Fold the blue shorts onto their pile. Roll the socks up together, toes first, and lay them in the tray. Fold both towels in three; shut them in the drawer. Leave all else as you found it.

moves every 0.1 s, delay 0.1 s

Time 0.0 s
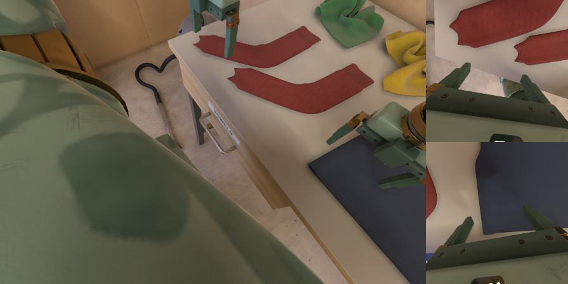C566 R571587279500600501564501423110e605541214 L498573352500600501564500423110e429496342 E550566

hold
E490494
E465480
E432460
E403443
E386433
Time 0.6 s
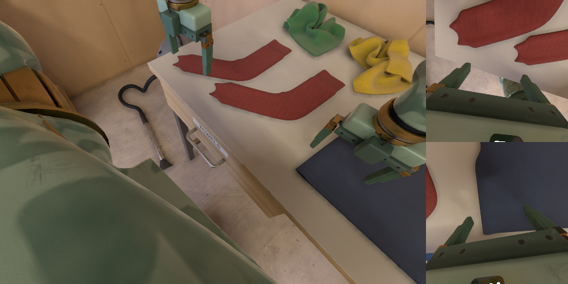C560 R563589289499600501577501436110e607543231 L477574348500600501576500435110e412497326 E540560

E387434
L500499499 E406445
E440464
R500499499
hold
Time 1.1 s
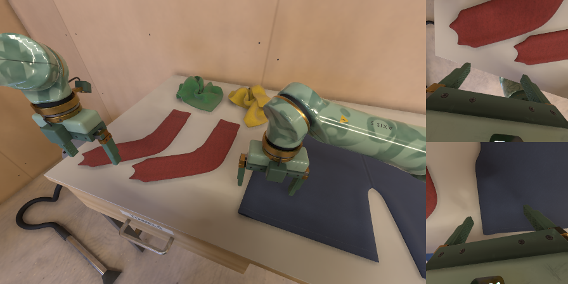C543 R528595309499600500598501480110e594549280 L425580320500600500598500480110e378503269 E511543

hold
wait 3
E498500
E484501
E457503
E423505
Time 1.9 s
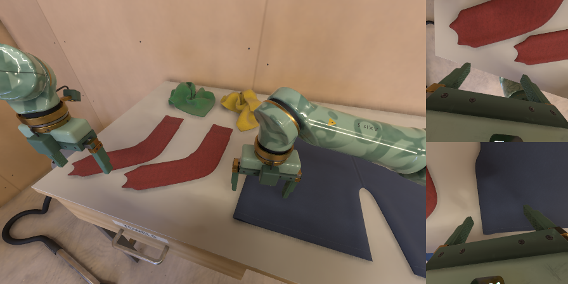C542 R525595310499600500599501484110e592549283 L421580317500600500599500484110e376503265 E509542

E393507
E376508
E375508
E389507
E418505
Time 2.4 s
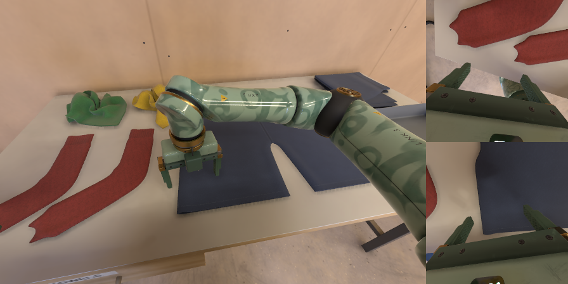C544 R479594313499600500593501537110e551548324 L387580266499600500593500537110e375502198 E478544

hold
hold
hold
hold
hold
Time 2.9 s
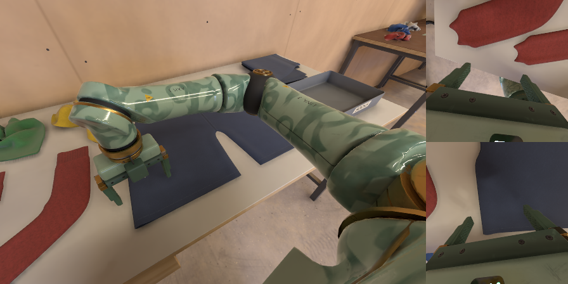C545 R457594304499600500579501561110e522548335 L381579233499600500579500561110e389502165 E462545

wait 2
R506491501
R514481504
R521475507
R526475509
R529481512 L500500500
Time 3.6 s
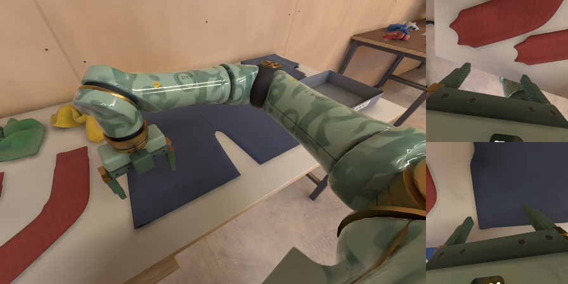C545 R462587306499600500579501562110e527544337 L381579233499600500579500561110e389502164 E462545

R531487513
R533491514e535497505
R534492515e537498504
R534493516e538497502
R535493517
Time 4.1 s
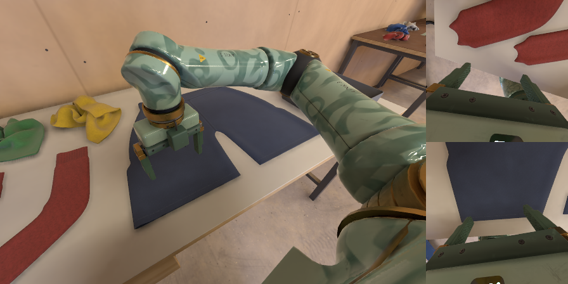C545 R478580313499600500579501562110e545540340 L381579233499600500579500561110e389502165 E462545

R536494518
R537495518
R539496519
R540496520
R541497521
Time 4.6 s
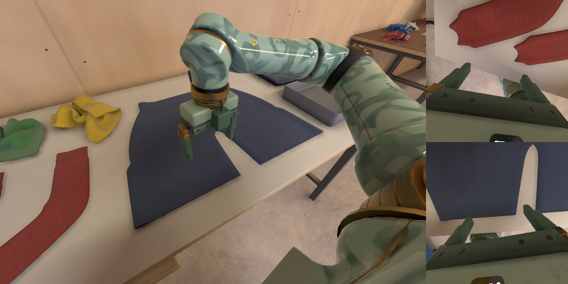C545 R498577324499600500579501562110e569537338 L381579233500600500579500561110e389502164 E462545

R540497521
R531498516
R521499511
R516499509
R516499509500500500500
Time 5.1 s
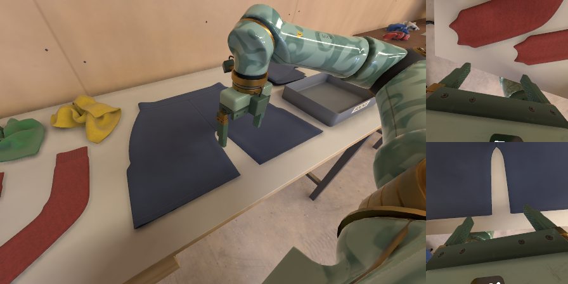C545 R516576333499600500579501562110e588536330 L381579233499600500579500561110e389502164 E462545

R516499509e516491490
R515500508e514481489 Le500500500
R512499506e512479489 Le500500500
R510499505500500500500e510479490 Le500500501
R511500505e508479489
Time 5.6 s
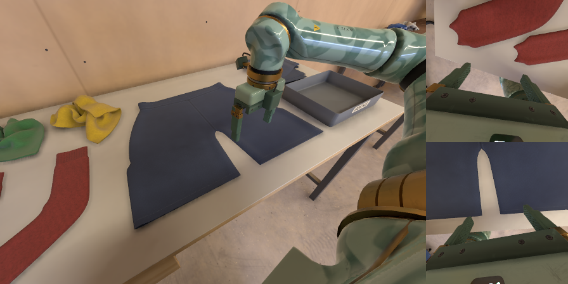C545 R524576338499600500579501562110e595530325 L381579233499600500579500561110e389502165 E462545

R509500505e506482491
R505499502e503489495
hold
hold
R501500500
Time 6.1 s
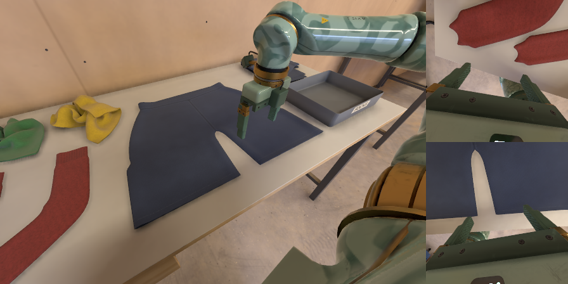C545 R527576340499600500579501562110e598523321 L381580233499600500579500561110e389502165 E462545

B500497499
B500490497
B501479493
B501468490
R502501501 B501459487
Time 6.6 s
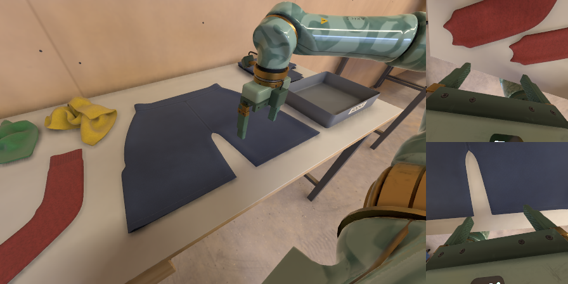C545 R528576340500600500579500562110e599523322 L381580233500600500579500561110e389502165 E462545

B501451484
B501444482
B501441481
B501440481
B501441481
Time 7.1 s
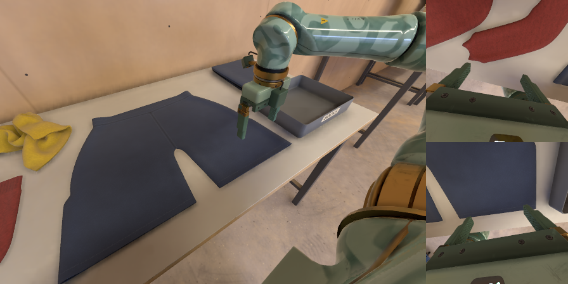C545 R527576340500600500579500562110e598523321 L381579233499600500579500561110e388502164 E462545

B501445482
B501451484
B501458487
R499499499500500500500 B501467490
R500499499 B501479493
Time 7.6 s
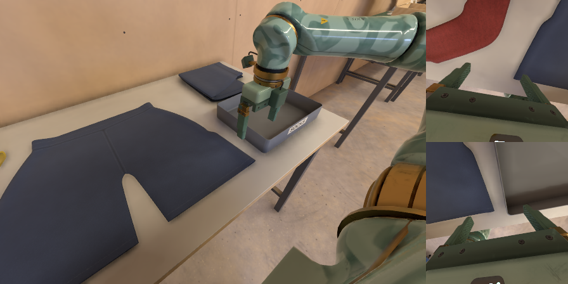C545 R527576340499600500579500562110e598523321 L381579233499600500579501561110e388502165 E462545

B500490496
hold
hold
hold
hold
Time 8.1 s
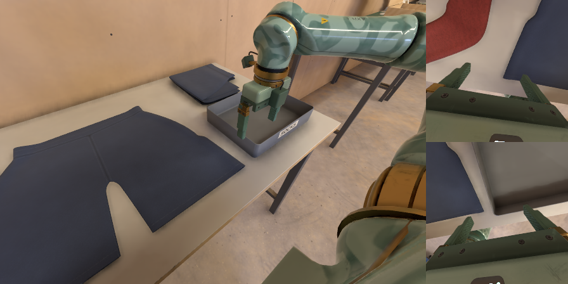C545 R527576340499600500579501562110e598523321 L381580233499600500579500561110e389502165 E462545

E505501
E526502
E558505
E591507
E611509
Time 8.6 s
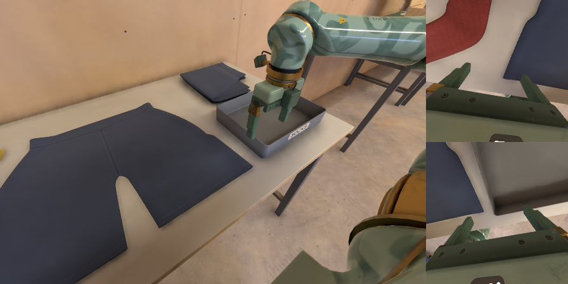C546 R538576337499600500584501554110e606523311 L382579244499600500584500554110e383502175 E467545

E612509
E594507
E561505
hold
hold
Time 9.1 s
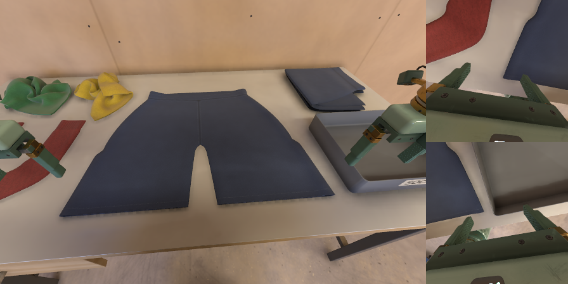C548 R586575303499600500600501504110e633522246 L405579301500600500600500504110e371501241 E498548

hold
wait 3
E500501
E500516
E500542
E500568
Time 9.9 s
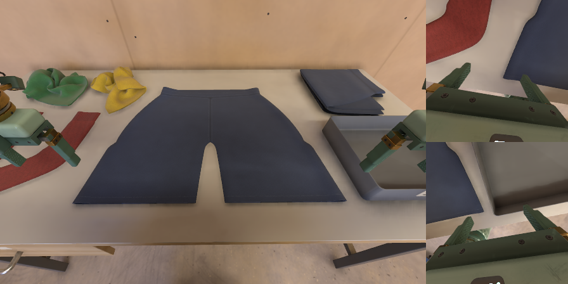C549 R589575299499600500600501500110e633522241 L408578305500600500600500500110e372501247 E500549

E500577
E500563
hold
hold
hold
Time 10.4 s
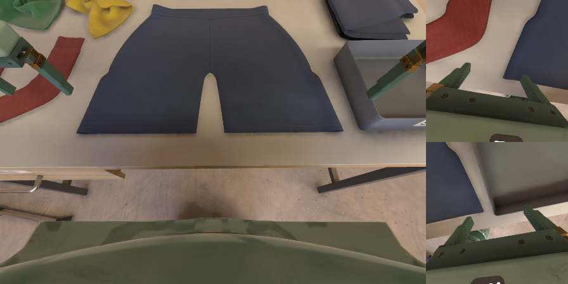C568 R589569304499600500600501500110e633516246 L408572310500600500600500500110e372495252 E500568

hold
hold
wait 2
R500497499 L500497499e503493499
R500491499e499491498 L500491499e508479498
R500482498501500500500e499482497 L500482499501500500500e512467498
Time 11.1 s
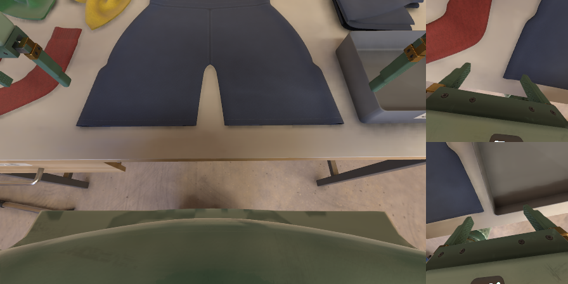C569 R589568305499600500600501500110e633516247 L408572311500600500600500500110e373494252 E500569

R500476498e498475496 L500476498e513461497
R500472498e497471496 L500472498e513462497
R501474500e497472497 L499474500e511467497
R500478500e497474498 L500477500e508472498
R500479500e497475498 L500479500e507475499
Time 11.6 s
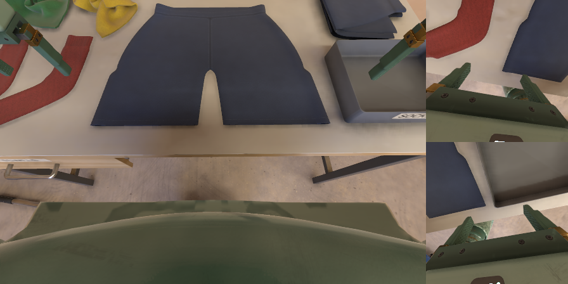C569 R589567311499600501600501500110e632515251 L408570317500600501600500500110e379487257 E500569

R500481500e497475498 L500481499e506477500
R500481500e497475498 L500481500e505478500
R500481500e497474498 L500482501e506477501
R500486500e497474499 L500486500e505479503
R500494501e497483501 L500494500e503488504
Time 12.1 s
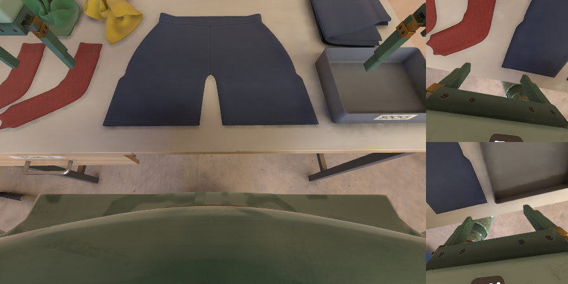C569 R589568316499600501600501500110e631512256 L408572323500600501600500500110e383485263 E500569

R500499500500500500500 L500499500500500500500
hold
R500498500500500500500 L500498500500500500500
hold
hold
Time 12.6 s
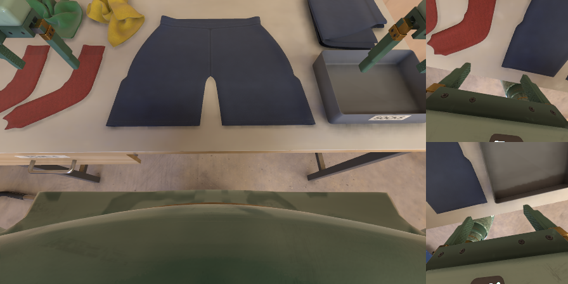C569 R589570318499600500600501500110e630510257 L408573324500600500600500500110e383485265 E500569

E500487
E500466
E500447
E500446
hold
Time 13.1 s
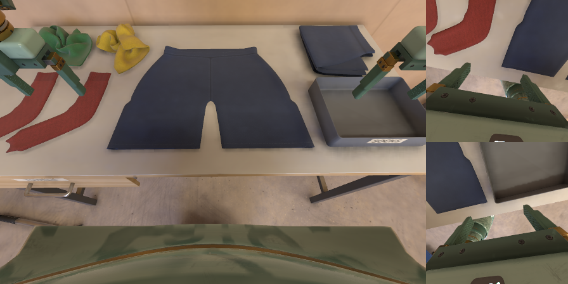C561 R589572315500600500600500500110e630512254 L408576321500600501600500500110e383487262 E500560

R500500500
hold
hold
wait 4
R499499500500501501500
R496500501500502502500
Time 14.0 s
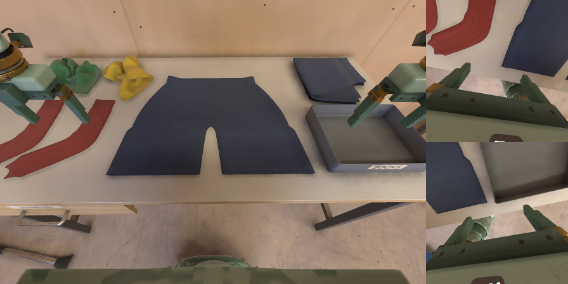C555 R589574314499600500600501500110e630514253 L408577320500600501600500500110e383489261 E500555

R493501503500504504500
R490502505501507506500
R486502507501509508500e498499504
R482502508500511510500e497498506
R478501510500513512500e498501506
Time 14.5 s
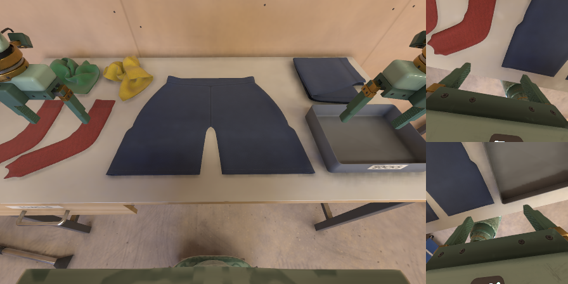C555 R585575316491600501599509490110e629514254 L408577320500600501600500500110e383489261 E500555

R475501513500516514500e498501506
R471499516499520516500e497501508
R468497518498523518500e497502509
R467495521496525521500e497502509
R466493525495528524500e497505510
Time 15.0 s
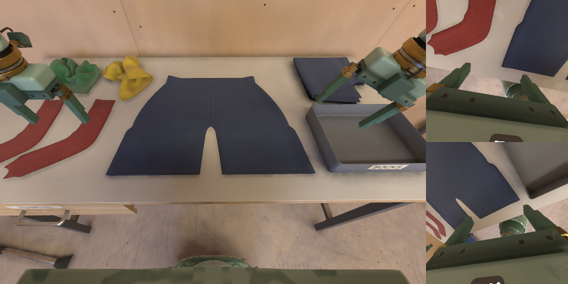C555 R570575324466594506585534459110e628514259 L408577320500600500600500500110e383488260 E500555

R465490529492532526500e496505511 L500500500
R466487534490535528500e496507512
R470485538487537530500e496508512
R475483543484540532500e495509514
R483483548482542534500e495509513
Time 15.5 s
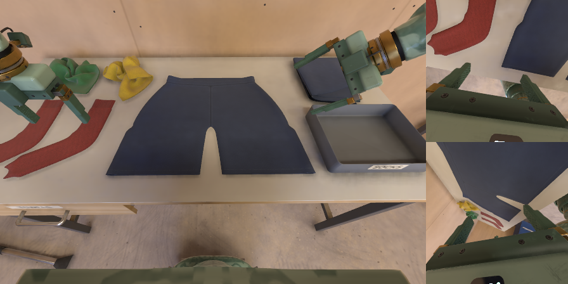C555 R552569340434571523523549416110e625516266 L408577320500600501600500500110e384488260 E500555

R491484551480544537500
R500488554478546539500
R510493556476546541500
R520496556475547543500
R526496553475547545500
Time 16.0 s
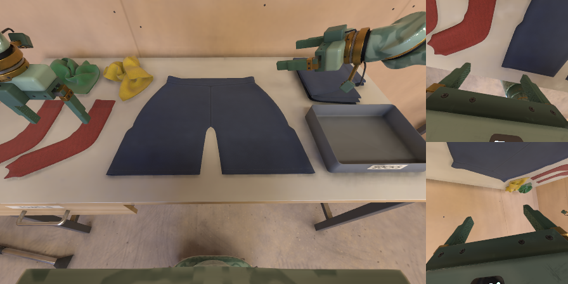C555 R548563369430539560433495426110e621522274 L408577320500600501600500500110e384489261 E500555

R528492550477545549500
R527487547479543552500
R525483542480540555500
R522482536482538558500e485509517
R520486529483536560500
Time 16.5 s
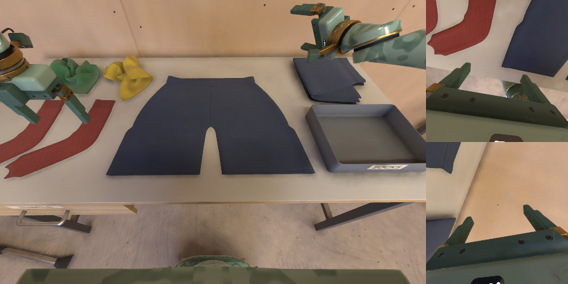C555 R562558396465524591452412505110e615529283 L408577320500600501600500500110e383489261 E500555

R517494523483535560500
R514504516482534560500
R509512509481533558500
R504519503480533556500
R500525497480532553500
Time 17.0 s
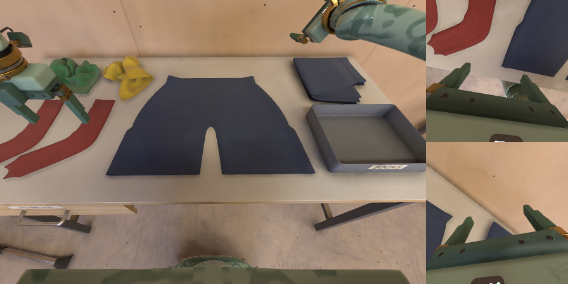C555 R570557407495537593568433530110e606534291 L408577320500600501600500500110e383488260 E500555

R501529491480532548500
R507530486478533541500
R515530480477533532500e491508505
R524528475478531522500e495508503
R531524472480528514500e498505502
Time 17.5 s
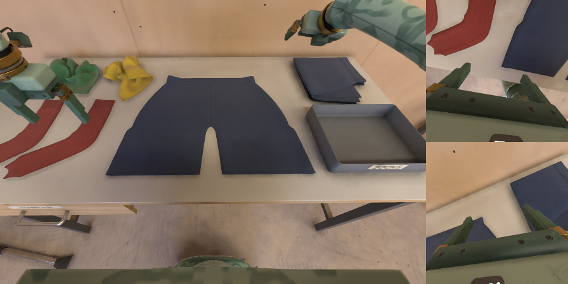C555 R574573401503571570598513482110e600539295 L408577320500600501600500500110e384488260 E500555

R533518471482525508500e500501500
R532514471483523504500
R529511472485520503500
R525508475487518502500e500503500
R521506477489515501500
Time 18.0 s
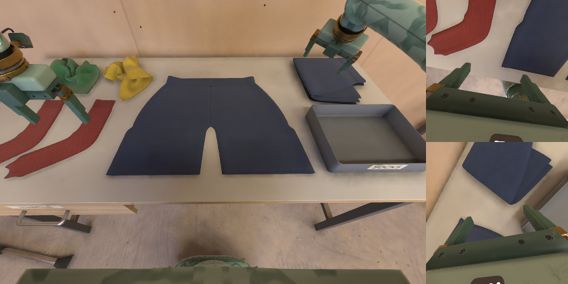C555 R590583386515591539575515436110e601541295 L408577320500600501600500500110e384489261 E500555

R518505479490513500500
R516502482492511499500
R512501486493508500500
R509501489495506500500
R506501492496505499500e498503500
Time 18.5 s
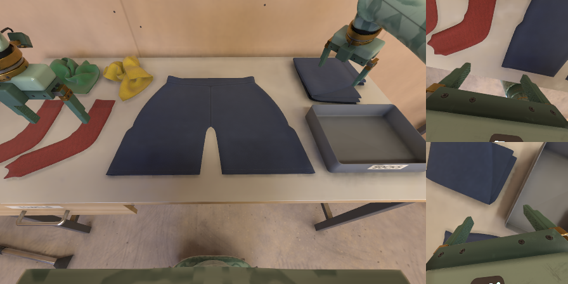C555 R599586376520596519558503419110e601541295 L408577320500600501600500500110e383489261 E500555

R504500494
R502500497499501500500
hold
R500499500
hold
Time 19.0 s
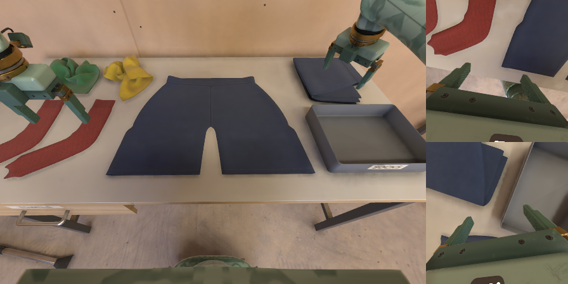C555 R601586374522597514554500416110e601541295 L408577320500600501600500500110e383489261 E500555

hold
hold
hold
R500499499
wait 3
L499499499
L497499499501499499500
L494498499501497498500
R500499499 L490498498502495497500
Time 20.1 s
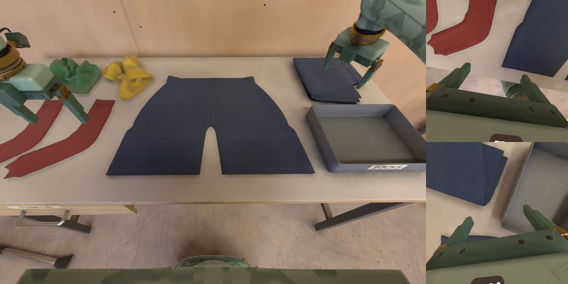C555 R601586374522597514554500416110e601541295 L407577320501600501600499501110e383489260 E500555

L487498497503493496500
L486498496504492494500e481514480
L485499496504492493500e477520477
L485502495504491491500e477524475
L487505495504491489500e477528475
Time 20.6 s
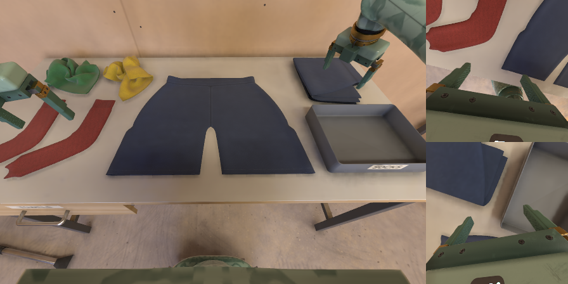C555 R601586374522597514554500416110e601541295 L400576318511599508598488514110e374495251 E500555

L492508495504491488500e477535475
L498511496505491486500e479541477
L505515499504492484500e481548481
L514516502504494483500e485553487
L524517505504497482500e489559492
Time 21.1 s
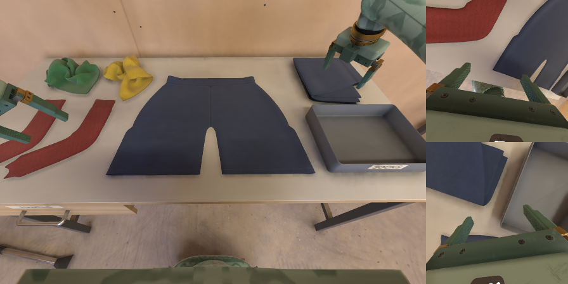C555 R601586374522597514554500416110e601541295 L399582317535592520588461527110e362516238 E500555

L534517509504500482500e495562501
L536517515505504485500e501563510
L534519522507509491500e508561521
L537518529510514496500e515556532
L545516532511517499500e522549541
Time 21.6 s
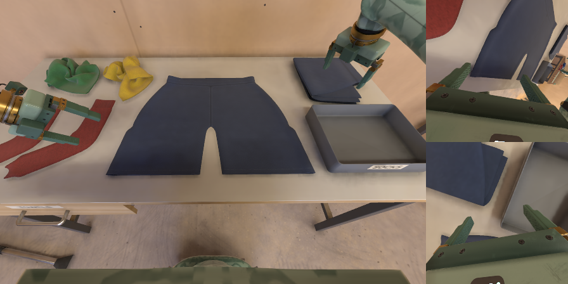C555 R601586374522597514554500416110e601541295 L416592325559577524576437515110e361549241 E500555

L554511533511519501500e529541549
L562505532512521504500e535530554
L569500528511522506500e540519558
L574496521508524507500e545507559
L575493513507525509500e548496557
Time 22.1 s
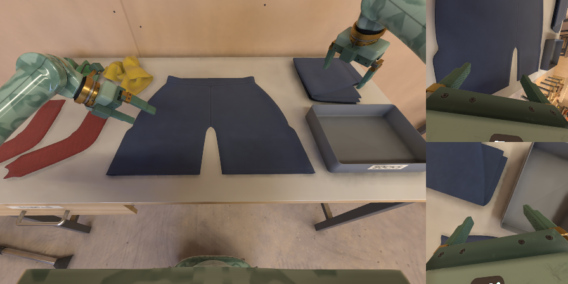C555 R601586374522597514554500416110e601541295 L450596342562577514577442472110e378569269 E500555

L571489508509525512500e549486553
L564487505510524515500e549478547
L556485503511522516500e549472541
L548484502512520517500e546469532
L540485500511518518500e544467526
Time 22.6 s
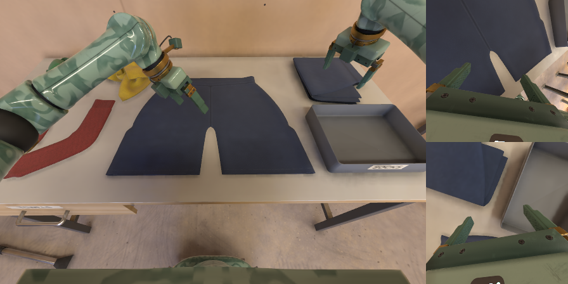C555 R601586374522597514554500416110e601541294 L485590346544590503566470431110e405560297 E500555

L529488495508515519500e540468519
L514494489503511519500
L501498485498506518500
L495500486497502515500
L494500489497501512500
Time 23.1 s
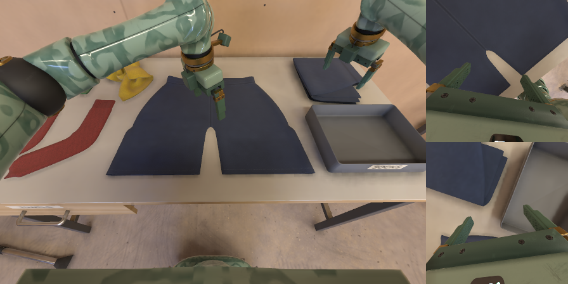C555 R601586374522597514554500416110e601542295 L495586342511599503555496417110e425545306 E500555

L495500492498501509500e509494502
L497499496499500505500
L498500498499500502500
hold
hold
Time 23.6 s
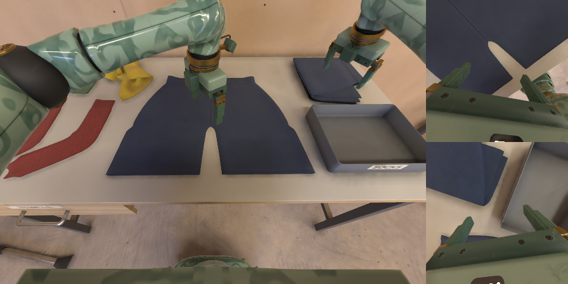C555 R601586374522597514554500416110e601541295 L493586339500600500554500416110e429541307 E500555

hold
hold
L500499499
hold
L500499499
L500499499
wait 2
B500499501
B500497506
B501494515
B502491525
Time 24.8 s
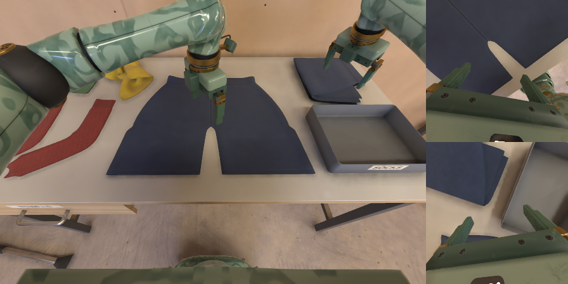C555 R601586374522597514554500416110e601541295 L493586339500600500554500416110e429541307 E500555

B503488534
B504484543
B505481552
B506478559
B506476565
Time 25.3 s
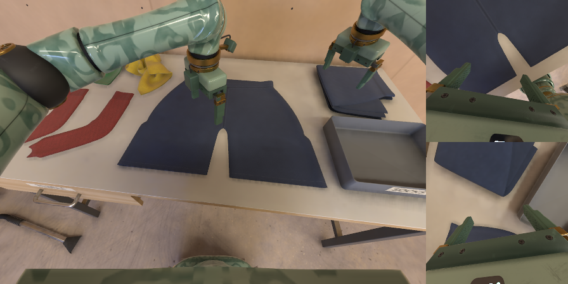C555 R601586374522597514554500416110e601541295 L493586339500600500554500416110e429541307 E500555

B507474571
B507473574
B507471577
B508470580
B508470581
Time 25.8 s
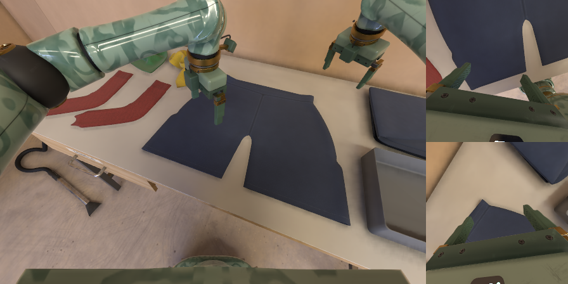C555 R601586374522597514554500416110e601541295 L493586339500600500554500416110e429541307 E500555

B508471580
B508472578
B508472576
B507474571
B506475567
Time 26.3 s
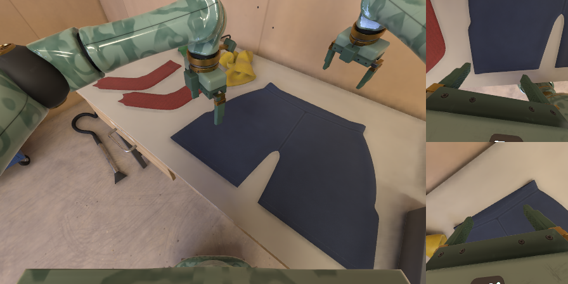C555 R601586374522597514554500416110e601541295 L493586339500600500554500416110e429541307 E500555

B506477561
B505480554
B504483545
B503486537
B503490528
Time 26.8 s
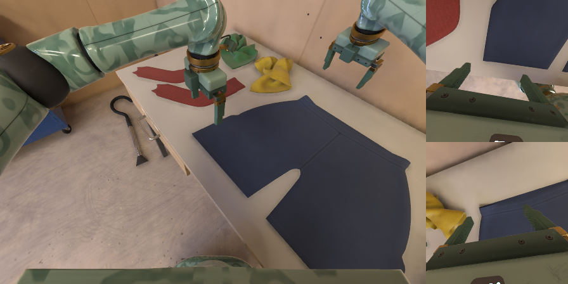C555 R601586374522597514554500416110e601541294 L493586339500600500554500416110e429541307 E500555

B502493519
B501497509
hold
hold
hold
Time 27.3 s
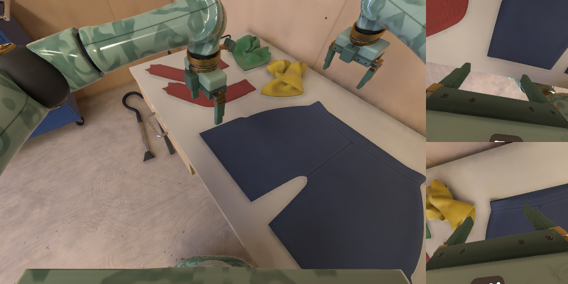C555 R601586374522597514554500416110e601541295 L493586339500600500554500416110e429541307 E500555

hold
R501508501500500500489 L500509501500500500488
R502518503500500500469 L501520502500500500467
R504528505 L502531504
R505534506500500500480 L502537506501501500479
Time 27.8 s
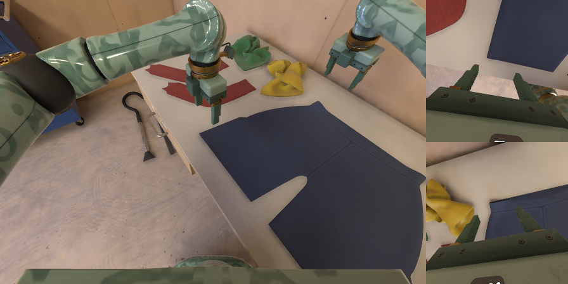C555 R601591375521597514555500416079e600543295 L493592340500600500555500416077e429544307 E500555

R505537506 L502540506
R504535506501501500491 L502538505501500500490
R504528505 L502531504
R503519504 L501521503
R501509502 L500510501
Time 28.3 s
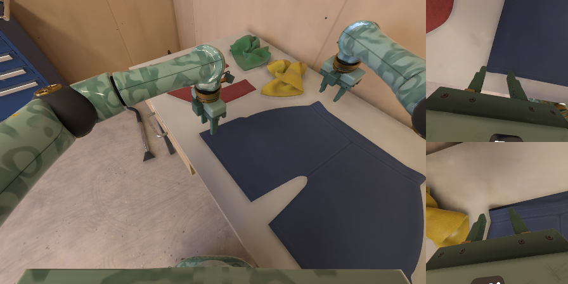C555 R604609378521597513554500416050e594550297 L494612343499600500554500416046e433556305 E500555

hold
L500500499500500499500
R500499499
hold
hold
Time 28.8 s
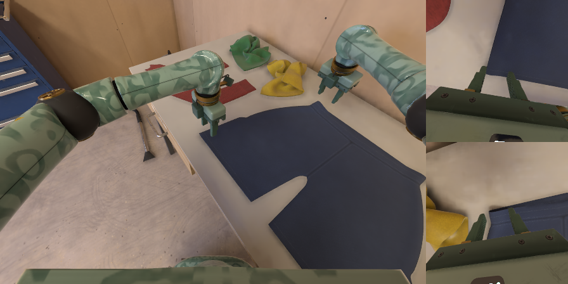C555 R604611378521597514554500416050e592551298 L494613343500600500554500416046e433558304 E500555

hold
hold
hold
R499499500
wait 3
E491499
E467496
E436493
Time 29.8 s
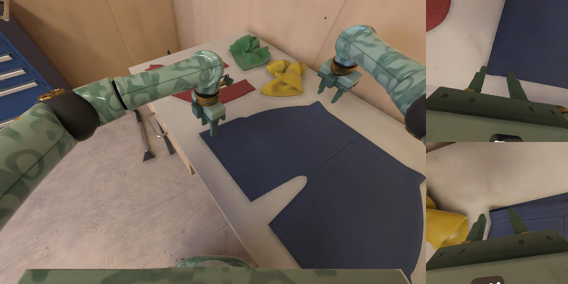C555 R603611379521597514554500416050e592551299 L494613343500600500555500416046e432558304 E500555

E410491
E401490
E414491
E444494
hold
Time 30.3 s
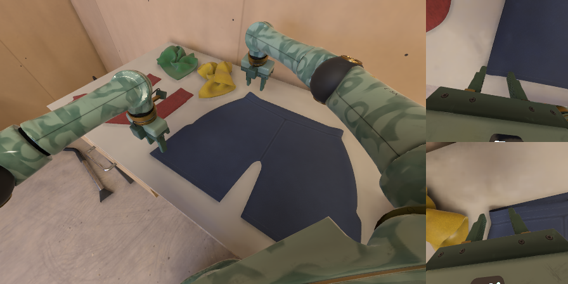C553 R533612408514597522584500446050e556552331 L448614331500600500584500446046e409559270 E476553

hold
hold
hold
hold
hold
R497508496499500500500 L501506499
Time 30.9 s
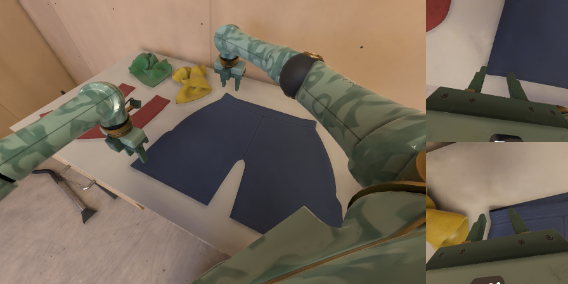C552 R516612411512597523589500454050e546552336 L439614325500600500589500454046e405559261 E470552

R494516493498500501500 L501513499
R492520492497500502500 L501517499
R494518492497500501500 L501516499
R496511495 L501509499
R499503498
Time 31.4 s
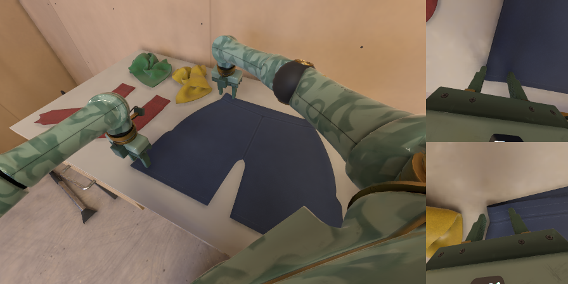C552 R513620407510598519589500454050e543556334 L439622325500600500589500454046e407563260 E470552

R500500499500500501500
hold
L500500500
R501502499 L500503500
R501505499 L500505499
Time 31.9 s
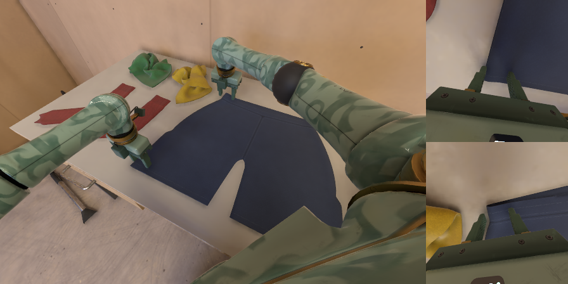C552 R513621407509598519589500454050e543556334 L440622325500600500589500454046e407563260 E470552

hold
hold
R499499500
L500500500
L500500500
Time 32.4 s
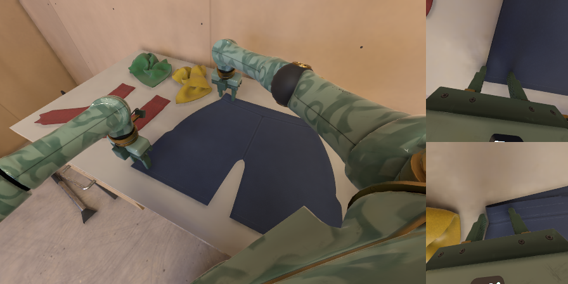C552 R513623407509598519589500454050e542557334 L439623325500600500589500454046e407564260 E470552

hold
hold
R500501499 L500501499
R500503499 L500503499
hold
hold
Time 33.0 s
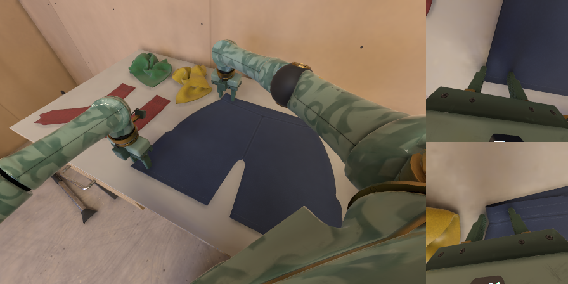C552 R513623407509598519589500454050e542557334 L439624325500600500589500454046e407564260 E470552

hold
R501501500 L500504500
R501502500 L500505500
R500502500 L500505499
hold
hold
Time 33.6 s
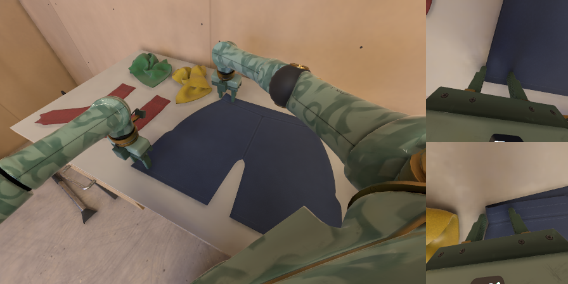C552 R513624407509598519589500454050e541557334 L439624325501600500589500454046e407564261 E470552

R501502500500500500495 L501504499500500501495
R502502499500500500490 L502503498500500501490
R502502499 L503502498
R502502499500500500493 L502502499500500500496
R503502498 L502502498
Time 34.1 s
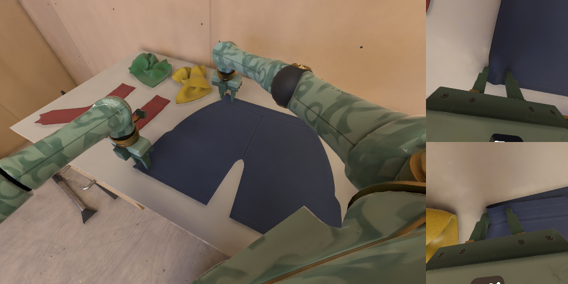C552 R513624407510598519589500454033e542558334 L440624325500600500589500454032e407564261 E470552

R503502499500500500495 L502502498500500500495
R504502499 L503502498
R504502498500500500495 L502503499500500501495
R504502498 L503502498
R503503499500500500494 L502502498500500500495
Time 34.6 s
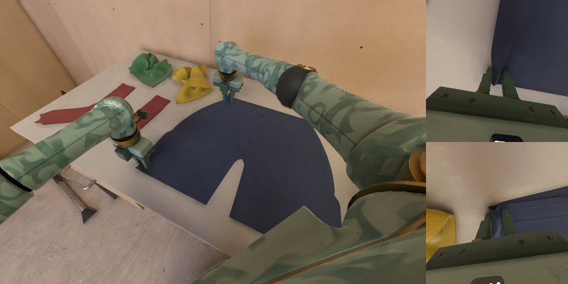C552 R515624406510598519589500454023e545558334 L441624324500600500589500455022e407565261 E470552

R503502499 L502503498
R504502499500500500495 L502503499499500500495
R504502498 L503502498
R504503498500500500493 L503503498500501500493
R504503498500500500493 L503503498500501500493
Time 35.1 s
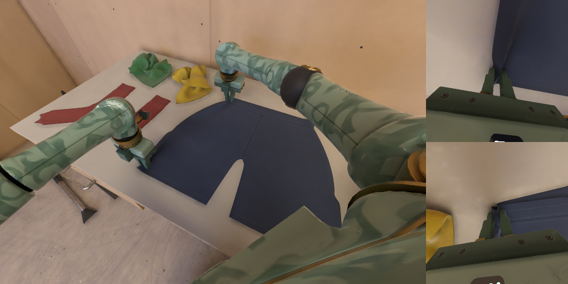C552 R516624406510598519589500454007e548559334 L443624324500600500589500455006e407564261 E470552

R505503498 L504503497
hold
hold
R503503500
hold
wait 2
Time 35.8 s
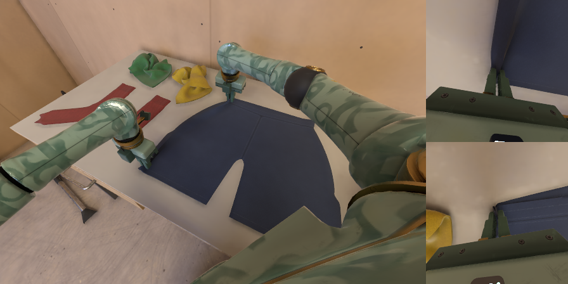C552 R517624405509598519589500454007e550559334 L443624323500600500589500454006e407565261 E470552

R503498499 L502494498
R504492499 L504485498
R504485499 L506475497
R504481497e511489503 L509470495
R503481497 L510469494
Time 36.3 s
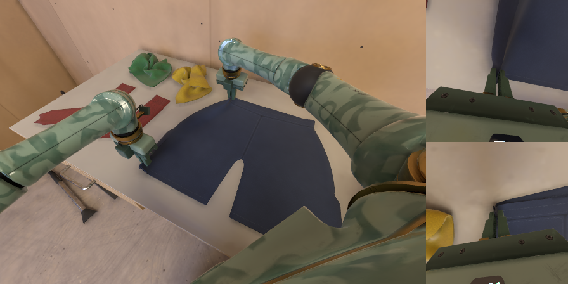C552 R518620404510598519589500454006e553558334 L445616322500600500589500454006e406561261 E470552

R504484497 L512472493
R504487498 L514475492
R504489498 L516478491
R504490498 L518480490
R503490497 L521480489e505488506
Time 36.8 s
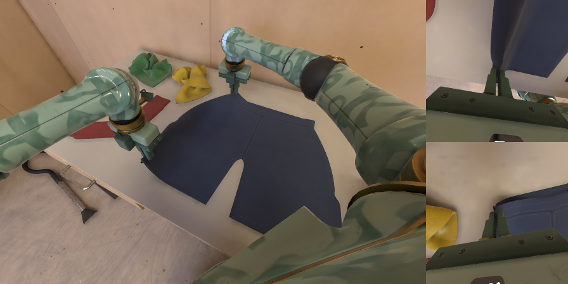C552 R520612403510598519589500454006e558554335 L453602318500600500589500454006e405552263 E470552

R503491497 L524481487e507488506
R504492498 L526483486e509487507
R504493498 L528485485e510487508
R503496498 L529488485e512488508
R503497499 L524491487e511490507
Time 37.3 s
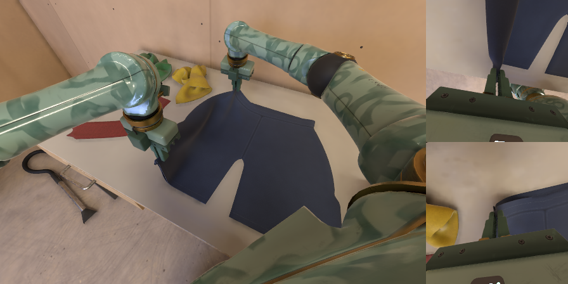C552 R522608402510598519589500454006e562552335 L467593311500600500589500454006e409545267 E470552

L517494490e508494505
L509498494
hold
hold
hold
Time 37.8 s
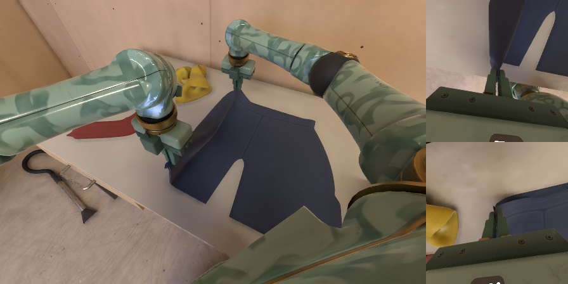C552 R522607402510598519589500454006e563552335 L473591308500600500589500454006e412542269 E470552

hold
R500500499
hold
hold
hold
L506483500
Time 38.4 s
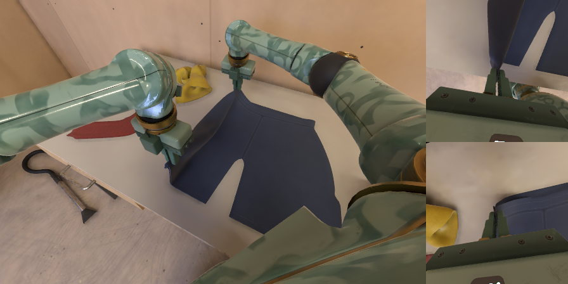C552 R522608402510598519589500454006e563552335 L473591308500600500589500454006e412542269 E470552

L511470500
L508477499
L503492499
hold
hold
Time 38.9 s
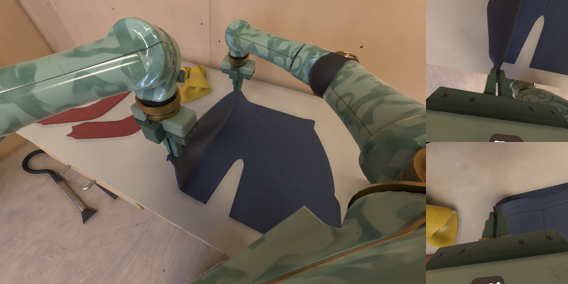C552 R522608402510598519589500454006e562552335 L476583308500600500589500454006e415535270 E470552

hold
hold
hold
B499499500
B495497500
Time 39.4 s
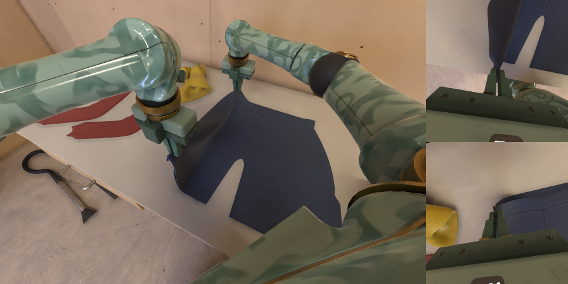C552 R522608402510598519589500454006e563552335 L476583308500600500589500454006e415535270 E470552

B489493500
B482488500
B475484500
B469481500
B464477500
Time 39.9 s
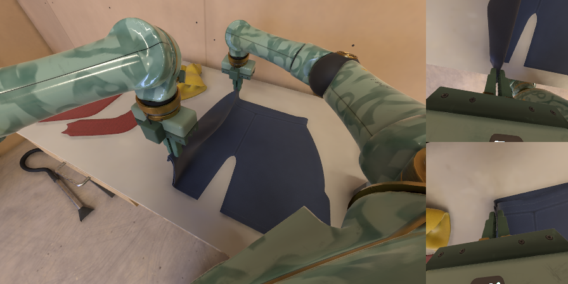C552 R522608402510598519589500454006e563552335 L476583308500600500589500454006e415535270 E470552

B460474500
B457473500
B456472500
B455471500
B455471500
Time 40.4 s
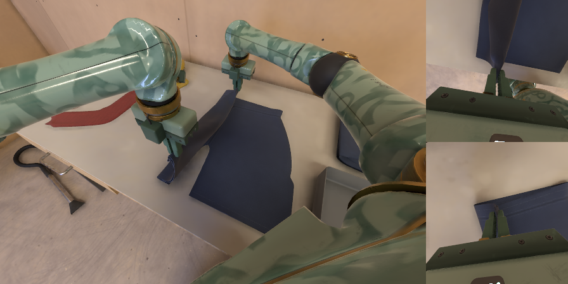C552 R522608402510598519589500454006e563552335 L476583308500600500589500454006e415535270 E470552

B457472500
B461475500
B465478500
B469481500
B475484499
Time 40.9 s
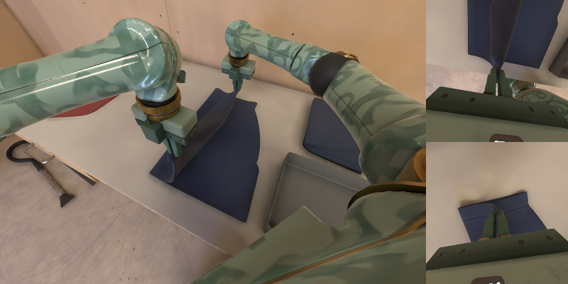C552 R522608402510598519589500454006e562552335 L476583308500600500589500454006e415535270 E470552

B482488499
B488493500
hold
hold
hold
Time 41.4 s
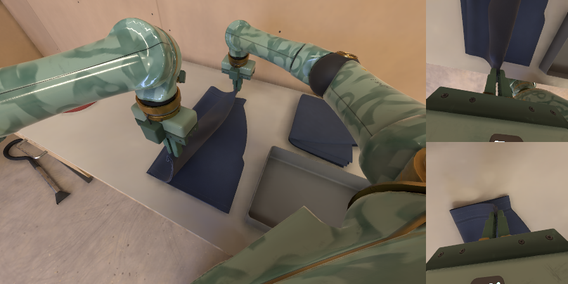C552 R522608402510598519589500454006e562552335 L476583308500600500589500454006e414535270 E470552

hold
hold
hold
hold
hold
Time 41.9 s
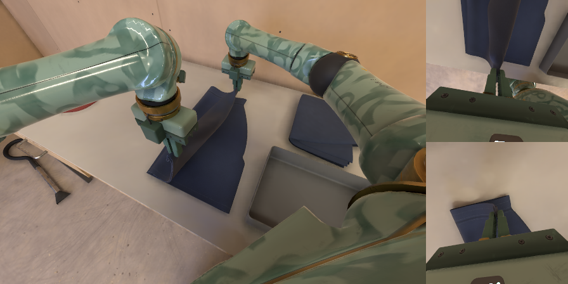C552 R522608402510598519589500454006e563552335 L476583308500600500589500454006e415535270 E470552

hold
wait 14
L500499499500500500490
hold
hold
hold
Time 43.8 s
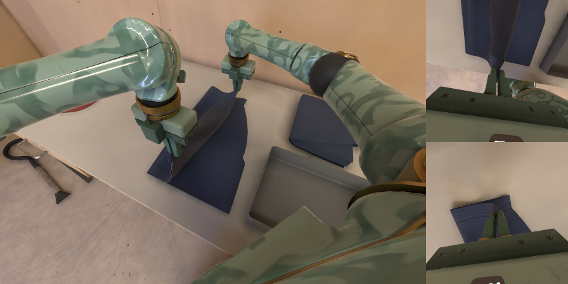C552 R522608402510598519589500454006e563552335 L476583308500600500589500454005e415535270 E470552

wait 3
R500501500502499503500 L506505497
R500503500503499506500 L512512494499500501500
R501505500504498509500 L519519491497500502500
R501507501506497511500 L522523489497500501500
R501508501506497512500 L522525489497500501500
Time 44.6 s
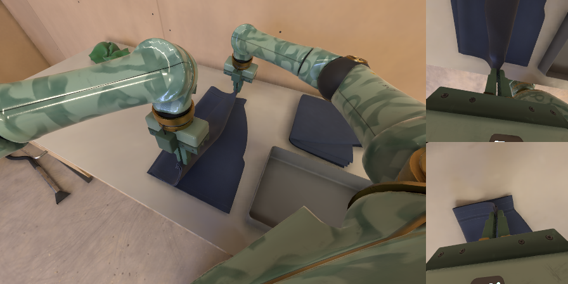C552 R522610402499597524589511457006e568553334 L482589305498600497589500454005e419537272 E470552

R500507500506497513500 L521526489497500502500
R499507500506497513500 L520527490497500502500
R500507501506497512500 L519527490498500502500e519519503
R500507501506497512500 L517528490499500503500e519520502
R499506500506497512500 L516529491500500504500
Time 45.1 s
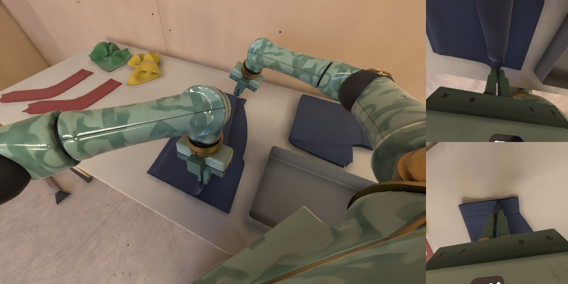C552 R522614403476591534586536464005e580558329 L493604300494600492589501454005e429545274 E470552

R499507500506497511500 L515530492500501505500
R500507500506497511500 L513529493500501505500
R500505500505498509500 L510524494500500503500
R500503500504499506500 L507516495500500502500
L503508497
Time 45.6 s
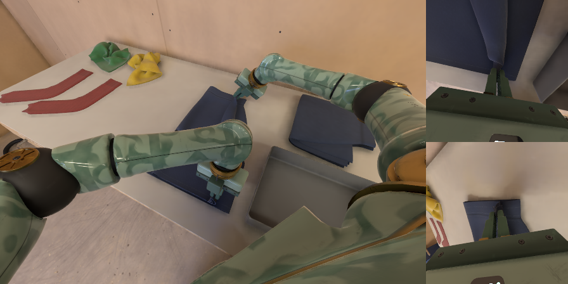C552 R522618403458581541579555473005e588561324 L499619296486599491588508454005e440554275 E470552

hold
R500500500500500501500
hold
hold
hold
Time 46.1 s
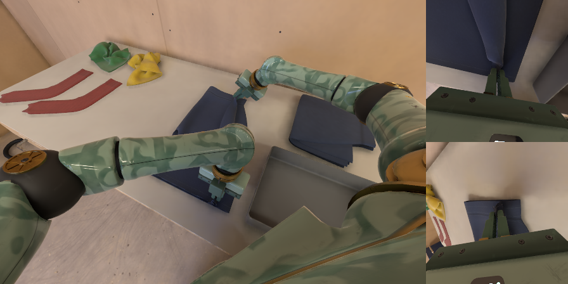C552 R522618403456580541578556473005e589562323 L500620296486599491588508453005e441555275 E470552

hold
R500499500500500500514 L500500500500500500516
R501498499 L501500499
R501497498500500500507 L502500498500500500513
R504497497 L505499497499500500500
R508497496500500500504 L509499495498500500504
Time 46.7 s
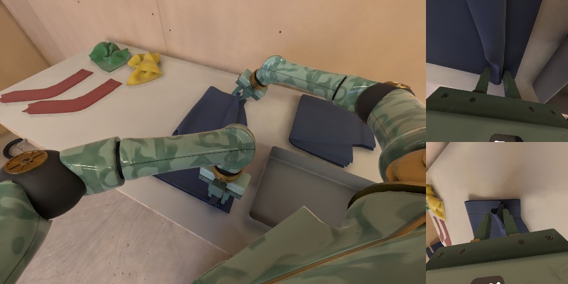C552 R522617403456580541578556473027e589561323 L501621296486599491588508453029e442555275 E470552

R513497493 L513499493498500499500
R517496490500500499504 L516498492498500499503e511507499
R518493490498501497500 L515494493497500499500e511525493
R517488490496501494505 L510491496497499498504e512547484
R516478489495502490500 L504493500e509538486
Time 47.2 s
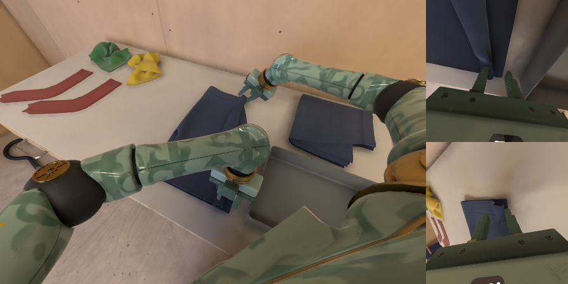C552 R530615399460582540580553471040e596558320 L508619292488598486588504453040e447560274 E470552

R515471489495503489500 L500497501500499500500e504515494
R509480493496502493500
L500500500500500500500
R500499499
hold
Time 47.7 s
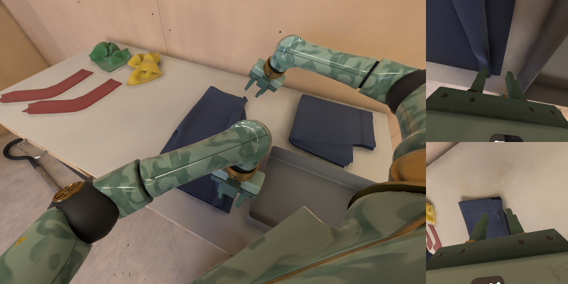C552 R535606395471589536584542466040e598552320 L508617293489598485589503454040e449569270 E470552

L498498500
L493491501501500498500
L486485503502500497500
L478482507503500497500
L471482511503500497500
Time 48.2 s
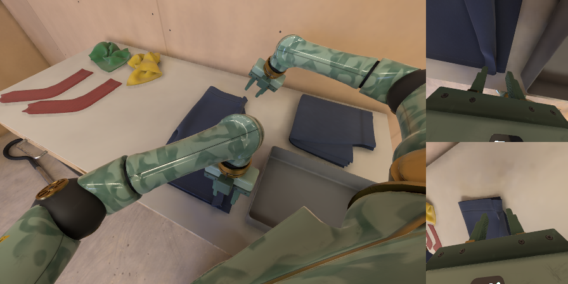C552 R535606395471589536584542466040e598552320 L504613294492599487589501454040e445568271 E470552

L468484514502500497500e470495498
L466486514502500498500e473496497
L465486515503500499500e473495496
L465487516503500499500e475495495
L463489517502500499500e476496494
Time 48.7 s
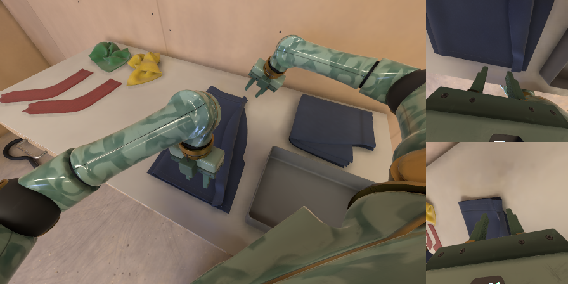C552 R535606395471589536584542466040e598552320 L486605302497600493589500454040e429565270 E470552

L461491519502500499500e477498493
L460492520503500499500e478500493
R500499500 L458493520503500500500e480501492
L457494521503500500500e483502491
L458496522503500499500e486503491
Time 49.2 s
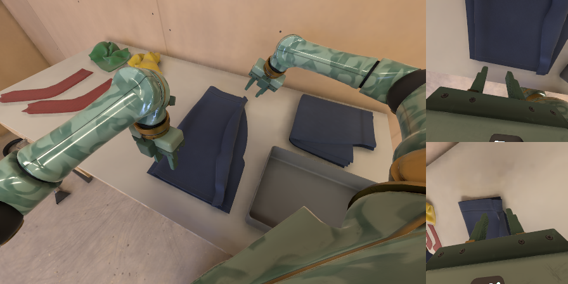C552 R535606395471589536584542466040e598552320 L464600312499600497589500454040e416564265 E470552

L466498517e491504493
L476500512501499500500
L488500506
L496500502501500500500
L500499500
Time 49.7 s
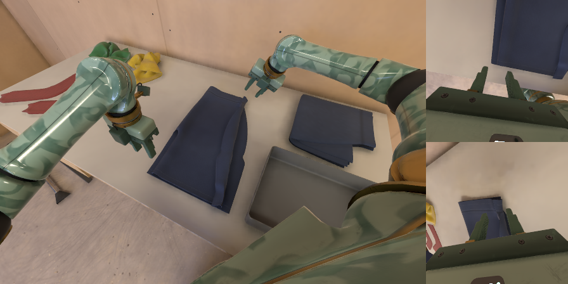C552 R535606395471589536584542466040e598552320 L450599319500600499589500455040e412565262 E470552

hold
hold
hold
R493500489498499498506
R486501477495498496516
R481501468493497494500
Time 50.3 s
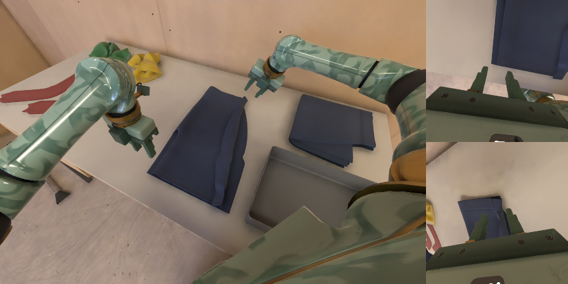C552 R534606393472589535585540466043e598552320 L451599320500600500589500454040e411566262 E470552

R478502462491496492510
R478503460490496492500
R479504461490496492510
R481505463489496491500
R482505465489496491510
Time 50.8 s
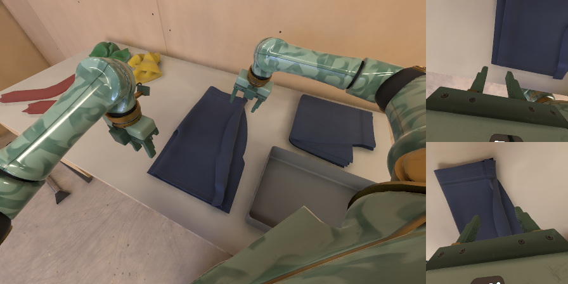C552 R523608374482597519592523467075e593553323 L451599320500600500589500454040e412566262 E470552

R484506468489496492500
R487508469490496492504
R489516473494496493500
R490523477497497495500
R493524483498498497500
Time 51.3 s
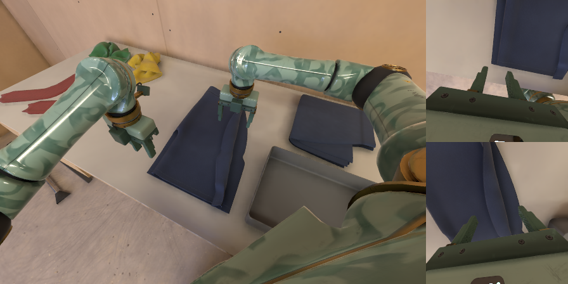C552 R515613357497600502596504472089e584555328 L451599320500600500589500454040e412566262 E470552

R495519489499498498500
R498510494
R499503497500500500503
hold
R500499500
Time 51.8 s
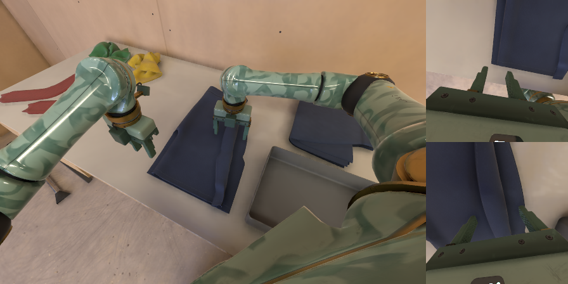C552 R513621352500600500597500474092e581559328 L451599320500600500589500454040e412566262 E470552

hold
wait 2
R500502500
R500504500
hold
hold
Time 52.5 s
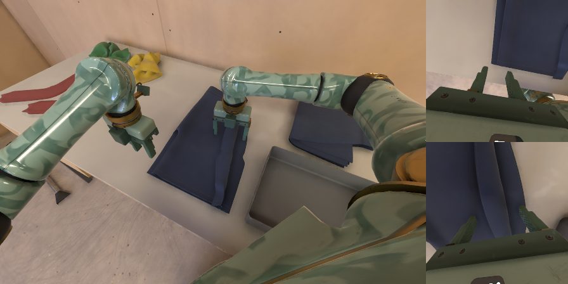C552 R513622352500600500597500474092e581560328 L451599320500600500589500454040e412566262 E470552

R501500499
hold
hold
hold
R500501499
R500502500
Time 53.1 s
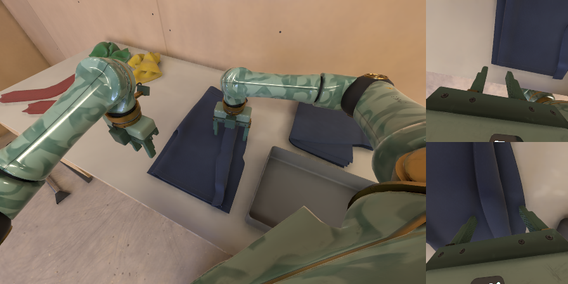C552 R513623352500600500597500474092e581560328 L451599320500600500589500454040e412566262 E470552

hold
R500500499500500500497
R500500499500500500496
hold
R500500500500500500503
hold
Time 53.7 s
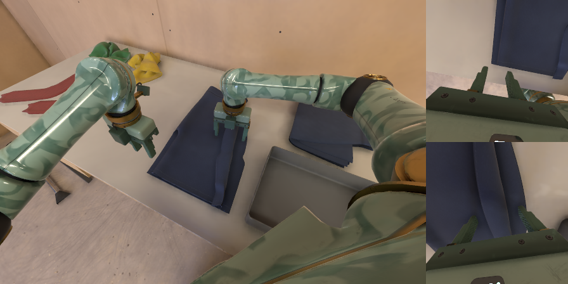C552 R513623352500600500597500474089e581560328 L451599320500600500589500454040e412566262 E470552

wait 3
R500500499
R500501499
hold
R500501500
hold
hold
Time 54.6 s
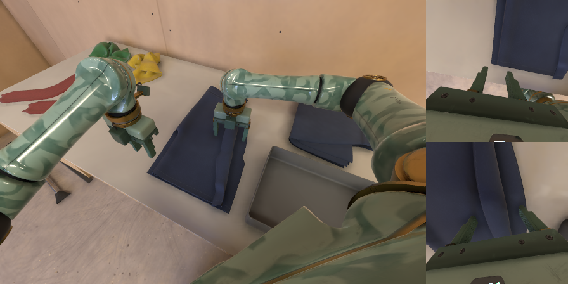C552 R513624352500600500597500474091e581560328 L451599320500600500589500454040e412566262 E470552

R501500499500500499497
R501499499
R502498499
R504497499500500500492
R506498498
R506499498500500500496
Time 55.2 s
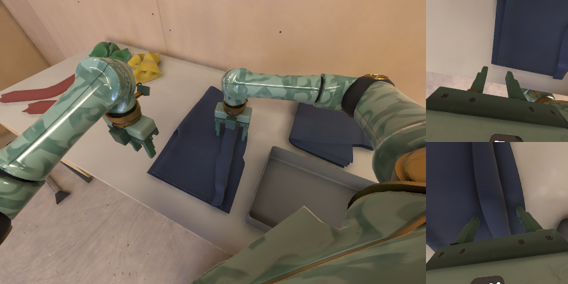C552 R514623352500600500597500474081e582560327 L451599320500600500589500454040e412566262 E470552

R507499498
R510499497500500500494
R512499496
R514499496500500500494
R516500496
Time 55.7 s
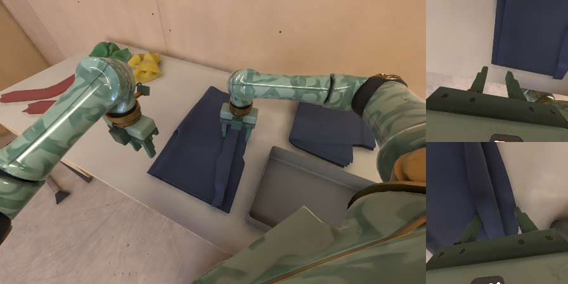C552 R519623351500600500597500474071e586559326 L451599320500600500589500454040e412566262 E470552

R518500495499500500494
R519500494
R521499494500500499494
R523499494
R523500494500500500497
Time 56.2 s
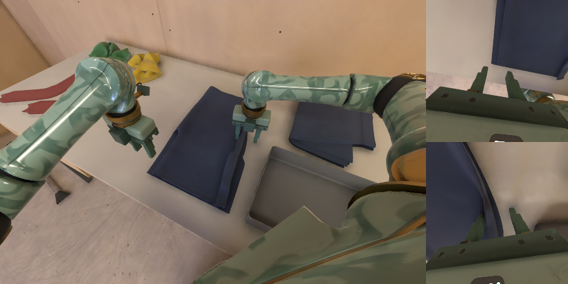C552 R528623348500600500597500474053e595556321 L451599320500600500589500454040e412566262 E470552

R520500494
R514500496
R507500498
R502499499
hold
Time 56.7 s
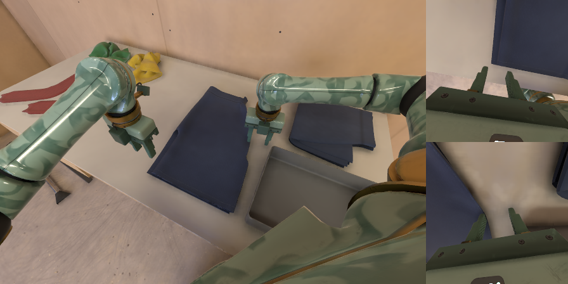C552 R537623346500600500597500474050e602552317 L451599320500600500589500454040e411566262 E470552

hold
R500490505500501500500
R499481512500503500500
R497478519500504500500
R495481525500504500507
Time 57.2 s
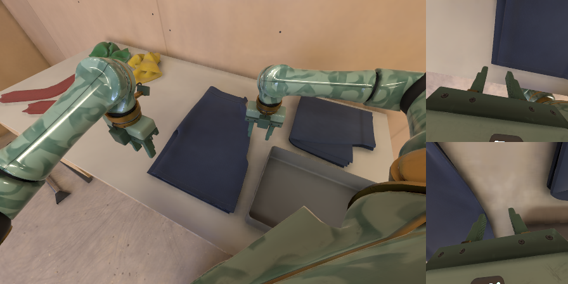C552 R537618350500600500596500471050e602551317 L451599320500600500589500454040e411566262 E470552

R494487533501504499500
R491493537502504499505
R488496541502504499500
R487497543502504500505
R487498544502504500500
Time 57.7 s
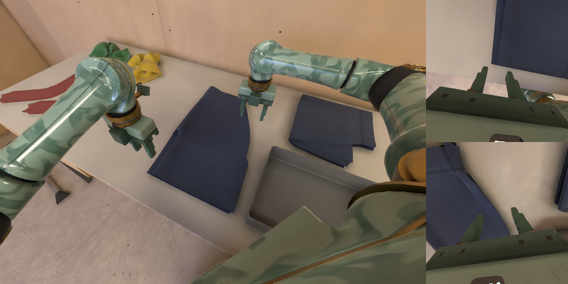C552 R532613369501600501593499464066e592553324 L451599320500600500589500454040e412566262 E470552

R488498544503503499505
R490498542503503499500
R494500539503504499500
R498509535503504499500
R501518530503503499500
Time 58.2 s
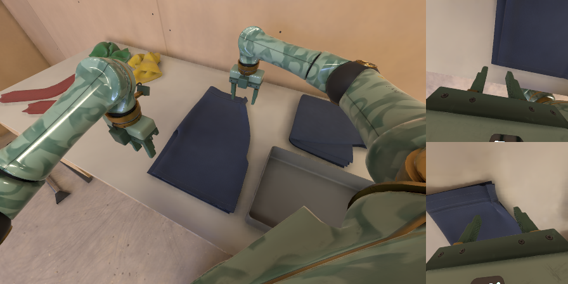C552 R527613392502600503591499457071e573555332 L451599320500600500589500454040e412566262 E470552

R503521522503502499500
R503518514
R502510507502501500500
R501503502
hold
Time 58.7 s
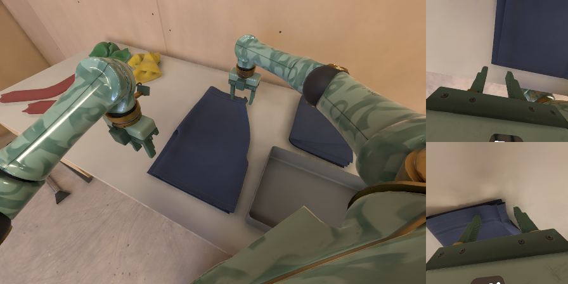C552 R528621400503600505589499454071e561558334 L451599320500600500589500454040e412566262 E470552

hold
R503500498
R506500496
R510499494
R513499493
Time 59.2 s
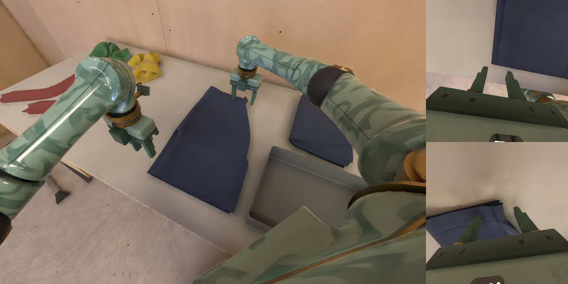C552 R530621399503600506589500454071e563558333 L451599320500600500589500454040e412566262 E470552

R514499493
R514499493
R514500492
R514500492
R513499492e516495496
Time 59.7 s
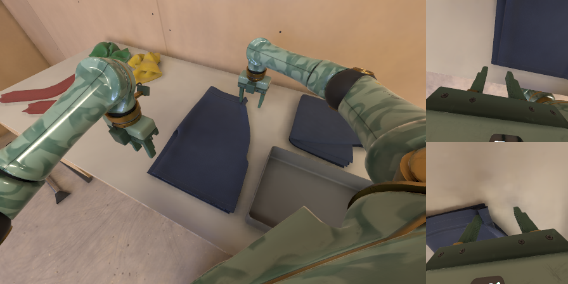C552 R537621395503600506589500455071e573558331 L451599320500600500589500454040e412566262 E470552

R513499493
R511499494
R508499496
hold
R501499499
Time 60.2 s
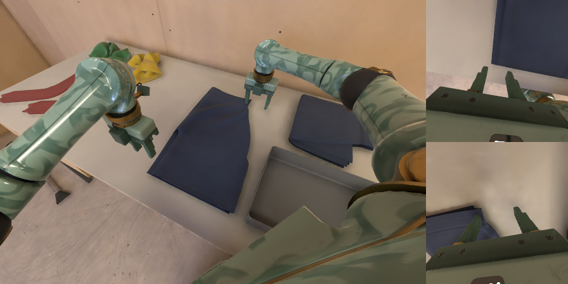C552 R543621393503600506589500455071e580557329 L451600320500600500589500455040e412566262 E470552

R500500499
hold
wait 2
R500486498500497500500 L498499501500498500500
R500474496500494500500 L496498503500495500500
R499474494500491500500 L494498504501491501500
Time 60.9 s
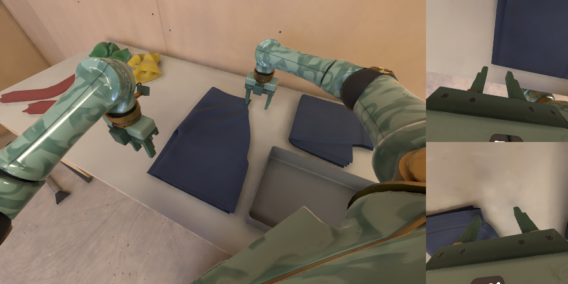C552 R543619392503600506590500456071e581556329 L450600320500600500590500455040e412566262 E470552

R497480493500488500500 L493499505502487501500
R495488492501485500500 L492499506502485501500
R494493491501484501497 L492499506502484501503
R493496490501484501500 L492500505503484502500
R492496489501484501500 L492500505503484502500
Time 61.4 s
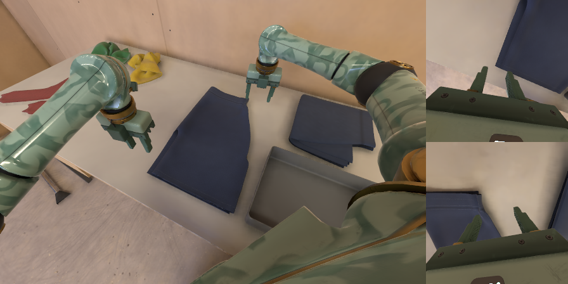C552 R541610389501600508598501478071e586553327 L446599323498600502598502478043e410563263 E470552

R491496488501484501500 L492499506503484502500e499500500
R490497488501483501500 L492499506503484502500
R490498488501483500500 L493500505503484502500
R489497487501484500497 L493500505503484502500
R488497485500484501500 L492500504503483502500
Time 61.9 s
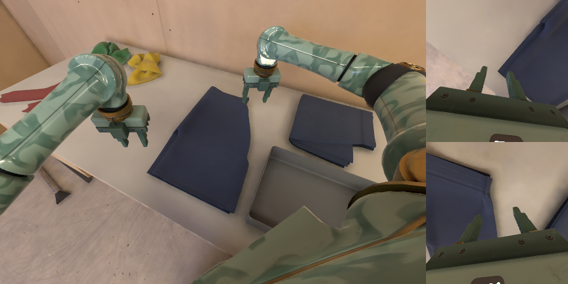C552 R536608383497599510599502510068e589553326 L442599326493600506599506509043e409562263 E470552

R487497485500484501500 L493500504503483501503
R485498485501483501500 L493500505503484501500
R484498484501483501497 L493500505503484502500
R484498482501484501500 L493500504503484502500
R483498482501484501500 L493500504503484502500e502500501
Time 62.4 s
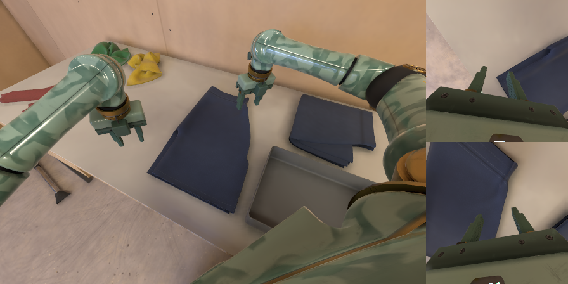C552 R528607374492599510591503541062e591553325 L438599329488599509591508540046e409560263 E470552

R482498481501484501500 L493501504503484502500
R480498480501483501497 L494502503503484502500
R479499480501483501500 L493501503503484502500
R478499479501484501500 L494501503503484501503
R478499478500484501500 L494502503503484501500
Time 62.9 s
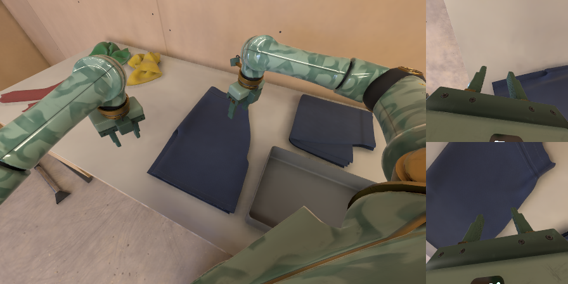C552 R518606364487599510574503567059e589555325 L434600331481598509574508566046e410559264 E470552

R477499477500483501500 L494502503503484502500
R475499477501483501500 L494502503502484502500
R474499476501484500496 L494503503502483502500
R473499475501484500500 L495503502503484502500
R472499475501483501496 L495503502503484502503
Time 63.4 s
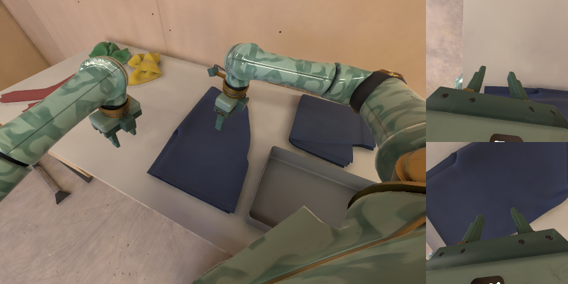C552 R505606352484598507550502586058e583558328 L431602333476597507550506586049e411557265 E470552

R471499474501483501500 L495503502503484502500
R470499473501484501500 L496503502503484501500
R469500472501484501500 L496504501503484501500
R469500472501484501500 L496504501503484502500
R475499478501487501500 L497503500503488502500
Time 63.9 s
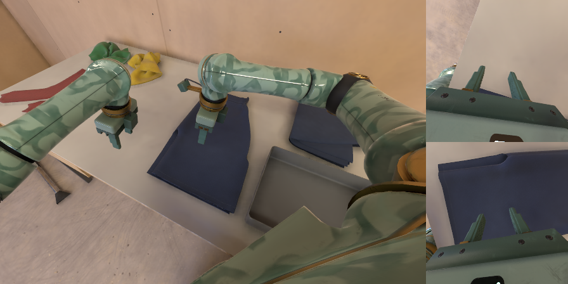C552 R489606338481598503521501598054e571561331 L428604334471596504521502598052e413556267 E470552

R482499485500491501500 L498502500502492501500
R491499492
R498500497500499500500 L500500500500499500500
hold
R500499499
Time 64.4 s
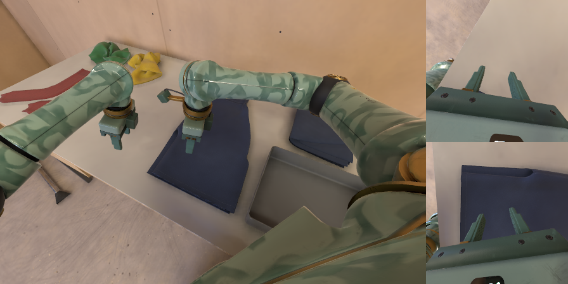C552 R481606331480598501507500600054e564563332 L427605335469595502508500600052e415556267 E470552

B500500499
B502501491
B506503477
L501500500 B509505461
B512506448
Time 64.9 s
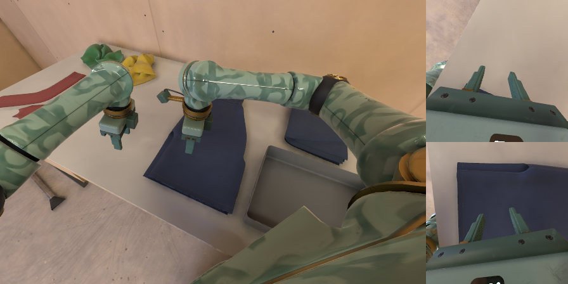C552 R480605331480598501507500600054e562563333 L427605335469595503508500600052e414556266 E470552

B515507438
B516508433
B517508432
B516507437
B514506444
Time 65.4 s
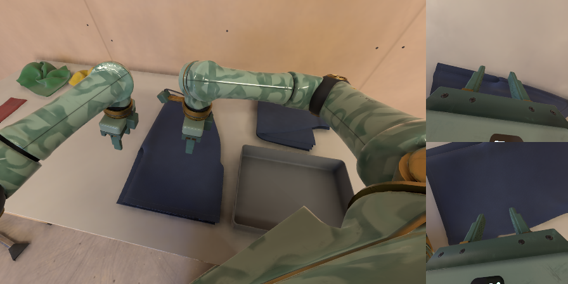C552 R481606331480598501507500600054e562563333 L427605335469595502508500600052e414556265 E470552

B510505456
B506504472
B503502487
hold
hold
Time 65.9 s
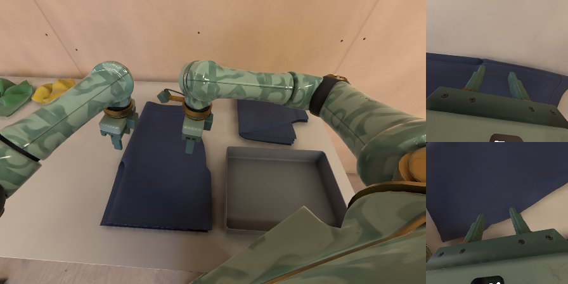C552 R481606331480598501507500600054e564563332 L427605335469595502508500600052e415556267 E470552

hold
E508500
E530500
E556500
E570500
E561500
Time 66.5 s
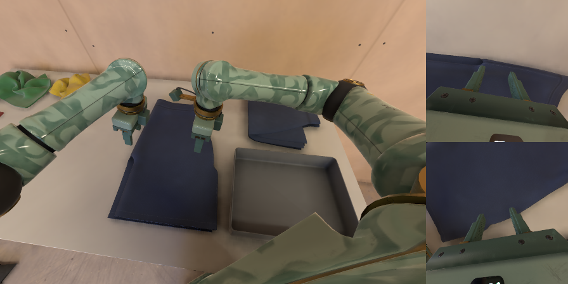C552 R491606332480598503517500599054e573563325 L438605341470595506518500598052e419556276 E476552

hold
hold
hold
hold
hold
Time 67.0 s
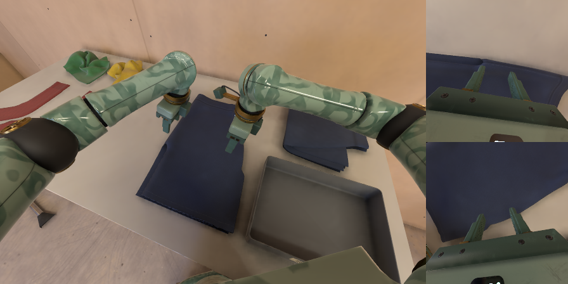C552 R512606331481598507537500593054e592563307 L463605351471595512538500592052e430556291 E488552

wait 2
R500509500 L500508499
R500519500 L500518499
R499527500 L500526500
R499530501 L500528500
R500525500 L500524499
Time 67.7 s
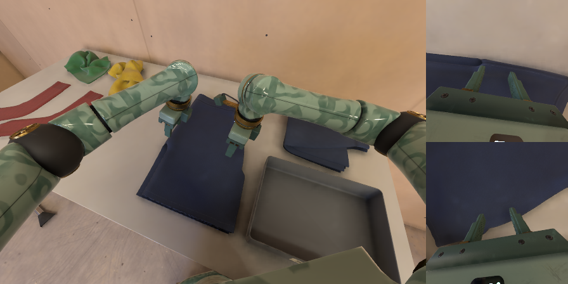C552 R512613331481598507537500593054e591567305 L463612351471595511538500593052e431560290 E488552

R500519500501500501500 L500518499
R500513500 L500513500
R500509500 L500510500
R500505499500500500497 L500505500
R500503499 L500502499
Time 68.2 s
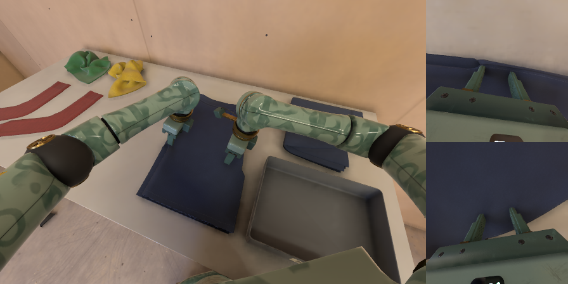C552 R512623332480598508537500593054e591572303 L463622351471595512538500592052e433564289 E488552

hold
hold
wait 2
R500503500500500500494 L500502500500499500493
hold
hold
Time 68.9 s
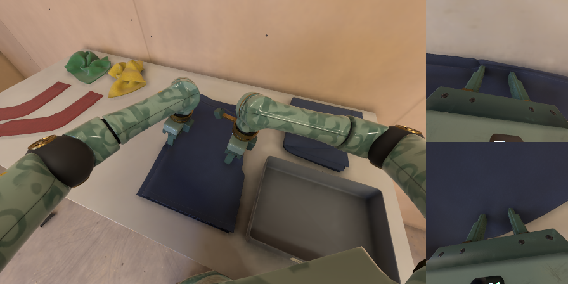C552 R512623332480598508537500593045e591573303 L463622352471595512537500593045e433564289 E488552

hold
R501503500500500499494 L500502500500500500495
hold
hold
hold
R501503500500500500494 L500503500500500500493
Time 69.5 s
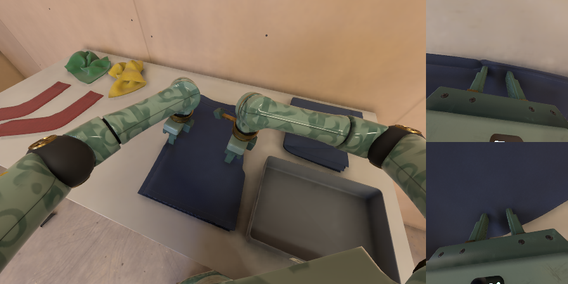C552 R512623332481598508537500593040e591572303 L463622352471595512537500593041e433564289 E488552

hold
hold
hold
R500503500499500500494 L500502499499500500494
hold
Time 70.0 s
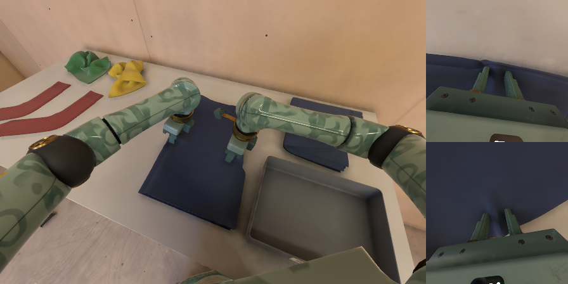C552 R512623332480598508537500593029e591573303 L463622352471595512537500593029e433564289 E488552

hold
hold
R501503500500500499494 L500502500500500499494
hold
R500503500500500500500 L499502500500500500500
hold
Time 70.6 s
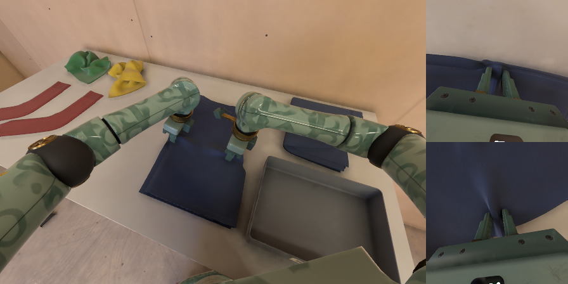C552 R512623332481598508537500593024e591572303 L463622352472595512538500593024e433564289 E488552

R501503500500500500493 L499502500500500500493
hold
L500503500500500500491
hold
R500503499499500500493 L499503499
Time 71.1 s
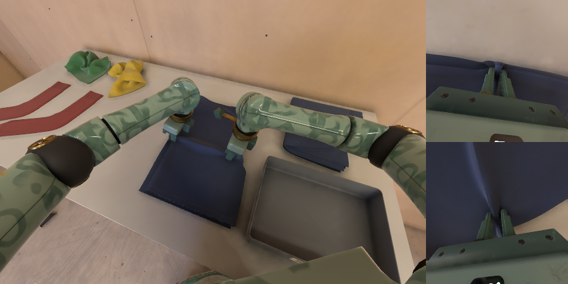C552 R512623332480598508537500593018e591573303 L463622352471595512538500593013e433564289 E488552

hold
L499503500
L499503500499500500510
R501503500500500499493 L499503500500500500494
R501503500500501499493 L499503500500500500491
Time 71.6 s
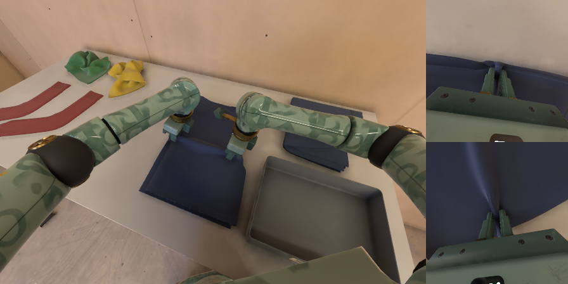C552 R512623332480598508537500593014e591573303 L463622352471595512538500593018e433564289 E488552

R501503500500501500495 L499502500500500500494
R501503500500500500495 L499502500500500500495
R501503500499500499495
R501503500499500499500
hold
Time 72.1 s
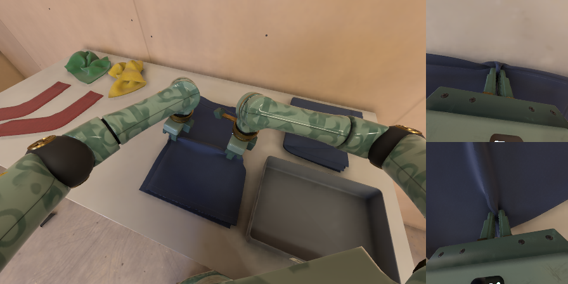C552 R512623332480598508537500593010e591572303 L463622352472595512538500592007e433564289 E488552

hold
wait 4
R501497500501500499500 L499496500
R501489500502500499500 L499489501501499500500
R501480501502500499500 L499480501503500499500
R501473500503500499500 L499472501504500499500
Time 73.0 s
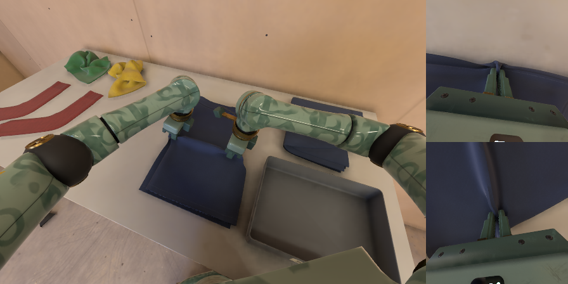C552 R512621332481598509537498593010e591571303 L463620351472595512538499593006e432564289 E488552

R501470500503500498500 L499470501503500499500
R501471501503500498500 L499471501503500499500
R501471501503500498500 L500470501503499499500
R501471501503500498500 L500469501504499499500
R501471501503500499500 L499470501504500499500
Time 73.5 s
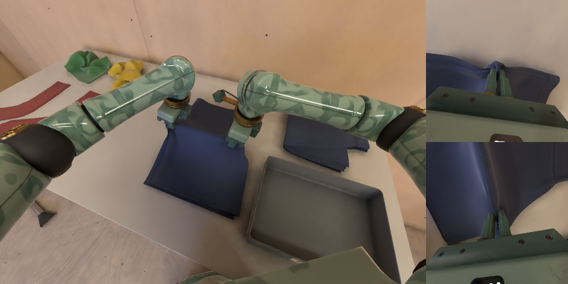C552 R512606332483597515537492592009e591563307 L464605352475595518538492592006e427558290 E488552

R500472500503500499500 L499471501503500499500
R500478500503500498500 L499477501502500500500
R501485500 L499484501502500500500
R501492500e499498501 L499490500
hold
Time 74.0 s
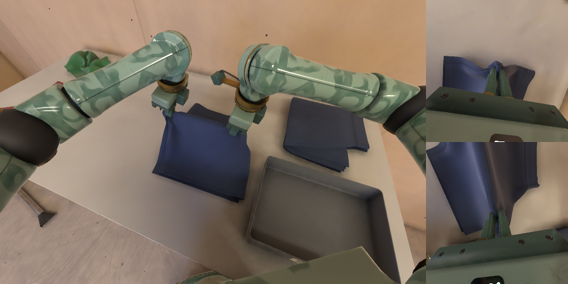C552 R512593333486597520537486592009e591554310 L464592353476594524538487592006e424551291 E488552

L499499500
hold
R500499499
R500498499501500500500 L499498500
R500490499503501499500 L500490500502500499500
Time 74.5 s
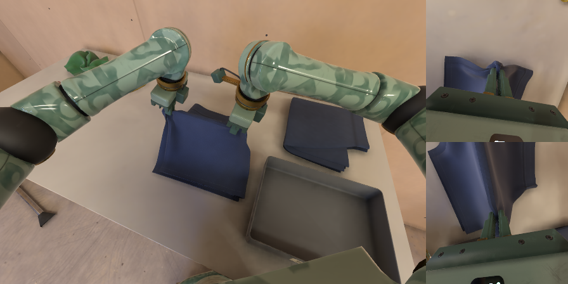C552 R512593333486597520537486592009e590555310 L464592353477594524538486592006e424551291 E488552

R500480499505501498500 L500481500505500498500
R500470498507501497500 L499471501508501497500
R500464498508501496500 L499464502509501497500
R500463499509501495500 L500463502509501496500
R500466500509501495500 L500466502510501496500
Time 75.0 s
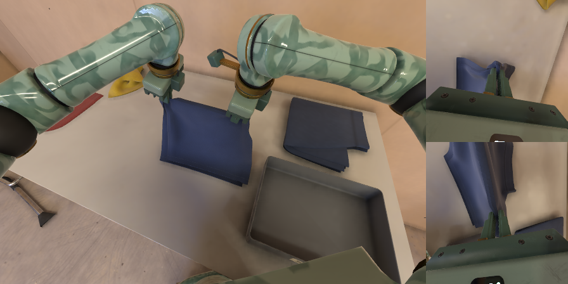C552 R512579333490594532538474589009e589545312 L464578353482592535538474589006e419546291 E488552

R500469500509502496500 L499470503510501496500
R500473500510502496500 L499474503510501496500
R500479501509504495500 L500478503510503496500
R500483502507506495500 L500482504509506495500
R499485503506508496500e486480502 L500485506508508494500
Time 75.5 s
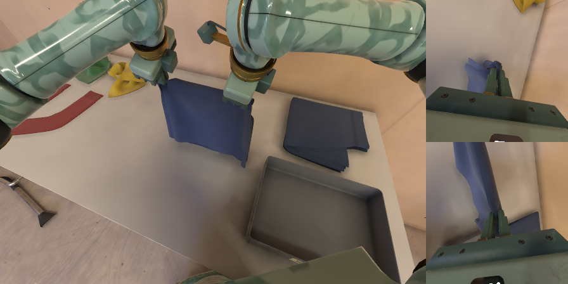C552 R512565333500588548539456581009e584529314 L464565355491586551539456581005e413542290 E488552

R497485503506509496500 L501486509508509494500
R496486504506509496500 L501486512508509495500
R494486504506508496500 L501487513508509494500
R493487505506509496500 L501487515508509494500
R492488505506509496500 L501488518508508494500
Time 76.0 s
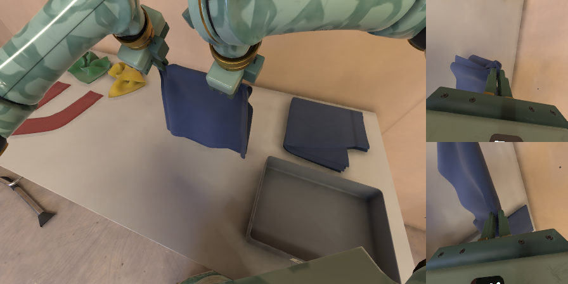C552 R510558336515581556547444568008e575517315 L465558361509578562545441567005e409547287 E488552

R490489506506509496500 L501489520508508494500
R489489507506509496500 L502489521509509494500
R488490508506508496500 L501490523509509494500
R487491508506508496500 L501491525508509494500
R486492509506508496500 L501492526508509494500
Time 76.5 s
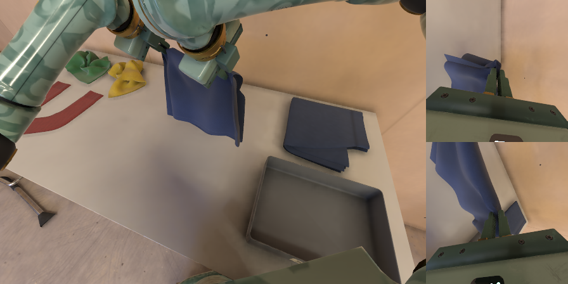C552 R504553340531573560553434553008e561506313 L466553373528567569548428550005e409551287 E488552

R485492510506509496500 L501492528509508494500
R485494510506509496500 L501493529509508494500
R485495510506508496500 L501494529508508494500
R488496508505506497500 L501496523506507495500
R491497505503504498500e482497494 L501497516505505496500
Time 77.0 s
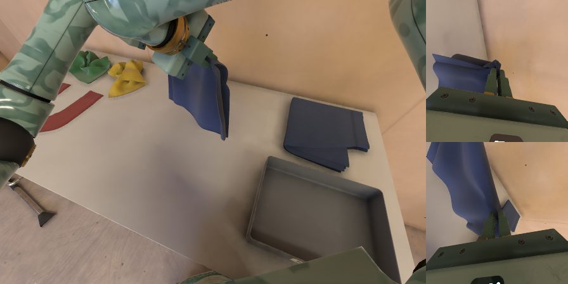C552 R496550346546564561555425537008e543501309 L466550388546554571546418533005e415552289 E488552

R496499502502502499500e490496495 L501498508
R499499500 L500498502
hold
hold
hold
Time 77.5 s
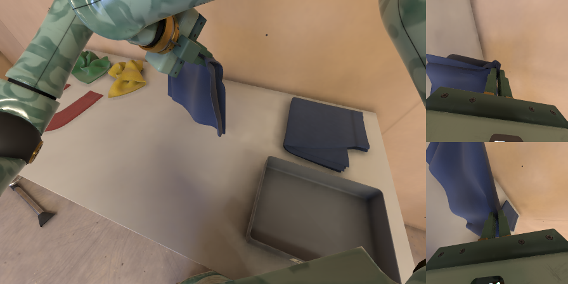C552 R494549347549562562555423534008e538500307 L466549392549550571545415529005e418551290 E488552

hold
hold
hold
hold
hold
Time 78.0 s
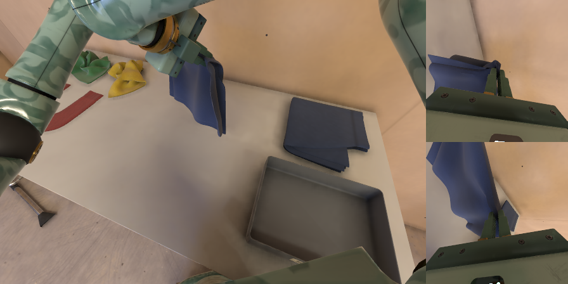C552 R494549347549562562555423534008e538500307 L466549392549550571545415529005e418551290 E488552

B500500497
B501500490
B503500481
B504501472
B504501462
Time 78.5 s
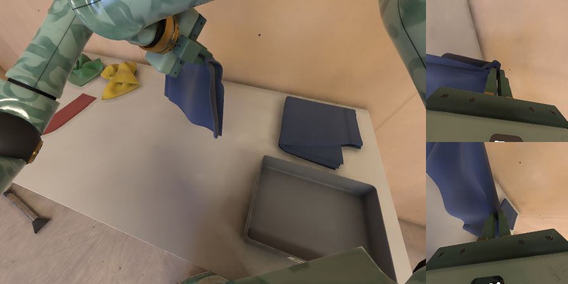C552 R494549347549562562555423534008e537500307 L466549392549550571545415528005e417551289 E488552

B505500453
B507500446
B508501438
B508501432
B509500427
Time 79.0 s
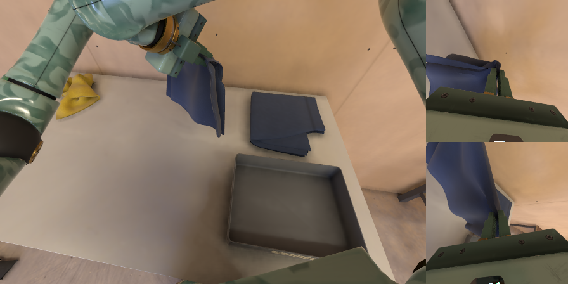C552 R494549347549562561555423534008e536500307 L466550392549550571545415529005e416551287 E488552

B510500424
B510500421
B510501421
B510501421
B510500421
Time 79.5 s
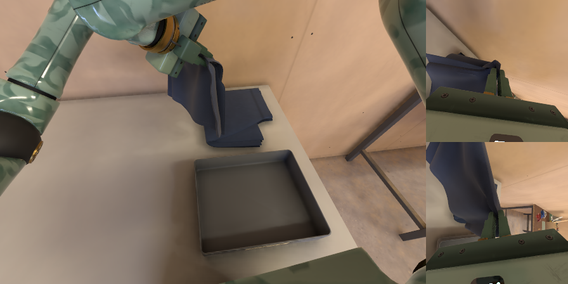C552 R494549347549562561555423534008e535500308 L466549392549550571545415529005e416551286 E488552

R501499498 B509500424
B509500428
B508501434
B507501441
B507500447
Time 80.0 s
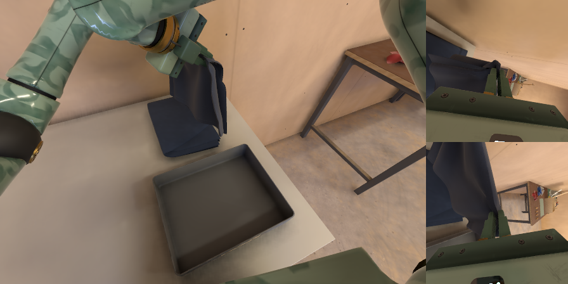C552 R494550347549562561555424534008e536500307 L466550392549550571545415529005e416551287 E488552

B506500454
B504500464
B503500474
B502501483
hold
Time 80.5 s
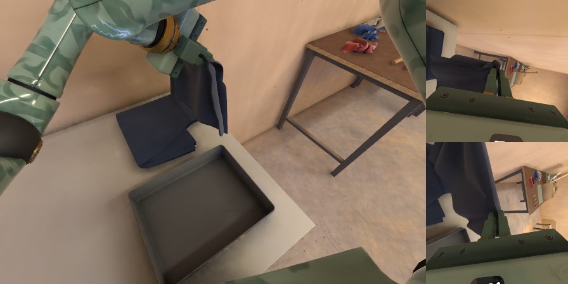C552 R494549347549562561555423534008e538500307 L466549392549550571545415529005e417551289 E488552

hold
hold
hold
hold
R500499499 L500499499500500500500
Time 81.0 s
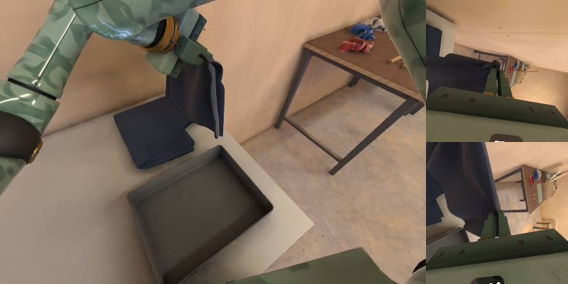C552 R494549347549562561555423534008e538500307 L466549392549550571545415529005e418551290 E488552

E501500
E512490
E532474
E548460
E547461
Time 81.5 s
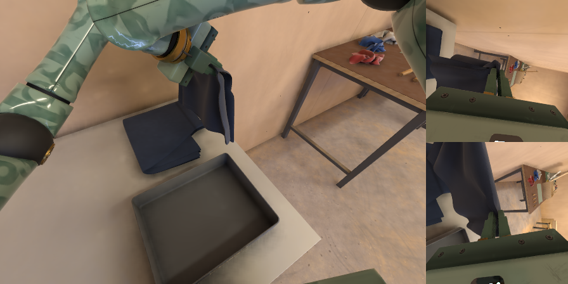C549 R503551346553562558557423530008e544501303 L478551393555550567547415526005e422552295 E492549

hold
hold
hold
hold
hold
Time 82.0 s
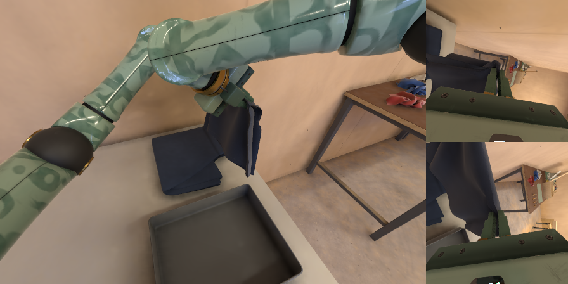C542 R518553343560562550560423522008e553503295 L500553392563550559550415519005e432555303 E500542

hold
hold
hold
hold
hold
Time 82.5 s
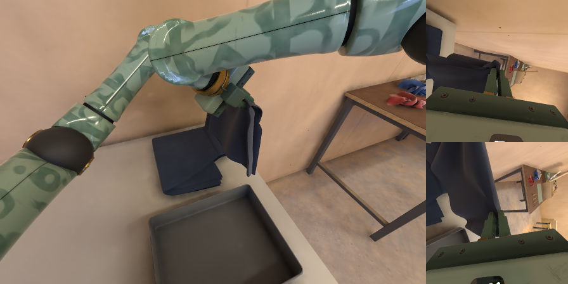C542 R518553343561562550560423522008e553503295 L501553392563550559550415519005e432555303 E500542

hold
hold
hold
hold
hold
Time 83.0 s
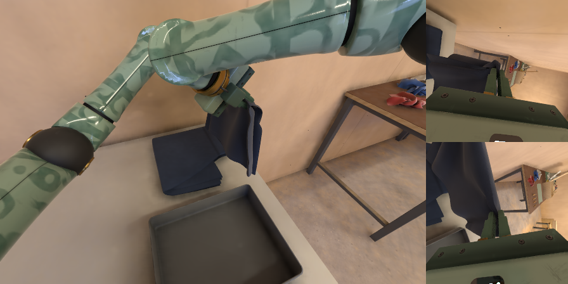C542 R518553343561562550560423522008e553503295 L501553392563550559550415519005e432555303 E500542

hold
hold
hold
hold
hold
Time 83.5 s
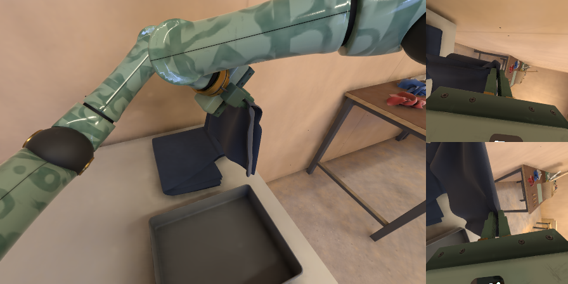C542 R518553343561562550560423522008e553503295 L501553392563550559550415519005e432555303 E500542

hold
hold
hold
hold
hold
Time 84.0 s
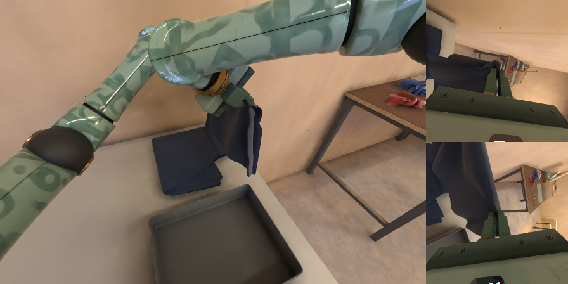C542 R518553343561562550560423522008e553503295 L501553392563550559550415519005e432555303 E500542

hold
hold
hold
hold
hold
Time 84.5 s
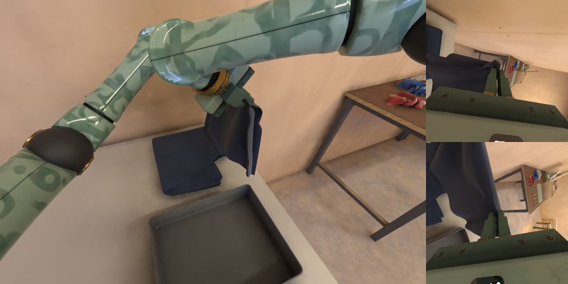C542 R518553343561562550560423522008e553503295 L501553392563550559550415519005e432555303 E500542

hold
hold
hold
hold
hold
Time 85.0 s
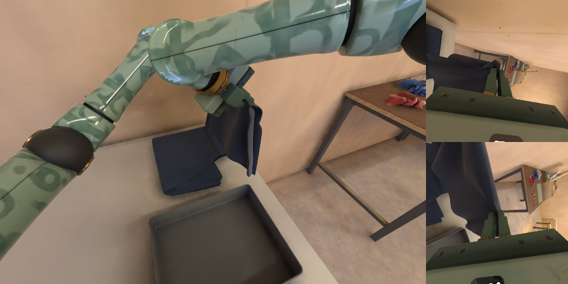C542 R518553343561562550560423522008e553503295 L501553392563550559550415519005e432555303 E500542

hold
hold
hold
hold
hold
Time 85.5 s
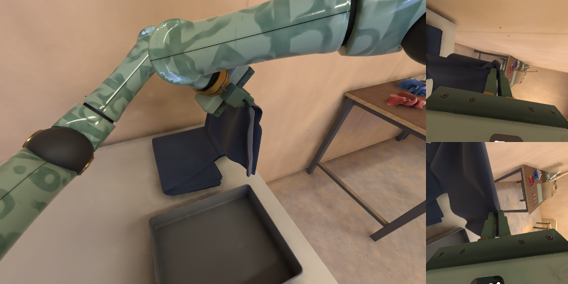C542 R518553343561562550560423522008e553503295 L501553392563550559550415519005e432555303 E500542

hold
hold
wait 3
R503503505 L503503506502499499500
R506508513501499500500 L505508513503497499500
R507513518501498500500 L505513518503496499500
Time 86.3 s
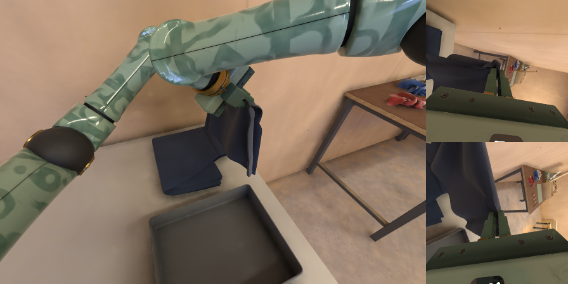C542 R519553345561562550560423522008e554504296 L501553394563550559549415518005e433555303 E500542

R506515519 L503515519504495498500
R503516515501498500500 L501515515505494497500
R499516509501498501500 L498515509505494498500
R494515502 L494515502
R489515496500499501500e494513504 L489515497501500500500
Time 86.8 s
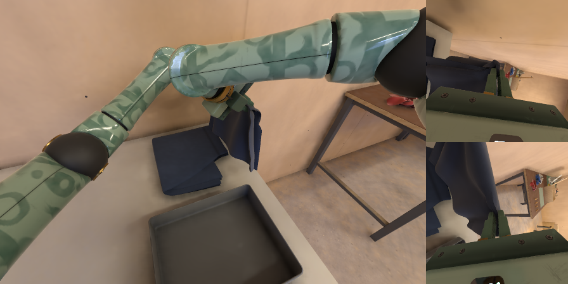C542 R521562353558562553560424523008e556514300 L502562402559544568545412517005e438558302 E500542

R482515492500499502500e489511503 L482515494499501501500
R478515491499500502500 L477515492498502502500
R478515490499500502500 L478514491
R480516491 L480516491499501502500
R482517492500500501500 L482517492499500503500
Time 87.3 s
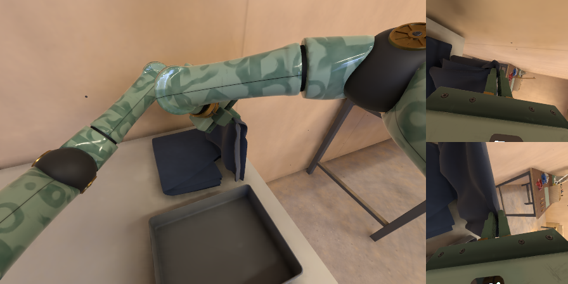C542 R512570350556564552563426524008e549519301 L493570399559545567547413518005e429565300 E500542

R483517492500500502500 L483517493
R483517492499500502500 L483517493499500502500
R483518493 L483518493499501502500
R484519493500500501500 L484518494499501502500
R485519493 L485519494499500502500
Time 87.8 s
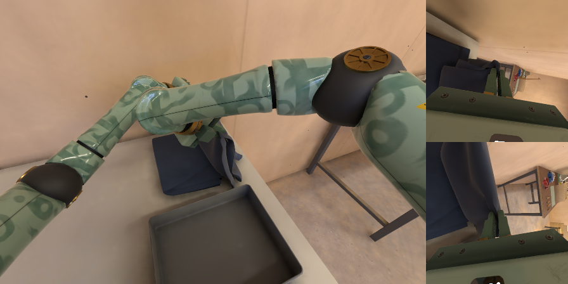C542 R502580347555566552564427525008e541525301 L484580395558549565550416519005e421572296 E500542

R486520493499500501500 L486519494500500502500
R487520494499500501500 L486520494500500502500
R487521494500500501500e489520499 L487520494
R488521494e489519498 L488520495500500501500
R491516496500500501500 L491516496499500501500
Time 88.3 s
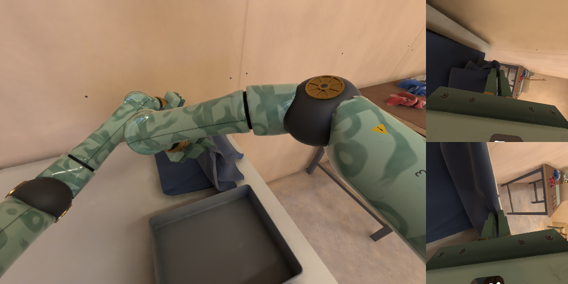C542 R495591344554567551565429525008e533533300 L476591393556551565553417519005e416577292 E500542

R494511497 L494511497
R497506497 L497506498500500501500
hold
hold
hold
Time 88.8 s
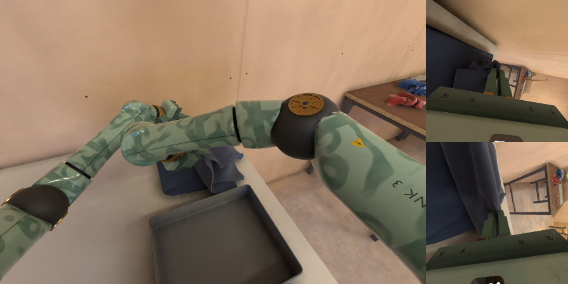C542 R492597342553567551566429525008e530537299 L473597391556552564554418520005e414580290 E500542

L500499500
R500501499500500501500 L499501500500500501500
R499508499499500503500 L499508500499500503500
R498515499497500506500 L498515499498500506500
R498519499497500508500 L498518499498499508500
R498517498497500507500 L498516499498499507500
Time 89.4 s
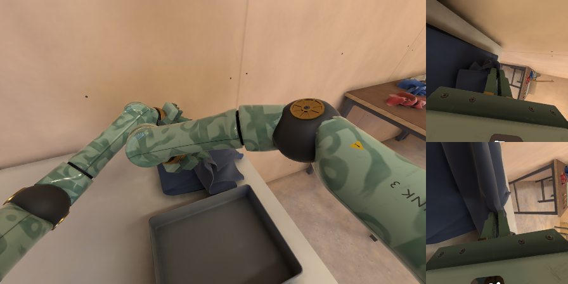C542 R491601342549572549570434527008e532540300 L472602391552557563559422522005e415580290 E500542

R498509498 L499509499498500504500
R499503499500500502500 L499503499
R500500499
R501499499500500500500
hold
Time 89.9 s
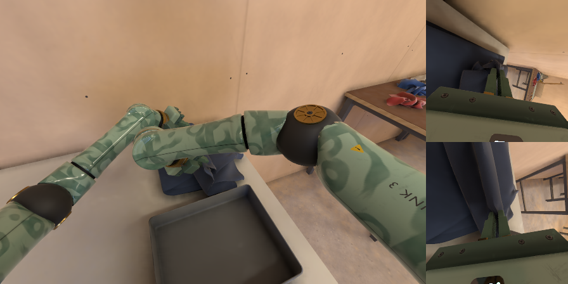C542 R490605342545575548574439528008e534543301 L472605391549561562562426524005e416579291 E500542

B500501500
B497507500
B493518500
B489528500
B487534500
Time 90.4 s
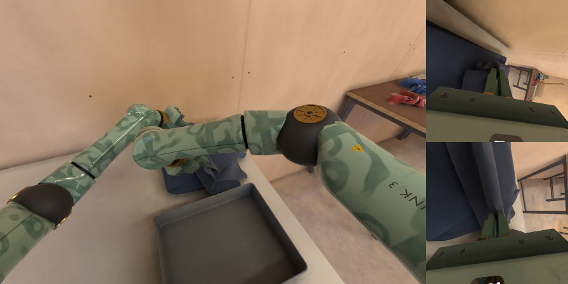C542 R490605342545575548574439528008e535542301 L472605391549561562563426524005e417579291 E500542

B487535500
B489530500
B491523500
B495512500
hold
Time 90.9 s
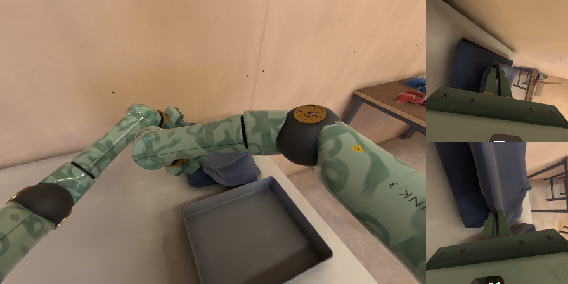C542 R491605342545575548574438528008e535543301 L472605391550561562562425524005e417580291 E500542

hold
hold
hold
hold
hold
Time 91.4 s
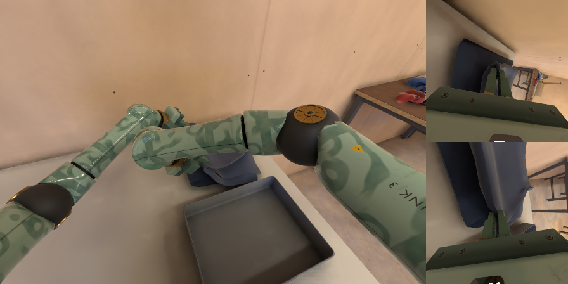C542 R491605342545575548574438528008e534543301 L472605391549561562562425524005e416580291 E500542

hold
L500499499
hold
R499500499 L499500499
R496502499 L496502499
R493505498501499501500 L492505499501500499500
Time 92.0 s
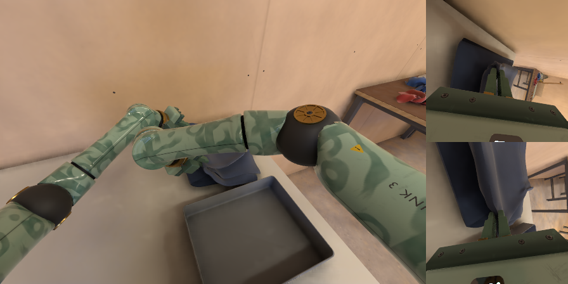C542 R490605342545575548574438528008e534543301 L472605391549561562562426524005e416580291 E500542

R490508498 L489508499
R488509498501499502500 L488509499
R487509497501499502500 L487509499500500499500
R488509498501499502500 L487509499
R487510498501498502500 L487509499501500499500
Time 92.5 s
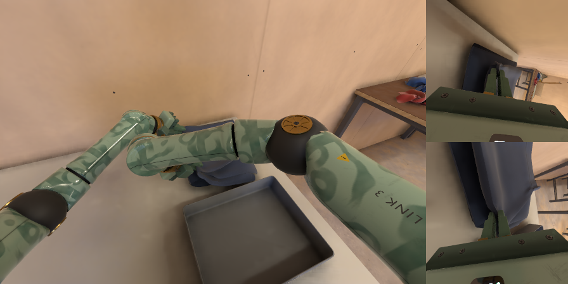C542 R485609341542575550575440528008e530546299 L466610390551560562561424523005e413582288 E500542

R488509498 L488508499
R491506498 L491507499
R495504498500500501500 L494504499
hold
hold
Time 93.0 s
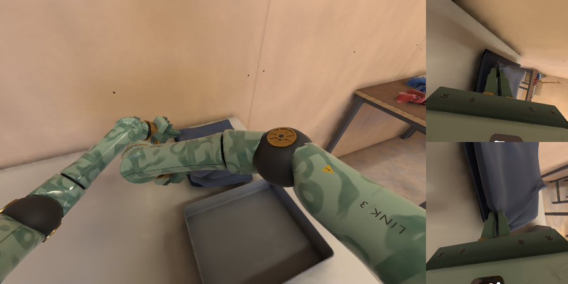C542 R480614341540576551575441528008e526550297 L461614390551559562560423522005e411583286 E500542

L500499500500499500500
R499499499
hold
hold
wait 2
R500499499500500501507 L500498500500500500510
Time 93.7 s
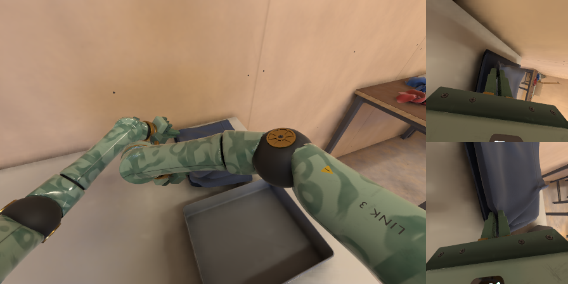C542 R480614341540576551576441528008e525550297 L461614390551559563560423523005e411583286 E500542

R499499499500500502518 L499498500500500500521
R498499498499500502500 L498498499500500501500
R497498498499500503500 L497498498
R493498496498500506500 L493498496500500502500
R489498495497500508504 L488498494499500503504
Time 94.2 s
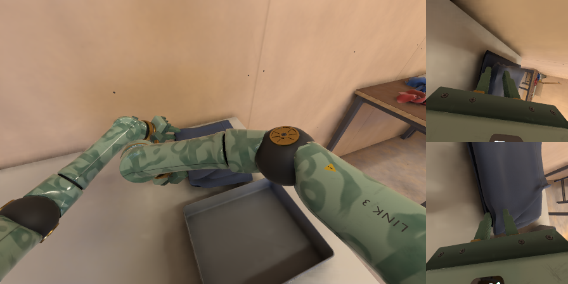C542 R478614340536578550578445529026e526550297 L460613389551559562561424523026e410583286 E500542

R488497494497500509500 L485498493499500503500
R490495494496500509503 L486496492498500504500
R493489494494500510500 L489491490497501506500
R496482495493501511500 L491484489495501509505
R498478494492501512500 L493480487494501510500
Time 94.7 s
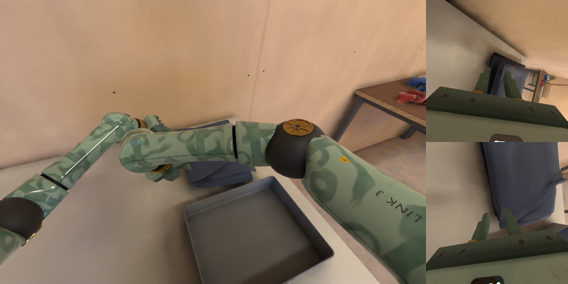C542 R473610337522588543586462533033e530548299 L453611385545566560568431525035e404582284 E500542

R499477493491501511504 L492478484494502511500
R501482492492502508500 L492484482494502511500
R502488491494502506500 L490489480493501510504
R505492489495502505500 L488493477492501510500
R509493487495502503505 L488493475491502510500
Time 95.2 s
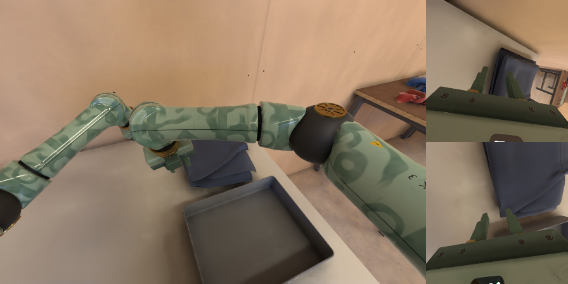C542 R473600333508595530592482534037e540543302 L448602376532580551580448531039e398574285 E500542

R513493485495503502500 L486494472491502510500
R515494483495502502500 L484494470491502509504
R517494481495502503500 L483496467491502510500
R520495479495502503504 L482496465491501510500
R523496477494502502500 L480496462491501510500
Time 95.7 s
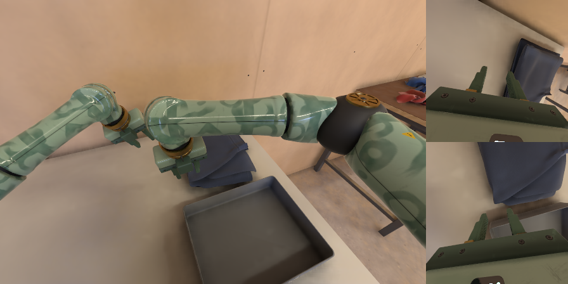C542 R481597324503598522594490532046e550540304 L439599360517591537589469535043e390568282 E500542

R525497475494503502500 L478497459491502510505
R527497473495503502500 L477497458491502510500
R529497471495502502504 L476498455491501510500
R532498470494502503500 L475498452491501510500
R531499471494502502500 L476499454491501509500
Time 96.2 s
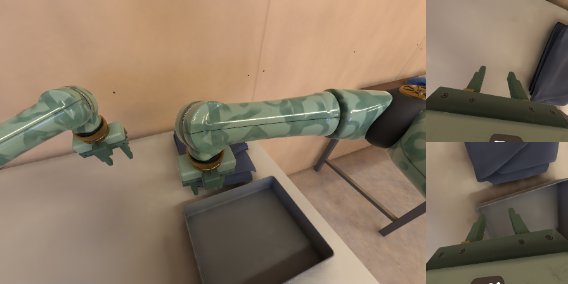C542 R496596310499599513596497529050e567537304 L427598337500597523593491536048e379560274 E500542

R520500481e521502496 L485500471494501506500
hold
L499500499498500500500
L500500499
R500499499500500500500
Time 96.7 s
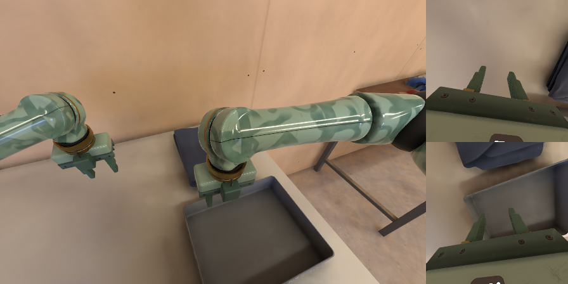C542 R503596304498600508596500527050e577538302 L421598328494598516594500535048e374556269 E500542

R502499499
R510500503500497500500
R520501506499494500500
R531501508499492500500
R540501510499490499500
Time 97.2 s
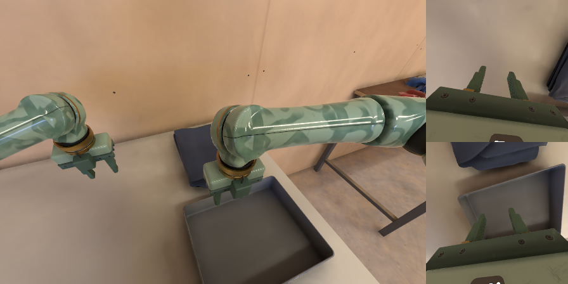C542 R509596306497600507594500533050e581539301 L421598327494598516594500535048e374556269 E500542

R543501511499489499500
R542501512499489499500
R542501512499489499500e534510480
R542501511499489499500e531510479
R543501511499489498500e529508478
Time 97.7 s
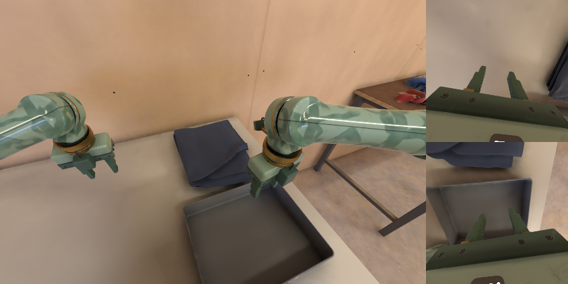C542 R531596312497600505586500552050e602543292 L421598327494598516594500535048e374556269 E500542

R543501512499489498500 L500499500
R542501512499489499500
R543501512499489499500
R543501511499489499500
R543500511500489499500
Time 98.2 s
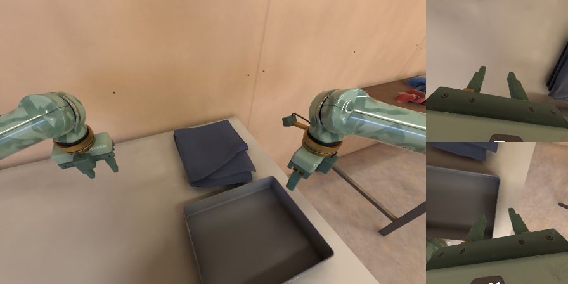C542 R555597319498600502573500569050e616546279 L421598328494598516594500535048e374556269 E500542

R543501512500489498500
R542501512499489498500
R542501512499489499500
R541500511499489499500
R533500509500491499500
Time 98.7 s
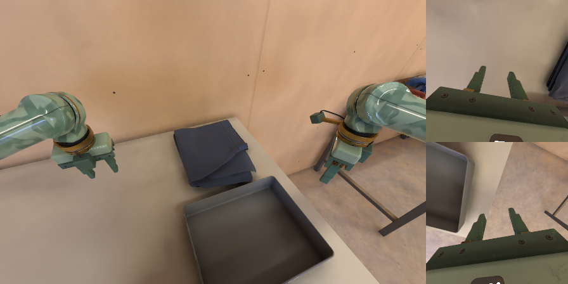C542 R578598326499600500557500582050e623547269 L421598328494598516594500535048e374556269 E500542

R522500506500494499500
R510500503
hold
hold
R500500499
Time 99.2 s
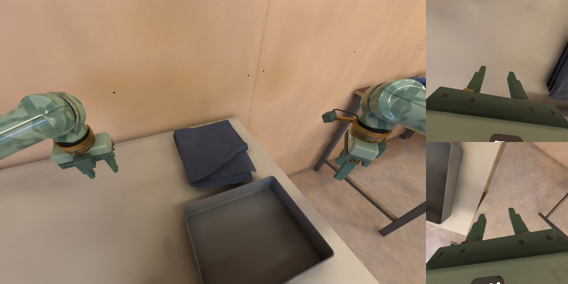C542 R586598328500600500550500586050e625548267 L421598328494598516594500535048e374556269 E500542

B500501501
B499502506
B497504514
B495508525
R499498499 B493511536
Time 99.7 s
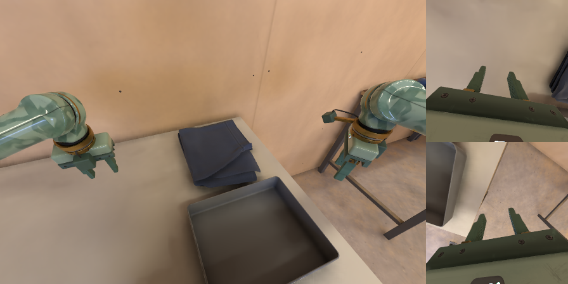C542 R586599328500600500550500586050e626548266 L421598328494598516594500535048e374556270 E500542

B491513545
B489516554
B487518561
B485520568
B484522573
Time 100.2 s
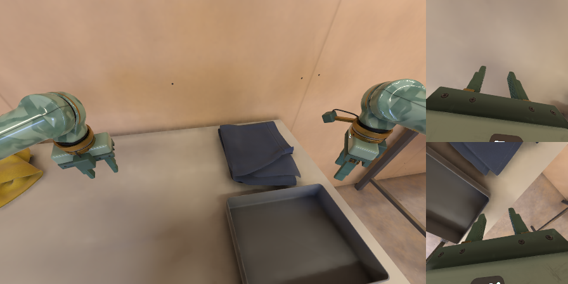C542 R586598328500600500550500586050e628548264 L421598328494598516594500535048e376556273 E500542

B484523576
B484523578
B483523579
B483523579
B484522576
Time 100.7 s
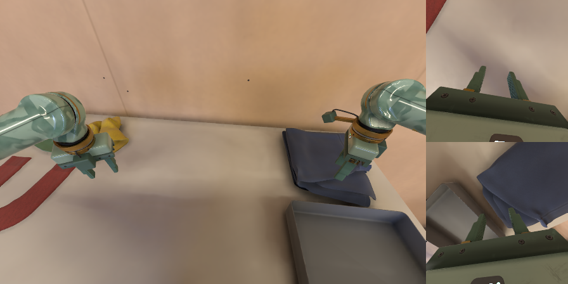C542 R586598328500600500550500586050e628548264 L421598327494598516594500535048e377556273 E500542

B485521573
B486520568
B487519561
B489516552
B491513544
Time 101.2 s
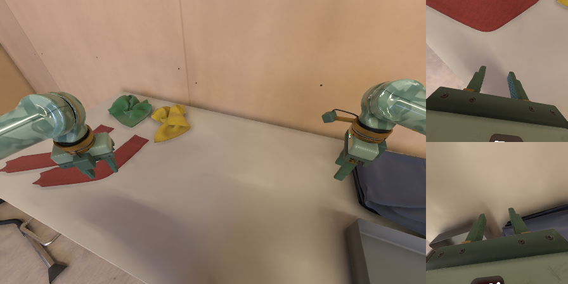C542 R586598328500600500550500586050e628548265 L421598328494598516594500535048e376556272 E500542

B493510534
B495508525
B497504514
B499502504
B502503500
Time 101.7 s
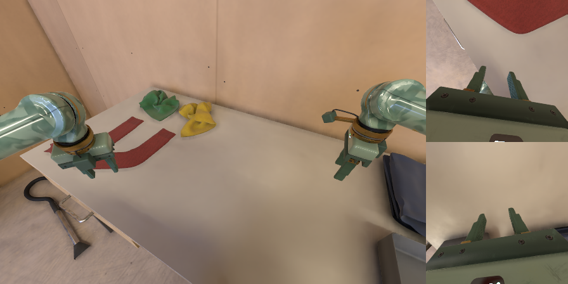C542 R586598328500600500550500586050e626548267 L421598328494598516594500535048e374556269 E500542

B504506499
B506510500
B509514500
B511518499
B512521499
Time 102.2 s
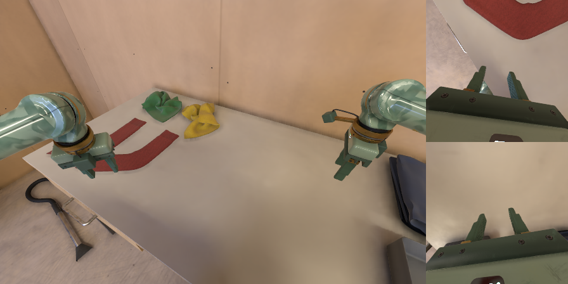C542 R586598328500600500550500586050e626548266 L421598328494598516594500535048e374556268 E500542

B514524500
B517527500
B519531500
B520534500
B521536499
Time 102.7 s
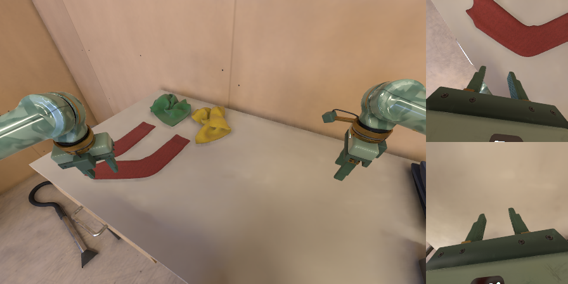C542 R586598328500600500550500586050e627548266 L421598328494598516594500535048e375556268 E500542

B523538499
B524540500
B524542500
B525544500
B527546500
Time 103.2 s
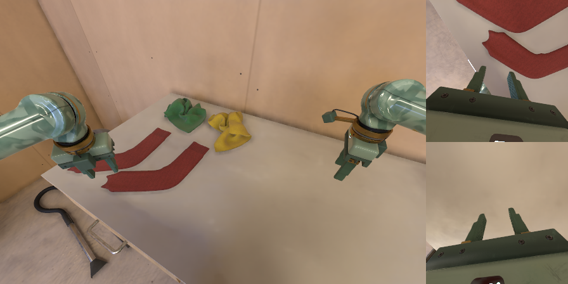C542 R586598328500600500550500586050e627548265 L421598328494598516594500535048e376556267 E500542

B528546500
B528547499
B528547499
B528547500
B528548500
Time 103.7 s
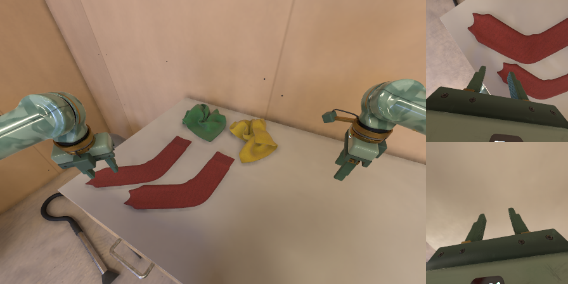C542 R586598328500600500550500586050e628548265 L421598328494598516594500535048e376556267 E500542

B528547500
B528546500
B527545499
B525543499
B525542500
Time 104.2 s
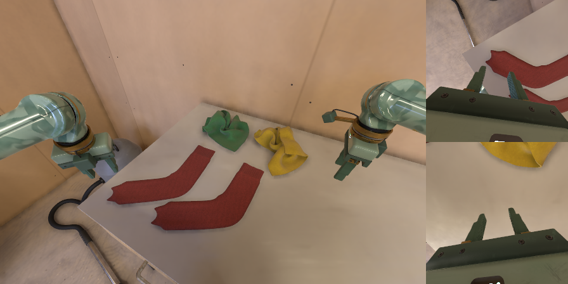C542 R586598328500600500550500586050e628548265 L421598328494598516594500535048e376556267 E500542

B524540500
B523538500
B521536500
B519533500
B518531499
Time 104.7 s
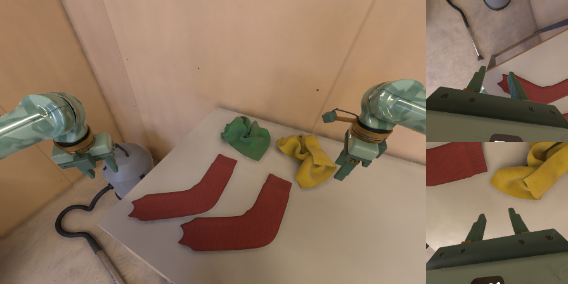C542 R586598328500600500550500586050e627548266 L421598328494598516594500535048e376556268 E500542

B516527500
B515524500
B513521500
B510518500
B508514500
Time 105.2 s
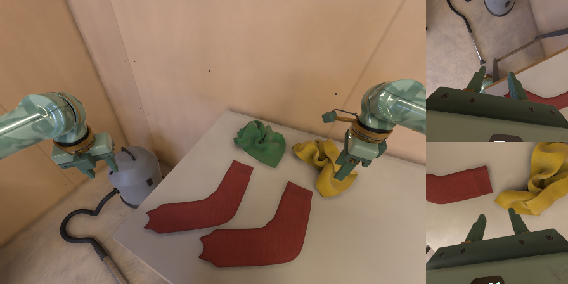C542 R586598328500600500550500586050e626548266 L421598328494598516594500535048e375556268 E500542

B506510500
B504506500
hold
hold
hold
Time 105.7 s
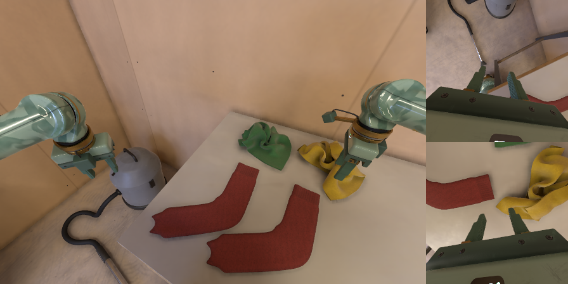C542 R586598328500600500550500586050e625548267 L421598328494598516594500535048e374556269 E500542

E502507
E507529
E514556
E518574
E517570
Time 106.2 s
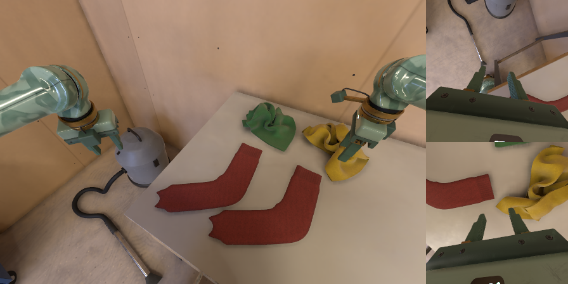C550 R590595327500600500553500585050e626545264 L425595332494598516595500532048e375553275 E502550

E512547
hold
hold
hold
hold
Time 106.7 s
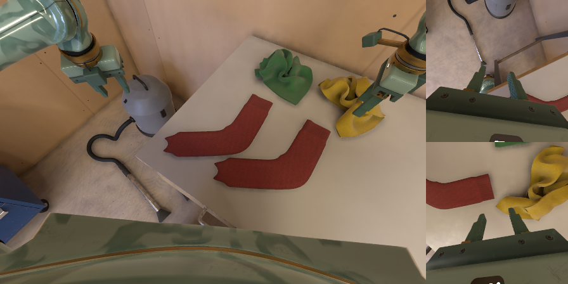C562 R595592325500600500558500582050e628541260 L430591339495598517596500527048e378549284 E505562

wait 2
R499502500 L508502494499501500500
R497504500500500500497 L517504488499502500500
R496507500 L526506483499503500500
R495509500 L531508480498504499500
R495509500 L534509477497504499500
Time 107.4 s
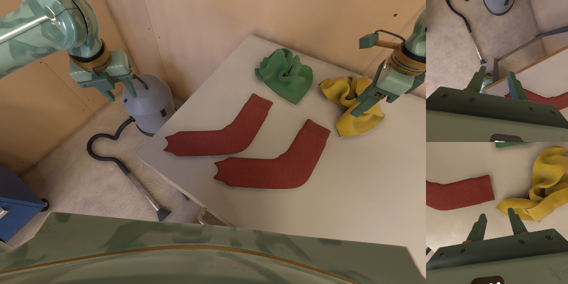C562 R594593325500600500558500582047e628542261 L437593335495599516597501524048e380550287 E505562

R495509500 L534509477497504500497
R495509500 L534509477498505500500
R494509500500499500497 L534509477498505499500
R494509500 L534509477497504499500
R494509500 L533509477497504499500e524512514
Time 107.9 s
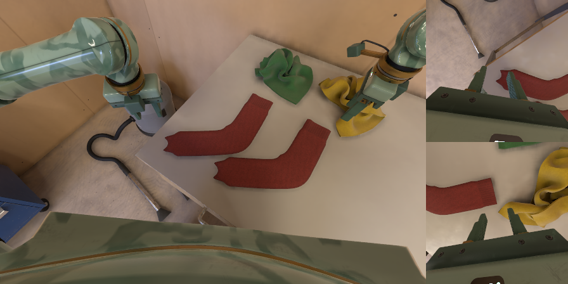C562 R591599326500600500557500582044e627544262 L456599322497599512599501516045e389553295 E505562

R495510500 L534509477497504499500
R495509500 L534509477498504499497
R495509500 L534509477498505500500
R495509500501500500497 L533509477498505500500
R495509500 L533509478497504499500
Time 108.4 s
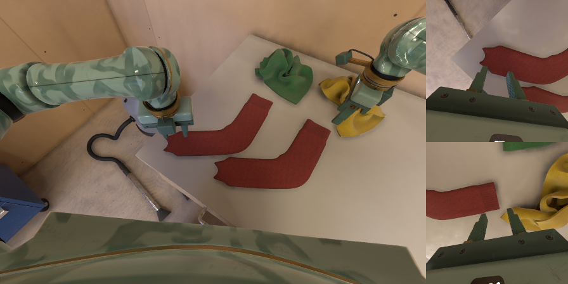C562 R588604326500600500557500582044e625547264 L474604310498600507600501508042e403558303 E505562

R494509500500499500500 L534508478497504499497e533512508
R494509500 L534508477498504499500
R495509500 L533509477498504499500
R495509500 L534509477498505499500
R495508500500500500497 L532508479498505499500e535511501
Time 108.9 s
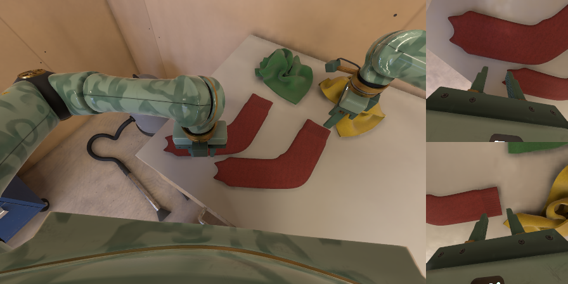C562 R585610326500600500556500583041e624550265 L493609298499600503600501500039e422563308 E505562

R496506500 L526506483498503499500e527511499
R497504500 L517505488499502499500
R498502500 L508502493
hold
hold
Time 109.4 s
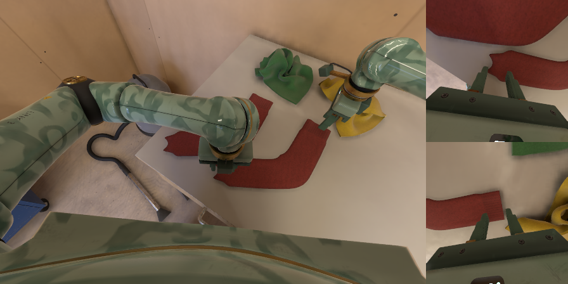C562 R583613326500600500556500583038e623551266 L505612290500600501600500495039e435567308 E505562

L500500500499500500500
hold
L500499500500500500500
hold
hold
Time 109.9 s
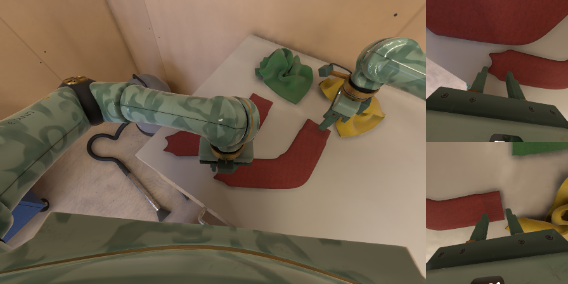C562 R583613326500600500556500583038e623551266 L505612290500600500600500495039e435567308 E505562

hold
hold
hold
L499500500
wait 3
R499509499 L500508501
R499517499 L500516501
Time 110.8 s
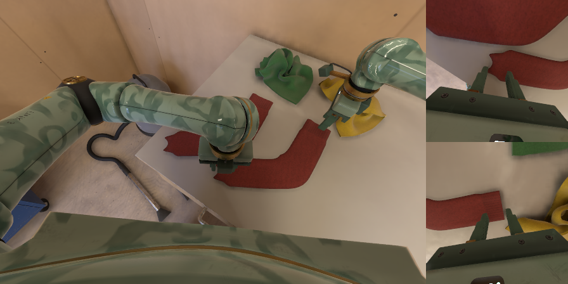C562 R583613326500600500556500583038e623551266 L505612290500600500600500495039e435567308 E505562

R499518500 L500516501
R499513500 L500512500
R500509499 L500509499
R500506499 L500506500
R500503500 L500503500
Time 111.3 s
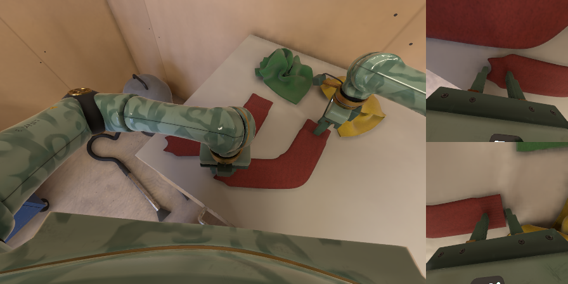C562 R583621326500600500556500583038e622555266 L505620291500600500600500495039e434572305 E505562

hold
hold
R499502499501500500495 L501501500500500500494
R499502498501500500490 L502501500500500500489e502504497
R499502497 L503501500
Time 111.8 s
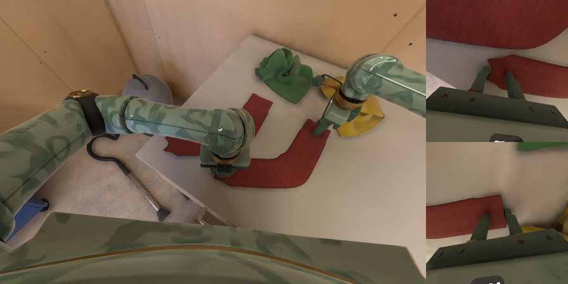C562 R582621326500600500556500583033e622555266 L505621291500600500600500495035e434573305 E505562

R499502497500500500494 L502501500500500500494
R499502497 L502501499
R499502498500500499495 L503501499500500500495
R498502497
R498502497500500500495 L502501500500500501495
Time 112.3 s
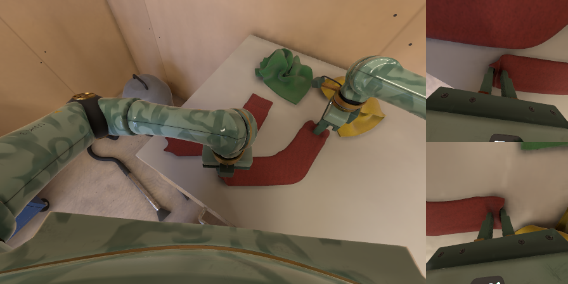C562 R582621325500600500556500583017e622555266 L506621291501600500600499495017e435574304 E505562

R499502497 L503501500
R499502497500500500494 L503501500500500500494
R498502496500500500494 L504501499500500500494
R498502496 L504501499
hold
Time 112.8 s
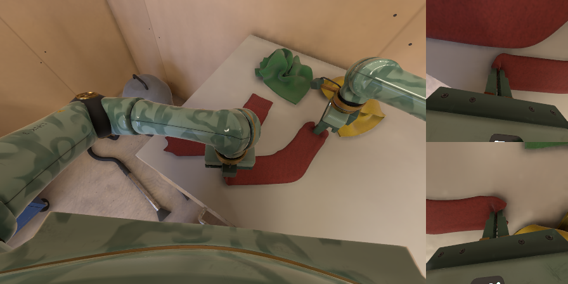C562 R581621324500600500556500583004e623555265 L508621291500600500600500495004e437574304 E505562

hold
hold
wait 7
R500495499498500501500 L500494500499500498500
R499487500496500502500 L500486500498500496500
R498477503494500504500 L499478501497500493500
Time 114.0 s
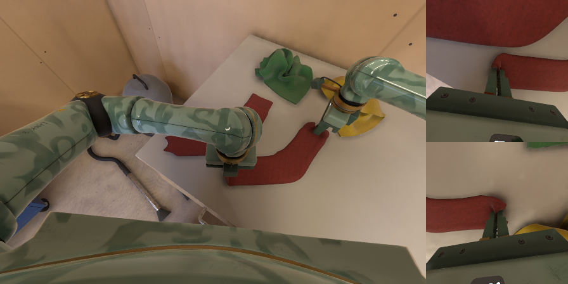C562 R580620323499600499556502583004e623555265 L508619291502600499600498495004e437573304 E505562

R496472503493500505500 L497473501496501492500e483495502
R494471504493500505500 L496472501495501491500
R493472504492500505500 L495473501495500491500
R492472503493499505500 L494473501496500491500
R490472503494499506500 L492473500496500491500
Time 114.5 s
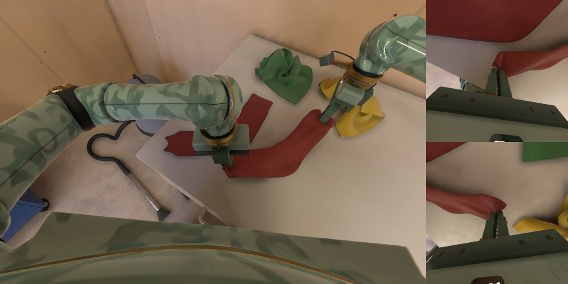C562 R578605325490598485555518581004e621549270 L506605292518598492598482495004e428570306 E505562

R486471503496499506500 L489471497496499491500e477496497
R482470504497498506500 L486471495496498491500e475496496
R480472505497498506500 L483474495496498491500e472496494
R479476506497498506500 L482477497496498491500e471498491
R480485507497498506500 L484485501497498492500
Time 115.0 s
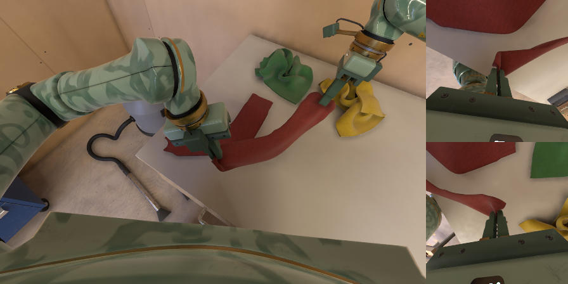C562 R569590328479595478550529581004e618542276 L499590290535593486593464499004e415567304 E505562

R481493508498499505500 L486493504498498493500
R483501510499500504500 L487501508500499495500
R484506511500501503500 L486507510502499497500
R484512512501501503500 L485512511503499497500
R484518513501501503500 L485517512503499497500
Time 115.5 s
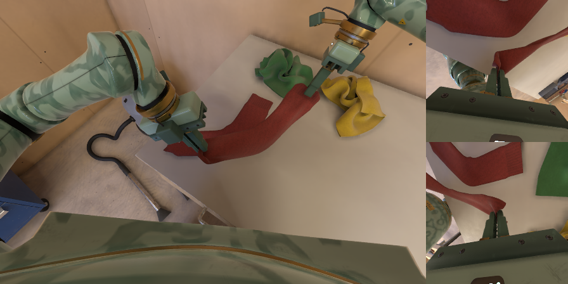C562 R559589333472593475547535581004e611542283 L491589294545588487589455501004e402569296 E505562

R485524514501502503500 L484524514503498497500e482520472
R486528514501502503500 L484529515503498497500e484521470
R489526512 L487526513502499498500e488516475
R493520509501500501500 L491519509502499499500
R497510504501500501500 L495510504
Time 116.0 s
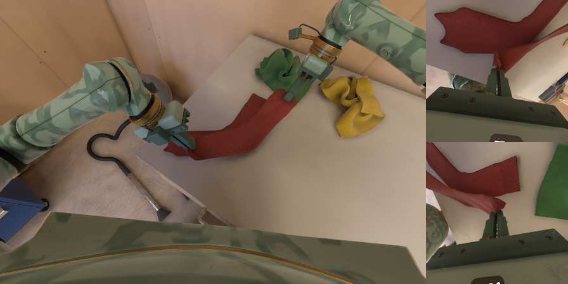C562 R552602340467592476547537580004e603550288 L483602301550586491587450501004e393579283 E505562

R499503500
R500500500 L500500500
hold
hold
hold
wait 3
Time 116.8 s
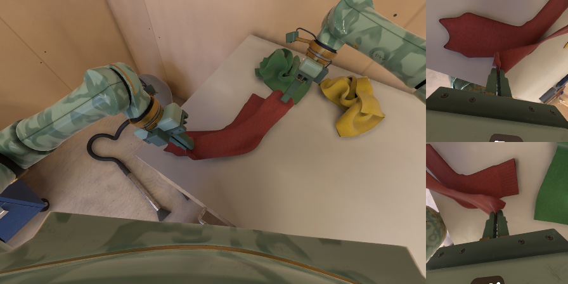C562 R551604341467591477546537580004e602552288 L483604302550586492587450501004e392580280 E505562

R496503503500500501500 L497503502500500499500
R492506506 L492507506501499498500
R488510510499501502500 L487511511502499498500
R486513513 L485514513503499498500
R485515513500501502500 L485515513503498497500
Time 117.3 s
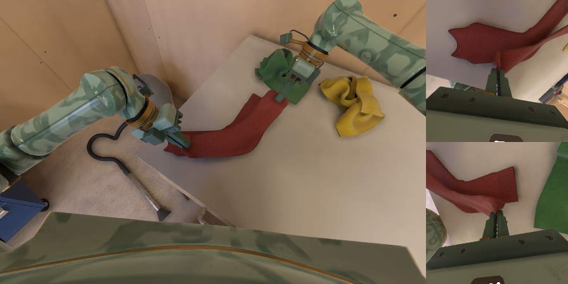C562 R548607345464590476546539580004e598554290 L479607305552585494585448501004e389580277 E505562

R485515513500501502500 L484515513502498497500
R485516513500501502500 L485515513502498497500
R485516513499502501500 L486515512503498497500
R489513510 L488512510503498498500
R493508507 L492507506502499499500e498504491
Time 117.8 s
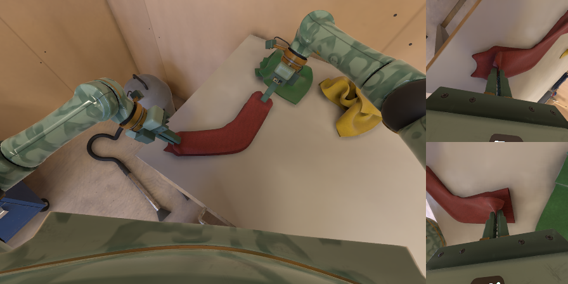C562 R539616351461589475547542578004e584557296 L471616312557582500582443501004e384582268 E505562

R496504503 L496503503
L499501500
hold
hold
R501499501504500498519 L499499499500500506519
R502499503508500496522 L497499499500500513522
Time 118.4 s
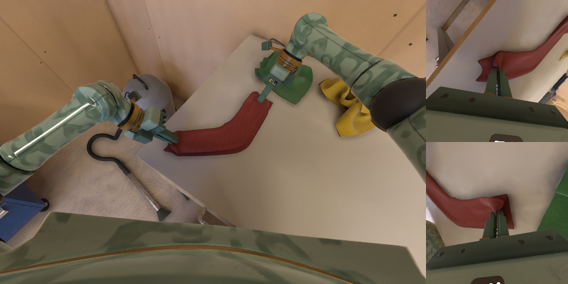C562 R538618353461589476547542578004e580558297 L469617314557582501582443501004e384583266 E505562

R504500503509500495500 L496499500500500515500
R503501504509500494500 L495500500499500515500
R503501504509500494500 L494501499499500516500
R503501504509500494504 L493502499500500516504
R504500504509500495500 L493501499500500516500
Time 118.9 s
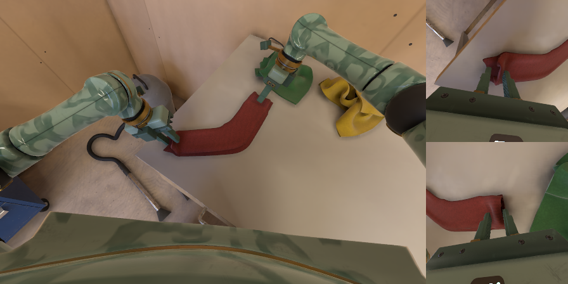C562 R539618355470595490550524583026e587558295 L467617313534594500594466502026e388579276 E505562

R505500506509500495500 L491501500500500515500
R507501509509500495500 L486501500500500514500
R508501512508500495500 L483501499499501512500
R508499510506500496500 L486500499499501510500
R506496506505500497508 L491498500500500508508
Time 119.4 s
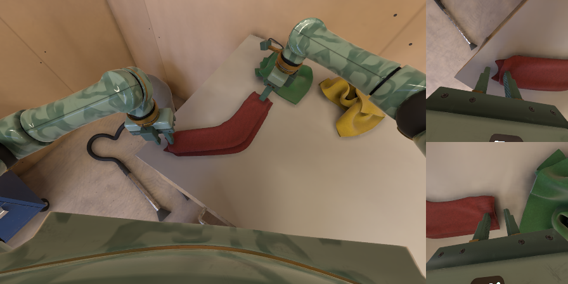C562 R543618359480598506551505586030e590558293 L460618313508600500600492501030e391574285 E505562

R507488500502500497500 L497493500
R507479494500500498507 L502487499500500501507
R508469489499500498500 L507480499
R509465487 L511477499e509489515
R506476491 L508485499e508494510
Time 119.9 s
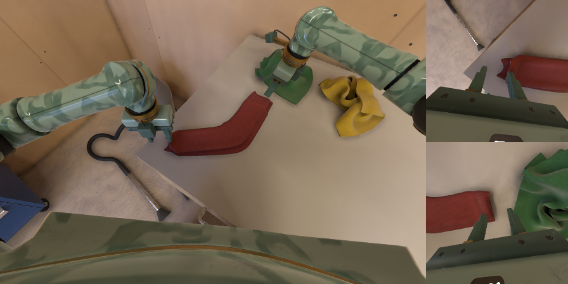C562 R547610359485598510552500586044e595554292 L460613313501600500600499502044e392569289 E505562

L503495500
hold
hold
R515496484499501499500 L503501499
R531493469 L505503500
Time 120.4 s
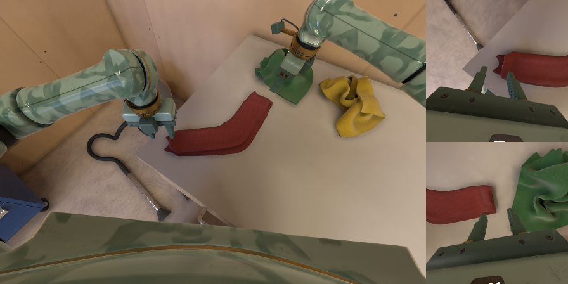C562 R548604356485598509552500586044e598551291 L462609313501600500600499502044e394568292 E505562

R536493464499501499500 L506504500
R534494465 L505504500
R531494467498501499500 L504504500
R530494469 L504504500
R529495470499501498500 L505505500
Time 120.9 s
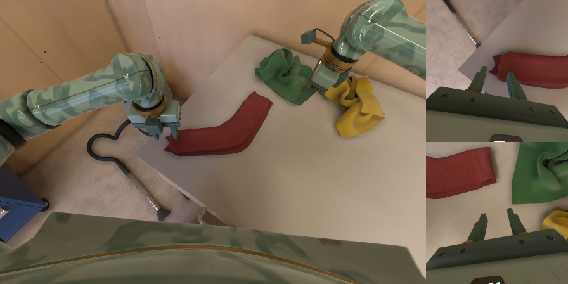C562 R565601340487599509553500585044e616548277 L464611314500600500600499501044e396569293 E505562

R527495471 L504505499
R524495473498501499500 L503504500
R522495474498501499500 L503504500
R520496477498501499500 L503505500
R519497478498501498500 L502505500
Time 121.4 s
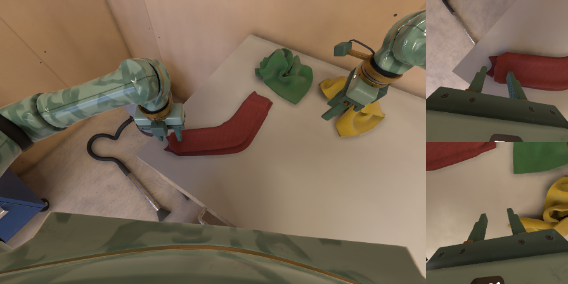C562 R579598325490599508555499584044e627545261 L466614314501600500600499502044e398571293 E505562

R517497480 L501505500
R514497481 L501505499
R512498483499501499500 L501505499
R511498485 L500505500
R509498487499500499500 L500506500
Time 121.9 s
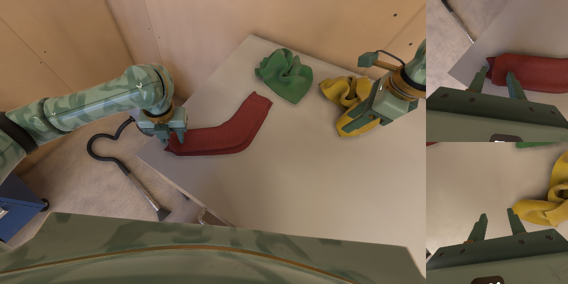C562 R588597315492599506556499583044e632542250 L467617314500600500600500501044e399573292 E505562

R507498488 L500506499
R505499489 L500506499
R504499491 L500505500
L500503500
hold
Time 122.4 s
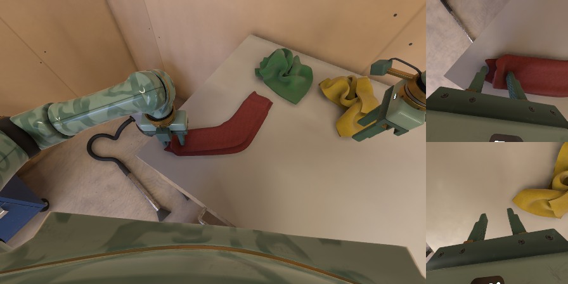C562 R591596309493600505556500583044e634540244 L467620314501600500600499502044e399575291 E505562

hold
hold
hold
L501501500500500501495
L502501500500500501490
L502501500
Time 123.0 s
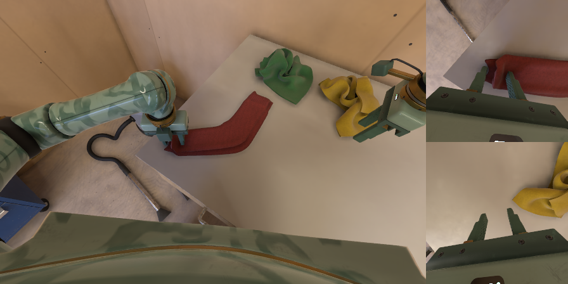C562 R591596308493600505556500583044e634540244 L468620314500600500600500502034e399575291 E505562

L502501499500500500494e504504499
L503501499
L503501499500500500495
L502501500
L502501500500500501495
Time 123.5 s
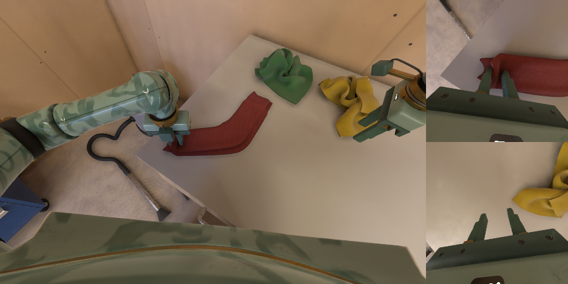C562 R591596308493600505556500583044e634540244 L469620314501600500600499501022e401576291 E505562

L503501500
L503501499500500500495
L502501499
R500499499 L502501499500500500494
L504502499500500500494
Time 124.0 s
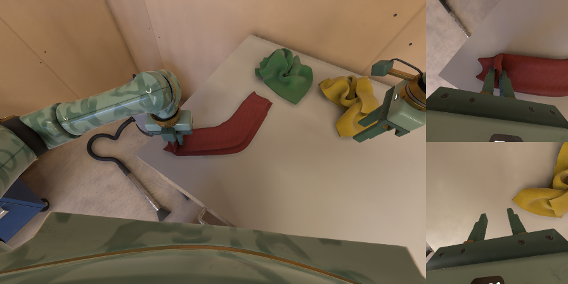C562 R591596308493600505556500583044e634540244 L470620314500600500600500502004e402576292 E505562

L504501500
L503501500
hold
hold
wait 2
L499499499500500500509
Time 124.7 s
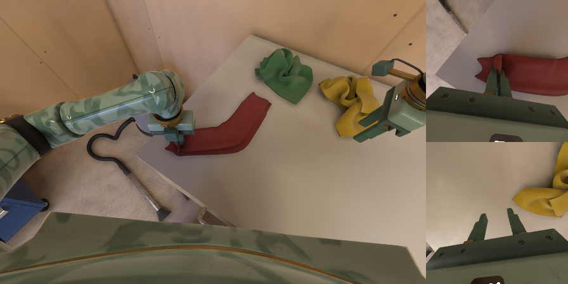C562 R591596308493600505556500583044e634540244 L472620314500600501600500502004e403577293 E505562

L499496499500500499523
L498496500500500497500
L496497500500500495513
L496499500500500495500
L497500500500500496500
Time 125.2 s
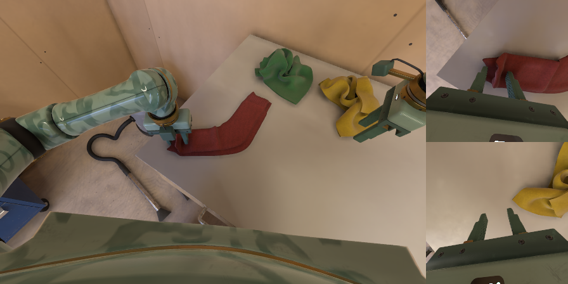C562 R591596308493600505556500583044e634540244 L471619314506600500600494502040e401577291 E505562

L498503500500500497500
L499506499
hold
L500501499
hold
hold
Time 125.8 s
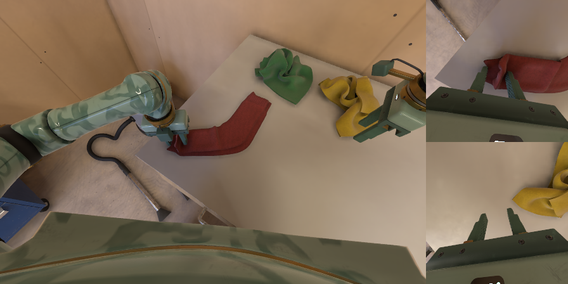C562 R591596308493600505556500583044e634540244 L470620314509600501600491501040e399578288 E505562

hold
L501501499500500500495
L502502499500500500491
L503501500
L503501500499500500495
hold
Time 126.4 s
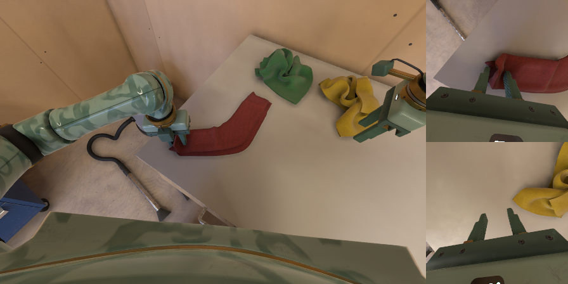C562 R591596308493600505556500583044e634540244 L471620314509600501600491501026e399578289 E505562

L502501499500500500495
L503502499
L503502499500500500495
hold
L502502500500500500496
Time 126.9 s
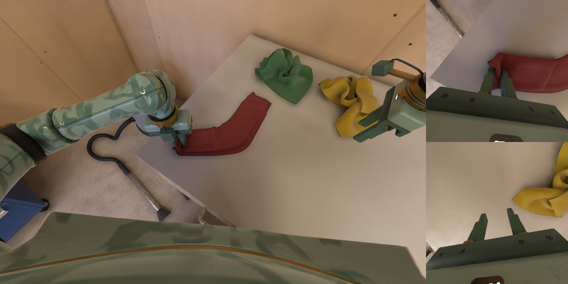C562 R591596308493600505556500583044e634540244 L472620314509600500600491502016e400579289 E505562

L503502500
L503502499500500500494
L503502499500500500494
L504503499
hold
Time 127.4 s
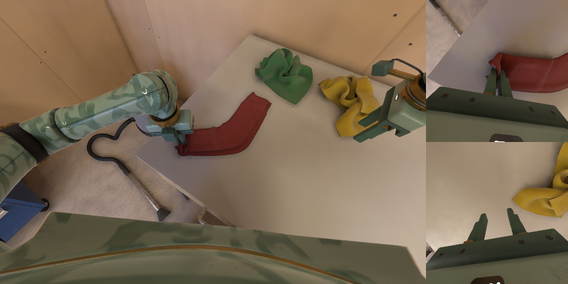C562 R591596308493600505556500583044e634540244 L473620314509600501600491502006e401579290 E505562

hold
L501503499499500501490
hold
hold
L500503499500500500500
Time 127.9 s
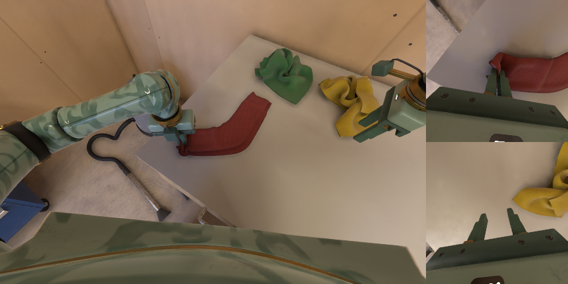C562 R591596308493600505556500583044e634540244 L474620314509600500600491502005e402579290 E505562

hold
hold
L500498500500500504500
L500493500500500509500
L502489499499500513500
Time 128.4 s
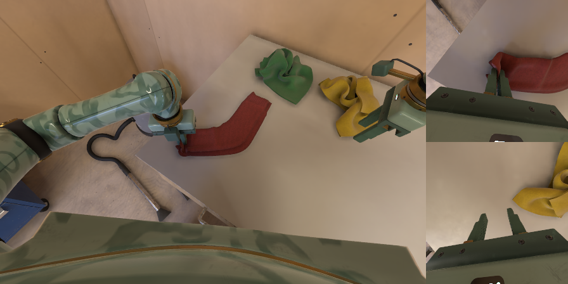C562 R592596308493600505556500583044e634540244 L474619314505600501600495502004e403578291 E505562

L503486499499501516500
L503486500499501517500e529472529
L504488500500500518500
L506490500500500518500
L506491500500500517500e536462522
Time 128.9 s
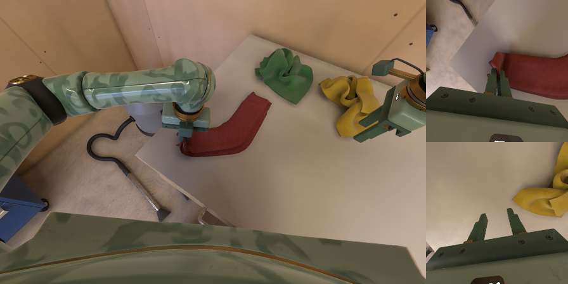C562 R591596308493600505556500583044e634540244 L476613314475597500597525501004e416564305 E505562

L505494500500500513500e530468515
L504496500500500509500e522478509
hold
hold
L500499499
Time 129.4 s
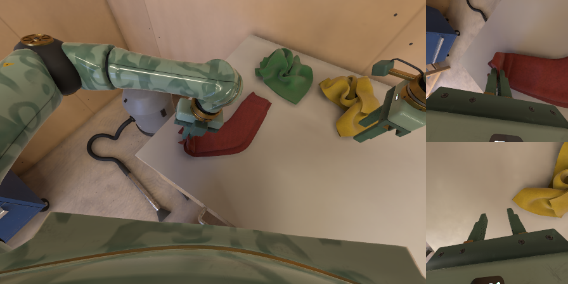C562 R591596308493600505556500583044e634540244 L478611314458591500591542501004e430551313 E505562

L500499499500500501500
hold
hold
L502500500500500503500
L505500500500500507500
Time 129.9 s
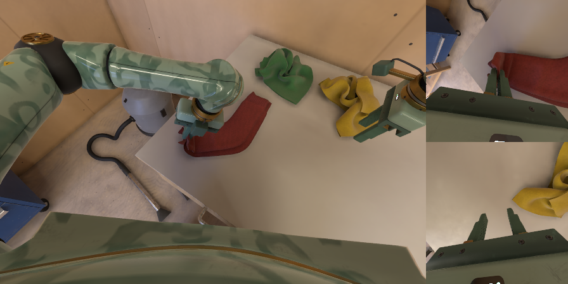C562 R591596308493600505556500583044e634540244 L478611314457590500590543501004e430550313 E505562

L509500500500500510500e532482504
L511500500500500512500e540478502
L510501500500500513500e543481499
L510502499500500514500e543485496
L510503500500500512500e541490493
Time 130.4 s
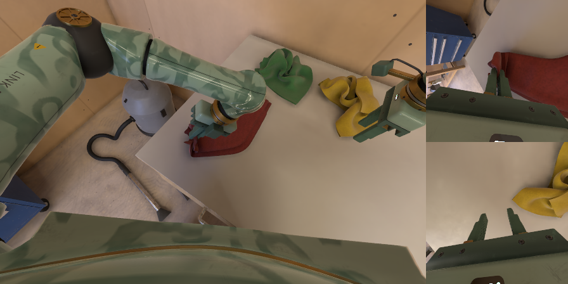C562 R591596308493600505556500583044e634540244 L483612314439579499579561501004e448542314 E505562

L510503500500500510500
L509505500500500509500
L509508500500500508500
L507507500500500506500
L505505499500501504500
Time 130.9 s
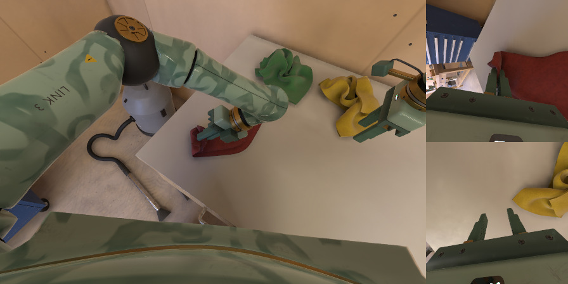C562 R591596308493600505556500583044e634540244 L489615314425566498566575501004e466542309 E505562

hold
hold
hold
hold
L500499500500500500512
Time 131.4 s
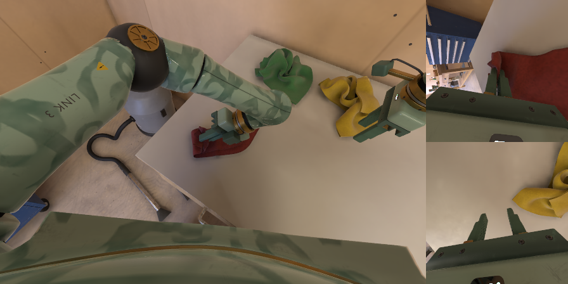C562 R591596308493600505556500583044e634540244 L489616314424565499565576501004e470543307 E505562

L501498500500500500517
L504495500500500498500
L506492500501500495500
L507489500501500492500
L507487499500500490506
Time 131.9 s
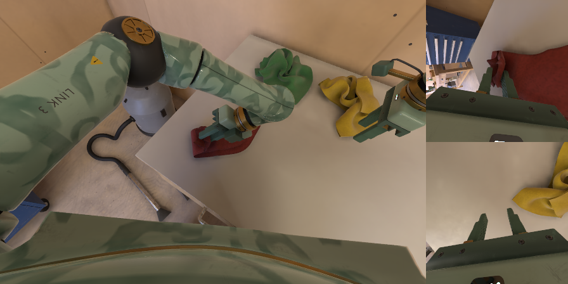C562 R591596308493600505556500583044e634540244 L491613315427569499569573501021e469541308 E505562

L505488499500499488500
L503490499500499487504
L500492500500500485500e467501510
L497493500500500484505
L494494499500500484500
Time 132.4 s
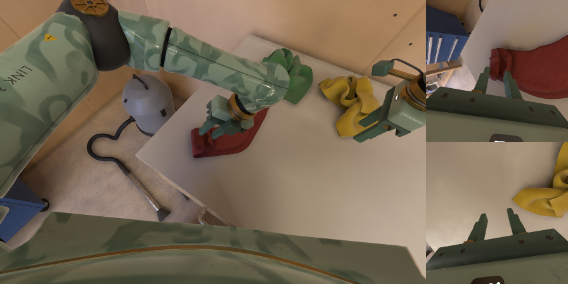C562 R591596308493600505556500583044e634540244 L493607314447585500585553501036e456537313 E505562

L492494499500500484504
L489494499500500483500
L487495500500500485500
L491498500499500491500
hold
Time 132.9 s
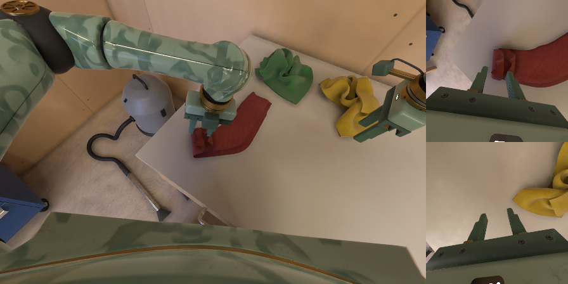C562 R592596308493600505556500583044e634540244 L488605314473596500596527501040e433540315 E505562

L500500499500500500500
hold
hold
L497500499500499496500
L495502498500498492497e479512496
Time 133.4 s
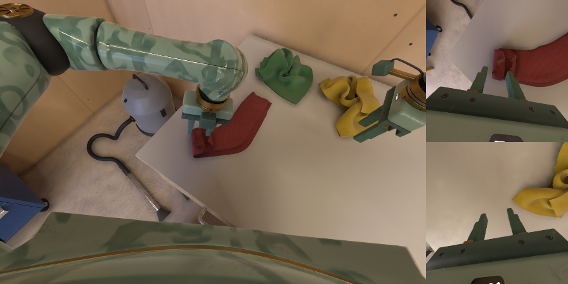C562 R591596308493600505556500583044e634540244 L488605314475597500597525501040e430541314 E505562

L492503497501497489500e469518492
L491505497501497486497
L491506497501497485500
L492507497501497484500
L495507498501497484500
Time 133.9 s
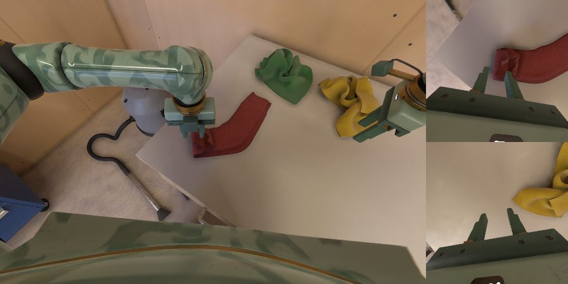C562 R591596308493600505556500583044e634540244 L483608313499600501600501507035e414550310 E505562

L496508499501497485496
L498508499501496485500
L500508499501497485500
L501509500502498487500
L501510500502498490500
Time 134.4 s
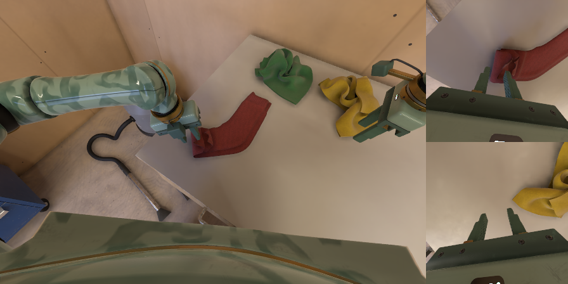C562 R591596308493600505556500583044e634540244 L482612313527596503596473512031e398561298 E505562

L501512499501499493500
L502513500501500495500
L502512500500500497500
L502508500500500498500
L501504499
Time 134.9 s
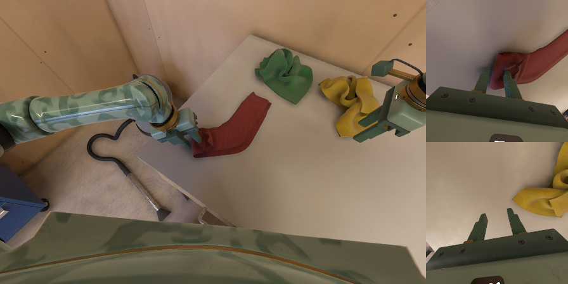C562 R591596308493600505556500583044e634540244 L483619313536593505592463513031e393568292 E505562

hold
hold
hold
L502501500500500502496
L503501500499500505500
L504500500499500507496
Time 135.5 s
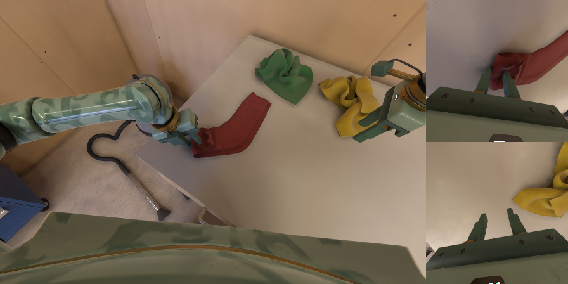C562 R592596308493600505556500583044e634540244 L484619313535594505593465513027e394568292 E505562

L503499500499500507500
L504498500499500507496
L503499500499500507500
L503499500499500506496
L502499500499500505500
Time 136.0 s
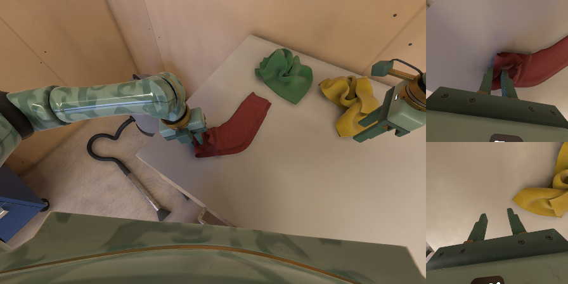C562 R591596308493600505556500583044e634540244 L485619313523597503596477513015e401566298 E505562

L501499500500500503496
hold
L500500500500500500497
hold
L500501500500500500497
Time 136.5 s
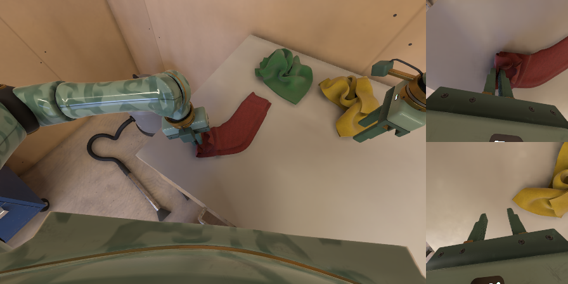C562 R591596308493600505556500583044e634540244 L486618314519598503597481513008e404565300 E505562

hold
L500500499
hold
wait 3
L500498499499500503500
L500495499499499507500
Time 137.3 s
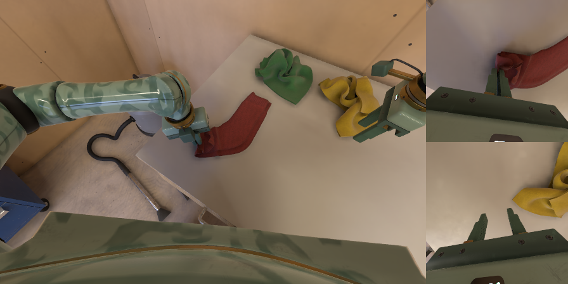C562 R591596308493600505556500583044e634540244 L486618313519598503597481514004e404565300 E505562

L501493500498499511500
L502491500498498514500
L503490500498498515500
L504490500498498514500e531482516
L505491500498497514500
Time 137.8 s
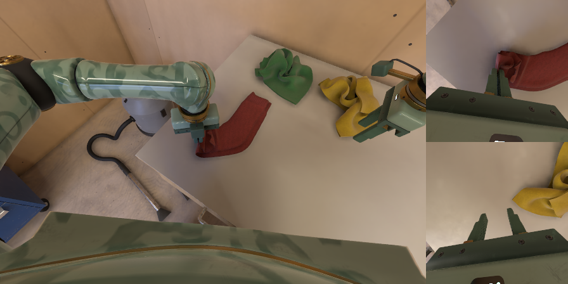C562 R591596308493600505556500583044e634540244 L487614313496600499598504517003e415557308 E505562

L506492500497497514500
L508492501497497514500
L509493501497497513500
L508495501498497511500
L506497500499498507500
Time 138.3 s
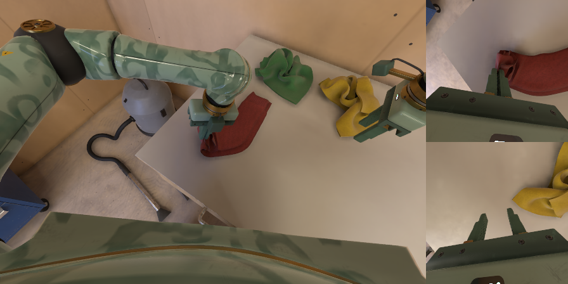C562 R591596308493600505556500583044e634540244 L491610314472596493593529522003e434546314 E505562

L503498500499499504500
hold
hold
hold
hold
L502499500500499502500
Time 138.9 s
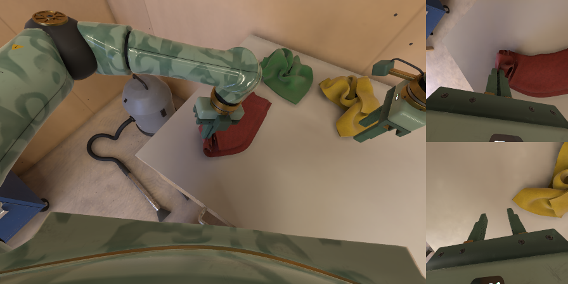C562 R591596308493600505556500583044e634540244 L492609314467594492591534523003e440543314 E505562

L506499501499497505500
L509500503498496508500
L511500503497495509500
L511500503497495510497
L510501503497495510500
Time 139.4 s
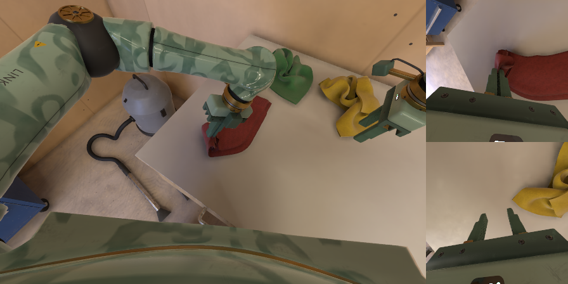C562 R591596308493600505556500583044e634540244 L496609315456589485584546527003e450541314 E505562

L509503504498495508500
L509505504498496506506
L508507504498497505500
L508509503499497505500
L506508502499497504500
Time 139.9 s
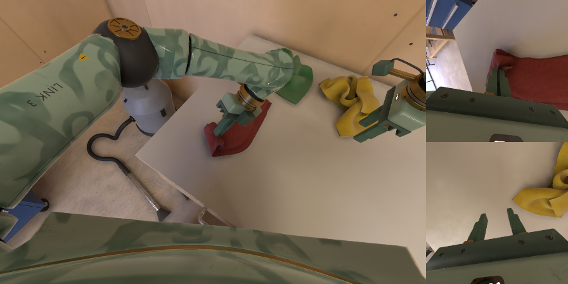C562 R591596308493600505556500583044e634540244 L501612317446581477575559531003e465543309 E505562

L503506502
L501504501
L500501500500500500500
hold
hold
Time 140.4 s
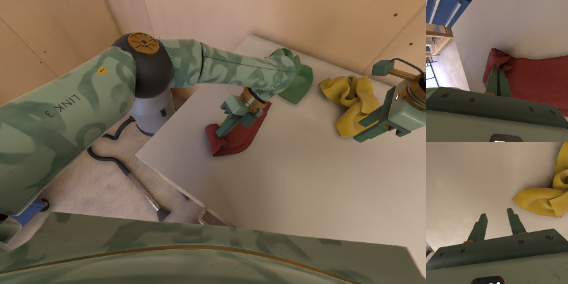C562 R591596308493600505556500583044e634540244 L503615318444579475572561532003e471546307 E505562

L500498500500500500513
L501497501501500499516
L503494501502500496500
L504491502503500493503
L504488501503500492500
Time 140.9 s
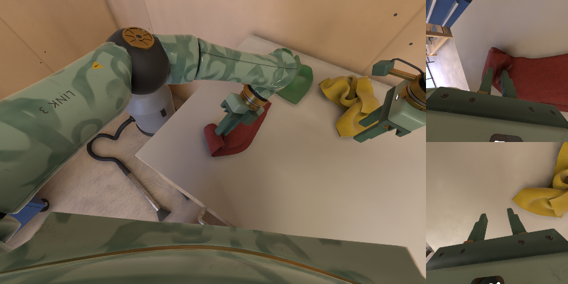C562 R591596308493600505556500583044e634540244 L504613319447582477575558533022e469545307 E505562

L504487501504500491503e481493508
L502489500504501490500
L499491499504503488504
L496491497504504487500
L494491496504504487503
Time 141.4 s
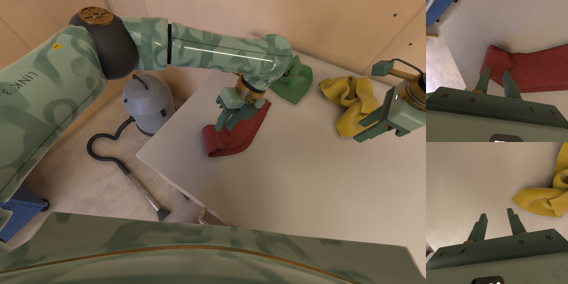C562 R591596308493600505556500583044e634540244 L505607319464592485585539534029e458541312 E505562

L493492495504504488500
L492493494504504488503
L490493494504504488500
L489494495504505488500
L488495496503506491500e470509498
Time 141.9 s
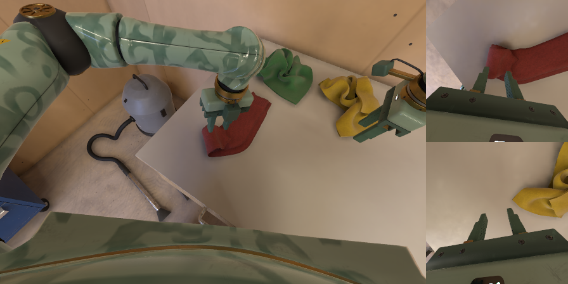C562 R591596308493600505556500583044e634540244 L500603316486599495595515529035e438541315 E505562

L486495498501508495505e475508497
L482496500500509497500
L478496502500510498500
L474497504500510499500
L471497506500510499504
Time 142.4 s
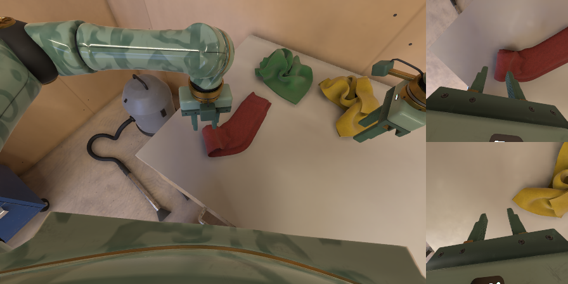C562 R591596308493600505556500583044e634540244 L491601316494600499599506513040e423545313 E505562

L467497508500510498500
L464497510500510498500
L461497512500510499500e465506485
L459497513500510499504
L457498515500510499500
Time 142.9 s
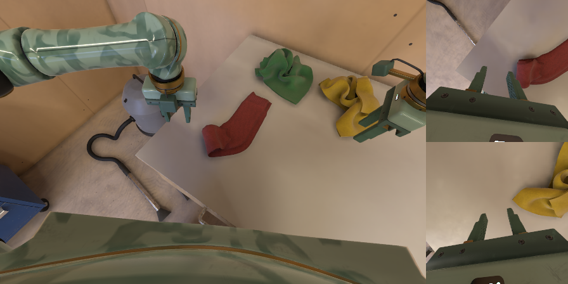C562 R591596308493600505556500583044e634540244 L471599322497600500600503494048e404546306 E505562

L455499516500510499500
L452499517500510499500
L454499517500509499500
L471499511500506499500
L490500503500502500503
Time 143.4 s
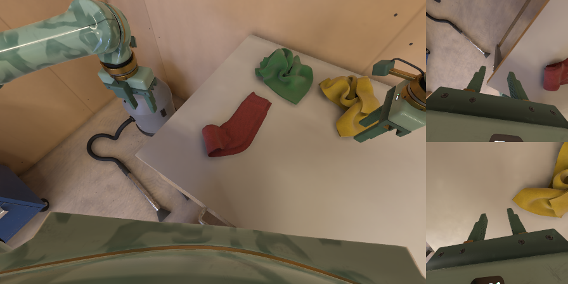C562 R592596308493600505556500583044e634540243 L447599331500600500597500476048e386547294 E505562

hold
hold
hold
hold
R490500504500503500503
R478500509500506500507
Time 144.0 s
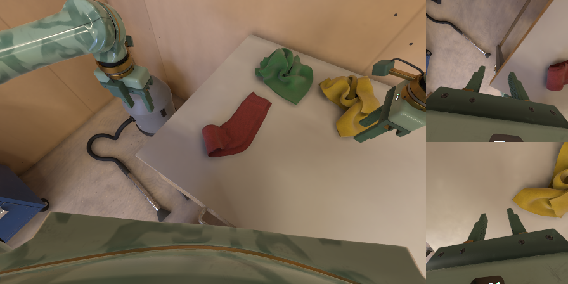C562 R591596308493600505556500583044e634540244 L446599331500600500597500476051e385547293 E505562

R466500514499508499500e490502532
R459500516499509499505
R456499515499510499500
R456500513499511500505
R456500512500511500500
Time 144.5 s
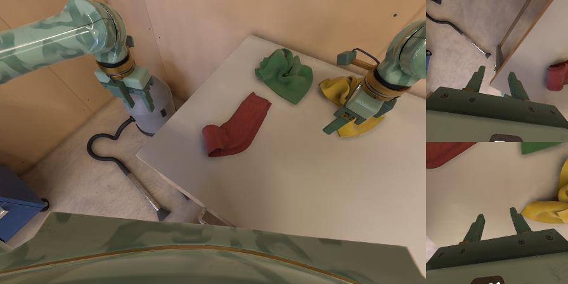C562 R573596315495600505568500573056e628542261 L447599331500600500597500476051e385547293 E505562

R457500510500511499503 L500499500
R459500508500510499500
R459501506500509499500
R457502503500507499500
R454502501500506499500
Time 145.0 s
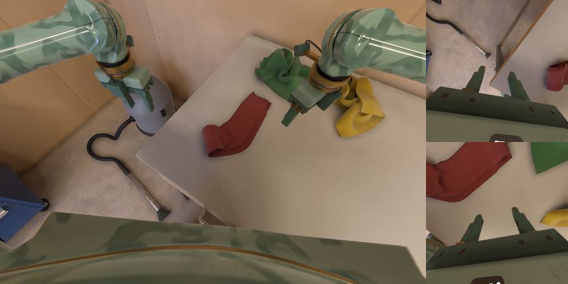C562 R550597321498600504581499559064e614542280 L447599331500600500597500476051e385547293 E505562

R452504498500506498500
R450506496500505498500
R449507494500505498500
R449508493501505498500
R452510492501505499500
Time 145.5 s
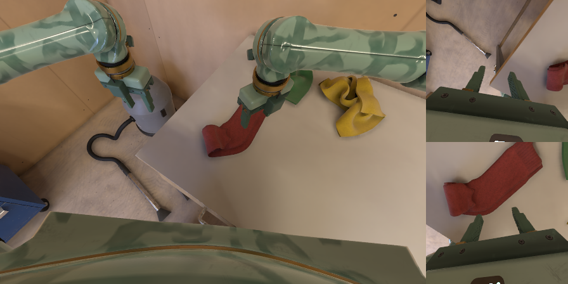C562 R524600319502600504587496549064e592540296 L447599331500600500597500476051e385547293 E505562

R455511491500505499500
R462511492500505499500e461507509
R468511493500505498503e466508506
R477512494500505498500
R485513496500505499500
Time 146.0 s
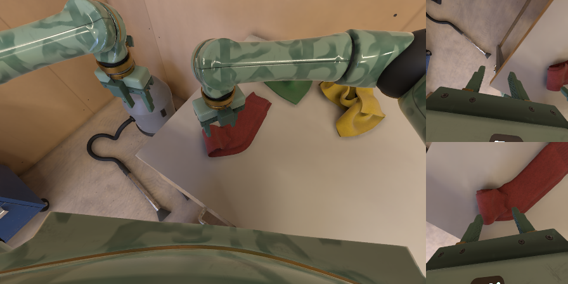C562 R501606315507600504591492540066e569542303 L447599331500600500597500476051e385547293 E505562

R493514498501504500500
R498516499501501500497
R500519500500500500500
R501520500
R501516500
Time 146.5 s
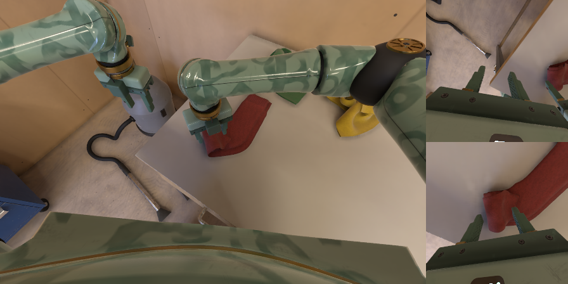C562 R497614314509600503593491535064e563547303 L447599331500600500597500476051e385547293 E505562

R501511500
R501505499
hold
R500500500
R500500500
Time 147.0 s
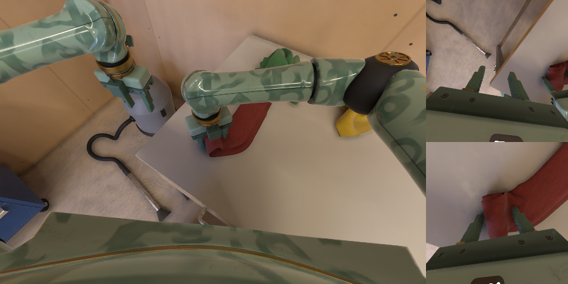C562 R497620314509600503593491535064e563551302 L447599331500600500597500476051e385547293 E505562

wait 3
R500500500501500499496
R500500499501500498500
R499500499501500497496
R499500499501500497500
R499499500501500498496
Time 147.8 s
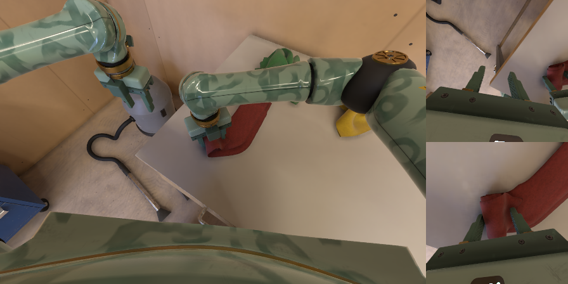C562 R497620314511599505593488535056e561550302 L447599331500600500597500476051e385547293 E505562

R500500500500500500500
R500500500500500500496
R500499499500500500500
R500499499500500500496
hold
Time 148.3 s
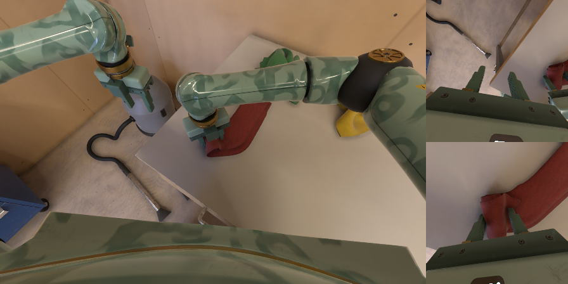C562 R497620314513599505593486535048e560550303 L447599331500600500597500476051e385547293 E505562

hold
hold
hold
R500500499
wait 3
R501499500499500504500
R501499500497499507497
R501498500496499510500
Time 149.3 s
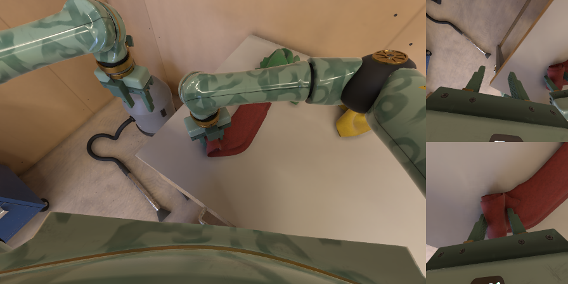C562 R497620314509600504593490535043e562550302 L447599331500600500597500476051e385547293 E505562

R501497500495499513497
R501496500494499514500
R501497500494498515500
R502497500495498514500
R502497500495499514497
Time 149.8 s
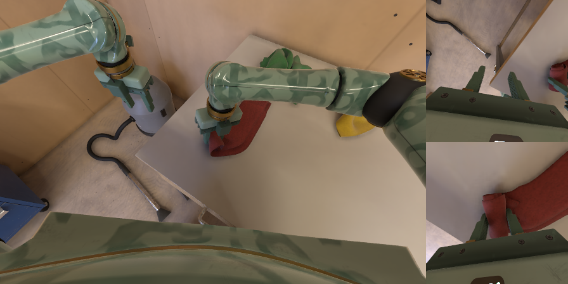C562 R498618315485599494591516538038e574556299 L447599331500600500597500476051e385547293 E505562

R501498500494499514496
R501498500493498514500
R501498501494498514503
R502498501494498514500
R502498500494498514497
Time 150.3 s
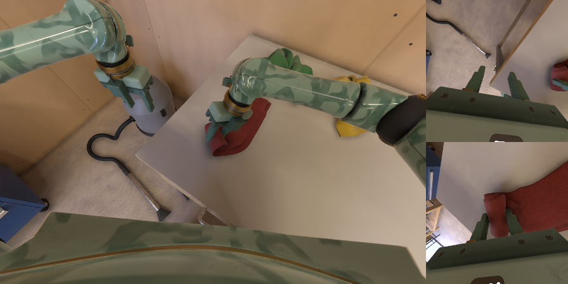C562 R498617315460590482582544537037e585564293 L447599331500600500597500476051e385547293 E505562

R502498500494498514500
R502498501493498514490
R502498501493498513500
R501498501495499510510
R501498500497499507500
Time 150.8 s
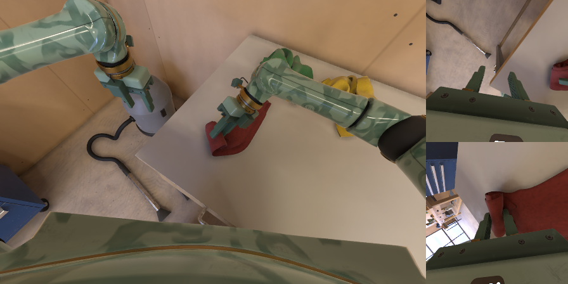C562 R499615316440574470567567533026e589570288 L447599331500600500597500476051e385547293 E505562

R500499499499500504500
hold
R500500500500500500500
hold
hold
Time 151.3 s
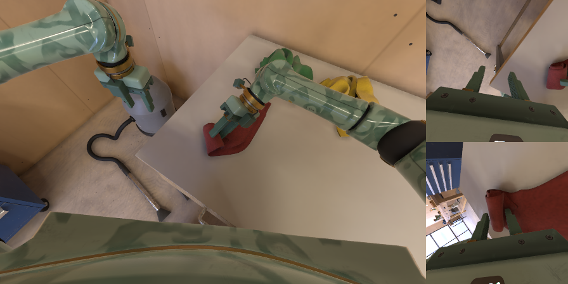C562 R499615316437571469563571532035e590572286 L447599331500600500597500476051e385547293 E505562

hold
hold
hold
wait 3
R500499499501500496500
R500497498503501492500
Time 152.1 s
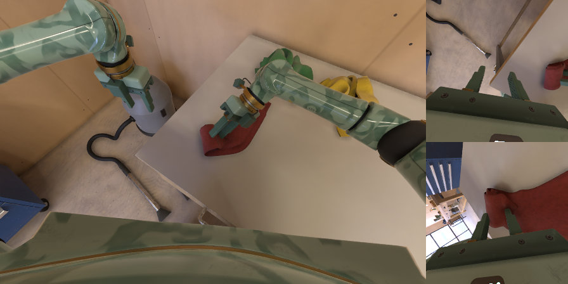C562 R499615316437571469564570532035e590572286 L447599331500600500597500476051e385547293 E505562

R499495499506501489500
R499493499507502486500
R498493498507502485500
R497494498507502485500
R497495498506502485500
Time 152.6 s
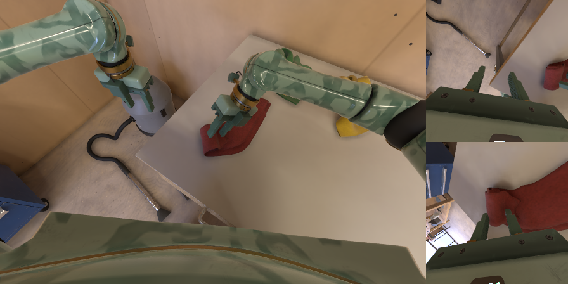C562 R499612315455587479579550537036e588564291 L447599331500600500597500476051e385547293 E505562

R497496498506502485500
R496498498507502485500
R496499498507502484503e477484512
R495499497506502484500
R494500497506502484500
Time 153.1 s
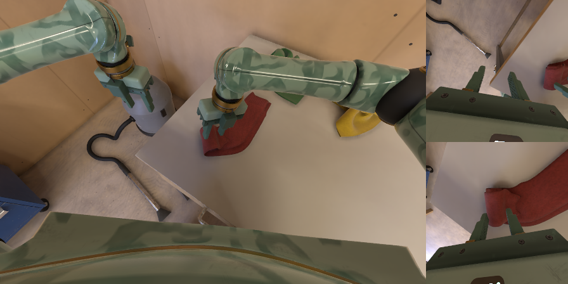C562 R497611314482598492591520537039e579554299 L447599331500600500597500476051e385547293 E505562

R493501497506501485500
R492501496506502485500
R493501497506502484500
R495502498506502485500
R498504499505501489500
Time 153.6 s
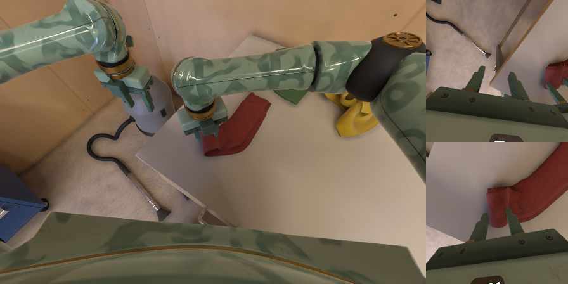C562 R493612313511599503593489535039e561545303 L447599331500600500597500476051e385547293 E505562

R500506499503500494500
R501511500501500498500
R501515500
R501514500500500500500
R500510499
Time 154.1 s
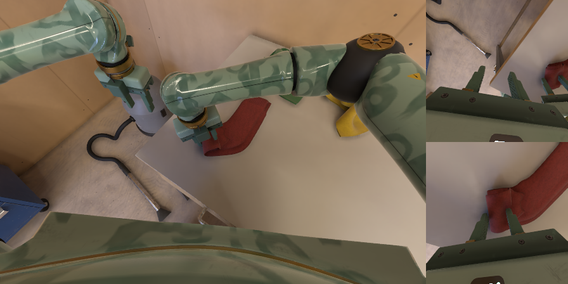C562 R493618313519598507592480533039e553545303 L447599331500600500597500476051e385547293 E505562

R500505499
hold
hold
R501501500501500498494
R503501501501500496500
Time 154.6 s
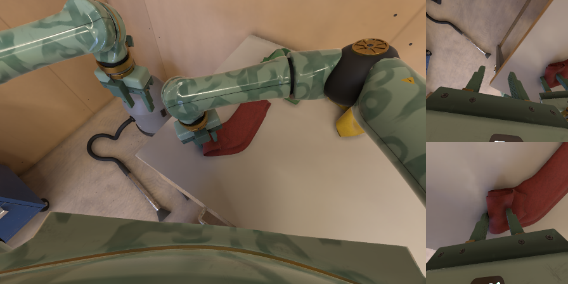C562 R493620313519598507592479533039e553546303 L447599331500600500597500476051e385547293 E505562

R504501501501500495500
R504501501502500495494
R504501501503500493500
R504501501503500492494
R505501501503500492500
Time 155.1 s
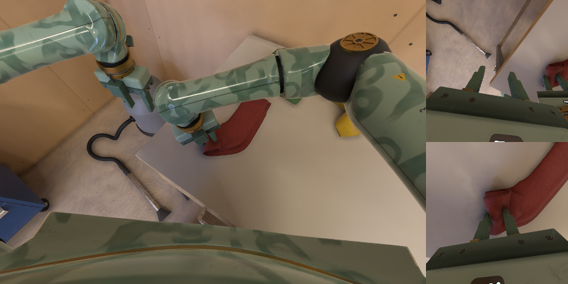C562 R495620314530595511589468532022e548544303 L447599331500600500597500476051e385547293 E505562

R504501501502500493494
R504501501502500493500
R503500501503500493495
R503501501
hold
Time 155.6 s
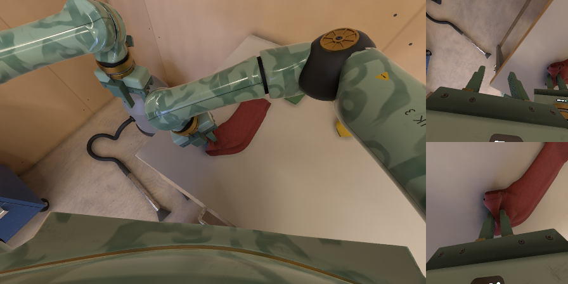C562 R496619314542590516584455530014e541542302 L447599331500600500597500476051e385547293 E505562

hold
R501501500500500500495
hold
R501501500500500500497
hold
R500501500500500500497
R500501500500500500497
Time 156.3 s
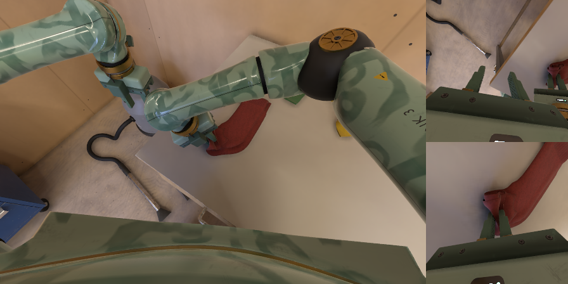C562 R496619314542589516584455530011e540542302 L447599331500600500597500476051e385547293 E505562

R500501500500500500497
hold
hold
R501501499
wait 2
R501499500498500504497
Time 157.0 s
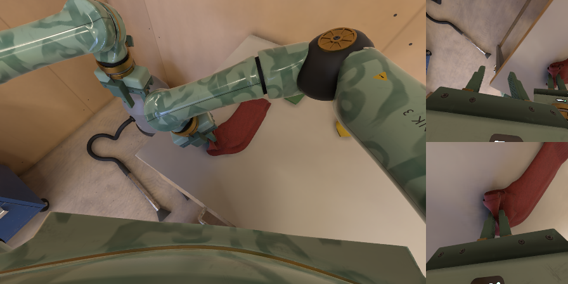C562 R496619314543589516584454530010e540542302 L447599331500600500597500476051e385547293 E505562

R501496500496499508500
R502493500495498511500
R503490500495498514500
R504489501495498515500e539507502
R505490501494498514500
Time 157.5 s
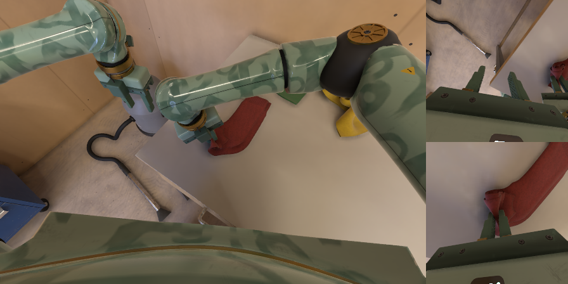C562 R497617314528595511589470535010e551542303 L447599331500600500597500476051e385547293 E505562

R506491501494497514500
R506492501494497514500
R507492500494496513500
R508491499494494513500
R510492499493494513500
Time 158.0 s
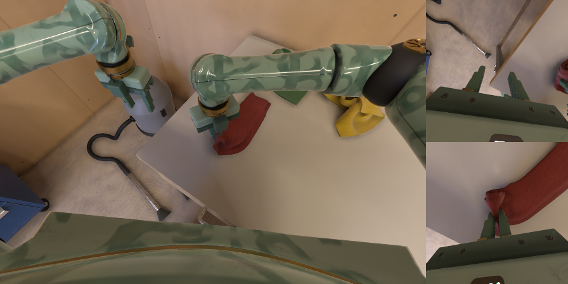C562 R500612315502600501591498542009e570547302 L447599331500600500597500476051e385547293 E505562

R511493500493494513500
R510494501493494513497
R509496501493493512500
R509498502493493512500
R509499502492493511500
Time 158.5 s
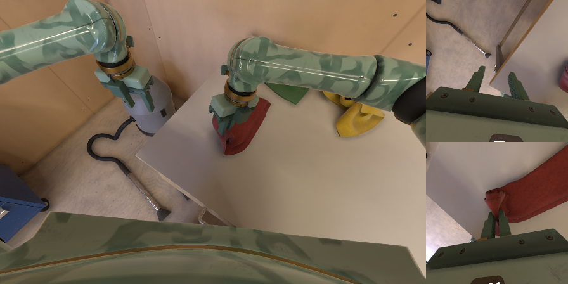C562 R505608316479597487582525551009e585553297 L447599331500600500597500476051e385547293 E505562

R510500503491492511500
R510500504491492511500
R510500505492493511500
R509501505493493510500
R507502504494494508500
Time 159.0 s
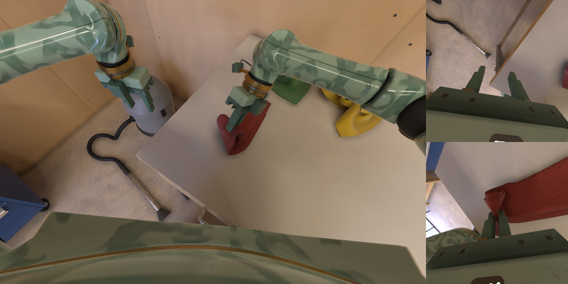C562 R511608318463587468567549556009e590559293 L447599331500600500597500476051e385547293 E505562

R505502503495496506500
hold
hold
hold
hold
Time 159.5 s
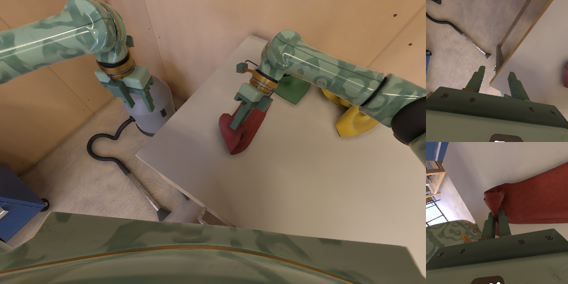C562 R513609319457581460558559556009e590561292 L447599331500600500597500476051e385547293 E505562

hold
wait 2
R501501501498498502500
R503502502497497503500
R504504503495497504500
R505504504494496506500
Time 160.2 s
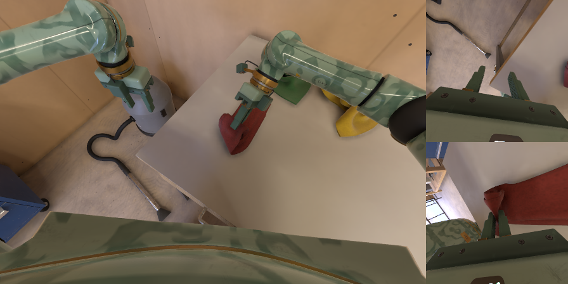C562 R514610320456579457556561556009e589562292 L447599331500600500597500476051e385547293 E505562

R505505504493495507500
R505505504493495506500
R505505505494495506500
R506505504494496506500
R504504503495497505500
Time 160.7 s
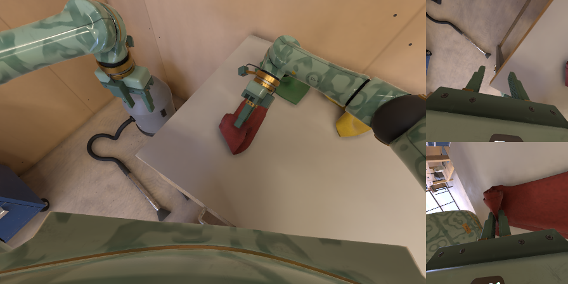C562 R516612323452568444544574552009e583564294 L447599331500600500597500476051e385547293 E505562

R503502502497498503500
hold
R500500500500499500500
hold
hold
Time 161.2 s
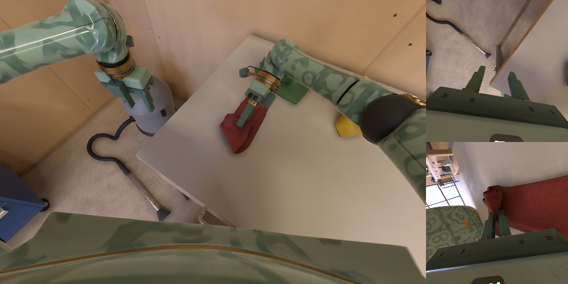C562 R518614324451562438538579549009e579565295 L447599331500600500597500476051e385547293 E505562

R501503500
R501506500500500500506
R501505500500500499500e498506499
R501501501502500498510e501504499
R502498503504500497500
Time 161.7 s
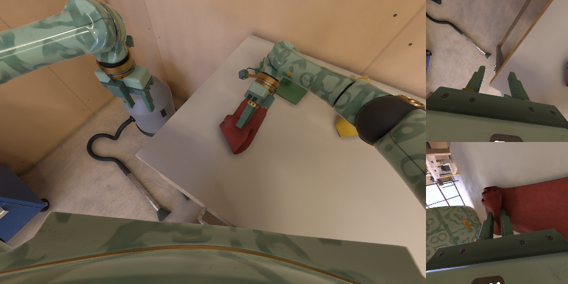C562 R518615324452562438538578549015e578566295 L447599331500600500597500476051e385547293 E505562

R504495505505500496500
R507491507506500495500
R508488509508500494507
R506489507509500493500
R504490503510501492506
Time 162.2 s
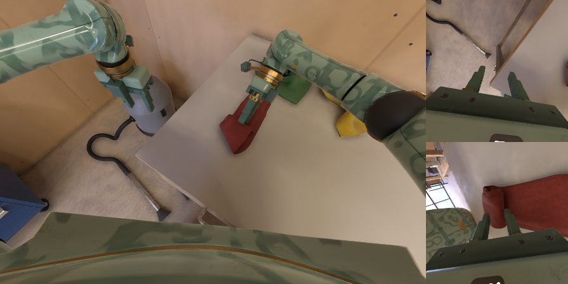C562 R521612327457572446544569557032e581562295 L447599331500600500597500476051e385547293 E505562

R502491500512501490500
R501491499513501490506
R499491498513501490500
R497491496513501489506
R496492493513501489500
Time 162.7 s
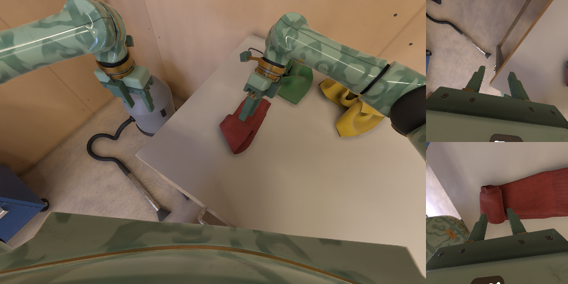C562 R521607328471589465556546569044e588557295 L447599331500600500597500476051e385547293 E505562

R495493491511501490500
R496495494507501494500
hold
hold
hold
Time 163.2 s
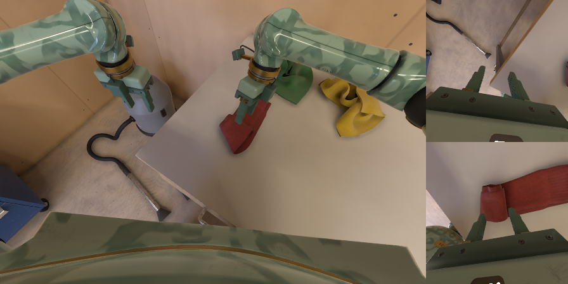C562 R520604325483597481563525574050e589553295 L447599331500600500597500476051e385547293 E505562

R497502494502501498503
R493504488505502495509
R490505484507503492500
R489507482509504490506
R490508484511504490500
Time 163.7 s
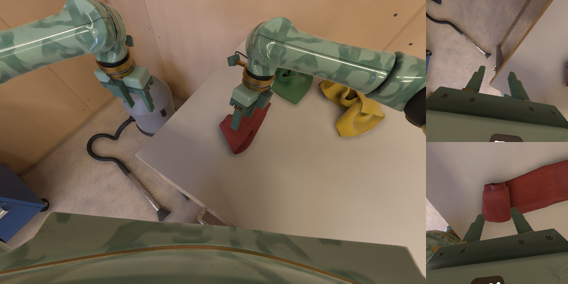C562 R517606321490599487566516573059e588552296 L447599331500600500597500476051e385547293 E505562

R492509487511504490505
R495509491511504490500
R498510494510504491500
R500511497506503494500
R500512499
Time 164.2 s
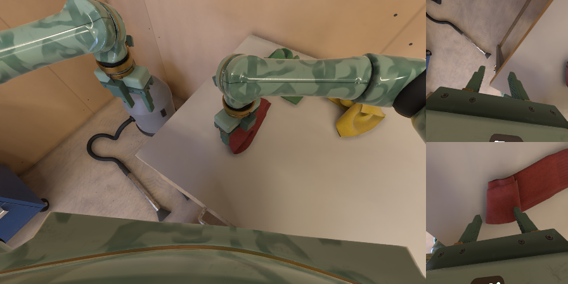C562 R514611315508599508572489568070e581549299 L447599331500600500597500476051e385547293 E505562

R501514500500500499500
R501515500500500500497
R500512500
R500508500
R500505499
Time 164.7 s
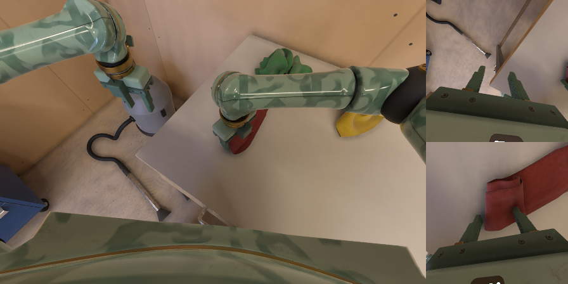C562 R514619315510599510573486567067e579553299 L447599331500600500597500476051e385547293 E505562

hold
hold
hold
hold
R501502500500500499494
R503502502501500499500
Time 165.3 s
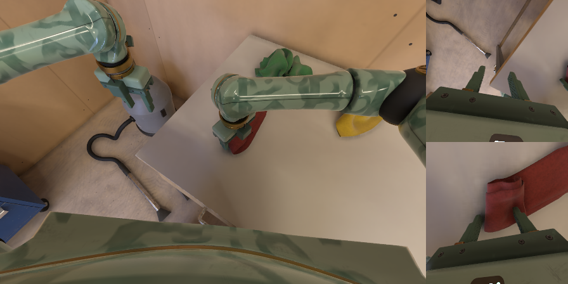C562 R514619315511599510573485567067e579554299 L447599331500600500597500476051e385547293 E505562

R503502502501500499494
R504502502501500498500
R503502502501500498494
R504502503502500498500
R504502502502500498494
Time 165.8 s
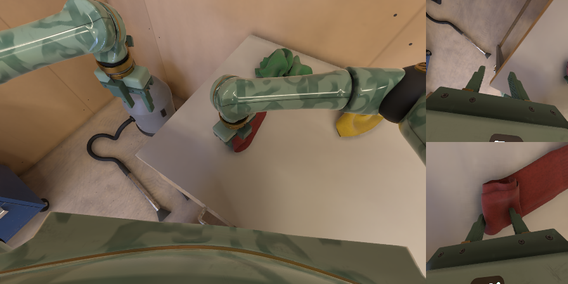C562 R515619317515598514572480566050e578553299 L447599331500600500597500476051e385547293 E505562

R504502503502500497500
R504502503503500496494
R504501503504500496500
R504501502504500496494
R505501503504500495500
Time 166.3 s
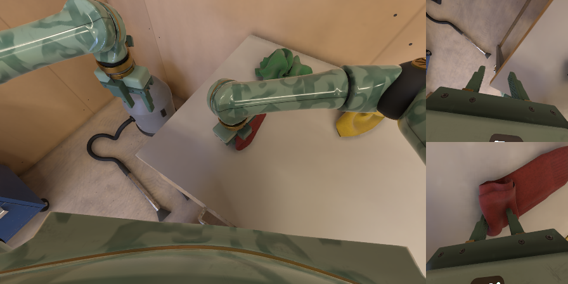C562 R517619318521596520570471565039e576551300 L447599331500600500597500476051e385547293 E505562

R504501503505500494494
R504501503505500493500
R503501502503500496494
hold
R501502500500500500494
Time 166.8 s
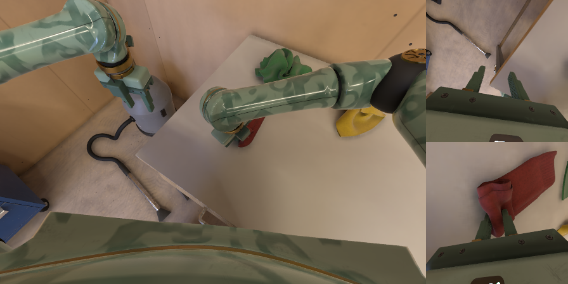C562 R518619320530591528567459562023e572549302 L447599331500600500597500476051e385547293 E505562

hold
R501501500500500500494
hold
R501502500500500500495
hold
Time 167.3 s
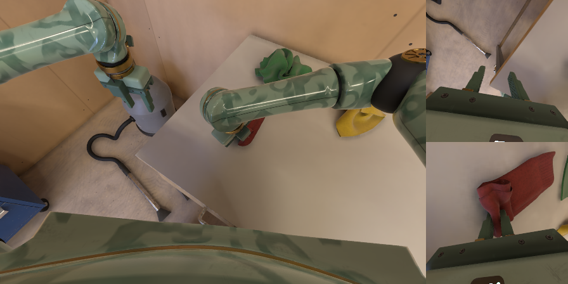C562 R518619320530591528567459562015e572549302 L447599331500600500597500476051e385547293 E505562

R500502499499500500495
hold
R501502500500500500496
R501502500500500500504
hold
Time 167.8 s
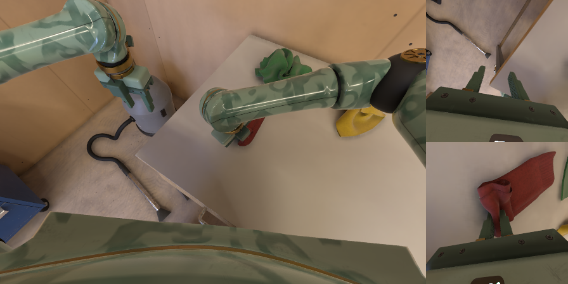C562 R518619320530591528567459562013e572549302 L447599331500600500597500476051e385547293 E505562

hold
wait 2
R501499499496500503500
R501496500493499506500
R500493500491498509500e520506494
R500491501490498511500
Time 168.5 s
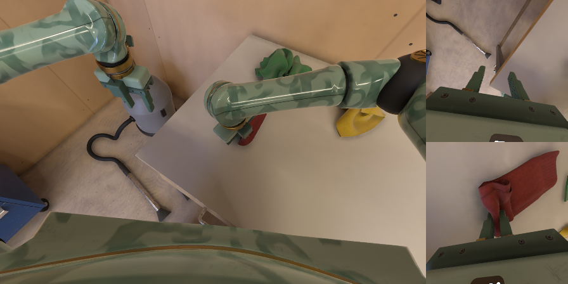C562 R518618320524594523568467565012e575549301 L447599331500600500597500476051e385547293 E505562

R501490502489498512504
R501491502489498512500
R501492502489497513500
R501493503489497513500
R502494504489497512500
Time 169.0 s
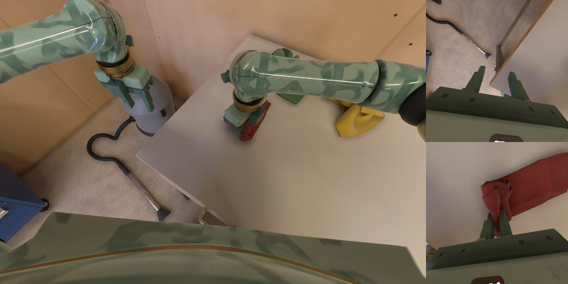C562 R519613321502600503569497572011e586552297 L447599331500600500597500476051e385547293 E505562

R502494505489497512504
R502495505489497513500
R503495506490497513500
R502496506490497512500
R502498506489497511500
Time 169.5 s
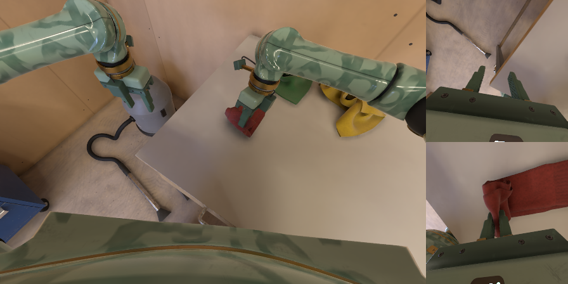C562 R520610324479596482562528574011e592556293 L447599331500600500597500476051e385547293 E505562

R503499506488497511500
R504500506488498511500
R504501507488498511500
R503502507488497511500
R503502506488497510500
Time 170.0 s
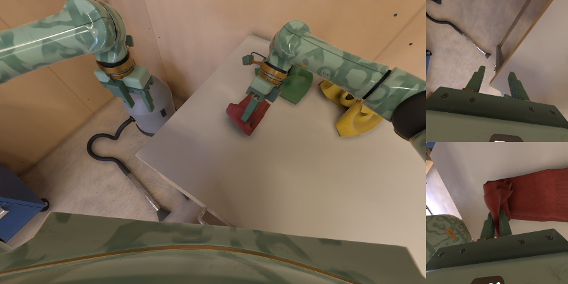C562 R522610328461583459549556567011e589559293 L447599331500600500597500476051e385547293 E505562

R503503506489498509500
R504505506490498509500
R504507505490498508500
R503506504492499506500e473506505
R501505502495499504500e478506503
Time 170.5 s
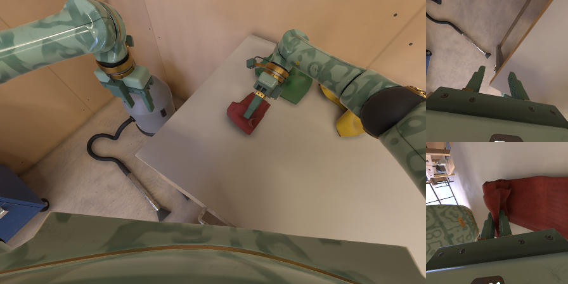C562 R524613331451565442535576555011e578562296 L447599331500600500597500476051e385547293 E505562

hold
R501501500499500500500
hold
hold
R501499501505500497517
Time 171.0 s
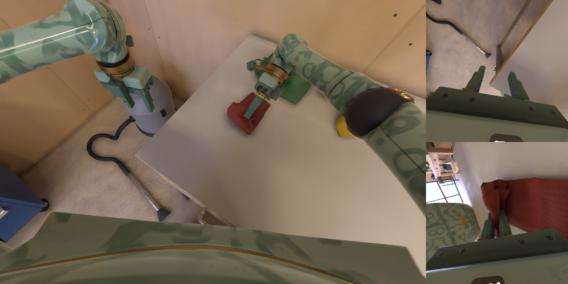C562 R524614332449561439533579552011e572563297 L447599331500600500597500476051e385547293 E505562

R504497504509501494519e517503495
R506492507510501493500e518501495
R507488508511501493505e518496497
R505488506512501492500
R503489503512500491505
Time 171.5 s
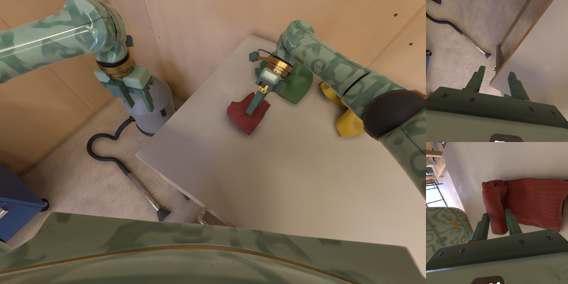C562 R527611335456576452542564564035e579563295 L447599331500600500597500476051e385547293 E505562

R501491500512500490500
R500491499513500489505
R498491497513500489500
R497491495512500490505
R495492493513499490500
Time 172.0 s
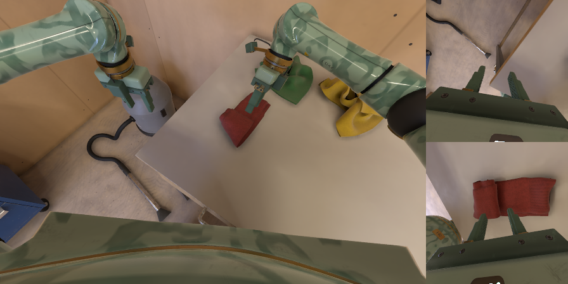C562 R526606335473592473552538577050e587559294 L447599331500600500597500476051e385547293 E505562

R494493492512499490500
R495495494507500494500
hold
hold
hold
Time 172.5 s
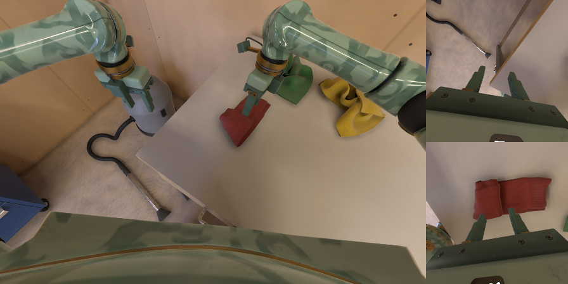C562 R525604332484598486555520581050e590556294 L447599331500600500597500476051e385547293 E505562

hold
hold
R503505504501501498494
R506511509503502495500
R507516513505503493494
R507518513506503492500
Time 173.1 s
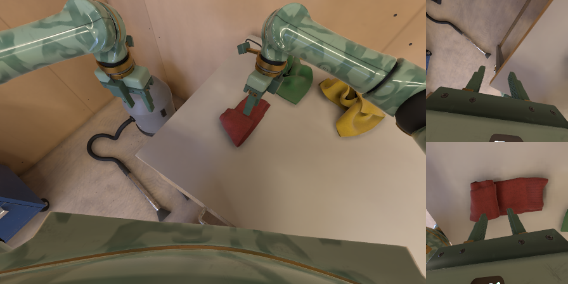C562 R526606334487598488557517580044e589557294 L447599331500600500597500476051e385547293 E505562

R506519509506503493494
R504519505505502494500
R501517501504501496494
R500515500503501497500
R499512499503500498494
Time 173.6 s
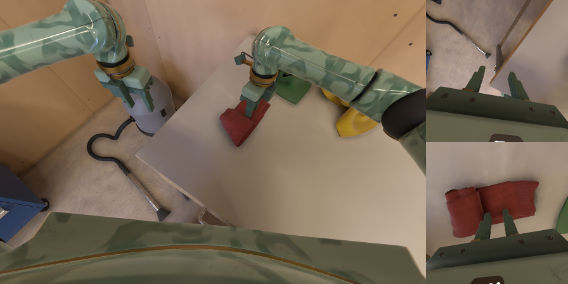C562 R528616339498600497562503579026e586561294 L447599331500600500597500476051e385547293 E505562

R499508498
R500503498501500500494
hold
hold
hold
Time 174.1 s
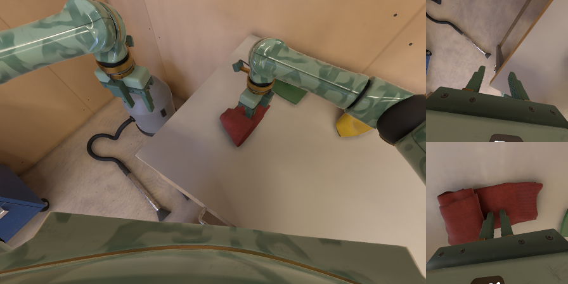C562 R528620338500600500562500579014e585563293 L447599331500600500597500476051e385547293 E505562

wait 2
R498500498500501500500
R497500495500503500500
R495500492500504500500
R494500491500505500500
R493500491500506500500
R492500491500506500500
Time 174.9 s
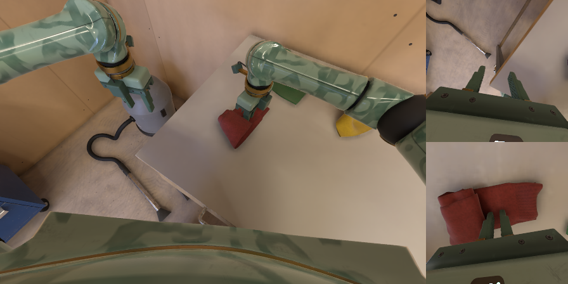C562 R526620336500600500566500575014e585563293 L447599331500600500597500476051e385547293 E505562

R492500491500505500500
R492500492500505500500
R492500492500505500500
R491500492500505500500
R491500493499505500500
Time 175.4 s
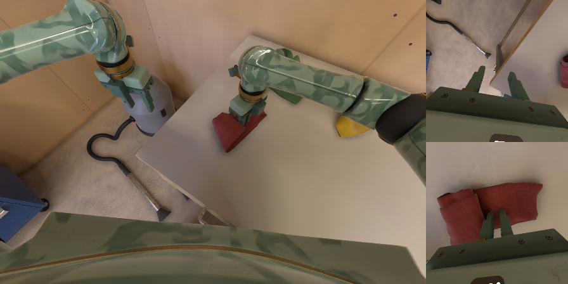C562 R522620331500600501574499568014e584563294 L447599331500600500597500476051e385547293 E505562

R490500493499505500500
R490500494500505500500
R490500494500504500500
R492500495500503500500
R495500496500503500500
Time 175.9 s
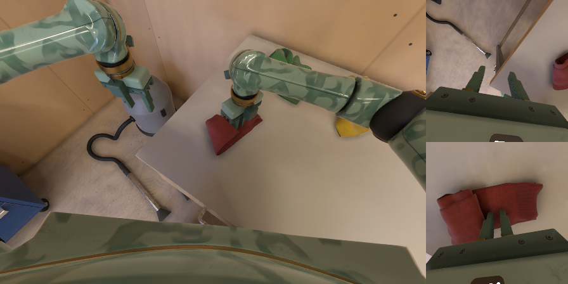C562 R517620328500600500580500561014e581563295 L447599331500600500597500476051e385547293 E505562

R497500498
hold
hold
hold
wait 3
R502495502500500501510
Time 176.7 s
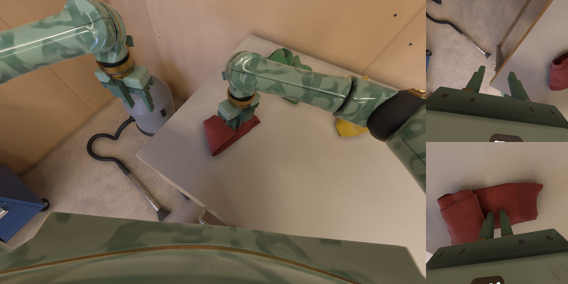C562 R515620327501600500581500559014e580562295 L447599331500600500597500476051e385547293 E505562

R504490504500499501526
R506488506
R509489508500499500503
R512493509500498499500
R514498510
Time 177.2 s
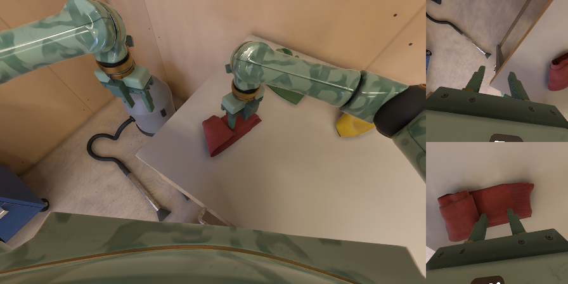C562 R518616330500600500580500559043e582560296 L447599331500600500597500476051e385547293 E505562

R512500508500499500500
R509501506
R505500503
hold
hold
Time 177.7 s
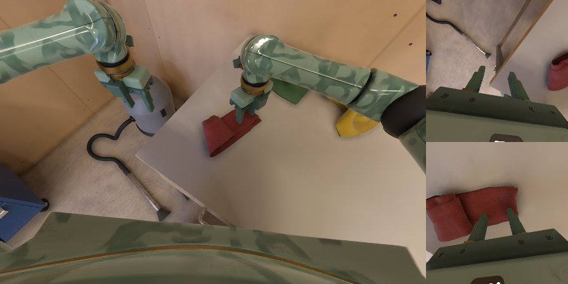C562 R523616334500600500579500561043e585559295 L447599331500600500597500476051e385547293 E505562

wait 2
R500502500
R500504501
R501506502e498508498
R501507503
R501508503
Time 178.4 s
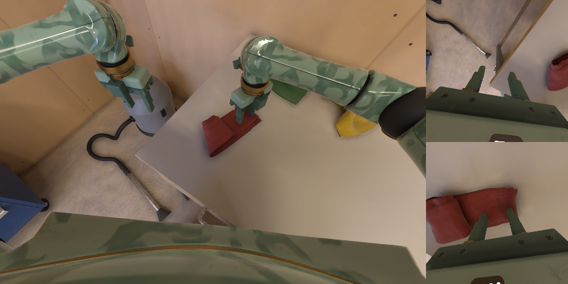C562 R523617334500600500579500561043e584561295 L447599331500600500597500476051e385547293 E505562

R500508503
R500506502
R500504501
hold
hold
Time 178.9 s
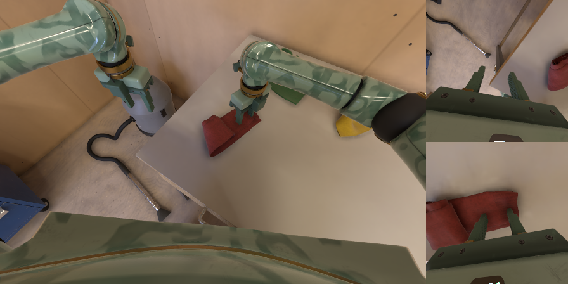C562 R523620336500600500579500561043e583563294 L447599331500600500597500476051e385547293 E505562

R501504500500500500495
hold
hold
hold
R500503500500500500495
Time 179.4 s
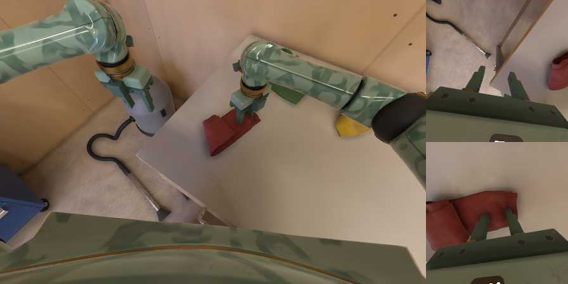C562 R524620336500600500579499561038e583563294 L447599331500600500597500476051e385547293 E505562

hold
R500503499500500501494
hold
R500503499499500500495
hold
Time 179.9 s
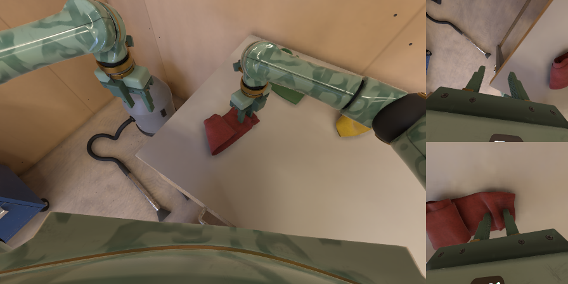C562 R524620336500600501579499561023e583563294 L447599331500600500597500476051e385547293 E505562

R500504499500500500494
hold
R500503499499500501494
hold
R500504499500500500493
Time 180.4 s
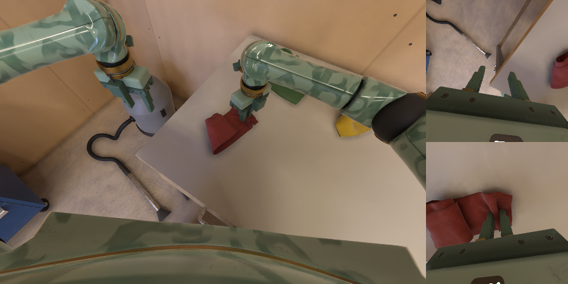C562 R524620336500600500579500561013e583563294 L447599331500600500597500476051e385547293 E505562

R500503498500500500493
hold
R501504499
hold
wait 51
R499497497499501501500
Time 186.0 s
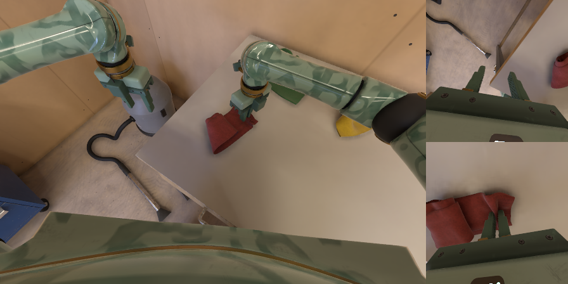C562 R524620336500600500579500561008e583563294 L447599331500600500597500476051e385547293 E505562

R497490495498502502500
R495480493498503503500
R493474491497504504500
R493471490496505505500
R493471491496505505500
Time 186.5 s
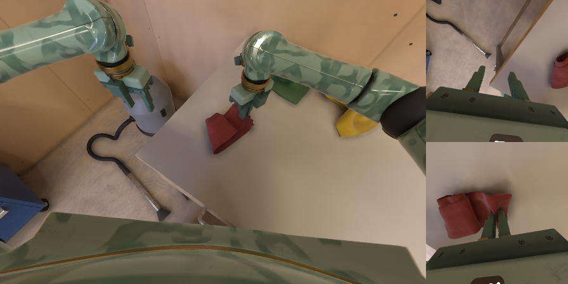C562 R521613333495600497581505558007e585559295 L447599331500600500597500476051e385547293 E505562

R493471491497505505500
R493472491497504505500
R495478492497503504500
R496485495498502503500
R498492497
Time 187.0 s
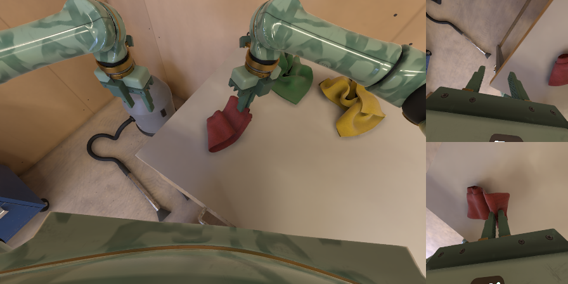C562 R518598329486599493585515550007e588551296 L447599331500600500597500476051e385547293 E505562

R499497499499501500500
R500500499
hold
hold
hold
R497491499499501503500
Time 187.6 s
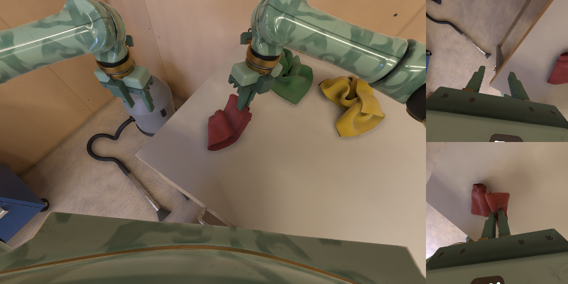C562 R518597328485599491586517549007e588550296 L447599331500600500597500476051e385547293 E505562

R494482497498503505500
R491473495497505507500
R488467494496507509500
R487465493496507510500e503491500
R486465493496507510500
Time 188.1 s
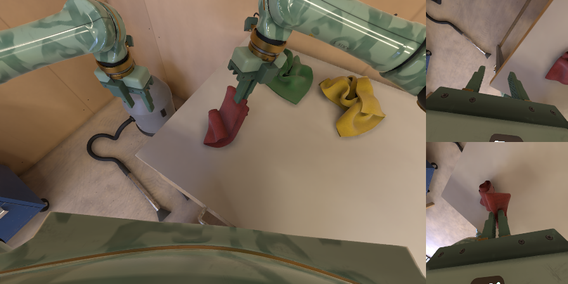C562 R514586326475596489587528542007e590546297 L447599331500600500597500476051e385547293 E505562

R487466493496507510500
R486465492496507510500
R486465492496507510500
R485466491496507510500
R485466491497507510500
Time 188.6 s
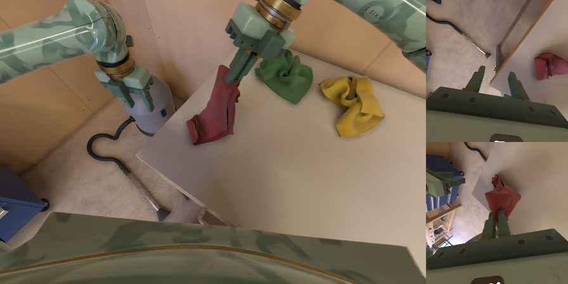C562 R506567323456589487584546528007e591540296 L447599331500600500597500476051e385547293 E505562

R485466490498507511500
R484466490498507511500e501497500
R484467490498507510500e498498501
R484467490498507511500e500496500
R484467489498507511500e500494500
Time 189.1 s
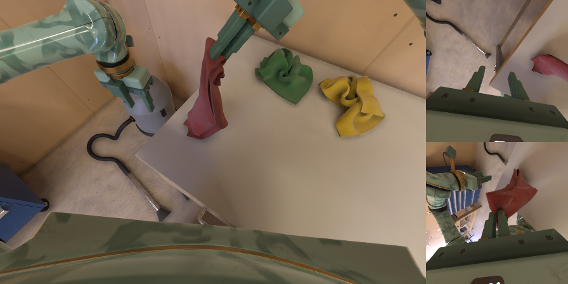C562 R498549317438578490577562514007e592536296 L447599331500600500597500476051e385547293 E505562

R484467489498507510500
R483467489499506509500
R483467489500505509500
R484468489500506508500
R484468489500506508500
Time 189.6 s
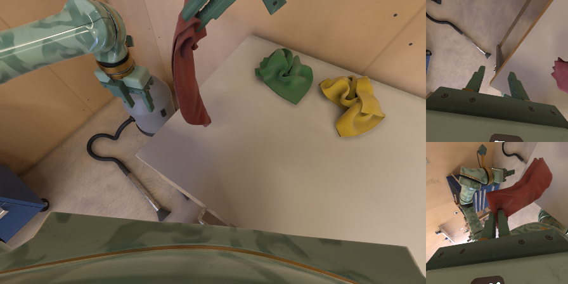C562 R489531312425566497566575504007e591531297 L447599331500600500597500476051e385547293 E505562

R483467489500506509500
R483467488500506509500
R484469488500505508500
R487476491501504507500
R490483494501503505500
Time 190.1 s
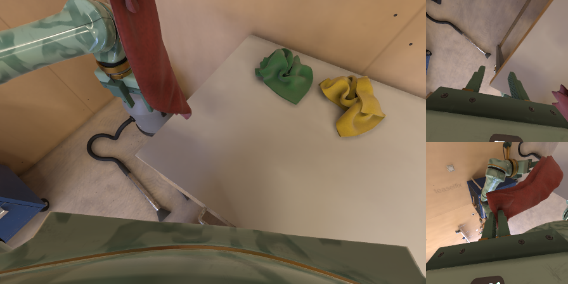C562 R480514306416554505554584497007e587523298 L447599331500600500597500476051e385547293 E505562

R495491497e495500502
Re499502501
R501500499500500501500
R501500499
hold
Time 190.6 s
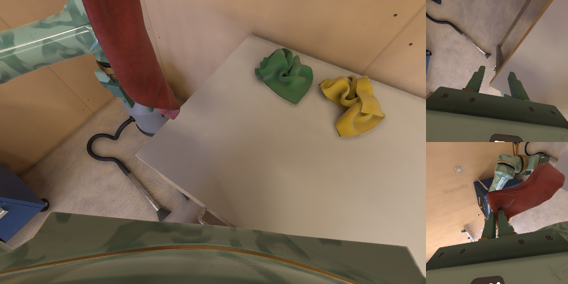C562 R477509304414550508550587496007e586521298 L447599331500600500597500476051e385547293 E505562

hold
hold
E506490
E521469
E536449
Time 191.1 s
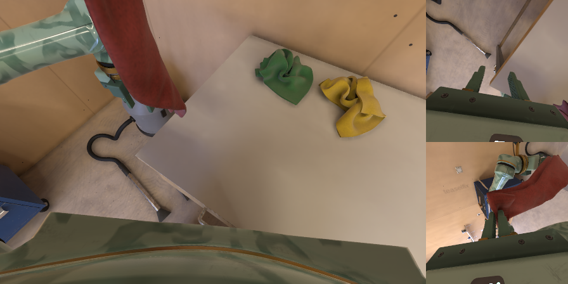C562 R478509304414550508550587496007e586521297 L447599331500600500597500475051e385547293 E505562

E541444
E530459
hold
hold
hold
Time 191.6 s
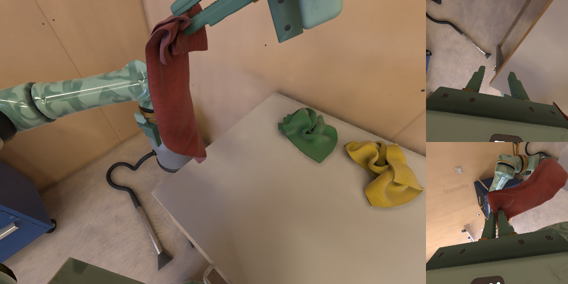C549 R490514303416550522548587488007e595526279 L464603335500600500592500460051e396552307 E515549

hold
hold
hold
hold
hold
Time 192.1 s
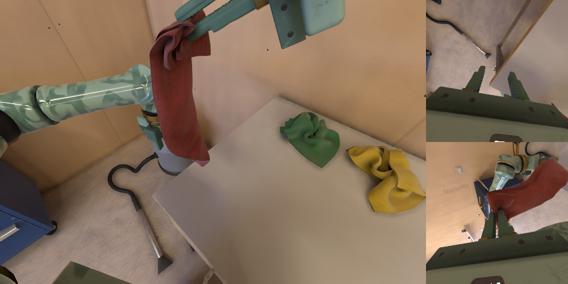C548 R490514303416550523548587487007e596526278 L464603335500600500591500459051e397552308 E515548

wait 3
B499498498
B497492492
B494485485
B490477477
B487470470
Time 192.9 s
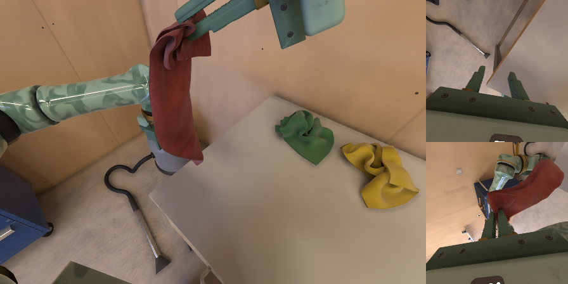C548 R490514303416550523548587487007e596526278 L464603335500600500591500459051e398552308 E515548

B484464464
B482459459
B480455455
B478451451
B477449449
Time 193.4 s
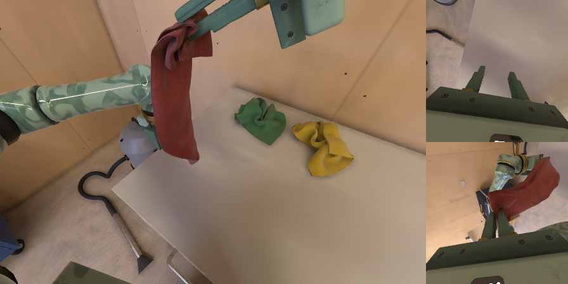C548 R490514303416550523548587487007e596526278 L464603335500600500591500459051e397552308 E515548

B477449449
B477450449
B478452451
B480455455
B482458459
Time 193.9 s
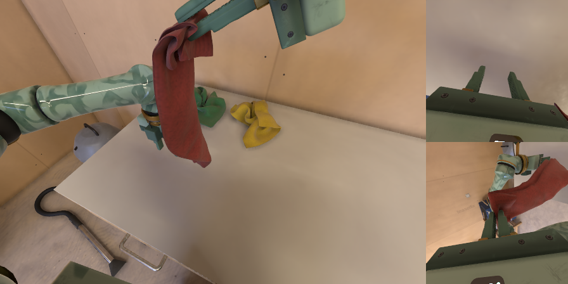C548 R490514303416550523548587487007e596526278 L464603335500600500591500459051e397552308 E515548

B484463464
B486469469
B490477477
B493484484
B497492492
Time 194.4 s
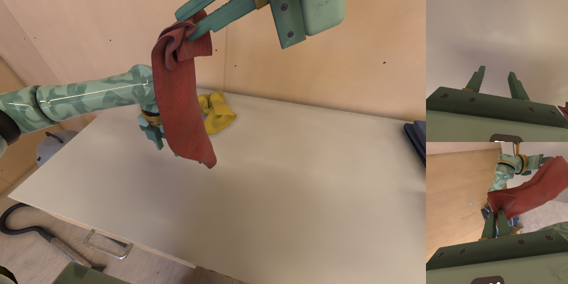C548 R490514303416550523548587488007e595526279 L464603335500600500591500459051e397552309 E515548

hold
hold
hold
hold
hold
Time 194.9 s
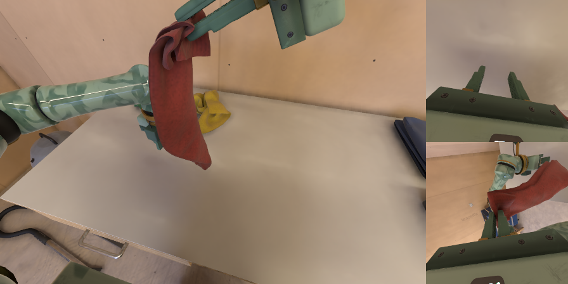C548 R490514303416550523548587487007e596526278 L464603335500600500591500459051e397552308 E515548

hold
hold
hold
E493504
E473518
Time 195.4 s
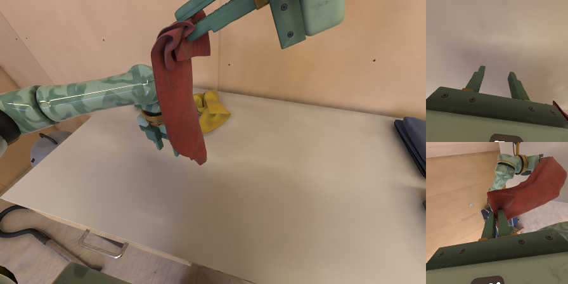C548 R490514303416550523548587487007e596526278 L464603335500600500591500459051e397552308 E515548

E450533
E439541
E451533
hold
hold
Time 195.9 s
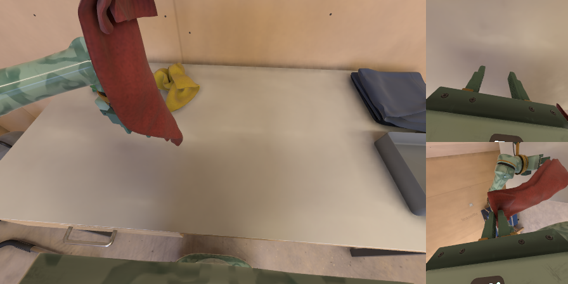C557 R474511302413550504550587498007e583523300 L442601327500600500598500480051e382549286 E502556

hold
hold
hold
hold
hold
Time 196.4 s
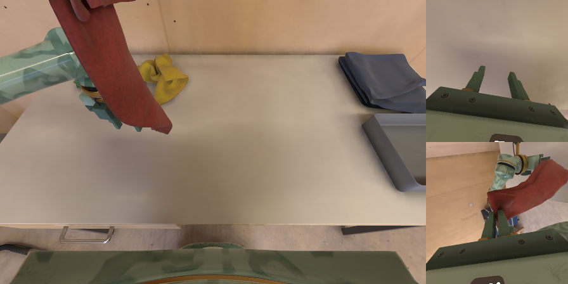C558 R471510301413550500550587500007e580523304 L438600325500600500599500484051e380549282 E500558

hold
hold
R505506499
R511514498500500499500
R518521498500500498500
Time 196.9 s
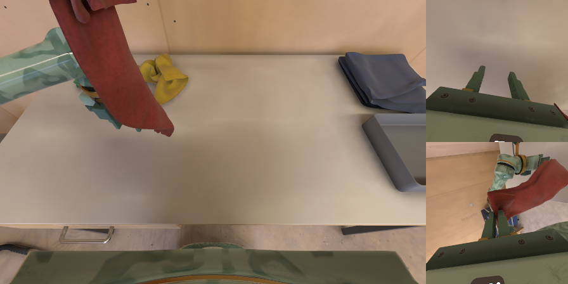C558 R472512301413550500550587500007e581523304 L438600325500600500599500484051e380549282 E500558

R522526498500501498500
R524528498499501497500
R524527498499500497500
R525527499500500496500
R526526499500500496500
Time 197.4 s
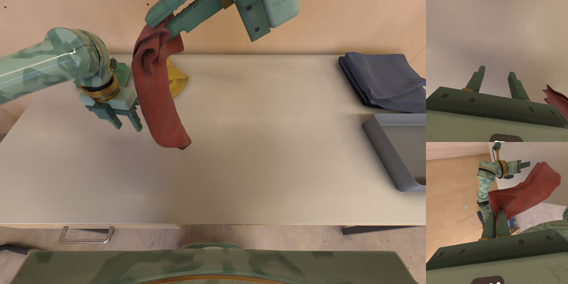C558 R484525300415553501553585499007e593532300 L438600325500600500599500484051e380549282 E500558

R527525499500500496500
R527525499500499496500
R527525499500500496500
R528524499499500496500e522515481
R528524499499500495500
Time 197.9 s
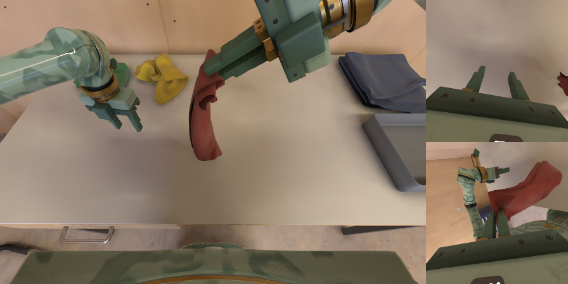C558 R498539300419558501558581500007e607541292 L438600325500600500599500484051e380549282 E500558

R528524499500500495500
R528524499500500496500
R528524499500500496500
R529524499500500496500
R529523500500500496500
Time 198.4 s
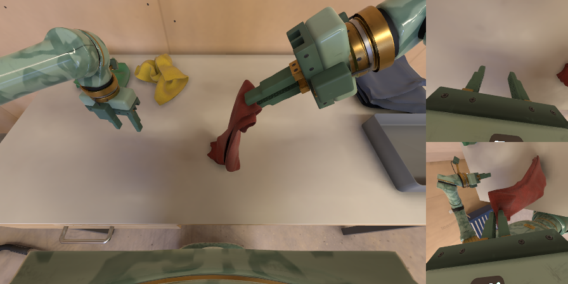C558 R514553300423564501564577499007e619547279 L438600325500600500599500484051e380549282 E500558

R528524499500499496500
R528524499500500496500
R528524499499500495500
R528525499499500495500
R528526499500500494500
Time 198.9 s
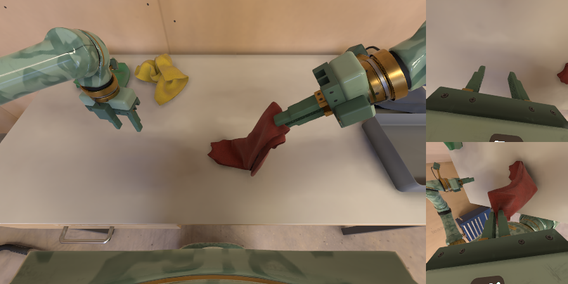C558 R529566300428570501570572499007e628548263 L438600325500600500599500484051e380549282 E500558

R528526499500500492500
R528525499500500491500
R528526500500500491500
R528527500500500492500
R528526499500500492500
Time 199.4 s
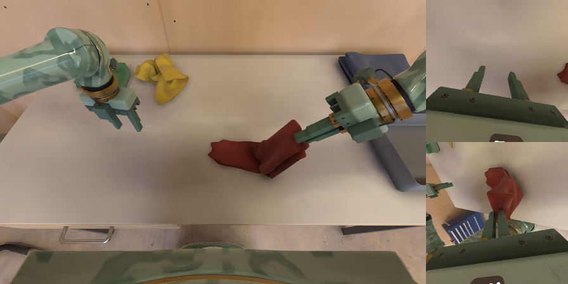C558 R544580300438578501578562500007e633546252 L438600325500600500599500484051e380549282 E500558

R528526499500500492500
R528526499500500491500
R528526499500500491500
R528526499500500492500
R528525500500501492500
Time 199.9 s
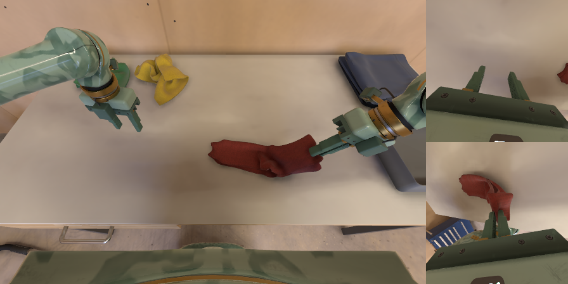C558 R560595300450587500587550500007e635543245 L438600325500600500599500484051e380548282 E500558

R528524499500501491500
R529524499500500490500
R530525499500500488500
R531525499500500485500
R530523499500500484500
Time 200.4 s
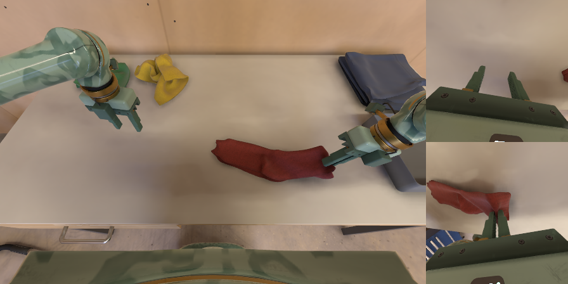C558 R575609300466594501594534499006e636542242 L438600325500600500599500484051e380549282 E500558

R524517500500500487500
R517511500500500490500
R509505499
R502502499500500498500
R500500500
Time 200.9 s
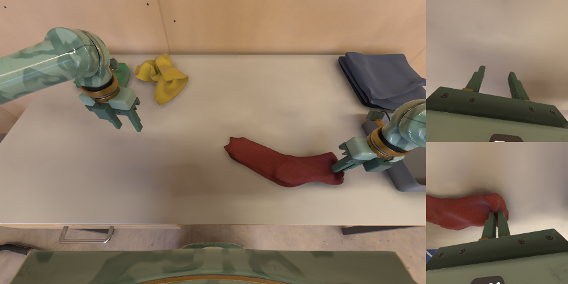C558 R586618300485599500599515499006e635544242 L438600325500600500599500484051e380548282 E500558

hold
hold
R501504499500500495500
R503509499500500491497
R504509500500500491500
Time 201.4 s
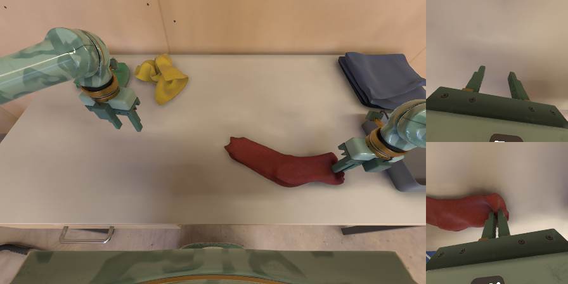C558 R587618300489599500599511499006e635545243 L438600325500600500599500484051e380549282 E500558

R504506499500500492511
R505503499
R506502500500500498511
R507501500
R506501499500500500510
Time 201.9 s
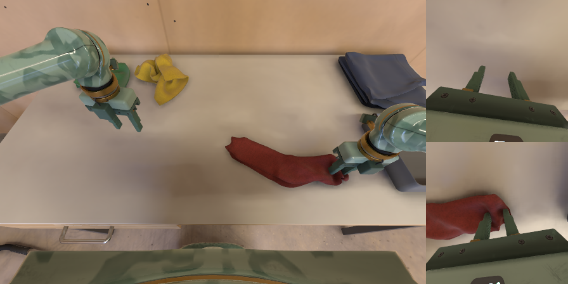C558 R589621300500600501600500499028e634548245 L438600325500600500599500484051e380549282 E500558

R506501499
R506501499499500500510
R506501500
R506499500
R507491498
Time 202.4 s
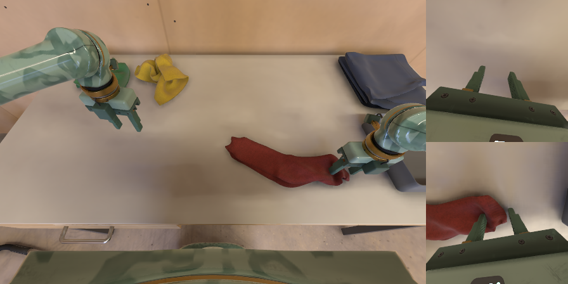C558 R592621300499600500600501499048e635546244 L438600325500600500599500484051e380549282 E500558

R507482496500500499504
R507474494
R508469493
R510470492
R513472491
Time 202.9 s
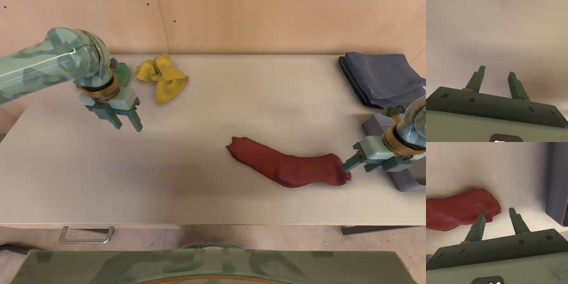C558 R596611297500600500600500499052e636539239 L438600325500600500599500484051e380549282 E500558

R516473489
R516475488
R511484492
hold
hold
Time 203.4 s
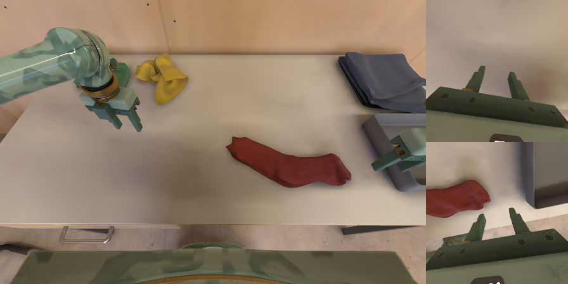C558 R603598293500600500600500500052e636529230 L438600325500600500599500484051e380549282 E500558

hold
hold
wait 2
R501499499
hold
hold
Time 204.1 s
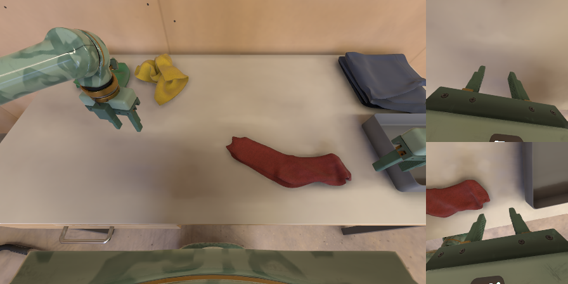C558 R604598292500600500600500499052e636528229 L438600325500600500599500484051e380548282 E500558

hold
L509501499500501500500
L520503498500503500497
R500500500 L531505498500504500500
L538506498500505500500
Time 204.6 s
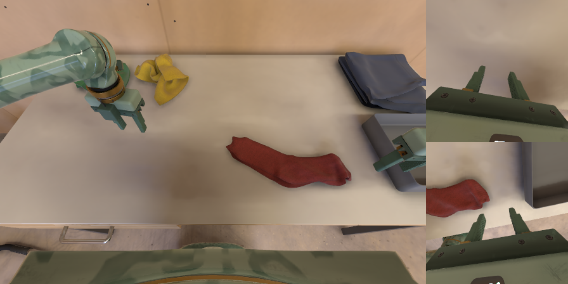C558 R604598292501600500600499499052e637528229 L442601325500600500598500482049e383549284 E500558

L540506497500506500500
L540506496500506500500
L541506496500505499500
L541507497500505499500
L541507497501506500500e533510515
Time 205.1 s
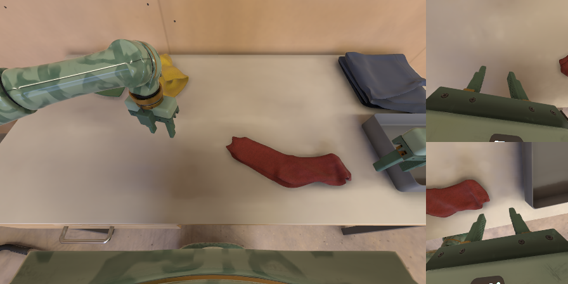C558 R604598292501600500600499499052e636528229 L464604323500600500596500473048e397552295 E500558

L541506496501505500500
L541506497500505499500
L540506497500506499497
L540506497500506500500
L541506497501505500500
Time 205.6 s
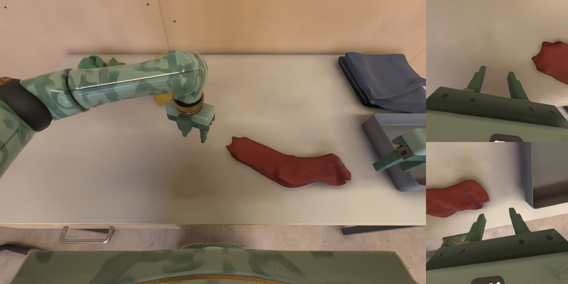C558 R604598292501600500600499499052e636528229 L486608322500600499593500463047e417556303 E500558

L540506497501505499500e537509503
L540507497500506499500e538510501
L540507497500506499500e539508499
L540506497501505499500
L531504497501504499500
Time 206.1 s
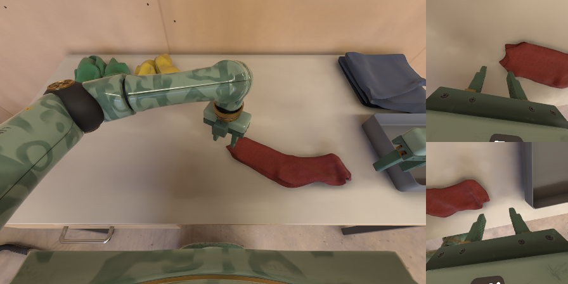C558 R604598292501600500600499499052e636528229 L509612320500600499588500453045e438559305 E500558

L521503498501503500500
L510502499
L503500500
L500500500500500499500
hold
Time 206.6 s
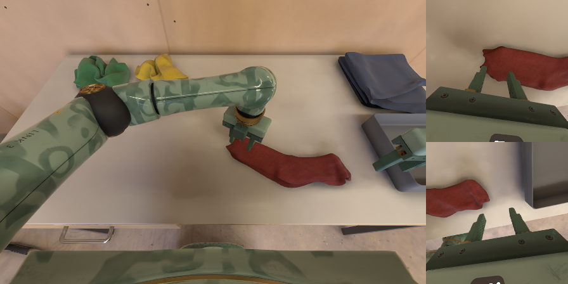C558 R604598292500600500600500499052e636529229 L519614320499600500586501449045e448560304 E500558

hold
L504505500500500500503
L509511500500500500505
L508513499
L504512499
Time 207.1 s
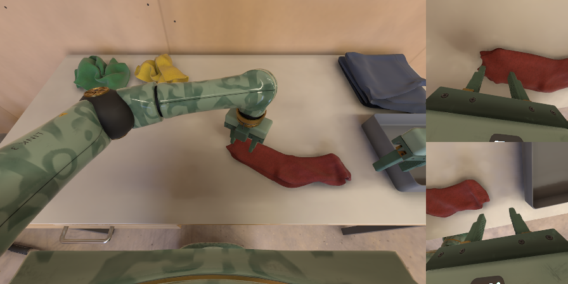C558 R604598292500600500600500499052e636528229 L521617320500600500586500449050e451562303 E500558

L501511499
L500509500
L500505500
hold
hold
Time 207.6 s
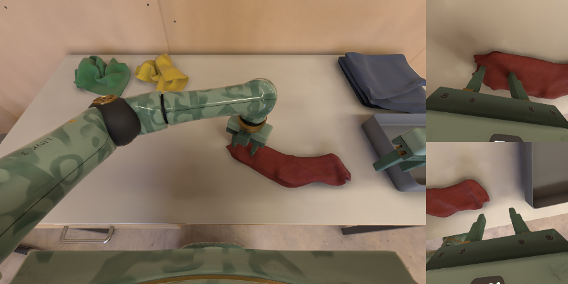C558 R604598293500600500600500499052e636529230 L522621320500600500586500449050e452564302 E500558

L501502499500500500492
L502502498500500500490
L503502498500500500494
L503502498500500500490
L502502497
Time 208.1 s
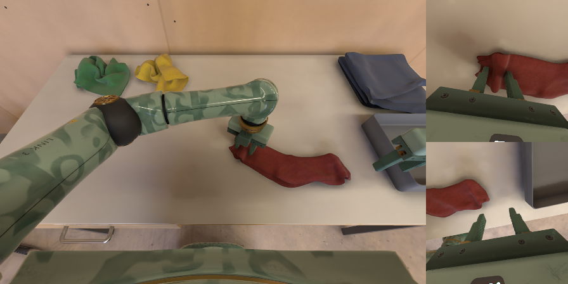C558 R604598292500600500600500499052e636529229 L523621320500600500586500449036e453564301 E500558

L502502497500500500494
L503502498
L503502498500500500494
L502502497
L502502497500500500493
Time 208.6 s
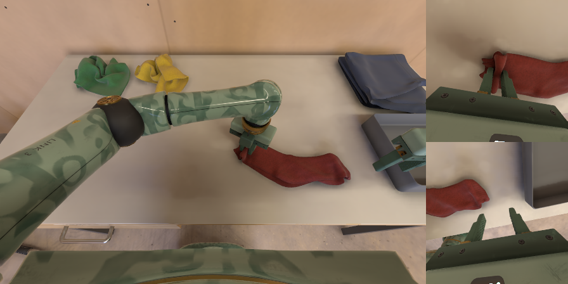C558 R604598292500600500600500499052e636529229 L524621319500600500586500449018e454564301 E500558

L503502498
L503502498500500500494
L503502497500500500494
L503502497
hold
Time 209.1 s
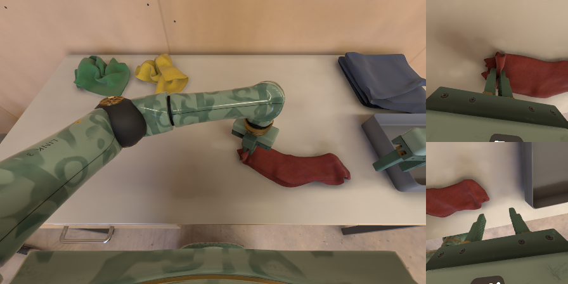C558 R604598292500600500600500499052e636529229 L526621318500600500586500449007e455564301 E500558

L501502499
L500502499
hold
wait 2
L500499499498500497500
L500495499495500494500
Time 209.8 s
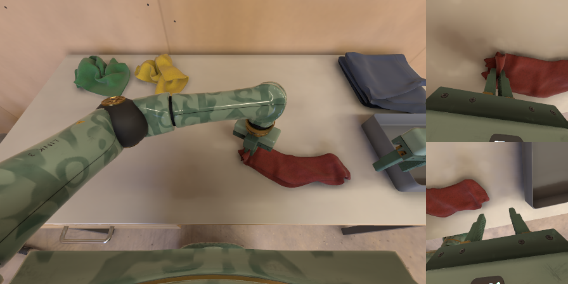C558 R604598292500600500600500499052e636529229 L526621317500600500586500449007e456564301 E500558

L499490500493500490500
L500487500492500487500
L499488500492499486500
L499490500492499486500
L498493501492500486500
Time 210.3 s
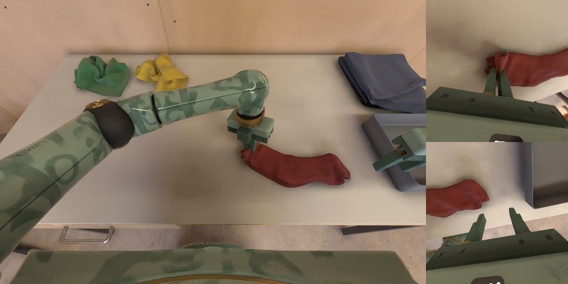C558 R604598292500600500600500499052e636528229 L526617317519597488584477451007e447567301 E500558

L497496501492500486500
L497498501492500486500
L497498502492500486500
L496499502492500486500
L495499503492500486500
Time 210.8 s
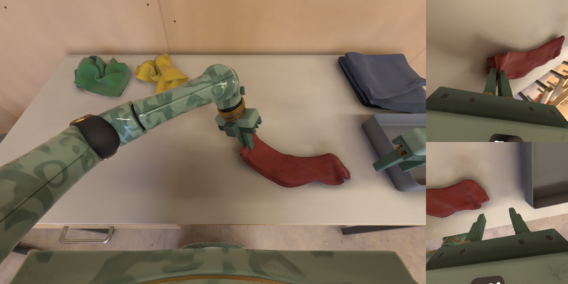C558 R604598292500600500600500499052e636528229 L525614318544586474574449456006e438575298 E500558

L495499503492500486500
L494500503492500487500
L493501503493500489500
L491503504494500492500
L490505505495499493500
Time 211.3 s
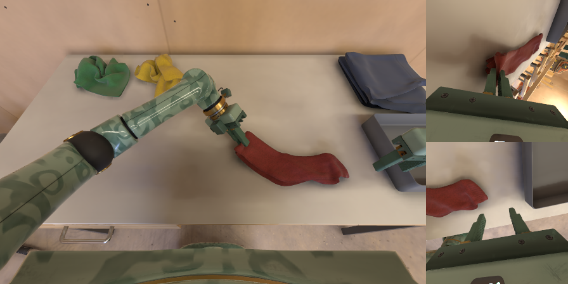C558 R604598292500600500600500499052e636528229 L522614320563568463559427465006e432581293 E500558

L490506506496499492500
L492506505497500494500
L494504503498500496500
hold
L499500500
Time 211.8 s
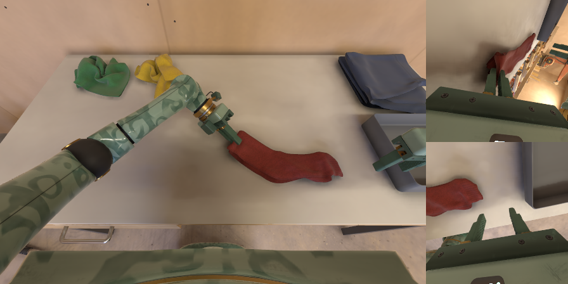C558 R604598292500600500600500499052e636528229 L517617322570558459550418471006e431584291 E500558

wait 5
L501500499
hold
hold
hold
hold
L495501502500500501500
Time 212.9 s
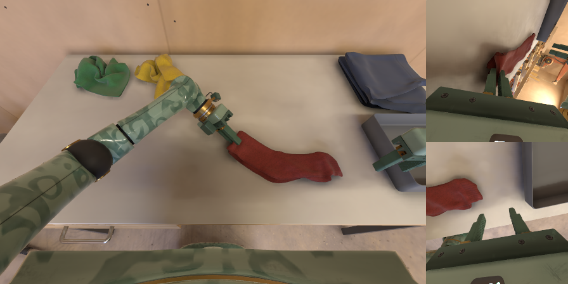C558 R604598292500600500600500499052e636528229 L517617322570558459550418471006e431585290 E500558

L491502505501500502504
L493501504502500502500
L496500502502500502512
L497498502501500502500
L495498502501500502500
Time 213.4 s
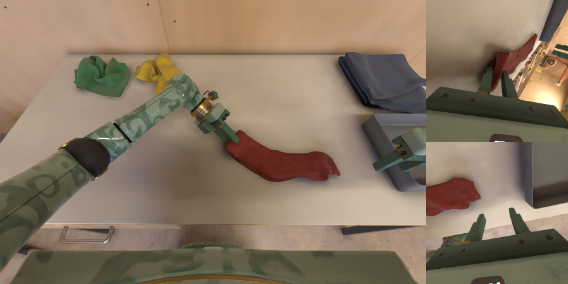C558 R604598292500600500600500499052e636529229 L515618324569561460552420469020e430584291 E500558

L490498505501500502500
L485499508501500502500
L485499509501500503500
L488499507502500504508
L494496503505501507500
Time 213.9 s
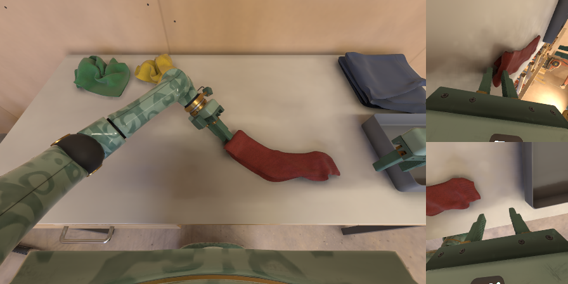C558 R604598292500600500600500499052e636528229 L509617327566564461555423468021e427581292 E500558

L499492500507501511515e499491506
L502487499508500514500e500488509
L503485498508500514505e501484511
L503487497508500513500
L504490497508500513505
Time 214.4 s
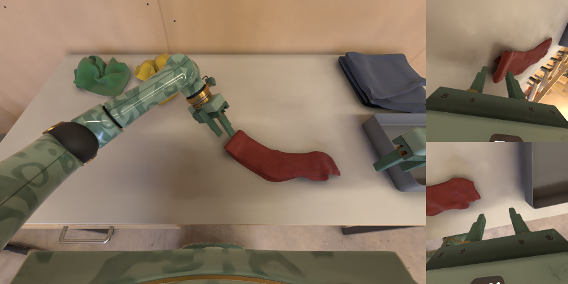C558 R604598292500600500600500499052e636528229 L508612328551581470569441459041e426575296 E500558

L505494497508500514500
L506496497508500514505
L506496496508501513500
L507497494507501513505
L508498494508500514500
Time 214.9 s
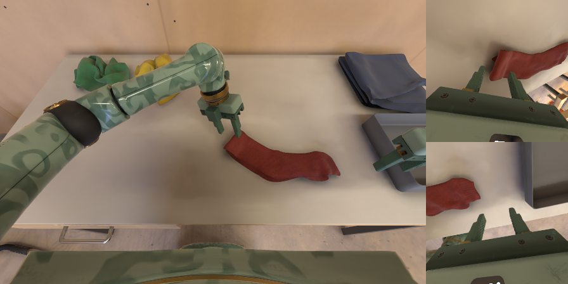C558 R604598292500600500600500499052e636528229 L511609326529594483581467452051e432566302 E500558

L509498494508500513500
hold
L502499499501500502500
hold
hold
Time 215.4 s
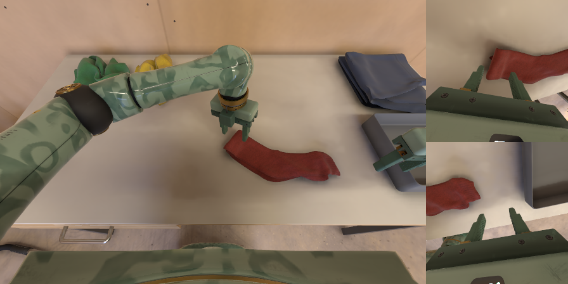C558 R604598292500600500600500499052e636528229 L514608324512599493585486450056e439560304 E500558

L504501496502501503497
L508503493504502506500
L511505492506503509493
L512507491506504510490
L509508494506504510500
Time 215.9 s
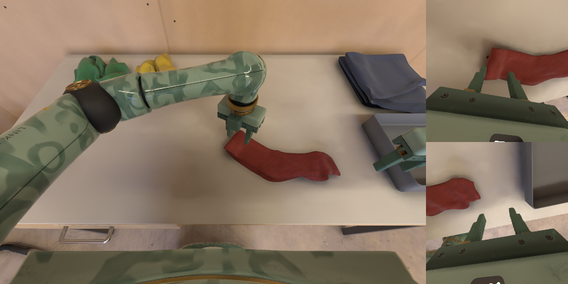C558 R604598292500600500600499499052e636528229 L517610322504600498585496447046e446558304 E500558

L504509497506503509500
L501510498504501505500
L500512499
L500514499
L500514499
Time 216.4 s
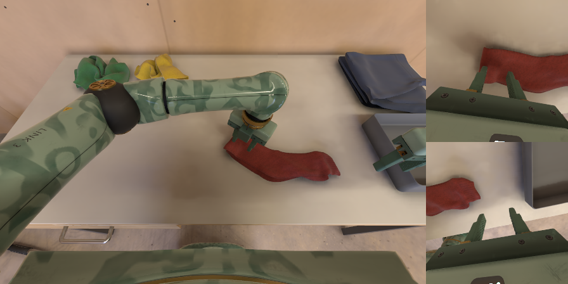C558 R604598292500600500600500499052e636528229 L520616320491599506582510444043e454558303 E500558

L500511500
L500508500
L500504500
hold
hold
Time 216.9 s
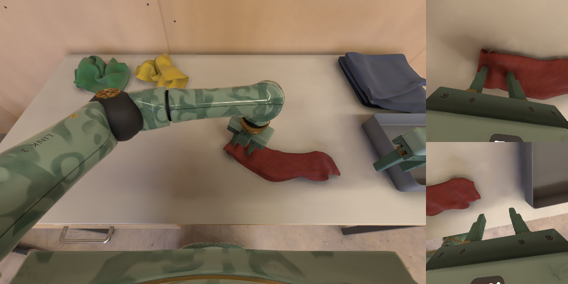C558 R604598292500600500600500499052e636528229 L520620321492599506582510444042e454561302 E500558

L501503499500500500493
L502503498500500500490
L502502497500500500490
L502502497500500500490
L502502497500500500496
L503502497500500500496
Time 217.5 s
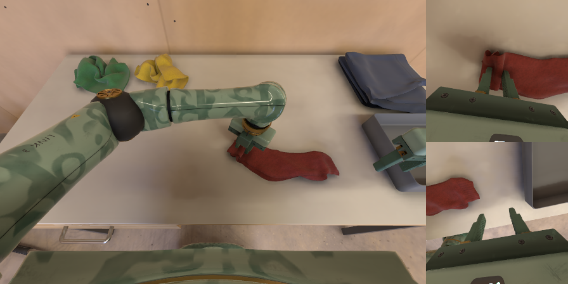C558 R604598292500600500600500499052e636528229 L521620320492599506582510444023e455561302 E500558

L503502497
L502502498499500500493
L502502498
L503502497500500500493
L503502497500500500493
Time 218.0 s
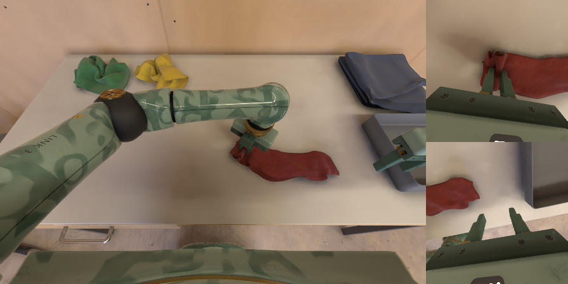C558 R604598292500600500600500499052e636528229 L522620319491599506582510444014e456561302 E500558

L502502498
hold
hold
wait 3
L500499499497500497500
L500495499495500493500
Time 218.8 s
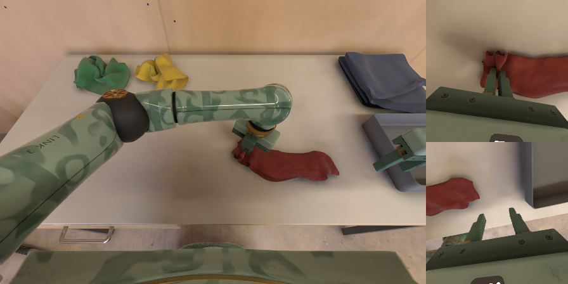C558 R604598292500600500600500499052e636528229 L523620318491599506582511444007e457561301 E500558

L500492499493500489500
L499489500491500487500
L499488500490500486500e478511499
L499489501490500486500
L499492501491500486500
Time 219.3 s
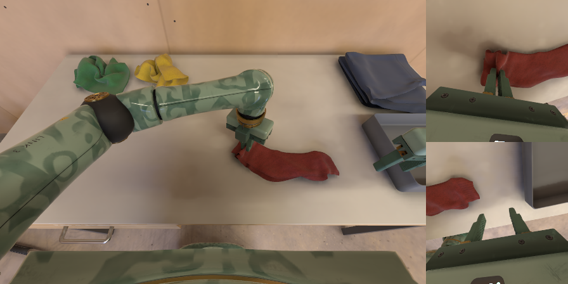C558 R604598292500600500600500499052e636528229 L523616318511599492582487444006e448564302 E500558

L498494501491500486500
L498496501490500486500
L498498501490500486500
L497498501490500486500
L497497502491500486500
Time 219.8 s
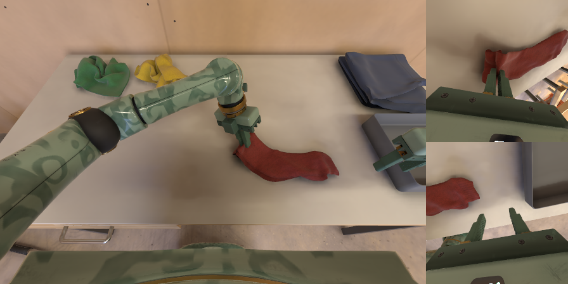C558 R604598292500600500600500499052e636528229 L522613319536590475574456449006e439571300 E500558

L496497502491499486500
L496498502490499486500
L495498503490500486500
L494499504491500486500
L494503504491500486500
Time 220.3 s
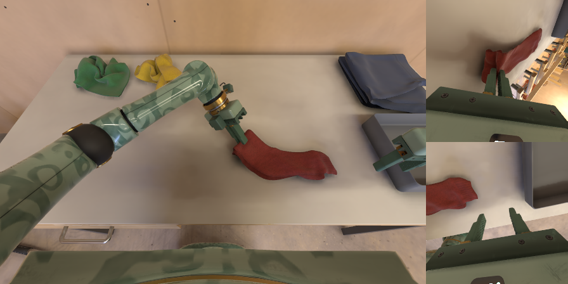C558 R604598292500600500600500499052e636528229 L520612320558571460559430460006e433578295 E500558

L493506504491500487500
L494506503492500490500
L496505502495500493500
L498502501498500496500
hold
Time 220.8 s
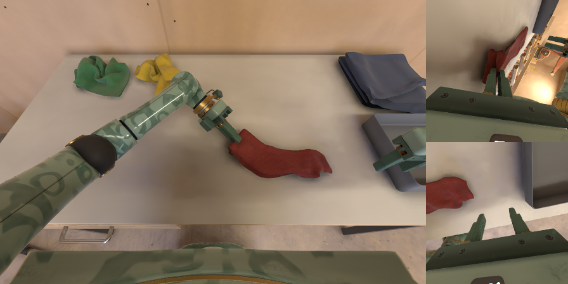C558 R604598292500600500600500499052e636528229 L517614322571551451542414471006e434583292 E500558

hold
hold
hold
L502495500501499503500
L504490501503498506500
L505485501505497508500
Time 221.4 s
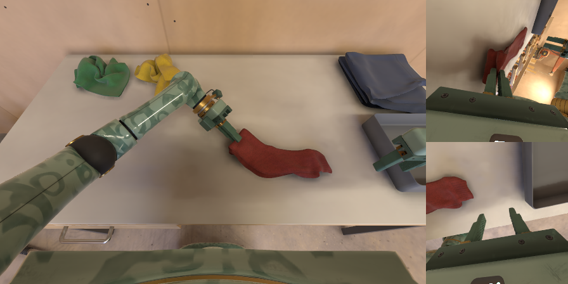C558 R604598292500600500600500499052e636528229 L517613323570553452544415471006e433583292 E500558

L506482501506496509500
L505480502507496510500
L504480503507496511500
L502481503505494510500
L501481503504493509500
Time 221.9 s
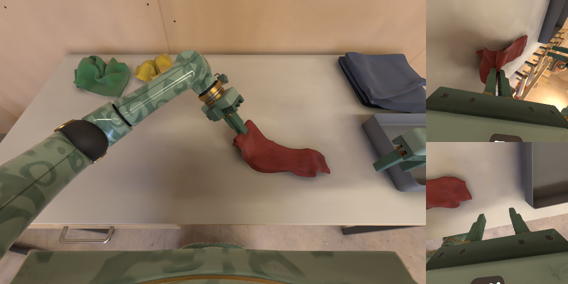C558 R604598292500600500600500499052e636528229 L520603324562570465561429466006e431576297 E500558

L499481503503491508500
L499480504502489507500
L499480504501488506500
L499480505500488505500
L499480506500488506500
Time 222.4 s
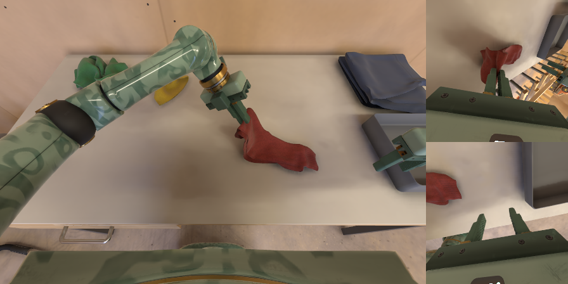C558 R604598292500600500600500499052e636528229 L520593326557580480576440477006e428567301 E500558

L498480506501488506500e500483506
L498480507501488506500
L498481507501488506500
L498482507501488506500
L497482508501488506500
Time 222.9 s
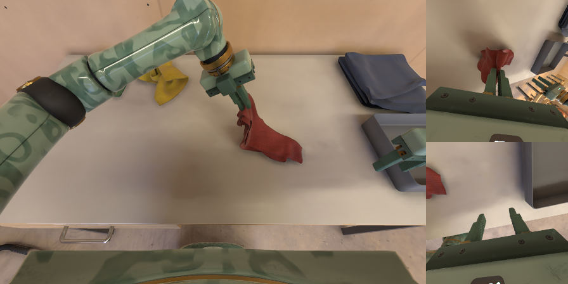C558 R604598292500600500600500499052e636529229 L519583330551586493586449495006e428557305 E500558

L497484508500488506500
L497485508500488506500
L497487509501488506500
L496488509501488505500
L496490509501488505500
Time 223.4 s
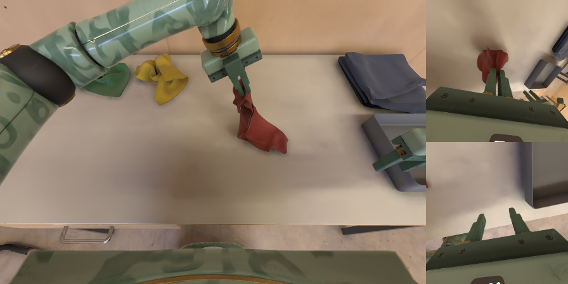C558 R604598292500600500600500499052e636529229 L517575335541591505590459515006e429545307 E500558

L496492509500488505500
L496492509499487504500
L495493510499487502500
L494493511499487502500
L493494513499486502490
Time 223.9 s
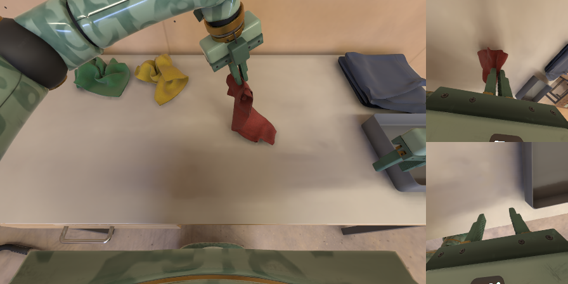C558 R604598292500600500600500499052e636529229 L515571340533594513586465537006e431537308 E500558

L492493513499486502500
L491494514499487502500
L490495515499487502500
L490495515499486502500
L489495516499486502500
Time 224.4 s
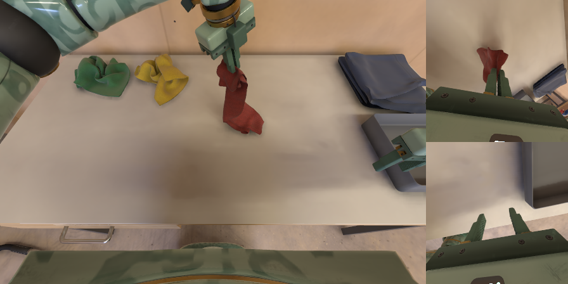C558 R604598292500600500600500499052e636529229 L510568348525595518575469559005e432531308 E500558

L489496516499487502500
L488497517499487502500
L488498517499487502500
L491499514500489502500
L494499509500493501500
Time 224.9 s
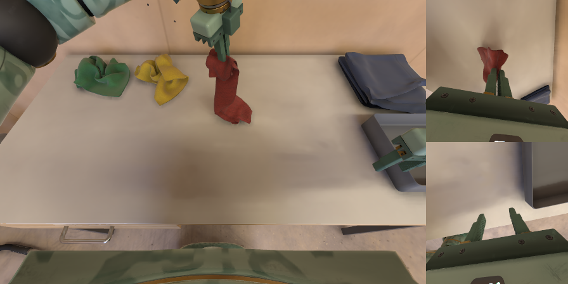C558 R604598292500600500600500499052e636529229 L504567357517596520559474576005e435527308 E500558

L496499504500497501500
hold
hold
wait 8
R499500500501501501500
R492501502501502504500
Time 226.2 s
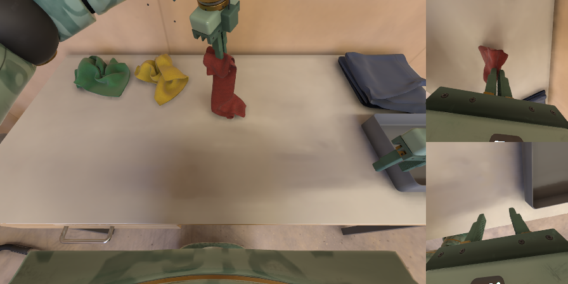C558 R604598292500600500600500499052e636529229 L503566359515597521557474578005e436526308 E500558

R479503506501505509500
R464505511501509516500
R448504516500514523500
R434499521499519530500
R423492526497523536500
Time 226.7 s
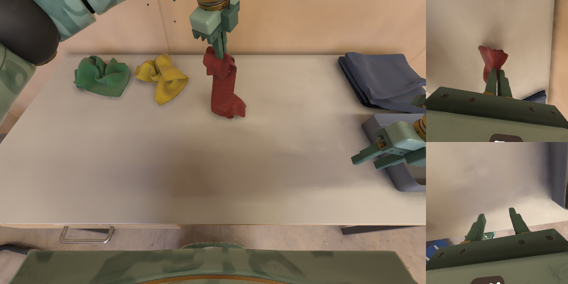C558 R589600297478597502596522486052e637533234 L503566359515597521557474578005e436526308 E500558

R418482530493526540500
R416472535488528543500
R421464539484530545500e490528531
R430459541479531545500
R442457544475530544500
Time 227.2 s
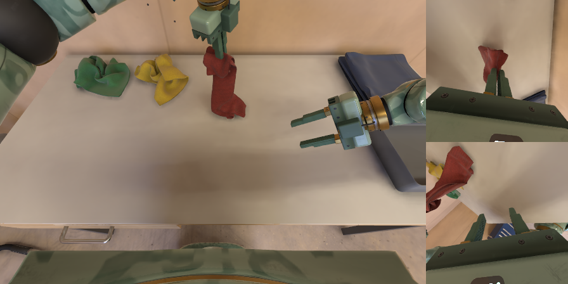C558 R546589314421560514541568439052e633548249 L503566359515597521557474578005e436526308 E500558

R454460545472528543500
R465467544471526539500e482526524
R474476541472523535500e482522522
R481484537474520530500e482521519
R487491530476516524500
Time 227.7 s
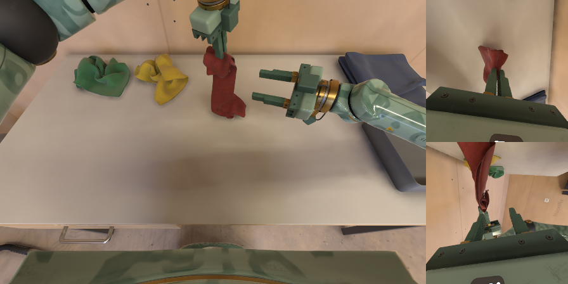C558 R522570337409508541462526411052e624562264 L503566359515597521557474578005e436526308 E500558

R491495522481512519500
R494498515487508513500
R497499508492505508500
R499500503
hold
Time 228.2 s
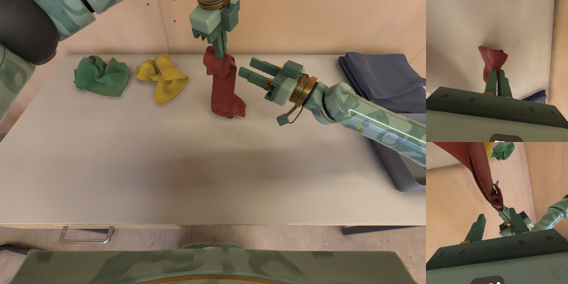C558 R518568348418497557444483419052e618568269 L503566359515597521557474578005e436526308 E500558

hold
hold
R500499499500500500514 L501499499
L504494498
L507489497
L511486495500499500500
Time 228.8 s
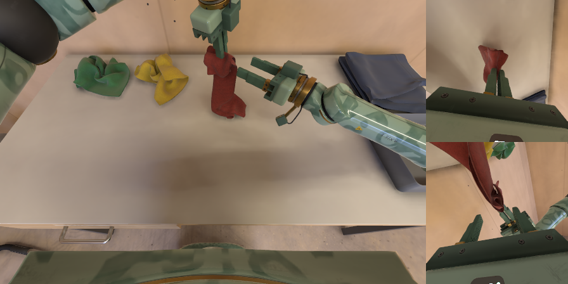C558 R518568348419496558443482419066e618568269 L504565359515597521557474578005e436525308 E500558

L515486493
L517489491
L517494490
L517496489
L518497487
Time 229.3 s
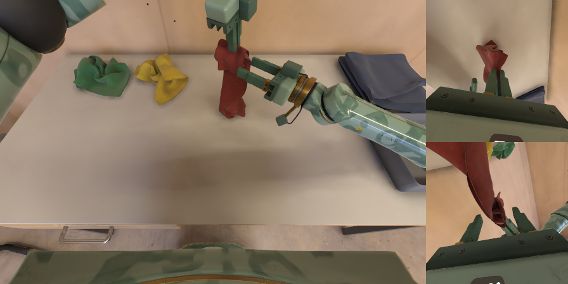C558 R518568348419496558443482419066e617569269 L512560355514597521556474579005e443521307 E500558

L519498485
L519499485
L516499487
L511499490
L505499495
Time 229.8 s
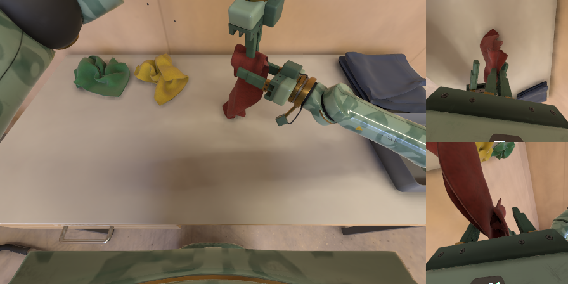C558 R518568348419496558443482419066e617568269 L521559348514597521556474579005e449519306 E500558

hold
hold
hold
hold
hold
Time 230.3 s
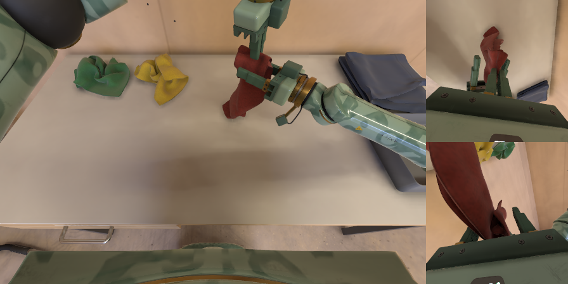C558 R518568348419496558443482419066e617568269 L523559347515597521556474579005e450519306 E500558

hold
hold
hold
hold
R500499500500500500486
R500499500500500500472 L500501499
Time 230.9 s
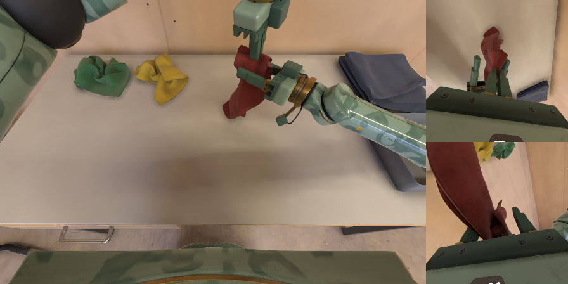C558 R518568348419496558443482419066e618568269 L523559347515597521556474579005e450519306 E500558

hold
R500500499500500500487 L500501500
L500501500
L500502499
hold
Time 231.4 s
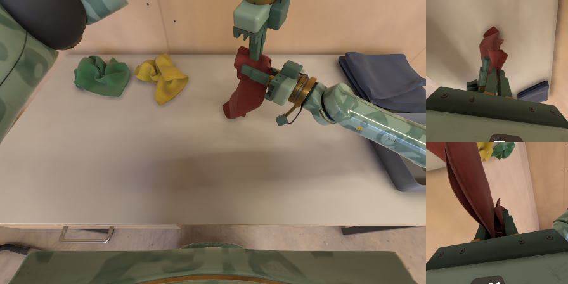C558 R518568348419496558443482419025e618568269 L523560347515597521556474579005e450519306 E500558

hold
R499499499500500500490
hold
R500499500501500500497
hold
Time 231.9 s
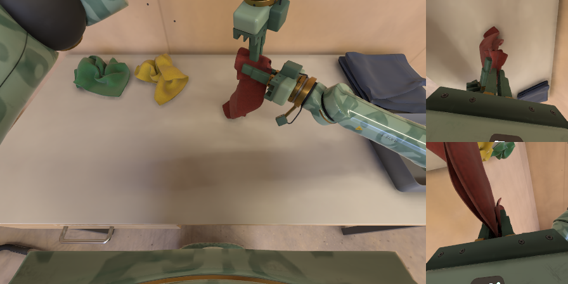C558 R518568348419497558443482420016e618568269 L523560347515597521556474579005e450520306 E500558

hold
hold
R500499499500500500493
R500500499500500500493
R499500499
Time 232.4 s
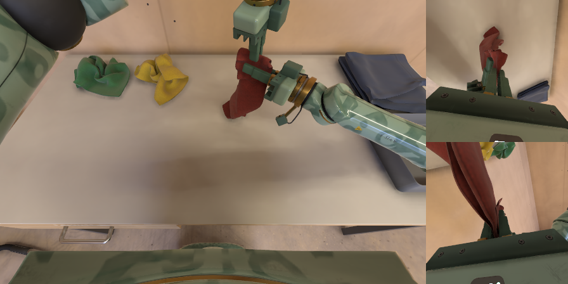C558 R518568349419496558443483419009e617569269 L523560347514597521556474579005e450520306 E500558

hold
hold
hold
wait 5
L500495499500500499521
L500490498500500499525
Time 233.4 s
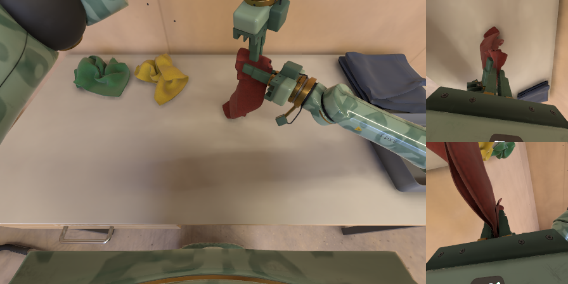C558 R518568349419496558443483419009e617569269 L523560347514597521556475579005e450520306 E500558

L498484496
L496479495500500500513
L493480498501501499500
L489485501503502498514
L484489504503502498500
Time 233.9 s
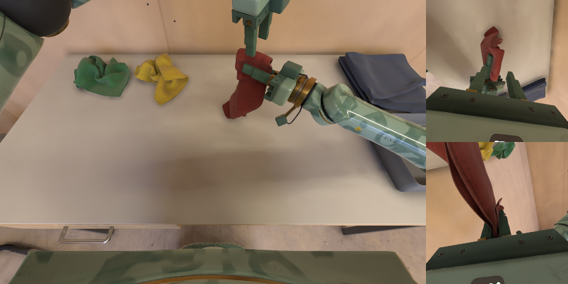C558 R518568349419496558443483419009e617569269 L521552346516596522556473578043e448515305 E500558

L479490506503502498513e477502502
L475492508503503498500e473506502
L474495509503502498500
L483498506
L494499502
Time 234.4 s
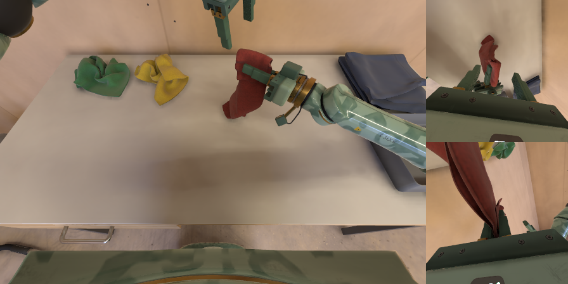C558 R518568349419496558443483419009e617569269 L510547349521594527558466574070e435516306 E500558

hold
hold
hold
hold
hold
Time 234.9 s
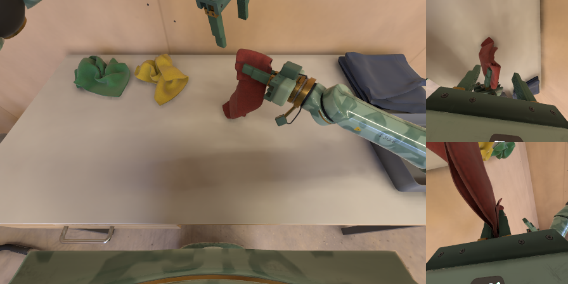C558 R518568349419496558443483419009e617569269 L508547350521594527558466574070e434516306 E500558

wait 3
L500500499500501500500
hold
R500499499502500498500
R500499499515501488500
R500499500530501478500
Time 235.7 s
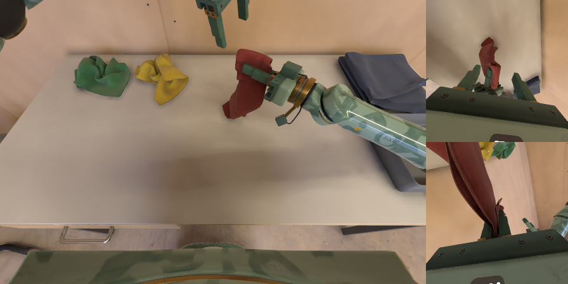C558 R518568349419496558443484419009e617569269 L508548350521594527559466573070e434517306 E500558

R500499499536501474500
R500500499537501473500
R499499499537501473500
R499499500538501473500
R500499500538501474500
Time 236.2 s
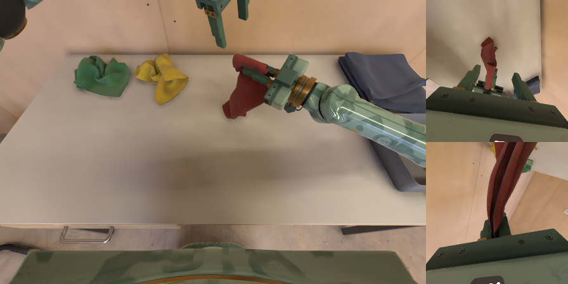C558 R518568349419497558452559435009e618568269 L508548350521594527559466573070e434517306 E500558

R500500499537502474500
R500499499537502474500
R500498499537501473500
R499500499537501473500e495514495
R499500499537501473500e490525491
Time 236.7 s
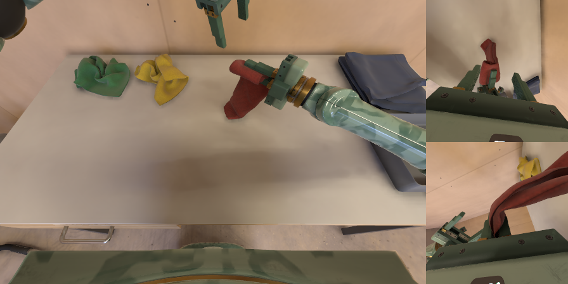C558 R518568349419496558493600497009e617570269 L508548350521594527559466573070e434517306 E500558

R500500500537502473500e488526491
R500499500537502473500
R500499499538502473500e498505498
R500499499537501474500e499502499
R500500499537501473500
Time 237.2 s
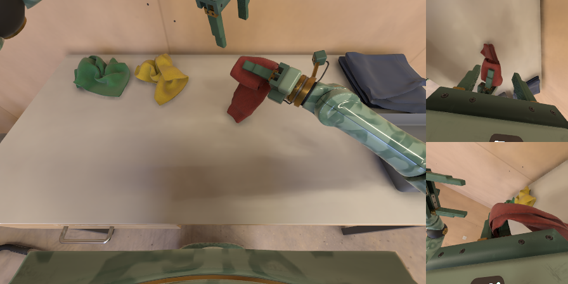C558 R518568349419497558540569560009e613578265 L508547350521594527559466573070e434516306 E500558

R500499500538501473500
R500499500538501473500
R500499500535502475500
R500500499522501484500
hold
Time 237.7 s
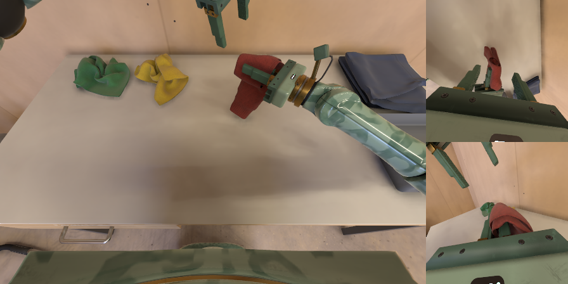C558 R518568349419497558558491581009e613578265 L508547350521594527559466573070e434516306 E500558

hold
hold
hold
hold
hold
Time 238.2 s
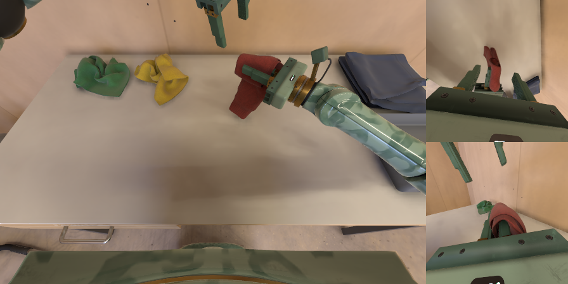C558 R518568348419497558558483580009e613578266 L508547350521594527559466573070e434516306 E500558

hold
hold
R500499499501500500500
hold
hold
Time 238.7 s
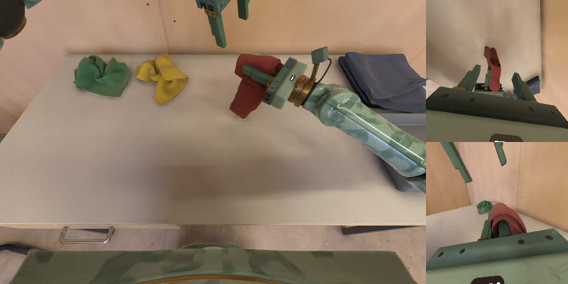C558 R518568348419497558558483580009e613578265 L508547350521594527559466573070e434516306 E500558

hold
hold
R499499500516501489500
R499499500532501477500
R500500500537502473500
R501500499537502473500e499502499
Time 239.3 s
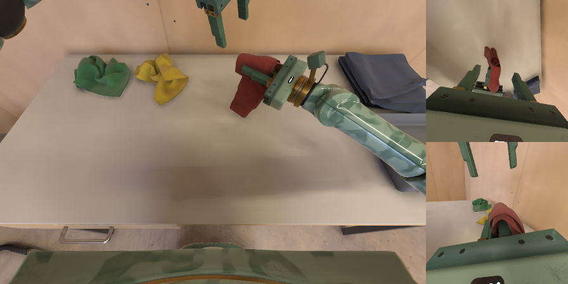C558 R517568349419496558553456572009e613578266 L508547350521594527559466573070e434516306 E500558

R500499499538501473500
R500499499538501473500
R500499500538502473500
R500499500538502473500
R500499499537502473500
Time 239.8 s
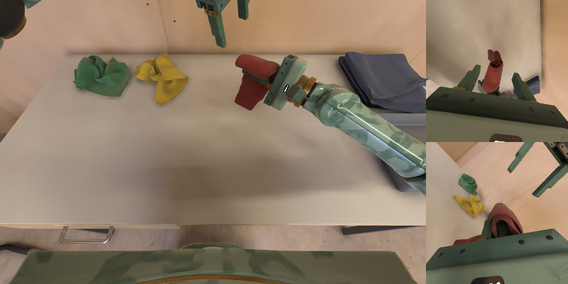C558 R518568348419496558516403517009e613579265 L508547350521594527559466573070e434516306 E500558

R500500499537501473500e500500499
R500500499538501473500
R500499500536501474500
R500500500528501480500
R500500499518501487500
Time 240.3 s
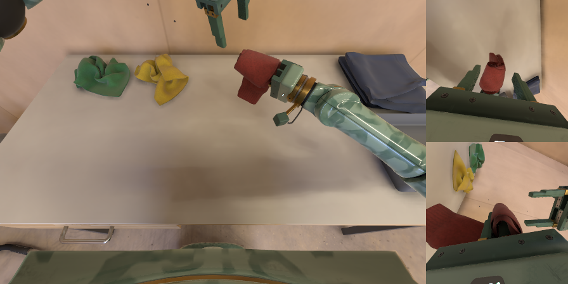C558 R518568349419497558468419451009e613579265 L508547350521594527559466573070e434516306 E500558

R500500499514501490500
R500499499513501491500
R498499499513500491500e508483508
R499499500517500488500e516463514
R502499501527501481500
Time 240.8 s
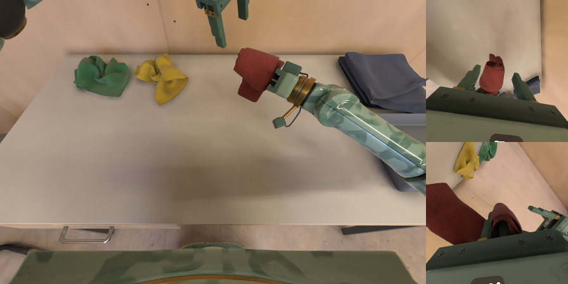C558 R517568348419496558454444431009e614576266 L508547350521594527559466573070e434516306 E500558

R502499499534501475500
R500499498537501473500
R499500498531501478500
R499499499517501488500
hold
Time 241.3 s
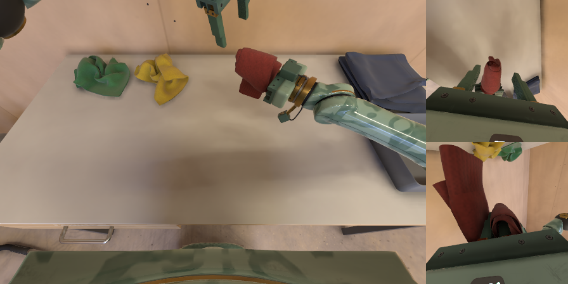C558 R518568348419497558442512419009e618568269 L508547350521594527559466573070e434516306 E500558

hold
hold
hold
hold
hold
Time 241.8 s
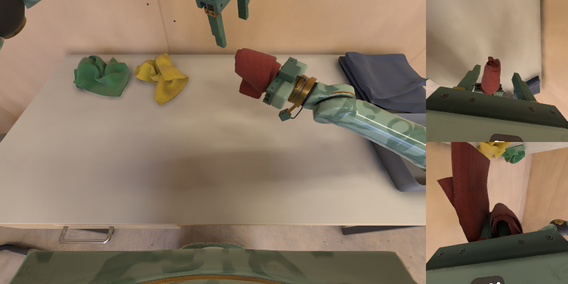C558 R518568348419497558442517420009e617569269 L508547350521594527559466573070e434516306 E500558

hold
hold
hold
hold
hold
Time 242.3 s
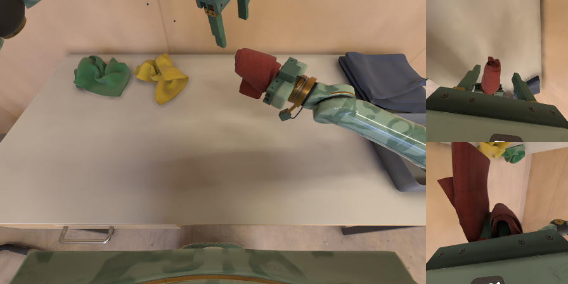C558 R518568348419497558442517420009e617569269 L508547350521594527559466573070e434516306 E500558

hold
hold
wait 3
R500500500514500490500 L503503496499500498510
R500500500528501480500 L508508492497500496527
R500500499533501476500 L511514490495500493500
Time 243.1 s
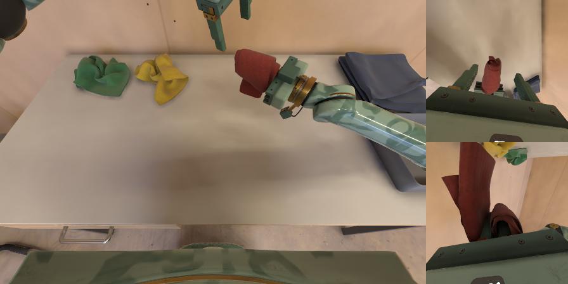C558 R518568349419496558444534424009e617568269 L509548349523594526558466574094e433517306 E500558

R500500499533501476500 L513517489494500492507
R500499499533501477500 L513518492495500493500
R499499499533501477500 L512518496496501495500
R500500499532501476500 L510518498
R500500500530501478500 L508518500
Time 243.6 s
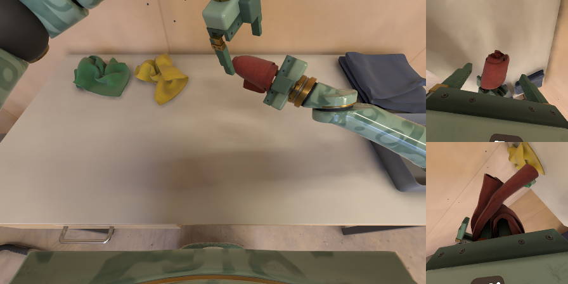C558 R518568348419496558472590466008e617569269 L516558345534593517555466576104e433525308 E500558

R500499500519501486500 L507518501
L507519502
L506518503
L505517505
L504513505
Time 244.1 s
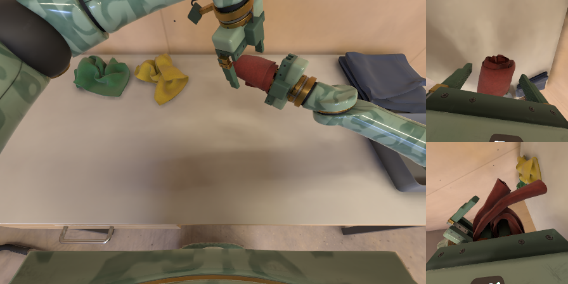C558 R518568349419497558487598487008e618568269 L520568347534593517555466576104e436531308 E500558

R500500499501500500500 L502509503
L500504501
hold
hold
hold
hold
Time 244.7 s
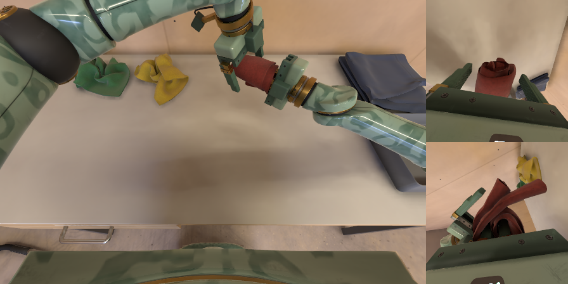C558 R518568349419496558487598488008e618569269 L520572348534593517555466576104e438534308 E500558

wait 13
L500500500500500500480
hold
hold
L500499499
L500499499500500500482
R499499499503500498500
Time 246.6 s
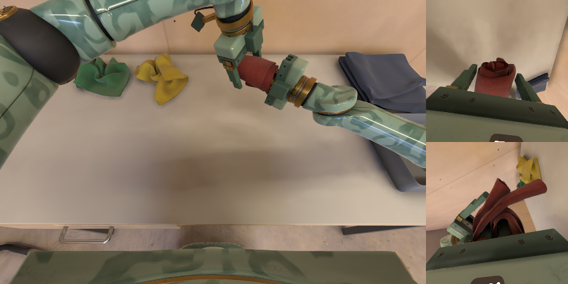C558 R518568349419496558487598488008e618569269 L520572348534593517555466576084e438534308 E500558

R499499499508500494500 L500499499500500500490
R500499499513500491500 L500499499500500500490
R500499499516501488500 L500500500500500500492
R500500500520501485500 L500500500
R500500500524501483500
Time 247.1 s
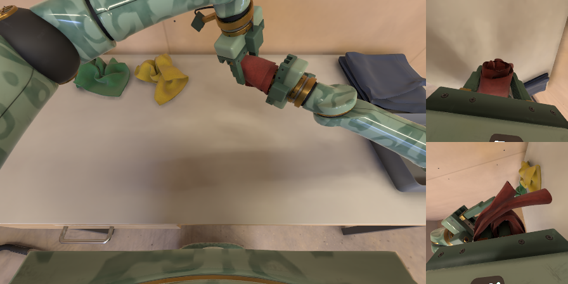C558 R518568348419497558499600505009e618568269 L520572348534593517555466576052e438534308 E500558

R500500499527501481500
R500500499529501479500
R500500499530501478500
R500499500530501478500
R500499500530501478500
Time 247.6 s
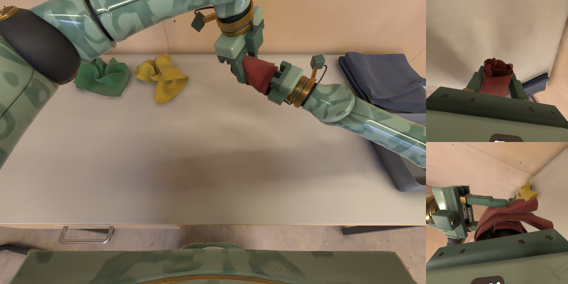C558 R518568348419496558533579551009e618568269 L521572349534593517555466576050e438534308 E500558

R500498500530501478500e501499501
R501499500530501478500 L500500498500500500496
R501500501531502478500
R500499501530502478500 L499500498
R500499501529501479500
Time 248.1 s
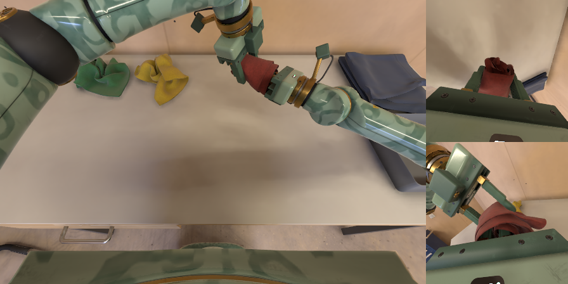C558 R518568348419497558556523580008e618568269 L521572349535592519554464576053e437535308 E500558

R500499501528501481500
R501499501526501482500
R501499501522501484500
R500498501519501487500
R500498501513501491500
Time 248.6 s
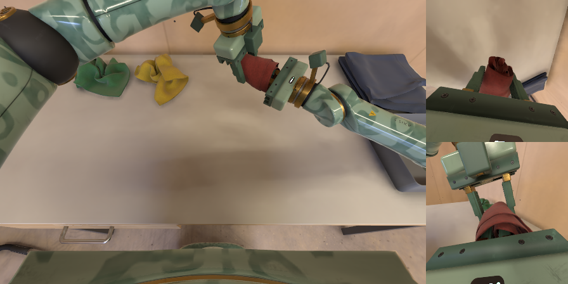C558 R518568348418497558555466576008e618568269 L520572349535592518554464576050e437534308 E500558

hold
hold
hold
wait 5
R500497501492500507500
R500497501483500513500
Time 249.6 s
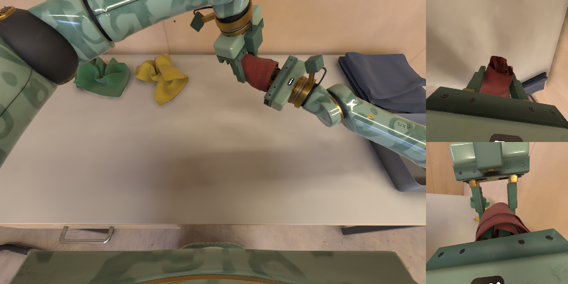C558 R518568348418497558552454572008e618568269 L520571349535592518554464576049e437534308 E500558

R500497501479500516500
R500498501479500516507 L500501498499500501500
R500498501486500510500
R500499501494500504500
hold
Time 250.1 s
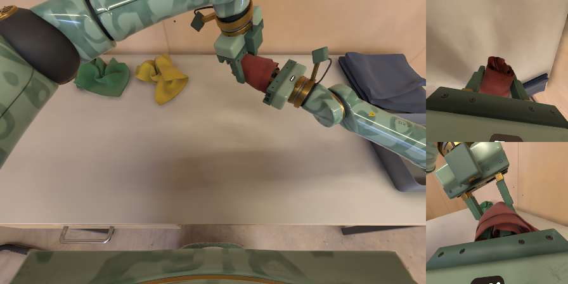C558 R517568348419497558558491581010e618568269 L520572349533593517555466577052e438534308 E500558

hold
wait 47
R501499501
R502499500
R504499499
R506499497
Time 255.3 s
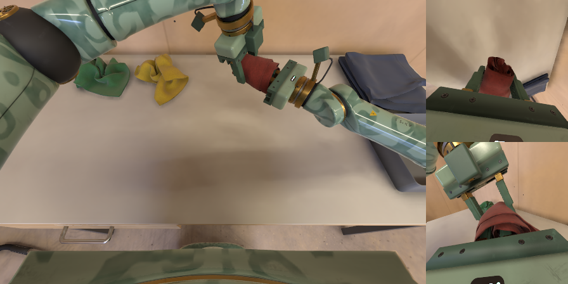C558 R518568348418497558558492581011e618568269 L521572349533593517555467577052e438534308 E500558

R508499496 L499500499501500500490
R510499495
R510500495
R509500497
R507499498
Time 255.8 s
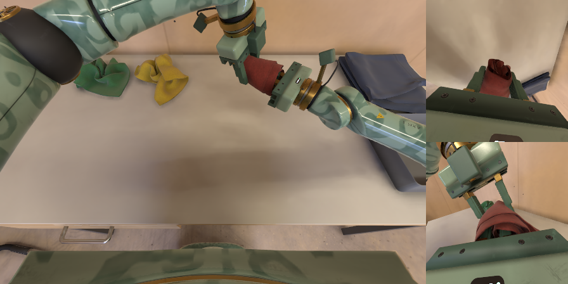C558 R520568346418497557557492581010e620567267 L522572348534593516555466576048e439534308 E500558

L495500503501499500504
hold
L494500503
hold
hold
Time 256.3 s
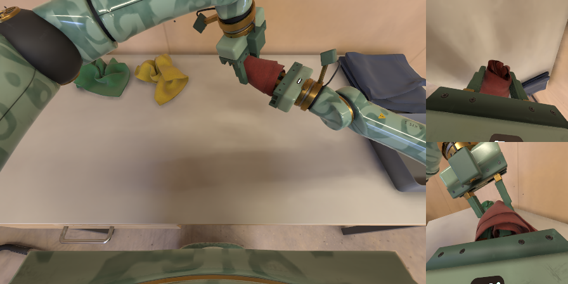C558 R520568346418497557557492582010e620566266 L522572348535592516555466576048e438534308 E500558

L495500503
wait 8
L495500503501499501514
hold
hold
hold
hold
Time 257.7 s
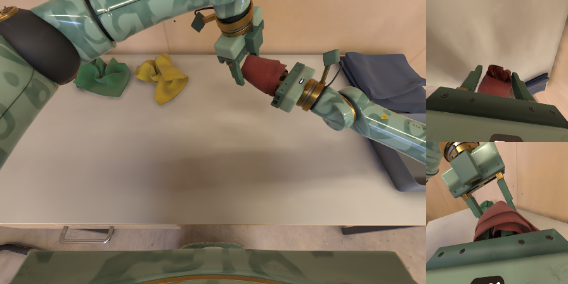C558 R522568346419497558558493581014e621566266 L520572349534593517555466576063e438534308 E500558

hold
hold
hold
hold
hold
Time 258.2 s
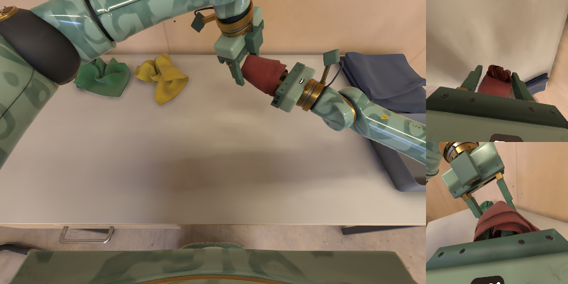C558 R522568346419497558558493581014e621566265 L520572349534593517555466576063e438534308 E500558

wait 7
L502502498500500500489
L504503498500500500477
L503503498
L502502497500501500490
L501502497500501500490
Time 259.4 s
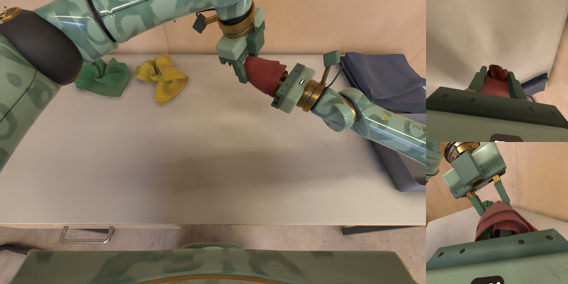C558 R522568345419497558558493581011e621566265 L521573349534592518554465577045e438534308 E500558

R499498501 L501501497500501500490
L501501497499501501490
R500498500 L501501497499501501490
R501498500 L501501497500501500500
R501498500 L501501497500501500490
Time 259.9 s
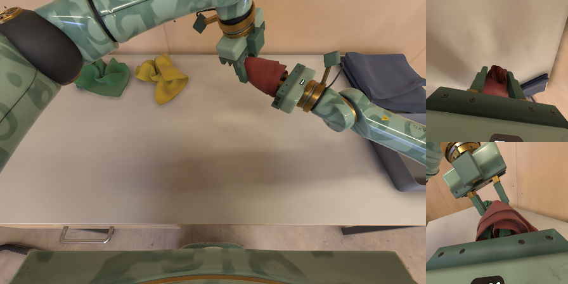C558 R522568345419497558558493581010e621566265 L521573349533593517554466577040e439534308 E500558

R501498500 L502501497500501500490
R501499499 L503500497500501500490
R501499498 L502500497500500499490
R502499498 L501500497500500499490
R503499498 L501500498500501500490
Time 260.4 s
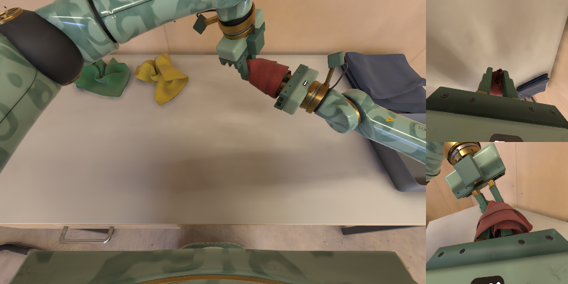C558 R524568344419497558558493581013e622565264 L521573349533593518554466577021e438535308 E500558

R504499497 L501500499499501500491
R505499496 L500500499499500500492
R505499496 L499500499500500500493
R504499497 L498500500501500501494
L497500501500500501494
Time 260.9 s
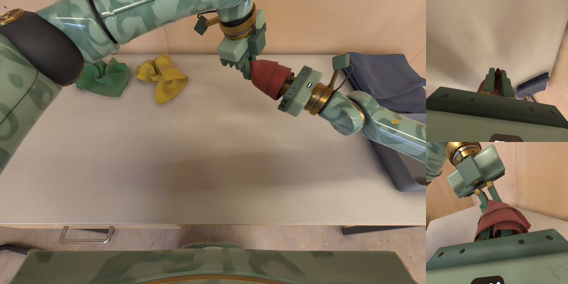C558 R525568343419497558558493581014e624564262 L522573348534592517555466576012e439535308 E500558

L498500501500500501494
hold
hold
hold
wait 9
L498500500500499500519
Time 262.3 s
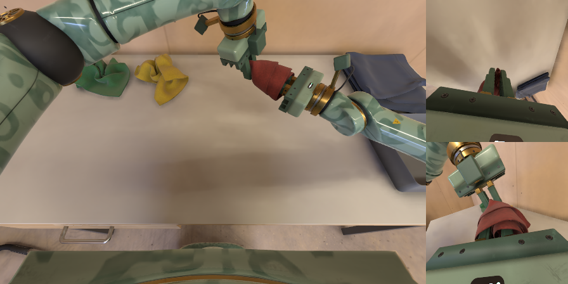C558 R526568343418497558558493581014e624564262 L522573348534592517555466576011e439535308 E500558

hold
L498500500
hold
hold
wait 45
L500500499500500500517
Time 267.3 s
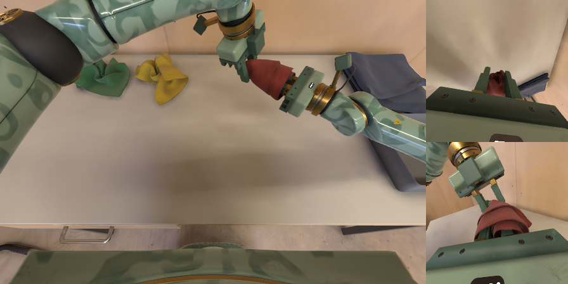C558 R526568342419497558558493581015e624564261 L522573348534592517554466577030e438535308 E500558

L502500498
L505501497500500500504
L507502495
L508503494500500500496
L508502495
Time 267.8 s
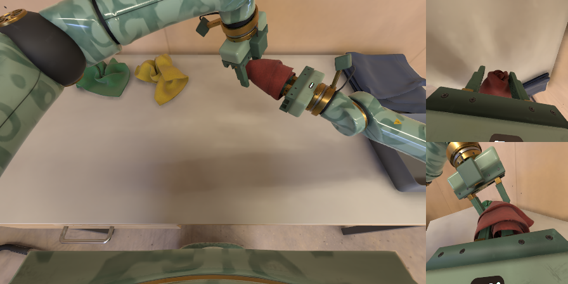C558 R526568343419497558558493581015e624564261 L523574347534593517554466577052e440535308 E500558

L507501496
L504500497500501500500
hold
hold
L502500498500500500490
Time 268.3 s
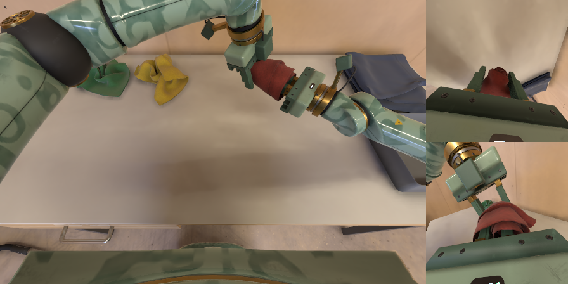C558 R527568342419497558558493581015e624564261 L526575346534593517554466577048e442535308 E500558

L502500498500500500490
L501500497500501500496
hold
hold
L502500497500501500490
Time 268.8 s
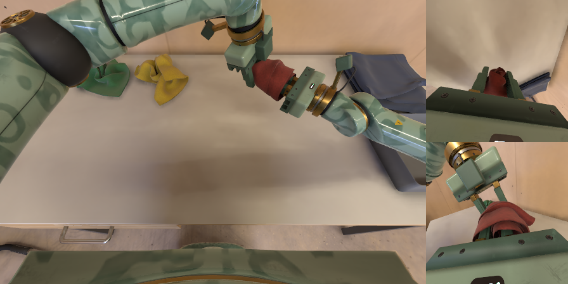C558 R527568342419497558558493581014e625563261 L526575346533593518554466577037e442535308 E500558

L502500497500501500490
L502499497500501500494
hold
hold
hold
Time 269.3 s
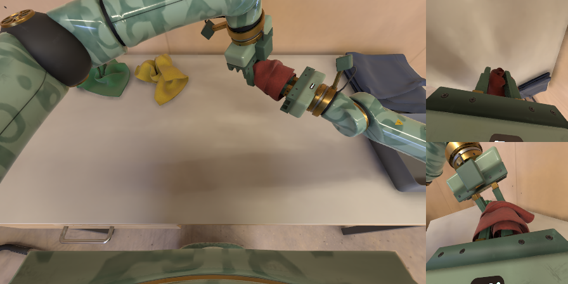C558 R527568342419497558558493581014e625563261 L525575346533593518555466577028e442535308 E500558

L502500497499501499490
L502500497499501499490
L502500496500500500491
L502500496500500500491
L502500496500501500493
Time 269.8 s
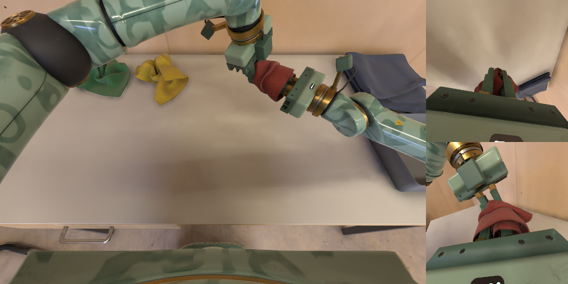C558 R527568342419497558558493581014e625563261 L525575347533593518554466577015e442535308 E500558

L502500497500501500493
L502500497499501500493
L502500496499501500493
L502500496500501499494
hold
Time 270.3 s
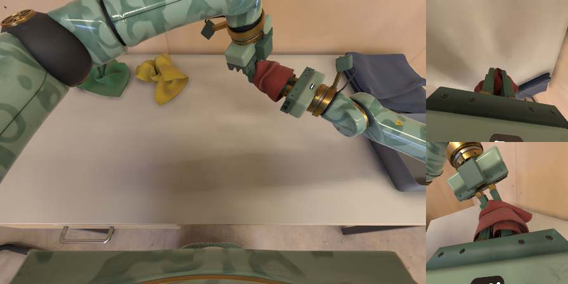C558 R527569342419497558558493581014e625563261 L525575347533593518554466577013e442535308 E500558

hold
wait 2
R500498501
R501498500
R502499499
R504499499
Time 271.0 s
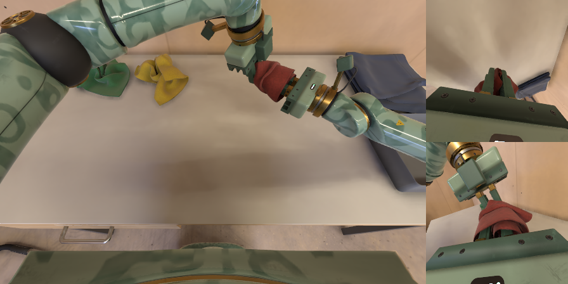C558 R527568341418497558558493581014e625563261 L526575346534592518554465577013e441535308 E500558

R505499498
R506499497
R507499496
R508499496 L498500500500500501500
R509499495
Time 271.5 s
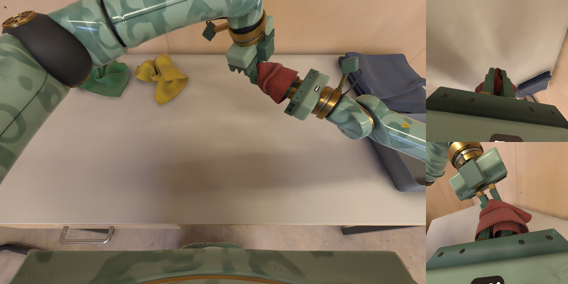C558 R529569340418497558558493581014e626562259 L527575345534592517554465577012e442535308 E500558

R508499495
R505499497
hold
hold
R501499499
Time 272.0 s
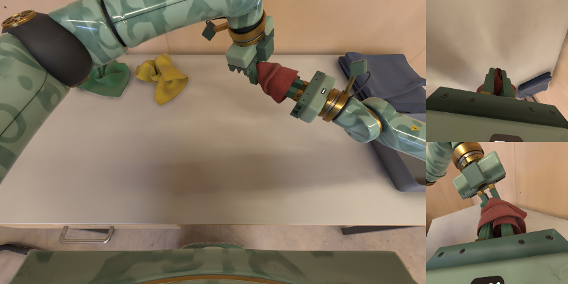C558 R532569338419497558558493581015e628560256 L526575346534593517554466577012e442535308 E500558

hold
hold
R503499498
R505500496
R507500494
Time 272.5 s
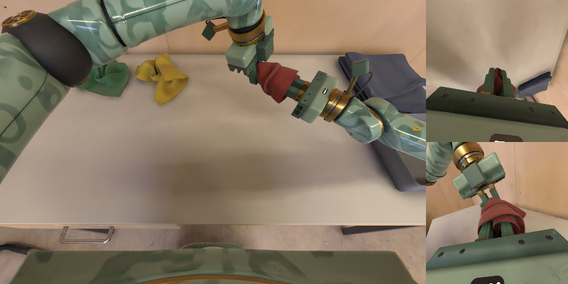C558 R533568338419497558558493581015e628559256 L526575346534593517554466577012e442535308 E500558

R508499493
R509500492
R510500492
R512500491
R512500491
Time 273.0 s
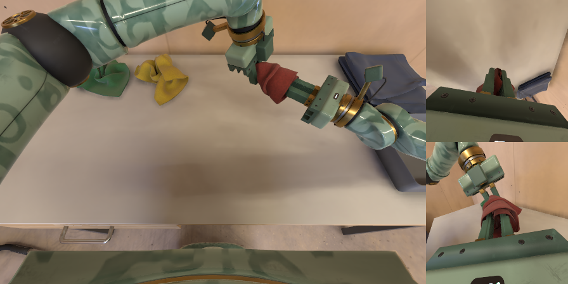C558 R537569334419497558558493581015e631556251 L526575346534593517554466577012e442535308 E500558

R512500491
R512500490
R512500490
R512500490
R512500491
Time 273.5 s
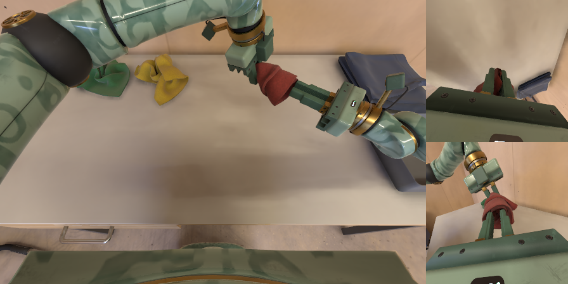C558 R544569329419497558558493581015e634550245 L526575346534593517555466577012e442535308 E500558

R511499492
R506500495
R501500498
hold
hold
hold
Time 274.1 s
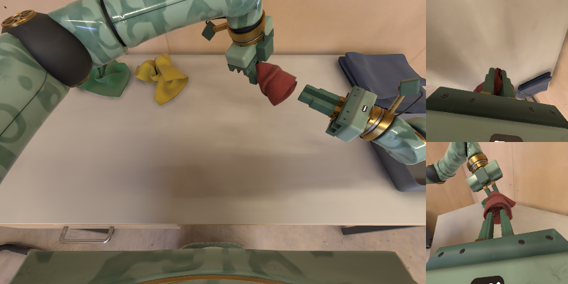C558 R548569327419497558558493581015e635545241 L526575346533593517555466577012e442535308 E500558

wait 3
R500499500500500501500
R500497500499500502500
R501495501497501504500
R501493501495501506500
R501491502493502509500
R502489503491502511500
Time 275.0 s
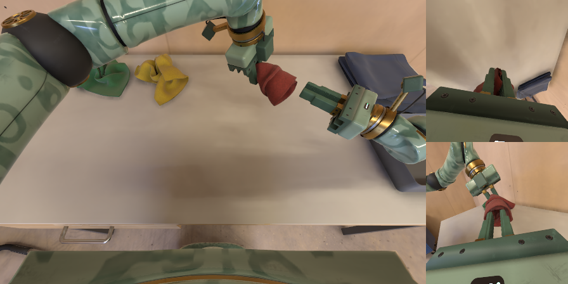C558 R548567327420494559559503581015e635545241 L526575346533593517555466577012e442535308 E500558

R503488504489502513500
R504486505488502516500
R504485506487503518500
R505484506485503519500
R507483507484503521500
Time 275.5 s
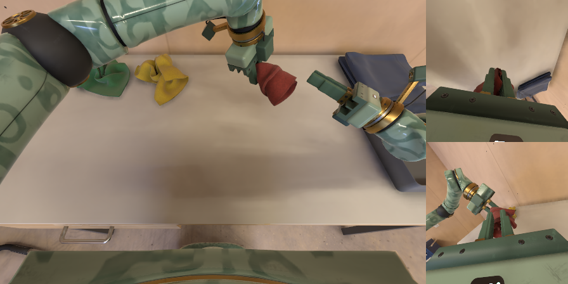C558 R550560330425486565557537573015e635545241 L526575346533593517555466577012e442535308 E500558

R509483508482503524500
R510484509481503526500
R512484510481503527500e501493501
R513485510480503529500
R515486510479504531500
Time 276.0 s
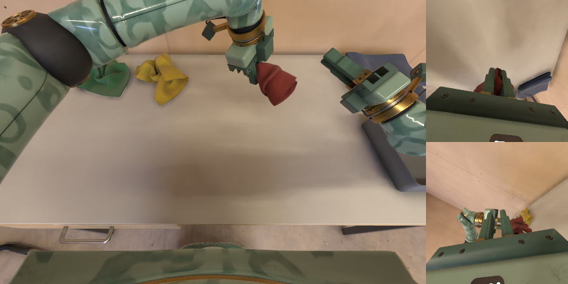C558 R556551336437478575531581549015e636543241 L526575346533593517555466577012e442535308 E500558

R516490510477504533500
R517492511477504534500
R517495511477504535500
R518498509476505537500
R518501508475506539500
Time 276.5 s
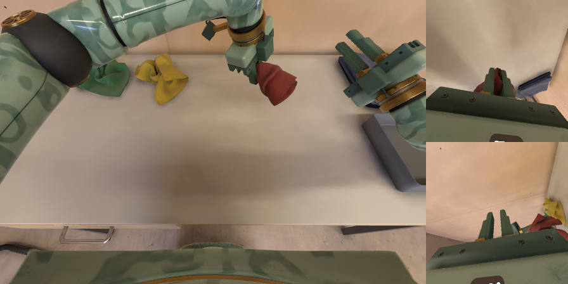C558 R565547342457481588472596507015e636541240 L526575346533593517555466577012e442535308 E500558

R517505507475506540500
R517508506475507543500
R517511505476509545500
R517513504476511549500
R517516503475514553500
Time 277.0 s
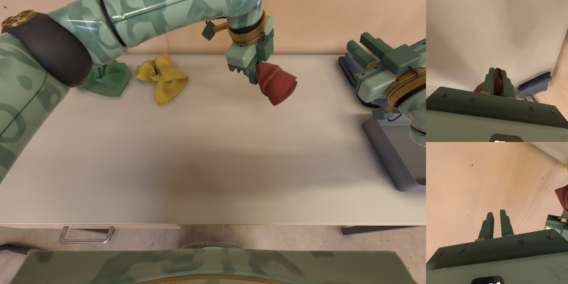C558 R575551345478499597411541480015e636539239 L526575346533593517555466577012e442535308 E500558

R517518501476517555500e501498504
R515520498477520556500e500496506
R513520496479522555500
R510522493480524551500
R507523490481525548500
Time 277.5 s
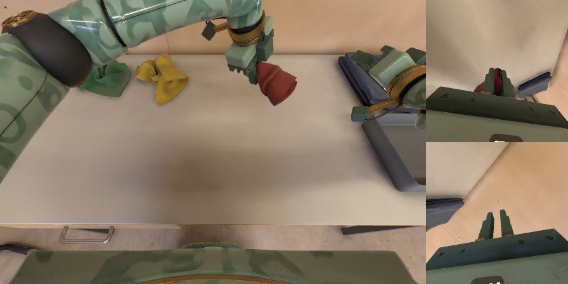C558 R583562345498530595421440516015e636539241 L526575346533593517555466577012e442535308 E500558

R504522487482526545500
R502521484482528542500e499500508
R499519482482529539500e499498509
R498518480483529535500e498497509
R498517478482530532500
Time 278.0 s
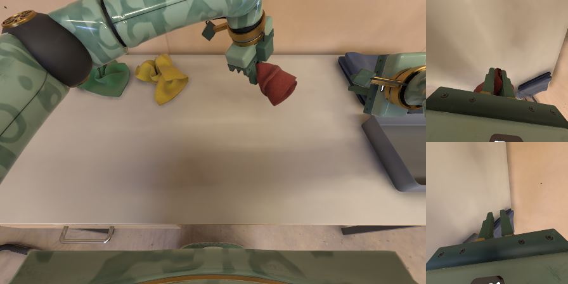C558 R584573337506562578504421562015e635539245 L526575346533593517555466577012e442535308 E500558

R498515476482530528500
R497512475483529524500
R498509475483529521500
R499506475483528518500
R500504475484527515500
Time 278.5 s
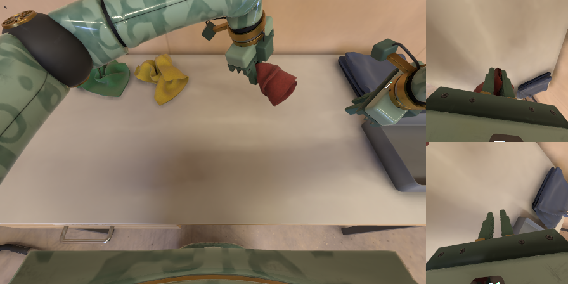C558 R583580324506586550570460559015e635538248 L526575346533593517555466577012e442535308 E500558

R500501476484525512500
R500498477485523510500
R500496479486521508500
R501495481487519506500
R501494483489517505500
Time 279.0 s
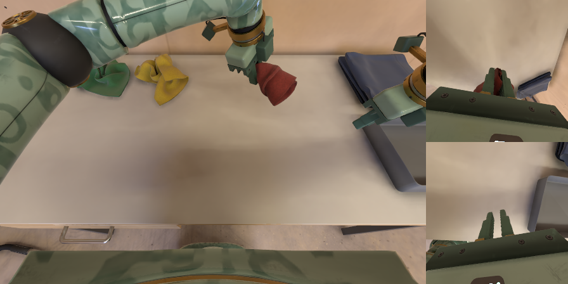C558 R583580312504597522595489529015e634537250 L526575346533593517555466577012e442535308 E500558

R501494485490515504500
R501494488491512503500
R500494490492510502500
R500494491494508502500
R499495492495506501500
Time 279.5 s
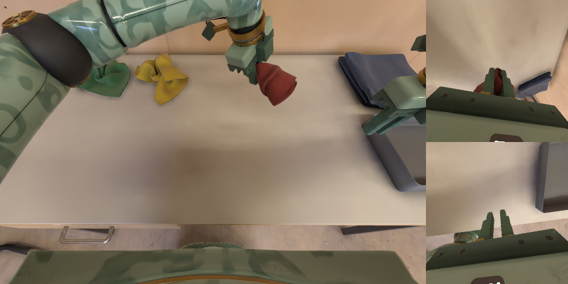C558 R584577305501600505600498506015e634535251 L526575346533593517555466577012e442535308 E500558

R500496494496505501500e500503501
R500497496497504501500
hold
hold
R499499499
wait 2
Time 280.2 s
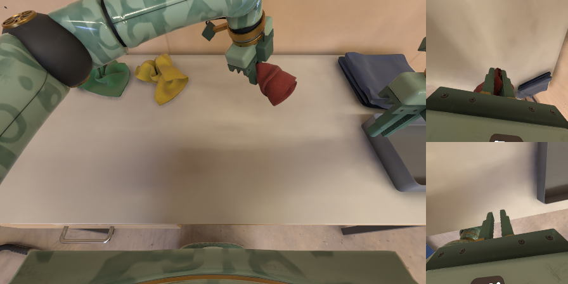C558 R584576303500600500600500499015e634536252 L526575346533593517555466577012e442535308 E500558

hold
B500499500
B500497499
B501496499
B501495498
B501494498
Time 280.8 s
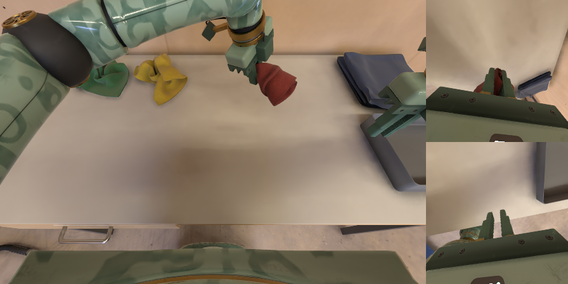C558 R584575303500600500600500499015e634536252 L526575346533593517555466577012e442535308 E500558

B501492498
B501491498
B501491497
B502490497
B502490497
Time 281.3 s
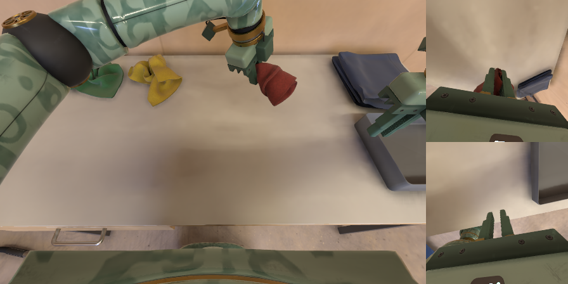C558 R584576302500600500600500499015e634536252 L526575346533593517555466577012e442535308 E500558

B501490497
B501490497
B502491498
B502492498
B501492498
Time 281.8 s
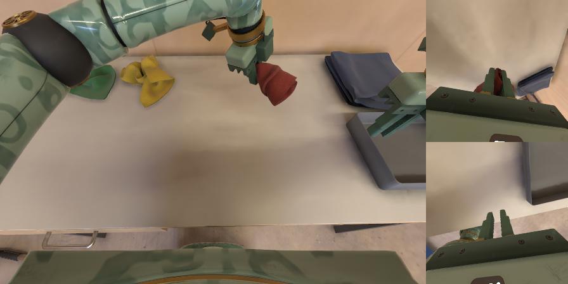C558 R584575303500600500600500499015e633536252 L526575346533593517555466577012e442535309 E500558

B500494498
B500495499
hold
B501498499
hold
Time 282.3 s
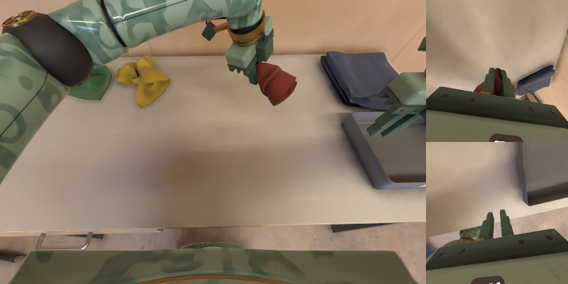C558 R584576303500600500600500499015e633536252 L526575346533593517555466577012e442535308 E500558

B500498500
B500497499
B501496499
B501494499
B501493498
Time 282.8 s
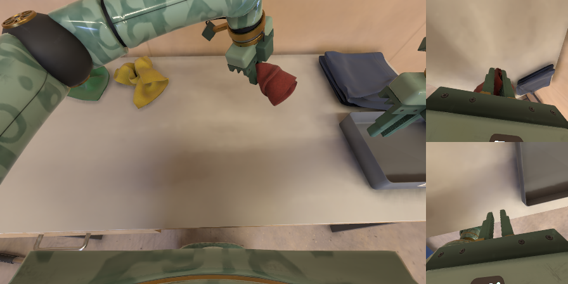C558 R584575303500600500600500499015e634536252 L526575346534593517554466577012e442535309 E500558

B501492497
B501491497
B502490498
B502490497
B501490497
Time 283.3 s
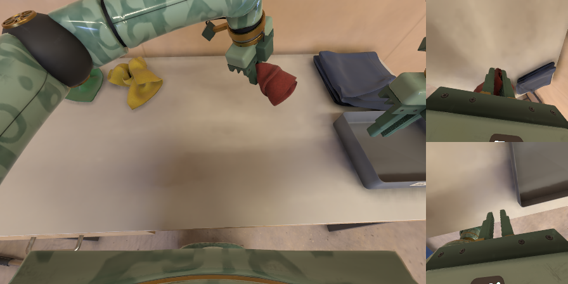C558 R584575303500600500600500499015e634536252 L526575346534593517554466577012e442535308 E500558

B501490497
B502490497
B502491498
B501492498
B501493498
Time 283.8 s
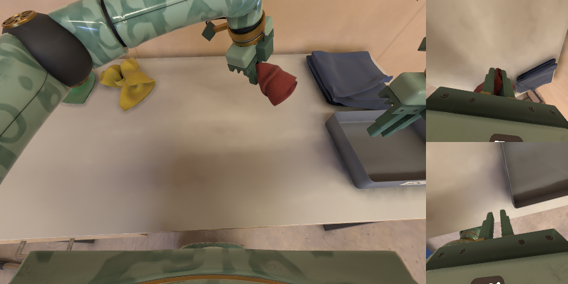C558 R584576302500600500600500499015e633536252 L526575346533593517554466577012e442535308 E500558

B501494498
B501495499
hold
B500499499
B500499499
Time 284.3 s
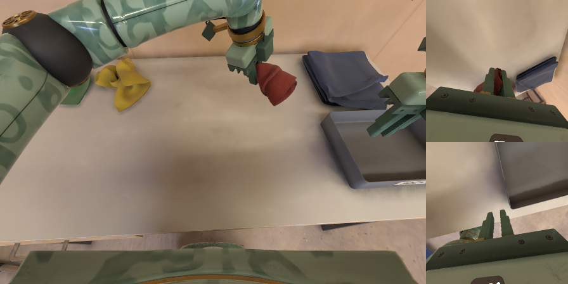C558 R584576302500600500600500499015e633535252 L526575346533593517554466577012e442535308 E500558

B500498500
B500497499
B501495499
B501494498
B501493498
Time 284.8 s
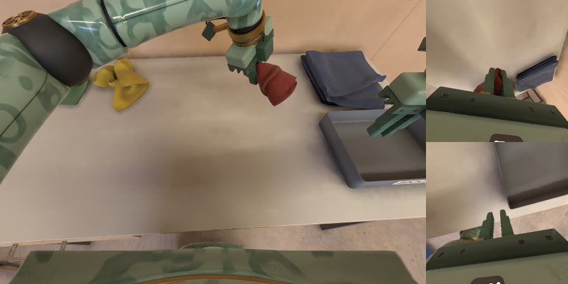C558 R584575303500600500600500499015e634536252 L526575346534593517554466577012e442535308 E500558

B501492498
B501491498
B502490497
B502490497
B501490497
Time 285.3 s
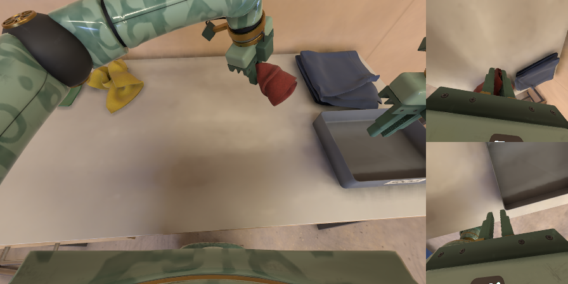C558 R584575303500600500600500499015e634536252 L526575346534593517554466577012e442535308 E500558

B501490497
B502490497
B502491498
B501492498
B501494498
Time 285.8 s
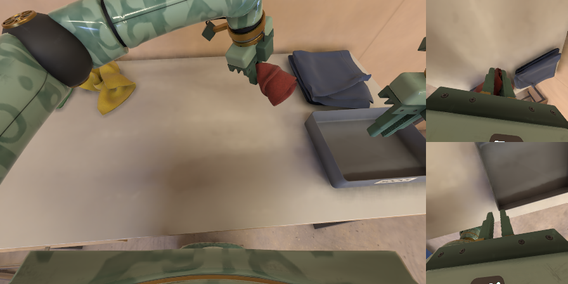C558 R584576302500600500600500499015e633536252 L526575346533593517554466577012e442535308 E500558

B501495498
B500496499
B500497500
hold
hold
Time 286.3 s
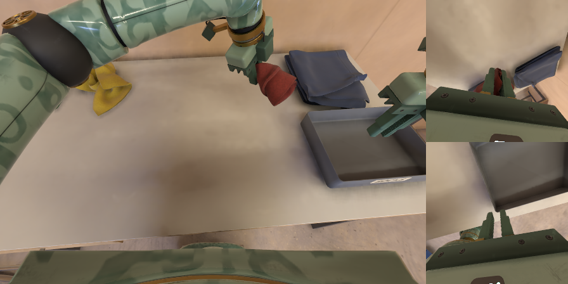C558 R584576302500600500600500499015e634536252 L526575346533593517554466577012e442535308 E500558

B500498499
B501496498
B501495498
B501493498
B501492498
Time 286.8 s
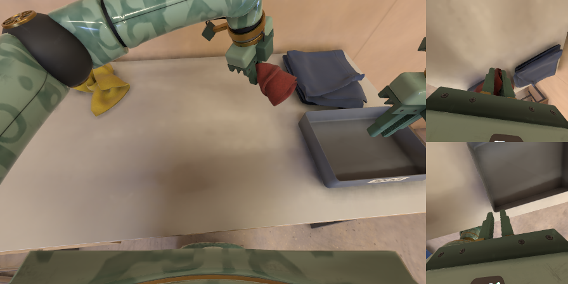C558 R584576302500600500600500499015e633536252 L526575346533593517554466577012e442535308 E500558

B501491498
B502491497
B502490497
B501490497
B501490498
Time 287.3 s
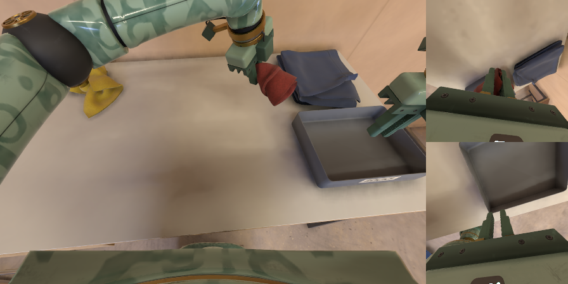C558 R584575302500600500600500499015e634536252 L526575346534593517554466577012e442535308 E500558

B502490498
B502491497
B501492497
B501493498
B501494499
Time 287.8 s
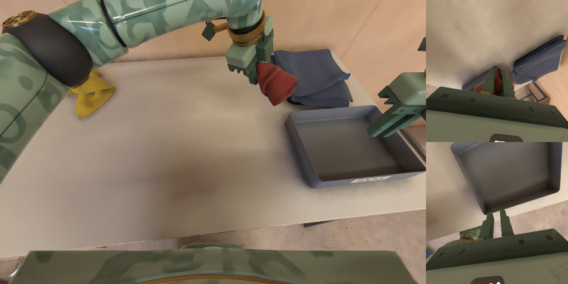C558 R584576302500600500600500499015e634535251 L526575346533593517554466577012e442535308 E500558

B501495499
B500497499
hold
B500499500
B501498499
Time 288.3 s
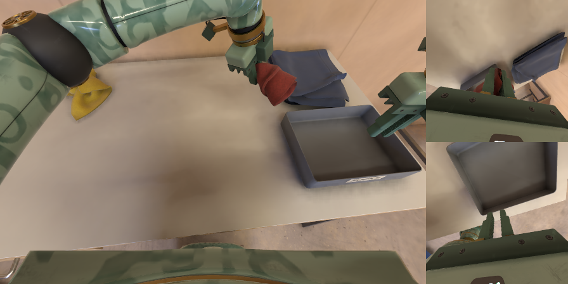C558 R584576302500600500600500499015e633536252 L526575346533593517554466577012e442535308 E500558

B501497499
B500495499
B501494498
B501493498
B501491498
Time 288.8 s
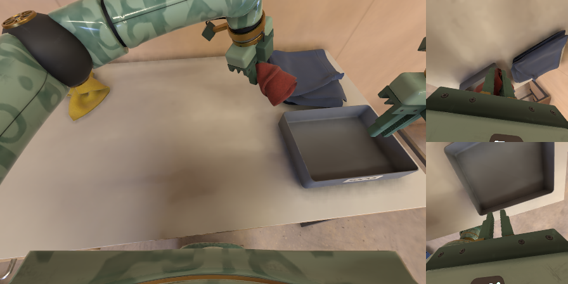C558 R584575303500600500600500499015e634536252 L526575346534593517554466577012e442535309 E500558

B501490497
B502490497
B502490497
B501490497
B501491497
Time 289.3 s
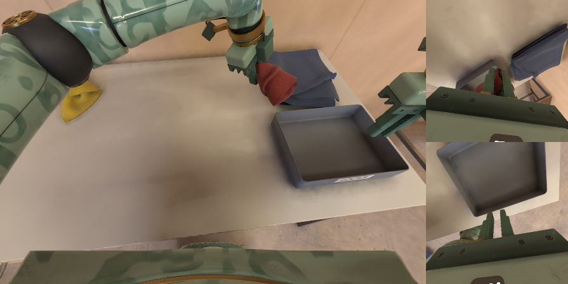C558 R584575302500600500600500499015e634536252 L526575346533593517554466577012e442535308 E500558

B502491498
B502491498
B501492498
B501494498
B501495498
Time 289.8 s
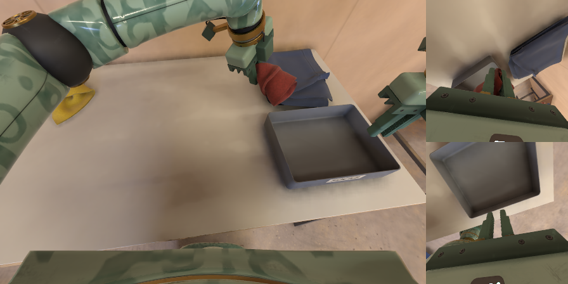C558 R584576302500600500600500499015e634535251 L526575346533593517554466577012e442535308 E500558

B500496499
hold
B500499500
B501498499
B501497499
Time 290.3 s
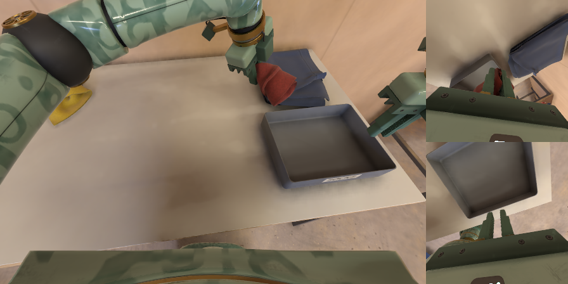C558 R584575303500600500600500499015e634536252 L526575346533593517554466577012e442535308 E500558

B500496499
B500495499
B501493498
B502492497
B502491497
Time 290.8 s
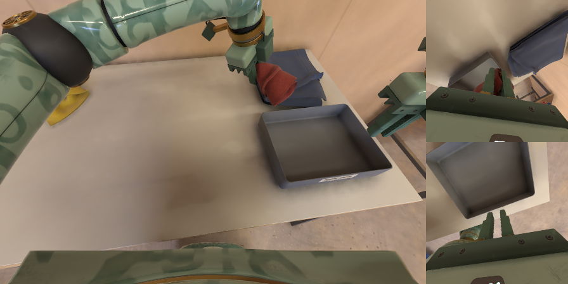C558 R584575303500600500600500499015e634536252 L526575346534593517554466577012e442535309 E500558

B501490498
B501490498
B502490497
B502490497
B501491497
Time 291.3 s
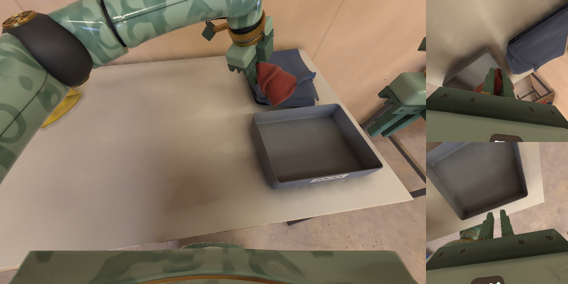C558 R584575303500600500600500499015e634536252 L526575346534593517554466577012e442535309 E500558

B501491497
B501492498
B501493498
B501494498
B501496499
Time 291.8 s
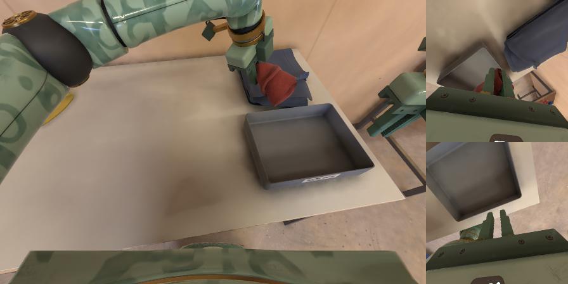C558 R584576302500600500600500499015e634536252 L526575346533593517554466577012e442535308 E500558

B500498500
hold
B500499500
B501497499
B501496499
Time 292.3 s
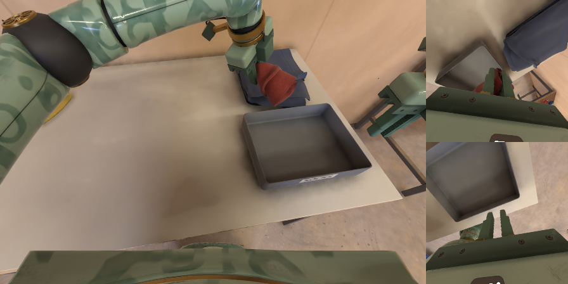C558 R584575302500600500600500499015e634536252 L526575346534593517554466577012e442535308 E500558

B501495498
B501494498
B501492498
B501491498
B501491497
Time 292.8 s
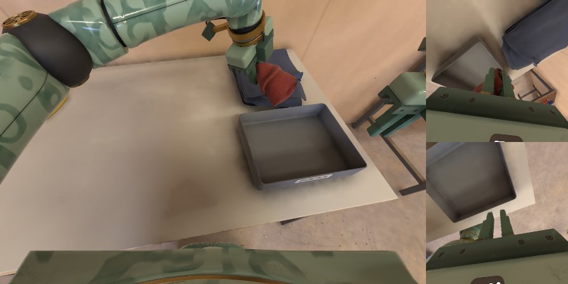C558 R584575302500600500600500499015e634536252 L526575346534593517554466577012e442535308 E500558

B502490497
B502490497
B501490497
B501490497
B501491498
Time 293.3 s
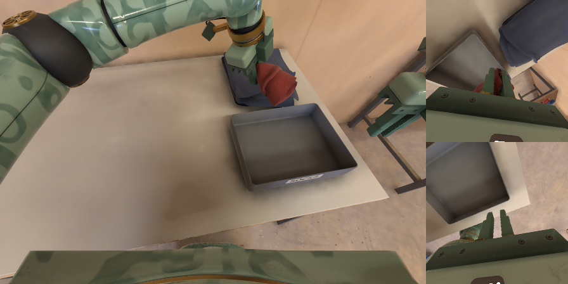C558 R584576302500600500600500499015e634536252 L526575346534593517554466577012e442535308 E500558

B501492498
B502493498
B501494498
B501495498
B501496499
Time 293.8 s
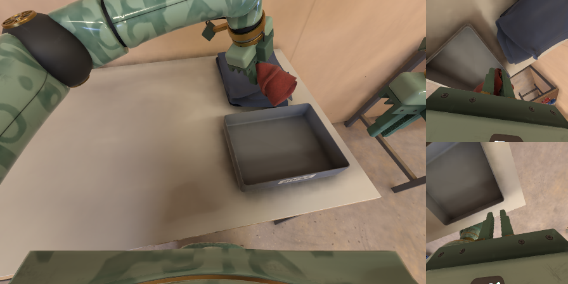C558 R584576302500600500600500499015e634535251 L526575346533593517554466577012e442535308 E500558

hold
hold
B500499500
B500497499
B500495498
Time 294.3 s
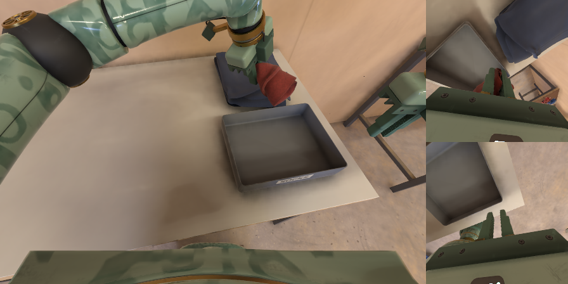C558 R584575302500600500600500499015e634536252 L526575346534593517554466577012e442535308 E500558

B501494498
B501493498
B501492498
B502491498
B502490497
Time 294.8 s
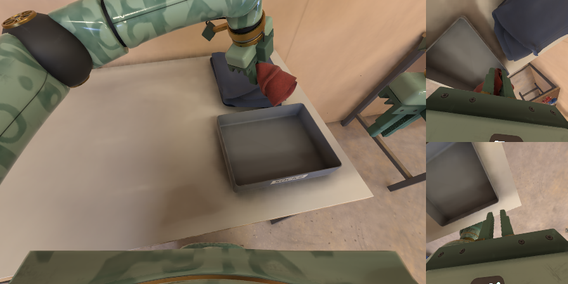C558 R584575302500600500600500499015e634536252 L526575346534593517554466577012e442535308 E500558

B501490497
B501490497
B502490497
B502491498
B501491498
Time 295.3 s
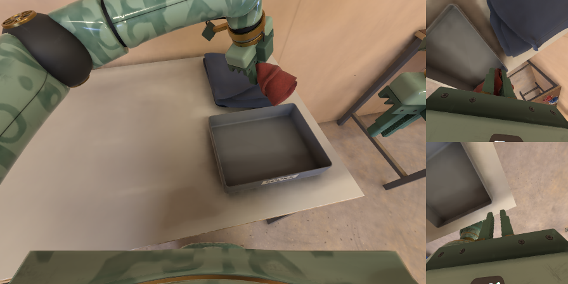C558 R584575303500600500600500499015e634536252 L526575346534593517554466577012e442535309 E500558

B501492498
B501493498
B501495498
B501496499
hold
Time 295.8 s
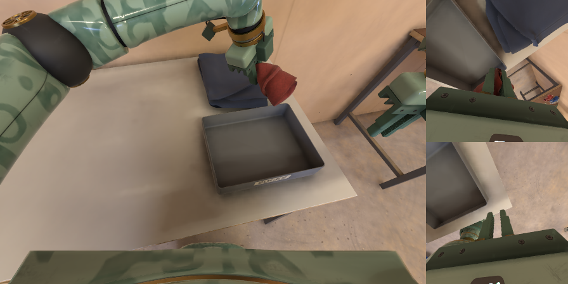C558 R584576302500600500600500499015e633536252 L526575346533593517554466577012e442535308 E500558

B500498500
B500496499
B501493498
B501493497
hold
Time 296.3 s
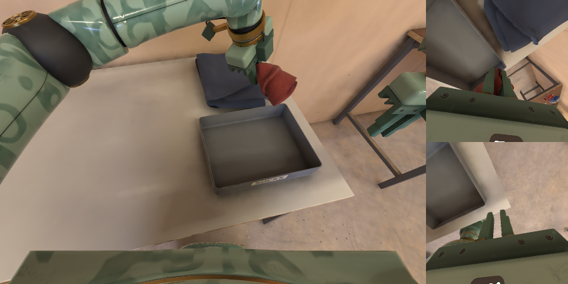C558 R584575302500600500600500499015e634536252 L526575346534593517554466577012e442535308 E500558

hold
hold
hold
hold
hold
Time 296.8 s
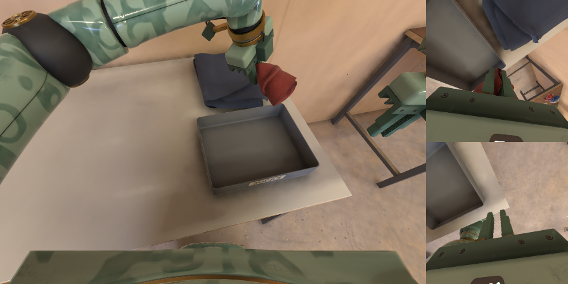C558 R584575302500600500600500499015e634536252 L526575346534593517554466577012e442535308 E500558

hold
hold
hold
hold
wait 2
L500500498504507501500
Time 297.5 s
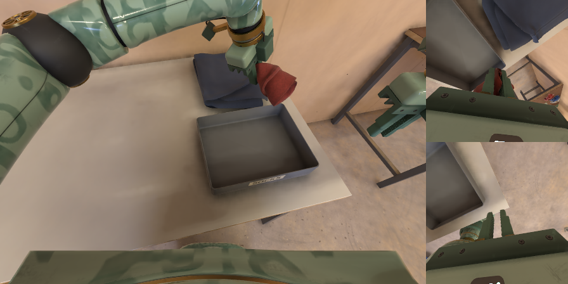C558 R584575302500600500600500499015e634536252 L526575346534593517554466577012e442535308 E500558

L501501496507515502500
L501503494511523504500
L502504493514528505500
L502504492515530505500
L502504491515530505500
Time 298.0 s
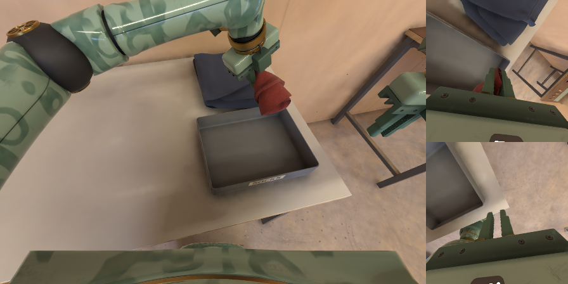C558 R584575302500600500600500499015e634536252 L527577343535591521580459544012e440538308 E500558

L503505490515531505500
L504505490515531505500
L504505490515531505500
L503506489515531505500
L503506489516530506500
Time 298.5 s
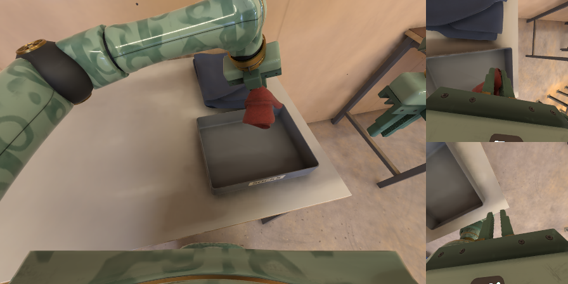C558 R584575302500600500600500499015e634536252 L529580338540588525591464481012e438544308 E500558

L504506488517529507500
L505506488517529508500
L505507487517529508500
L506508486517528508500
L506508486518528507500
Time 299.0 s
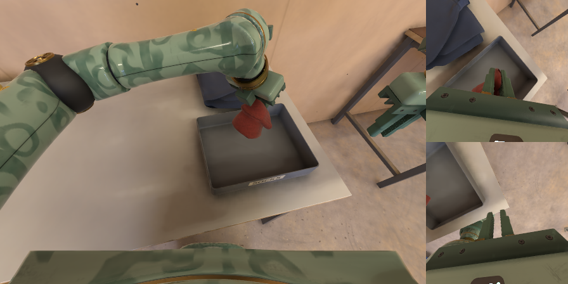C558 R584575302500600500600500499015e634536252 L531584332543585530569491428011e437548307 E500558

L506508486518529507500
L506509486518529508500
L506509487517528508500
L505509487518528509500
L504510488519527509500
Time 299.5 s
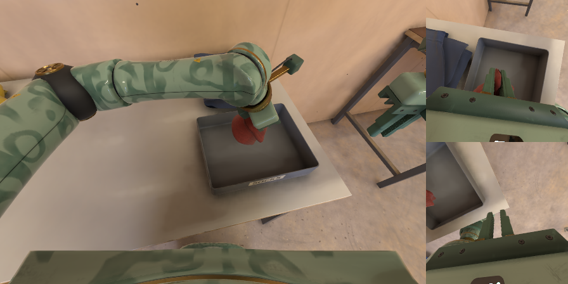C558 R584575302500600500600500499015e634536252 L535589325548581534521526406011e437552307 E500558

L504511489519526510500
L504511490519526510500
L504512490520527510500
L504512490520526510500
L504512490520526510500
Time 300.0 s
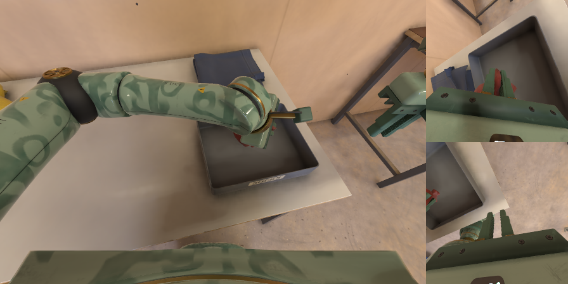C558 R584575302500600500600500499015e634536252 L537595319550577538469558424011e437554306 E500558

L504513490520526511500
L503513491520525510500
L502510493516520508500
L501507495510514505500
L500503498505507503500
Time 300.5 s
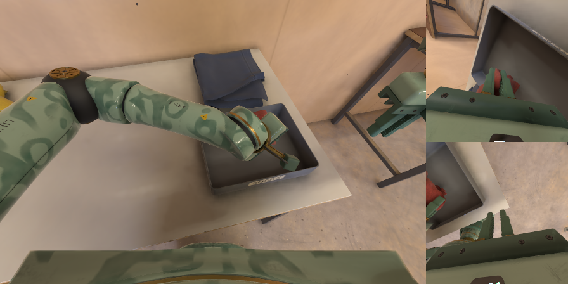C558 R584575302500600500600500499015e634536252 L539602315554573541433567467011e439554306 E500558

hold
hold
hold
hold
L500500499
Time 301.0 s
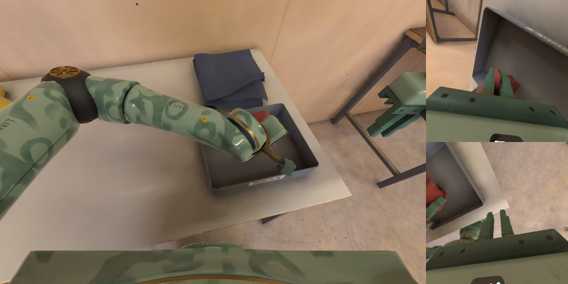C558 R584575302500600500600500499015e634536252 L539602315554573541431567472011e439553306 E500558

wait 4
L500499500
hold
hold
L500504499
L500510499
L499515499
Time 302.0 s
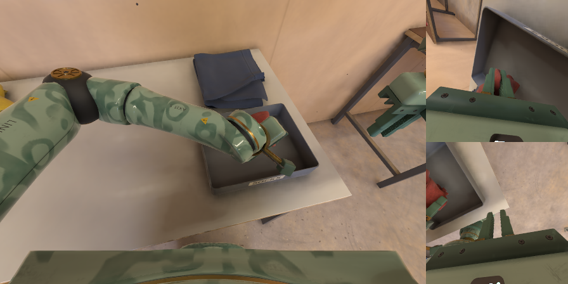C558 R584575302500600500600500499015e634536252 L539604315554573541431567471011e439554306 E500558

L499517499
L498516499
L498514499
L498512500
L497511499
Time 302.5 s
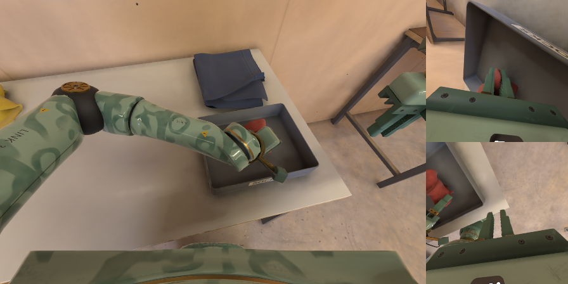C558 R584575302500600500600500499015e634536252 L538612315554573541431567471011e438560304 E500558

L496509499
L496508499
L497505499
L498502499
hold
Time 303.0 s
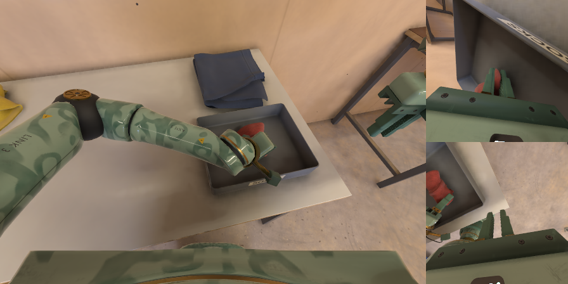C558 R584575302500600500600500499015e634536252 L537617315554573541431567471011e437563303 E500558

hold
L500498499500501500510
L500497499500501500524
L500495500
L500494500500500500508
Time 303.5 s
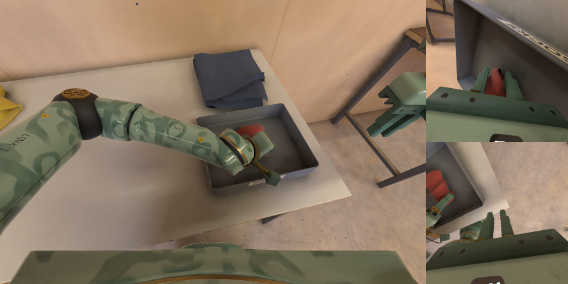C558 R584575302500600500600500499015e634536252 L537616314555573541431567472035e436563303 E500558

L501495497
L502496494500500500503
L503494491
L504492489
L504490489
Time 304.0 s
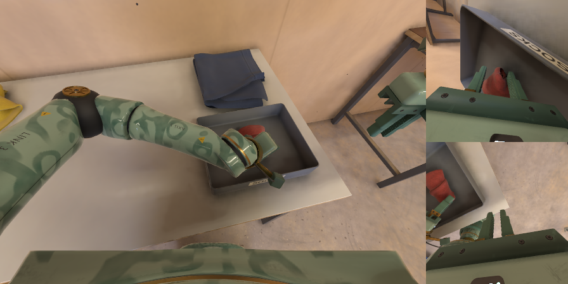C558 R584575302500600500600500499015e634536252 L538613312555573540431567472046e437562304 E500558

L503488490500499500500
L499485492498497503500
L495482495496495506503
L489479495495494508500
L484476495495493508500
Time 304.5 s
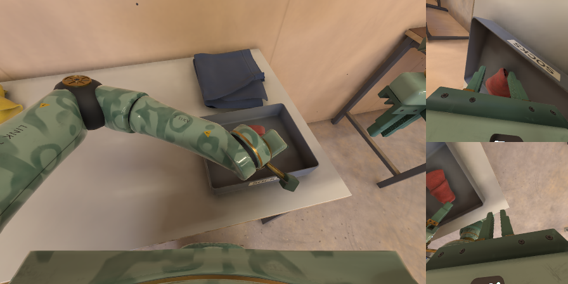C558 R584576302500600500600500499015e634536252 L537605307548578540429562466049e441557305 E500558

L480471495495493508500
L478471495495493508500
L485481496
L495493498498499502500
hold
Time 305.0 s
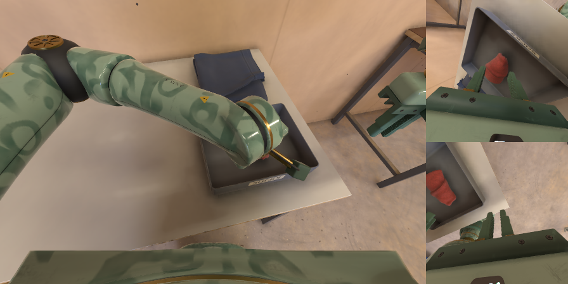C558 R584576303500600500600500499015e634536252 L528593305535585539427551455049e441542308 E500558

hold
hold
hold
hold
hold
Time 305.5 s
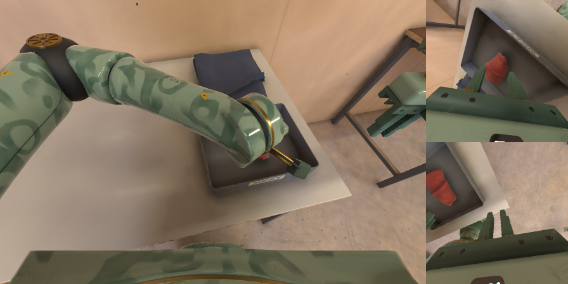C558 R584575302500600500600500499015e634536252 L528593305535586538427550454049e441542308 E500558

L492495502497492499500
L482490505493483497500
L473486506489476496500
L466484507487471495500
L462483507486467495500
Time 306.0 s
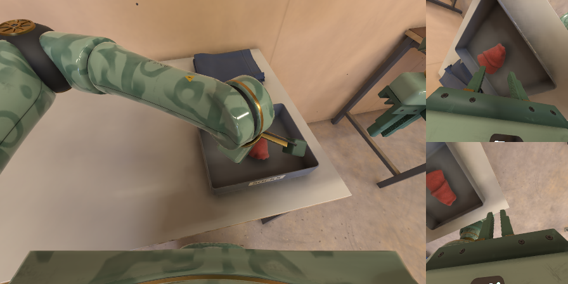C558 R584575302500600500600500499015e634536252 L520589307529589536445546430049e436538308 E500558

L460484507485466495500
L459486506485467495500
L458487505485467495500
L457489505485467494500
L456492504486467495500
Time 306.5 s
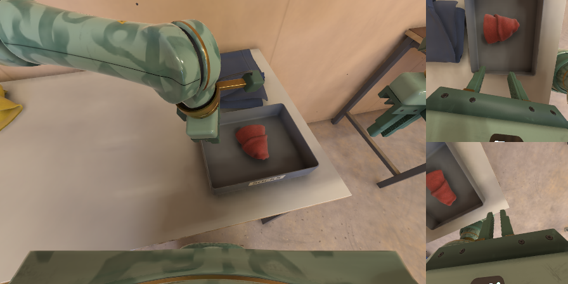C558 R584576302500600500600500499015e634536252 L497581311520594526504526403049e417527305 E500558

L454494504488468497500
L453496505490468499500
L450496505492468501500e464491478
L448497504492468502500e465492476
L446497503492469502500e465494473
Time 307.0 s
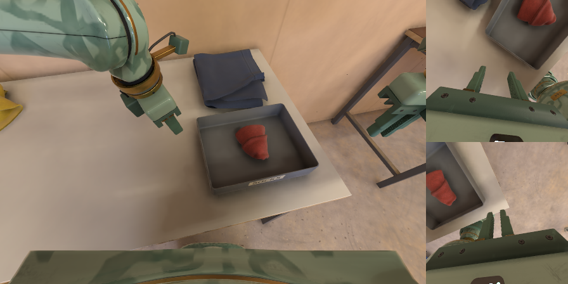C558 R584576303500600500600500499015e634536252 L472578313512598517560507420049e396522295 E500558

L444498503492469502500
L444498502493469502500
L442498501493468502500
L440498501492468502500
L441499501492470502500
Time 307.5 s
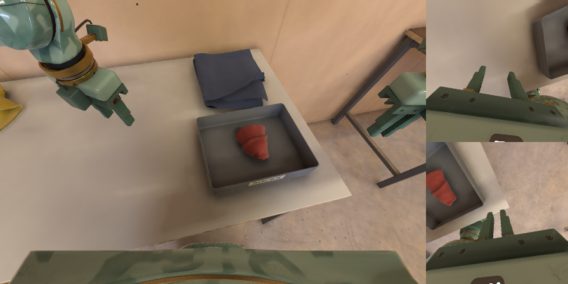C558 R584575303500600500600500499015e634536252 L441577314503600508594500467049e378520278 E500558

L452500500494476501500
L467500500496483501500
L483500500498491502500
hold
L499499500
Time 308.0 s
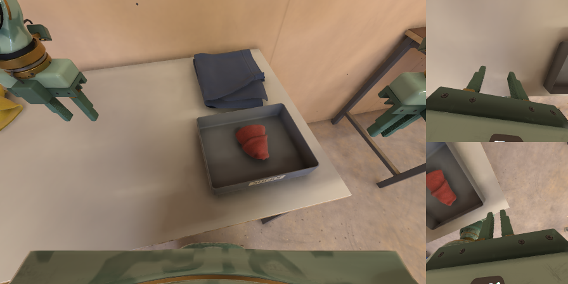C558 R584575302500600500600500499015e634536252 L423577315500600500600500500049e369522266 E500558

hold
hold
hold
B500501500
B500505501
B499511503
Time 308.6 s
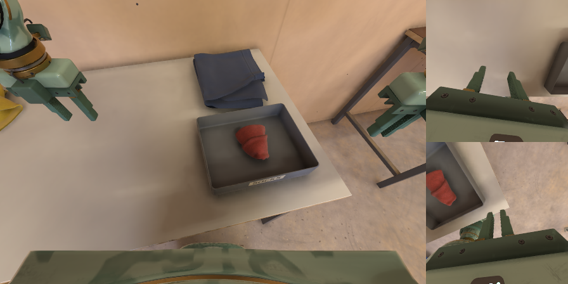C558 R584576302500600500600500499015e634536252 L423577315500600500600500500049e369522266 E500558

B499518504
B499524505
B498529506
B497534508
B497539509
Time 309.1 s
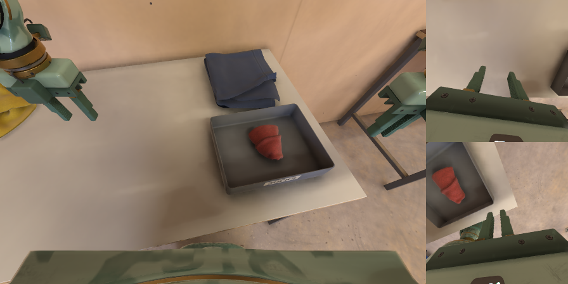C558 R584576302500600500600500499015e633536252 L423577315500600500600500500049e369522266 E500558

L499500499 B497544510
B497548511
B496552512
B496554513
B496556513
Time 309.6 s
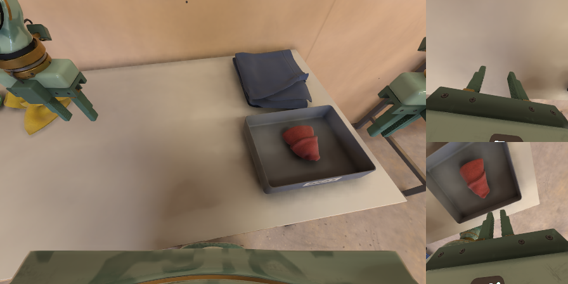C558 R584576302500600500600500499015e633535252 L423577314500600500600500500049e369522266 E500558

B495559513
B495561514
B496561514
B496561514
B495560514
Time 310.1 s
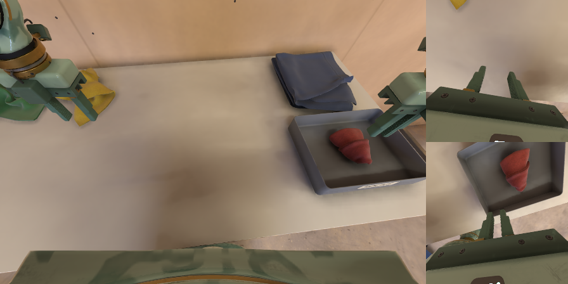C558 R584575303500600500600500499015e634536252 L423577315500600500600500500049e369522266 E500558

B495558513
B496557513
B496555513
B496552512
B497548511
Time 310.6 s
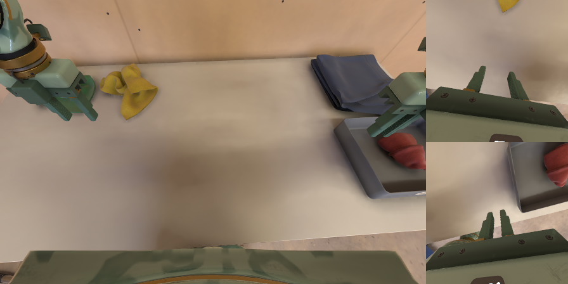C558 R584575302500600500600500499015e634536252 L423577314500600500600500500049e369522266 E500558

B497544510
B497540509
B497534508
B498529507
B499524506
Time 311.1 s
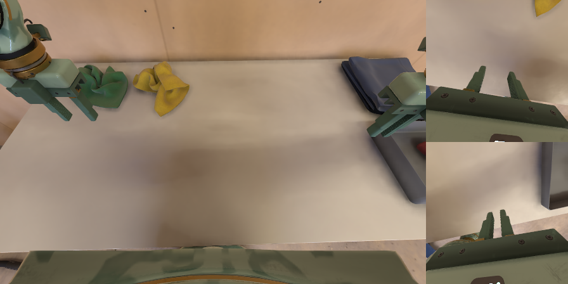C558 R584575302500600500600500499015e634536252 L423577315500600500600500500049e370522266 E500558

B499518504
B499511502
L502499499500500500500 B499505501
hold
hold
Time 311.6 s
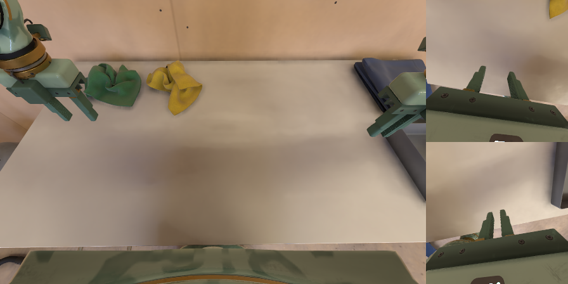C558 R584575302500600500600500499015e634536252 L423577315500600500600500500049e369522266 E500558

hold
hold
hold
R496501503502492499500
R491502506504482498503
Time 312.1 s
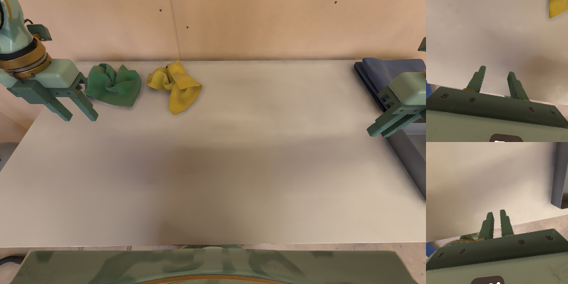C558 R584575303500600500600500499015e634536252 L423577314500600500600500500049e369522266 E500558

R485502510505473497500
R481503513506467496500
R479504514507465495500
R478504514508464495500
R477504514507464496500
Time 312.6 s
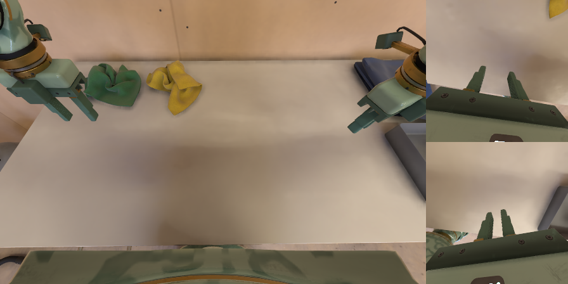C558 R575577308504599511587492548018e631539260 L423577314500600500600500500049e369522266 E500558

R476504515507464496504
R475504515508464496500
R475504515508465496500
R474505515507464496500
R473505515507464495500e485523516
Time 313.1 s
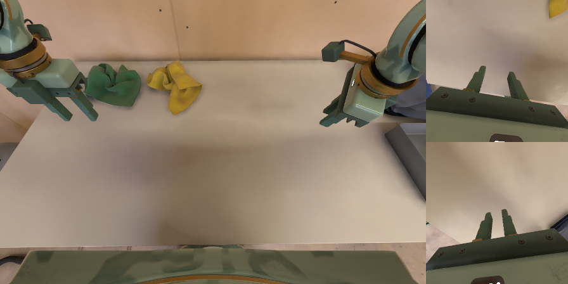C558 R562580317499597525537477590022e625546270 L423577314500600500600500500049e369522266 E500558

R472505515508465493500
R472505516509466490503
R471505517509467488500
R470506517510467486503
R469506517510468484500
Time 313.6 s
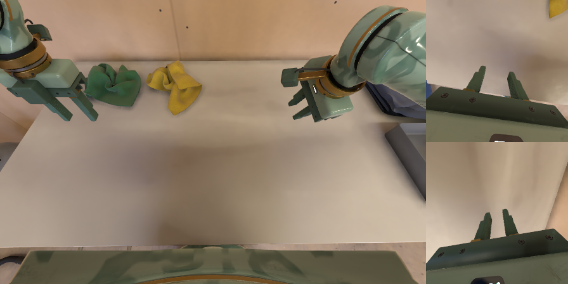C558 R547583325494593536470464588025e614557281 L423577315500600500600500500049e369522266 E500558

R468506517511468484500e467521518
R467505518511468484500e467524514
R466506518511468484500
R465506519511468485500
R466507518510468485503
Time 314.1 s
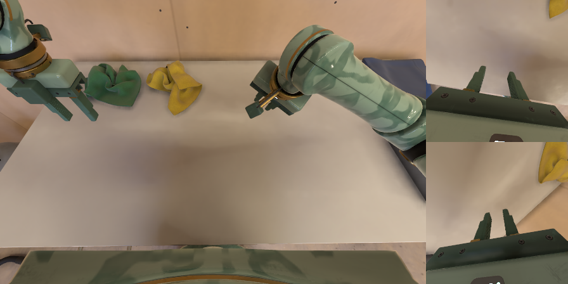C558 R529586335494586550417468546026e596568290 L423577315500600500600500500049e369522266 E500558

R467507518511468484500
R467507518511468484500
R469507518511469483500
R470508518511471480500
R472508518512474478500
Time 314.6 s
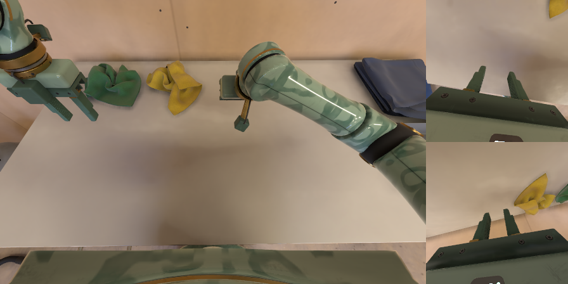C558 R511591345486579560401494485029e583574294 L423577315500600500600500500049e369522266 E500558

R473508518513475477503
R474509518513475476500
R474509519513475475500
R474510519513475475500
R474510519513475475500
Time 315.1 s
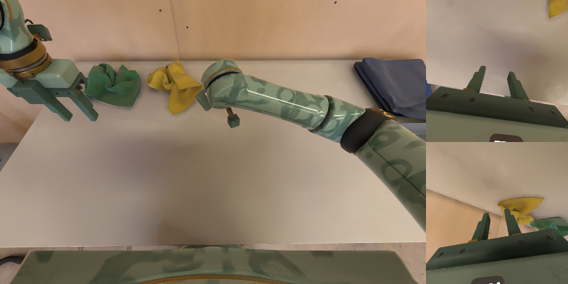C558 R495596356488570571427543446032e571569299 L423577315500600500600500500049e369522266 E500558

R475510519513476476500
R474511519513475475500
R475511519512475475500
R476511519512476476500
R482509515510481481500e483484505
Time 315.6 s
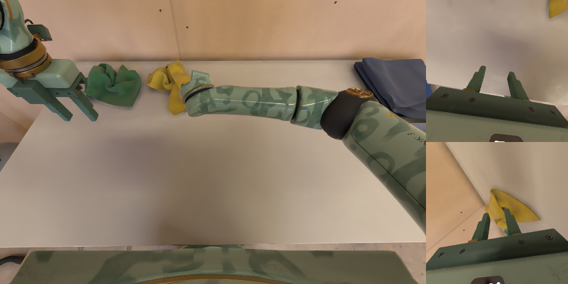C558 R480602366484558580485578440032e560562304 L423577315500600500600500500049e369522266 E500558

R488506510507487487500e487483505
R495502505503493494500e494488503
Re499495501
hold
hold
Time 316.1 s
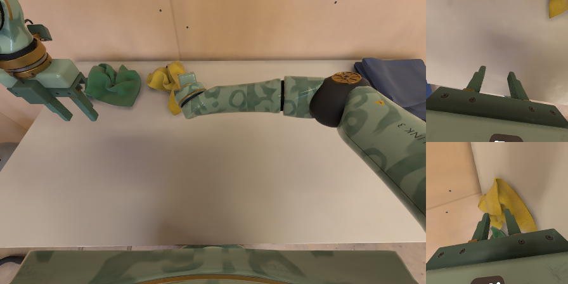C558 R474605370478553582514585449032e554555306 L423577315500600500600500500049e369522266 E500558

hold
hold
R500499500
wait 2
L501503507500504500500
L502507515500508500496
R500500500 L502511523500513500500
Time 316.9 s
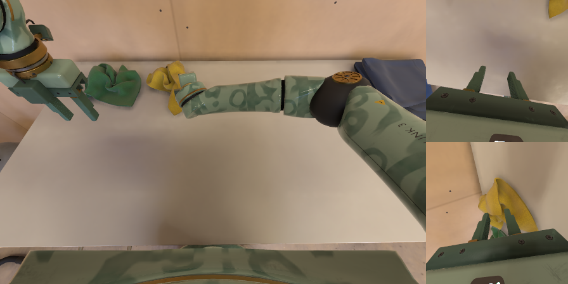C558 R474605371478553582514585449032e554555306 L423578316500600500600500497049e370522267 E500558

L503514529500516500500
L503515532501517500500
L503515532501517500494
L503515531501517500500
L503514532501517500500
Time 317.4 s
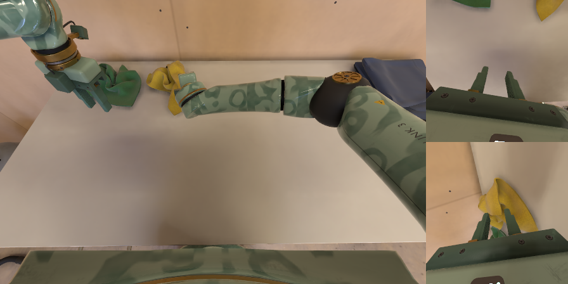C558 R474605371478553582514585449032e553555306 L424585331500600499595500469039e376526278 E500558

L503515532501517500500
L503515532501517500494
L502515532501517500500
L503514530501517500500
L502511524501513500500
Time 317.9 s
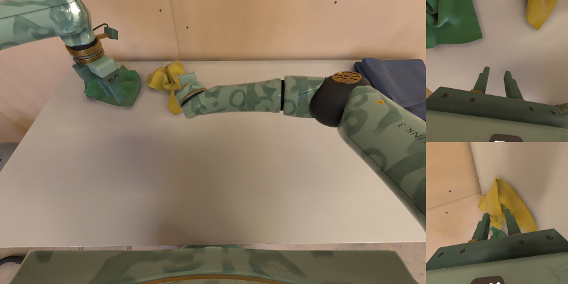C558 R474605371478553582514585449032e553555306 L426593349500600499581499441033e386532289 E500558

L502507517501509500500
L501503508
hold
L500499500
L500499500501501500500
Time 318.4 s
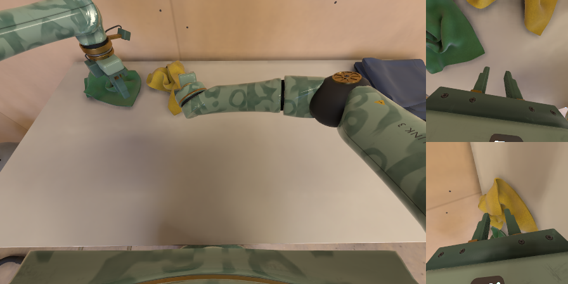C558 R474605371478553582514585449032e553555306 L427597357500600499571500430033e392536294 E500558

hold
hold
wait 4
L499499500
hold
L500499499
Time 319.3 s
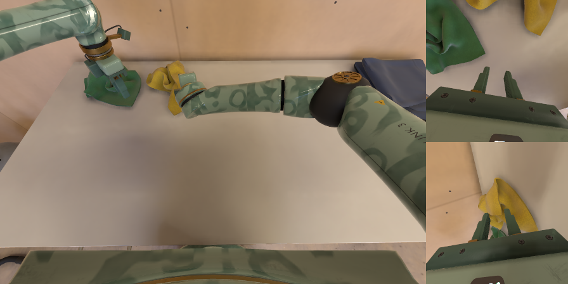C558 R474605371478553582514585449032e553555306 L426597357500600500571500429033e392536294 E500558

hold
R499500499500500500503
R498501499e496497501
R497503499e494497501
R496505499e494500500
R495505498
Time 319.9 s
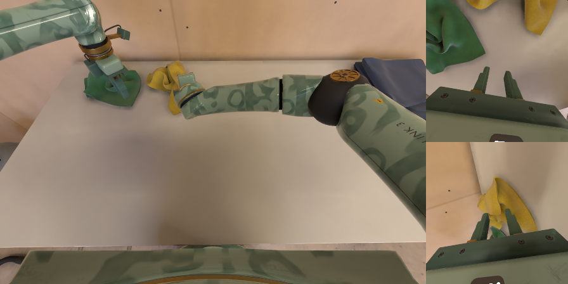C558 R473606370478553582514585449035e552555306 L426597357500600500571500429033e392536293 E500558

R494505497
R495505498
R497504499
R498502499
R499500499
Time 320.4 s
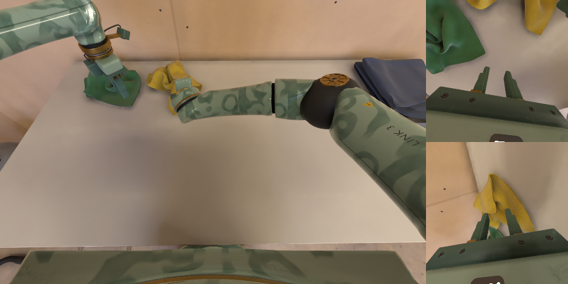C558 R471609370478553582514585449035e549556305 L426597357500600500571500429033e391536293 E500558

hold
hold
R500500502
R499501505
R497502507
R497503509
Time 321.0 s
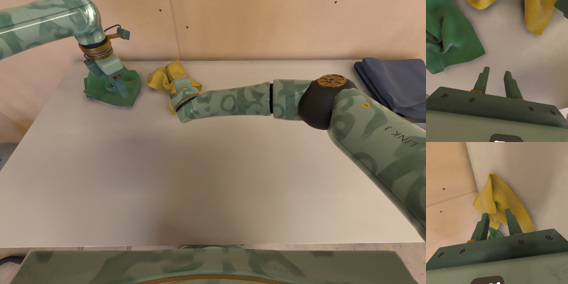C558 R470609371478553582514585448035e548556305 L426597357500600500571500429033e391536293 E500558

R498503509
R498503508
R499503508
R498504508e491497499
R498504508e490495499
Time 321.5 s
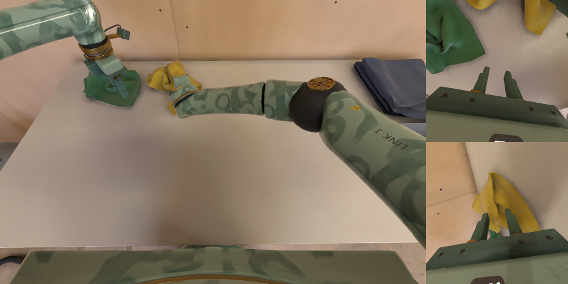C558 R469611376478553582514585448035e544557304 L426597357500600500571500429033e391536293 E500558

R499502507501500500500e491496499
R500501505
R500501503
R500501501
hold
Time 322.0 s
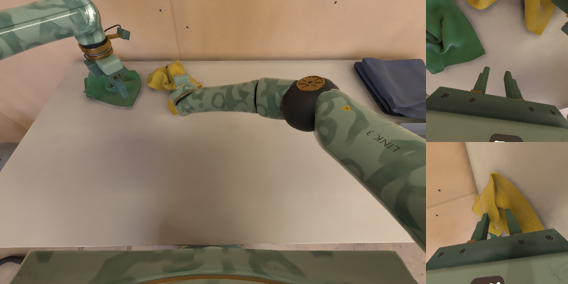C558 R468613380478553582514585449035e540556303 L426597357500600500571500429033e391536293 E500558

hold
hold
R499499502
R497499506500500500497
R496499507
R497498507
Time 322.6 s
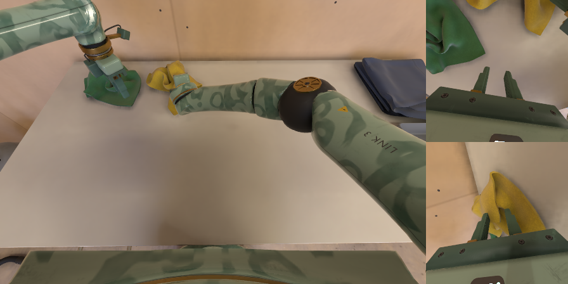C558 R468613381478553582514585449032e538556303 L426597357500600500571500429033e391536293 E500558

R497497506500500500497
R498497506500500500494
R499498504500500500494
R500499502500500500494
hold
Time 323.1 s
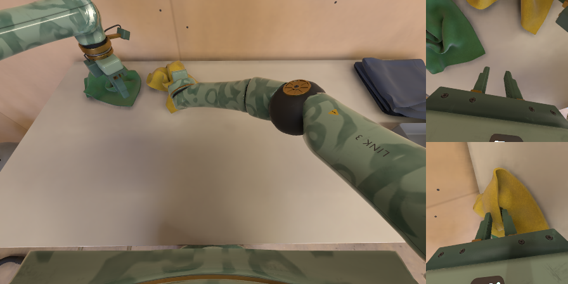C558 R466613384478553582514585449023e534556301 L426597357500600500571500429033e392536293 E500558

hold
R500499499500500500494
hold
R500498500501500500495
hold
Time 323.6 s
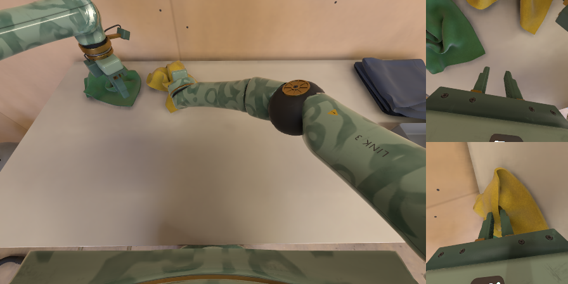C558 R466613384478553582514585448015e534556301 L426597357500600500571500429033e392536293 E500558

R500499499500500500496
hold
R500499500500500500496
R500499500500500500504
hold
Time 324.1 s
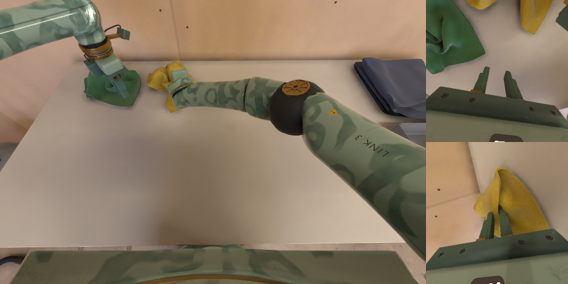C558 R466613385478553582514585449013e534556301 L426597357500600500571500429033e392536293 E500558

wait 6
R502494498498504506500
R505488496496508512500
R508484495494513517500
R510482494493516521500
R511484494492517523500
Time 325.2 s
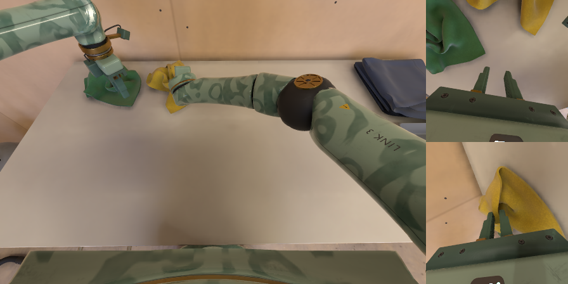C558 R468608383479554581494582444012e539554303 L426597357500600500571500429033e391536293 E500558

R513486495492517523500
R514488496493518522500
R515489497493519522500
R516489497493518523500
R517490497493518523500
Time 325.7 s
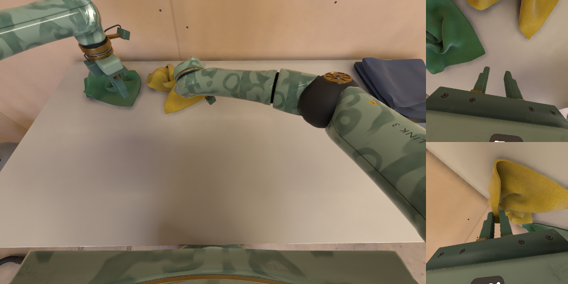C558 R475601381482558580443560444012e549556305 L426597357500600500571500429033e392536293 E500558

R517492498493518522500
R516494498493518522504
R516497497493519522500
R516498496494519522500
R516500496494519522500
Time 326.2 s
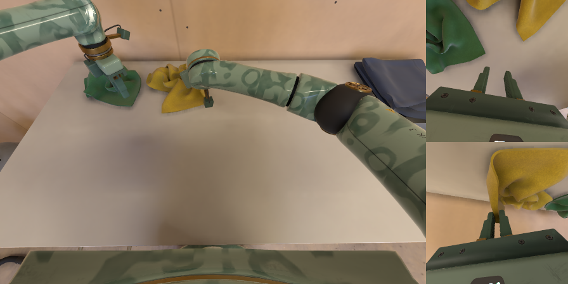C558 R484597380483561577409520464012e558560304 L426597357500600500571500429033e392536293 E500558

R515501497494520522500
R515501497494520521504
R515502496494519521500
R515503496494520521504
R514503496494520521500
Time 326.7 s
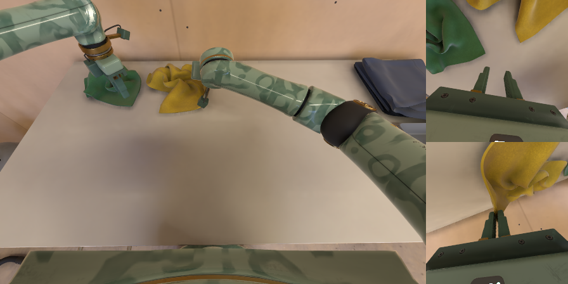C558 R493598378486564575403478500006e564568301 L426597357500600500571500429033e392536293 E500558

R513503496494520521504
R513503496494520522500
R512503497495520522500
R512504497495521521500
R511506497494521521500
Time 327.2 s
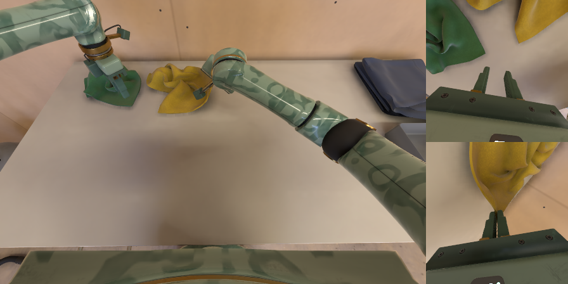C558 R500600376487567573427444538005e567576296 L426597357500600500571500429033e391536293 E500558

R509507497494520520500
R509508497495520520500
R509508497495520520500
R507506497496516516500
R504504498497511511500
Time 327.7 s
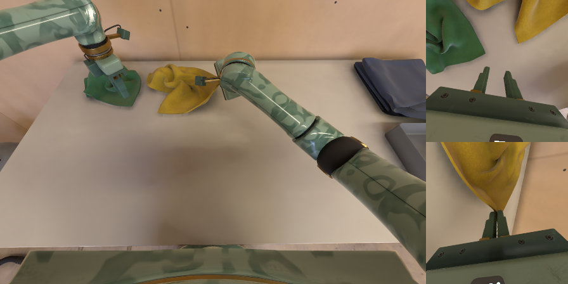C558 R506604375488570570473430566005e566584291 L426597357500600500571500429033e391536293 E500558

R502502499499506506500
hold
hold
hold
L506501502500504500500
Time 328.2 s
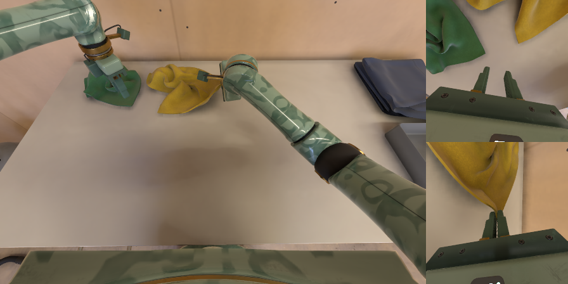C558 R507605375488570570488429569005e566586289 L426597357500600500571500429033e391536293 E500558

L513503504500509500503
L519506505500513500500
L523508506500516500500
L523509506500518500503
L522510506501518500505
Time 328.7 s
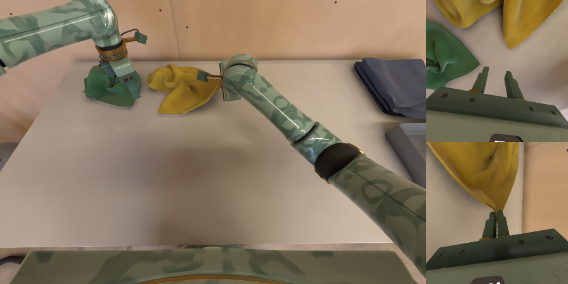C558 R507605375488570570487429569005e566586289 L435600359500600500554500416039e397538297 E500558

L520512506501518500500
L519512505500518500503
L517513504500518500500
L516513503501517500500
L515515503501514500500
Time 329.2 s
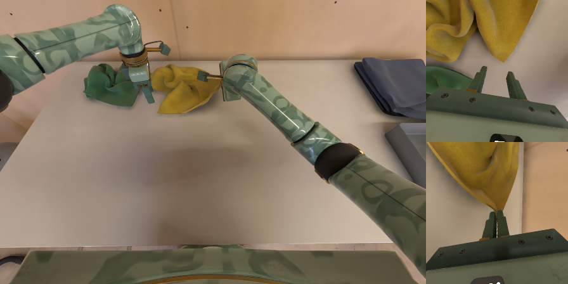C558 R507605375488570570487429569005e565586289 L445607362500600500522500402044e406543301 E500558

L515517503500511500500
L514520502500509500500
L511520501501508500500
L507517500501506499500e507507501
L503513500500504500500
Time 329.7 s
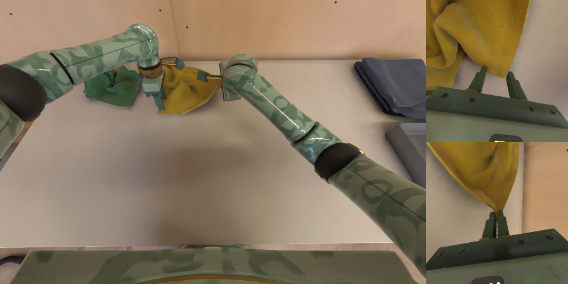C558 R507605375487570570487429569005e566586289 L452617364500600500503500400044e414550303 E500558

L501510500500502500500
L500509500
L500506500
L500504499
hold
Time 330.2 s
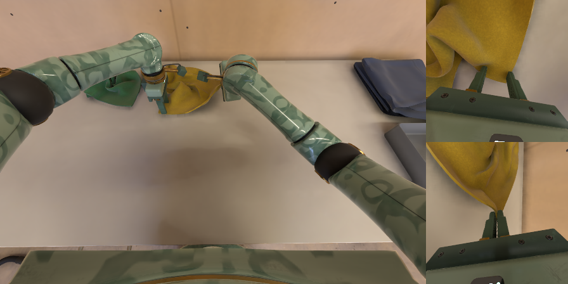C558 R507605375487570570487429569005e566586290 L453621365500600500500500400044e416552304 E500558

hold
L499504499500500500494
hold
R500500500
L500503498
L500504498499500500494
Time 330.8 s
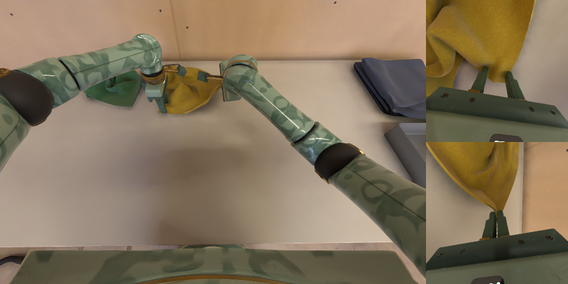C558 R507605375487570570487429569005e566586290 L453621365500600501500501400038e416552304 E500558

hold
L500503498499500500497
hold
L500504498499500500495
hold
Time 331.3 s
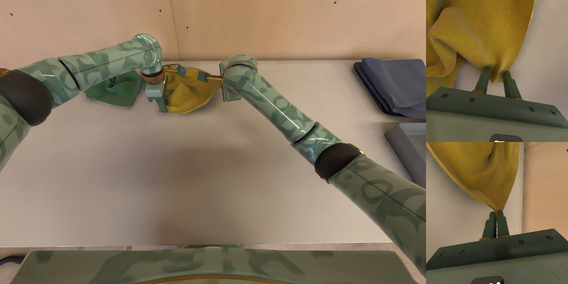C558 R507605375487570570487429569005e566586289 L453621365500600501500501400030e415552303 E500558

hold
hold
L500504498499500500494
hold
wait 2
L499504498499499501494
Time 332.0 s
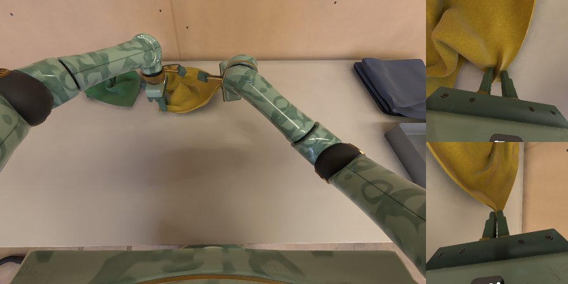C558 R507605375487570570487429569005e566586290 L453621365500600501500501400020e415552303 E500558

hold
L500504498499500500497
hold
L500504498498500500496
hold
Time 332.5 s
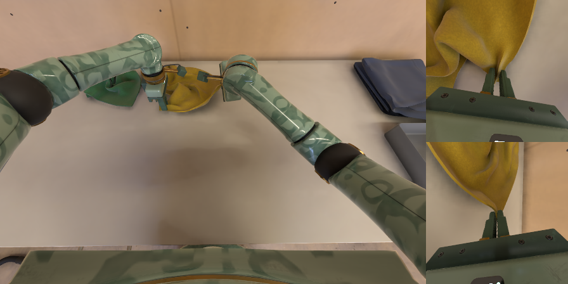C558 R507605375487570570487429569005e566586290 L453621365500600501500501400012e416552303 E500558

L499503498499500500497
hold
hold
hold
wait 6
R502496497497501500500 L501496498
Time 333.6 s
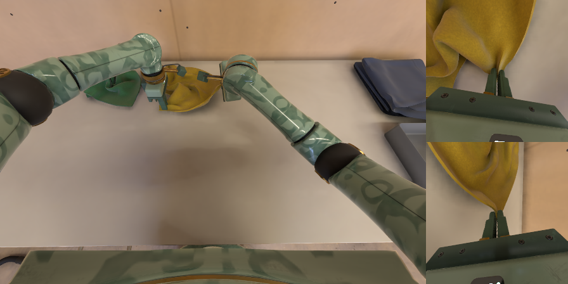C558 R507605375487570570487429569005e566586289 L453621364500600500500500400005e416552303 E500558

R505491493494502499500 L503488497
R508485489491502499500e499493506 L505478496
R511482487489502498500 L507471495
R512480487489503498500 L507470494
R511479488489503499500 L508470493
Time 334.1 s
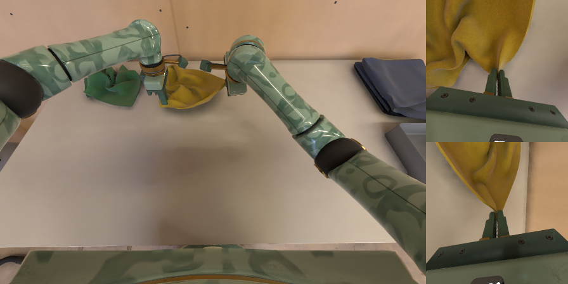C558 R511599370491580560488440579005e565584291 L455611362500600500500500400005e414548304 E500558

R512478488489503499500 L509471492
R512476488489503498500 L510470491
R511476488489503498500 L510471491
R511475488489503499500 L509472491
R511475488489502499500e505478514 L510472490
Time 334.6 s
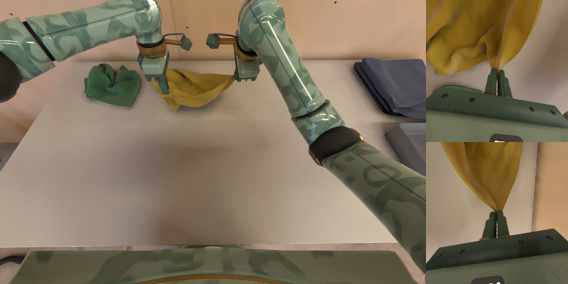C558 R517587364495590543492456590005e561578295 L460596358500600500500500400005e412539304 E500558

R512474488490502499500e522464519 L510471489
R513474488489503499500e532453519 L510471490
R512474487489503499500e533447516 L509471490
R512473486490503500500e530447511 L509472490
R512472486490502500500e526449506 L509471491
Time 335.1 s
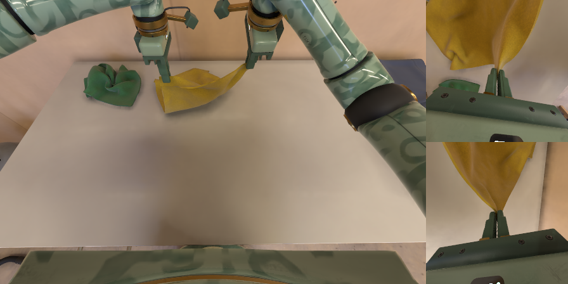C558 R523573357499596527494473596005e572559304 L466580353500600500500500400005e412529304 E500558

R511472486491502500500e521450503 L509471491
R510472486491502501500e519452499 L508472490
R510471487491502501500e514453497 L508472490
R510470487491502500500e510457495 L508471490
R510470486492502500500e507459494 L507471491
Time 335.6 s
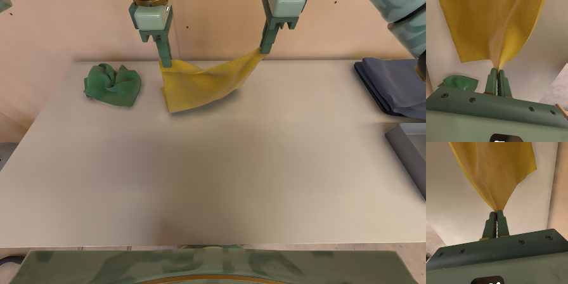C558 R528558350500599511497489599005e583533305 L470565348500600500500500400005e414519303 E500558

R509471486492502500500e506463492 L507473491
R508476489494502500500e502472494 L505478492
R505483492496501500500e501480495 L504485494
R502492496e501490497 L502492498
R501498499499500500500e500495499
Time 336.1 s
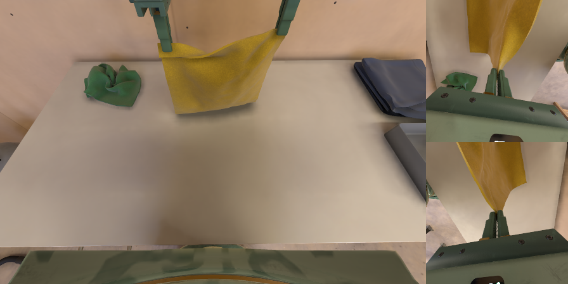C558 R532546345500600501500499600005e585516301 L473553344500600500500500400005e416511302 E500558

R500500500499500500500e499498500
hold
hold
R500499499
L500500499
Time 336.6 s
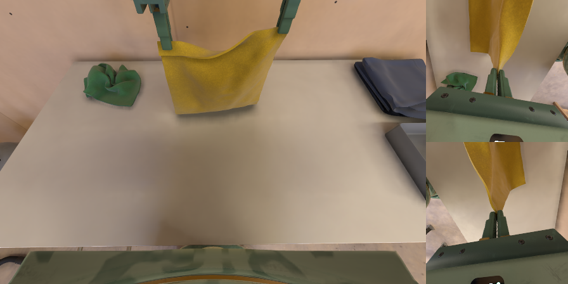C558 R532546345500600500500500600005e585515301 L473553344500600500500500400005e416510301 E500558

hold
hold
hold
hold
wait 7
R500501492 L498500493
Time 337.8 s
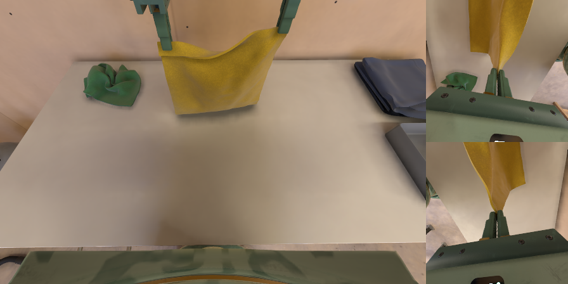C558 R532546345500600500500500600005e585515301 L473553344500600500500500400005e416510301 E500558

R501502485 L496502487
R502503477 L494503480
R502505473 L493505476
R501507473 L495507475
R501508475 L497508476
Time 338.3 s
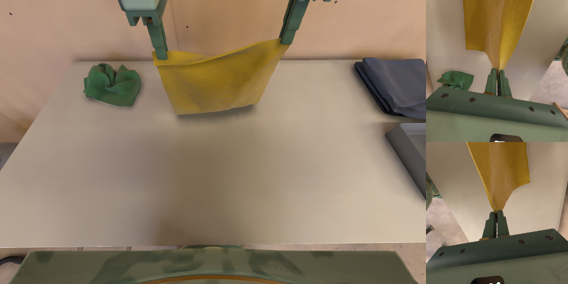C558 R533548336500600501500499600005e591515298 L471555337500600501500501400005e410510299 E500558

R501510476 L499509477
R500512476 L499511477
R500513477 L499513477
R500514478e510511497 L499514478
R500515478 L500515479
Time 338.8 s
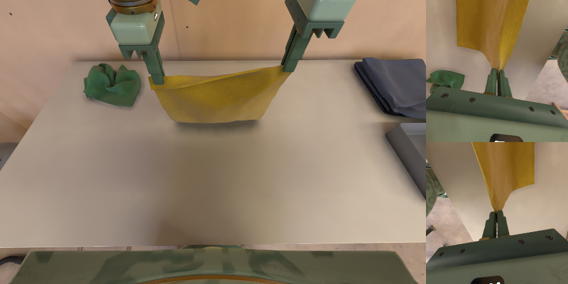C558 R533554323500600501500499600005e598517295 L470561324500600501500501400005e403512297 E500558

R500517479 L500517479
R500519479 L500519479
R500520479 L500520479
R501521481 L500521480
R501523482 L500522480
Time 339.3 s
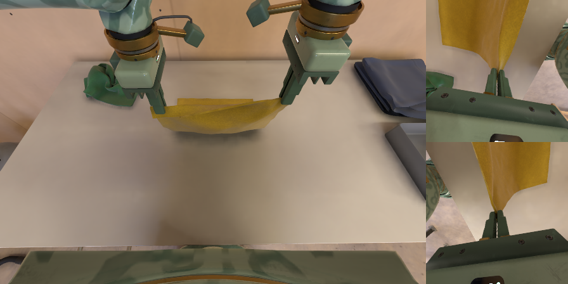C558 R533564312500600501500499600005e602523294 L470571313500600501500501400005e400516296 E500558

R500525482 L500524480
R500526483 L499525481
R500527484e503521499 L499526482
R500527486e502522499 L500526484
R500522490e501517499 L500522487
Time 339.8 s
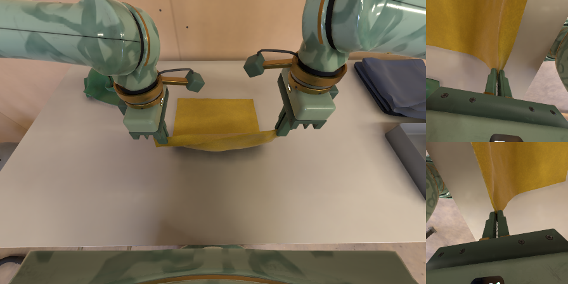C558 R533578303500600500500500600005e605532293 L470584303500600500500500400005e398523297 E500558

R500516493e501512499 L500515491
R500508496 L500507495
L500502498
hold
hold
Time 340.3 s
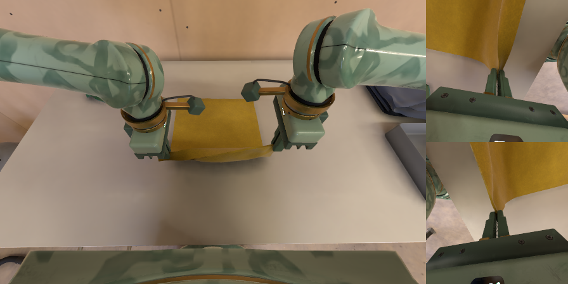C558 R533585300500600500500500600005e605538293 L470592299500600500500500400005e398528298 E500558

hold
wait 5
R500502504498500500500 L500501503498500500500
R500505509497500500500 L500504508497500500500
R500507514495500500500 L499506512496500500500
R500508517495500500500 L499507514495500500500
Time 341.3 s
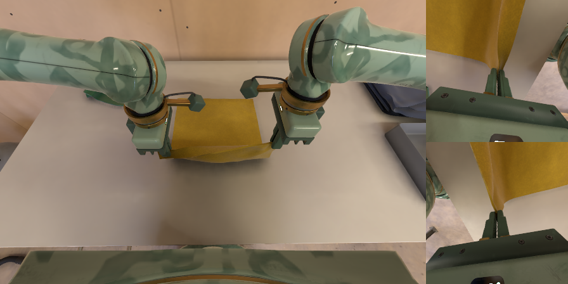C558 R533587303500600497500503600005e605539293 L470593302500600497500497400005e398529298 E500558

R500510518494500500500 L499508515494500500500
R500510518494500500500 L500508514494500500500
R500510518495500500500 L500508514494500500500
R500510517495500500500 L499508513494500500500
R500511516495500500500 L499509513495500500500
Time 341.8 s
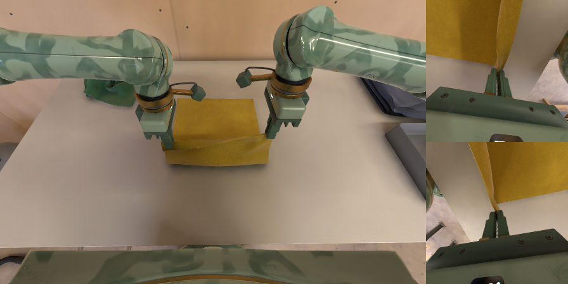C558 R533592313500599485500515599005e602543295 L470597310500599485500485401005e400533299 E500558

R500512515494500500500 L500509512495500500500
R500512514494500500500 L500510511494500500500
R500512514494500500500 L499510511494500500500
R500513514494500500500 L499511511494500500500
R499513514494500500500 L500511511494500500500
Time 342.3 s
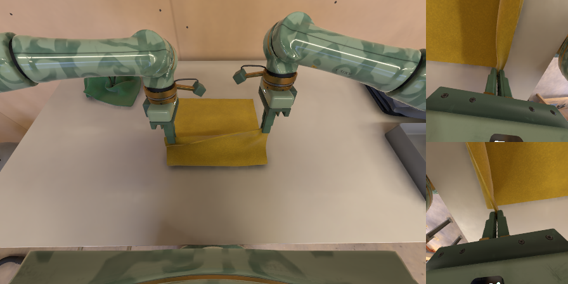C558 R533599321500596473500527596005e596547298 L469603316500597474500474403005e404538301 E500558

R500514513495500500500 L500511510494500500500
R500514512495500500500 L500511509494500500500
R500513511494501500500 L499511508494500500500
R500512510494501500500 L499511507494500500500
R500512509495500500500 L500510507495500501500
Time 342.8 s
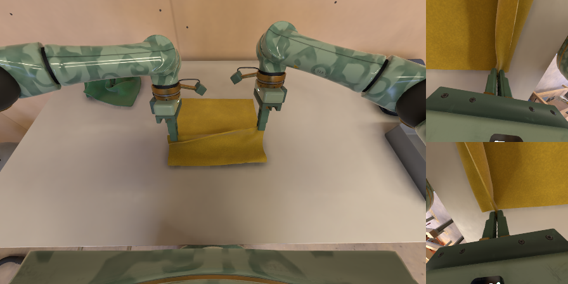C558 R533607328500592462500538592005e589551301 L469609322500593462500462407005e410543303 E500558

R500512508496500500500 L500509506496500501500
R500511508497500500500 L500508506497500500500
R500510507498500499500 L500507506497500500500
R500510506498500499500 L500507505498500500500
R500510505498500500500 L500507504498500500500
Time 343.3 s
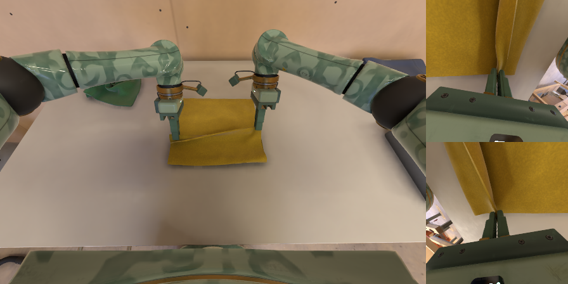C558 R533613332500590455500545590005e581555302 L469614325500590455500455410005e416547304 E500558

R500508504498500500500 L500505503498500500500
R501505502 L500503501
R500502500 L500501500499500500500
R500500500500500500500
R500499500
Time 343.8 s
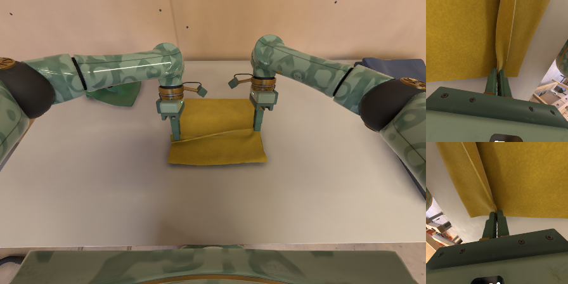C558 R533616334500588453500547588005e577557303 L469616327500588453500453412005e418549305 E500558

hold
R500499499501500500527 L500500499501500500534
R500498500507500500500e511504496 L500499499507500500500
R500497501513500500528 L500498499513500500523
R500497501515500500500 L500498501516500500500
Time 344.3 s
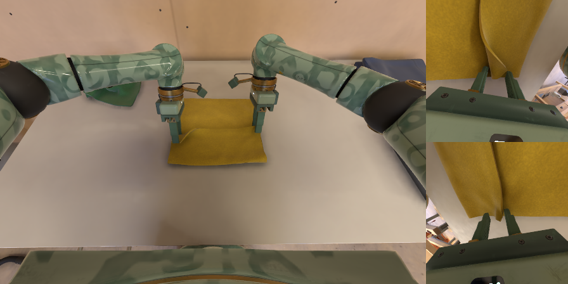C558 R533616334500591459500541591038e579557302 L469616327500591459500459409045e417548304 E500558

R500497502515500500500 L500500503517500500500
R500498503514499500500 L500501504516500500500
R500498504513499500503 L500501505515500500500
R500498505511500500500 L500501506513500500500
R500497505509500500500 L500500507510500500500
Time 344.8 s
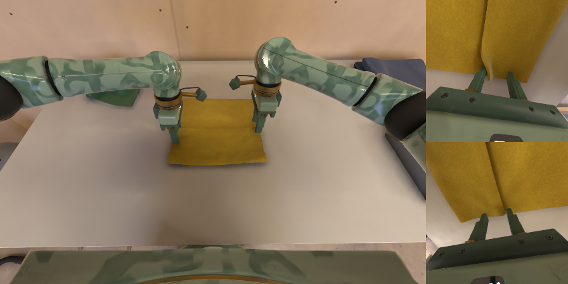C558 R533615336500599485500515599041e588559298 L469617329499599488500488401045e408547302 E500558

R500497508507500500500 L500500513506500500500
R500496511506500500503 L500500519504500499500
R499496514505500500500 L500500523503500499500
R499495515505500500500 L500499524503500500500
R499493515 L500497522
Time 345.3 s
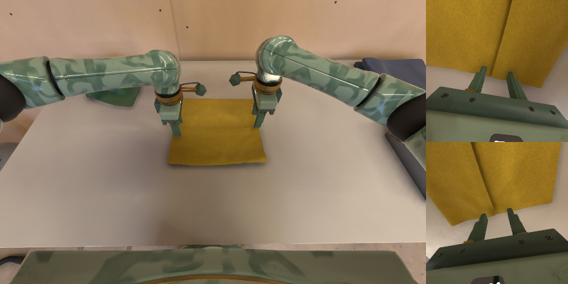C558 R533613342500600497500503600044e590559298 L469617338500600498500498400045e408548302 E500558

R500492514502500500500 L500493520502500500500
R499490513 L500487519
R498487513 L500481518
R499485514 L499476518
R499485514 L499475517
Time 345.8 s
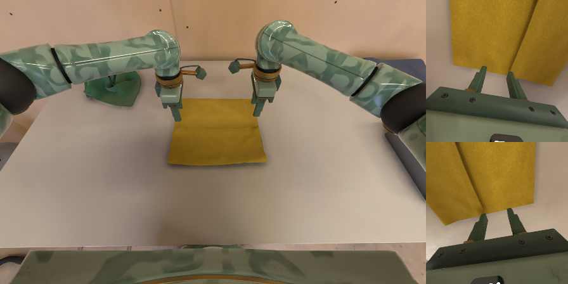C558 R532608350500600500500500600044e586556300 L469611349500600500500500400045e413546304 E500558

R499490508 L500483510
hold
hold
hold
R499505507 L499504508
R499511515 L499510516
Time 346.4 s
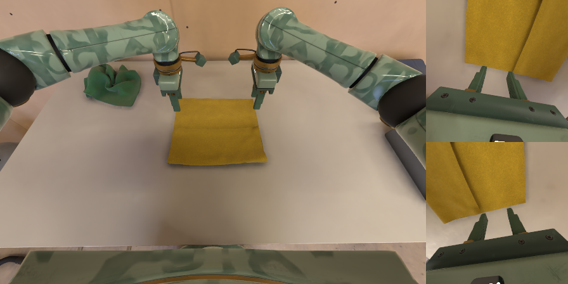C558 R532605353500600500500500600044e583554302 L469605353500600500500500400045e415542305 E500558

R499517520 L500516522
R499519522 L501518525
R499519520 L500518522
R499517515 L500517516
R499515510 L500514511
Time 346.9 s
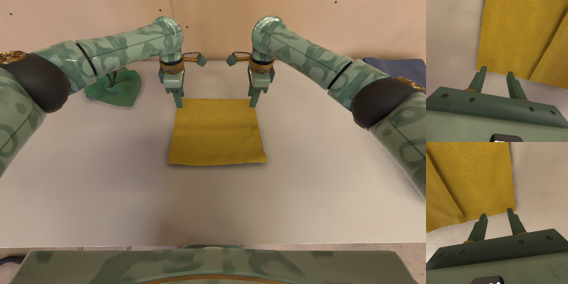C558 R531614363500600499500501600044e572557304 L469613364500600499500499400045e426548306 E500558

R500513507 L500513507
R500512504 L500512504
R500510502 L500511502
R500507501 L500507501
R500504501 L500504501
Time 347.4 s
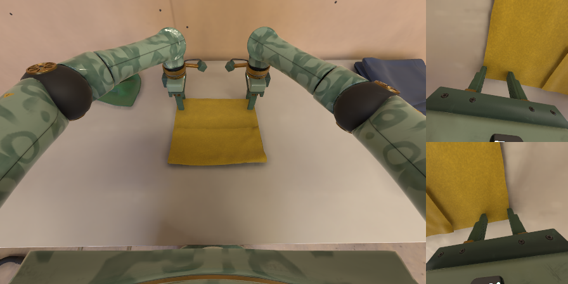C558 R531621367500600499500501600044e566559304 L469621368500600499500499400045e433552306 E500558

L500502500501500500497
L500502500500500500509
hold
hold
hold
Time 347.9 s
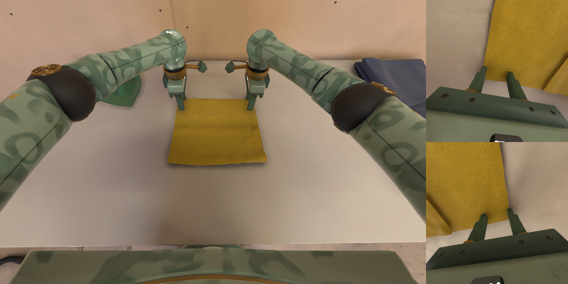C558 R531622367500600500500500600044e566559304 L469621369500600500500500400044e434553307 E500558

L500502499
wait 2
R500501499500500500494 L500502498500500500494
R500502497 L500503496
R500502496500500500494 L499503496500500501494
R500502496 L499503495
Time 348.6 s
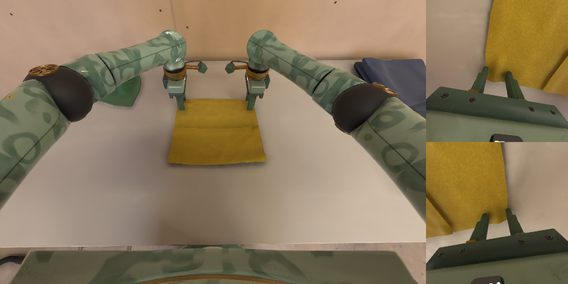C558 R531622367500600500500500600032e566560304 L469621368500600500500500400033e433553306 E500558

R500502496500500500494 L500503496500500500494
R500502496 L500503495
R500502496500500500494 L500503495499500500494
R500502496 L499503495
R500502496500500500494 L499503496500500500494e496498500
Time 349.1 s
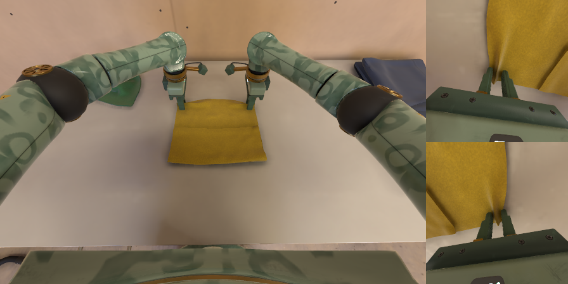C558 R531622365500600500500500600020e569561304 L469621366500600500500500400020e431553306 E500558

R500502495 L499503496e495497500
R501502495500500500495 L499503495500500500495
R501502495 L500503494
R500502497499500500497 L500503496499500500497
hold
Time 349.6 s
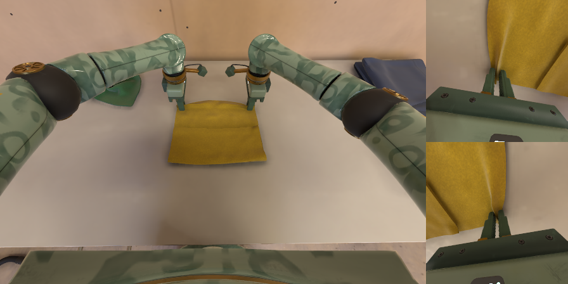C558 R531622363500600501500499600005e572561303 L469621364500600501500501400008e428552306 E500558

L500503498499500500497
hold
R500502499500500500497
hold
hold
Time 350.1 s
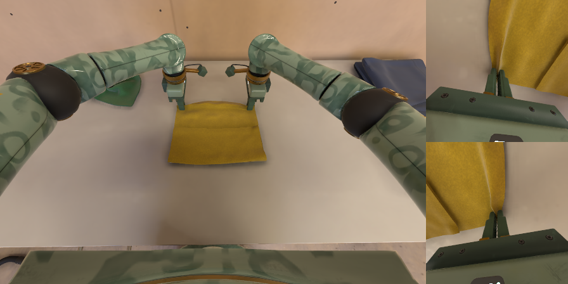C558 R531622363500600500500500600004e571561303 L469621364500600500500500400005e428552306 E500558

R501497499500500500504 L499498498500500500500
R501492499501500500500 L499493498
R501486498 L499487497501500500500
R501481496502500500500 L500482495502500500500
R501479495503500500500 L500479494503500500500
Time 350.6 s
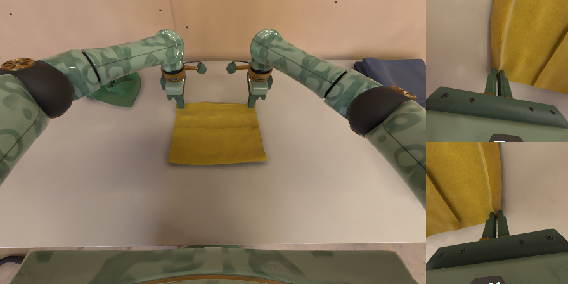C558 R532618362500600502500498600005e574560303 L469617363500600502500502400005e425550306 E500558

R501480494503500500500 L500479493503500500500
R500479490504500500500 L500479490504500500500
R500478486505500500500 L500479486505500500500
R500480482505499500500 L500479482505500500500
R500482480505500500500 L500481480505500500500
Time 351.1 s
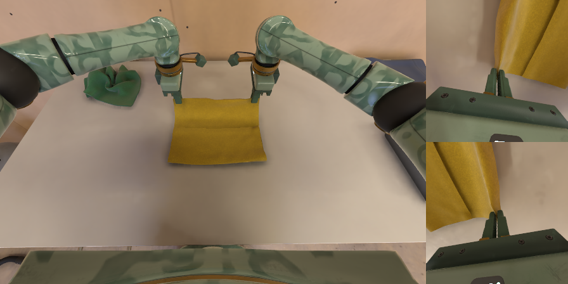C558 R532606357500599510500490599005e583557301 L469606358500599510500510401005e416543305 E500558

R500484479506500500500 L500484479506500500500
R500486478506500500500 L500487478507500500500
R500489476507500500500 L500488476507500500500
R500491475507500500500 L500490475506500500500
R500495475506500500500 L500494476506500500500
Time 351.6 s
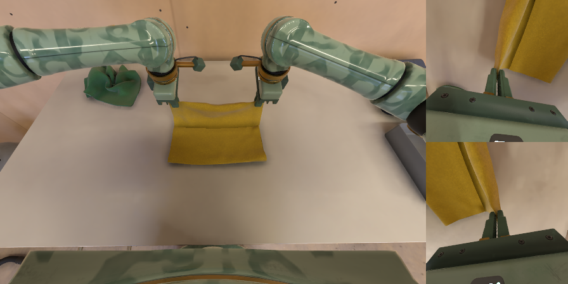C558 R532599345500597523500477597005e594554297 L469598346500597523500523403005e405538301 E500558

R500498477506500499500 L500498476506500500500
R500503476506500499500 L500503476506500500500
R500507476506500500500 L500506477506500500500
R500510478506500500500 L500509478506500500500
R499511480506500500500 L500511479506500500504
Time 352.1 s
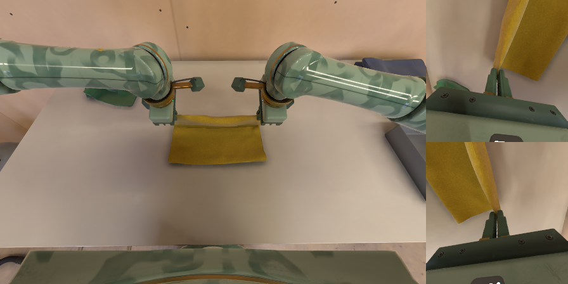C558 R532600333500594535500465594005e601555293 L469599333500594535500535406005e399537299 E500558

R500511483506500500500 L500512482506500500500
R500512485505500500500 L500512485505500501500
R500512487504500500500 L500511487504500501500
R500512488503500500500 L500512488503500500500
R500512489503500500500 L500512489503500500500
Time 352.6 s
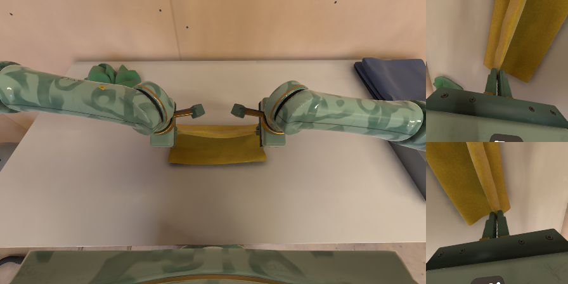C558 R532606324500590543500457590005e603560289 L469606325500590543500543410005e398541298 E500558

R500513490504500500500 L499513490504500500500
R500514492504499500500 L500514491504500500500
R500514494504500500500 L500514493503500500500
R500511496503500500500 L500510496503500500500
R500507497 L500507498
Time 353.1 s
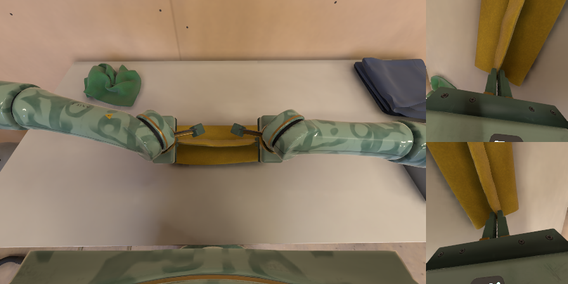C558 R532614320500587549500451587005e604566286 L469613321500587549500549413005e399547297 E500558

L500504499501501500500
R500501500501500500500
R500500500
hold
R500499499499500500533 L500499500499500500533
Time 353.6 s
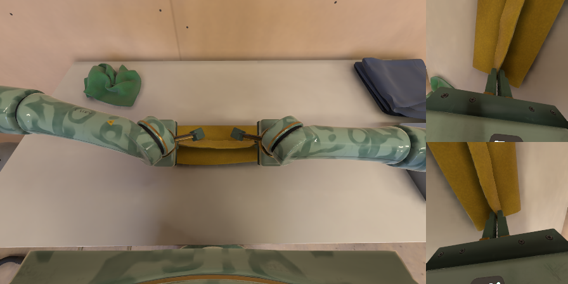C558 R532615320500587550500450587005e604567285 L469615320500587550500550413005e399549297 E500558

R500498500493500500500 L500499500494499500500e501491502
R500498500487500500526 L500498500488499500526
R500499499485500500500 L500499499485500500500
R500501497484500500500 L500501496484500500500
R500501495484500500500 L500501495484500500500
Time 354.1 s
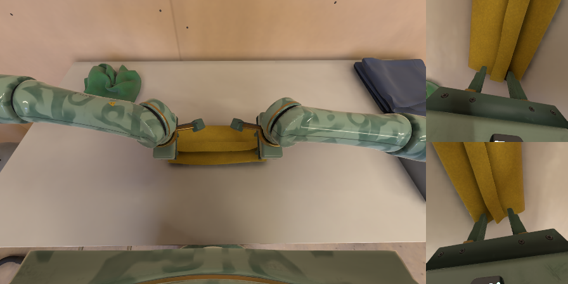C558 R532615320500594533500467594045e604564287 L469615320500594533500533406045e399545298 E500558

R500501494485500500500 L500501495484500500500
R500500493486500500500 L500500494486500500500
R500499491489500500500 L500499491489500500500
R500499485492501500500 L500499485492500500500
R500498479494501500500e501501499 L500498479494500500500
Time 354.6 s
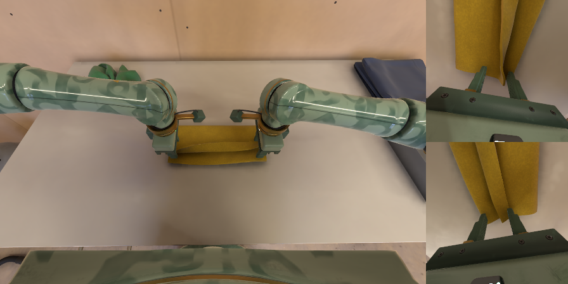C558 R532616316500600509500491600045e602561290 L469615316500600509501509400045e400543298 E500558

R500497477494500500500 L500497477495500500500
R500496478495500500500 L499496478495500500500
R502492482497500500500 L498493481496500500500
R504488486 L496488485
R508481489499500500500 L493481488
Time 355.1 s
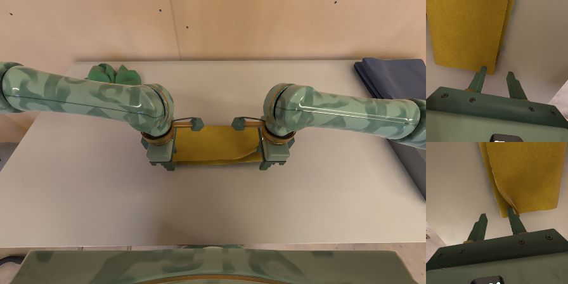C558 R532613305500600501500499600045e603559289 L468613305500600500500500400045e399541298 E500558

R511475491 L490475490
R514469493 L487470492
R515468495 L486469493
R510479497 L491480496
L497493499
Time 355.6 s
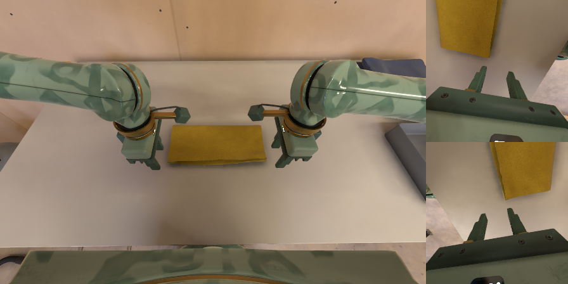C558 R539599301500600501500499600045e610549288 L462599301500600501501501400045e392532294 E500558

hold
R500500500
B500501500
B500505500
B500513500
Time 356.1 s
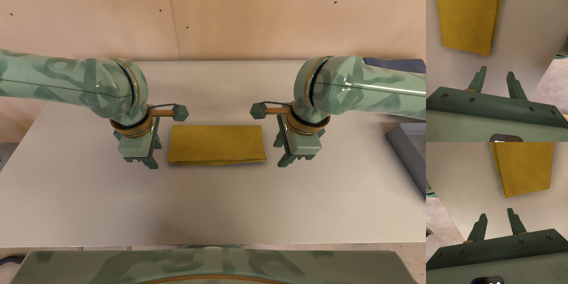C558 R539598301500600500500500600045e611547287 L462598301500600500500500400045e391530293 E500558

B500523500
B500533500
B499541500
B499547500
B500553501
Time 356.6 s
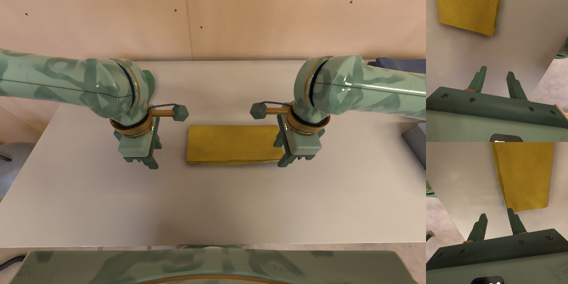C558 R539598301500600500500500600045e613547287 L462598301500600500500500400045e394530293 E500558

B500557501
B499558500
B499559500
B500558500
B500555500
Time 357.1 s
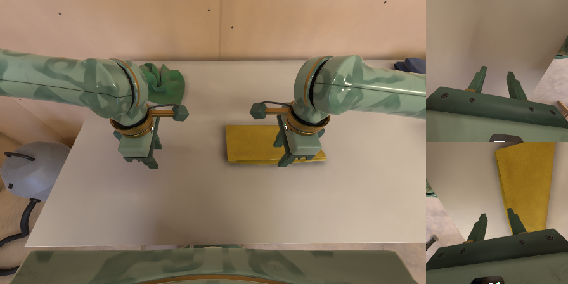C558 R539598301500600500500500600045e614547287 L462598301500600500500500400045e394530293 E500558

B500551500
B500544501
B499537500
B499528500
B500519500
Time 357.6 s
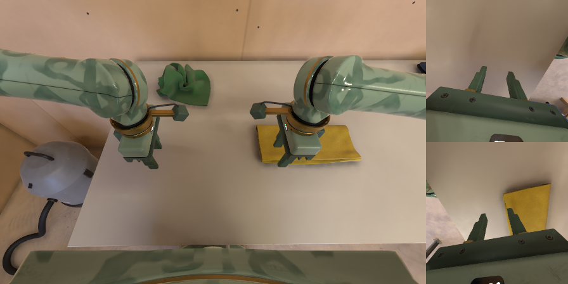C558 R539598301500600500500500600045e613547287 L462598301500600500500500400045e393530293 E500558

B500508500
hold
hold
hold
hold
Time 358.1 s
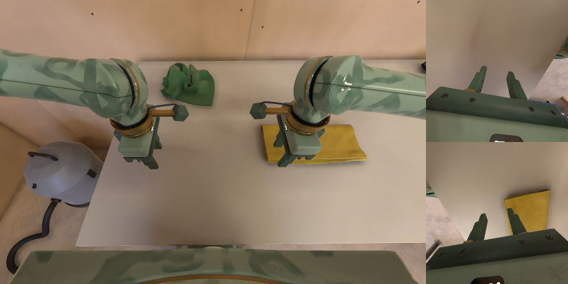C558 R539598301500600500500500600045e610547287 L462598301500600500500500400045e391530293 E500558

B500500503
B502500516
B505501533
B507502547
B507502552
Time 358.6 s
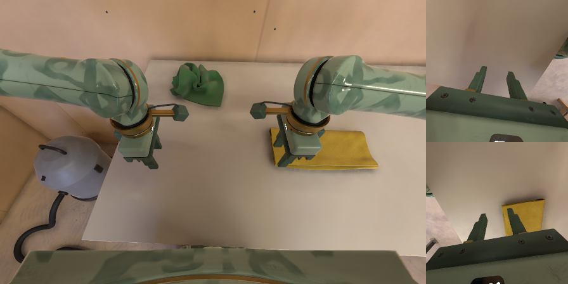C558 R539598301500600500500500600045e612547285 L462598301500600500500500400045e393530295 E500558

B506502548
B504501535
B502500517
hold
hold
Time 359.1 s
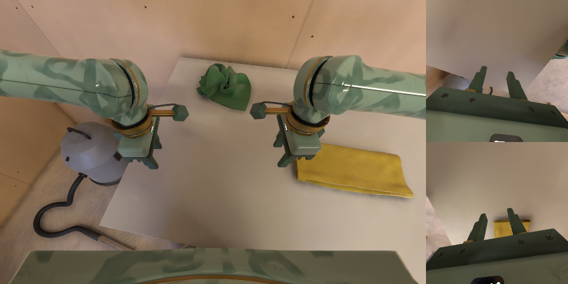C558 R539598301500600500500500600045e611547287 L462598301500600500500500400045e392530293 E500558

hold
hold
R497500513500501500500
R493502527500502500500
R489503540500503500500
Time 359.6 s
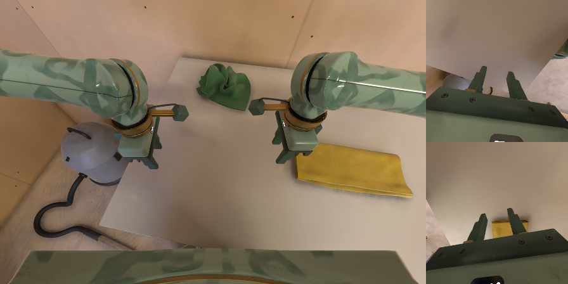C558 R538598305500600500501500600045e610547288 L462598301500600500500500400045e391530293 E500558

R487504548500504500500
R486505550501505500500
R487506548501505500500
R488507546501505500500
R489508543502505500500
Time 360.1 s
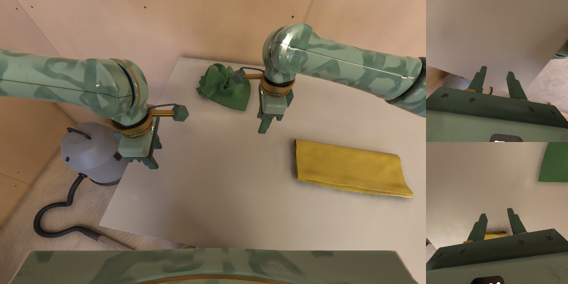C558 R532601330500600499509501600045e598549296 L462598301500600500500500400045e391530293 E500558

R490509540502505500500e474510510
R491509537501504500500
R492509533501504500500
R493509531502505500500
R494511529502504500500
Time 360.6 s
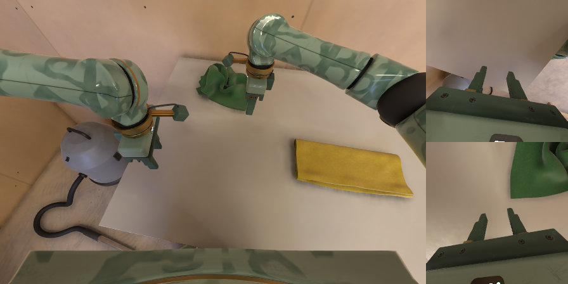C558 R526606350500600499518501598045e582553302 L462598301500600500500500400045e391530293 E500558

R494513528501503500500
R494514526501503500500
R495515523502503500500
R496515518502503500500
R498514514501503500500
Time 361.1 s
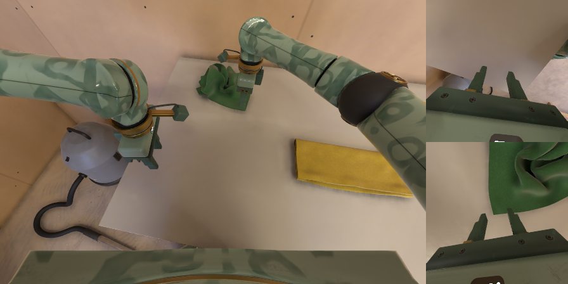C558 R523614364500600499524501597045e567555305 L462598301500600500500500400045e391530293 E500558

R499512510
R499511506
R499510504
R500509503
R500507501501500500500
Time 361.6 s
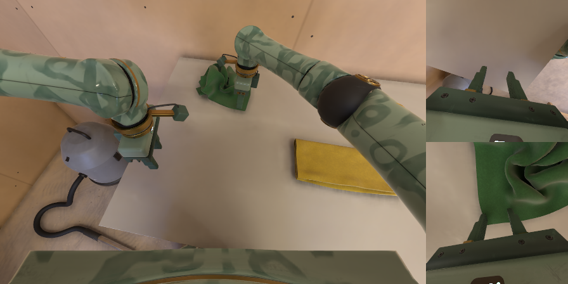C558 R523621368500600499526501597045e558557305 L462598301500600500500500400045e391530293 E500558

R500505500
R500502500501500500497
R500502500500500500496
hold
R500501500500500500503
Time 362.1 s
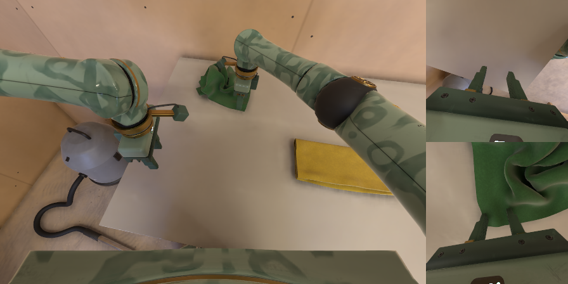C558 R523622369500600500526500597041e557557305 L462598301500600500500500400045e391530293 E500558

hold
hold
hold
R500502499500500500494
hold
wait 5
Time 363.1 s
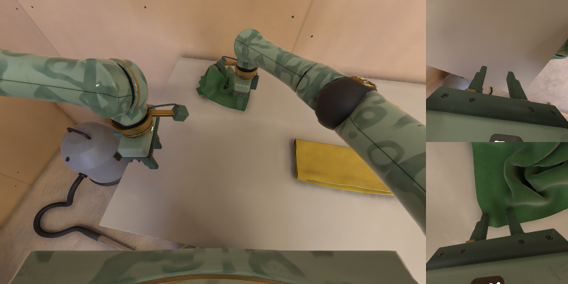C558 R523622369500600500526500597038e557557305 L462598301500600500500500400045e391530293 E500558

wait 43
R500501500500500500494
hold
R500502499500500500497
hold
hold
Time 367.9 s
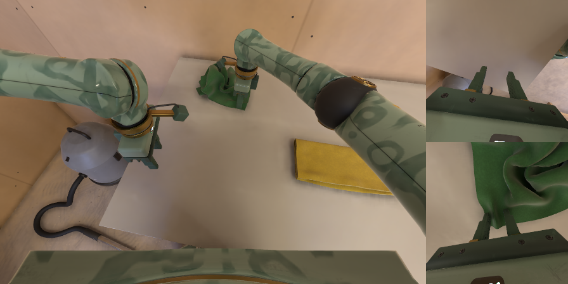C558 R523622369500600500526500597029e557557305 L462598301500600500500500400045e391530293 E500558

R500501499500500500495
hold
hold
R501502499500500500494
hold
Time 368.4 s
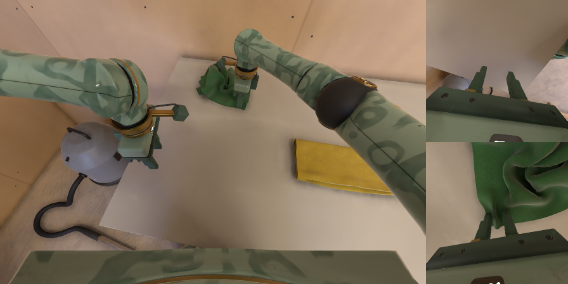C558 R523622369500600500526500597019e557557305 L462598301500600500500500400045e391530293 E500558

hold
R501501500500500500494
hold
R501502499500500500495
hold
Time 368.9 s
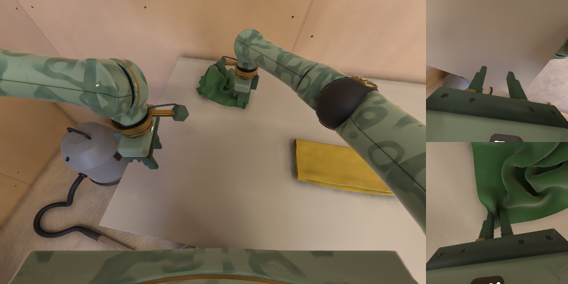C558 R523622369500600500526500597009e557557305 L462598301500600500500500400045e391530293 E500558

R501501500499500500497
hold
hold
R500502499
R500502499500500499497
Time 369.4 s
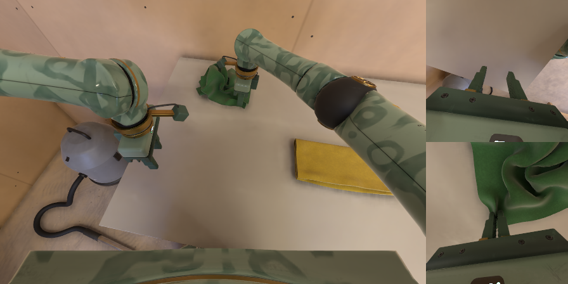C558 R523622369500600500526500597005e557557305 L462598301500600500500500400045e391530293 E500558

hold
R500501499500500500500
R501501499500500500504
hold
hold
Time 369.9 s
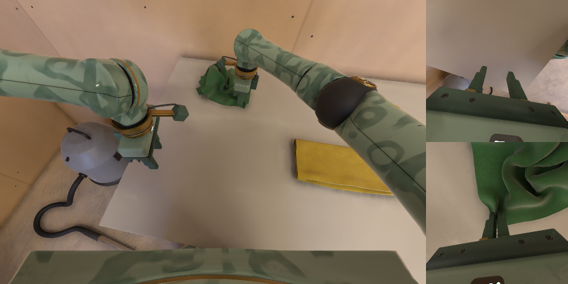C558 R523622369500600500526500597005e557557305 L462598301500600500500500400045e391530293 E500558

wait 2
R502499497
R503497494500499500500
R506494489500498500500
R507492485500498500500
R508494482499497500500
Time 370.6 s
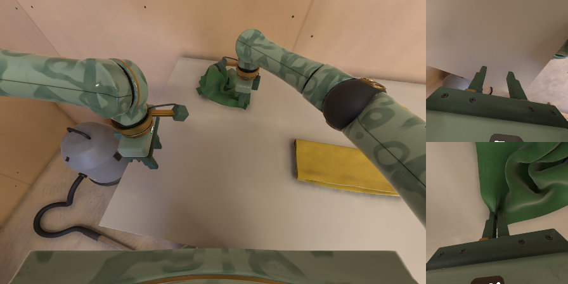C558 R524621366501600501524499597005e563558305 L462598301500600500500500400045e391530293 E500558

R508498480499496501500
R508499479499495500500
R509499477499494500500
R509499475499494500500
R510499472499495500500
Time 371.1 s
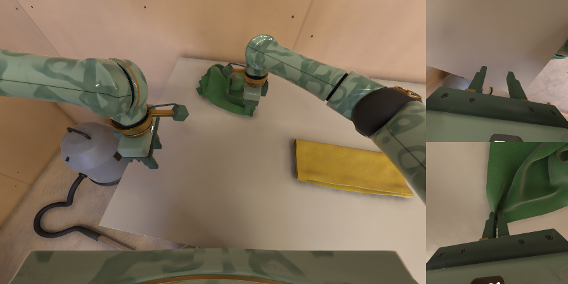C558 R528619356500600501517499599005e577560302 L462598301500600500500500400045e391530293 E500558

R510499471499495500500
R510500469499494500500
R510500467499494500500
R511500466499495500500
R512499464499495500500
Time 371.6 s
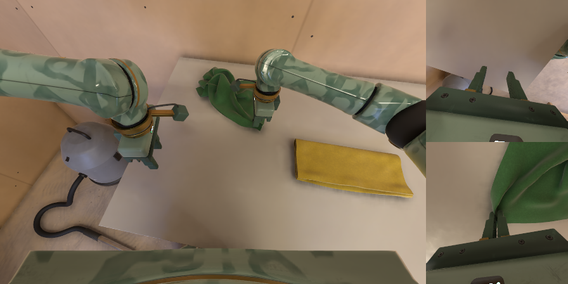C558 R534619340500600501507499600005e592562296 L462598301500600500500500400045e391530293 E500558

R511500463498495500500
R509500469498495500500
R506500479
R503500489
R501500496500499499500
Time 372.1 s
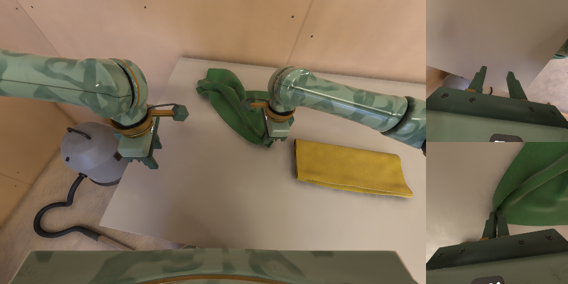C558 R539619324500600500499500600005e603562289 L462598301500600500500500400045e391530293 E500558

hold
R500499499
hold
hold
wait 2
R498500494500502500500
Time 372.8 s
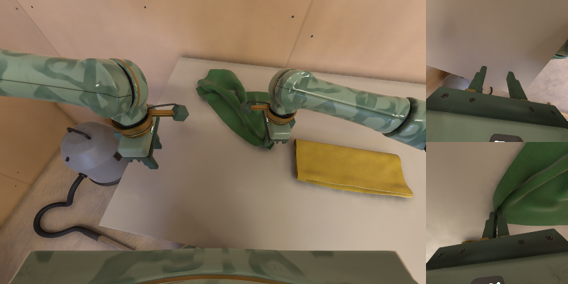C558 R539619323501600500498500600005e603562289 L462598301500600500500500400045e391530293 E500558

R496500488500504500500
R495500482500505500500
R494500478500506501500
R493501477499507500500
R493501479499507500500
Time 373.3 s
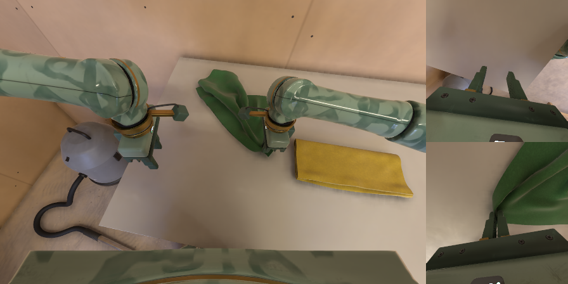C558 R537619316500600501506499600005e604562288 L462598301500600500500500400045e391530293 E500558

R492501480500507500500
R492502480500506500500
R493502481500505500500
R494503483499505500500
R495503487499504500500
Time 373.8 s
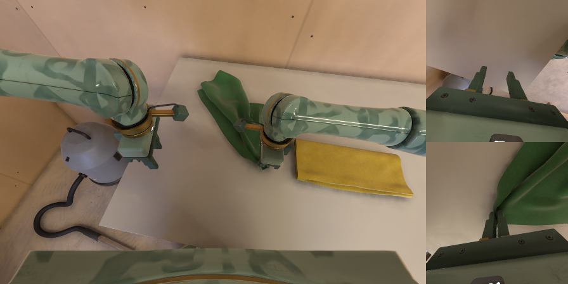C558 R533620305500600501518499598005e604562288 L462598301500600500500500400045e391530293 E500558

R496504492499503500500
R498505495
R499504497
R500503498500500500500
hold
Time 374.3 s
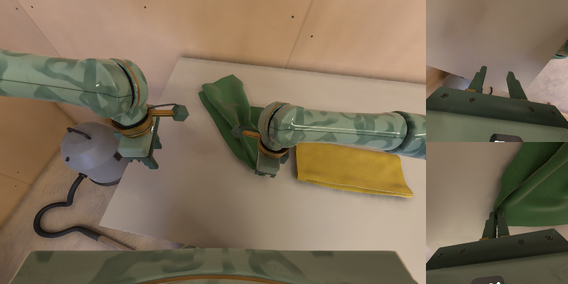C558 R531621301500600500523500597005e603563288 L462598301500600500500500400045e391530293 E500558

hold
R500503497499500500521
R500502496499500500536
R500502496
R500500498500500500503
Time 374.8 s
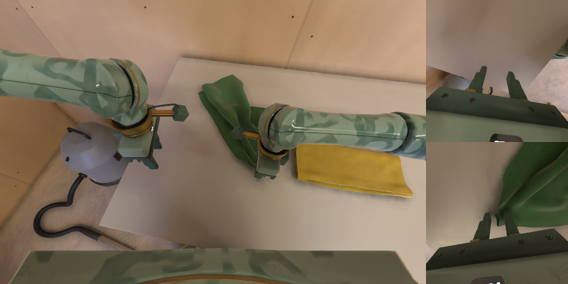C558 R531621300500600500523500597041e603563288 L462598301500600500500500400045e391530293 E500558

R501491499
R503483501499499500500
R505479503499495500500
R506481505500490500500
R508482506500486500500
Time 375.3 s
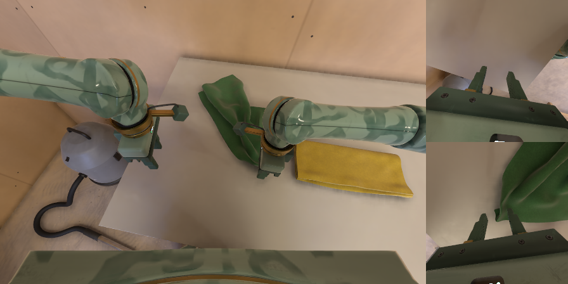C558 R532616300500600500520500598044e604559289 L462598301500600500500500400045e391530293 E500558

R509483508500484500500
R511484510500483500500
R512486511500483500500
R514486513500483500500
R515487515500483500500
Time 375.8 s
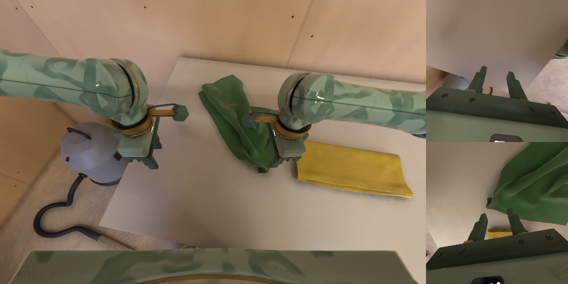C558 R538607305500600500490500600044e608554287 L462598301500600500500500400045e391530293 E500558

R517487517500483499500
R518488518500484499500
R520490520500484500500
R520492520500485500500e508502492
R513495512500490500500
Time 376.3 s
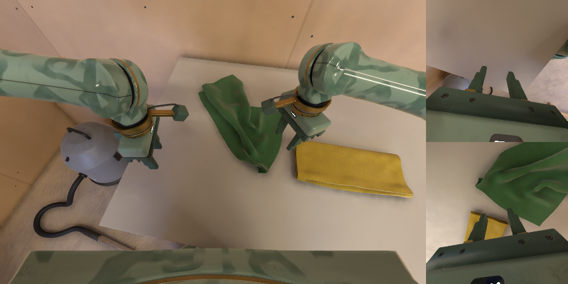C558 R547600315500600500459500591044e613551284 L462598301500600500500500400045e391530293 E500558

hold
hold
hold
R501501506501497500500 L512500501500496500500
R501501514500494500500 L525500503500492500500
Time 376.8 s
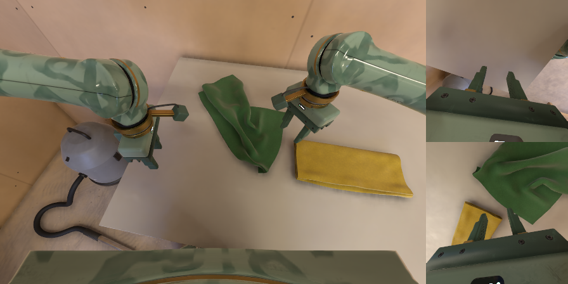C558 R551599318500600500451500587044e614551283 L462598301500600500500500400045e391530293 E500558

R503502521500491500500 L537501505500488500500
R503503525500488500500 L544502506500485500500
R502504526500487500500 L546503505500484500500
R502505525501486500500 L546503505500484500500
R503505523501486500500 L543504505500484499500
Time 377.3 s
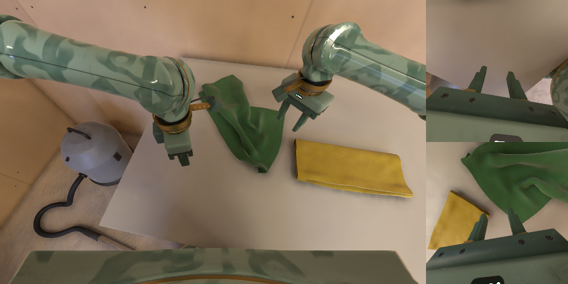C558 R551601330500600499436501577044e609554287 L482599303499600500523500403045e412528304 E500558

R503506522501487500500 L542505505501483499500
R502506521501487500500 L540506505501483499500
R502507519501487500500 L538506505500484499500
R501506518501488500500 L536506505500484499500
R501507516501489500500 L534506504501485500500
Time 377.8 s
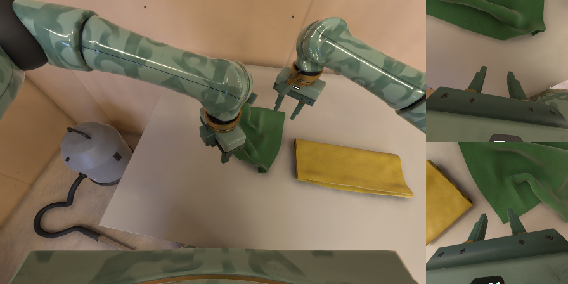C558 R553604342500600499419500558044e603558290 L504602306500600500552500414045e435528308 E500558

R501508515501490500500 L535509504501487500500
R502509514500492500500 L535511504500488499500
R502510514500493500500 L533513504500489499500
R500511513501493500500 L531514504501489499500
R501512511501493500500 L528514504501489499500
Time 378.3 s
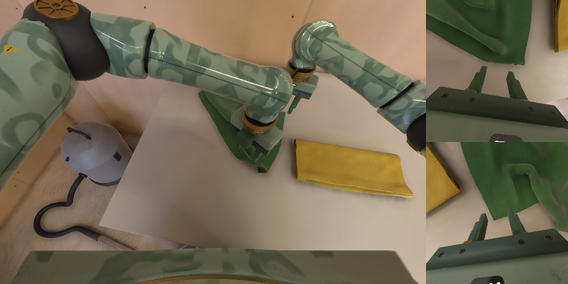C558 R554609350500600499410500543044e597561293 L523607309499600499571500430045e454531306 E500558

R501512509501493500500 L524514503501489499500
R501511507501494500500 L517514502500490500500
R500511504501495499500 L511513502500492500500
R500511502501497499500 L506513501501495499500
R500511501 L504512500
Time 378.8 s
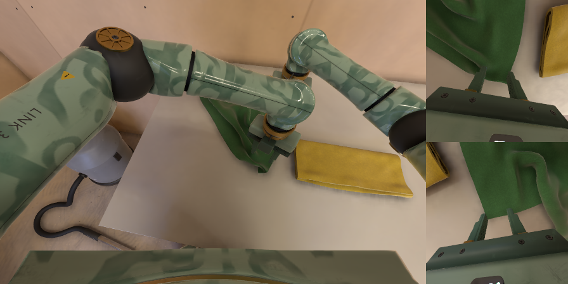C558 R554616355500600500405500532044e593565294 L535615310499600499583500444045e467538303 E500558

R500511501 L502511500
R500511501 L502510500
R500508500 L501508500
R500505500 L501506500500500500497
L500503500500500500509
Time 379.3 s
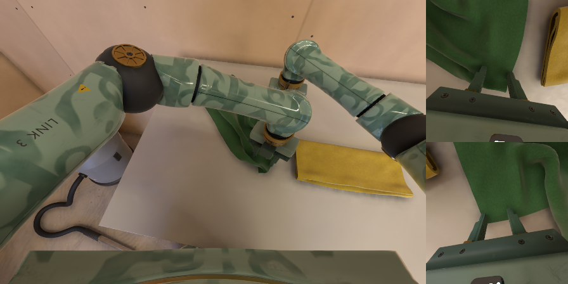C558 R554622355501600500405501531044e591568293 L536621310500600500584500446045e468542302 E500558

hold
hold
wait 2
R500502500500500500494 L499502500500500500494
hold
R499502500499500500494 L498502501500500500494
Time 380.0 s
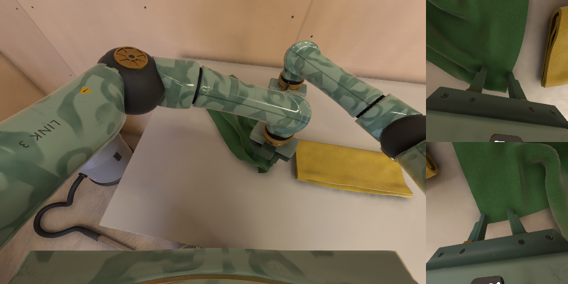C558 R554622356500600501405500531040e591568293 L536622311500600500584500446038e469542302 E500558

hold
R499502500500500500494 L498502501500500500494
R498502500 L497502501
R498501500500500500494 L498502501499501500494
L498502501
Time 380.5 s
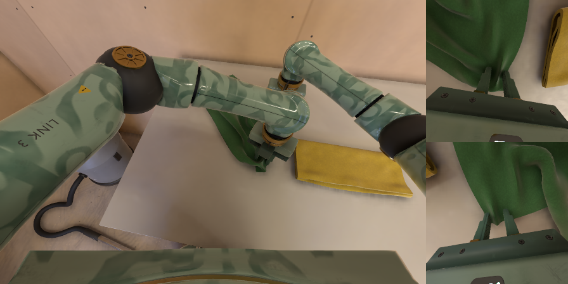C558 R554622356500600500405500531028e591568294 L536622311501600501584500446026e468542302 E500558

R499502500500500500494 L498502501500500501494
R498502500 L498502501
R498502500500500500494 L498502501500500500495
R498502500 L497502501
R498502500500500500497 L498502501500500500497
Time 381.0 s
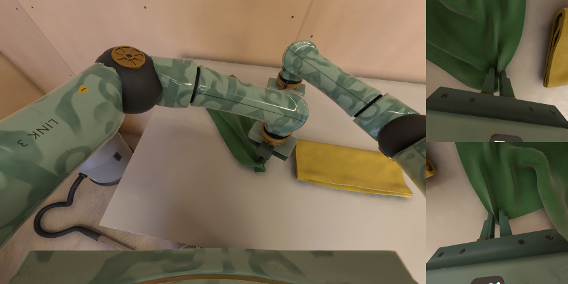C558 R553622356500600500405500531011e590568294 L535622311500600500584500445011e467542302 E500558

hold
R499502500499500500497 L499502501500500500497
hold
R500502500500500500500
hold
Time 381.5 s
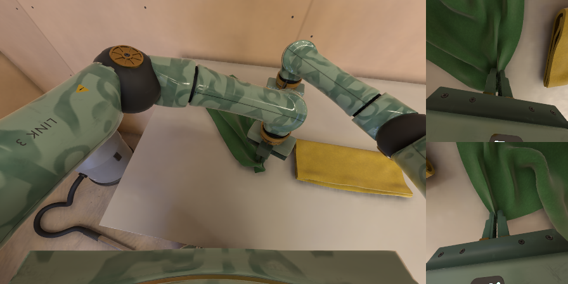C558 R553622356500600500405500531005e590568294 L535622311501600500584499445006e467542303 E500558

R500502499500500500497 L499503501500500501497
R500502499500500500504 L499503501500500501504
L499502500500500500504
hold
hold
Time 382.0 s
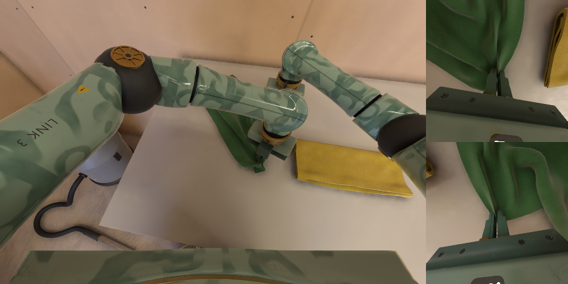C558 R553622356500600501405500531005e590568294 L535622311500600500584500445005e467542302 E500558

R500493500499503500500 L496495501500497500500
R499484500499507500500 L493486503500495500500
R498474501500510500500 L490476504500494500500
R498468500500511500500 L488469504500494501500
R499467499500513500500 L485468506500500501500
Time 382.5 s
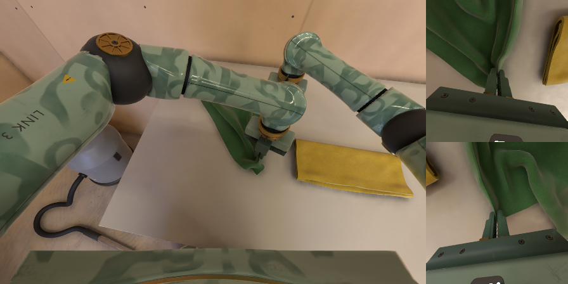C558 R552616356500600500408500539005e591565295 L532616312501600500587500450005e464538304 E500558

R499469499501514501500 L483470508501508501500
R498470499501514501500 L481471510501512502500
R499471498501514501500 L480471511501514502500
R499472497501514501500 L479472512501514502500
R499473497501515502500 L478473513501514502500
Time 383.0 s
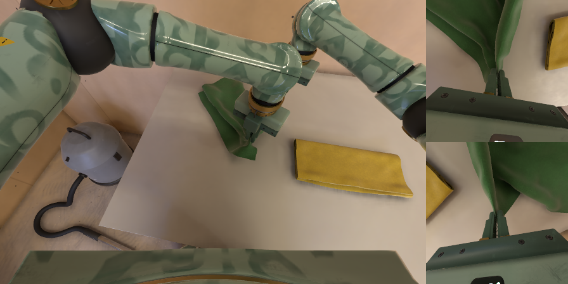C558 R552599356499600502421498561004e594556297 L523599317499600502579502439005e454527306 E500558

R498473496501515502500 L478474514501514502500
R499474496501514501500 L479474515501515502500
R499473496501514501500 L481474515501515502500
R498473496501514502500 L483473514502514501500
R498472495502514502500 L484472514503514501500
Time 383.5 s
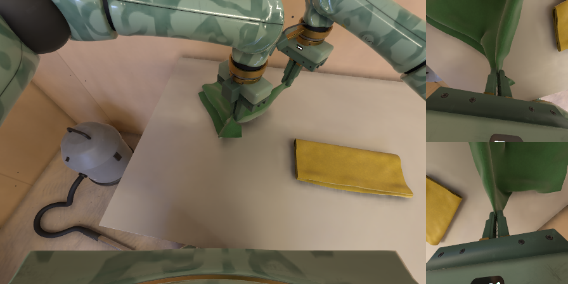C558 R551585354497600505440494580004e598546297 L512585325497600505559506420005e443520307 E500558

R498472495504515501500 L486472515505515502500
R498472495506515501500e506486497 L487472516506515502500
R497472495506515501500 L488473515507515502500
R496472494506515501500 L489473516507515501500
R496472492507516501500 L489473517507515501500
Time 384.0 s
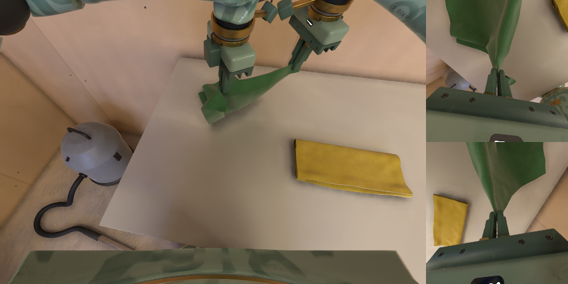C558 R550570352497599515465485592004e601537296 L504570333497599515535515407005e436515306 E500558

R496472491507516502500 L490472517507515501500
R496473491506515502500 L491472517507515501500
R496473490506515501500 L492472518507515502500
R496472489506515501500 L493473518507515502500
R496471488506515501500 L494472518507516501500
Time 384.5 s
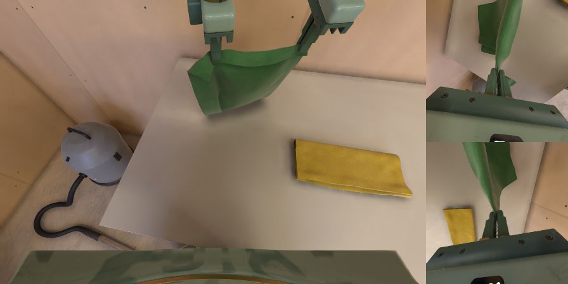C558 R548555348501596528494472596004e604526293 L499555343501596527507527404005e430511304 E500558

R495473488506515501500 L495473517507515501500
R496479491505512501500 L496479514506511501500
R497485493504508501500 L498486510504508500500
R499492496 L499492505502504500500
R500497499500501500500 L500497501501501500500
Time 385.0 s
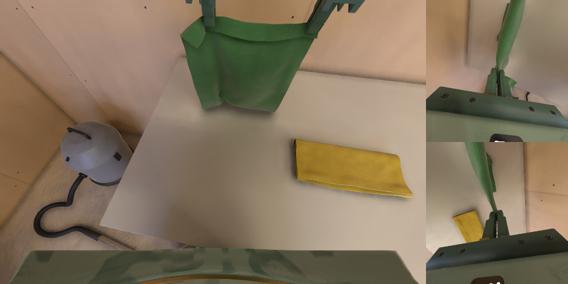C558 R546543342507593537516463591004e604514291 L496543352507593536483537408005e428511304 E500558

hold
hold
hold
hold
hold
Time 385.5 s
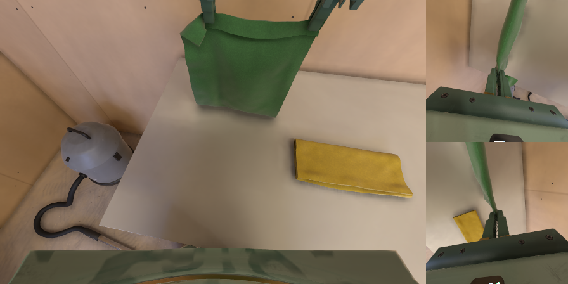C558 R546542342507593536517463591004e603513291 L496542352507593537483537409005e428511304 E500558

hold
hold
hold
hold
hold
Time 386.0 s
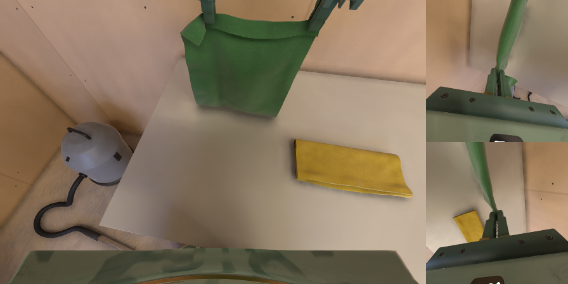C558 R546542342507593536517463591004e603514291 L496542352507593537483537409005e428511304 E500558

hold
hold
hold
hold
hold
R498502492499501500500 L498502492499500501500
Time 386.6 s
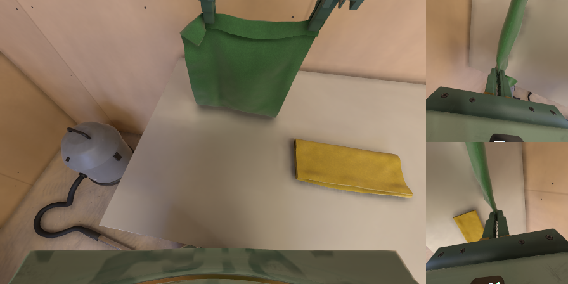C558 R546542342507593536517463591004e603514291 L496542352507593537483537409005e428511304 E500558

R495505484497501501500 L495505484496500501500
R493508477494500502500 L493508477494500501500
R493511473492500502500 L492511472493501501500
R493513472492500501500 L492513472492501502500
R494513473493500501500 L493513473492500502500
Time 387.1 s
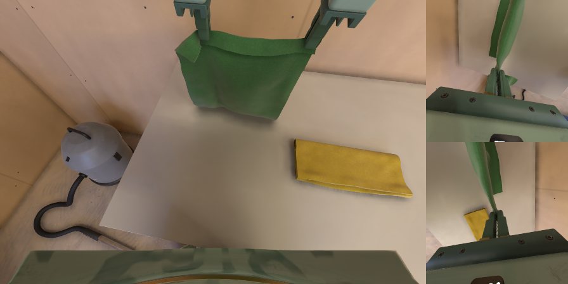C558 R543546332505596528518471594004e605512289 L493547341506596529482529406005e424510303 E500558

R495515474494500501500 L494514474494500501500
R495516475495500501500e504508500 L495516474495500501500
R495517475495500501500e503509501 L495517475495500501500
R495517476496500501500e503505499 L496517476496500501500
R495518476496500501500e502505498 L495518476496500501500
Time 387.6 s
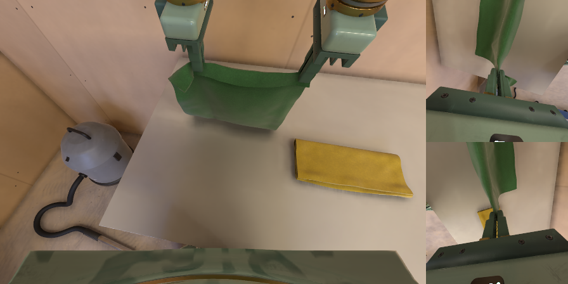C558 R540555318504598519518481596004e607514288 L490555328504598519481520404005e419511302 E500558

R496519477496500501500e502507500 L495519476496500501500
R496520478496501501500e502509501 L496519477496500501500
R496521478496500501500 L496521478495500501500
R496522478495500501500 L496522479495500501500
R496522479496500500500 L496522479496500501500e496516503
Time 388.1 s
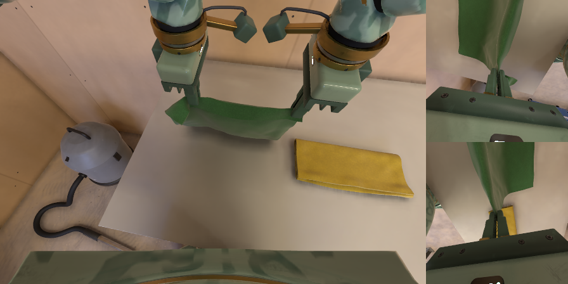C558 R538566306502599513519487597004e608518288 L488566315502599512481512403005e415514302 E500558

R496523480496500500500 L496523479496500501500e496517503
R496524480496500501500 L496524480496500501500e496514502
R497525481496500501500 L496525481496500500500
R497526481496500501500 L496526481496500501500
R496528482496500501500 L497528482496500501500
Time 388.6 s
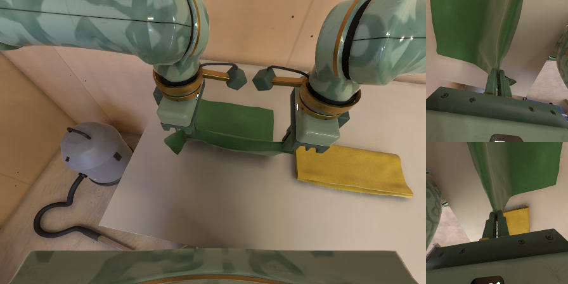C558 R536580295502600505519494598004e608525290 L486580305501600505481505402005e413523304 E500558

R497527484496500501500 L497527484496500501500
R498522487 L498521487
R499515491498500500500 L498515491498500500500
R499507495 L499508495
hold
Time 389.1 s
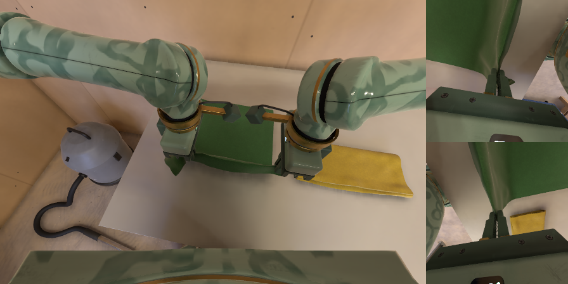C558 R535591289501600500519500598004e607534292 L485592298500600500481500402005e413531304 E500558

hold
hold
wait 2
R501502504498500501500 L501501504498500500500
R502504509496500501500 L501504508496500501500
R503507513495500501500 L502507513495500501500
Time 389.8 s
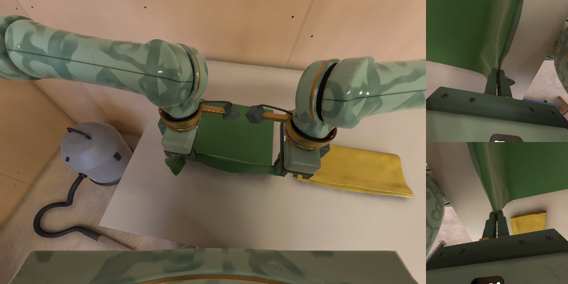C558 R535592290500600498519502598004e607535292 L485592300500600498481498402005e413532305 E500558

R503509516494500502500 L503509516494500501500
R503510516493500502500 L503510517493500501500
R503510516493500501500 L503510516493500501500
R502510515494500501500e499513500 L502510515494500501500
R502511514494500502500 L502511514493500502500
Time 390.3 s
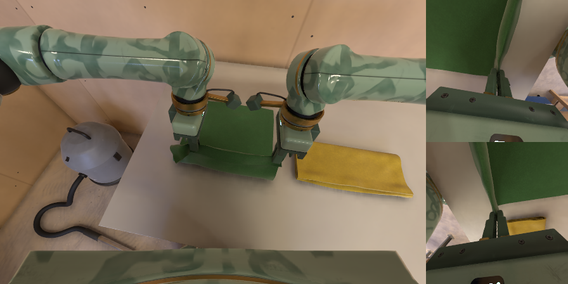C558 R536598298498599485519515597004e609540290 L486597308498599485481485403005e416537305 E500558

R502511513493500502500 L502512513493500502500
R503512512493500501500 L503512512493500501500
R502513512493500501500 L502513512493500501500
R502513511493500502500 L502514511493500502500
R502513510493500502500 L502514510493500502500
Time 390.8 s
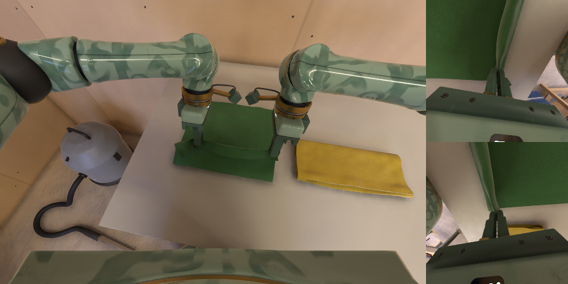C558 R537604306495596472518529594004e607546291 L488604315495596471482471406005e422542307 E500558

R502513510493500501500 L502513510493500501500
R502513509493500501500 L501512509494500501500
R502512508494500501500 L501511508494500501500
R502511507495500501500 L502511507495500501500
R501510506496501501500 L502511506496500501500
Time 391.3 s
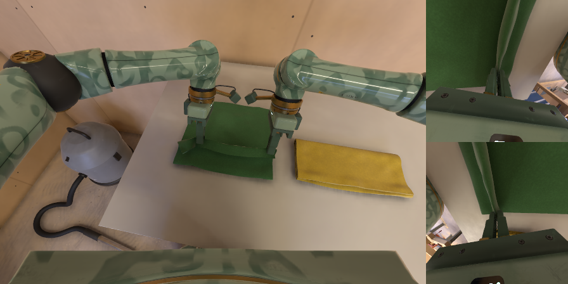C558 R539612311493591459517541589004e603551293 L488611321493591459482458411005e430547307 E500558

R501510505497501501500 L501509506497500501500
R501509505497500501500 L500508505498500501500
R501507504 L501506503498500500500
R500504502499500500500 L501504502
R500502500
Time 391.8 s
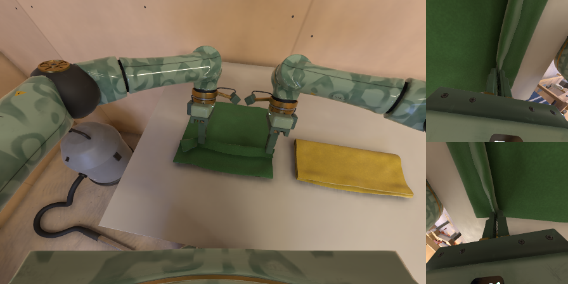C558 R539617314491589454517547587004e600554294 L489616323492588454483453413005e437551307 E500558

L500500499500500501500
hold
R500499500
R500499500501500500527 L500499500501500499531
R500498499505500499500 L499498499506500498500
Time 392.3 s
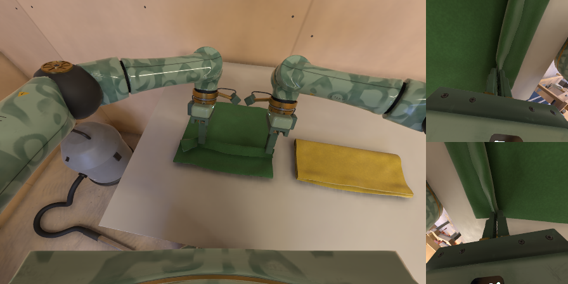C558 R539617314491588454517547587004e600555294 L489616323491589454483454413005e437551307 E500558

R500498499510500498535 L499497498512500498535
R499498500513500497500 L499498498515500497500
R500500501515500497500 L499500498516500497500
R501502503515500497500 L497501499515500497500
R501502503515500497500 L496501500514500497500
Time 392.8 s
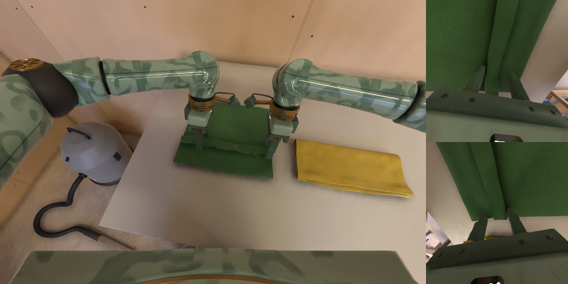C558 R539617314495597475518526595044e603554291 L489616323495597477482476405051e428550306 E500558

R501501503514500497500 L495501501512500497500
R501500504512500497500 L495501504510500498500
R502500508509500498500 L494501511507500498500
R502500511506499499500 L493500517505500499500
R503500513504500499500 L493500521504500500500
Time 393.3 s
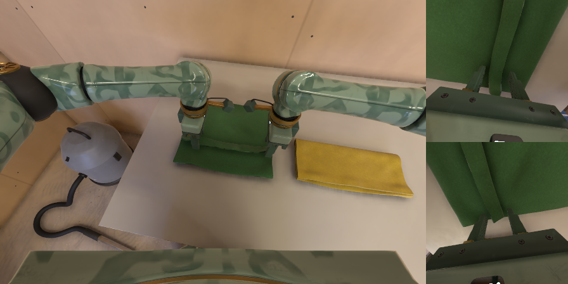C558 R540617318500600496519504598044e606554290 L486617327500600496481496402051e419551305 E500558

R503500515503500499500 L494500522504500500497
R503499516 L496499522
R503499516501500500500 L496499522
R503498516 L497499522
R503498516 L498499521
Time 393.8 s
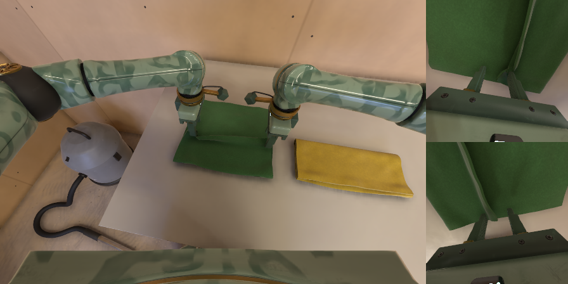C558 R541617326501600500519500598044e604554290 L483617339500600500481500402048e420551305 E500558

R503496517 L499496520
R503493517 L500493518501500499497
R503487516 L501488516
R503481516 L500482515
R503475517 L501476514
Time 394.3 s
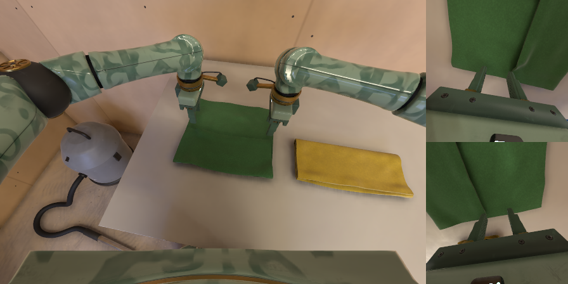C558 R543613335501600500519500598044e602552293 L483613349501600500481500402045e424550306 E500558

R503474516 L502475512
R501483510 L501484506
R500494503
hold
L500499500
R500500501 L500500501
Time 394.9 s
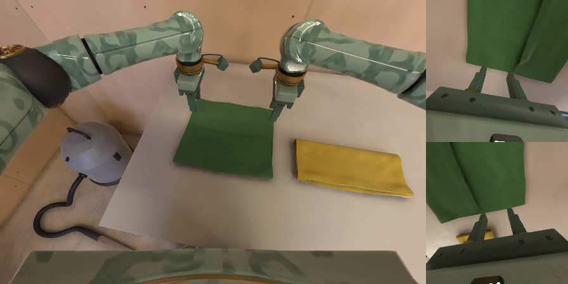C558 R544605341501600500519500598044e600547295 L483605353501600500481500402045e427545307 E500558

R502505506 L501505506
R503511512 L503511513
R504517518 L505516520
R505520521 L505518523
R504519517 L504518519
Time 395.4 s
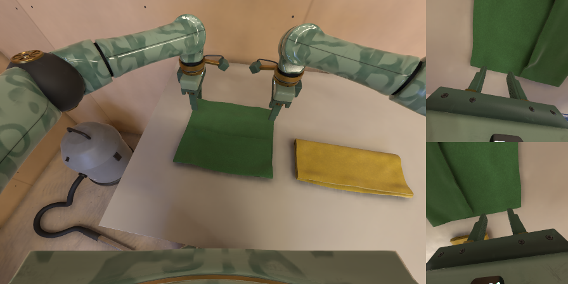C558 R545610346501600499519500598044e598550296 L484609358501600500481500402045e433548307 E500558

R503517513 L503517514
R502515508 L502514509
R501514505 L502513506
R501511504 L501511505
R501510503 L500510503
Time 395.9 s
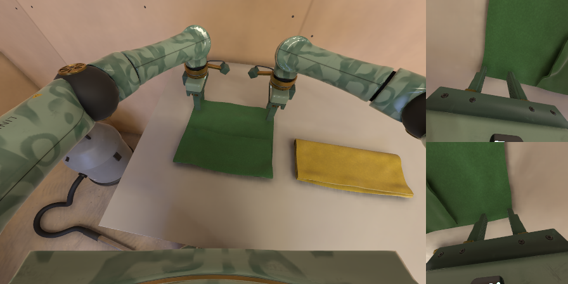C558 R547619353501600499519501598044e593555297 L486618366501600499481500402045e446552306 E500558

R500506501 L500507501
R500503500 L500504500
R500502500500500500497 L500503500500500501497
R500502500500500500496 L500502500500500501496
L500502500
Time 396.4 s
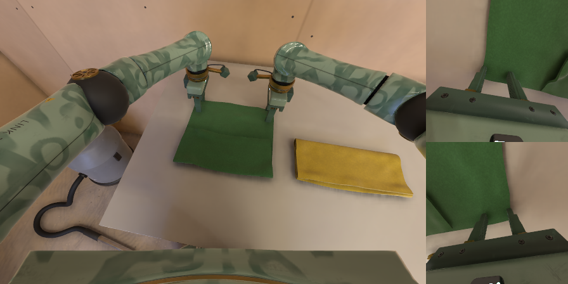C558 R547622354500600500519500598042e592557298 L486621367500600500481500402044e450554306 E500558

R500502500500500500503 L500502500500500500503
hold
hold
R500502498500500500494 L500502499500500500494
R499502497 L499502497
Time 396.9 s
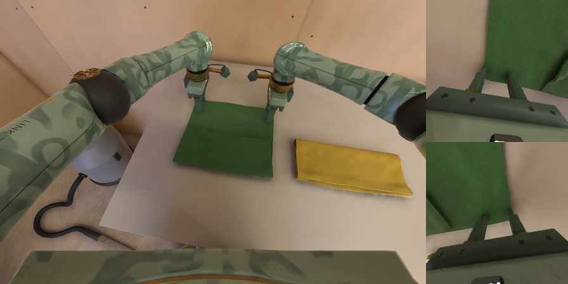C558 R547622354500600500519500598044e592557298 L486621367500600500481500402044e450554305 E500558

R499502496 L499502496
R499502496500500500494 L499503496500500500494
R499502495 L499502496
R499502495500500500494 L499502496500500500494
R500502496 L499503496
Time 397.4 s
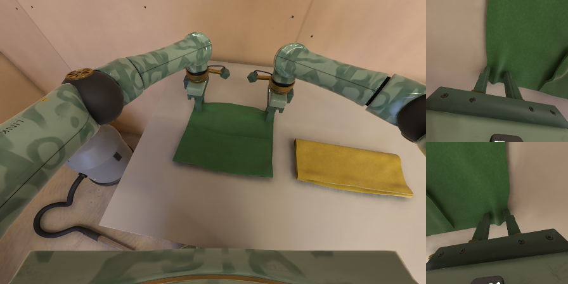C558 R546622352500600500519500598032e593557297 L486621365500600500481500402032e446554306 E500558

R500502496499500500494 L499503496499500500494
R500502496 L499502495
R500502496500500500494 L499502495500500500494
R499502495 L499503495
R499502494500500500495 L498503495500499500495
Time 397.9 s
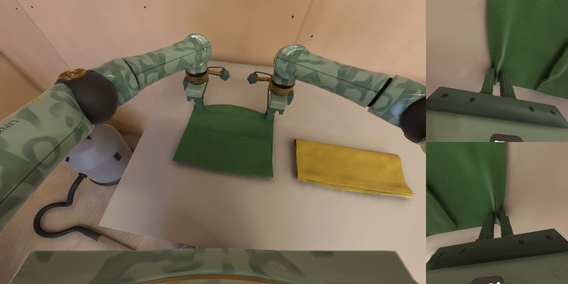C558 R546622351500600500519500598014e594557296 L486621363500600500480500402014e443554306 E500558

L499502496
R500502498499500500497 L499502498499500500497
hold
R500502499500500500497 L499503499499500500497
hold
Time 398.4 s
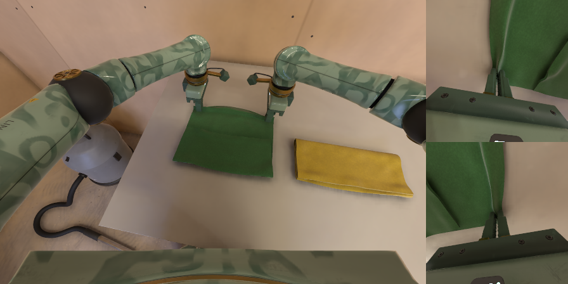C558 R546622350500600500519500598006e594557296 L485621362500600500481500402005e441555306 E500558

L499502499500500500500
hold
hold
R501497499500500499504 L499498499500500500504
R501492499 L499493498501500500500
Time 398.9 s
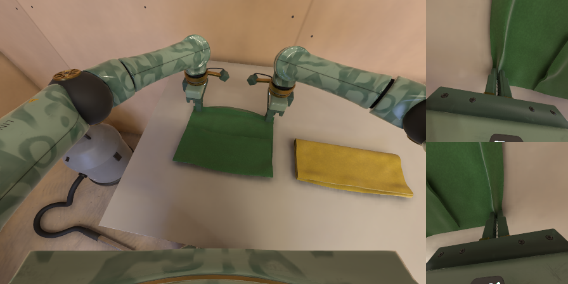C558 R546622350500600500519500598005e595557296 L485621362500600500481500402004e441555306 E500558

R500486498501500500500 L499487497
R500481496502500500500 L499481496502500500500
R500479495503501499500 L498479495502500499500
R499480494503501499500 L498480493503500499500
R498479490504500499500 L497479491504500499500
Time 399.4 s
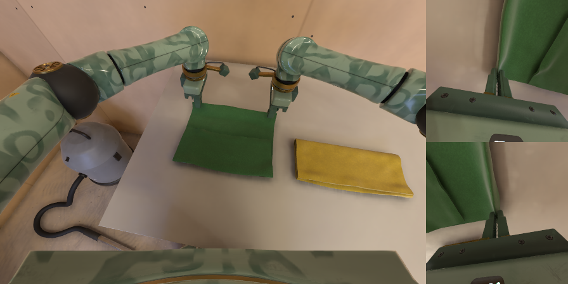C558 R546614348501600504519496598005e597553296 L485614361501600503481503402004e435551307 E500558

R497479486505500499500 L497479487505500499500e476486499
R496480483505500499500 L497479483505500499500
R495482481505500499500 L496481480505500499500
R496484479506500499500 L495485479506500498500
R496486478507500499500 L495487478506500498500
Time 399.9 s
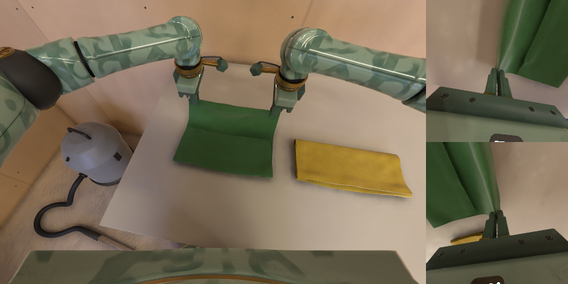C558 R544604341503599513519487597005e603548293 L483603354502599513481514403004e422545306 E500558

R495489477506500499500 L495488476506500499500
R495491476506500498500 L495490476507500499500
R495494476506500498500 L495495476506500499500
R495498477507500498500 L495498476506500499500
R495502477506500499500 L496502477506500499500
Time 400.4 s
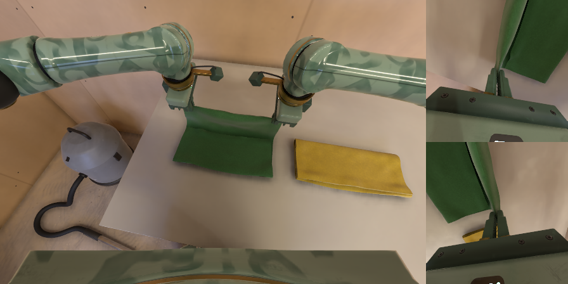C558 R542598328505596526518474595005e608544290 L480598341505596526481527405004e409542303 E500558

R495506477506500499500 L496506477506500498500
R496510478506500499500 L495510478506500499500
R496512480506500498500 L495512480506500499500
R496512483505500498500 L497512483505500499500
R497511486505500499500 L497511485505500499500
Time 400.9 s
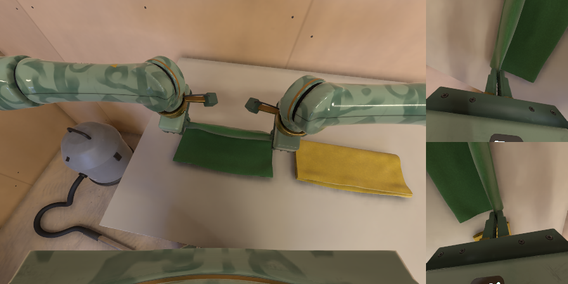C558 R540602317507593537518462591005e608547290 L478602330507593537482538409004e403545300 E500558

R498511488504500499500 L498511487504500499500
R498512488504499499500 L498512488504500499500
R498513489504499499500 L497513489504500499500
R498513490503500499500 L497513491503500500500
R498513492503500499500 L498513493503500500500
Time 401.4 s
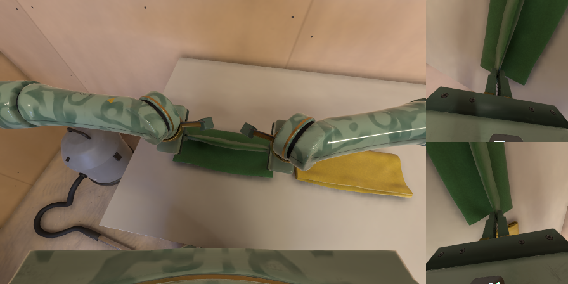C558 R538609310509589544516455588005e606552290 L476609323509589544483545413004e400551297 E500558

R499513494504500499500 L499513493504500499500
R500511496 L500511495
R500508498502500500500 L500507498502500500500
R500504499 L500503500
L500501499
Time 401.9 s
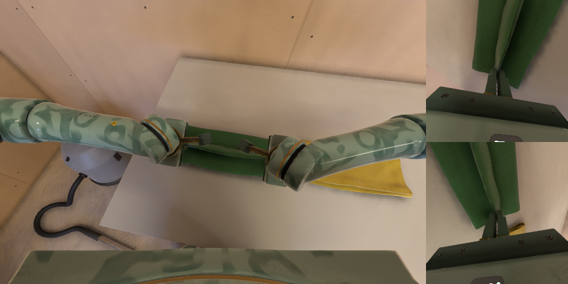C558 R538615307510587549516450585005e604558290 L476615320509587549483550415004e399556295 E500558

hold
hold
R501499500494500501533 L500499500494500501533
R500498500487500502540 L500498500487500502540
R499499498484500503500 L500499499485500503500
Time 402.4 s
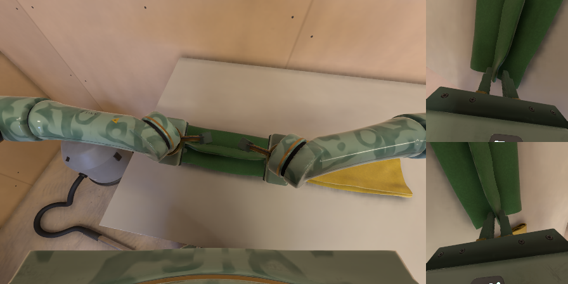C558 R538615307509590543517456588028e604557290 L476615320508590543483544412037e400556296 E500558

R499500497485500503503 L499500497485500503500
R499501496485501503500 L499501496485500503500
R499501495485501504500 L499501495485500503500
R499501493487500503500 L499500494486500502500
R498500491489500503500 L499500491489500502500
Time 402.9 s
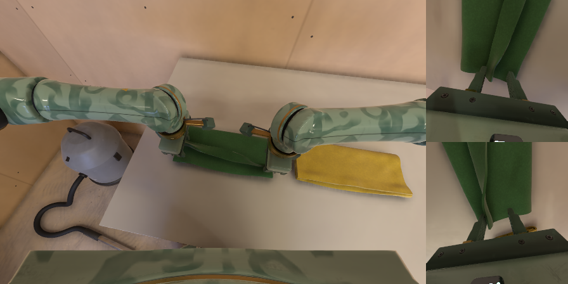C558 R537616305503599516519484597046e607553289 L475615318503599516481517403044e403550299 E500558

R497498484491500502500 L497499485492500502500
R496497478494500501500 L496498480494500502500
R495497477495500501500 L495497478494500501500
R496496480495500501500 L495496479495500501500
R500492488496498500500 L494493484497498501500
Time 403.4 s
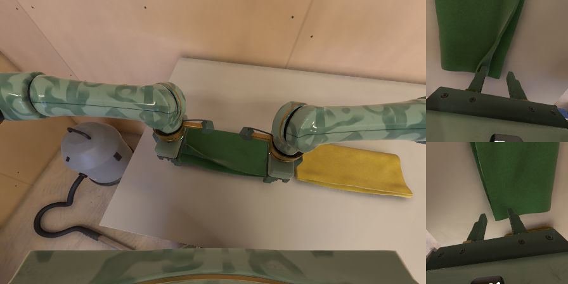C558 R535615296501600502519498598046e607552289 L474615309501600502481502402044e403548299 E500558

R504488495498496500500 L493488489498496500500
R508481499500496500500 L490481493499496500500
R512475500500496500497 L486475495500496500500
R516470500500495500500 L482471498500495500500
R517469500500495500500 L482470500499495500500
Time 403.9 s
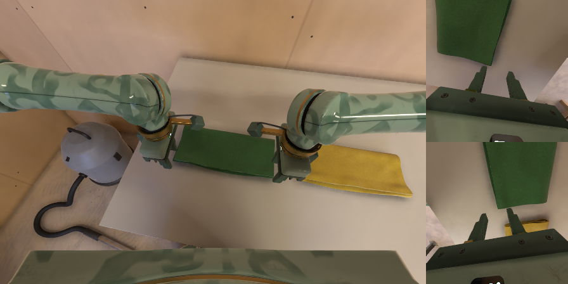C558 R539605294500600500512500599043e611546287 L468605304501600501488501401044e397542297 E500558

R511480500 L489480500
R504493500
L499499500500500501500
hold
hold
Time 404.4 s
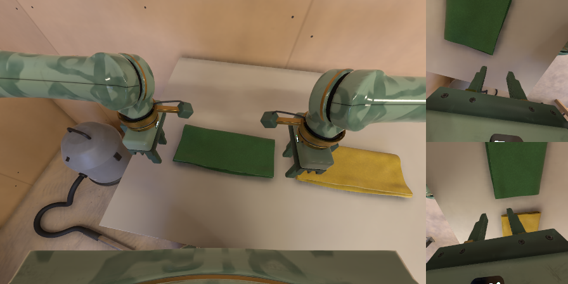C558 R543598294500600500509500600043e615540284 L464598304500600500491500400044e393536294 E500558

hold
hold
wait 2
B498500500
B491498498
B482497495
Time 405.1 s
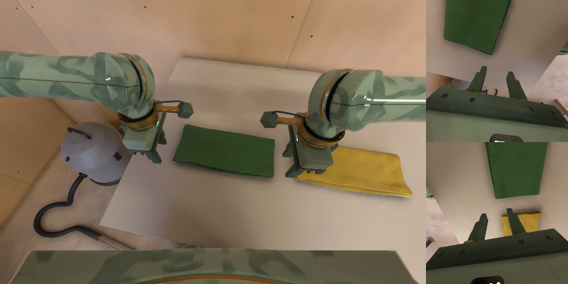C559 R543598294500600500509500600043e615540284 L464598304500600500491500400044e393535294 E500558

B473496493
B464494490
B456493488
L501499499 B448492486
B443491485
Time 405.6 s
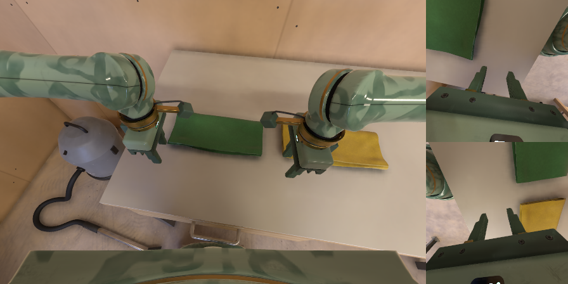C558 R543598294500600500509500600043e614540287 L464598304500600500491500400044e392535296 E500558

B438490483
B434490482
B432490482
B432490482
B433490482
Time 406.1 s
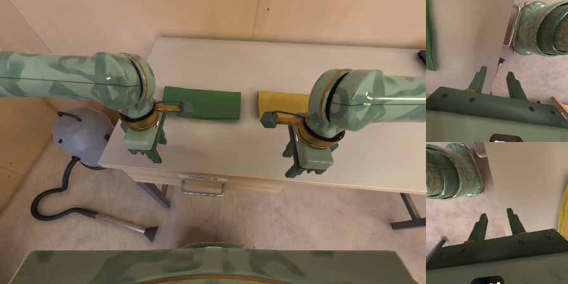C558 R543598294500600500509500600043e614540289 L464598305500600500491500400044e392535298 E500558

B436490482
B440491483
B445491485
B451492487
B458494489
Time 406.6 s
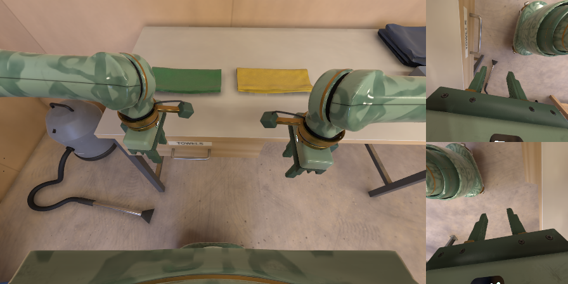C558 R543598294500600500509500600043e614540287 L464598305500600500491500400044e392535297 E500558

B466495491
B475496494
B485497496
hold
hold
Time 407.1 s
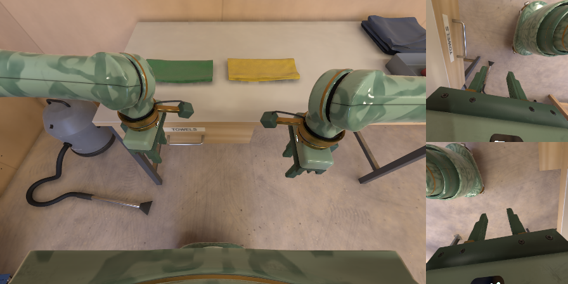C558 R543598294500600500509500600043e615540285 L464598305500600500491500400044e393535295 E500558

hold
hold
R500499499
hold
hold
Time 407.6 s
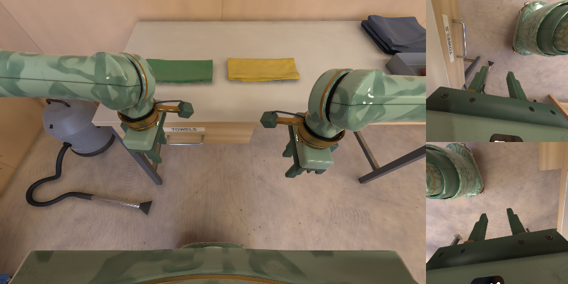C558 R543598294500600500509500600043e615540284 L464598305500600500491500400044e393535295 E500558

hold
hold
L502506504504499500500
L504513508508499499497
L506520512512499499500
L507524515515498499500
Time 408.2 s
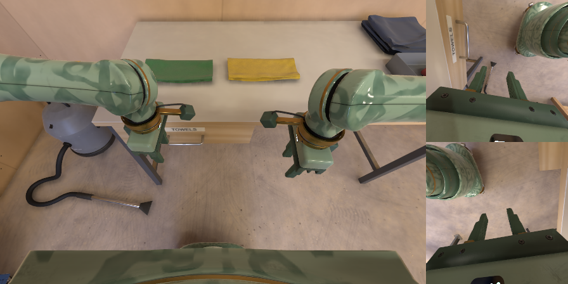C558 R543598294500600500509500600043e615540284 L465601306500600506492506400041e393538295 E500558

L508525517517498499500
L507525518517498499497
L506524518517498499500
L505524518517497499500
L504523517515498499500
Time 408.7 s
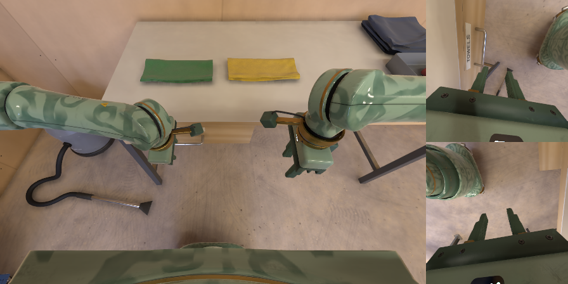C558 R543598294500600500509500600043e615540284 L469615316501594534496534406038e397549296 E500558

L503523517512499499500
L502524516510499499500
L502523516508499499497
L502523516507499500500
L501523517507500500500
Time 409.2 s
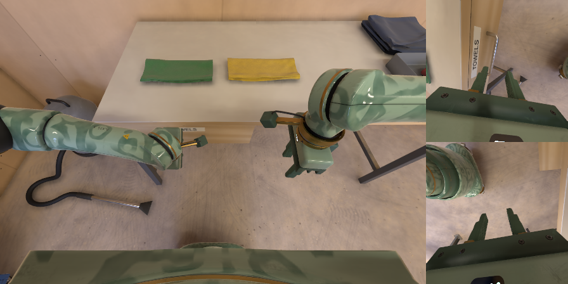C558 R543598294500600500509500600043e615540284 L470628325501585553499553415035e401561294 E500558

L501522517508500500500
L500521516507500500500
L500517513505500500500
L500511509504500500500
L500505504
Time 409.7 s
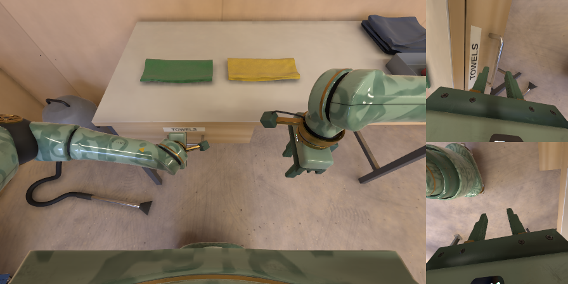C558 R543598294500600500509500600043e615540284 L471639334500578563499563422035e405568293 E500558

hold
hold
L500502502501500499497
L500505504
L500507506500500500500
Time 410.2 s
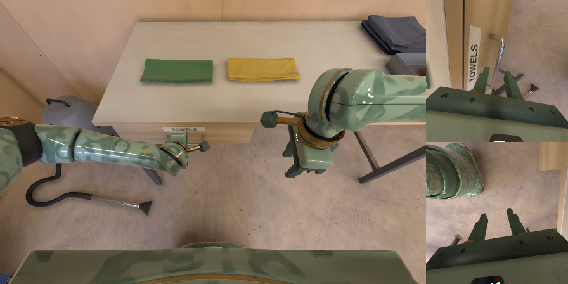C558 R543598294500600500509500600043e615540284 L471641336500576564500564424032e405570293 E500558

L500509508e506499503
L500510508
L500509508
L500508506500500500497
L500505504
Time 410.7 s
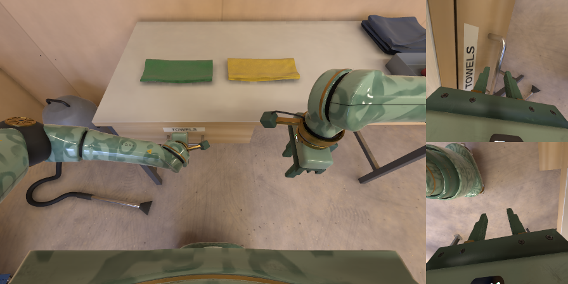C558 R543598294500600500509500600043e615540284 L471646340500576565500565424032e408571293 E500558

hold
L500500500
hold
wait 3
L500500500500500500493
L500501501500500500484
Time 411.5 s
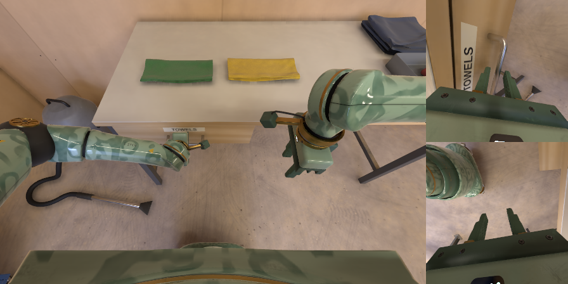C558 R543598294500600500509500600043e615540284 L471648341500576564500564424029e409571293 E500558

L500502501
L500502502
hold
hold
L500499499500500500487
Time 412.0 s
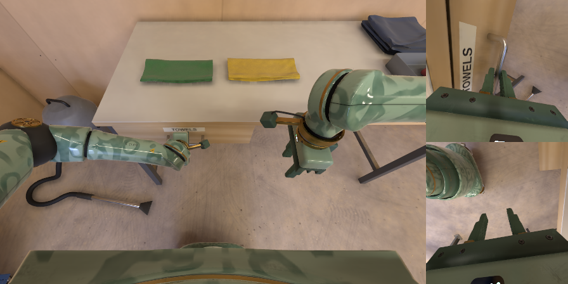C558 R543598294500600500509500600043e615540284 L471649342500577564500564423013e409571293 E500558

hold
hold
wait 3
L500499494
L500499487
L500499480
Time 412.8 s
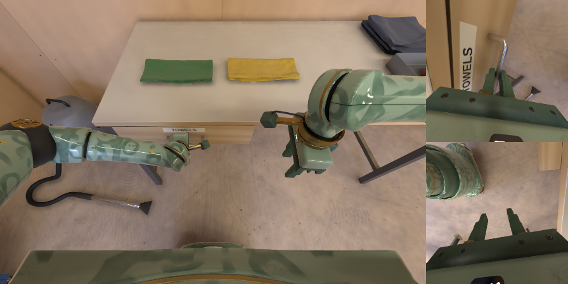C558 R543598294500600500509500600043e615540284 L471649340500576564501564424012e409572293 E500558

L500499476
L500499475e495504496
L499499475e496504496
L499499475e496505494
L499499475e496506493
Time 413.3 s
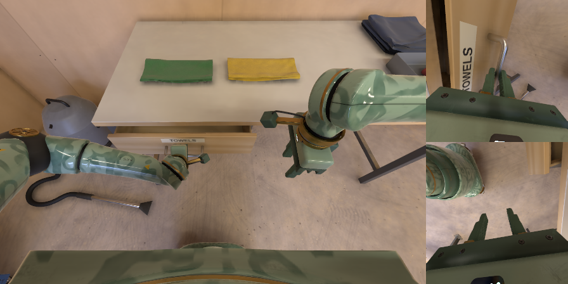C558 R543598294500600500509500600043e615540284 L471648328500576565501565424012e406575290 E500558

L499499474e496507493
L499499475e496507493
L499499475e497508492
L499499475e497508492
L499499474e497508492
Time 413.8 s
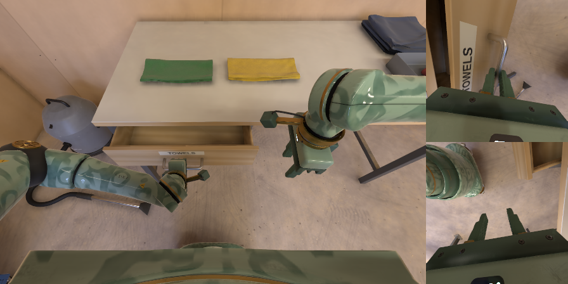C558 R543598294500600500509500600043e615540284 L471649315500576565501565424012e404579286 E500558

L498499474e497509491
L498499475e498509490
L498498476e498509490
L498498480e499507492
L498498486e499505495
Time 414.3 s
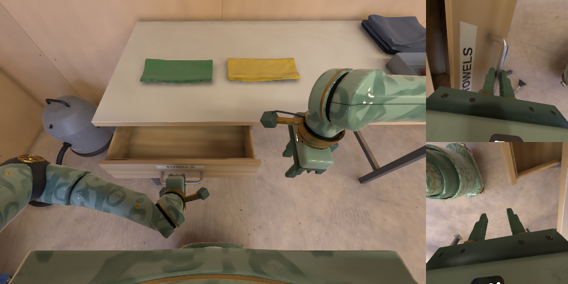C558 R543598294500600500509500600043e615540284 L471649302500577564501564423012e403584280 E500558

L498498492e499502497
hold
hold
hold
L498498495
L498498490
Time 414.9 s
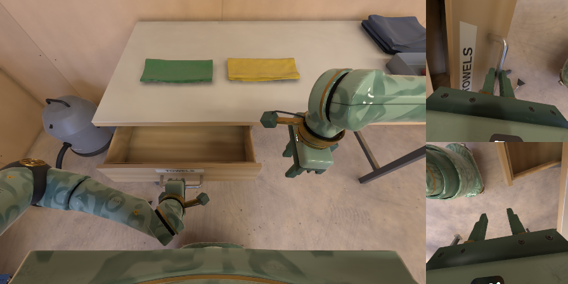C558 R543598294500600500509500600043e615540284 L471649299501577564501564423012e403586279 E500558

L499498484
L499498481
L500498479
L500498480
L500498484e502506494
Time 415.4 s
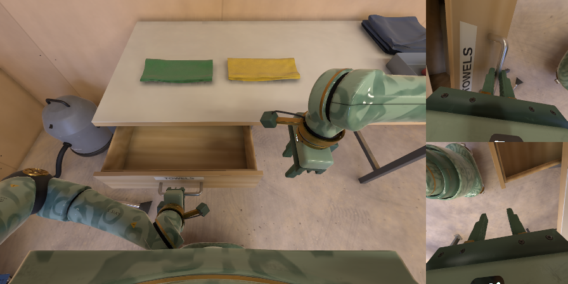C558 R543598294500600500509500600043e615540284 L471649292500576565501564424012e403590274 E500558

L500498488e502503497
hold
L500498497
hold
hold
L500498498500500501514
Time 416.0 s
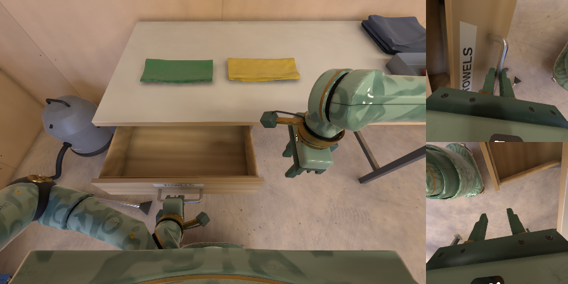C558 R543598294500600500509500600043e615540284 L471649287500576564500564424012e404592272 E500558

hold
hold
hold
hold
hold
L500500500498500500500
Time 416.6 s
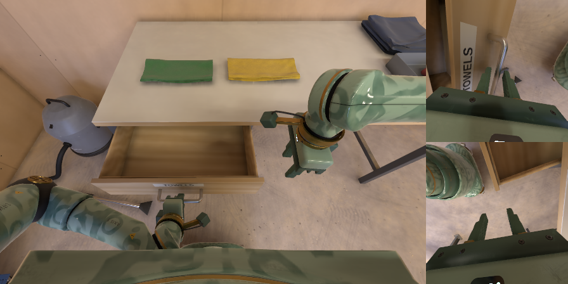C558 R543598294500600500509500600043e615540284 L471648287500576564500564424026e404592272 E500558

L500500499495500500497
L500498497491500500510
L500495495487500500505
L500494495489500500500e497489511
L500497498495500500500e502489515
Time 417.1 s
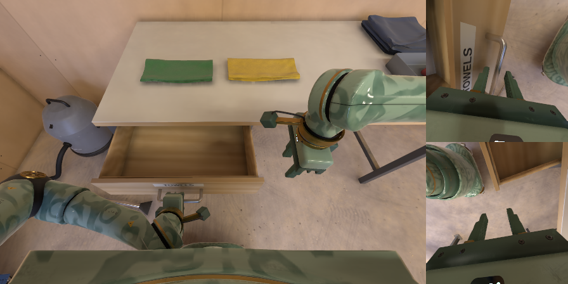C558 R543598294500600500509500600043e615540284 L471647285500585552500552415027e403590274 E500558

L500499500e505489517
L500496498497500500505e504489515
L500487493491500500500e500486514
L500484491489500500500e500483516
Le504483517
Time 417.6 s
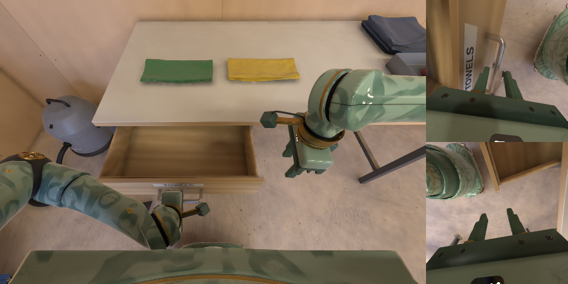C558 R543598294500600500509500600043e615540284 L471644283500590543500543410033e404583282 E500558

L500497499498500500500e508485517
R500499500500500500503 L499493500498500500506e508481519
R499499502 L499478499494500501500e503476518
R498498505500499500505 L498464500492500501506e495475512
R497498509 L497457502491500500500e490471511
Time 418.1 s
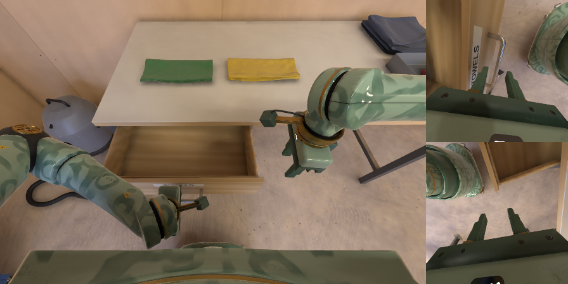C558 R543598295500600500509500600048e615540284 L471636282500594535500535406045e407573291 E500558

R497497512500498501503 L496457507492500500504
R496496515 L496459514492500501500
R495495517 L497462520493500501504
R494494520 L497464528493500500500
R494494522500499500505 L496468533493500500504
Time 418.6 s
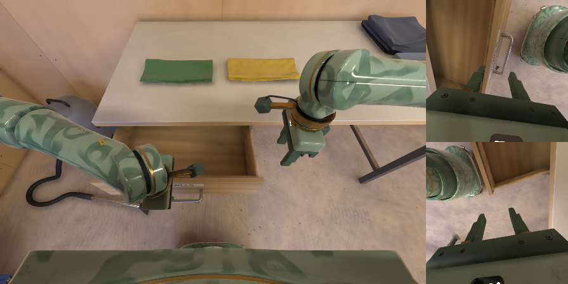C558 R541596303500600500506500600051e612540287 L469614289500598521500521402053e401555297 E500558

R494494523 L497472534494500500500
R495494524501499500500 L498474535495500500500
R495494525 L498477537496500500500
R495494527 L497479539497500500505
R494494530 L497481541498500500500e502493502
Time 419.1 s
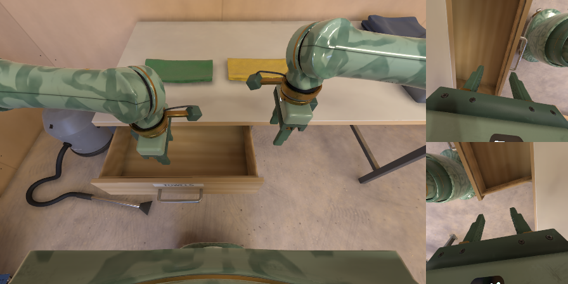C558 R538593316500600500505500600056e607538292 L468600309500599511500511401062e396541296 E500558

R494495531501499500504 L498483542498500500500e506496504
R494495532 L499486542497500500500
R495495533500499500506 L499489543497500500503
R495495535 L499492543
R494496536501499500500 L499494542500500500500
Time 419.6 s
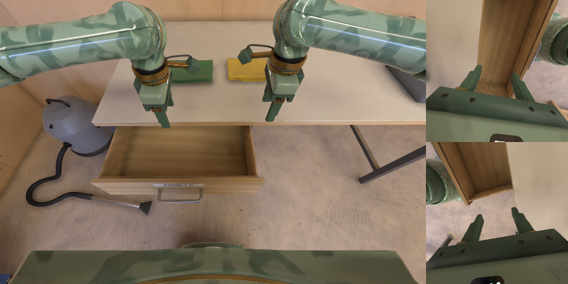C558 R535591334500600499503501600062e599537297 L467592332500600504499504400065e400538299 E500558

R494496537 L499494543500500500500
R494497539501499500503 L500495543499499500500
R494497542501499500500 L500496544
R494497543 L500497545500500501503
R494497544502499500500 L500497546500500501500
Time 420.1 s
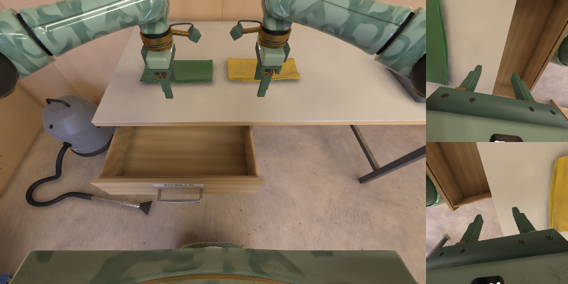C558 R531589356500600499501501600065e584538304 L466589356501600501500501400065e412538304 E500558

R494497541502499500503 L500498541
R496498532 L500499531501500501500
R497498520 L500500520501500501500
R499499509 L500500509
hold
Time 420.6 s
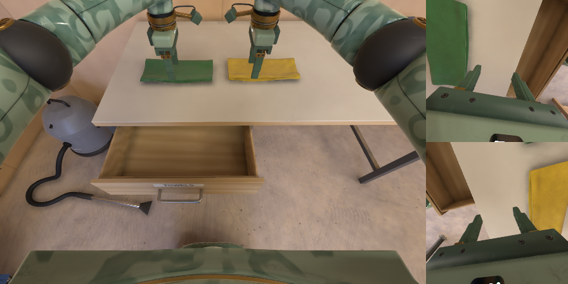C558 R529588372500600499500501600068e563537308 L466588372500600499500499400068e433537308 E500558

hold
hold
hold
hold
B501498500
R500499500500499500500 B503496500
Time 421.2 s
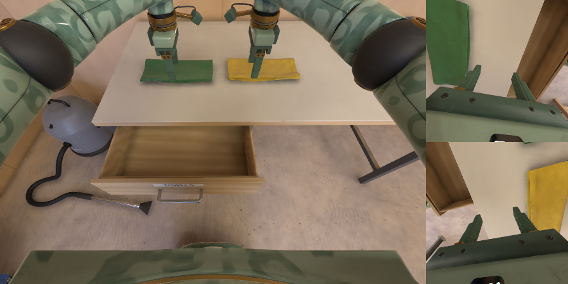C558 R529588373500600500501500600068e563537308 L466588373500600500500500400068e433537308 E500558

B505494500
B507492500
B509489500
B511487500
B512486500
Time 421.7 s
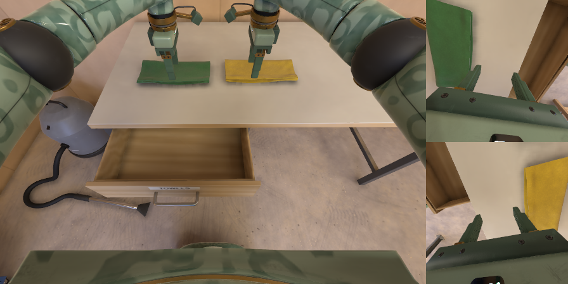C558 R529588373500600500500500600068e563537308 L466588373500600500500500400068e434537308 E500558

B513484500
B515482500
B516480499
B517479499
B518479500
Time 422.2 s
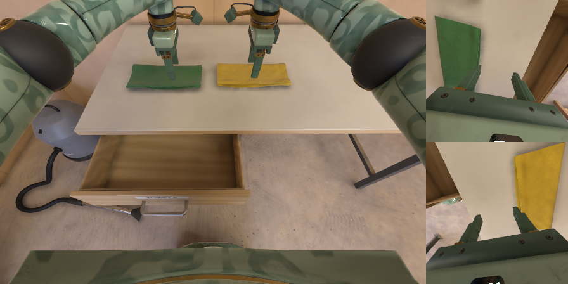C558 R529588373500600500500500600068e562537308 L466588373500600500500500400068e433537308 E500558

B519478500
B520476500
B520476500
B519476500
B519476499
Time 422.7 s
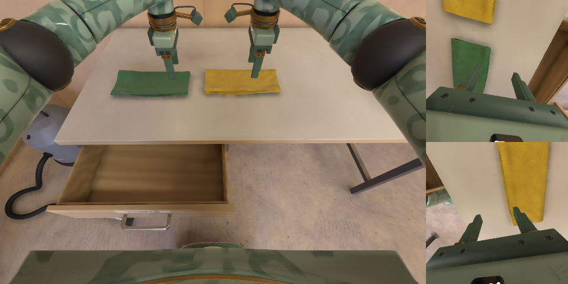C558 R529588373500600500500500600068e562537308 L466588373500600500500500400068e433537308 E500558

B520477500
B519478500
B518477500
B518478500
B517480499
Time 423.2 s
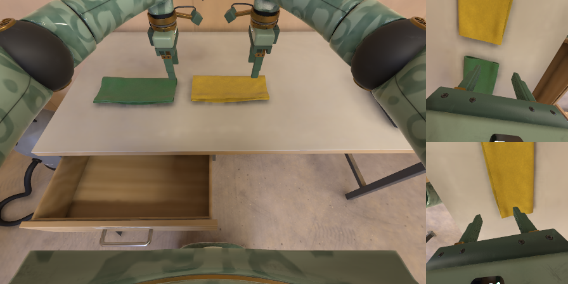C558 R529588373500600500500500600068e562537308 L466588373500600500500500400068e433537308 E500558

B516481499
B514483500
B513485500
B511486500
B510488500
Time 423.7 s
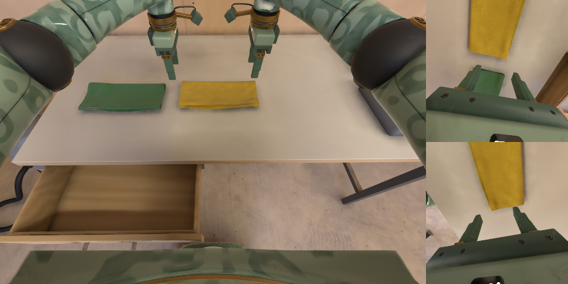C558 R529588373500600500500500600068e562537308 L466588373500600500500500400068e433537308 E500558

B508490500
B506493500
B504495500
hold
hold
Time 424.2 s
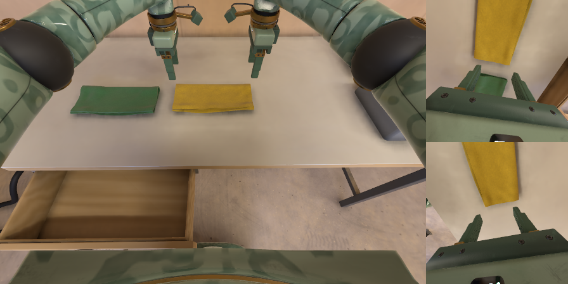C558 R529588373500600500500500600068e562537308 L466588373500600500500500400068e433537308 E500558

hold
hold
hold
hold
R500505499e500511501 L500505499e500511501
R500514500e502525503 L500514500e498525503
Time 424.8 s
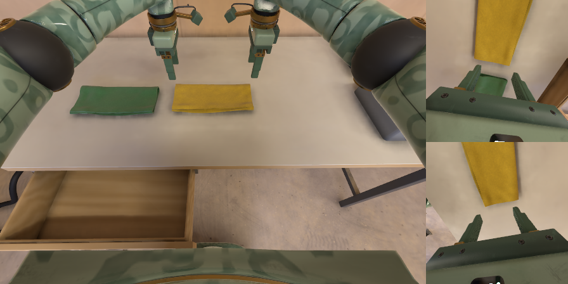C558 R529588373500600500500500600068e562537308 L466588373500600500500500400068e433537308 E500558

R500524500499500500500e503534505 L500523501499500500500e496534505
R500526501e505536506 L500526501e494536506
R500522500e508533506 L500522500e492533506
R500516498e509529506 L500516498e491529506
R499509498e510522507 L500509498501500500500e490522506
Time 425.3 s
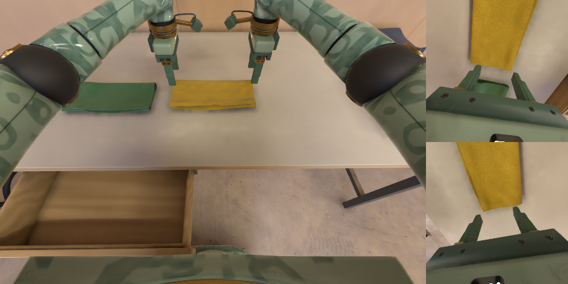C558 R529591369500600499500501600068e565545306 L466591369500600499500499400068e431545306 E500558

R500502499501500500500e506510504 L500502499e494510504
R500498499
R500497498500500500500
hold
L500501500
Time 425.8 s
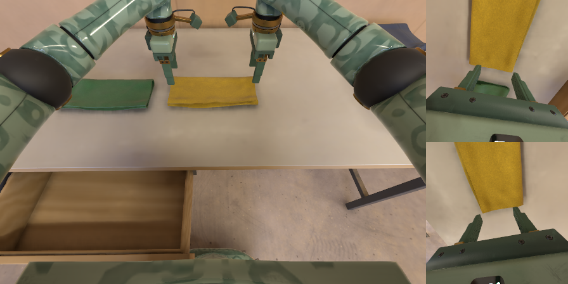C558 R529587366500600500500500600068e567545306 L466588366500600501500501400068e428545306 E500558

R500502499 L500501499
R500506498 L500504498
R500511497 L500510497
R499517497 L500516497
R499520497 L500519497
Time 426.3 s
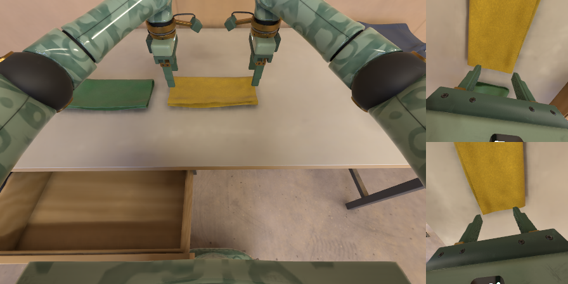C558 R529590366500600500500500600068e568547305 L466590366500600500500500400068e428547305 E500558

R499522497 L500520497
R500522498 L501520498
R500522499 L501520499
R500520499 L500520499
R500515499 L499515499
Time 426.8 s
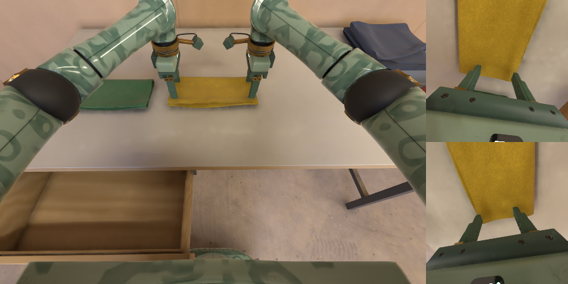C558 R528602365500600500500500600068e568554304 L467601365500600500500500400068e428553304 E500558

R500510499 L500510499500499500500
hold
hold
hold
R500503499500500499493 L500503499500500500493
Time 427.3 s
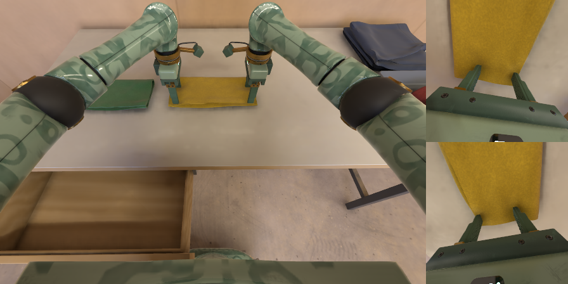C558 R528607365500600500500500600068e567556304 L467606365500600500501500400068e428556304 E500558

R500504499
R500504500499500500493 L499503500499500500493
hold
R500503499499500500497
hold
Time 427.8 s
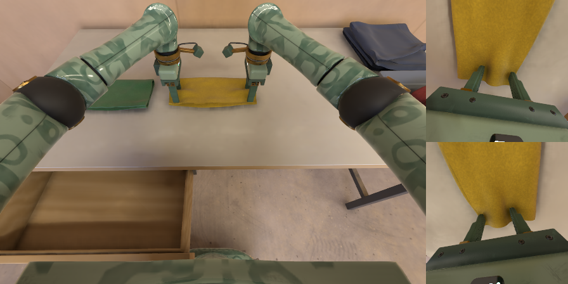C558 R528607365500600500500500600055e567556304 L467606365500600500501500400054e428556304 E500558

R501503500500500500500
R501503500500500500494 L499502500500500500493
hold
R500503499
R500503499499500500493 L500503500500500500493
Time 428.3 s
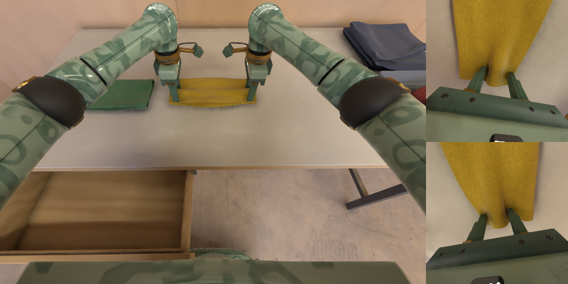C558 R528607365500600500500500600047e567556304 L467606365500600500500500400047e428556304 E500558

hold
hold
R500503499500500500493 L499502499499500500493
hold
L499503500500500501497
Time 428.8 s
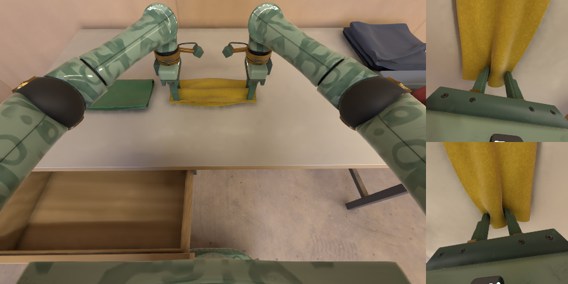C558 R528607365500600500500500600034e567556304 L467606365500600500500500400035e428556304 E500558

R501503500
R501503500499500500493 L499502500499500500493
hold
R501503499499500500497
hold
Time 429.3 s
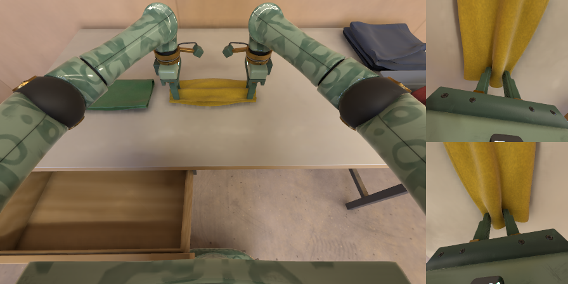C558 R528607365500600500499500600028e567556304 L467606365500600500500500400027e428556304 E500558

R500503499500500499493 L499503499500500501493
hold
L499503499500500500500
R501503500
R501503500499500500493 L499502500500500500493
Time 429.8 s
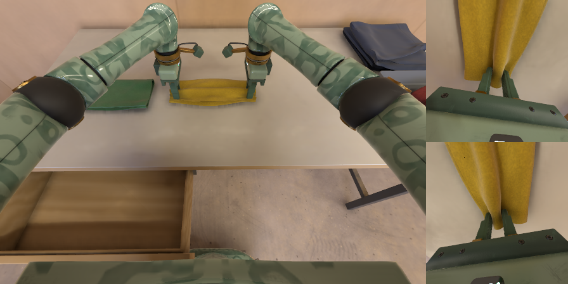C558 R528607365500600500499500600022e567556304 L467606365500600500500500400023e428556304 E500558

hold
R501503499500501500493 L499503499499500500493
hold
hold
hold
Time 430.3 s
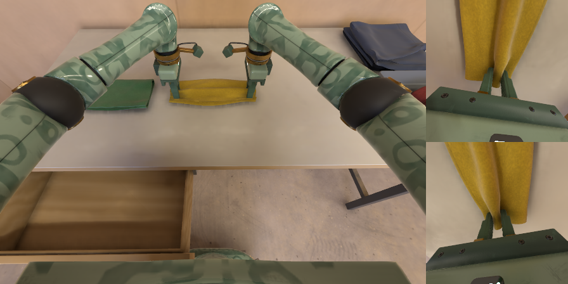C558 R528607365500600500500500600018e567556304 L467606365501600500500500400018e428556304 E500558

R501503500499500500493 L499503500500500501493
R501503500499500500504 L499503500500500501504
hold
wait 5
R501496500 L499495499
R500488500 L499487499
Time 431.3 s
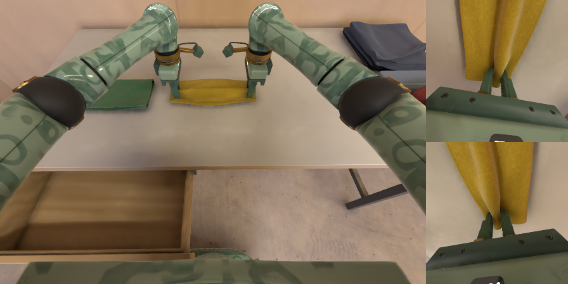C558 R528607365500600500500500600018e567556304 L467606365500600500500500400018e428556304 E500558

R500479500 L500480500
R500472498 L500473499
R501471493 L500471493
R501472488 L500472487
R500476481 L500476481
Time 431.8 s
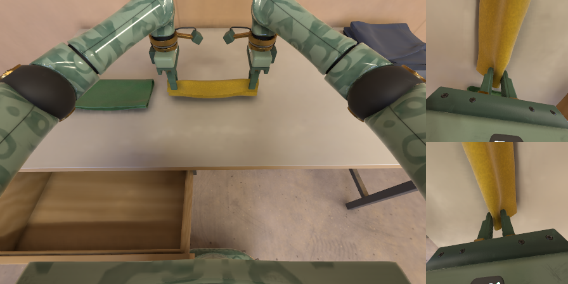C558 R528596364500600500500500600017e569551304 L466595364500600501500501400017e426550304 E500558

R500480476 L500480476499500500500
R500488474 L499488474
R500494475 L499494474
R500498474 L500498474
R500499473 L500499474
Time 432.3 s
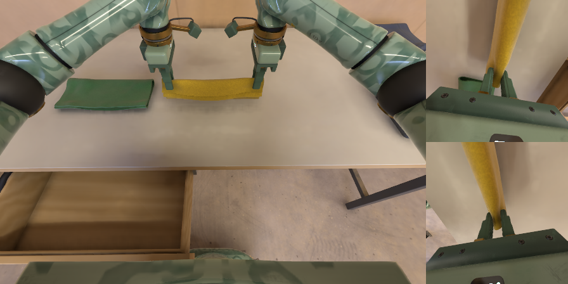C558 R528587352500600500500500600017e580548303 L466586352500600501500501400017e415547303 E500558

R500500472 L500499472
R500499472 L500499471
R500499470 L500499470
R500500469 L500500470
R500500468 L500499468
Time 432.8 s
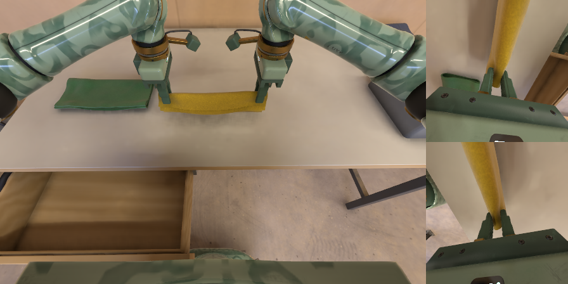C558 R529587337500600500500500600017e589547300 L467586337500600501500501400017e406546300 E500558

R500499468 L500499467
R500499466 L500499466e488500494
R500500467 L500500467
R500500472 L500500472
R500500480e504500498 L500500480
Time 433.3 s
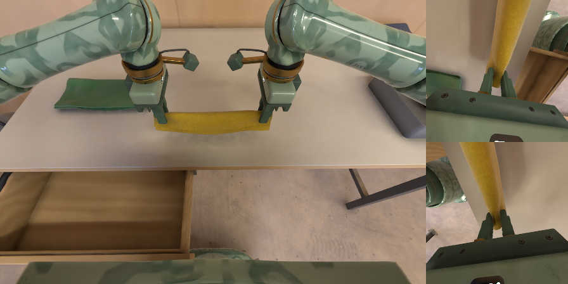C558 R529586320500600501500499600017e596545296 L467586320500600501500501400017e400545296 E500558

R500500490e501502499 L500500489499500500500
R500500497
hold
hold
hold
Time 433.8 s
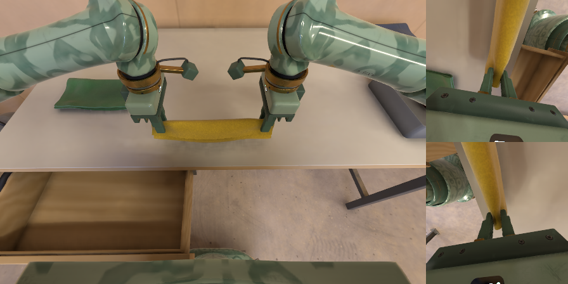C558 R529586315500600500500500600017e598545296 L467586315500600500500500400017e398544296 E500558

hold
hold
hold
hold
hold
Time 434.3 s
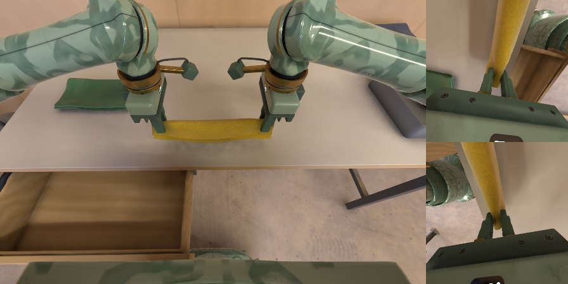C558 R529587315500600500500500600017e598545296 L467586315500600500500500400017e398544296 E500558

hold
hold
hold
B499503500
B494512500
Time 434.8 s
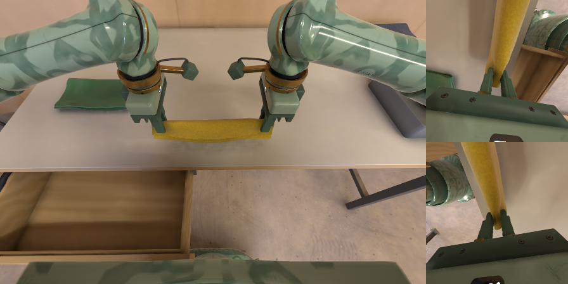C558 R529587315500600500500500600017e598545296 L467586315500600500500500400017e398544296 E500558

B488523500
R497498497500500499500 L497499498 B484530501
B484531501
B486528500
B491518500
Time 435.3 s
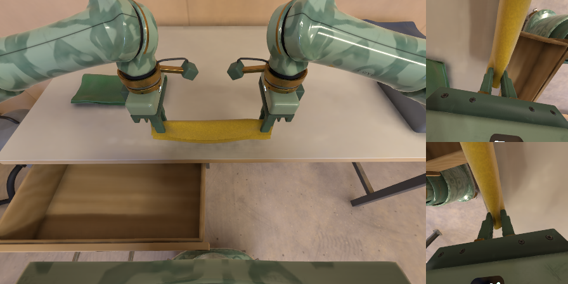C558 R529586315501600500500500600017e598545296 L467586315500600500500500400017e399544296 E500558

B496509500
B499509500
B500517500
B500528500
B500538500
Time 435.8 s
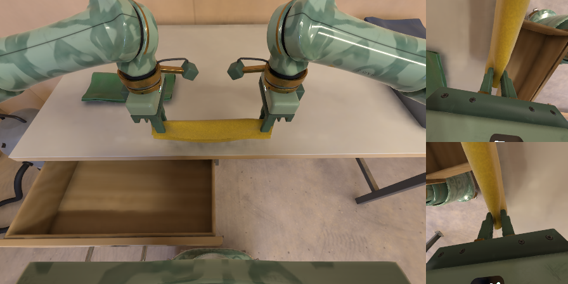C558 R528587315500600499500501600017e596545296 L466586315499600500500500400017e397544296 E500558

B499545500
B499552499
B499557499
B499559500
B500561500
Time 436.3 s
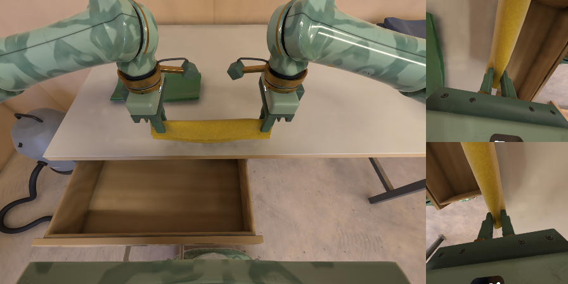C558 R529586315500600499500501600017e597545296 L467586315500600500500500400017e398544296 E500558

B500560499
B499556499
B499550500
B499544500
B499537500
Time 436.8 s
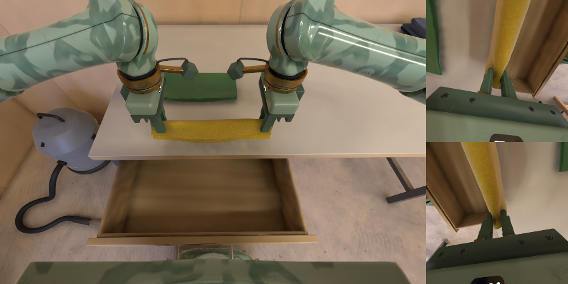C558 R529586315501600499500501600017e598544296 L467586315500600500500500400017e399544296 E500558

B500526500
B500516500
hold
hold
hold
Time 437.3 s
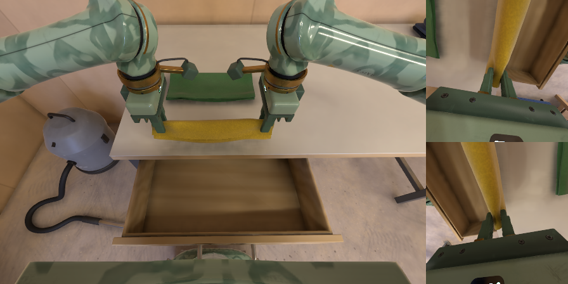C558 R529586315501600499500501600017e598544296 L467586315500600500500500400017e399544296 E500558

hold
hold
hold
R501500492 L501500491
R501500484 L501500483
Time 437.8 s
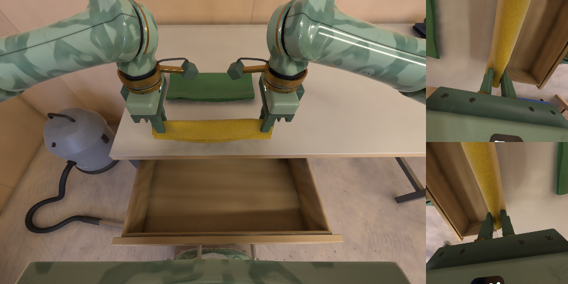C558 R529587315500600499500501600017e597545296 L467586315500600500500500400017e398544296 E500558

R502500477 L502500476
R503502473500499500500 L503502471500499500500
R503504473 L503504472
R503505475 L502505474
R503509478 L502509477
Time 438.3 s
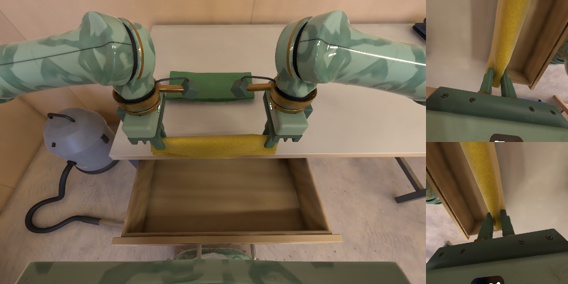C558 R530588303500600500499500600017e601544294 L468587303500600501501501400017e397543295 E500558

R503514479 L503514478e502513499
R503520480e504519494 L504520480
R503524482500499500500 L504525482
R503527486 L503527486
R503527490 L502526489
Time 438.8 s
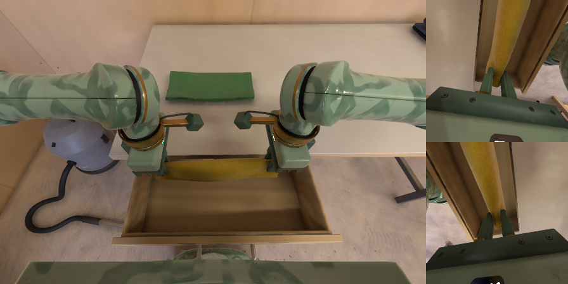C558 R531597292500600500498500600017e603551291 L469596291500600500501500400017e398550295 E500558

R503527492 L502526492500500499500
R502527493 L502527494
R501527495 L502528495
R502528496e501524486 L502528496e501526489
R502528497 L501528497e501526487
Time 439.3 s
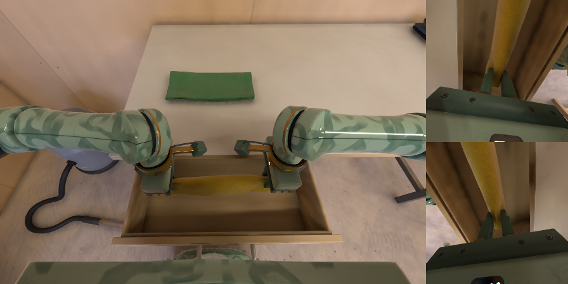C558 R533612288500600500498500600017e605563285 L471611287500600500501500400017e399562291 E500558

R502528498 L501528497
R501528498 L501528497
R501527498 L501526498
R500521498 L500520499
R500515498 L500515499
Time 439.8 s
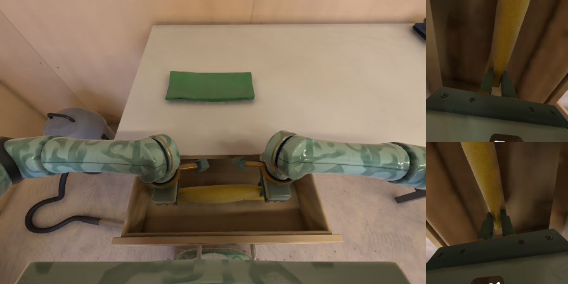C558 R533628287500600499498501600017e605574278 L471627286500600500501500400017e399574284 E500558

R500510495 L500510495
R500507492 L500507491
R500507489 L500507489
R500508489 L500508489
R500509490 L500509490
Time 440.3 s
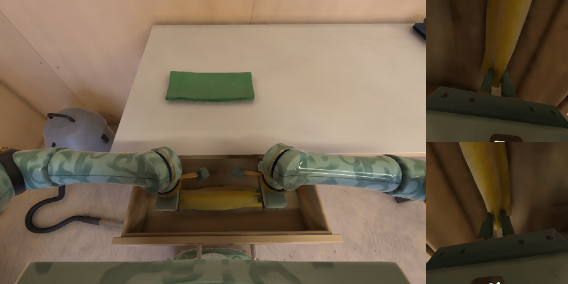C558 R533634284500600500498500600017e605578274 L471633283500600500501500400017e399578281 E500558

R501509491 L500509491
R501505494 L500505494
hold
hold
hold
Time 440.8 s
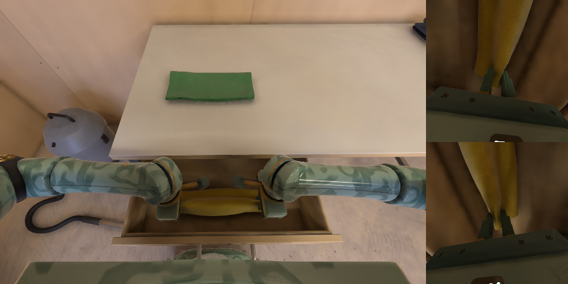C558 R533637280500600500499500600017e606580272 L471637280500600500501500400017e399581279 E500558

R500503502 L500503502
R500507504 L500506504
R500508506 L500507506
R500506507 L500507506500500500504
R500506506 L500506506
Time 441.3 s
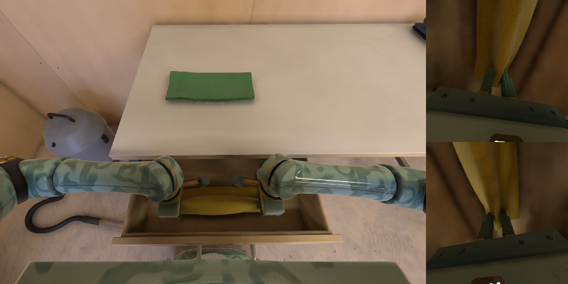C558 R533640282500600499498501600017e605581272 L471639282500600500501500400017e399582278 E500558

R500506505 L500505505501500500500
L500503503
hold
hold
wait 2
R500501500500500499510 L500502500500500500510
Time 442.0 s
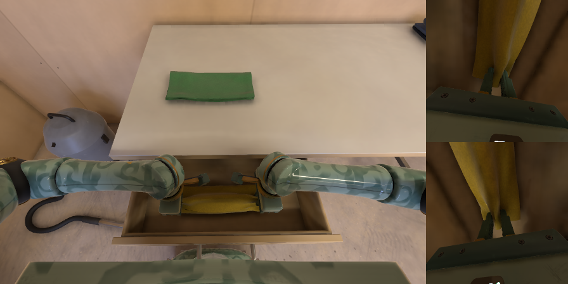C558 R533642284500600500498500600017e605581272 L471641284500600500501500400017e399582278 E500558

R500502499500500499513 L500502499500500500513
hold
R500500498500500500508 L500501498500500500508
R500500497 L500500498
R500500497500500500508 L500500498500500500508
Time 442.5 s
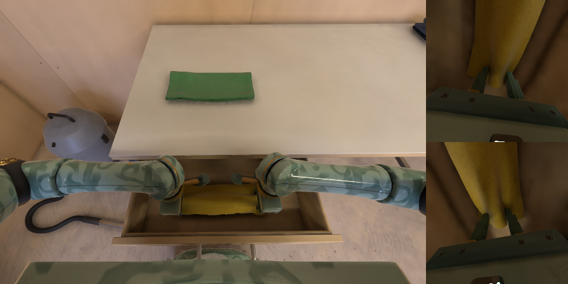C558 R533642284500600500499500600038e604581272 L471642283500600500501500400038e399582278 E500558

L500500498
R500500498500500500508 L500500498500500500508
L500500498
R500500498500500500508 L500500498500500500508
R500500498 L500500498
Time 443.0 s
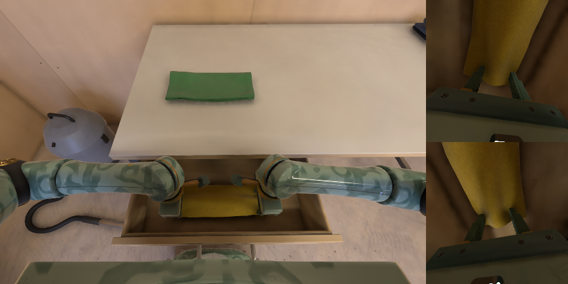C558 R533642283500600500499500600062e605581271 L471642282500600500501500400062e399582278 E500558

R500500498501500500508 L500500498500500500508
R500500498 L500500498
R500500498500500500504 L500500498501500500504
L500500498
L500500498500500500500
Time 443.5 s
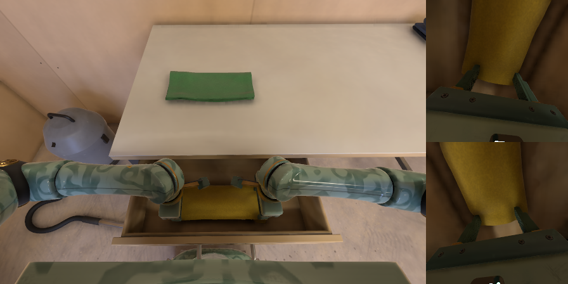C558 R533642282500600500499500600074e605582271 L471642281500600500501500400073e399583277 E500558

hold
hold
R500503499 L500503500
R500506499 L500506500
R500505499
hold
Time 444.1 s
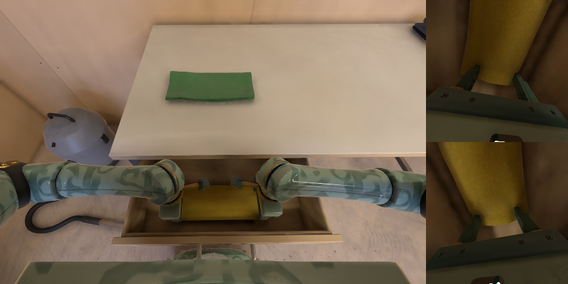C558 R533643282500600500499500600074e605582271 L471643281500600500501500400073e399583277 E500558

hold
R500501501 L499501502
R500500504 L500500504
R500501506 L500500506
R501501508 L500501508
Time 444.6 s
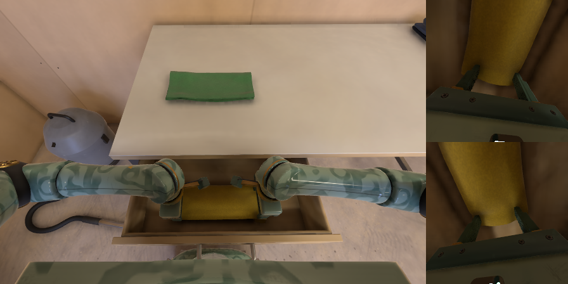C558 R533643283500600500499500600074e605582271 L472643282500600500501500400073e399583277 E500558

R501501509 L500501509
R500501509 L500500509
R500501509 L499500509
R500501508 L499501507
L500501504
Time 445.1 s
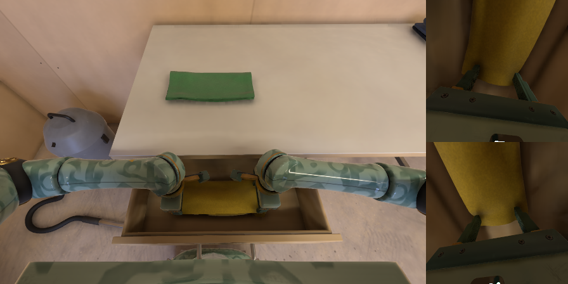C558 R533643287500600500499500600074e604581272 L471643286500600500501500400073e400582278 E500558

hold
R501501501
hold
R501499501501500500497 L500499501500500500497
R501489499502500500500 L500489500501500500500e499498501
R501480497504500500493 L500480499502500500493
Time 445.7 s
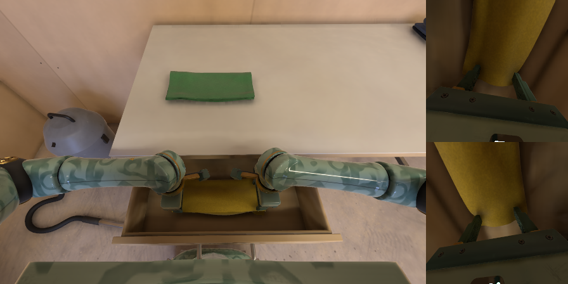C558 R533643288500600500499500600071e604581272 L471642287500600500501500400070e400582278 E500558

R500482493508500500500 L499483496503500500500
R500490490509500500493 L500491495504500500493
R500499491506500500500 L500500495
R500506495503500500493 L500507496501500501493
R500510497 L500511498
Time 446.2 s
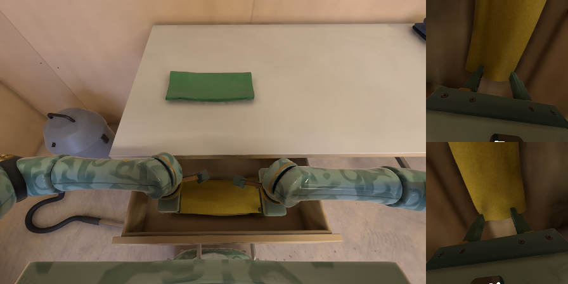C558 R533637284500599512499488599050e606580271 L471637285500600505501505400049e399581279 E500558

R500512498500500500493 L500511500500500500492
R500512500 L500511500
R500511500500500500497 L500510499
L500506499
hold
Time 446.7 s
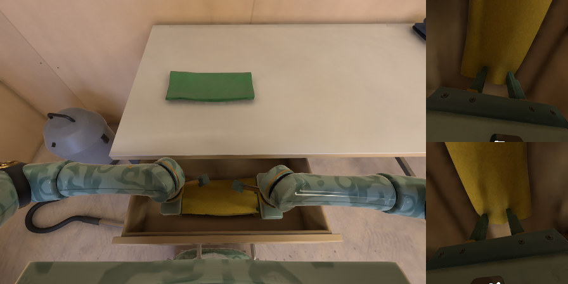C558 R533643284500599512499488599040e606583269 L471643285500600505502505400041e399583277 E500558

hold
R500502500500500500496 L500502499500500500493
hold
hold
hold
R501501500500500500493 L500502499500500500494
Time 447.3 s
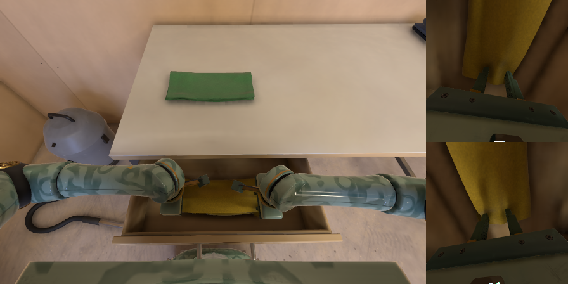C558 R533643284500599512499488599036e606583269 L471643285500600506502506400035e399584277 E500558

hold
hold
hold
R500502500500500499493 L499502500499500500493
hold
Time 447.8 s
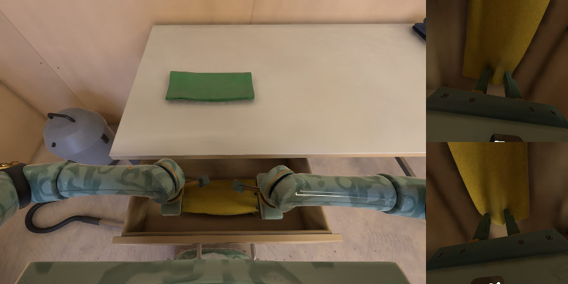C558 R533643284499599512499488599024e606583269 L472643285500600506501506400025e399584277 E500558

hold
hold
R501501501500500500493 L499502500500500500493
hold
R501502500
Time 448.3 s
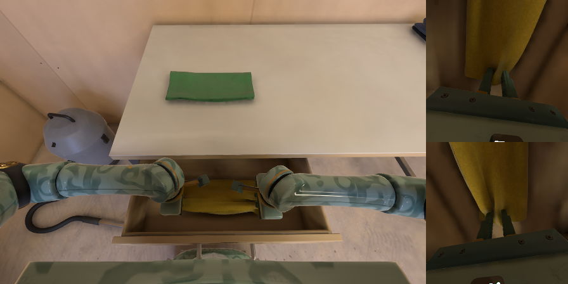C558 R533643284500599512498488599019e605583269 L472643285501600505501505400020e399584277 E500558

hold
R501502500500500500493 L499502501501500501493
hold
hold
hold
R501502500499500499494 L499502500500500500493
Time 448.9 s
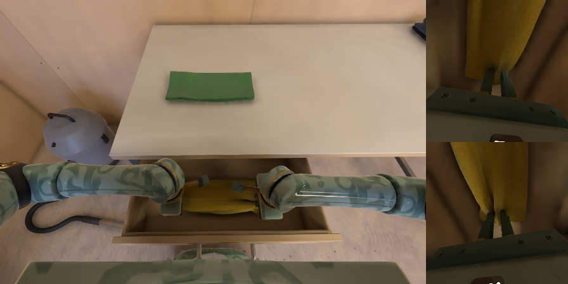C558 R533643284499599513498487599016e606583269 L472643285500600506501506400017e399584277 E500558

hold
R501502500500501500495
R501502500500501500500
R501502500499500499495 L499502501500500501494
R501502500499500499504 L499503501500500501504
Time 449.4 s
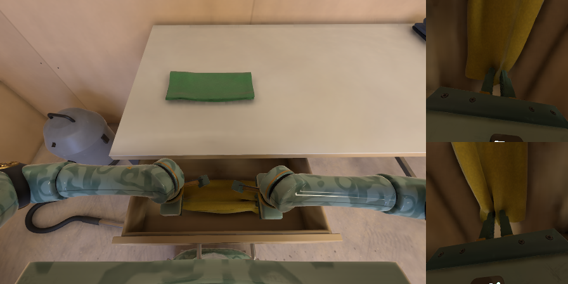C558 R533643284499599512499488599012e606583269 L472642285501600506501506400013e399584277 E500558

L498503500500500501504
R501502500500500500500 L498502500
hold
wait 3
R501497501 L499497500
R501492502 L499491501501500500500
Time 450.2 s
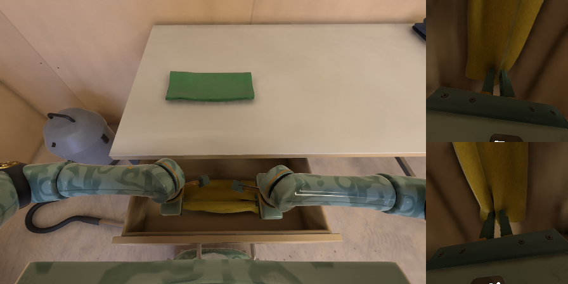C558 R533643284499599512498488599012e605583269 L472643285500600506501506400013e399584277 E500558

R501486504499500499504 L499485501502500500500
R500481505 L499481501503500501504
R500479506500500500504 L499479501504500501500
R501480506501500500500 L499479502505500500500
R501480508504500500500 L499480505505500500500
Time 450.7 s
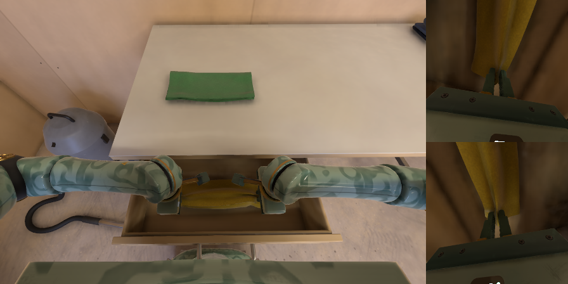C558 R533635286500599512498488599010e606579272 L471634285500599510501510401011e399580280 E500558

R500479510506500500500 L499480509506500501500
R500480511507500500500 L499480512507500501500
R501481512507500499500 L499481513507500501500
R501481512507501499500 L499481513507500501500
R500481513507500500500 L499481513507500500504
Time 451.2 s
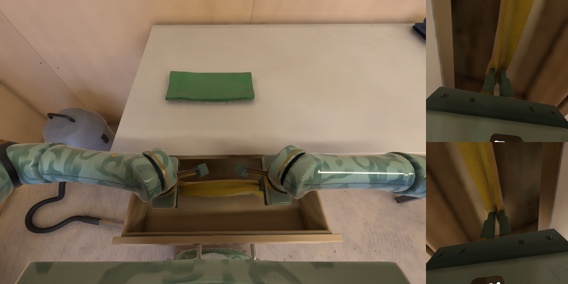C558 R533624291499598522498478598010e606575276 L471623290500598522501522402011e399574284 E500558

R501481513506500500500 L499482513507500500500
R501482513506500500500 L499483513506500501500
R501486511505500499500 L500486511505500501500
R501491508504500499500 L500490507504500500500
L499495504
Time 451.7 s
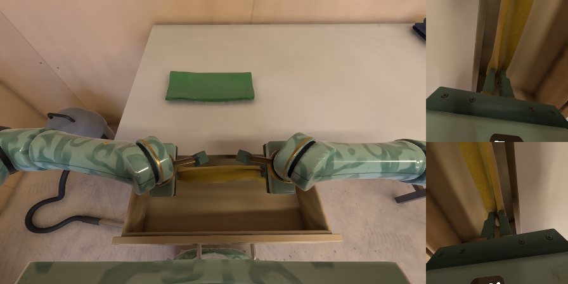C558 R533615298499595532498468595010e606570280 L471614297500595533501533406010e400569288 E500558

R500499501501500500504 Le500502499
Re500503498
R501500499
hold
hold
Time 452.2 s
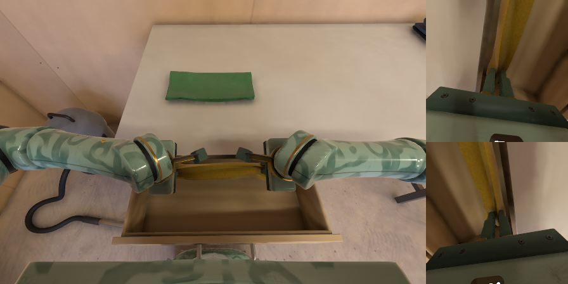C558 R533613299499594534498466594010e606570280 L471613298500594534501534406010e400569288 E500558

hold
hold
hold
hold
R501501500 L499501499
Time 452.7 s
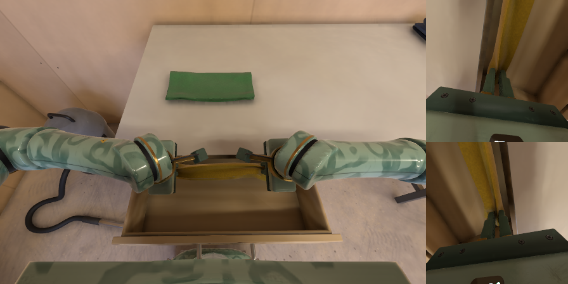C558 R533613299499594534498466594010e606570280 L471613298500594534501534406010e400569288 E500558

R501508500 L500508499
R501516500 L500516499
R501521499 L499521499
R500522498 L499523498
R501521496498500500500 L499521496498500500500
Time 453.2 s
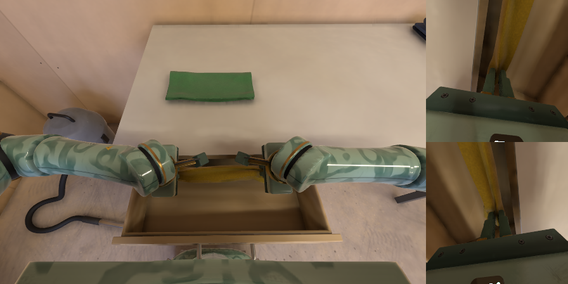C558 R533619299499594534498466594010e606573277 L471619298500594534501534406010e399573286 E500558

R501519493496500500500 L499518493496500501500
R501516489494500499500 L500515489494500500500
R501514484492500499500 L500514484492500500500
R500513482490501500500 L499513482490500500500
R501513481490501500500 L499513481490500500500
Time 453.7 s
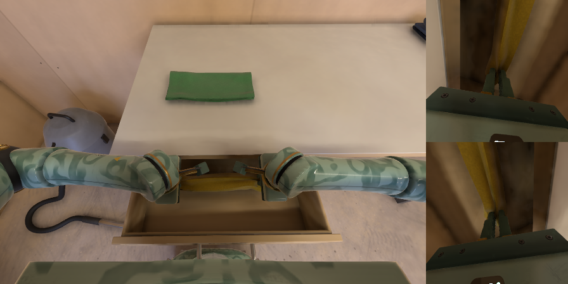C558 R533629295500597526498474597010e606577274 L471628294500596526501526404010e399577282 E500558

R501512481490500500500 L499513481490500500500
R501512481490500500500 L499512481490500500500
R501512483490500499500 L499511483490500501504
R500511485491500499500 L500511485491500501500
R500510487492500500500 L500511487492500500500
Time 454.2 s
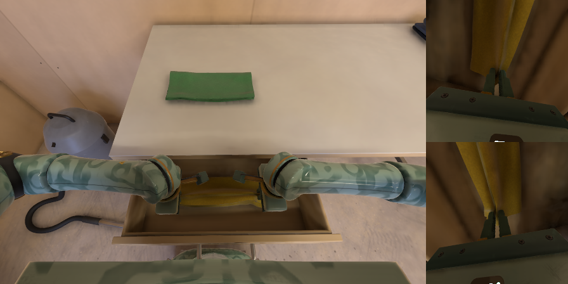C558 R533635285500600508498492600009e606579273 L471634285500600509501509400010e399580280 E500558

R501510490494500500504 L499509490494500500500
R501506494 L499506494
hold
hold
hold
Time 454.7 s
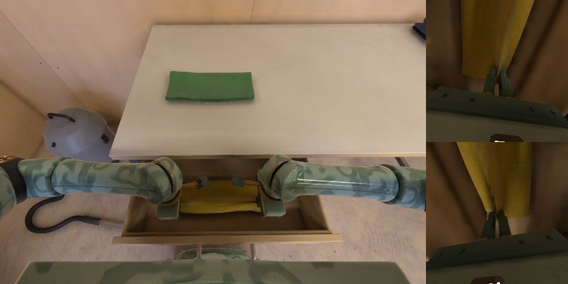C558 R533639281500600500498500600009e606580272 L471638281500600501501501400009e399581279 E500558

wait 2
R501497497494500499500 L499496497494500500500
R501494494488500499500 L499493494488500500500
R500493492484501500500 L500493492484500500500
R500495489483501500500 L500495489483500500504
R501497488483500500500 L500497488483500500500
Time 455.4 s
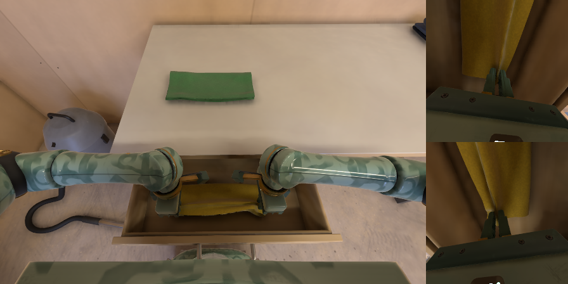C558 R533637279500599483499517599008e605578274 L471636278501599483501483401009e399579280 E500558

R500500490485500499500 L500500489485500500500e502502500
R500504494490500499504 L500504494490500500500
R500507497 L499507497
R501509500 L500509501
R501509503 L500509503
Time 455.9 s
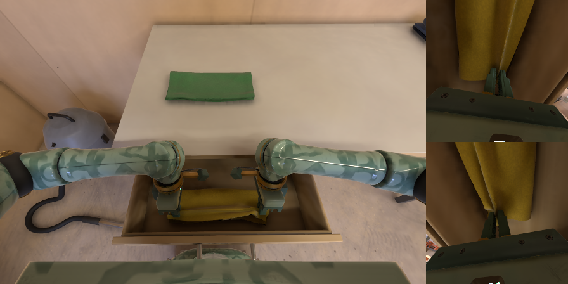C558 R533638275501594465499535594008e603578276 L471638275501594466501466406008e400580281 E500558

R500508504 L499508504
R500508503 L499507503
R501505502 L499505502
L499503501501500500504
hold
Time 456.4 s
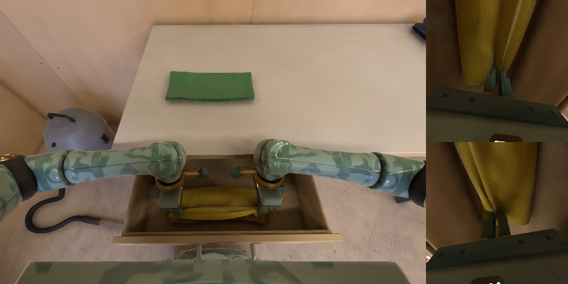C558 R533642277501594465499535594008e602579276 L471641276501594465501465406008e401581280 E500558

hold
L499501500500500501500
hold
hold
R500505501507500500500 L499503500506500501500
R501507501512500500500 L499505501512500501500
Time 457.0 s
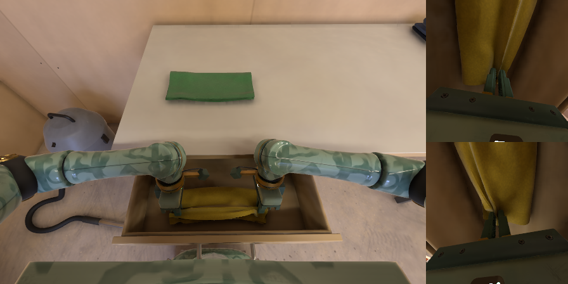C558 R533642277501594465499535594008e602579276 L471641276501594466502466406008e401582280 E500558

R501506501514500500500 L499505501514500501500
R501507501515500499510e504509487 L498504502514500500510
R501507501513500499508 L498504502513500500508
R501506501511500500512 L498504501511500501510
R500504500508500500500 L499501501507500501500
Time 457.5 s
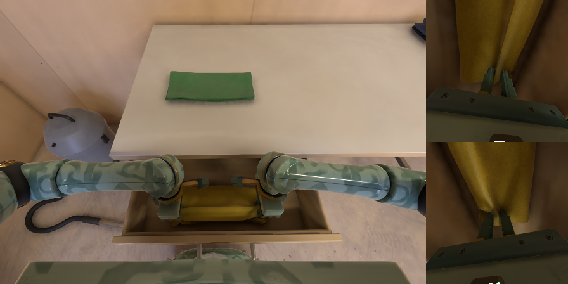C558 R533643278500599487498513599017e605582271 L471643277501599488502488401016e399583277 E500558

R500504500504500500508 L500501501504500501508
hold
R500503499501500500507 L499501500501500500508
hold
R500503499500500500508 L500501501500500500507
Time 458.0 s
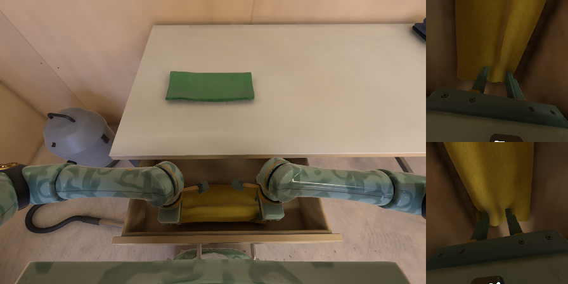C558 R533643279500600494498506600036e605582270 L471643277500600495502495400037e399584276 E500558

hold
R500502499500500500509 L500500500500500500509
L499500500
hold
hold
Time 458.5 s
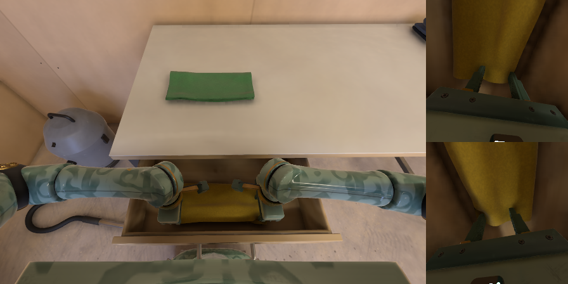C558 R533643278500600494498506600052e605583270 L471643277501600495501495400052e399584276 E500558

R500497500 L500496500
R500492501 L500491501
R500486501501500500500 L500486502501500500500
R500482502502500500503 L499483503502500501503
R501481503502500500500 L499481503502500501500
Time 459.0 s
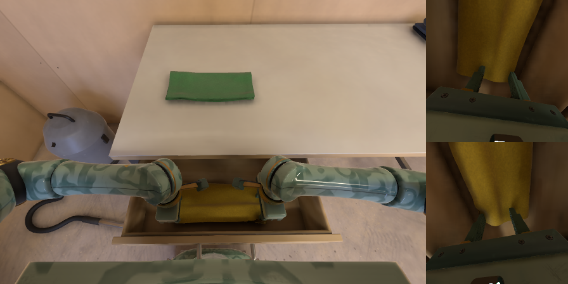C558 R534639279500600496498504600052e606581271 L471638278501600496501496400052e399582277 E500558

R502482504503500500500 L499482504503500500500
R501486504503500500500 L498486503
R501490503 L498490502502500500500
R500495501
hold
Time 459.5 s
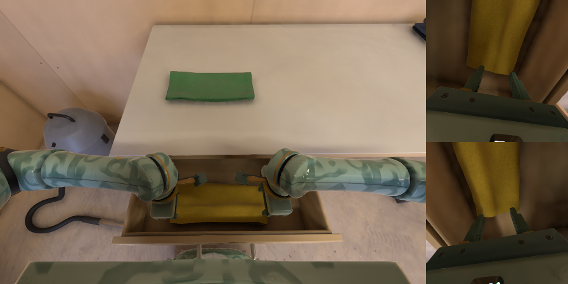C558 R534631281500600499498501600055e607577274 L470630280500600500502500400055e398577281 E500558

hold
R500500500501500500500
L500499500
hold
R500501500500500500524 L500501500500500500525
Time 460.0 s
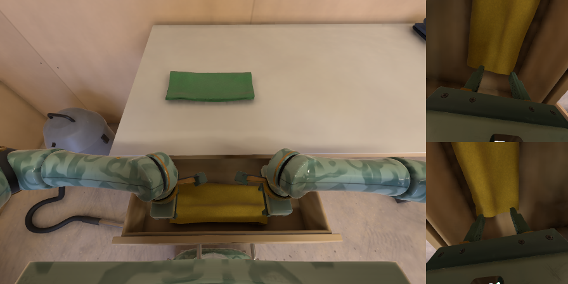C558 R534631281500600500498500600055e607577274 L470630280500600500502500400055e398577281 E500558

R498507501 L502506502
R496513502500500500526 L505511504500500500527e505509496
R497515502 L504512503e504510494
R499513501 L501512501
R500511499 L500510500
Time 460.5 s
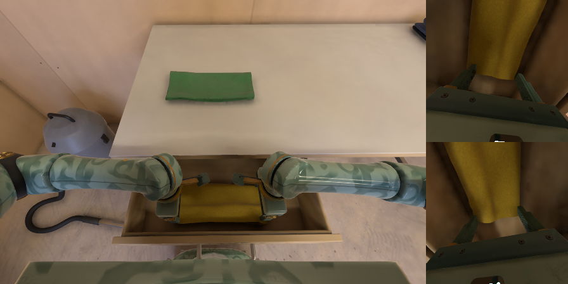C558 R533637282500600500498500600086e605579273 L472635281500600500502500400086e399580280 E500558

R500509499500500500493 L500508499500500500493
R500507500 L500507500
R500505500500500500493 L500507500500500500493
R500504500500500500493 L500507500500500500493
R500504500500500500493 L500506500500500500493
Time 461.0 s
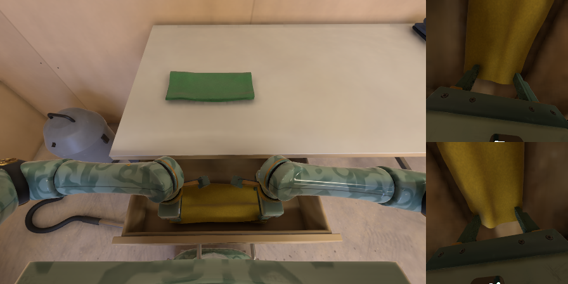C558 R533641282500600500498500600072e605582271 L472640281500600500502500400072e399582278 E500558

R500504500500500500493 L500505499500500500493
R500505499500500500493 L500505499501500500493
R500505499501500500493 L500506500501500500493
R500505500501500500494 L500506500500500500494
R500504500
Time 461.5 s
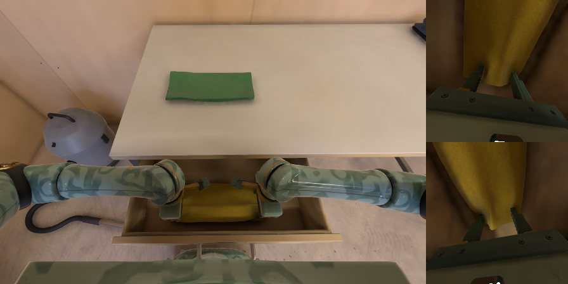C558 R533643282500600500498500600055e605582270 L472643281500600500502500400055e400584277 E500558

hold
R500503500
hold
hold
L500502500501500500500
R500503500501500500507 L500503500503500500507
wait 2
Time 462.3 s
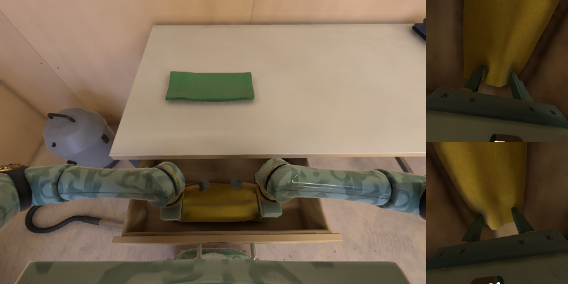C558 R533644282500600500498500600062e605583270 L472643281500600503501503400055e400585276 E500558

hold
hold
hold
hold
hold
R500503500500500500506 L499502500500500500506
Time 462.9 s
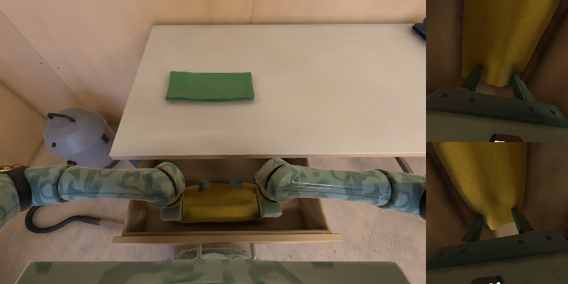C558 R533644282500600500498500600062e605583270 L472644281500600503501503400062e400585276 E500558

hold
hold
hold
R500502499501501500507 L500502499500500500506
hold
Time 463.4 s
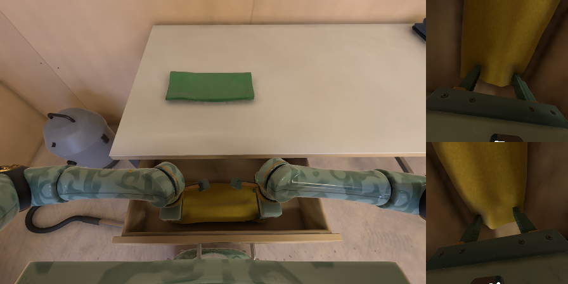C558 R533644282500600500498500600074e605583270 L472644281500600503501503400073e399585276 E500558

R500502499500500500506 L499501499500500500507
hold
R500502500500500500507 L500502500500500500507
hold
R501502500500500500507 L500501500500500501506
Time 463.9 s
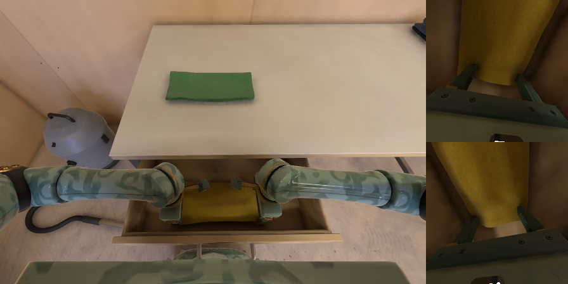C558 R533644282500600501499499600085e605583270 L472644281501600503501503400086e399585276 E500558

hold
R500502500500500500506 L500501500500500500505
hold
hold
hold
R500501501 L499500501498499500500
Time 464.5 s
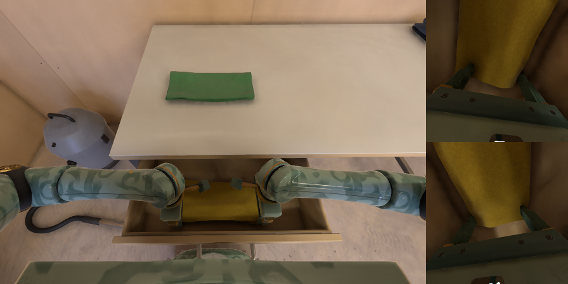C558 R533644282500600501498499600097e605583270 L472644281500600503501503400096e400585276 E500558

R500501502 L499500502497499500500
R500502504 L500500505498500500500
R501501506 L500500507
R501501508 L500500507
R500501509 L500501508
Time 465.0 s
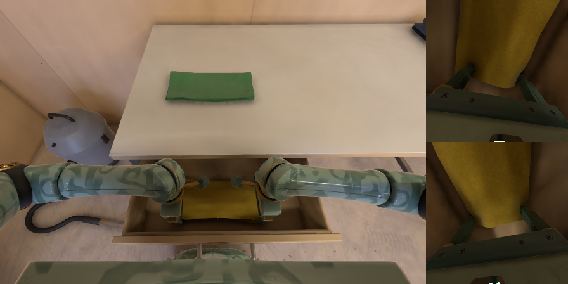C558 R533644283500600500498500600097e605583270 L472644283500600501501501400096e400584277 E500558

R500501509500500500497 L500501509
R500501509500500500509 L500500509
R500500508 L500500507
R500500507 L499500506
R501496504 L499496504
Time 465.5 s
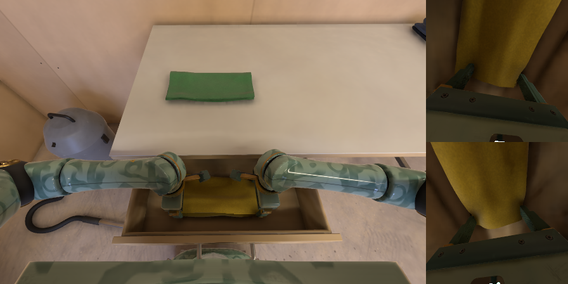C558 R533644287500600499498501600097e604582272 L472644287500600501501501400096e400583278 E500558

R501490501501500499493 L500491501500500500493
R499484497 L500484498502500500500
R497481493502500500500 L500481495503500500500
R498487495 L500487496
hold
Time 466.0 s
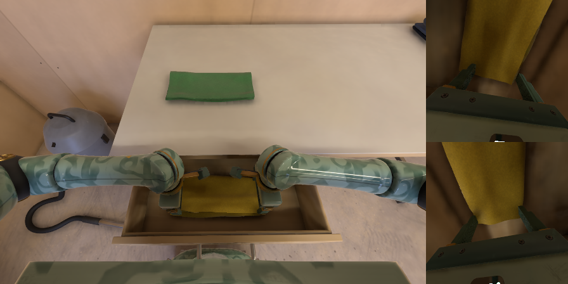C558 R532638287500600501498499600090e604580274 L472637287501600503501503400089e399581279 E500558

hold
hold
R498500495494500500493 L500499499
R497502492489500500500
R498506494489500500500 L499498500
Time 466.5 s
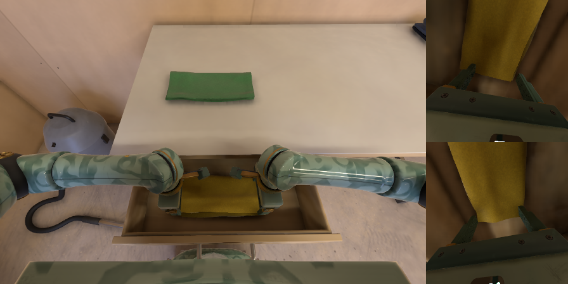C558 R532637286500600498498502600088e604579275 L472636287500600503501503400089e399580280 E500558

R499511496492501500497 L499498500
R500512497 L499497500
R500510499499500500507 L499497500
R500505500 L499496500
R500502500500500500510 L499495499
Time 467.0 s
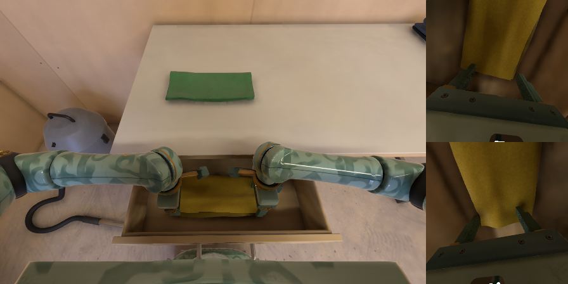C558 R531642284500599486499514599084e602581275 L471635287500600503501503400089e399579280 E500558

L499495499
R501501500500500500508 L499495500
R501500500 L499494500
R501500500499500500507 L499493500
L499492500
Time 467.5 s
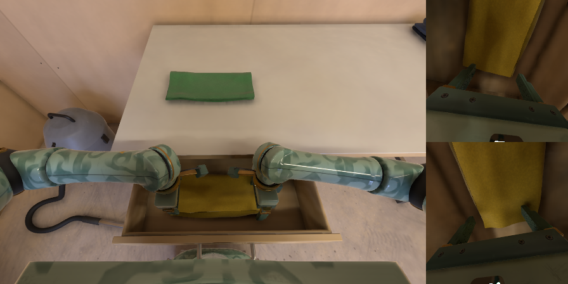C558 R531642284500599487499513599101e602581275 L471632287500600503501503400089e398578281 E500558

R500500500 L499491500500500500494
R500494499 L499491500
R500486499501500500492 L500491500
R500478501504500500500 L500489500
R500471502507500500493e503490507 L499489499
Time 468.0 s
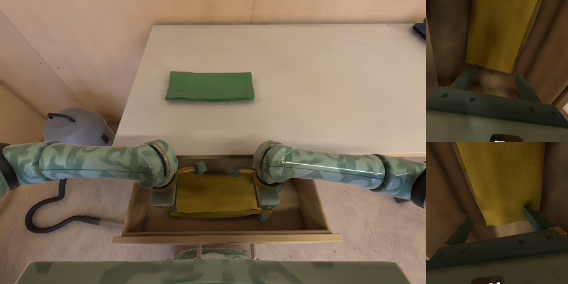C558 R531639284500599487499513599103e602579276 L470628287501600503501503400083e398575283 E500558

R500465504508500500493e503486509 L499489499
R500465505508500500493 L499489500500500501497
R500478503505500499492 L499492500
R500493500
R500499500
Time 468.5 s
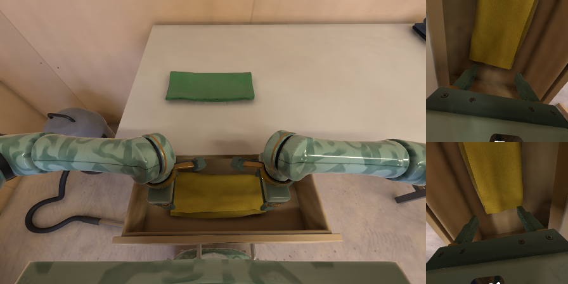C558 R531623286500600500499500600085e604572281 L470622287500600504501504400080e397571286 E500558

hold
hold
hold
R499489501500500500492 L500489500500500500494
R498478502 L500478501499500500500e500487508
R498468504500500500493 L499469503498501500493
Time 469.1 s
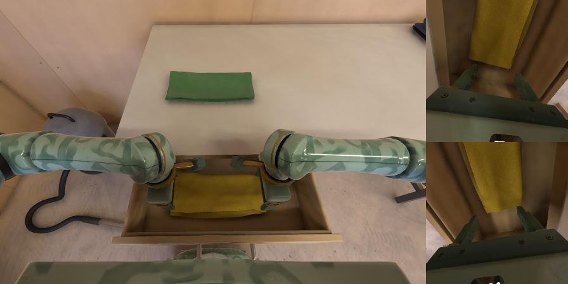C558 R531621286500600500499500600076e604570282 L470620286500600503501503400080e397569286 E500558

R497464508500501500500 L498464505497501500500
R497462515501501500493 L497462512
R497463521 L497463520501500500500
R498466527502500500493 L497467528502500500493
R498472532e496483508 L497472533502500500500e499482504
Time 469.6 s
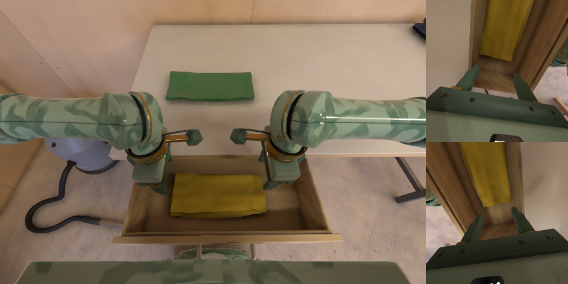C558 R530602293500600501500499600062e602555290 L469602292500600502500502400073e396555292 E500558

R498480536502500500493 L497480537502500500493
R498489538503500500500 L496489538503500500500
R498494539504500500497 L496494540504500500493
R498496541505500500495 L496496541505500500500
R498497543505500500500 L497498543505500500493e507506503
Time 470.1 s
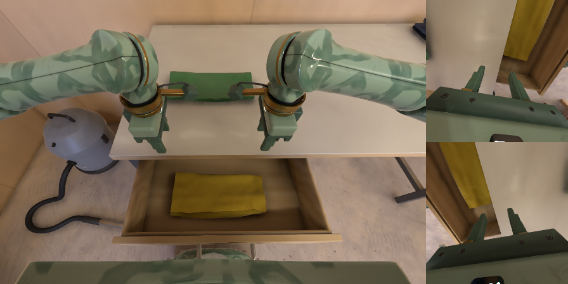C558 R529593312500600505500495600045e599550294 L467592312500600506500506400052e397549294 E500558

R498499544505500500500 L497499544505500500500e510508504
R498499545505500500500 L497499544505500500497e511508505
R499500544505500500500 L497500543505500500500e512508505
R499502542505500500500 L498502542505499500500e514509505
R499505541505500500500 L498505541505499500500
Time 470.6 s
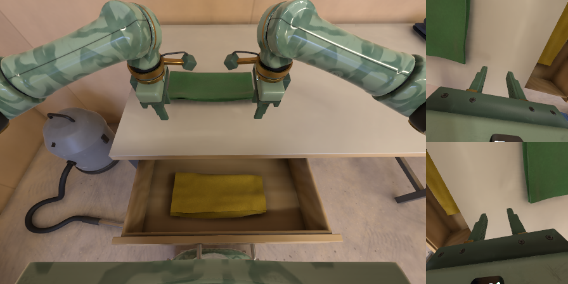C558 R528592336500599512499488599043e592552297 L465591335500599513500513401042e402552296 E500558

R499509542505500500500e480515504 L499509540505500500500
R499512540505500500500e479516503 L499511539505500500500
R500511531505500500500 L499510531504500500500
R500507521 L500507521
R500504511 L501504510503500500500
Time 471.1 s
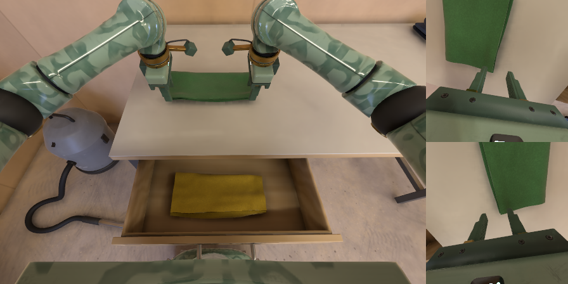C558 R527596357500598519499481598043e581558300 L464595356500598519501519402042e411557298 E500558

hold
hold
hold
R499505501499500500497 L499505503500500500497
R498511502498500500500 L499511507
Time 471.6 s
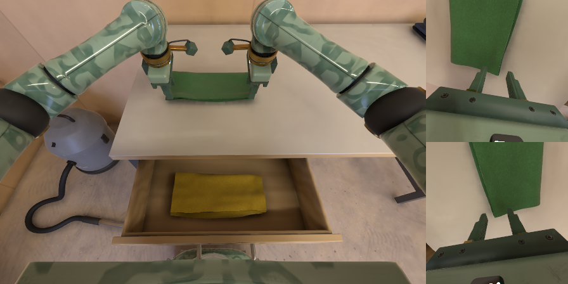C558 R527597360500598520499480598043e579558300 L464597359500598521501521402042e412558299 E500558

R498514503 L500514508
R500514503 L500514506
R501513501 L500513503
R500512500 L500512501
R500509500 L500509500
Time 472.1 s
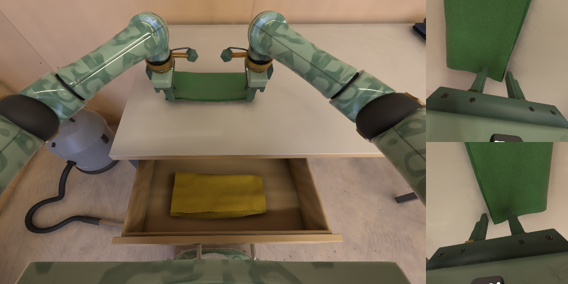C558 R527605361500598518500482598040e577562300 L463604362500598521501521402039e414561299 E500558

R500507500 L500507500
L500504500
R500502499 L500502499
hold
hold
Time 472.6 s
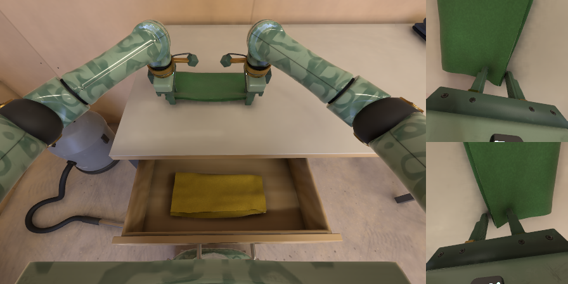C558 R527608361500598519499481598040e577563299 L464607363500598521501521402039e415563298 E500558

R500501501499500500495 L500502500500500500496
R500501502 L500501501500500500493
R500501502500500500493 L500501502499500500495
R500500502500500500493 L500501503499500500493
R500500501499500500493 L500500502
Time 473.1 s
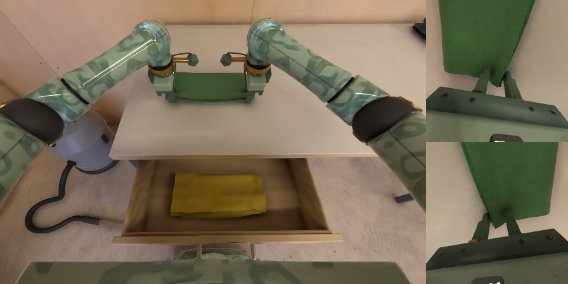C558 R527608362500598519500481598029e576563300 L464607364500598521501521402026e415563298 E500558

R500501502499500500493 L500501502500500500496
R500501502 L500501502
R500501502500500500494 L500501502500500500494
R500501502 L499501502
R500501502500500500494 L499501503500500501493
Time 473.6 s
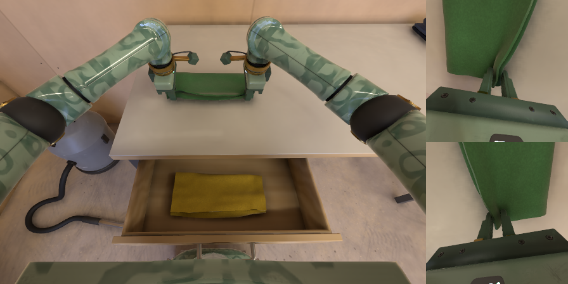C558 R527607364500598518499482598018e575562300 L464607365501598521500521402018e416562299 E500558

R500501502
R500501503500500500495 L500501503
R500501504 L500500504
R500502504500500500496 L500500504500500500494
R500501503 L499501503
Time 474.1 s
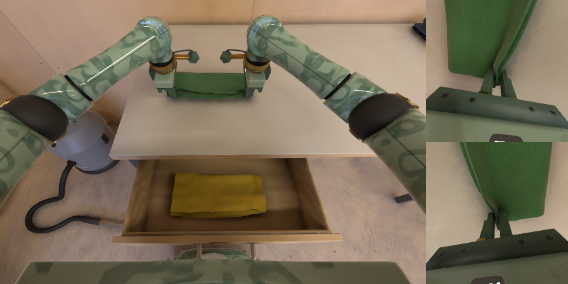C558 R527607365500598519499481598010e574562301 L464606366500598521500521402015e417562300 E500558

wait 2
R500503500500500500497 L500501500500500500504
hold
R500503500499500500497
R500503500499500500504
hold
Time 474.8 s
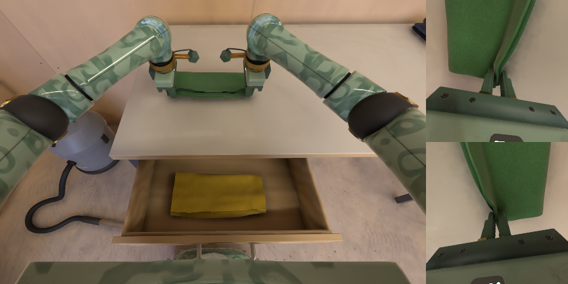C558 R527606365500598518499482598008e574561301 L464606367500598521500521402015e418562300 E500558

hold
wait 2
R500499500 L499497500
R500495500 L499492500
R500490500 L499488499
R500485499501500500504 L500484498
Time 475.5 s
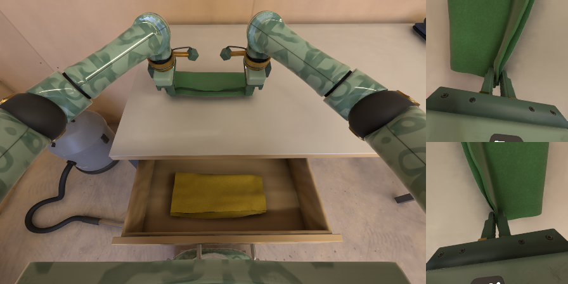C558 R527605365500598518499482598008e574561301 L463604366500598521500521402014e417561299 E500558

R500482498 L500482497
R500482498501500500500 L500482497
R500483498501500500500 L499483497
R500483498 L499484497
R500486498501500500500 L500487497
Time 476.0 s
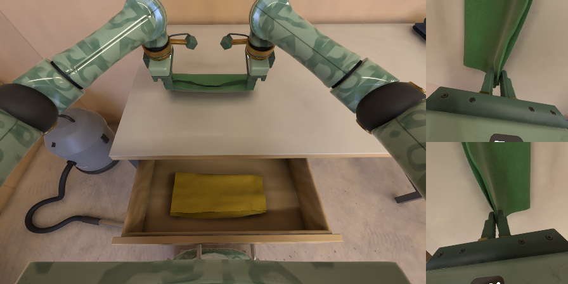C558 R527596365500598520499480598007e575557302 L463595365500598521500521402014e416557301 E500558

R500491498 L500491497
hold
R500498499
hold
hold
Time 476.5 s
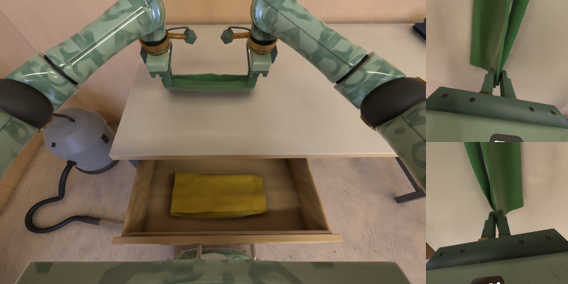C558 R527593364500598520499480598007e576555302 L463592364500598521500521402014e415555301 E500558

hold
hold
R500498499 L500498499
R500491497 L500491497499500500500
R501483494499500500500 L500482495
R501477489498501500500 L500476490498500500500
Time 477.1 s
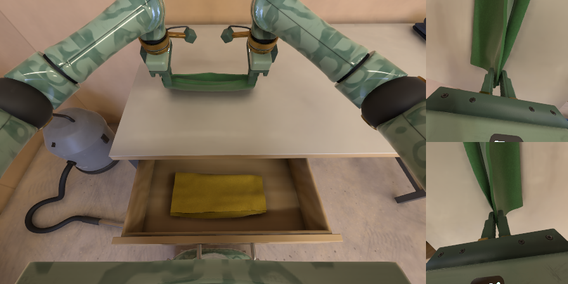C558 R527591364500598520499480598007e576554302 L463591364500598521500521402014e415554301 E500558

R501474484497501500500 L501474484497500500500
R502476479497500500500 L501476479497500500500
R503479475497500500500 L502479475496500500500
R504483470497500500500 L503483470496500500500
R504487467496500500500 L503486467496500500500
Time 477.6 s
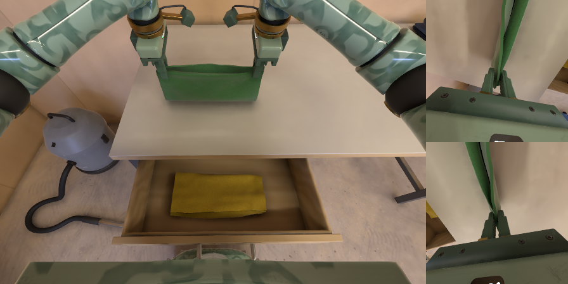C558 R528579355500599517500483599007e582546302 L464578355500599517500517401014e411545301 E500558

R503491465496500500500 L503491465
R503494465497500500500 L504494465497500500500
R504497465497500500500 L504497465496500500500e490493496
R504498465497500500500 L504498465e491495496
R504499464497500500500 L504499464497500500500e491494496
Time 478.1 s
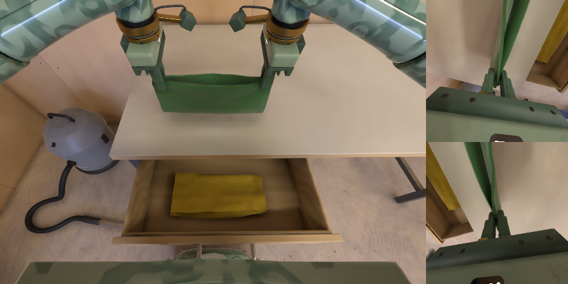C558 R529575337500599513500487599007e592540299 L466574337500599512500512401014e404539299 E500558

R504499464497500500500 L503499463e492492496
R504500464497500500500 L504499464498500500500e493492496
R504500465497500500500 L504499465497500500500e495493497
R503500466497500500500 L503500466
R503502467e508498495 L503502467498500500500
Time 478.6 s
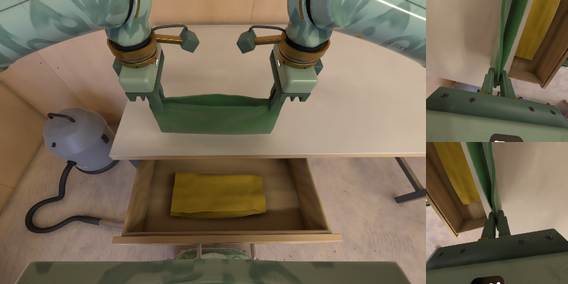C558 R532575318500600509499491600007e600537295 L468574319500600509500509400014e399536297 E500558

R503508466498500499500e508503495 L503508466
R503515468 L503514468
R502521476500500500500 L503520476500500500500
R502525486502500500500 L502525485502500500500
R502529493503500500500 L501529493503500500500
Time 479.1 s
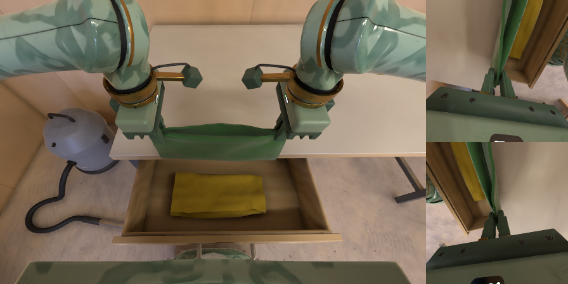C558 R533581302500600508500492600007e604539292 L470580303500600508500508400014e398537297 E500558

R501532496504500500500 L500532496504500500500e500530497
R500534497505500500500 L500533498505500500500
R500534498506500500500e501533490 L501534498506500500500
R501533499506500500500 L501533498506500500500
R501531499505500500500 L500531499506500500500
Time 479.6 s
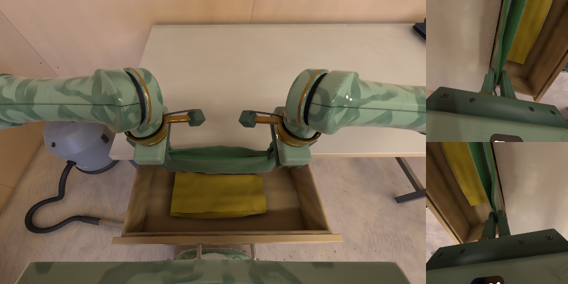C558 R534598300500599516500484599007e605554288 L470598300500599516500516401014e399552294 E500558

R500525500504500500500 L500525500504500500500
R500518500504500500500 L500517499503500500500
R500512497 L500512496
R500511493 L500511493
R500512488498500500500 L500512488499500499500
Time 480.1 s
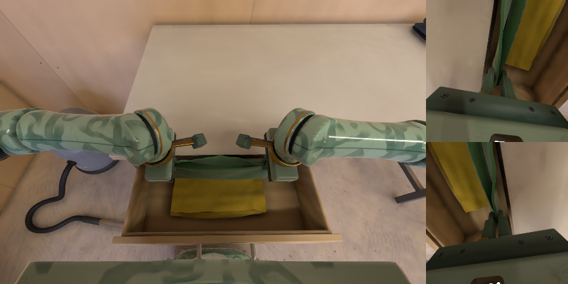C558 R534611300500597522500478597007e606565283 L470610300500597522501522403014e398562291 E500558

R500512483496500500500 L500512484496500499500
R500514479495500500500 L500514480494500500500e500514493
R501517477494499500500 L500517477493500500500e501516492
R501521476493499500500 L500521476493500500500
R500523476493500500500 L500523476494500500500
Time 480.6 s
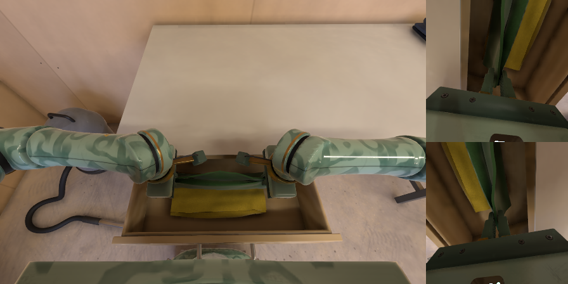C558 R534619290500599515499485599007e606570280 L470618291500599515501515401014e398569287 E500558

R500525475493500500500 L500525475493500500500
R500526476493500500500e500518485 L500525476493500500500
R500524479494500500500e500516485 L500524479494500500500
R500521482495500500500e500512488 L500520482496500500500
R500511489497500500500e500506493 L500511489498500500500
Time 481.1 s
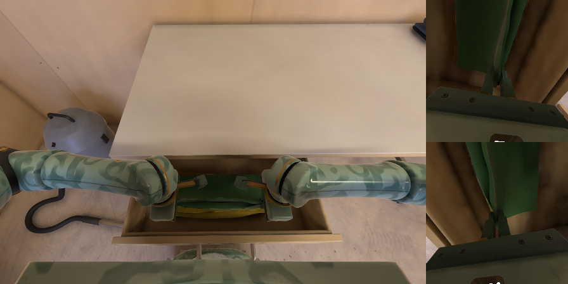C558 R534632278500600503499497600007e606578273 L470632278500600502501502400014e398578281 E500558

R500503496 L500504496
L500500499499500500504
hold
hold
hold
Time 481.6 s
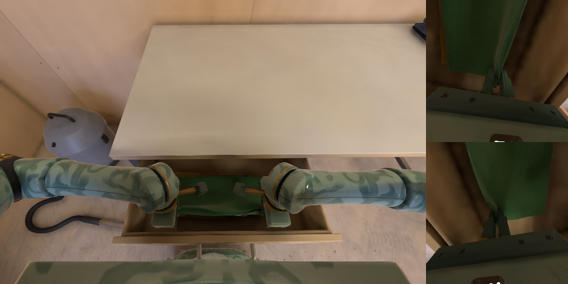C558 R534635275500600500499500600007e606580271 L470635276500600500501500400013e398580279 E500558

hold
R500500499500500500515 L500499499501500500510
R500499498500500500525 L500499498500500500519
R500498496 L500498497
R500497495500500500512 L500497496500500500512
R500497495 L500497495
R500496495500500500506 L500496495500500500506
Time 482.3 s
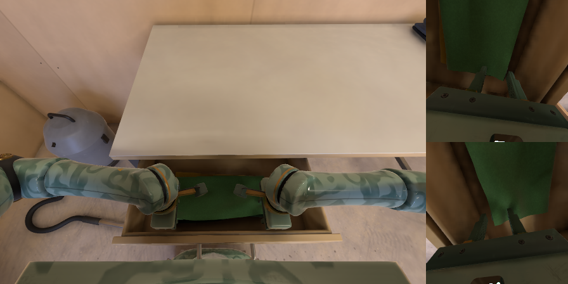C558 R534635274500600500500500600044e606580271 L470634274500600500501500400044e398580279 E500558

R500492497 L500492497
R500487500 L500487499
R500480503 L500480503
R500475507499500500496 L500475507500500500496
R500470512 L499470513
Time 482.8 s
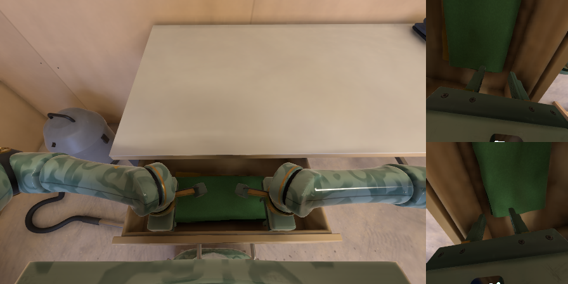C558 R534629273500600501499499600050e607577274 L470628274500600500501500400050e399577282 E500558

R500469515 L499470515
R499480510 L500481510
R499493503 L500493503
hold
hold
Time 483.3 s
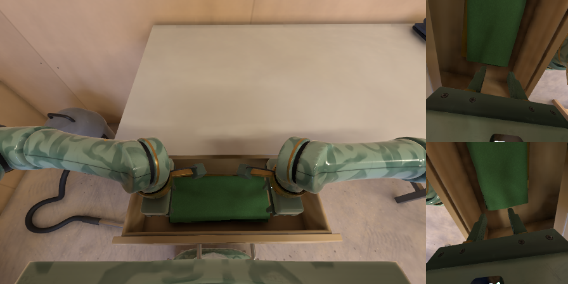C558 R534617279500600500499500600046e606569281 L470617279500600500501500400046e399568288 E500558

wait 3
R500499500 L500499499
R500494500501500500500e500484505 L500494500e501483505
R500485500e500465507 L500486500501500500500e501461508
R500478499e500454506 L500478499e502448507
R500474499e499452504 L500474499e502447504
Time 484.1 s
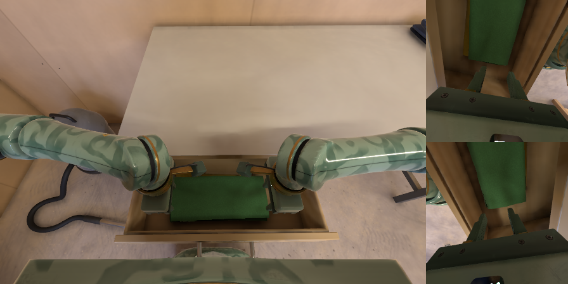C558 R534617280500600501499499600046e606565284 L470616281500600501501501400046e399563292 E500558

R500475500e499456502 L500475500e502451502
R500479500e499461500 L500479500e503457500
R500487500e499469498 L500487500e503465498
Re499481499 L500495500499500500500e503478499
Le501491500
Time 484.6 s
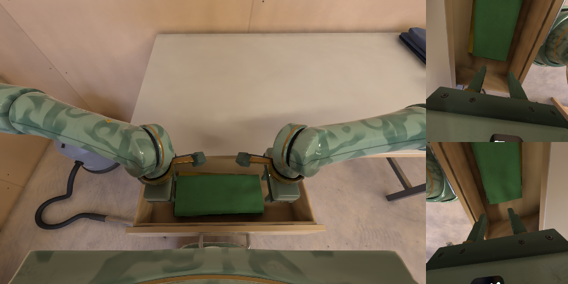C558 R534618286500600500499500600046e606554291 L470617286500600501501501400046e400549298 E500558

L500500500
hold
hold
B499500500
B495496500
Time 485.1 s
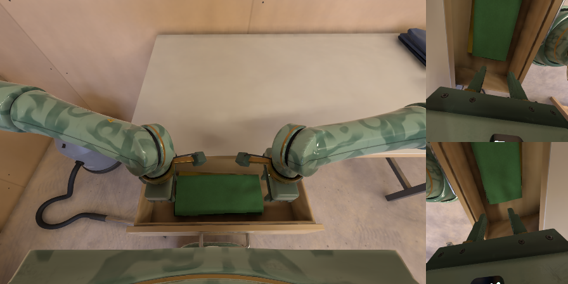C558 R534618286500600500499500600046e606552290 L470617286500600500501500400046e401547298 E500558

B488489500
B481482500
B474476501
B469471501
B466468501
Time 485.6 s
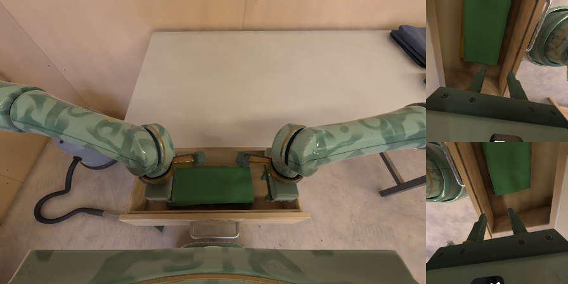C558 R534618286500600500499500600046e604552292 L470617286500600500501500400046e399547300 E500558

B465467501
B464467501
B465468500
B468471500
B474476501
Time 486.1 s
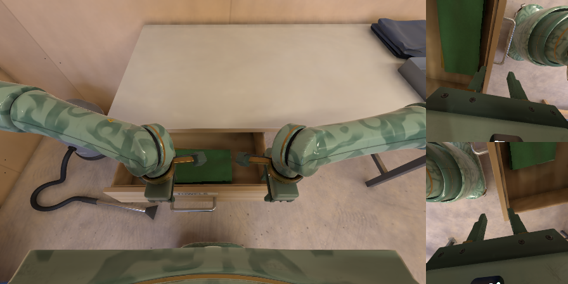C558 R534618286500600500499500600046e604552292 L470617286500600500501500400046e399547300 E500558

B480482501
B488489500
hold
hold
L499501501500500500493
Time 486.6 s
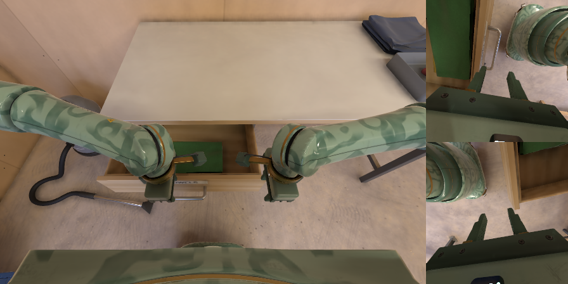C558 R534618286500600500499500600046e605552291 L470617286500600500501500400046e400547298 E500558

L500504500503500500500
L502509499507500500493
L502514501511501500500
L502518502513501500493
L503520502514500500500
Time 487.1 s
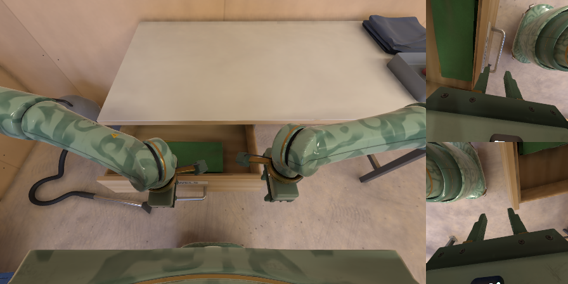C558 R534618286500600500499500600046e606552290 L471622287500599512500512401025e403551299 E500558

L504520503514500500493
L503521504514500500500
L503522505514500499493
L503520506514500499500
L502518508513500500496
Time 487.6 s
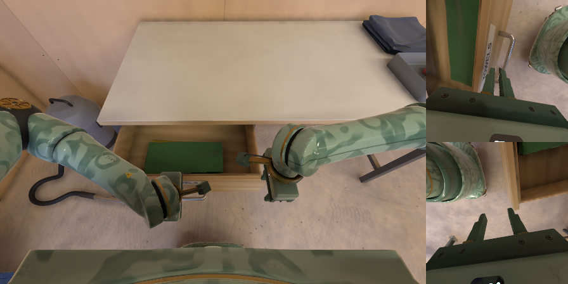C558 R534618286500600500499500600046e606552290 L472634289500593537500537407011e409563298 E500558

L501515508510500500500
L501510506507500500497
L500504503504500500500
hold
hold
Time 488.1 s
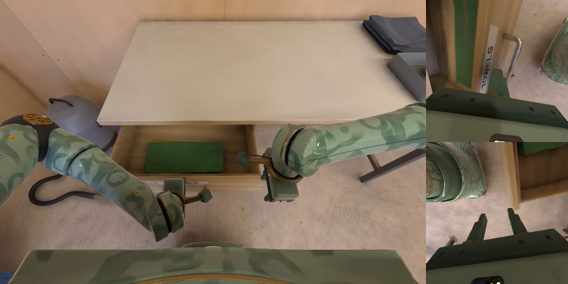C558 R534618286500600500499500600046e606552290 L473640293500587550500550413000e411570295 E500558

hold
L500500504
L500500508
L500500511
L500499513
L500499517
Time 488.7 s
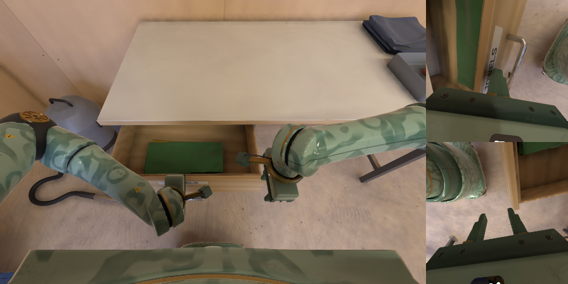C558 R534618286500600500499500600046e606552290 L473640296500587550500550413000e411569296 E500558

L500499523
L500499527e498486506
L499499529e499486506
L499499530e499488504
L499499531
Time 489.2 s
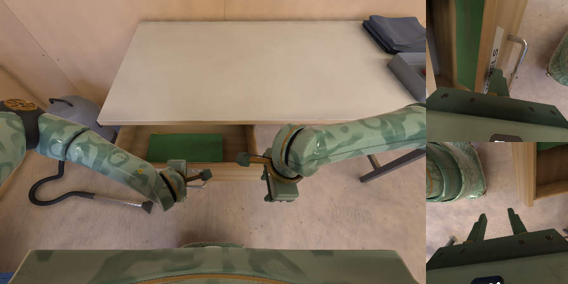C558 R534618286500600500499500600046e606552290 L473640307500587549500549413000e410563298 E500558

L499499531
L499499530
L500499530
L500499530
L499499530
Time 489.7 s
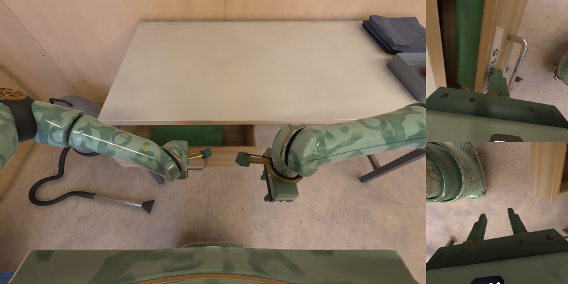C558 R534618286500600500499500600046e606552290 L473640323500587549500549413000e409558300 E500558

L499498529e504492504
L499499527e505493504
L500499524e505496503
L500499521e504497502
L499499518e504498502
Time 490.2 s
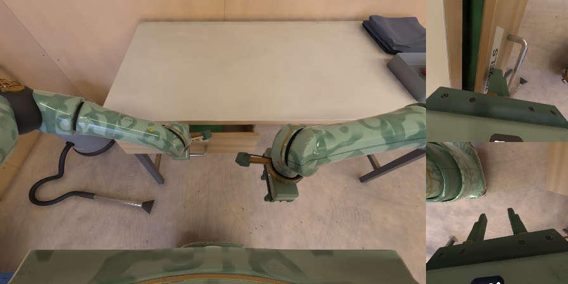C558 R534618286500600500499500600046e606552290 L473640338500587549501549413000e412555301 E500558

L499499516
L500499514
L500499511
L500499508
L500499507501500500500
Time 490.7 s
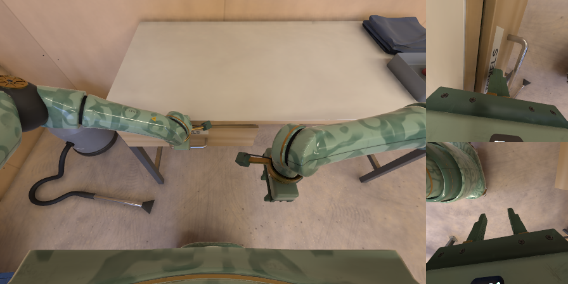C558 R534618286500600500499500600046e606552290 L473640346500587549500549413000e413555302 E500558

L500499506
L500499504
L500499503
hold
hold
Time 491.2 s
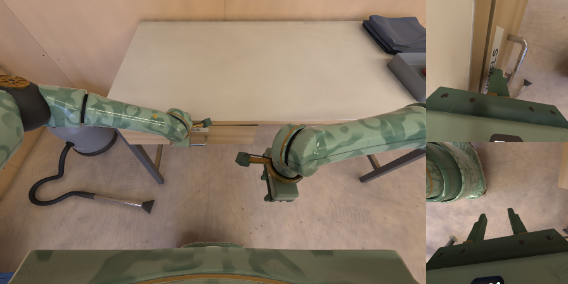C558 R534618286500600500499500600046e606552290 L473640349500587550501550413000e414555302 E500558

hold
L500499502
L500499503
L500499504
L500499503
L500499503
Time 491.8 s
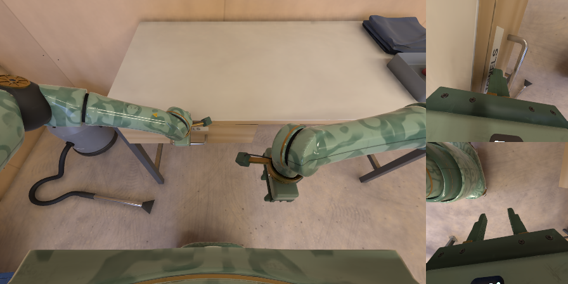C558 R534618286500600500499500600046e606552290 L473640350500587549501549413000e414555303 E500558

L500499502
hold
L500499502
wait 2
L500499504
hold
L500499505
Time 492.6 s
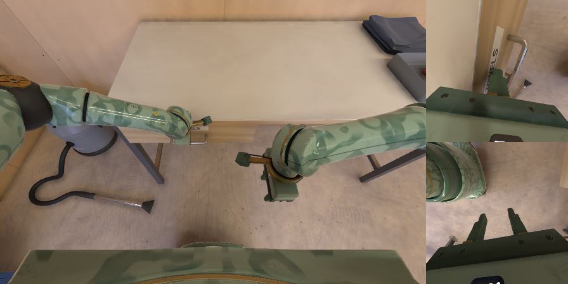C558 R534618286500600500499500600046e606552291 L473640350500587549501549413000e415555303 E500558

hold
hold
L499495497500501500500
L498489488499501500508
L497483478495500500500
L495477474492500500510
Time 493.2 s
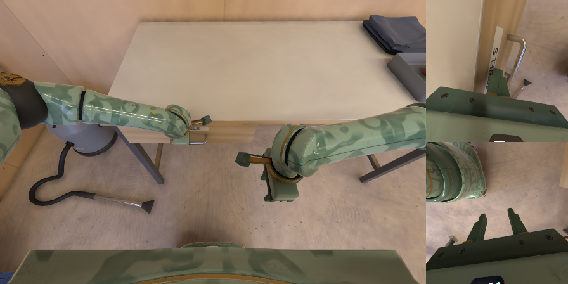C558 R534618286500600500499500600046e606552290 L472638348500588548500548412006e413553302 E500558

L492473474490500500500
L489472475490500500510e485472498
L486473475489500501500e484472496
L484475475489500501509
L483478474490500500500
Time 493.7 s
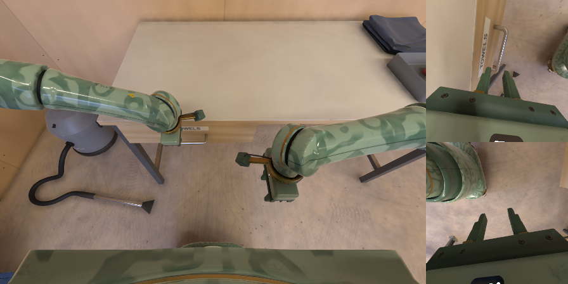C558 R534618286500600500499500600046e606552290 L467624335500594533500533406026e404540301 E500558

L482481473491500500510
L480482471491500500500
L478484471491500501510
L476486471491499501500
L475487471491499500505
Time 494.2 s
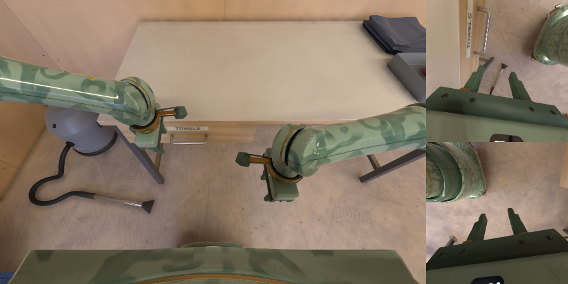C558 R534618286500600500499500600046e606552290 L457614321501598518500518402055e393531294 E500558

L479491476493500500500
L485495483495500500500
L492498491497500501500
hold
hold
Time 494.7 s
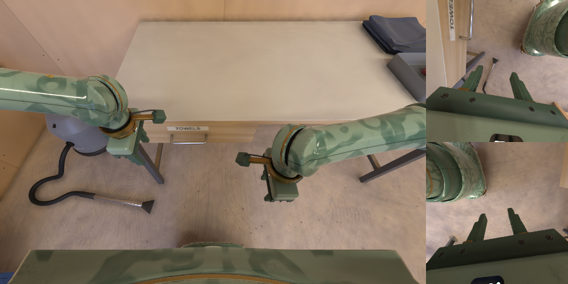C558 R534618286500600500499500600046e606552290 L448610311501600508500508400060e383529287 E500558

hold
E498498
L500499499 E481485
E452462
E418435
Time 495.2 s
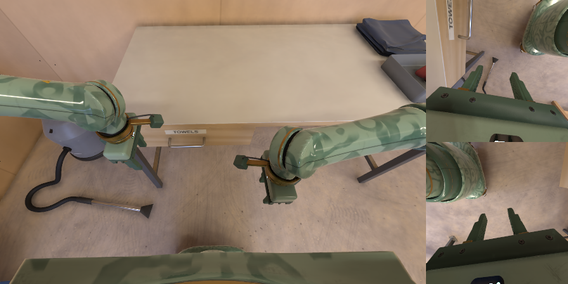C557 R532619287500600500495500600046e603553294 L445610308500600507504507400060e382529282 E498556

E394416
E387410
E399420
E429444
hold
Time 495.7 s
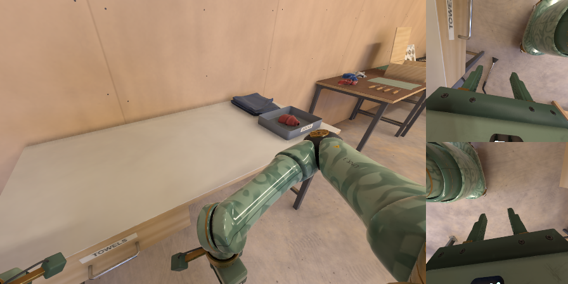C532 R499627291500600500445500584046e557562334 L414619265496600506554507416060e372538211 E467532

hold
hold
hold
hold
hold
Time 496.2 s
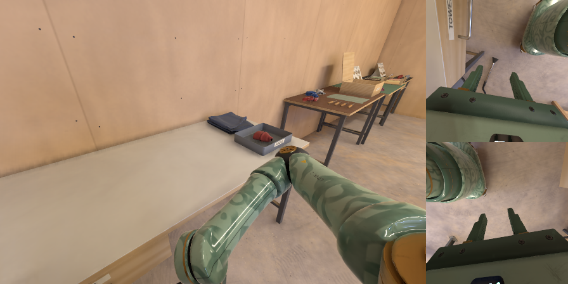C528 R494629291500600500438500578046e547563338 L411620257496600506561507421060e374539199 E462528

hold
hold
hold
hold
hold
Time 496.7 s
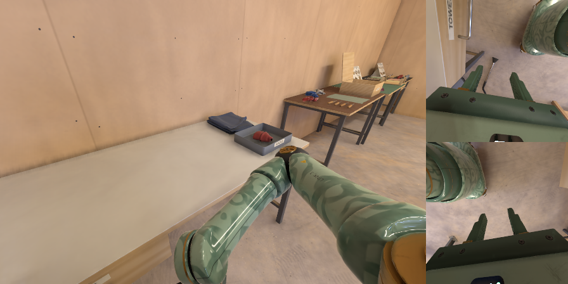C528 R493629291500600500438500578046e547563338 L411620257496600506561507421060e374539199 E462528

done
